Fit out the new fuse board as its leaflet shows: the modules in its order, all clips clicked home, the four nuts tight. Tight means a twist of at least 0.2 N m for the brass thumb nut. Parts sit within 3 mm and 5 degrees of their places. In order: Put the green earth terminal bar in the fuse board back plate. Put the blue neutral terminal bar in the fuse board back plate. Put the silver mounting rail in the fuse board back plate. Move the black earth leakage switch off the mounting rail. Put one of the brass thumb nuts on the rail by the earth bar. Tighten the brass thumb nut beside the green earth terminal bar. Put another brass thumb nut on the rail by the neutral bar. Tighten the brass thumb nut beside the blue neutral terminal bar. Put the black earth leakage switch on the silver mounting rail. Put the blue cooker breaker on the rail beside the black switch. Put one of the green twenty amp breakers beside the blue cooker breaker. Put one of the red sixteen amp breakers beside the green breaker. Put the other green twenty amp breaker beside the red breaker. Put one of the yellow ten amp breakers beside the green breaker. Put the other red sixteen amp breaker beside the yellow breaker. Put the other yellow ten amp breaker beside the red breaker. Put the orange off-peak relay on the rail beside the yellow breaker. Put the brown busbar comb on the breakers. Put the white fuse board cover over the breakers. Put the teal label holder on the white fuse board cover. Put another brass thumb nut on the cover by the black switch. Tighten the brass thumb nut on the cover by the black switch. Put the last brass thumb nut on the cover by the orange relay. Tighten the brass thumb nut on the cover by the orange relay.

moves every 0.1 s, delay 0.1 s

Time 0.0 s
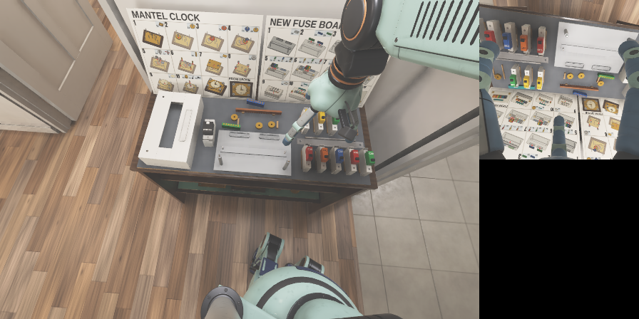C568 R543608313500600499411500546142t500418647i571541647m429541647e551506237 E527568

hold
B500502502
B501506507
B502511513
B503517520
B504522527
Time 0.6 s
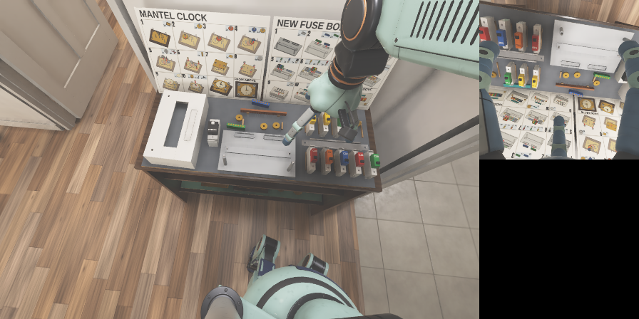C568 R543608313500600500411500546142t500418647i571541647m429541647e551506237 E527568

B505527532
B505531536
B505534540
B505535542
B506536543
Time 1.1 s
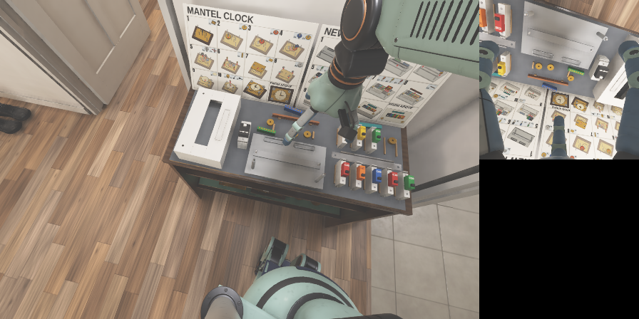C568 R543608313500600499411500546142t500418647i571541647m429541647e553506235 E527568

B506536543
B505536542
B505534540
B505531537
B504527533
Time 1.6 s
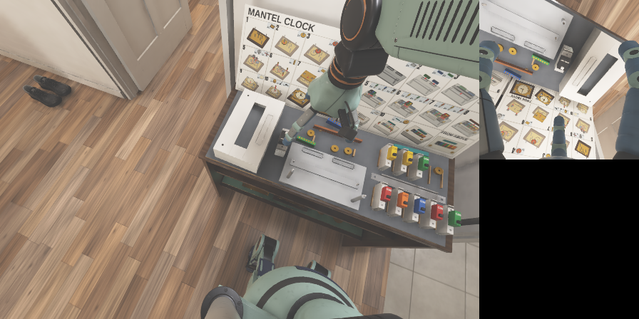C568 R543608313500600499411500546142t500418647i571541647m429541647e553506236 E527568

B504523528
B503518522
B502513515
B501507508
hold
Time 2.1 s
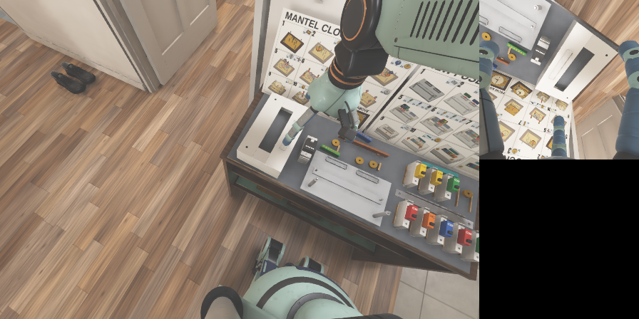C568 R543608313500600499411500546142t500418647i571541647m429541647e552506236 E527568

hold
E499499
E484494
E455483
E421470
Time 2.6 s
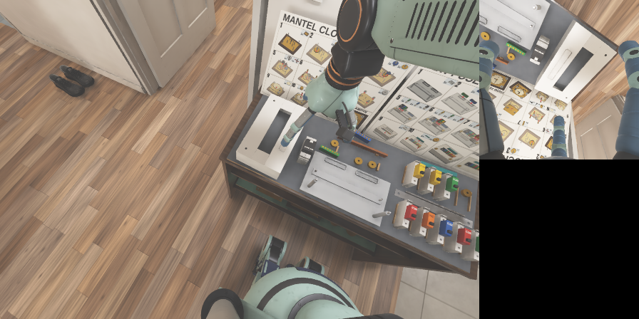C568 R541608314500600499410500543142t500418647i571541647m429541647e551506238 E526567

E392459
E379454
E384456
E407465
E442478
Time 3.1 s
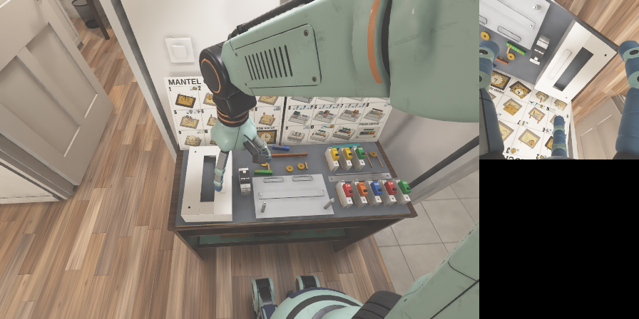C555 R491612321500600499401500489142t500418647i571541647m429541647e541510262 E493555

hold
hold
hold
hold
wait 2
R504506506499510499500t500505500i495497500m505497500
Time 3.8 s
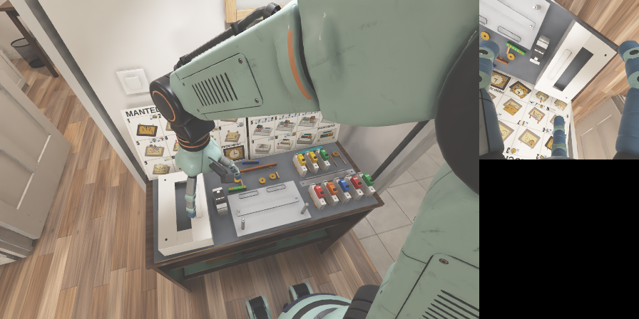C552 R478613318500600500403500474142t500418647i571541647m429541647e536511267 E485552

R509514514497521499500t500512500i490494500m510494500
R514524521495532498500t500511500i490494500m510494500
R518531526494540497500t500509499i491495499m509495499
R519534528495543496500t500506500i491495500m509495500
R519536528495543495500t500505500i490495500m510495500
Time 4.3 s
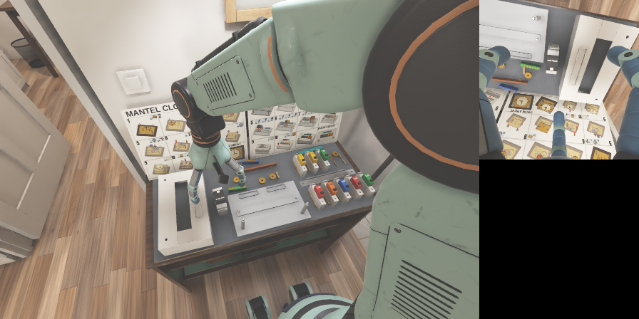C552 R484622326502600492402503519121t500431647i559534647m441534647e531514275 E485552

R519539527495543493500t500506500i496498500m504498500
R519543527495543492500t500507500i496498500m504498500
R519547528495542491500t500508500i497498500m503498500
R519550527496540491500t500502501i491494500m509494500
R515553521497533492500t500501500i498499500m502499500
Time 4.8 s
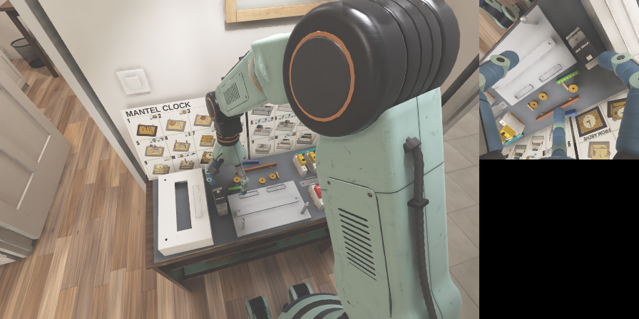C552 R494645340504598479447520583101t500441647i550529647m450529647e525527296 E485552

R511554515498525494500t500502500
R506548509500514496500t500508499i492495499m508495499
R502535503t500502500i501501500m499501500
R500520499
hold
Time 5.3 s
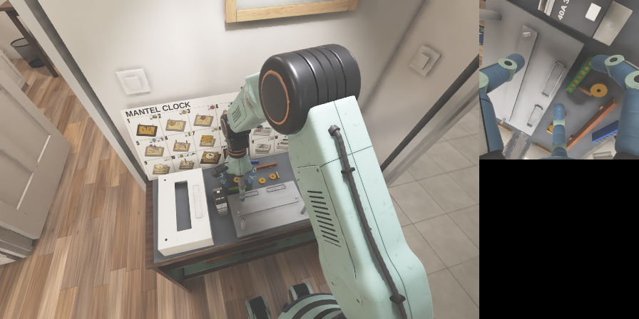C552 R499670347505596474485527595086t500447647i543525646m457525646e521544312 E485552

hold
hold
R500500500
hold
R499500500
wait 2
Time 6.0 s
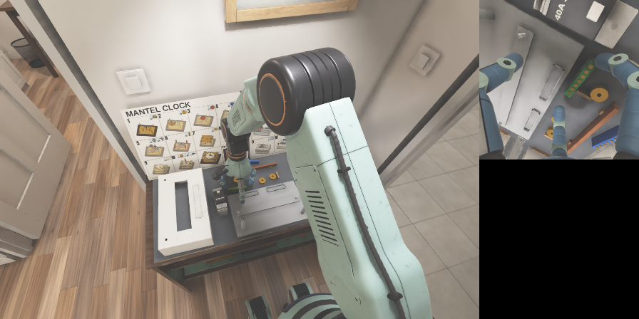C552 R499672347505597475484526595095t500444647i548528647m452528647e521545312 E485552

hold
R499506501
R498512501
R498515501
R499514500
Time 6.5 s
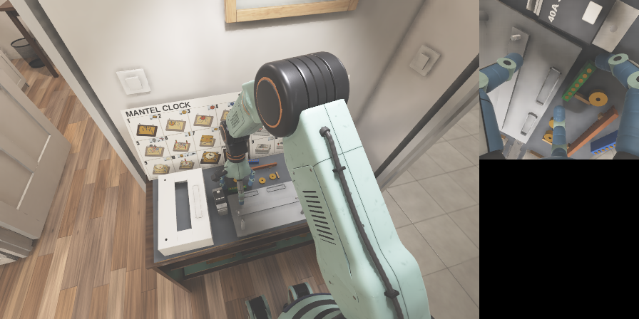C552 R499674348505597474484526595095t500444647i548528647m452528647e520547314 E485552

R500511500
R500507500
R500503500
hold
Ri501500500
hold
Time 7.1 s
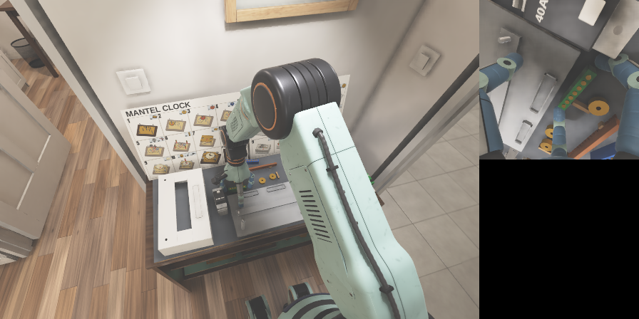C552 R498679348504597475484526595095t500444647i548528647m452528647e519550315 E485552

Rt500505500i496497500m504497500
Rt500511500i490494500m510494500
R500501500
Rt500500499i498499500m502499500
Rt500501499i494497499m505497499
Rt500505499i490495498m510495498
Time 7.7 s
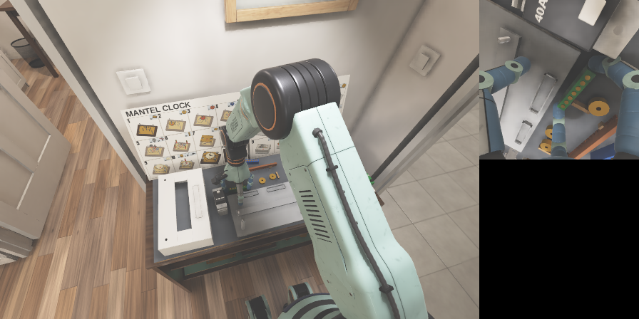C552 R498679348505597475484526595080t500452647i542524647m458524647e519550315 E485552

Rt500508499i488494498m512494498
hold
Rt500502500
hold
Rt500498501i496502500m504502500
Ri495502501m505502501
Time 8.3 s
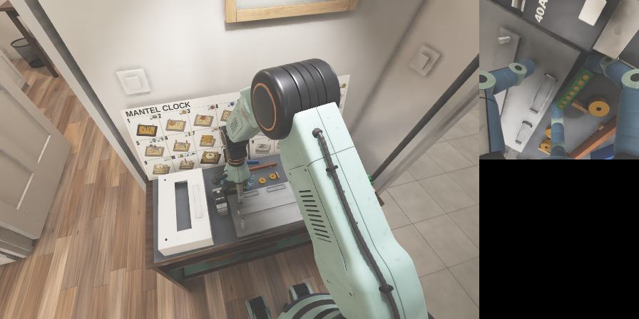C552 R498679348505597475484526595071t500459646i541520646m459520646e519551315 E485552

hold
Rt500499500i493501500m507501500
hold
Ri492500499m508500499
Ri491500499m509500499
Ri490499499m509499499
Rm510499498
Ri489499498m511499498
hold
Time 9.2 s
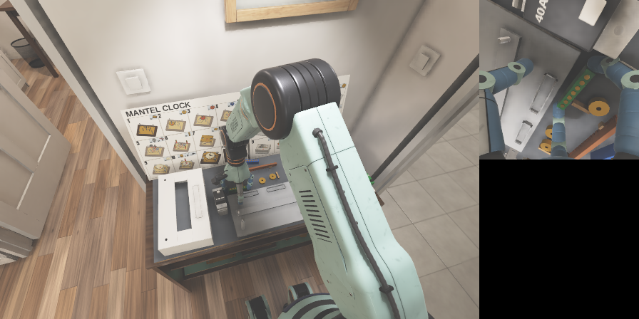C552 R498679348505597475484526595075t500457646i541523647m459523647e519550315 E485552

R500498500i488498498m512498498
R500492500i487498498
R503485499500499500500m513498498
R514480492500497500500i486498498m514498498
R525479485500495500500
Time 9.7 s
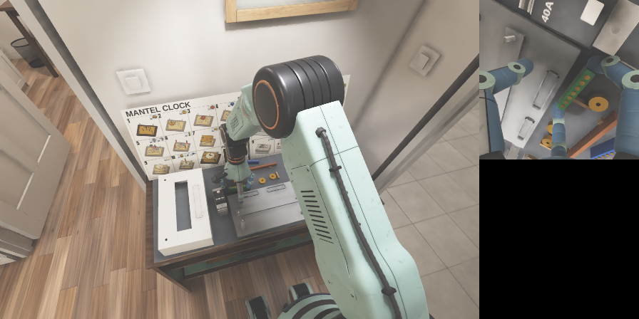C552 R499677348505597475484526595075t500457646i541523647m460523647e520548314 E485552

R525490485500495500500i485497498m515497498
R519502489499496500500i484497498
R510505495m516497497
Ri483497497m517497497
R500500500
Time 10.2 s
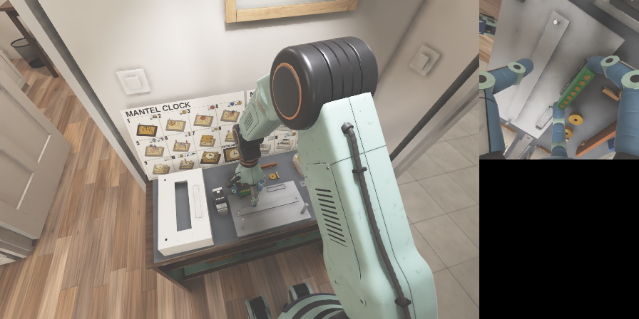C552 R509672341506597475476526594074t500457646i540522647m460523647e525541311 E485552

Ri482496497m518496497
R500501500
R500507500502500500500i481496497m519496497
R499512499503500501500i480496497
R499510499m520496496
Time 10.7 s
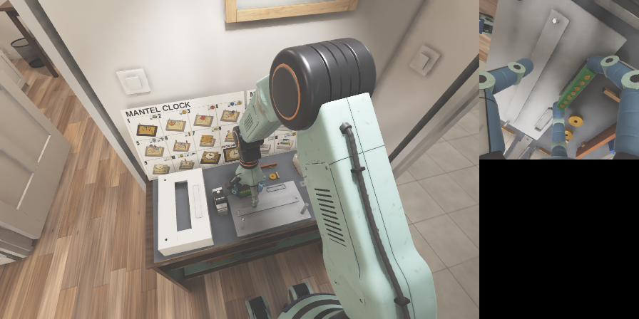C552 R509674341506597476476525594074t500457646i540522647m460522647e524542311 E485552

R500506500i479496496
R500504499m521497497
Ri478496496
Rm522498497
Ri477496495
Rt500493500i483499497m516502499
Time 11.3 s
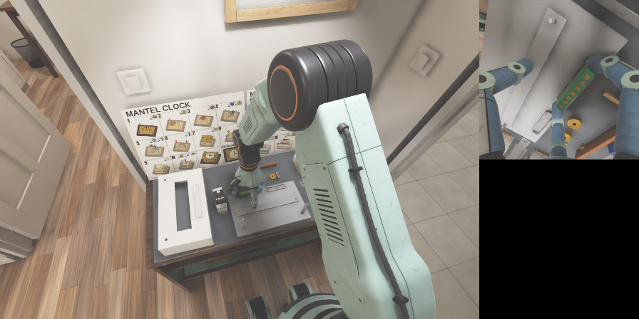C552 R509676342506597478476523594073t500457646i540522647m460521646e524542311 E485552

Rt500489500i487502498m512505500
Ri488503498m511506500
Ri490503498m510507500
Ri491503498m508507501
Ri492502499m507508501
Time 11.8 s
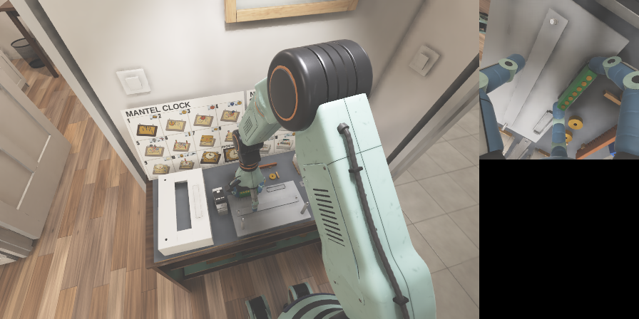C552 R509675341506597478476523594082t500446646i541525646m460522646e524542312 E485552

Ri492502499m505509501
Ri493502499m504509501
Ri495502499m502510501
Rm501510501
Ri497502500m500511502
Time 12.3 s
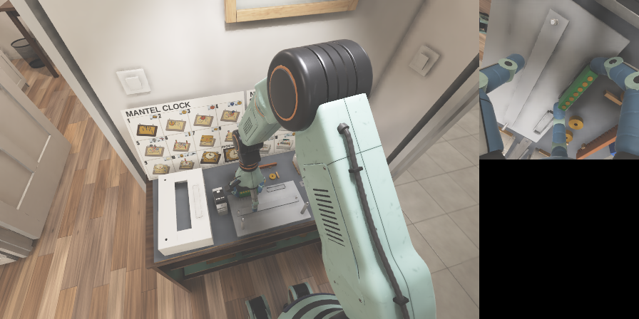C552 R509675341507597478477523594084t500446646i541526646m460524646e524542311 E485552

Ri498502500m499511501
Ri499502500m498512501
Ri500501500m499507500
R500501500500500501500i501501500m501506500
Ri502501501m501504500
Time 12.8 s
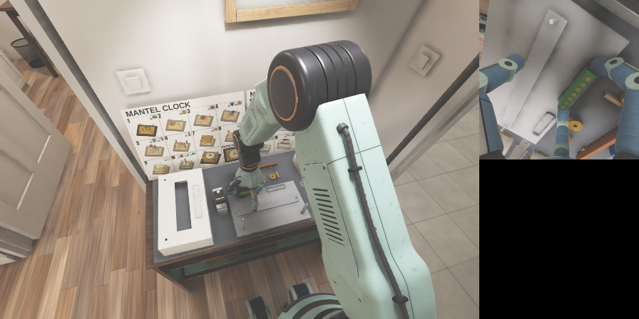C552 R509676341506597478476523594090t500446646i541527646m456534647e524543312 E485552

Ri503501501m501502500
Ri503501501m501500500
Ri503500500m500499500
R500500500i502499500m500498500
R500495500m500497499
R500488500m500497499
R500482500i501499500m498494500
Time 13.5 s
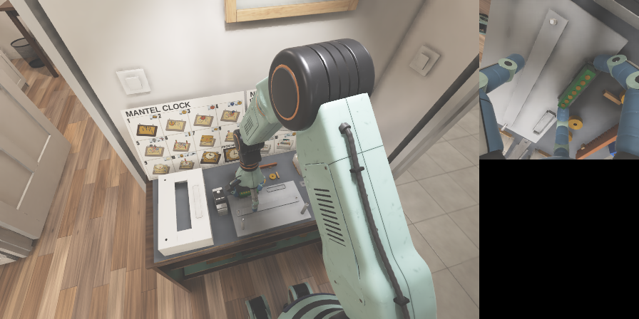C552 R509674341505597478476523594092t500446646i546528647m456532647e524542311 E485552

R500481500
R500487500
hold
hold
hold
Rt500512500i490495500m510494500
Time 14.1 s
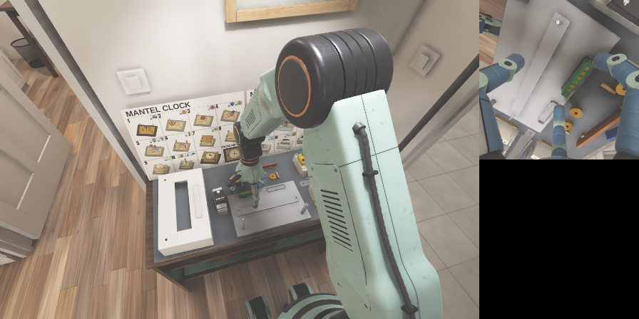C552 R509668341505597478476523594091t500446646i547527647m453527647e526537308 E485552

hold
Rt500512500i490494500m510494500
Rt500512500i490494500m510494500
Rt500512500i489494500m511494500
Rt500512500i489494500m511494500
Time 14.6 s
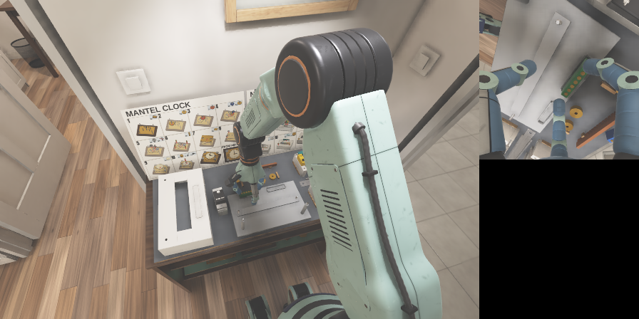C552 R509668341505597478476523594065t500461647i535520647m465520647e526538308 E485552

Rt500505500i495497499m505497499
Rt500508498i490494497m510494497
Rt500504500i495497500m504497500
Rt500507498i491494497m509495497
Rt500516494i481489491m519489491
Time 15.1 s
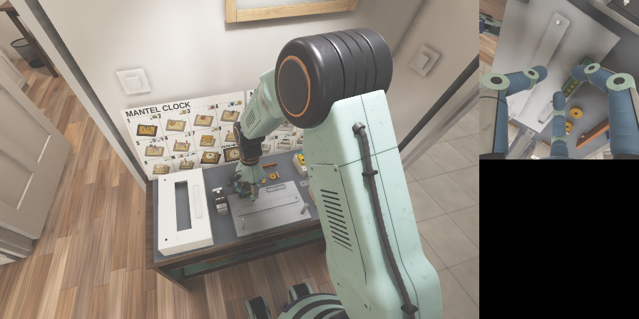C552 R509668341505597478476523594034t500475646i522513646m478512646e526538308 E485552

Rt500502500i496498499m503498499
Rt500494503i506504504m494503504
Rt500490504i511507506
Rm493504503
hold
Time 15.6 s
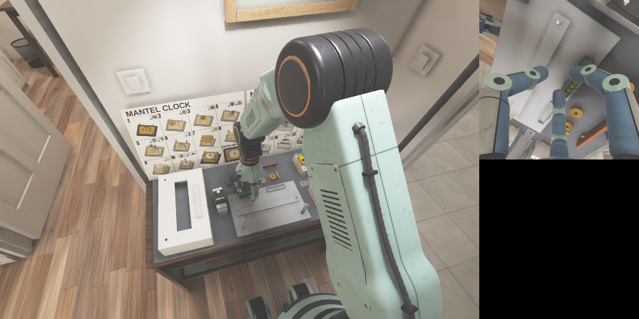C552 R509668341505597478476523594031t500476646i520512647m480511646e526538308 E485552

Rm499501500
Ri501500500
hold
R500501500501500500500
R499501501503500501500
R499504502509500502500
R500509504517500504500
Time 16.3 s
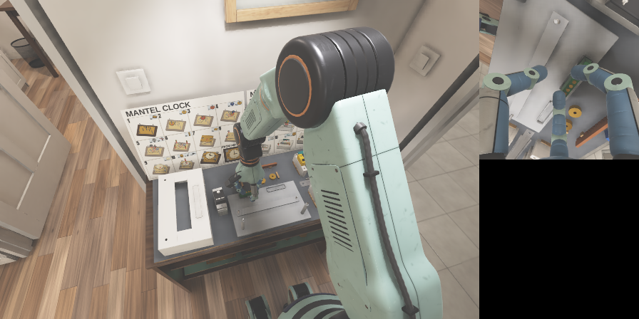C552 R509669342504598481476519595034t500475646i522512647m478513647e526537307 E485552

R500510504518499504500
R499507502510500502500
R499506500503500501500
R500506500
R501505500
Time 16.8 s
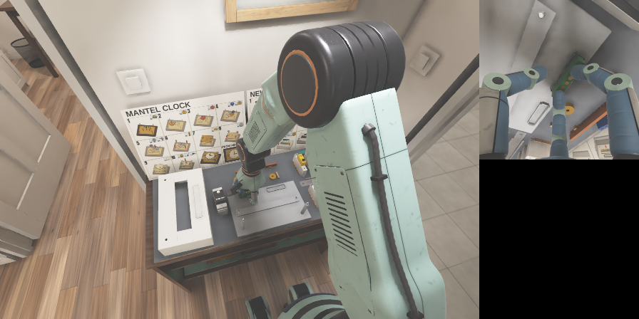C552 R509673344500600500475500597034t500475646i522512647m478512647e526535305 E485552

hold
hold
R501496504499501499500
R501489513499502499500m499501501
R502489531500504500500
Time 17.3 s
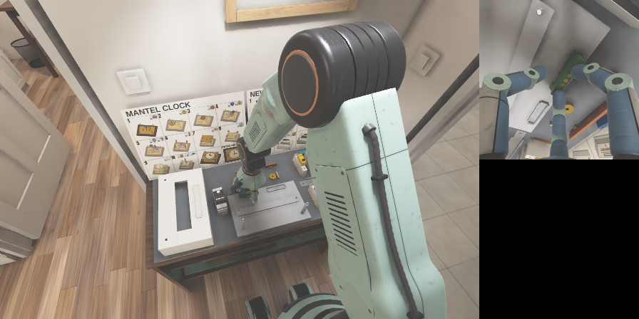C552 R509672345500600500476500597034t500475646i522512647m479512647e526535305 E485552

R503494547500506500500
R504498555500507500500
R503499558500508500500
R503500556500508500500
R503502552501507500500
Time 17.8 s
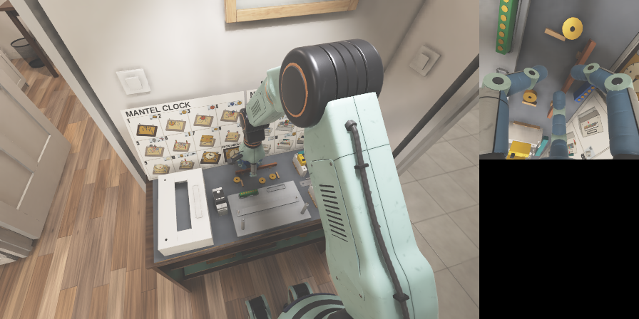C552 R510669371500600499488501599035t500475646i522512647m478513647e528543313 E485552

R503506540501505500500
R502509526501503500500
R501507512
R500503504
hold
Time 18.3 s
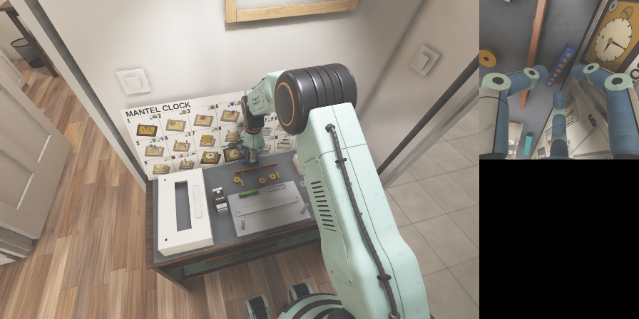C552 R511672387500600499495501600035t500475646i522512647m478513647e529555322 E485552

hold
R499505500500501500500
R499511501
R499515501
R500514500
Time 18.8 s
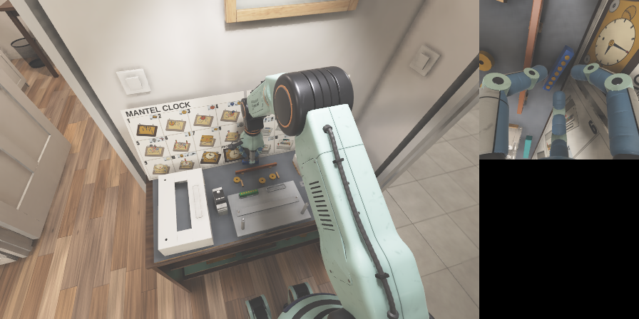C552 R511675387500600500496500600035t500475646i522512647m478513647e528557323 E485552

R500510500
R500507500
R500504500i500501500
hold
hold
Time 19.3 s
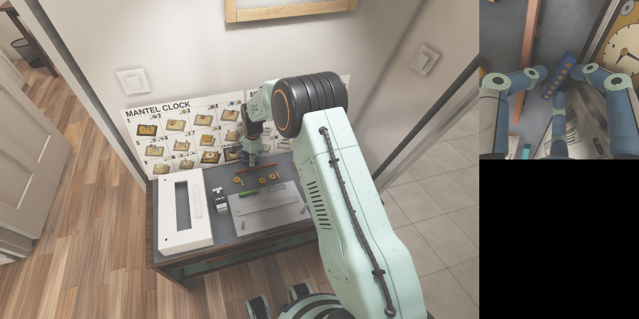C552 R511679387500600500496500600034t500475646i522512647m478513647e528560324 E485552

Rt500506500i494498500m506497500
Rt500512500i489495500m511494500
R500501500t500512500i489494500m511493499
Rt500502499i497498498m504497498
Rt500504497i495496496m506496496
Rt500508495i491493494m510493494
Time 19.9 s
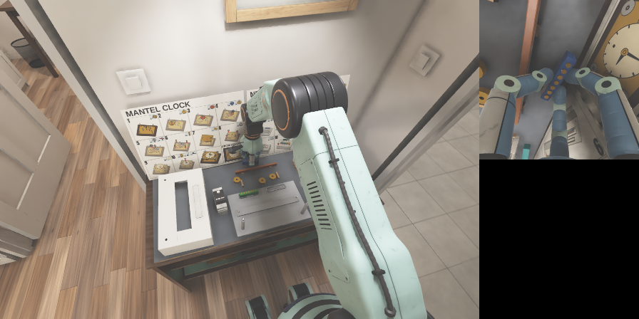C552 R511680387500600500496500600016t500483647i513509646m486508647e528560324 E485552

Rt500510496i490493494m511493494
hold
Ri494494496m506494496
Rt500510495i496494497m504494497
hold
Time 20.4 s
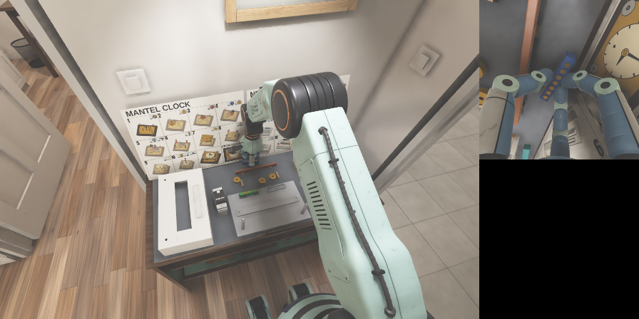C552 R511680387500600500496500600008t500483646i507507643m493507644e528560324 E485552

hold
hold
hold
R500491500
R502482498i497493497m503493497
R510476486500498500500
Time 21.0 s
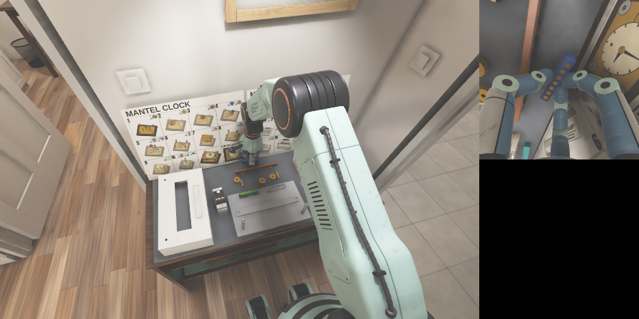C552 R511677387500600500496500600008t500484646i507507643m493507644e528559324 E485552

R520476472500495500500
R529481460500492500500
R534488452499491500500
R536495450499491500500
R535501452499491499500t500508497i495495497m505495497
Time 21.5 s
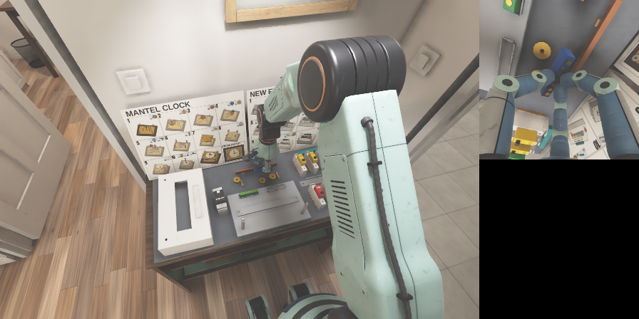C552 R522668371500600500485500599006t500485645i507506643m493506643e534541314 E485552

R526509464499493499500
R516515477
R507512489499499500500
hold
hold
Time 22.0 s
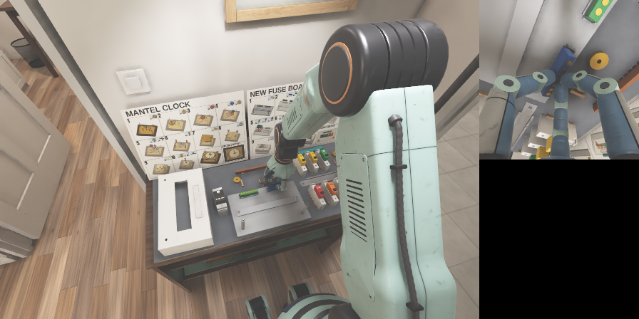C552 R534672354500600500476500597006t500486645i507507644m494507644e539536309 E485552

hold
R500500500504500500500
R500500500508500501500
R501499499509500502500
R501499499509500502500
R500499499509501502500
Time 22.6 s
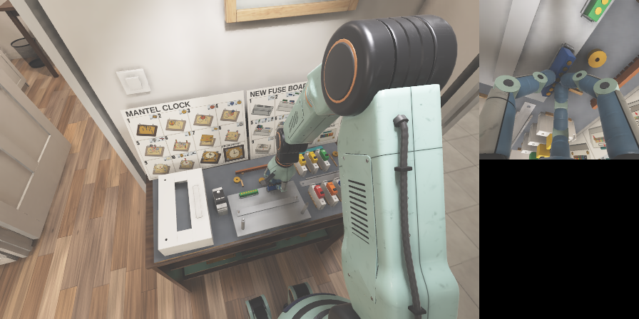C552 R534672354498600509476491597006t500486645i507507644m494507644e540534308 E485552

R500500499509501502500
R500500499506500501500
hold
hold
hold
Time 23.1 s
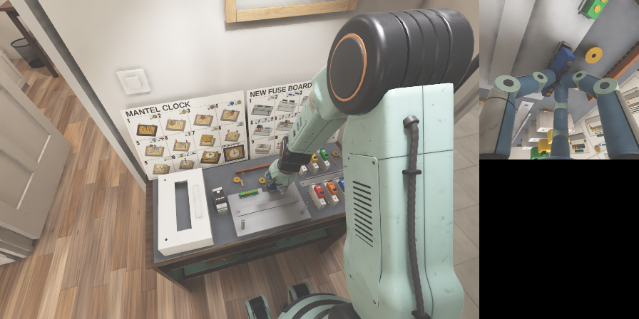C552 R534672354496598520476479595006t500486645i507507644m494507644e540532306 E485552

R499501500
R499502500
R499503500
R500503500
R500503500
R500503500
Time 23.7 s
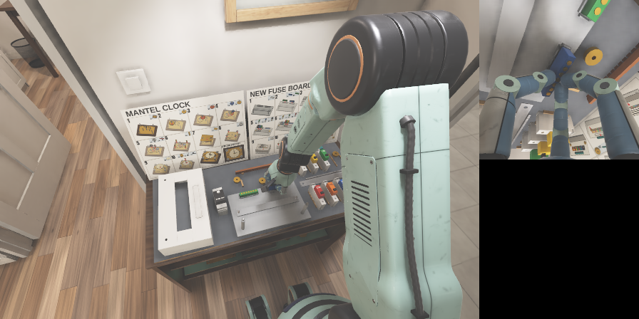C552 R534673354496598520476479595006t500486645i507507644m494507644e540533307 E485552

R500503500t500506497i496495497m503495497
Rt500503499i500497500m500497499
R499502500
hold
hold
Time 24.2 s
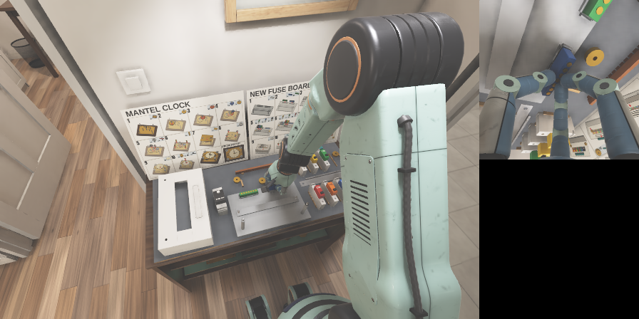C552 R534674355496598521476479595007t500486645i506507644m493507644e540533307 E485552

R500502500
R501502500
hold
hold
hold
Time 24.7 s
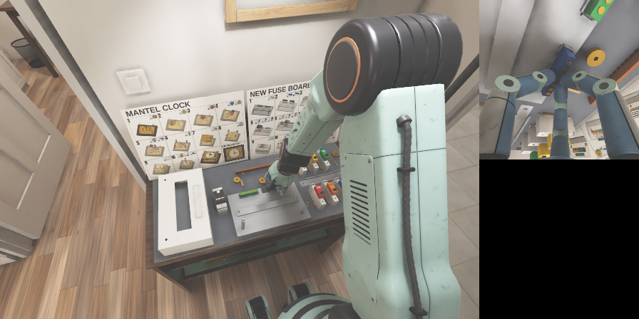C552 R534675355496598520476479595007t500485646i507507644m493507644e540534308 E485552

Rm500497499
Rt500500499i504499500m497499500
Rt500494500i510503501m491503501
Rt500490501i514505502m487505502
Rt500491501i513506502m488505502
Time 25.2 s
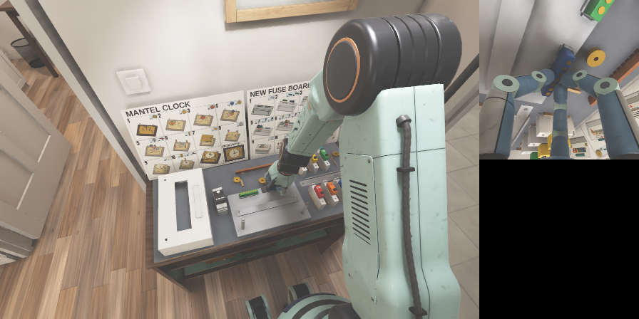C552 R534675355496598520476479595011t500484646i510507644m490507644e540534308 E485552

hold
Ri503502501
hold
hold
hold
R500497501
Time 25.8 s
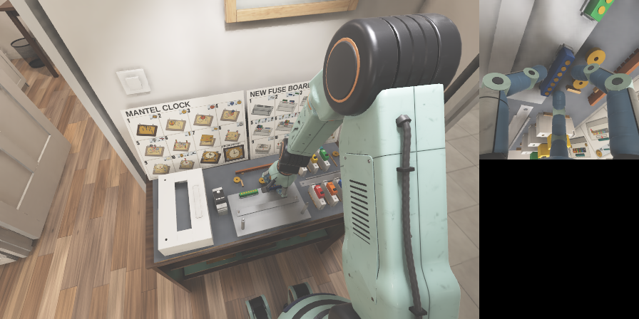C552 R534675355496598520476479595034t500475647i522513647m478512646e540534308 E485552

R500494500
R500493499498500500500
R500494497495500499500
R501496494488499498500
R502499490482499496500
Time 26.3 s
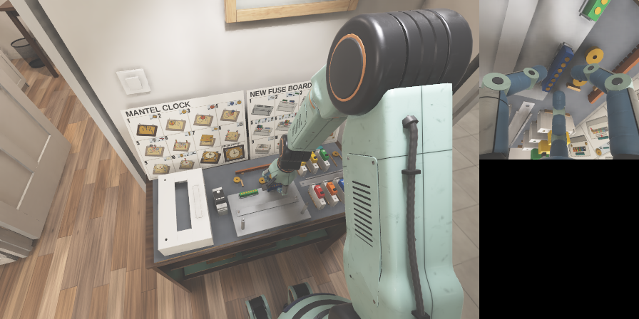C552 R534672354497599515476485596034t500475647i522513647m478512646e540532306 E485552

R503502493487499497500
R501505498495500499500
R500506500
R500506499
hold
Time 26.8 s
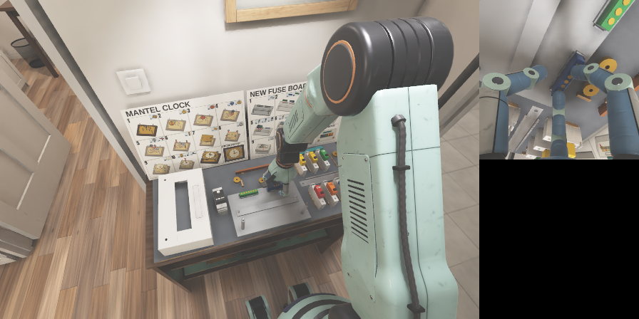C552 R535673351500600500475500597034t500475647i522512646m478512646e540535309 E485552

hold
Rm500501501
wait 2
R500499500m500501501
R500495500
R500493500
R500493500
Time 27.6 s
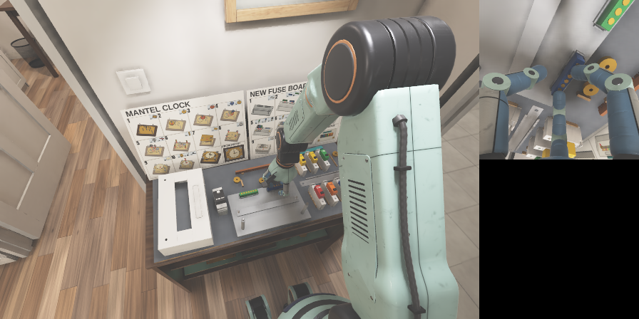C552 R535672351500600500475500597035t500475647i522513647m478513647e540534308 E485552

R500496500
R500498500
Rm500499499
hold
hold
Rt500492503i507504503m493504503
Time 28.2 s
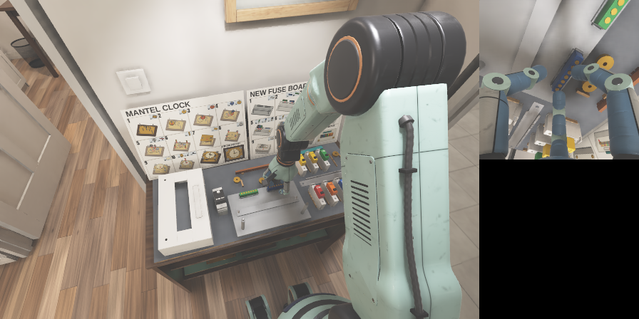C552 R535670351500600500475500597034t500475647i522513647m478512646e540533307 E485552

Rt500474505i523513505m477514505
Rt500456503i539522503m461523503
Rt500456498i540523497m459524497
Rt500469495i529517494m471517495
hold
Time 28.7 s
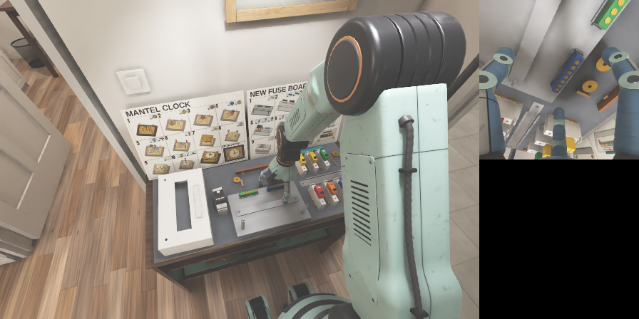C552 R535670351500600500475500597127t500428650i561535650m438536650e540533307 E485552

Rt500494498
hold
Ri501500500
R501499500t500506500i495497500m505497500
R508494502t500513500i489494500m510494500
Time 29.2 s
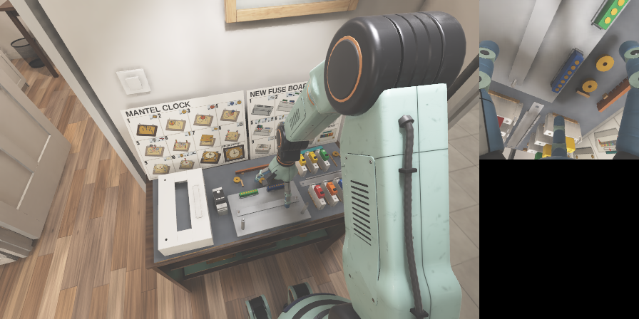C552 R535670351500600500475500597142t500418647i571541646m429541647e540533307 E485552

R517489504i490494500
R529486506t500509499i490494499m508495499
R539486508t500506500i490494500m509495500
R545487510t500505500i490494500m509495500
R547488511t500505500i489494500m510494500
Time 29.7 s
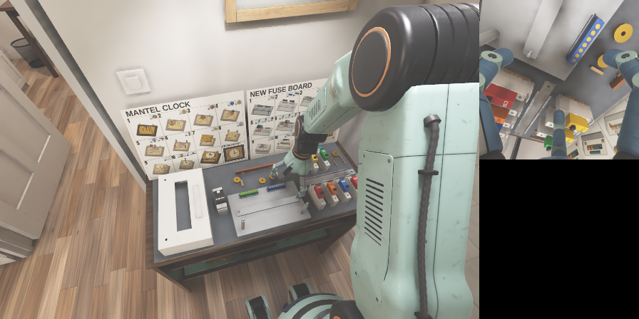C552 R547665353499600500475500597115t500433647i556532646m443533647e546530305 E485552

R547489510500500499500t500506500i490494500m509495500
R548490511t500507500i490494500m509495500
R548491511t500508500i489494497m510494500
R548492510t500509500i490494494m510494497
R548492510500499499500t500509500i490494491m510494493
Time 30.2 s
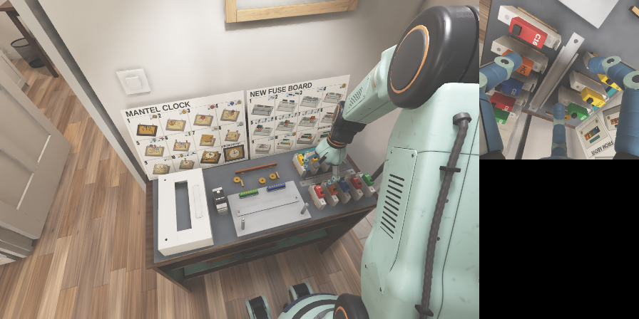C552 R575658360499600500475500597083t500444647i538522645m458524647e558530305 E485552

R548494510t500509500i495497494m509495490
R542501509t500511495i497499496m504498494
R535511508t500512491m502499496
R520526505t500508496i497498498m504498498
R506539502t500508501i489494495m512493495
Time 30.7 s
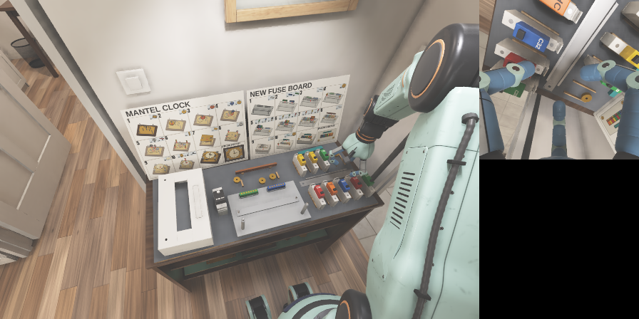C552 R597660365500600500474500597057t500462641i530518637m469518637e569536308 E485552

R500539500t500501499i501500500m500500499
R499531500t500503497i499499500m501499500
R499516500t500499495i506503502m494503502
hold
R500500500m497502501
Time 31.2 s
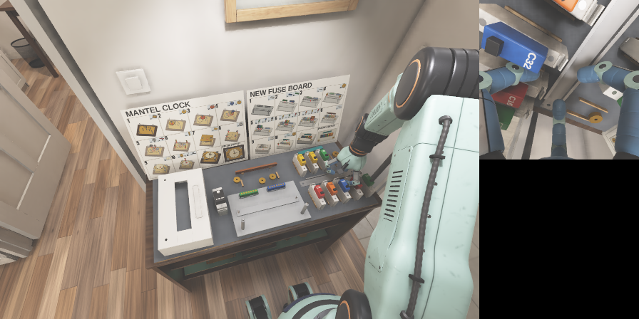C552 R598675365500600500474500597050t500466638i528516636m472516636e572546315 E485552

hold
R500501500
R499507502
R497514504
R498516503
R499515500
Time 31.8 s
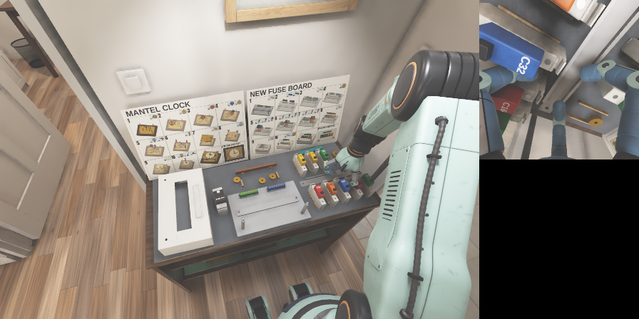C552 R597678366500600500474500597054t500465637i530517636m470518637e573548317 E485552

R500511500
R500507500
R501503498
R501501495
R502500494
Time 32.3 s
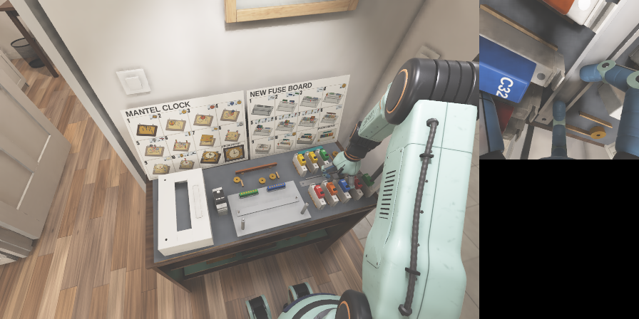C552 R597683365500600500474500597054t500465637i530517636m470518637e573551319 E485552

R502500494
R502500495
R501500495
hold
R500499499
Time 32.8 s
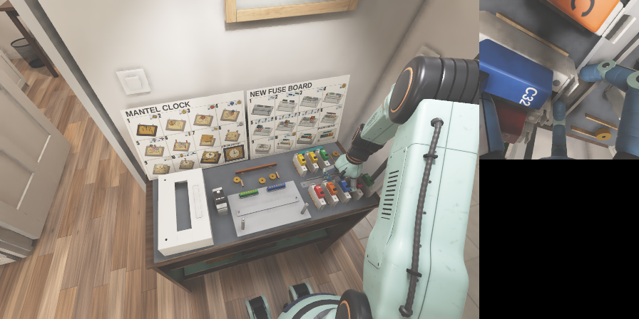C552 R598683362500600500474500597054t500465637i530518636m470518637e574550318 E485552

R500495501
R499491503
R497488509
R495488514
R495492515
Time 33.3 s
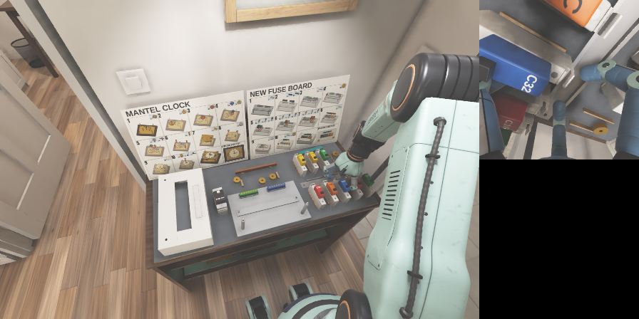C552 R597680364500600500474500597054t500465637i530518636m470518637e573548317 E485552

R496496513
R497498507500501500500
hold
R500500500
hold
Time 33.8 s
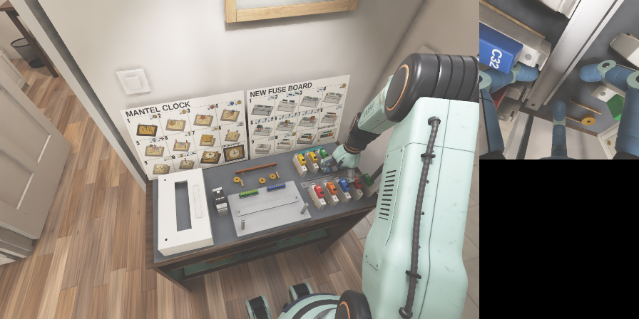C552 R595677369500600500475500597054t500465637i530518636m470518637e571549318 E485552

hold
R500503501
R500507502500501500500
R500511501
R500513500
R500511500
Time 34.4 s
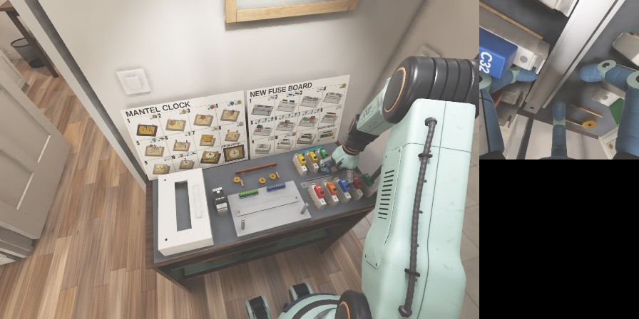C552 R596679370500600500476500597054t500465637i530518636m470518637e572551319 E485552

R500507500
R499504500
hold
R500500500t500501499
hold
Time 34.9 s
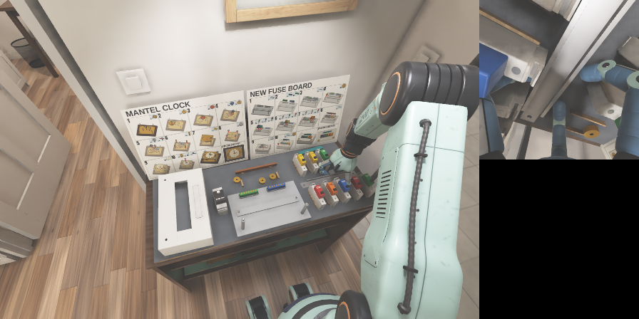C552 R595684370500600500476500597054t500465637i530518636m470518637e572553321 E485552

Rt500503498i496498496m504498496
R500501500t500505496
R500502500t500504497i496498497m504498497
R500502500i497498499m503498499
Rt500500502i496497499m504497499
Rt500501502
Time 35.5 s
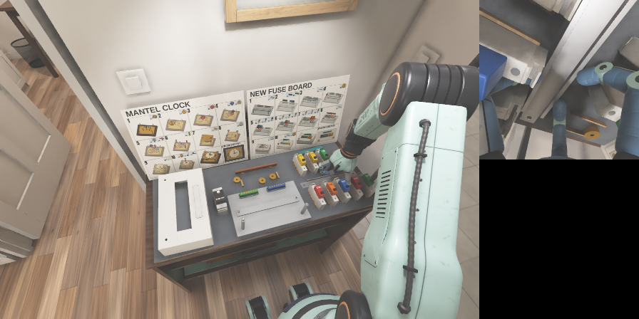C552 R595684370500600500476500597045t500469633i526516633m474516633e572553321 E485552

Rt500503499i495497498m504497497
Rt500505495i495497497m505496497
Rt500506495i495496497m505496497
R500498500t500504497i497497499m503497499
R500495500t500502500i499498500
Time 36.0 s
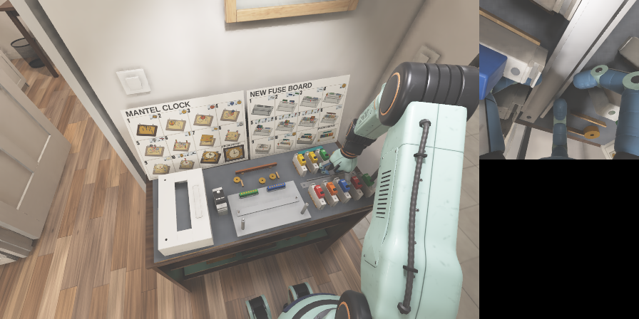C552 R595684370500600500476500597039t500470632i522514631m478514631e572553321 E485552

R500492500
R500490500m501498499
R500489500
R500489500
R500492500
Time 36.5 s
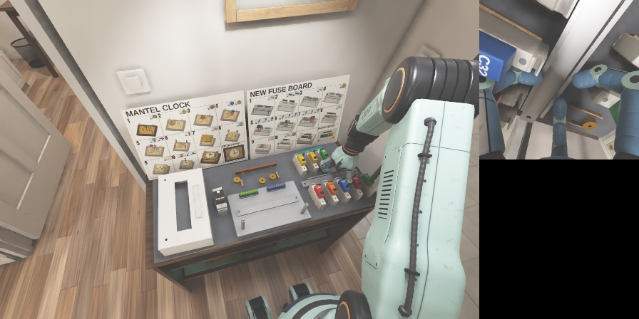C552 R595680369500600500476500597038t500470632i522513631m478514631e572551319 E485552

hold
hold
hold
R500497501
R500493502
R500487502
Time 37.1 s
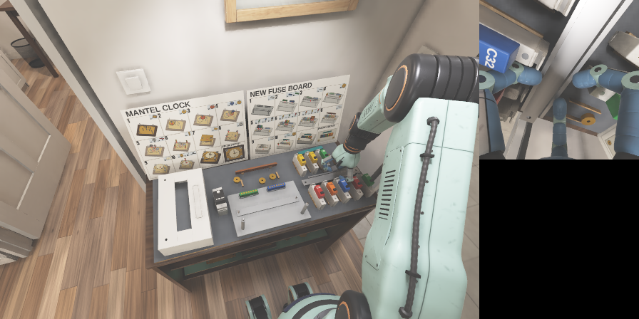C552 R595677370500600500476500597038t500470632i522513631m478514631e571549318 E485552

R499483502
R499479502
R498477500
R492480497
R483485492
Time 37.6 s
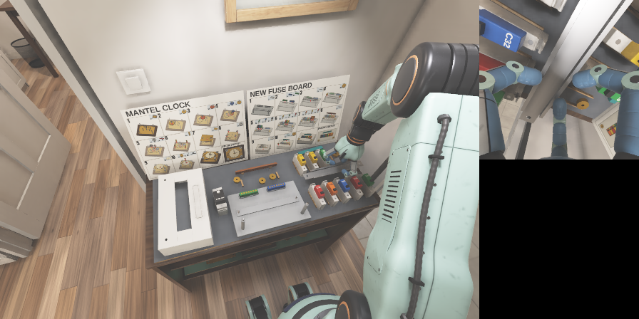C552 R595667370501600500476500597038t500470633i522513631m478513631e570544315 E485552

R473489487499500500500
R465491483
R461494481
R461496481
R461498481499500501500
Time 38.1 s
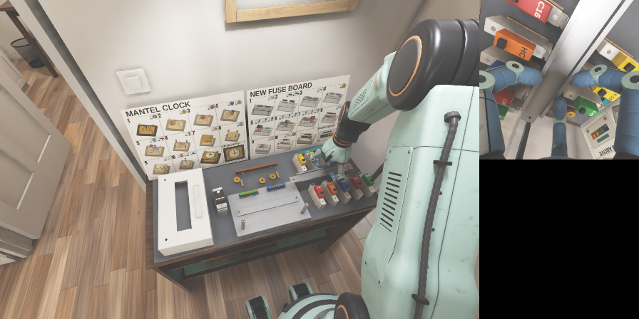C552 R578662362501600500476500597038t500470633i522513631m478513631e561535309 E485552

R461499481
R460500481
R460501481
R460502481499499501500
R461503481
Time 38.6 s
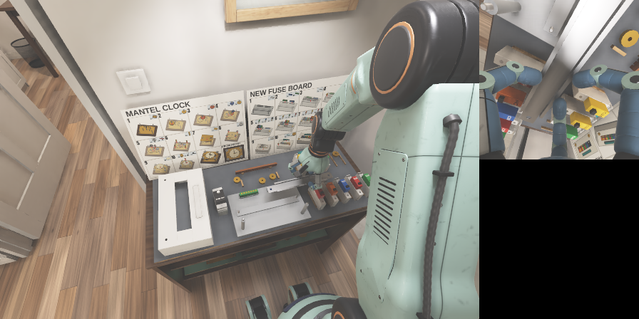C552 R556662352501600499476501597038t500470633i522513631m478513631e551529303 E485552

R461505481
R462507481499500500500
R463511481
R466515483499500501500
R476519488
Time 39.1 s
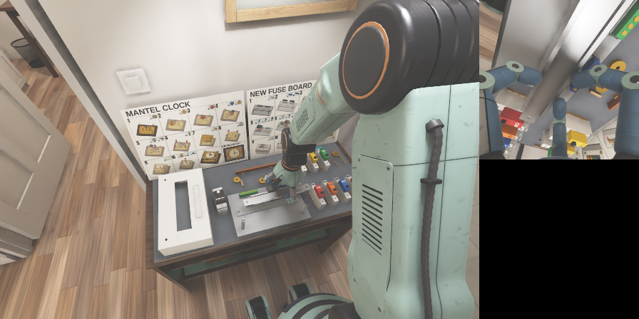C552 R538666343501600498475502597038t500470633i522513631m478513631e541528301 E485552

R488520495
R496514498
hold
hold
hold
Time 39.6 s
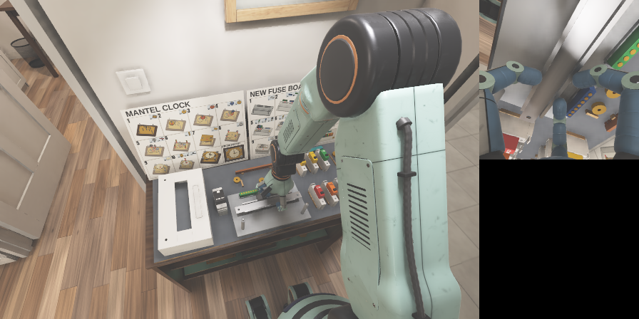C552 R531673339500600497475503597038t500470633i522513631m478513631e537532305 E485552

R500501500
R500503500499501500500
R500503500
R500503500
R500503500
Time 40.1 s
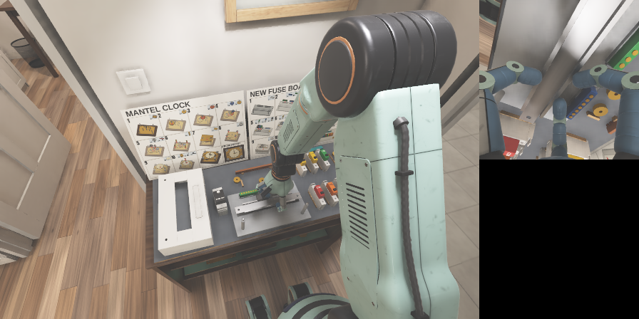C552 R531674339500600497476503597038t500470633i522513631m478513631e537533306 E485552

R500504500
R500504500
R500504500
R500504500
R499505500
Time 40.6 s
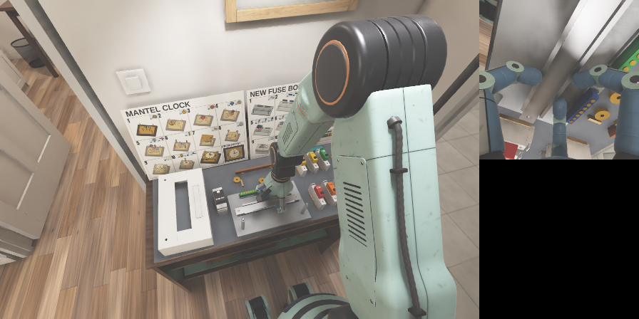C552 R531676339500600496476503597038t500470633i522513631m478513631e537534307 E485552

R499505500
R500505500
R501504500
R500503500
hold
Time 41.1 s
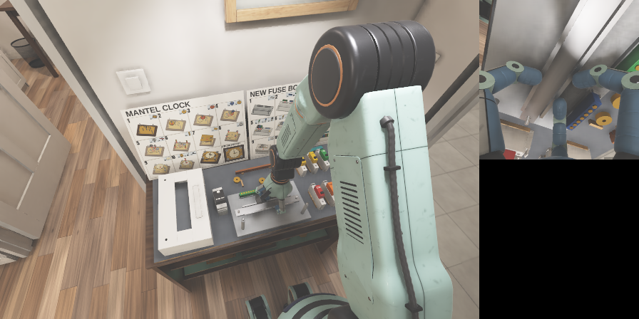C552 R531679339500600497476503597038t500470633i522513631m478513631e536536309 E485552

hold
hold
R500500500500500499500m501499500
Rt500500501i503501502m497501502
R500500500500500500500t500497502i507503504m493503504
Rt500496503i509504505m491504505
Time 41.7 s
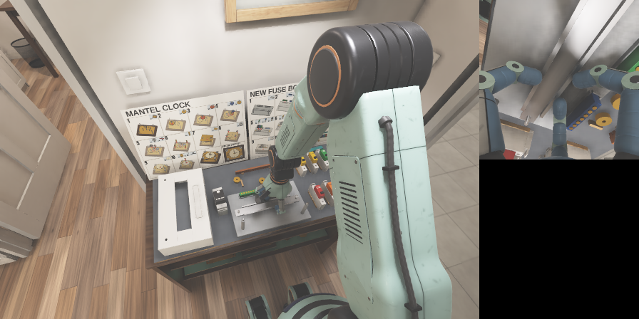C552 R531679339501600496476504597038t500470632i522513631m478514631e536536309 E485552

Ri508504504
Rt500497501i504502501
Rt500499500
hold
hold
R500495500t500500501
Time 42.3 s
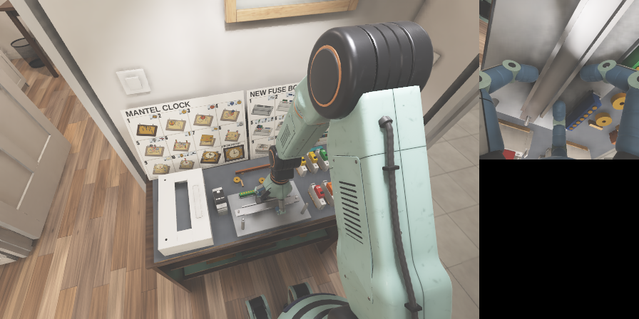C552 R531679339501600497476504597054t500465635i531518636m470518636e536536309 E485552

R500490500
R500484500
R500481500
R500486500
hold
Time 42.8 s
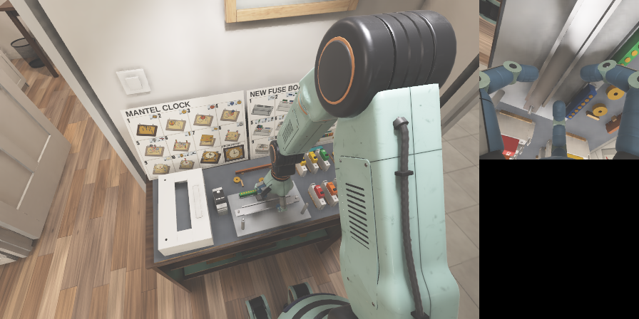C552 R531674339501600497476503597054t500465636i531518636m470518636e537532305 E485552

hold
hold
R500498500
R500496500
R500496500
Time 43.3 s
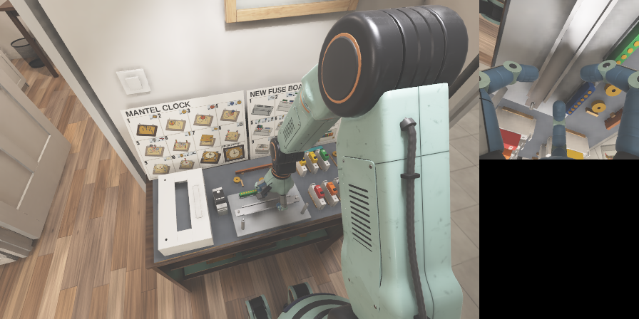C552 R531672339501600497476504597054t500465636i531518636m470518636e537531304 E485552

hold
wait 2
Rt500498502i501501502m498501502
Rt500487508i510506508m489506508
Rt500471511i525514512m475514511
Rt500460508i531518509m470518508
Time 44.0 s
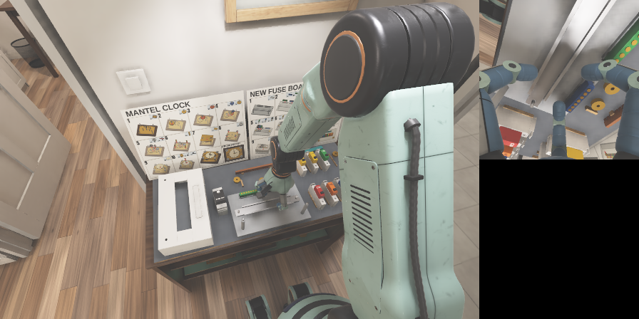C552 R531671339501600496476504597057t500464637i532518637m468518638e537530303 E485552

Ri527515503m474515503
Ri518510499m482511499
Rt500492499
Rt500495499
Rt500496499i501501500
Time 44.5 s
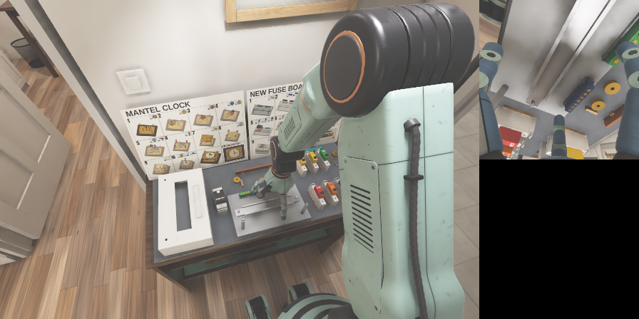C552 R531671339501600497476504597142t500421647i570540647m430541647e537530303 E485552

Rt500501500i499500500m501499500
R497497500500494500500t500514500i490494500m510494500
R492493500500485500500t500513500i490494500m510494500
R486490500500474501500t500510499i491495499m509494499
R481490499500465501500t500506499i491495499m509495499
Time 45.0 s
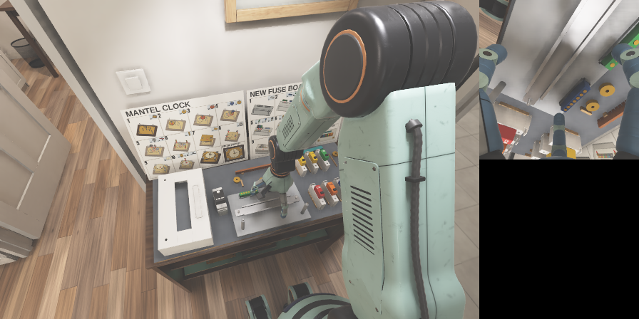C552 R529669339501600497466503594128t500429647i563536647m437536647e536529302 E485552

R477492499500459501500t500505500i490495500m510494500
R476493500500457501500t500505500i490494500m511494500
R477493500500458501500t500506500i489494500m511494500
R477493500500457501500t500507500i490494500m511494500
R477494500500457502500t500508500i490494500m511494500
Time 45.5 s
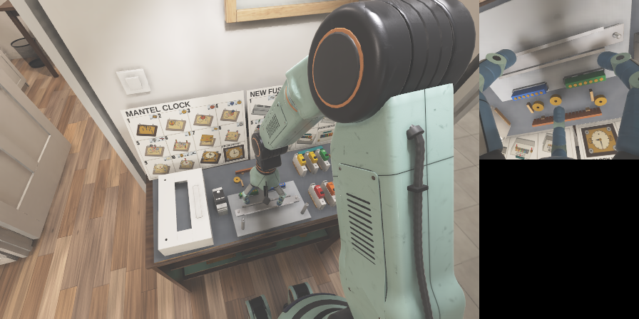C552 R518665339501600498411502546100t500437646i549528647m452528646e532527299 E485552

R477495500500457501500t500509500i490494500m510494500
R477495499500457501500t500509500i490494500m510494500
R476495499500456501500t500509500i491495500m504497500
R477495500500457501500t500511500i496497500m504497500
R477496500500458501500t500512500i497498500m503498500
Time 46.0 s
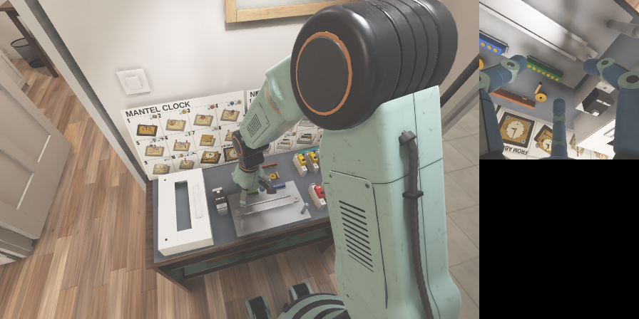C552 R506662339501600498403500475072t500449647i536520647m465520646e527527296 E485552

R477496500500458501500t500501500i497499500m502499500
R477496499500457501500t500507499i488493497m513493497
R477496500501457501500t500504500i499500500m501500500
R477496500501457501500t500509499i492495498m508495498
R477496500501457500500t500502500i505503501m495503501
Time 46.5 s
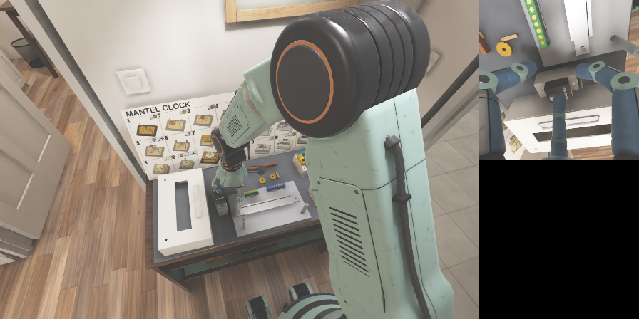C552 R493659339500600499458499409049t500463646i526515645m474515645e522528295 E485552

R478497500501458500500
R481501500500465500500t500498501
R486506499500475500500
R493506500500486501500
R498503500
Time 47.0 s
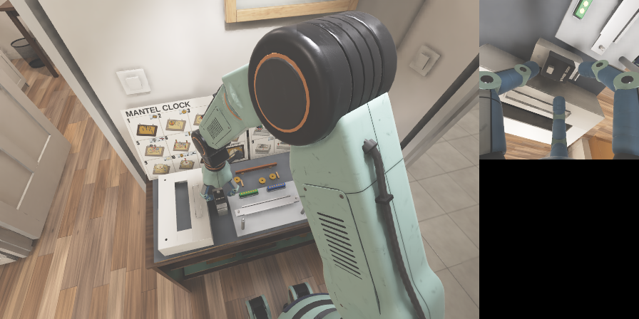C552 R482659338501600500525500403055t500464647i530517646m470518646e517530295 E485552

hold
hold
R500501500
R501509500500501500500
R501517500500502500500
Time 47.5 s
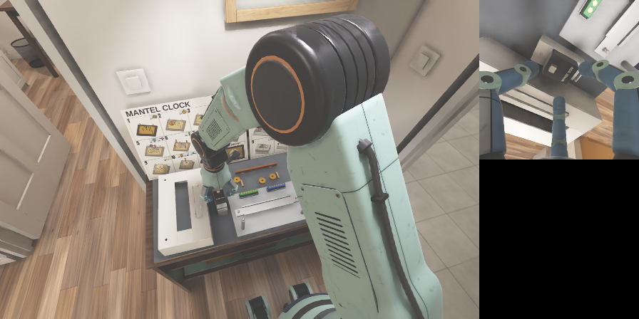C552 R481660339500600500529500404055t500464647i531518646m469518646e517531296 E485552

R501518500
R501515500
R500511500
R500507500
hold
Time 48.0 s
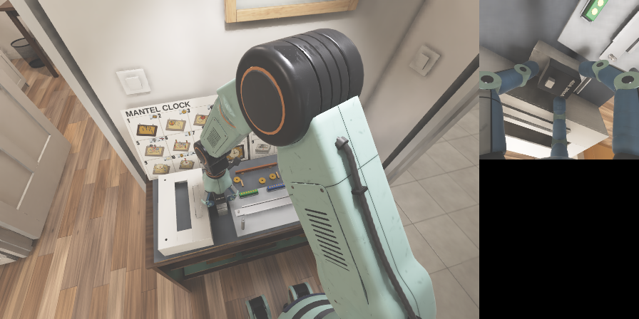C552 R482668339500600500528500404055t500464647i531518646m470518646e514535299 E485552

Rm498500501
R499501500
Rm498500501
hold
Rt500507500i495497500m504496500
Rt500513500i490494500m510493500
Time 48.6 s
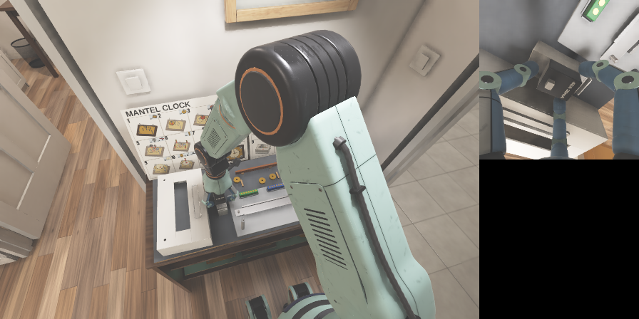C552 R482669338500600500528500404055t500464647i530518646m470518647e514535300 E485552

Ri490494500
Rt500507498i491495498m510495497
Rt500514493i481489490m519489490
Rt500521488i473485483m528484482
Rt500519490i475486485m525486485
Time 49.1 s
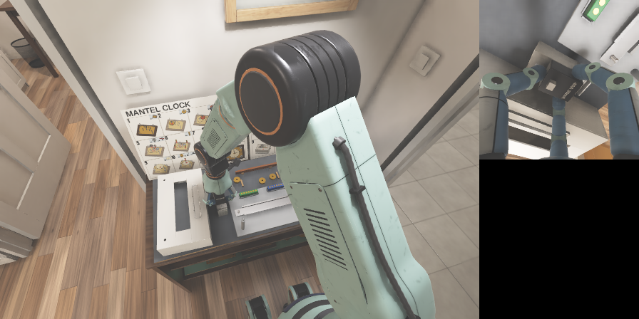C552 R482669338500600500528500404036t500474646i523513646m477512646e514535300 E485552

Rt500520490i473486484m527486484
Rt500522489i471484482m529485482
Rm530484481
hold
Ri470484481
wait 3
R500499500
hold
hold
R501491500
R501483499500503500500
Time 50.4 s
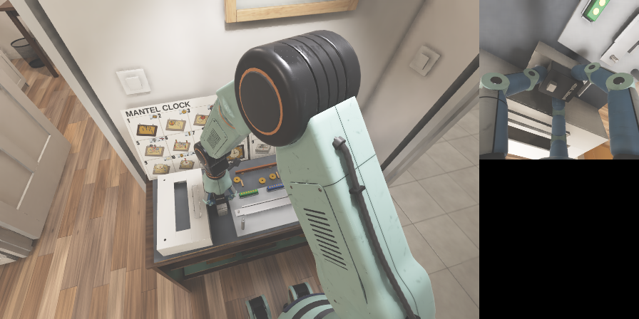C552 R482669338500600500528500404034t500475645i523512646m478512646e514535300 E485552

R505481498500516500500
R509485497500530500500
R512487497500540500500
R512490496500545500500
R512492496499546500500
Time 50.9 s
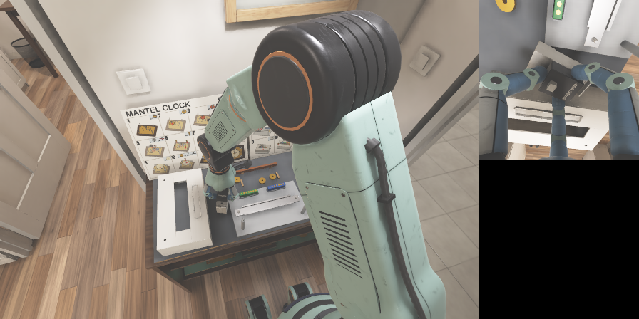C552 R486660337500600501480500402034t500476645i523512646m478512646e518530295 E485552

R513494496499546500500
R513494496500546500500
R513494496500546500500
R513495496500547500500t500521490i470485481m531485481
R513496496499546500500
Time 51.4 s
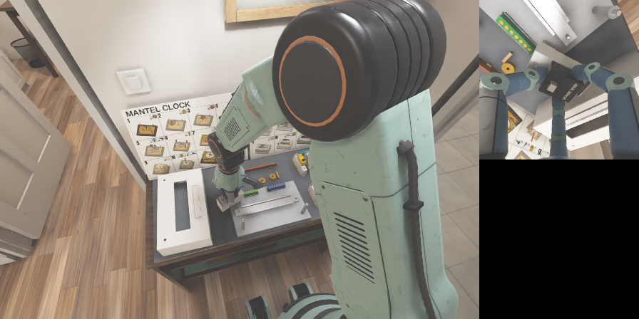C552 R493657335500600501412500452034t500476645i522512645m477512646e523526292 E485552

R513496496499545500500
R513496496500545500500
R513497496500546500500
R513498496499546500500
R513498496500547500500
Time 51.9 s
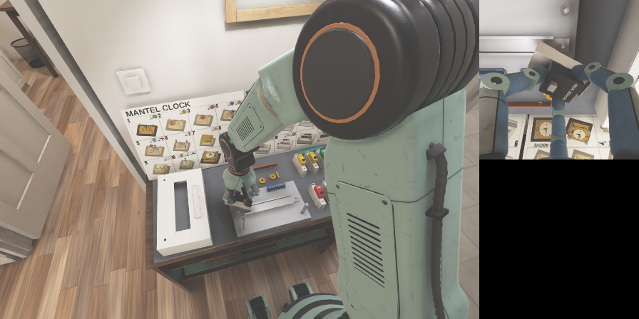C552 R500656333500600500406500535034t500476645i522512645m478512646e527523290 E485552

R513498496500546500500
R513499496500545500500
R513501496500544500500
R510506497500534500500
R506511498500522500500
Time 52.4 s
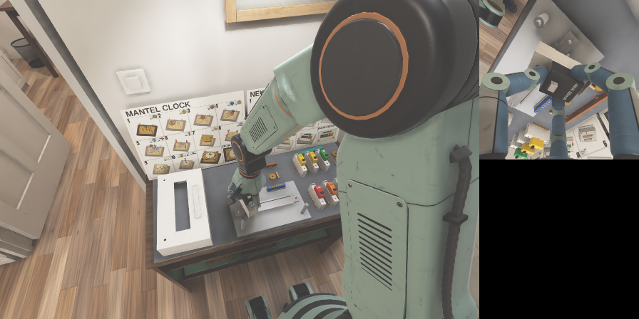C552 R506656331500600500456500590034t500476645i522512645m477512646e530521289 E485552

R503509499500510500500i469486481m531486481
R501503500500503500500
hold
hold
R499501498501499501500
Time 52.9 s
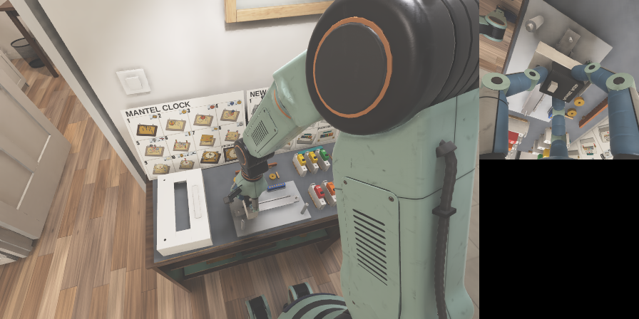C552 R508659330500600500476500597034t500477645i522512645m477512646e529522291 E485552

R499504496503498501500
R500506497
R500506498t500519491i469486480m532486480
R500506500
R500506500
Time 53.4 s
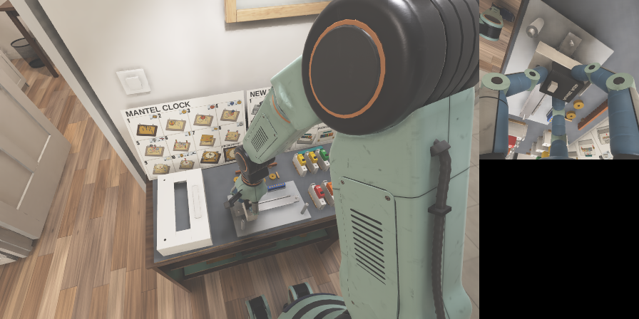C552 R508662329499600503474497597034t500476645i522512645m477512646e529523291 E485552

R500506500
R500505500
R500504500
R500505500
hold
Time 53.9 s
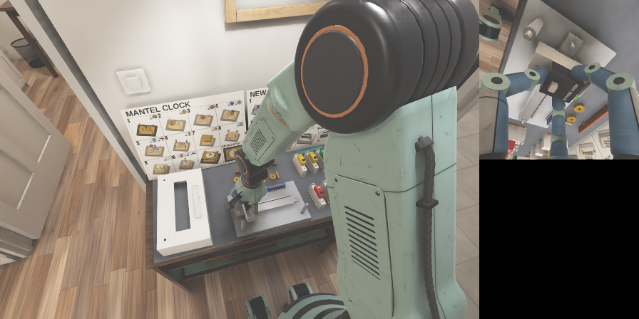C552 R508664330499600503474497597033t500477645i522512645m477512646e528525293 E485552

hold
R500501500
R500497500
R500494500t500518492i468486480m533487480
R500492500500500501500
R499494499
hold
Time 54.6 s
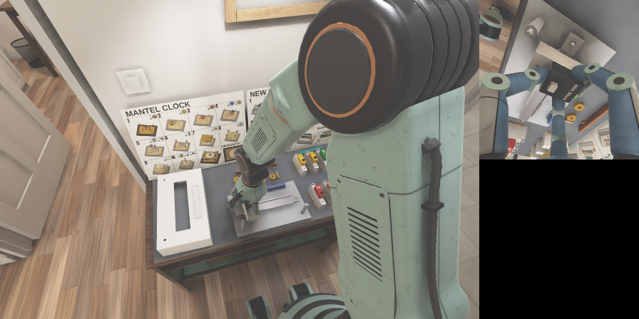C552 R508663329499600502474498597034t500477645i522512645m477512646e528524292 E485552

R499498500
hold
R499499500
R498501500
R498503500
R499504500
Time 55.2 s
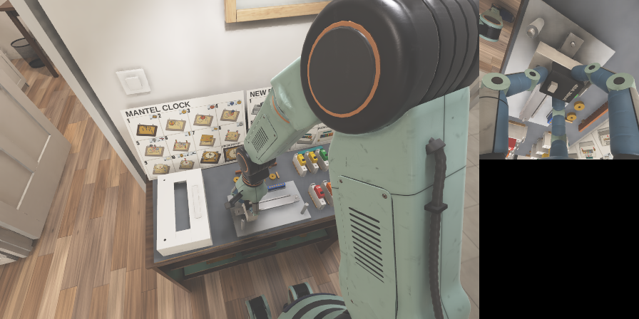C552 R508663329499600502474497597034t500477645i522512645m477512646e528524292 E485552

R500505500
R502503500499500504500
R505500500498500507500
R507500501497500509500
R507499502498500509500
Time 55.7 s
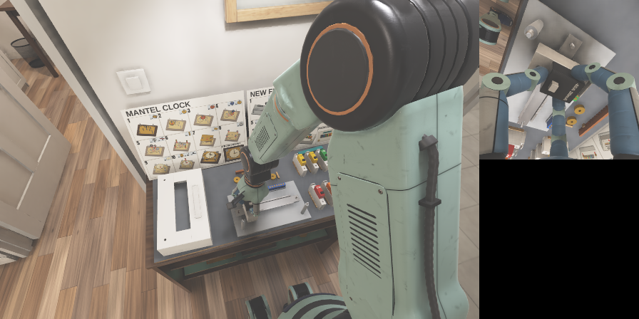C552 R508664329495600501474497597033t500477645i523512645m478512645e530524294 E485552

R505498502499500506500t500517492i466486478m531488481
R503497502
R500496500501499498500t500516493i464487477m530488482
R497495500502499494500
R495495499502500492500i463486476
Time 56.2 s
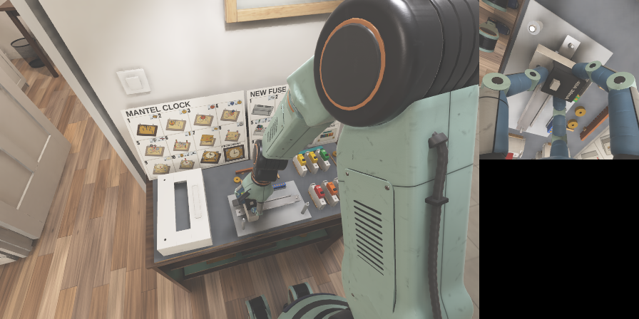C552 R509663329488599499475497597033t500477645i524512646m479512644e532524294 E485552

R493495499502500492500
R495496500502500495500i465487478m532488481
hold
hold
hold
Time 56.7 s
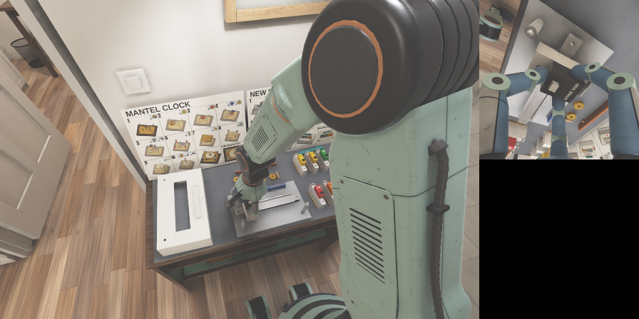C552 R508662329499600502474497597033t500477645i523512645m478512645e529523291 E485552

R499502500
R500505500i465486477
R500506500
R500505500500500501500
R504502500498500506500
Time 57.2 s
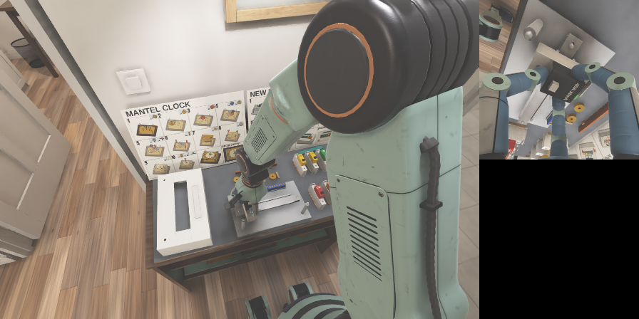C552 R508664329499600502474497597033t500477645i523512645m478512645e528524293 E485552

R507500501497500511500
R509500503497500513500t500515494i466488479
R510499503497500513500
R508498503
R504497502i462488476m530489483
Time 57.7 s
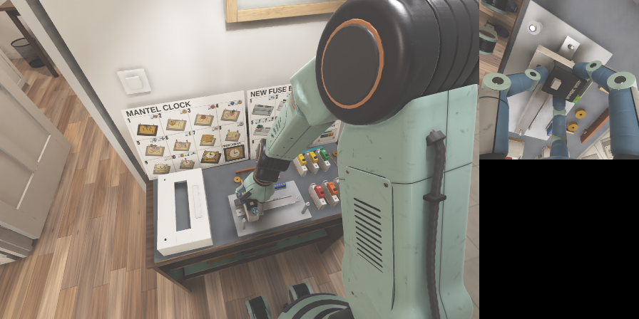C552 R510664330482598498475498597034t500477645i526512647m480512644e534524296 E485552

R499496500502500496500
R495495499503499491500
R491494498503499488500
R490495498503500488500t501512495i465487478m531490482
R493497500503501493500
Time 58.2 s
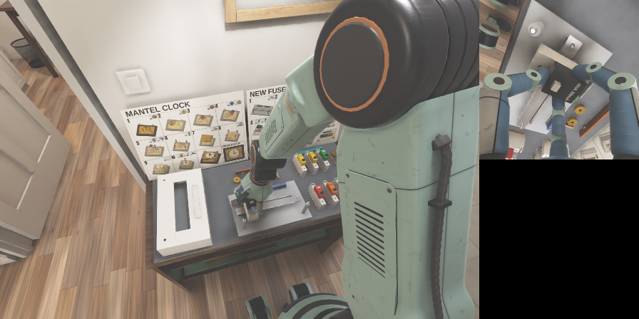C552 R509663329492600500474498596032t500478645i523514645m478511645e531523293 E485552

hold
R501499500500500499500m533492482
hold
R500500499500500500500
Rm533493482
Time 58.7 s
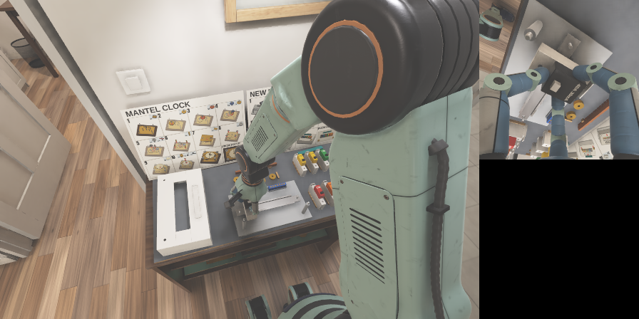C552 R508662329499600502474497597033t500478645i523514645m478511645e529523291 E485552

R500499500
R500498501t501511495
R499492501
R497486503m533494482
R485488514
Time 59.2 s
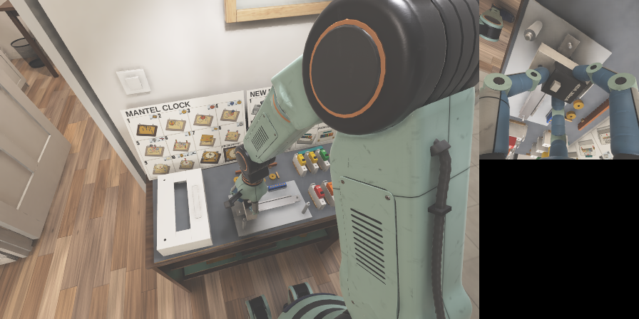C552 R508661329499600502474497597033t500478645i523514645m478511645e529523291 E485552

R471496527
R461502537500501500500
R457503542
R457505542
R460507539m534494482
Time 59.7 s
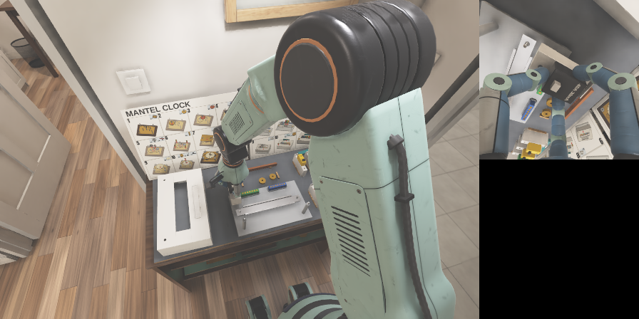C552 R492659344499600502475498597033t500478645i523514645m478511645e522529297 E485552

R472513527501501500500t501510496
R484518515m534495482
R494513506
R498504502500500501500
R500499500
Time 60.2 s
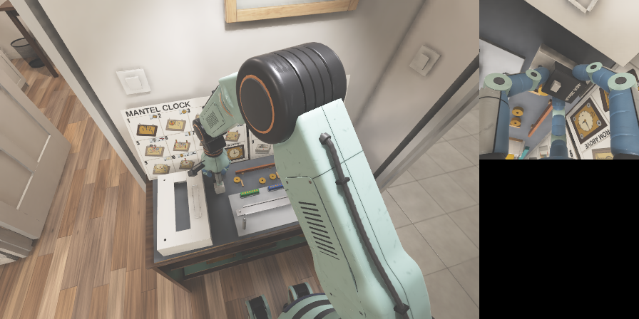C552 R479665357500600502476498597033t500478645i523513645m479512645e514541305 E485552

Rt501509496
Rt501509496m533495482
Rt501509496
R500502500t501509496
R500507500t501509496
R500510501t501509496
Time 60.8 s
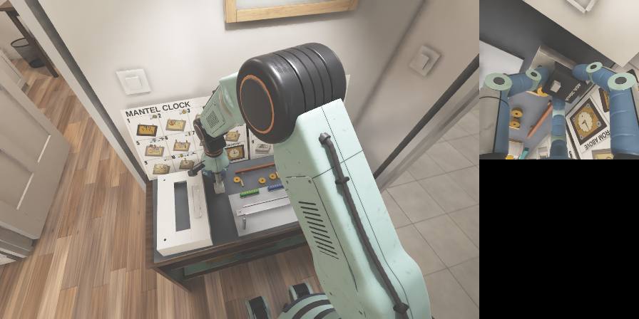C552 R479666357499600502476498597033t500478645i523513645m479512645e514541306 E485552

R500508501t501509496
R500504500t501509496
Rt501509496
Rt501509496
Rt501509496
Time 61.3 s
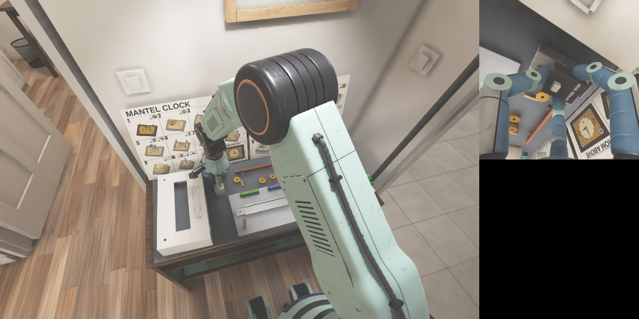C552 R479669357499600502476498597033t500478645i523513645m479512645e513543307 E485552

Rt501509496
Rt501509496
Rt501509497i465487478
R500500500t501509497
Rt501509497m533494482
Rt501508496m532495483
Rt501508497i466488479
Rt501508497m531495484
R500501500t501506498i473490486m523492489
Rt500502499i490497496m509499497
Rt500499500i501500500m499501500
Rt500497500i503502500m498502500
Rt500495500i504502500m497503500
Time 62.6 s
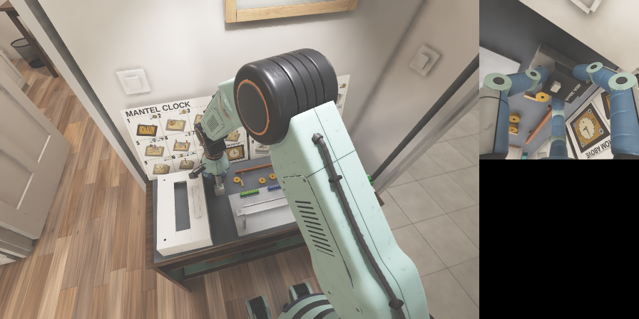C552 R479669357499600502476498597035t500477645i524514645m477512646e513543307 E485552

Rt500489501i508505501m493506501
R500500500t500490501i506504501m492506501
Ri503502501m495504501
Rm498501500
Rt500498500
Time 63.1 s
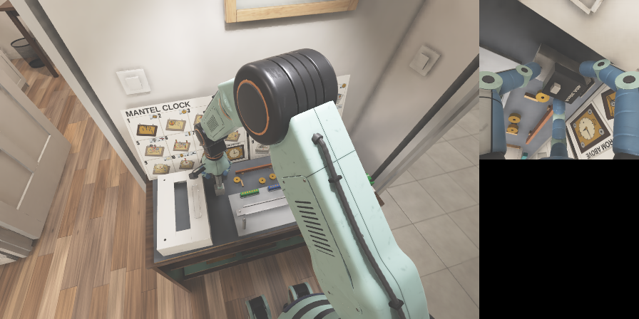C552 R479670357499600502476498597055t500466646i532518646m469518647e513543307 E485552

hold
hold
R500488500
R502476500500498500500
R513474501500491500500
R526481503500482499500
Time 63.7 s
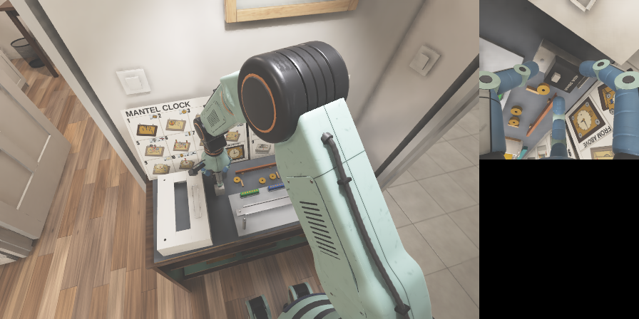C552 R480663357499600502473497596056t500464646i531518646m469518646e515540305 E485552

R540494505499473499500
R549505507499466498500
R553511507500463498500
R552513506500463499500
R551516506499464499500
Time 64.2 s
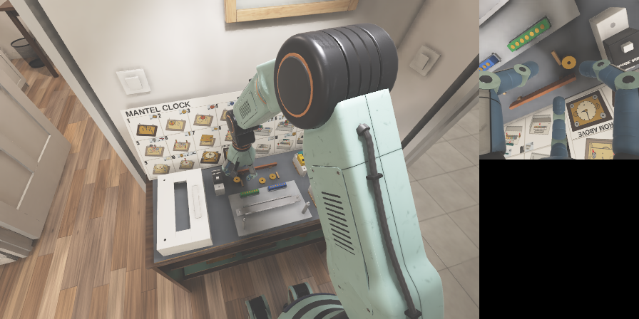C552 R501662360499600501430499572056t500464646i531518646m469518646e525536306 E485552

R548518506499466498500
R534520504500476499500
R519520502500486499500
R507512501500494499500
R502504500500498499500
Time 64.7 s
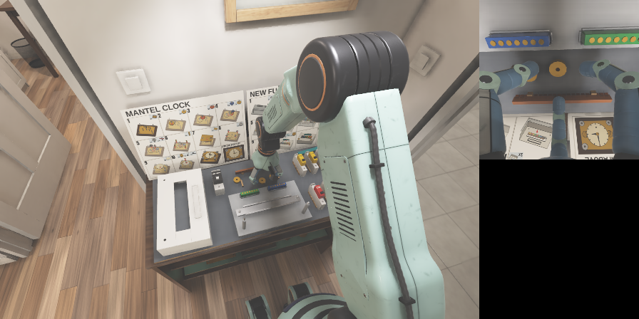C552 R522673362500600500404500528056t500464646i531518646m469518646e533540312 E485552

hold
hold
hold
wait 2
R499500501
hold
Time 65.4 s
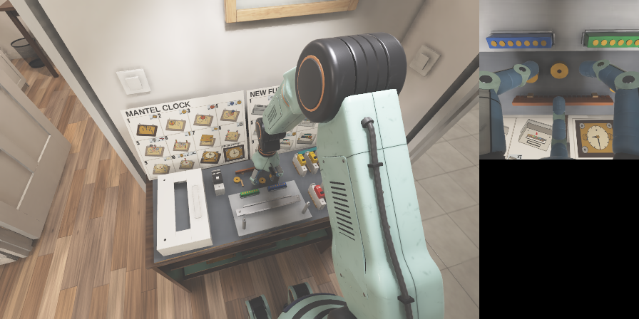C552 R522673362500600500404500527056t500464646i531518646m469518646e533540313 E485552

R500500500
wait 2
R500506500t500504500i496498500m504498500
R500511500
R500514500t500504500i496498500m504498500
R500514500t500504500i496498500m504498500
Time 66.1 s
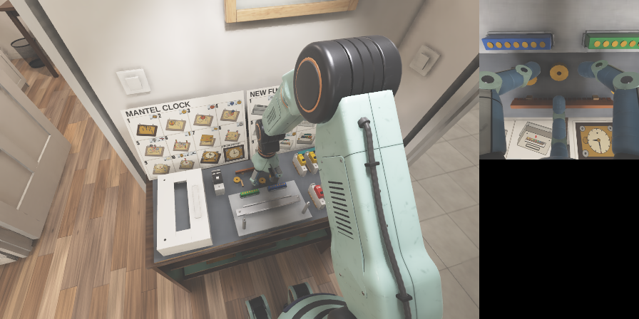C552 R522675363500600500404500527050t500467646i529517646m471516646e533542314 E485552

R500511500t500504500i496498500m504498500
R500507500t500501500i499500500m501500500
R500504500t500505499i492495498m508496498
Rt500502500i499499500m501499500
Rt500505499i493495498m507496498
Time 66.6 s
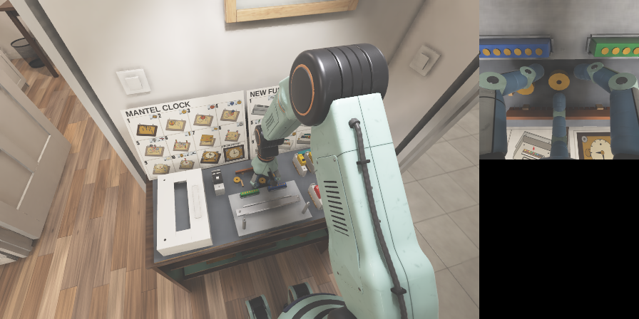C552 R522680363500600500404500527040t500471646i524514646m476514646e532545316 E485552

Rt500499501i502501501m498501501
Rt500503501i498499501m502499501
Ri498499501m502499501
Rt500504500
Rt500505500i496498500m504498500
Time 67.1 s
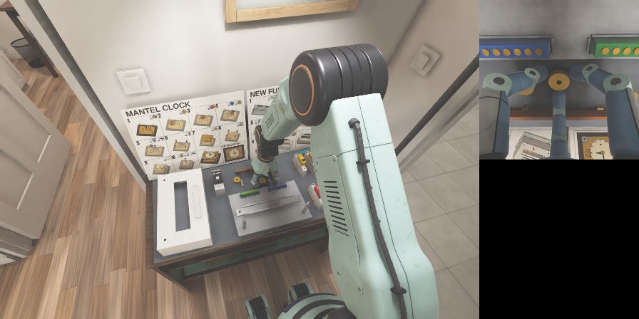C552 R522680363500600500404500527030t500476647i520511646m480512646e532545316 E485552

Rt500505500i496498500m504498500
Rt500505500i496498500m504498500
Rt500501500i496498500m501499500
Rt500503498i496498498m503498498
Rt500506497i493496496m508495496
Rt500505498i495497497m506496497
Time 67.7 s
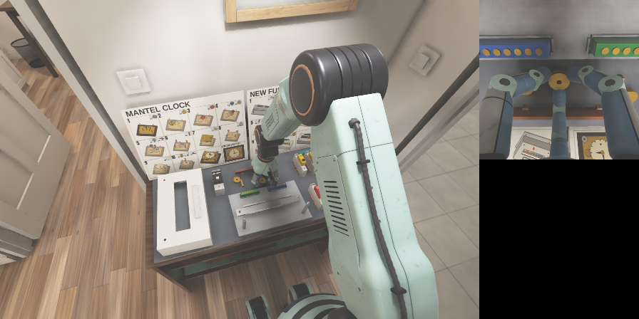C552 R522680363500600500404500527023t500480647i516510647m483510647e532545316 E485552

hold
hold
hold
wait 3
Rt500505498i495497497
Ri494497497m506497497
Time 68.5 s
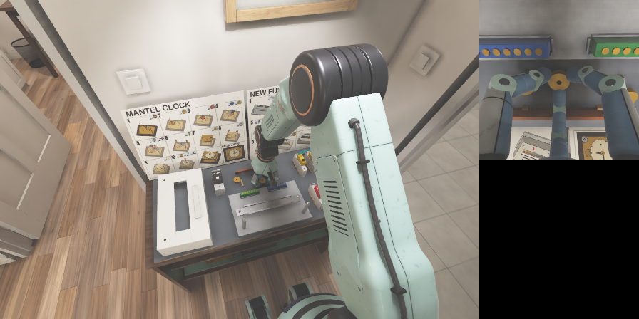C552 R522680363500600500404500527022t500481646i516509646m483510646e532545316 E485552

hold
Rm507496497
hold
R500498500
R500491500
R499483497500499500500
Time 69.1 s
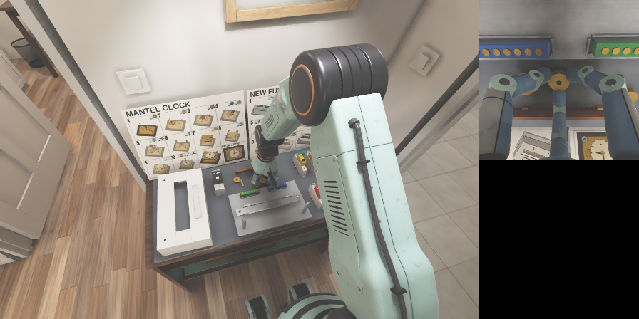C552 R522680363500600500404500527022t500481646i516509646m484510646e532545316 E485552

R491477485500492500500
R481474472500485500500t500506498
R472478460500479500500
R467485452500474500500i493496497
R465492447499472500500t500506497m508495496
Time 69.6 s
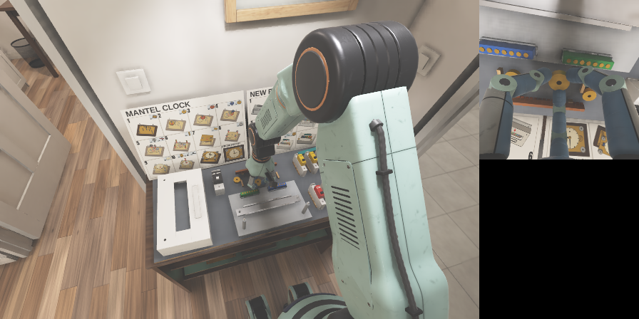C552 R515669352500600501400500508021t500481646i516509646m484510646e530534306 E485552

R467497450499473500500
R475505462499480500500
R483510475499487500500
R492508489
R498503496499498501500
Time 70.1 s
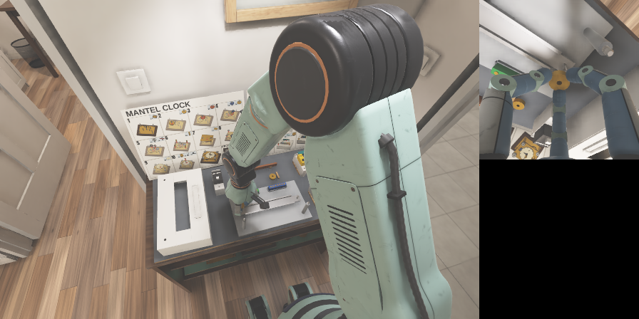C552 R500669329501600500406501467021t500481646i516509646m484510646e522529297 E485552

hold
R500500500
hold
R501503500501500500500
R503507500
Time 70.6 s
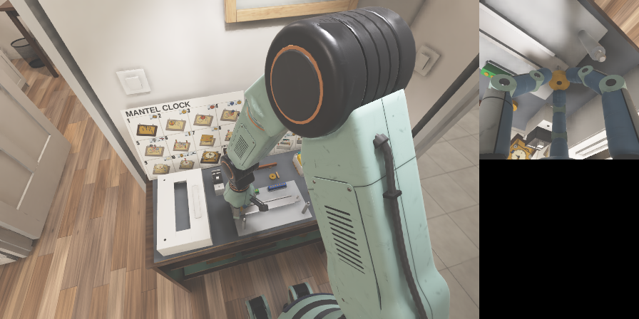C552 R499670328500600500406500465021t500481646i516509646m484510646e522529297 E485552

R502510499
R500510500
R500508500
R500504500
hold
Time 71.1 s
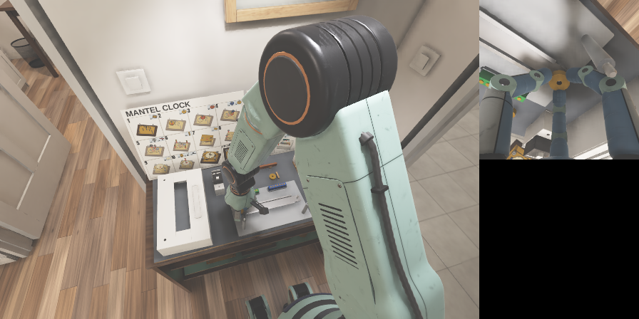C552 R500674328500600500406500465021t500481646i516509646m484510646e520532299 E485552

R500500500i492497497
R500500500
hold
R500500500500504500500
R500500500500522500500
R500500500500541500500
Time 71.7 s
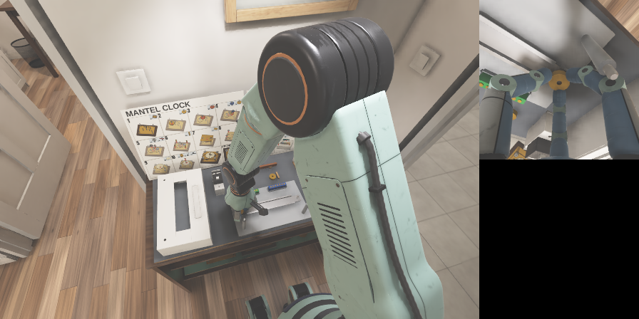C552 R500675328500600501404500472021t500481646i516509646m484510646e520532300 E485552

R500500500500549500500
R500500500500551500500
R500500500500551500500
R500500500500548500500
R500500500500531500500
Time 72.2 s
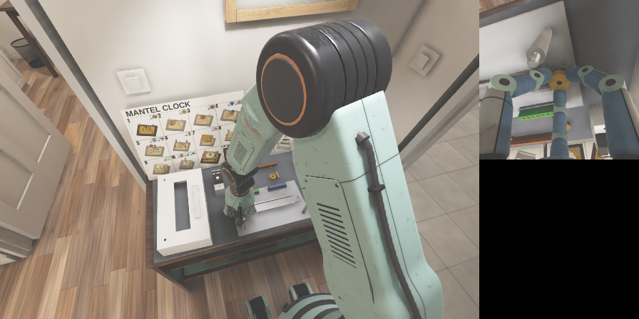C552 R500675328501600501419500558021t500482646i516509646m484510646e520533300 E485552

Rt500505498i491498496m507494496
Rt500504499i492499497m506494497
Rt500503499i494500498m505495498
Rt500502499i495500498m504496498
Rt500501499i499499499m502499499
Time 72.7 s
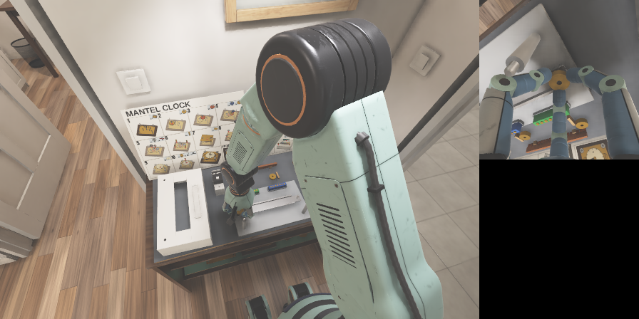C552 R500675328501600500430500572023t500481646i517509646m483510646e520533300 E485552

Rt500499500i501500500m500501500
Rt500497500i503501500m498502500
Rt500495500i504502500m496503500
Rt500495500i505503500m494503500
Rm496501500
hold
R500499500
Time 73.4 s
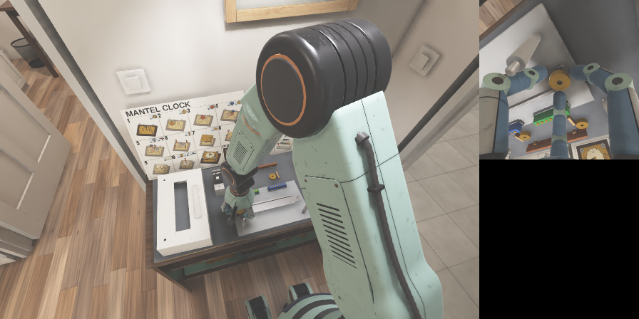C552 R500675328501600500430500572035t500475646i522512646m478513646e520533300 E485552

R500494500
R500489500
R500486500
R500487500
R500492500
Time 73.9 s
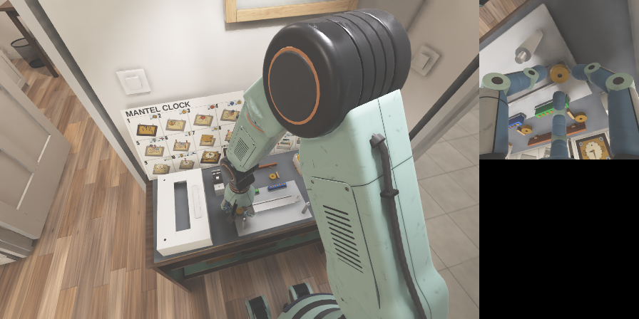C552 R500670328501600501430500572035t500475646i523513646m478513646e521530297 E485552

hold
hold
hold
R500501500499478500500t500511500i490495500m510494500
R500501500499456500500
R500502500499448500500t500512500i489494500m510494500
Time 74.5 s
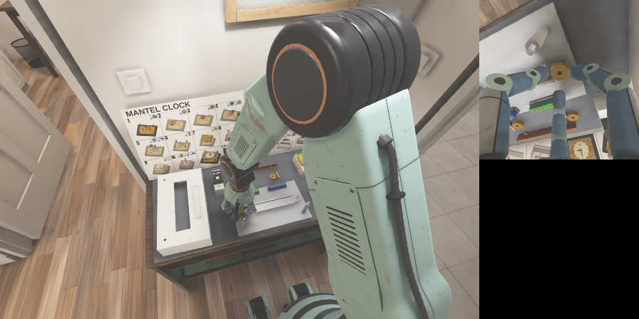C552 R500669328501600500416501554026t500480647i519511647m482510647e522529296 E485552

R500502500499447500500t500503499i496497498m504498498
R500502500499446500500t500511495i486492492m514492492
R500502500499446500500t500503499i496498498m504498498
R500502500499446500500t500510496i488493494m512493494
R500501500499446501500t500515491i481489486m519489486
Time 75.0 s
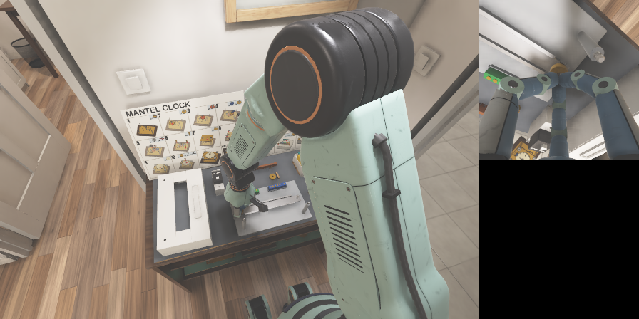C552 R500670328501600499409500459001t500491644i507504643m493504643e521530297 E485552

R500501500499446501500t500497502i503502503m497502503
R500502501499447501500t500503499i496498498m504498498
R500502501499447501500t500496502i505503503m496503503
R500502500499447501500t500504498i495498497m505497497
R500502500499446501500t500497501i503503502m497502502
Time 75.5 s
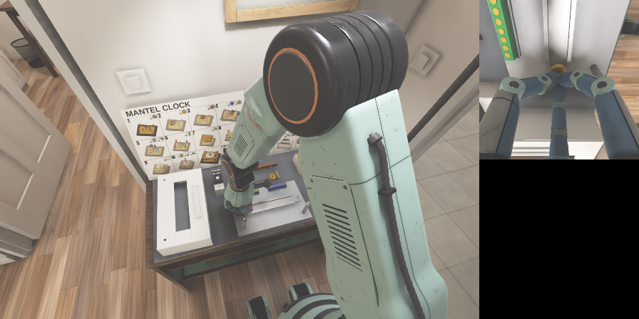C552 R500671328501600497476497403000t500491645i507504644m493504644e521530298 E485552

R500502500499450502500t500503499i497499499m503498499
R500505500499469501500t500507497i492496496m508496496
R500508500500493500500t500508496i490494494m510494494
R500507500500521499500t500497502i503502502m497502502
R501504499500544499500
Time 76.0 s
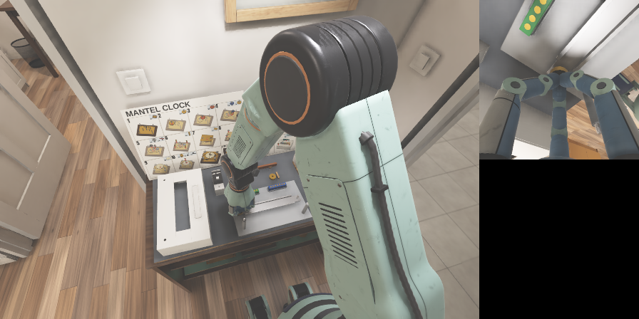C552 R500673328501600496537496407000t500493644i506504644m494504644e520532300 E485552

R501504499500555498500
R501505500500557497500m496502502
R501505500500557497500t500495502i503501502
R501505499500558498500t500494503m495502503
R501505499500558498500t500493503i503501502m494502503
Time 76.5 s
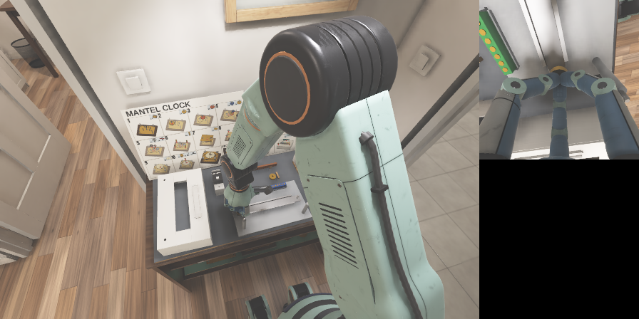C552 R500673329501600497442498419000t500493644i508505645m493505645e520532300 E485552

R501505499500557498500t500493504i504502503m494502504
R501505499500557498500t500493504m493502504
R501505499499557498500t500492504
R501506499499557498500i505503503m492503504
R501506499500557497500t500491504i505503503m492503504
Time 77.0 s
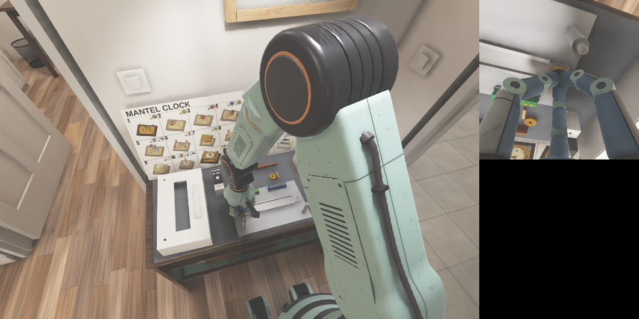C552 R499672329501600496400501509001t500492645i508504646m493504645e520532300 E485552

R501506499500558497500i506503503m491503504
R501506499500557498500t500491504i506504503
R501506499500557498500t500491504i507504504m490504505
R501506499500557498500t500490504
R501506499500558498500m489504505
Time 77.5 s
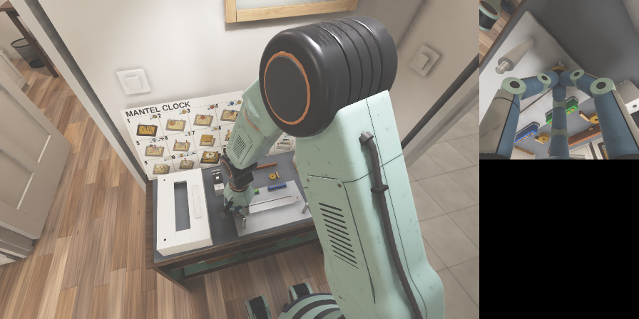C552 R499672329501600496458504591002t500490646i508504646m493505646e520532300 E485552

R501506499500557498500t500490504i508505504
R501506499500557498500m489504505
R501506498500557498500m488505505
R501507498500557498500i508506505
R500507499500557498500i509506505
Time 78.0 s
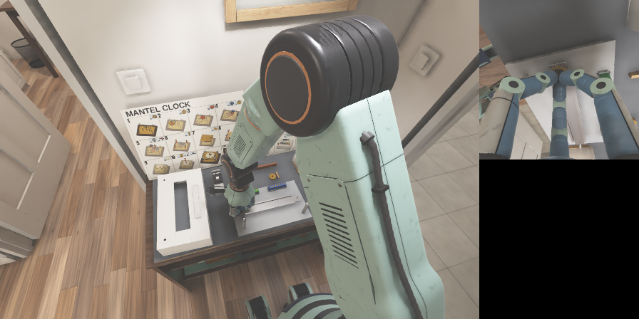C552 R500672329501600496558503581004t500489646i508504646m492505646e520532300 E485552

R500507499500557498500m488504505
R500507499500557497500
R501507499500558497500i510506504m488504504
R501507499500557498500
R500507499500558498500i510507504
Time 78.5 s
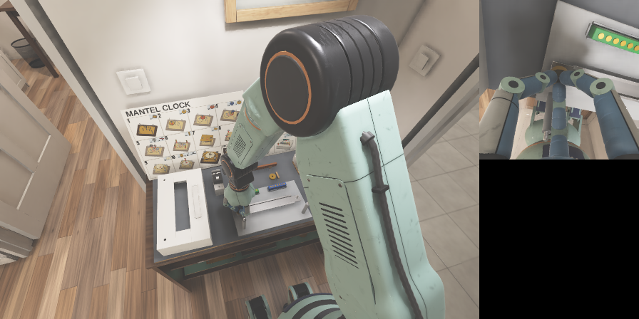C552 R500672329501600496600499491006t500488647i509505646m490506647e520532300 E485552

R500506499500554498500
R500502499500534498500
R500498499499510499500t500492504m491503504
R500498500499480500500t500498501m500500501
R501499500500457502500t500506497i500500501m508497497
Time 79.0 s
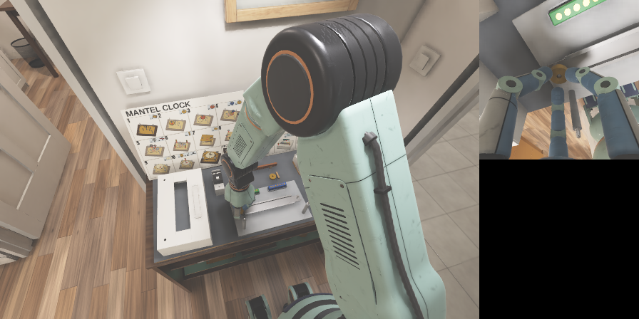C552 R500672328501600496580497440024t500481650i516510650m480509651e521531299 E485552

R500500499500447502500t500507497i494496497m509497496
R500500500499444502500t500505498i493495497m507498497
R500500500499444502500i494496497
R500500500499443502500
R500500500500444502500
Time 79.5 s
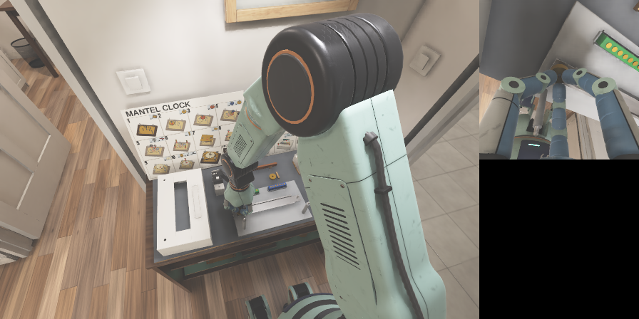C552 R500672328501600496597500525008t500488647i511506647m490506647e521531299 E485552

R500500500500444502500
R500500500499445502500
R500500500499444502500
R500500500499444502500
R500500500499443502500
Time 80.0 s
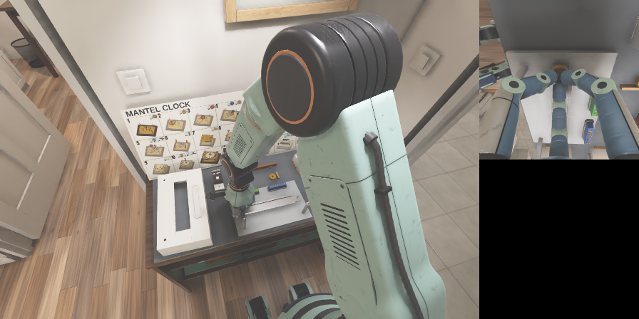C552 R500671328501600496517504598007t500488647i510506647m490506647e521531299 E485552

R500501500499444502500
R500501500499445502500
R500500500500443503500
R500500500500443503500
R500500500499444502500
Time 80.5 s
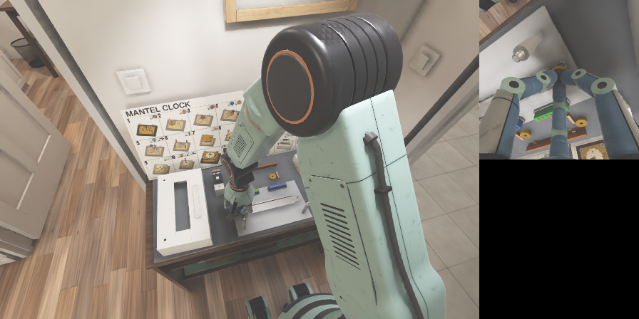C552 R500672328501600496423503563007t500488647i510506647m490506647e521531299 E485552

R500500500499445501500
R500500500500445502500
R500500500500444502500
R500500500500444502500
R500500500499444502500
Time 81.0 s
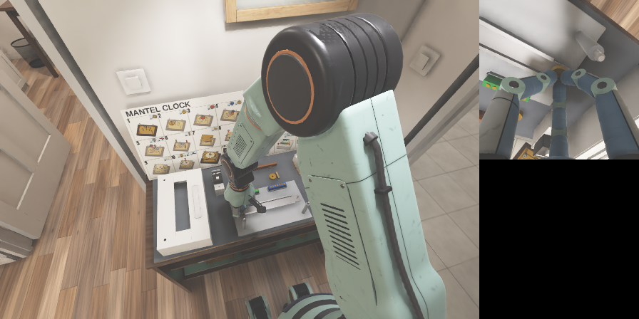C552 R500672328501600496406500466007t500488647i510506647m490506647e521531299 E485552

R500500500499444502500
R500500500500444502500
R500500500500444502500
R500500500500445502500
R500500500499444502500
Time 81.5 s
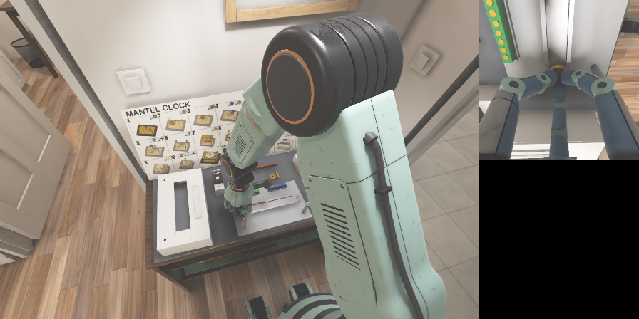C552 R500672328501600496483496401007t500488647i510506647m490506647e521531299 E485552

R500501500499448502500
R500505500500468501500
R501508500500493501500
R501507499500521500500
R501507499500544498500m500499500
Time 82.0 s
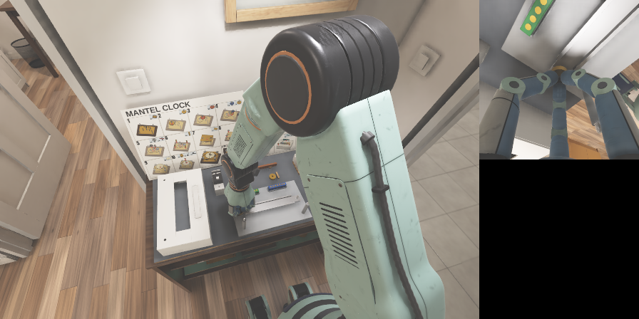C552 R500672329500600496537496407006t500489646i509506646m490506647e521532300 E485552

R500507499500555497500
R500507499499554498500
R501507499499535499500
hold
R501506499499503499500
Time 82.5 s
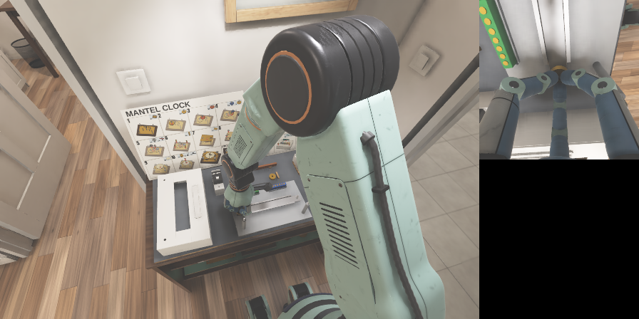C552 R500672329500600497464497407006t500490646i510505647m491507646e521532300 E485552

Rm499498500
hold
R501506499499505499500t500498501
R501506499500524499500
R501506499500545498500t500498502m499497501
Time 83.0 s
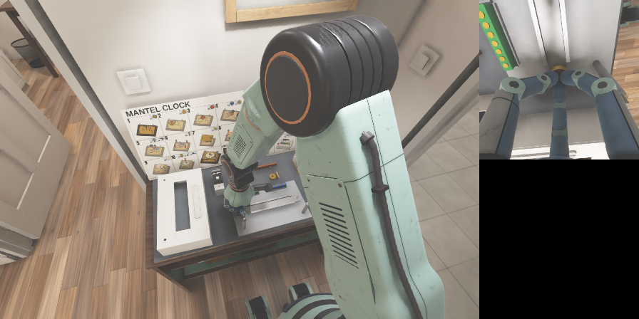C552 R500672329501600496460497409006t500490646i510505647m491507646e520532300 E485552

R501506499499555498500
R500507499499557498500
R501507499500557497500t500497501
R501507498499557497500m498497501
R501507498499557498500m498496501
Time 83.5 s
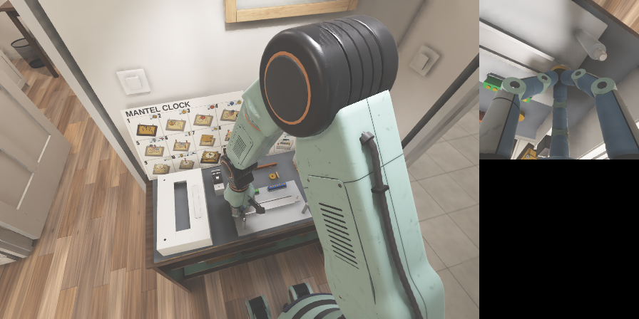C552 R500672329501600497401501488005t500489646i509505646m492506646e520532300 E485552

R501507498500558498500m498497501
R501507498500558498500
R501507498499558498500m497498501
R501507498499557498500i501502501
R501507498499558498500
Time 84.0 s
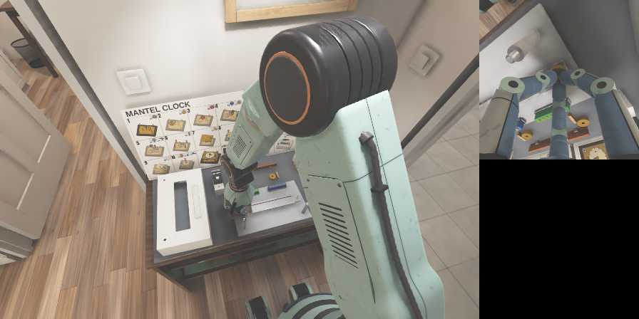C552 R500673329501600496440504580005t500488647i509504646m491505646e520532300 E485552

R500507498500557498500m497498502
R500507498500557498500t500499502
R500507498500558498500m497499502
R500507498500558498500i502503502m496499502
R500507499500557498500t500498501i502502501
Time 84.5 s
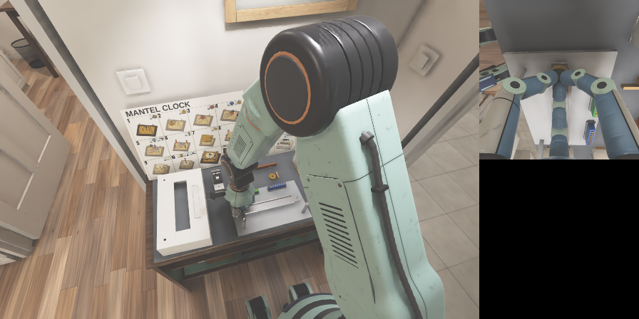C552 R500672329501600496540503592005t500490647i509505646m491506647e520532300 E485552

R500507499500557498500i502502501
R500507499500557498500
R500507500500558498500
R500507500500558498500t500497501m495498501
R500507500500557497500
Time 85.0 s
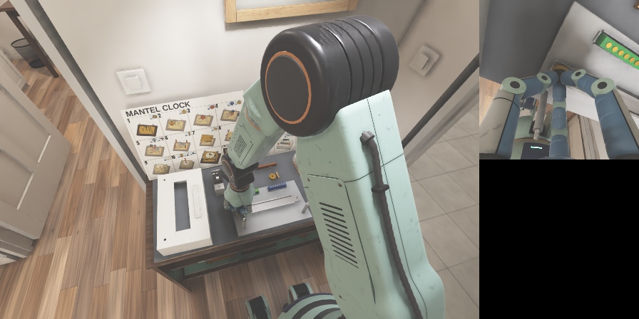C552 R500673329500600496599500511005t500490647i509506646m491506647e521532300 E485552

R500507500500557497500i503501501
R500506499500553498500i503501502
R500502499500534498500t500496502i504501502
R501498499499509499500
R500497500499480500500
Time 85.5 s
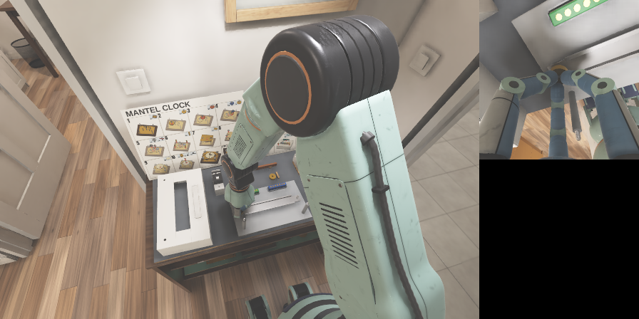C552 R500672328501600496577497436008t500489647i510506647m488504647e521532299 E485552

R500498500500457502500t500499500i501500500m502501499
R500500500500446502500t500502499i498499499m503502499
R500500500500445502500m503502499
R500500500499445502500
R500500500499444502500
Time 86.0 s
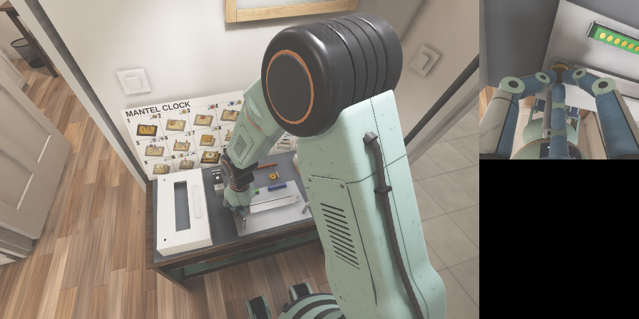C552 R500672328501600496599500514008t500488647i510506647m489506647e521531299 E485552

R500501500499444502500t500501500
R500500500500444502500
R500500500500444502500
R500500500499444502500
R500501500499444502500
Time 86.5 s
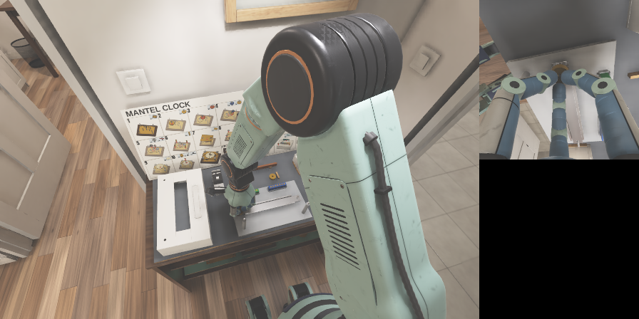C552 R500672328501600496537503593007t500489647i510506647m490506647e521531299 E485552

R500500500499444502500
R500500500499444502500
R500500500499443502500
R500500500499443502500
R500500500500444502500
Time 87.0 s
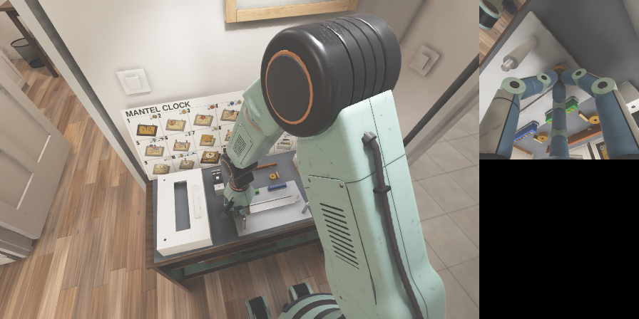C552 R500672328502600496438504578007t500489647i510506647m490506647e521532299 E485552

R500500500500445503500
R500500500499444502500
R500500500499443502500
R500501500500445502500
R500500500500445502500
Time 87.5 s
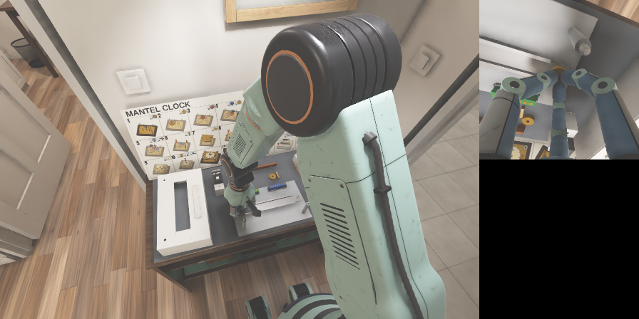C552 R500672328501600496401500486007t500489647i510506647m490506647e521531299 E485552

R500500500500443502500
R500500500499444502500
R500500500499445502500
R500500500500444502500
R500500500500444502500
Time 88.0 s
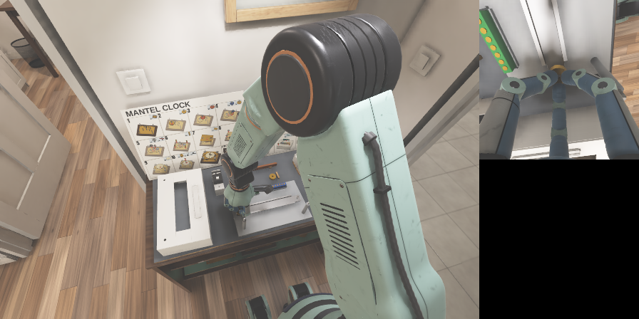C552 R500672328501600496463496407007t500489647i510506647m490506647e521531299 E485552

R500500500500444502500
R500501500500448502500
R500505500500467501500
R500508500500492500500
R501507499500521499500
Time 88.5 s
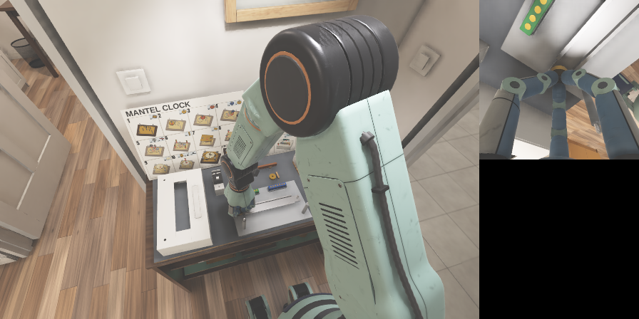C552 R500672328501600496541496409006t500490646i510506647m490506647e520532299 E485552

R501507499500545499500i500499500
R501506499499555498500t500498501
R501506499499557498500
R501507499500558498500m501499500
R501506499500558498500i499499500
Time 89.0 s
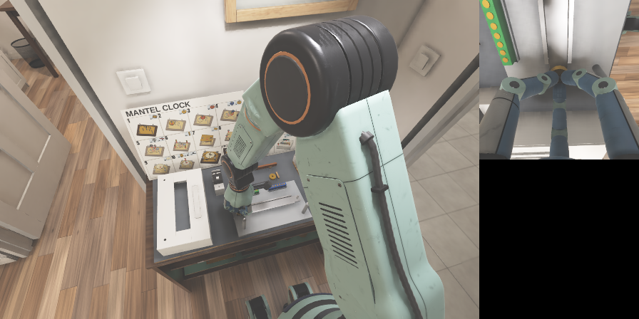C552 R500673329501600497461497408006t500490646i510506646m490506646e520532300 E485552

R501506499499558498500t500497501
R501506499499557498500m500499501
R501506499499558497500
R501506499499558497500t500497502m500499501
R501507499500557497500
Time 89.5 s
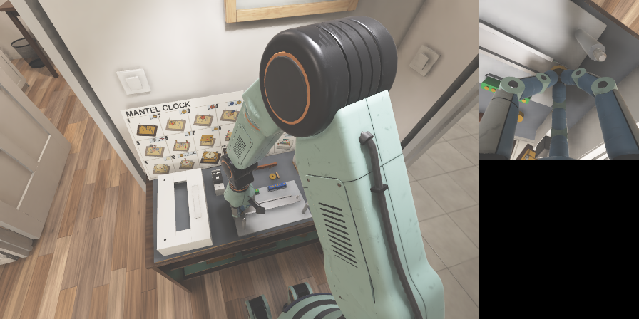C552 R499673329501600496401500489006t500489646i510505646m491505646e520532300 E485552

R501507499500557498500
R501507498500558498500
R501507498499558498500
R501507498499557498500i498501501
R501507498500558498500m499500502
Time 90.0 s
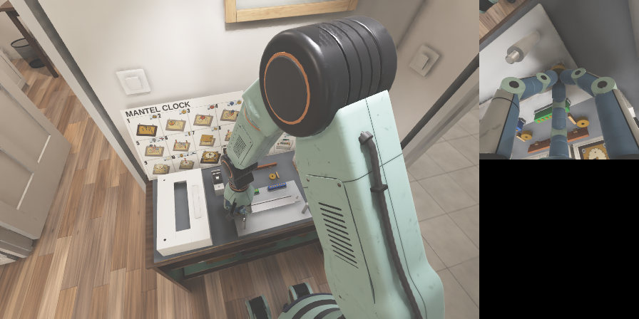C552 R499673329501600496440503580006t500489647i510504646m491505646e520532300 E485552

R501507498500558497500i498502501
R501507498499558497500
R501507498499557498500
R501507498500557498500i499503501m499500501
R500507498500558498500
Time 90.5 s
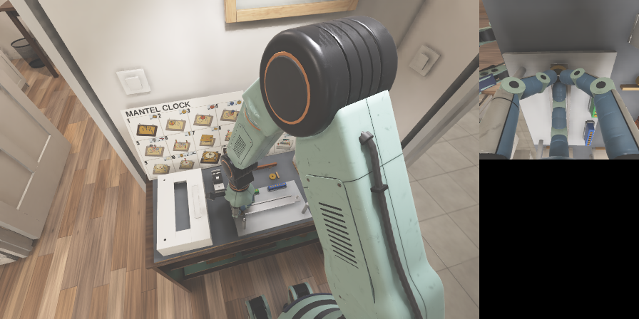C552 R500673329501600496540503592006t500488647i509504647m491505647e520532300 E485552

R500507498499558498500
R500507498499557498500t500499500i499504500
R501507498500553498500t500501499m498499500
R500507498500534499500t500502499
R500507499m497499501
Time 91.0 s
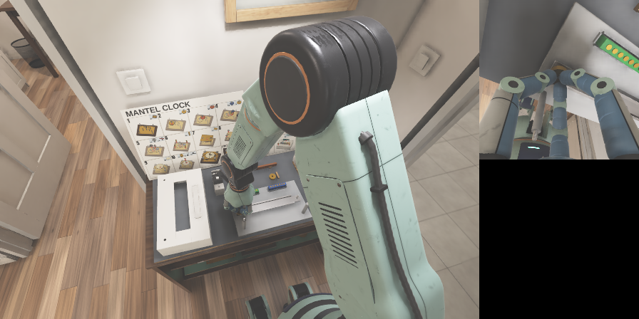C552 R500673329501600496598500518006t500488647i509504646m492506646e520532300 E485552

Ri500504502
Ri500505502
R500506499499505500500m497498502
R500506499499524499500
R500506499500545498500
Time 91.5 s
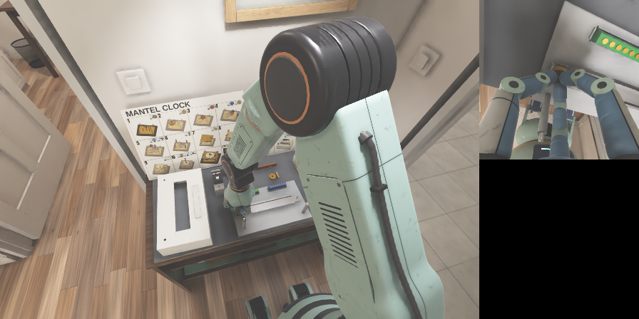C552 R500673329501600496600500507005t500488647i508505646m491506646e520532300 E485552

R500506498500555498500i501505503
R500506499500554498500i501506503m496497502
R500502499500535499500t500502499
R500498499500509500500i502506502
R500498499499480500500t500501500
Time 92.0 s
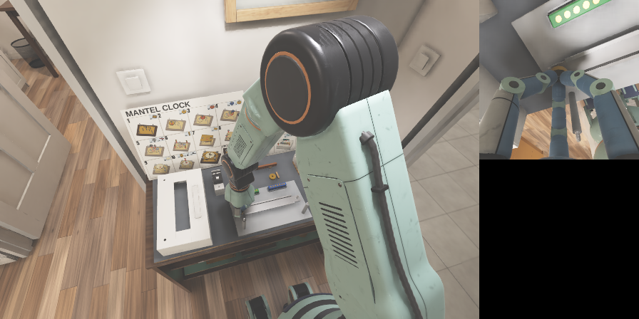C552 R500673329501600496577497436005t500489646i508506647m490504647e521532300 E485552

R500499499499457501500m500501499
R500500500500447502500t500499500i501497499m502502498
R500499500500444503500i500496499
R500499500499443502500i500496499
R500500500499444502500
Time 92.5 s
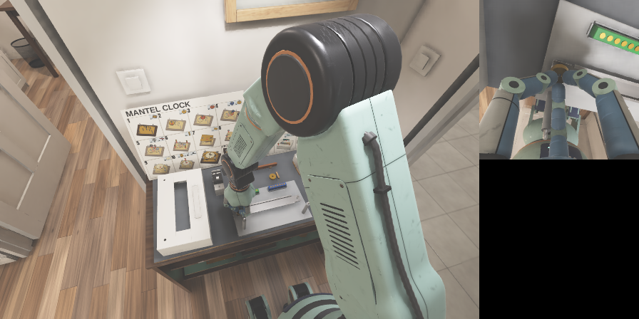C552 R500672328501600496599500514007t500489646i510507647m490505646e521531299 E485552

R500501500499444502500
R500501500500444502500
R500500500500444503500
R500500500499444502500
R500500500499445502500
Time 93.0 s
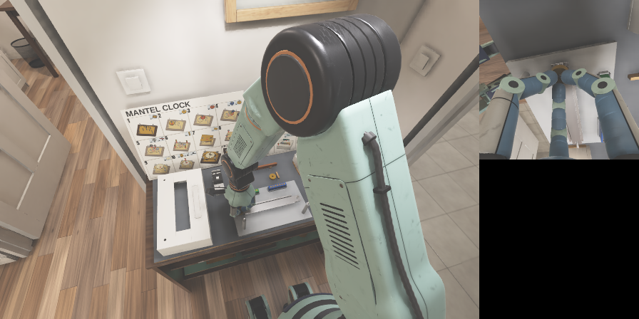C552 R500672328501600496536504593007t500489646i510506647m490505646e521532299 E485552

R500500500499445502500
R500500500500444502500
R500500500500444502500
R500500500499443502500
R500500500499443502500
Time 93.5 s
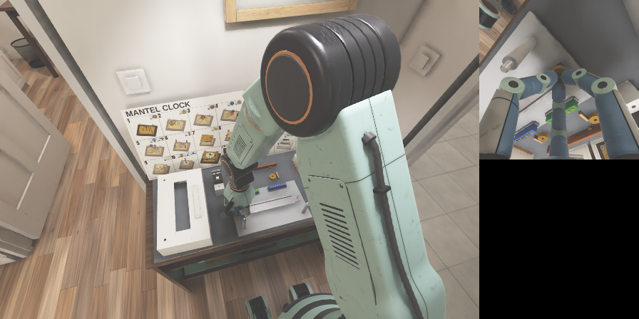C552 R500672328501600496438504579007t500489646i510506647m490505646e521532299 E485552

R500500500499444502500
R500500500500444502500
R500500500500444502500
R500500500499444502500
R500500500499444502500
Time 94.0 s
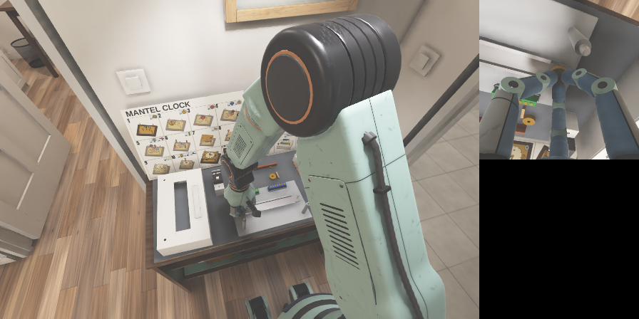C552 R500672328501600496401501485007t500489646i510506647m490505646e521531299 E485552

R500501500500444502500
R500500500500444502500
R500500500499443502500
R500500500499444502500
R500500500500445502500
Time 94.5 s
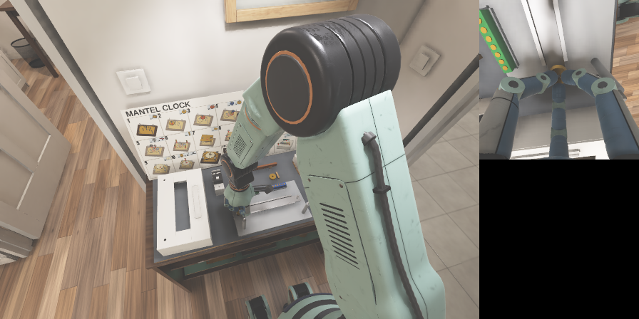C552 R500672328501600496463496407007t500489646i510506647m490505646e521532299 E485552

R500500500500444502500
R500501500500448502500
R500505500500467502500
R500508500500492501500
R500507500500522499500
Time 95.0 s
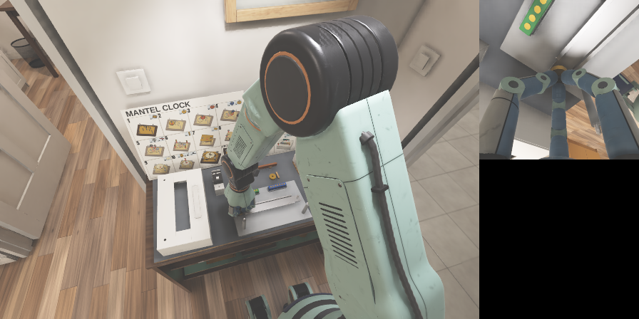C552 R500673328501600496542496409006t500489646i510506646m490505646e520532300 E485552

R500506499500544498500i499499500m501500500
R500506499500554498500t500502499i495497498m505498498
R501506499500557498500t500506497i491495495m509495495
R501506500499558498500i490495495m509494495
R500505500499558498500
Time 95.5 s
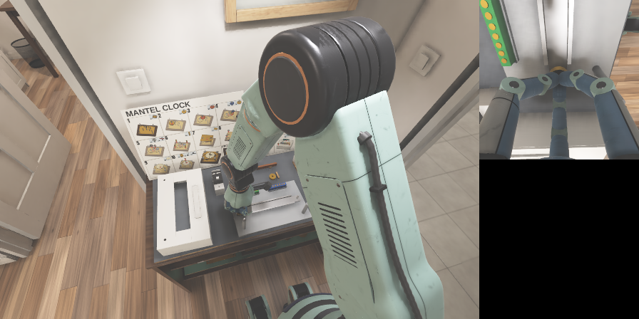C552 R500673329501600497471497404000t500492644i507503645m493505645e520532300 E485552

R500504499500558498500
R500504499500558498500
R501504499500558498500
R501505499500558497500m505496497
R500504499500557497500
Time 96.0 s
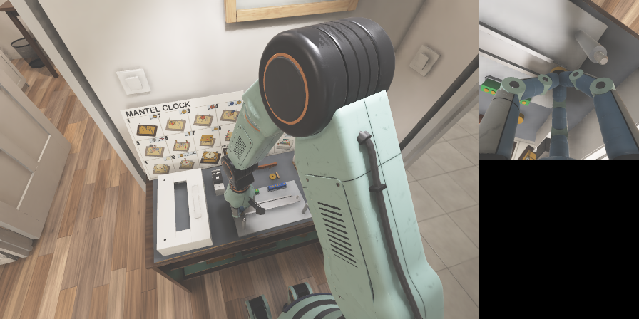C552 R500673329501600496401500488000t500493644i507503644m494504644e520532300 E485552

R500504499500558498500
R501505500500557498500m505497497
R501505500500558498500i494498497
R501505500500557498500t500503499
R501504500500558498500
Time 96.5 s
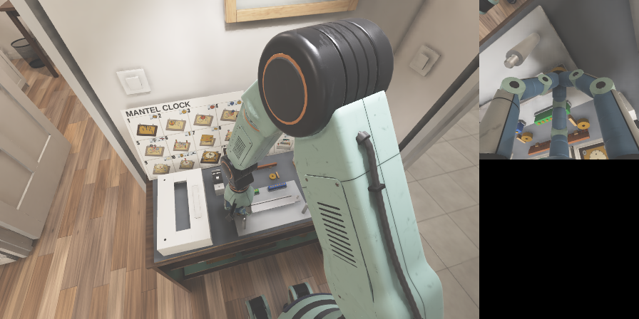C552 R500674329501600496441504580000t500493644i507502644m494504644e520533300 E485552

R501504499500557498500
R501505499500557498500
R501505499500558497500
R501505499500558497500
R501505499500557498500
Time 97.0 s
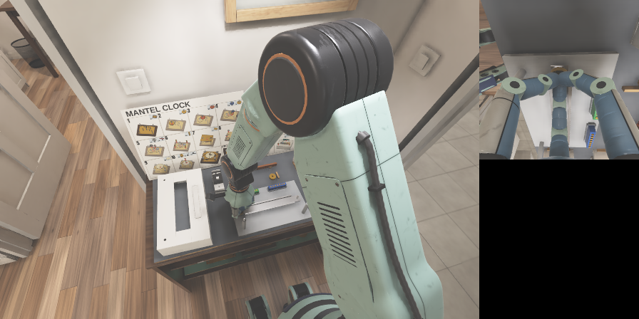C552 R500674329501600496540503592000t500493644i507503644m494504644e520533300 E485552

R501505499500557498500
R501505499500558498500
R501505499500557497500
R501505499500558497500
R501505499500557498500
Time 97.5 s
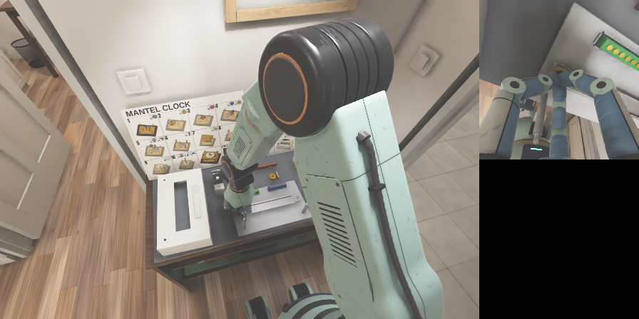C552 R500674329501600496598500522000t500493644i507503644m494504644e520533300 E485552

R501505499500558498500i493497497
R501504499499554498500
R501500499499535498500
R501496499500509499500
R500496499500479500500
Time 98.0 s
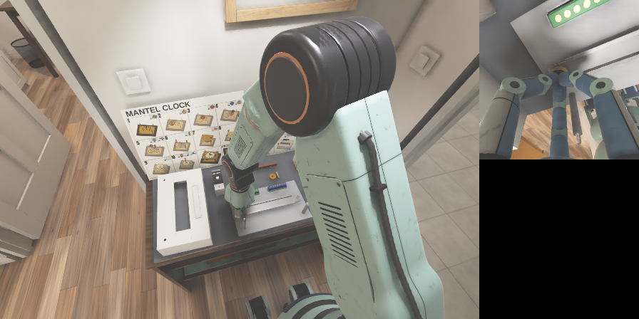C552 R500673328501600496577497436000t500492645i507503645m494504644e521532300 E485552

R500497500499456501500t500497502i503503502m496502502
R500499500499447502500
R500500500500445502500m497501502
R500500500500444502500
R500500500499443502500
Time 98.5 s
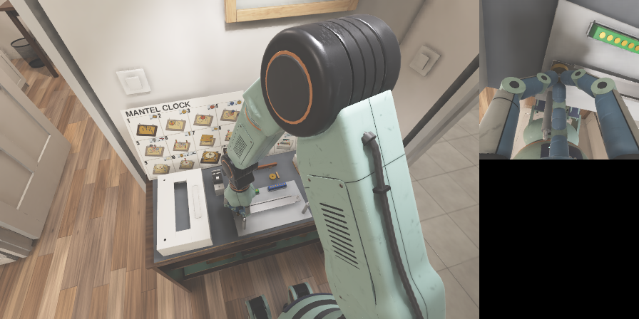C552 R500672328501600496599499514005t500490646i509505646m490505646e521532299 E485552

R500500500499443502500
R500501500499445502500
R500500500499444502500
R500500500499444503500
R500500500500444503500
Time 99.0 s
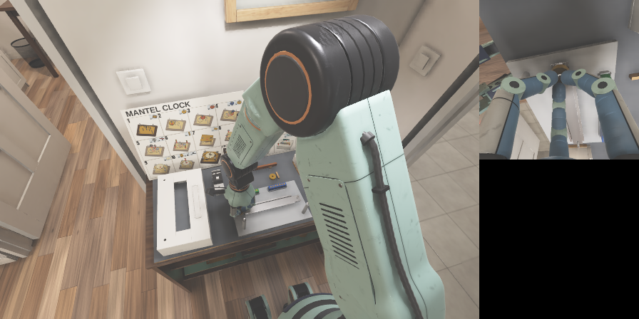C552 R500672328501600495537504593006t500489646i509506646m490505647e521532299 E485552

R500500500500444502500
R500500500499444502500
R500500500499448502500
R500500501500467501500
hold
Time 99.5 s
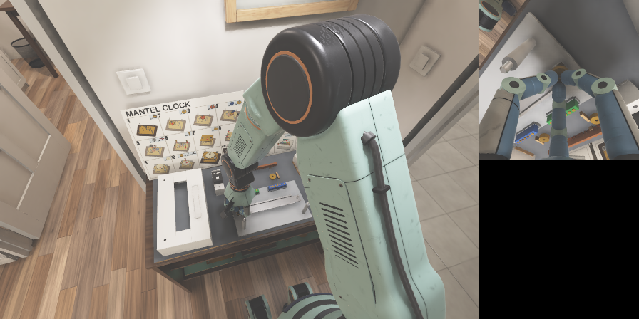C552 R500672328501600495448504585006t500489646i509506646m490505647e521532299 E485552

hold
R500501500500500500500
hold
hold
R500500500500477501500
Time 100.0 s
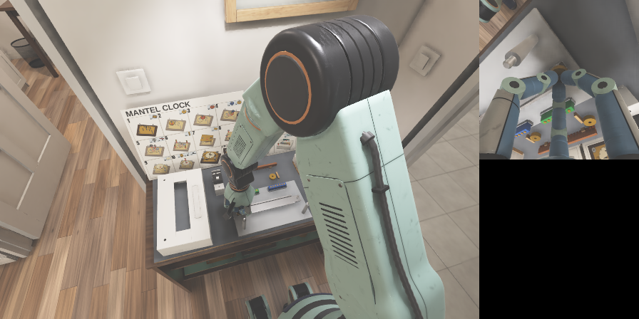C552 R500672328501600496440504580006t500489646i509506646m490505647e521532299 E485552

R500500499499454502500
R500500499499444502500
R500500500500444502500
R500500500500443502500
R500500500500444502500
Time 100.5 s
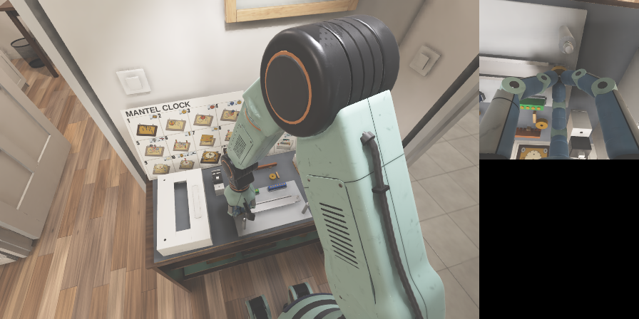C552 R500672328501600496400501507006t500489646i509506646m490505647e521532299 E485552

R500500500499444502500
R500500500499444502500
R500500500500443502500
R500500500500444502500
R500500500500444502500
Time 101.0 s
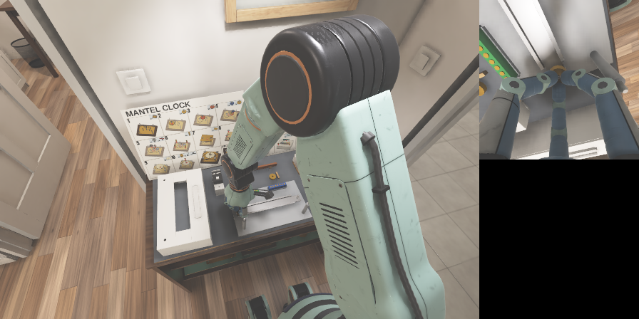C552 R500672328501600496445497417006t500489646i509506646m490505647e521532299 E485552

R500500500500445502500
R500500500499444502500
R500500500499447502500
R500504500500467501500
R500508500500493500500
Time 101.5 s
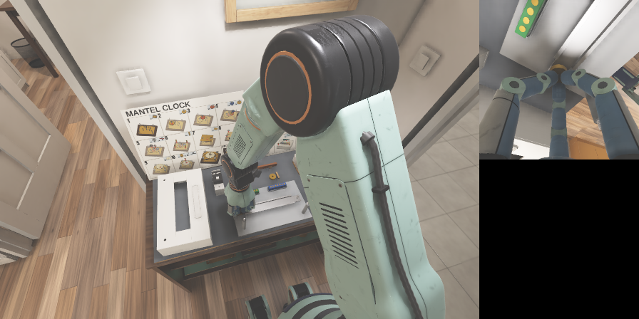C552 R500672328501600496539496408006t500489646i509506646m490505647e521532299 E485552

R500507500500522499500
R501506499500544499500
R501506499500555498500t500498501
R501506499500557498500
R501506499500558498500i500500501
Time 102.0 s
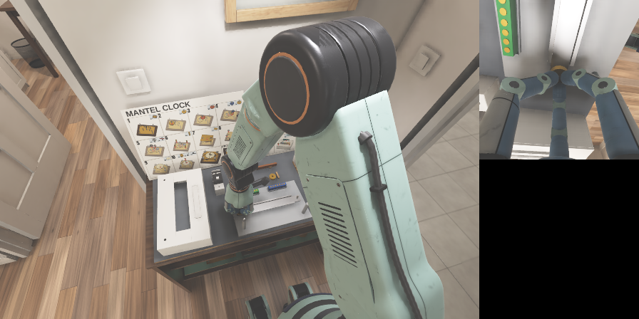C552 R500673329501600496491497400005t500490646i510506646m491506646e520532300 E485552

R501506499500558497500
R501506499499558497500t500497502
R501506500499557498500m500500501
R501507499500557498500
R501507499500558497500
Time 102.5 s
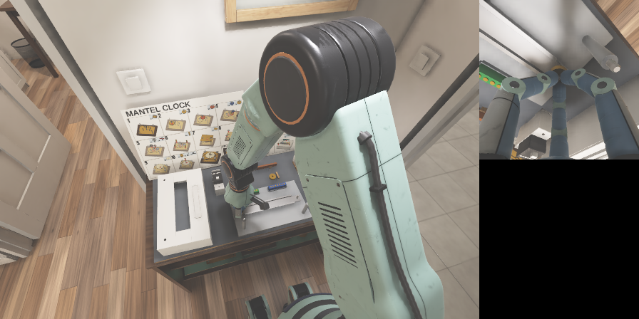C552 R500673329501600496409499458005t500490646i510505647m491506646e520532300 E485552

R501507499499557498500
R501507499499557498500t500496502
R501507499500557497500
R501507498500557497500m499500502
R501507498500558498500i499502501
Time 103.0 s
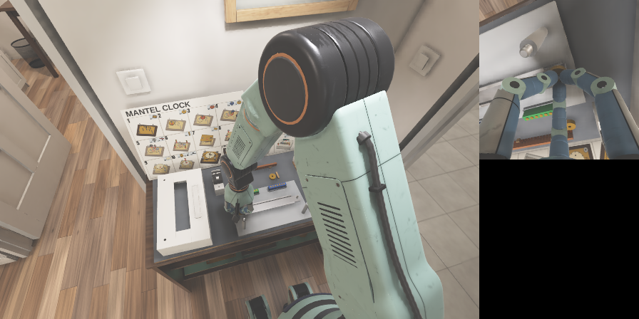C552 R499673329501600496418503558005t500489647i510504646m491505646e520532300 E485552

R502507499500558498500i499504501m497500502
R502507499499557498500m496499502
R501507499499558498500m494499502
R501507499500557497500
R501507499500558497500i498507501m492499502
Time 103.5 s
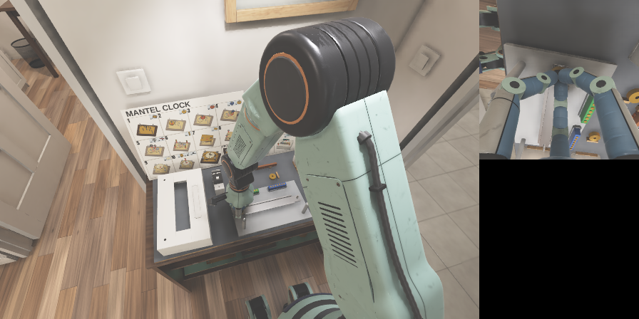C552 R500673329501600496520504598003t500489647i510502646m494505646e520533300 E485552

R500507500500558498500i499508501
R500507500500557498500i499509502m492500503
R501506500501558497500m493500502
R501506499500558497500t500498500i501507503m492501503
R501506499500557498500i502507503m492501503
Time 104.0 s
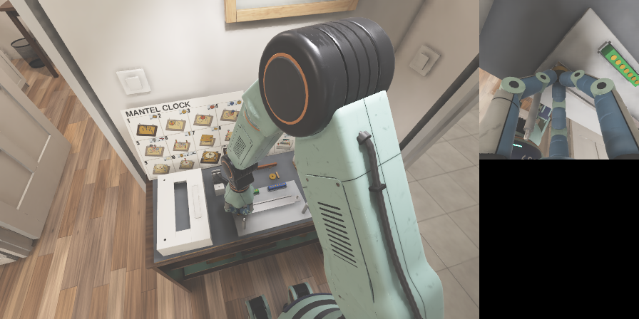C552 R500673329501600496595500532004t500488647i507505645m491504646e520533300 E485552

R501506499500558498500
R501506499500557497500t500499501i504508504
R500505499500553497500i505508504m492501504
R500501499500535498500i506508504m492501504
R501497499500509500500t500499501i506508504
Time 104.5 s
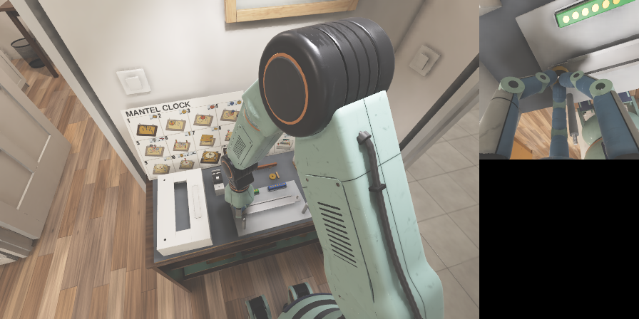C552 R500673329501600496579497439005t500488647i506506646m491506646e520533300 E485552

R501497499499479501500t500501500i506505503
R500498499499456501500t500502499i504501501m499500500
R500499500500445502500i499495498m505500498
R500500500500443502500i498494497
R500500500499441502500m505500498
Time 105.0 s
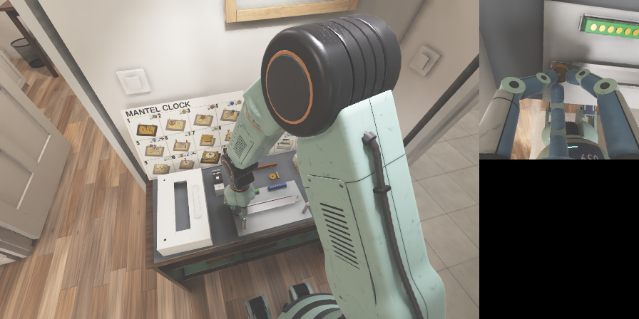C552 R500672328501600496599498484013t500489647i512511649m486506649e521532299 E485552

R500499500499442502500
R500499500499442503500i499499500
R500499500500443503500
R500500500500443502500
R500500500499446502500
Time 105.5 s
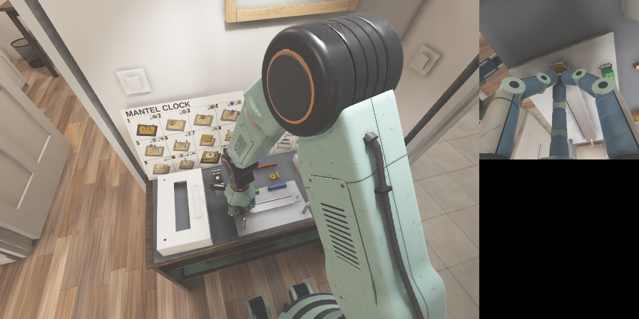C552 R500672328501600496551503586007t500489647i510506647m490506647e521531299 E485552

R500500500499466501500
R500500500500488500500
R500500500
hold
Rt500494500i505503500m495503500
Rt500486500i512507500m488507500
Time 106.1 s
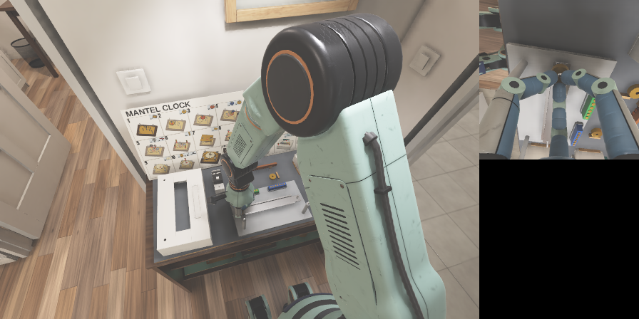C552 R500672328501600496512504599006t500489647i510506647m490506647e521531299 E485552

hold
hold
hold
hold
R500501500
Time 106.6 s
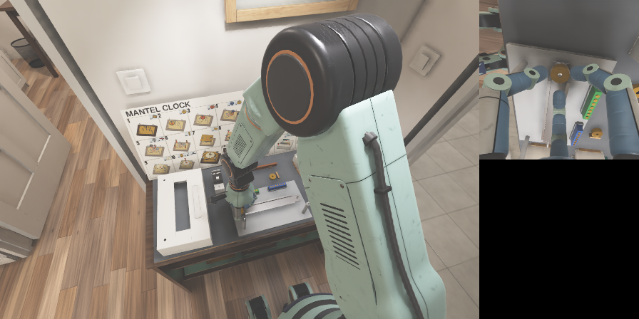C552 R500672328501600496512504599034t500475647i521513647m479513647e521531299 E485552

R500506500
R500510500
R500508500502500501500
R500504499504500501500
R500503499504500501500
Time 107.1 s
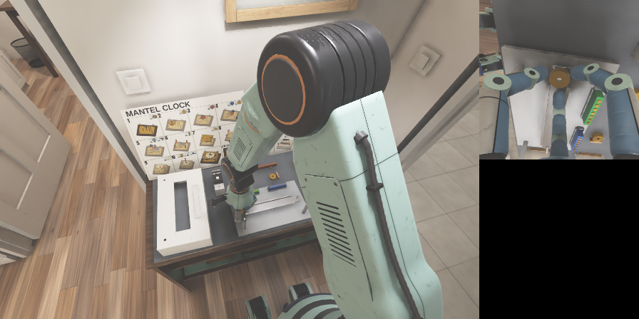C552 R500675328501600497512503599034t500475647i522513647m478513647e520533300 E485552

R500503500
hold
R500501500
hold
hold
hold
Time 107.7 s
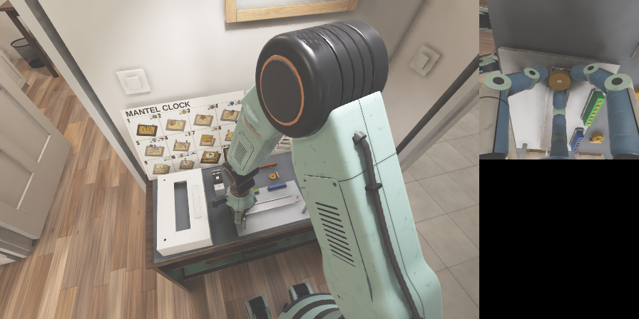C552 R500676328500600500512500599034t500475647i522513647m478513647e520533301 E485552

R499499500
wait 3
Rt500505500i496497500m505497500
hold
Rt500505500i495497500m505497500
Rt500505500i495497500m505497500
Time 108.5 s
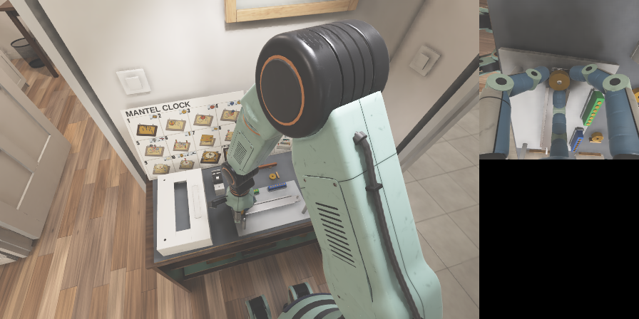C552 R500675328500600500512500599028t500479647i519511647m481511647e519533300 E485552

Rt500505500i495497500m501499499
Rt500501499i498499499m503498498
Rt500510495i486492492m515491492
Rt500518490i477487485m525485485
R500501500t500518490i477487484m525485484
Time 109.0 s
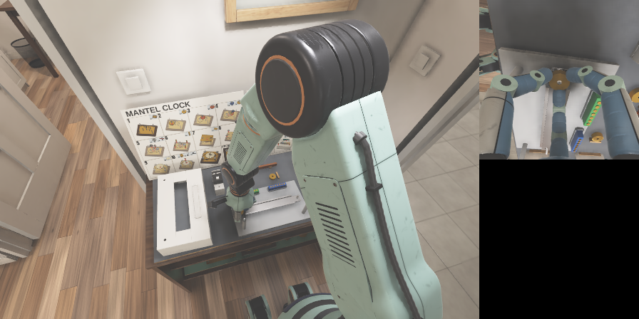C552 R500676328500600500512500599022t500482646i516509647m483510647e519533300 E485552

R500503500i477487485m524487485
Rt500517491
Rt500518490i476486484m526488484
Rt500520489i474484482m528486482
Rt500523487i471483478m531485478
Rt500524486i470482477m532484477
R499502500500502500500
R499502500500507500500m532485477
R500502500500511500500
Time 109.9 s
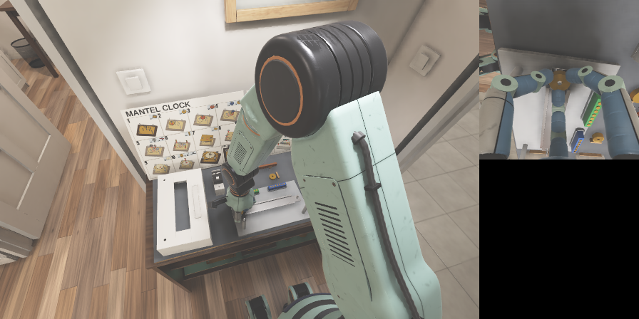C552 R500676328500600500513500599019t500483645i515509646m484508646e519533301 E485552

R500502500500512500500
R499502501500512500500
R499502501500512500500
R499502501500510500500i467485477m529483479
R499502501500507500500
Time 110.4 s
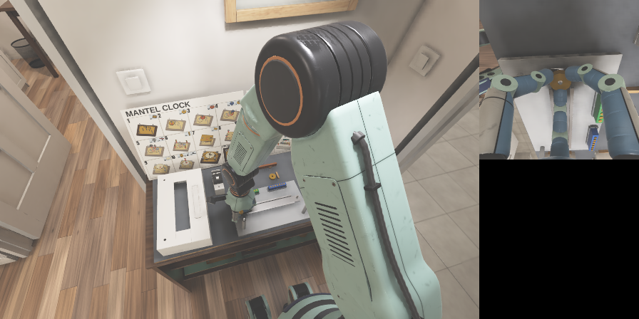C552 R500676328500600500533500594019t500484645i517507646m486510645e519534301 E485552

R498502501500505500500
R498503501500505500500
R499503501500505500500m528481479
R499502501500504500500i466487476
R499502501500504500500
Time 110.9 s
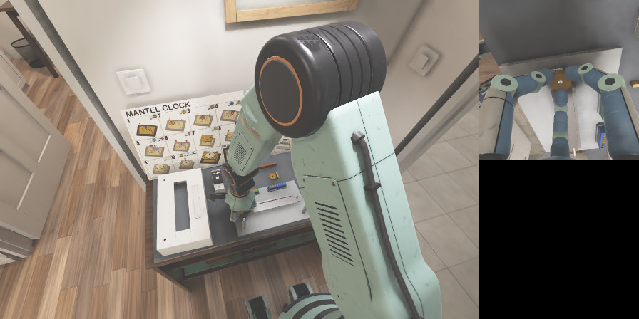C552 R500676328500600500542500591019t500484645i518507646m487511645e519534301 E485552

R499503501500504500500m527480479
R499502501500504500500
R499502501500505500500i465488476m527479479
R499503501500505500500
R499502501500504500500
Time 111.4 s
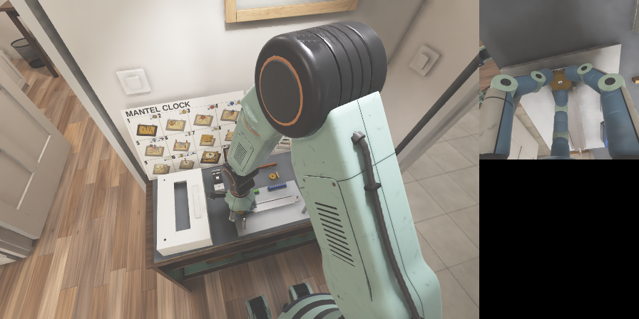C552 R500676328500600500549500587019t500484645i517506646m487511646e519533301 E485552

R500502501499504500500i465490477m527477478
R501502500499504500500
R501502500500504500500i466492478m527476478
R501502500500504500500
R501502500500504500500
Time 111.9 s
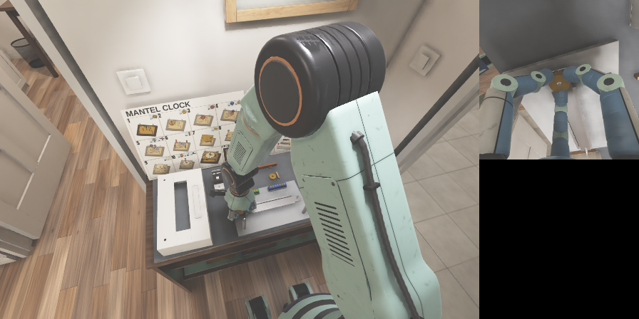C552 R500676328500600500554500584018t500484645i516505645m486512646e519534301 E485552

R501502500500504500500
R501502499500504500500t501523486i466494478m526475477
R501502499500504500500
R501502499500503500500t501523486i465495478m526474477
hold
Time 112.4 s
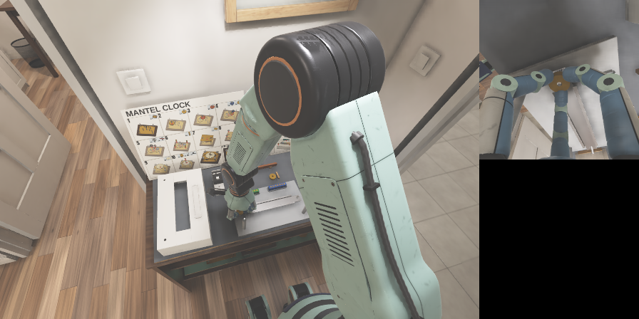C552 R500676328500600500560500580018t500484645i516505645m486512646e519534301 E485552

hold
Rt501518491i472493484m523481484
Rt500506497i490498496m508492496
Rt500499500i501501500m499500500
Rt500497500i502502500m497501500
Rt500496500i503503500m496502500
hold
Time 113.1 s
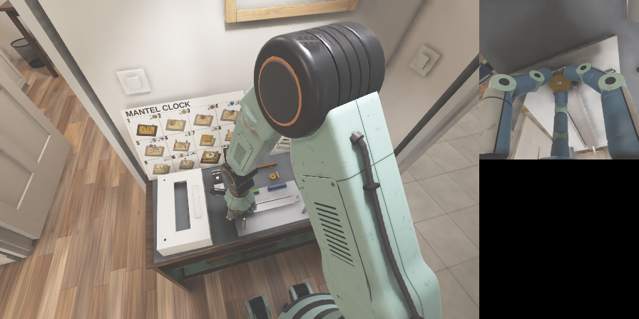C552 R500676328500600500561500579022t500481645i518505645m484513646e519534301 E485552

R500501500
Rm496501501
R500500500m495501502
R500496500
R500492500500498501500m495501502
R500494500500486500500m496501501
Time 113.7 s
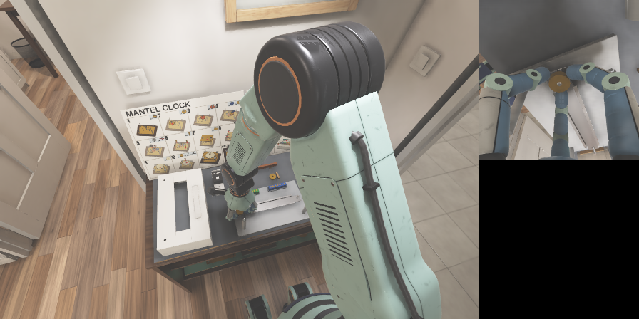C552 R500676328500600500561500579028t500479645i520507645m482514646e519533301 E485552

R501498500500472500500t500499500i501502500m499500499
R500501500500465500500t500498501i501504501m500499500
R500501500500467500500t500497501m500498500
R500502500500479500500i501503501
R500503500
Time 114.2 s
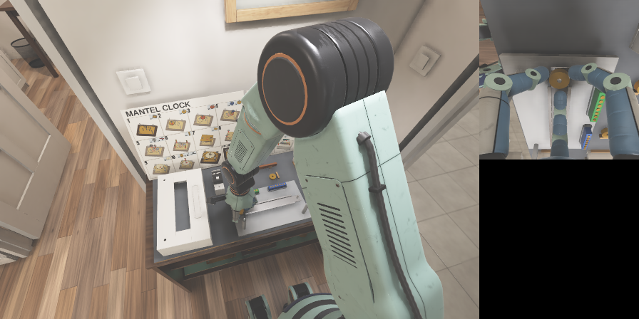C552 R500675328500600500519500598032t500477646i521510646m479514647e520532300 E485552

R500503500500499500500
R500501500
hold
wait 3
Rt500504500i496498500m505497499
hold
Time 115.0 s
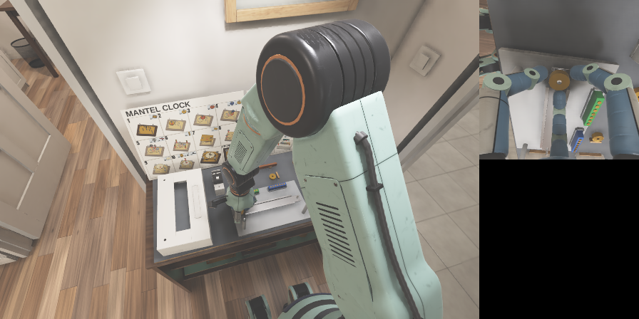C552 R500675328500600500513500599033t500476646i521512646m479513647e520533300 E485552

Rt500504500i496498500m504497500
Rt500504500i496498500m499500500
Rt500504500i496498500m499500500
Rt500504500i499500500
R500501500t500505498i493496497m508495497
R500503500t500514492i481489488m520488489
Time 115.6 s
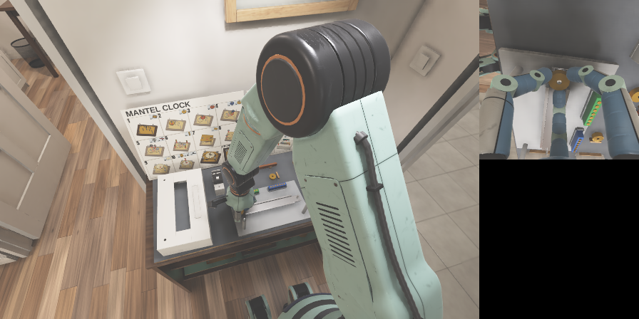C552 R500675328500600500513500599024t500482647i517510647m481511647e520533300 E485552

R500504500t500523486i470483478m530482479
Rt500522487i472483479m528483480
R500502500t500523486i471482478m529482479
hold
hold
R500502500500505500500
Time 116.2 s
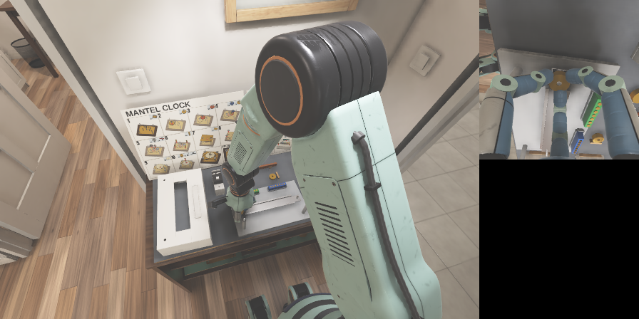C552 R500676328500600500513500599019t500483645i515509645m485511645e519534301 E485552

R500502500500510500500
R500502500500511500500
R500502500500512500500m527480480
R499502500500512500500
R499502500500512500500m525478480
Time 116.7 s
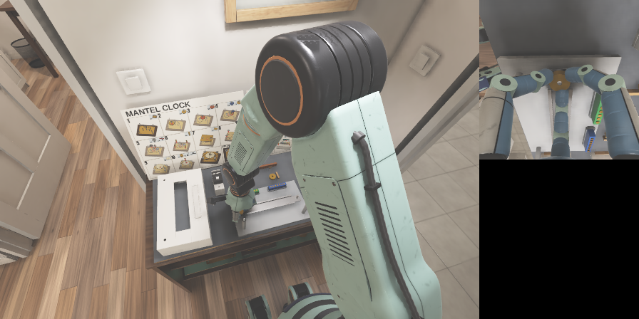C552 R500676328500600500530500595019t500483645i516507645m487512645e519534301 E485552

R499502500500509500500
R499502500500506500500i469485478m524477480
R499502500499504500500
R499502500499504500500
R499502500500505500500m523476480
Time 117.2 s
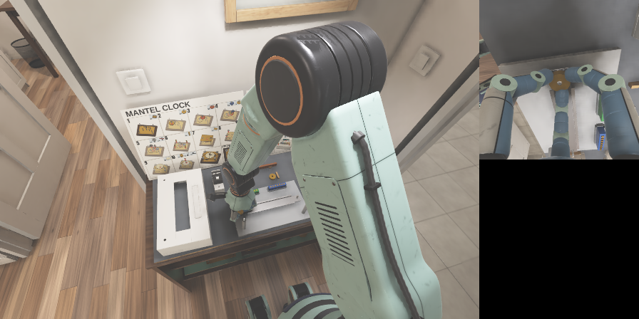C552 R500676328500600499541501591019t500483645i516507645m487512645e519534301 E485552

R499502500500505500500
R499502500500504500500
R499502500500504499500t501523486m523475480
R499502500500504500500
R499502500500505500500
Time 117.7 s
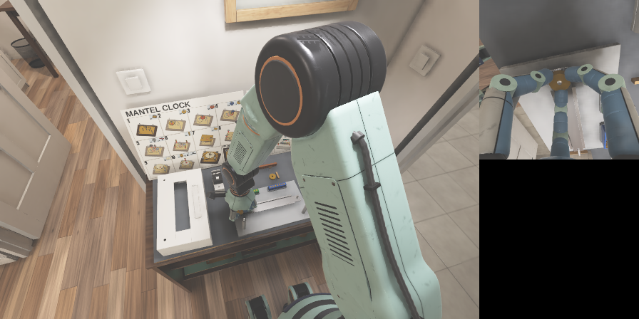C552 R500676328500600500547500588019t500483645i517507645m486511645e519534301 E485552

R499502501500505500500t501523487i468486478m525481481
R499502501500504500500
R499502501500505500500
R499502501500505500500
R499502501500505500500
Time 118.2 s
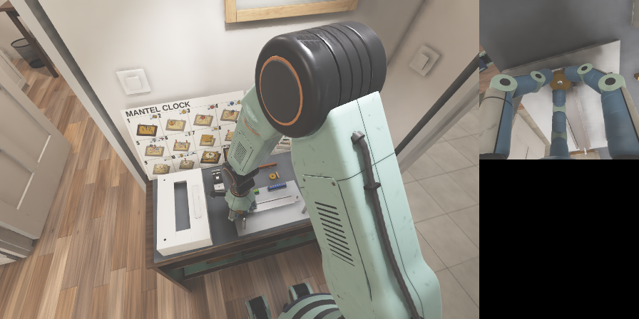C552 R500676328500600500553500585019t500483645i517506645m485509645e519534301 E485552

R499502501500505500500
R499502501500505500500t501523487i466488478m523479481
R498502501500505500500t501523486
R498502501500505500500t501523486m522478481
R499502501500505500500t501523486i465489477m522477481
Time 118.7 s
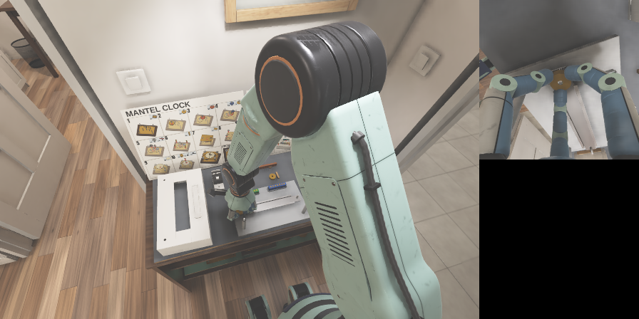C552 R500676328500600500559500581019t500483645i518506645m486510645e519534301 E485552

Rt501523486
Rt502523486
Rt502523487i465490478m521476481
R499502501t502523487
Rt502523486m521475481
Rt502523487i464490477
Rt502523487
Rt502523487i464491477
Rt502524487m521474481
Rt502524486m521474480
Rt502524486
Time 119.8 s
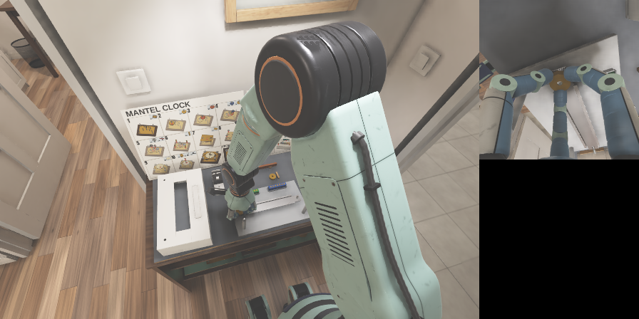C552 R500676328500600500561500579019t500483645i516506645m485510645e519534301 E485552

Rt502519490i474490484m520482485
Rt501506497i491498496m508493496
Rt500499500i503501501m501501500
Rt500497500i504503500m499502500
Rt500496500i504503500m498502500
Rm497501500
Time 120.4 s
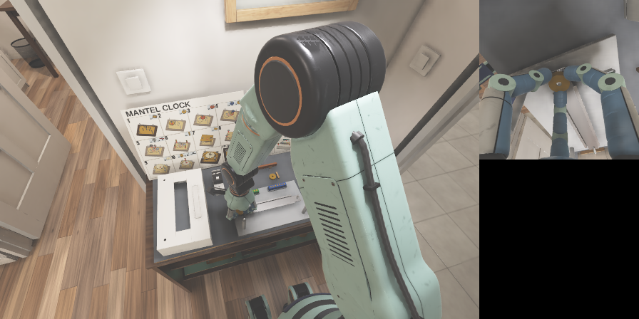C552 R499676328500600500561500579023t500481646i518506646m484512645e519534301 E485552

hold
Rm496500501
R500500500
R500496500m496500502
R500492500500498500500m495500502
R500494499500485500500
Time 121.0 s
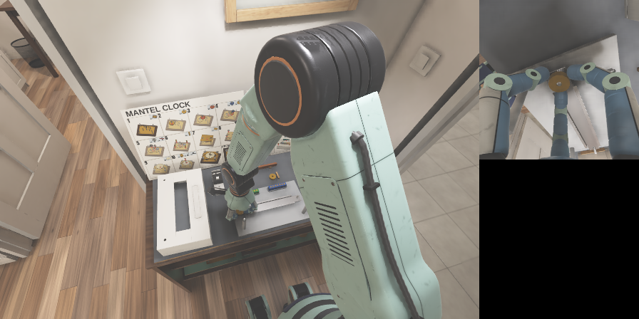C552 R500676328500600500562500579027t500478645i520508645m483513645e519533301 E485552

R500498499500472500500t500499500i501502500m499500500
R500501500500465500500t500498501i501503501
R500501501500467500500t500498501i501503501
R500502500500479500500t500498501i501503501m499500500
R500503500
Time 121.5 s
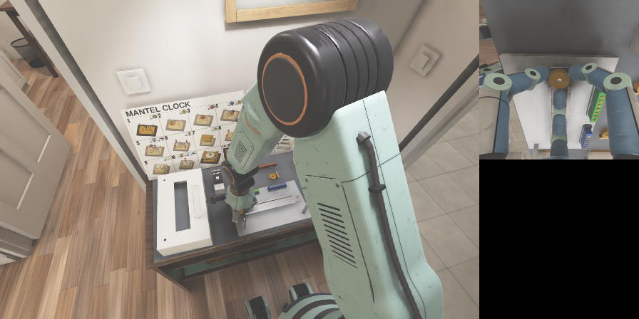C552 R500675328500600500519500598031t500476646i521510646m479513646e520532300 E485552

R500503500500499500500
R500501500
hold
hold
Rt500505500i496498500m504498500
hold
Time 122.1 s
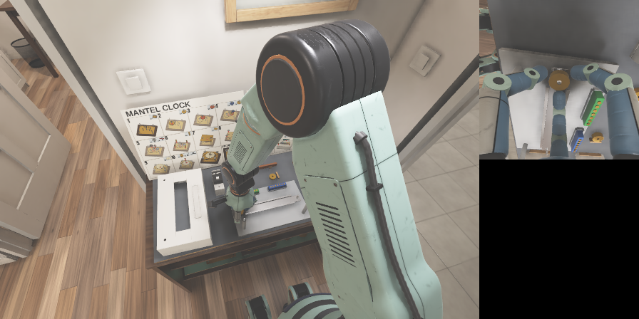C552 R500675328500600500513500599033t500475647i522512646m478513646e520533300 E485552

Rt500505500i496498500m504498500
Rt500505500i496498500m504497500
Rt500505500i496498500m504497500
Rt500501500i499500500m501499500
Rt500510495i488493493m512493493
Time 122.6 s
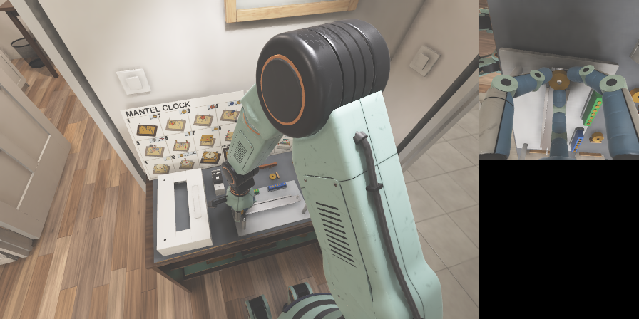C552 R500675328500600500513500599023t500482647i517510647m482510647e520533300 E485552

Rt500519489i476486484m524486484
Rt500526484i469482476m532482476
R500502500i470483477m530482477
R500503501i470485478
Rt500523486i470489480m530480477
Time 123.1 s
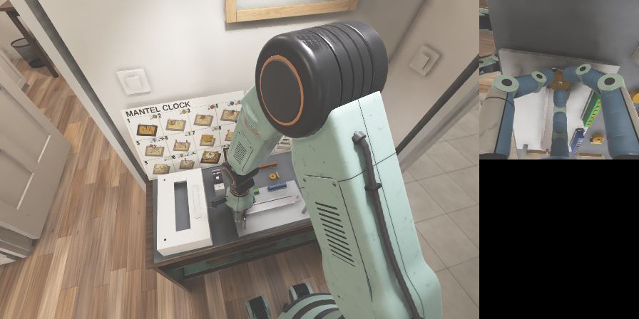C552 R500676328500600500513500599018t500484645i516505644m484511646e519533301 E485552

R501502501
Ri470490481m529480478
hold
Ri469491481
R500502501500505500500
R500502501500509500500
R501502501500511500500i468492481m528479478
R501503501500512500500
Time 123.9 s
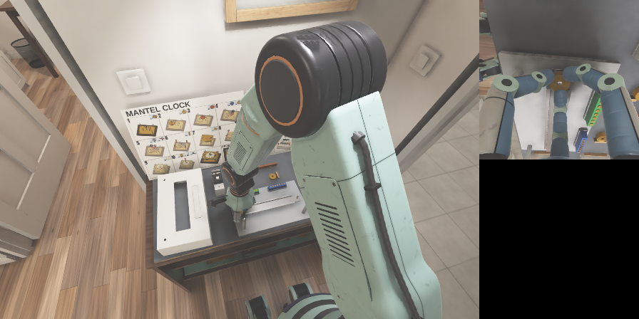C552 R499676328500600500519500598018t500484645i516505645m485511646e519533301 E485552

R500503501500512500500i467494480m527477477
R500502501500512500500
R500502501500509500500i466496480m526475478
R500503501500506500500
R500503501500505500500i465497480m525474478
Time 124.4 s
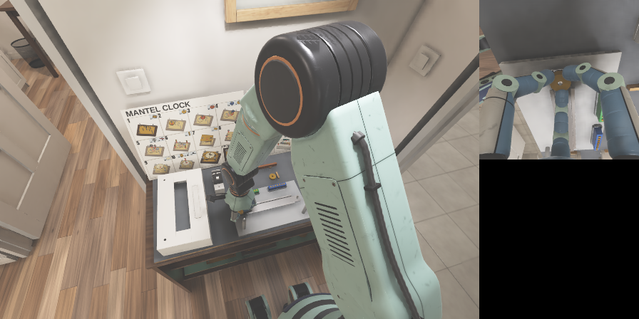C552 R500676328500600500537500593018t500485645i517504645m486513645e519533301 E485552

R500502501500505500500
R501502501500505500500i465498480m525473478
R501503501500505500500
R500503501500505500500i464499480m524473477
R500502501500504500500
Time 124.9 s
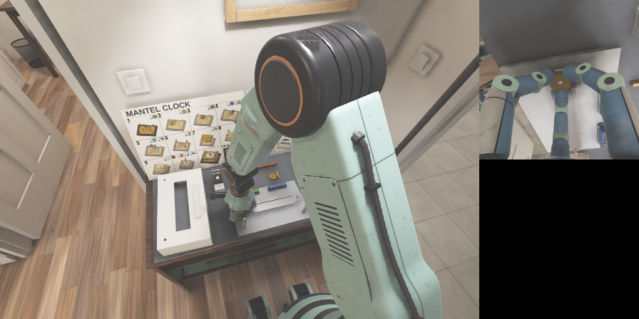C552 R500676328500600500544500590018t500485645i517504645m486512645e519533301 E485552

R501503501500504500500t501522487i464500480m524472477
R501503501500505500500
R501502501500505500500
R501503501500505500500t501522487i464501480m525472477
R501503501500505500500
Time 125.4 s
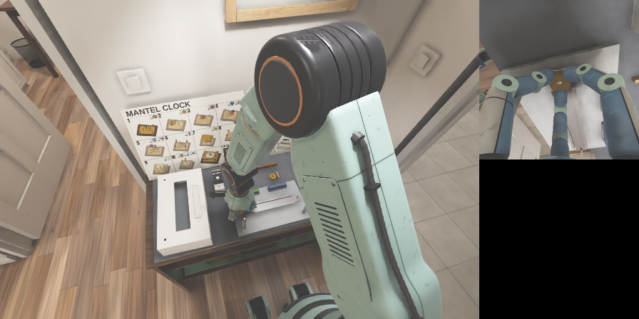C552 R499676328500600500550500587018t500485645i516505645m485511645e519533301 E485552

R501503501500505500500
R501503501499505500500
R501503501499505500500
R501503501500505500500t501522487i464502480m525471476
R501503500500505500500
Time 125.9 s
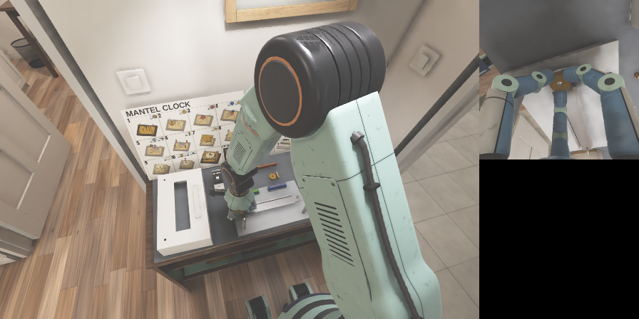C552 R499676328500600500556500583018t500484645i516505645m484511645e519534301 E485552

R501503500500506500500
R501503501500505500500
hold
hold
hold
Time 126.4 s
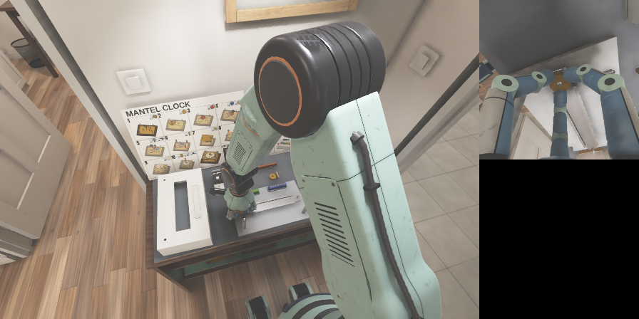C552 R499676328500600500560500580018t500484645i516506645m484511646e519534301 E485552

Rt501522487i465503481m524470476
hold
hold
Rt501512494i480498491m515483489
R502503500t500501500i500499500m501500500
Rt500498500i502501500m498501500
R501503500500502500500t500496500i503504500m496502500
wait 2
Rm496501501
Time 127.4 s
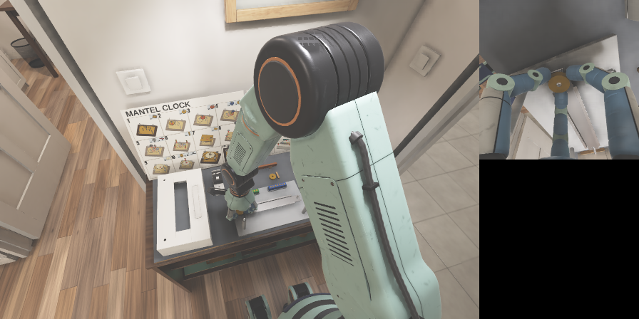C552 R500677328500600500562500579026t500480646i520508645m483513645e519534301 E485552

Rm495501501
R500498500m495500502
R500493500m494500502
R500493499
R500496499
Rt500497500i501502501m501499500
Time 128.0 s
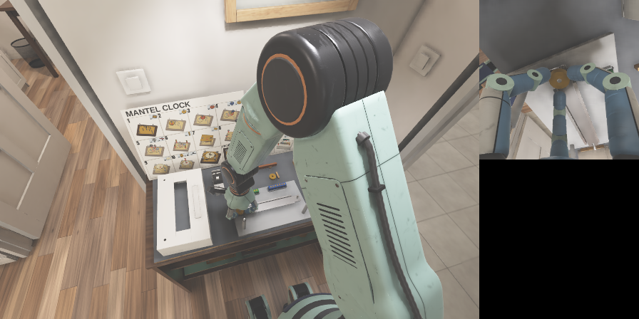C552 R500674328500600500562500579029t500479646i520508645m478514647e520533300 E485552

Rt500497501i501503502
Rt500497501i502503501
R501495501500499500500t500498501i501502501
R502485502500497500500i501502500
R509483510500488500500t500499500
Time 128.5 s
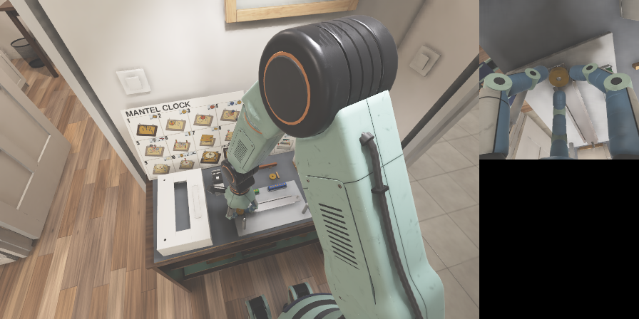C552 R500674328500600500561500579032t500476646i521511646m479513646e520532299 E485552

R519490522500473500500m499500500
R526497531500462500500
R528500534500459500500
R528501534500458499500
R529501533500458499500
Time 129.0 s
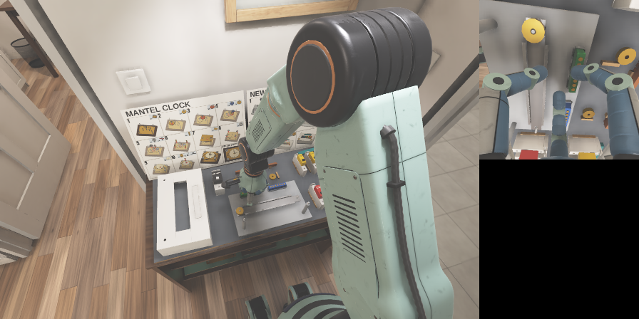C552 R511669342499600500508500600034t500475647i522513646m478513646e528531301 E485552

R529501533500458499500
R529501534501457499500
R528502533501457499500
R528503532500459500500
R524505528500465500500
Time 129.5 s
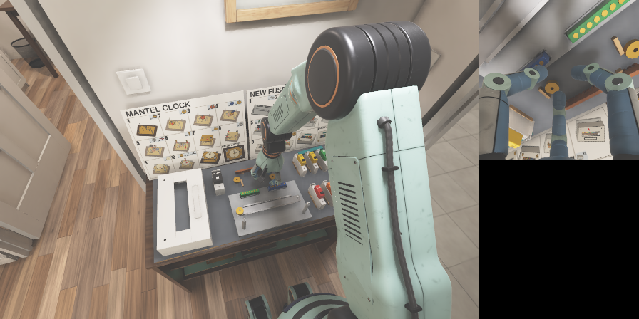C552 R526670360500600500435500576034t500475647i522513646m478513646e535536309 E485552

R517509520501475499500
R509509511501486499500
hold
R500501500500498500500
hold
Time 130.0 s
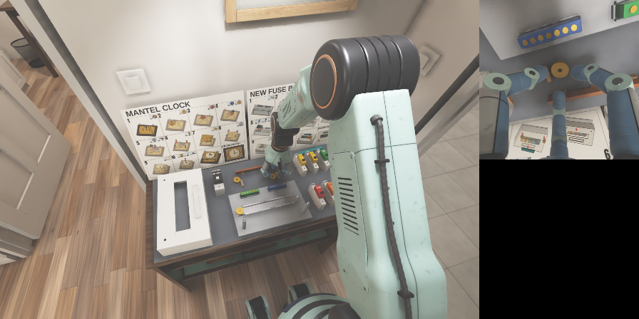C552 R533673367500600500414500552034t500475647i522513646m478513646e539542315 E485552

hold
R500500500
R500503500t500497500i502501500m498501500
R500509501
R499514501
R499515500
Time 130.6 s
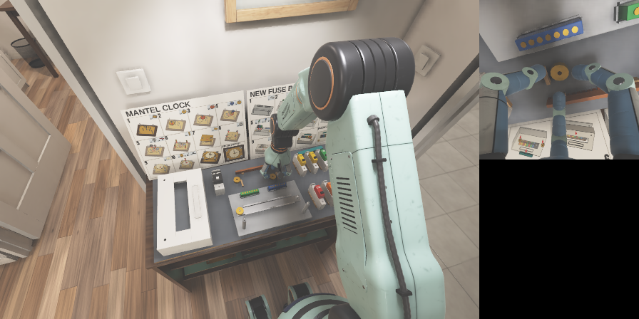C552 R533675367500600499414500551037t500473647i523513646m477513647e539543316 E485552

R500512500
R500509500
R500505500
R500502500
hold
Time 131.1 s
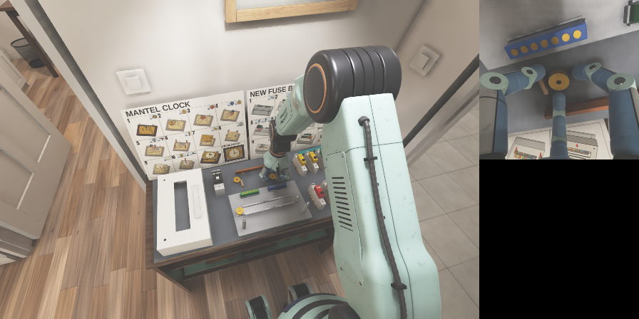C552 R533680367500600500414500551039t500472647i523514646m476514647e538546318 E485552

hold
Rt500505500i496498500m504498500
hold
Rt500505500i496498500m504498500
Rt500505500i496498500m504497500
Rt500505500i496498500m504497500
Rt500505500i496498500m504497500
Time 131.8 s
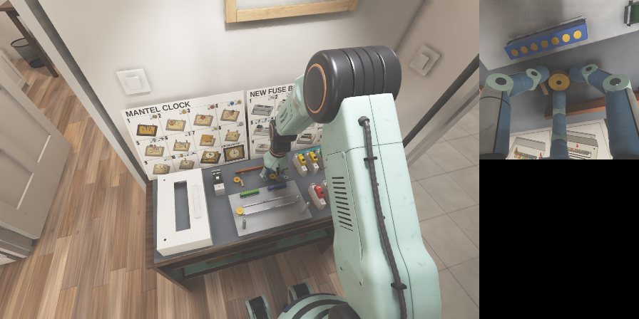C552 R533680367500600500414500551029t500478647i519511646m480511647e538547318 E485552

Rt500505500i496497500m505498500
Rt500501499i499499499m502499499
Rt500504498i495497497m506497497
Rt500507496i491495495m509495495
Rt500507497
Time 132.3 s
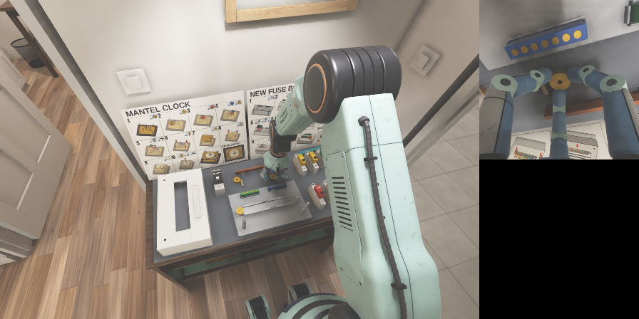C552 R533680367500600500414500551022t500481647i517510646m483510647e538546318 E485552

hold
hold
Rt500504499i495497498m505497498
hold
hold
Rt500504498
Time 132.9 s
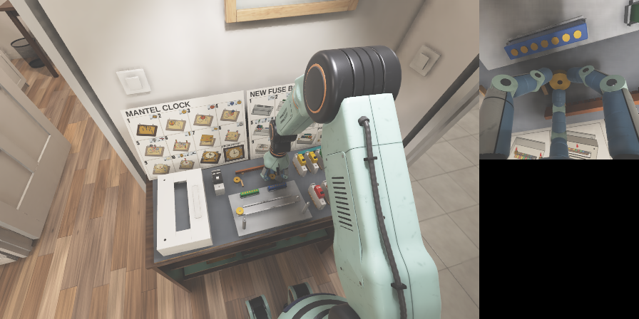C552 R533680367500600500414500551022t500482647i517510646m483509646e538547318 E485552

hold
hold
R500493500
R501485498500499500500
R508478490501490500500
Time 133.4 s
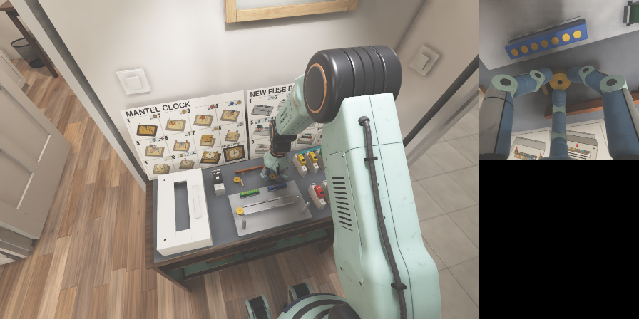C552 R533679367500600500414500551022t500482646i517510646m483509646e538546318 E485552

R516476480500480500500
R524478470500469500500
R530482462500461499500
R532488459500459499500t500505498i493496497m507497497
R531493461499461499500t500506498i492495497
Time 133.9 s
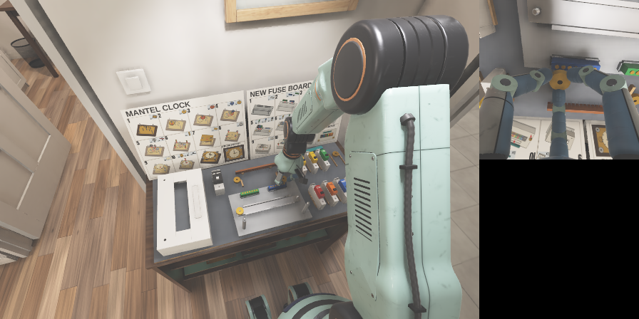C552 R542668355500600501401500510022t500482646i517510646m483509646e543533307 E485552

R522503472499471499500t500506497i492495496m508496496
R513511483499482500500
R506510493499492500500
Rt500506498
hold
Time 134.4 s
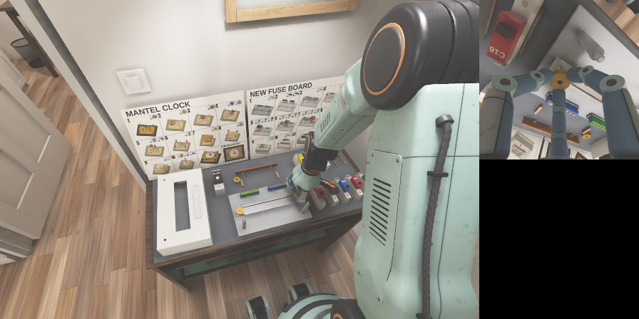C552 R552670342499600500406500465021t500482646i517510646m484509646e548529304 E485552

R499499500500500499500
hold
hold
R501504501500501500500
R501508502
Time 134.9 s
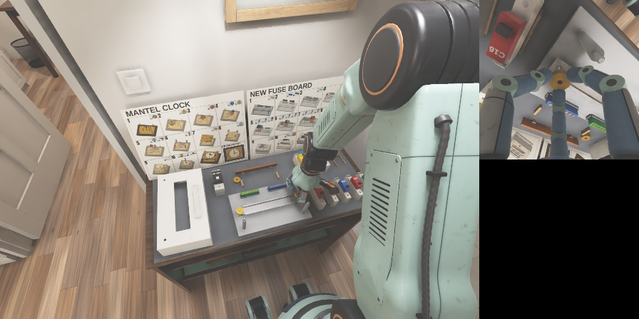C552 R552670342500600500406501465021t500482646i517509646m484509646e548529304 E485552

R501510502
R500510500
R500508500
R500504500
R500502500
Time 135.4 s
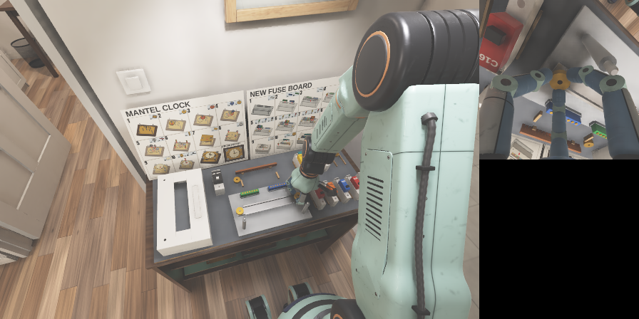C552 R553674343500600500406500466021t500482646i517509646m484509646e548532307 E485552

hold
hold
R500500500500522500500
R500500500500543500500
R500500500500550500500
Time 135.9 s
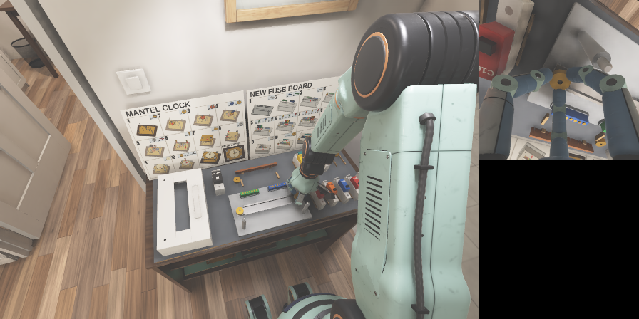C552 R553675343501600500401501487021t500482646i517509646m484509646e548533308 E485552

R500500500500552500500
R500500500500552501500
R500500500500547501500i491497496m506496497
R500500500500530500500
R499500500500511500500
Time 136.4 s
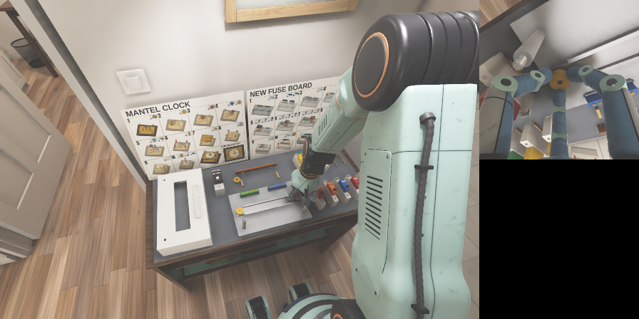C552 R553675342500600499428501569021t500482647i517509646m484509646e549533308 E485552

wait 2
Rt500505498i494497498m505497498
Rt500502499i498499499m502499499
Rt500499500i501501500m499501500
Rt500497500i503502500m497502500
Rt500495500i504503500m496503500
Rt500493500i505503500m495503500
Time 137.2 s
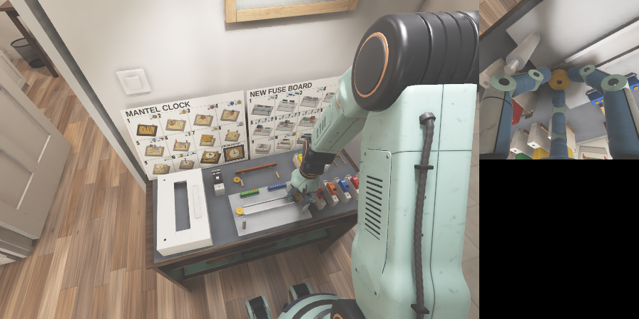C552 R553675342500600499431501572026t500479647i518511646m482510646e548533308 E485552

Rt500495500i503502500m497502500
hold
hold
R501495500
R501489500
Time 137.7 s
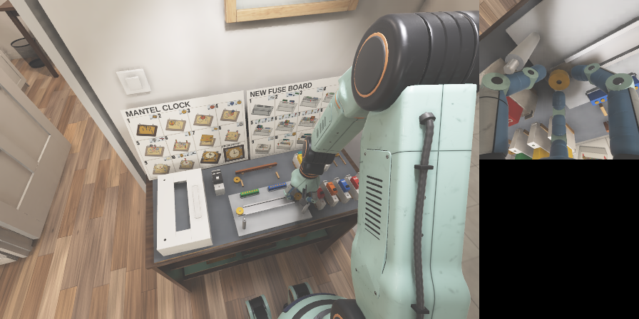C552 R553675342500600499431501572035t500474647i522513646m478512646e548533308 E485552

R500486500
R499487500
R500492500
hold
hold
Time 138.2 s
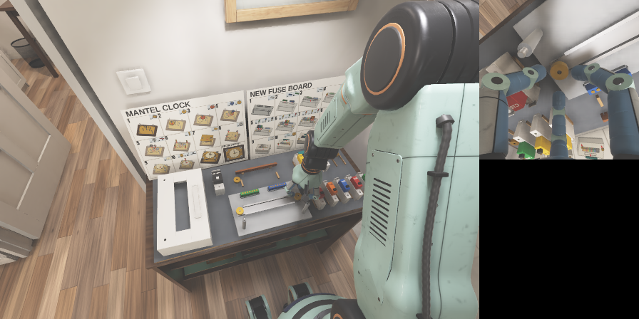C552 R553669342500600500431500572035t500474647i522513646m478512646e548529303 E485552

hold
R499501500499478500500t500512500i491494501m510495501
R499502500499455500500
R500502500499447500500t500513500i490494500m511494500
R500502500499446500500t500505498i494497497m506497497
R500502500499446501500t500512494i484491491m515491491
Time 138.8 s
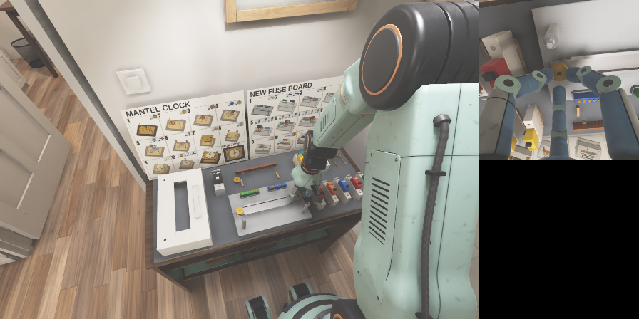C552 R553669342500600498404501528015t500485647i514508647m487508647e548530304 E485552

R500502500499447501500t500504498i495497497m505497497
R500502500499446501500t500509496i489494494m511493494
R500503500499446501500t500514493i483491489m517490489
R500503500499447501500t500515491i482490487m519489486
R500503500499450501500t500513493i484491489m516491488
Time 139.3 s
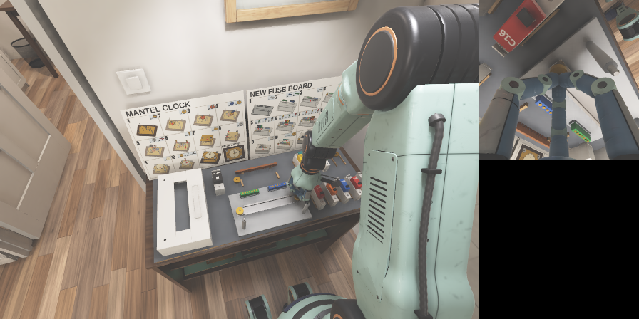C552 R553670342501600497419499441000t500492644i506503643m494503643e548531305 E485552

R500506500499468501500t500498501i501501501m499501501
R500508500500492500500t500504498i495497497m506497497
R500506500500522499500t500508495i489494493m511494493
R500504499500544498500t500507497i490494494m511494494
R501504499500555498500t500505498i492495496m508495495
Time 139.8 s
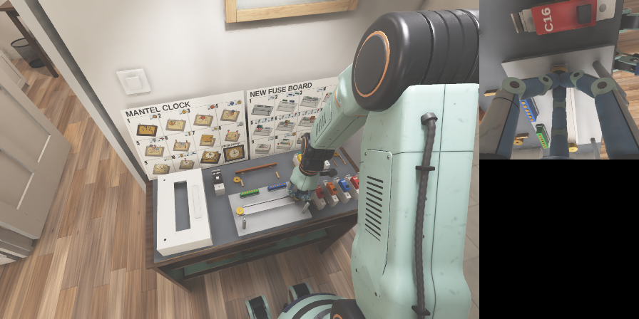C552 R553673343501600496452497412000t500493644i506504644m494504644e548532307 E485552

R501503499500557498500t500505498i491495495m509494495
R501504499500558498500i492495495m508494495
R501504499500558498500t500504498
R501504499500557498500i493496496m507495496
R501504499500558498500t500503499m506495497
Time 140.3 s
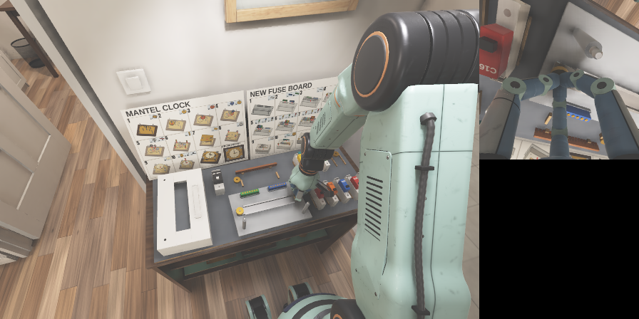C552 R553673343501600496400501495000t500494644i506504644m495504644e548532307 E485552

R501504499500557498500i494496497m506496497
R501504499500557498500i494497497
R500504499500557498500t500497502i502501502m497501502
R500504499500558498500t500500501i498499499m501498499
R500504499501557498500t500503499i495497498m505496498
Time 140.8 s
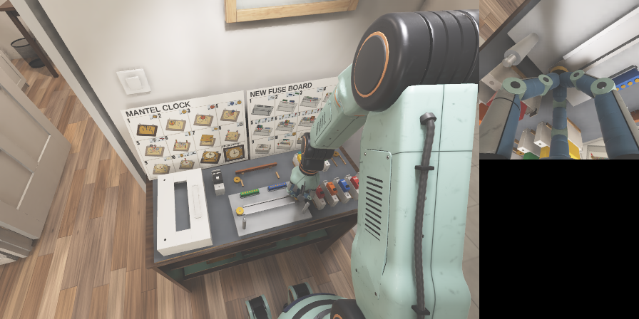C552 R553673343501600496446504584000t500493644i507504644m495504644e548532307 E485552

R500504499501558498500t500503499m505496498
R500504499500558498500t500502499i496498498m504497498
R500504499500557498500
R500505499500557498500t500501500i497499499m502498499
R500504500501557498500i498499499
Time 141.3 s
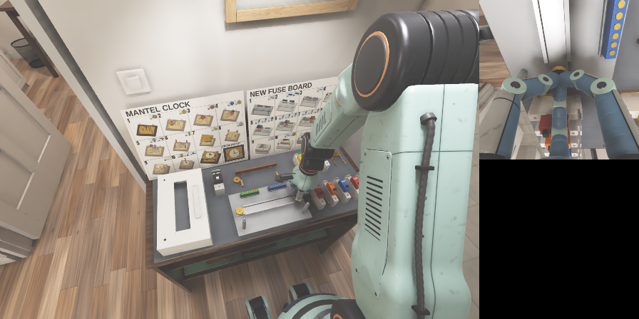C552 R553673343501600496546503589000t500493644i507504644m494504644e548532307 E485552

R500504500501557498500i497499499
R500505500501558498500
R500505500500558498500
R500505500500557498500i498499499m502498499
R501505500500557497500t500500501
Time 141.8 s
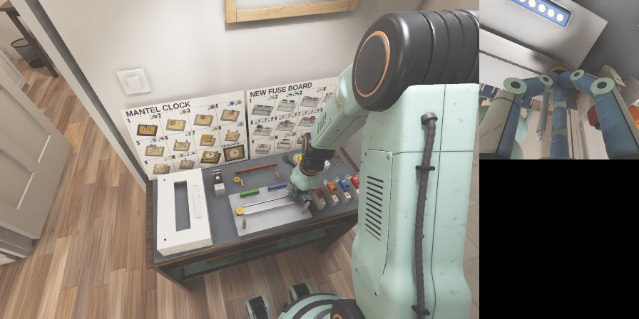C552 R553673343500600496600500505000t500493644i507504644m494504645e548532307 E485552

R501505500500557497500i498499500
R501505500501558498500m501498500
R501505500501557498500t500499501i499499500
R501505500500558498500m500499500
R501504500500554498500t500498501
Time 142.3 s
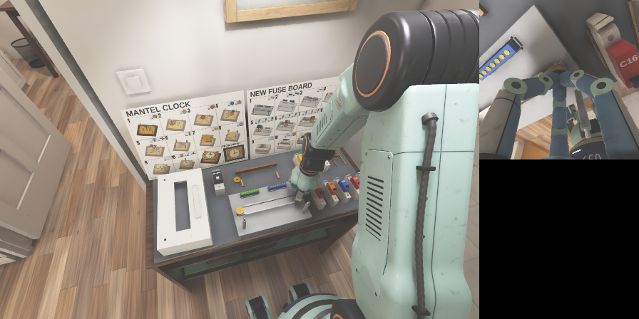C552 R553673343500600497554497416000t500493645i507504645m494504645e548532307 E485552

R501500500499534498500i501500500m499500500
R501496500499510499500i501500501m499500501
R500496500500480500500t500498501
R500498500500456501500t500498501i501501501m498501501
R500500500499446502500i501501501
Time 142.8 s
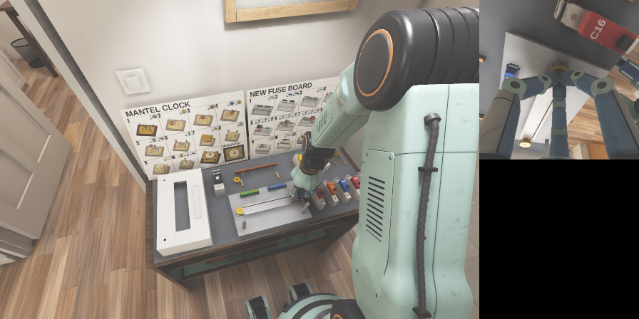C552 R553672342501600496512496401002t500491646i508505646m492505646e548531306 E485552

R500500500499445502500
R500500500499445502500
R500500500499444502500
R500500500499444502500
R500500500499444503500
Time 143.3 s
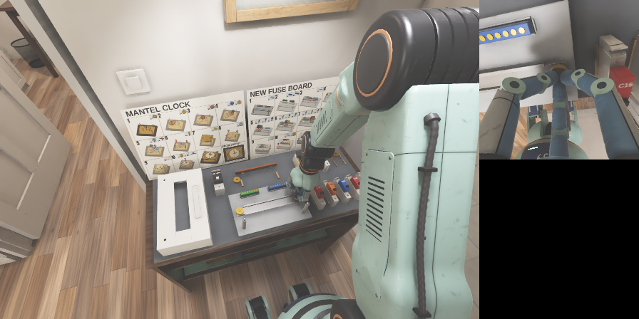C552 R553672342501600496594497467005t500489647i509505647m491506647e548531306 E485552

R500500500499444503500
R501500500500444502500
R500500500500443502500
R500500500499444502500
R500500500499444502500
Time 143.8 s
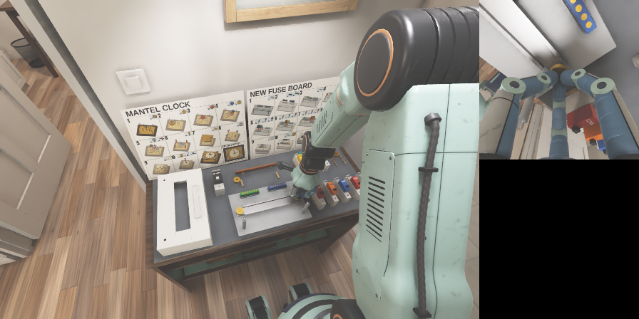C552 R553671342501600496576502565005t500489647i509505647m491506647e548531306 E485552

R500500500499444502500
R500500500499445502500
R500500500499444502500
R500500500499444502500
R500500500499445502500
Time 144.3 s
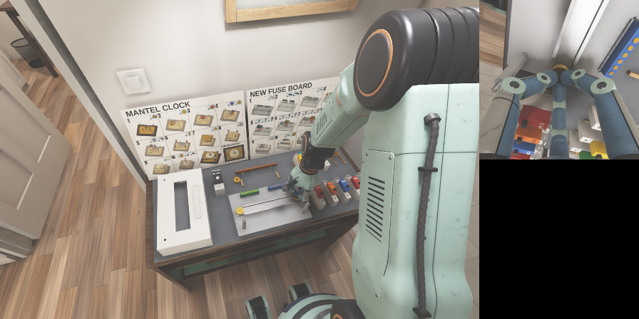C552 R553671342501600496481505598005t500489647i509505647m491506647e548531306 E485552

R500500500499444502500
R500500500499443502500
R500500500500444502500
R500500500500444502500
R500500499499444502500
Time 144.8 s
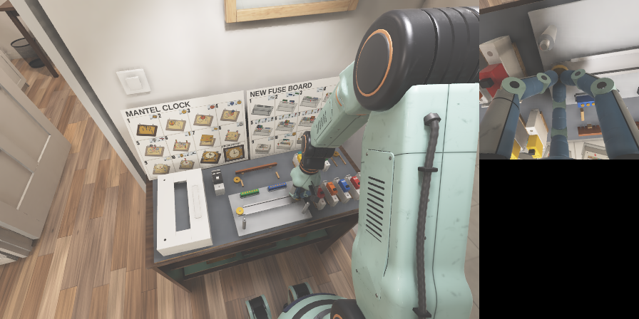C552 R553671342502600496410503543005t500489647i509505647m491506647e548531306 E485552

R500500500499443502500
R500501500499444502500
R500501500499444502500
R500500500499444502500
R500500500500448502500
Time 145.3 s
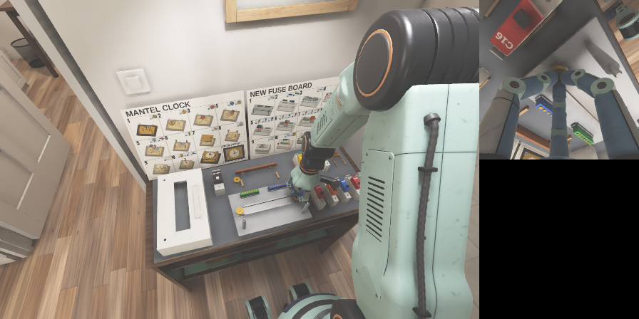C552 R553672342501600496418499443005t500489647i509505647m491506647e548532306 E485552

R500504500500468501500
R500508500500492500500
R500507500500521500500
R500506499500544499500
R500506499500555498500t500498501
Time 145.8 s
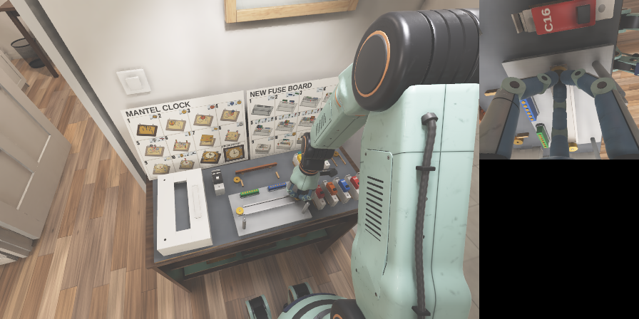C552 R553672343501600496452497412005t500490646i510505647m491506646e548532307 E485552

R500506499500558498500m499499501
R500506500500557498500i500501500
R500506500500557498500t500498501m498499501
R500506500500558498500
R501506500500554498500t500497501
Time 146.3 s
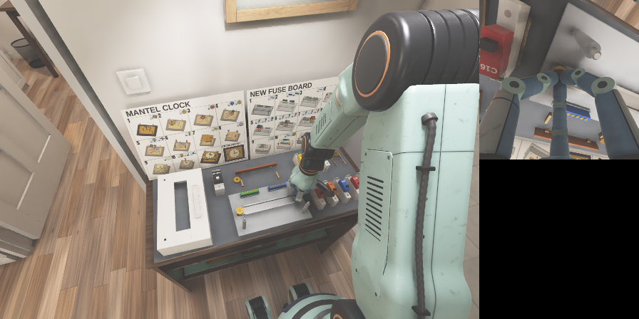C552 R553672343501600496400501495005t500490646i510504646m492506646e548532307 E485552

R501506499500533499500i499502501m497498502
R501506499500513499500
Rt500497502i499503501
R501506499499501500500m496499502
hold
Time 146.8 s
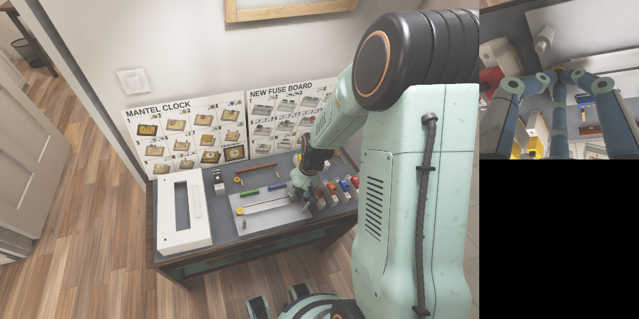C552 R553672343501600497410503544005t500489646i510504646m492506646e548532307 E485552

Rt500498501i499503501
R501506499499504500500i499503501
R501506499500524499500m495498502
R501506500500545498500
R500506500500555498500t500499500
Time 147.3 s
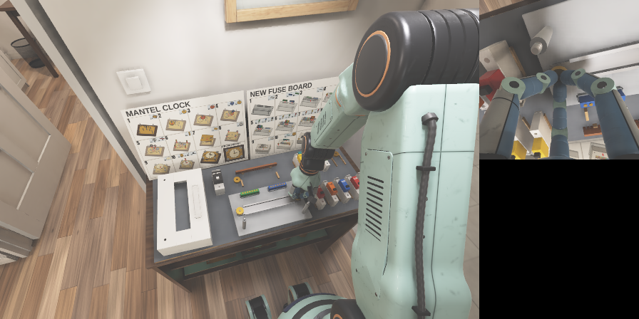C552 R553672343501600496417503556006t500488647i509505646m492506646e548532307 E485552

R501506500500557498500t500501499i500504501m495498502
R501506499500557498500t500502499
R501506499500558498500m495499502
R501506499500558498500
R501506499500558498500
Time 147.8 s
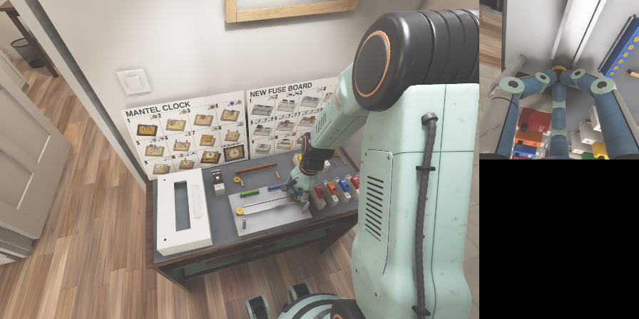C552 R553672343501600496505503600005t500488647i509505646m491505646e548532307 E485552

R501506499500558498500m494499503
R500506499500557498500i501505502
R500506499500557498500t500502500
R500506499500557498500i501505502m494500502
R500506499500558498500
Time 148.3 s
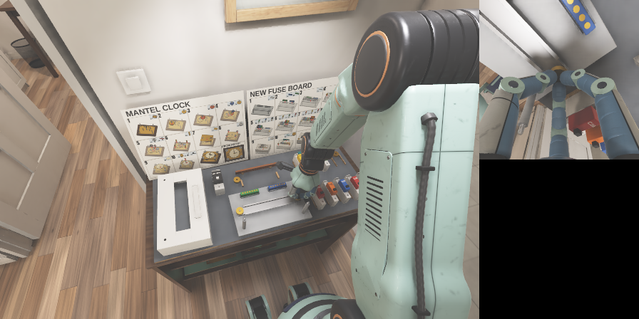C552 R553673343501600496589501545005t500488647i509505646m491505647e548532307 E485552

R501506499500558498500
R501506499500557498500i502505502
R501506499500557498500
R501507498501557498500
R500507498501558498500i503504502
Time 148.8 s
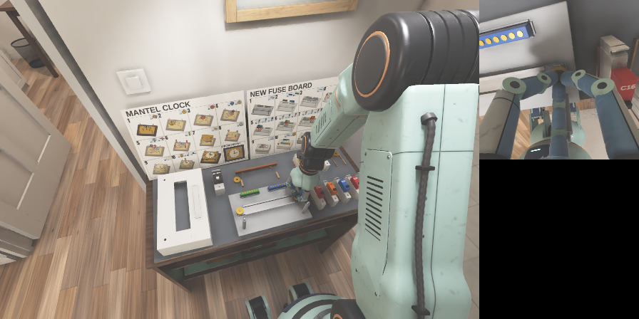C552 R553673343501600496584497446006t500489647i508506646m490505647e548532307 E485552

R500506499500558498500t500501499i503504503
R500506499499554498500
R500501499500533498500i504504503
R500497499500509499500t500501499
R500497499499480501500
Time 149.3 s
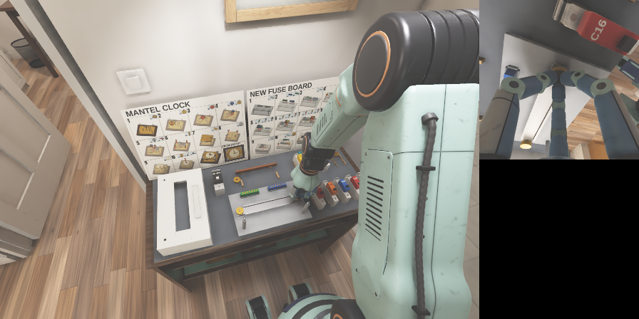C552 R553673343501600496511496401006t500488647i508506646m490505646e548532307 E485552

R500499500499457502500i501500500m502501500
R500500500500447502500i499497498m504501498
R500500500500444502500t500499501i498496498
R500500500499444502500m503500499
R500500500499444502500
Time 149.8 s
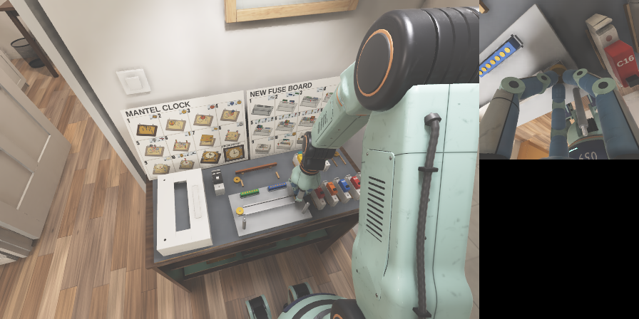C552 R553672342501600496573497431008t500489646i511507647m489506647e548531306 E485552

R500500500499444502500
R500500500500444502500
R500500500500445502500
R500500500499444502500
R500500500499444502500
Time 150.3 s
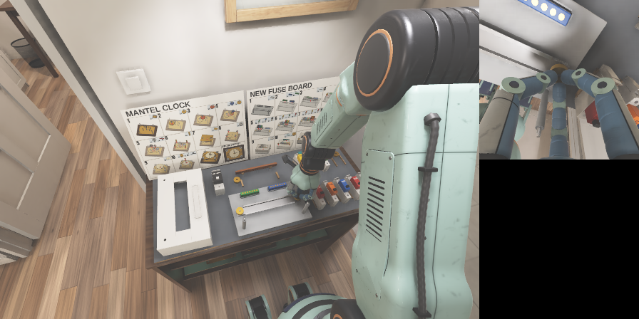C552 R553672342501600496596500529007t500489647i510506647m490506647e548531306 E485552

R500500500499444502500
R500500500499444502500
R500500500499444502500
R500501500499443502500
R500501500499443502500
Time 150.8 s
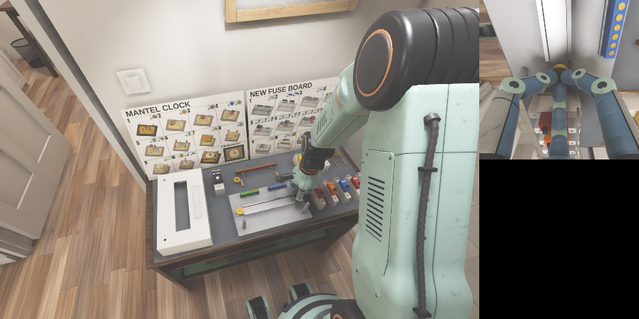C552 R553672342501600496524504597007t500489647i510506647m490506647e548531306 E485552

R500500500499445502500
R500500500499444502500
R500500500499444502500
R500500500499444502500
R500500500499444502500
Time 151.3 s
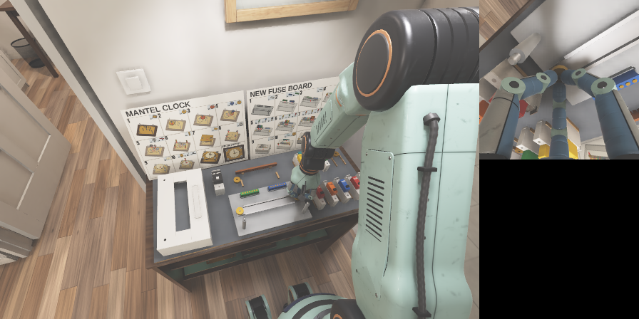C552 R553672342501600496428504569007t500489647i510506647m490506647e548532306 E485552

R500500500499443502500
R500500500499444502500
R500500500499444502500
R500500500500444502500
R500500500500444503500
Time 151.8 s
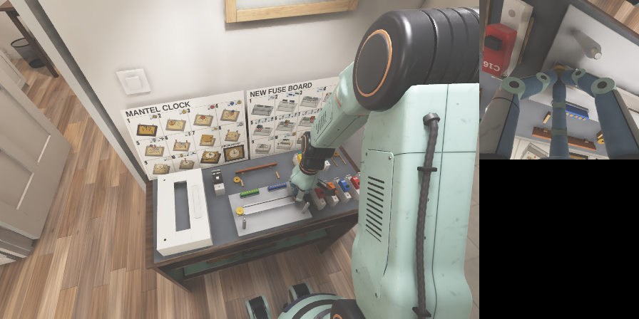C552 R553672342502600496404500471007t500489647i510506647m490506647e548532306 E485552

R500500500499445502500
R500501500499448502500
R500505500500468501500
R500508500500491500500
R500506499500521499500
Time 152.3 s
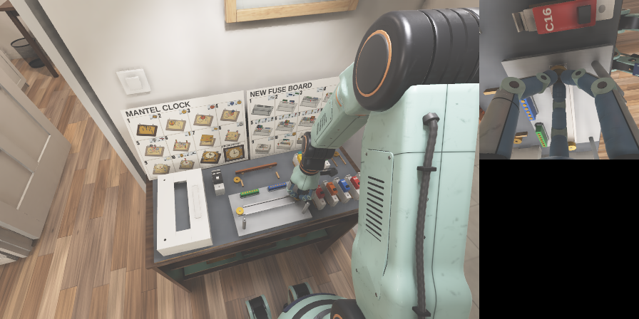C552 R553672343501600496463497407006t500489647i510506647m491506647e548532307 E485552

R500506499500544499500
R500506499500555498500
R500506499500557498500m499499500
R500506499500557498500
R500506499500557498500i498501500m499498501
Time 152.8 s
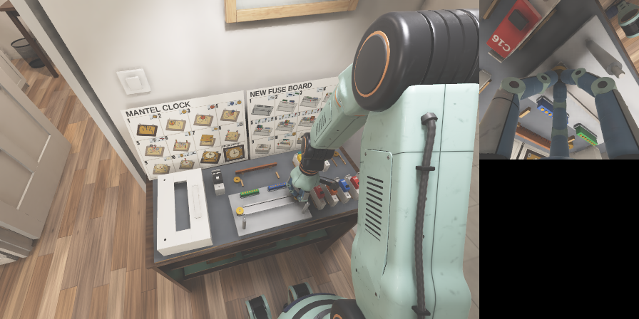C552 R553673343501600496411499455006t500489646i510505647m491506646e548532307 E485552

R500506500500557498500m499498501
R500506500500558498500
R500506500500557498500
R501506500500558498500i498502500m498499501
R501506500500557498500m498499501
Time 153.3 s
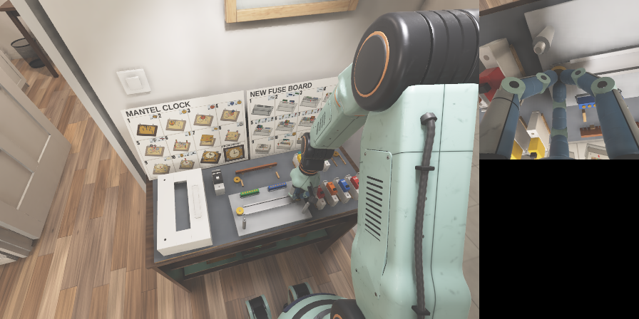C552 R553673343501600496411503546006t500489647i510504646m491506646e548532307 E485552

R501506499501557498500
R501506499501557498500i498503500
R501506499500557498500
R501506500500557498500m497499501
R501506500500557498500
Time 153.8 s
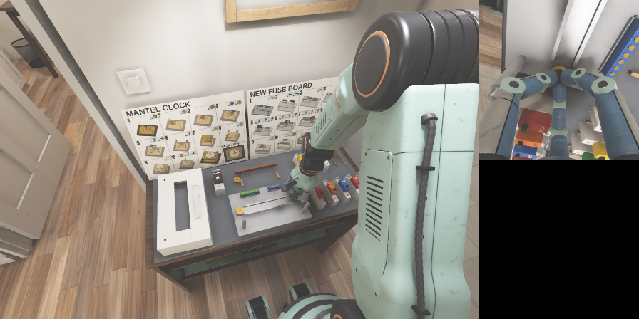C552 R553673343501600496505504600006t500489647i510505646m491506646e548532307 E485552

R501506499500558498500i498503501
R501506500500558498500
R501506500500558498500i499503501
R501506499500557497500
R501506499500558497500
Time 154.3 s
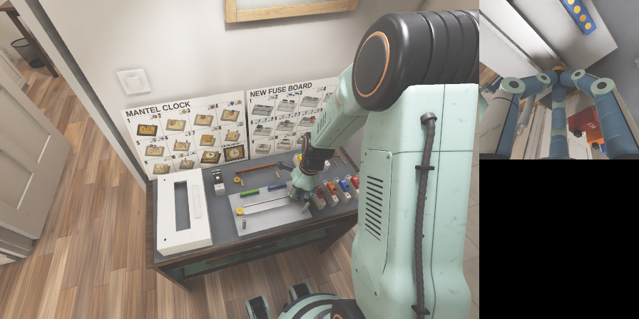C552 R553673343500600496589502546005t500489646i508505646m490505646e549532307 E485552

R501506499501558497500i500503501m498500501
R501506499501558497500
R501507499500557498500i501502502
R501507499500557498500
R501507499500558497500t500499501i502502502m499501502
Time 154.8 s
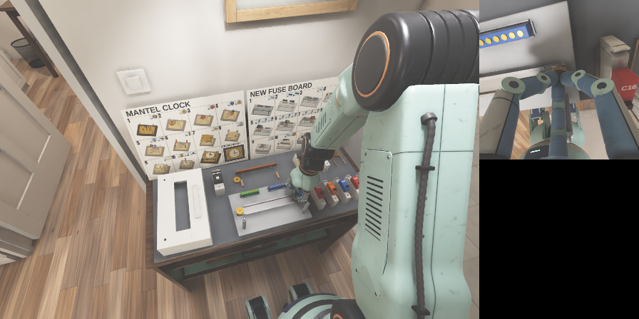C552 R553673343500600496584498446005t500489646i508506646m490505647e548532307 E485552

R500507499500557497500m499501501
R500507499500554498500i503502501
R501507499500535499500i503502501m499501501
Rt500498501
R501507499499503500500m499501501
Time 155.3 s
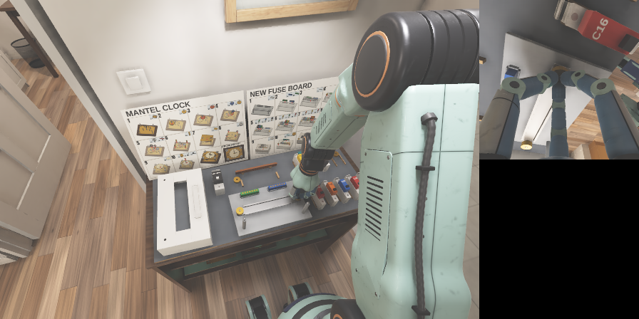C552 R553673343501600497509497400005t500490646i508506647m490505647e548532307 E485552

Ri503501501
hold
R500506499
R500502499t500497502i504501502
R500498499499497499500
R500497499499477500500m500502501
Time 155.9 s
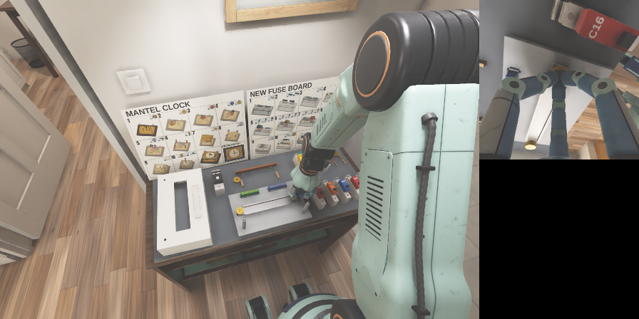C552 R553673343500600497506497400006t500490646i510506647m490505647e548532307 E485552

R500498500499456501500t500499500i500499500m501500500
R501499500499446502500t500501499i498499499
R500500500499445502500m501499499
R500500500500445502500t500501499i498499499
R500500500499444503500
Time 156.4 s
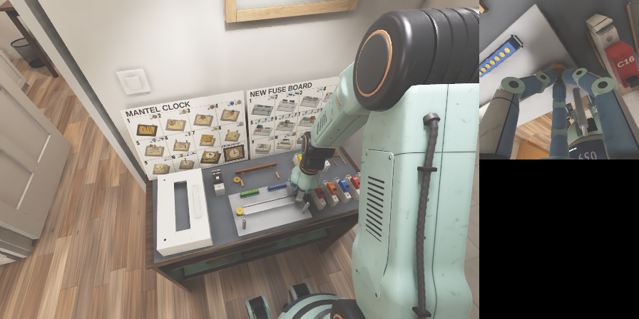C552 R553672342501600496573496432008t500488647i511506647m490506647e548532306 E485552

R500500500499444502500
R500501500499444502500
R500501500499444502500
R500500500499444503500
R500500500499444503500
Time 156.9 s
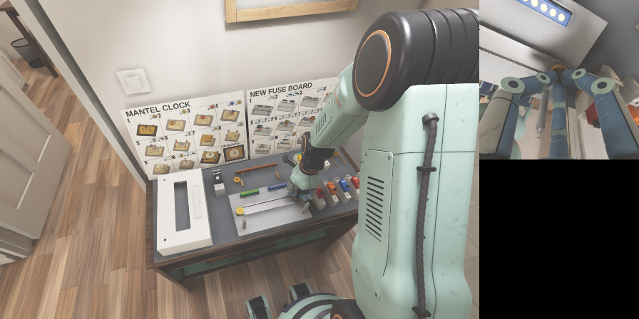C552 R553672342501600495596500528006t500489646i510506647m491505647e548532307 E485552

R501500500500443502500
R500500500500443502500
R500500500499444502500
R500500500499445502500
R500500500499443502500
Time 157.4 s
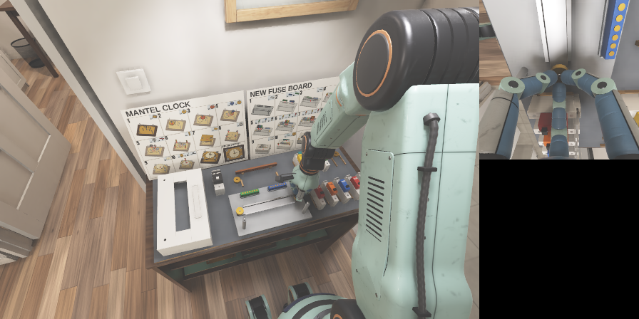C552 R553672342501600496524504597006t500489646i510506647m491505647e548532306 E485552

R500500500499444502500
R500500500499444502500
R500500500499445502500
R500500500499444502500
R500500500500444502500
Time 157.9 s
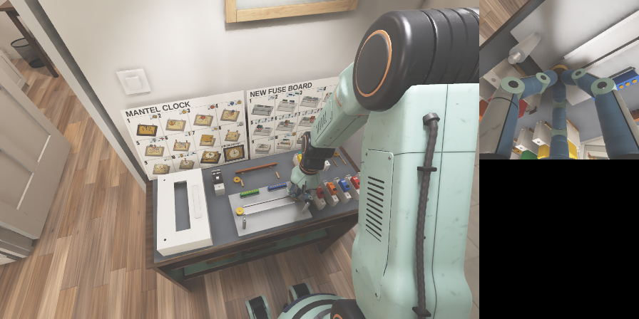C552 R553672342501600495427504569006t500489646i510506647m491505647e548532306 E485552

R500500500500443502500
R500500500499444502500
R500501500499445502500
R500501500499443502500
R500500499499443502500
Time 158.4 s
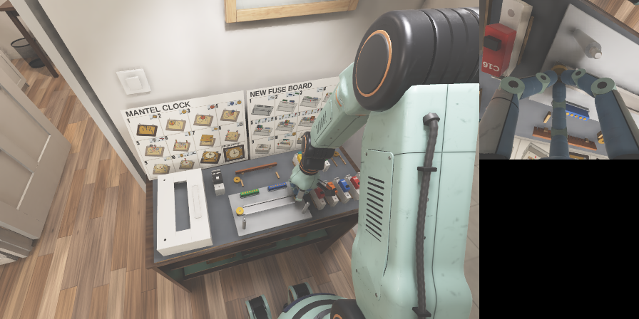C552 R553672342501600496402501482006t500489646i510506647m491505647e548532307 E485552

R500500500500444502500
R500501500500448502500
R500504500499467501500
R500508500500492500500
R500506500501521499500
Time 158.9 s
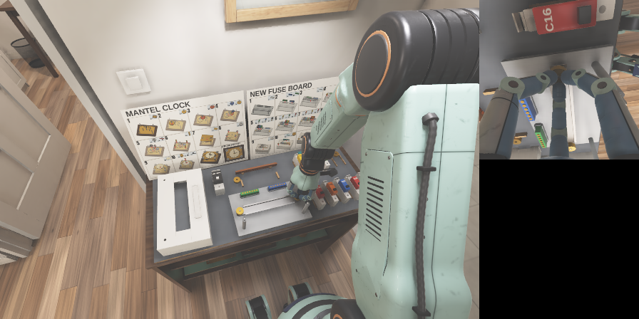C552 R553672342501600496461497408006t500489646i510506647m491505647e548532307 E485552

R500506500500545499500
R500506500500555499500t500500501
R500506500500557498500i499500500m499499501
R500506500500557498500
R500506500500558498500t500499501
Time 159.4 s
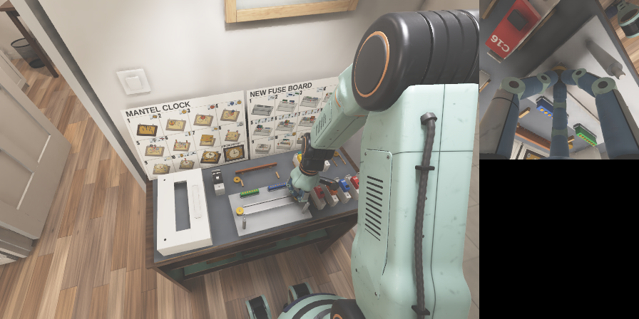C552 R553673343501600496411499454006t500490646i510506647m491506646e548532307 E485552

R500506500500558498500m498499501
R500506500500557498500i498500500
R501506500500557498500m498499501
R501506500500558498500
R501506500500558497500m497499501
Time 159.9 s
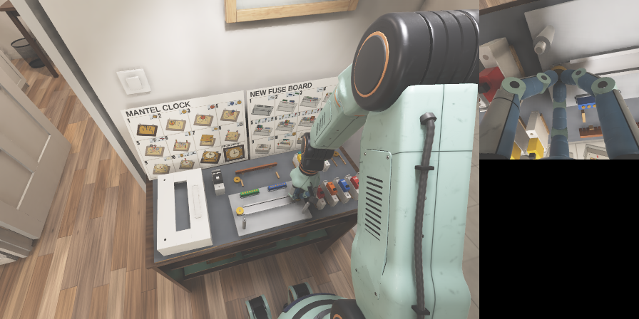C552 R553673343501600496411503545006t500489647i510505647m491506646e548532308 E485552

R501507499500558497500
R501507499501558498500t500499500m497499501
R501506499501557498500i498501500
R501506499500557498500
R501506499500557498500
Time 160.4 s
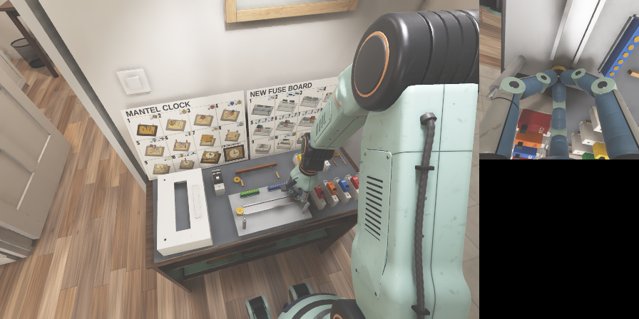C552 R553673343501600496495504600006t500489647i510505646m491505646e548532307 E485552

R501506499500557498500
R501506498500557498500
R501506498500558498500
R501506498500558498500i499501501m498500502
R500506498500557498500
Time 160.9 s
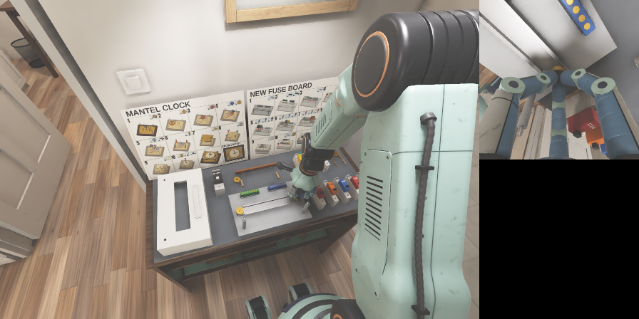C552 R553673343501600497589501545006t500489646i509505646m490505646e548532307 E485552

R500506499500557498500
R500507499499558498500i499502501
R500507499500557498500
R500507499500557498500
R500507499500557498500
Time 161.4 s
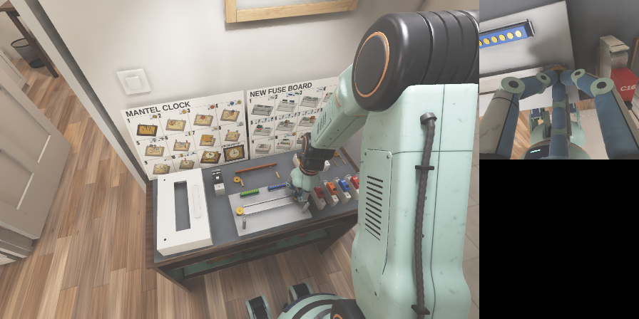C552 R553673343501600496584497445005t500489646i509505647m491505647e548532307 E485552

R499507499500557498500m497500501
R499506499500554498500
R500502500500535499500t500499501i500502500m497500501
R500498500499510499500
R500497500499480500500
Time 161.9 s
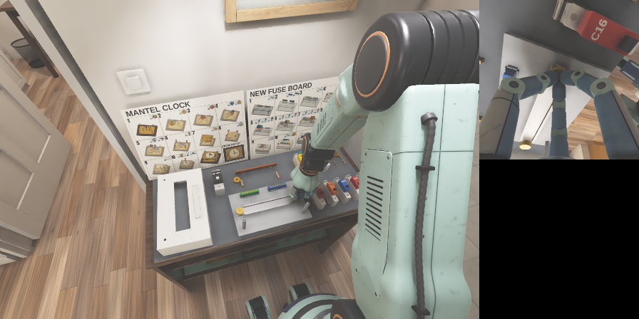C552 R553673343501600496509496400005t500489646i509506647m490505647e548532307 E485552

R499498500500456502500i501500500m500501500
R500500500500446502500t500501500i501499500m502500499
R500500500499444502500t500501499m502500499
R500500500499444502500
R500500500499444502500
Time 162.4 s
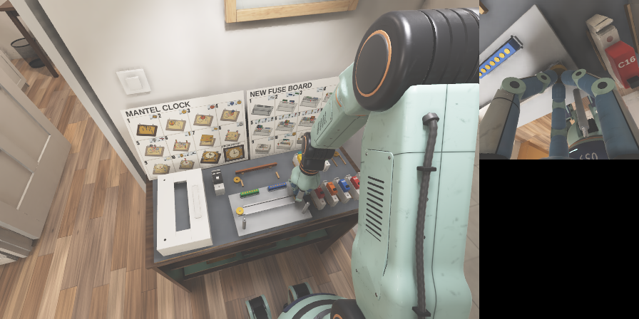C552 R553672342501600496572496431007t500489647i510506647m490505647e548532307 E485552

R500500500499444502500
R500500500499443502500
R500500500499443503500
R500500500499444503500
R500500500500444502500
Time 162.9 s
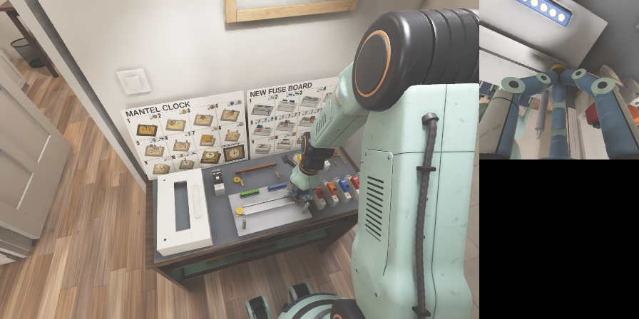C552 R553672342501600495596500528006t500489646i510506647m490505647e548532307 E485552

R500500500500444502500
R500500500499444502500
R501501500499443502500
R500501500499444502500
R500500500499444502500
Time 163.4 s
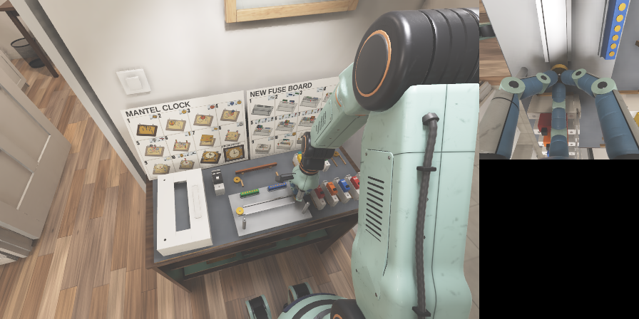C552 R553672342501600496523504597006t500489646i510506647m490505647e548532307 E485552

R500500500499445502500
R500500500499448502500
R500500500500467501500
R500500500500488501500
R500500500500498500500
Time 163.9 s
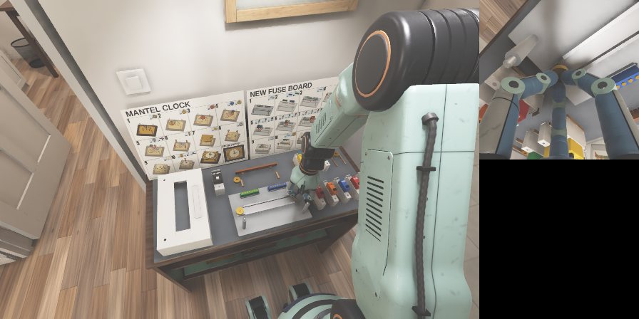C552 R553672342501600496438504578006t500489646i510506647m490505647e548532307 E485552

hold
hold
R500500499500477501500
R500500500499454502500
R500500500499445502500
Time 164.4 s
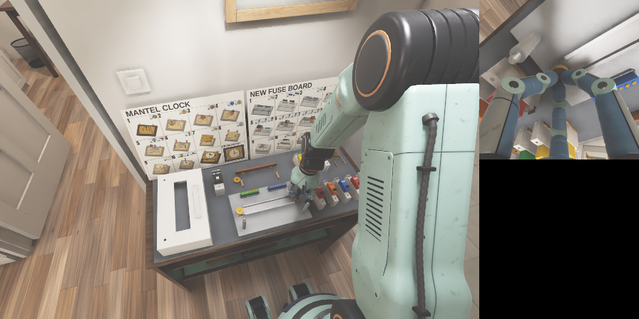C552 R553672342501600496427504568006t500489646i510506647m490505647e548532307 E485552

R500500500499444502500
R500500500499444502500
R500500500500445502500
R500500500500445502500
R500500500499443502500
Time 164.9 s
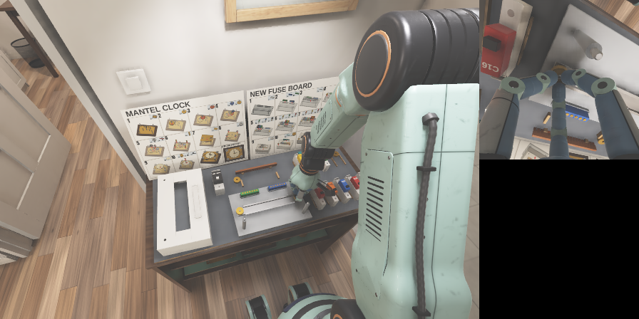C552 R553672342501600496404500472006t500489646i510506647m490505647e548532307 E485552

R500500500499443502500
R500501500500448502500
R500505500500468501500
R500508500500492500500
R500506500500521499500
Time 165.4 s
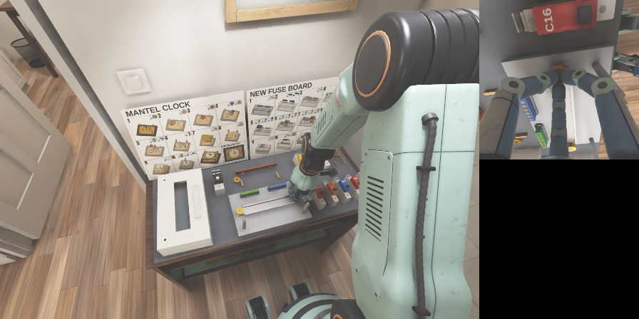C552 R553673342501600496463497407006t500489646i510506647m490505647e548532307 E485552

R500506499500544499500t500499501
R500506499500555498500i499500500
R501506499500558498500
R500506499500557498500
R500506499500557498500
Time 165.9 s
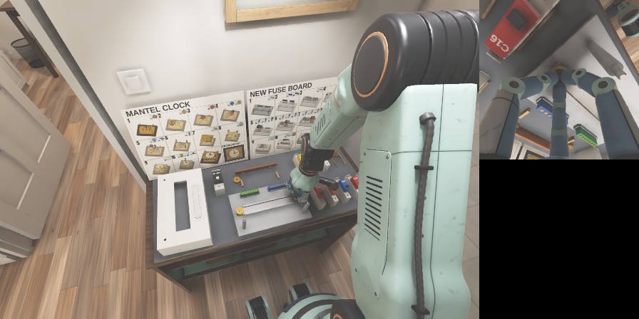C552 R553673343501600496416499446006t500490646i510505647m491506646e548532307 E485552

R500506500500557498500
R501506500500557498500m499500501
R501506499500558498500t500498501i498500500
R501506499500558498500
R501506500500557498500
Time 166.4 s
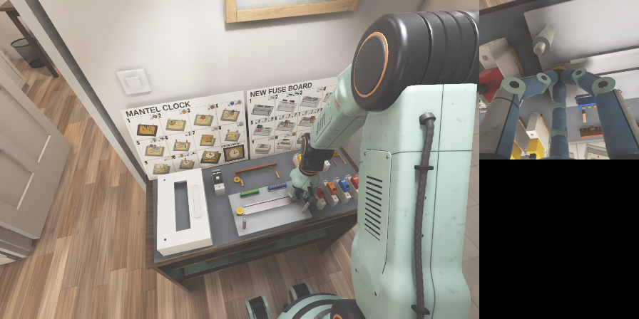C552 R553673343501600496416503554006t500489646i510505646m491506646e548533308 E485552

R501506500500557498500i497502501m498499502
R501506500500558497500m497499502
R501506500500558497500i497505501m496499502
R501506500501558498500i498506501m495499502
R502506500501558498500t500501500i499507502m493499503
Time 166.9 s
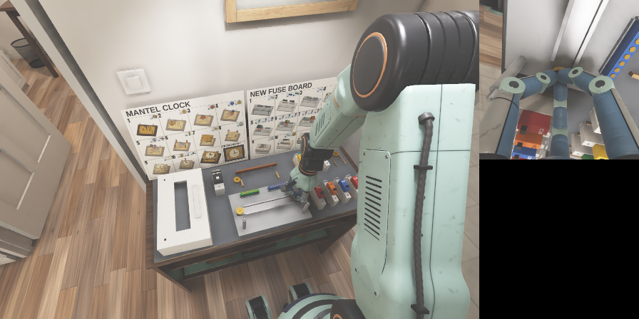C552 R552673343501600495505504600004t500488647i510500646m494506646e548533308 E485552

R502505499500557498500i500509502m492500503
R501505500500557498500i500510503m491501504
R501505500500557498500
R501505500500558498500i501511503m490501504
R501506500500557497500t500501499
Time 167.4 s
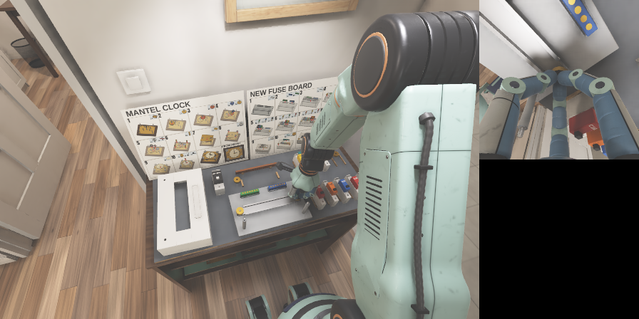C552 R553673343501600496589501545002t500489647i508503645m493505646e548533308 E485552

R501506499500558497500i503510503m490501503
R501506499501559498500m490501503
R501506499501558498500i505509503m490501503
R501506499500557498500m490500504
R500506499500557498500i506507504
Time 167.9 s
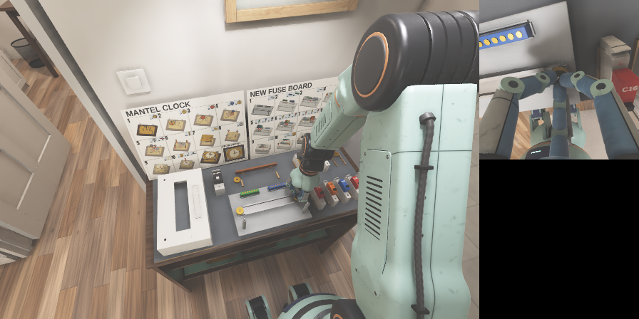C552 R553673343501600496589498454005t500488647i506506645m491506646e548533308 E485552

R500506499500558498500i506506504
R500505499500553498500t500502499i507506504m490497504
R500501499500534498500i507506504
R499497499500510499500t500503499m489495504
R499498499500480501500i505503502m491496502
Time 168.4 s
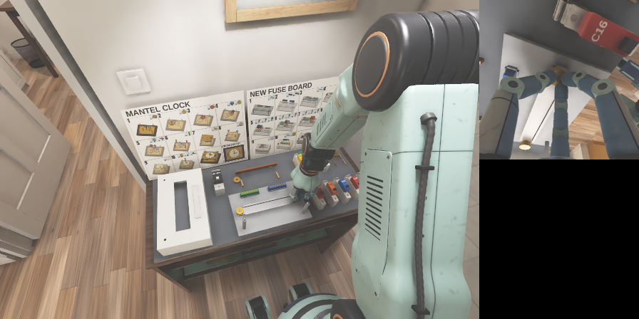C552 R553673343501600496509496400009t500488647i509509648m489507647e548532307 E485552

R500499500499457502500t500500501i498495498m500499499
R500499500499446502500i496494497m507501497
R500499500500443502500t500499500i496494497m508502497
R500500500500443502500
R500500500499443502500
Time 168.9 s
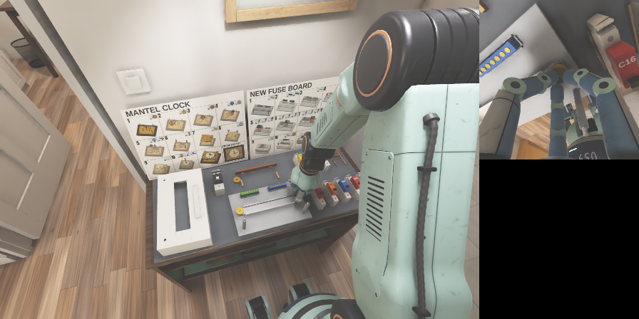C552 R553672342501600496573497432008t500490647i511507647m488505647e548532306 E485552

R500500500499444502500
R500500500499443502500m501500500
R500499500499443502500
R500499500499443502500
R500500500499444503500
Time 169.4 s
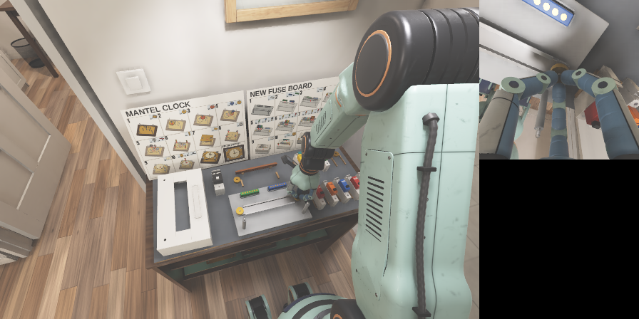C552 R553672342501600495595500531006t500489646i510506646m490506646e548532306 E485552

R500500500499444503500
R500500500500444502500
R500500500500444502500
R500500500499443502500
R501500500499443502500
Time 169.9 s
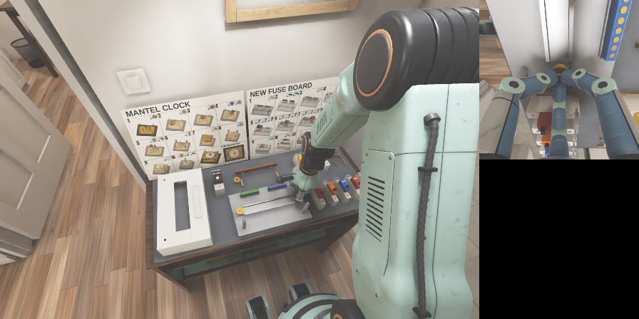C552 R553672342501600496530504595006t500489646i510506646m490506646e548531306 E485552

R500500500499443502500
R500499500499443502500
R500499500499443502500
R500500500500448502500
R500500500500467501500
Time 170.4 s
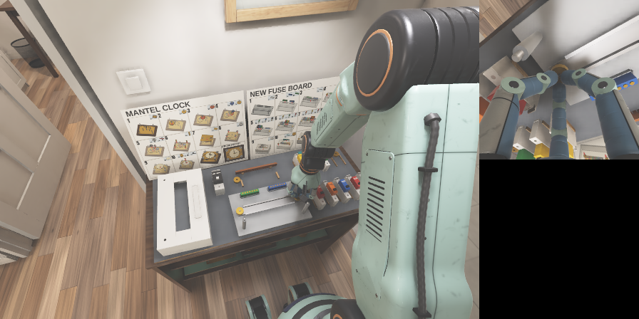C552 R553671342501600496424504565006t500489646i510506646m490506646e548531306 E485552

R500500500500487500500
hold
hold
Rt500493500i505503500m494503500
Rt500486500i512507500m488507500
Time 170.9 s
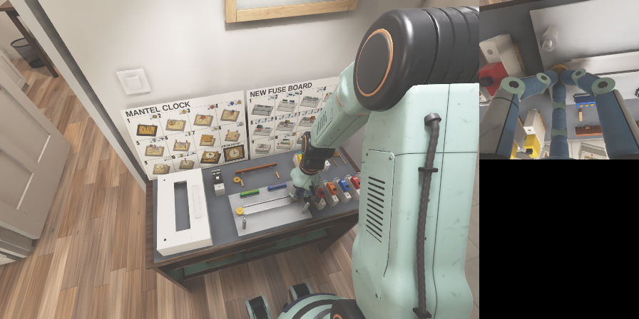C552 R553671342501600496408503540006t500489646i510506646m490506646e548531306 E485552

hold
hold
hold
hold
R500501500
R500506500
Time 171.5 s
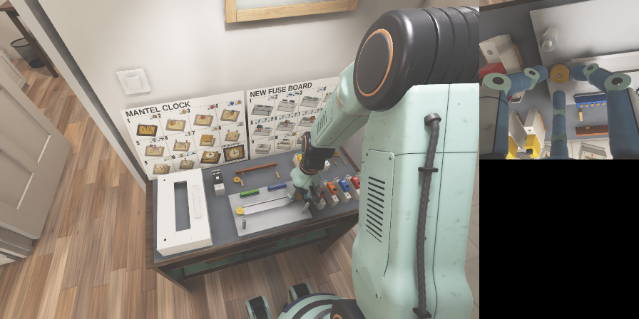C552 R553671342502600496408503540033t500476646i521512646m479512646e548531306 E485552

R500510500
R500508500502500501500
R500504499504500501500
R500503499503500501500
R500503500
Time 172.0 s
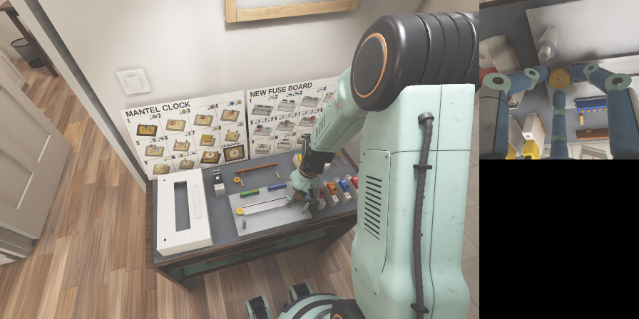C552 R553675342501600499408501540034t500475646i522512646m478512647e548533308 E485552

hold
hold
R501503500i500501501
hold
R500504501
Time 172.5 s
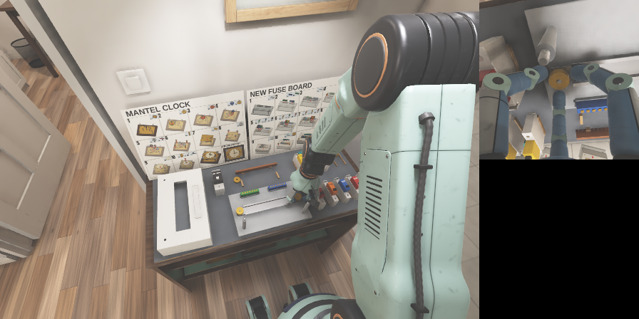C552 R553675342500600499408500540034t500475646i522512646m478512647e549533308 E485552

Ri501500502
hold
hold
Rt500504500i497499501m504498500
hold
R501504500501500499500t500504500m504498500
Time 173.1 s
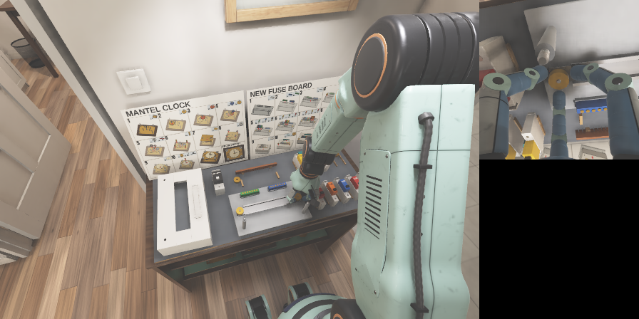C552 R553675342499600499408500540032t500476646i521512646m479512647e549533308 E485552

Rt500504500i497499501m504497500
R501504501t500504500m502499500
Rt500499500i500501500
R500501500t500509496i491493495m513493493
Rt500518490i480487487m523487485
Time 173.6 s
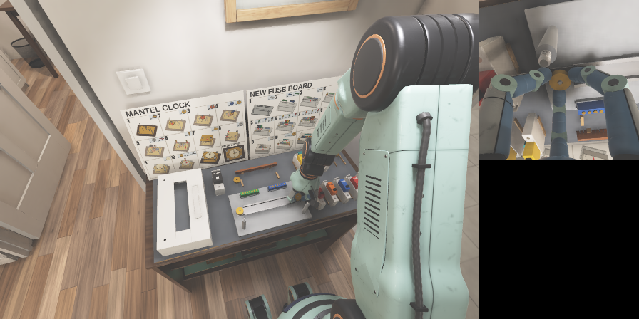C552 R553676342500600500408500540024t500481647i518511646m483510647e549534308 E485552

hold
Rt500518490i479488486m524487484
R500500499t500520489i476486484m526486482
R500502499t500522487i473485481m529484479
R500502499
hold
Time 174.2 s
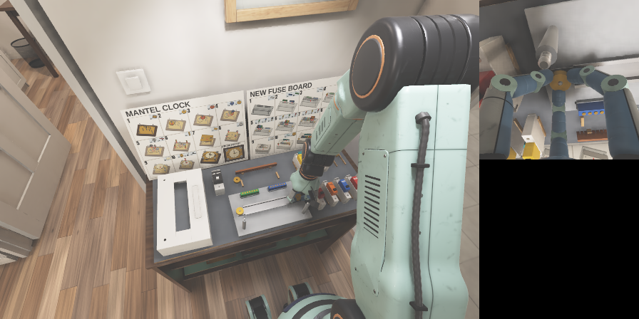C552 R553677343500600500408500540019t500484645i516510644m485508645e549534309 E485552

R499502499m529485479
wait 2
R499502499500505500500
R499502499500510500500
R499502499500512500500
R499502499499512500500
R499502499499512500500
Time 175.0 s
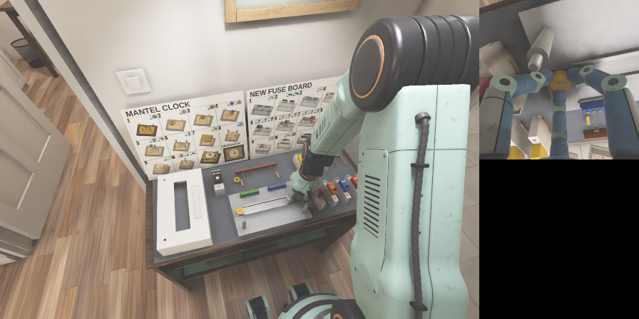C552 R553677343500600501413500550019t500483645i517509644m486509645e548534309 E485552

R499502499500512501500
R499502499500509501500
R499502499500506500500i471487481m526483480
R499502499500505500500
R498502499500505500500
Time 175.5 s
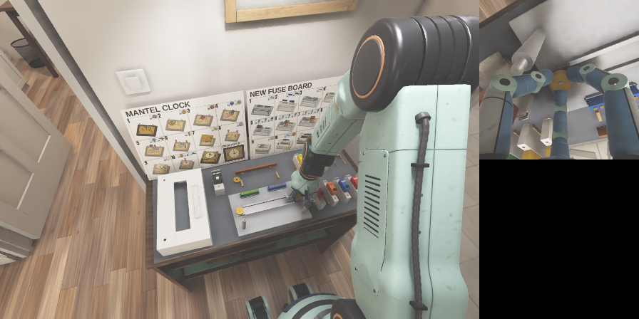C552 R553677343500600500423500564019t500484645i518508644m487510645e549534309 E485552

R498502499500505500500
R499502499500504500500i470489481
R499502499499504500500
R498502499499505500500
R498502499500505500500
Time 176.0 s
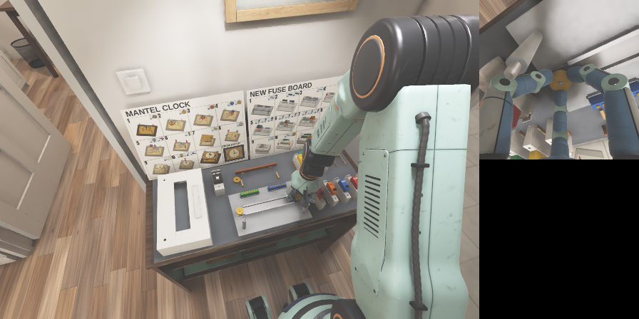C552 R553677343500600500428500569019t500484645i518509644m487509645e549534309 E485552

R499502499500505500500
R499502499500505500500i470489481m525482481
R498502499500505500500
R498502499500504500500
R499502500500504500500
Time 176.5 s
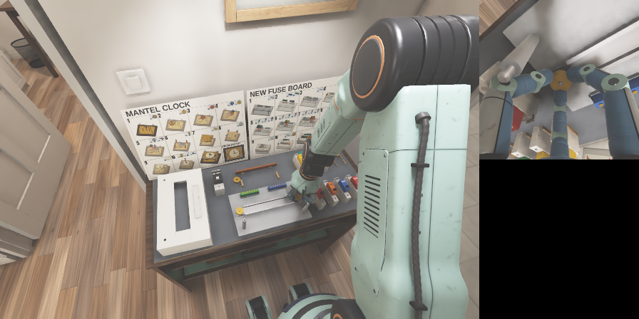C552 R553677343500600500433500574019t500484645i517509644m487509645e549534309 E485552

R499502500500505500500
R498502500500505500500i469490481
R498502500500505500500
R499502500500505500500
R499502500500505500500
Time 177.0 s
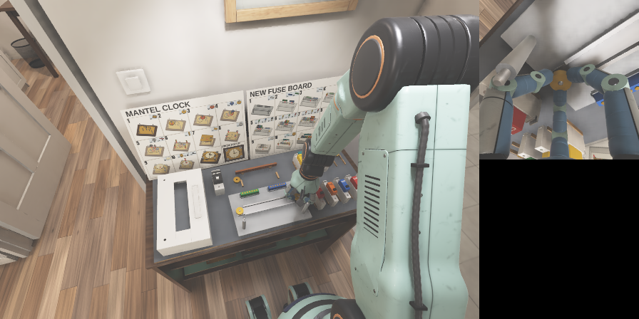C552 R553677343500600500439500579019t500483645i517509644m487509645e548534309 E485552

R498502500500505500500t501521488i469491481m525481481
hold
hold
hold
hold
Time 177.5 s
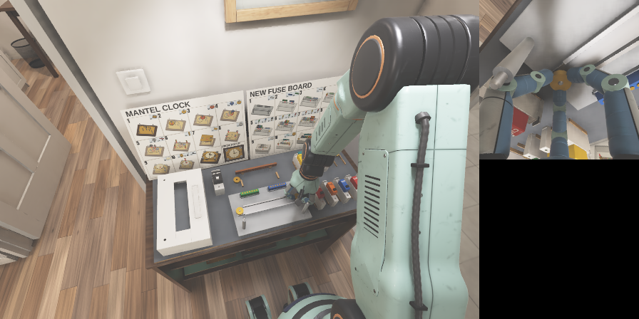C552 R553677343500600500443500582019t500483645i517509644m487509645e548534309 E485552

hold
Rt500511495i483494492m514490492
Rt500499500i499500500m501500500
Rt500498500i502501500m498501500
Rt500497500i502502500m497502500
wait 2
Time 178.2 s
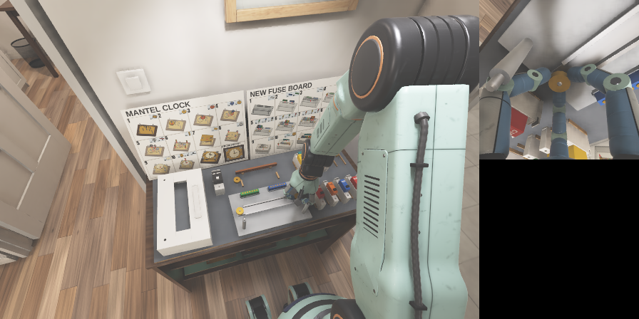C552 R553677342500600500443500582025t500479645i518509644m483510645e548534309 E485552

R500499500i502502501
R500494500t500501499
R500492500500492500500i500501501
R500496500500477500500i498499500
R500500500499467500500
R500501500499463500500t500498501i500500501m497501500
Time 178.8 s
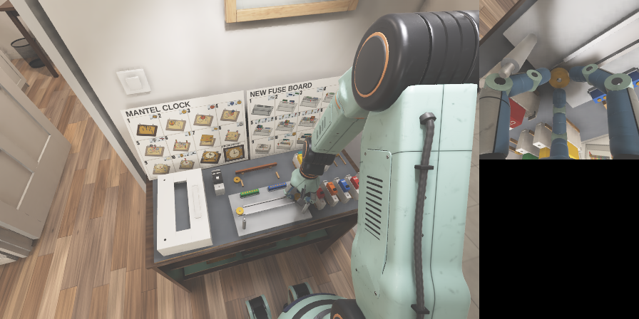C552 R553675342500600500431500573026t500480644i519511645m483510645e548533308 E485552

R500501500500471500500
R500503500500487500500t500497502i502501501m497501501
R500503500m498501501
Rt500498501i502501501
hold
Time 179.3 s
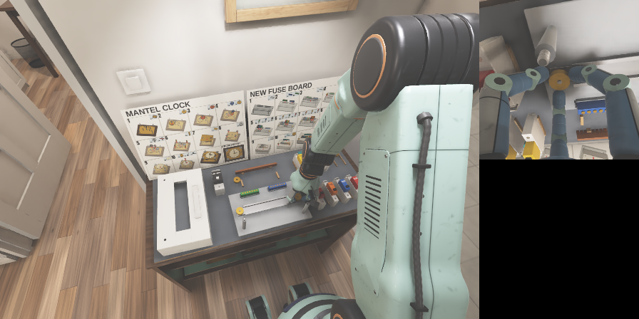C552 R553676342500600500409500540030t500477646i519511646m480512646e549534308 E485552

Ri503501501
hold
Ri504501501
R500500499
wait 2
Rt500505500i499497501m504498500
Ri498497500
Rt500505500i497497500
Rt500505500i496497500m504498500
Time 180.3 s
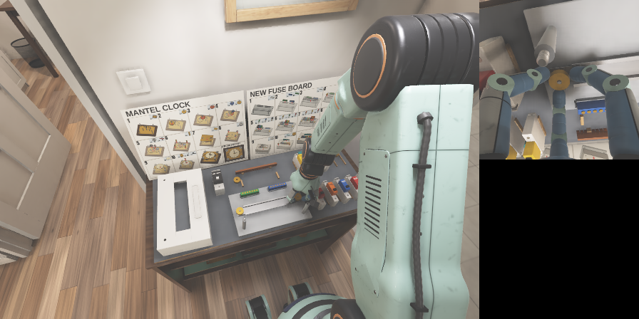C552 R553676342500600500409500541027t500479647i519512647m482511646e549533308 E485552

Rt500501500i496497500m504498500
Rt500505498i494495497m507496497
Rt500515492i482488489m518489489
Rt500524486i472483479m528483479
Rt500519489i477486484m523486484
R501501500t500517491i479487486m521487486
R501503500
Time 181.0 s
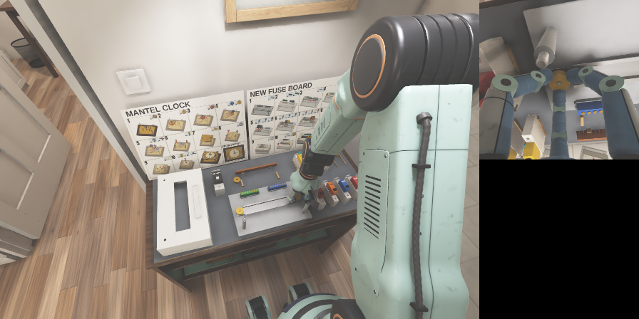C552 R553676342500600500409500541019t500483646i515510646m485509646e549534308 E485552

Rt500518490i478486485m522486485
Rt500520489i475485483m525484483
Rt500523487i472483480m528483480
Rt500524486i471482478m529482478
hold
R500502500500504500500t500523486
R500502500500509500500
R500502500500512500500
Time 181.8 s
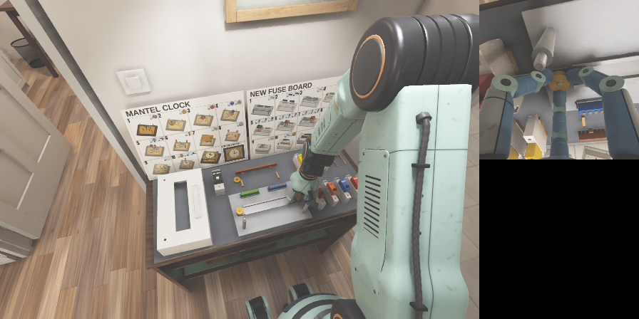C552 R553676342500600500410500544019t500483645i515510645m485510645e549534309 E485552

R500502500500512500500
R500502500500512500500
R500502499500511500500m526480479
R500502499500509500500i470484478m524479479
R500502499500506500500
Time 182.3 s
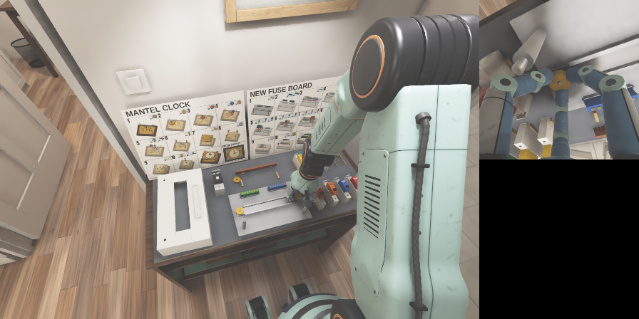C552 R553676342500600500421500562019t500483645i516508645m488512645e549534309 E485552

R500502499500505500500m523477480
R500502499500504500500
R500502499500504500500
R500502499500505500500i469487478m522476480
R500502499500505500500
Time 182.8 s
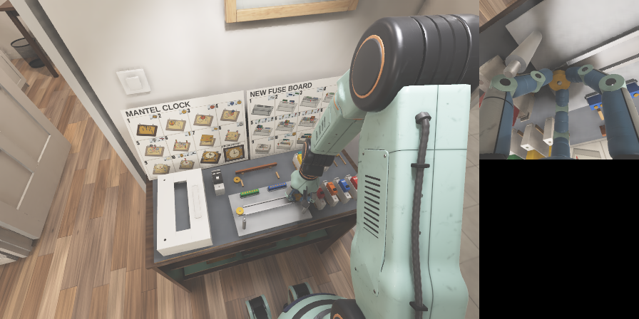C552 R553676343500600500426500568019t500483645i517508645m488512645e549534309 E485552

R500502499500505500500m521475480
R500502499500505500500
R500502499500505500500i468488478m521474480
R500502499500505500500
R500502499500505500500i468489479m520473480
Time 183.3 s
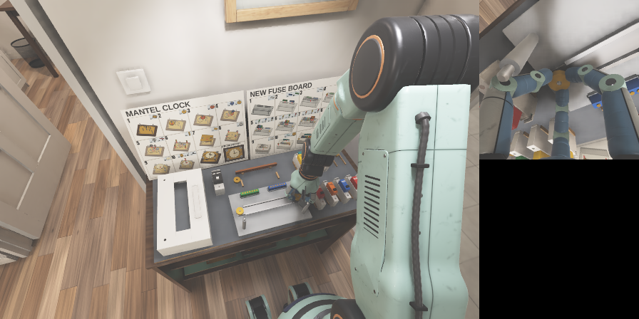C552 R553676343500600500432500573019t500483646i516508645m488512645e548534309 E485552

R500502499500505500500
R500502499500505500500t501524486m519472480
R500502499500505500500
R500502499500505501500
R500502499499506501500
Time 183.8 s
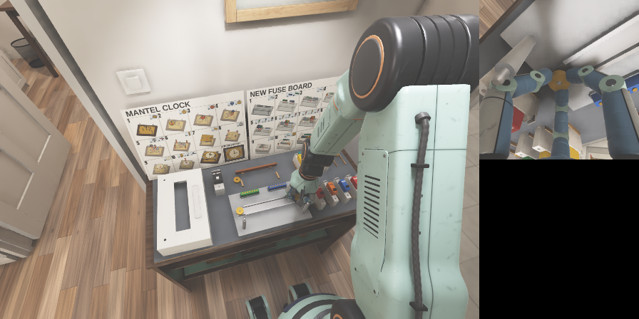C552 R553676343501600500436500577019t500482646i515509645m488511645e548534309 E485552

R501502499499506500500t501525486i469488479m519471480
R500502499500505500500
R500502499500505500500
hold
Rt501525486i470489480m518470480
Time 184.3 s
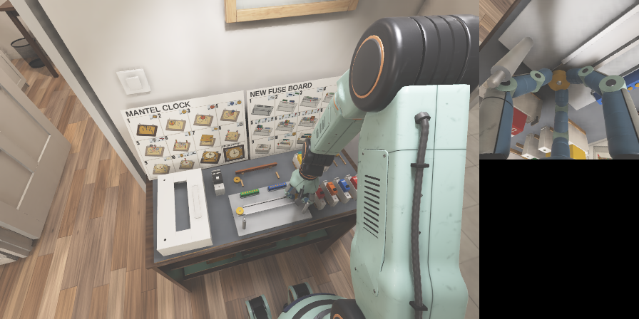C552 R553676343500600500443500582019t500482646i515509645m488511645e548534309 E485552

hold
hold
hold
Rt501525485m518469479
Rt501525485
Rt501525485
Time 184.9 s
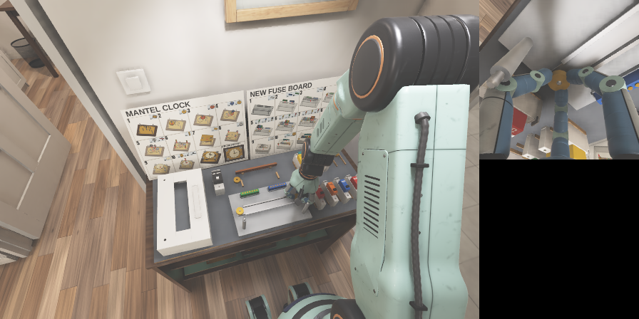C552 R553676343500600500443500582019t500482646i515510645m487511645e549534309 E485552

Rt501525486m517469480
Rt501525486
Rt501519490i478490487m516476485
Rt500507497i492497496m506493496
Rt500499500i501501500m499500500
Rt500497500i502502500m497501500
Rt500496500i502502500m496501500
hold
Ri502501501
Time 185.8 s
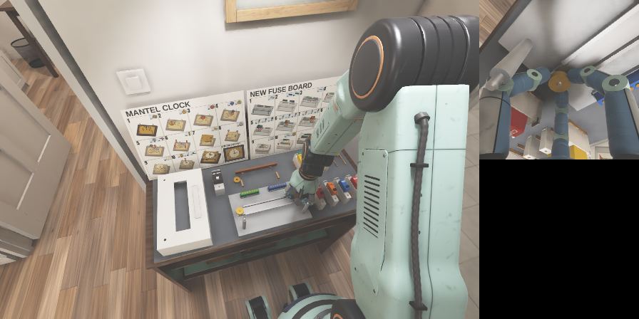C552 R553677342500600500443500582025t500479646i517511645m485513645e549534309 E485552

Ri502501501m499499500
R500500500i503502501
R500496500
R500493500
R500494500i501500500
Rt500499501m498500501
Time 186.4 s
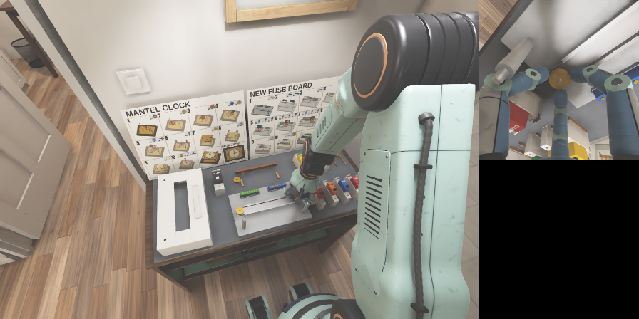C552 R553675342500600500444500583029t500477646i519513646m483513645e549533308 E485552

Ri501500500m497500501
Rt500498500i502500501m496500501
R500498499t500499500m497500501
R499489500t500499500
R494479501500501500500
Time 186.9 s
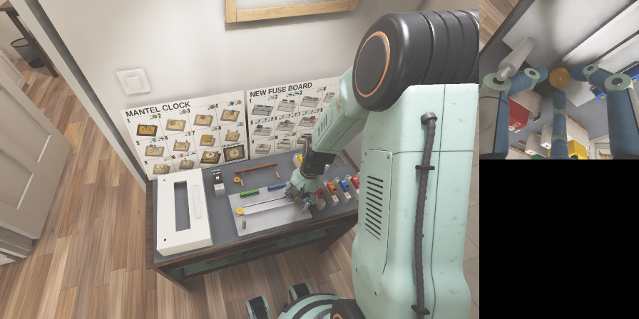C552 R553674342500600500444500583033t500476646i521512646m479512646e549532307 E485552

R476478505500503500500
R458483509500505500500
R448488512500507500500
R446490513500507500500
R445491512500507501500
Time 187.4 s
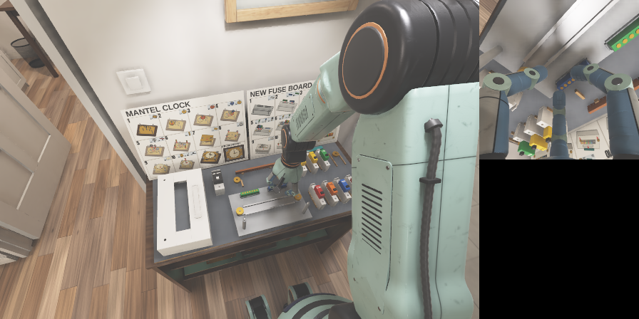C552 R538665346501600500450501586033t500475646i521512646m479512646e541528301 E485552

R445492512500507501500
R445493512500507501500
R445494512500507501500
R445494512500507501500
R446494512500507501500
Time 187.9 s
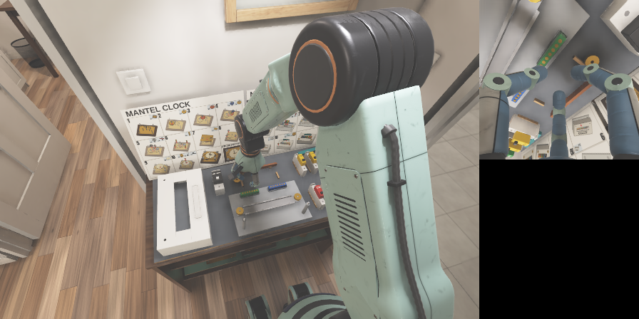C552 R508661352501600500461501592033t500475646i521512646m479512646e528531302 E485552

R446495512500507501500
R449497511501507501500
R461502509501505501500
R476506506500503501500
R489505502
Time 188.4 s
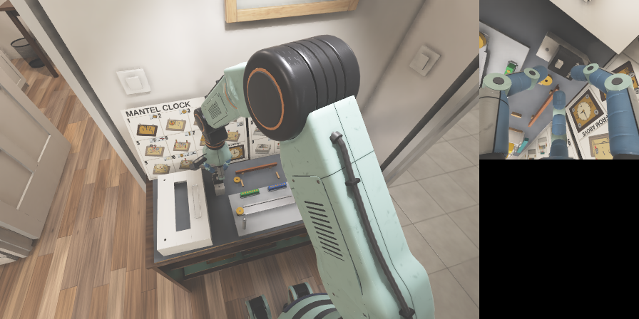C552 R480659358501600500473500596033t500475646i521512646m479512646e516538304 E485552

hold
R500500500
hold
R501501501500501500500t500494500i506503500m494503500
R501508501500502500500t500489500i510506500m490506500
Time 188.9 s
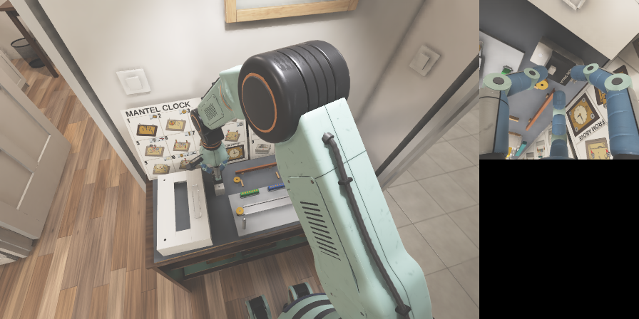C552 R478660359500600500474500597033t500475646i521512646m479512646e515540305 E485552

R501516500500503500500i509505500m491505500
R501518500
R501516500
R500511500
R500507500
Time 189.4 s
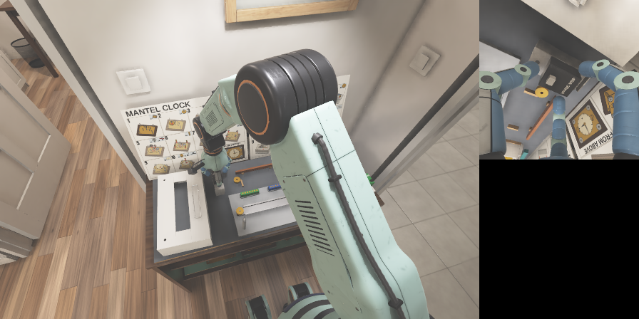C552 R479667359500600500477500597055t500465647i531518646m469518647e513544308 E485552

R500503500
hold
hold
Rt500506500i495497500m505497500
Rt500512500i490494500m510494500
Ri490494500m510494500
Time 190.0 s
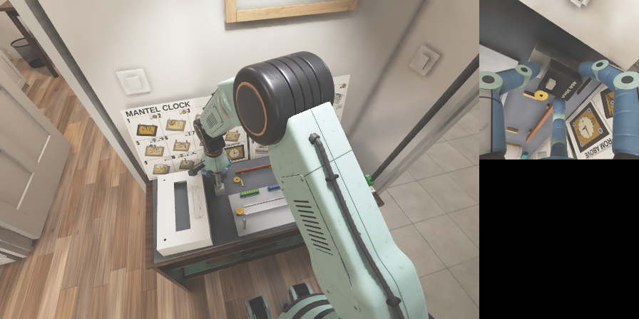C552 R479669359500600500477500597050t500468647i529517646m471517647e513545308 E485552

Rt500504499i495497499m505497499
Rt500511495i484491493m515491493
Rt500520489i474485484m526485484
Rt500523489i471484482m529484482
Rt500522489i471484482m529484482
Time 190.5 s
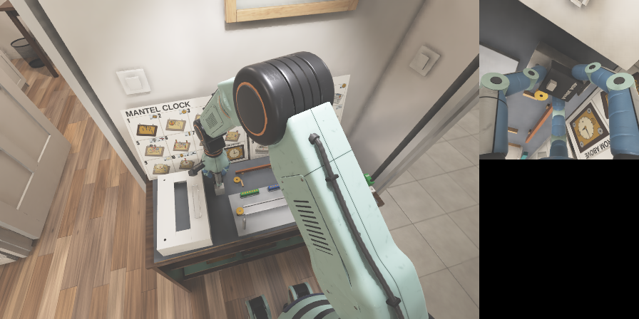C552 R479669359500600500477500597035t500475645i523513646m477512646e513545308 E485552

Rt500522489i471484482m529484482
hold
hold
Rm530485482
hold
R501499500
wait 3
R500491499
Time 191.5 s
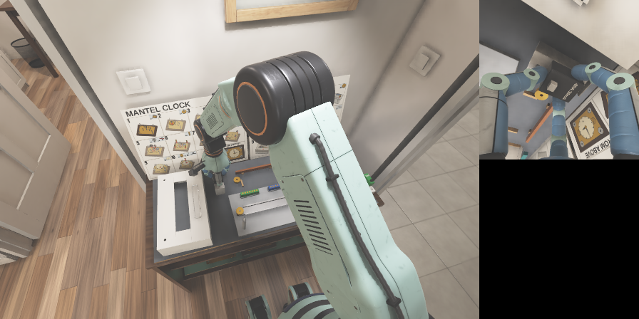C552 R479669359500600500477500597034t500476645i523513646m478512645e513545308 E485552

R503483497
R515480486
R528481473
R537484464
R542487460
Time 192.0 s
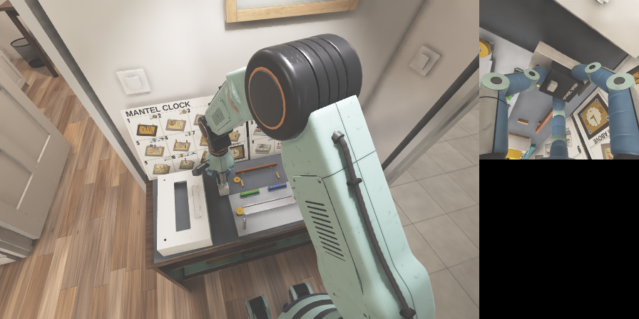C552 R483663355500600500477500597034t500476645i523513646m478512645e518536303 E485552

R544489458500499500500
R542492460
R532500469t500521490i470484481m530485481
R520506481
R509506492
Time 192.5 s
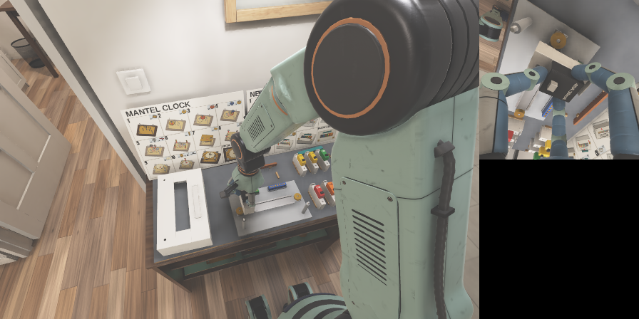C552 R506658333499600501476499597034t500476645i523513645m478512645e529522291 E485552

R503502497
R500500500499500499500
R500499500
hold
hold
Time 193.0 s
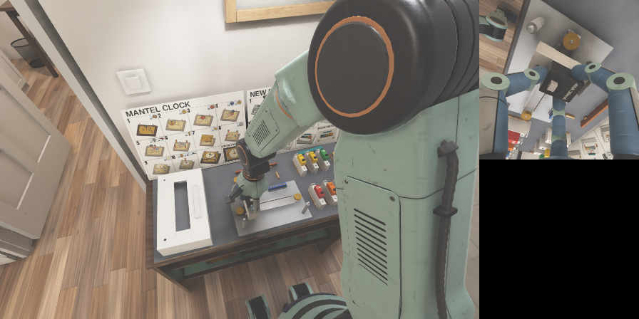C552 R509659330500600500476500597034t500476645i523512645m478512645e530522291 E485552

R500502499501499501500
R500504499502498501500
R500505499
R500506499
R500507500
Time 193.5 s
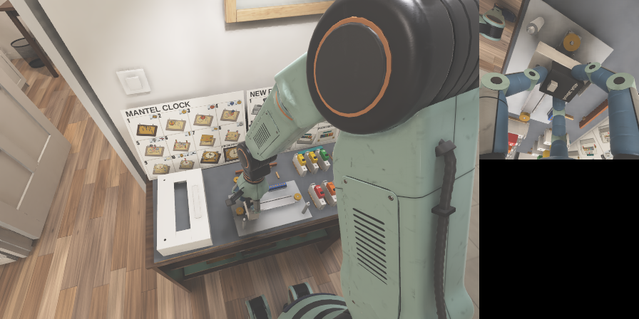C552 R509661330499600501475499597034t500476645i523512645m478512645e530523291 E485552

R500506500
R500505500500500501500i469485481
R500505500
R500505500
R500505500
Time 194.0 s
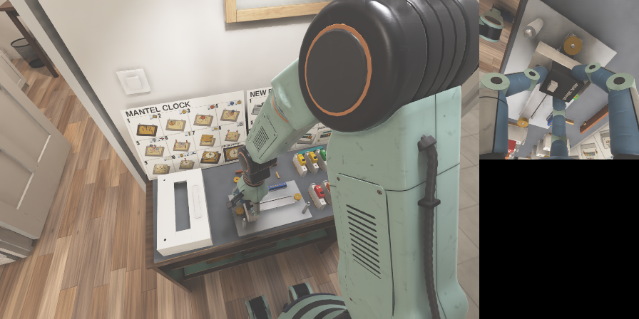C552 R509664330499600501475498597034t500476645i523513645m478512645e529525294 E485552

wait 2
R500502500
R500500500
R500500500
hold
Rt500520491m530486482
hold
Rt500515494i475488487m524489488
Rt500505498i491496497m509496497
Rt500499500i501500500m499500500
Rt500497500i502501500m498501500
Rt500495500i504502500m496502500
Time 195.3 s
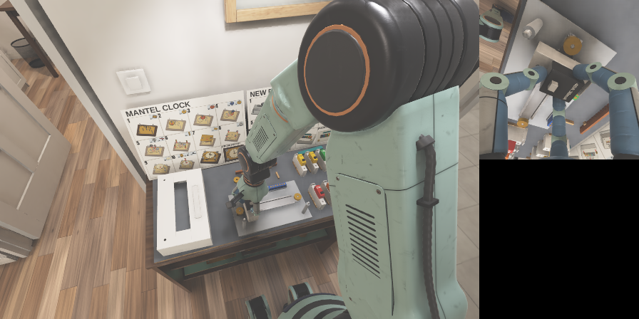C552 R509664330499600501475498597038t500475645i525514646m476513646e528525294 E485552

Rt500491501i506504500m493504500
Rt500492501i506504500m493505500
Rm496503500
Rm498501501
Rt500499501m500500501
Ri500500501
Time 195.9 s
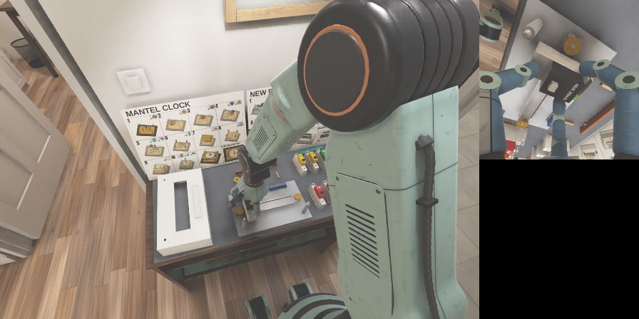C552 R509664330499600501475498597055t500465646i531518646m469518646e528525294 E485552

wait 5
R500501500
hold
hold
hold
R500487500
R504474501500498499500
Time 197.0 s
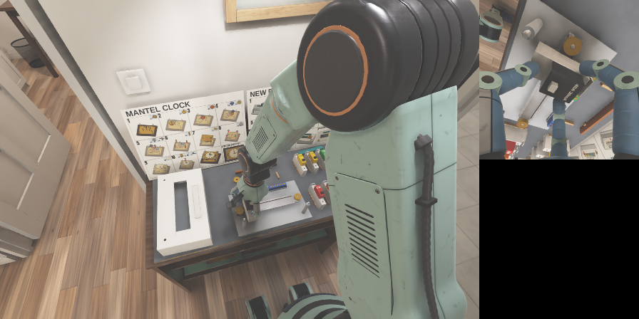C552 R509665330499600501475498597056t500464647i532518647m469518647e528525294 E485552

R521473505501489496500
R541479510501480494500
R553486513500474492500
R556492513500472490500
R557496513499471489500
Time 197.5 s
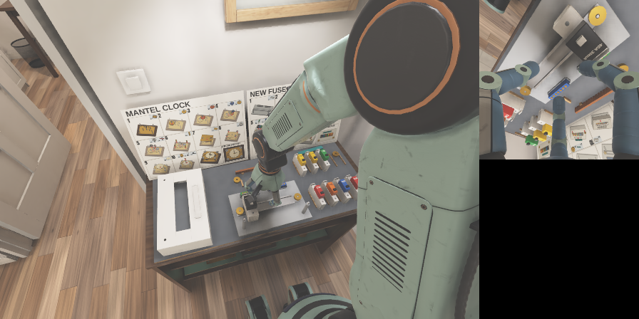C552 R523653334505600503451500587056t500465647i531518647m469518647e536518286 E485552

R557497514498471489500
R558498515497471489500
R558499514497471489500
R558500514496471489500
R557501513495471489500
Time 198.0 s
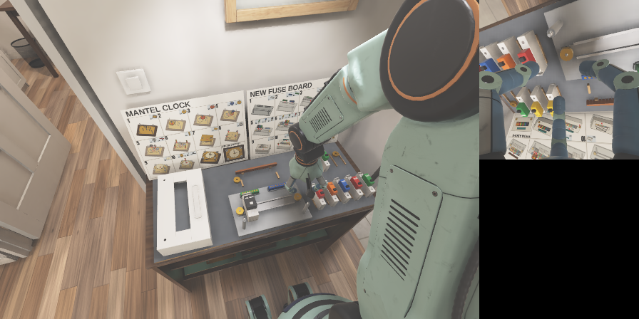C552 R555651341520598506414515549055t500465647i531518647m469518647e544519288 E485552

R557503513494472488500
R558504514494472488500
R557507514493473488500
R553509513492474488500
R539514510494481491500
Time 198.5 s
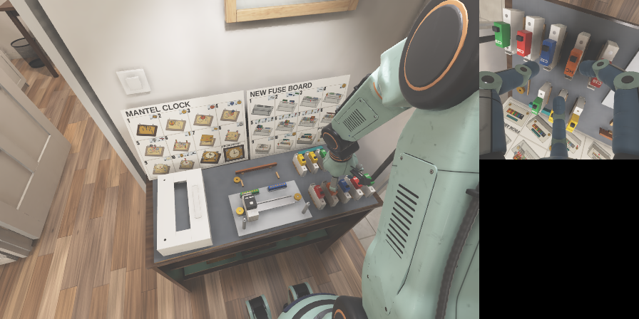C552 R586653348535593509406535498055t500465647i531518647m469518647e553523295 E485552

R524517506497489494500
R511512503499495497500
hold
hold
hold
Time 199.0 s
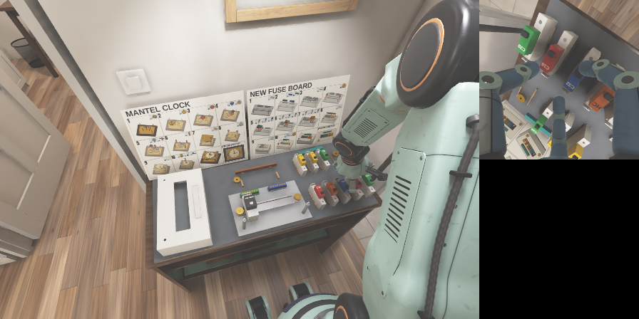C552 R598659351541591511412542478055t500465647i531518647m469518647e558528302 E485552

R500507500t500494500i505503500m495503500
R501513499
R501516499
R500514500t500498500
R500511500m499501500
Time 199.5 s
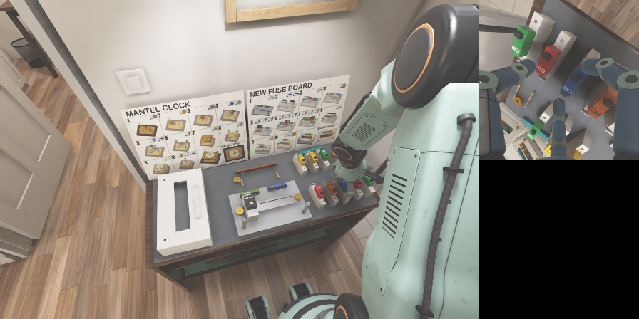C552 R598662351541591511412542478065t500460647i535520647m465520647e558530305 E485552

R500507500
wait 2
R500500500
hold
Rt500506500i494497500m505497500
Rt500512500i489494500m510494500
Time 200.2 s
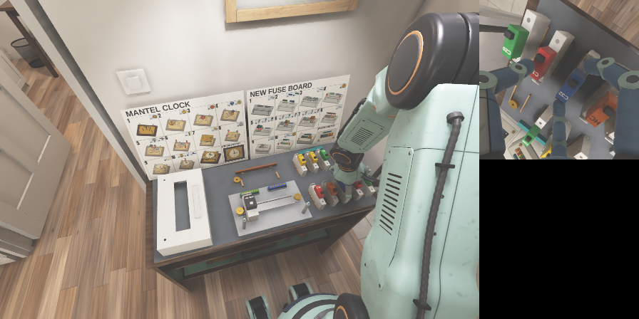C552 R598667351541591511412542478067t500459647i536521647m464521647e559533307 E485552

Rt500513500i489494500m510494500
Rt500502499i497499499m502499499
Rt500504498i493496497m507497497
Rt500507497i487493495m513493495
Rt500512496i483491493m517491494
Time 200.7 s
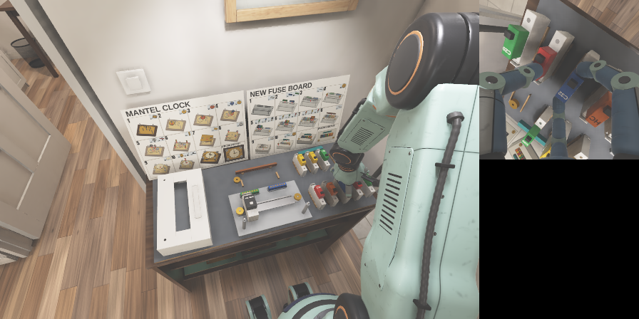C552 R598667351541591511412542478049t500469646i529516647m471516647e559533307 E485552

R500500500
hold
Rt500501500
hold
hold
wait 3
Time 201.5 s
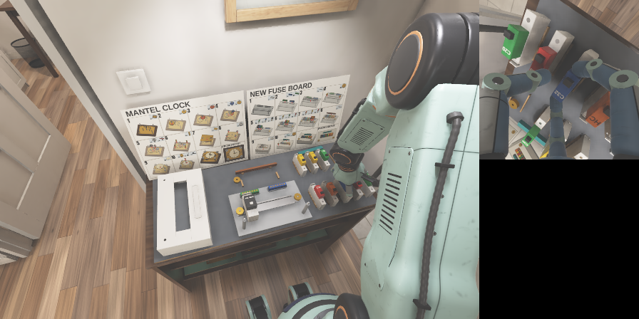C552 R598667351541591511412542478036t500480643i527510645m472511645e559533307 E485552

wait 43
R500491500
R500481500
R500469500
R498462499
R484459496
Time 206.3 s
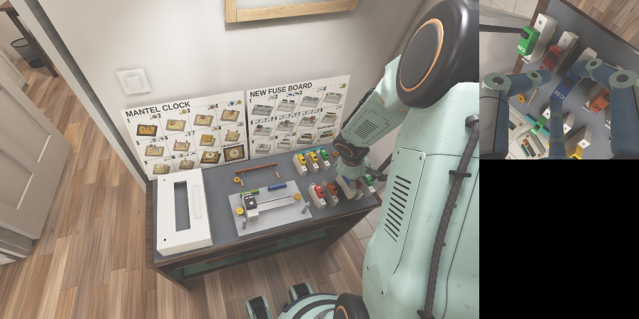C552 R598659351541591511412542478036t500481643i527510645m472511645e558528302 E485552

R468463493
R456472490
R448482489
R444490488
R443494488
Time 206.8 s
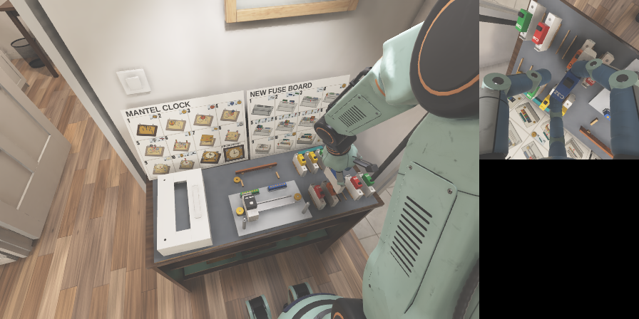C552 R581642347541590511412543478036t500480643i527510645m472510645e549517287 E485552

R443498487
R443501487499501501500
R442504487
R443507488
R444511488
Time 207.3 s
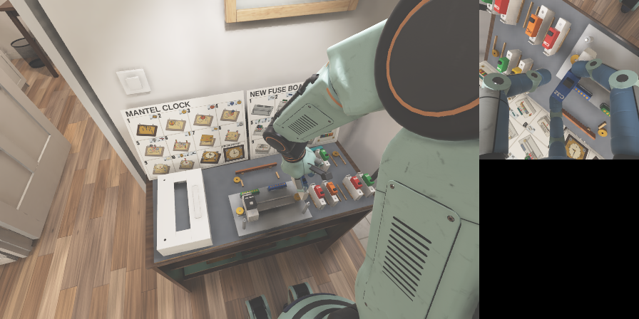C552 R550641340542590511412543478036t500480643i527510645m472510645e539516282 E485552

R446515488
R448521488
R454527490
R470530493
R486529497
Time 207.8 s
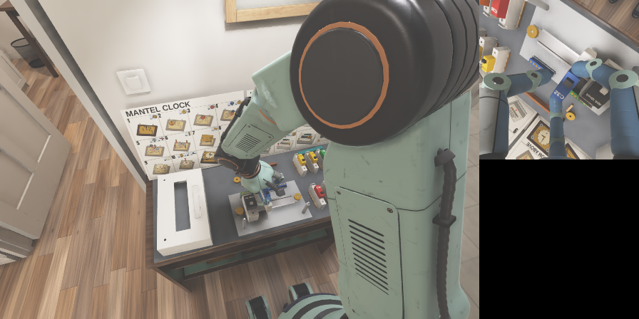C552 R521652334542590510412543478036t500481643i527510645m472510645e526522288 E485552

R495518499
hold
hold
hold
hold
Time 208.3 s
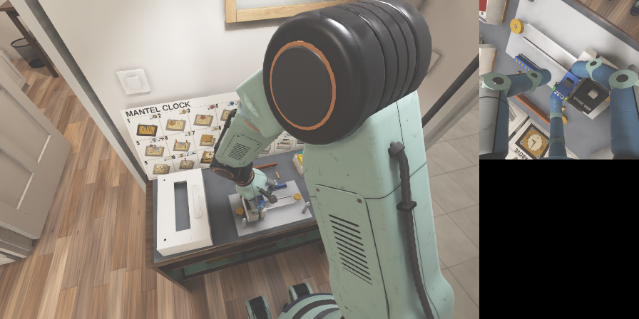C552 R519658333541591510412543478036t500481643i527510645m472510645e521526292 E485552

R500502501500500501500
R499504501501500502500
R498505500
R497506499
R497507499
R498506500
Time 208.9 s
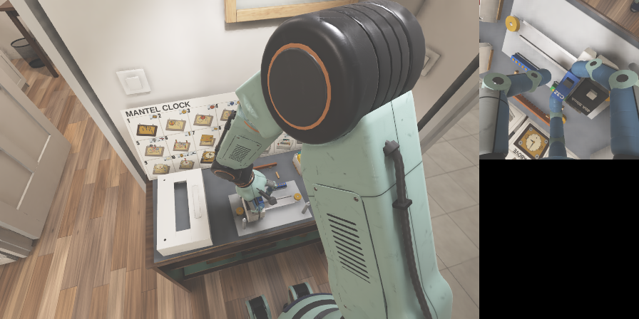C552 R518660333540591511411541479036t500481643i527510645m472510645e520527293 E485552

R499506500
R500506500
R500507500
R500507500i485498496
R501503500
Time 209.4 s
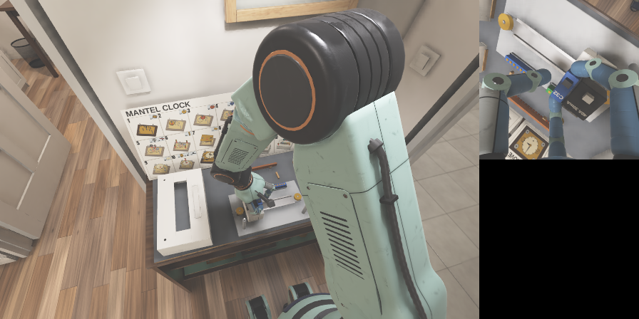C552 R517663333540591511411541479035t500481643i527508644m472509645e518529295 E485552

R502500500
R502500500
hold
hold
R502499501t500498501i488497497m512497497
R504497501t500490503i497502500m503502500
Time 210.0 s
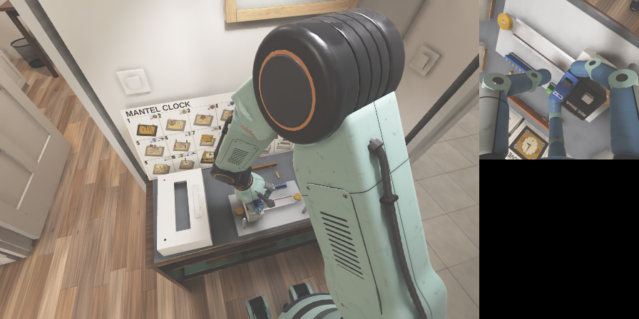C552 R517663333539591511411541479035t500481643i527508644m472509645e519529295 E485552

R505496501t500481503i507508501m494507501
R505495501t500480503i510509501m491509501
R504497501i509510501m491509501
Ri505506501m495506501
hold
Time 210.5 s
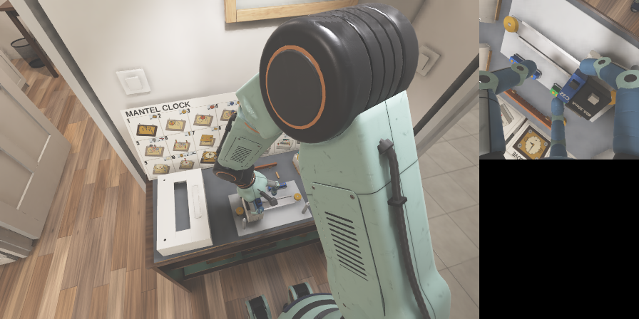C552 R519661333539591511411541479060t500461646i534517646m466517646e520528294 E485552

Rm500501500
R500498500
R500487500
R503477503
R518477513
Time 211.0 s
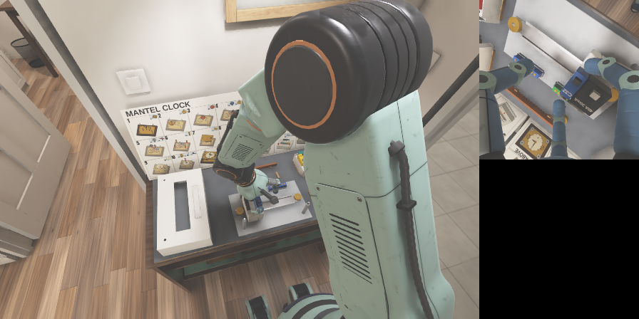C552 R519659333539591511411541479069t500458647i537521647m463521647e521527293 E485552

R534482526
R542489533
R544494535
R545496535500499499500
R545498535
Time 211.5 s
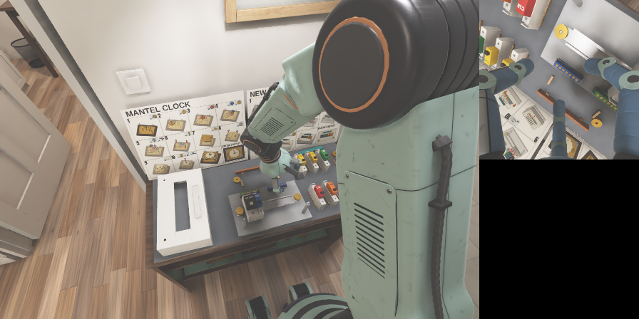C552 R536651346539592511411540479069t500458647i537521647m463521647e531523293 E485552

R546499535
R545500535501500498500
R545502535
R545503535
R546504535
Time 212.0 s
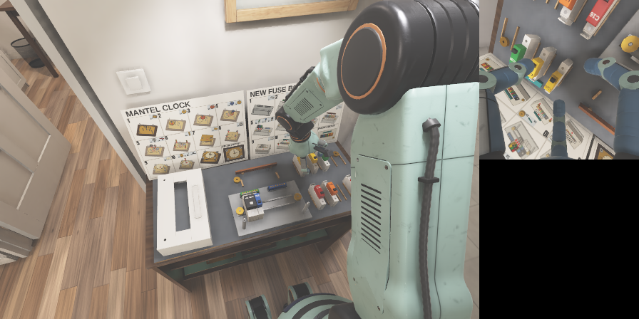C552 R563650367540591510412541478069t500458647i537521647m463521647e541528302 E485552

R545505535
R544508534500499499500
R541511532
R529516523
R517518514501500499500
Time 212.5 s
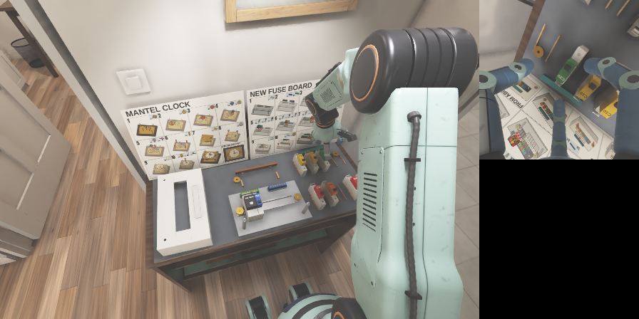C552 R586654385540591510412541477069t500458647i537521647m463521647e552539313 E485552

R507512506
R501505502
hold
hold
R500508500
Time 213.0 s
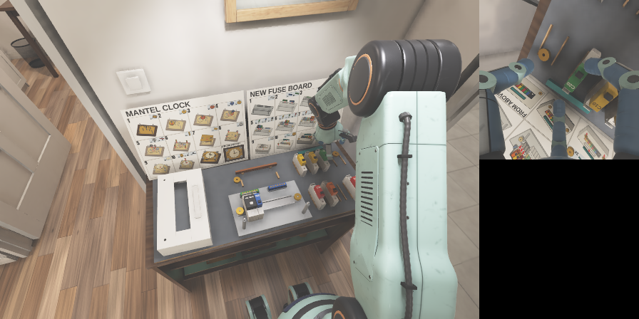C552 R588659387541591511412542477069t500458647i537521647m463521647e554543317 E485552

R500515499500501500500
R500517499
R500514500
R500511500
R500507500
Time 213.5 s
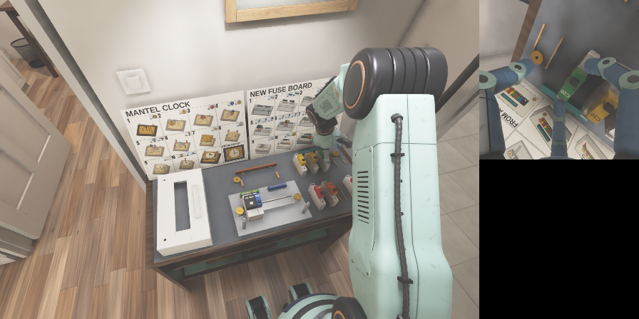C552 R589665387541591510412542478069t500458647i537521647m463521647e554547320 E485552

hold
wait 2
Rt500512500i489494500m510494500
hold
Rt500513500i489494500m511494500
Rt500503499i496498499m504498499
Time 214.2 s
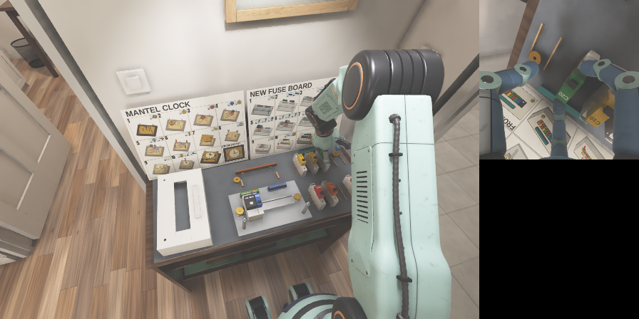C552 R589667387541591510412542478053t500466647i530517647m470517647e554548320 E485552

Rt500504498i492496497m508496497
Rt500508496i486493494m514493494
Rt500510496i483492493m517491493
R500500500i484493494m516493494
Rt500503499
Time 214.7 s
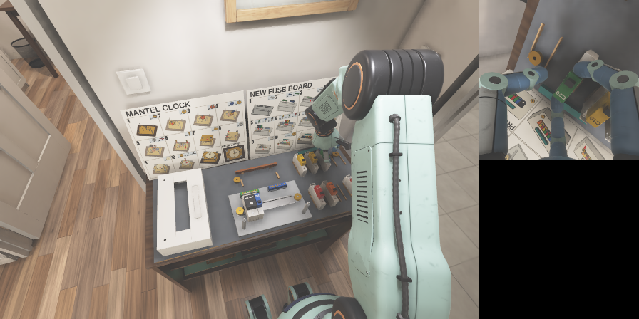C552 R589667387541591510412542478039t500478643i527512646m472512646e554548320 E485552

hold
hold
hold
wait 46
R500491500
R500481500
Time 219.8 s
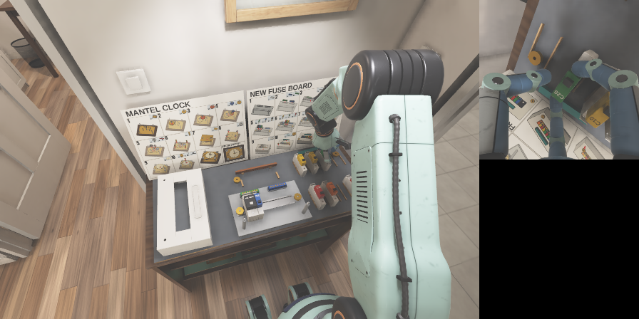C552 R589667387541591510412542478036t500481642i527510645m472511645e554548320 E485552

R500467500
R499458499
R491457493
R481465485
R469479476
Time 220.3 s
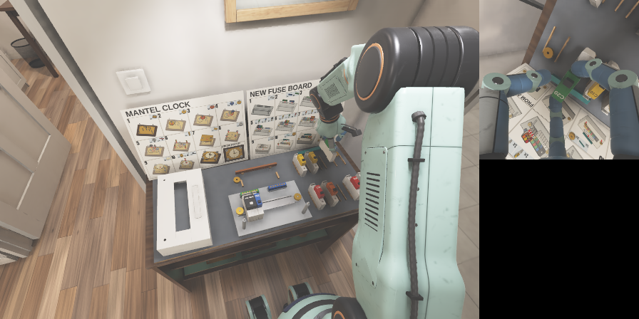C552 R586648385541591511412542478036t500481642i527510645m472510645e553538313 E485552

R460493467
R455501464
R454504464
R454505464
R454505463
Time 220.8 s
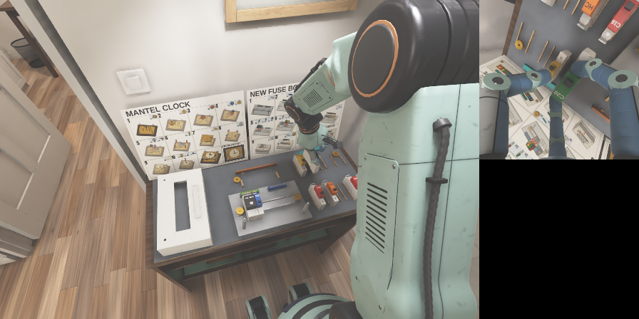C552 R564645367542590511412543478036t500481642i527510645m472510645e543527301 E485552

R455506464
R454507464
R454508464
R455509464
R455511464499500501500
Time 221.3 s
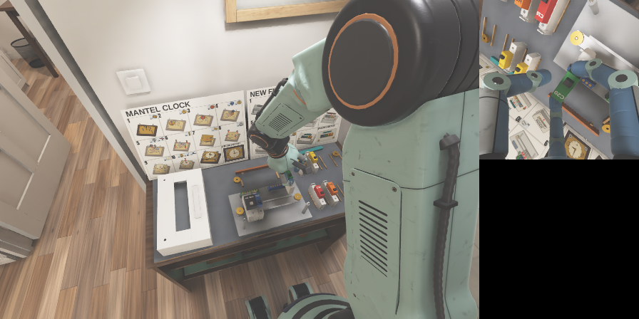C552 R540649348542590511412543478036t500481642i527510645m472510645e534523293 E485552

R459514467
R470518476
R483520487
R493514494
hold
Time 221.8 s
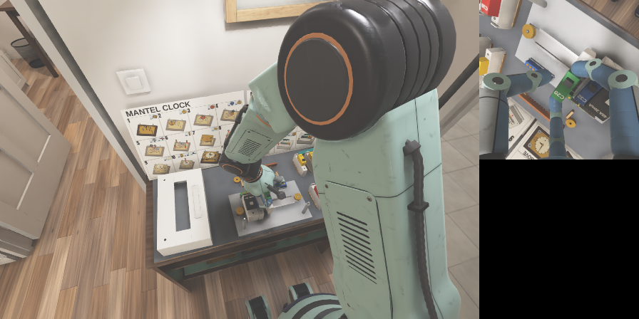C552 R524657335542590511412543478036t500481642i527510645m472510645e524525292 E485552

hold
hold
hold
R499502500500500502500
R498504500500501503500
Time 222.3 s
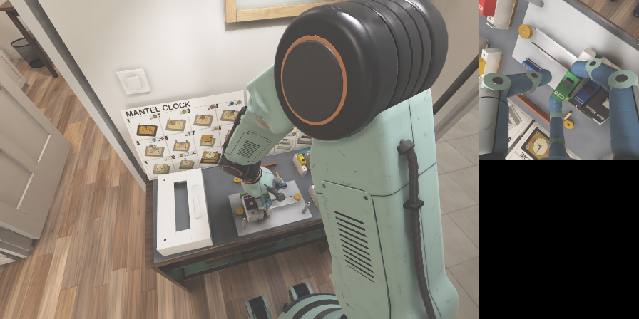C552 R524658335541591510412542478036t500481642i527510645m472510645e523526293 E485552

R497506499
R496506499
R497506499
R498507499
R499507500
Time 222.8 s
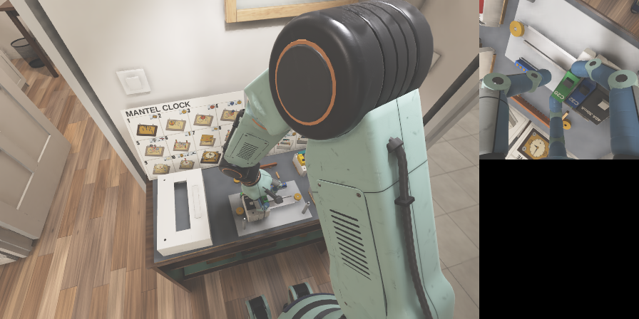C552 R522661334539592510411540479036t500481642i527510645m472510645e522527294 E485552

R500506500
R500506500
R500507500i485498495
R500503500
R501500500
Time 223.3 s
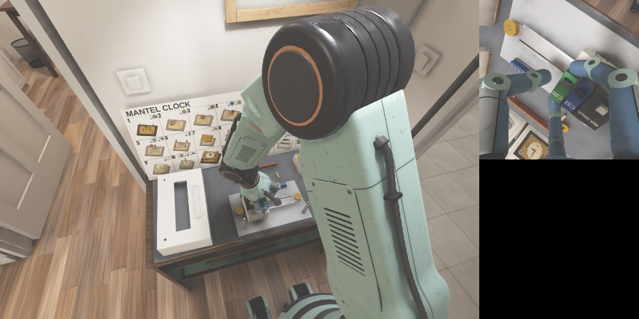C552 R522664334539592510411540479034t500481642i527507644m473508644e521529296 E485552

R502499500
hold
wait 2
R502499501t500498501i489497497m512497497
R503497501t500490503i497502500m503502500
R504496501t500481504i507508501m494507501
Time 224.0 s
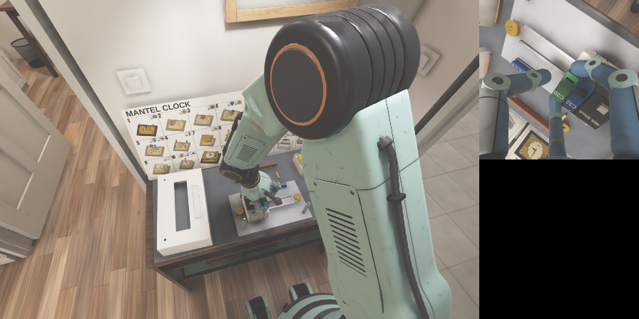C552 R522663334539592510411540479035t500480642i527508645m472509645e521528296 E485552

R505496502t500480503i510509501m491509501
R503497501i510510501m491510501
Ri505507501m495506501
Ri501503500
hold
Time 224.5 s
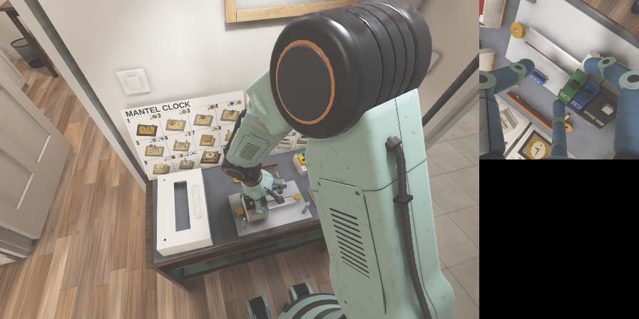C552 R523661335539592510411540479068t500458646i537521647m463521647e523528295 E485552

R500498500
R500488500
R504479501
R523483505
R543492509500499499500
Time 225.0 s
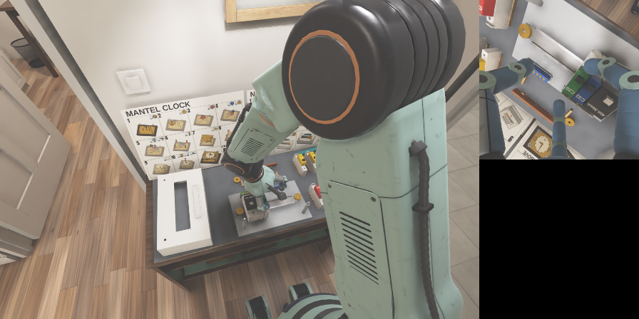C552 R525656335539592510411540479068t500458646i536521646m463521647e525525292 E485552

R552498511
R554500511500500499500
R554500511
R555501511500500498500
R554502511
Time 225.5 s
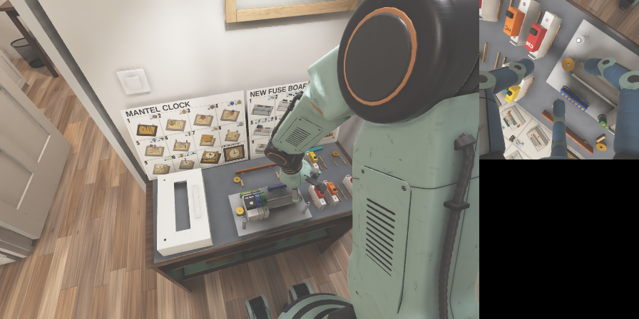C552 R553655341539591510411541478068t500458646i536521646m463521647e537522292 E485552

R550504511
R537508508
R523511505501499499500
R511508502
hold
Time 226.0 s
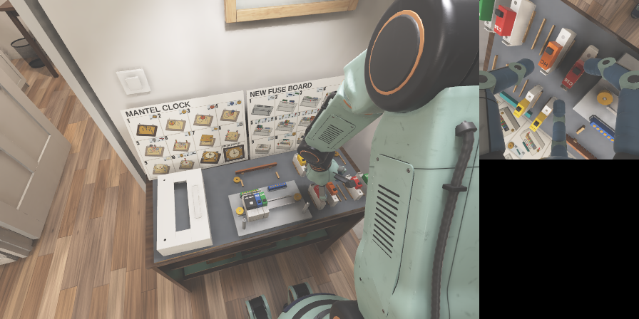C552 R573659345540591510412542477068t500458646i536521646m463521647e546524297 E485552

R500500500500500499500
hold
hold
R502507499
R503514498500501500500
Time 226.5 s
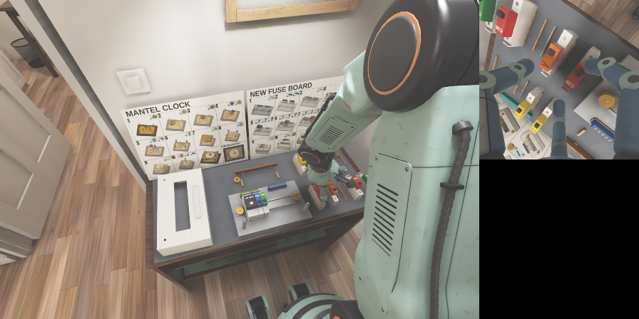C552 R573659345541591511412542477068t500458646i536521646m463521647e546525298 E485552

R502516499
R500514500
R500511500
R500507500
R500503500
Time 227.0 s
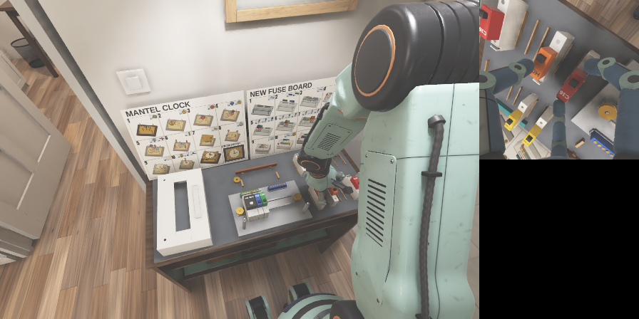C552 R574666344541591510412542478068t500458646i536521646m463521647e546529304 E485552

hold
hold
Rt500512500i490494500m511494499
hold
Rt500512500i490494500m511494500
Rt500502499i497498499m503498499
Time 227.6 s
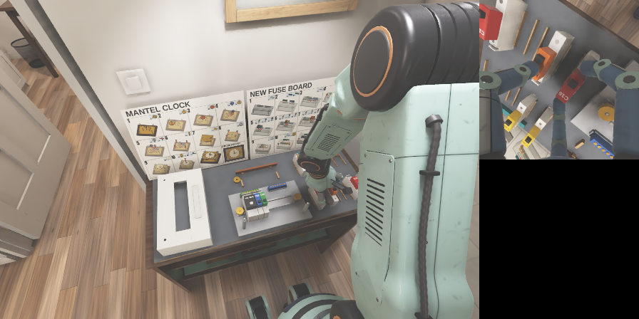C552 R574667344541591510412542478052t500467647i530517647m470517646e546530304 E485552

Rt500504498i493497497m507496497
Rt500507497i487494495m513493495
Rt500510497i484492494m516492494
hold
Rt500503499
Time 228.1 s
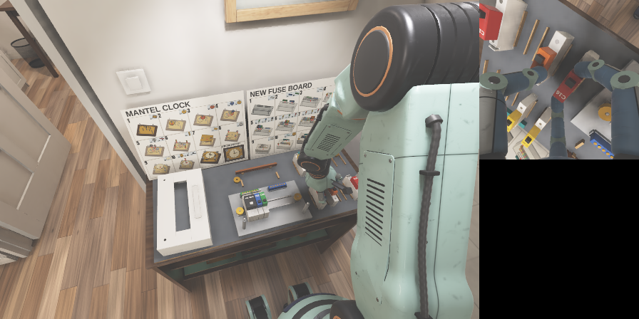C552 R574667344541591510412542478040t500477644i528512645m473512646e546530304 E485552

hold
hold
hold
hold
hold
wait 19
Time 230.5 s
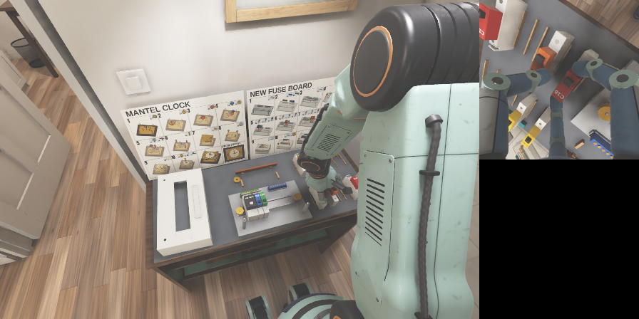C552 R574667344541591510412542478037t500480643i527510645m473511645e546530304 E485552

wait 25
R500491500
R499480500
R495466499
R489455498
R477451495
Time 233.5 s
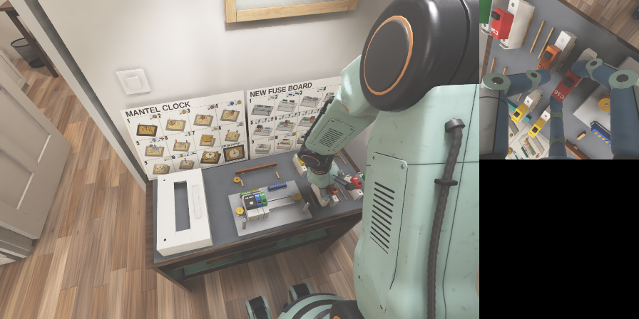C552 R573659344541591510412542478036t500480643i527510645m473511645e546525298 E485552

R463454493
R450466492
R443479491
R440495490
R440509490
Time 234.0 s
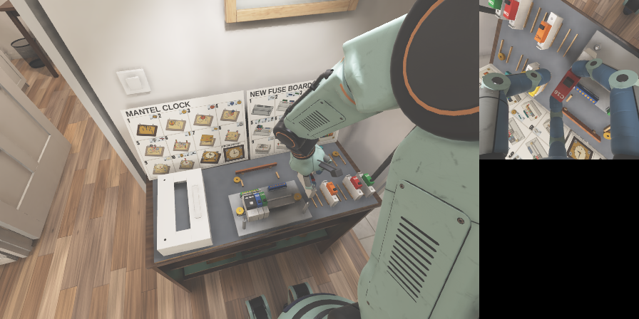C552 R553638341541590511412543478036t500480643i527510645m473510645e540515280 E485552

R447527491
R458540492
R474542495
R489536498
R497521499
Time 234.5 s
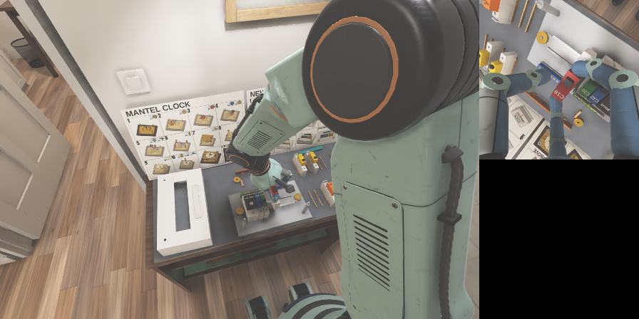C552 R529650336542590510413543478036t500480643i527510645m473510645e527523290 E485552

R500507500
hold
hold
hold
R499502499500500501500
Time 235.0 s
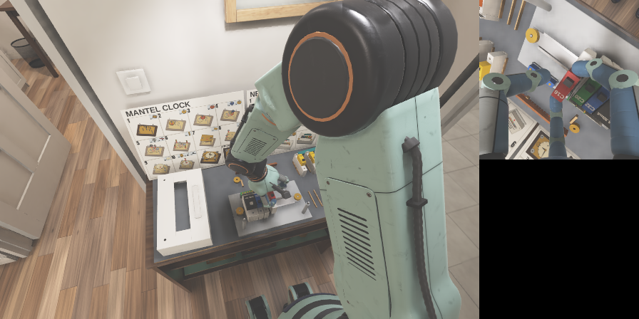C552 R528658336541590510412543478036t500480643i527510645m473510645e525526293 E485552

R499504498
R498505498500500501500
R496506499
R497507499
R498506500
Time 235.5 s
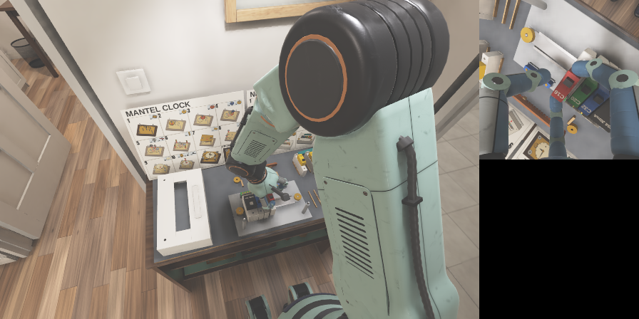C552 R527660335540591510412541478036t500480643i527510645m473510645e524527294 E485552

R500506500
R500507500
R500507500
R499506500
R500503500
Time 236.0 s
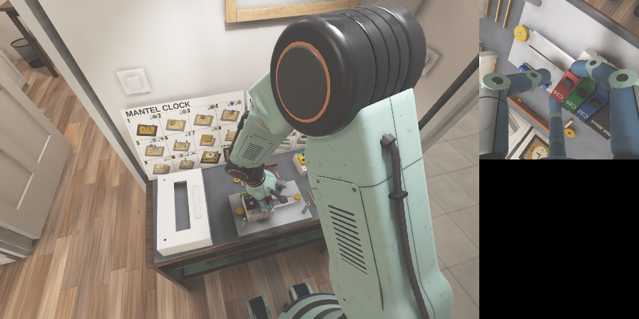C552 R526663335540591510412541478036t500480643i528509645m473509645e523529297 E485552

R502500500
R502499500
hold
hold
R502499501m513496496
R503497501t500495501i491502498m508499498
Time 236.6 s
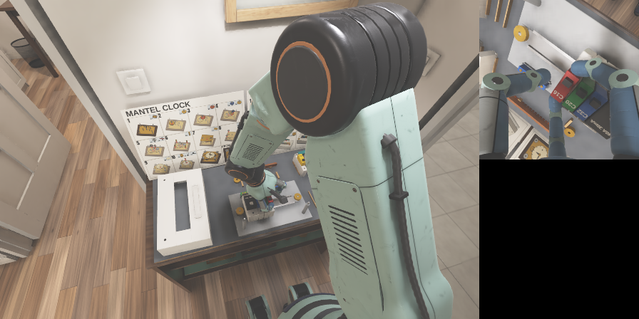C552 R526663335540591510412541478036t500480643i527509645m473509645e523528296 E485552

R504496501t500485504i502505501m498505501
R504495501t500480503i509509501m491509501
R503496501t500484502i509509501m491509501
hold
Rm497503500
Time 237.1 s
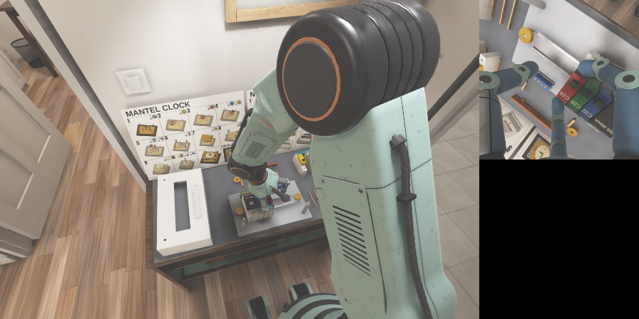C552 R527661336540591510412541478061t500461646i534518646m466518646e524527295 E485552

Ri501501500
R500499500
R502488501
R508479502
R527483506
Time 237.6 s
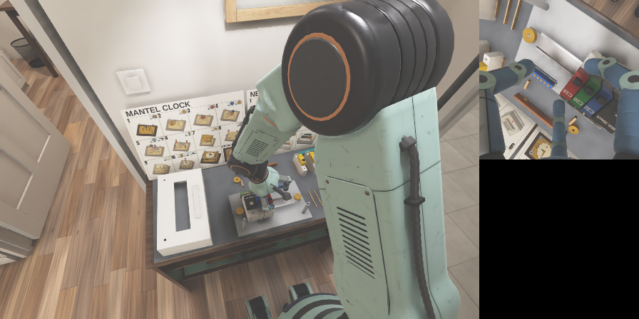C552 R528659336540591510412541478068t500459646i537521646m463521646e525526294 E485552

R548493510
R558499513
R558500514
R558500513
R559500513
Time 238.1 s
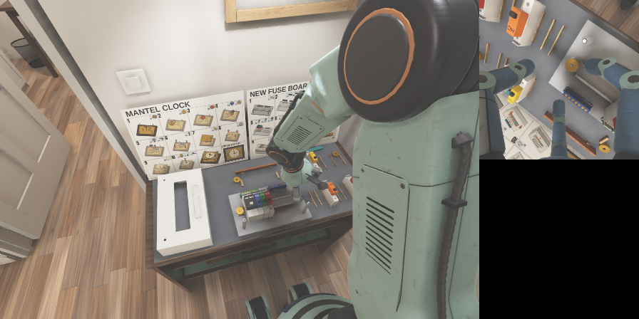C552 R554655342539591510411541478068t500459646i537521646m463521646e537522293 E485552

R560500513501500498500
R560500513
R559500513
R559501513
R560501514
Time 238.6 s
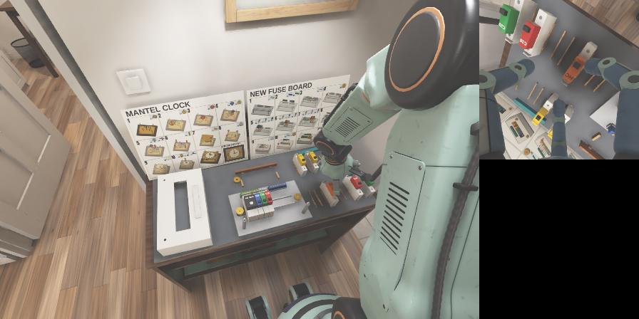C552 R586655349540591510412541478068t500459646i537521646m463521646e551524297 E485552

R559501514
R558502514
R556503513500499499500
R544506510
R528509507
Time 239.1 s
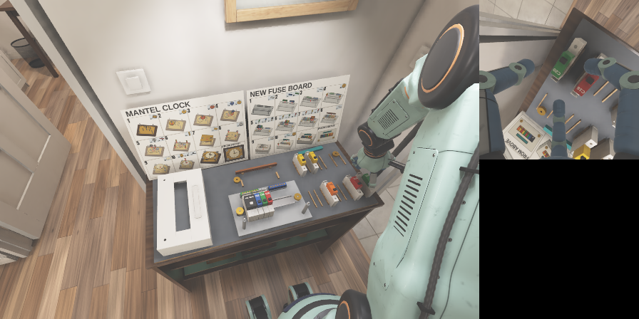C552 R617656356540591510412541477068t500459646i537521646m463521646e565530302 E485552

R513507504
R504502501
hold
hold
R500508501
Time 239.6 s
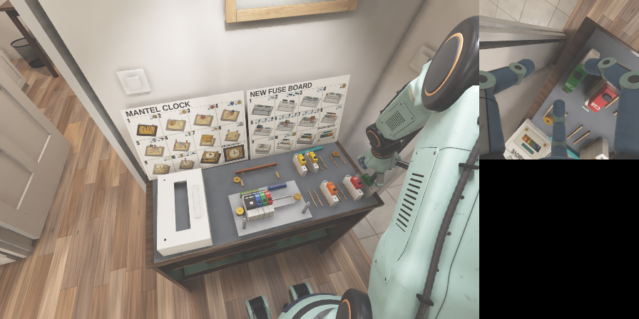C552 R622659357541591511412542477068t500459646i537521646m463521646e570533305 E485552

R500514501500501499500
R500516501
R500514501
R500511500
R500507500
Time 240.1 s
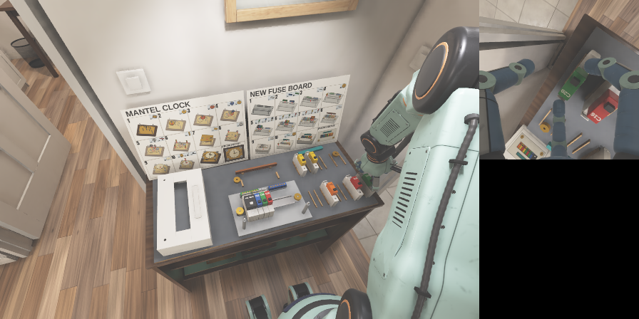C552 R622665357542590510412543478068t500459646i537521646m463521646e571537308 E485552

hold
hold
hold
Rt500511500i490494500m510494500
R500501500
Rt500511500i490494500m510494500
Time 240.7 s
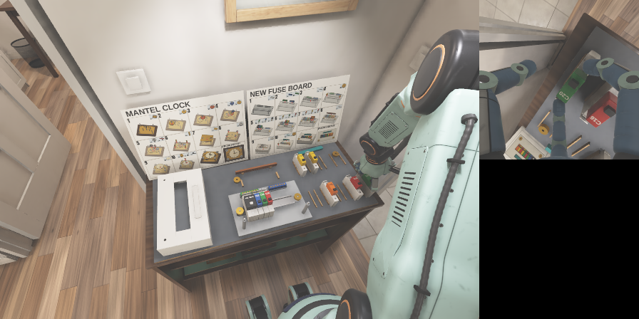C552 R622667357542590510412543478058t500464646i532519647m468519647e571538309 E485552

Rt500501500i497499500m503499500
Rt500503499i493497498m507497498
Rt500507497i487493495m513494495
Rt500511496i484491493m516492493
Ri484493494
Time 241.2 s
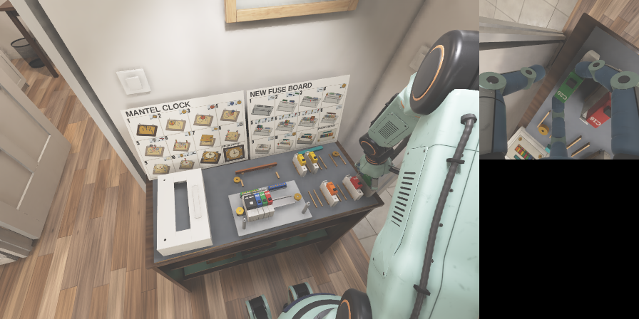C552 R622667357542590510412543478042t500474644i528513646m473513646e572538309 E485552

Rt500504499
Ri485496495m515496495
hold
hold
hold
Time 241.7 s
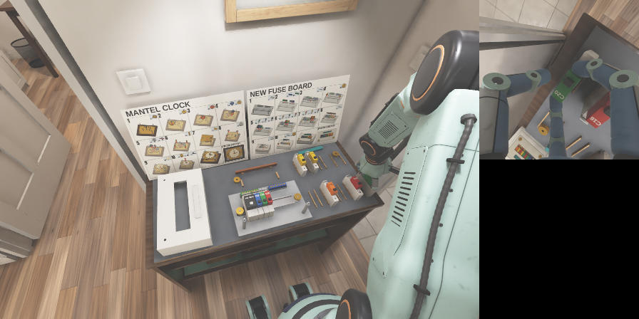C552 R622667357542590510412543478036t500480643i528511645m473510645e572538309 E485552

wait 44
R500499499
hold
hold
hold
R500491501
R500480501
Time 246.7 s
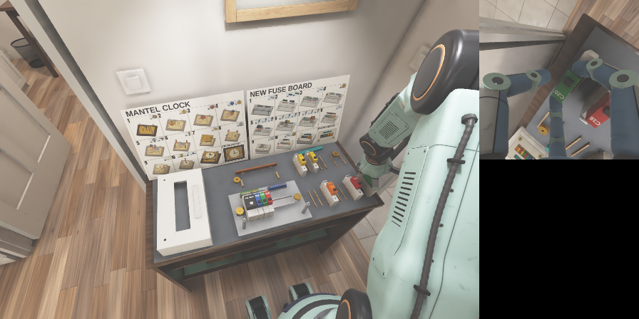C552 R622666357542590510412543478036t500480643i528510645m473510645e571538309 E485552

R499465499
R495455498
R477457495
R458465491
R447476489
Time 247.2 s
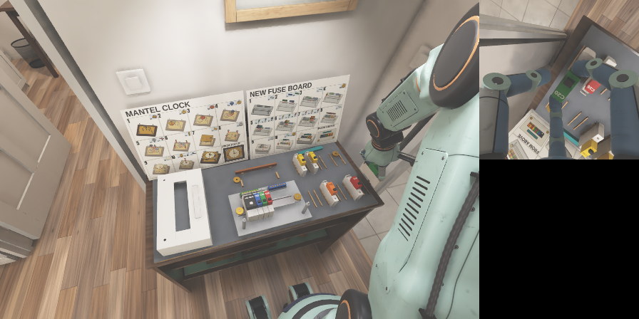C552 R618649356542590511412543478036t500480643i528510645m473510645e565527299 E485552

R441484487
R439491486
R439495486
R438499486
R439501487
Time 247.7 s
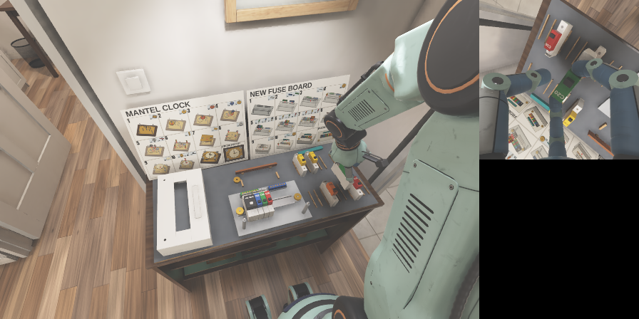C552 R584640348542590511413544478036t500480643i528510645m473510645e551518287 E485552

R438504487
R437506486
R439510486
R440514487500500502500
R443521488
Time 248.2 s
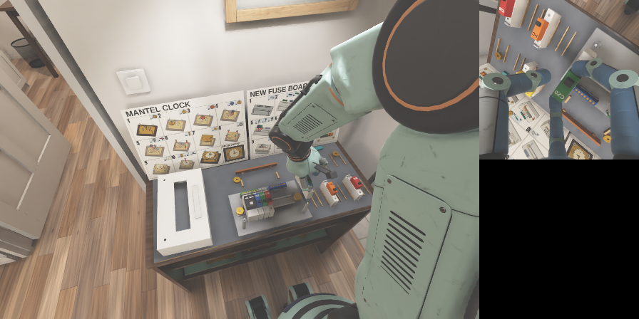C552 R551643341542590511413544478036t500480643i528510645m473510645e540517284 E485552

R449528488
R465532492499500501500
R482531496
R494520499
hold
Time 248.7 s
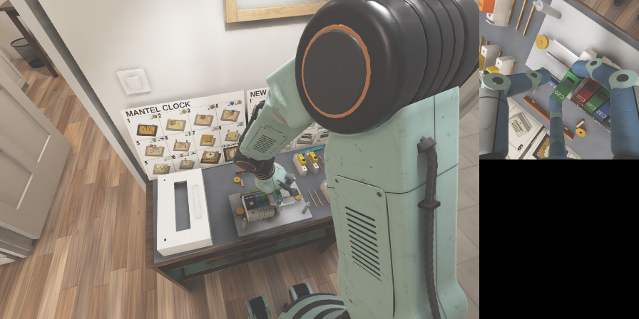C552 R533657337542590510412543478036t500480643i528510645m473510645e528524293 E485552

hold
hold
hold
R500502500499501501500
R499504500499501502500
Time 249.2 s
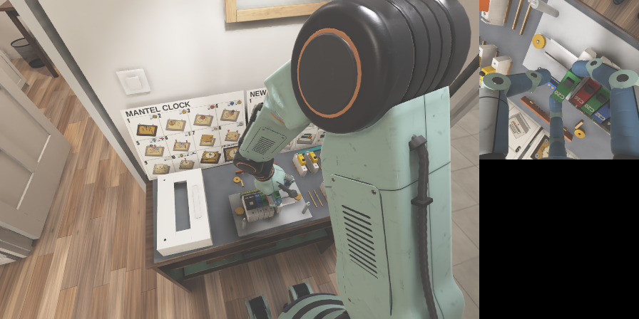C552 R532658337541591510412542478036t500480643i528510645m473510645e527525294 E485552

R497505500
R496506499
R497506499
R498506499
R499507500
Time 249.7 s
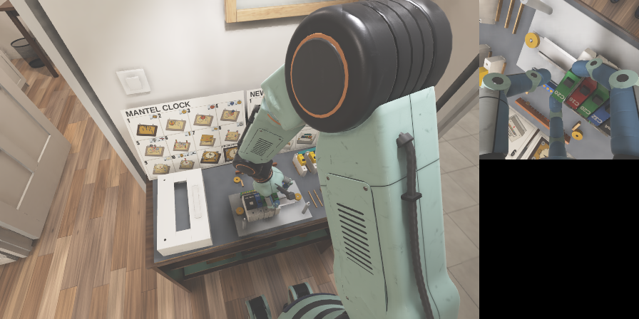C552 R531661337540591509411541478036t500480643i528510645m473510645e526527296 E485552

R500507500
R500507500
R500507500
R501503500i485499496
R502500500m514500497
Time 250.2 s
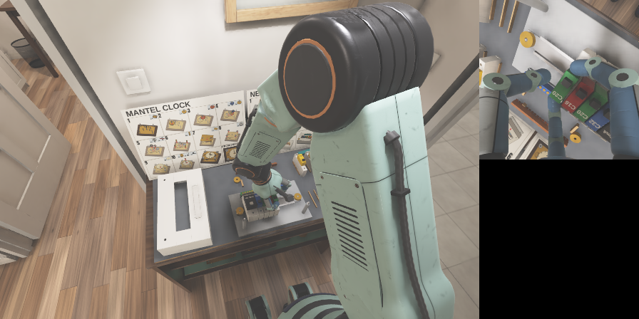C552 R530664337540591509411541478035t500480643i528507644m473507644e525529298 E485552

R502500500
hold
hold
R502499501t500498501i489497497m511498497
R503497501t500490503i497502500m502502500
R504495501t500481504i507507502m493508502
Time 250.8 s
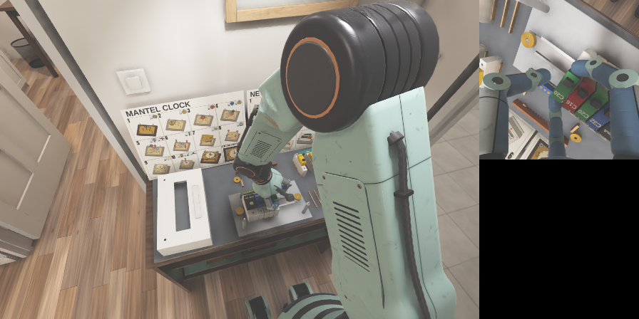C552 R531663337539591509411540478037t500479643i528509645m473509645e525528297 E485552

R505495501t500481503i509509502m490509502
Ri509510501m490510501
R501499500i504507500m495506500
Rm499503500
Ri500501500
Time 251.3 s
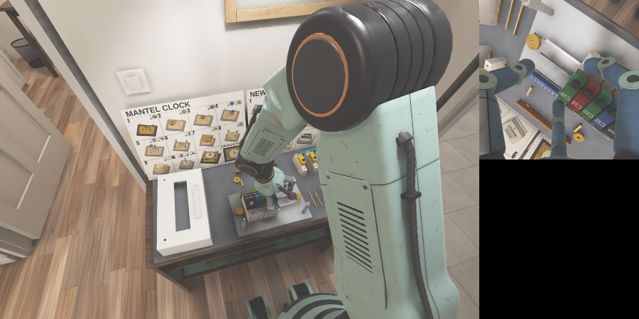C552 R532661337540591509411541478068t500459647i537521647m463521646e527527296 E485552

R500498500
R500487500
R503476503
R516475516
R530481531
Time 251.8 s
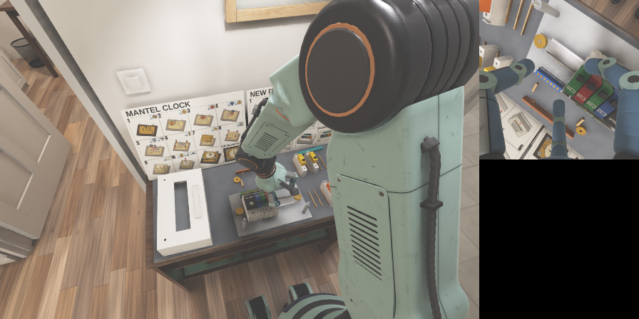C552 R533655338540591509411541478068t500458647i537522647m464521647e529524293 E485552

R537489540500500499500
R539494543
R540498543
R540500543501499499500
R540502543
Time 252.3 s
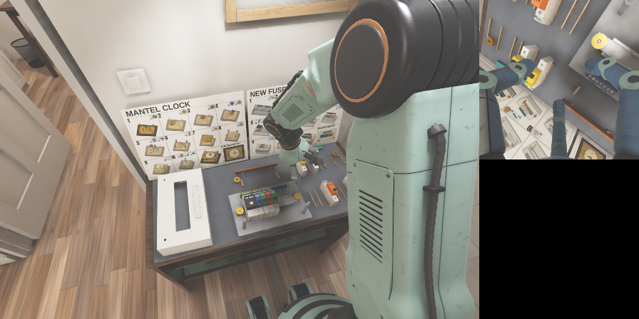C552 R553650359540591509411541478068t500458647i537521647m464521647e537526298 E485552

R540504543
R539508541501499498500
R536512538
R526517528
R515519517
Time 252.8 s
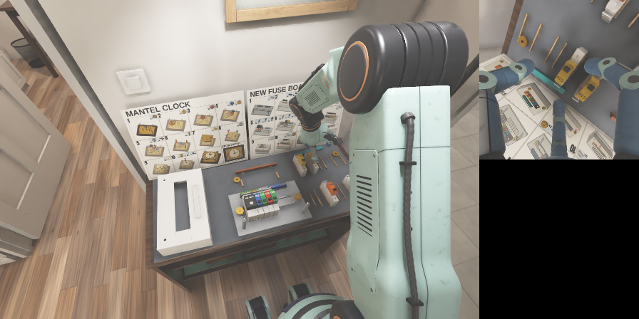C552 R573654381541591509412542477068t500458647i537521647m464521647e546536311 E485552

R506513508
R501505502
R500501499501500500500
hold
R500500500
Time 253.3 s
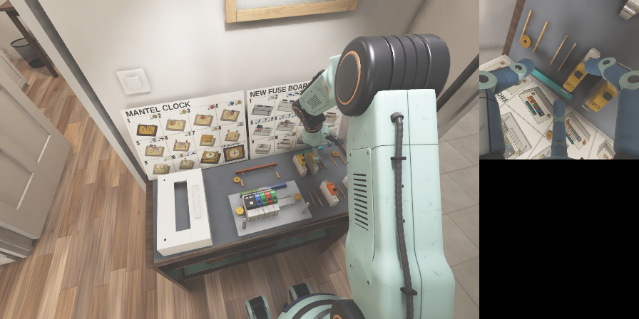C552 R576659384541591510412542477068t500458647i537521647m464521647e548541315 E485552

hold
hold
R500507500
R501514500
R501516500
R500514500
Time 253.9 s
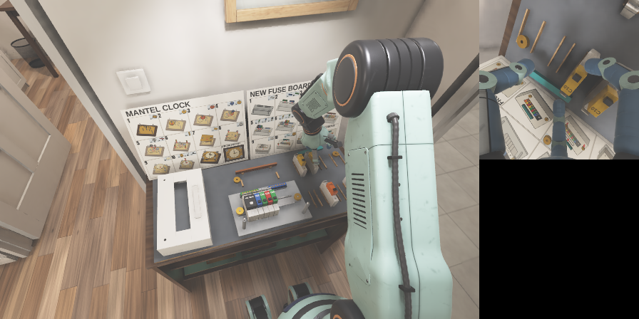C552 R576662384541591510412542477068t500458647i537521647m464521647e548543317 E485552

R500511500
R500507500
R500503500
hold
hold
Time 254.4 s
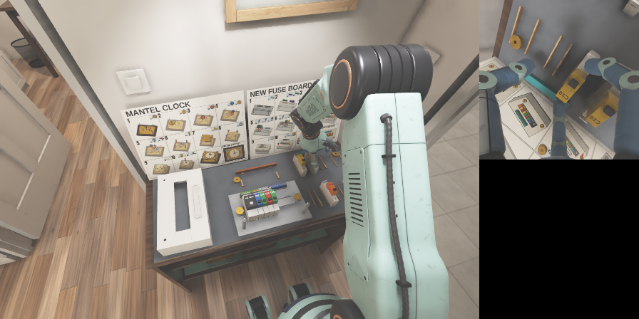C552 R576667384541591510412542477068t500458647i537521647m464521647e548546319 E485552

R500500500500501500500t500512500i490494500m510494500
hold
R500501500t500512500i489494500m511494500
Rt500503499i496498499m504498499
Rt500505498i492496497m508496497
R500500500t500508496i486493494m514493494
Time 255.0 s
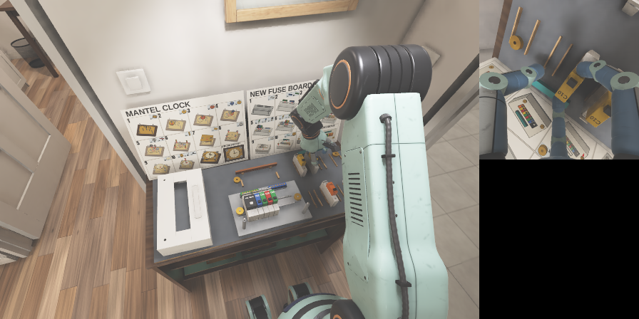C552 R576667384541591510412542478046t500471647i529516647m472515647e548546319 E485552

Rt500510496i483491493m517492493
Ri484493494m516493494
hold
Rt500501500
hold
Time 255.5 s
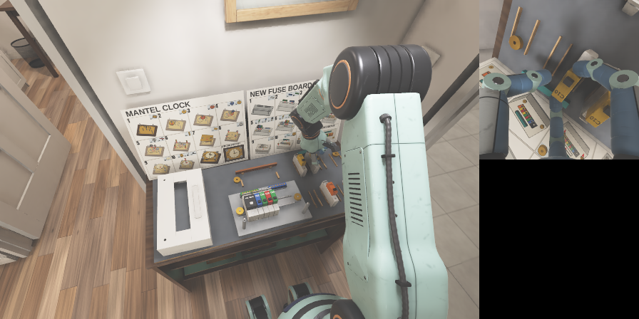C552 R576667384541591510412542478035t500481642i528511645m473510645e548546319 E485552

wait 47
R500492500
R500482500
R498469498
R495461493
R484460482
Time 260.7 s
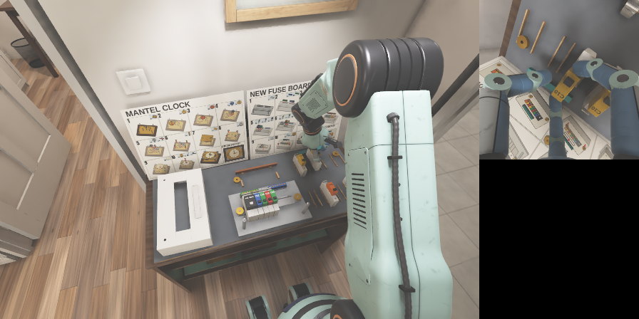C552 R576659383541591510412542478035t500481642i528510645m473509645e548542315 E485552

R474465470
R466475462
R463484458
R462492456
R461498456
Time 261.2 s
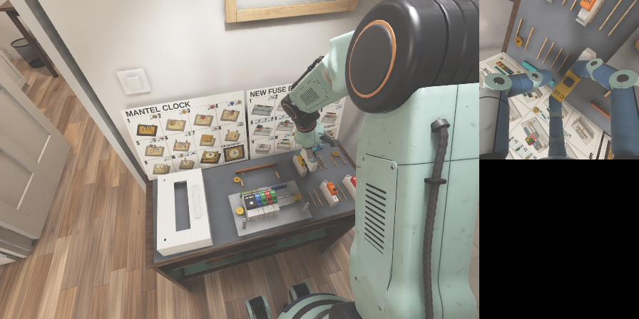C552 R562643368541590511412543478035t500481642i528510645m473509645e542526299 E485552

R461504456
R462509457
R464519459
R468527464
R480531477
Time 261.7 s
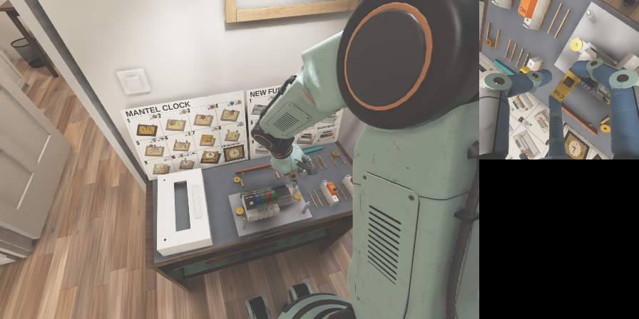C552 R542647345542590511412543478035t500481642i528510645m473509645e534521290 E485552

R491528489
R497517496
R499506499
hold
hold
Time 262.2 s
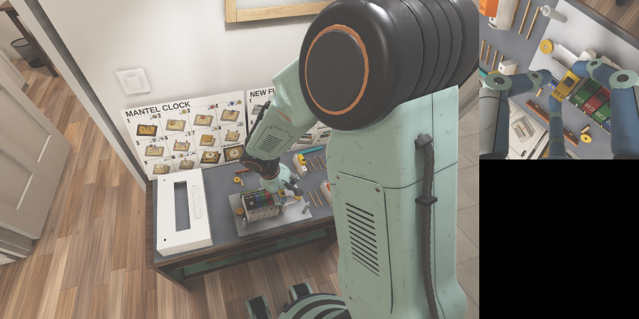C552 R536658338542590510412543478035t500482642i528510645m473509645e529525294 E485552

hold
R500502500499500501500
R500504500498500502500
R498506500
R497507499
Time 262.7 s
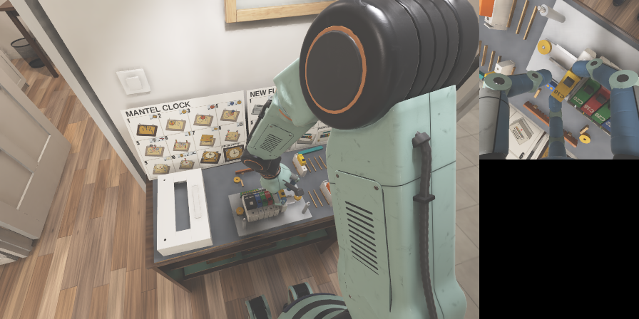C552 R536659338540591509412541478035t500482642i528510645m473509645e529525295 E485552

R497506499
R498506500
R499506500
R500507500
R499507500
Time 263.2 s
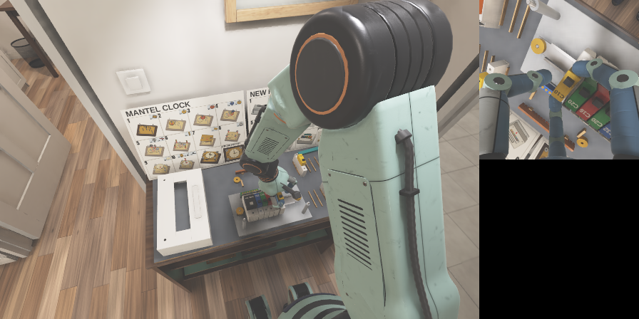C552 R535662338540591509412541477035t500482642i528510645m473509645e528528298 E485552

R499507500
R500503500m515500496
R502499500
hold
hold
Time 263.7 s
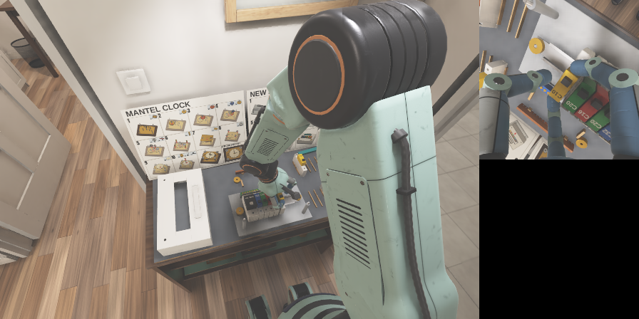C552 R535663338540591509411541477034t500482642i528508644m473506644e527528298 E485552

hold
R501499500i485498496m514499496
R502497501t500494501i491501498m509502498
R503495501t500484503i501507501m498508501
R503495501t500478504i508511502m491512502
R502497500t500483503i510510502m489510502
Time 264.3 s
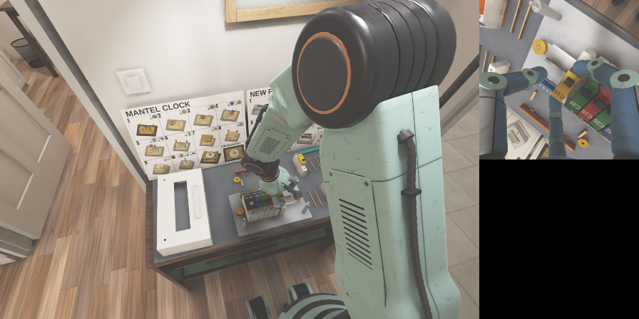C552 R536662338540591509412541477045t500471644i529513645m471512645e528527297 E485552

Ri508508501m492509501
Ri503504500m497504500
Ri500501500m500502500
hold
R501500500501500499500
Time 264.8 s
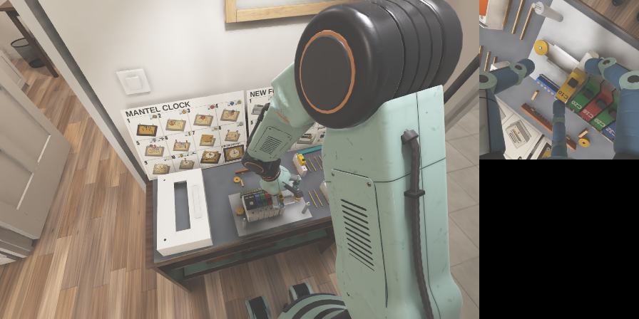C552 R536661338540591509412541477068t500459647i537522647m463521646e529527297 E485552

R501500500502500499500
hold
hold
hold
Rt500512500i489494500m510494500
R500501500
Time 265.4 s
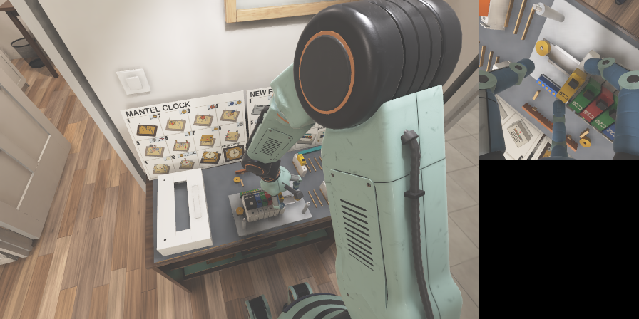C552 R537661338541591510412542478068t500459647i536521647m463521646e528527297 E485552

R500501500500500499500t500512500i489494500m510494500
Ri495497500m504498500
R500500500t500501499i496498498m503499499
Rt500504498i491496496m508496497
Rt500508497i485493494m514493495
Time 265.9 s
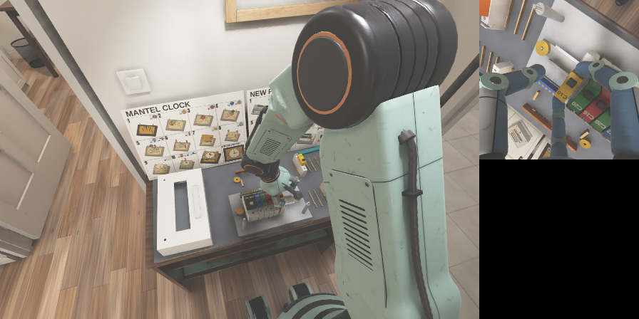C552 R537662338541590510412543478045t500472647i528515647m471515647e528527297 E485552

Rt500510496i483491493m517492493
hold
Rm517495494
Rt500501500
hold
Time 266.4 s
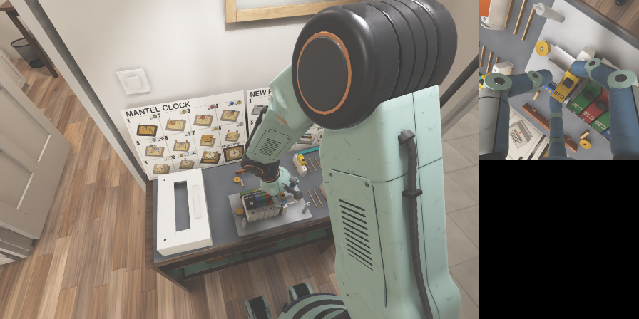C552 R537662338541590510412543478034t500482642i527509645m472510645e528527297 E485552

hold
Rt500499500i484498495m515497495
Rt500498501i485498496m514498496
Ri486499496m513498496
hold
Rt500499500
hold
Rt500499500i487499496
Rt500501500i486498495m514498496
Rt500502499i484497494m515497495
Ri483497494m516497495
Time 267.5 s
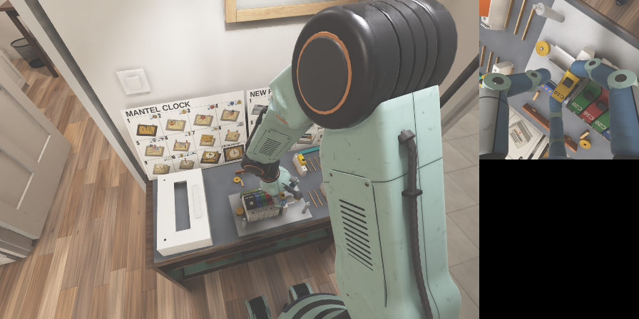C552 R537662338541590510412543478036t500480643i527509646m472510645e528527297 E485552

hold
Ri484498495m515497495
R498499499
R496499498
R495498498
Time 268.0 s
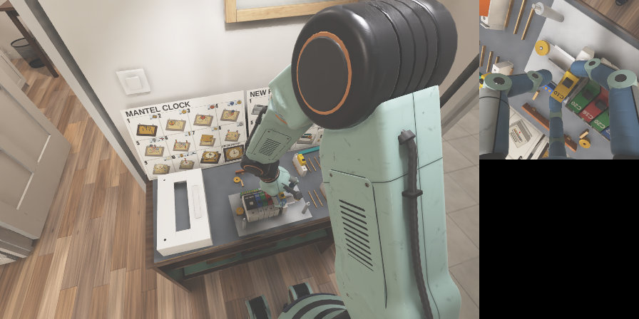C552 R536661338541590510412543478035t500482642i527509645m472510645e528527297 E485552

R496496499m516497495
R498496500
hold
hold
hold
R500501499500501504500
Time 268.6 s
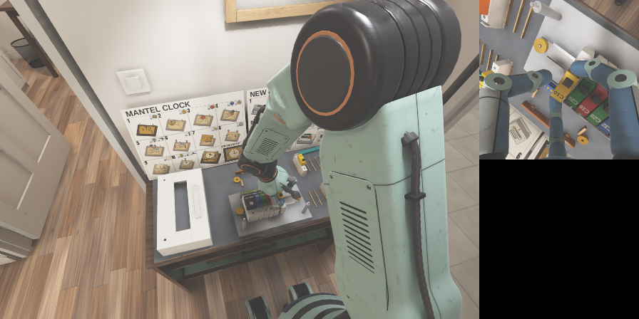C552 R535660337542590510412543478035t500482642i527509645m472510645e527527296 E485552

R500503499500502507500
R500503500
R499503500500501502500
R499504500
R500505500
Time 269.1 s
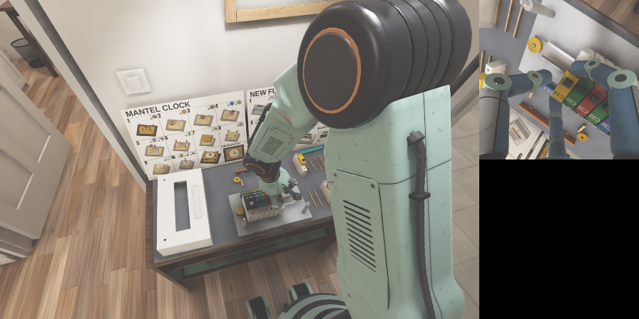C552 R535662337536593509409537480035t500482642i527509645m472510645e529526296 E485552

R500506500
R500507500
R500504500
R501500500
R501499500i484500496
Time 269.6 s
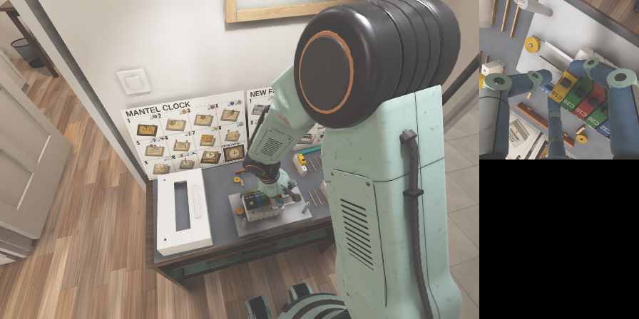C552 R534663337535593510409537480034t500482642i527506644m472507644e529527297 E485552

R501500500
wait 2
R502499500t500498501i488497496m512497496
R503497501t500490503i497502499m504502499
R505496501t500480504i507508501m494507501
R506495502t500479503i511510501m491509501
Ri510510501m491510501
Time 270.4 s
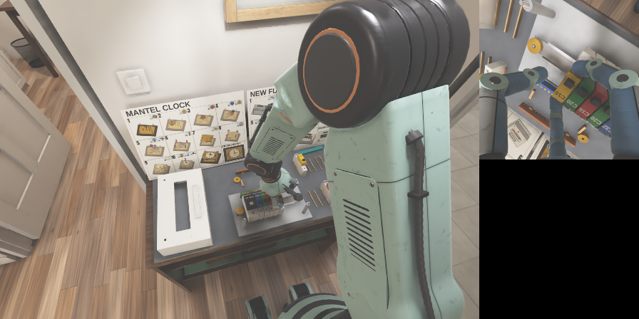C552 R535662337535593509409537480040t500476644i528510645m471511645e530526296 E485552

Ri505507501m495507501
Rm499503500
hold
R501498500
R503488501
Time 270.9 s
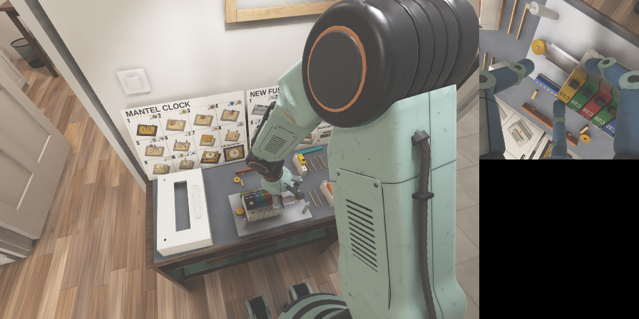C552 R536661338535593509409537480068t500458646i537521647m463521646e530526296 E485552

R510479502
R530483506500500499500
R551493511500499498500
R560499514
R563500514500499498500
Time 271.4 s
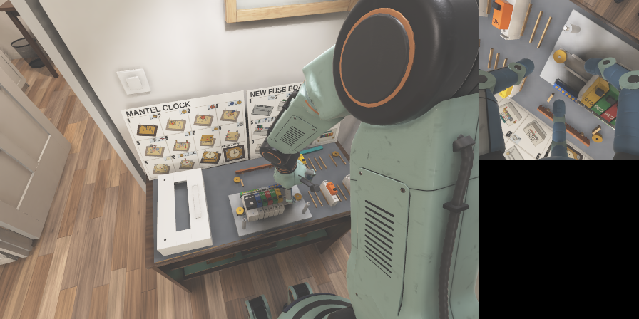C552 R545655340536593510409537480068t500458646i537521647m464521646e537522293 E485552

R562500513
R562501513501500498500
R562501514501500497500
R562501514500499497500
R563502514500499497500
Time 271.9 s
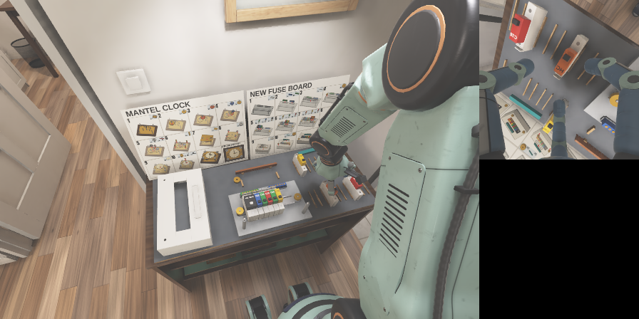C552 R582655348538592510411539479068t500458646i537521647m464521646e550524297 E485552

R560503513
R547506510501499498500
R531509507
R515507504
R505503501500500499500
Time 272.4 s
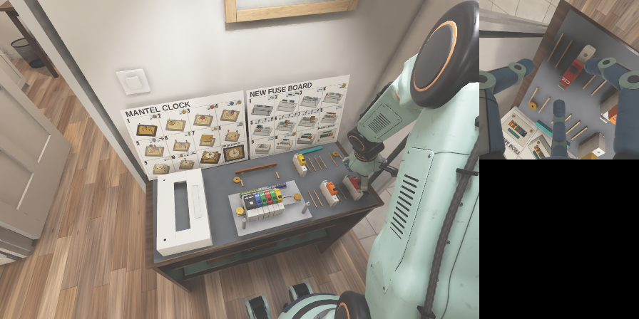C552 R607657353540591511412541478068t500458646i537521647m464521646e563529302 E485552

R500500500
hold
R500501500
R500507500
R500514500500501500500
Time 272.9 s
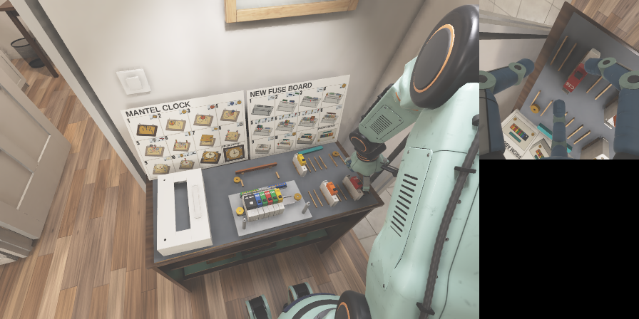C552 R610659354541591511412542478068t500458646i537521647m464521646e564530303 E485552

R500516501
R500514501
R500510500
R500507500
hold
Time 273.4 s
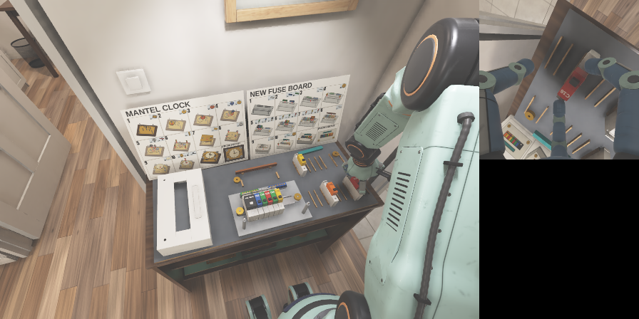C552 R610665354541591510412542478068t500458646i537521647m464521646e565534307 E485552

R500501500
hold
hold
Rt500506500i495497500m505497500
Rt500512500i489494500m510494500
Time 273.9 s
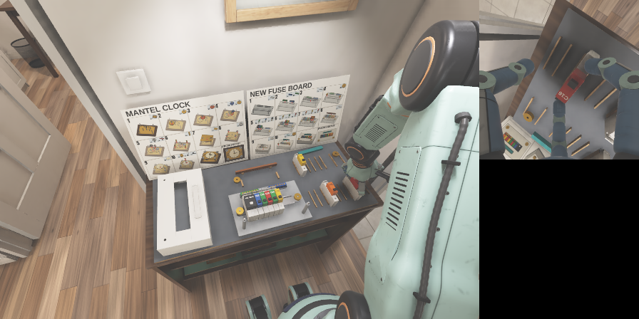C552 R610667354541591510412542478068t500458646i537521647m464521646e565535308 E485552

Rt500512500i489494500
Rt500507500i493496499
Rt500502499i496497498m504498499
Rt500505498i490495496m510495497
Rt500509496i484492494m516492494
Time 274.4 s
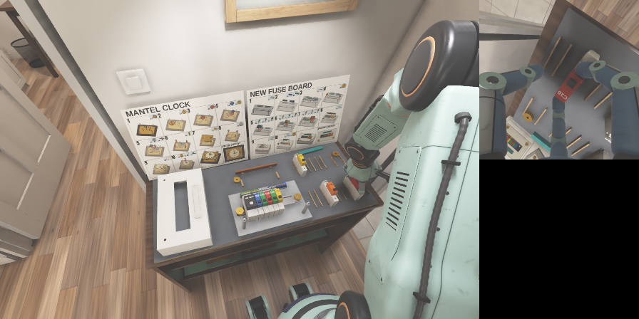C552 R610667354541591510412542478047t500471646i528515646m471516646e565535308 E485552

Rt500509497i484492494m516492494
hold
Rt500502500
hold
hold
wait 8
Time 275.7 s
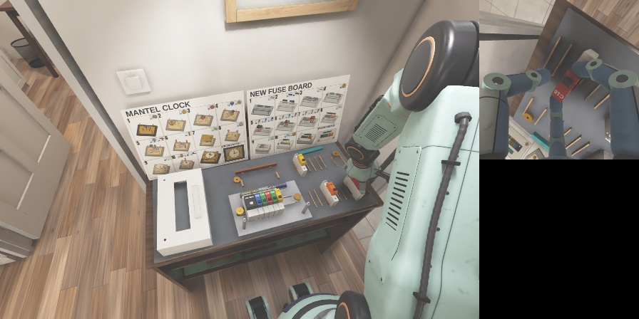C552 R610667354541591510412542478036t500480643i527510645m472511645e565535308 E485552

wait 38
R500492500
R498483500
R492473498
R484466496i485497495
R470465494
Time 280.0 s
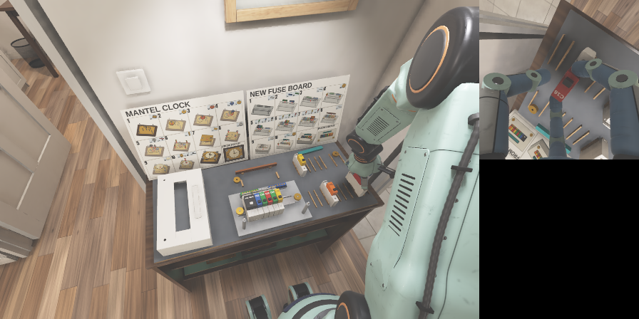C552 R609660354541591510412542478036t500480643i527510645m472510645e563531304 E485552

R458468492
R450474489
R447480488
R445485488
R444489489
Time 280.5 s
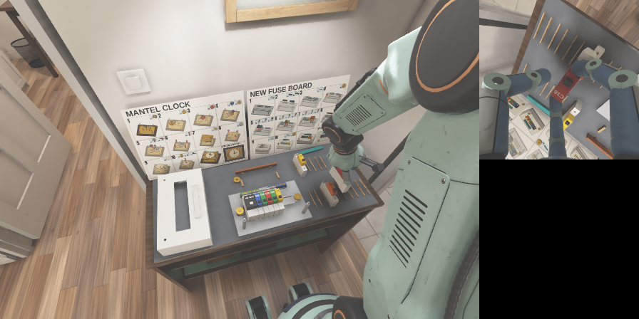C552 R584643348542590511412543478036t500480643i527510645m472510645e551519290 E485552

R444493489
R443497488
R443503488
R445509488
R452522490
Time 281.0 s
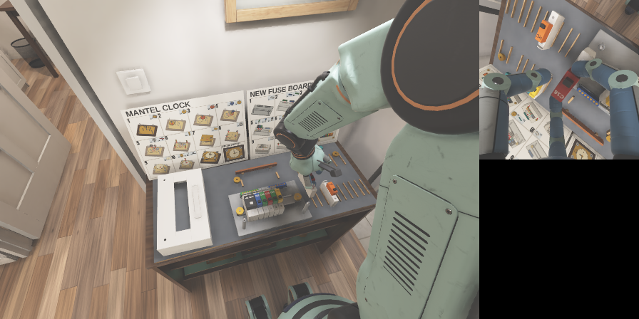C552 R556641343542590511412543478036t500480643i527510645m472510645e541516283 E485552

R463533492
R479536496
R492531499
R499518500
R500506499
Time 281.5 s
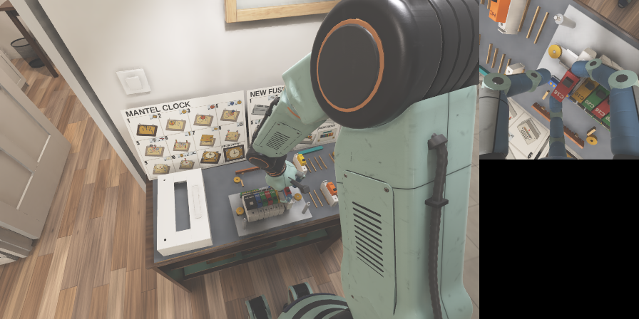C552 R541657339542590510412543478036t500480643i527510645m472510645e531524293 E485552

hold
hold
hold
R500502500500501501500
R499504499501501502500
R497505499
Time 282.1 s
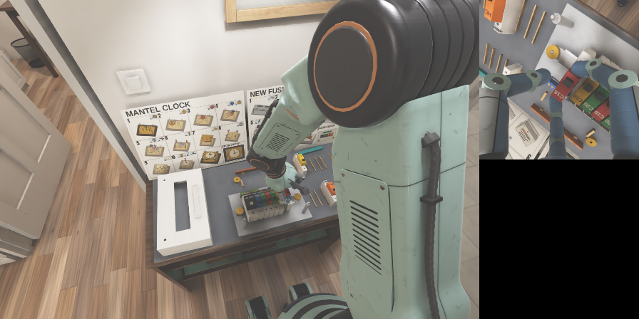C552 R540658339541591510412542479036t500480643i527510645m472510645e531525295 E485552

R496506499
R497507499
R498507500
R499506500
R500506500
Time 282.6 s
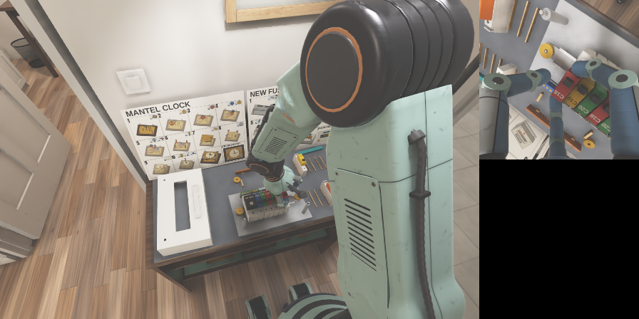C552 R539661339540591511411541479036t500480643i527510645m472510645e530527297 E485552

R500507500
R499507500
R500503500
R501499500
R502499501
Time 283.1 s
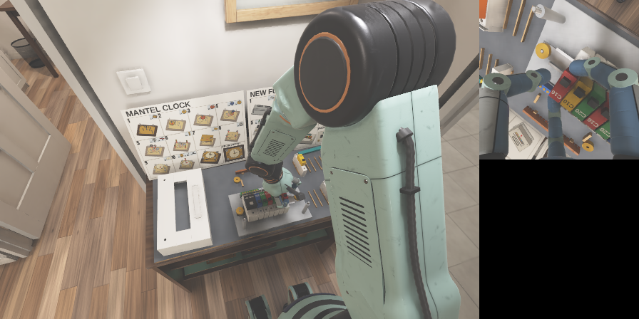C552 R539663339540591511411541479035t500480643i527507644m473507644e529528298 E485552

hold
hold
R502499501t500499500i486498496m513497496
R503497501t500494501i491501498m508499498
R504496501t500485503i501507501m498505501
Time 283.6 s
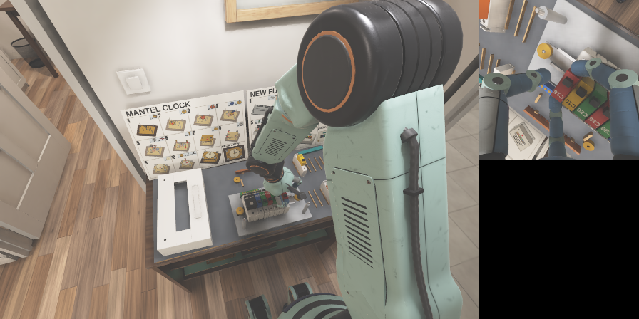C552 R539663339540591511411541479036t500480643i527509645m473509645e529527298 E485552

R505496502t500481503i509509501m491509501
R504497501t500484502i509509501m491509501
Ri508507501m492508501
Ri503504500m497504500
Ri500501500m499501500
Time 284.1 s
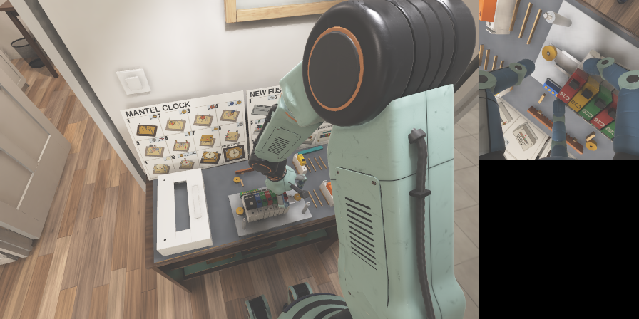C552 R541661339540591511411541479066t500459646i536520647m464520646e530526297 E485552

R500498500
R500487500
R501475502
R508474513
R515480527
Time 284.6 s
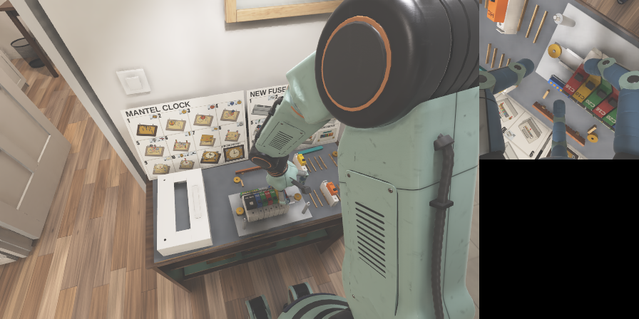C552 R541654340540591511411541479068t500458646i536521647m463521646e532523293 E485552

R522491540
R526500546
R528505550500499499500
R528507550500499498500
R528508549
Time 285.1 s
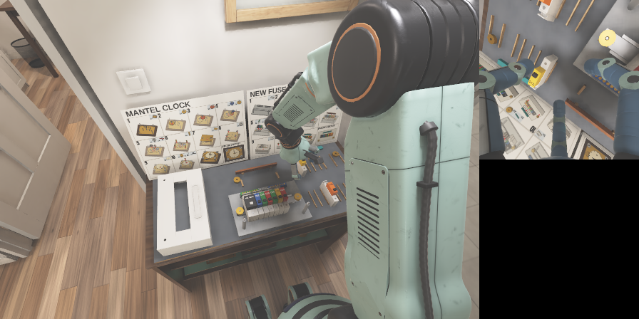C552 R554652363540591510411541478068t500458646i536521647m463521646e538527300 E485552

R526510545501499499500
R519513534
R512515522
R505511510
R501504503
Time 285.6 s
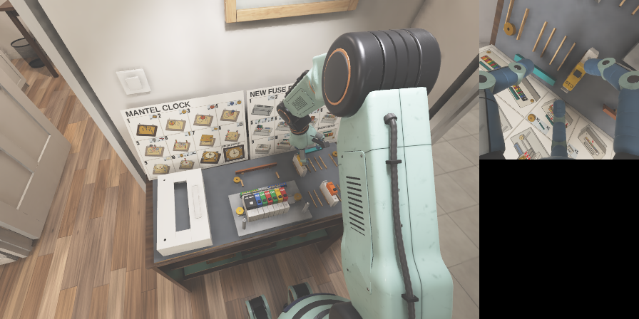C552 R564658381541591510412542478068t500458646i536521647m463521646e542539313 E485552

hold
hold
R501507499
R501514498
R501516499
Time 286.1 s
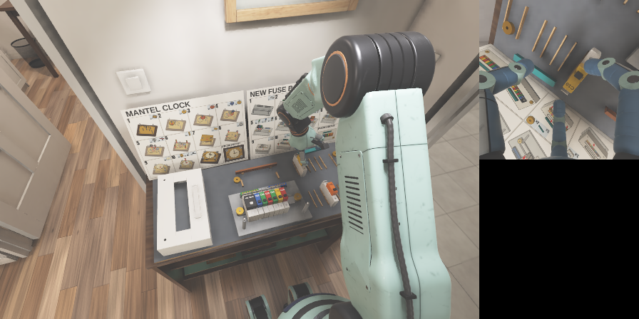C552 R564660381541591511412542478068t500458646i536521647m463521646e542540314 E485552

R500514500
R500511500
R500507500
hold
hold
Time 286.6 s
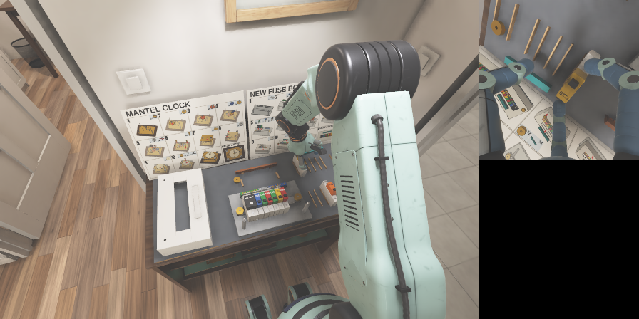C552 R565666381541591511412542478068t500458646i536521647m463521646e542544317 E485552

hold
Rt500511500i490494500m510494500
hold
Rt500511500i490494500m510494500
Rt500501500i497498499m503498499
Rt500503499i493496498m507497498
Rt500507497i487493495m513494495
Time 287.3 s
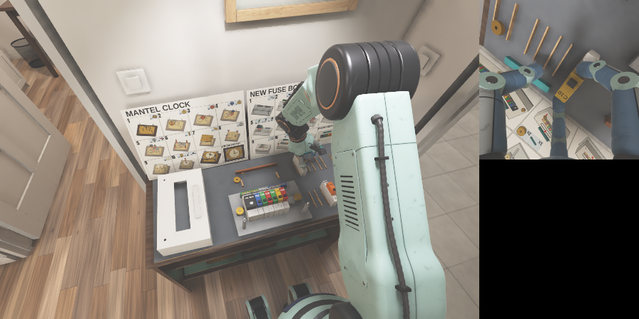C552 R565667381541591511412542478048t500469646i528516647m471516647e542544317 E485552

R500500500t500511496i484491493m516492494
Rt500508497
hold
R500500500
Ri485497495
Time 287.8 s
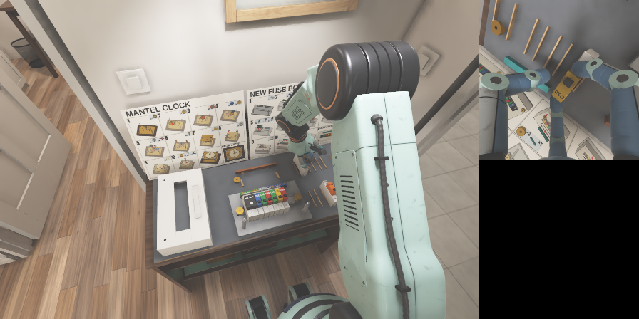C552 R565667381541591511412542478037t500479642i527510645m472511645e542544317 E485552

Rt500499500
hold
hold
hold
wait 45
R500493500
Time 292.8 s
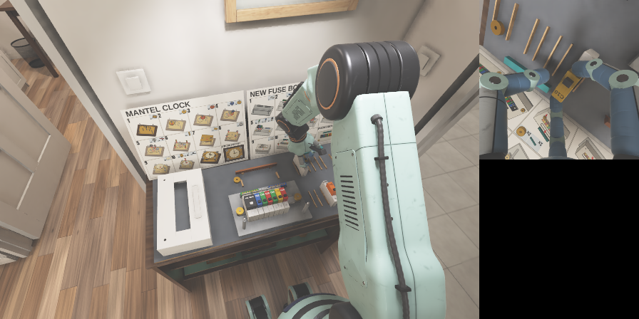C552 R565667381541591511412542478038t500478642i527510645m472511645e542544317 E485552

R499486498
R494483487
R487484475
R481486463
R478489456
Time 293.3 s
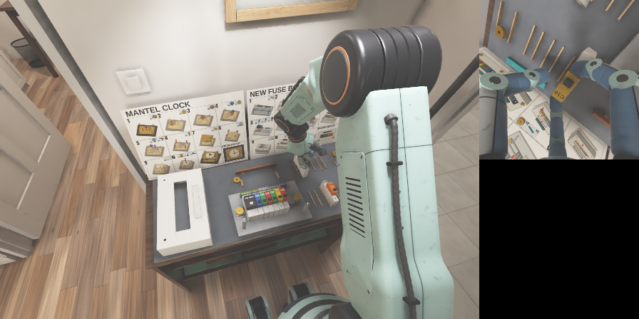C552 R561660373541591511412542478038t500478642i527510645m472511645e541538312 E485552

R476491453499501500500
R475492452
R476493452
R478496455499500500500
R483503466
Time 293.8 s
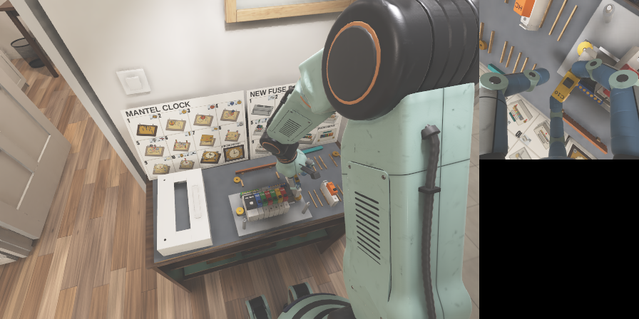C552 R548655348541590511412543478037t500478642i527510645m472511645e535526298 E485552

R490508480
R496507491
hold
hold
hold
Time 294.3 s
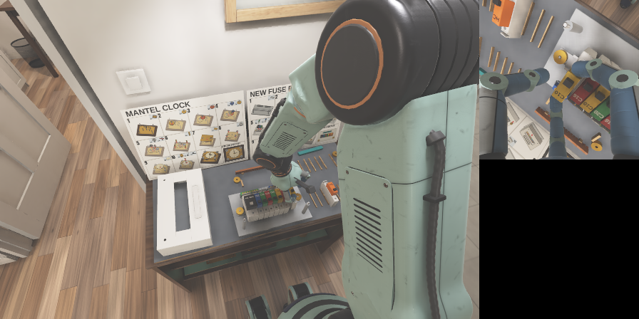C552 R545658340541590511412543478037t500478642i527510645m472511645e533525295 E485552

hold
hold
hold
R499502499501500501500
R499504499502501503500
R498505498
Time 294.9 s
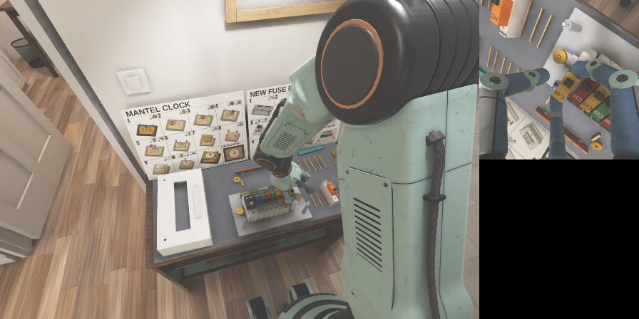C552 R544658340541591511412542478037t500478642i527510645m472511645e533525295 E485552

R497506499
R497507499
R499506499
R500506499
R500506500
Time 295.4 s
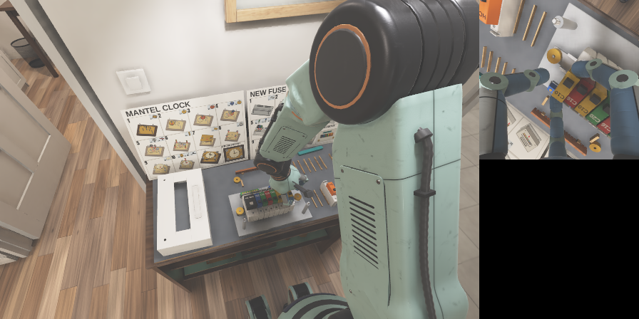C552 R543662340539591512411541480037t500478642i527510645m472511645e532526297 E485552

R499507500
R499507500
R500503500i485499496
R501499501
hold
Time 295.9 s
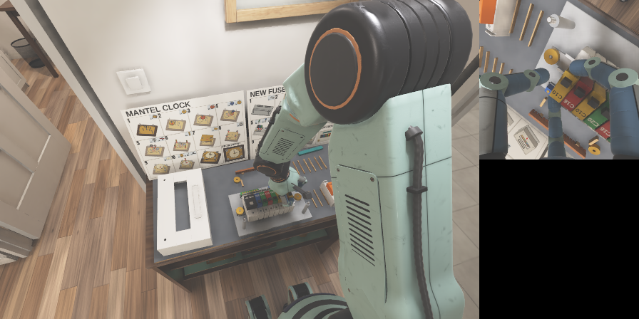C552 R543663340539591512411541480036t500478642i527507644m473508644e531527299 E485552

Rm514499496
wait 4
R502499500t500499501i487499497m511497497
R503497501t500492503i494504500m503502500
R504496501t500484504i505509502m494507502
R504495502t500482503i510509501m491509501
Ri509510501m491510501
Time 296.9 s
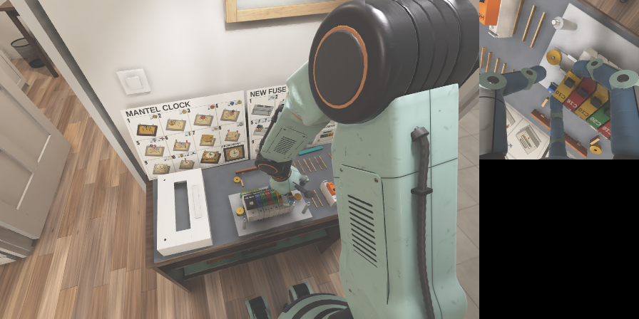C552 R544662340539591512411541480045t500471645i529512646m471513646e532526298 E485552

Ri506506500m495506500
R500500500i502503500
hold
R501498500
R501488500
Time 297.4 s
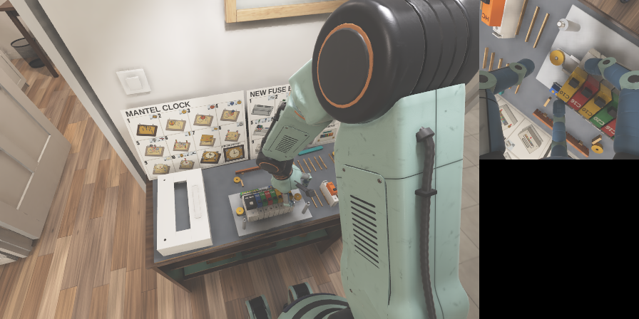C552 R545661340539591512411541480068t500458646i537521646m463521646e533526297 E485552

R506479501
R525483504500500499500
R545493508
R555499510499500499500
R558501511
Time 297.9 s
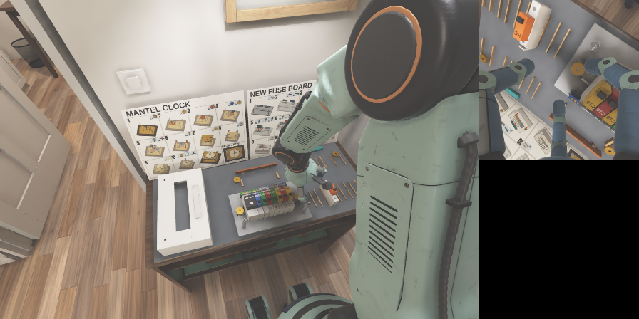C552 R555655342539591512411541480068t500458646i537521646m463521646e539522293 E485552

R557502510499500498500
R554504509
R541508507
R526510505
R512507503
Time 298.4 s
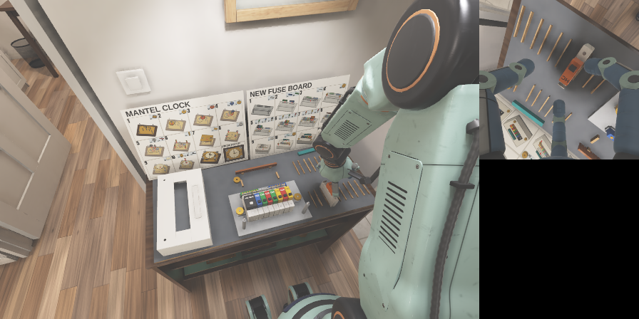C552 R584657347540591510411542479068t500458646i537521646m463521646e550525298 E485552

R503503501500499499500
R500500500
hold
R500501501
R500507501
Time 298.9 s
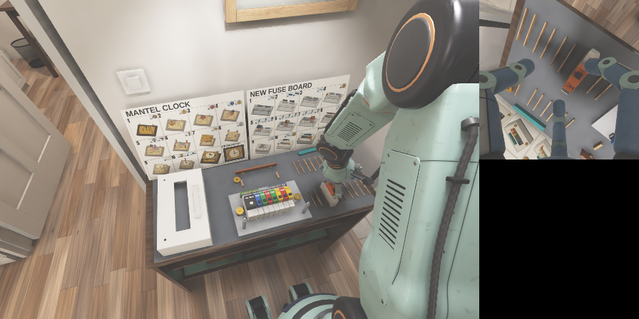C552 R586659347541591510412542478068t500458646i537521646m463521646e552526300 E485552

R500513500
R500516500
R500514500
R500511500
R500507500
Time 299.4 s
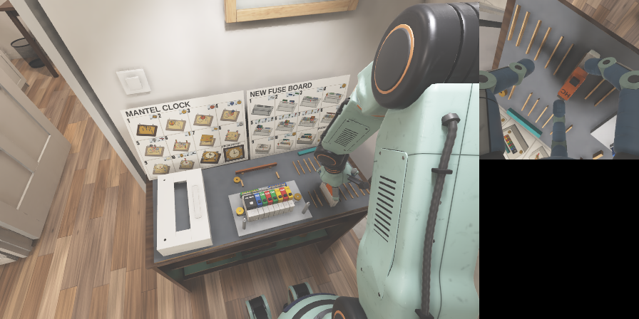C552 R586665347541591510412542478068t500458646i537521646m463521646e552530304 E485552

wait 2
R500500500
hold
Rt500506500i495497500m505497500
Rt500512500i490494500m510494500
Rt500512500i490494500m510494500
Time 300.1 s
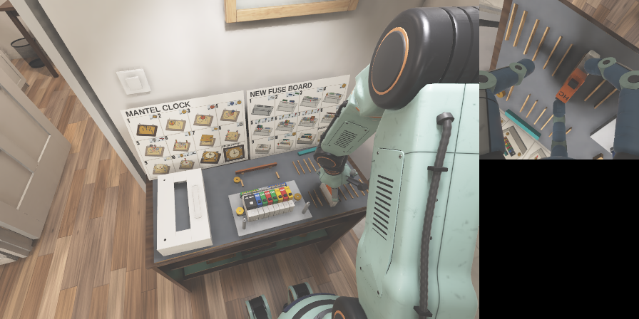C552 R586667348541591510412542478066t500459647i536521647m464521646e552531306 E485552

Rt500504500
Rt500503499i495498499m505498499
Rt500506497i490495496m510495496
Rt500511496i484492494m516492494
Rt500510497i484492494m516492494
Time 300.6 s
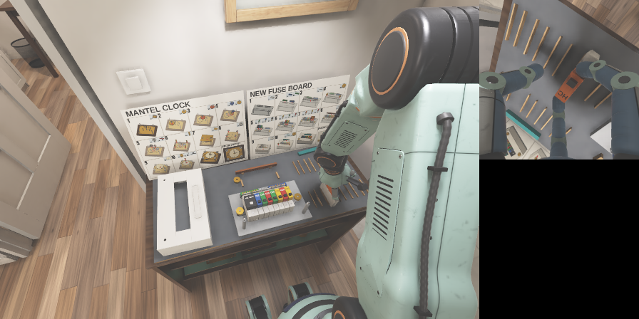C552 R586667348541591510412542478045t500472645i528515646m472515646e552531306 E485552

Rt500506498
Rt500502500
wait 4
Rt500499500i485497495m515497495
Rm514497495
Ri486497495
Ri485497495m515497495
Rt500501500
hold
hold
hold
R500492500
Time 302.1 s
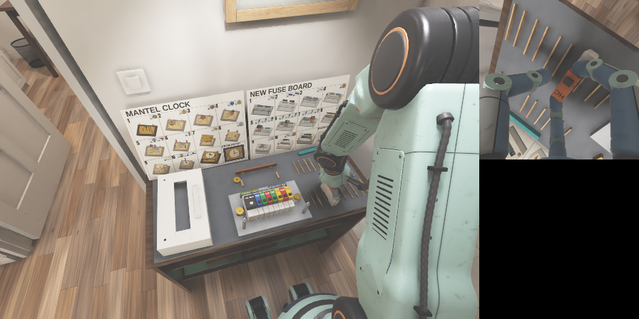C552 R586667348541591510412542478036t500481643i527511645m473511645e552531306 E485552

R499484500t500499500
R491475498m514497495
R480469497i486497495
R467466495i485497495m515497495
R458467493
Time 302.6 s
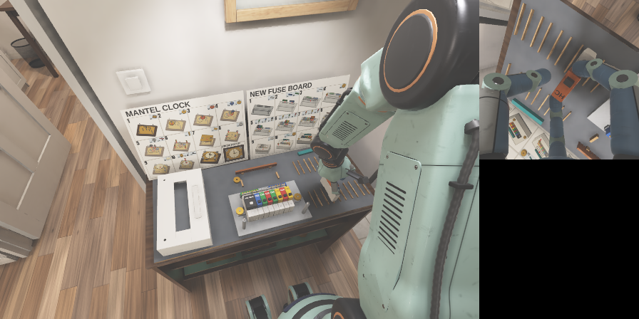C552 R582657347541591511412543478036t500480643i527510645m473510645e550525298 E485552

R453470492t500501499i485497495
R451472492
R450476492
R453485492
R471514495
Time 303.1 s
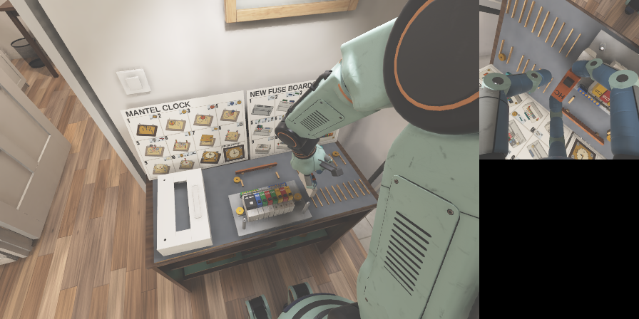C552 R555640342541590511412543478035t500481642i527510645m473510645e541516283 E485552

R489541499
R499547501
R500536500
R500519499
R500507499
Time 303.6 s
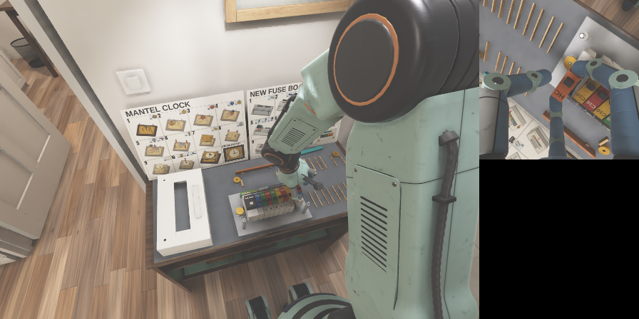C552 R550657341542590510412543478035t500481642i528510645m473510645e535524294 E485552

hold
hold
hold
R498501500500500502500
R496503500499501503500
R495504499
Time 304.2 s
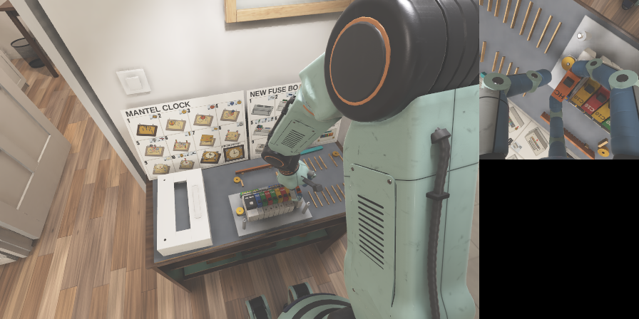C552 R549658341540591510412542478035t500481642i528510645m473510645e535525296 E485552

R496506499
R497507499
R498506499
R499506500
R500507500
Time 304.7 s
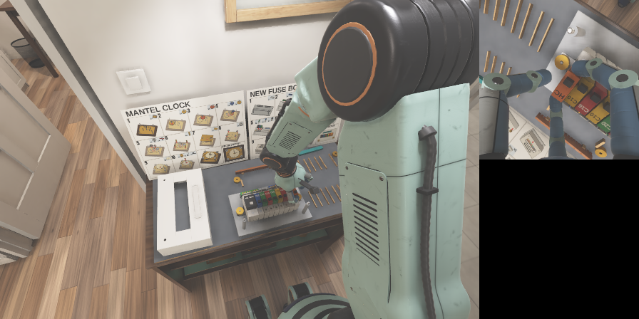C552 R548661341539592509411540479035t500481642i528510645m473510645e534526298 E485552

R500508500
R499508500
R500504500
R501499500
hold
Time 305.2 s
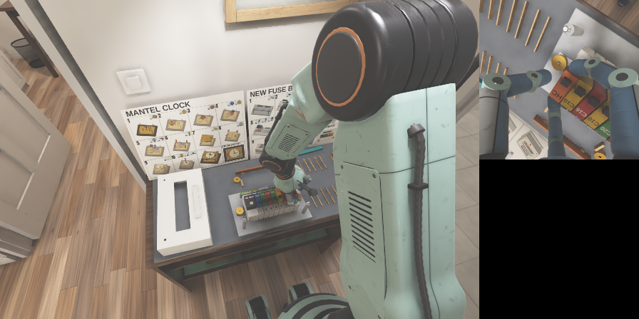C552 R547663341539592509411540479034t500481642i528507644m473507644e534528300 E485552

hold
hold
R501498501t500497501i489498497m511497497
R503497501t500489503i497502500m503502500
R504496501t500481504i507508501m493508501
R504495501t500481503i510509501m490510501
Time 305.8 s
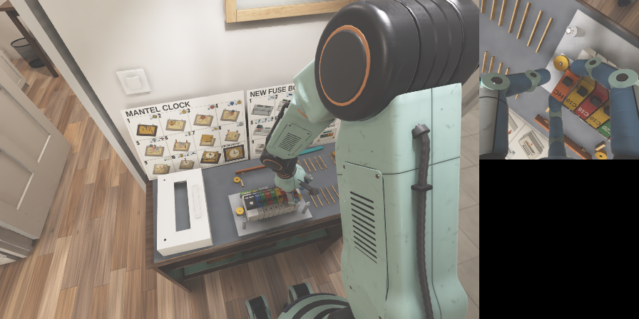C552 R548663341539592509411540479038t500477643i528509645m473509645e534527299 E485552

R503496501t500487502i509510501m490510501
Ri504507501m495507501
Rm499503500
hold
R500498500t500506500i495497500m505497500
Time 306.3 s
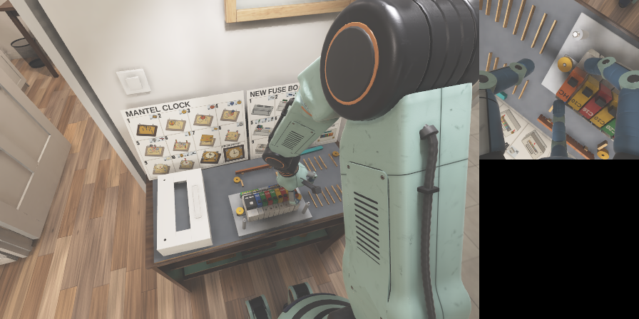C552 R549661341539592509411540479068t500458647i537521647m463521647e535526298 E485552

R500487500500500501500t500512500i489494500m510494500
R501477500499500503500t500512500m510494500
R505478499497500512500t500513500i489494500m510494500
R508484501494500521500t500513500i489494500m510494500
R510489503493500526500t500513500i489494500m510494500
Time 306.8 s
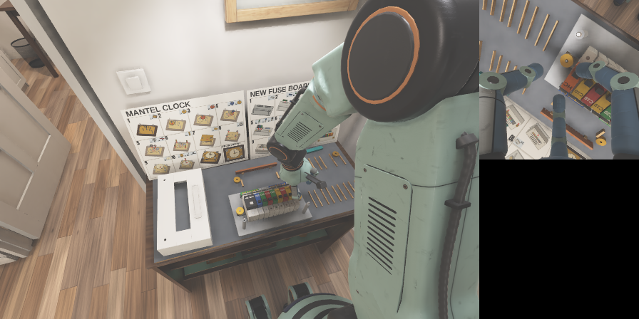C552 R550654341531595507408532478043t500471647i526515647m474515647e539521292 E485552

R510492504493500527500t500511500i489493500m511494500
R509495503494499527500t500506500i495497500m509495500
R508496502494499528500t500503500i495497500m505497500
R508498503494499528500t500503499i496498499m502499499
R507505503494499525500t500506497i492495496m506497496
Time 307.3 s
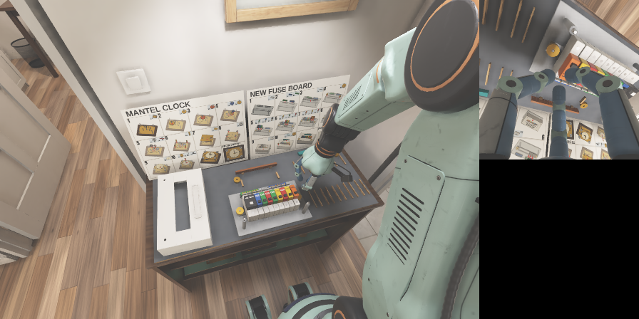C552 R553650342483598495404482477014t500486647i514508647m487507647e552521292 E485552

R504527502496500516500t500501500i499499500m501499500
R502547500t500498501m500500501
R500550499
R500539499
R500521499
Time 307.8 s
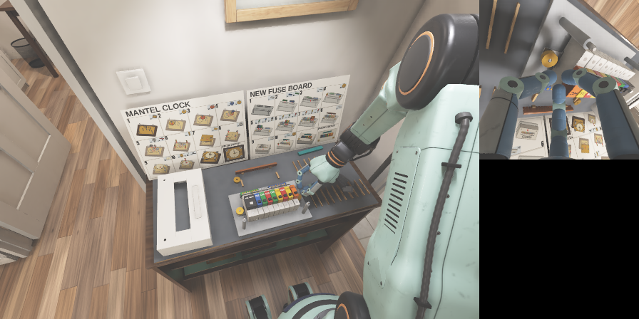C552 R554663343459591489412458478009t500488647i511506647m489506646e563534308 E485552

R500507500
hold
hold
R496501499
R493502499
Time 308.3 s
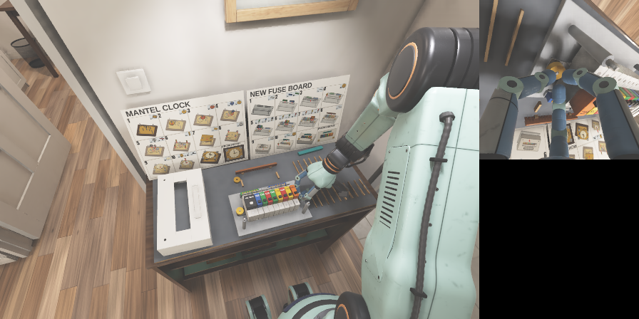C552 R554671343459591490412458478010t500487647i511506647m488507647e563538311 E485552

R493502499
R495501499
R496501499
R497500499i500501500
hold
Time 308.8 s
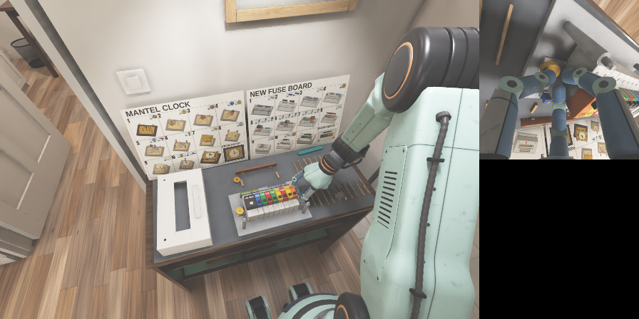C552 R551671342459591490412458478010t500487647i511505647m488506647e562538311 E485552

Ri500502500
R499501500
hold
Rt500506500i495500500m505499500
R501500500i495499500m504498500
R503499501t500506500i495499500m505499500
R505496502t500505500i495498500m505498500
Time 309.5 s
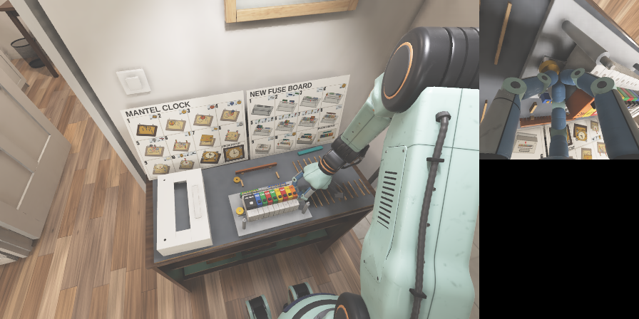C552 R551671342459591490412458478003t500491647i509504647m491505647e562538311 E485552

R506491502t500502500i497498500m503498500
R504482501t500509495i490494494m509494494
R501472500500501499500t500518489i479487484m521487484
R496459499499506494500t500526482i470482473m530482473
R492452499498511489500t500527481i469481471m531482472
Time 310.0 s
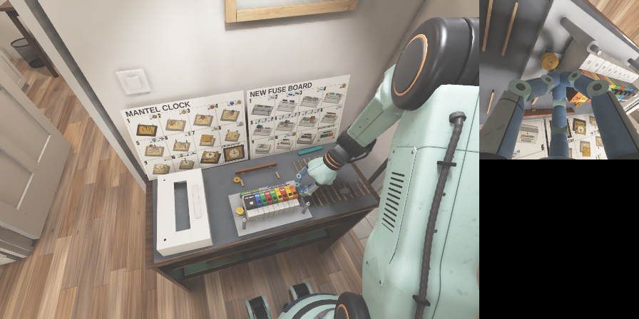C552 R553665343459591490412458478000t500494647i506504647m494504647e561533306 E485552

R487458499498518484500m531482472
R484474499498523480500i469482472
R483494499500525479500
R484510500501524480500
R488521500502517487500
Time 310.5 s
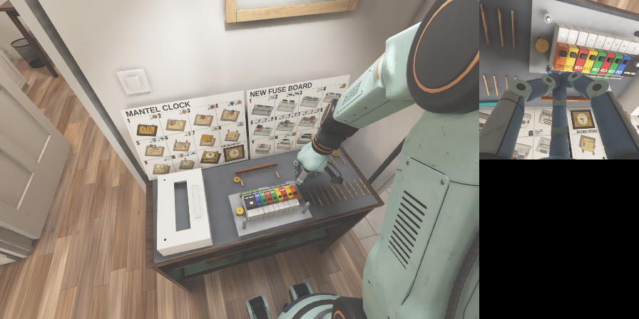C552 R548648342487599497401488512000t500495646i505504646m495504646e549519289 E485552

R494526500501509494500
R499517500501503498500
R500506500
hold
hold
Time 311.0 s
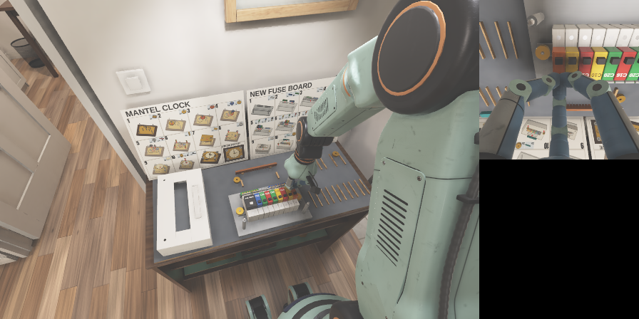C552 R545656342500600500404500527000t500495646i505504646m495504646e545522293 E485552

R501504499
R503507499500501500500
R502510499
R501510499
R500508500
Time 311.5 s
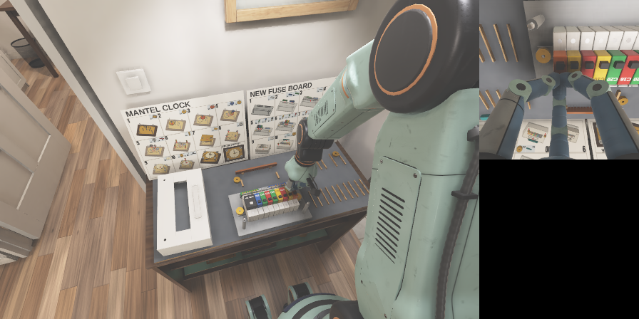C552 R545659342500600500404500528000t500495646i505504646m495504646e545523295 E485552

hold
R499506500
R499503500
R499499500
R497495500
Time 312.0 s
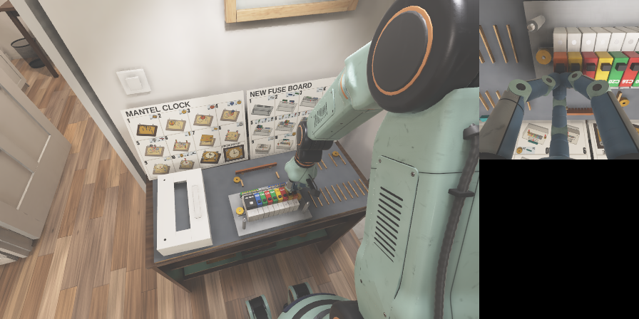C552 R546659342500600500404500528000t500495646i505504646m495504646e545523296 E485552

R490495498
R485499496
R489505497
R496509500
R500508500
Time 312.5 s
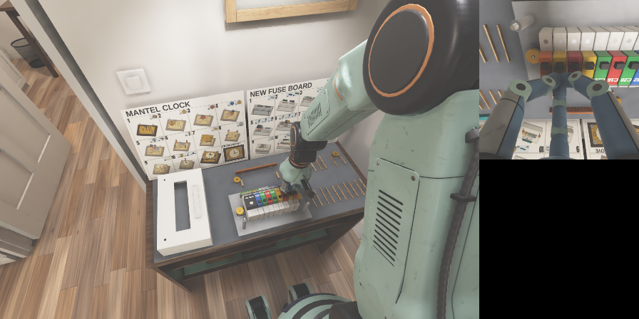C552 R541659341500600500404500528000t500495646i505504646m495504646e543523295 E485552

R500507500
R500506501
R500503501
R500499500
R498495500
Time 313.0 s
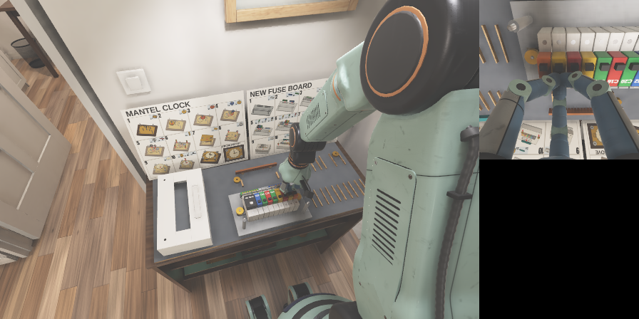C552 R541659341500600500404500528000t500495646i505504646m495504646e543523295 E485552

R491495498
R486499496
R489506497
R496510499
R500508500
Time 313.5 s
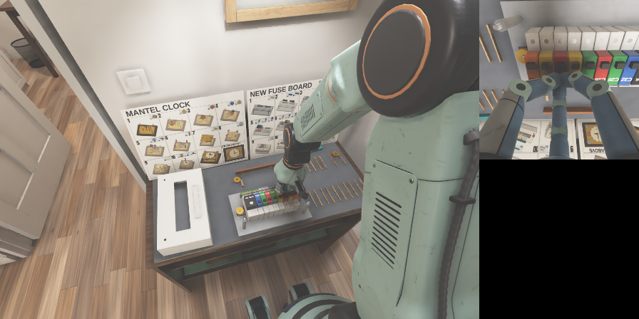C552 R537658340500600500404500528000t500495646i505504646m495504646e542522294 E485552

R500507500
R500506500
R500503500
R500499500
R498495500
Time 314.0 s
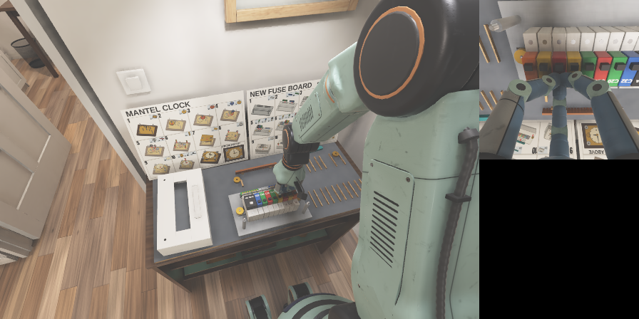C552 R537659340500600500404500528000t500495646i505504646m495504646e541523295 E485552

R491495498
R486499496
R489506497
R496510499
R500508500
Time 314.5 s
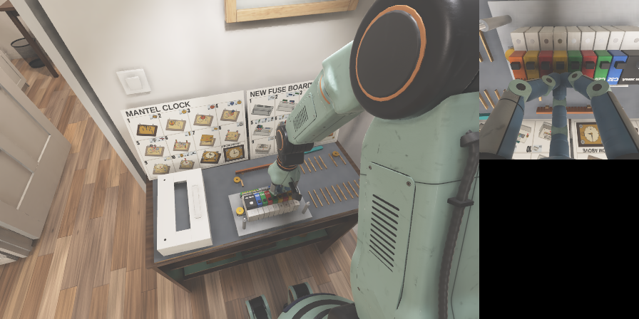C552 R532659339500600500404500528000t500495646i505504646m495504646e540522294 E485552

hold
R500506500
R500503500
R500499500
R498495500
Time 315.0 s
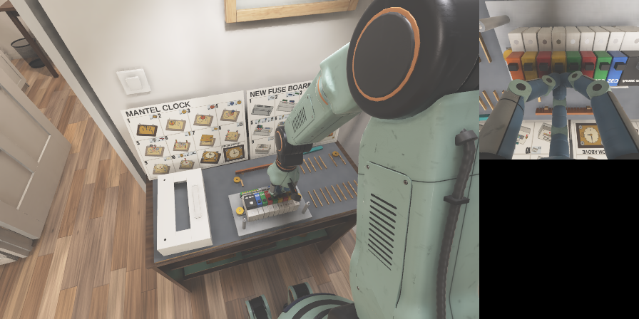C552 R532659339500600500404500528000t500495646i505504646m495504646e539523294 E485552

R491495498
R486499496
R489506497
R496510499
R500508500
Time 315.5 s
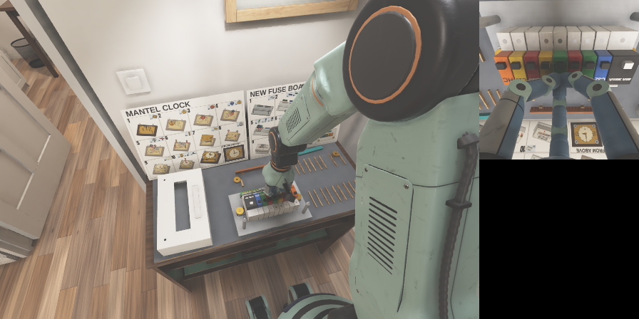C552 R528659338500600500404500528000t500495646i505504646m495504646e538522293 E485552

hold
R500506500
R500503500
R500499500
R498495500
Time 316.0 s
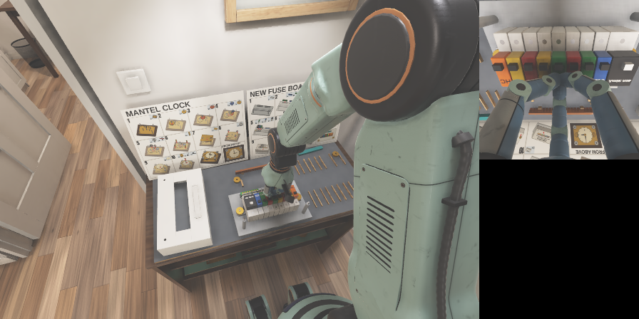C552 R528659338500600500404500528000t500495646i505504646m495504646e538522294 E485552

R491495498
R486499496
R489506497
R496510499
R500508500
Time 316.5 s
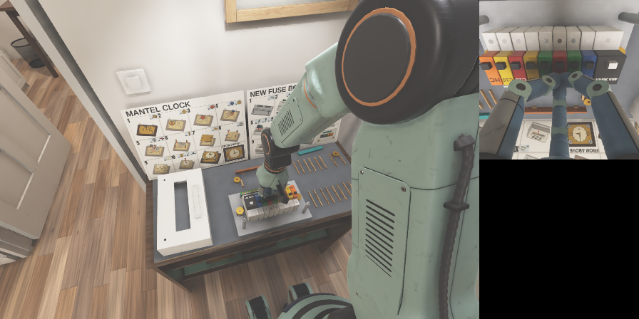C552 R524658336500600500404500528000t500495646i505504646m495504646e536522293 E485552

hold
R500506501
R500503500
R500499500
R498495500
R491495498
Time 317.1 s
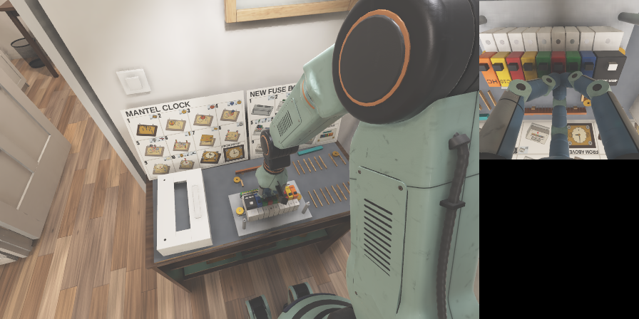C552 R523659336500600500404500528000t500495646i505504646m495504646e536522293 E485552

R486499496
R489506497
R496510500
R500508500
hold
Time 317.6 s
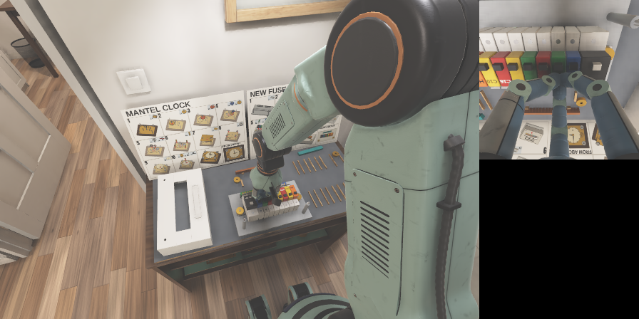C552 R519659335500600500404500528000t500495646i505504646m495504646e534523293 E485552

R500506501
R500503501
R500499500
R498495500
R491495498
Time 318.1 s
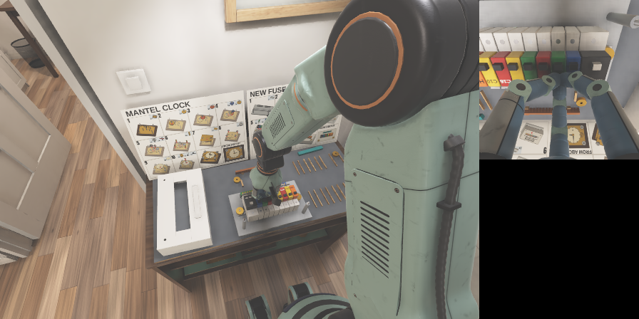C552 R519659335500600500404500528000t500495646i505504646m495504646e534522292 E485552

R486499496
R489506497
R496510500
R500508501
hold
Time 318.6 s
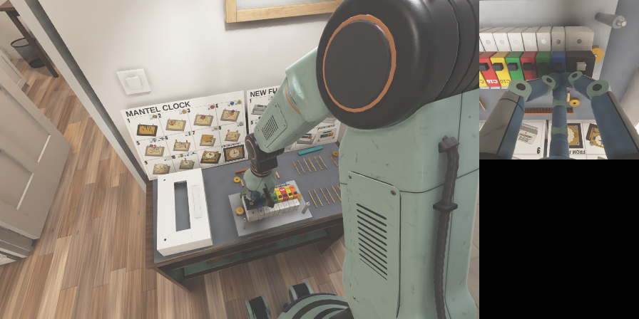C552 R514659334500600500404500528000t500495646i505504646m495504646e532523292 E485552

R500506501
R500503501
R500499500
R500495500
R500494500
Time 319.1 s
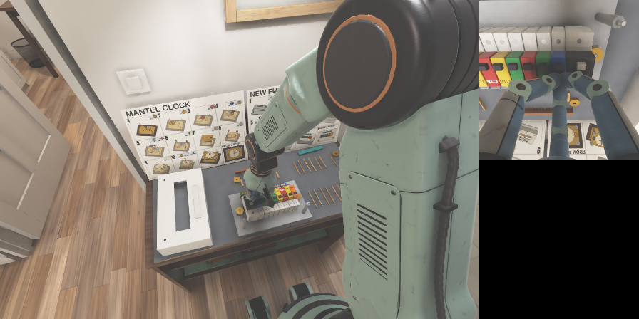C552 R514659334500600500404500528000t500495646i505504646m495504646e532523292 E485552

hold
hold
hold
R487501497
R477502494
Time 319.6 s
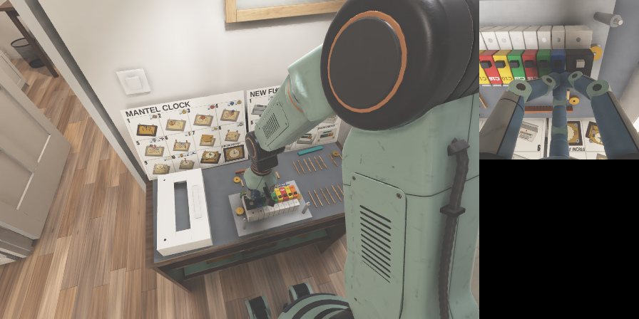C552 R514658334500600500404500528000t500495646i505504646m495504646e532522291 E485552

R482506496
R493510499
R500508500
R500507500
R500506500
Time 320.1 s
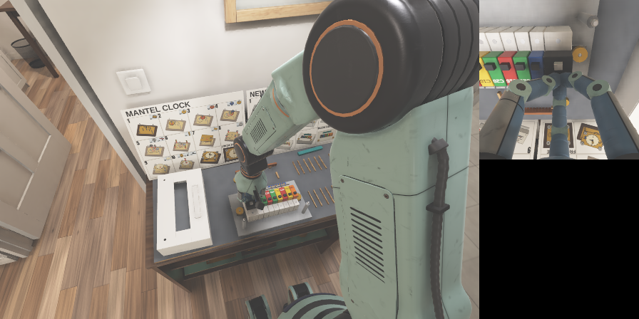C552 R508659333500600501404500528000t500495646i505504646m495504646e529523292 E485552

R500504500
hold
hold
R502495507500504500500t500522485i473483476m527484476
R504488517500511500500t500505494i490493490m511493490
R508492535500523500500t500487500i510505499m490505499
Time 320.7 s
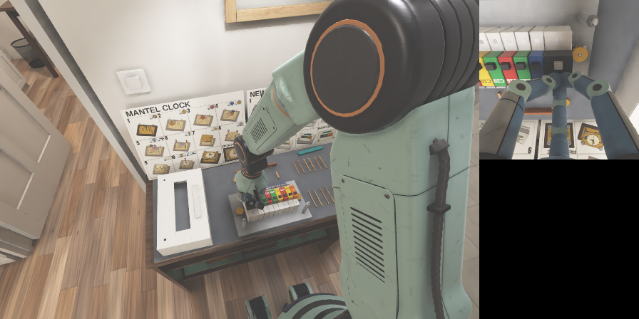C552 R508658334500600500405500530000t500495646i505504646m495504646e530523292 E485552

R511502551500534500500t500481501i518510501m482510501
R513510560500540500500t500483501i517510502
R513514561500540500500t500488501
R513518559500539501500
R512522554501536500500
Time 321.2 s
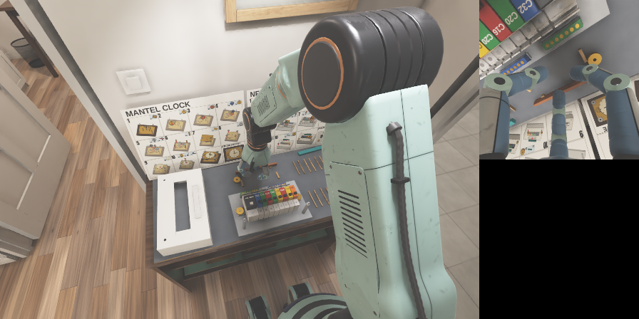C552 R513660360500600499438501579034t500475646i522512646m478512647e531533305 E485552

R509526540501527500500
R505526523501515500500
R502516509502506500500
R500506502502502500500
hold
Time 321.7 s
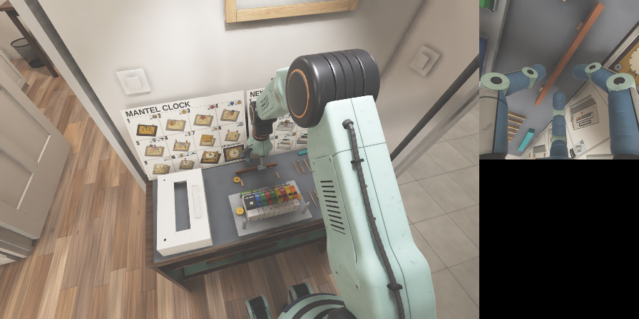C552 R518671378500600499476501597038t500473647i523513647m477513647e532548318 E485552

hold
R499505501
R497511502
R498514501
R499515500
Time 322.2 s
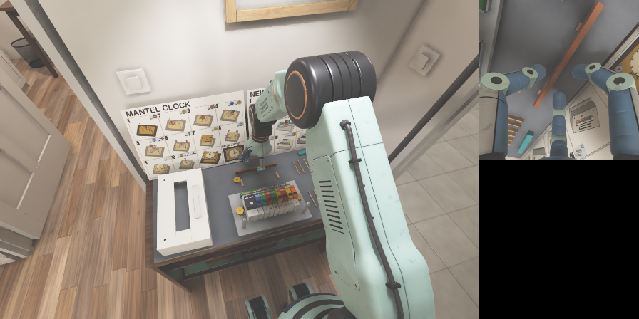C552 R517674378500600500476500597038t500473647i523513647m477513647e531549319 E485552

R500511500
R500507500
hold
R500501500
hold
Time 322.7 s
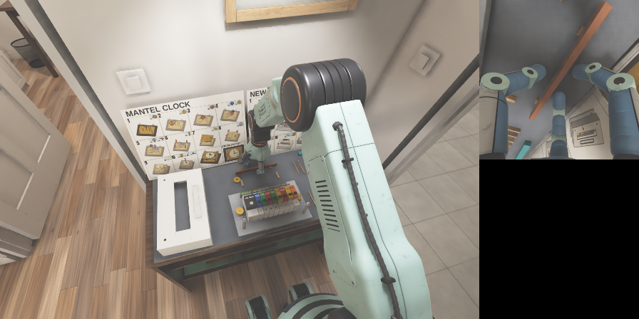C552 R517679378500600500476500597038t500473647i523513647m477513647e531553321 E485552

hold
Rt500512500i490494500m511494500
hold
Rt500512500i489494500m511494500
Rt500505498i494497498m506496497
Rt500512494i485491492m515491491
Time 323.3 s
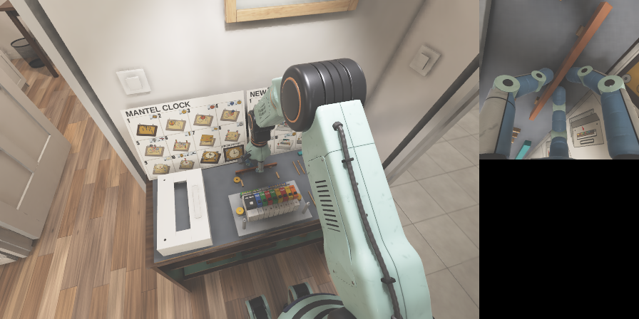C552 R517679378500600500476500597016t500484647i515508647m486508647e531553321 E485552

Rt500513493i484491490m516490489
Rt500515493i486491491m515490491
Rt500517491i489491492m512490492
Rm511490492
Rt500514492i491490493m510489492
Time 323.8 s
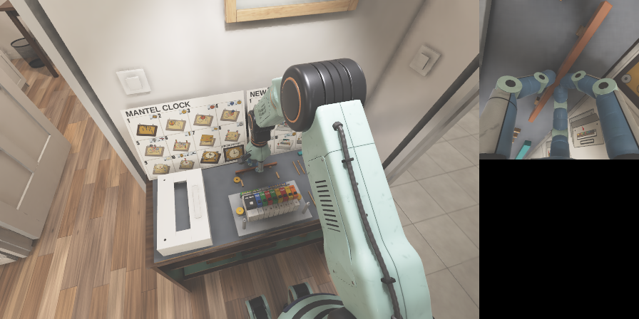C552 R517679378500600500476500597004t500487646i506506643m494506644e531553321 E485552

Rt500513493i492491494m508490493
R500496500i493491494m507490494
R500489500i494491495
R501480495498500500500m506490495
R503473485496500499500
R506470473493500498500i495491495m505489495
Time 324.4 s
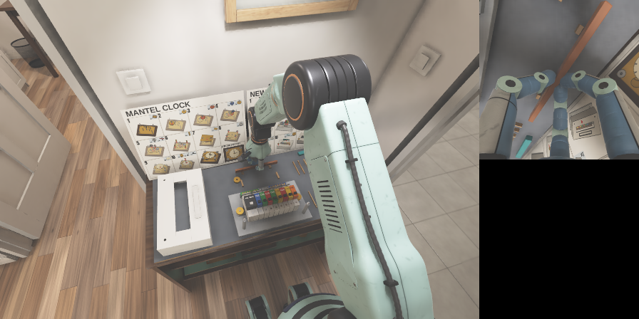C552 R517674377500600499476501597004t500487646i507506644m494506644e531550319 E485552

R509472461490500497500
R510476454488500497500t500513493
R511479450486500497500i496491496m504490495
R509487457488500497500
R506498470491500498500
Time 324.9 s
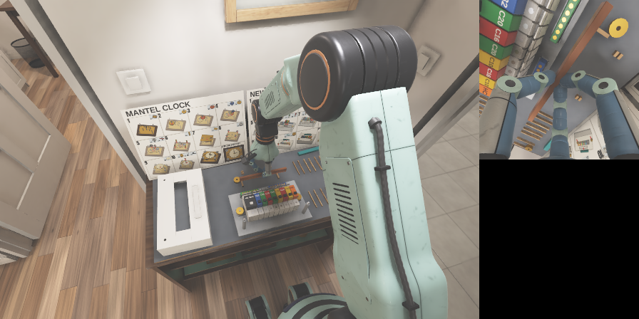C552 R521661359504599485476516596004t500487646i507505644m494505644e533536309 E485552

R503505484
R502504494497500499500m504489496
hold
hold
Rt500512494i491493494m510493493
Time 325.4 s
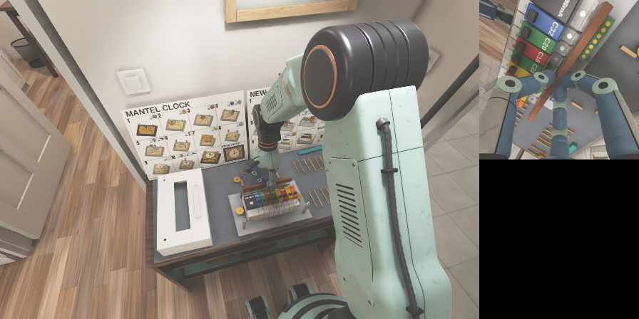C552 R523660348507596474477527593004t500487646i507505644m494505644e533535308 E485552

R499501499
R499504499500499501500
R499506498500498501500i492494494m508493494
R500507498t500511495
R500506499
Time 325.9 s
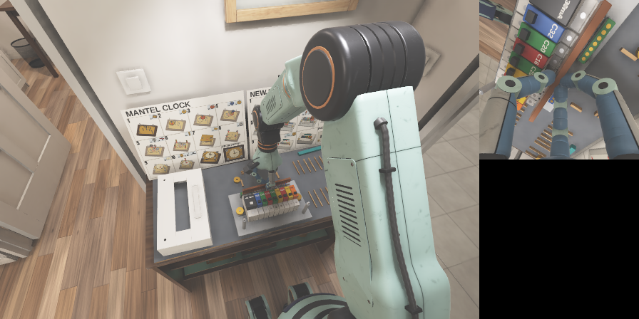C552 R523662347506596474475527593004t500487646i506506644m494506644e533536309 E485552

R500505499
R500504499i493493495
R500503500m507492495
R500502500i493494496m507493495
hold
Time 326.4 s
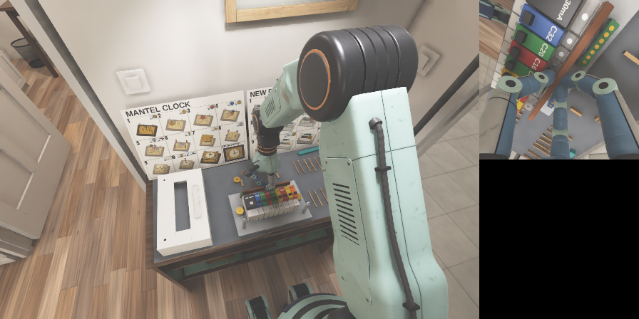C552 R523664347506596474475527593004t500487646i506506643m494506644e533537310 E485552

hold
R500500501t500507496i495496496m505495496
R500500502t500502499i498498499m502498499
Rt500499500i501500500m499500500
Rt500497500i503502500m497502500
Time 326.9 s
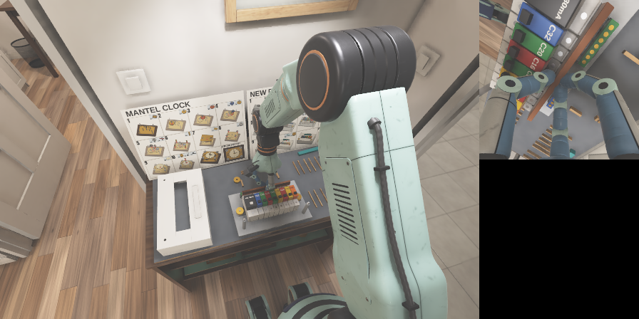C552 R523665347506596474475527593005t500486646i506506644m494506644e533538310 E485552

Rt500496500i505503500m496503500
Rt500496500i504502500
R500497499
R500493499t500496500
R500489498t500496501m499500500
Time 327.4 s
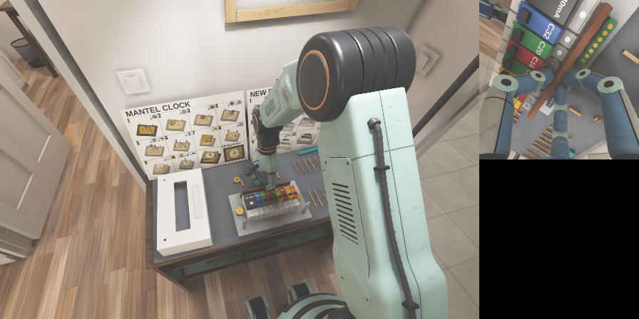C552 R523664347506596474475527593014t500483646i511509644m490509644e533537310 E485552

R501486498t500496501
R501484499
R500484500t500500501i502500501m497501501
R499490500t500501500i504501502m496501502
Ri505501502m495501502
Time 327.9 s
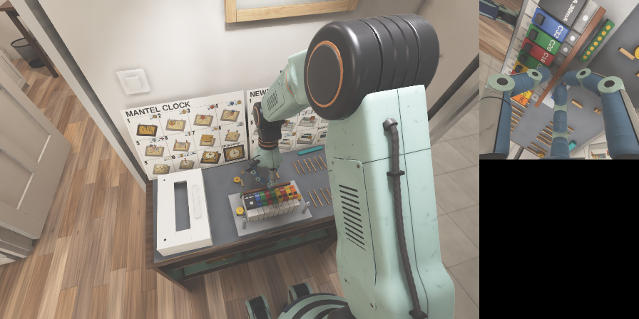C552 R523657347506596474475527593018t500479647i512509644m489509644e534533306 E485552

R500500500
Rm497500501
R500500500501500501500t500505500i497498501m503497501
R500501500505500502500
R500502499510501502500t500505500i496497500m505497500
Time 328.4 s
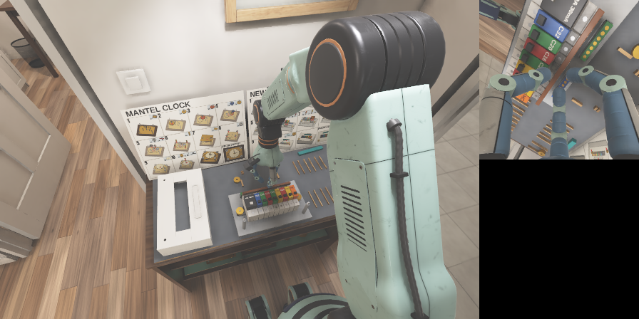C552 R523656347506596474475527593022t500480647i516510646m484510647e534532305 E485552

R500503498512501502500t500505500i495497500m506497500
R500503498512500503500t500505500i495497500m506497500
R500503499512500503500t500505500i495497500m506497500
R500503499510501502500t500505500i495497499m506497499
R500506499506501501500t500505500i495497499m505497499
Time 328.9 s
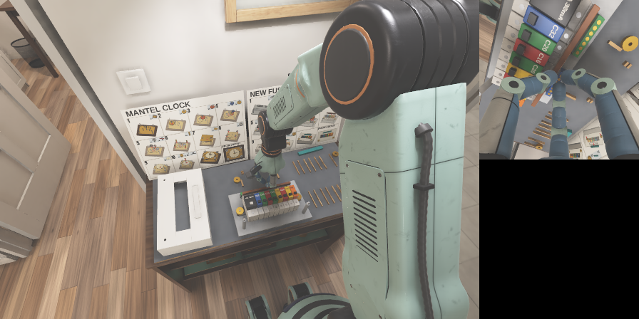C552 R523658347501600494475506597004t500489647i509505647m492505647e535527299 E485552

R500507500t500505500i495498500
R500507500t500507496i491495495m510494494
R500506500t500516490i479488485m522487484
R500507500t500525483i470482473m531482473
R500507500t500526482i468482471m533481470
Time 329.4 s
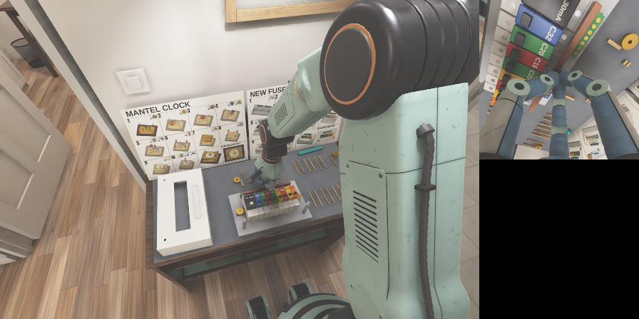C552 R523661346500600500476500597000t500493647i506504647m494503648e535527299 E485552

hold
R500505501
hold
hold
R500500501t500518489i474485479m526484478
R499494501t500486503i504502499m497501499
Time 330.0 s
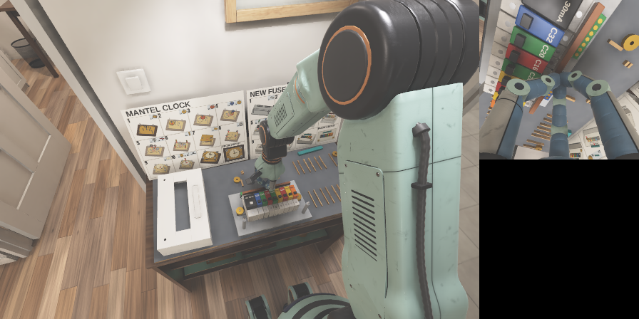C552 R523662347500600499476501597000t500495645i505503647m495503647e535527300 E485552

R495487499500504500500t500448505i544525504m456525504
R490483497500509501500t500440502i552531502m442534500
R483486496500515501500
R477490495500520501500t500471495i528516495
R473492495500523501500
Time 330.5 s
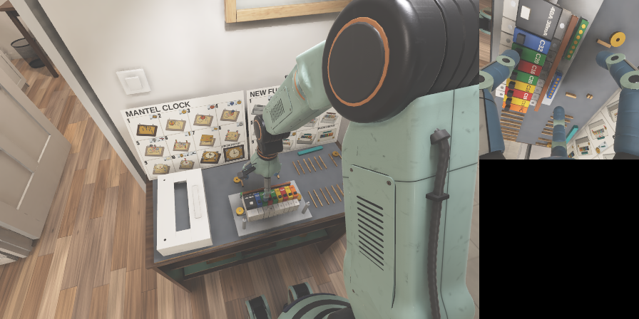C552 R517655345499600499492500600112t500436649i553531650m443533649e534524296 E485552

R473494494499524502500t500493498
R473496494499524502500
R474497494499523502500t500501500
R473498494499523502500
R473499494499523502500
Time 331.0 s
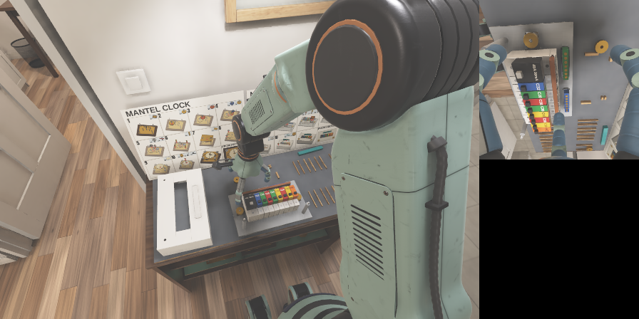C552 R503653342497600499536502593130t500426647i563536647m437536647e530524293 E485552

R473499494498523501500
R473500494498524501500
R473500493499524502500
R473501494499524502500
R474502494498523501500
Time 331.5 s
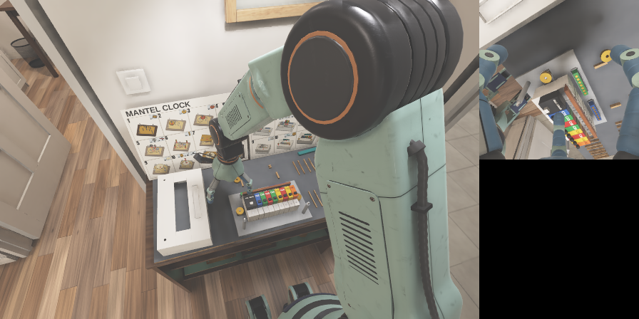C552 R488652339494600499572505569130t500427647i563536647m437536647e524525292 E485552

R474503494498523501500
R473503494498523502500
R474505494498523502500
R478508495498520501500
R482510496499516501500
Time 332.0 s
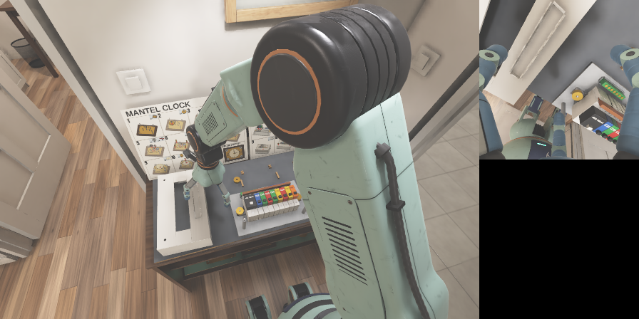C552 R474655336492600498594508532130t500427647i563536647m437536647e518528293 E485552

R489512497499510501500
R496511499
R500507500
hold
hold
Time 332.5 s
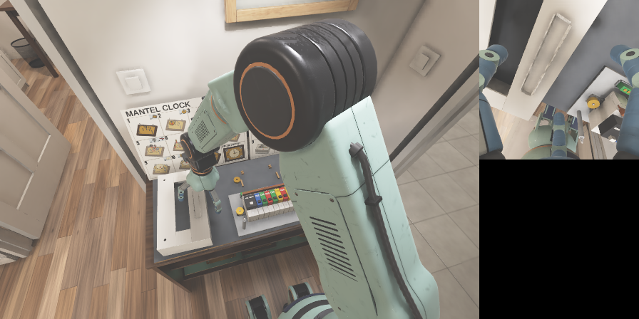C552 R470660335491600498597509520130t500427647i563536647m437536647e514531294 E485552

hold
R500508499
R501517498
R500519498
R500515499
R500510500
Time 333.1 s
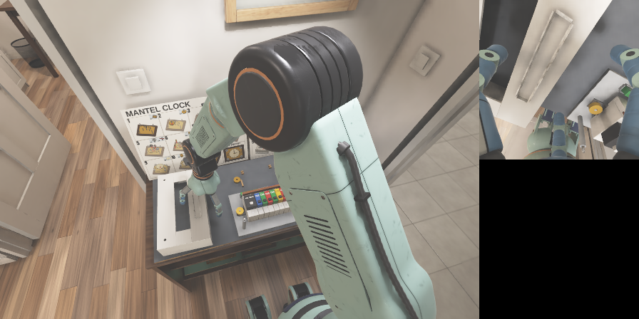C552 R471664334491600498597509521130t500427647i563536647m437536647e512534297 E485552

R501507500
hold
R500501500
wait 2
Rt500505500i496498500m503498500
hold
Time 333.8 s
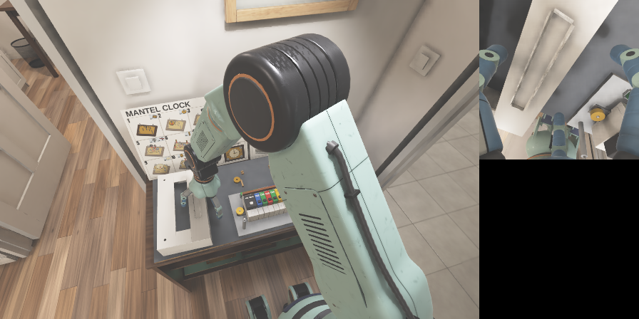C552 R471668334491600498597509521130t500427647i563536647m437536647e511536298 E485552

Rm503498500
Rt500502500i496498500m503498500
Rt500502500i496498500m503498500
Rt500497500m503498500
Ri496498500m503498500
Ri496498500m504498500
Ri496498500
Ri496498500m504498500
Ri496498500m504498500
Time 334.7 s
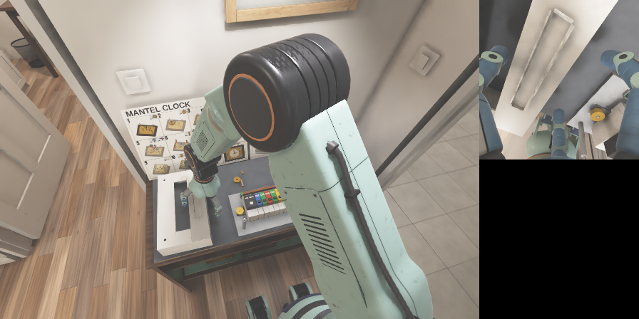C552 R471668334491600498597509521114t500429647i553531647m446531647e511536298 E485552

Ri496498500
Ri496498500m504498500
Ri496497500m504498500
Ri496497500m504498500
Ri496497500m504498500
Ri496498500m504498500
Ri496498500m504498500
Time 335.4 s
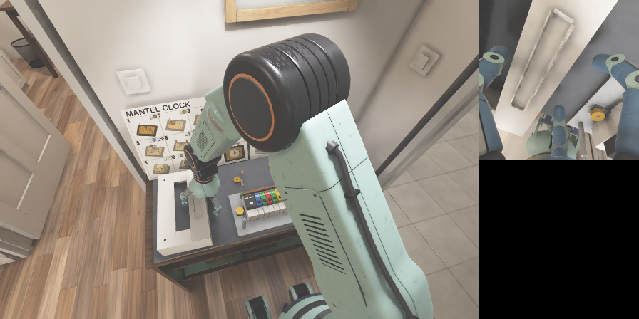C552 R471668334491600498597509521102t500429647i545526647m453527647e511536298 E485552

Ri496498500m504498500
Ri496498500m504497500
Ri496498500m504497500
Ri496497500m504497500
Ri496497500m504498500
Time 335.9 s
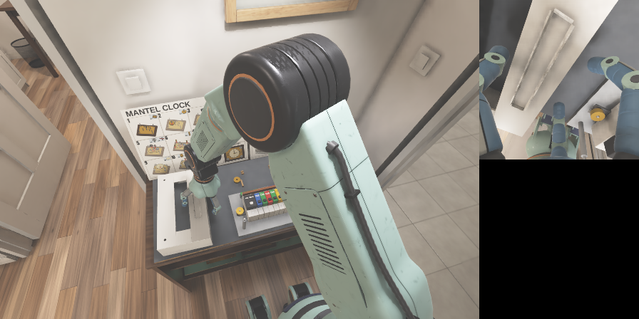C552 R471668334491600498597509521094t500429647i540523647m458524647e511536298 E485552

Ri496497500m504498500
Ri495498500m505498500
Ri495498500m505497500
Ri495498500m505497500
Ri495497500m505497500
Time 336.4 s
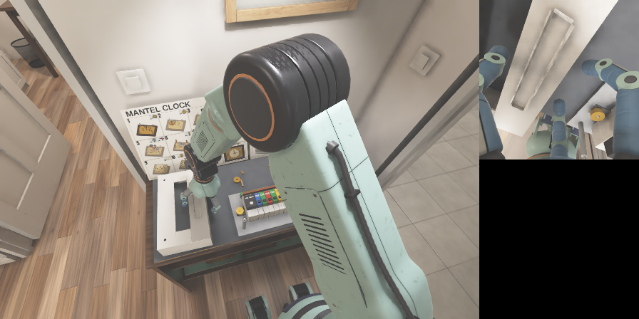C552 R471668334491600498597509521084t500429647i533519647m465520647e511536298 E485552

Ri495497500m505497500
Ri495497500m505497500
Ri495497500m505497500
Ri495497500m505497500
Ri495497500m505497500
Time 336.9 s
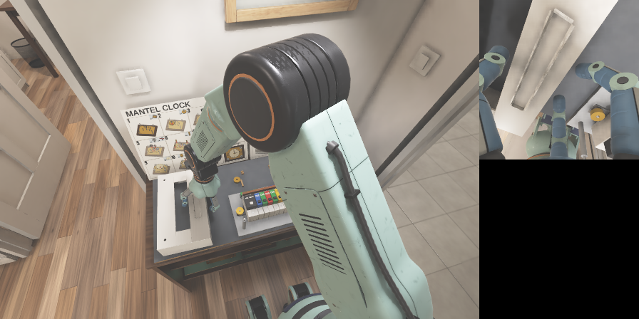C552 R471668334491600498597509521073t500429647i526515647m472516647e511536298 E485552

Ri495497500m505497500
Ri495497500m505497500
Ri495497500m505497500
Ri495497500m505497500
Ri495497500m505497500
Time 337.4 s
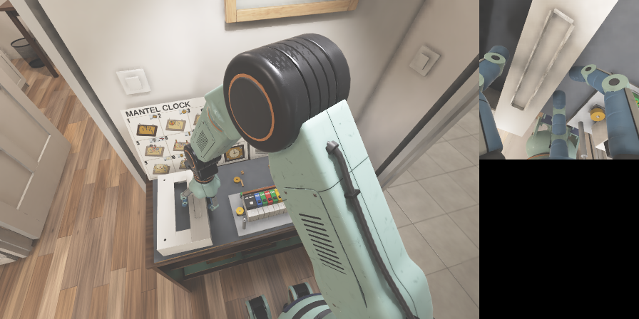C552 R471668334491600498597509521063t500429647i519511647m479512647e511536298 E485552

Ri495497500m505497500
Ri495497500m505497500
Ri495497500m505497500
Ri495497500m505497500
Ri495497500m505497500
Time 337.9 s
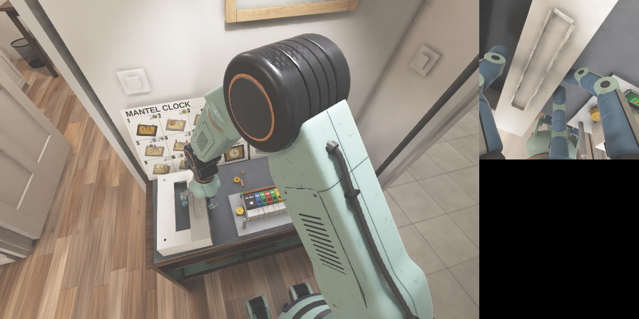C552 R471668334491600498597509521051t500429647i512507647m487508647e511536298 E485552

Ri495497499m506497499
Ri499499499m506497499
Rm506497499
Rm505497500
Rt500513500i495497498m503497498
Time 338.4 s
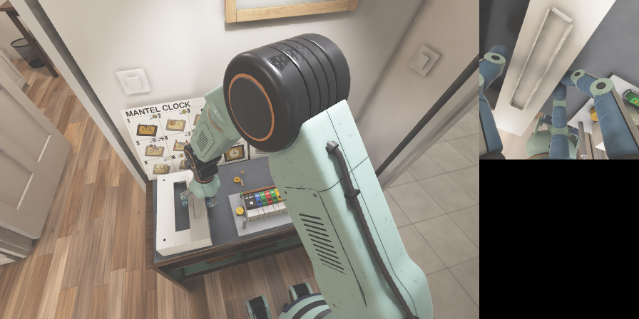C552 R471668334491600498597509521044t500429647i509505647m494505647e511536298 E485552

Rt500518500i490494495m507495494
Rt500521500i485491492m512492491
Ri485491491m513490490
Ri486490491
R500500500m512490491
hold
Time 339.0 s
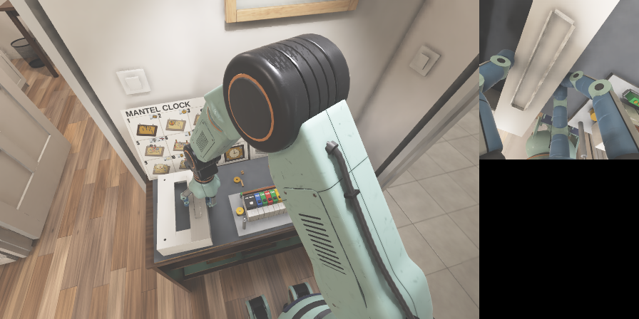C552 R471668334492600498597509521036t500437646i506505646m494505646e511536298 E485552

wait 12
R500498500
R500496500
R500493500
R500490500
R500488500
R500487500
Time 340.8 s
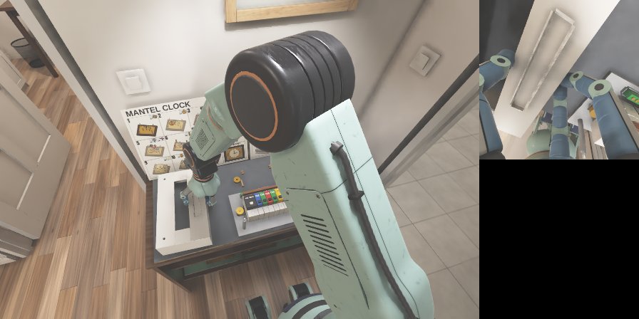C552 R471666334492600498598508521037t500437646i506505646m494505646e512534297 E485552

R500487500
R500489500
R500494500
hold
hold
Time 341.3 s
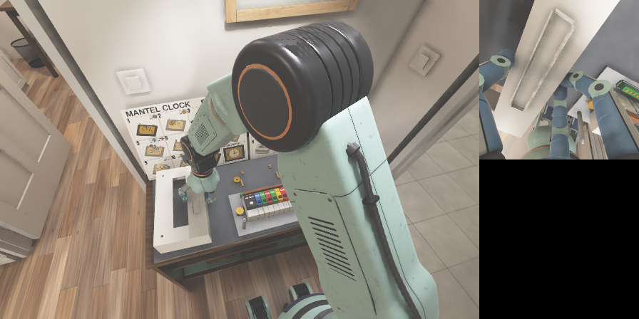C552 R471661334492600498598508521037t500437646i506505646m494505646e513532295 E485552

R500499500500500502500
hold
hold
R500491500
R501483500500499501500
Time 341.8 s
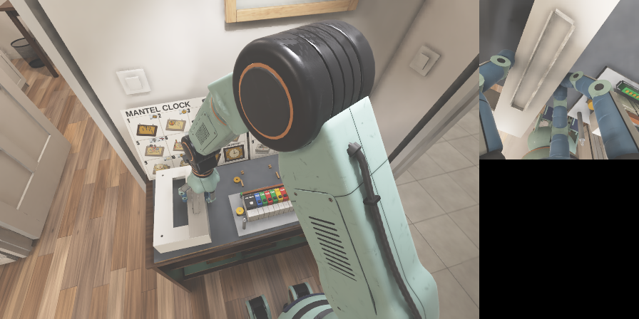C552 R471661334491600498597509521037t500437646i506505646m494505646e514531295 E485552

R507474502501493501500
R514468505501487500500
R521467508502482500500
R525470510503477500500
R528474511504474500500
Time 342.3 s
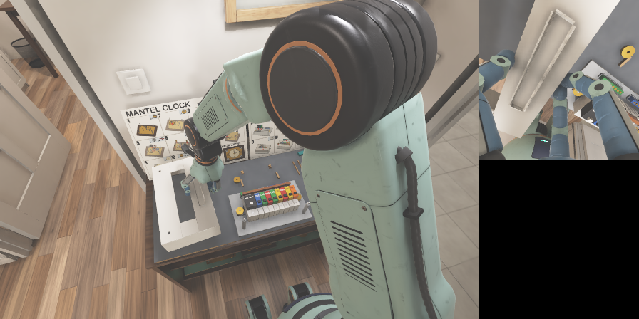C552 R476647336492600499592508537036t500437646i505505646m494505647e521524289 E485552

R528477511504475500500
R528479512503474499500
R528481511503474499500
R528483511503475499500
R528484511503475498500
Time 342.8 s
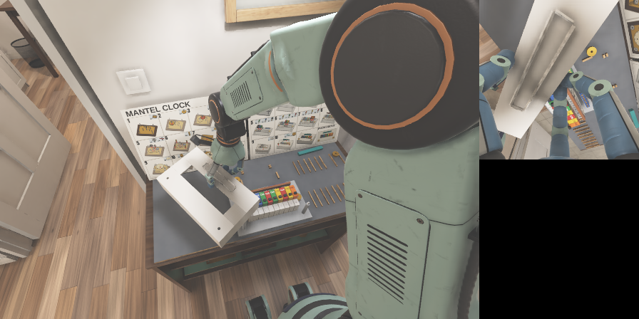C552 R491635342492600502564503577036t500437646i505505646m494505646e531518283 E485552

R528485511503474498500
R528486511503474498500
R528488511503474498500
R528489511503475498500
R528491511502475498500t500516500m513491491
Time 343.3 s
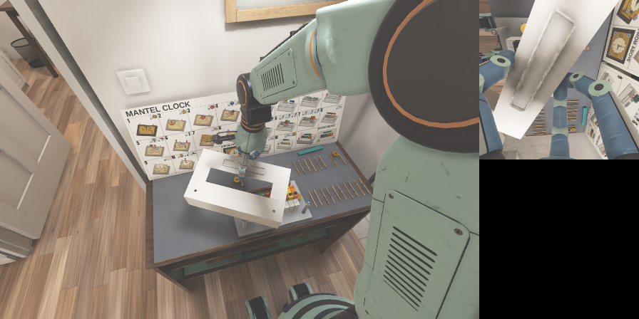C552 R506628348493600506521496598036t500437646i505505646m494505646e537515279 E485552

R527494511502475497500
R525502510502477497500
R520513508502481497500i487490491
R511527505501489498500m513490491
R504537501
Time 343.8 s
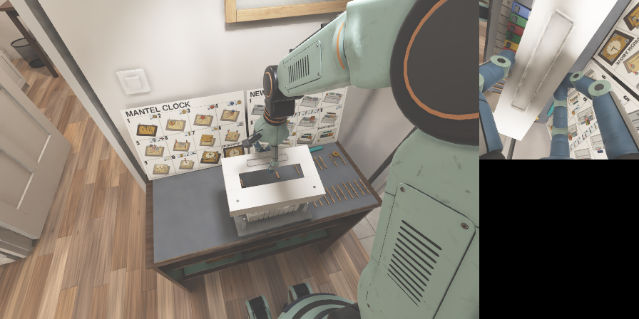C552 R519627354494600508481491598036t500437646i506506646m494506646e540515281 E485552

R500542499
R500541500
R500536500
R500529499
R500516499
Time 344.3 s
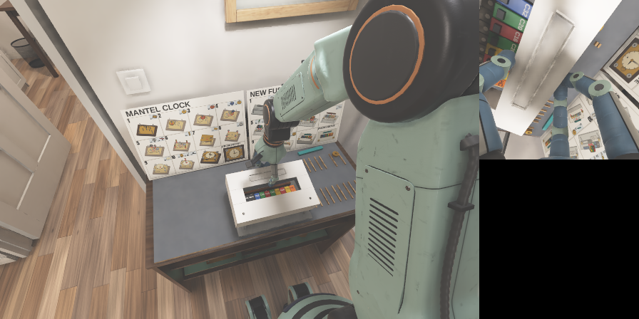C552 R521650354495600508475491596036t500437646i505506646m494506647e538522293 E485552

R500505499
hold
hold
hold
R502502501496500499500
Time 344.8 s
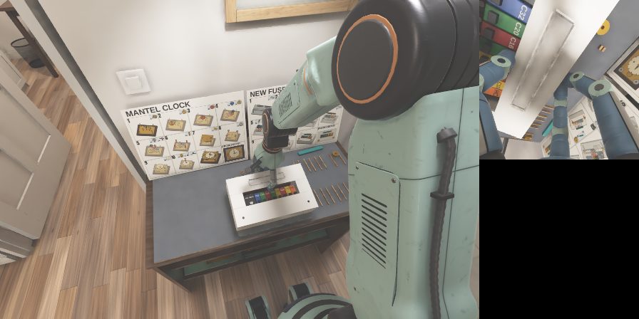C552 R521654354495599509475490596036t500437646i505506646m494506647e537524296 E485552

R503505501493500499500
R502506501
R501504500
R500501500
R500499500499500499500
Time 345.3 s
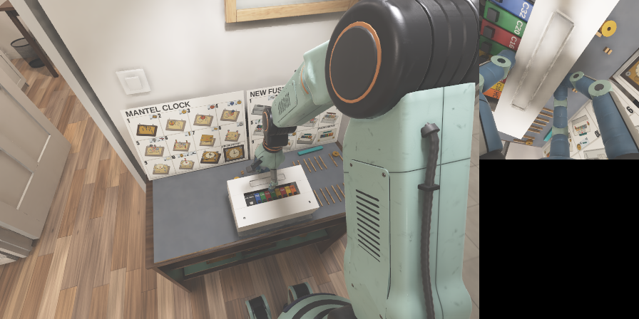C552 R522656354496600503475496597036t500437646i505506646m494506647e537527299 E485552

R500499500
hold
hold
R500500500499500501500
R500501500
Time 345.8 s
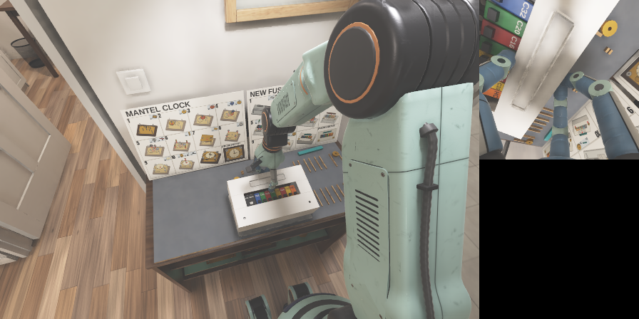C552 R522657354496600503475496597036t500437646i505506646m494506647e536527299 E485552

R501502500
R500503500
R500502500
R500501500
hold
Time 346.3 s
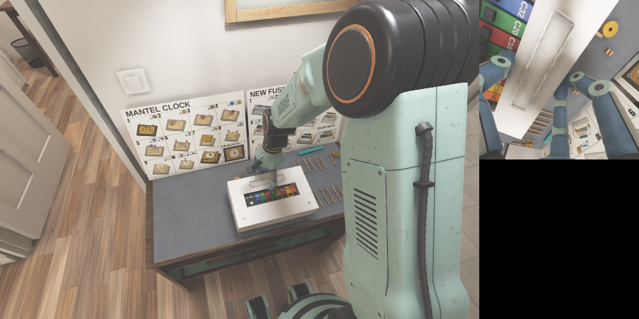C552 R522658355495600503475496597036t500437646i505506646m494506647e536528300 E485552

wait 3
Rt500515500m512491491
R500500500500500500500t500507500i494495496m506495496
Rt500499500i501500500m499500500
Rt500498500i502501500m498501500
Rt500496500i504502500m496502500
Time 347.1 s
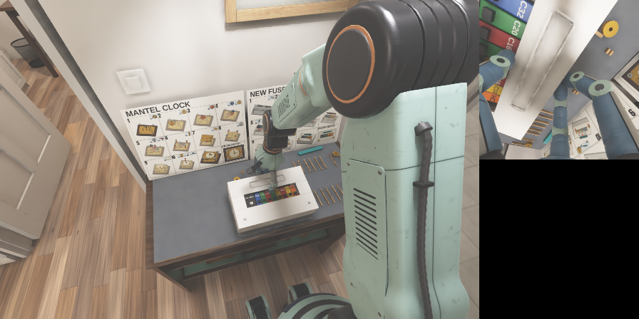C552 R522658355495600503475495597038t500436646i506506647m494506647e536528300 E485552

R500500499t500491499i516508499m484508499
Rt500482500i533517501m464519500
Rt500488501i543523502m452526500
Ri541522500m460522500
R500500500t500496499
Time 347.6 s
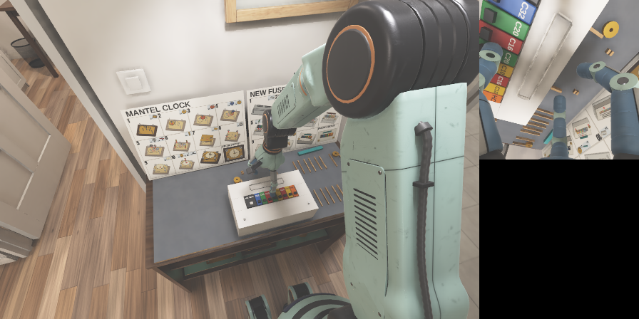C552 R522658354495600503475496597093t500420647i535521649m462523648e536528300 E485552

Rt500495499
Rt500494498m497501499
hold
Rt500494497
Rt500494497
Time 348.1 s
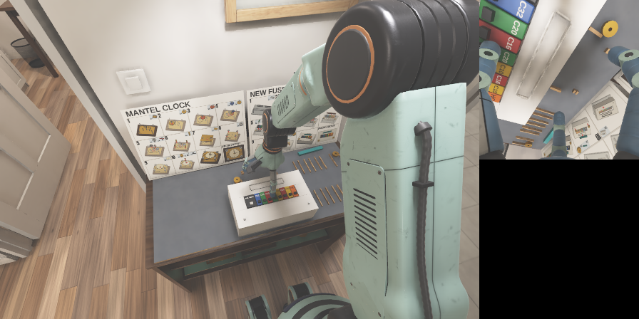C552 R522658355495600503475496597132t500419647i561535647m439535647e536528300 E485552

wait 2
Rt500497499
hold
Rt500498499
Rt500498499
R500499499t500499500
R500498499t500499500
R500495499t500499500
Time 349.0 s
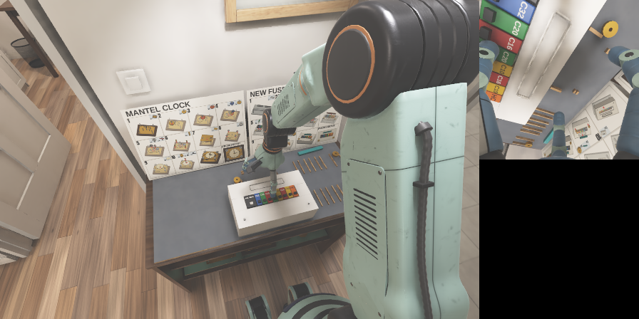C552 R522658354495600503475496597133t500418646i561535647m439535647e536528300 E485552

R500492500t500500499
R500487500t500501500
R500482501t500500501
R500485500t500500501
R501493500
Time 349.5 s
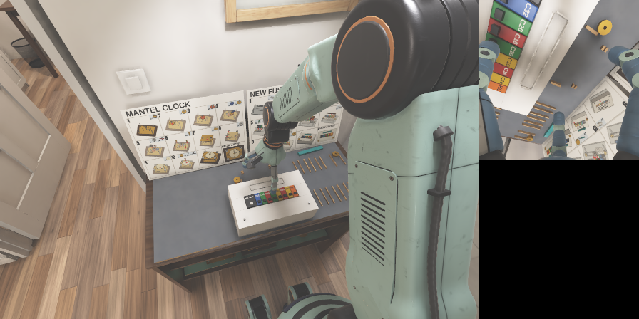C552 R522652355495600503475496597133t500418647i561535647m439535647e537525297 E485552

Rt500503500
Rt500506500
Rt500508500
Rt500508499
hold
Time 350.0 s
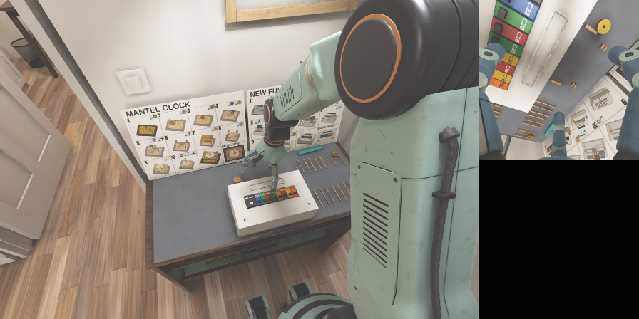C552 R522651355495600503475496597128t500425647i561535647m439535647e538524296 E485552

Rt500501500i499500500m501500500
R504501504t500510500i490494500m510494500
R511502510t500511500m510494500
R520503517500499500500t500510500i491494500m510494500
R528505524500499499500t500506500i490494500m510494500
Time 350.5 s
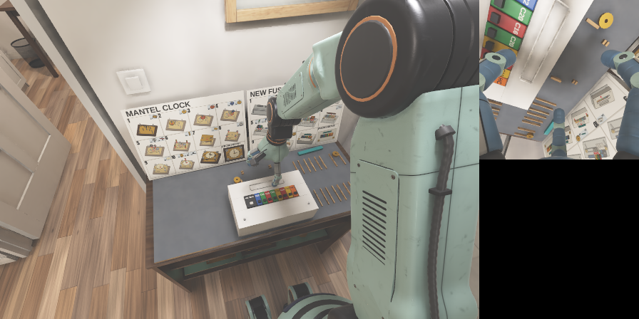C552 R525651357495600503475496597106t500438647i553530647m447530647e538525297 E485552

R532508528499499499500t500505500i490494500m510494500
R534509531499499499500t500505500i490494500m510494500
R535509531500499499500t500507500i490494500m510494500
R536510531500499498500t500509500i490494500m510494500
R535510530t500509500i489494500m511494500
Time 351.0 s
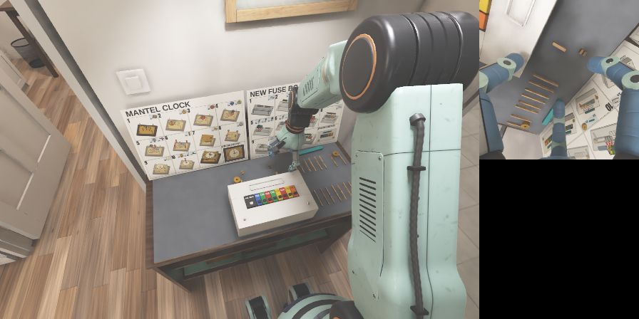C552 R543655373496600501473498596079t500447647i539522647m462522647e545533307 E485552

R534510531500499499500t500511500i489494500m511494500
R535511531500499499500t500512500i489494500m510494500
R535512530501499498500t500512500i495497500m505497500
R534513530501499498500t500512500i496498500m504498500
R534514530500499499500t500503499i495497498m505497498
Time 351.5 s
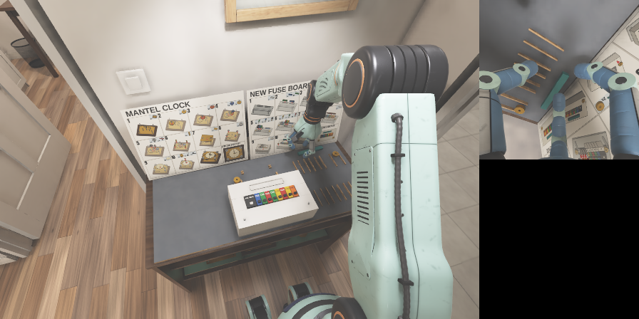C552 R562661389498600500471499596047t500464647i525515647m475515647e553546319 E485552

R533516529500499499500t500511496i483490493m516491493
R531517527t500504499i495497499m505497499
R523519520t500512497i489494495m511494495
R513519511500500499500t500500502i509505503m492505503
R506514505m492505503
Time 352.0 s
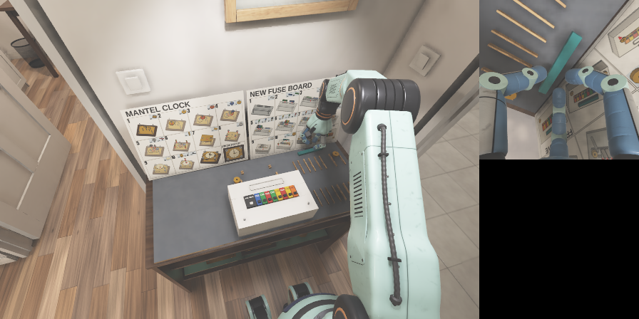C552 R577671403499600499469501595021t500477644i514508643m486508643e562564328 E485552

R501506502
hold
hold
R500501500
R500506500
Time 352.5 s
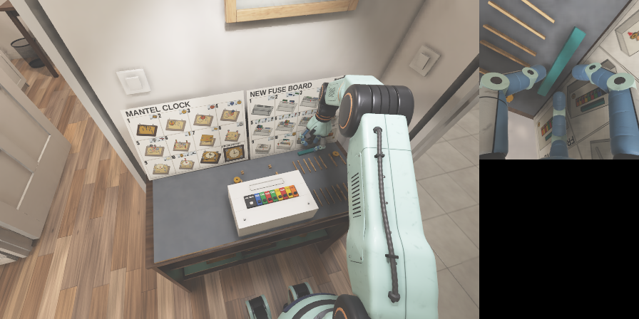C552 R578673404500600499469501595037t500473646i523513646m477513646e563568330 E485552

R499512501
R499514501
R500514500
R500510500
R500507500
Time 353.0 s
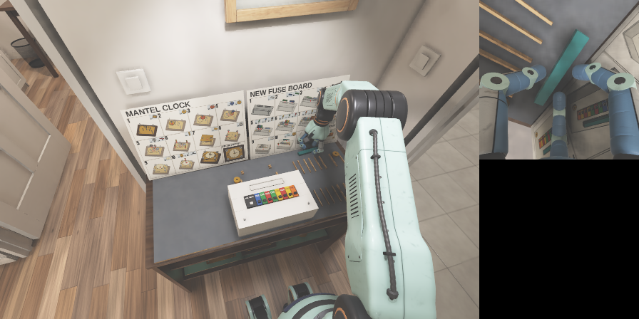C552 R577679404500600499469501595037t500473646i523513646m477514646e563572331 E485552

R500503500
hold
R500500500
hold
Rt500506500i496498500m505497500
Rt500512500i491495500m510494500
Rt500512500i491495500m510494500
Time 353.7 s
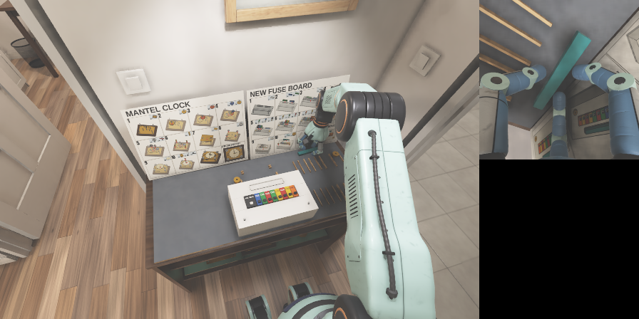C552 R577681404500600499469501595037t500473646i523513646m477513646e563573331 E485552

Rt500505500i490494500m509495500
Rt500502498i499499499m502498498
R500501500t500506496i496496496m505495495
Rt500511494i493494494m508493493
Rt500510495i491494494m510493494
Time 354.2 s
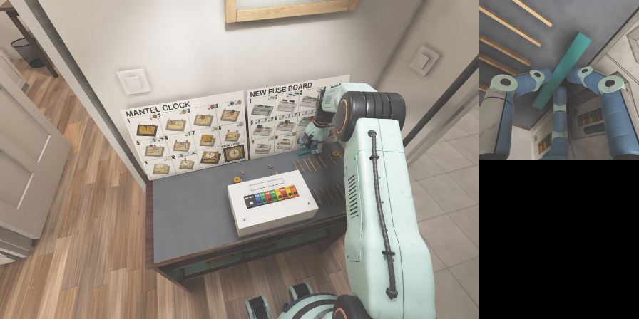C552 R577681404500600499469501595020t500481647i515510647m486510647e563573331 E485552

Rt500510496i493494496m508493496
Ri494494497
hold
hold
hold
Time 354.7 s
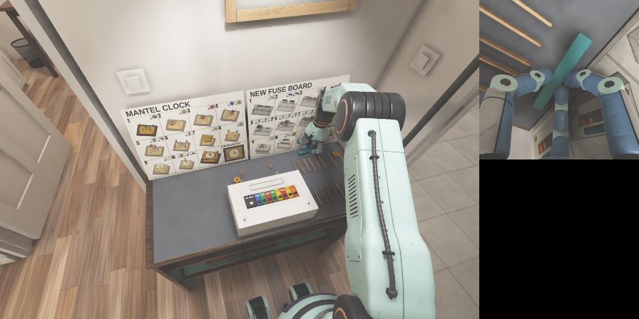C552 R577681404500600499469501595014t500482646i510509644m491509644e563573331 E485552

hold
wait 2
R500491500
R498483498
R488477488
R476474476500501500500
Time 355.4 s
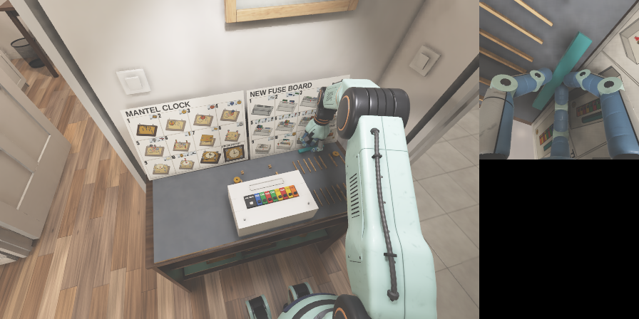C552 R576676403500600500470500595014t500482646i510509644m491509644e562570330 E485552

R466474467
R461478461500501500500
R459481458499502500500
R459482458
R457483458499501501500
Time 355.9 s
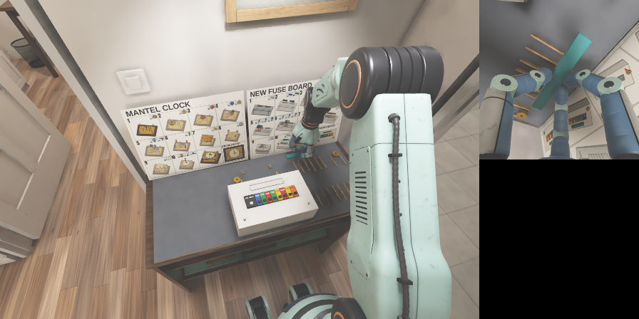C552 R557664383501600500472500596013t500482647i510509644m491509644e552547319 E485552

R457485457499502501500
R457485457
R457486457499501500500
R457487457499502500500
R459489459
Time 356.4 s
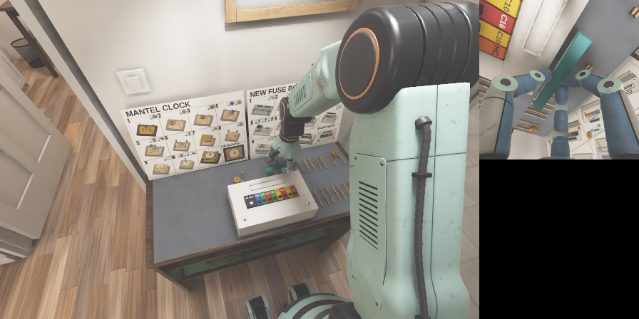C552 R537656363501600501474500597013t500482647i510509644m492509644e542530304 E485552

R468497468499501501500
R479505480
R490505491
hold
hold
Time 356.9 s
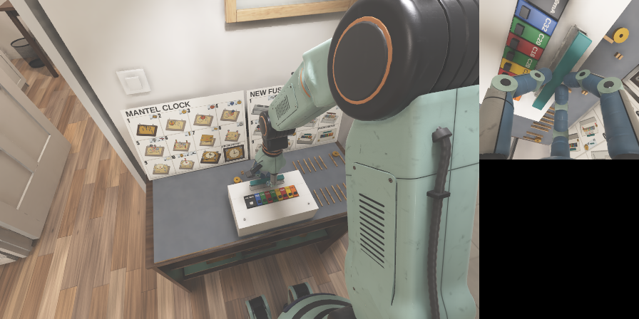C552 R523655348500600500476500597013t500482647i510509644m492509644e536525296 E485552

hold
R500507501494499499500
R501513501489499497500
R501512502
R500506501497500499500
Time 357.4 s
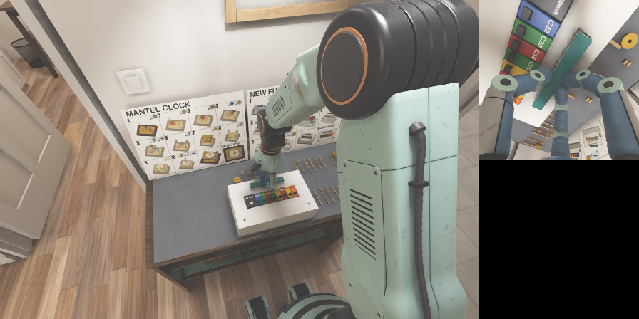C552 R523659348503599490475510596013t500482647i510509644m492509644e535528300 E485552

R500502499
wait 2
Rt500509496i498495498m503495498
Rt500503498i503499500m496498500
Rt500496499i510502502m489502502
Rt500494500i511503503m487504503
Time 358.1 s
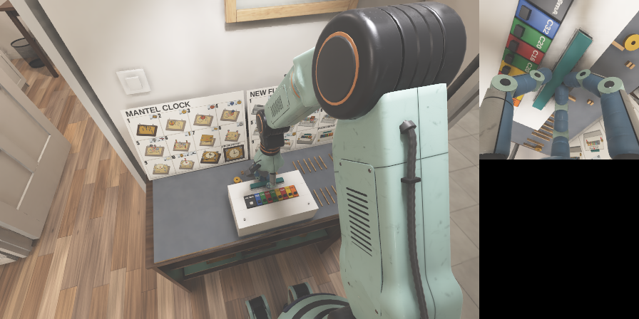C552 R523659348503599489475511596015t500481646i511509644m491509644e535530302 E485552

Rt500494500i511503503m487504503
Ri509503502m490503502
Ri507503502
Rm494502502
hold
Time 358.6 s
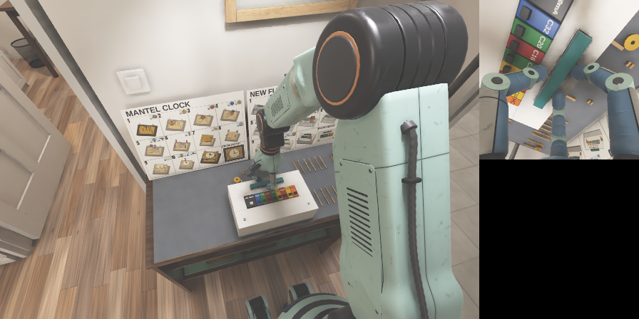C552 R523659348503599489475511596036t500474646i523512646m477512646e535530302 E485552

Rt500501500m497502501
hold
R500500500m498502501
R500496500m499501501
R500493499501500500500i501501501m501500500
R501491498502500501500i498499499m503499499
R502493493504500501500i497499499m503499499
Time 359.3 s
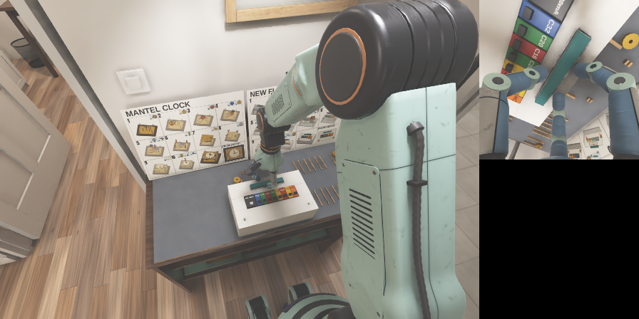C552 R523657348503599490475511596039t500475646i525514648m475514647e535528301 E485552

R503496487508501502500i497499499
R503500487508501502500m502499500
R502503493
R500506499
R500507501500500500500
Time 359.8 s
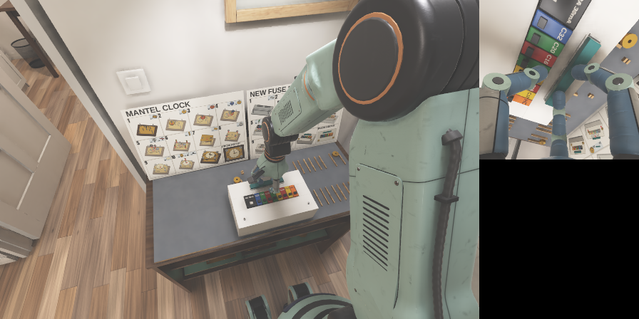C552 R524656344500600500476500597034t500475646i522513647m478513647e537523295 E485552

R500505500
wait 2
Rm500501500
Ri499500501
R499498500499498500500t500497501i502502501m497503501
R496489502499495500500
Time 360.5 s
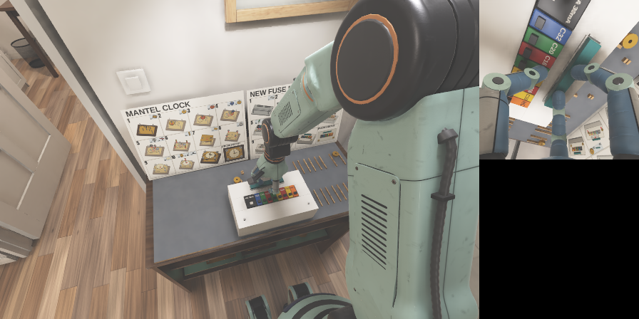C552 R524657344500600500476500597034t500475646i522513646m478512646e536524295 E485552

R489485508500485500500i502501500m498501500
R479490515500471500500t500499500
R472497520500461500500
R469503522500458500500
R469508522500458500500
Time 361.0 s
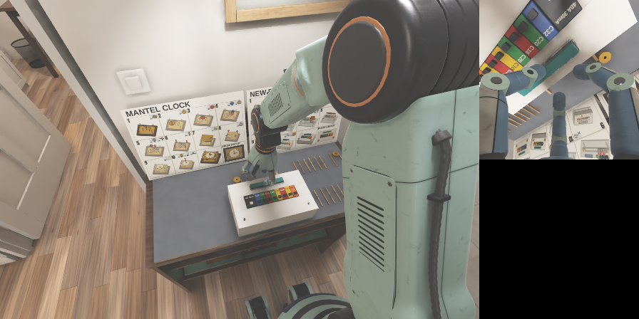C552 R516653350500600500440500580039t500473647i524514647m476514646e534525296 E485552

R469514522500457500500
R471522521501459500500
R473532519501462500500
R479536514501471500500
R490534507500485500500
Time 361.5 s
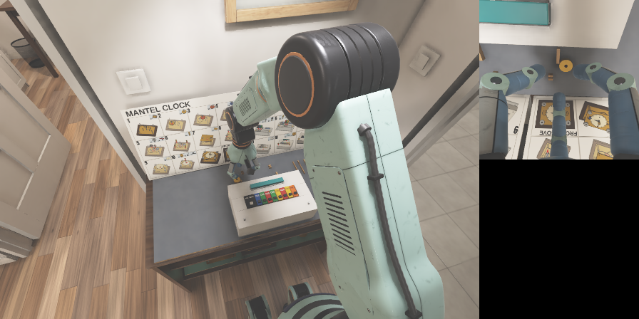C552 R501661360501600500403501523039t500472647i524514647m476514646e524537307 E485552

R497524502500495501500
hold
R500502500
R500500500
hold
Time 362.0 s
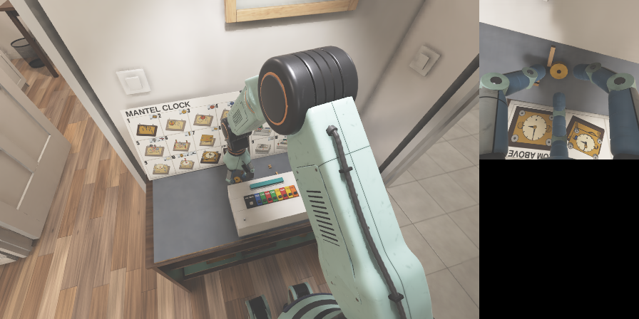C552 R497673363500600499400500502039t500472647i524514647m476514646e521545312 E485552

R500501500501492500500
R500502501501478500500
R499504502500477500500
R500508501500488500500
R500511500
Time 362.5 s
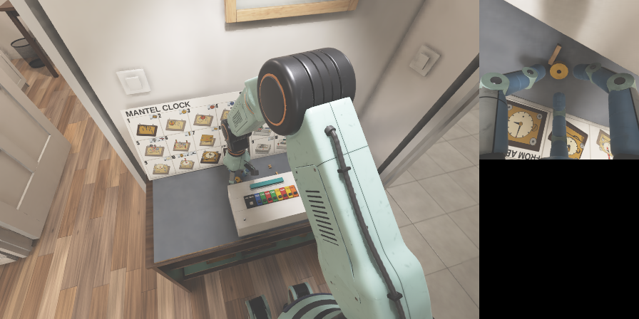C552 R497674364500600500402500479039t500472647i524514647m476514646e521545313 E485552

R500513500
R500513500500500500500
R500509500
R500505500
hold
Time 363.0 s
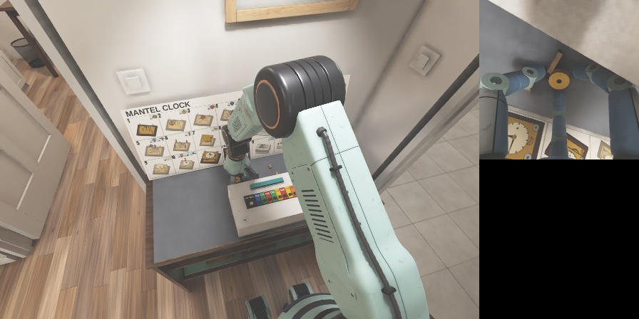C552 R497680364500600500403500476039t500472647i524514647m476514646e520549315 E485552

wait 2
Rt500506500i495497500m504498500
hold
Rt500506500i495497500m504498500
Rt500500499i495497500m504497500
Ri495497500m504497500
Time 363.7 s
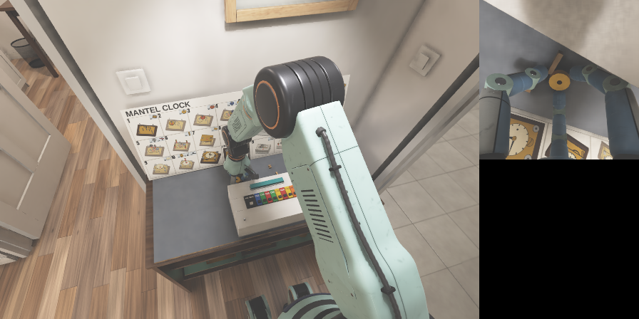C552 R497680364500600500403500476032t500476648i520512647m479512646e520549315 E485552

Ri495497500m504497500
Ri495497500m504498500
Rt500503499i497498498m502499499
Rt500507498i493497496m506497497
Rt500508498i491496495m508496496
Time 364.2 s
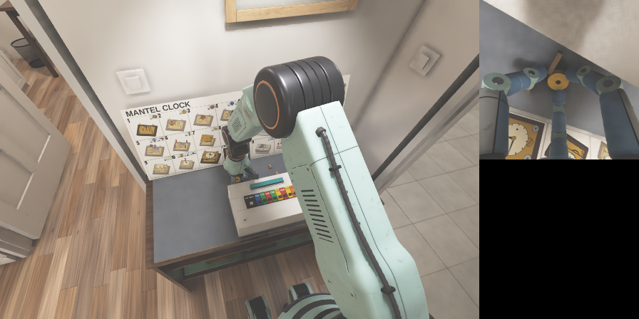C552 R497680364500600500403500476026t500474647i516509648m483509647e520549315 E485552

Ri492496496
Rm509496496
hold
hold
Rt500506497
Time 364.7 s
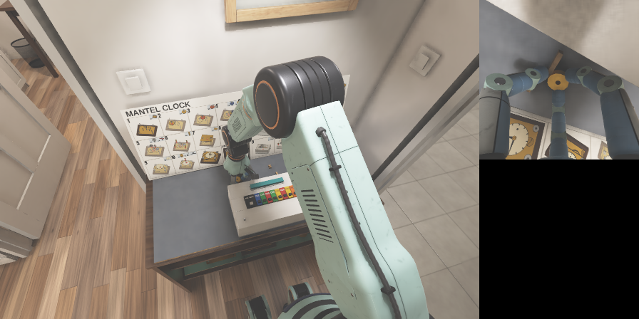C552 R497680364500600500403500476024t500476647i515508646m483509646e520549315 E485552

Rm508497496
hold
hold
hold
Rt500505499m508497497
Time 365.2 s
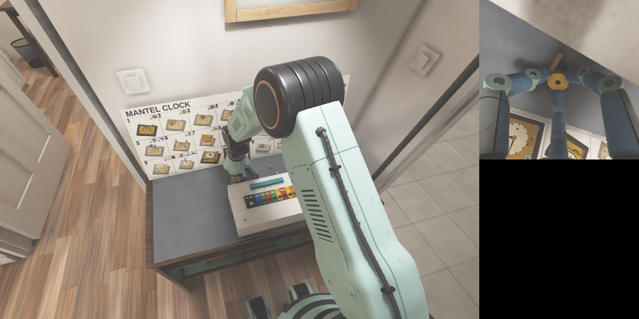C552 R497680364500600500403500476023t500477646i515508646m483509646e520549315 E485552

Ri492497496
Rt500504499
hold
Rm509497496
hold
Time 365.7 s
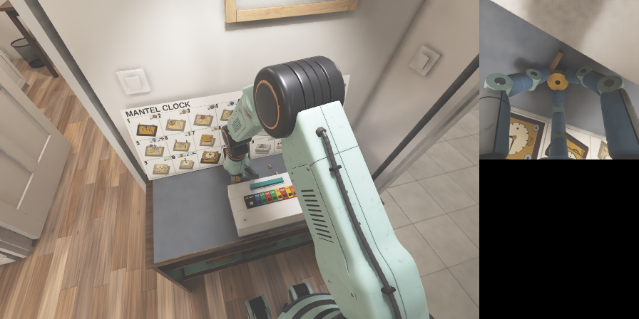C552 R497680364500600500403500476023t500478646i515508646m483509646e520549315 E485552

hold
hold
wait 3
R500492499
R500482499
R500468500t500503499i492496496m507497497
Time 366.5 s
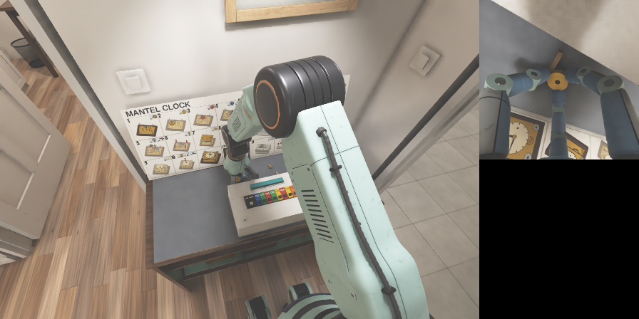C552 R497679364500600500403500476021t500480645i515508646m484508646e520548314 E485552

R501457497500497500500m504498499
R502454485500484499500t500502500i498498500m502499500
R503458471499470499500t500500502i503502504m497501504
R504469462499460500500t500500502i503502504m498501503
R505480458499456500500t500502502i501501503m499500503
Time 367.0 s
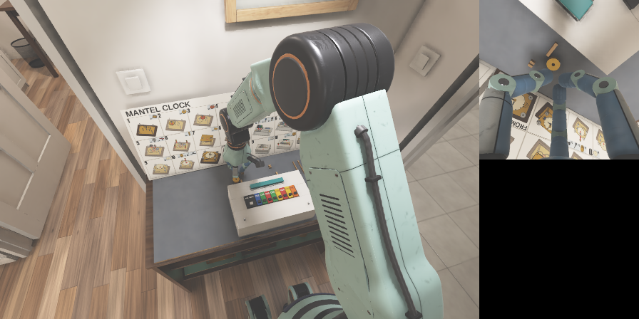C552 R498658357500600501411501455009t500483645i508504644m491506644e524533303 E485552

R506488456500455499500t500504501i498499501m502498501
R506491456500455499500t500505500i496498500m503498500
R505494457499455500500t500506500i496497500m505498500
R505497457499454500500t500506500i496497500m505498500
R505500457499455499500t500505500i497498500m504498500
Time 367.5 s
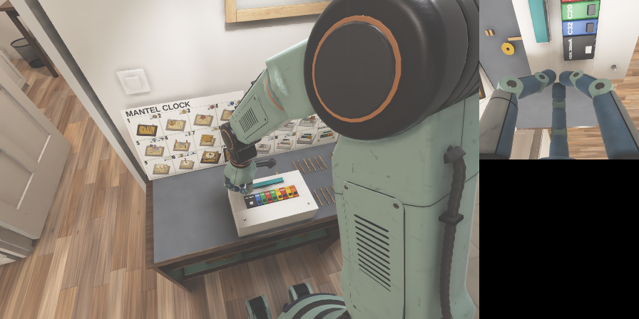C552 R501651334500600501474501403004t500488647i507504647m491505647e529521287 E485552

R505502459500458499500t500506500m504498500
R503509468500467500500t500503499i495498498m504498498
R502514481499480500500t500507497i490495495m509495495
R501510492499491500500t500509495i488493493m512493493
hold
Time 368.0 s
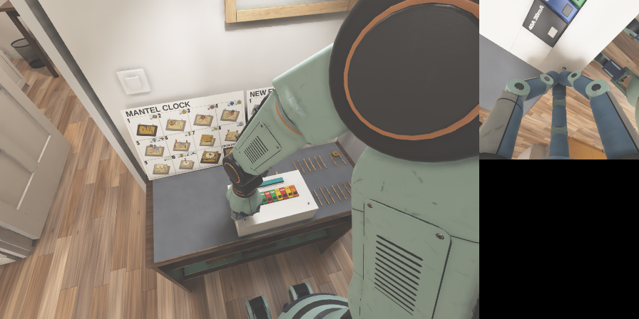C552 R502653317500600501536501407000t500492648i506504648m493504648e530517281 E485552

Rt500508496
R500500500
R500499501i489494494m510494494
R499493505500504500500t500501498i496498496m504498496
R498487512500511500500t500489500i509505499m492505499
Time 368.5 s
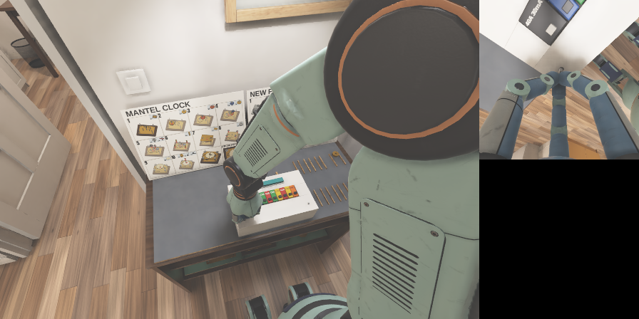C552 R503655315500600500541500409000t500493647i506503648m494503647e530517281 E485552

R497490527500524500500t500483499i517510499m484510499
R495497542500536500500t500482500i517510500m483510500
R494503550500542500500t500489500
R494504551500544500500
R494504551500544500500
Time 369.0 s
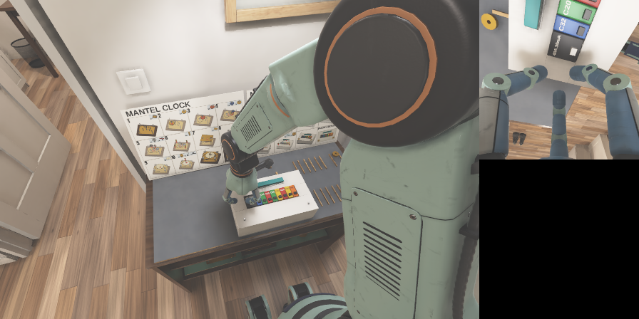C552 R501652331500600500492500400035t500474647i522512646m478513646e529520287 E485552

R494505550501544500500
R494506550501544500500
R495507546501541500500
R496512535501530500500
R498515521501518500500
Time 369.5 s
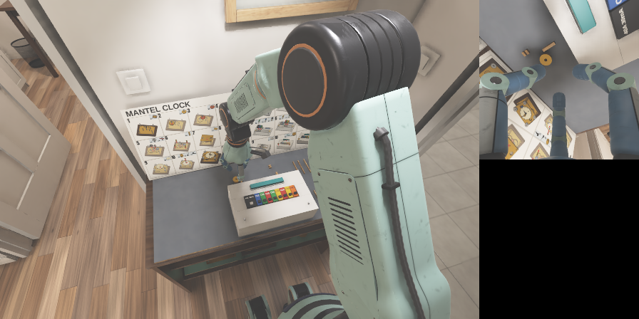C552 R498655358501600499422500437039t500473647i524513646m476514646e525532302 E485552

R499510510501509501500
hold
hold
hold
R499507500498499499500t500501500
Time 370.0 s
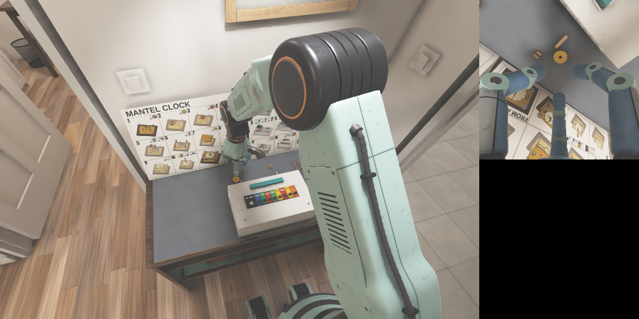C552 R497659364500600500412500452039t500473647i524513646m476514646e524537306 E485552

R498515500497498499500t500505498i494497498m505497498
R497523500497497499500t500502500i498499500m503499500
R498527500497498499500t500505498i493496498m506496498
R499525500t500499501i501501501m500500501
R500520500
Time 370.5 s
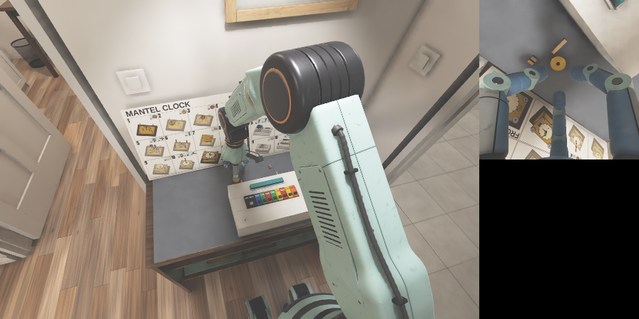C552 R496668364502600495414499449031t500476646i520512646m479512646e521544311 E485552

R500511500
R500504500
hold
hold
R500505500
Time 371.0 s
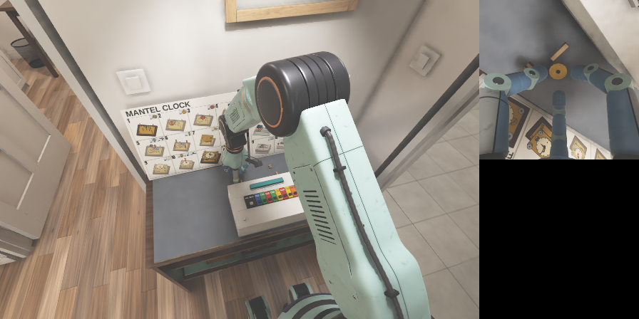C552 R496673364502600495414499449033t500475647i521513646m479512646e520547314 E485552

R500511500
R500514500
R500514500
R500511500
R500507500
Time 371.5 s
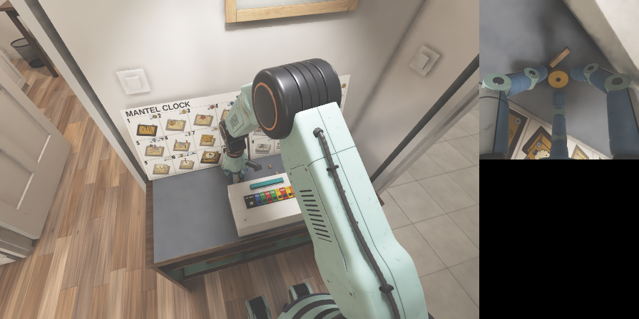C552 R496679364502600495414499449033t500475647i521513646m479512646e519550316 E485552

hold
hold
hold
Rt500505500i496498500m504498500
hold
Rt500505500i496497500m504498500
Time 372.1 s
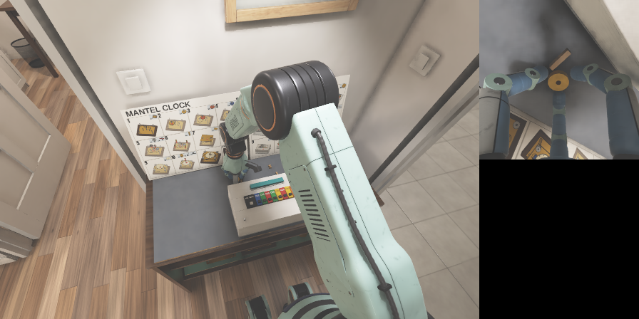C552 R496680364502600495414499449030t500477647i520512647m480511646e519552316 E485552

Rt500505500i496497500m504498500
Rt500505500i496497500m504497500
Rt500500499i495497500m499500500
Rt500504498i496498498m504497498
Rt500507496i492496495m509495495
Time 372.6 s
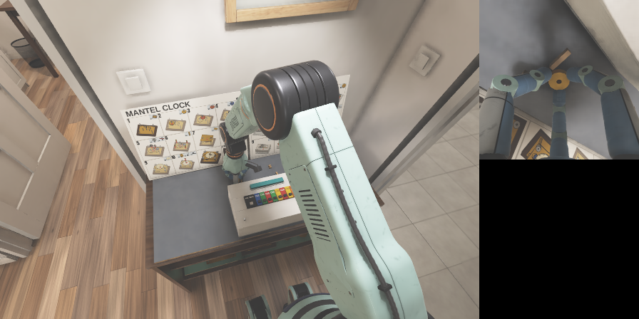C552 R496680364502600495414499449023t500480647i516509648m482510647e519552316 E485552

Rt500506498i495497497m507496497
hold
hold
hold
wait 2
R500497500
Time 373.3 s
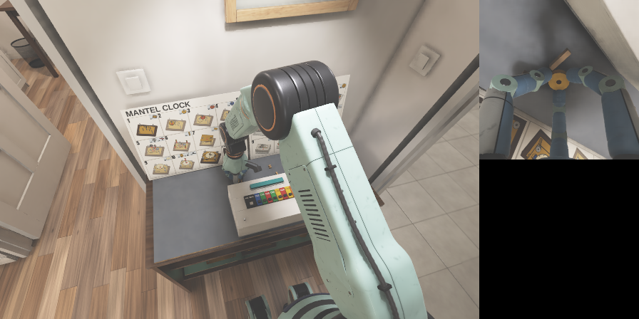C552 R496680364502600495414499449022t500481647i516510647m483510646e519552316 E485552

R500493500
R500489500
R500487500
R500491500
R500497500
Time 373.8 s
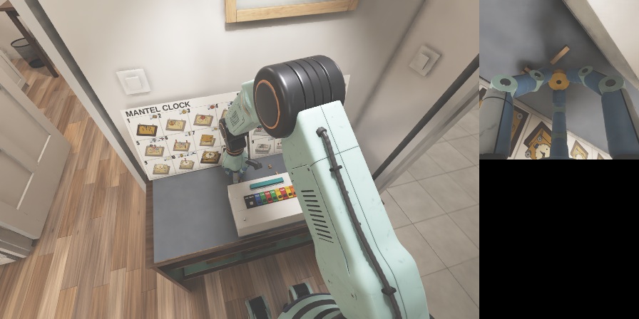C552 R496676364502600495414499449022t500481647i516510647m483510646e520549315 E485552

hold
hold
R500492500i496496497
R500483500500499500500
R500472497500497500500
R501465491500494500500
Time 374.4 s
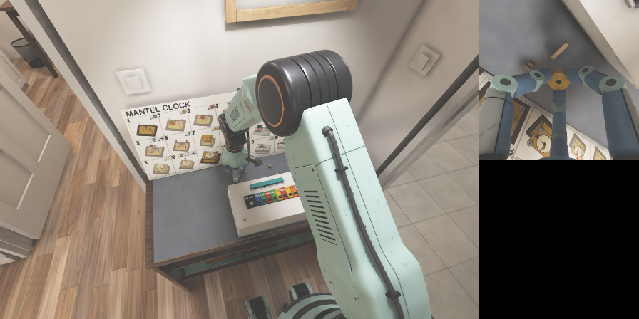C552 R496672364502600495414499448022t500481647i516509646m483510646e520546313 E485552

R503464476500482501500
R506468460500470501500
R507475451500463500500
R507480448500460500500t500506498i494496498m506495497
R507486446500459499500t500507497i493495497m507495496
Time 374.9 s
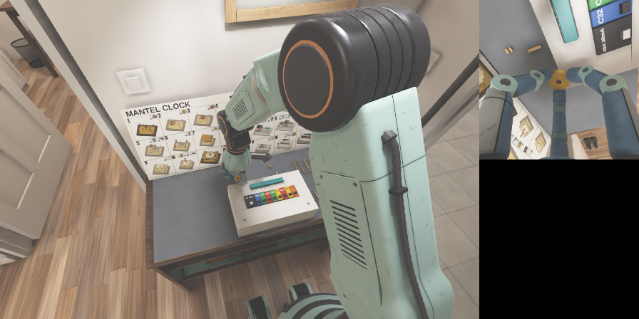C552 R498654346502600497448499415022t500481647i516509646m484510646e525529298 E485552

R507489445500458499500m508495496
R507494446499458499500
R507499450499461499500
R505509464499472499500
R502516479499484500500
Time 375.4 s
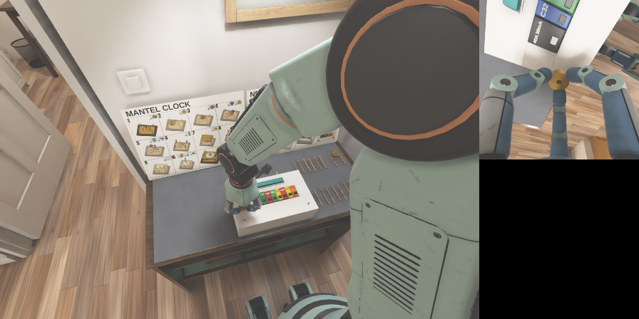C552 R502651318504600501519500402021t500481647i516509646m484510646e530517281 E485552

R501513492t500506497i494496497m506495497
R501505498499499500500t500505498i495497498m504496498
hold
hold
R501505501500500501500m505496498
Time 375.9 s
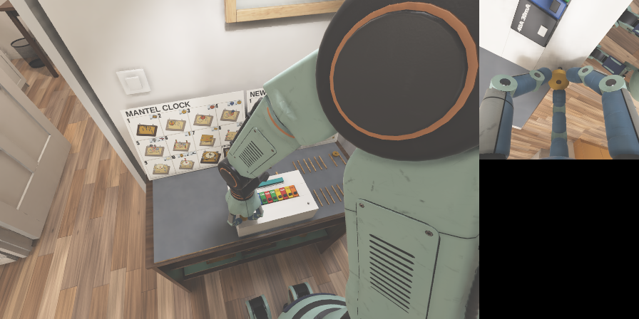C552 R503655315504600500528499404022t500481647i516509646m483510646e528518281 E485552

R502509501
R502508500
R501505500
hold
hold
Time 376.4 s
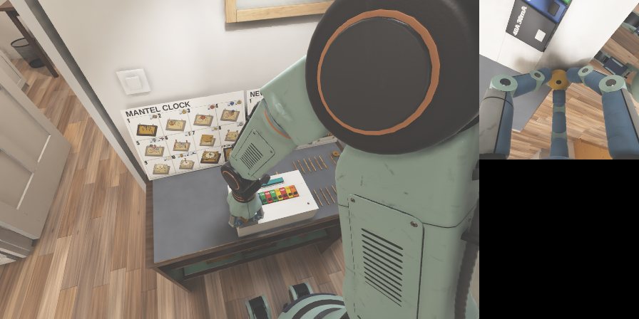C552 R504658315503600500528499404022t500481647i516510646m483510647e527519284 E485552

hold
R500500500500523500500
R500500500500547501500t500506497i495495497m507495496
R500500501500555501500t500507497i494495497m508494496
R500500501500556500500i493495497
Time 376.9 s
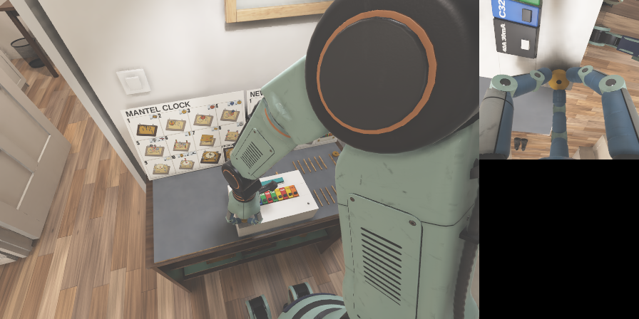C552 R503658315502600499484499401022t500482646i516509646m484510646e527519284 E485552

R500500500500556500500m507493496
R501500500500557500500
R501500500500557500500
R500500500499556500500
R501500500499556500500
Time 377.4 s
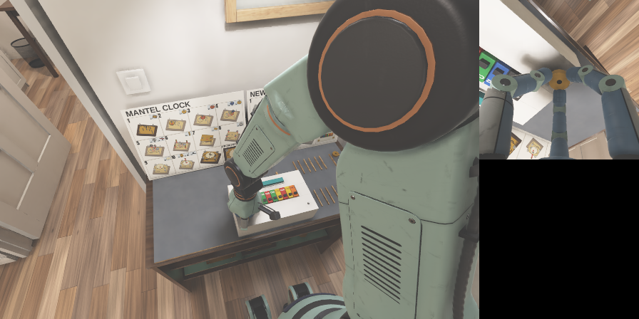C552 R503659315500600497406499465021t500482646i517509646m484510646e528519284 E485552

R501500500500556500500
R501500500500557500500
R501500500500557501500
R500500500500556501500i492496496
R500500500500556500500
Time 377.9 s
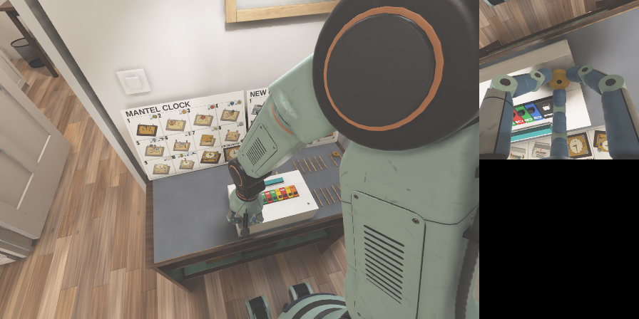C552 R504659315498600498417499556021t500482646i517509647m484510646e529519284 E485552

R500500500500556500500
R500500500500557500500
R500500500500556500500
R500500500500557501500
R500500500500556501500
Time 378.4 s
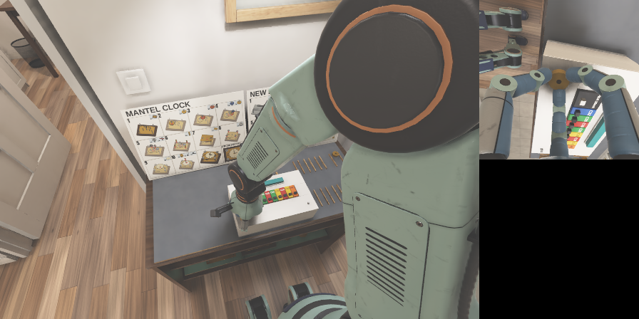C552 R504659315498600501517499598021t500481646i516509646m484509646e529519283 E485552

R500500500500557500500
R500500500500557500500
R500500500500556500500
R500500500500556501500
R500500500500557501500
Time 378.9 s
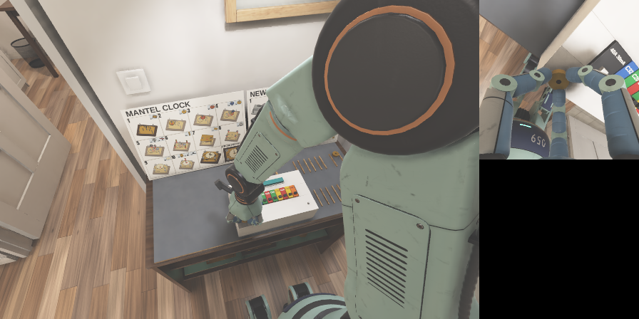C552 R504659315500600503590499544021t500481647i516509646m484509646e528518283 E485552

R500500500500557500500
R499500500500553500500
R500500500500533500500
R500500501500512500500
hold
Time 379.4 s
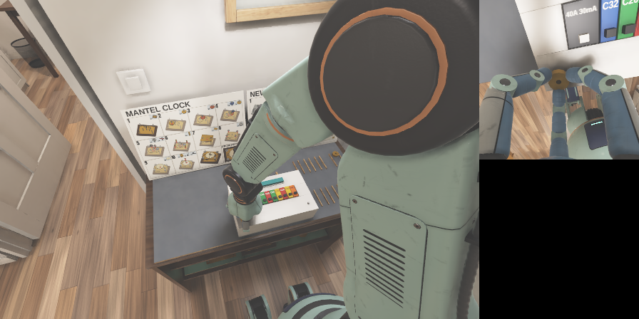C552 R504659315502600502589500454021t500481646i516509646m483509646e528519283 E485552

hold
R500500500500498500500t500505498i494497498m505495497
R500500500500497500500t500502499i498499499m502498499
R500500500500495500500t500499500i501500500m499501500
R500500500500489500500t500497500i503501500m497502500
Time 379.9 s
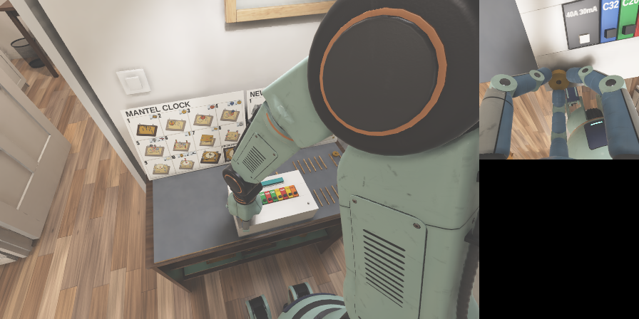C552 R504659315502600502589500455022t500481647i516509646m483509646e528519283 E485552

R500500500499471499500t500495500i505502500m496503500
R500500500499453499500t500494500i506503500m495503500
R500500500499445499500i504502500m497502500
R500500500499443499500t500498500
R500500500499443499500
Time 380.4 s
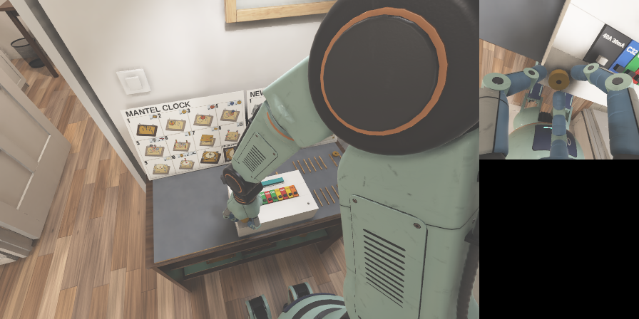C552 R503659315501600502596498527035t500474647i522512646m478513646e528519283 E485552

R500500500499443499500
R500500500499442499500
R500500500499442499500
R500500500499443499500
R500500500499443499500
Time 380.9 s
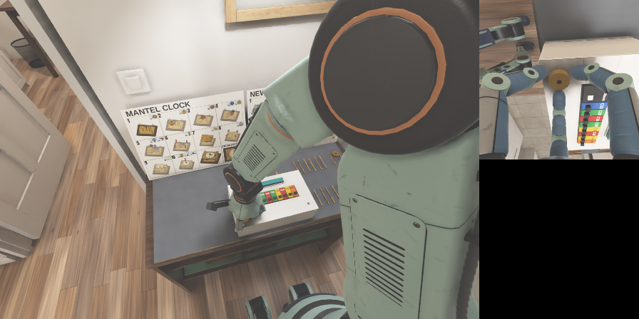C552 R503659315501600501522498597036t500474647i522513646m478513646e528519283 E485552

R500500500499442499500
R500500500500443499500
R501500500500442499500
R500500500499443499500
R500500501499442499500
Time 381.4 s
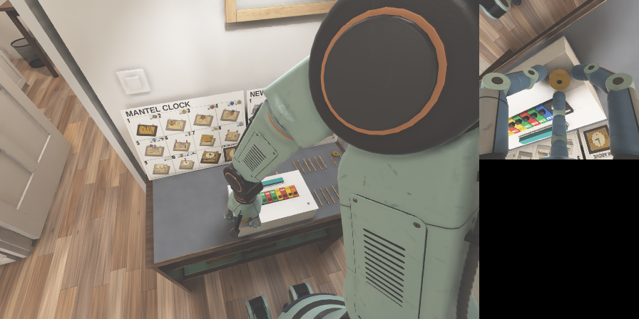C552 R504659315501600501425500566036t500474647i522513646m478513646e528519283 E485552

R500500501499442499500
R500500500500443499500
R500500500500443500500
R500500500499443500500
R500500500499442499500
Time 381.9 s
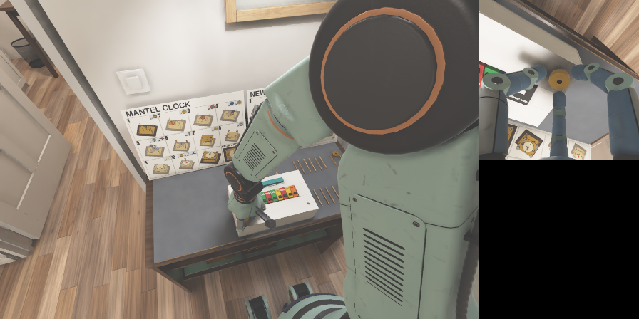C552 R504659315500600501406501465036t500474647i522513646m478513646e528519283 E485552

R500500500500443499500
R500500500500442500500
R500500500500443500500
R500500500500442500500
R500500500500443500500
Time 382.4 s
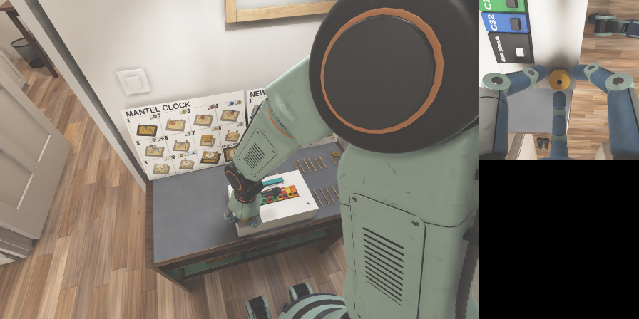C552 R503659315500600500486500401036t500474647i522513646m478513646e528519284 E485552

R500500500500446500500
R500500500500466500500
R500500500500487500500
hold
hold
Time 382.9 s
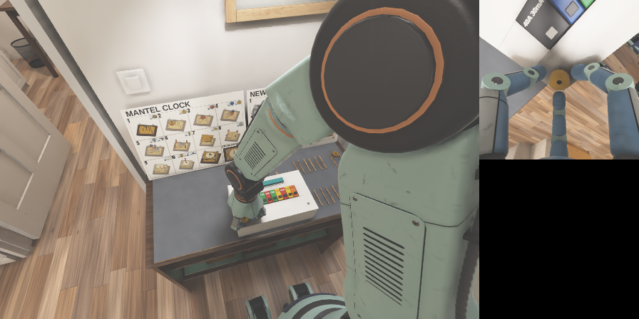C552 R503659315500600500547500412036t500474647i522513646m478513646e528519284 E485552

R500500500500503500500t500506500i495498500m505497500
R500500500500509500500t500504499i497499499m503498499
R500500500500527500500t500511496i487493494m513492494
R500500500500545500500t500505500i496498500m504498500
R500500500500554500500t500502501m497502501
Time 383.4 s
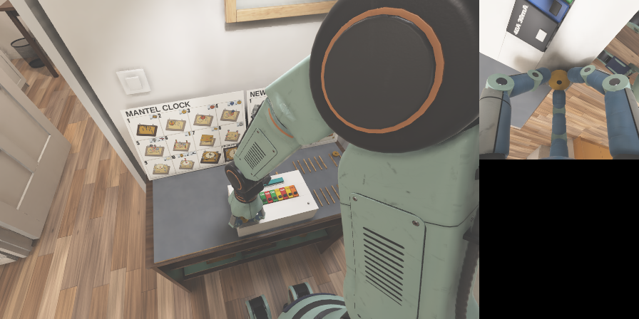C552 R503659315500600500520500402022t500481645i516509644m483510645e528519284 E485552

R500500500500556500500t500505498i493496497m508495496
R500501500500556500500t500515491i480489487m520488487
R500500500500556500500t500523486i471485478m529483480
R500500500500555501500t500521487i471487480m527484481
R500499500500556501500m526484482
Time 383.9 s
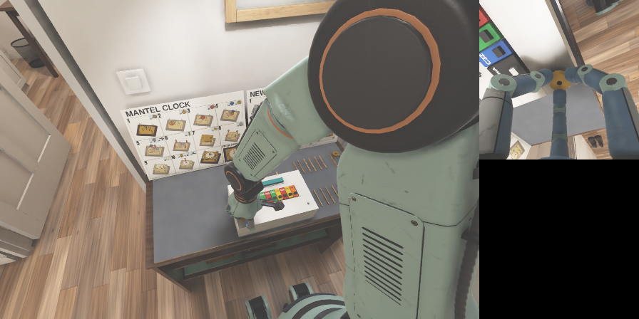C552 R504659315501600500426501433019t500483645i516506644m485510644e528519284 E485552

R499499500500556500500t500520488i471489481m525483482
R499499500499556500500
R499499501500556501500i471490481
R499500501500556500500
R499500501500555500500
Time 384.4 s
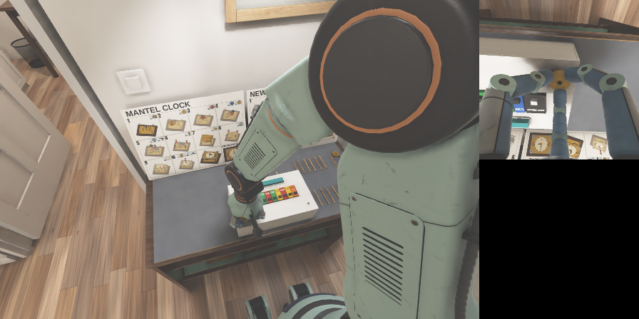C552 R504659315500600500404500530019t500483644i516506644m485510644e528519284 E485552

R500500501500556501500
R500499501500556501500
R500499501500556501500i470491480m525483482
R500500501500556500500
R500500501499556500500
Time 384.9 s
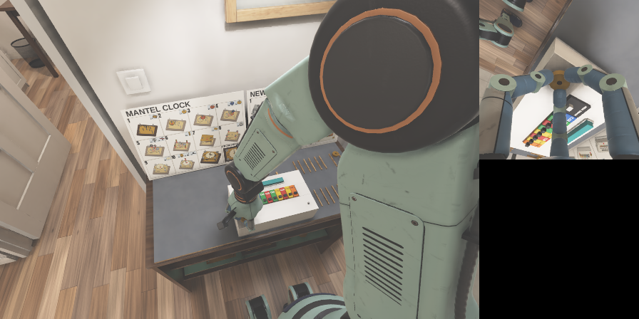C552 R503659315500600500477500597019t500483644i516507644m485510644e528519284 E485552

R500500502500555501500
R501500501500555501500
R501500501500556500500
R501500501500556500500
R501500500500555500500
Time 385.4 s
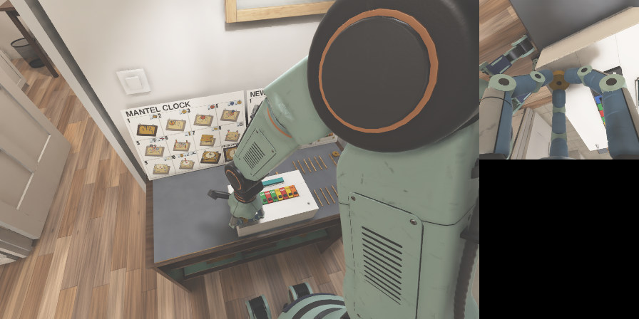C552 R503659315500600500572500569018t500483644i515507644m484509644e528519284 E485552

R501500500500556501500i471491481
R501500500500556501500
R501500499500555500500i473492483
R500503499499555500500t500514492i478487484m525487483
R500503499499552500500
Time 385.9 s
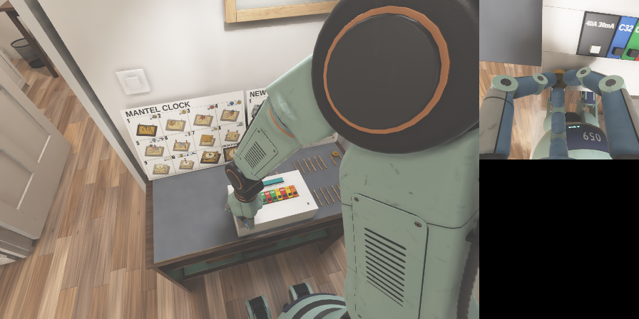C552 R503658315500600500596501474013t500488642i513507643m485507644e528519283 E485552

R500503499500533500500t500515491i477487483m526487482
R499503500500512500500
hold
hold
R499503500500498500500t500515491m525487483
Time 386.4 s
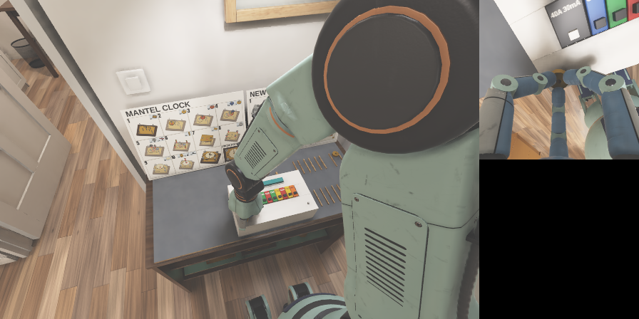C552 R503658315500600500578500438013t500487642i513507643m486507643e528519283 E485552

R499503500500496500500t500509495i483491489m518491489
R499503500500494500500t500497501i497499499m504499498
R499503500500489500500t500488504i508505503m493505503
R499504500500470500500t500486504i510507503m491506503
R500504500500450500500t500484505i512507504m490507504
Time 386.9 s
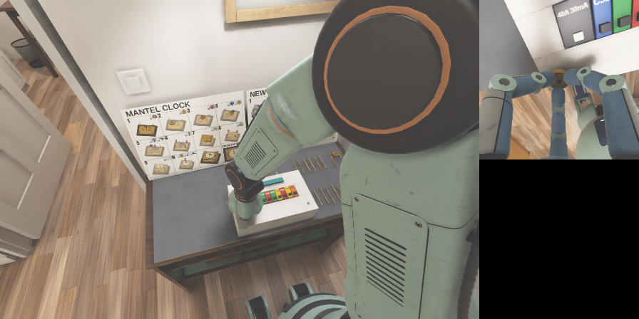C552 R503658315500600501587501450020t500482644i515509644m484508644e528519283 E485552

R500502500500442499500t500493502i507504502m494505502
R500499499500440499500t500499501i502501501m499501501
R500499499500441500500t500502500i499499500m501500500
R500500500500440500500
R500501501500441500500
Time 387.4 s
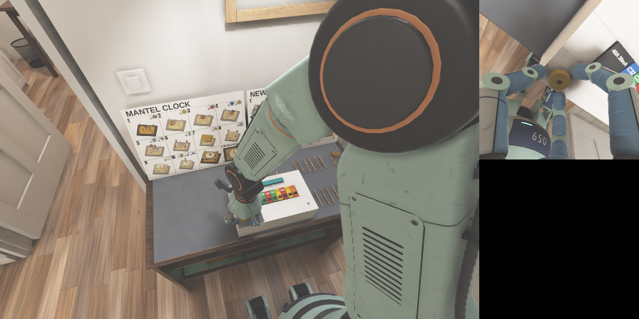C552 R503659315500600500585500553038t500473647i523513647m477514647e528519284 E485552

R500500500500441500500
R500500500500441500500
R500500500500441500500
R500500500500441500500
R500500500500441499500
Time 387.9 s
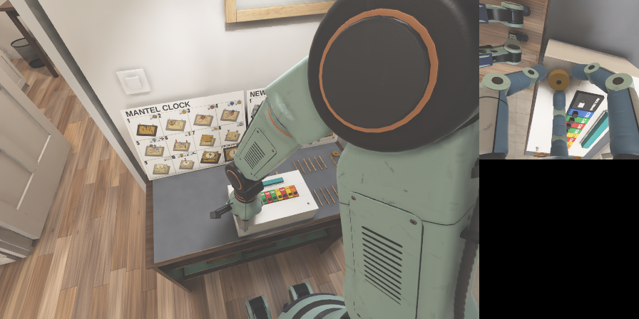C552 R503659315500600500502500600037t500473647i523513647m477514647e528519284 E485552

R500500500500441499500
R500500500500441500500
R500500500500440500500
R500500500500441500500
R500500500500441500500
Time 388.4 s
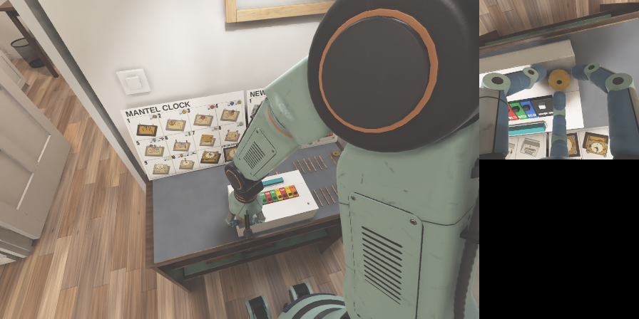C552 R503659315500600500411500546037t500473647i523513647m477514647e528519284 E485552

R500500500501441500500
R500500500501440500500
R500500500500440499500
R500500500500441499500
R500500500500441500500
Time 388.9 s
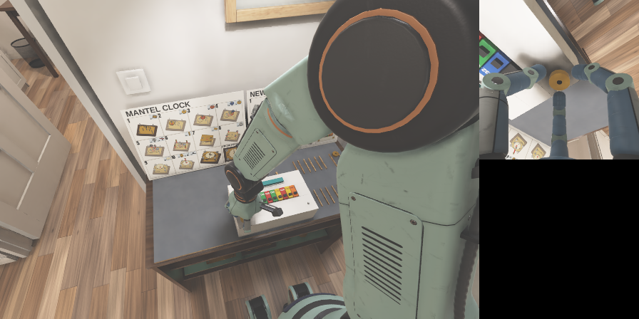C552 R503659315500600500427500432037t500473647i523513647m477514647e528519284 E485552

R500500500500441500500
R500500500501441500500
R500500500501440500500
R500500500500444500500
R500500500500465500500
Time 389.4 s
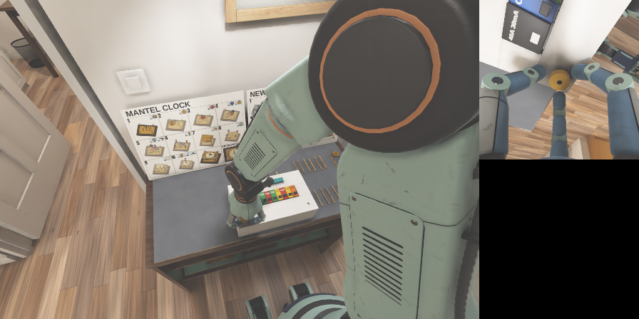C552 R503659315500600500527500404037t500473647i523513647m477514647e528519284 E485552

R500500500500487500500
hold
hold
R500500500500503500500t500507500i494497500m506496500
R500500500500509500500t500504499i496498499m504497499
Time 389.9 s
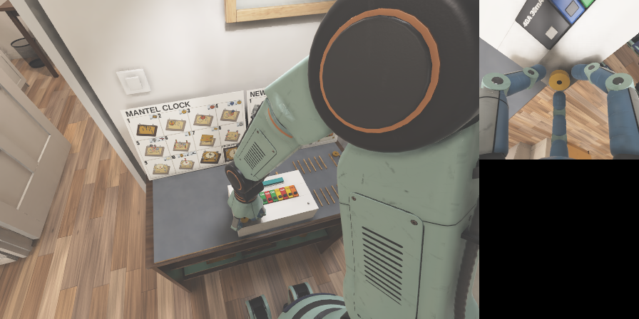C552 R503659315500600500546500411036t500474647i523513647m477514647e528519284 E485552

R500500500500527500500t500512495i485492493m515491493
R500500500500546500500t500506500i495498500m505497500
R500500500500554500500t500500501i502501501m498501501
R500500500500555500500t500507497i490495495m510494495
R500500500500556500500t500516490i476488485m522486485
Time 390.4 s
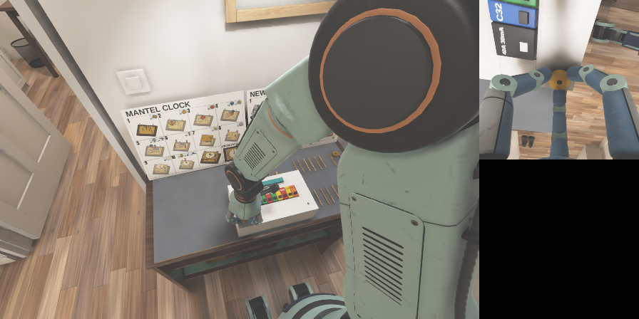C552 R503659315500600500490500401023t500481647i518509647m483510647e528519284 E485552

R500500500500556500500t500523486i469484478m530481477
R500499500500555500500m528482478
R500499500500556501500t500521488i472485480m527482479
R500499500500556501500
R501499500500556500500m526481480
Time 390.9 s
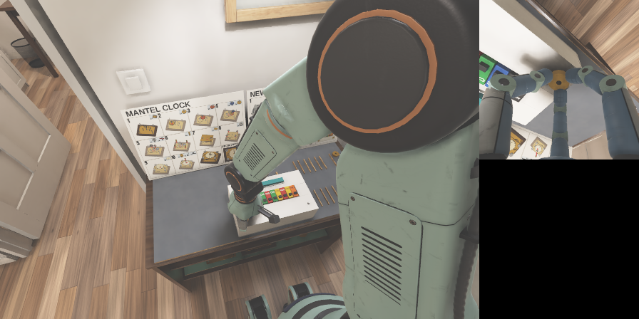C552 R503659315500600500405500468019t500482645i515509645m486510645e528519284 E485552

R501499500499555500500
R500499500499556501500
R501499500500555501500
R501499500500556500500
R500499500500556500500
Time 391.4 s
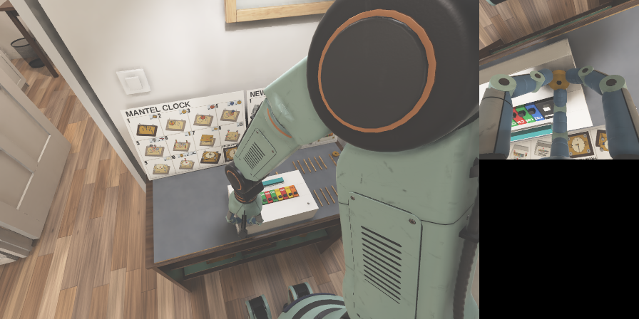C552 R503659315500600500418500557019t500483645i515509645m486510645e528519284 E485552

R500499500500556500500
R501499500500555500500
R500499500500555500500
R500499500500556501500
R500499500500555501500
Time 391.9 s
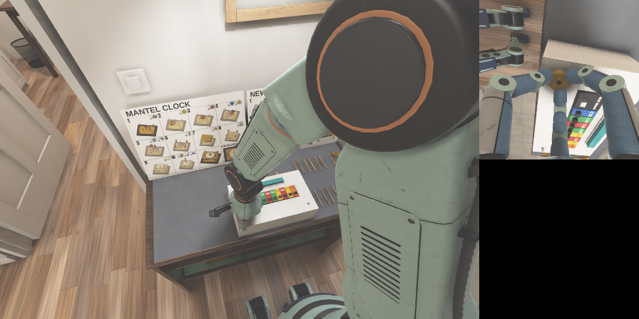C552 R504659315500600500508500600019t500482645i515509645m486510645e528519284 E485552

R500499500500555500500
R500499500500556500500m525480480
R500499500500556500500
R500499500500556500500
R500499499500555500500
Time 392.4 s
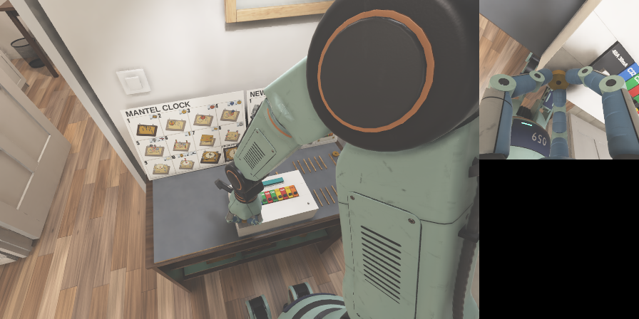C552 R504659315500600500594500534019t500482645i514509645m485509645e528519284 E485552

R500499499500556500500
R500499500500556500500
R500499500500552500500
R499499500500533500500
hold
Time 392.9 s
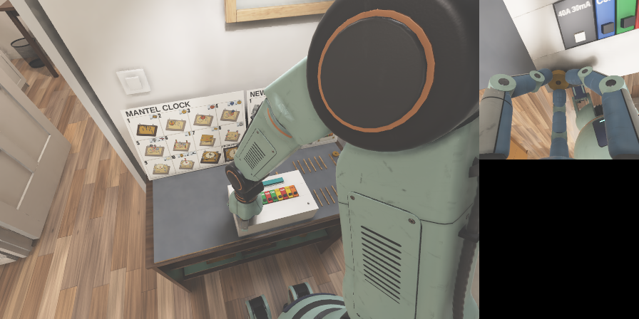C552 R504659315500600500581500441019t500482645i514509645m485509645e528519284 E485552

hold
R500499500501500500500
hold
hold
R500499500500498500500t500517491i479487486m520485486
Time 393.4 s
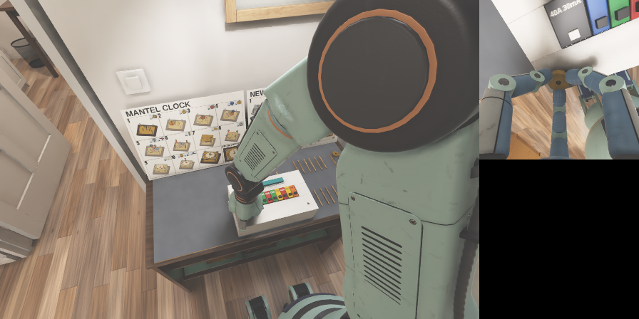C552 R504659315500600501578500438019t500482645i514509645m485509645e528519284 E485552

R499499500500496500500t500506497i492495496m507494496
R499499500500495500500t500499500i501500500m499501500
R500500500500490500500t500497500i503501500m498502500
R500500500500471500500t500496500i503501500m497502500
R500500500500451500500
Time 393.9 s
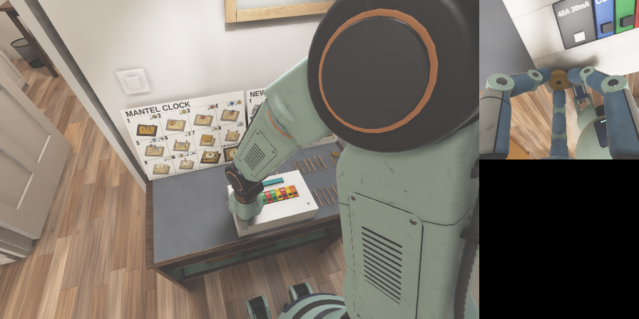C552 R504659315500600500587500450025t500479645i517511645m483510645e528519284 E485552

R500500500500442500500t500499500m499501500
R500500500500440500500t500499500i502501500m498501500
R500500500500441499500t500498501i503501501m497501501
R500500500500440499500t500497501i504501501m497501501
R500500500500441500500i503501501
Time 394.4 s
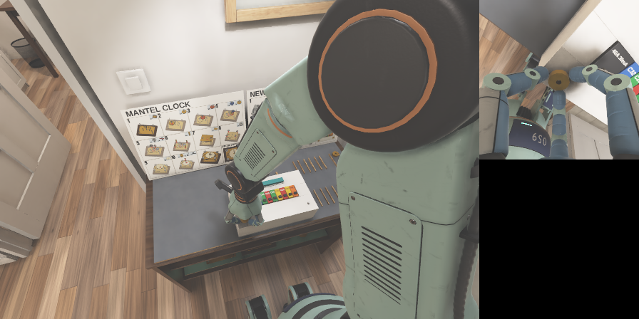C552 R504659315500600500585500553031t500476646i520512646m479512646e528519284 E485552

R500500500500441500500
R500500500500440500500
R500500500500441500500
R500500500500440500500
R500500500500440500500
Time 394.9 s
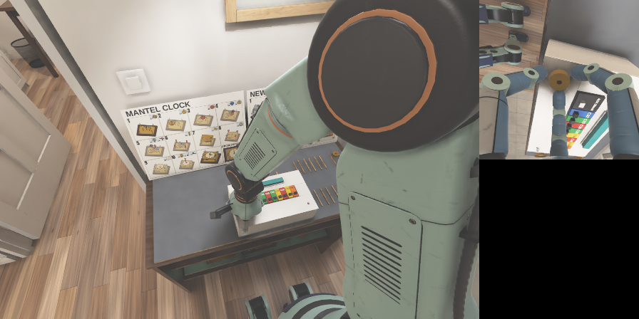C552 R504659315500600500491500600034t500475646i522513646m478512646e528519284 E485552

R500500500500440499500
R500500500500441499500
R500500500500441500500
R500500500500441500500
R500500500500441500500
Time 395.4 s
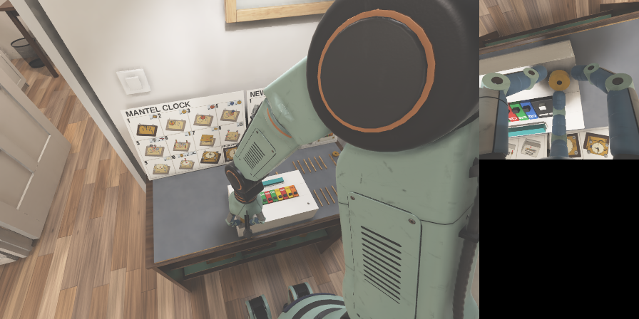C552 R504659315500600500407500536034t500475646i522513646m478512646e528519284 E485552

R500500500500441500500
R500500500501440500500
R500500500501441500500
R500500500500440499500
R500500500500441499500
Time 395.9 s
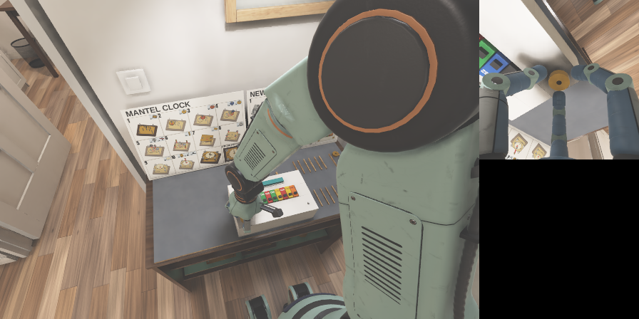C552 R504659315500600500426500433034t500475646i522513646m478512646e528519284 E485552

R500500500500440500500
R500500500500441500500m499501500
R500500500501440500500
R500500500501444500500
R500500500500465500500
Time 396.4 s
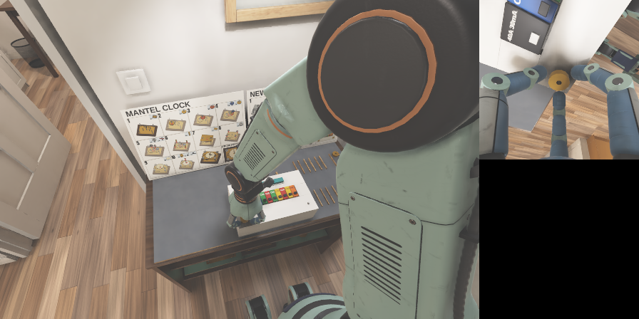C552 R503659315500600500517500401035t500475646i522513646m478513646e528519284 E485552

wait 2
R500500500500500500500
hold
R500499500500501500500t500505500i495497500m505497500
R500499500500503500500t500503500i497499499m503498499
R500499500500509500500t500510496i487493494m513492494
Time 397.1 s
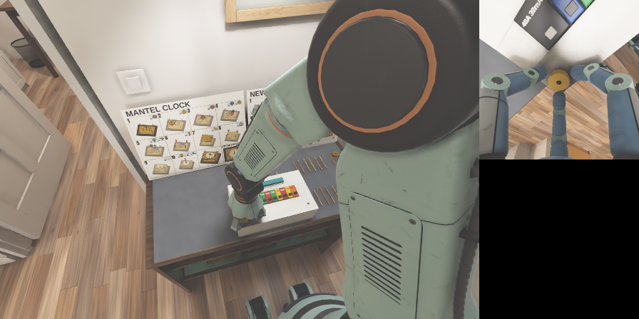C552 R503659315500600500546500411035t500475646i522513646m478513646e528519284 E485552

R500500500500527500500t500504500i496498500m504498500
R500500500500545500500t500500501i502501502m501499502
R500500500500553500500t500505498i492496497m507495497
R500500500500556500500t500515492i478489487m520487487
R500500500500556500500t500523487i471484479m528482478
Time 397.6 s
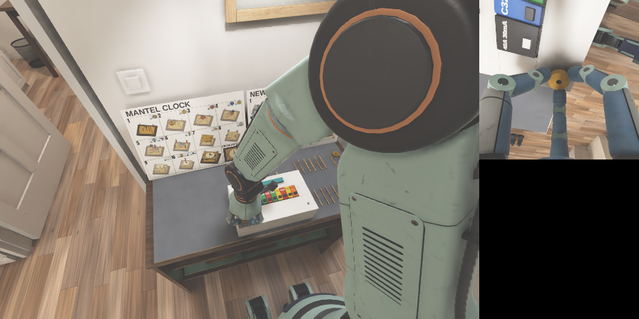C552 R504659315500600500489500401023t500480646i517510646m484511646e528519284 E485552

R500500501500556501500i474485480
R500500501500556501500i475484481m526483480
R500500501500555500500m525483481
R500500501499556500500
R501500501499556501500
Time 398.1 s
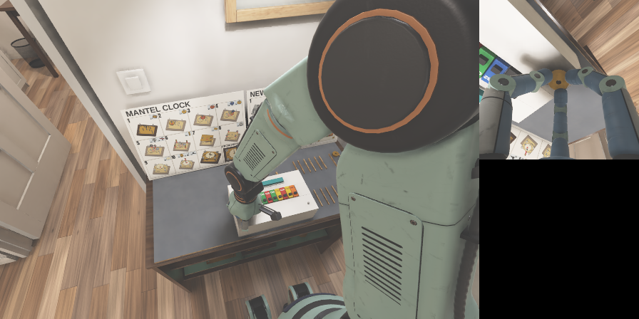C552 R503659315500600500414500450019t500482645i514509644m486511645e528519284 E485552

R501500500500556500500m522482483
R501503500500556500500t500515491i478486484m521484484
R502503500499556500500i477486483m522484483
R502503500499556500500
R501503500500556500500
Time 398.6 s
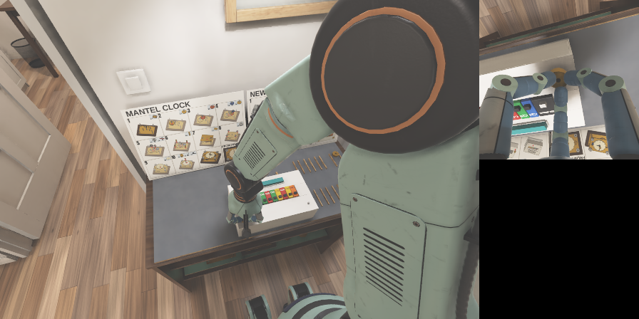C552 R503658315500600500418500558013t500487642i512508644m488510644e528519284 E485552

R501503499500556500500
R501503499500555501500
R501503499499556501500
R501503499499556500500
R501503499500555500500
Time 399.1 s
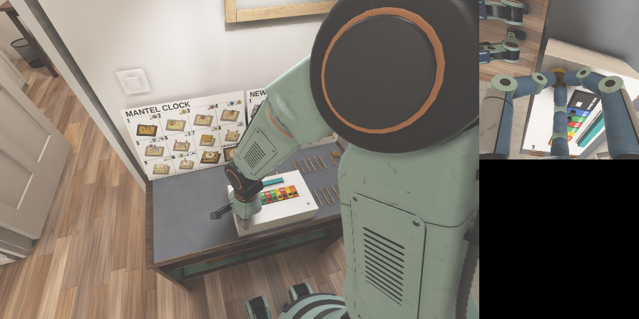C552 R503659315500600500509500600013t500487642i512508644m488509644e528519284 E485552

R500503498500555500500t500516491i477486482m523485482
R500503498500555501500
R500503499500555501500
R500503499500556500500
R499503499500556500500
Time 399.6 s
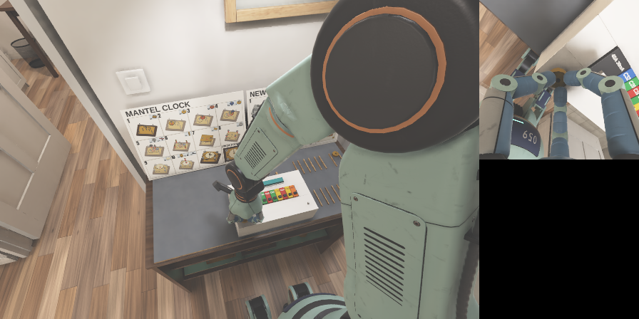C552 R504659315500600500590500544013t500486643i512508644m488509644e528519284 E485552

R499503499500555501500
R499503500500556501500
R499503500500552500500
R499503500500532500500
R499503501500512500500
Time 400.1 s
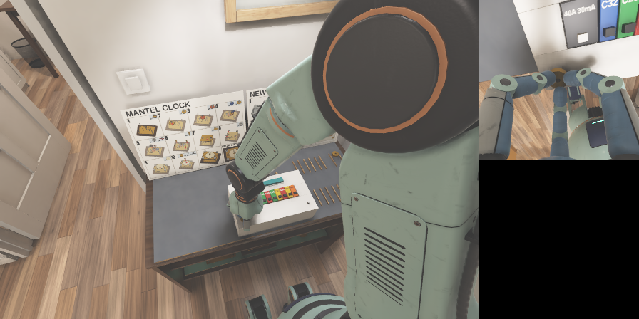C552 R504659315500600500584500447013t500486643i512508644m488509644e528519284 E485552

hold
hold
R499503501500498500500i478485483m523485483
R499503501500496500500t500510495i484489489m516489489
R499503501500494500500t500497500i499497498m502497498
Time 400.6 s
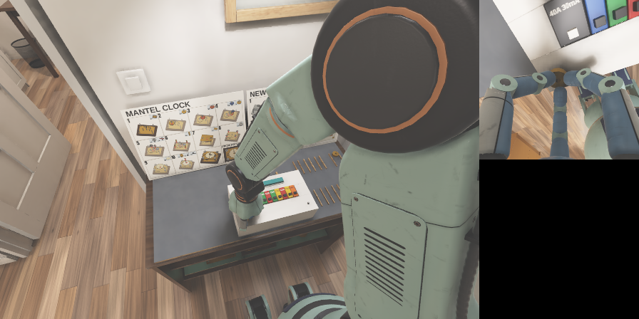C552 R504659315500600500579500438013t500486643i512509644m487509644e528519284 E485552

R499503501500489500500t500489504i510504503m492503503
R499503501500470500500t500487504i512505503m490504503
R499503501500451500500t500485505i513506504m488505504
R499503500500442499500t500489504i506503502m493503502
R500500500501441500500t500498501i501500501m498501501
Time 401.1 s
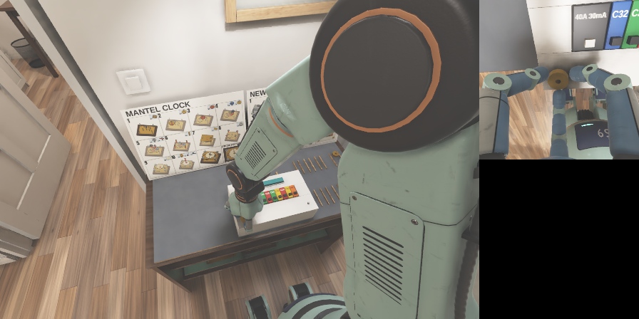C552 R504659315499600500594501467030t500477646i520512646m480511646e528519284 E485552

R500500499501441500500t500502500i499499500m501500500
R500500500500440500500t500503499
R500500500500440499500t500502499
R500500500500440500500
R500500500500440500500
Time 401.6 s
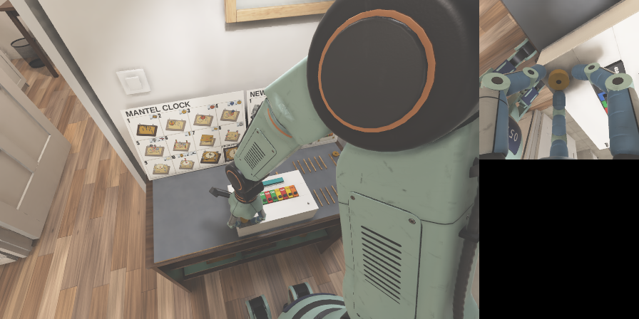C552 R504659315500600500564500577037t500474647i523513647m477513647e528519284 E485552

R500500500500441500500
R500500500500441500500
R500500500500440499500
R500500500500441499500
R500500500500440500500
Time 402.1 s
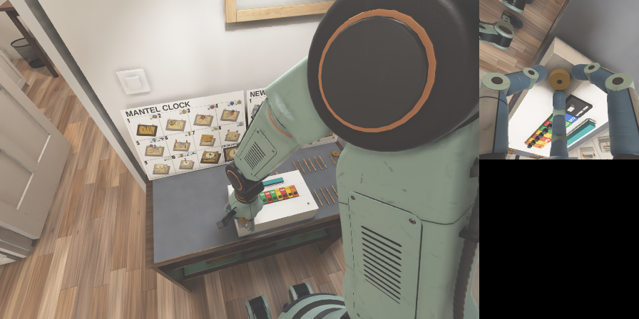C552 R504659315500600500470500595036t500474647i523513647m477513647e528519284 E485552

R500500500500441500500
R500500500500441500500
R500500500500440500500
R500500500501441500500
R500500500501441500500
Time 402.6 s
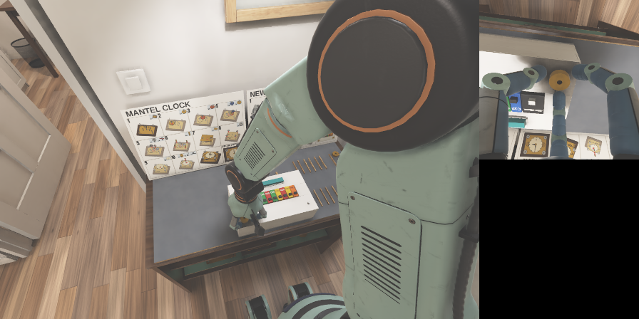C552 R504659315500600500400500503036t500474647i523513647m477513647e528519284 E485552

R500500500500440499500
R500500500500440499500
R500500500500440500500
R500500500500441500500
R500500500501441500500
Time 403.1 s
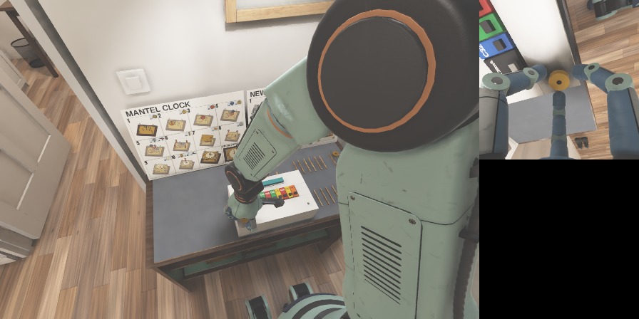C552 R504659315500600500443500418036t500474647i523513647m477513647e528519284 E485552

R500500500501440500500
R500500500500445500500
R500500500500465500500
R500500500500487500500
hold
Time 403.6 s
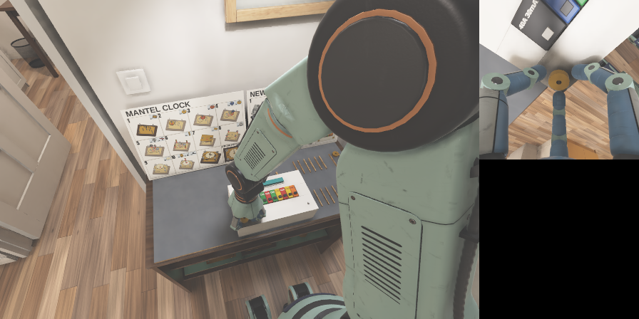C552 R504659315500600500545500411036t500474647i523513647m477513647e528519284 E485552

hold
R500500500500503500500t500506500i494497500m506496500
R500500500500509500500t500504499i496498498m504498498
R500500500500527500500t500511496i486492493m515492493
R500500500500546500500t500504500i495497500m505497500
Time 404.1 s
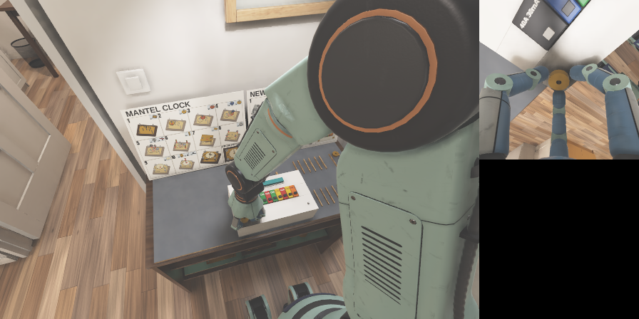C552 R504659315500600500541500409029t500478646i519511647m481511647e528519284 E485552

R500500500500554500500t500499502i503502502m497501502
R500500500500555500500t500506497i491496496m508493495
R500501500500556500500t500517491i479488486m521486485
R500501500500555500500t500524486i472484479m529483478
R500500500500555500500t500522487i473485481
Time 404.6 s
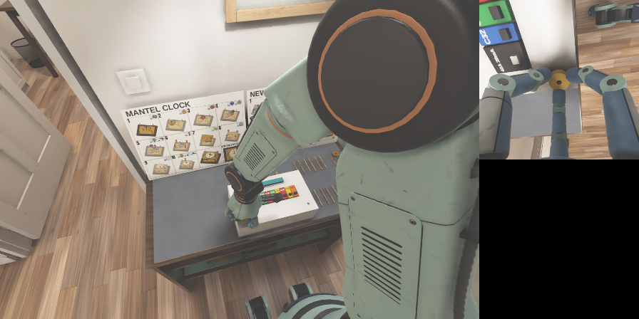C552 R504660315500600500449500414021t500481645i516509645m484509645e528519284 E485552

R500499500500556501500m527484480
R500499500500557501500i473487482
R500499500499556500500i472490482m525481480
R500499500499556500500i471491482
R500500500500555501500
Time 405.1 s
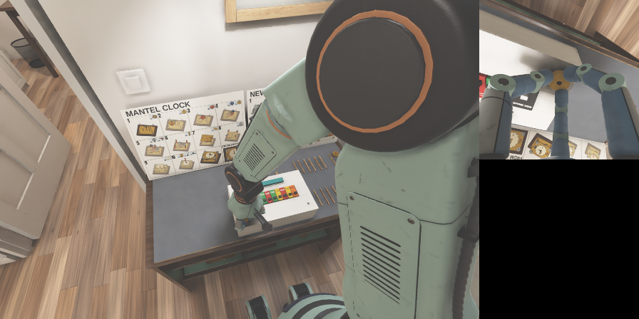C552 R504660315500600500401500489019t500483644i516505644m486512644e527519284 E485552

R500499500500555501500t500520489i471492482m524479480
R500499501500556500500
R500500501500556500500
R500500501500556500500
R501499501500555501500i471493483m525479480
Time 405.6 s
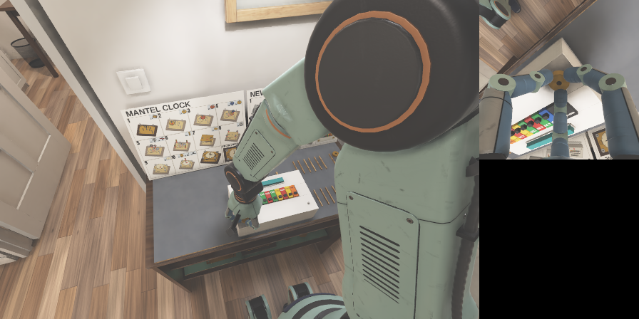C552 R503660315500600500449500586019t500483644i516506644m486511644e528519285 E485552

R501499500500556501500
R501499500500556500500
R501500500500556500500
R501500500500555500500
R501499500500555500500
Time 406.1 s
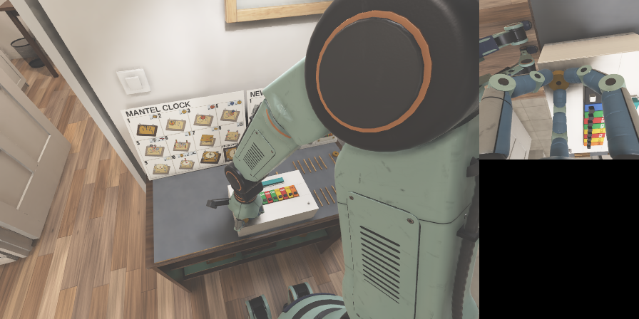C552 R503660315500600500548500588019t500483644i515507644m485510645e528519284 E485552

R501499499500556501500i472494483m526479479
R501500499500555501500
R501500499499556500500
R501500499499555500500
R501500499500556500500
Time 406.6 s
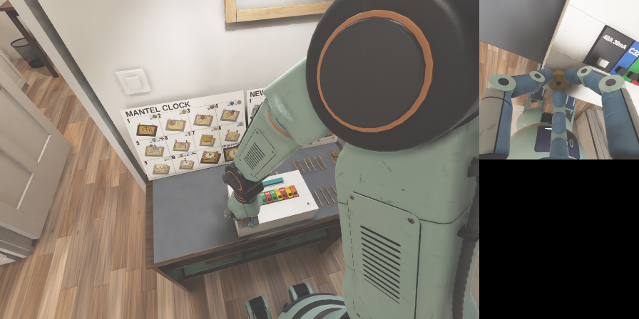C552 R503660315500600500600500504019t500483644i514508644m484509645e528519284 E485552

R500500498500552500500
R500500498500533500500
R500500499
Ri472495484m526478478
hold
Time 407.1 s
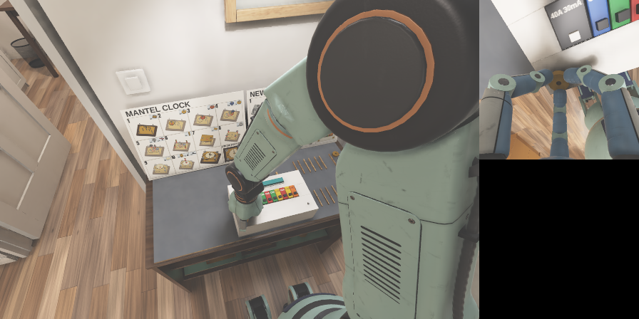C552 R504660315500600501578501438018t500483644i515507644m485510645e528519284 E485552

Rt500515491i479493488m522484484
R500500499500499500500t500505498i492499497m508493496
R500500499500497500500t500499500i501501500m499500500
R500500499499495500500t500497500i502502500m497501500
R500500499499489500500t500497500i502502500m497501500
R500500500500472500500
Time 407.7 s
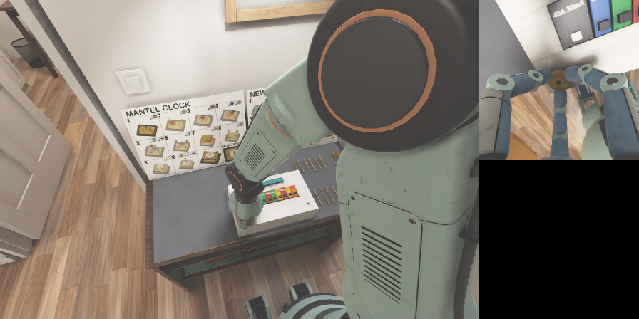C552 R504660315500600500581500441023t500480645i518507645m483512645e528519284 E485552

R500500500501454500500
R500500500500445500500
R500500500500444499500i501501500
R500500500500443500500i501501500m499500500
R500500500500443500500
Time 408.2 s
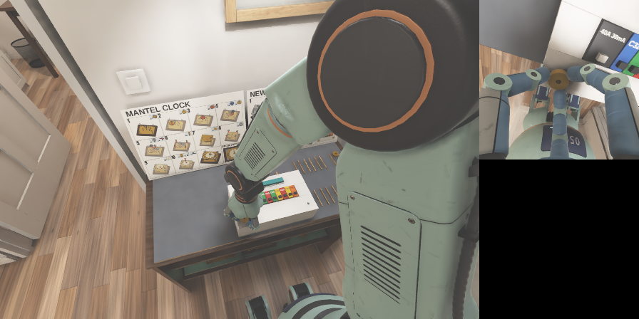C552 R504660315500600500599500517027t500479645i519509645m481512645e528519284 E485552

R500500500500443500500
R499500500500443500500t500498501i501501501m498501501
R500500500500443500500t500497501i502502501
R500500500500443500500t500497501i502502501m498501501
R500500500500444500500t500498501i502502501
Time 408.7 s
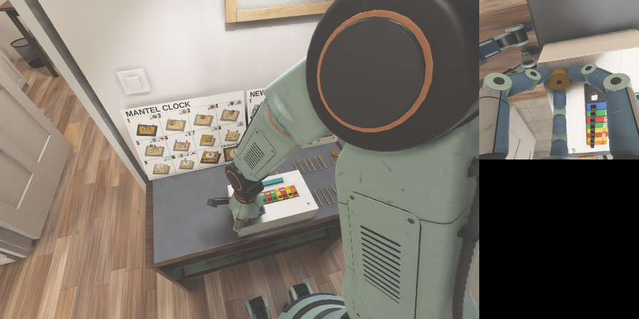C552 R503660315500600500542500591029t500478645i520510645m480512646e528519284 E485552

R500500500500444500500t500498501m498500500
R500500500500443500500
R500500500501444500500i501501500m499500500
R500500500501444500500
R500500500500443499500
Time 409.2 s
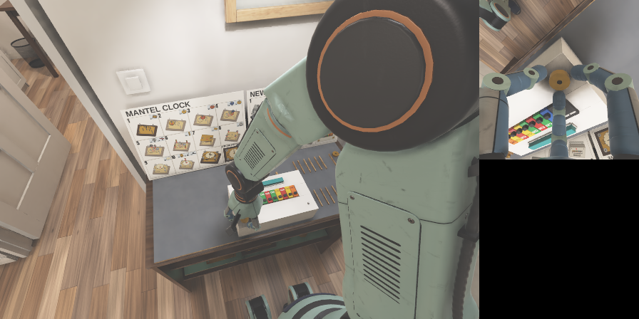C552 R504660315500600500434500575035t500474647i522512646m478513646e528519284 E485552

R500500500500443499500
R500500500500443500500
R500500500500443500500
R500500500500443500500
R500500500501444500500
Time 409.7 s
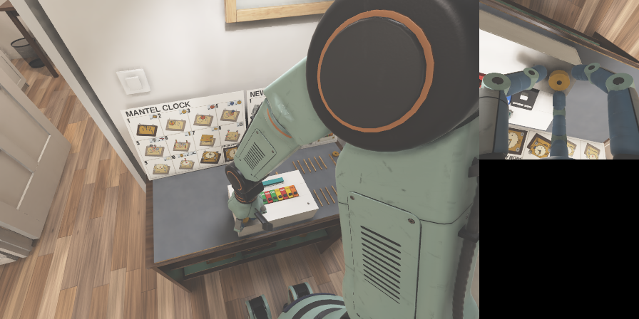C552 R504660315500600500402500478036t500474647i523513646m478513646e528519284 E485552

R500500500501447500500
R500500500500467499500
hold
hold
hold
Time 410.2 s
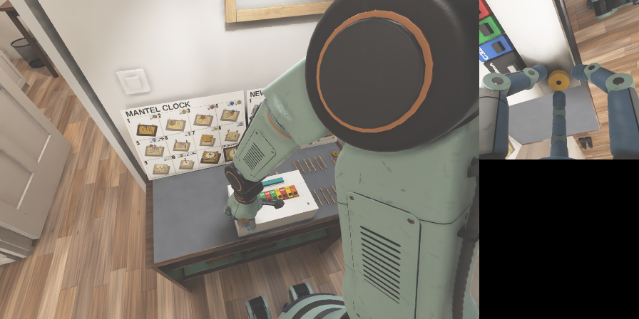C552 R504660315500600500441500420036t500474647i523513646m478513646e528519284 E485552

R500500500500503500500t500511500i490495500m509495500
R500500500500509500500t500506498i493496497m507496497
R500499500500526500500t500504500i497499500m503498500
R500499500500544501500t500502499i498499499m502499499
R500500500500552501500t500513496i486492494m514491494
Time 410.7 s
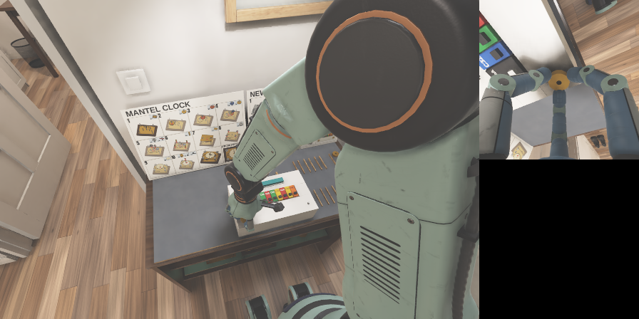C552 R504660315501600500432500427024t500481646i517510646m483510646e528519284 E485552

R501500500500555500500t500522489i474485484m526485484
R500500500500555500500t500526485i470483478m530482478
R499500500500553500500i469487478m528480478
R500501500500554500500i469492480m525477479
R500503500499554500500t500517490i471493481m522478480
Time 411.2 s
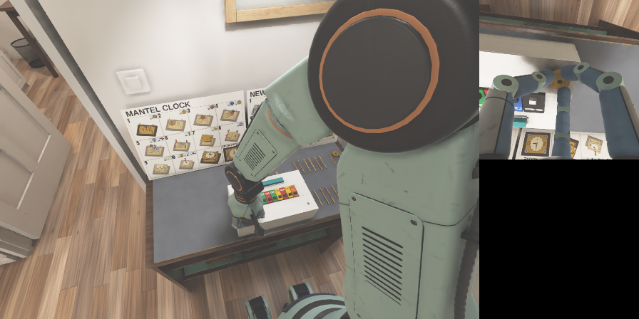C552 R504659315500600500401500515017t500485645i517501644m490514644e528519284 E485552

R499503500499554501500
R499503500500555501500i470495482m520477481
R498503500501555501500
R497502501501551501500t500514492i473500485m513474484
R496502503501533501500t500512494i477503488m509474487
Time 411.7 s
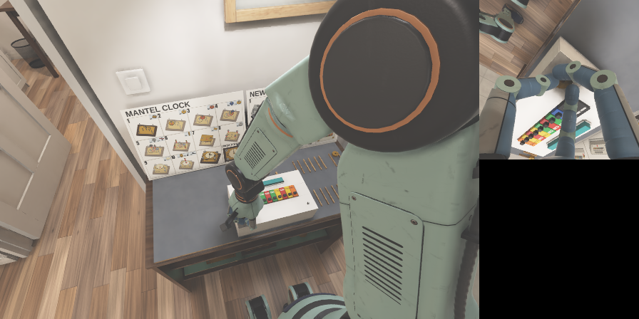C552 R504659314501600499469501595014t500491641i513491641m501520641e528519284 E485552

R496502503t500510495i480505490m504475490
Rt500509496i482506493m501476493
Rt500508497i484507494m499477494
Rt500507497i486506495m500479495
Rt500502499i491508497m495482497
Rt500492503i501514503m485488503
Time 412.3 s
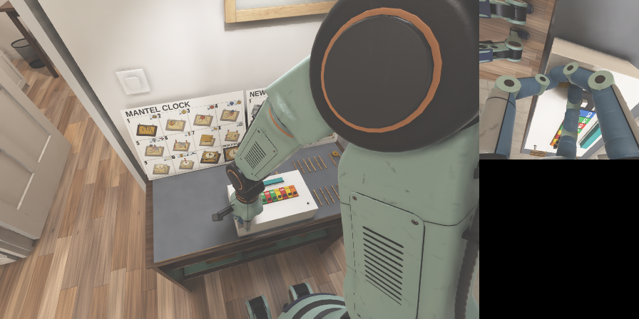C552 R504659314501600498496502600014t500491641i511490640m505521640e528519284 E485552

Rt500485505i510519507m476493507
Rt500485505i512516507m476498507
Rt500485505i513515507m478505507
Rt500494502i515514507m478506507
Rt500499500i516516507m477506507
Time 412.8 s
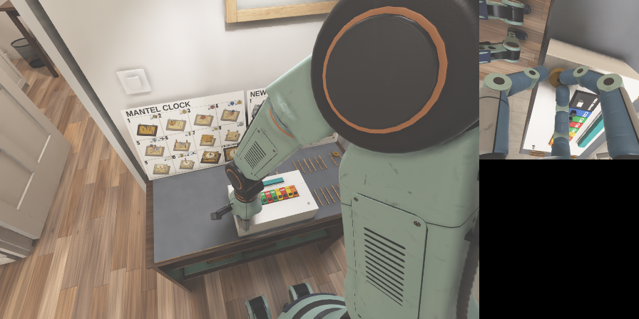C552 R504658315500600500497500600019t500475647i513504642m491510642e528519284 E485552

Rt500502499i516515506m477505506
R500503501i517516507m497500501
R499501501i518517508m507498499
R499501501t500501500i513511505
R500500500i496496499m506498499
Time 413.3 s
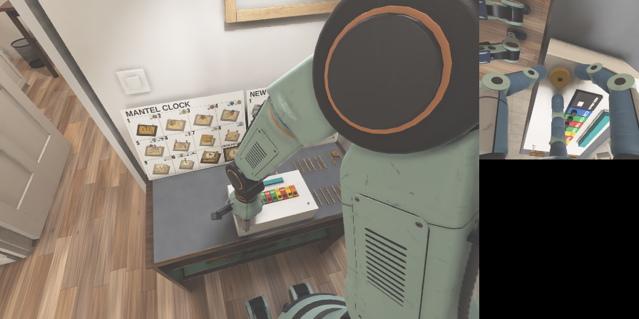C552 R504658315499600500497500600043t500474646i524516647m470515648e528519284 E485552

R500502500i491492497m503499499
R500503500i491492497
hold
R500501500
hold
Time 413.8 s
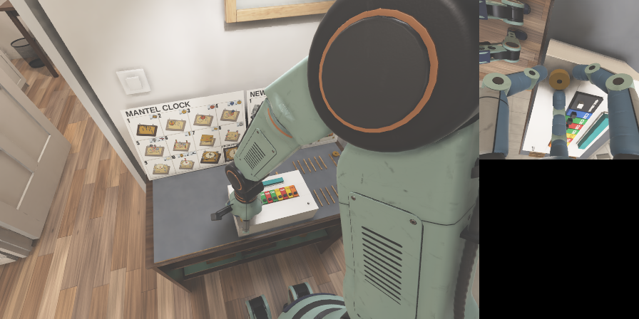C552 R504659315500600500497500600035t500475647i522513647m478513647e528519284 E485552

hold
Rt500505500i496497500m505497500
hold
Rt500505500i496497500
Rt500505500i496498500m505497500
Rt500505500i496498500m505497500
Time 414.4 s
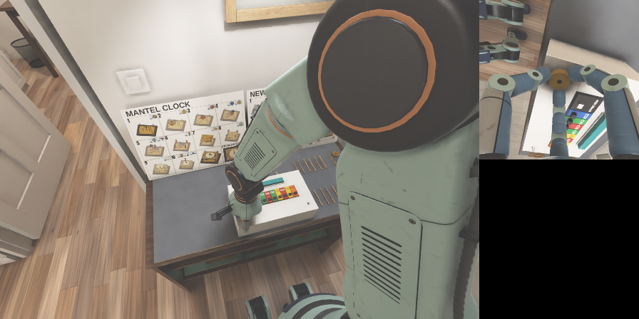C552 R504659315500600500497500600026t500479647i519511647m482511647e528519284 E485552

Rt500501500i499500500m501499500
Rt500510495i487493493m513493493
Rt500520489i476486484m524486483
Rt500526484i468482476m532482475
R500501500
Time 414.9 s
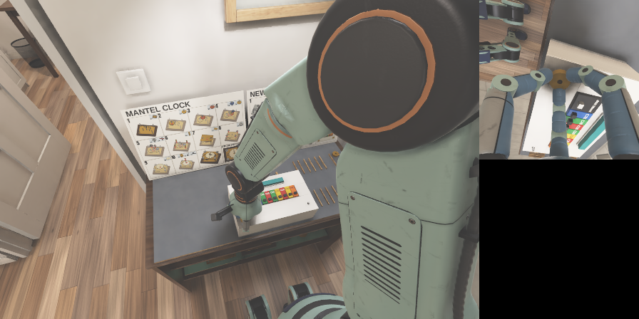C552 R504660315500600500497500600020t500482646i516509646m485508646e528519284 E485552

R499502500m530483478
R499502500t500524486
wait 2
R499502500500506500500
R499502500500511500500
R499502501500512500500
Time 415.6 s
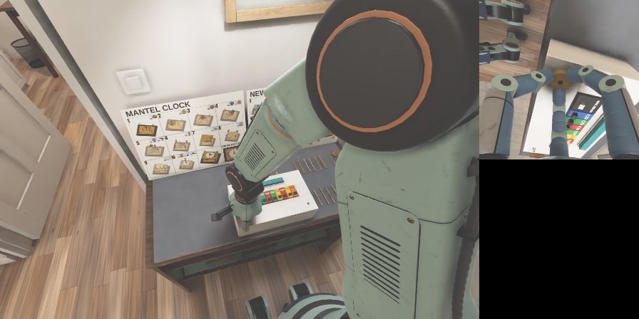C552 R504660315500600500500500600019t500483645i516509646m486509646e527519285 E485552

R499502501500512500500
R499502501500512500500
R499502501499511500500
R500502500499509500500i468487478m528480478
R500502500500507500500
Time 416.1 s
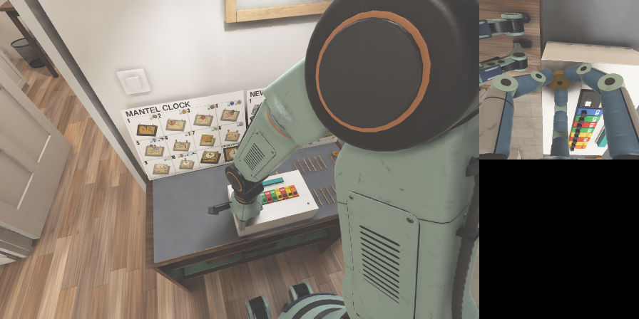C552 R503660315500600500521500598018t500483645i517505645m487511646e527520285 E485552

R500502500500505500500i467489478m527478477
R500502500500505500500
R500502500500505500500i466491478m526477477
R500502500500505500500
R500502500500505500500
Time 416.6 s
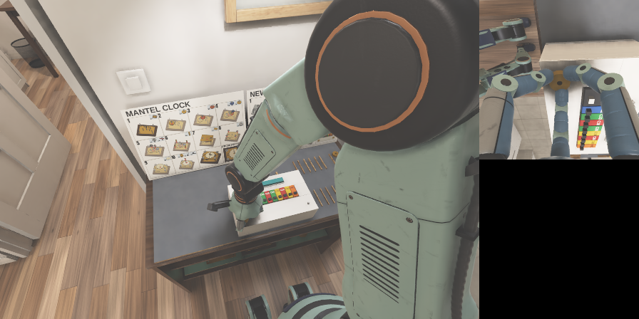C552 R503660315500600500531500595018t500483645i517505645m487512646e527520285 E485552

R500502500500505500500i466493478m525475477
R501502500499505500500
R501502500499506500500
R501501500500506500500t501523486i465495478m525474477
R501501500500505500500
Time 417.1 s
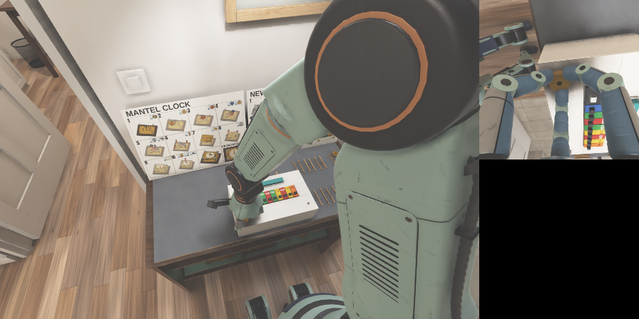C552 R503660315500600500539501592018t500483645i517504645m487512645e527520285 E485552

R501502500500505500500t501523486i464497478m524472477
R501502500500506500500
R501501500500506500500t501523486i464498479m523471477
R501501500500506500500
R501502500499506500500t501523487i464500479m522470477
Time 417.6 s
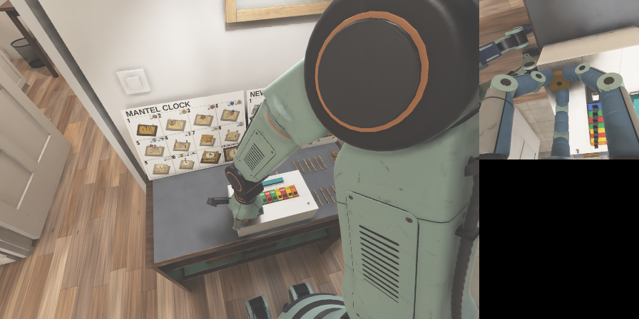C552 R503660315500600500547500588018t500483645i517503645m487513645e527520285 E485552

R501501500499506500500
R501501500500506500500t501523486i463501479m522468476
R501502499500506500500
R501501499500507500500t501523486i463502479m522467476
R501501500500507500500t501523486i463503479
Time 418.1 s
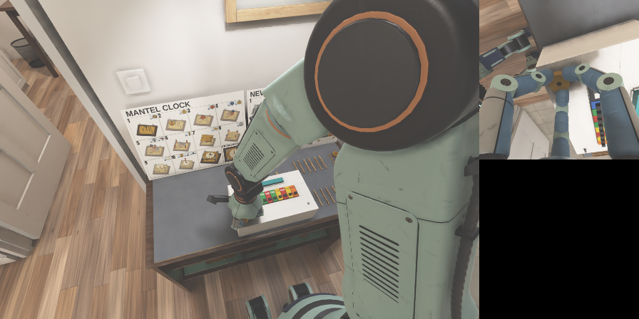C552 R503660315500600500554500584018t500484645i516503645m487513645e527520285 E485552

R501502500500506500500t501523486m521466475
R501501499499506500500t501523486i463504479
R502501499499507500500t502523486m521465475
R502502499500507500500t502523487
R502501499500506500500t502523487m521464475
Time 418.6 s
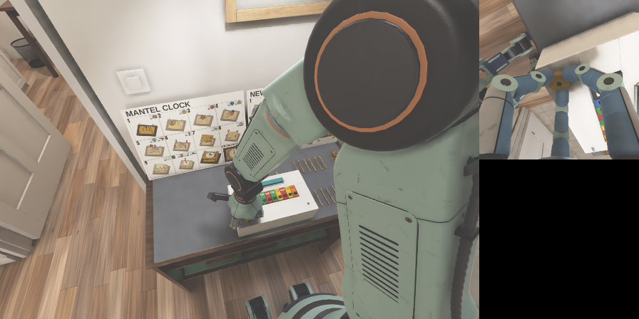C552 R503660315500600500562500579018t500484645i516504645m487513646e527520285 E485552

R502501499500506500500t502523487i463504480
R502502499499507500500t502523487
R501501499499507500500t502523486
R501501499500507500500t502523486
R502502499500507500500t502523486
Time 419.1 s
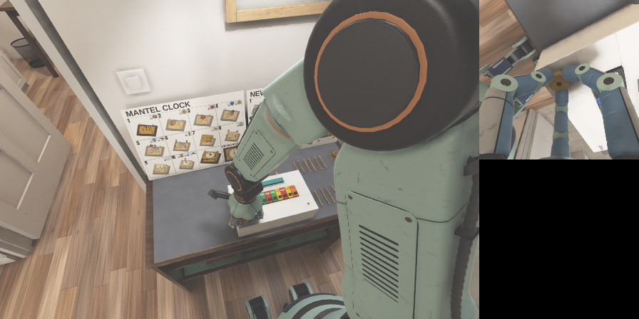C552 R503660315500600500568500573018t500484645i516504645m486512646e527520285 E485552

R502501499500507500500t502523486
R502501499499507500500t502523486
R502502499499507500500t502523486
R502501499500507500500t502523486
R502501499500507500500t502524486
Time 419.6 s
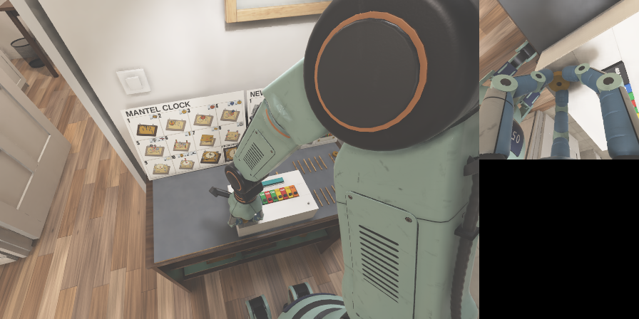C552 R503660315500600500574500567018t500483645i516503645m486513646e527520285 E485552

R502502499500507500500t502524486
R502501499500507500500t502523486
R502501499499507500500t502523486
R502502499499507500500t502524486m521464474
R502501499500507500500t502524486
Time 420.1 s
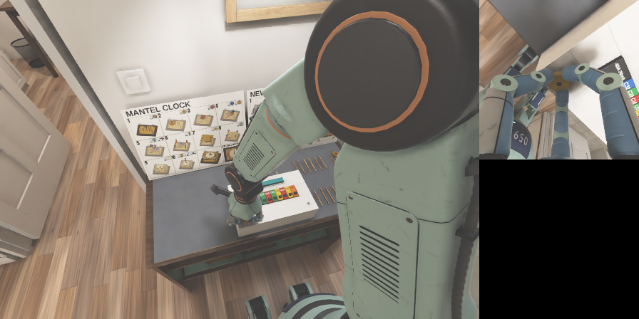C552 R503660315500600500580500560019t500483645i516503645m486513646e527520285 E485552

R501501499500507500500t502524486
R501502499500507500500t502524486i463504479
Rt502524486
Rt502524486
R501501499499503500500t502524486i467497480
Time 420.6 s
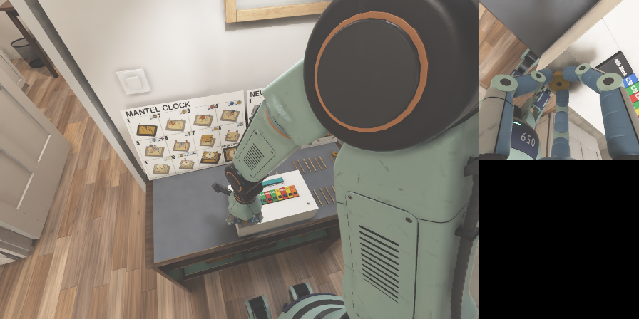C552 R503660315500600500584500554019t500483646i513510645m487512646e527520285 E485552

Rt502527484i494477491m519473480
Rt500522487i505483502m523504490
hold
Rt500522487i497493497m522499488
Rt500516491i499496498m518500490
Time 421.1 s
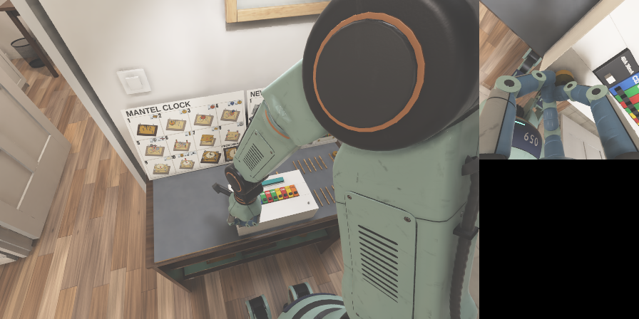C552 R503660314500600499585500552009t500487645i490503634m491489638e527520285 E485552

R502500503t500506496i512504506m504507499
Rt500491501i525511511m489515506
Rt500487502i527513512m484518507
Rt500488501i530513512m484516507
Ri531513512m488512504
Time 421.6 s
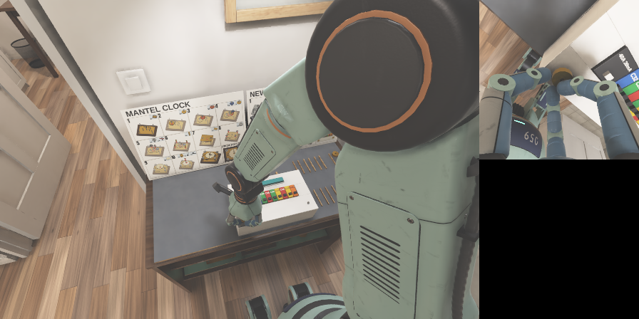C552 R503660314500600499585501552012t500480646i499506637m484499643e527519285 E485552

Rt500499500i534513512m498509502
Ri535513511m502505500
R499501502i538513511
R499497503i539513511
R499498502i537513509
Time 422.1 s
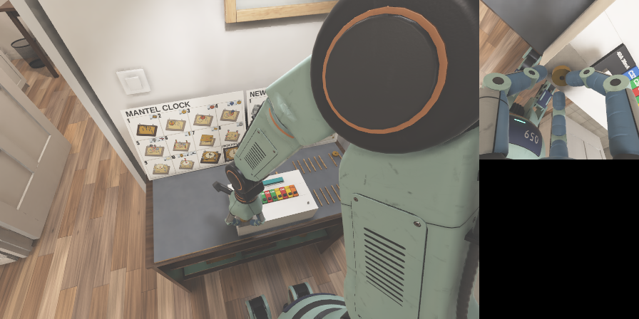C552 R503658315500600500585500552033t500475647i519511644m477513646e528519284 E485552

Ri504502502
R500502500i483494498
R500503500i477492497
R500503500
Ri492497498
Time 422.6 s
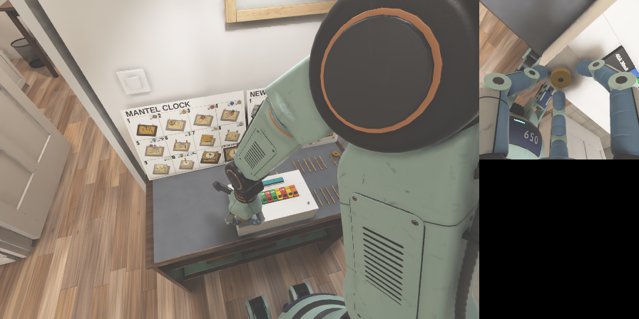C552 R503659315500600500585500552040t500475647i529515649m478513646e528519284 E485552

hold
hold
R500500501
R500500503
hold
hold
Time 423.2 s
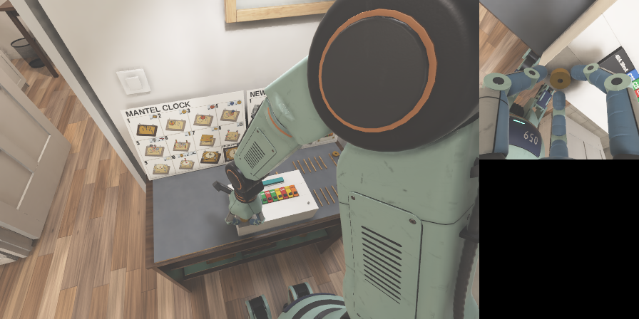C552 R503659315500600500586500552035t500475647i522513647m478513646e528519284 E485552

hold
Rt500505500i495497500m504498500
hold
Rt500505500i495497500m504498500
Rt500505500i495497500m504498500
Rt500503500i495497500m504498500
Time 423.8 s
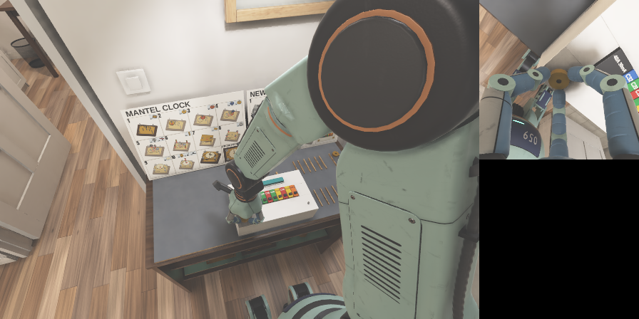C552 R503659315500600500585500552026t500479647i518510647m481511646e528519284 E485552

Rt500500499i499500499m504498500
R500501500t500507497i492495496m506497497
R500503500t500517492i480488488m518490490
R500503500t500526486i470482478m528484480
Rt500527485i467481475m530483478
R500502500t500526485
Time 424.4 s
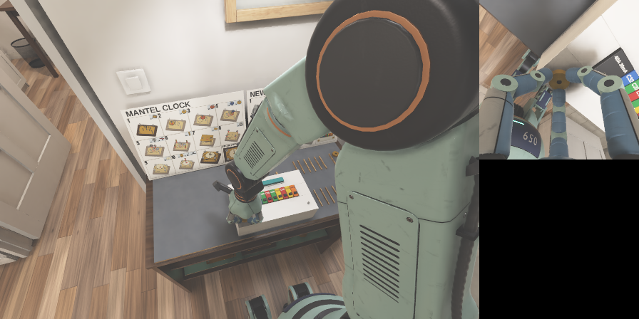C552 R503660315500600500585500552019t500483646i515509647m485508646e528520285 E485552

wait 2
R500502500500505500500
R500502500500510500500
R500502501500512500500
R500502501500512500500
R500502501500512500500
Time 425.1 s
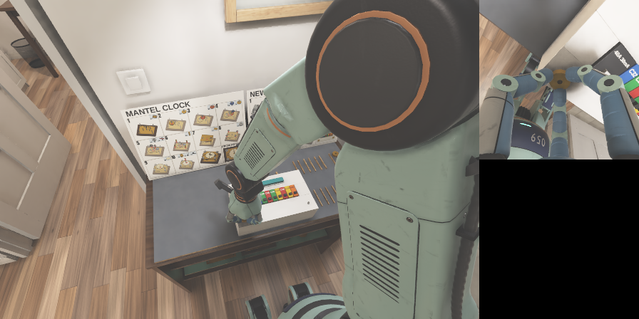C552 R503660315500600500591500542019t500483646i516508647m486510645e528520285 E485552

R500502501500511500500
R500502501500510500500i466484475m526481479
R500502501500507500500
R501502500500505500500i465486475m526479479
R501502499500505500500i466487476
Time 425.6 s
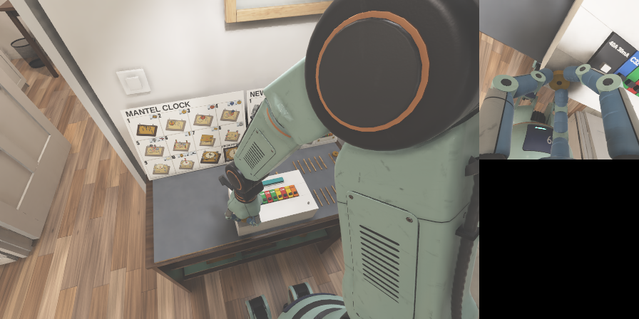C552 R503660315499600500596501526019t500483646i516505646m486512645e528520285 E485552

R500502499500505499500
R500502499499505499500i466489477m526478478
R501502499499505500500
R501502499500505500500m525476478
R501502499500505500500
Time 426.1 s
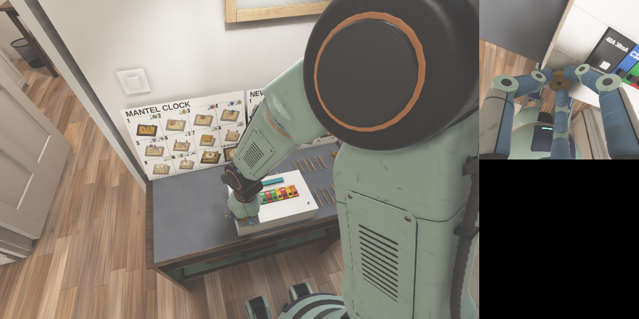C552 R503660316500600500599500517018t500483646i516504646m486512645e527520285 E485552

R501502499500505500500i465491477
R500502499500505500500t501525485i465492477m524475478
R500501499500505500500
R501501499500506500500t501525485i464493477m524473478
R501502499500506500500
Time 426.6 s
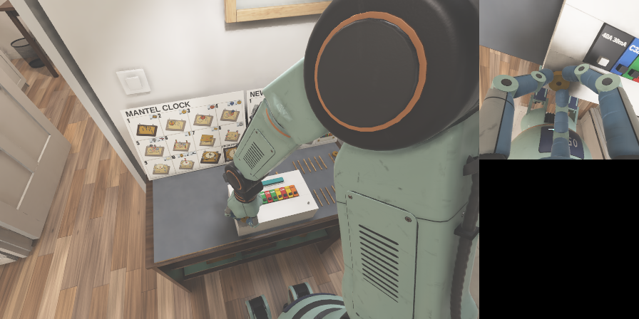C552 R503660316500600500600500508018t500483646i516504646m487513645e527520285 E485552

R500502499500505500500t501525485i464495477m523472478
R500501499499505500500
R501501498499506500500t501525486i463496477m522471478
R501502498500506500500
R501502498500506500500t501525485i463498477m522469477
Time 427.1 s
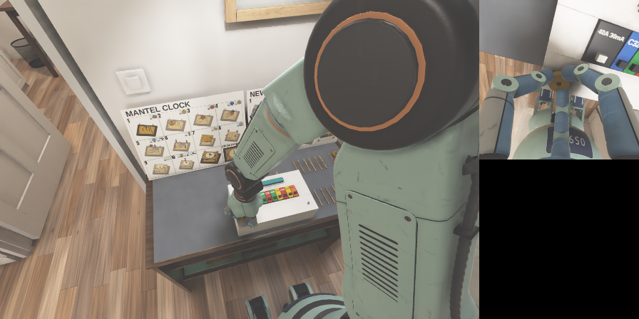C552 R503660316500600500600500500018t500483646i515503645m487513645e527520285 E485552

R500501498500506500500
R500501498500506500500
R501501498500506500500t501525485i462500477m521467476
R501501498500506500500t501524485i462501477
R501501498499506500500t501525485m520466476
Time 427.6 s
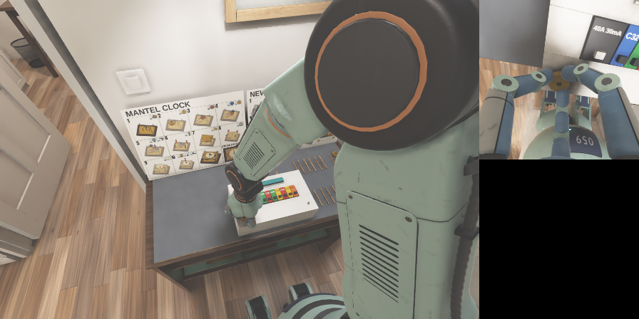C552 R503660316499600500600501491018t500483646i515503645m487513645e527520285 E485552

R501501498499506500500t502525485i462502477
R501501498500507500500t502524486i462503478m520465476
R501501498500507500500t502524486i462504478
R501501498500507500500t502524486m520464476
R501501498500507499500t502525485m520464475
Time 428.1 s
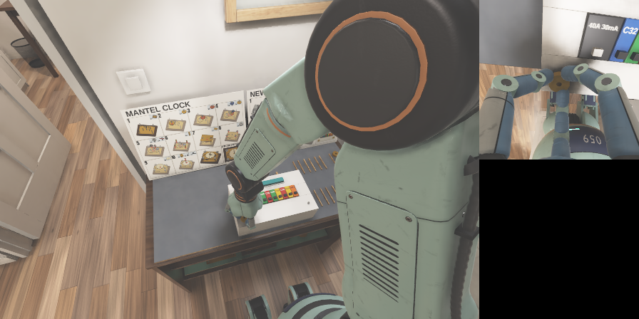C552 R503660316499600500599501483018t500484646i515503645m487514645e528520285 E485552

R501501498499507500500t502525485
R501501498499507500500t502525485
R501501498500507500500t502525486i461505478
R501501498500507500500t502525485
R501501498500507500500t502525485
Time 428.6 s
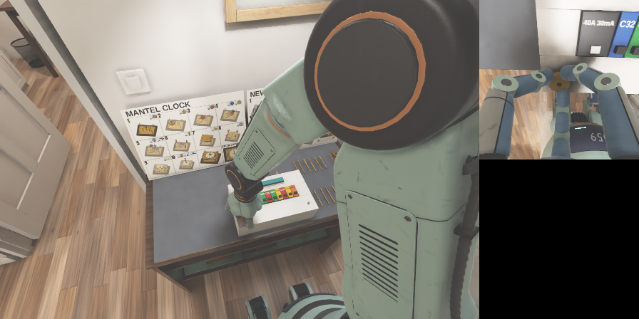C552 R503660316500600500597500475018t500484646i516501645m487514645e527520285 E485552

R501501497500507500500t502525485
R500501496499507499500t502524486
R500501495499507499500t502523486i465507480
R500501495500506500500t502523486
R500501495500506500500t502523486
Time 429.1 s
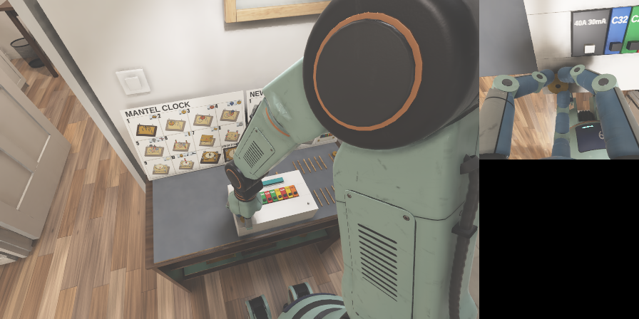C552 R503660316500600500594500466017t500485645i512500644m485515646e527520285 E485552

R499501495500506500500t502523486
R499501495500506500500t502523486
R500501495500506500500t502523487i466508481
R500501495500507500500t502523487
R499501495500506500500t502523487
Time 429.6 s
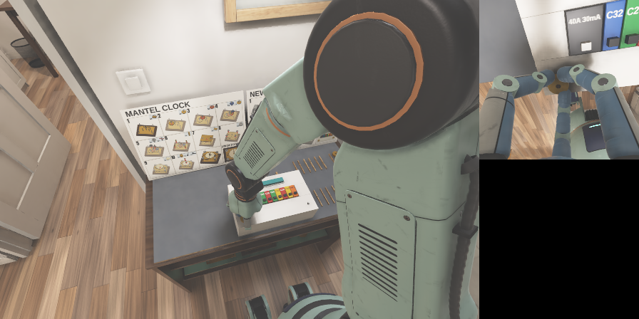C552 R503660316500600500590501457016t500485645i512499644m487517645e527520285 E485552

Rt502522487
Rt502522487
R500501495499502500500t502522487
Rt502522487
Rt502522487
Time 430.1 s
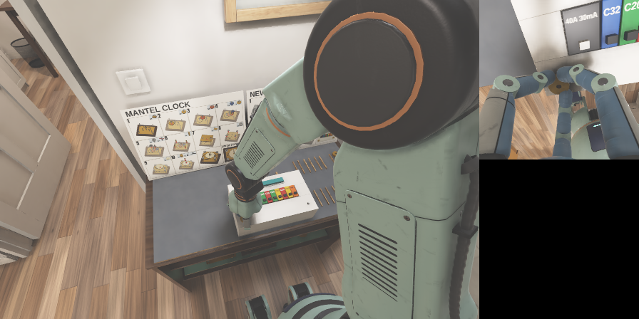C552 R503660316499600500588501453016t500486645i512499644m488518645e527520285 E485552

Rt502522487
Rt502522487
Rt502522487
Rt502522487
Rt502522487
Rt502522487
Rt502522487
Rt502517490i473506486m522469479
Rt501506497i490501496m507488495
Rt500499500i501501500m499500500
Rt500497500i502502500m496501500
Rt500496500i503504500m494502501
Rt500493500i508509501m491501501
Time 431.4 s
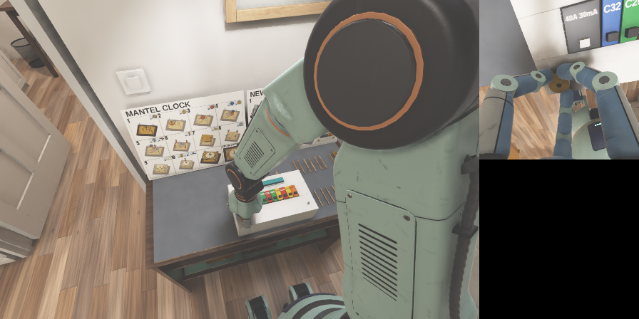C552 R503660316499600500588501452022t500483646i516497644m488519645e527520285 E485552

Rt500492501i509512502m492497502
Rt500495501i506516502m496494501
R500499500i500509502
R500495500i498504501m500496500
R500492500500497500500
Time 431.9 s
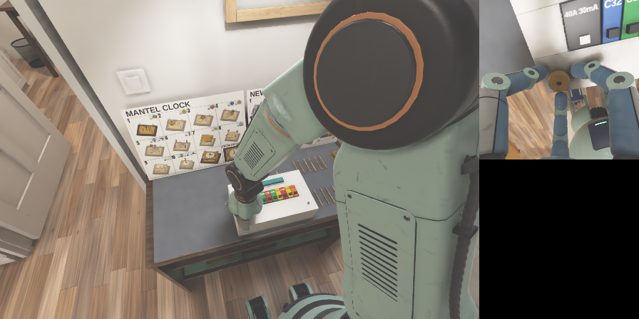C552 R503660315500600500588500452037t500475646i524513646m478515647e527520285 E485552

R500494500501482500500i498499500
R500498500500466500500
R500501500500458499500
R500501500500460499500
R500502500500475500500
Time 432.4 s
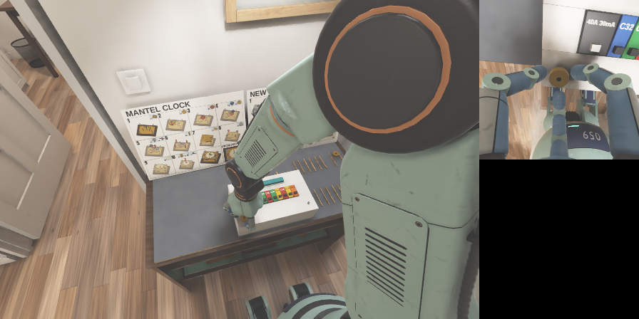C552 R503658315500600500600500492034t500475646i522512647m478513647e528519283 E485552

R500503500500491500500
hold
hold
R500500500
hold
hold
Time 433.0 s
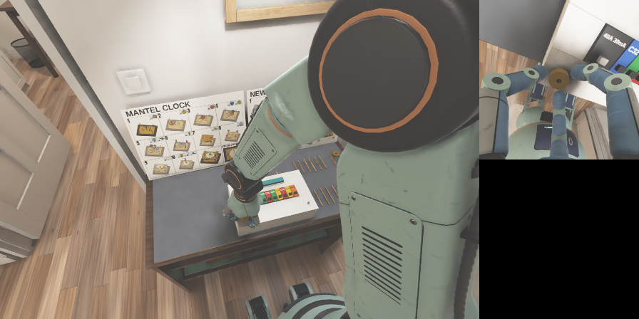C552 R503659315500600500599500514034t500475646i522512647m478513647e528519284 E485552

R500501500
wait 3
Rt500505500i495497500m504497500
hold
Rt500505500i495497500m504497500
Rt500505500i495497500m504498500
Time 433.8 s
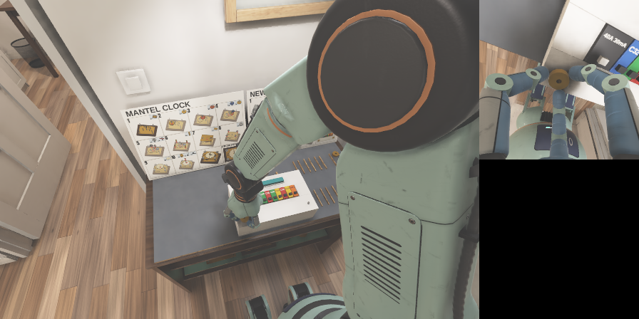C552 R503659315500600500599500514028t500478647i519511647m481511647e528519284 E485552

Rt500505500i499500499m504498500
Rt500499500m502499500
R500502500t500509495i486492492m512493493
R500504500t500517491i476486486m521488487
R500504500t500519490i475485485m523487485
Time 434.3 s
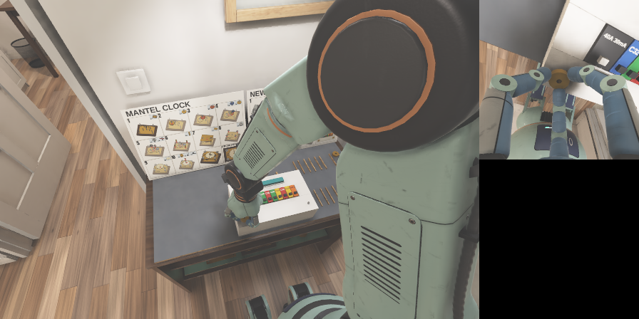C552 R503659315500600500599500514024t500480647i518510647m483510647e528519284 E485552

Rt500519490i475485484m523487485
Rt500521488i473484481m526485482
Rt500524487i470482479m528483480
Rt500525486i469482477m530483478
R500502500500502500500t500524486
R500502500500507500500
R500502500500510500500
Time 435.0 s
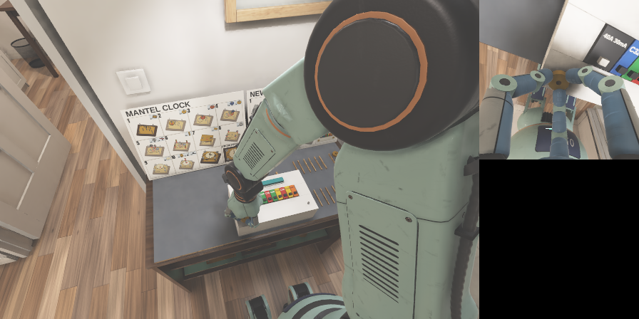C552 R503660316500600500599500513019t500483645i515509646m485509646e527520285 E485552

R500502500500512500500
R499502500500512501500i471480478m528481478
R499502501500512501500
R500502501500511500500m525479479
R499502501500508500500
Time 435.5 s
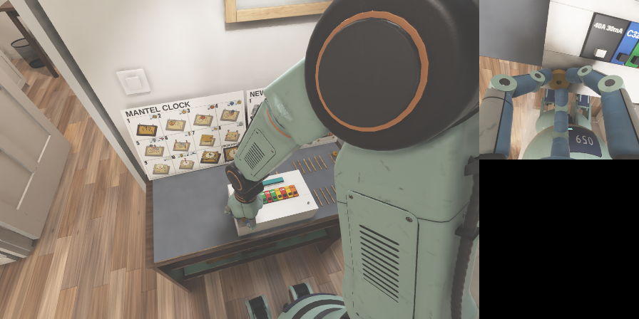C552 R503660315499600500600501490018t500482645i515508646m488511645e527520285 E485552

R499502501500506500500
R499502501500505500500i468483477m523477479
R499502501500505500500
R499502501500505500500
R499502501500506500500i468484478m522475480
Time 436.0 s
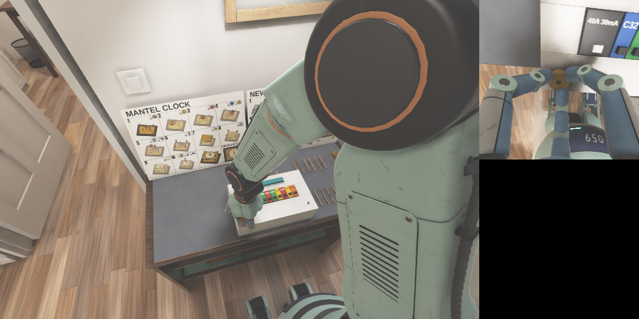C552 R503660315500600500598500481019t500482645i516507646m489512645e527520285 E485552

R499502501500506500500
R499502501500506500500i467485478m521474480
R499502501500505500500
R499502502499506500500t501525486i466487478m520473480
R500502502499506500500
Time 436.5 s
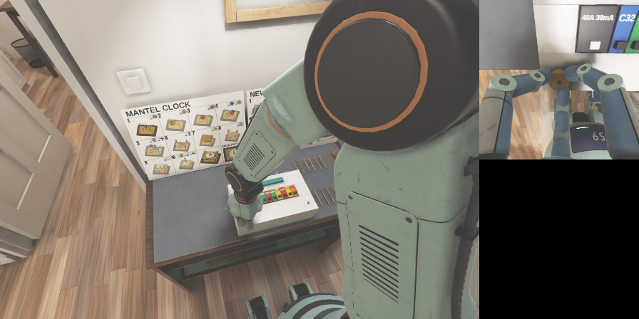C552 R503660315500600501596500473019t500482645i517506646m489512644e527520285 E485552

R500502501500506500500t501525486m519471480
R499502501500506500500
R499502501500506500500t501526485i466489478m518470480
R499502502500506500500
R499502502500507500500t501526485i465490478m517469479
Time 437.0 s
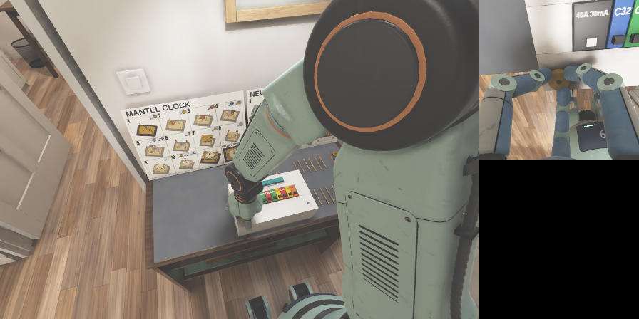C552 R503660315500600500593500464019t500482646i517505646m490513644e527520285 E485552

R500502501500507500500
R500502501500507500500t501526485i465492479m517467479
R499502500500506500500t501526485m517466479
R498501498500506500500t501526484i470495481m519465477
R498501498500506500500t501527484i470496482m519464477
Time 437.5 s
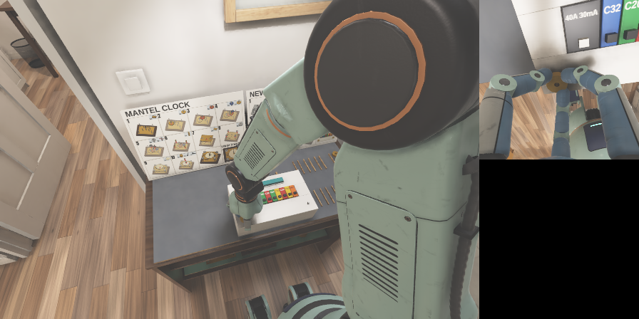C552 R504660316500600500589500455017t500482646i513504645m488513645e527520285 E485552

R498502498500506500500t501527484
R497502498500505500500t501526484i470497482
R497501498500506500500t501526484
R497501498500506500500t502526484
R497502498500506500500t502526484i469498482
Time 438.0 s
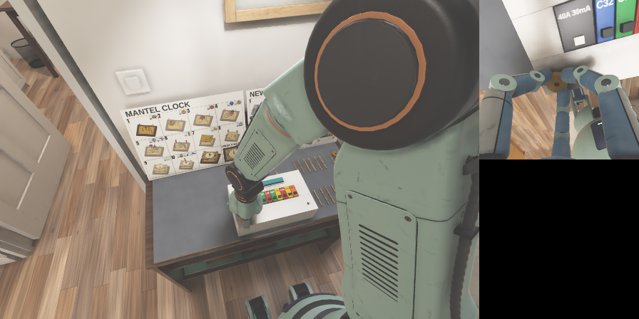C552 R504660316500600500585500447017t500482646i513504645m488514645e527520285 E485552

R497502498500506500500t502526484
R497501498500506501500t502526484i469499482
R497501498500506501500t502526485
R497501498500505500500t502527484m517462477
Rt502527484i468500482
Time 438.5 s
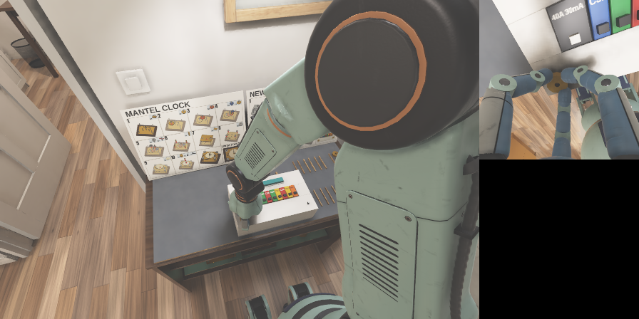C552 R504660316500600500581501441017t500482645i513504645m489515645e527520285 E485552

Rt502526484
Rt502526484i468501481
Rt502526484i467501481
Rt502526484
Rt502526484i467501481
Rt502526484i467502481
Rt502526484
Rt502526484
Rt502526484i467502481
Rt502526484
Rt501514493i482497491m511478489
Rt500499500i500499500m501500500
Rt500498500i502501500m498501500
Rt500496500i502502500m496501500
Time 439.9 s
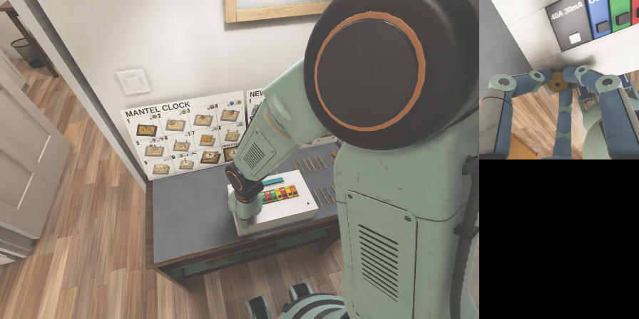C552 R504660316500600500579500439021t500481646i516505646m490517645e527520285 E485552

Rt500496500i501503499m495500500
Rt500497500
Rt500500499
Rt500501500
R500498500
R500494500i498501499
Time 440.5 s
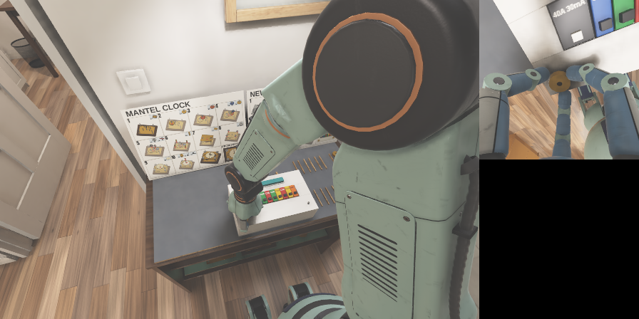C552 R503660315500600500579500439028t500478645i519508645m485518645e527520285 E485552

R500493500
Ri497500499
R500499500i501501500m499500500
Rt500498500i504502501m496497501
Rt500498501i505503502m495496502
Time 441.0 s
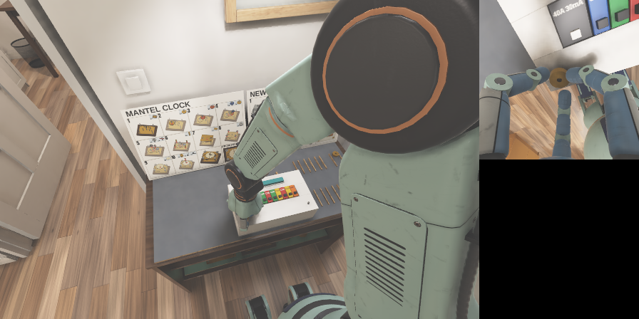C552 R503658315500600500579500439027t500478646i517509645m485518645e528519283 E485552

R502494501500499500500t500497501m495496502
R504484503500497500500i502502501
R514483511500490500500
R530491524500479500500m499499500
R542498535500472500500
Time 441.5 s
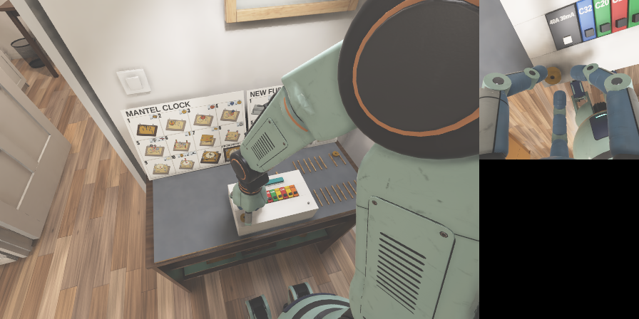C552 R508653319499600501585501448033t500475646i521512646m479513647e532516281 E485552

R546502537500469499500
R546504537500468499500
R545505537500468499500
R546505538501468499500
R546505537501468499500
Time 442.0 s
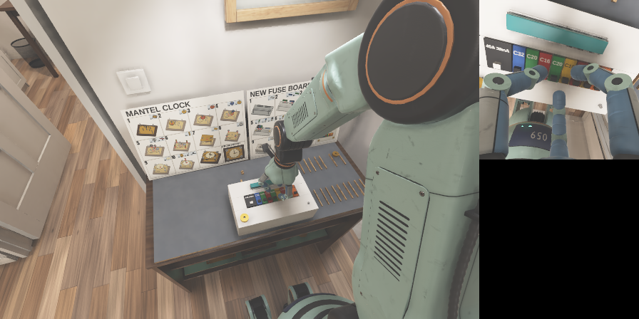C552 R532654339499600499600501504034t500475646i522512646m479512647e540520289 E485552

R546505536501468499500
R546506536501468499500
R546507537501467499500
R545507537500468499500
R545507537500468499500
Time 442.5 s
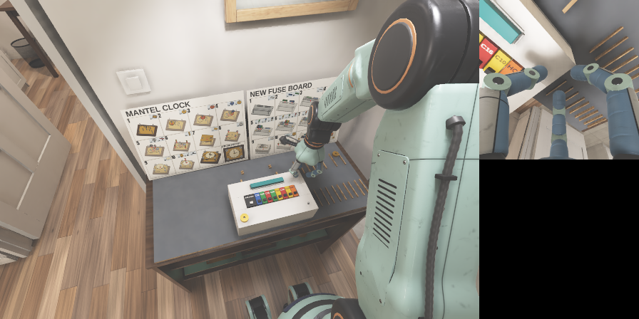C552 R557657359499600500581501559034t500475646i522512646m479512647e549527302 E485552

R545508536501468499500
R545508536501468499500
R545508536501468499500
R545509537501468499500
R544511537501469499500
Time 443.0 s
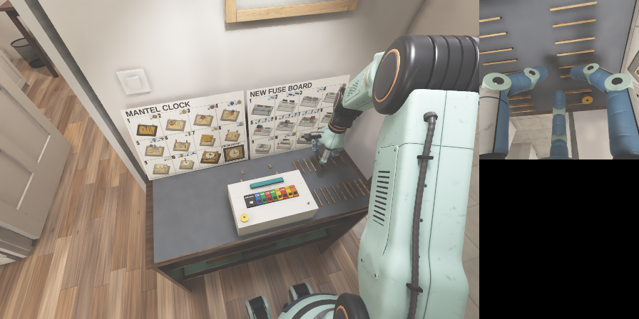C552 R579661377499600499539501592034t500475646i522512646m479512647e561541314 E485552

R543513535500469499500
R543514535500469499500
R536517529501475500500
R524520519501483500500
R512517510501491499500
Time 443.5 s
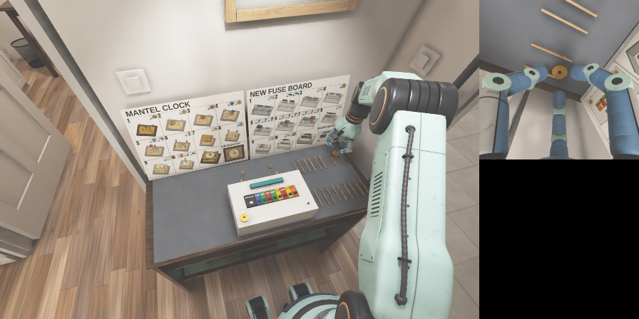C552 R601668395499600499485501599034t500475646i522512646m479512647e574563325 E485552

R503508504
R500502501
hold
hold
R498501502t500493500i506503500m494503500
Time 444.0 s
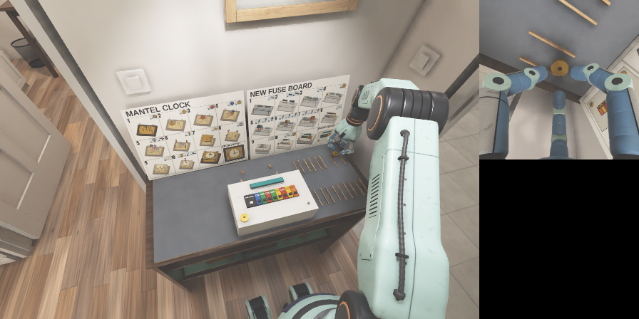C552 R604672398500600499477501597034t500475646i522512646m479512647e576569327 E485552

R497503504
R498507504i505503500
R499510502
R500511501
R500512500
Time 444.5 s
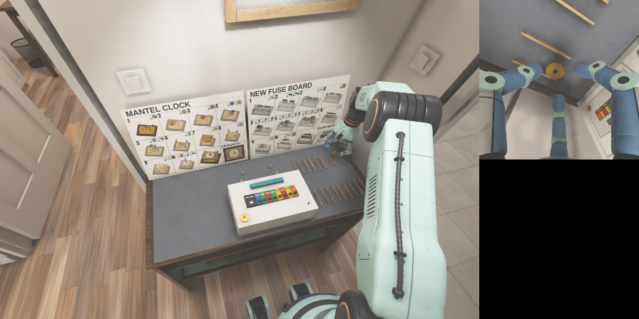C552 R604676399500600499477501597047t500468647i527515647m473515647e576571328 E485552

R500510500
R500508500
R500506500
R500504500
R500502500
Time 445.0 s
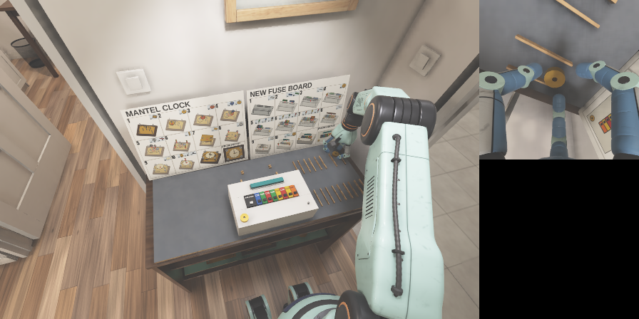C552 R604680399500600499477501597047t500468647i527516647m473515647e576575329 E485552

hold
hold
R499500501t500505500i496498500m505497500
R499500503
R499500503t500505500i496498500m505497500
R499500503t500505500i496498500m505497500
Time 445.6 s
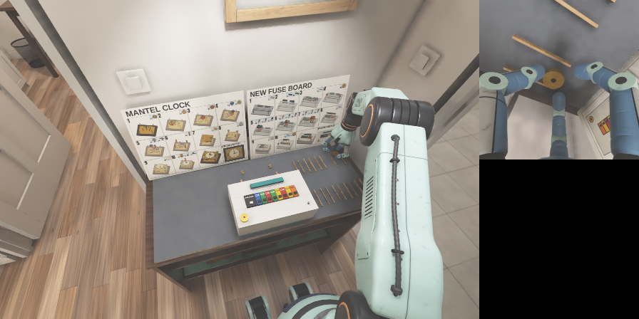C552 R603681400500600499477501597039t500472647i524514647m476513647e576575329 E485552

Rt500505500i496498500m505497500
Rt500505500i496498500m505497500
Rt500505500i496497500m505497500
Rt500505500i496497500m505497500
Rt500499500i496497500m501500500
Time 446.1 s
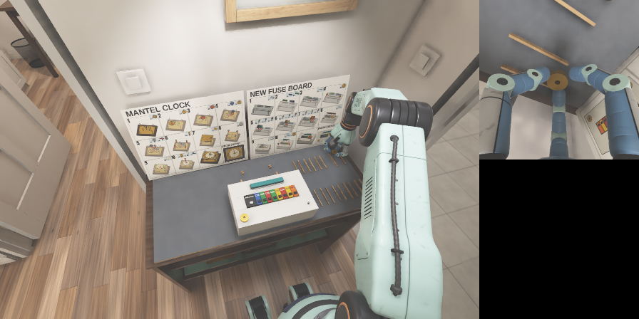C552 R603681400500600500477500597026t500479647i519511647m483510647e576576329 E485552

Rt500499500i495498500m500500499
Rt500502499i499500499m503498498
Rt500507498i495497497m508495497
Rt500507498i495497497m508495497
hold
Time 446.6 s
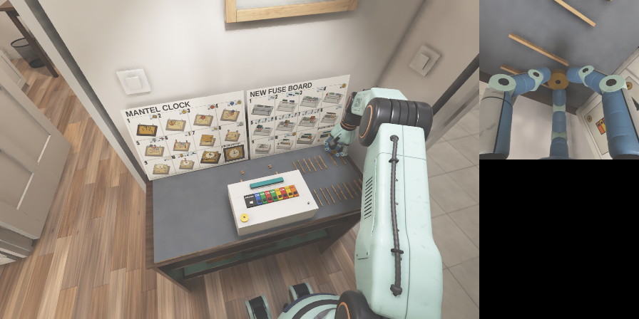C552 R603681400500600500477500597022t500480647i516509646m485509647e576576329 E485552

hold
R500497500
R500493500
R500488500
R500486500
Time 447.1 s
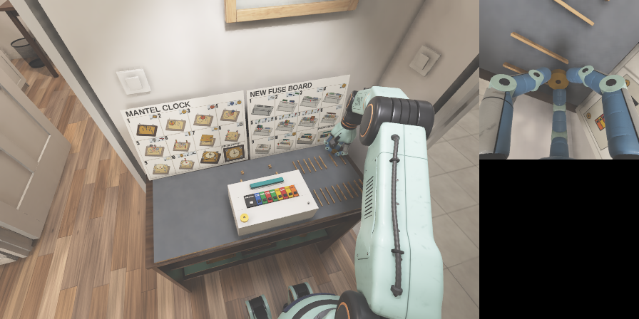C552 R603679400500600500477500597021t500480647i516509646m485509647e576575329 E485552

R500491500
R500497500
hold
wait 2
R500492500
R498484498500497500500
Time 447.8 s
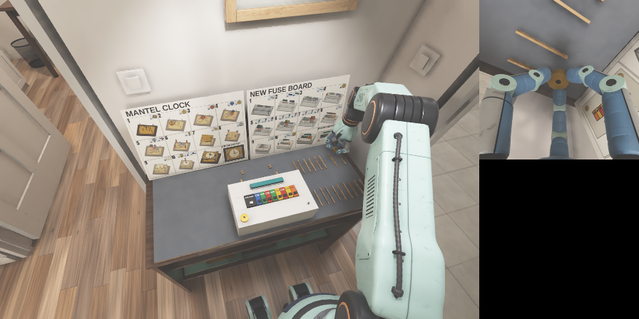C552 R603675400500600500477500597021t500480647i516509646m485509647e576573328 E485552

R491479486500486500500
R482479471500473500500
R474480460500462500500
R470483455499457500500t500507497i494497497m508495496
R470486453499455500500i493496497m509495496
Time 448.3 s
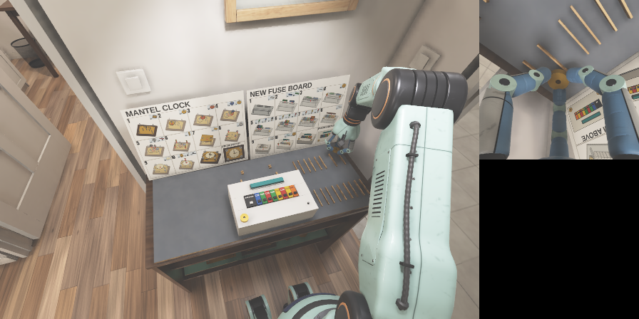C552 R596666390500600501444500583021t500480647i516509646m485509647e571555322 E485552

R470487453499455500500t500508497m509494496
R470488453499455499500
R469489452499454499500
R469489452498454500500
R469490453498455500500
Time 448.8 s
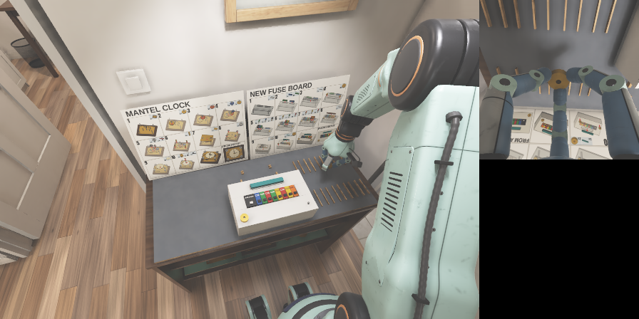C552 R580659364501600501401501514021t500481647i516509646m486510647e561533307 E485552

R470491453499455500500
R470491454499455500500
R470491454499455500500
R472494456499458499500
R478500466499467500500
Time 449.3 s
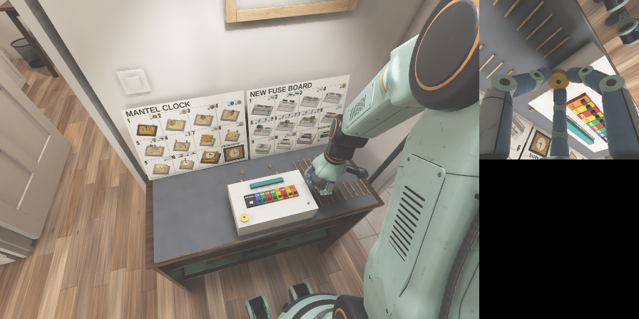C552 R564654339501600501424501435021t500481647i516509646m486510647e552520290 E485552

R486506479499479500500
R494506491499490500500
hold
hold
R500500500
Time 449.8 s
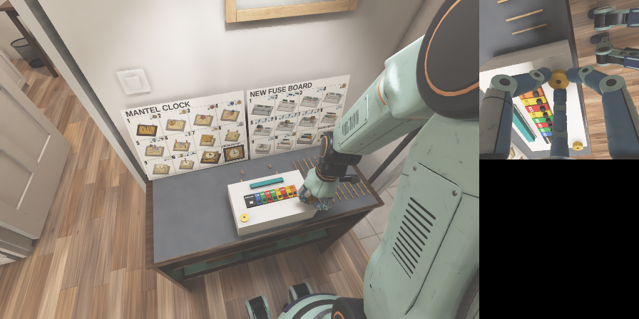C552 R557655328501600501452501412021t500481647i516509646m486510647e549517285 E485552

R500501500
R499505501500500501500
R498509502501500502500
R499508501t501507497i493497497m509493495
R500505500
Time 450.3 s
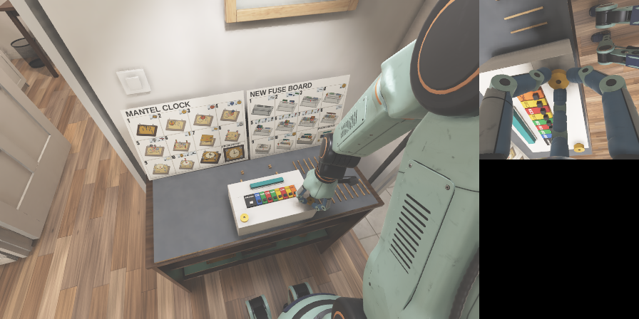C552 R556658329500600501451501413021t500481647i516509646m486510647e549518288 E485552

hold
hold
R500502500500523500500
R499502500500546500500
R499502500500556500500
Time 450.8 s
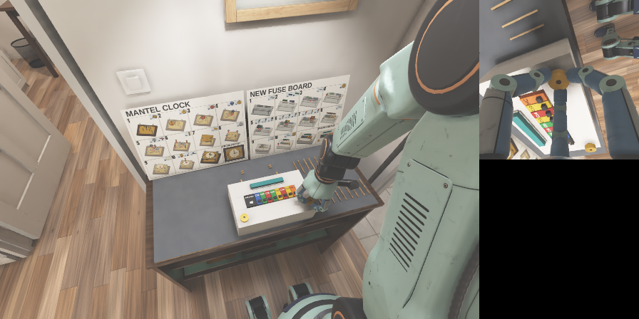C552 R556658329500600502433501426020t500481647i516509646m487510646e549518288 E485552

R500502500500557500500
R500502500500557500500t501507497m507492496
R500502500500556501500
R500502500500555501500
R500502500500556500500
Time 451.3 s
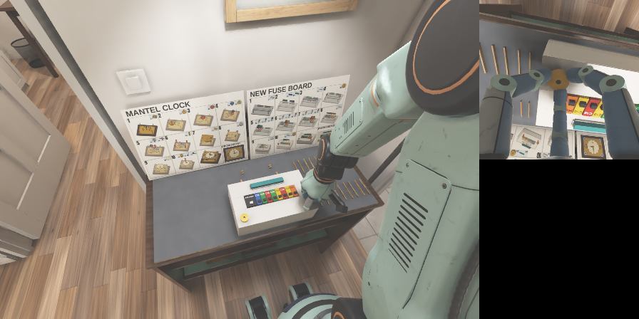C552 R556658329501600501402501519020t500481647i516509646m486510646e549518288 E485552

R500502501500557500500
R500502501500557500500
R500502500500555500500
R500502500500555501500
R500502500500557501500
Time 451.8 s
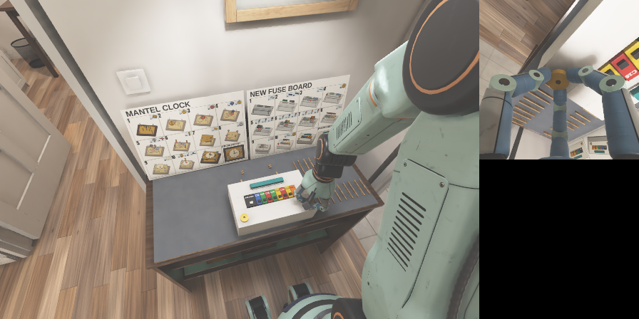C552 R556658329502600500466501594020t500480647i516509646m486509646e549519289 E485552

R500502500499556500500
R500502500500556500500
R501502500500556500500
R501502500500556501500
R500502500500556501500
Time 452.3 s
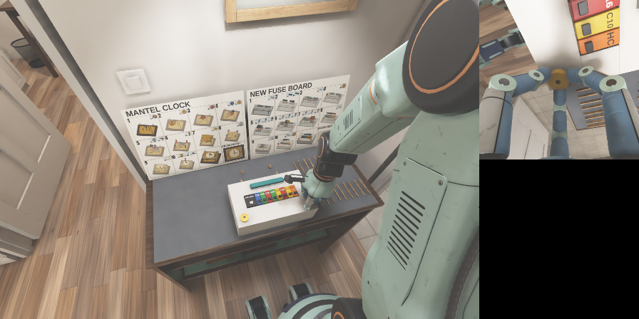C552 R556658329501600498556501583020t500480647i516510646m486509646e549519290 E485552

R500500499500555500500
R500499499500556500500
R500500500500555500500
R500500500500556500500
R500500500501555500500
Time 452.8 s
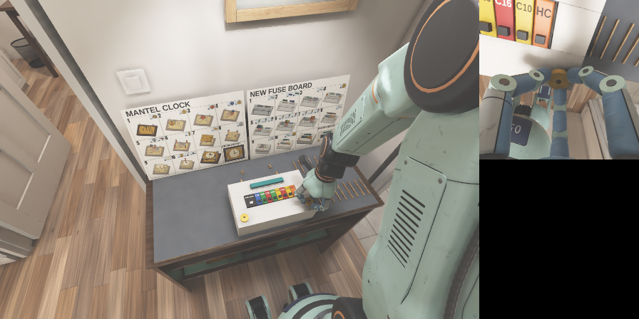C552 R556659329498600498599501484021t500481646i516510646m486509647e550519290 E485552

R500500500501555500500
R500500500500556500500
R500500500500555500500
R500500500500555500500t501508497i494495498
R500500500500551500500
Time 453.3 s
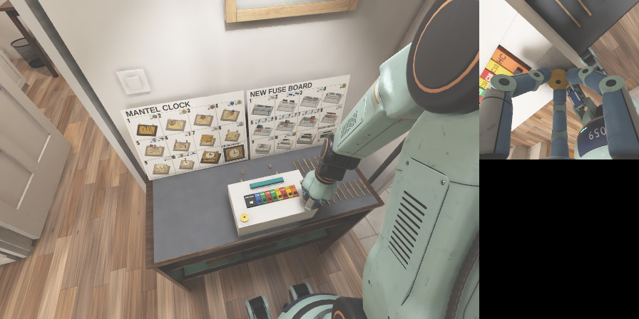C552 R556659328498600500546501411021t500480647i515510646m486509647e550519289 E485552

R500500500500533500500
R501500500500512500500
hold
hold
R501500500500498500500t501506498i496497498m506494497
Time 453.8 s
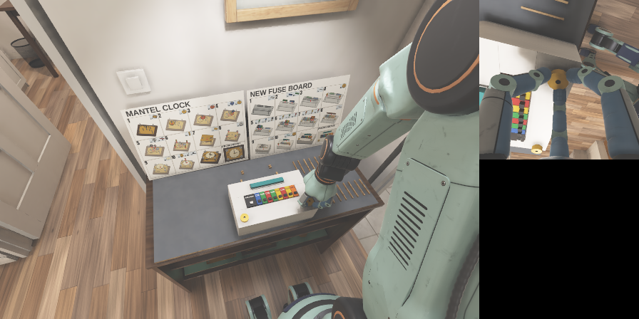C552 R556659328498600501497501400020t500480647i515510647m486509647e550519289 E485552

R501500500500496500500t500502499i499499499m502498499
R501500500500494500500t500499500i501500500m499501500
R501500500500489500500t500497500i503501500m498502500
R500500500500472499500t500495500i505502500m496503500
R500500500501454499500t500493500i507503500m493504500
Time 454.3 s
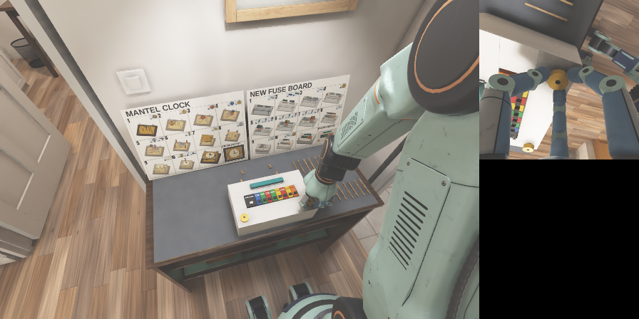C552 R556659328498600501512501401025t500478647i517511647m483511647e550519289 E485552

R500500500501446499500t500497500i505502500
R500500500500445499500m496501500
R500501500500445499500
R500501500501444500500
R500500500501445500500
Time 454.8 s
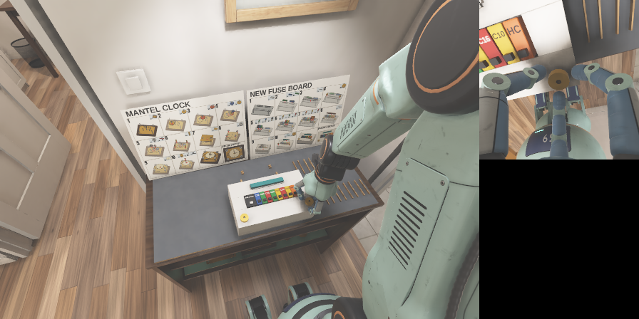C552 R556659328499600501590502456036t500474647i522513647m477513647e550519289 E485552

R500499500501444499500
R500500500500445499500
R500500500500445499500
R500500500500445499500
R500500500501445499500
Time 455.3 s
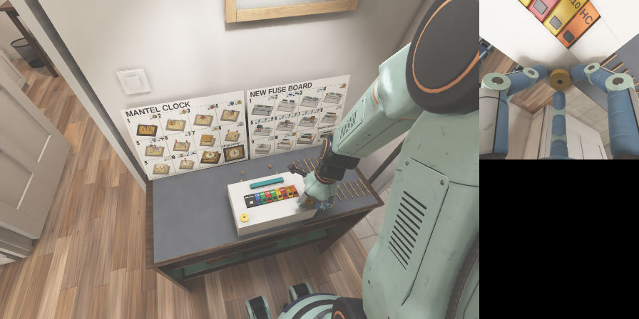C552 R556659328499600500584501555036t500474647i523513647m477513647e550519289 E485552

R500500500500444500500
R500500500500445500500
R500500501500445499500
R500500500500445499500
R500500500500444499500
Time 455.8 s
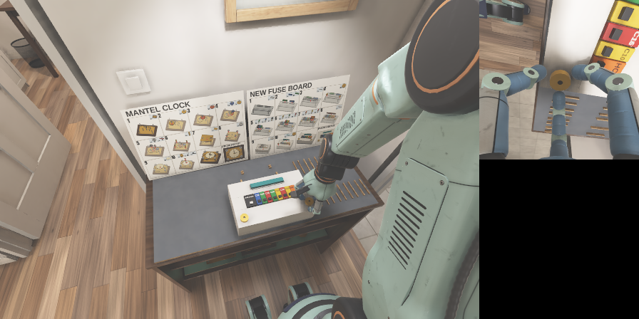C552 R556659329499600500495500600036t500474647i523513647m477513647e550519289 E485552

R500500500500445500500
R500500500500445500500
R500500500501445499500
R500500500501446499500
R500500500500445499500
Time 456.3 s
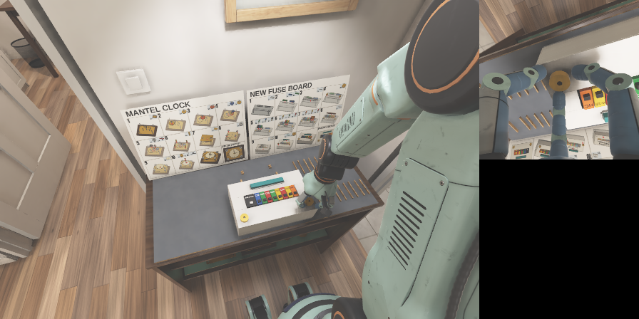C552 R556659329500600500417500556036t500474647i523513647m477513647e550519289 E485552

R500500500500445499500
R500500500500444499500
R500500500500445500500
R500500500500445500500
R500500500500446499500
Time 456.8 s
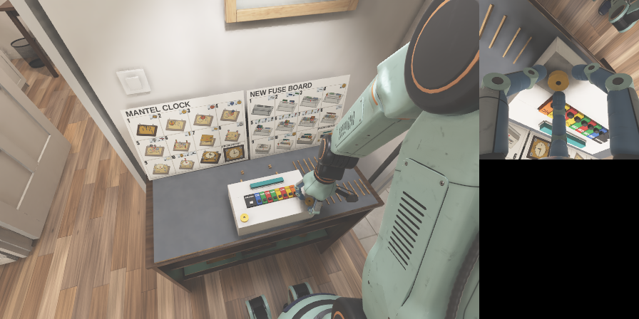C552 R556659329500600500410500457036t500474647i523513647m477513647e550519289 E485552

R500500500500449499500
R500500500500468500500
R500500500500488500500
hold
hold
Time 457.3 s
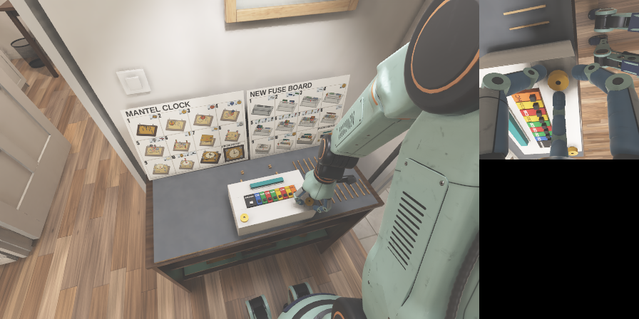C552 R556659329500600500459500409036t500474647i523513647m477513647e549519289 E485552

R500500500500503500500t500507500i495497500m506497500
R500500500500509500500t500511500i490495500
R500500500500527500500t500506500i494496500
R500500500500546500500t500500499i495497499m506497499
R500500500500555500500t500506497i495497497m506497497
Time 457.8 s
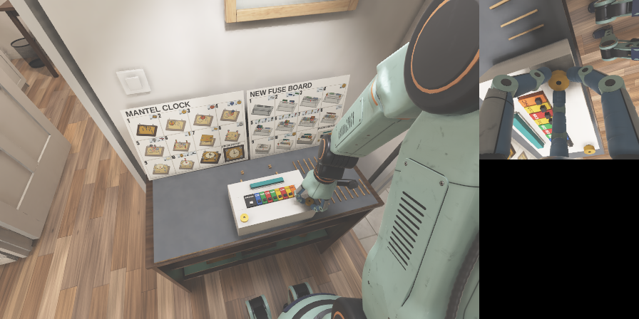C552 R556659329500600500434500425024t500480648i517509647m482511647e549519289 E485552

R499500500500555500500t500513495i486493493m513491493
R500500500500556501500t500520491i478489487m521485486
R500500500500556501500t500525486i472485480m527481480
R500500500500556500500t500523487i474485482m525481481
R500499500500555500500t500522488i476485483m524481482
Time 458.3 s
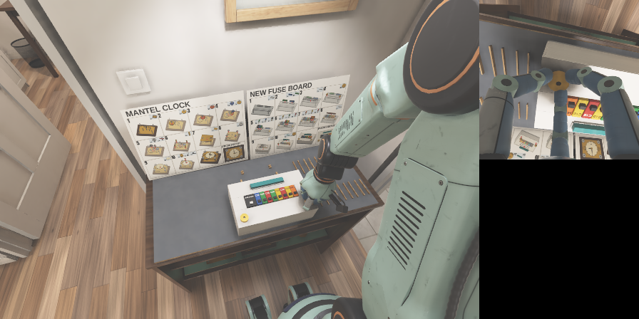C552 R556659329500600500402500518019t500483646i514509646m485511646e549519290 E485552

R500499500500555500500t500521489m523481483
R501499500500556501500i477485484
R501499500500555501500
R501500500500555500500t500520489m522481483
R501500500500555500500i477485484
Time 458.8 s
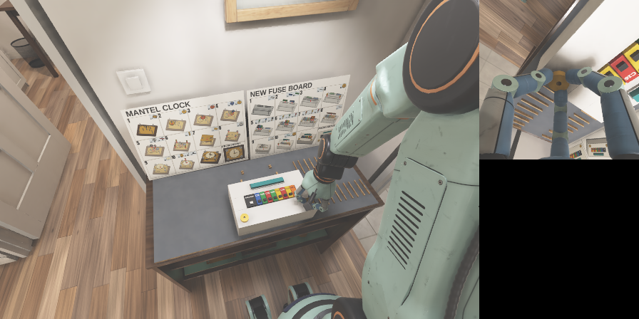C552 R556659329500600500456500590019t500483646i514509646m485511646e550519290 E485552

R501499499500555500500
R501499499500556500500
R501500499500556500500
R501499499500556501500t500521489m522480483
R501499499500556501500
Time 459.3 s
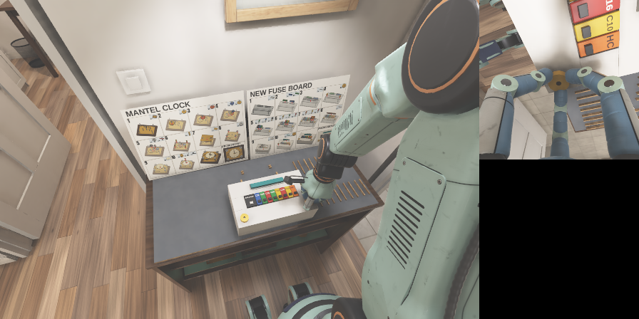C552 R556659329500600499563500577019t500483646i514509646m485511646e549519290 E485552

R501500498500555500500
R500500498500555500500
R500499498500556500500m521480484
R500499498500555500500
R500500498500555500500
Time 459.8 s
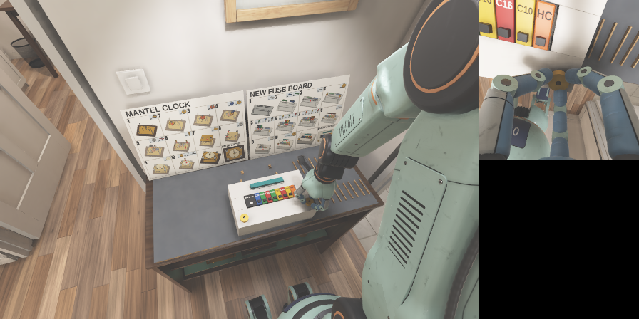C552 R556659329499600500599501485019t500482646i514509646m485510646e550519290 E485552

R499500498500556500500
R499500499500557500500
R499500499500555500500t500521489i478485485m520480484
R499500499500556500500
R499500499500552500500
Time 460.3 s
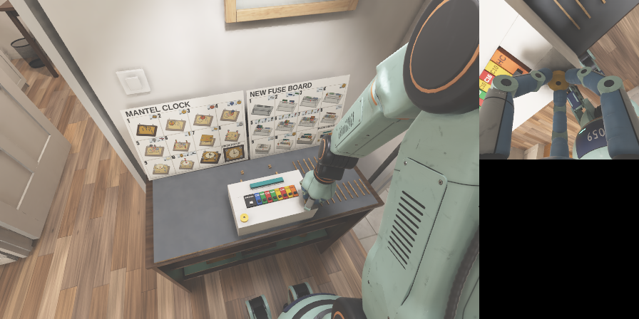C552 R556659329500600501547501412019t500482646i514509646m485510646e549519290 E485552

R499500499500533500500
hold
R499500500500502500500
hold
hold
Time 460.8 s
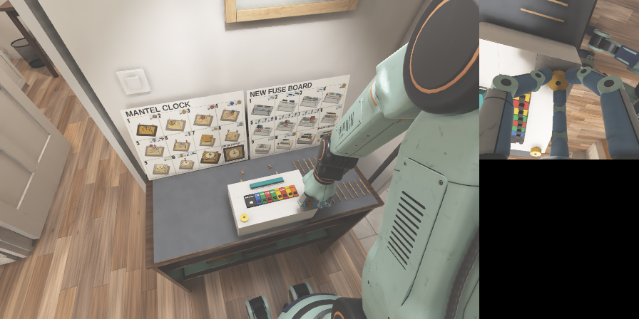C552 R556659329500600501498501400019t500482647i514509646m485510646e549519290 E485552

R499500500499498500500t500516492i484489490m515484489
R499500500499496500500t500506498i494496497m505494497
R499500500500494500500t500499500i501500500m499501500
R499500500500489500500t500497500i503501500m498502500
R499500500500470500500t500495500i504502500m496503500
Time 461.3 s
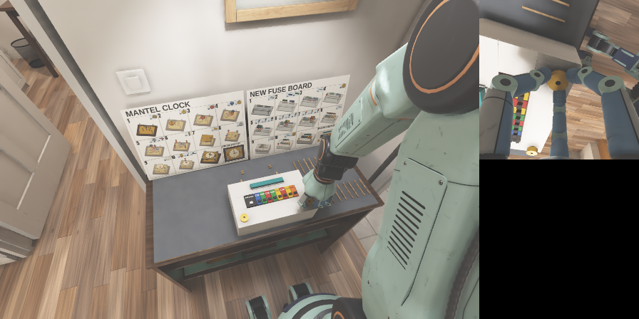C552 R556659329500600500502500400021t500481647i515509646m484510646e549519290 E485552

R500500500500451500500t500494499i507503500m494503500
R500500500500441500500i507503500m495502500
R500500500500441500500i504502500
R500500500500440500500
R500500500500440500500
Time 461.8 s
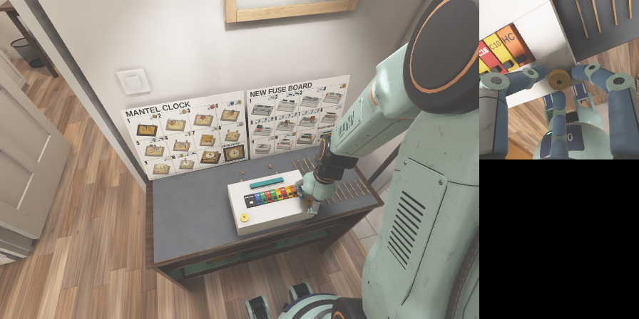C552 R556659329500600500583500445036t500474646i523513646m478513646e549519290 E485552

R500500500500441500500
R500500500500441500500
R500500500500441499500
R500500500500441499500
R500500500500441500500
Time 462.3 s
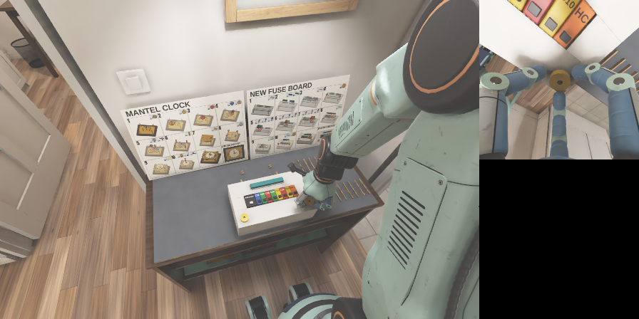C552 R556659329500600500586500550037t500474646i523513646m478513646e549519290 E485552

R500500500499441500500
R500500500500441500500
R500500500500440500500
R500500500500441499500
R500500500500441499500
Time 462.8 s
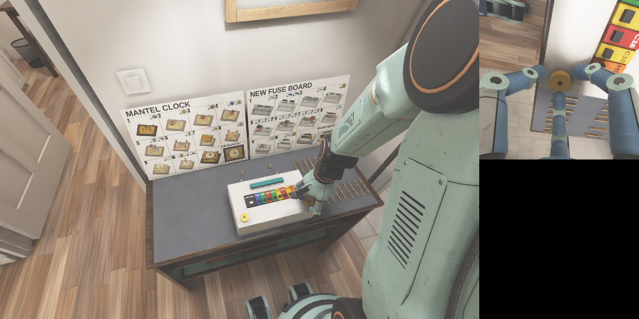C552 R556659329500600500504500600037t500474646i523513646m478513646e550519290 E485552

R500500500500441500500
R500500500500441500500
R500500500500440499500
R500500500500441499500
R500500500500440500500
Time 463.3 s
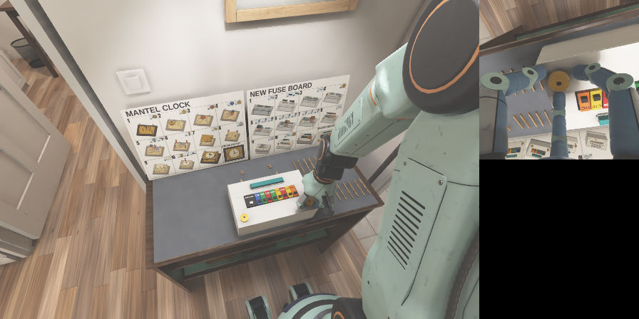C552 R556659329500600500413500549037t500474646i523513646m478513646e549519290 E485552

R500500500500441500500
R500500500500440499500
R500500500500440499500
R500500500500440499500
R500500500500445500500
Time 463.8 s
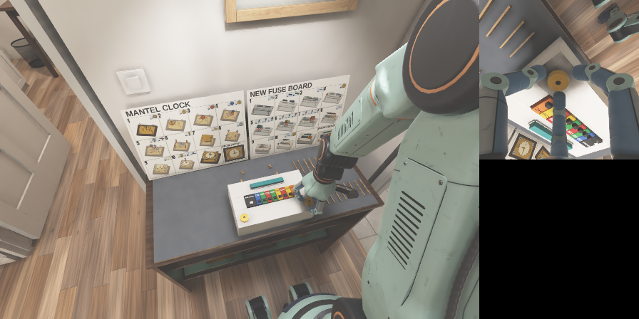C552 R556659329500600500424500434037t500474646i523513646m478513646e549519290 E485552

R500500500500465500500
R501500500500487500500
hold
R500500500
R500500500500501500500t500505500i495497500m504497500
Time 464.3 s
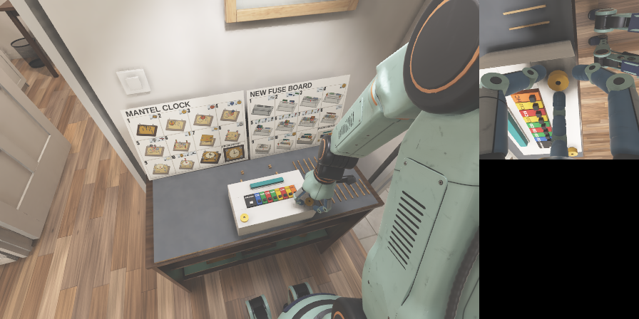C552 R556659329500600500459500409037t500474646i523513646m478513646e549519290 E485552

R500499500500503500500t500511500i490494500m509494500
R500499500500509500500t500506500i495497500m505497500
R500499501500527500500t500506498i491495496m509495496
R500500500500545500500t500514493i482490489m518490489
R500500500500554500500t500522487i472484480m528483480
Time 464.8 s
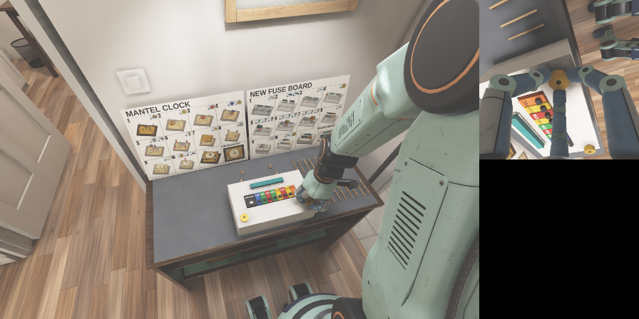C552 R556659329500600500435500424022t500481646i517509646m484510646e549519289 E485552

R500500500500556500500t500523487i471485479m528482479
R500499500500557500500t500522487
R500499500500556501500m527481479
R500499501500556501500t500521488i471488480
R500499501500556500500
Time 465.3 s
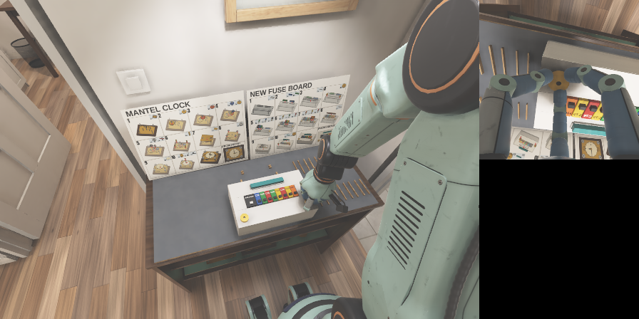C552 R556659329500600500402500518019t500483645i516507645m485510645e549519290 E485552

R500499500500555500500
R501499500500555500500
R501499500500556500500
R501499500500556500500
R501499500500556501500i471489480m527480479
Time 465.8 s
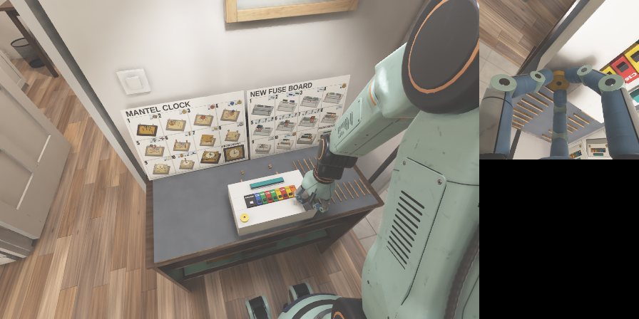C552 R556659329500600500465501594019t500483645i515507645m485510645e549519290 E485552

R501499500500556501500
R501499500500555500500
R501499499500556500500
R501499499500556500500
R501499499500555500500
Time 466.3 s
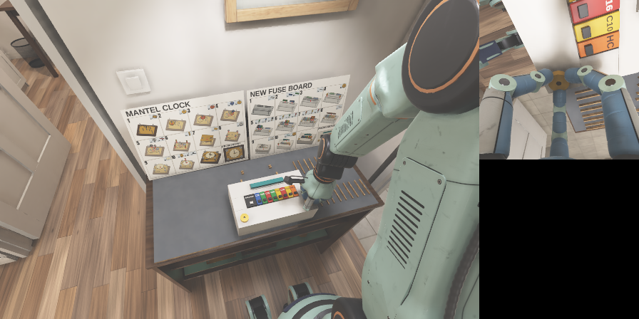C552 R556659329500600500555500584019t500483645i515508645m485510645e550519290 E485552

R501499499500555500500
R501499499500556500500
R501499498500556500500i470490480m527480478
R501499498500555500500
R500499498500556501500
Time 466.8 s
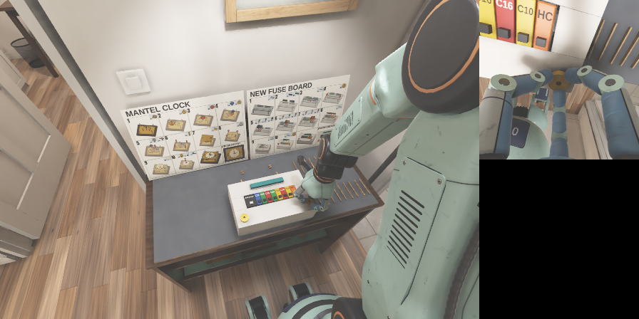C552 R556659329500600500599500485019t500483645i515508645m484509645e550519290 E485552

R500499498500555501500
R500499498500555500500
R499499498500556500500
R499499498500556500500
R499499499500552500500
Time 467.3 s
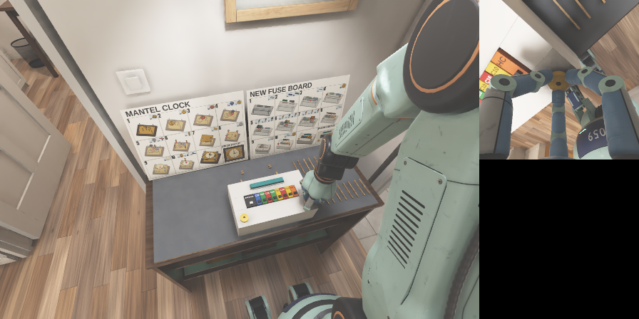C552 R556659329500600500537501407019t500483645i514509645m483508645e550519290 E485552

R499499499500532500500
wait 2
Ri473488481m529482478
Rt500516492i479491487m523486485
R498499499500498500500t500506497i492497496m508495496
R498499499500496500500t500499500i501501500m499500500
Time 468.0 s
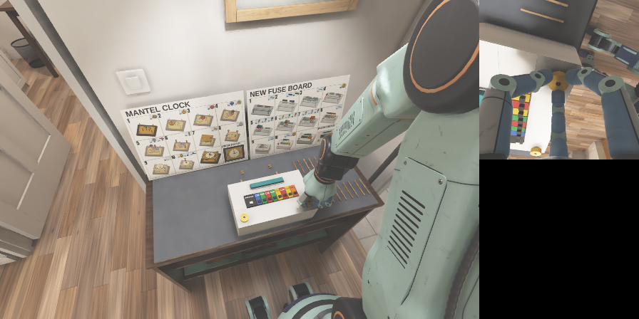C552 R556659329500600500498500400019t500483645i514509645m483508645e550519290 E485552

R498500500500494500500t500497500i502502500m497501500
R499500500500489500500t500496500i503502500m497502500
R499500499500470500500
R500500499500451499500m498501500
R500500500500442499500t500499500i503501500m499501500
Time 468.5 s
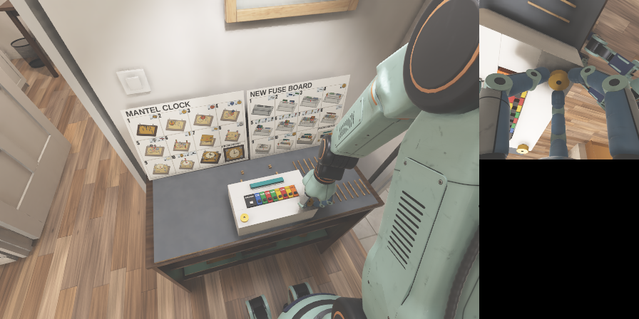C552 R556659329500600500522501402028t500478645i517511645m480510646e550519290 E485552

R500500500500441500500t500498501i504501501m499502501
R500500500500440500500t500497501m499502501
R500500500500440500500
R500500500500440500500m499501500
R500500500500441499500i501501500
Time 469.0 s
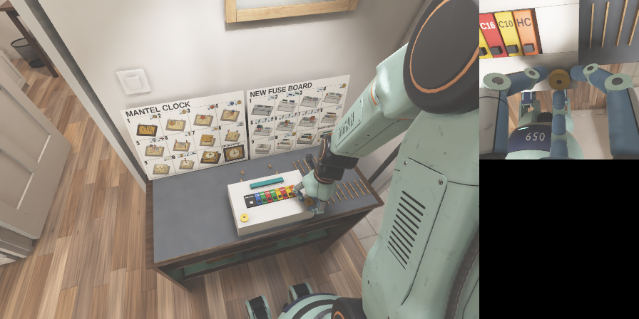C552 R556659329500600500597500476033t500475646i521512646m478512647e550519290 E485552

R500500500500440499500
R500500500499441500500
R500500500499442500500
R500500501500440500500
R500500500500440500500
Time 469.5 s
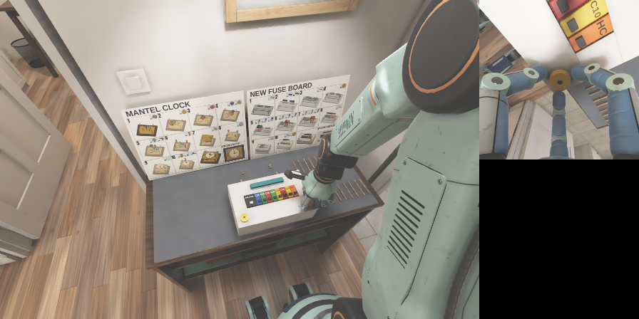C552 R556659329500600500566500575035t500475646i522513646m478513646e549519290 E485552

R500500500500440500500
R500500500500440500500
R500500500500441499500
R500500500500440499500
R500500500500440500500
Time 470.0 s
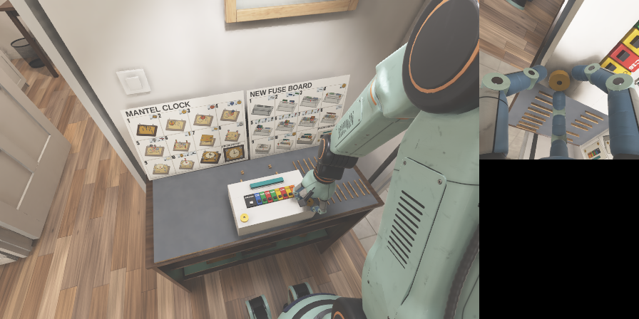C552 R556659329500600500462500592035t500475646i522513646m478513646e549519290 E485552

R500500500500440500500
R500500500500441499500
R500500500500441499500
R500500500500441500500
R500500500500440500500
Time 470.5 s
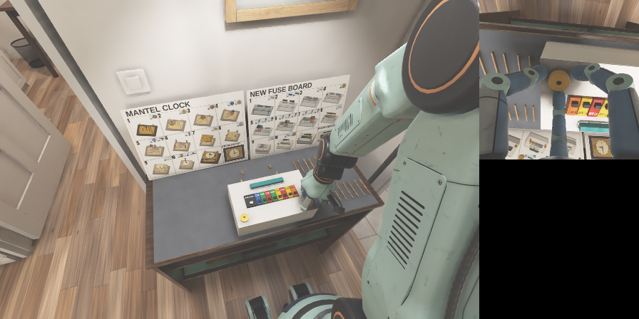C552 R556659329500600500400500507035t500475646i522513646m478513646e549519290 E485552

R500500500500440499500
R500500500500440499500
R500500500500444500500
R501500500500465500500
R501500500500488500500
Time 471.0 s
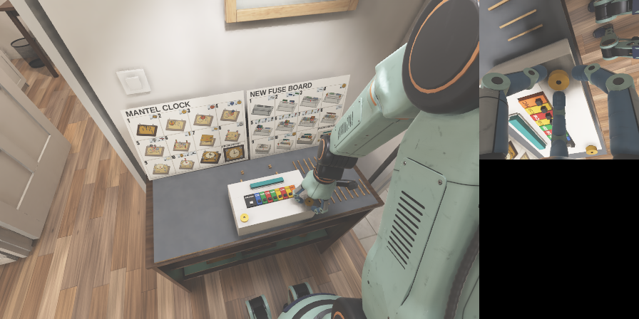C552 R556659329500600500449500414035t500475646i522513646m478513646e549519290 E485552

hold
hold
R500500500500503500500t500505500i496497500m505497500
R500499500500509500500t500503499i498498499m503499499
R500499500500527500500t500510496i487492494m513493494
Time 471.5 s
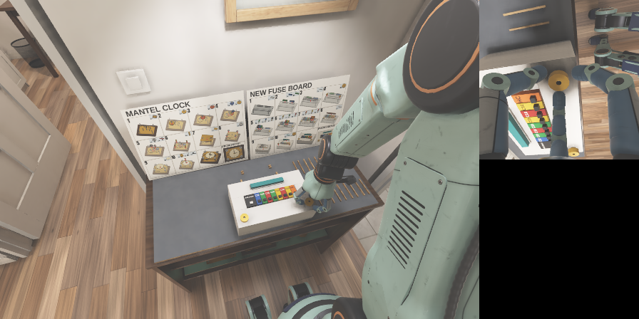C552 R556659329500600500457500410034t500475646i522513646m478512646e550519290 E485552

R499500500500545500500t500504500i497498500m504498500
R499500500500553500500t500499502i499500502m497501502
R500500500500556500500t500503499i494499499m505495498
R500501500500556500500t500514493i481490489m519488489
R500501500500556501500t500523486i472484479m529483478
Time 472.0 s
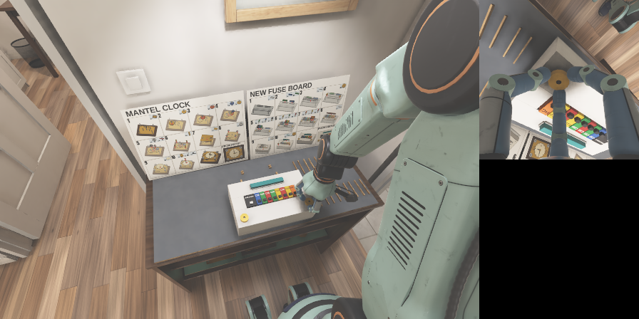C552 R556659329501600500406501466024t500480646i517510646m482511646e549519290 E485552

R501500500500556501500m528483479
R501499500500556500500t500521488i475485481m526483480
R500499500500555500500t500520489m525482481
R500499500500555500500
R501499500500556500500
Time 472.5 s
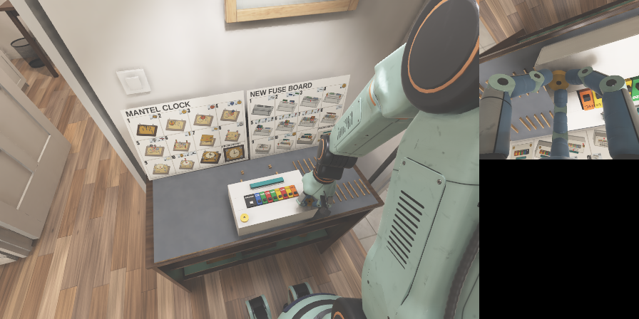C552 R556659329500600500423500564019t500482644i514509644m486511645e549519290 E485552

R501499500500556501500
R501499500500556501500
R501499499500555500500
R500499499500555500500
R500499499500555500500m524481481
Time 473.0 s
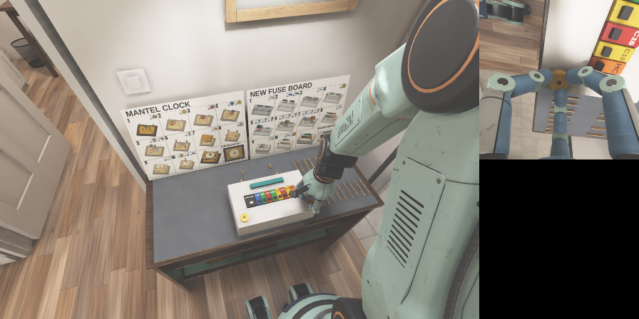C552 R556659329500600500517500599019t500482644i514509644m486511645e550519290 E485552

R500499499500555500500
R500499499500555500500
R500499499500555500500
R500499499501556500500
R500499499501555500500
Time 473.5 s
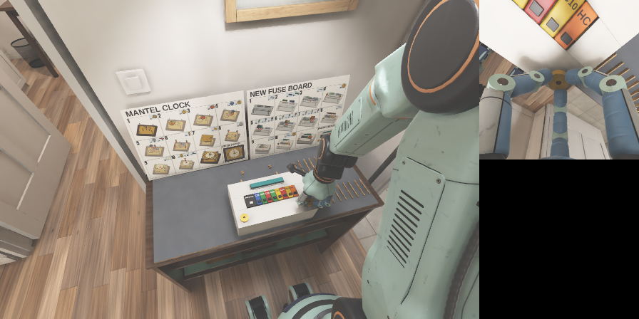C552 R556659329500600499589500545019t500482644i514509644m486510645e549520290 E485552

R500499499500555501500m523480481
R500500499500556501500
R499500500500555500500
R499499500500555500500
R499499500500556500500i476484482
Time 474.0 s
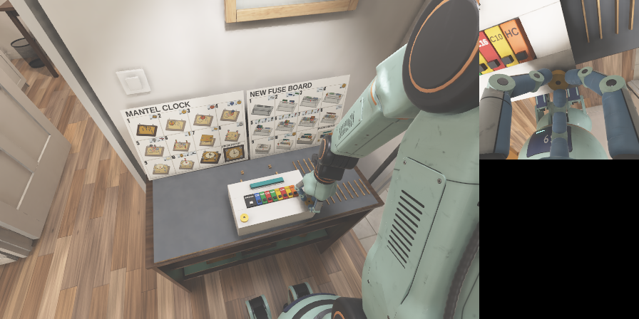C552 R556660329500600500578500438019t500482645i514509644m485510645e550519290 E485552

R499500500500556500500
R499500500500552500500
R500499500500533500500
hold
Rt500519490i480486486m521482484
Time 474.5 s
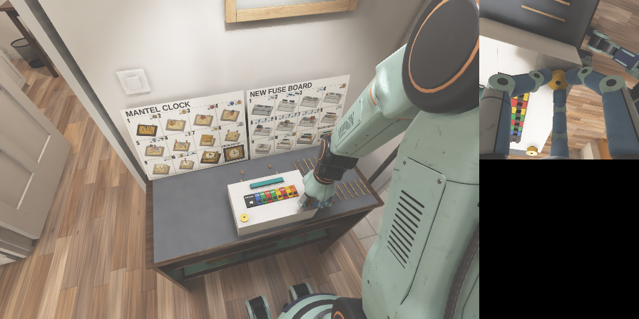C552 R556660329500600500502500400019t500482645i514509644m485509645e550519290 E485552

Rt500514493i486489491m515485489
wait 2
R500500501500499500500t500508497i492494496m508492495
R500500501500497500500t500501500i499500500m501500500
R500500501500495500500t500498500i502501500m499501500
R499500501500489500500t500497500i503501500m498501500
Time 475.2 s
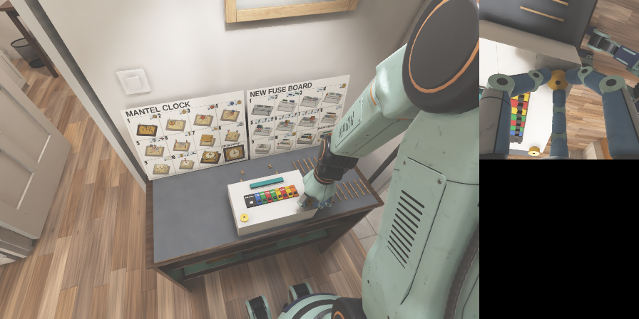C552 R556659329500600500501500400021t500480645i515509645m484509645e550519290 E485552

R499500500500471500500
R500500500500451500500t500499500
R501500500500442499500i500499499
R500500500500440499500
R500500500500441500500t500499500i501501500m498501500
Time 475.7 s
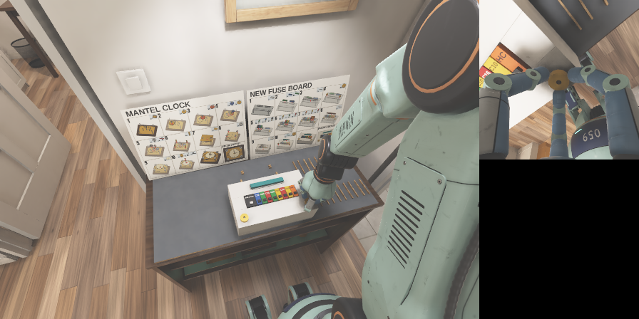C552 R556659329500600500561500421026t500478645i518510645m482510645e549519290 E485552

R500500500500441500500i502501501
R500500500500441500500
R500500500500441500500t500499501i502501501m498501501
R500500500500441500500t500498501i503501501m498501501
R500500500500441500500i503501501m498501501
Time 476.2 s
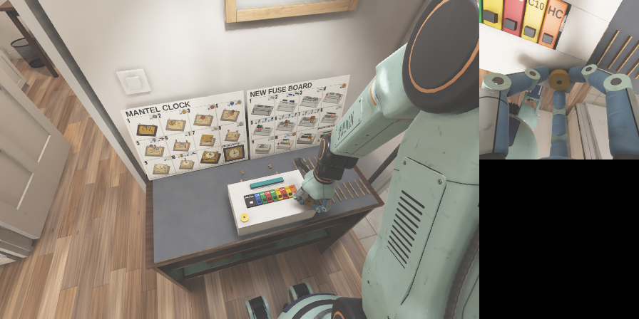C552 R556659329500600500600500508029t500477645i519511645m480511645e550519290 E485552

R500500500500441500500i502501501
R500500500500441499500t500499500
R500500500500440499500m499501500
R500500500499440500500
R500500500499441500500
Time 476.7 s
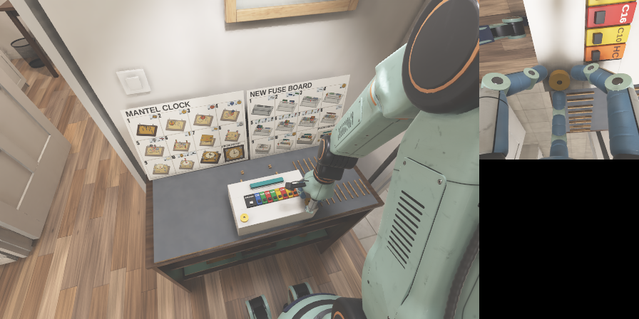C552 R556659329500600500526500597034t500475646i522512646m478512646e549519290 E485552

R500500500500440500500
R500500500500441499500
R500500500500441499500
R500500500500441500500
R500500500500441500500
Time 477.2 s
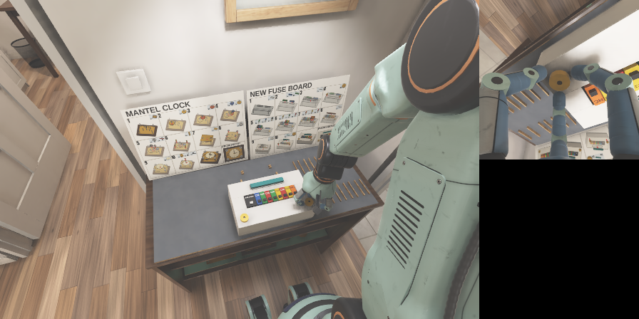C552 R556659329500600500425501567035t500475646i522513647m478513646e549519290 E485552

R500500500500441500500
R500500500500440499500
R500500500500440499500
R500500500500440500500
R500500500500441500500
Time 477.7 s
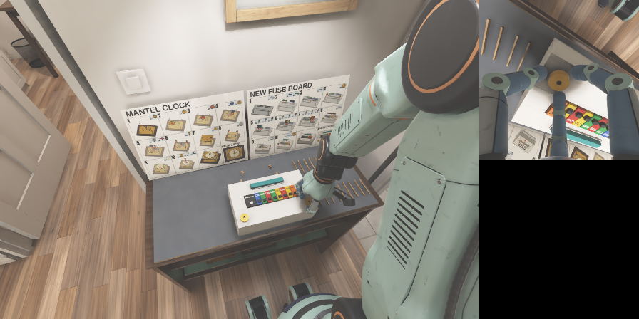C552 R556659329501600500407501462035t500475646i522513647m478513646e549519290 E485552

R500500500500444500500
R500500500500466500500
R500500500500487500500
hold
hold
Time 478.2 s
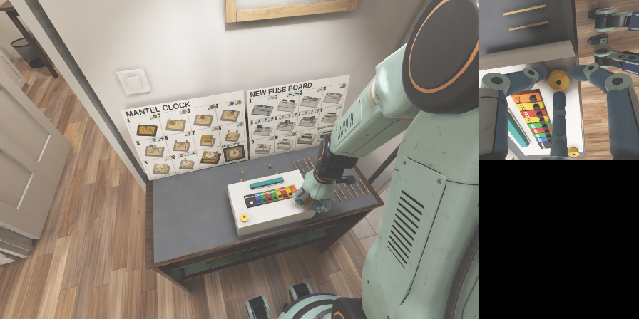C552 R556659329500600500458500409035t500475646i522513647m478513646e549519290 E485552

R500500500500504500500t500505500i495497500m504497500
R500500500500510500500t500503500i497498499m502499499
R500500500500527500500t500510497i487492494m513493495
R500500500500545500500t500504500i496498500m503498500
R500500500500554500500t500503501i502502502
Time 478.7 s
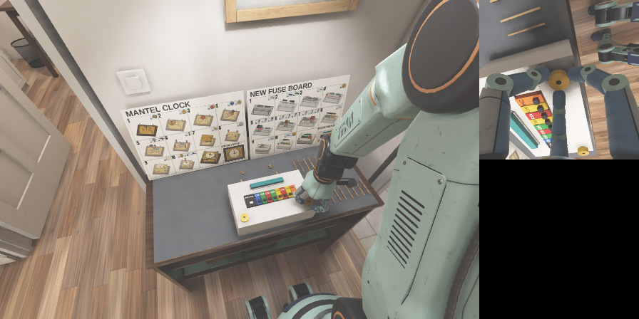C552 R556659329500600500441500419025t500479646i517510645m482511645e549519290 E485552

R500500500500555500500t500505498i493497497m505496498
R500501500500556500500t500515492i481489488m519488488
R500500500500556500500t500524485i471483478m528483479
R499500500500555500500i472485480
R499499500500556501500
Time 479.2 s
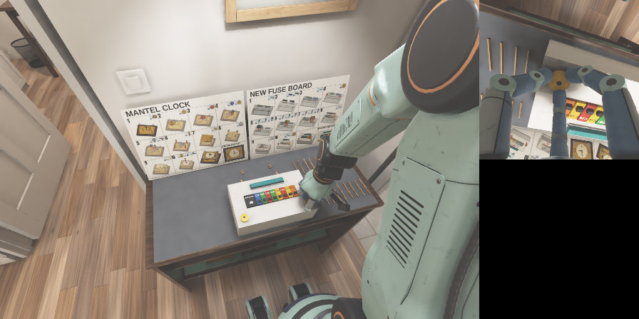C552 R556660329501600500400501498020t500482645i516508645m484510645e549520290 E485552

R500499500500556501500t500521488i472489482
R500499500500555500500
R500499500500555500500i472490482m525481480
R500499500500556500500
R500499500500556500500
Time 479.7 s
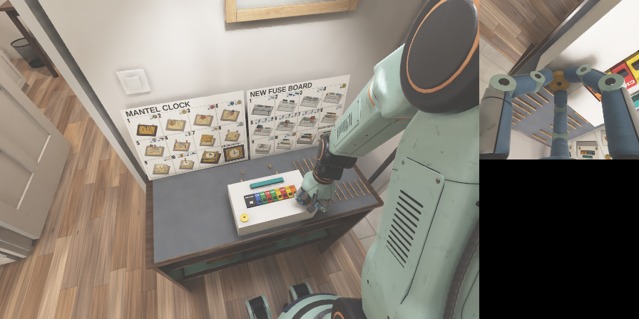C552 R556660329500600500456501590019t500483645i516506644m485511644e549520290 E485552

R500499500500555500500
R501499500501556501500i471491482m525480480
R501499500501556501500
R501499500500556500500
R501499499500556500500
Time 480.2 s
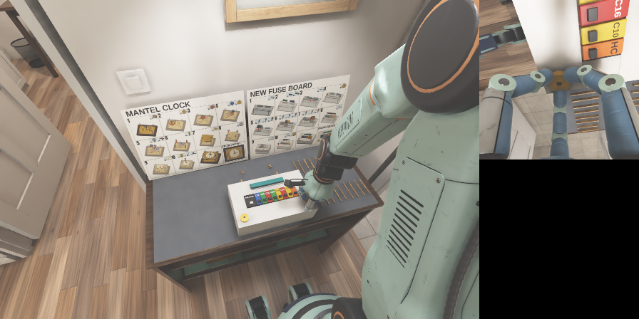C552 R556660329500600500555500584019t500483645i515507645m485510644e550520290 E485552

R501499499500555500500
R501499499500555500500
R500499499500555500500i471492482
R500499499500556500500
R500499498500556501500
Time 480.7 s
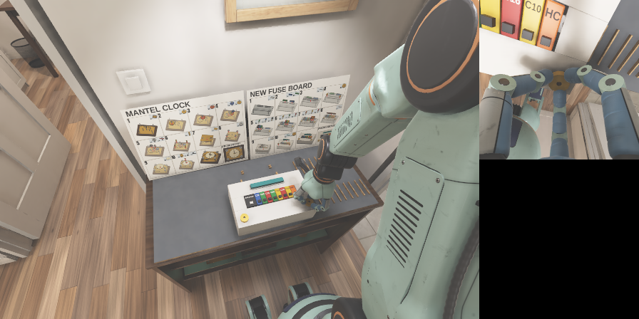C552 R556660329500600500600500495019t500483645i515507645m485510644e549520290 E485552

R500499498500556500500
R500499498500556500500
R500499498500555500500i471492482m526480479
R499499498500555500500
R499499499500552500500
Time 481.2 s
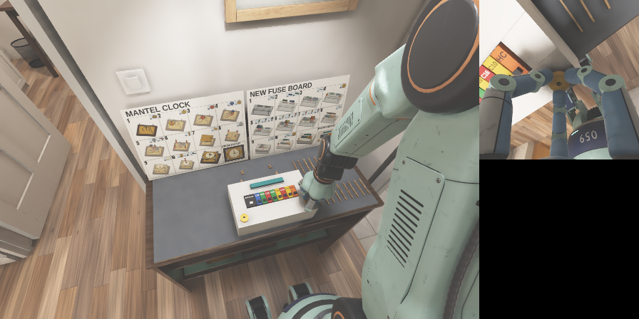C552 R556660329500600500546500411019t500483645i515508645m484509644e550520290 E485552

R499499499500533500500
R499499499500512500500
hold
Ri472492483
Rt500516491i478494488m521485485
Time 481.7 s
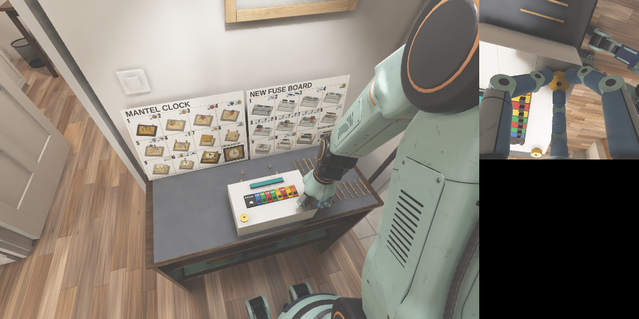C552 R556660329500600500498500400019t500483645i515508645m484509644e549520290 E485552

R499499499500498500500t500506498i492498497m508494496
R499499499500496500500t500499500i501500500m499500500
R499499499500494500500t500497500i503502500m498501500
R499499499500489500500t500497500m498501500
R499500499500471500500
R499500500500452500500
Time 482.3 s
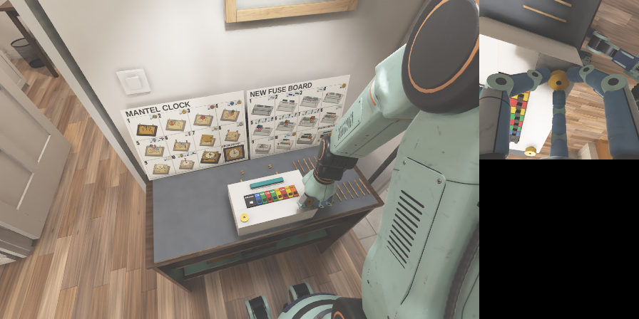C552 R556660329500600500507500400025t500479645i518509645m482510645e549519290 E485552

R500500500500443500500t500500499
R500500500500441500500
R500500500500442499500
R500500500500442499500
R500500500500443500500t500499501i502501500m499501500
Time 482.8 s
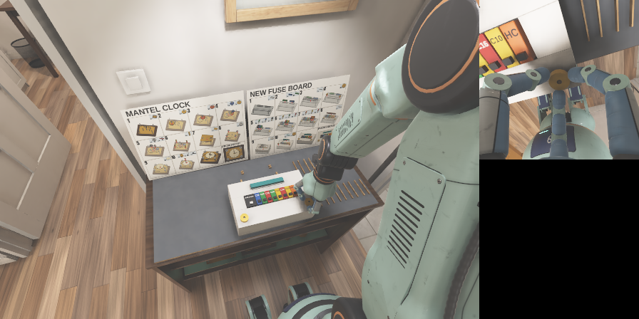C552 R556660329500600500588500453027t500479644i518510645m481511645e549519290 E485552

R500500500500442500500
R500500500500441500500
R500500500500442500500t500498501i502501501m498501501
R500500500500442500500t500498501i502501501
R500500500500442499500t500497501i502501501m498501501
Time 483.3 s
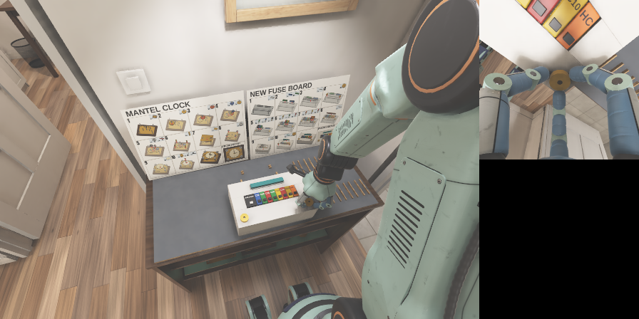C552 R556660329500600500583500556030t500477646i520511645m480512645e550519290 E485552

R500500500500441499500
R500500500499441500500
R500500500499442500500
R500500501500442500500
R500500500500442499500
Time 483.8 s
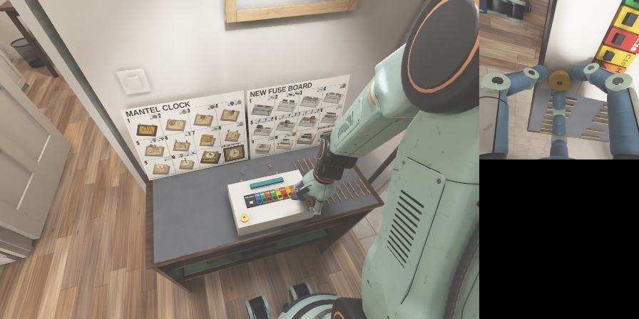C552 R556660329500600499490501599034t500475646i522512646m478512646e549520290 E485552

R500500500500442499500
R500500500500442500500
R500500500500446500500
R500500500500466500500
R500500500500488500500
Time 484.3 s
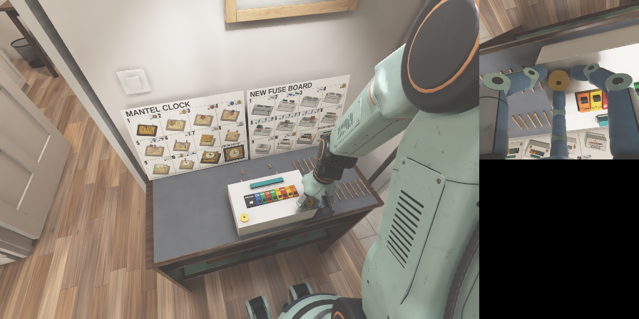C552 R556660329500600500408500539034t500474646i522512646m478512646e549519290 E485552

hold
hold
R500499500500503500500t500506500i496498500m504498500
R500499500500509500500t500503499i498499499m502499499
R501500500500527500500t500510496i487493495m512493495
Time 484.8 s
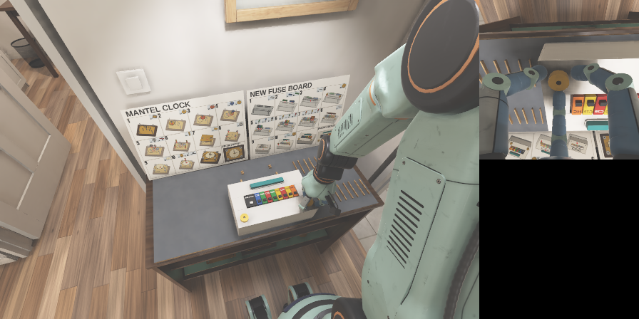C552 R556660329500600500405500531033t500476647i521512646m479512646e549519290 E485552

R501500500500546500500t500504501i497498501m503498501
R500500500500555500500t500502502m497502502
R500500500500556500500t500503498i493497497m506496497
R500500500500557500500t500514491i480490487m519489488
R500500501500557501500t500522486i470485478m529483479
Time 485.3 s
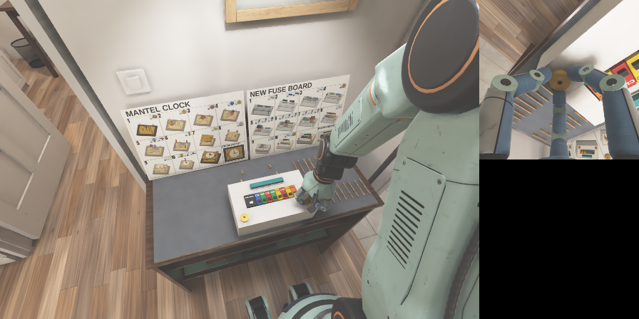C552 R556659329500600500455501589023t500482646i518509647m482511646e549519290 E485552

R500499501500556501500t500520488i471486479
R501499501500557500500t500519489i472487481m526484481
R501499500501557500500i472488481
R500499500501553500500i471489481
R501499500500533500500i471490481
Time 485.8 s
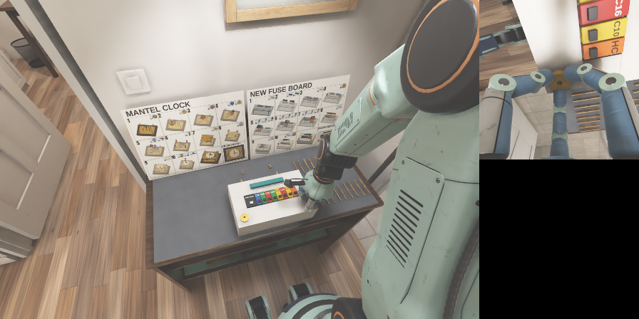C552 R556660329500600500556500583019t500484644i517506645m485510644e550520290 E485552

R501498500500512500500
hold
R501499500
Rt500514493i478491487m520486487
Rt500505498i492497497m507495497
Rt500499500i501501500m499501500
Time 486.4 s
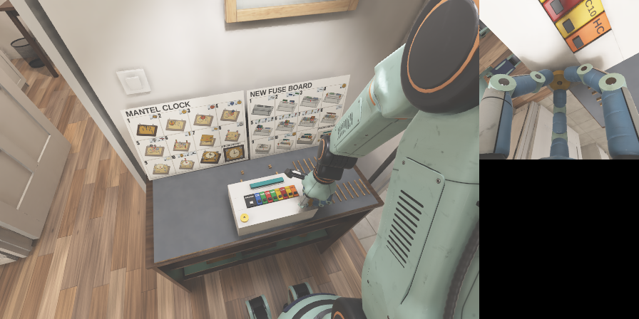C552 R556660329500600500578500563019t500483644i517506645m485510645e550520290 E485552

Rt500498500i502502500m498502500
hold
hold
hold
R500497500t500500499
R500495500
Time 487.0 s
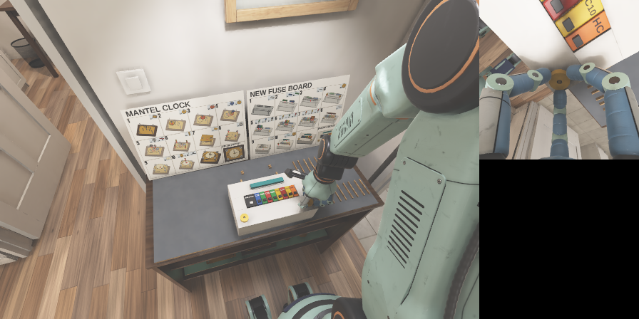C552 R556659329500600500578500563025t500480645i520507645m483512645e550519290 E485552

hold
R500500500t500498501i501502501m498500501
R500503500t500496502i502503501m497500501
R500504500t500496502i502504501m497501501
hold
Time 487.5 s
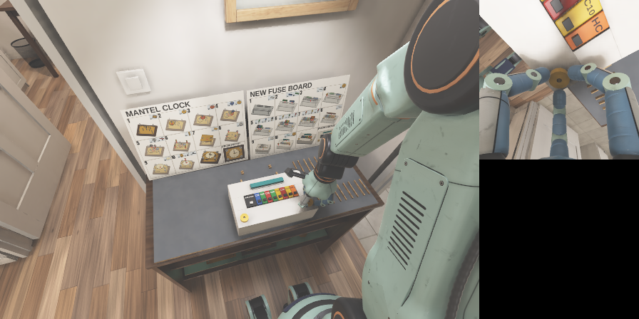C552 R556659329500600500578500563028t500479645i520509646m481512645e549519289 E485552

Rt500498501m498501501
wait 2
Rt500504500i497499500m504498500
hold
Rt500505500i496498500m504497500
Rt500505500i497498500m504497500
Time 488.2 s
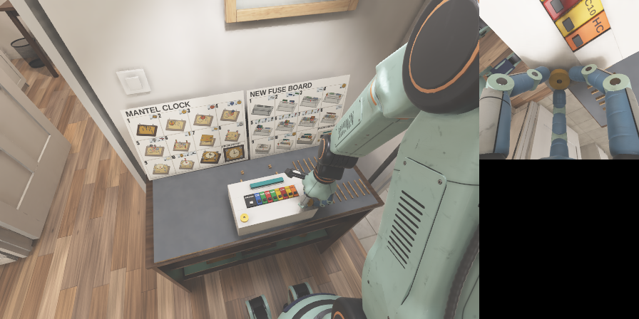C552 R556659329500600500578500563027t500479646i519511646m482511646e549519290 E485552

Rt500504500i497498500m504497500
Rt500499500i501500500m502499500
R500501500t500509495i488493494m512493493
R500503500t500519490i477487486m523487485
R499504500t500520490i475486485m524486484
Ri477487485
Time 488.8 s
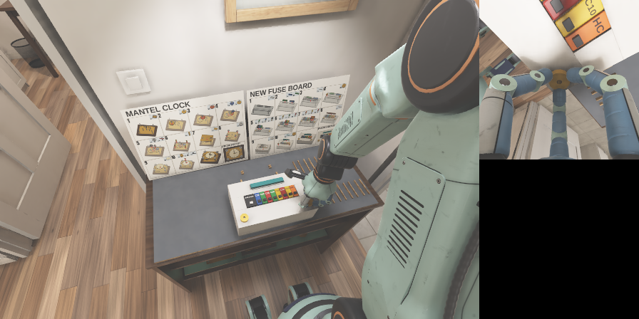C552 R556660329500600500578500563020t500482646i516510645m485509646e549520290 E485552

R500502500t500521488i476484483m525484482
Rt500523487i473482481m528483480
Rt500524486i472481479m529482478
R500502500500503500500
R500502500500507500500
R500502500500510500500
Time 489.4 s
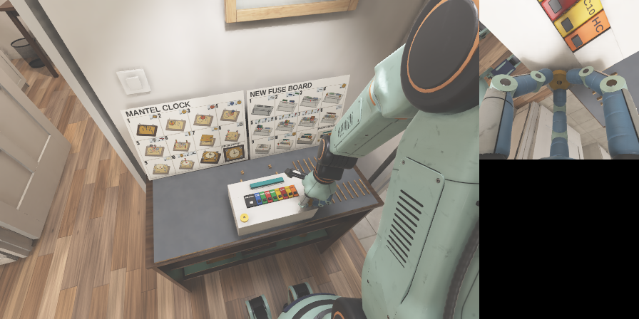C552 R556660329500600500580500561019t500483645i515510645m486510645e549520291 E485552

R499502500500512500500
R499502500500512500500
R500502500500512500500
R500502501500510500500m527480478
R499503501500508500500
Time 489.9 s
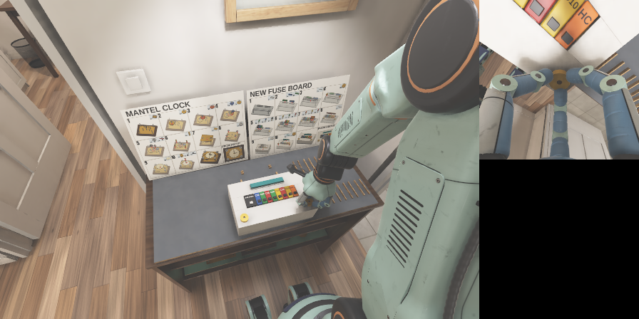C552 R556660329500600500590500543019t500483645i516509645m487510645e550520291 E485552

R499502500500506500500
R500502500500505500500
R500503501500505500500
R499502501500505500500
R499502500500505500500m526479479
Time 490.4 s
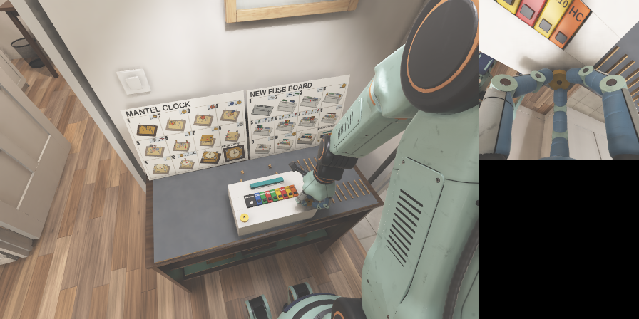C552 R556660329500600500594500533019t500483645i516509645m486510645e550520291 E485552

R500502500500505500500
R500502501500505500500
R499502501500505500500
R499502500500505500500
R499502500500505500500
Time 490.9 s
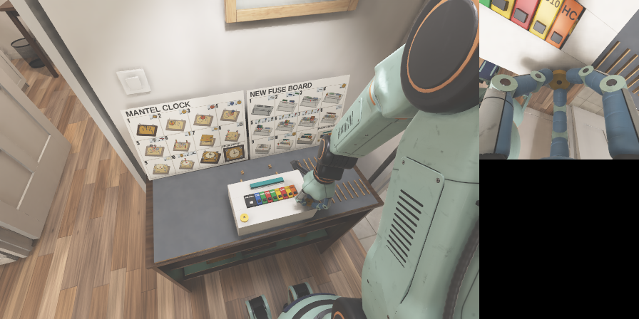C552 R556660329500600500597500525019t500483645i516509645m486509645e549520291 E485552

R499502500500505500500
R500502500500505500500
R500502501500505500500
R499502501500505500500
R499502500500505500500
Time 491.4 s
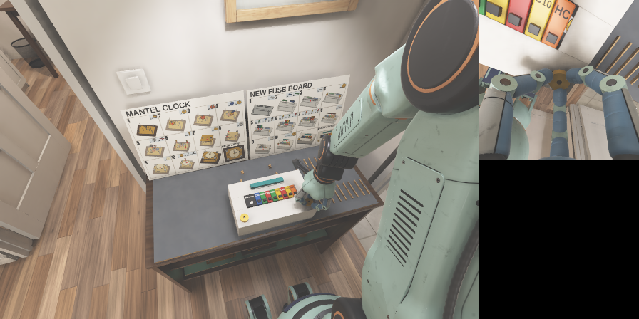C552 R556660329500600500599500516019t500483645i516509645m486509645e550520291 E485552

R500502500500505500500
R500502501500505500500i473481480m525478479
R499502501500505500500
R499502500500505500500
R499502500500505500500
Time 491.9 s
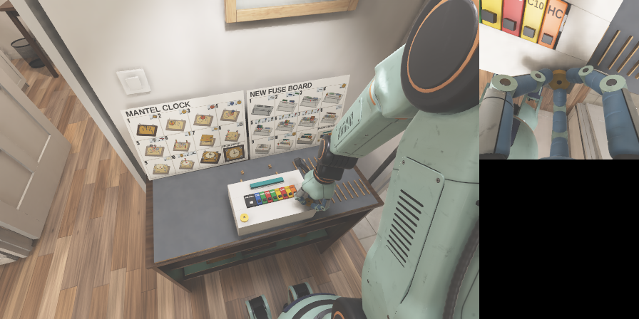C552 R556660329500600500600500507019t500483646i516509645m486509645e550520291 E485552

R499502501500505500500
R500502501500505500500
R500502500500505500500
R499502501500505500500
R499502501500505500500
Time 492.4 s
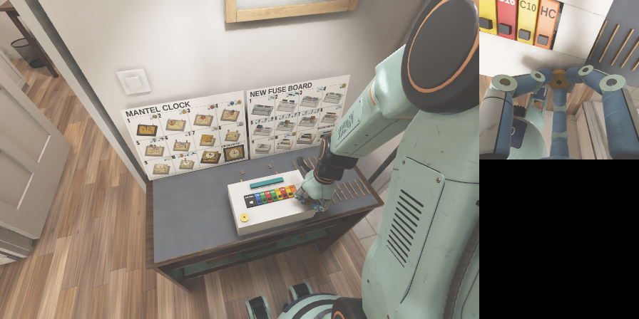C552 R556660329500600500600500498019t500483646i516509645m486509645e550520291 E485552

R499502501500506500500
R499502501500505500500
R499502501500505500500
R499502501500505500500
R499502501500505500500
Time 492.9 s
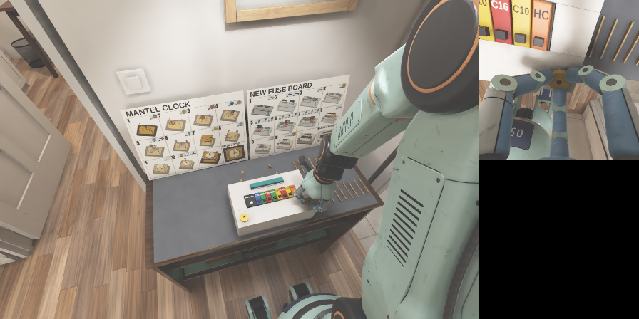C552 R556660329499600500599501489019t500483646i516509645m486509645e550520291 E485552

R499502501500505500500
R499502501500506500500i472483480m524477479
R499502501500506500500
R500502501500505500500
R500502501500505500500
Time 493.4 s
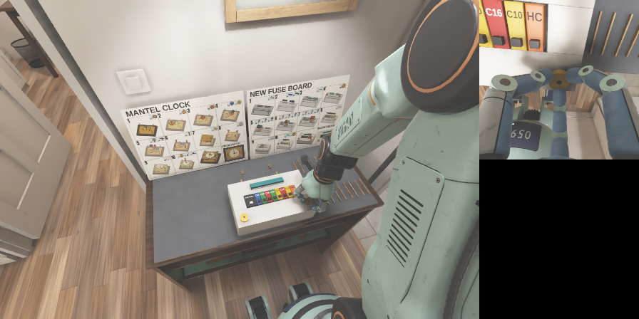C552 R556660329499600500598501480019t500483646i516509645m486509645e550520291 E485552

R499502501500505500500
R499502500500505500500
R499502500500505500500
R499502501500506500500
R499502501500506500500
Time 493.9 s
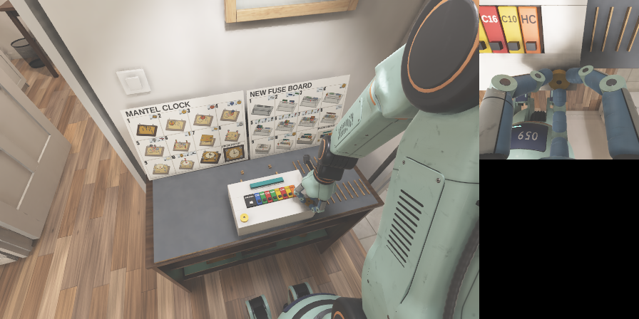C552 R556660329499600500596501472019t500483646i516509645m486509645e550520291 E485552

R499502501500505500500
R500502501500505500500
R500502501500504500500
hold
hold
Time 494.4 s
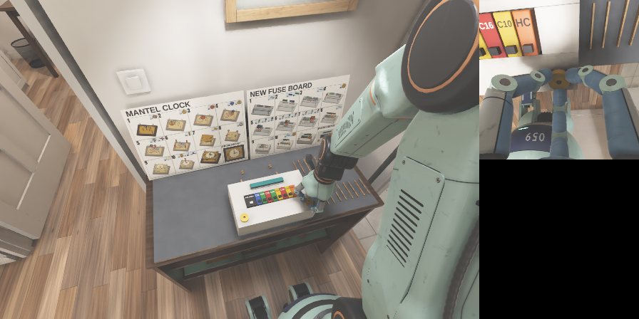C552 R556660329499600500594501465019t500482646i516509645m486509645e550520291 E485552

Rt500519490i479487487m520485486
Rt500507497i492495496m507493496
Rt500499500i501500500m499500500
Rt500497500i502501500m497501500
Rt500496500i503502500m497501500
R499502500
hold
Ri500501500m499500500
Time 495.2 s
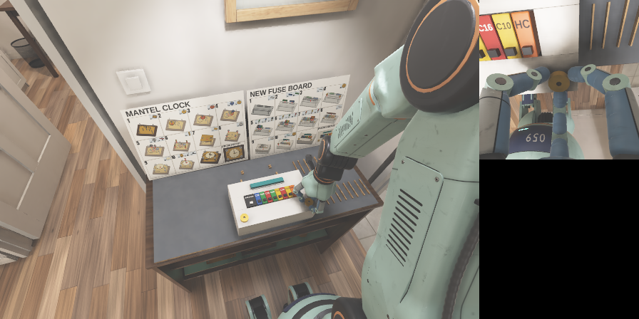C552 R556660329499600500593501464027t500478646i519510645m483511646e550520291 E485552

R500499500i499500500
R500495500m498500500
R500492500t500499500i501500500m498501500
Ri502501501m497501501
Rt500498501
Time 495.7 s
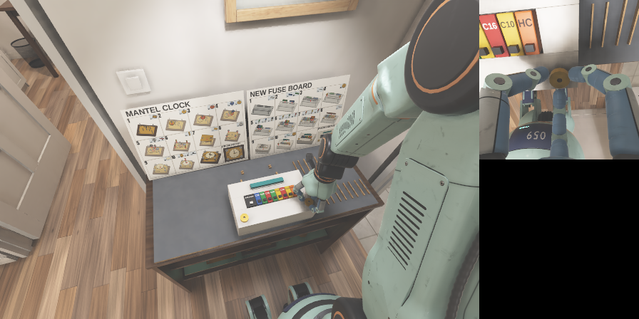C552 R556658329499600500593501464029t500477646i519511645m481512646e549519289 E485552

R500502500
R500503500
Ri501501500m499500500
R500501500
hold
hold
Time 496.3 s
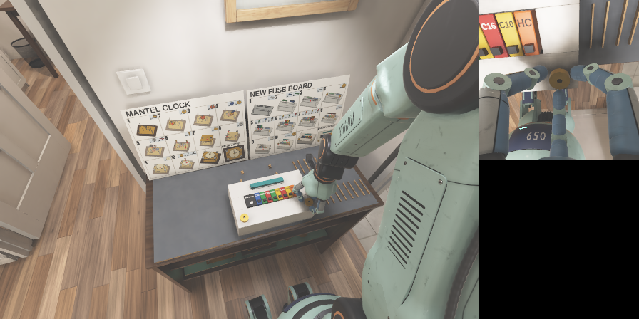C552 R556659329499600500593501464033t500475647i521512646m479512646e550519290 E485552

Rt500505500i496498500m504498500
hold
Rt500506500m504498500
Rt500505500i496498500m504498500
Rt500505500i496498500m504498500
Rt500502499i500499500m501499500
Rt500511494i488492493m513492493
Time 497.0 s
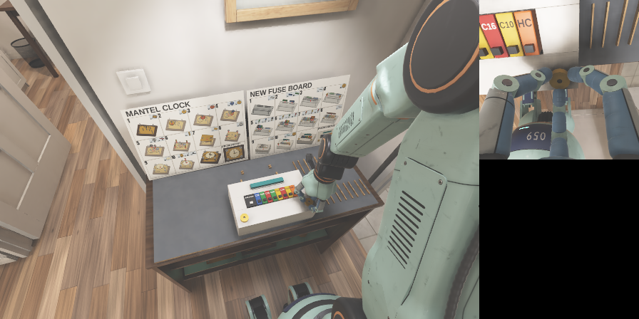C552 R556659329499600500593501464021t500483646i517510646m484509646e550519290 E485552

Rt500520488i476486484m524486484
Rt500526484i469482477m531482476
R501502500
R501504500i472482479m528482478
Rt500518489i475484481m525484481
Ri474484480m526483480
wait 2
R500507501500505499500
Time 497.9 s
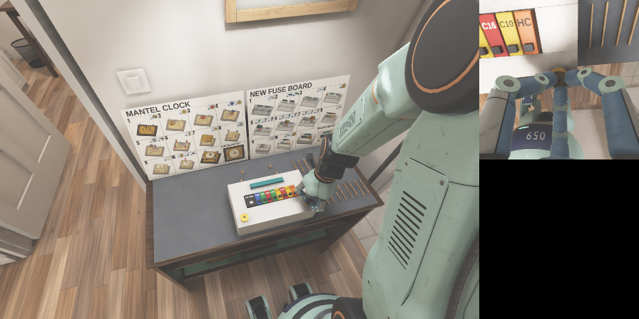C552 R556659329499600500593501464012t500488643i513509644m488509644e550519290 E485552

R500507501500510499500
R500507501500512500500
R500507501500512500500
R500507501500512500500
R500507501500512500500
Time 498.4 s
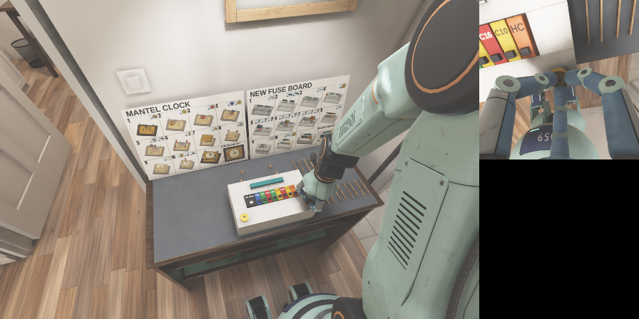C552 R556659329499600500587501451012t500488643i513509644m488509644e550519290 E485552

R500507501500510500500
R500507501500507499500
R500507501500506499500
R500507501499506500500
R501507501499506500500
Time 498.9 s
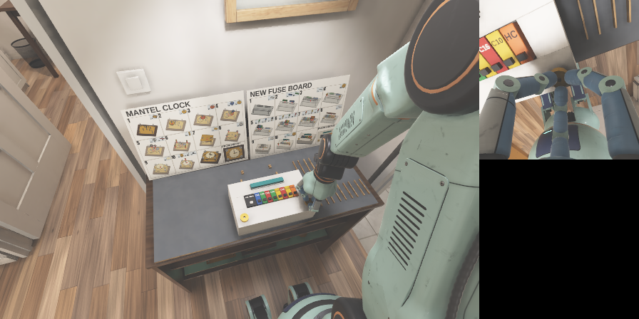C552 R556659329500600501579501438012t500488643i513509644m489510644e549519290 E485552

R501507501500506500500
R501507501500506500500
R501507501500506500500
R501507501500506500500
R501507501500506500500
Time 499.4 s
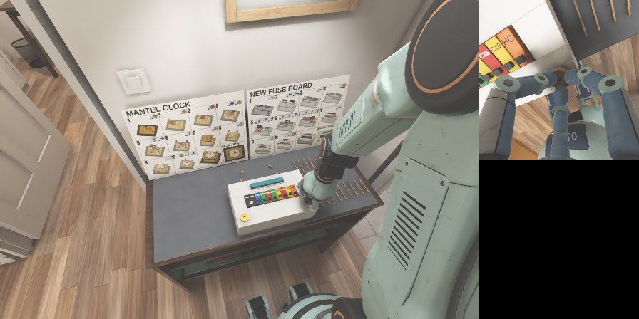C552 R556659329499600501573501431013t500488643i514508644m489510644e550519290 E485552

R501507501499506499500
R501507501499506499500
R501507501500506500500
R501507501500506500500
R501507501499506500500
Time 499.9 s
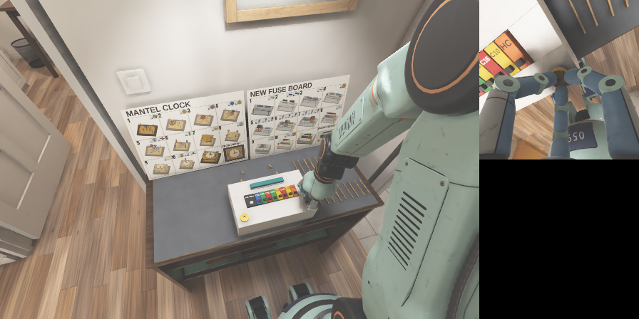C552 R556659329499600501566501425013t500488643i514508644m489510644e550519290 E485552

R501507502499506500500
R501507501500506500500
R501507501500506499500
R501507502499506499500
R501507502499506500500
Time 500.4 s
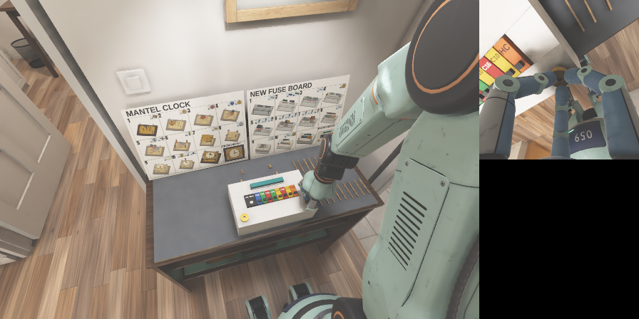C552 R556658329500600501559501420013t500488644i515508644m490510644e550519290 E485552

R502507501500506500500
R502507501500506500500
R502507502500506500500
R502507502499507500500
R502507502499507500500
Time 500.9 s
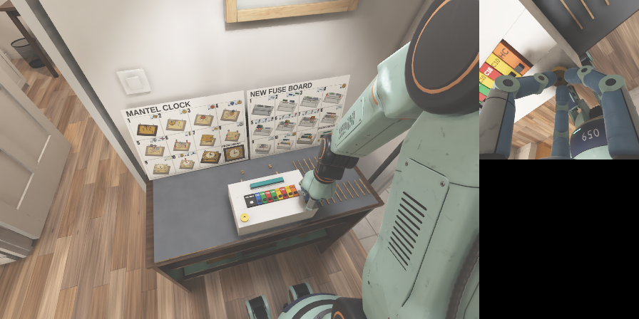C552 R556658329500600501552501415013t500488644i515507644m490511644e550519290 E485552

R502507501500506500500
R502507501500506500500
R502507502499507500500
R502507502499507500500
R502508501500506500500
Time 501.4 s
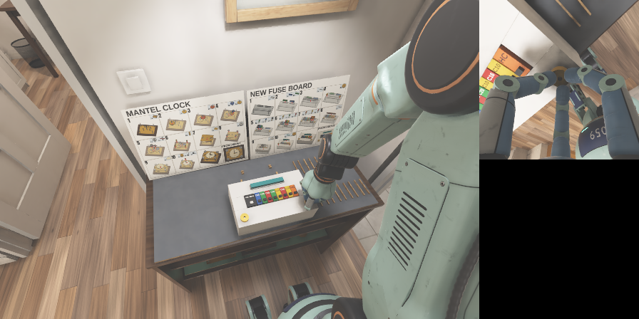C552 R556658329499600501544501410013t500488644i515507644m491511644e550519290 E485552

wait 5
Rt500518490i474487483m521484483
Rt500506497i485494493m509491493
Rt500493501i500502500m494500500
Rt500488503i506506502m488503502
Rt500486504i507507503m486504503
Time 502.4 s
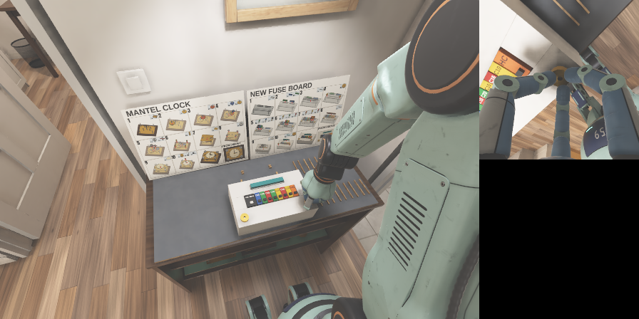C552 R556659329499600501540501408014t500487643i516507644m491511644e550519290 E485552

Rt500484505i509508504m486503503
R502506501499501499500t500482507i504503502m494500502
Rt500480507i501500500m499498500
R501503502t500480508i499499500m502498500
R500496501t500498501
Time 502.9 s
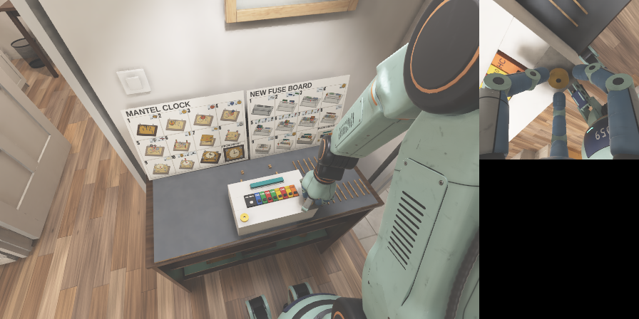C552 R556660329500600501539501408039t500472647i523514647m476514647e550519290 E485552

R500493500t500506499
Rt500508498
hold
Rt500503499
hold
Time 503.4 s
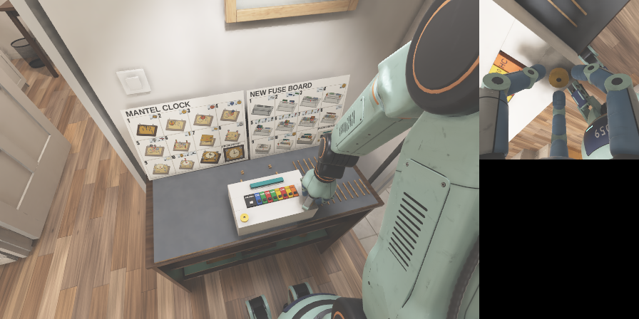C552 R556658329500600500539500408035t500473647i522513647m478512647e549519289 E485552

R500500499
hold
hold
hold
R500500500500491500500
R500500500500475500500
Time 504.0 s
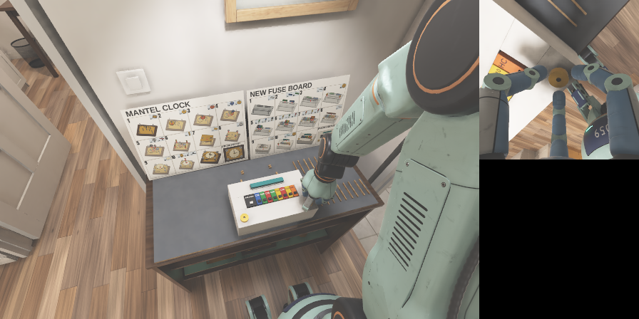C552 R556658329500600500539500408034t500475647i522513647m478512647e549519289 E485552

R500501500500473500500
R500503500500485500500
R500503500
R500502500
hold
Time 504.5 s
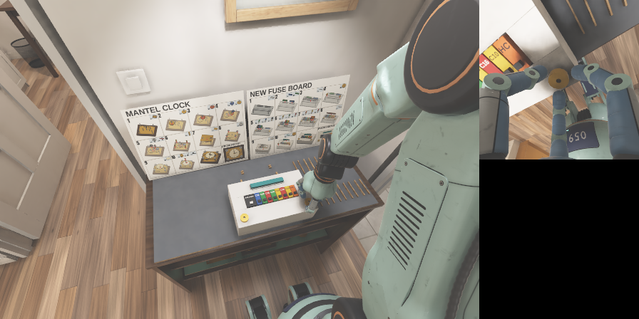C552 R556659329500600500565500424034t500475647i522513647m478512647e549519290 E485552

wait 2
Rt500505500i495497500m505497500
hold
Rt500505500i495497500m505497500
Rt500505500i494497500m505497500
Rt500505500i495497500m503499500
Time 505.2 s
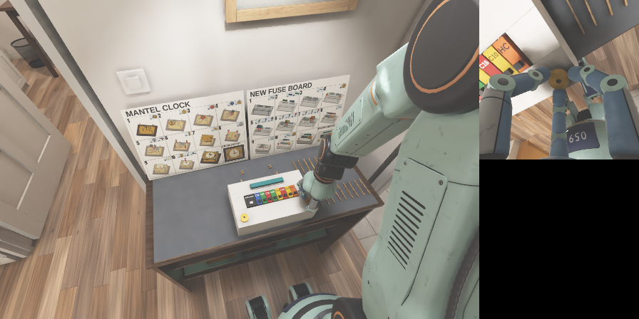C552 R556659329500600500565500424026t500479647i518511647m482510647e549519290 E485552

Rt500505498i494496497m506496497
Rt500514492i482489488m519489488
Rt500519489i476485483m525485483
R500501500i477486484
R500503500m522486486
R500505500t500519490i477485484m524485484
Rt500521488i475483482m526484481
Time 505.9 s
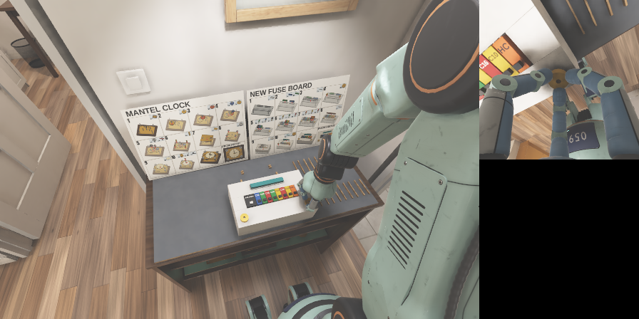C552 R556659329500600500565500424019t500482646i514510646m485509646e550519290 E485552

Rt500524486i473482479m529482478
Rt500525485i471481477m530481477
hold
R499503500500503500500i472481478
R499503500500507500500
R500503500500510500500
R500503500500512500500
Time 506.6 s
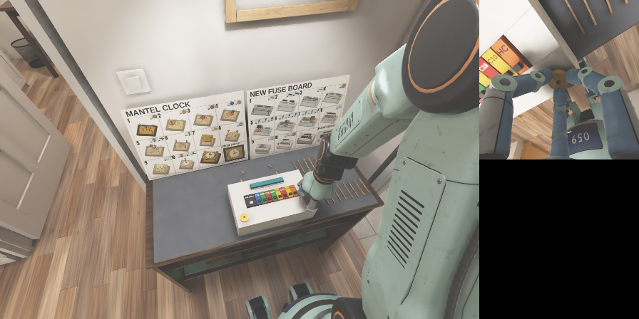C552 R556660329500600501561500421018t500482646i514509646m486510646e549519290 E485552

R500503500500512500500
R500503501500512500500i470483477m527478478
R500503501499511500500
R501503501499508500500i468484477m524476479
R501503501500506500500
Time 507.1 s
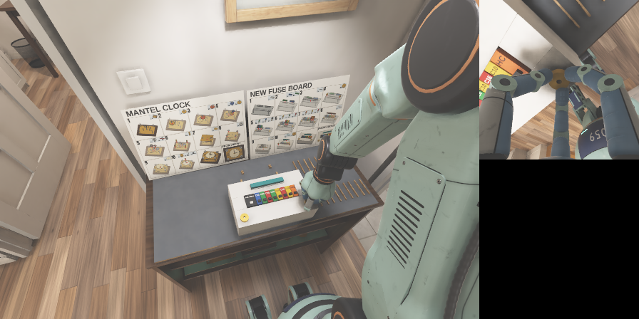C552 R556660329500600501545500411019t500482646i516507646m488512645e549519291 E485552

R501503501500506500500
R501503501500506501500i467487477m523474479
R501503501500506501500
R501503501500506500500i466488477m521473479
R501503501500506500500
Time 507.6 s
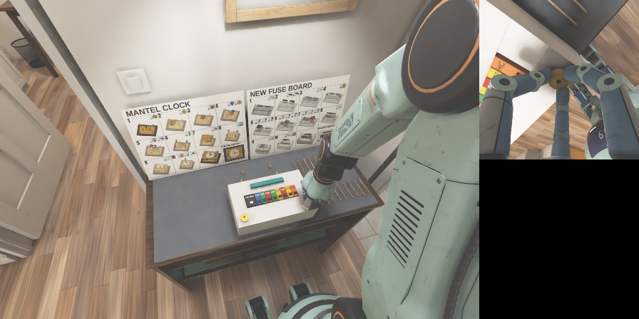C552 R556660329500600500535500406019t500482646i517506646m489512645e550519290 E485552

R501503501500506500500i466489478m521472479
R501503501500506500500m520471479
R501503501500506500500
R501503501500507500500t501526485i465491478m519469478
R501503501500507500500
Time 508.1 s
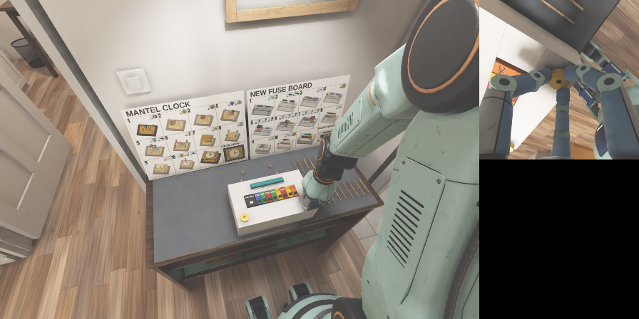C552 R556660329500600500527500404019t500482646i517505646m489513645e550519291 E485552

R501503501500507500500
R501502501500507500500t501526485i465492478m519468478
R501502501500506500500
R501503501500506500500t501526485i465493478m518467478
R501503501500507500500
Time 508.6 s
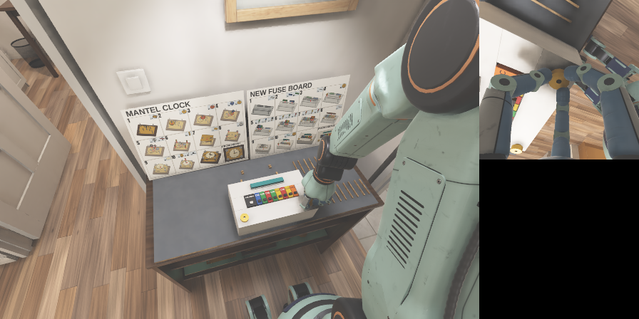C552 R556660329500600501519501402019t500482646i517506646m489512645e550519290 E485552

R501502501500507500500t501526485m517466478
R501502501500507500500t501526485i465493479m517465478
R501503501500507500500t502526484m517465477
R502503500499507500500t502526485i464493477m520470478
R499502496499507501500t500520488i470481477m523505489
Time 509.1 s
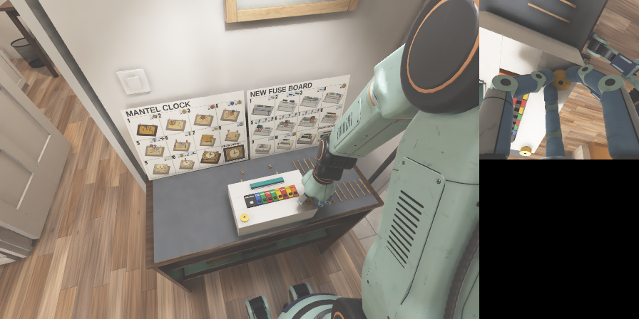C552 R556660330501600502509502400016t500486644i514510646m490488638e550520290 E485552

R495501496499506501500t500515491i478479480
R495500498500505500500t500511495i481481483m523506491
Rt500505498i486485487m520504491
Rt500502500i489487490m517506494
R497501499499500500500t500490509i512499506m500516508
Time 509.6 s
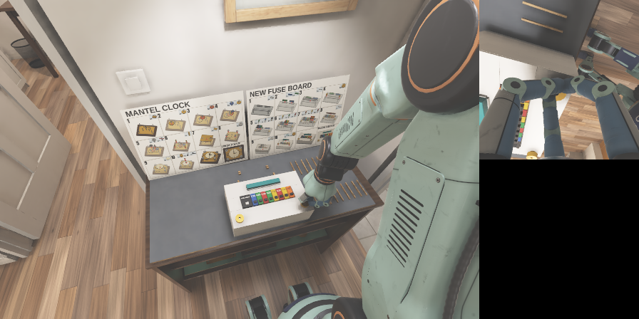C552 R557660329500600501501501400000t500500637i501508641m493489638e549520291 E485552

Rt500493509m501515508
Rt500495508m502515507
R497501498t500497506m504513505
R497497498t500502501i490492495m511509499
R498493497t500511493i477486484m522502488
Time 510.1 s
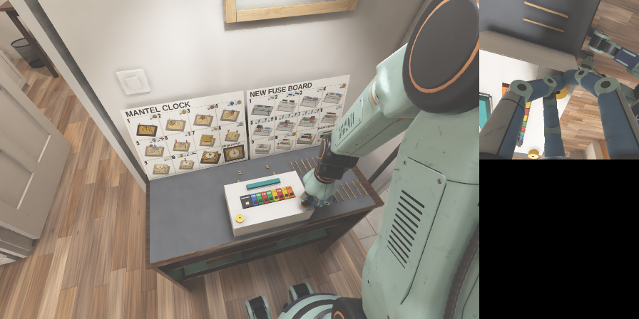C552 R557659329500600501500501400003t500500643i512508647m492489643e549519290 E485552

R498490497t500519485i467481473m532496476
R498490498i470482474
Rt500515489m529496479
R500499500i471480475
hold
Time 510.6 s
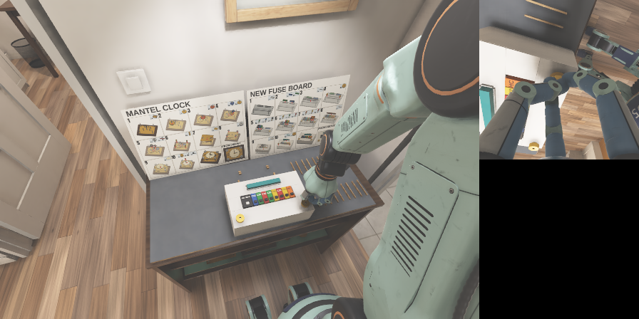C552 R556655329500600500501500400002t500506640i508508645m496490641e549517287 E485552

hold
Rt500510492i474482479m523494482
Rt500494500i488490491m508502494
Rt500476505i506500499m489513503
Rt500471506i513505501m481518505
Rt500474507
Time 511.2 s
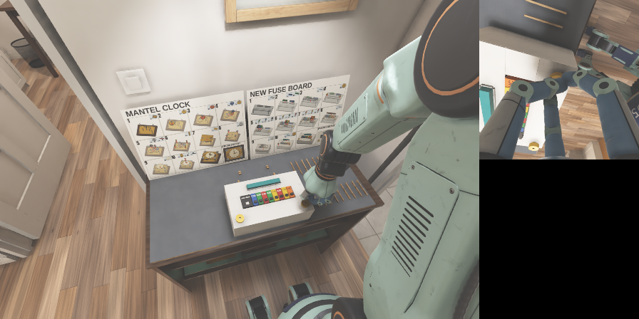C552 R556655329500600500501500400002t500502640i510506645m492489642e549517286 E485552

Rt500485504m492515503
Rt500495501m498509501
Rt500498500
hold
hold
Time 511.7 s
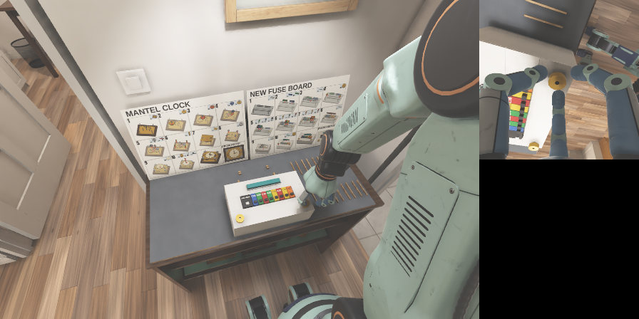C552 R556655329500600500501500400033t500475647i521512647m478511647e549517286 E485552

R500499500
R500498500
R500498500
hold
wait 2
R496502499500481500500
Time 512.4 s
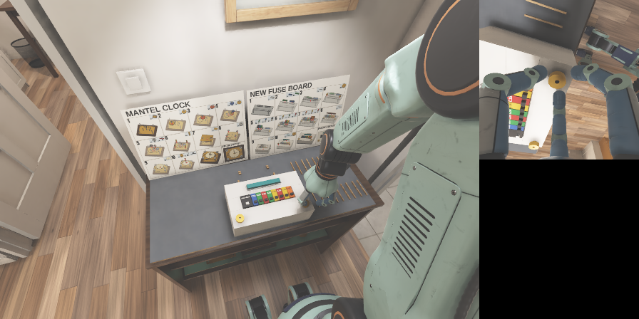C552 R556655329500600500501500400034t500475647i521512647m478513647e549517286 E485552

R493505498500464500500
R492508497500462500500
R494509497500469500500
R497508499500483500500
R499506500500494500500
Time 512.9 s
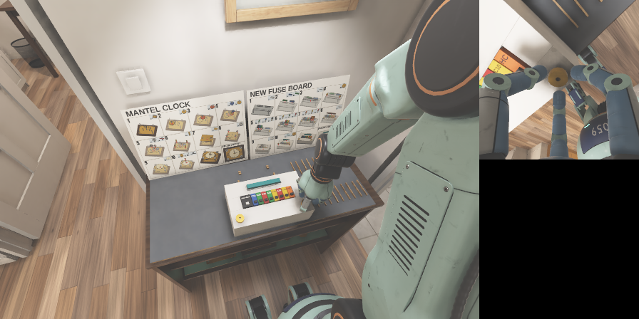C552 R554657328500600500545500411034t500475647i521512647m478513647e548518288 E485552

hold
hold
hold
Rt500505500i496497500m505497500
hold
Rt500505500i495497500m505497500
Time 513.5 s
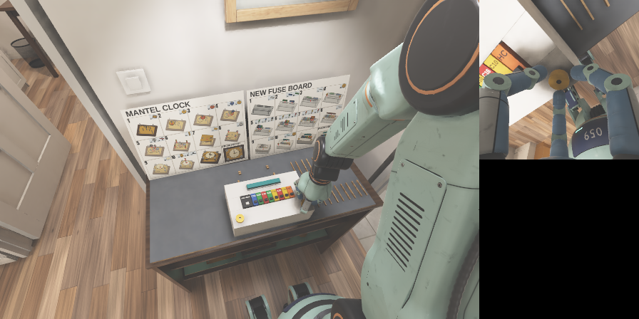C552 R553659328500600500554500416034t500475647i521512647m479513647e548519289 E485552

Rt500505500i495498500m505497500
Rt500505500i495498500m501499499
Rt500504498i494497497m507496496
Rt500514493i482489489m520488488
Rt500523487i472483479m530482479
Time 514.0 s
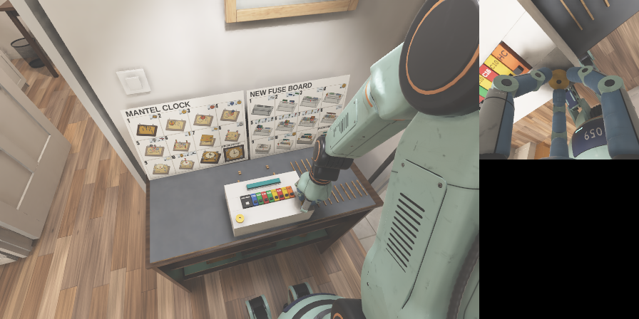C552 R553659328500600500554500416022t500482647i516509647m483510647e548519289 E485552

R500501500t500525485i469482476m532481476
R500503500
hold
Ri471481478
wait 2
R500502500500505500500
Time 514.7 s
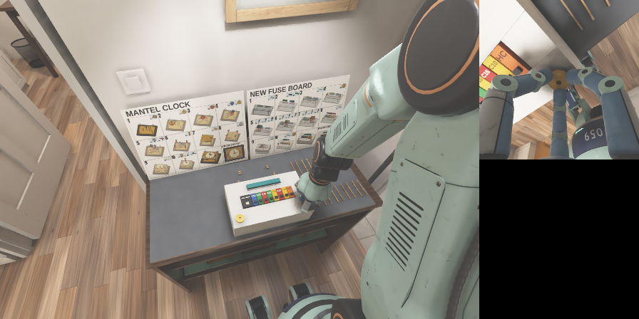C552 R553660328500600500554500416019t500483646i514510646m485510646e548519290 E485552

R500503500500510500500
R500503500500512500500
R500502500500512500500
R500502500500511500500m528479478
R500503500500511500500
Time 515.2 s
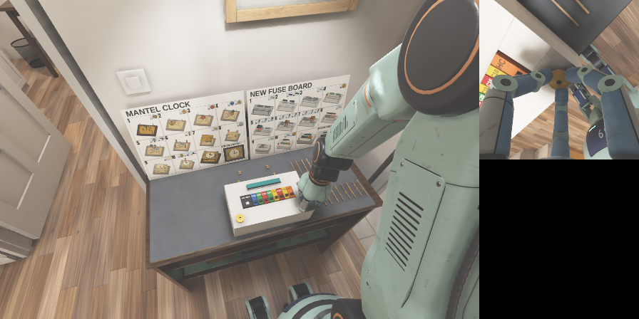C552 R553660328500600500538500407019t500483646i516508646m488512646e548519290 E485552

R500503500500507500500m526477478
Ri468485478m524476479
hold
R501502501
R501502501500501500500
R501503501500503500500t500525485i467487477m523475479
R501503501500504500500
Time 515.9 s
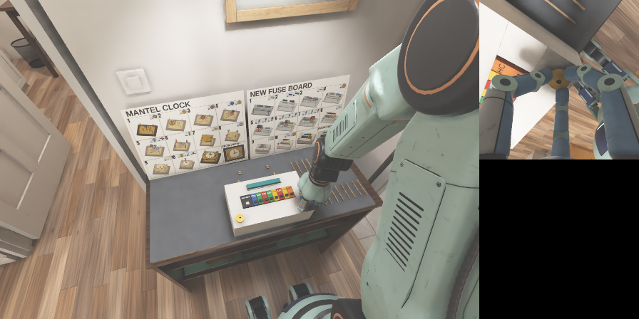C552 R553660328500600501530501405019t500482646i517506646m489512645e548519290 E485552

R501502501499505500500
R501502501499506500500m522473479
R501503501500506500500
R501503501500505500500
R501502501500504500500t501526485i467489478m521472479
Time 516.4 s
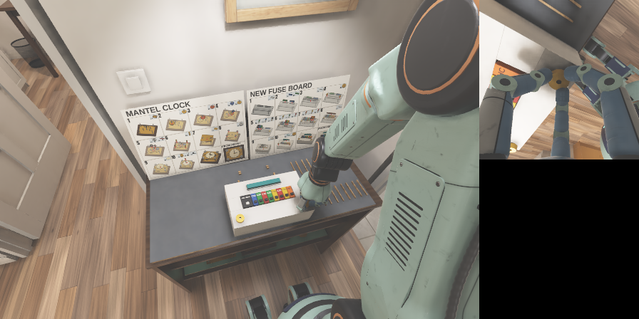C552 R553660328500600500523500403019t500482646i517506646m489512645e548519290 E485552

hold
Rt501526485i466490478m520470479
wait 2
R501503501500503500500
R501502501500504500500t501526484i466491478m519469478
R501502501500505500500
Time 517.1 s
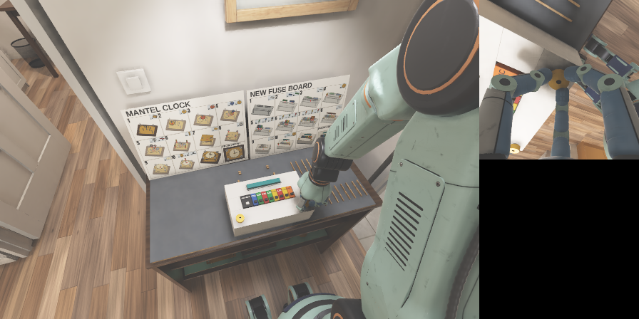C552 R553660328500600500520500402019t500482646i516506646m489512645e548519290 E485552

R501503501500505500500
Rt501526485m518468479
R501502501t501526485i467491479m518467479
Rt501527485m517467479
Rt501527484i467492479
Rt501521489i476490485m515474484
Rt500507497i490497496m506493496
Rt500499500i501500500m499500500
Rt500497500i502502500m497501500
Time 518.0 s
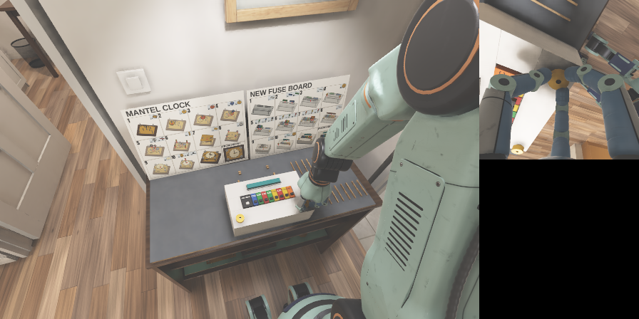C552 R553660327500600500516500401020t500481646i517507646m489512645e548519290 E485552

Rt500496500i503502500m495501500
Ri503502500m497500500
Rm498500500
hold
hold
R500496500i501501500
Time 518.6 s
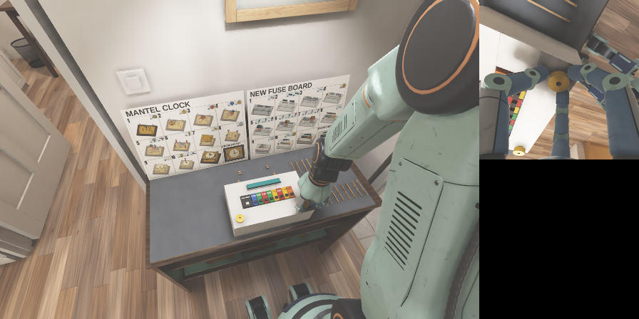C552 R553660328500600500515500401029t500476646i520509646m484515645e548519290 E485552

R500492500
R500494500i501501500m498500500
Rm497500500
R500500500i501502501m496499501
Rm496498501
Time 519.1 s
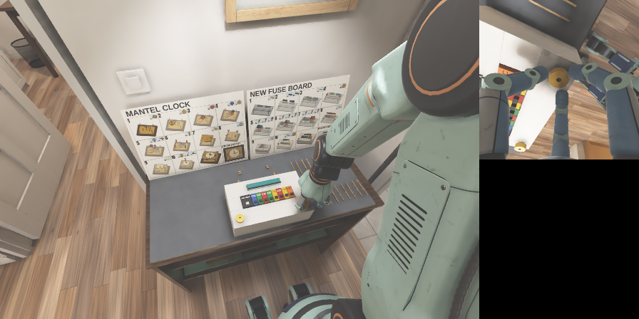C552 R553658328500600500515500401031t500476646i521510646m482514645e548518288 E485552

R500498500t500499501
R500487500500499500500t500499500i500501500
R500474499500495500500t500499500m499500500
R501468494500481500500
R503468490500465500500
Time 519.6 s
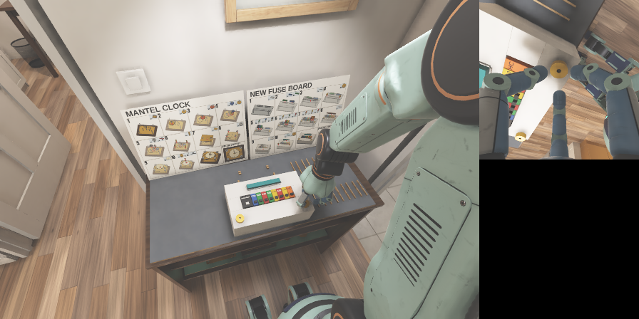C552 R553653327500600501518501402033t500475646i522512647m479512646e548515282 E485552

R503471489499457500500
R503476489499456500500
R503480489500456499500
R503482488500455499500
R503483488499455500500
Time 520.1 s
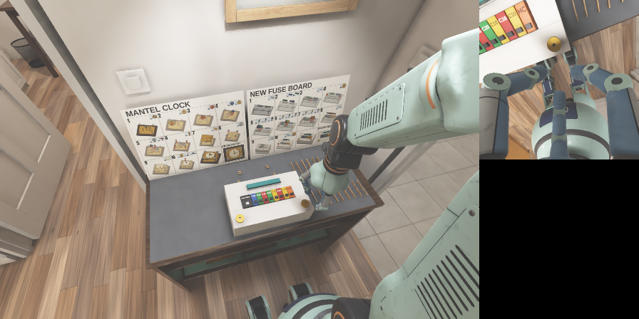C552 R554638322500600501580501439034t500475646i522512647m479513646e547509265 E485552

R504484489499456500500
R503485489499457500500
R503485488499456500500
R503486488500456500500
R503488489500458499500
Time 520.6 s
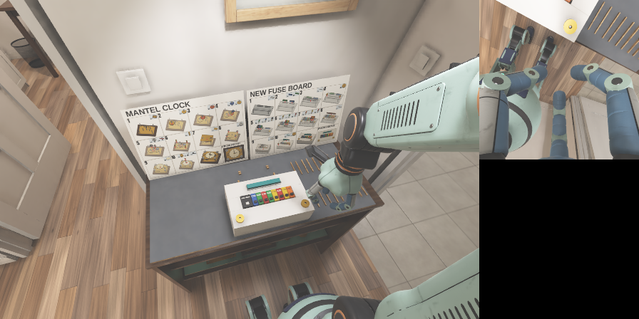C552 R556628315499600500596501526034t500475646i522512647m479513646e546507253 E485552

R502491491500465499500
R502494494499473500500
R501497497499486500500
hold
R500500500
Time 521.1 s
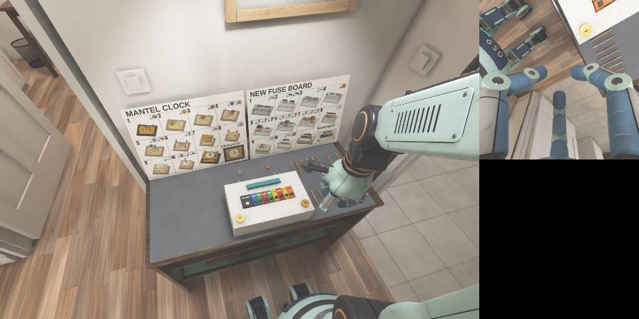C552 R557625311500600500573500568034t500475646i522512647m479513646e545507246 E485552

R500500500500500500500
hold
hold
hold
hold
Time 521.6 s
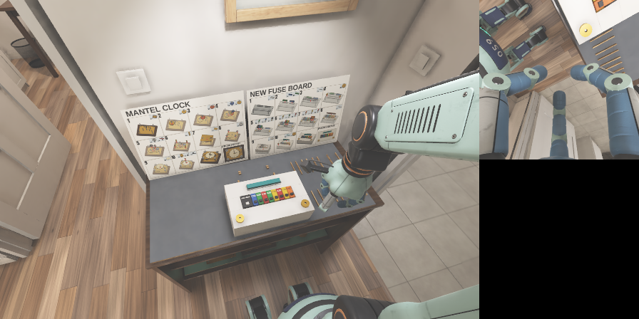C552 R557625311500600500573500568034t500475646i522512647m479513646e545507246 E485552

hold
hold
hold
hold
hold
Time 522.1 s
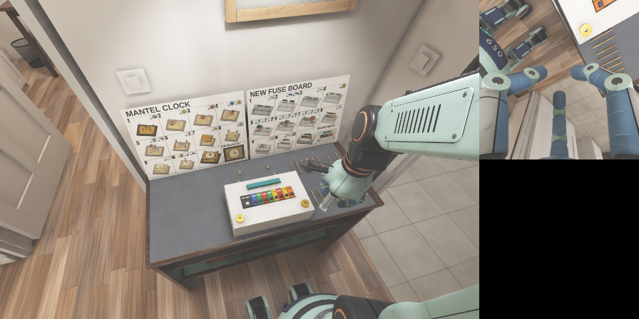C552 R557625311500600500573500568034t500475646i522512647m479513646e545507246 E485552

done
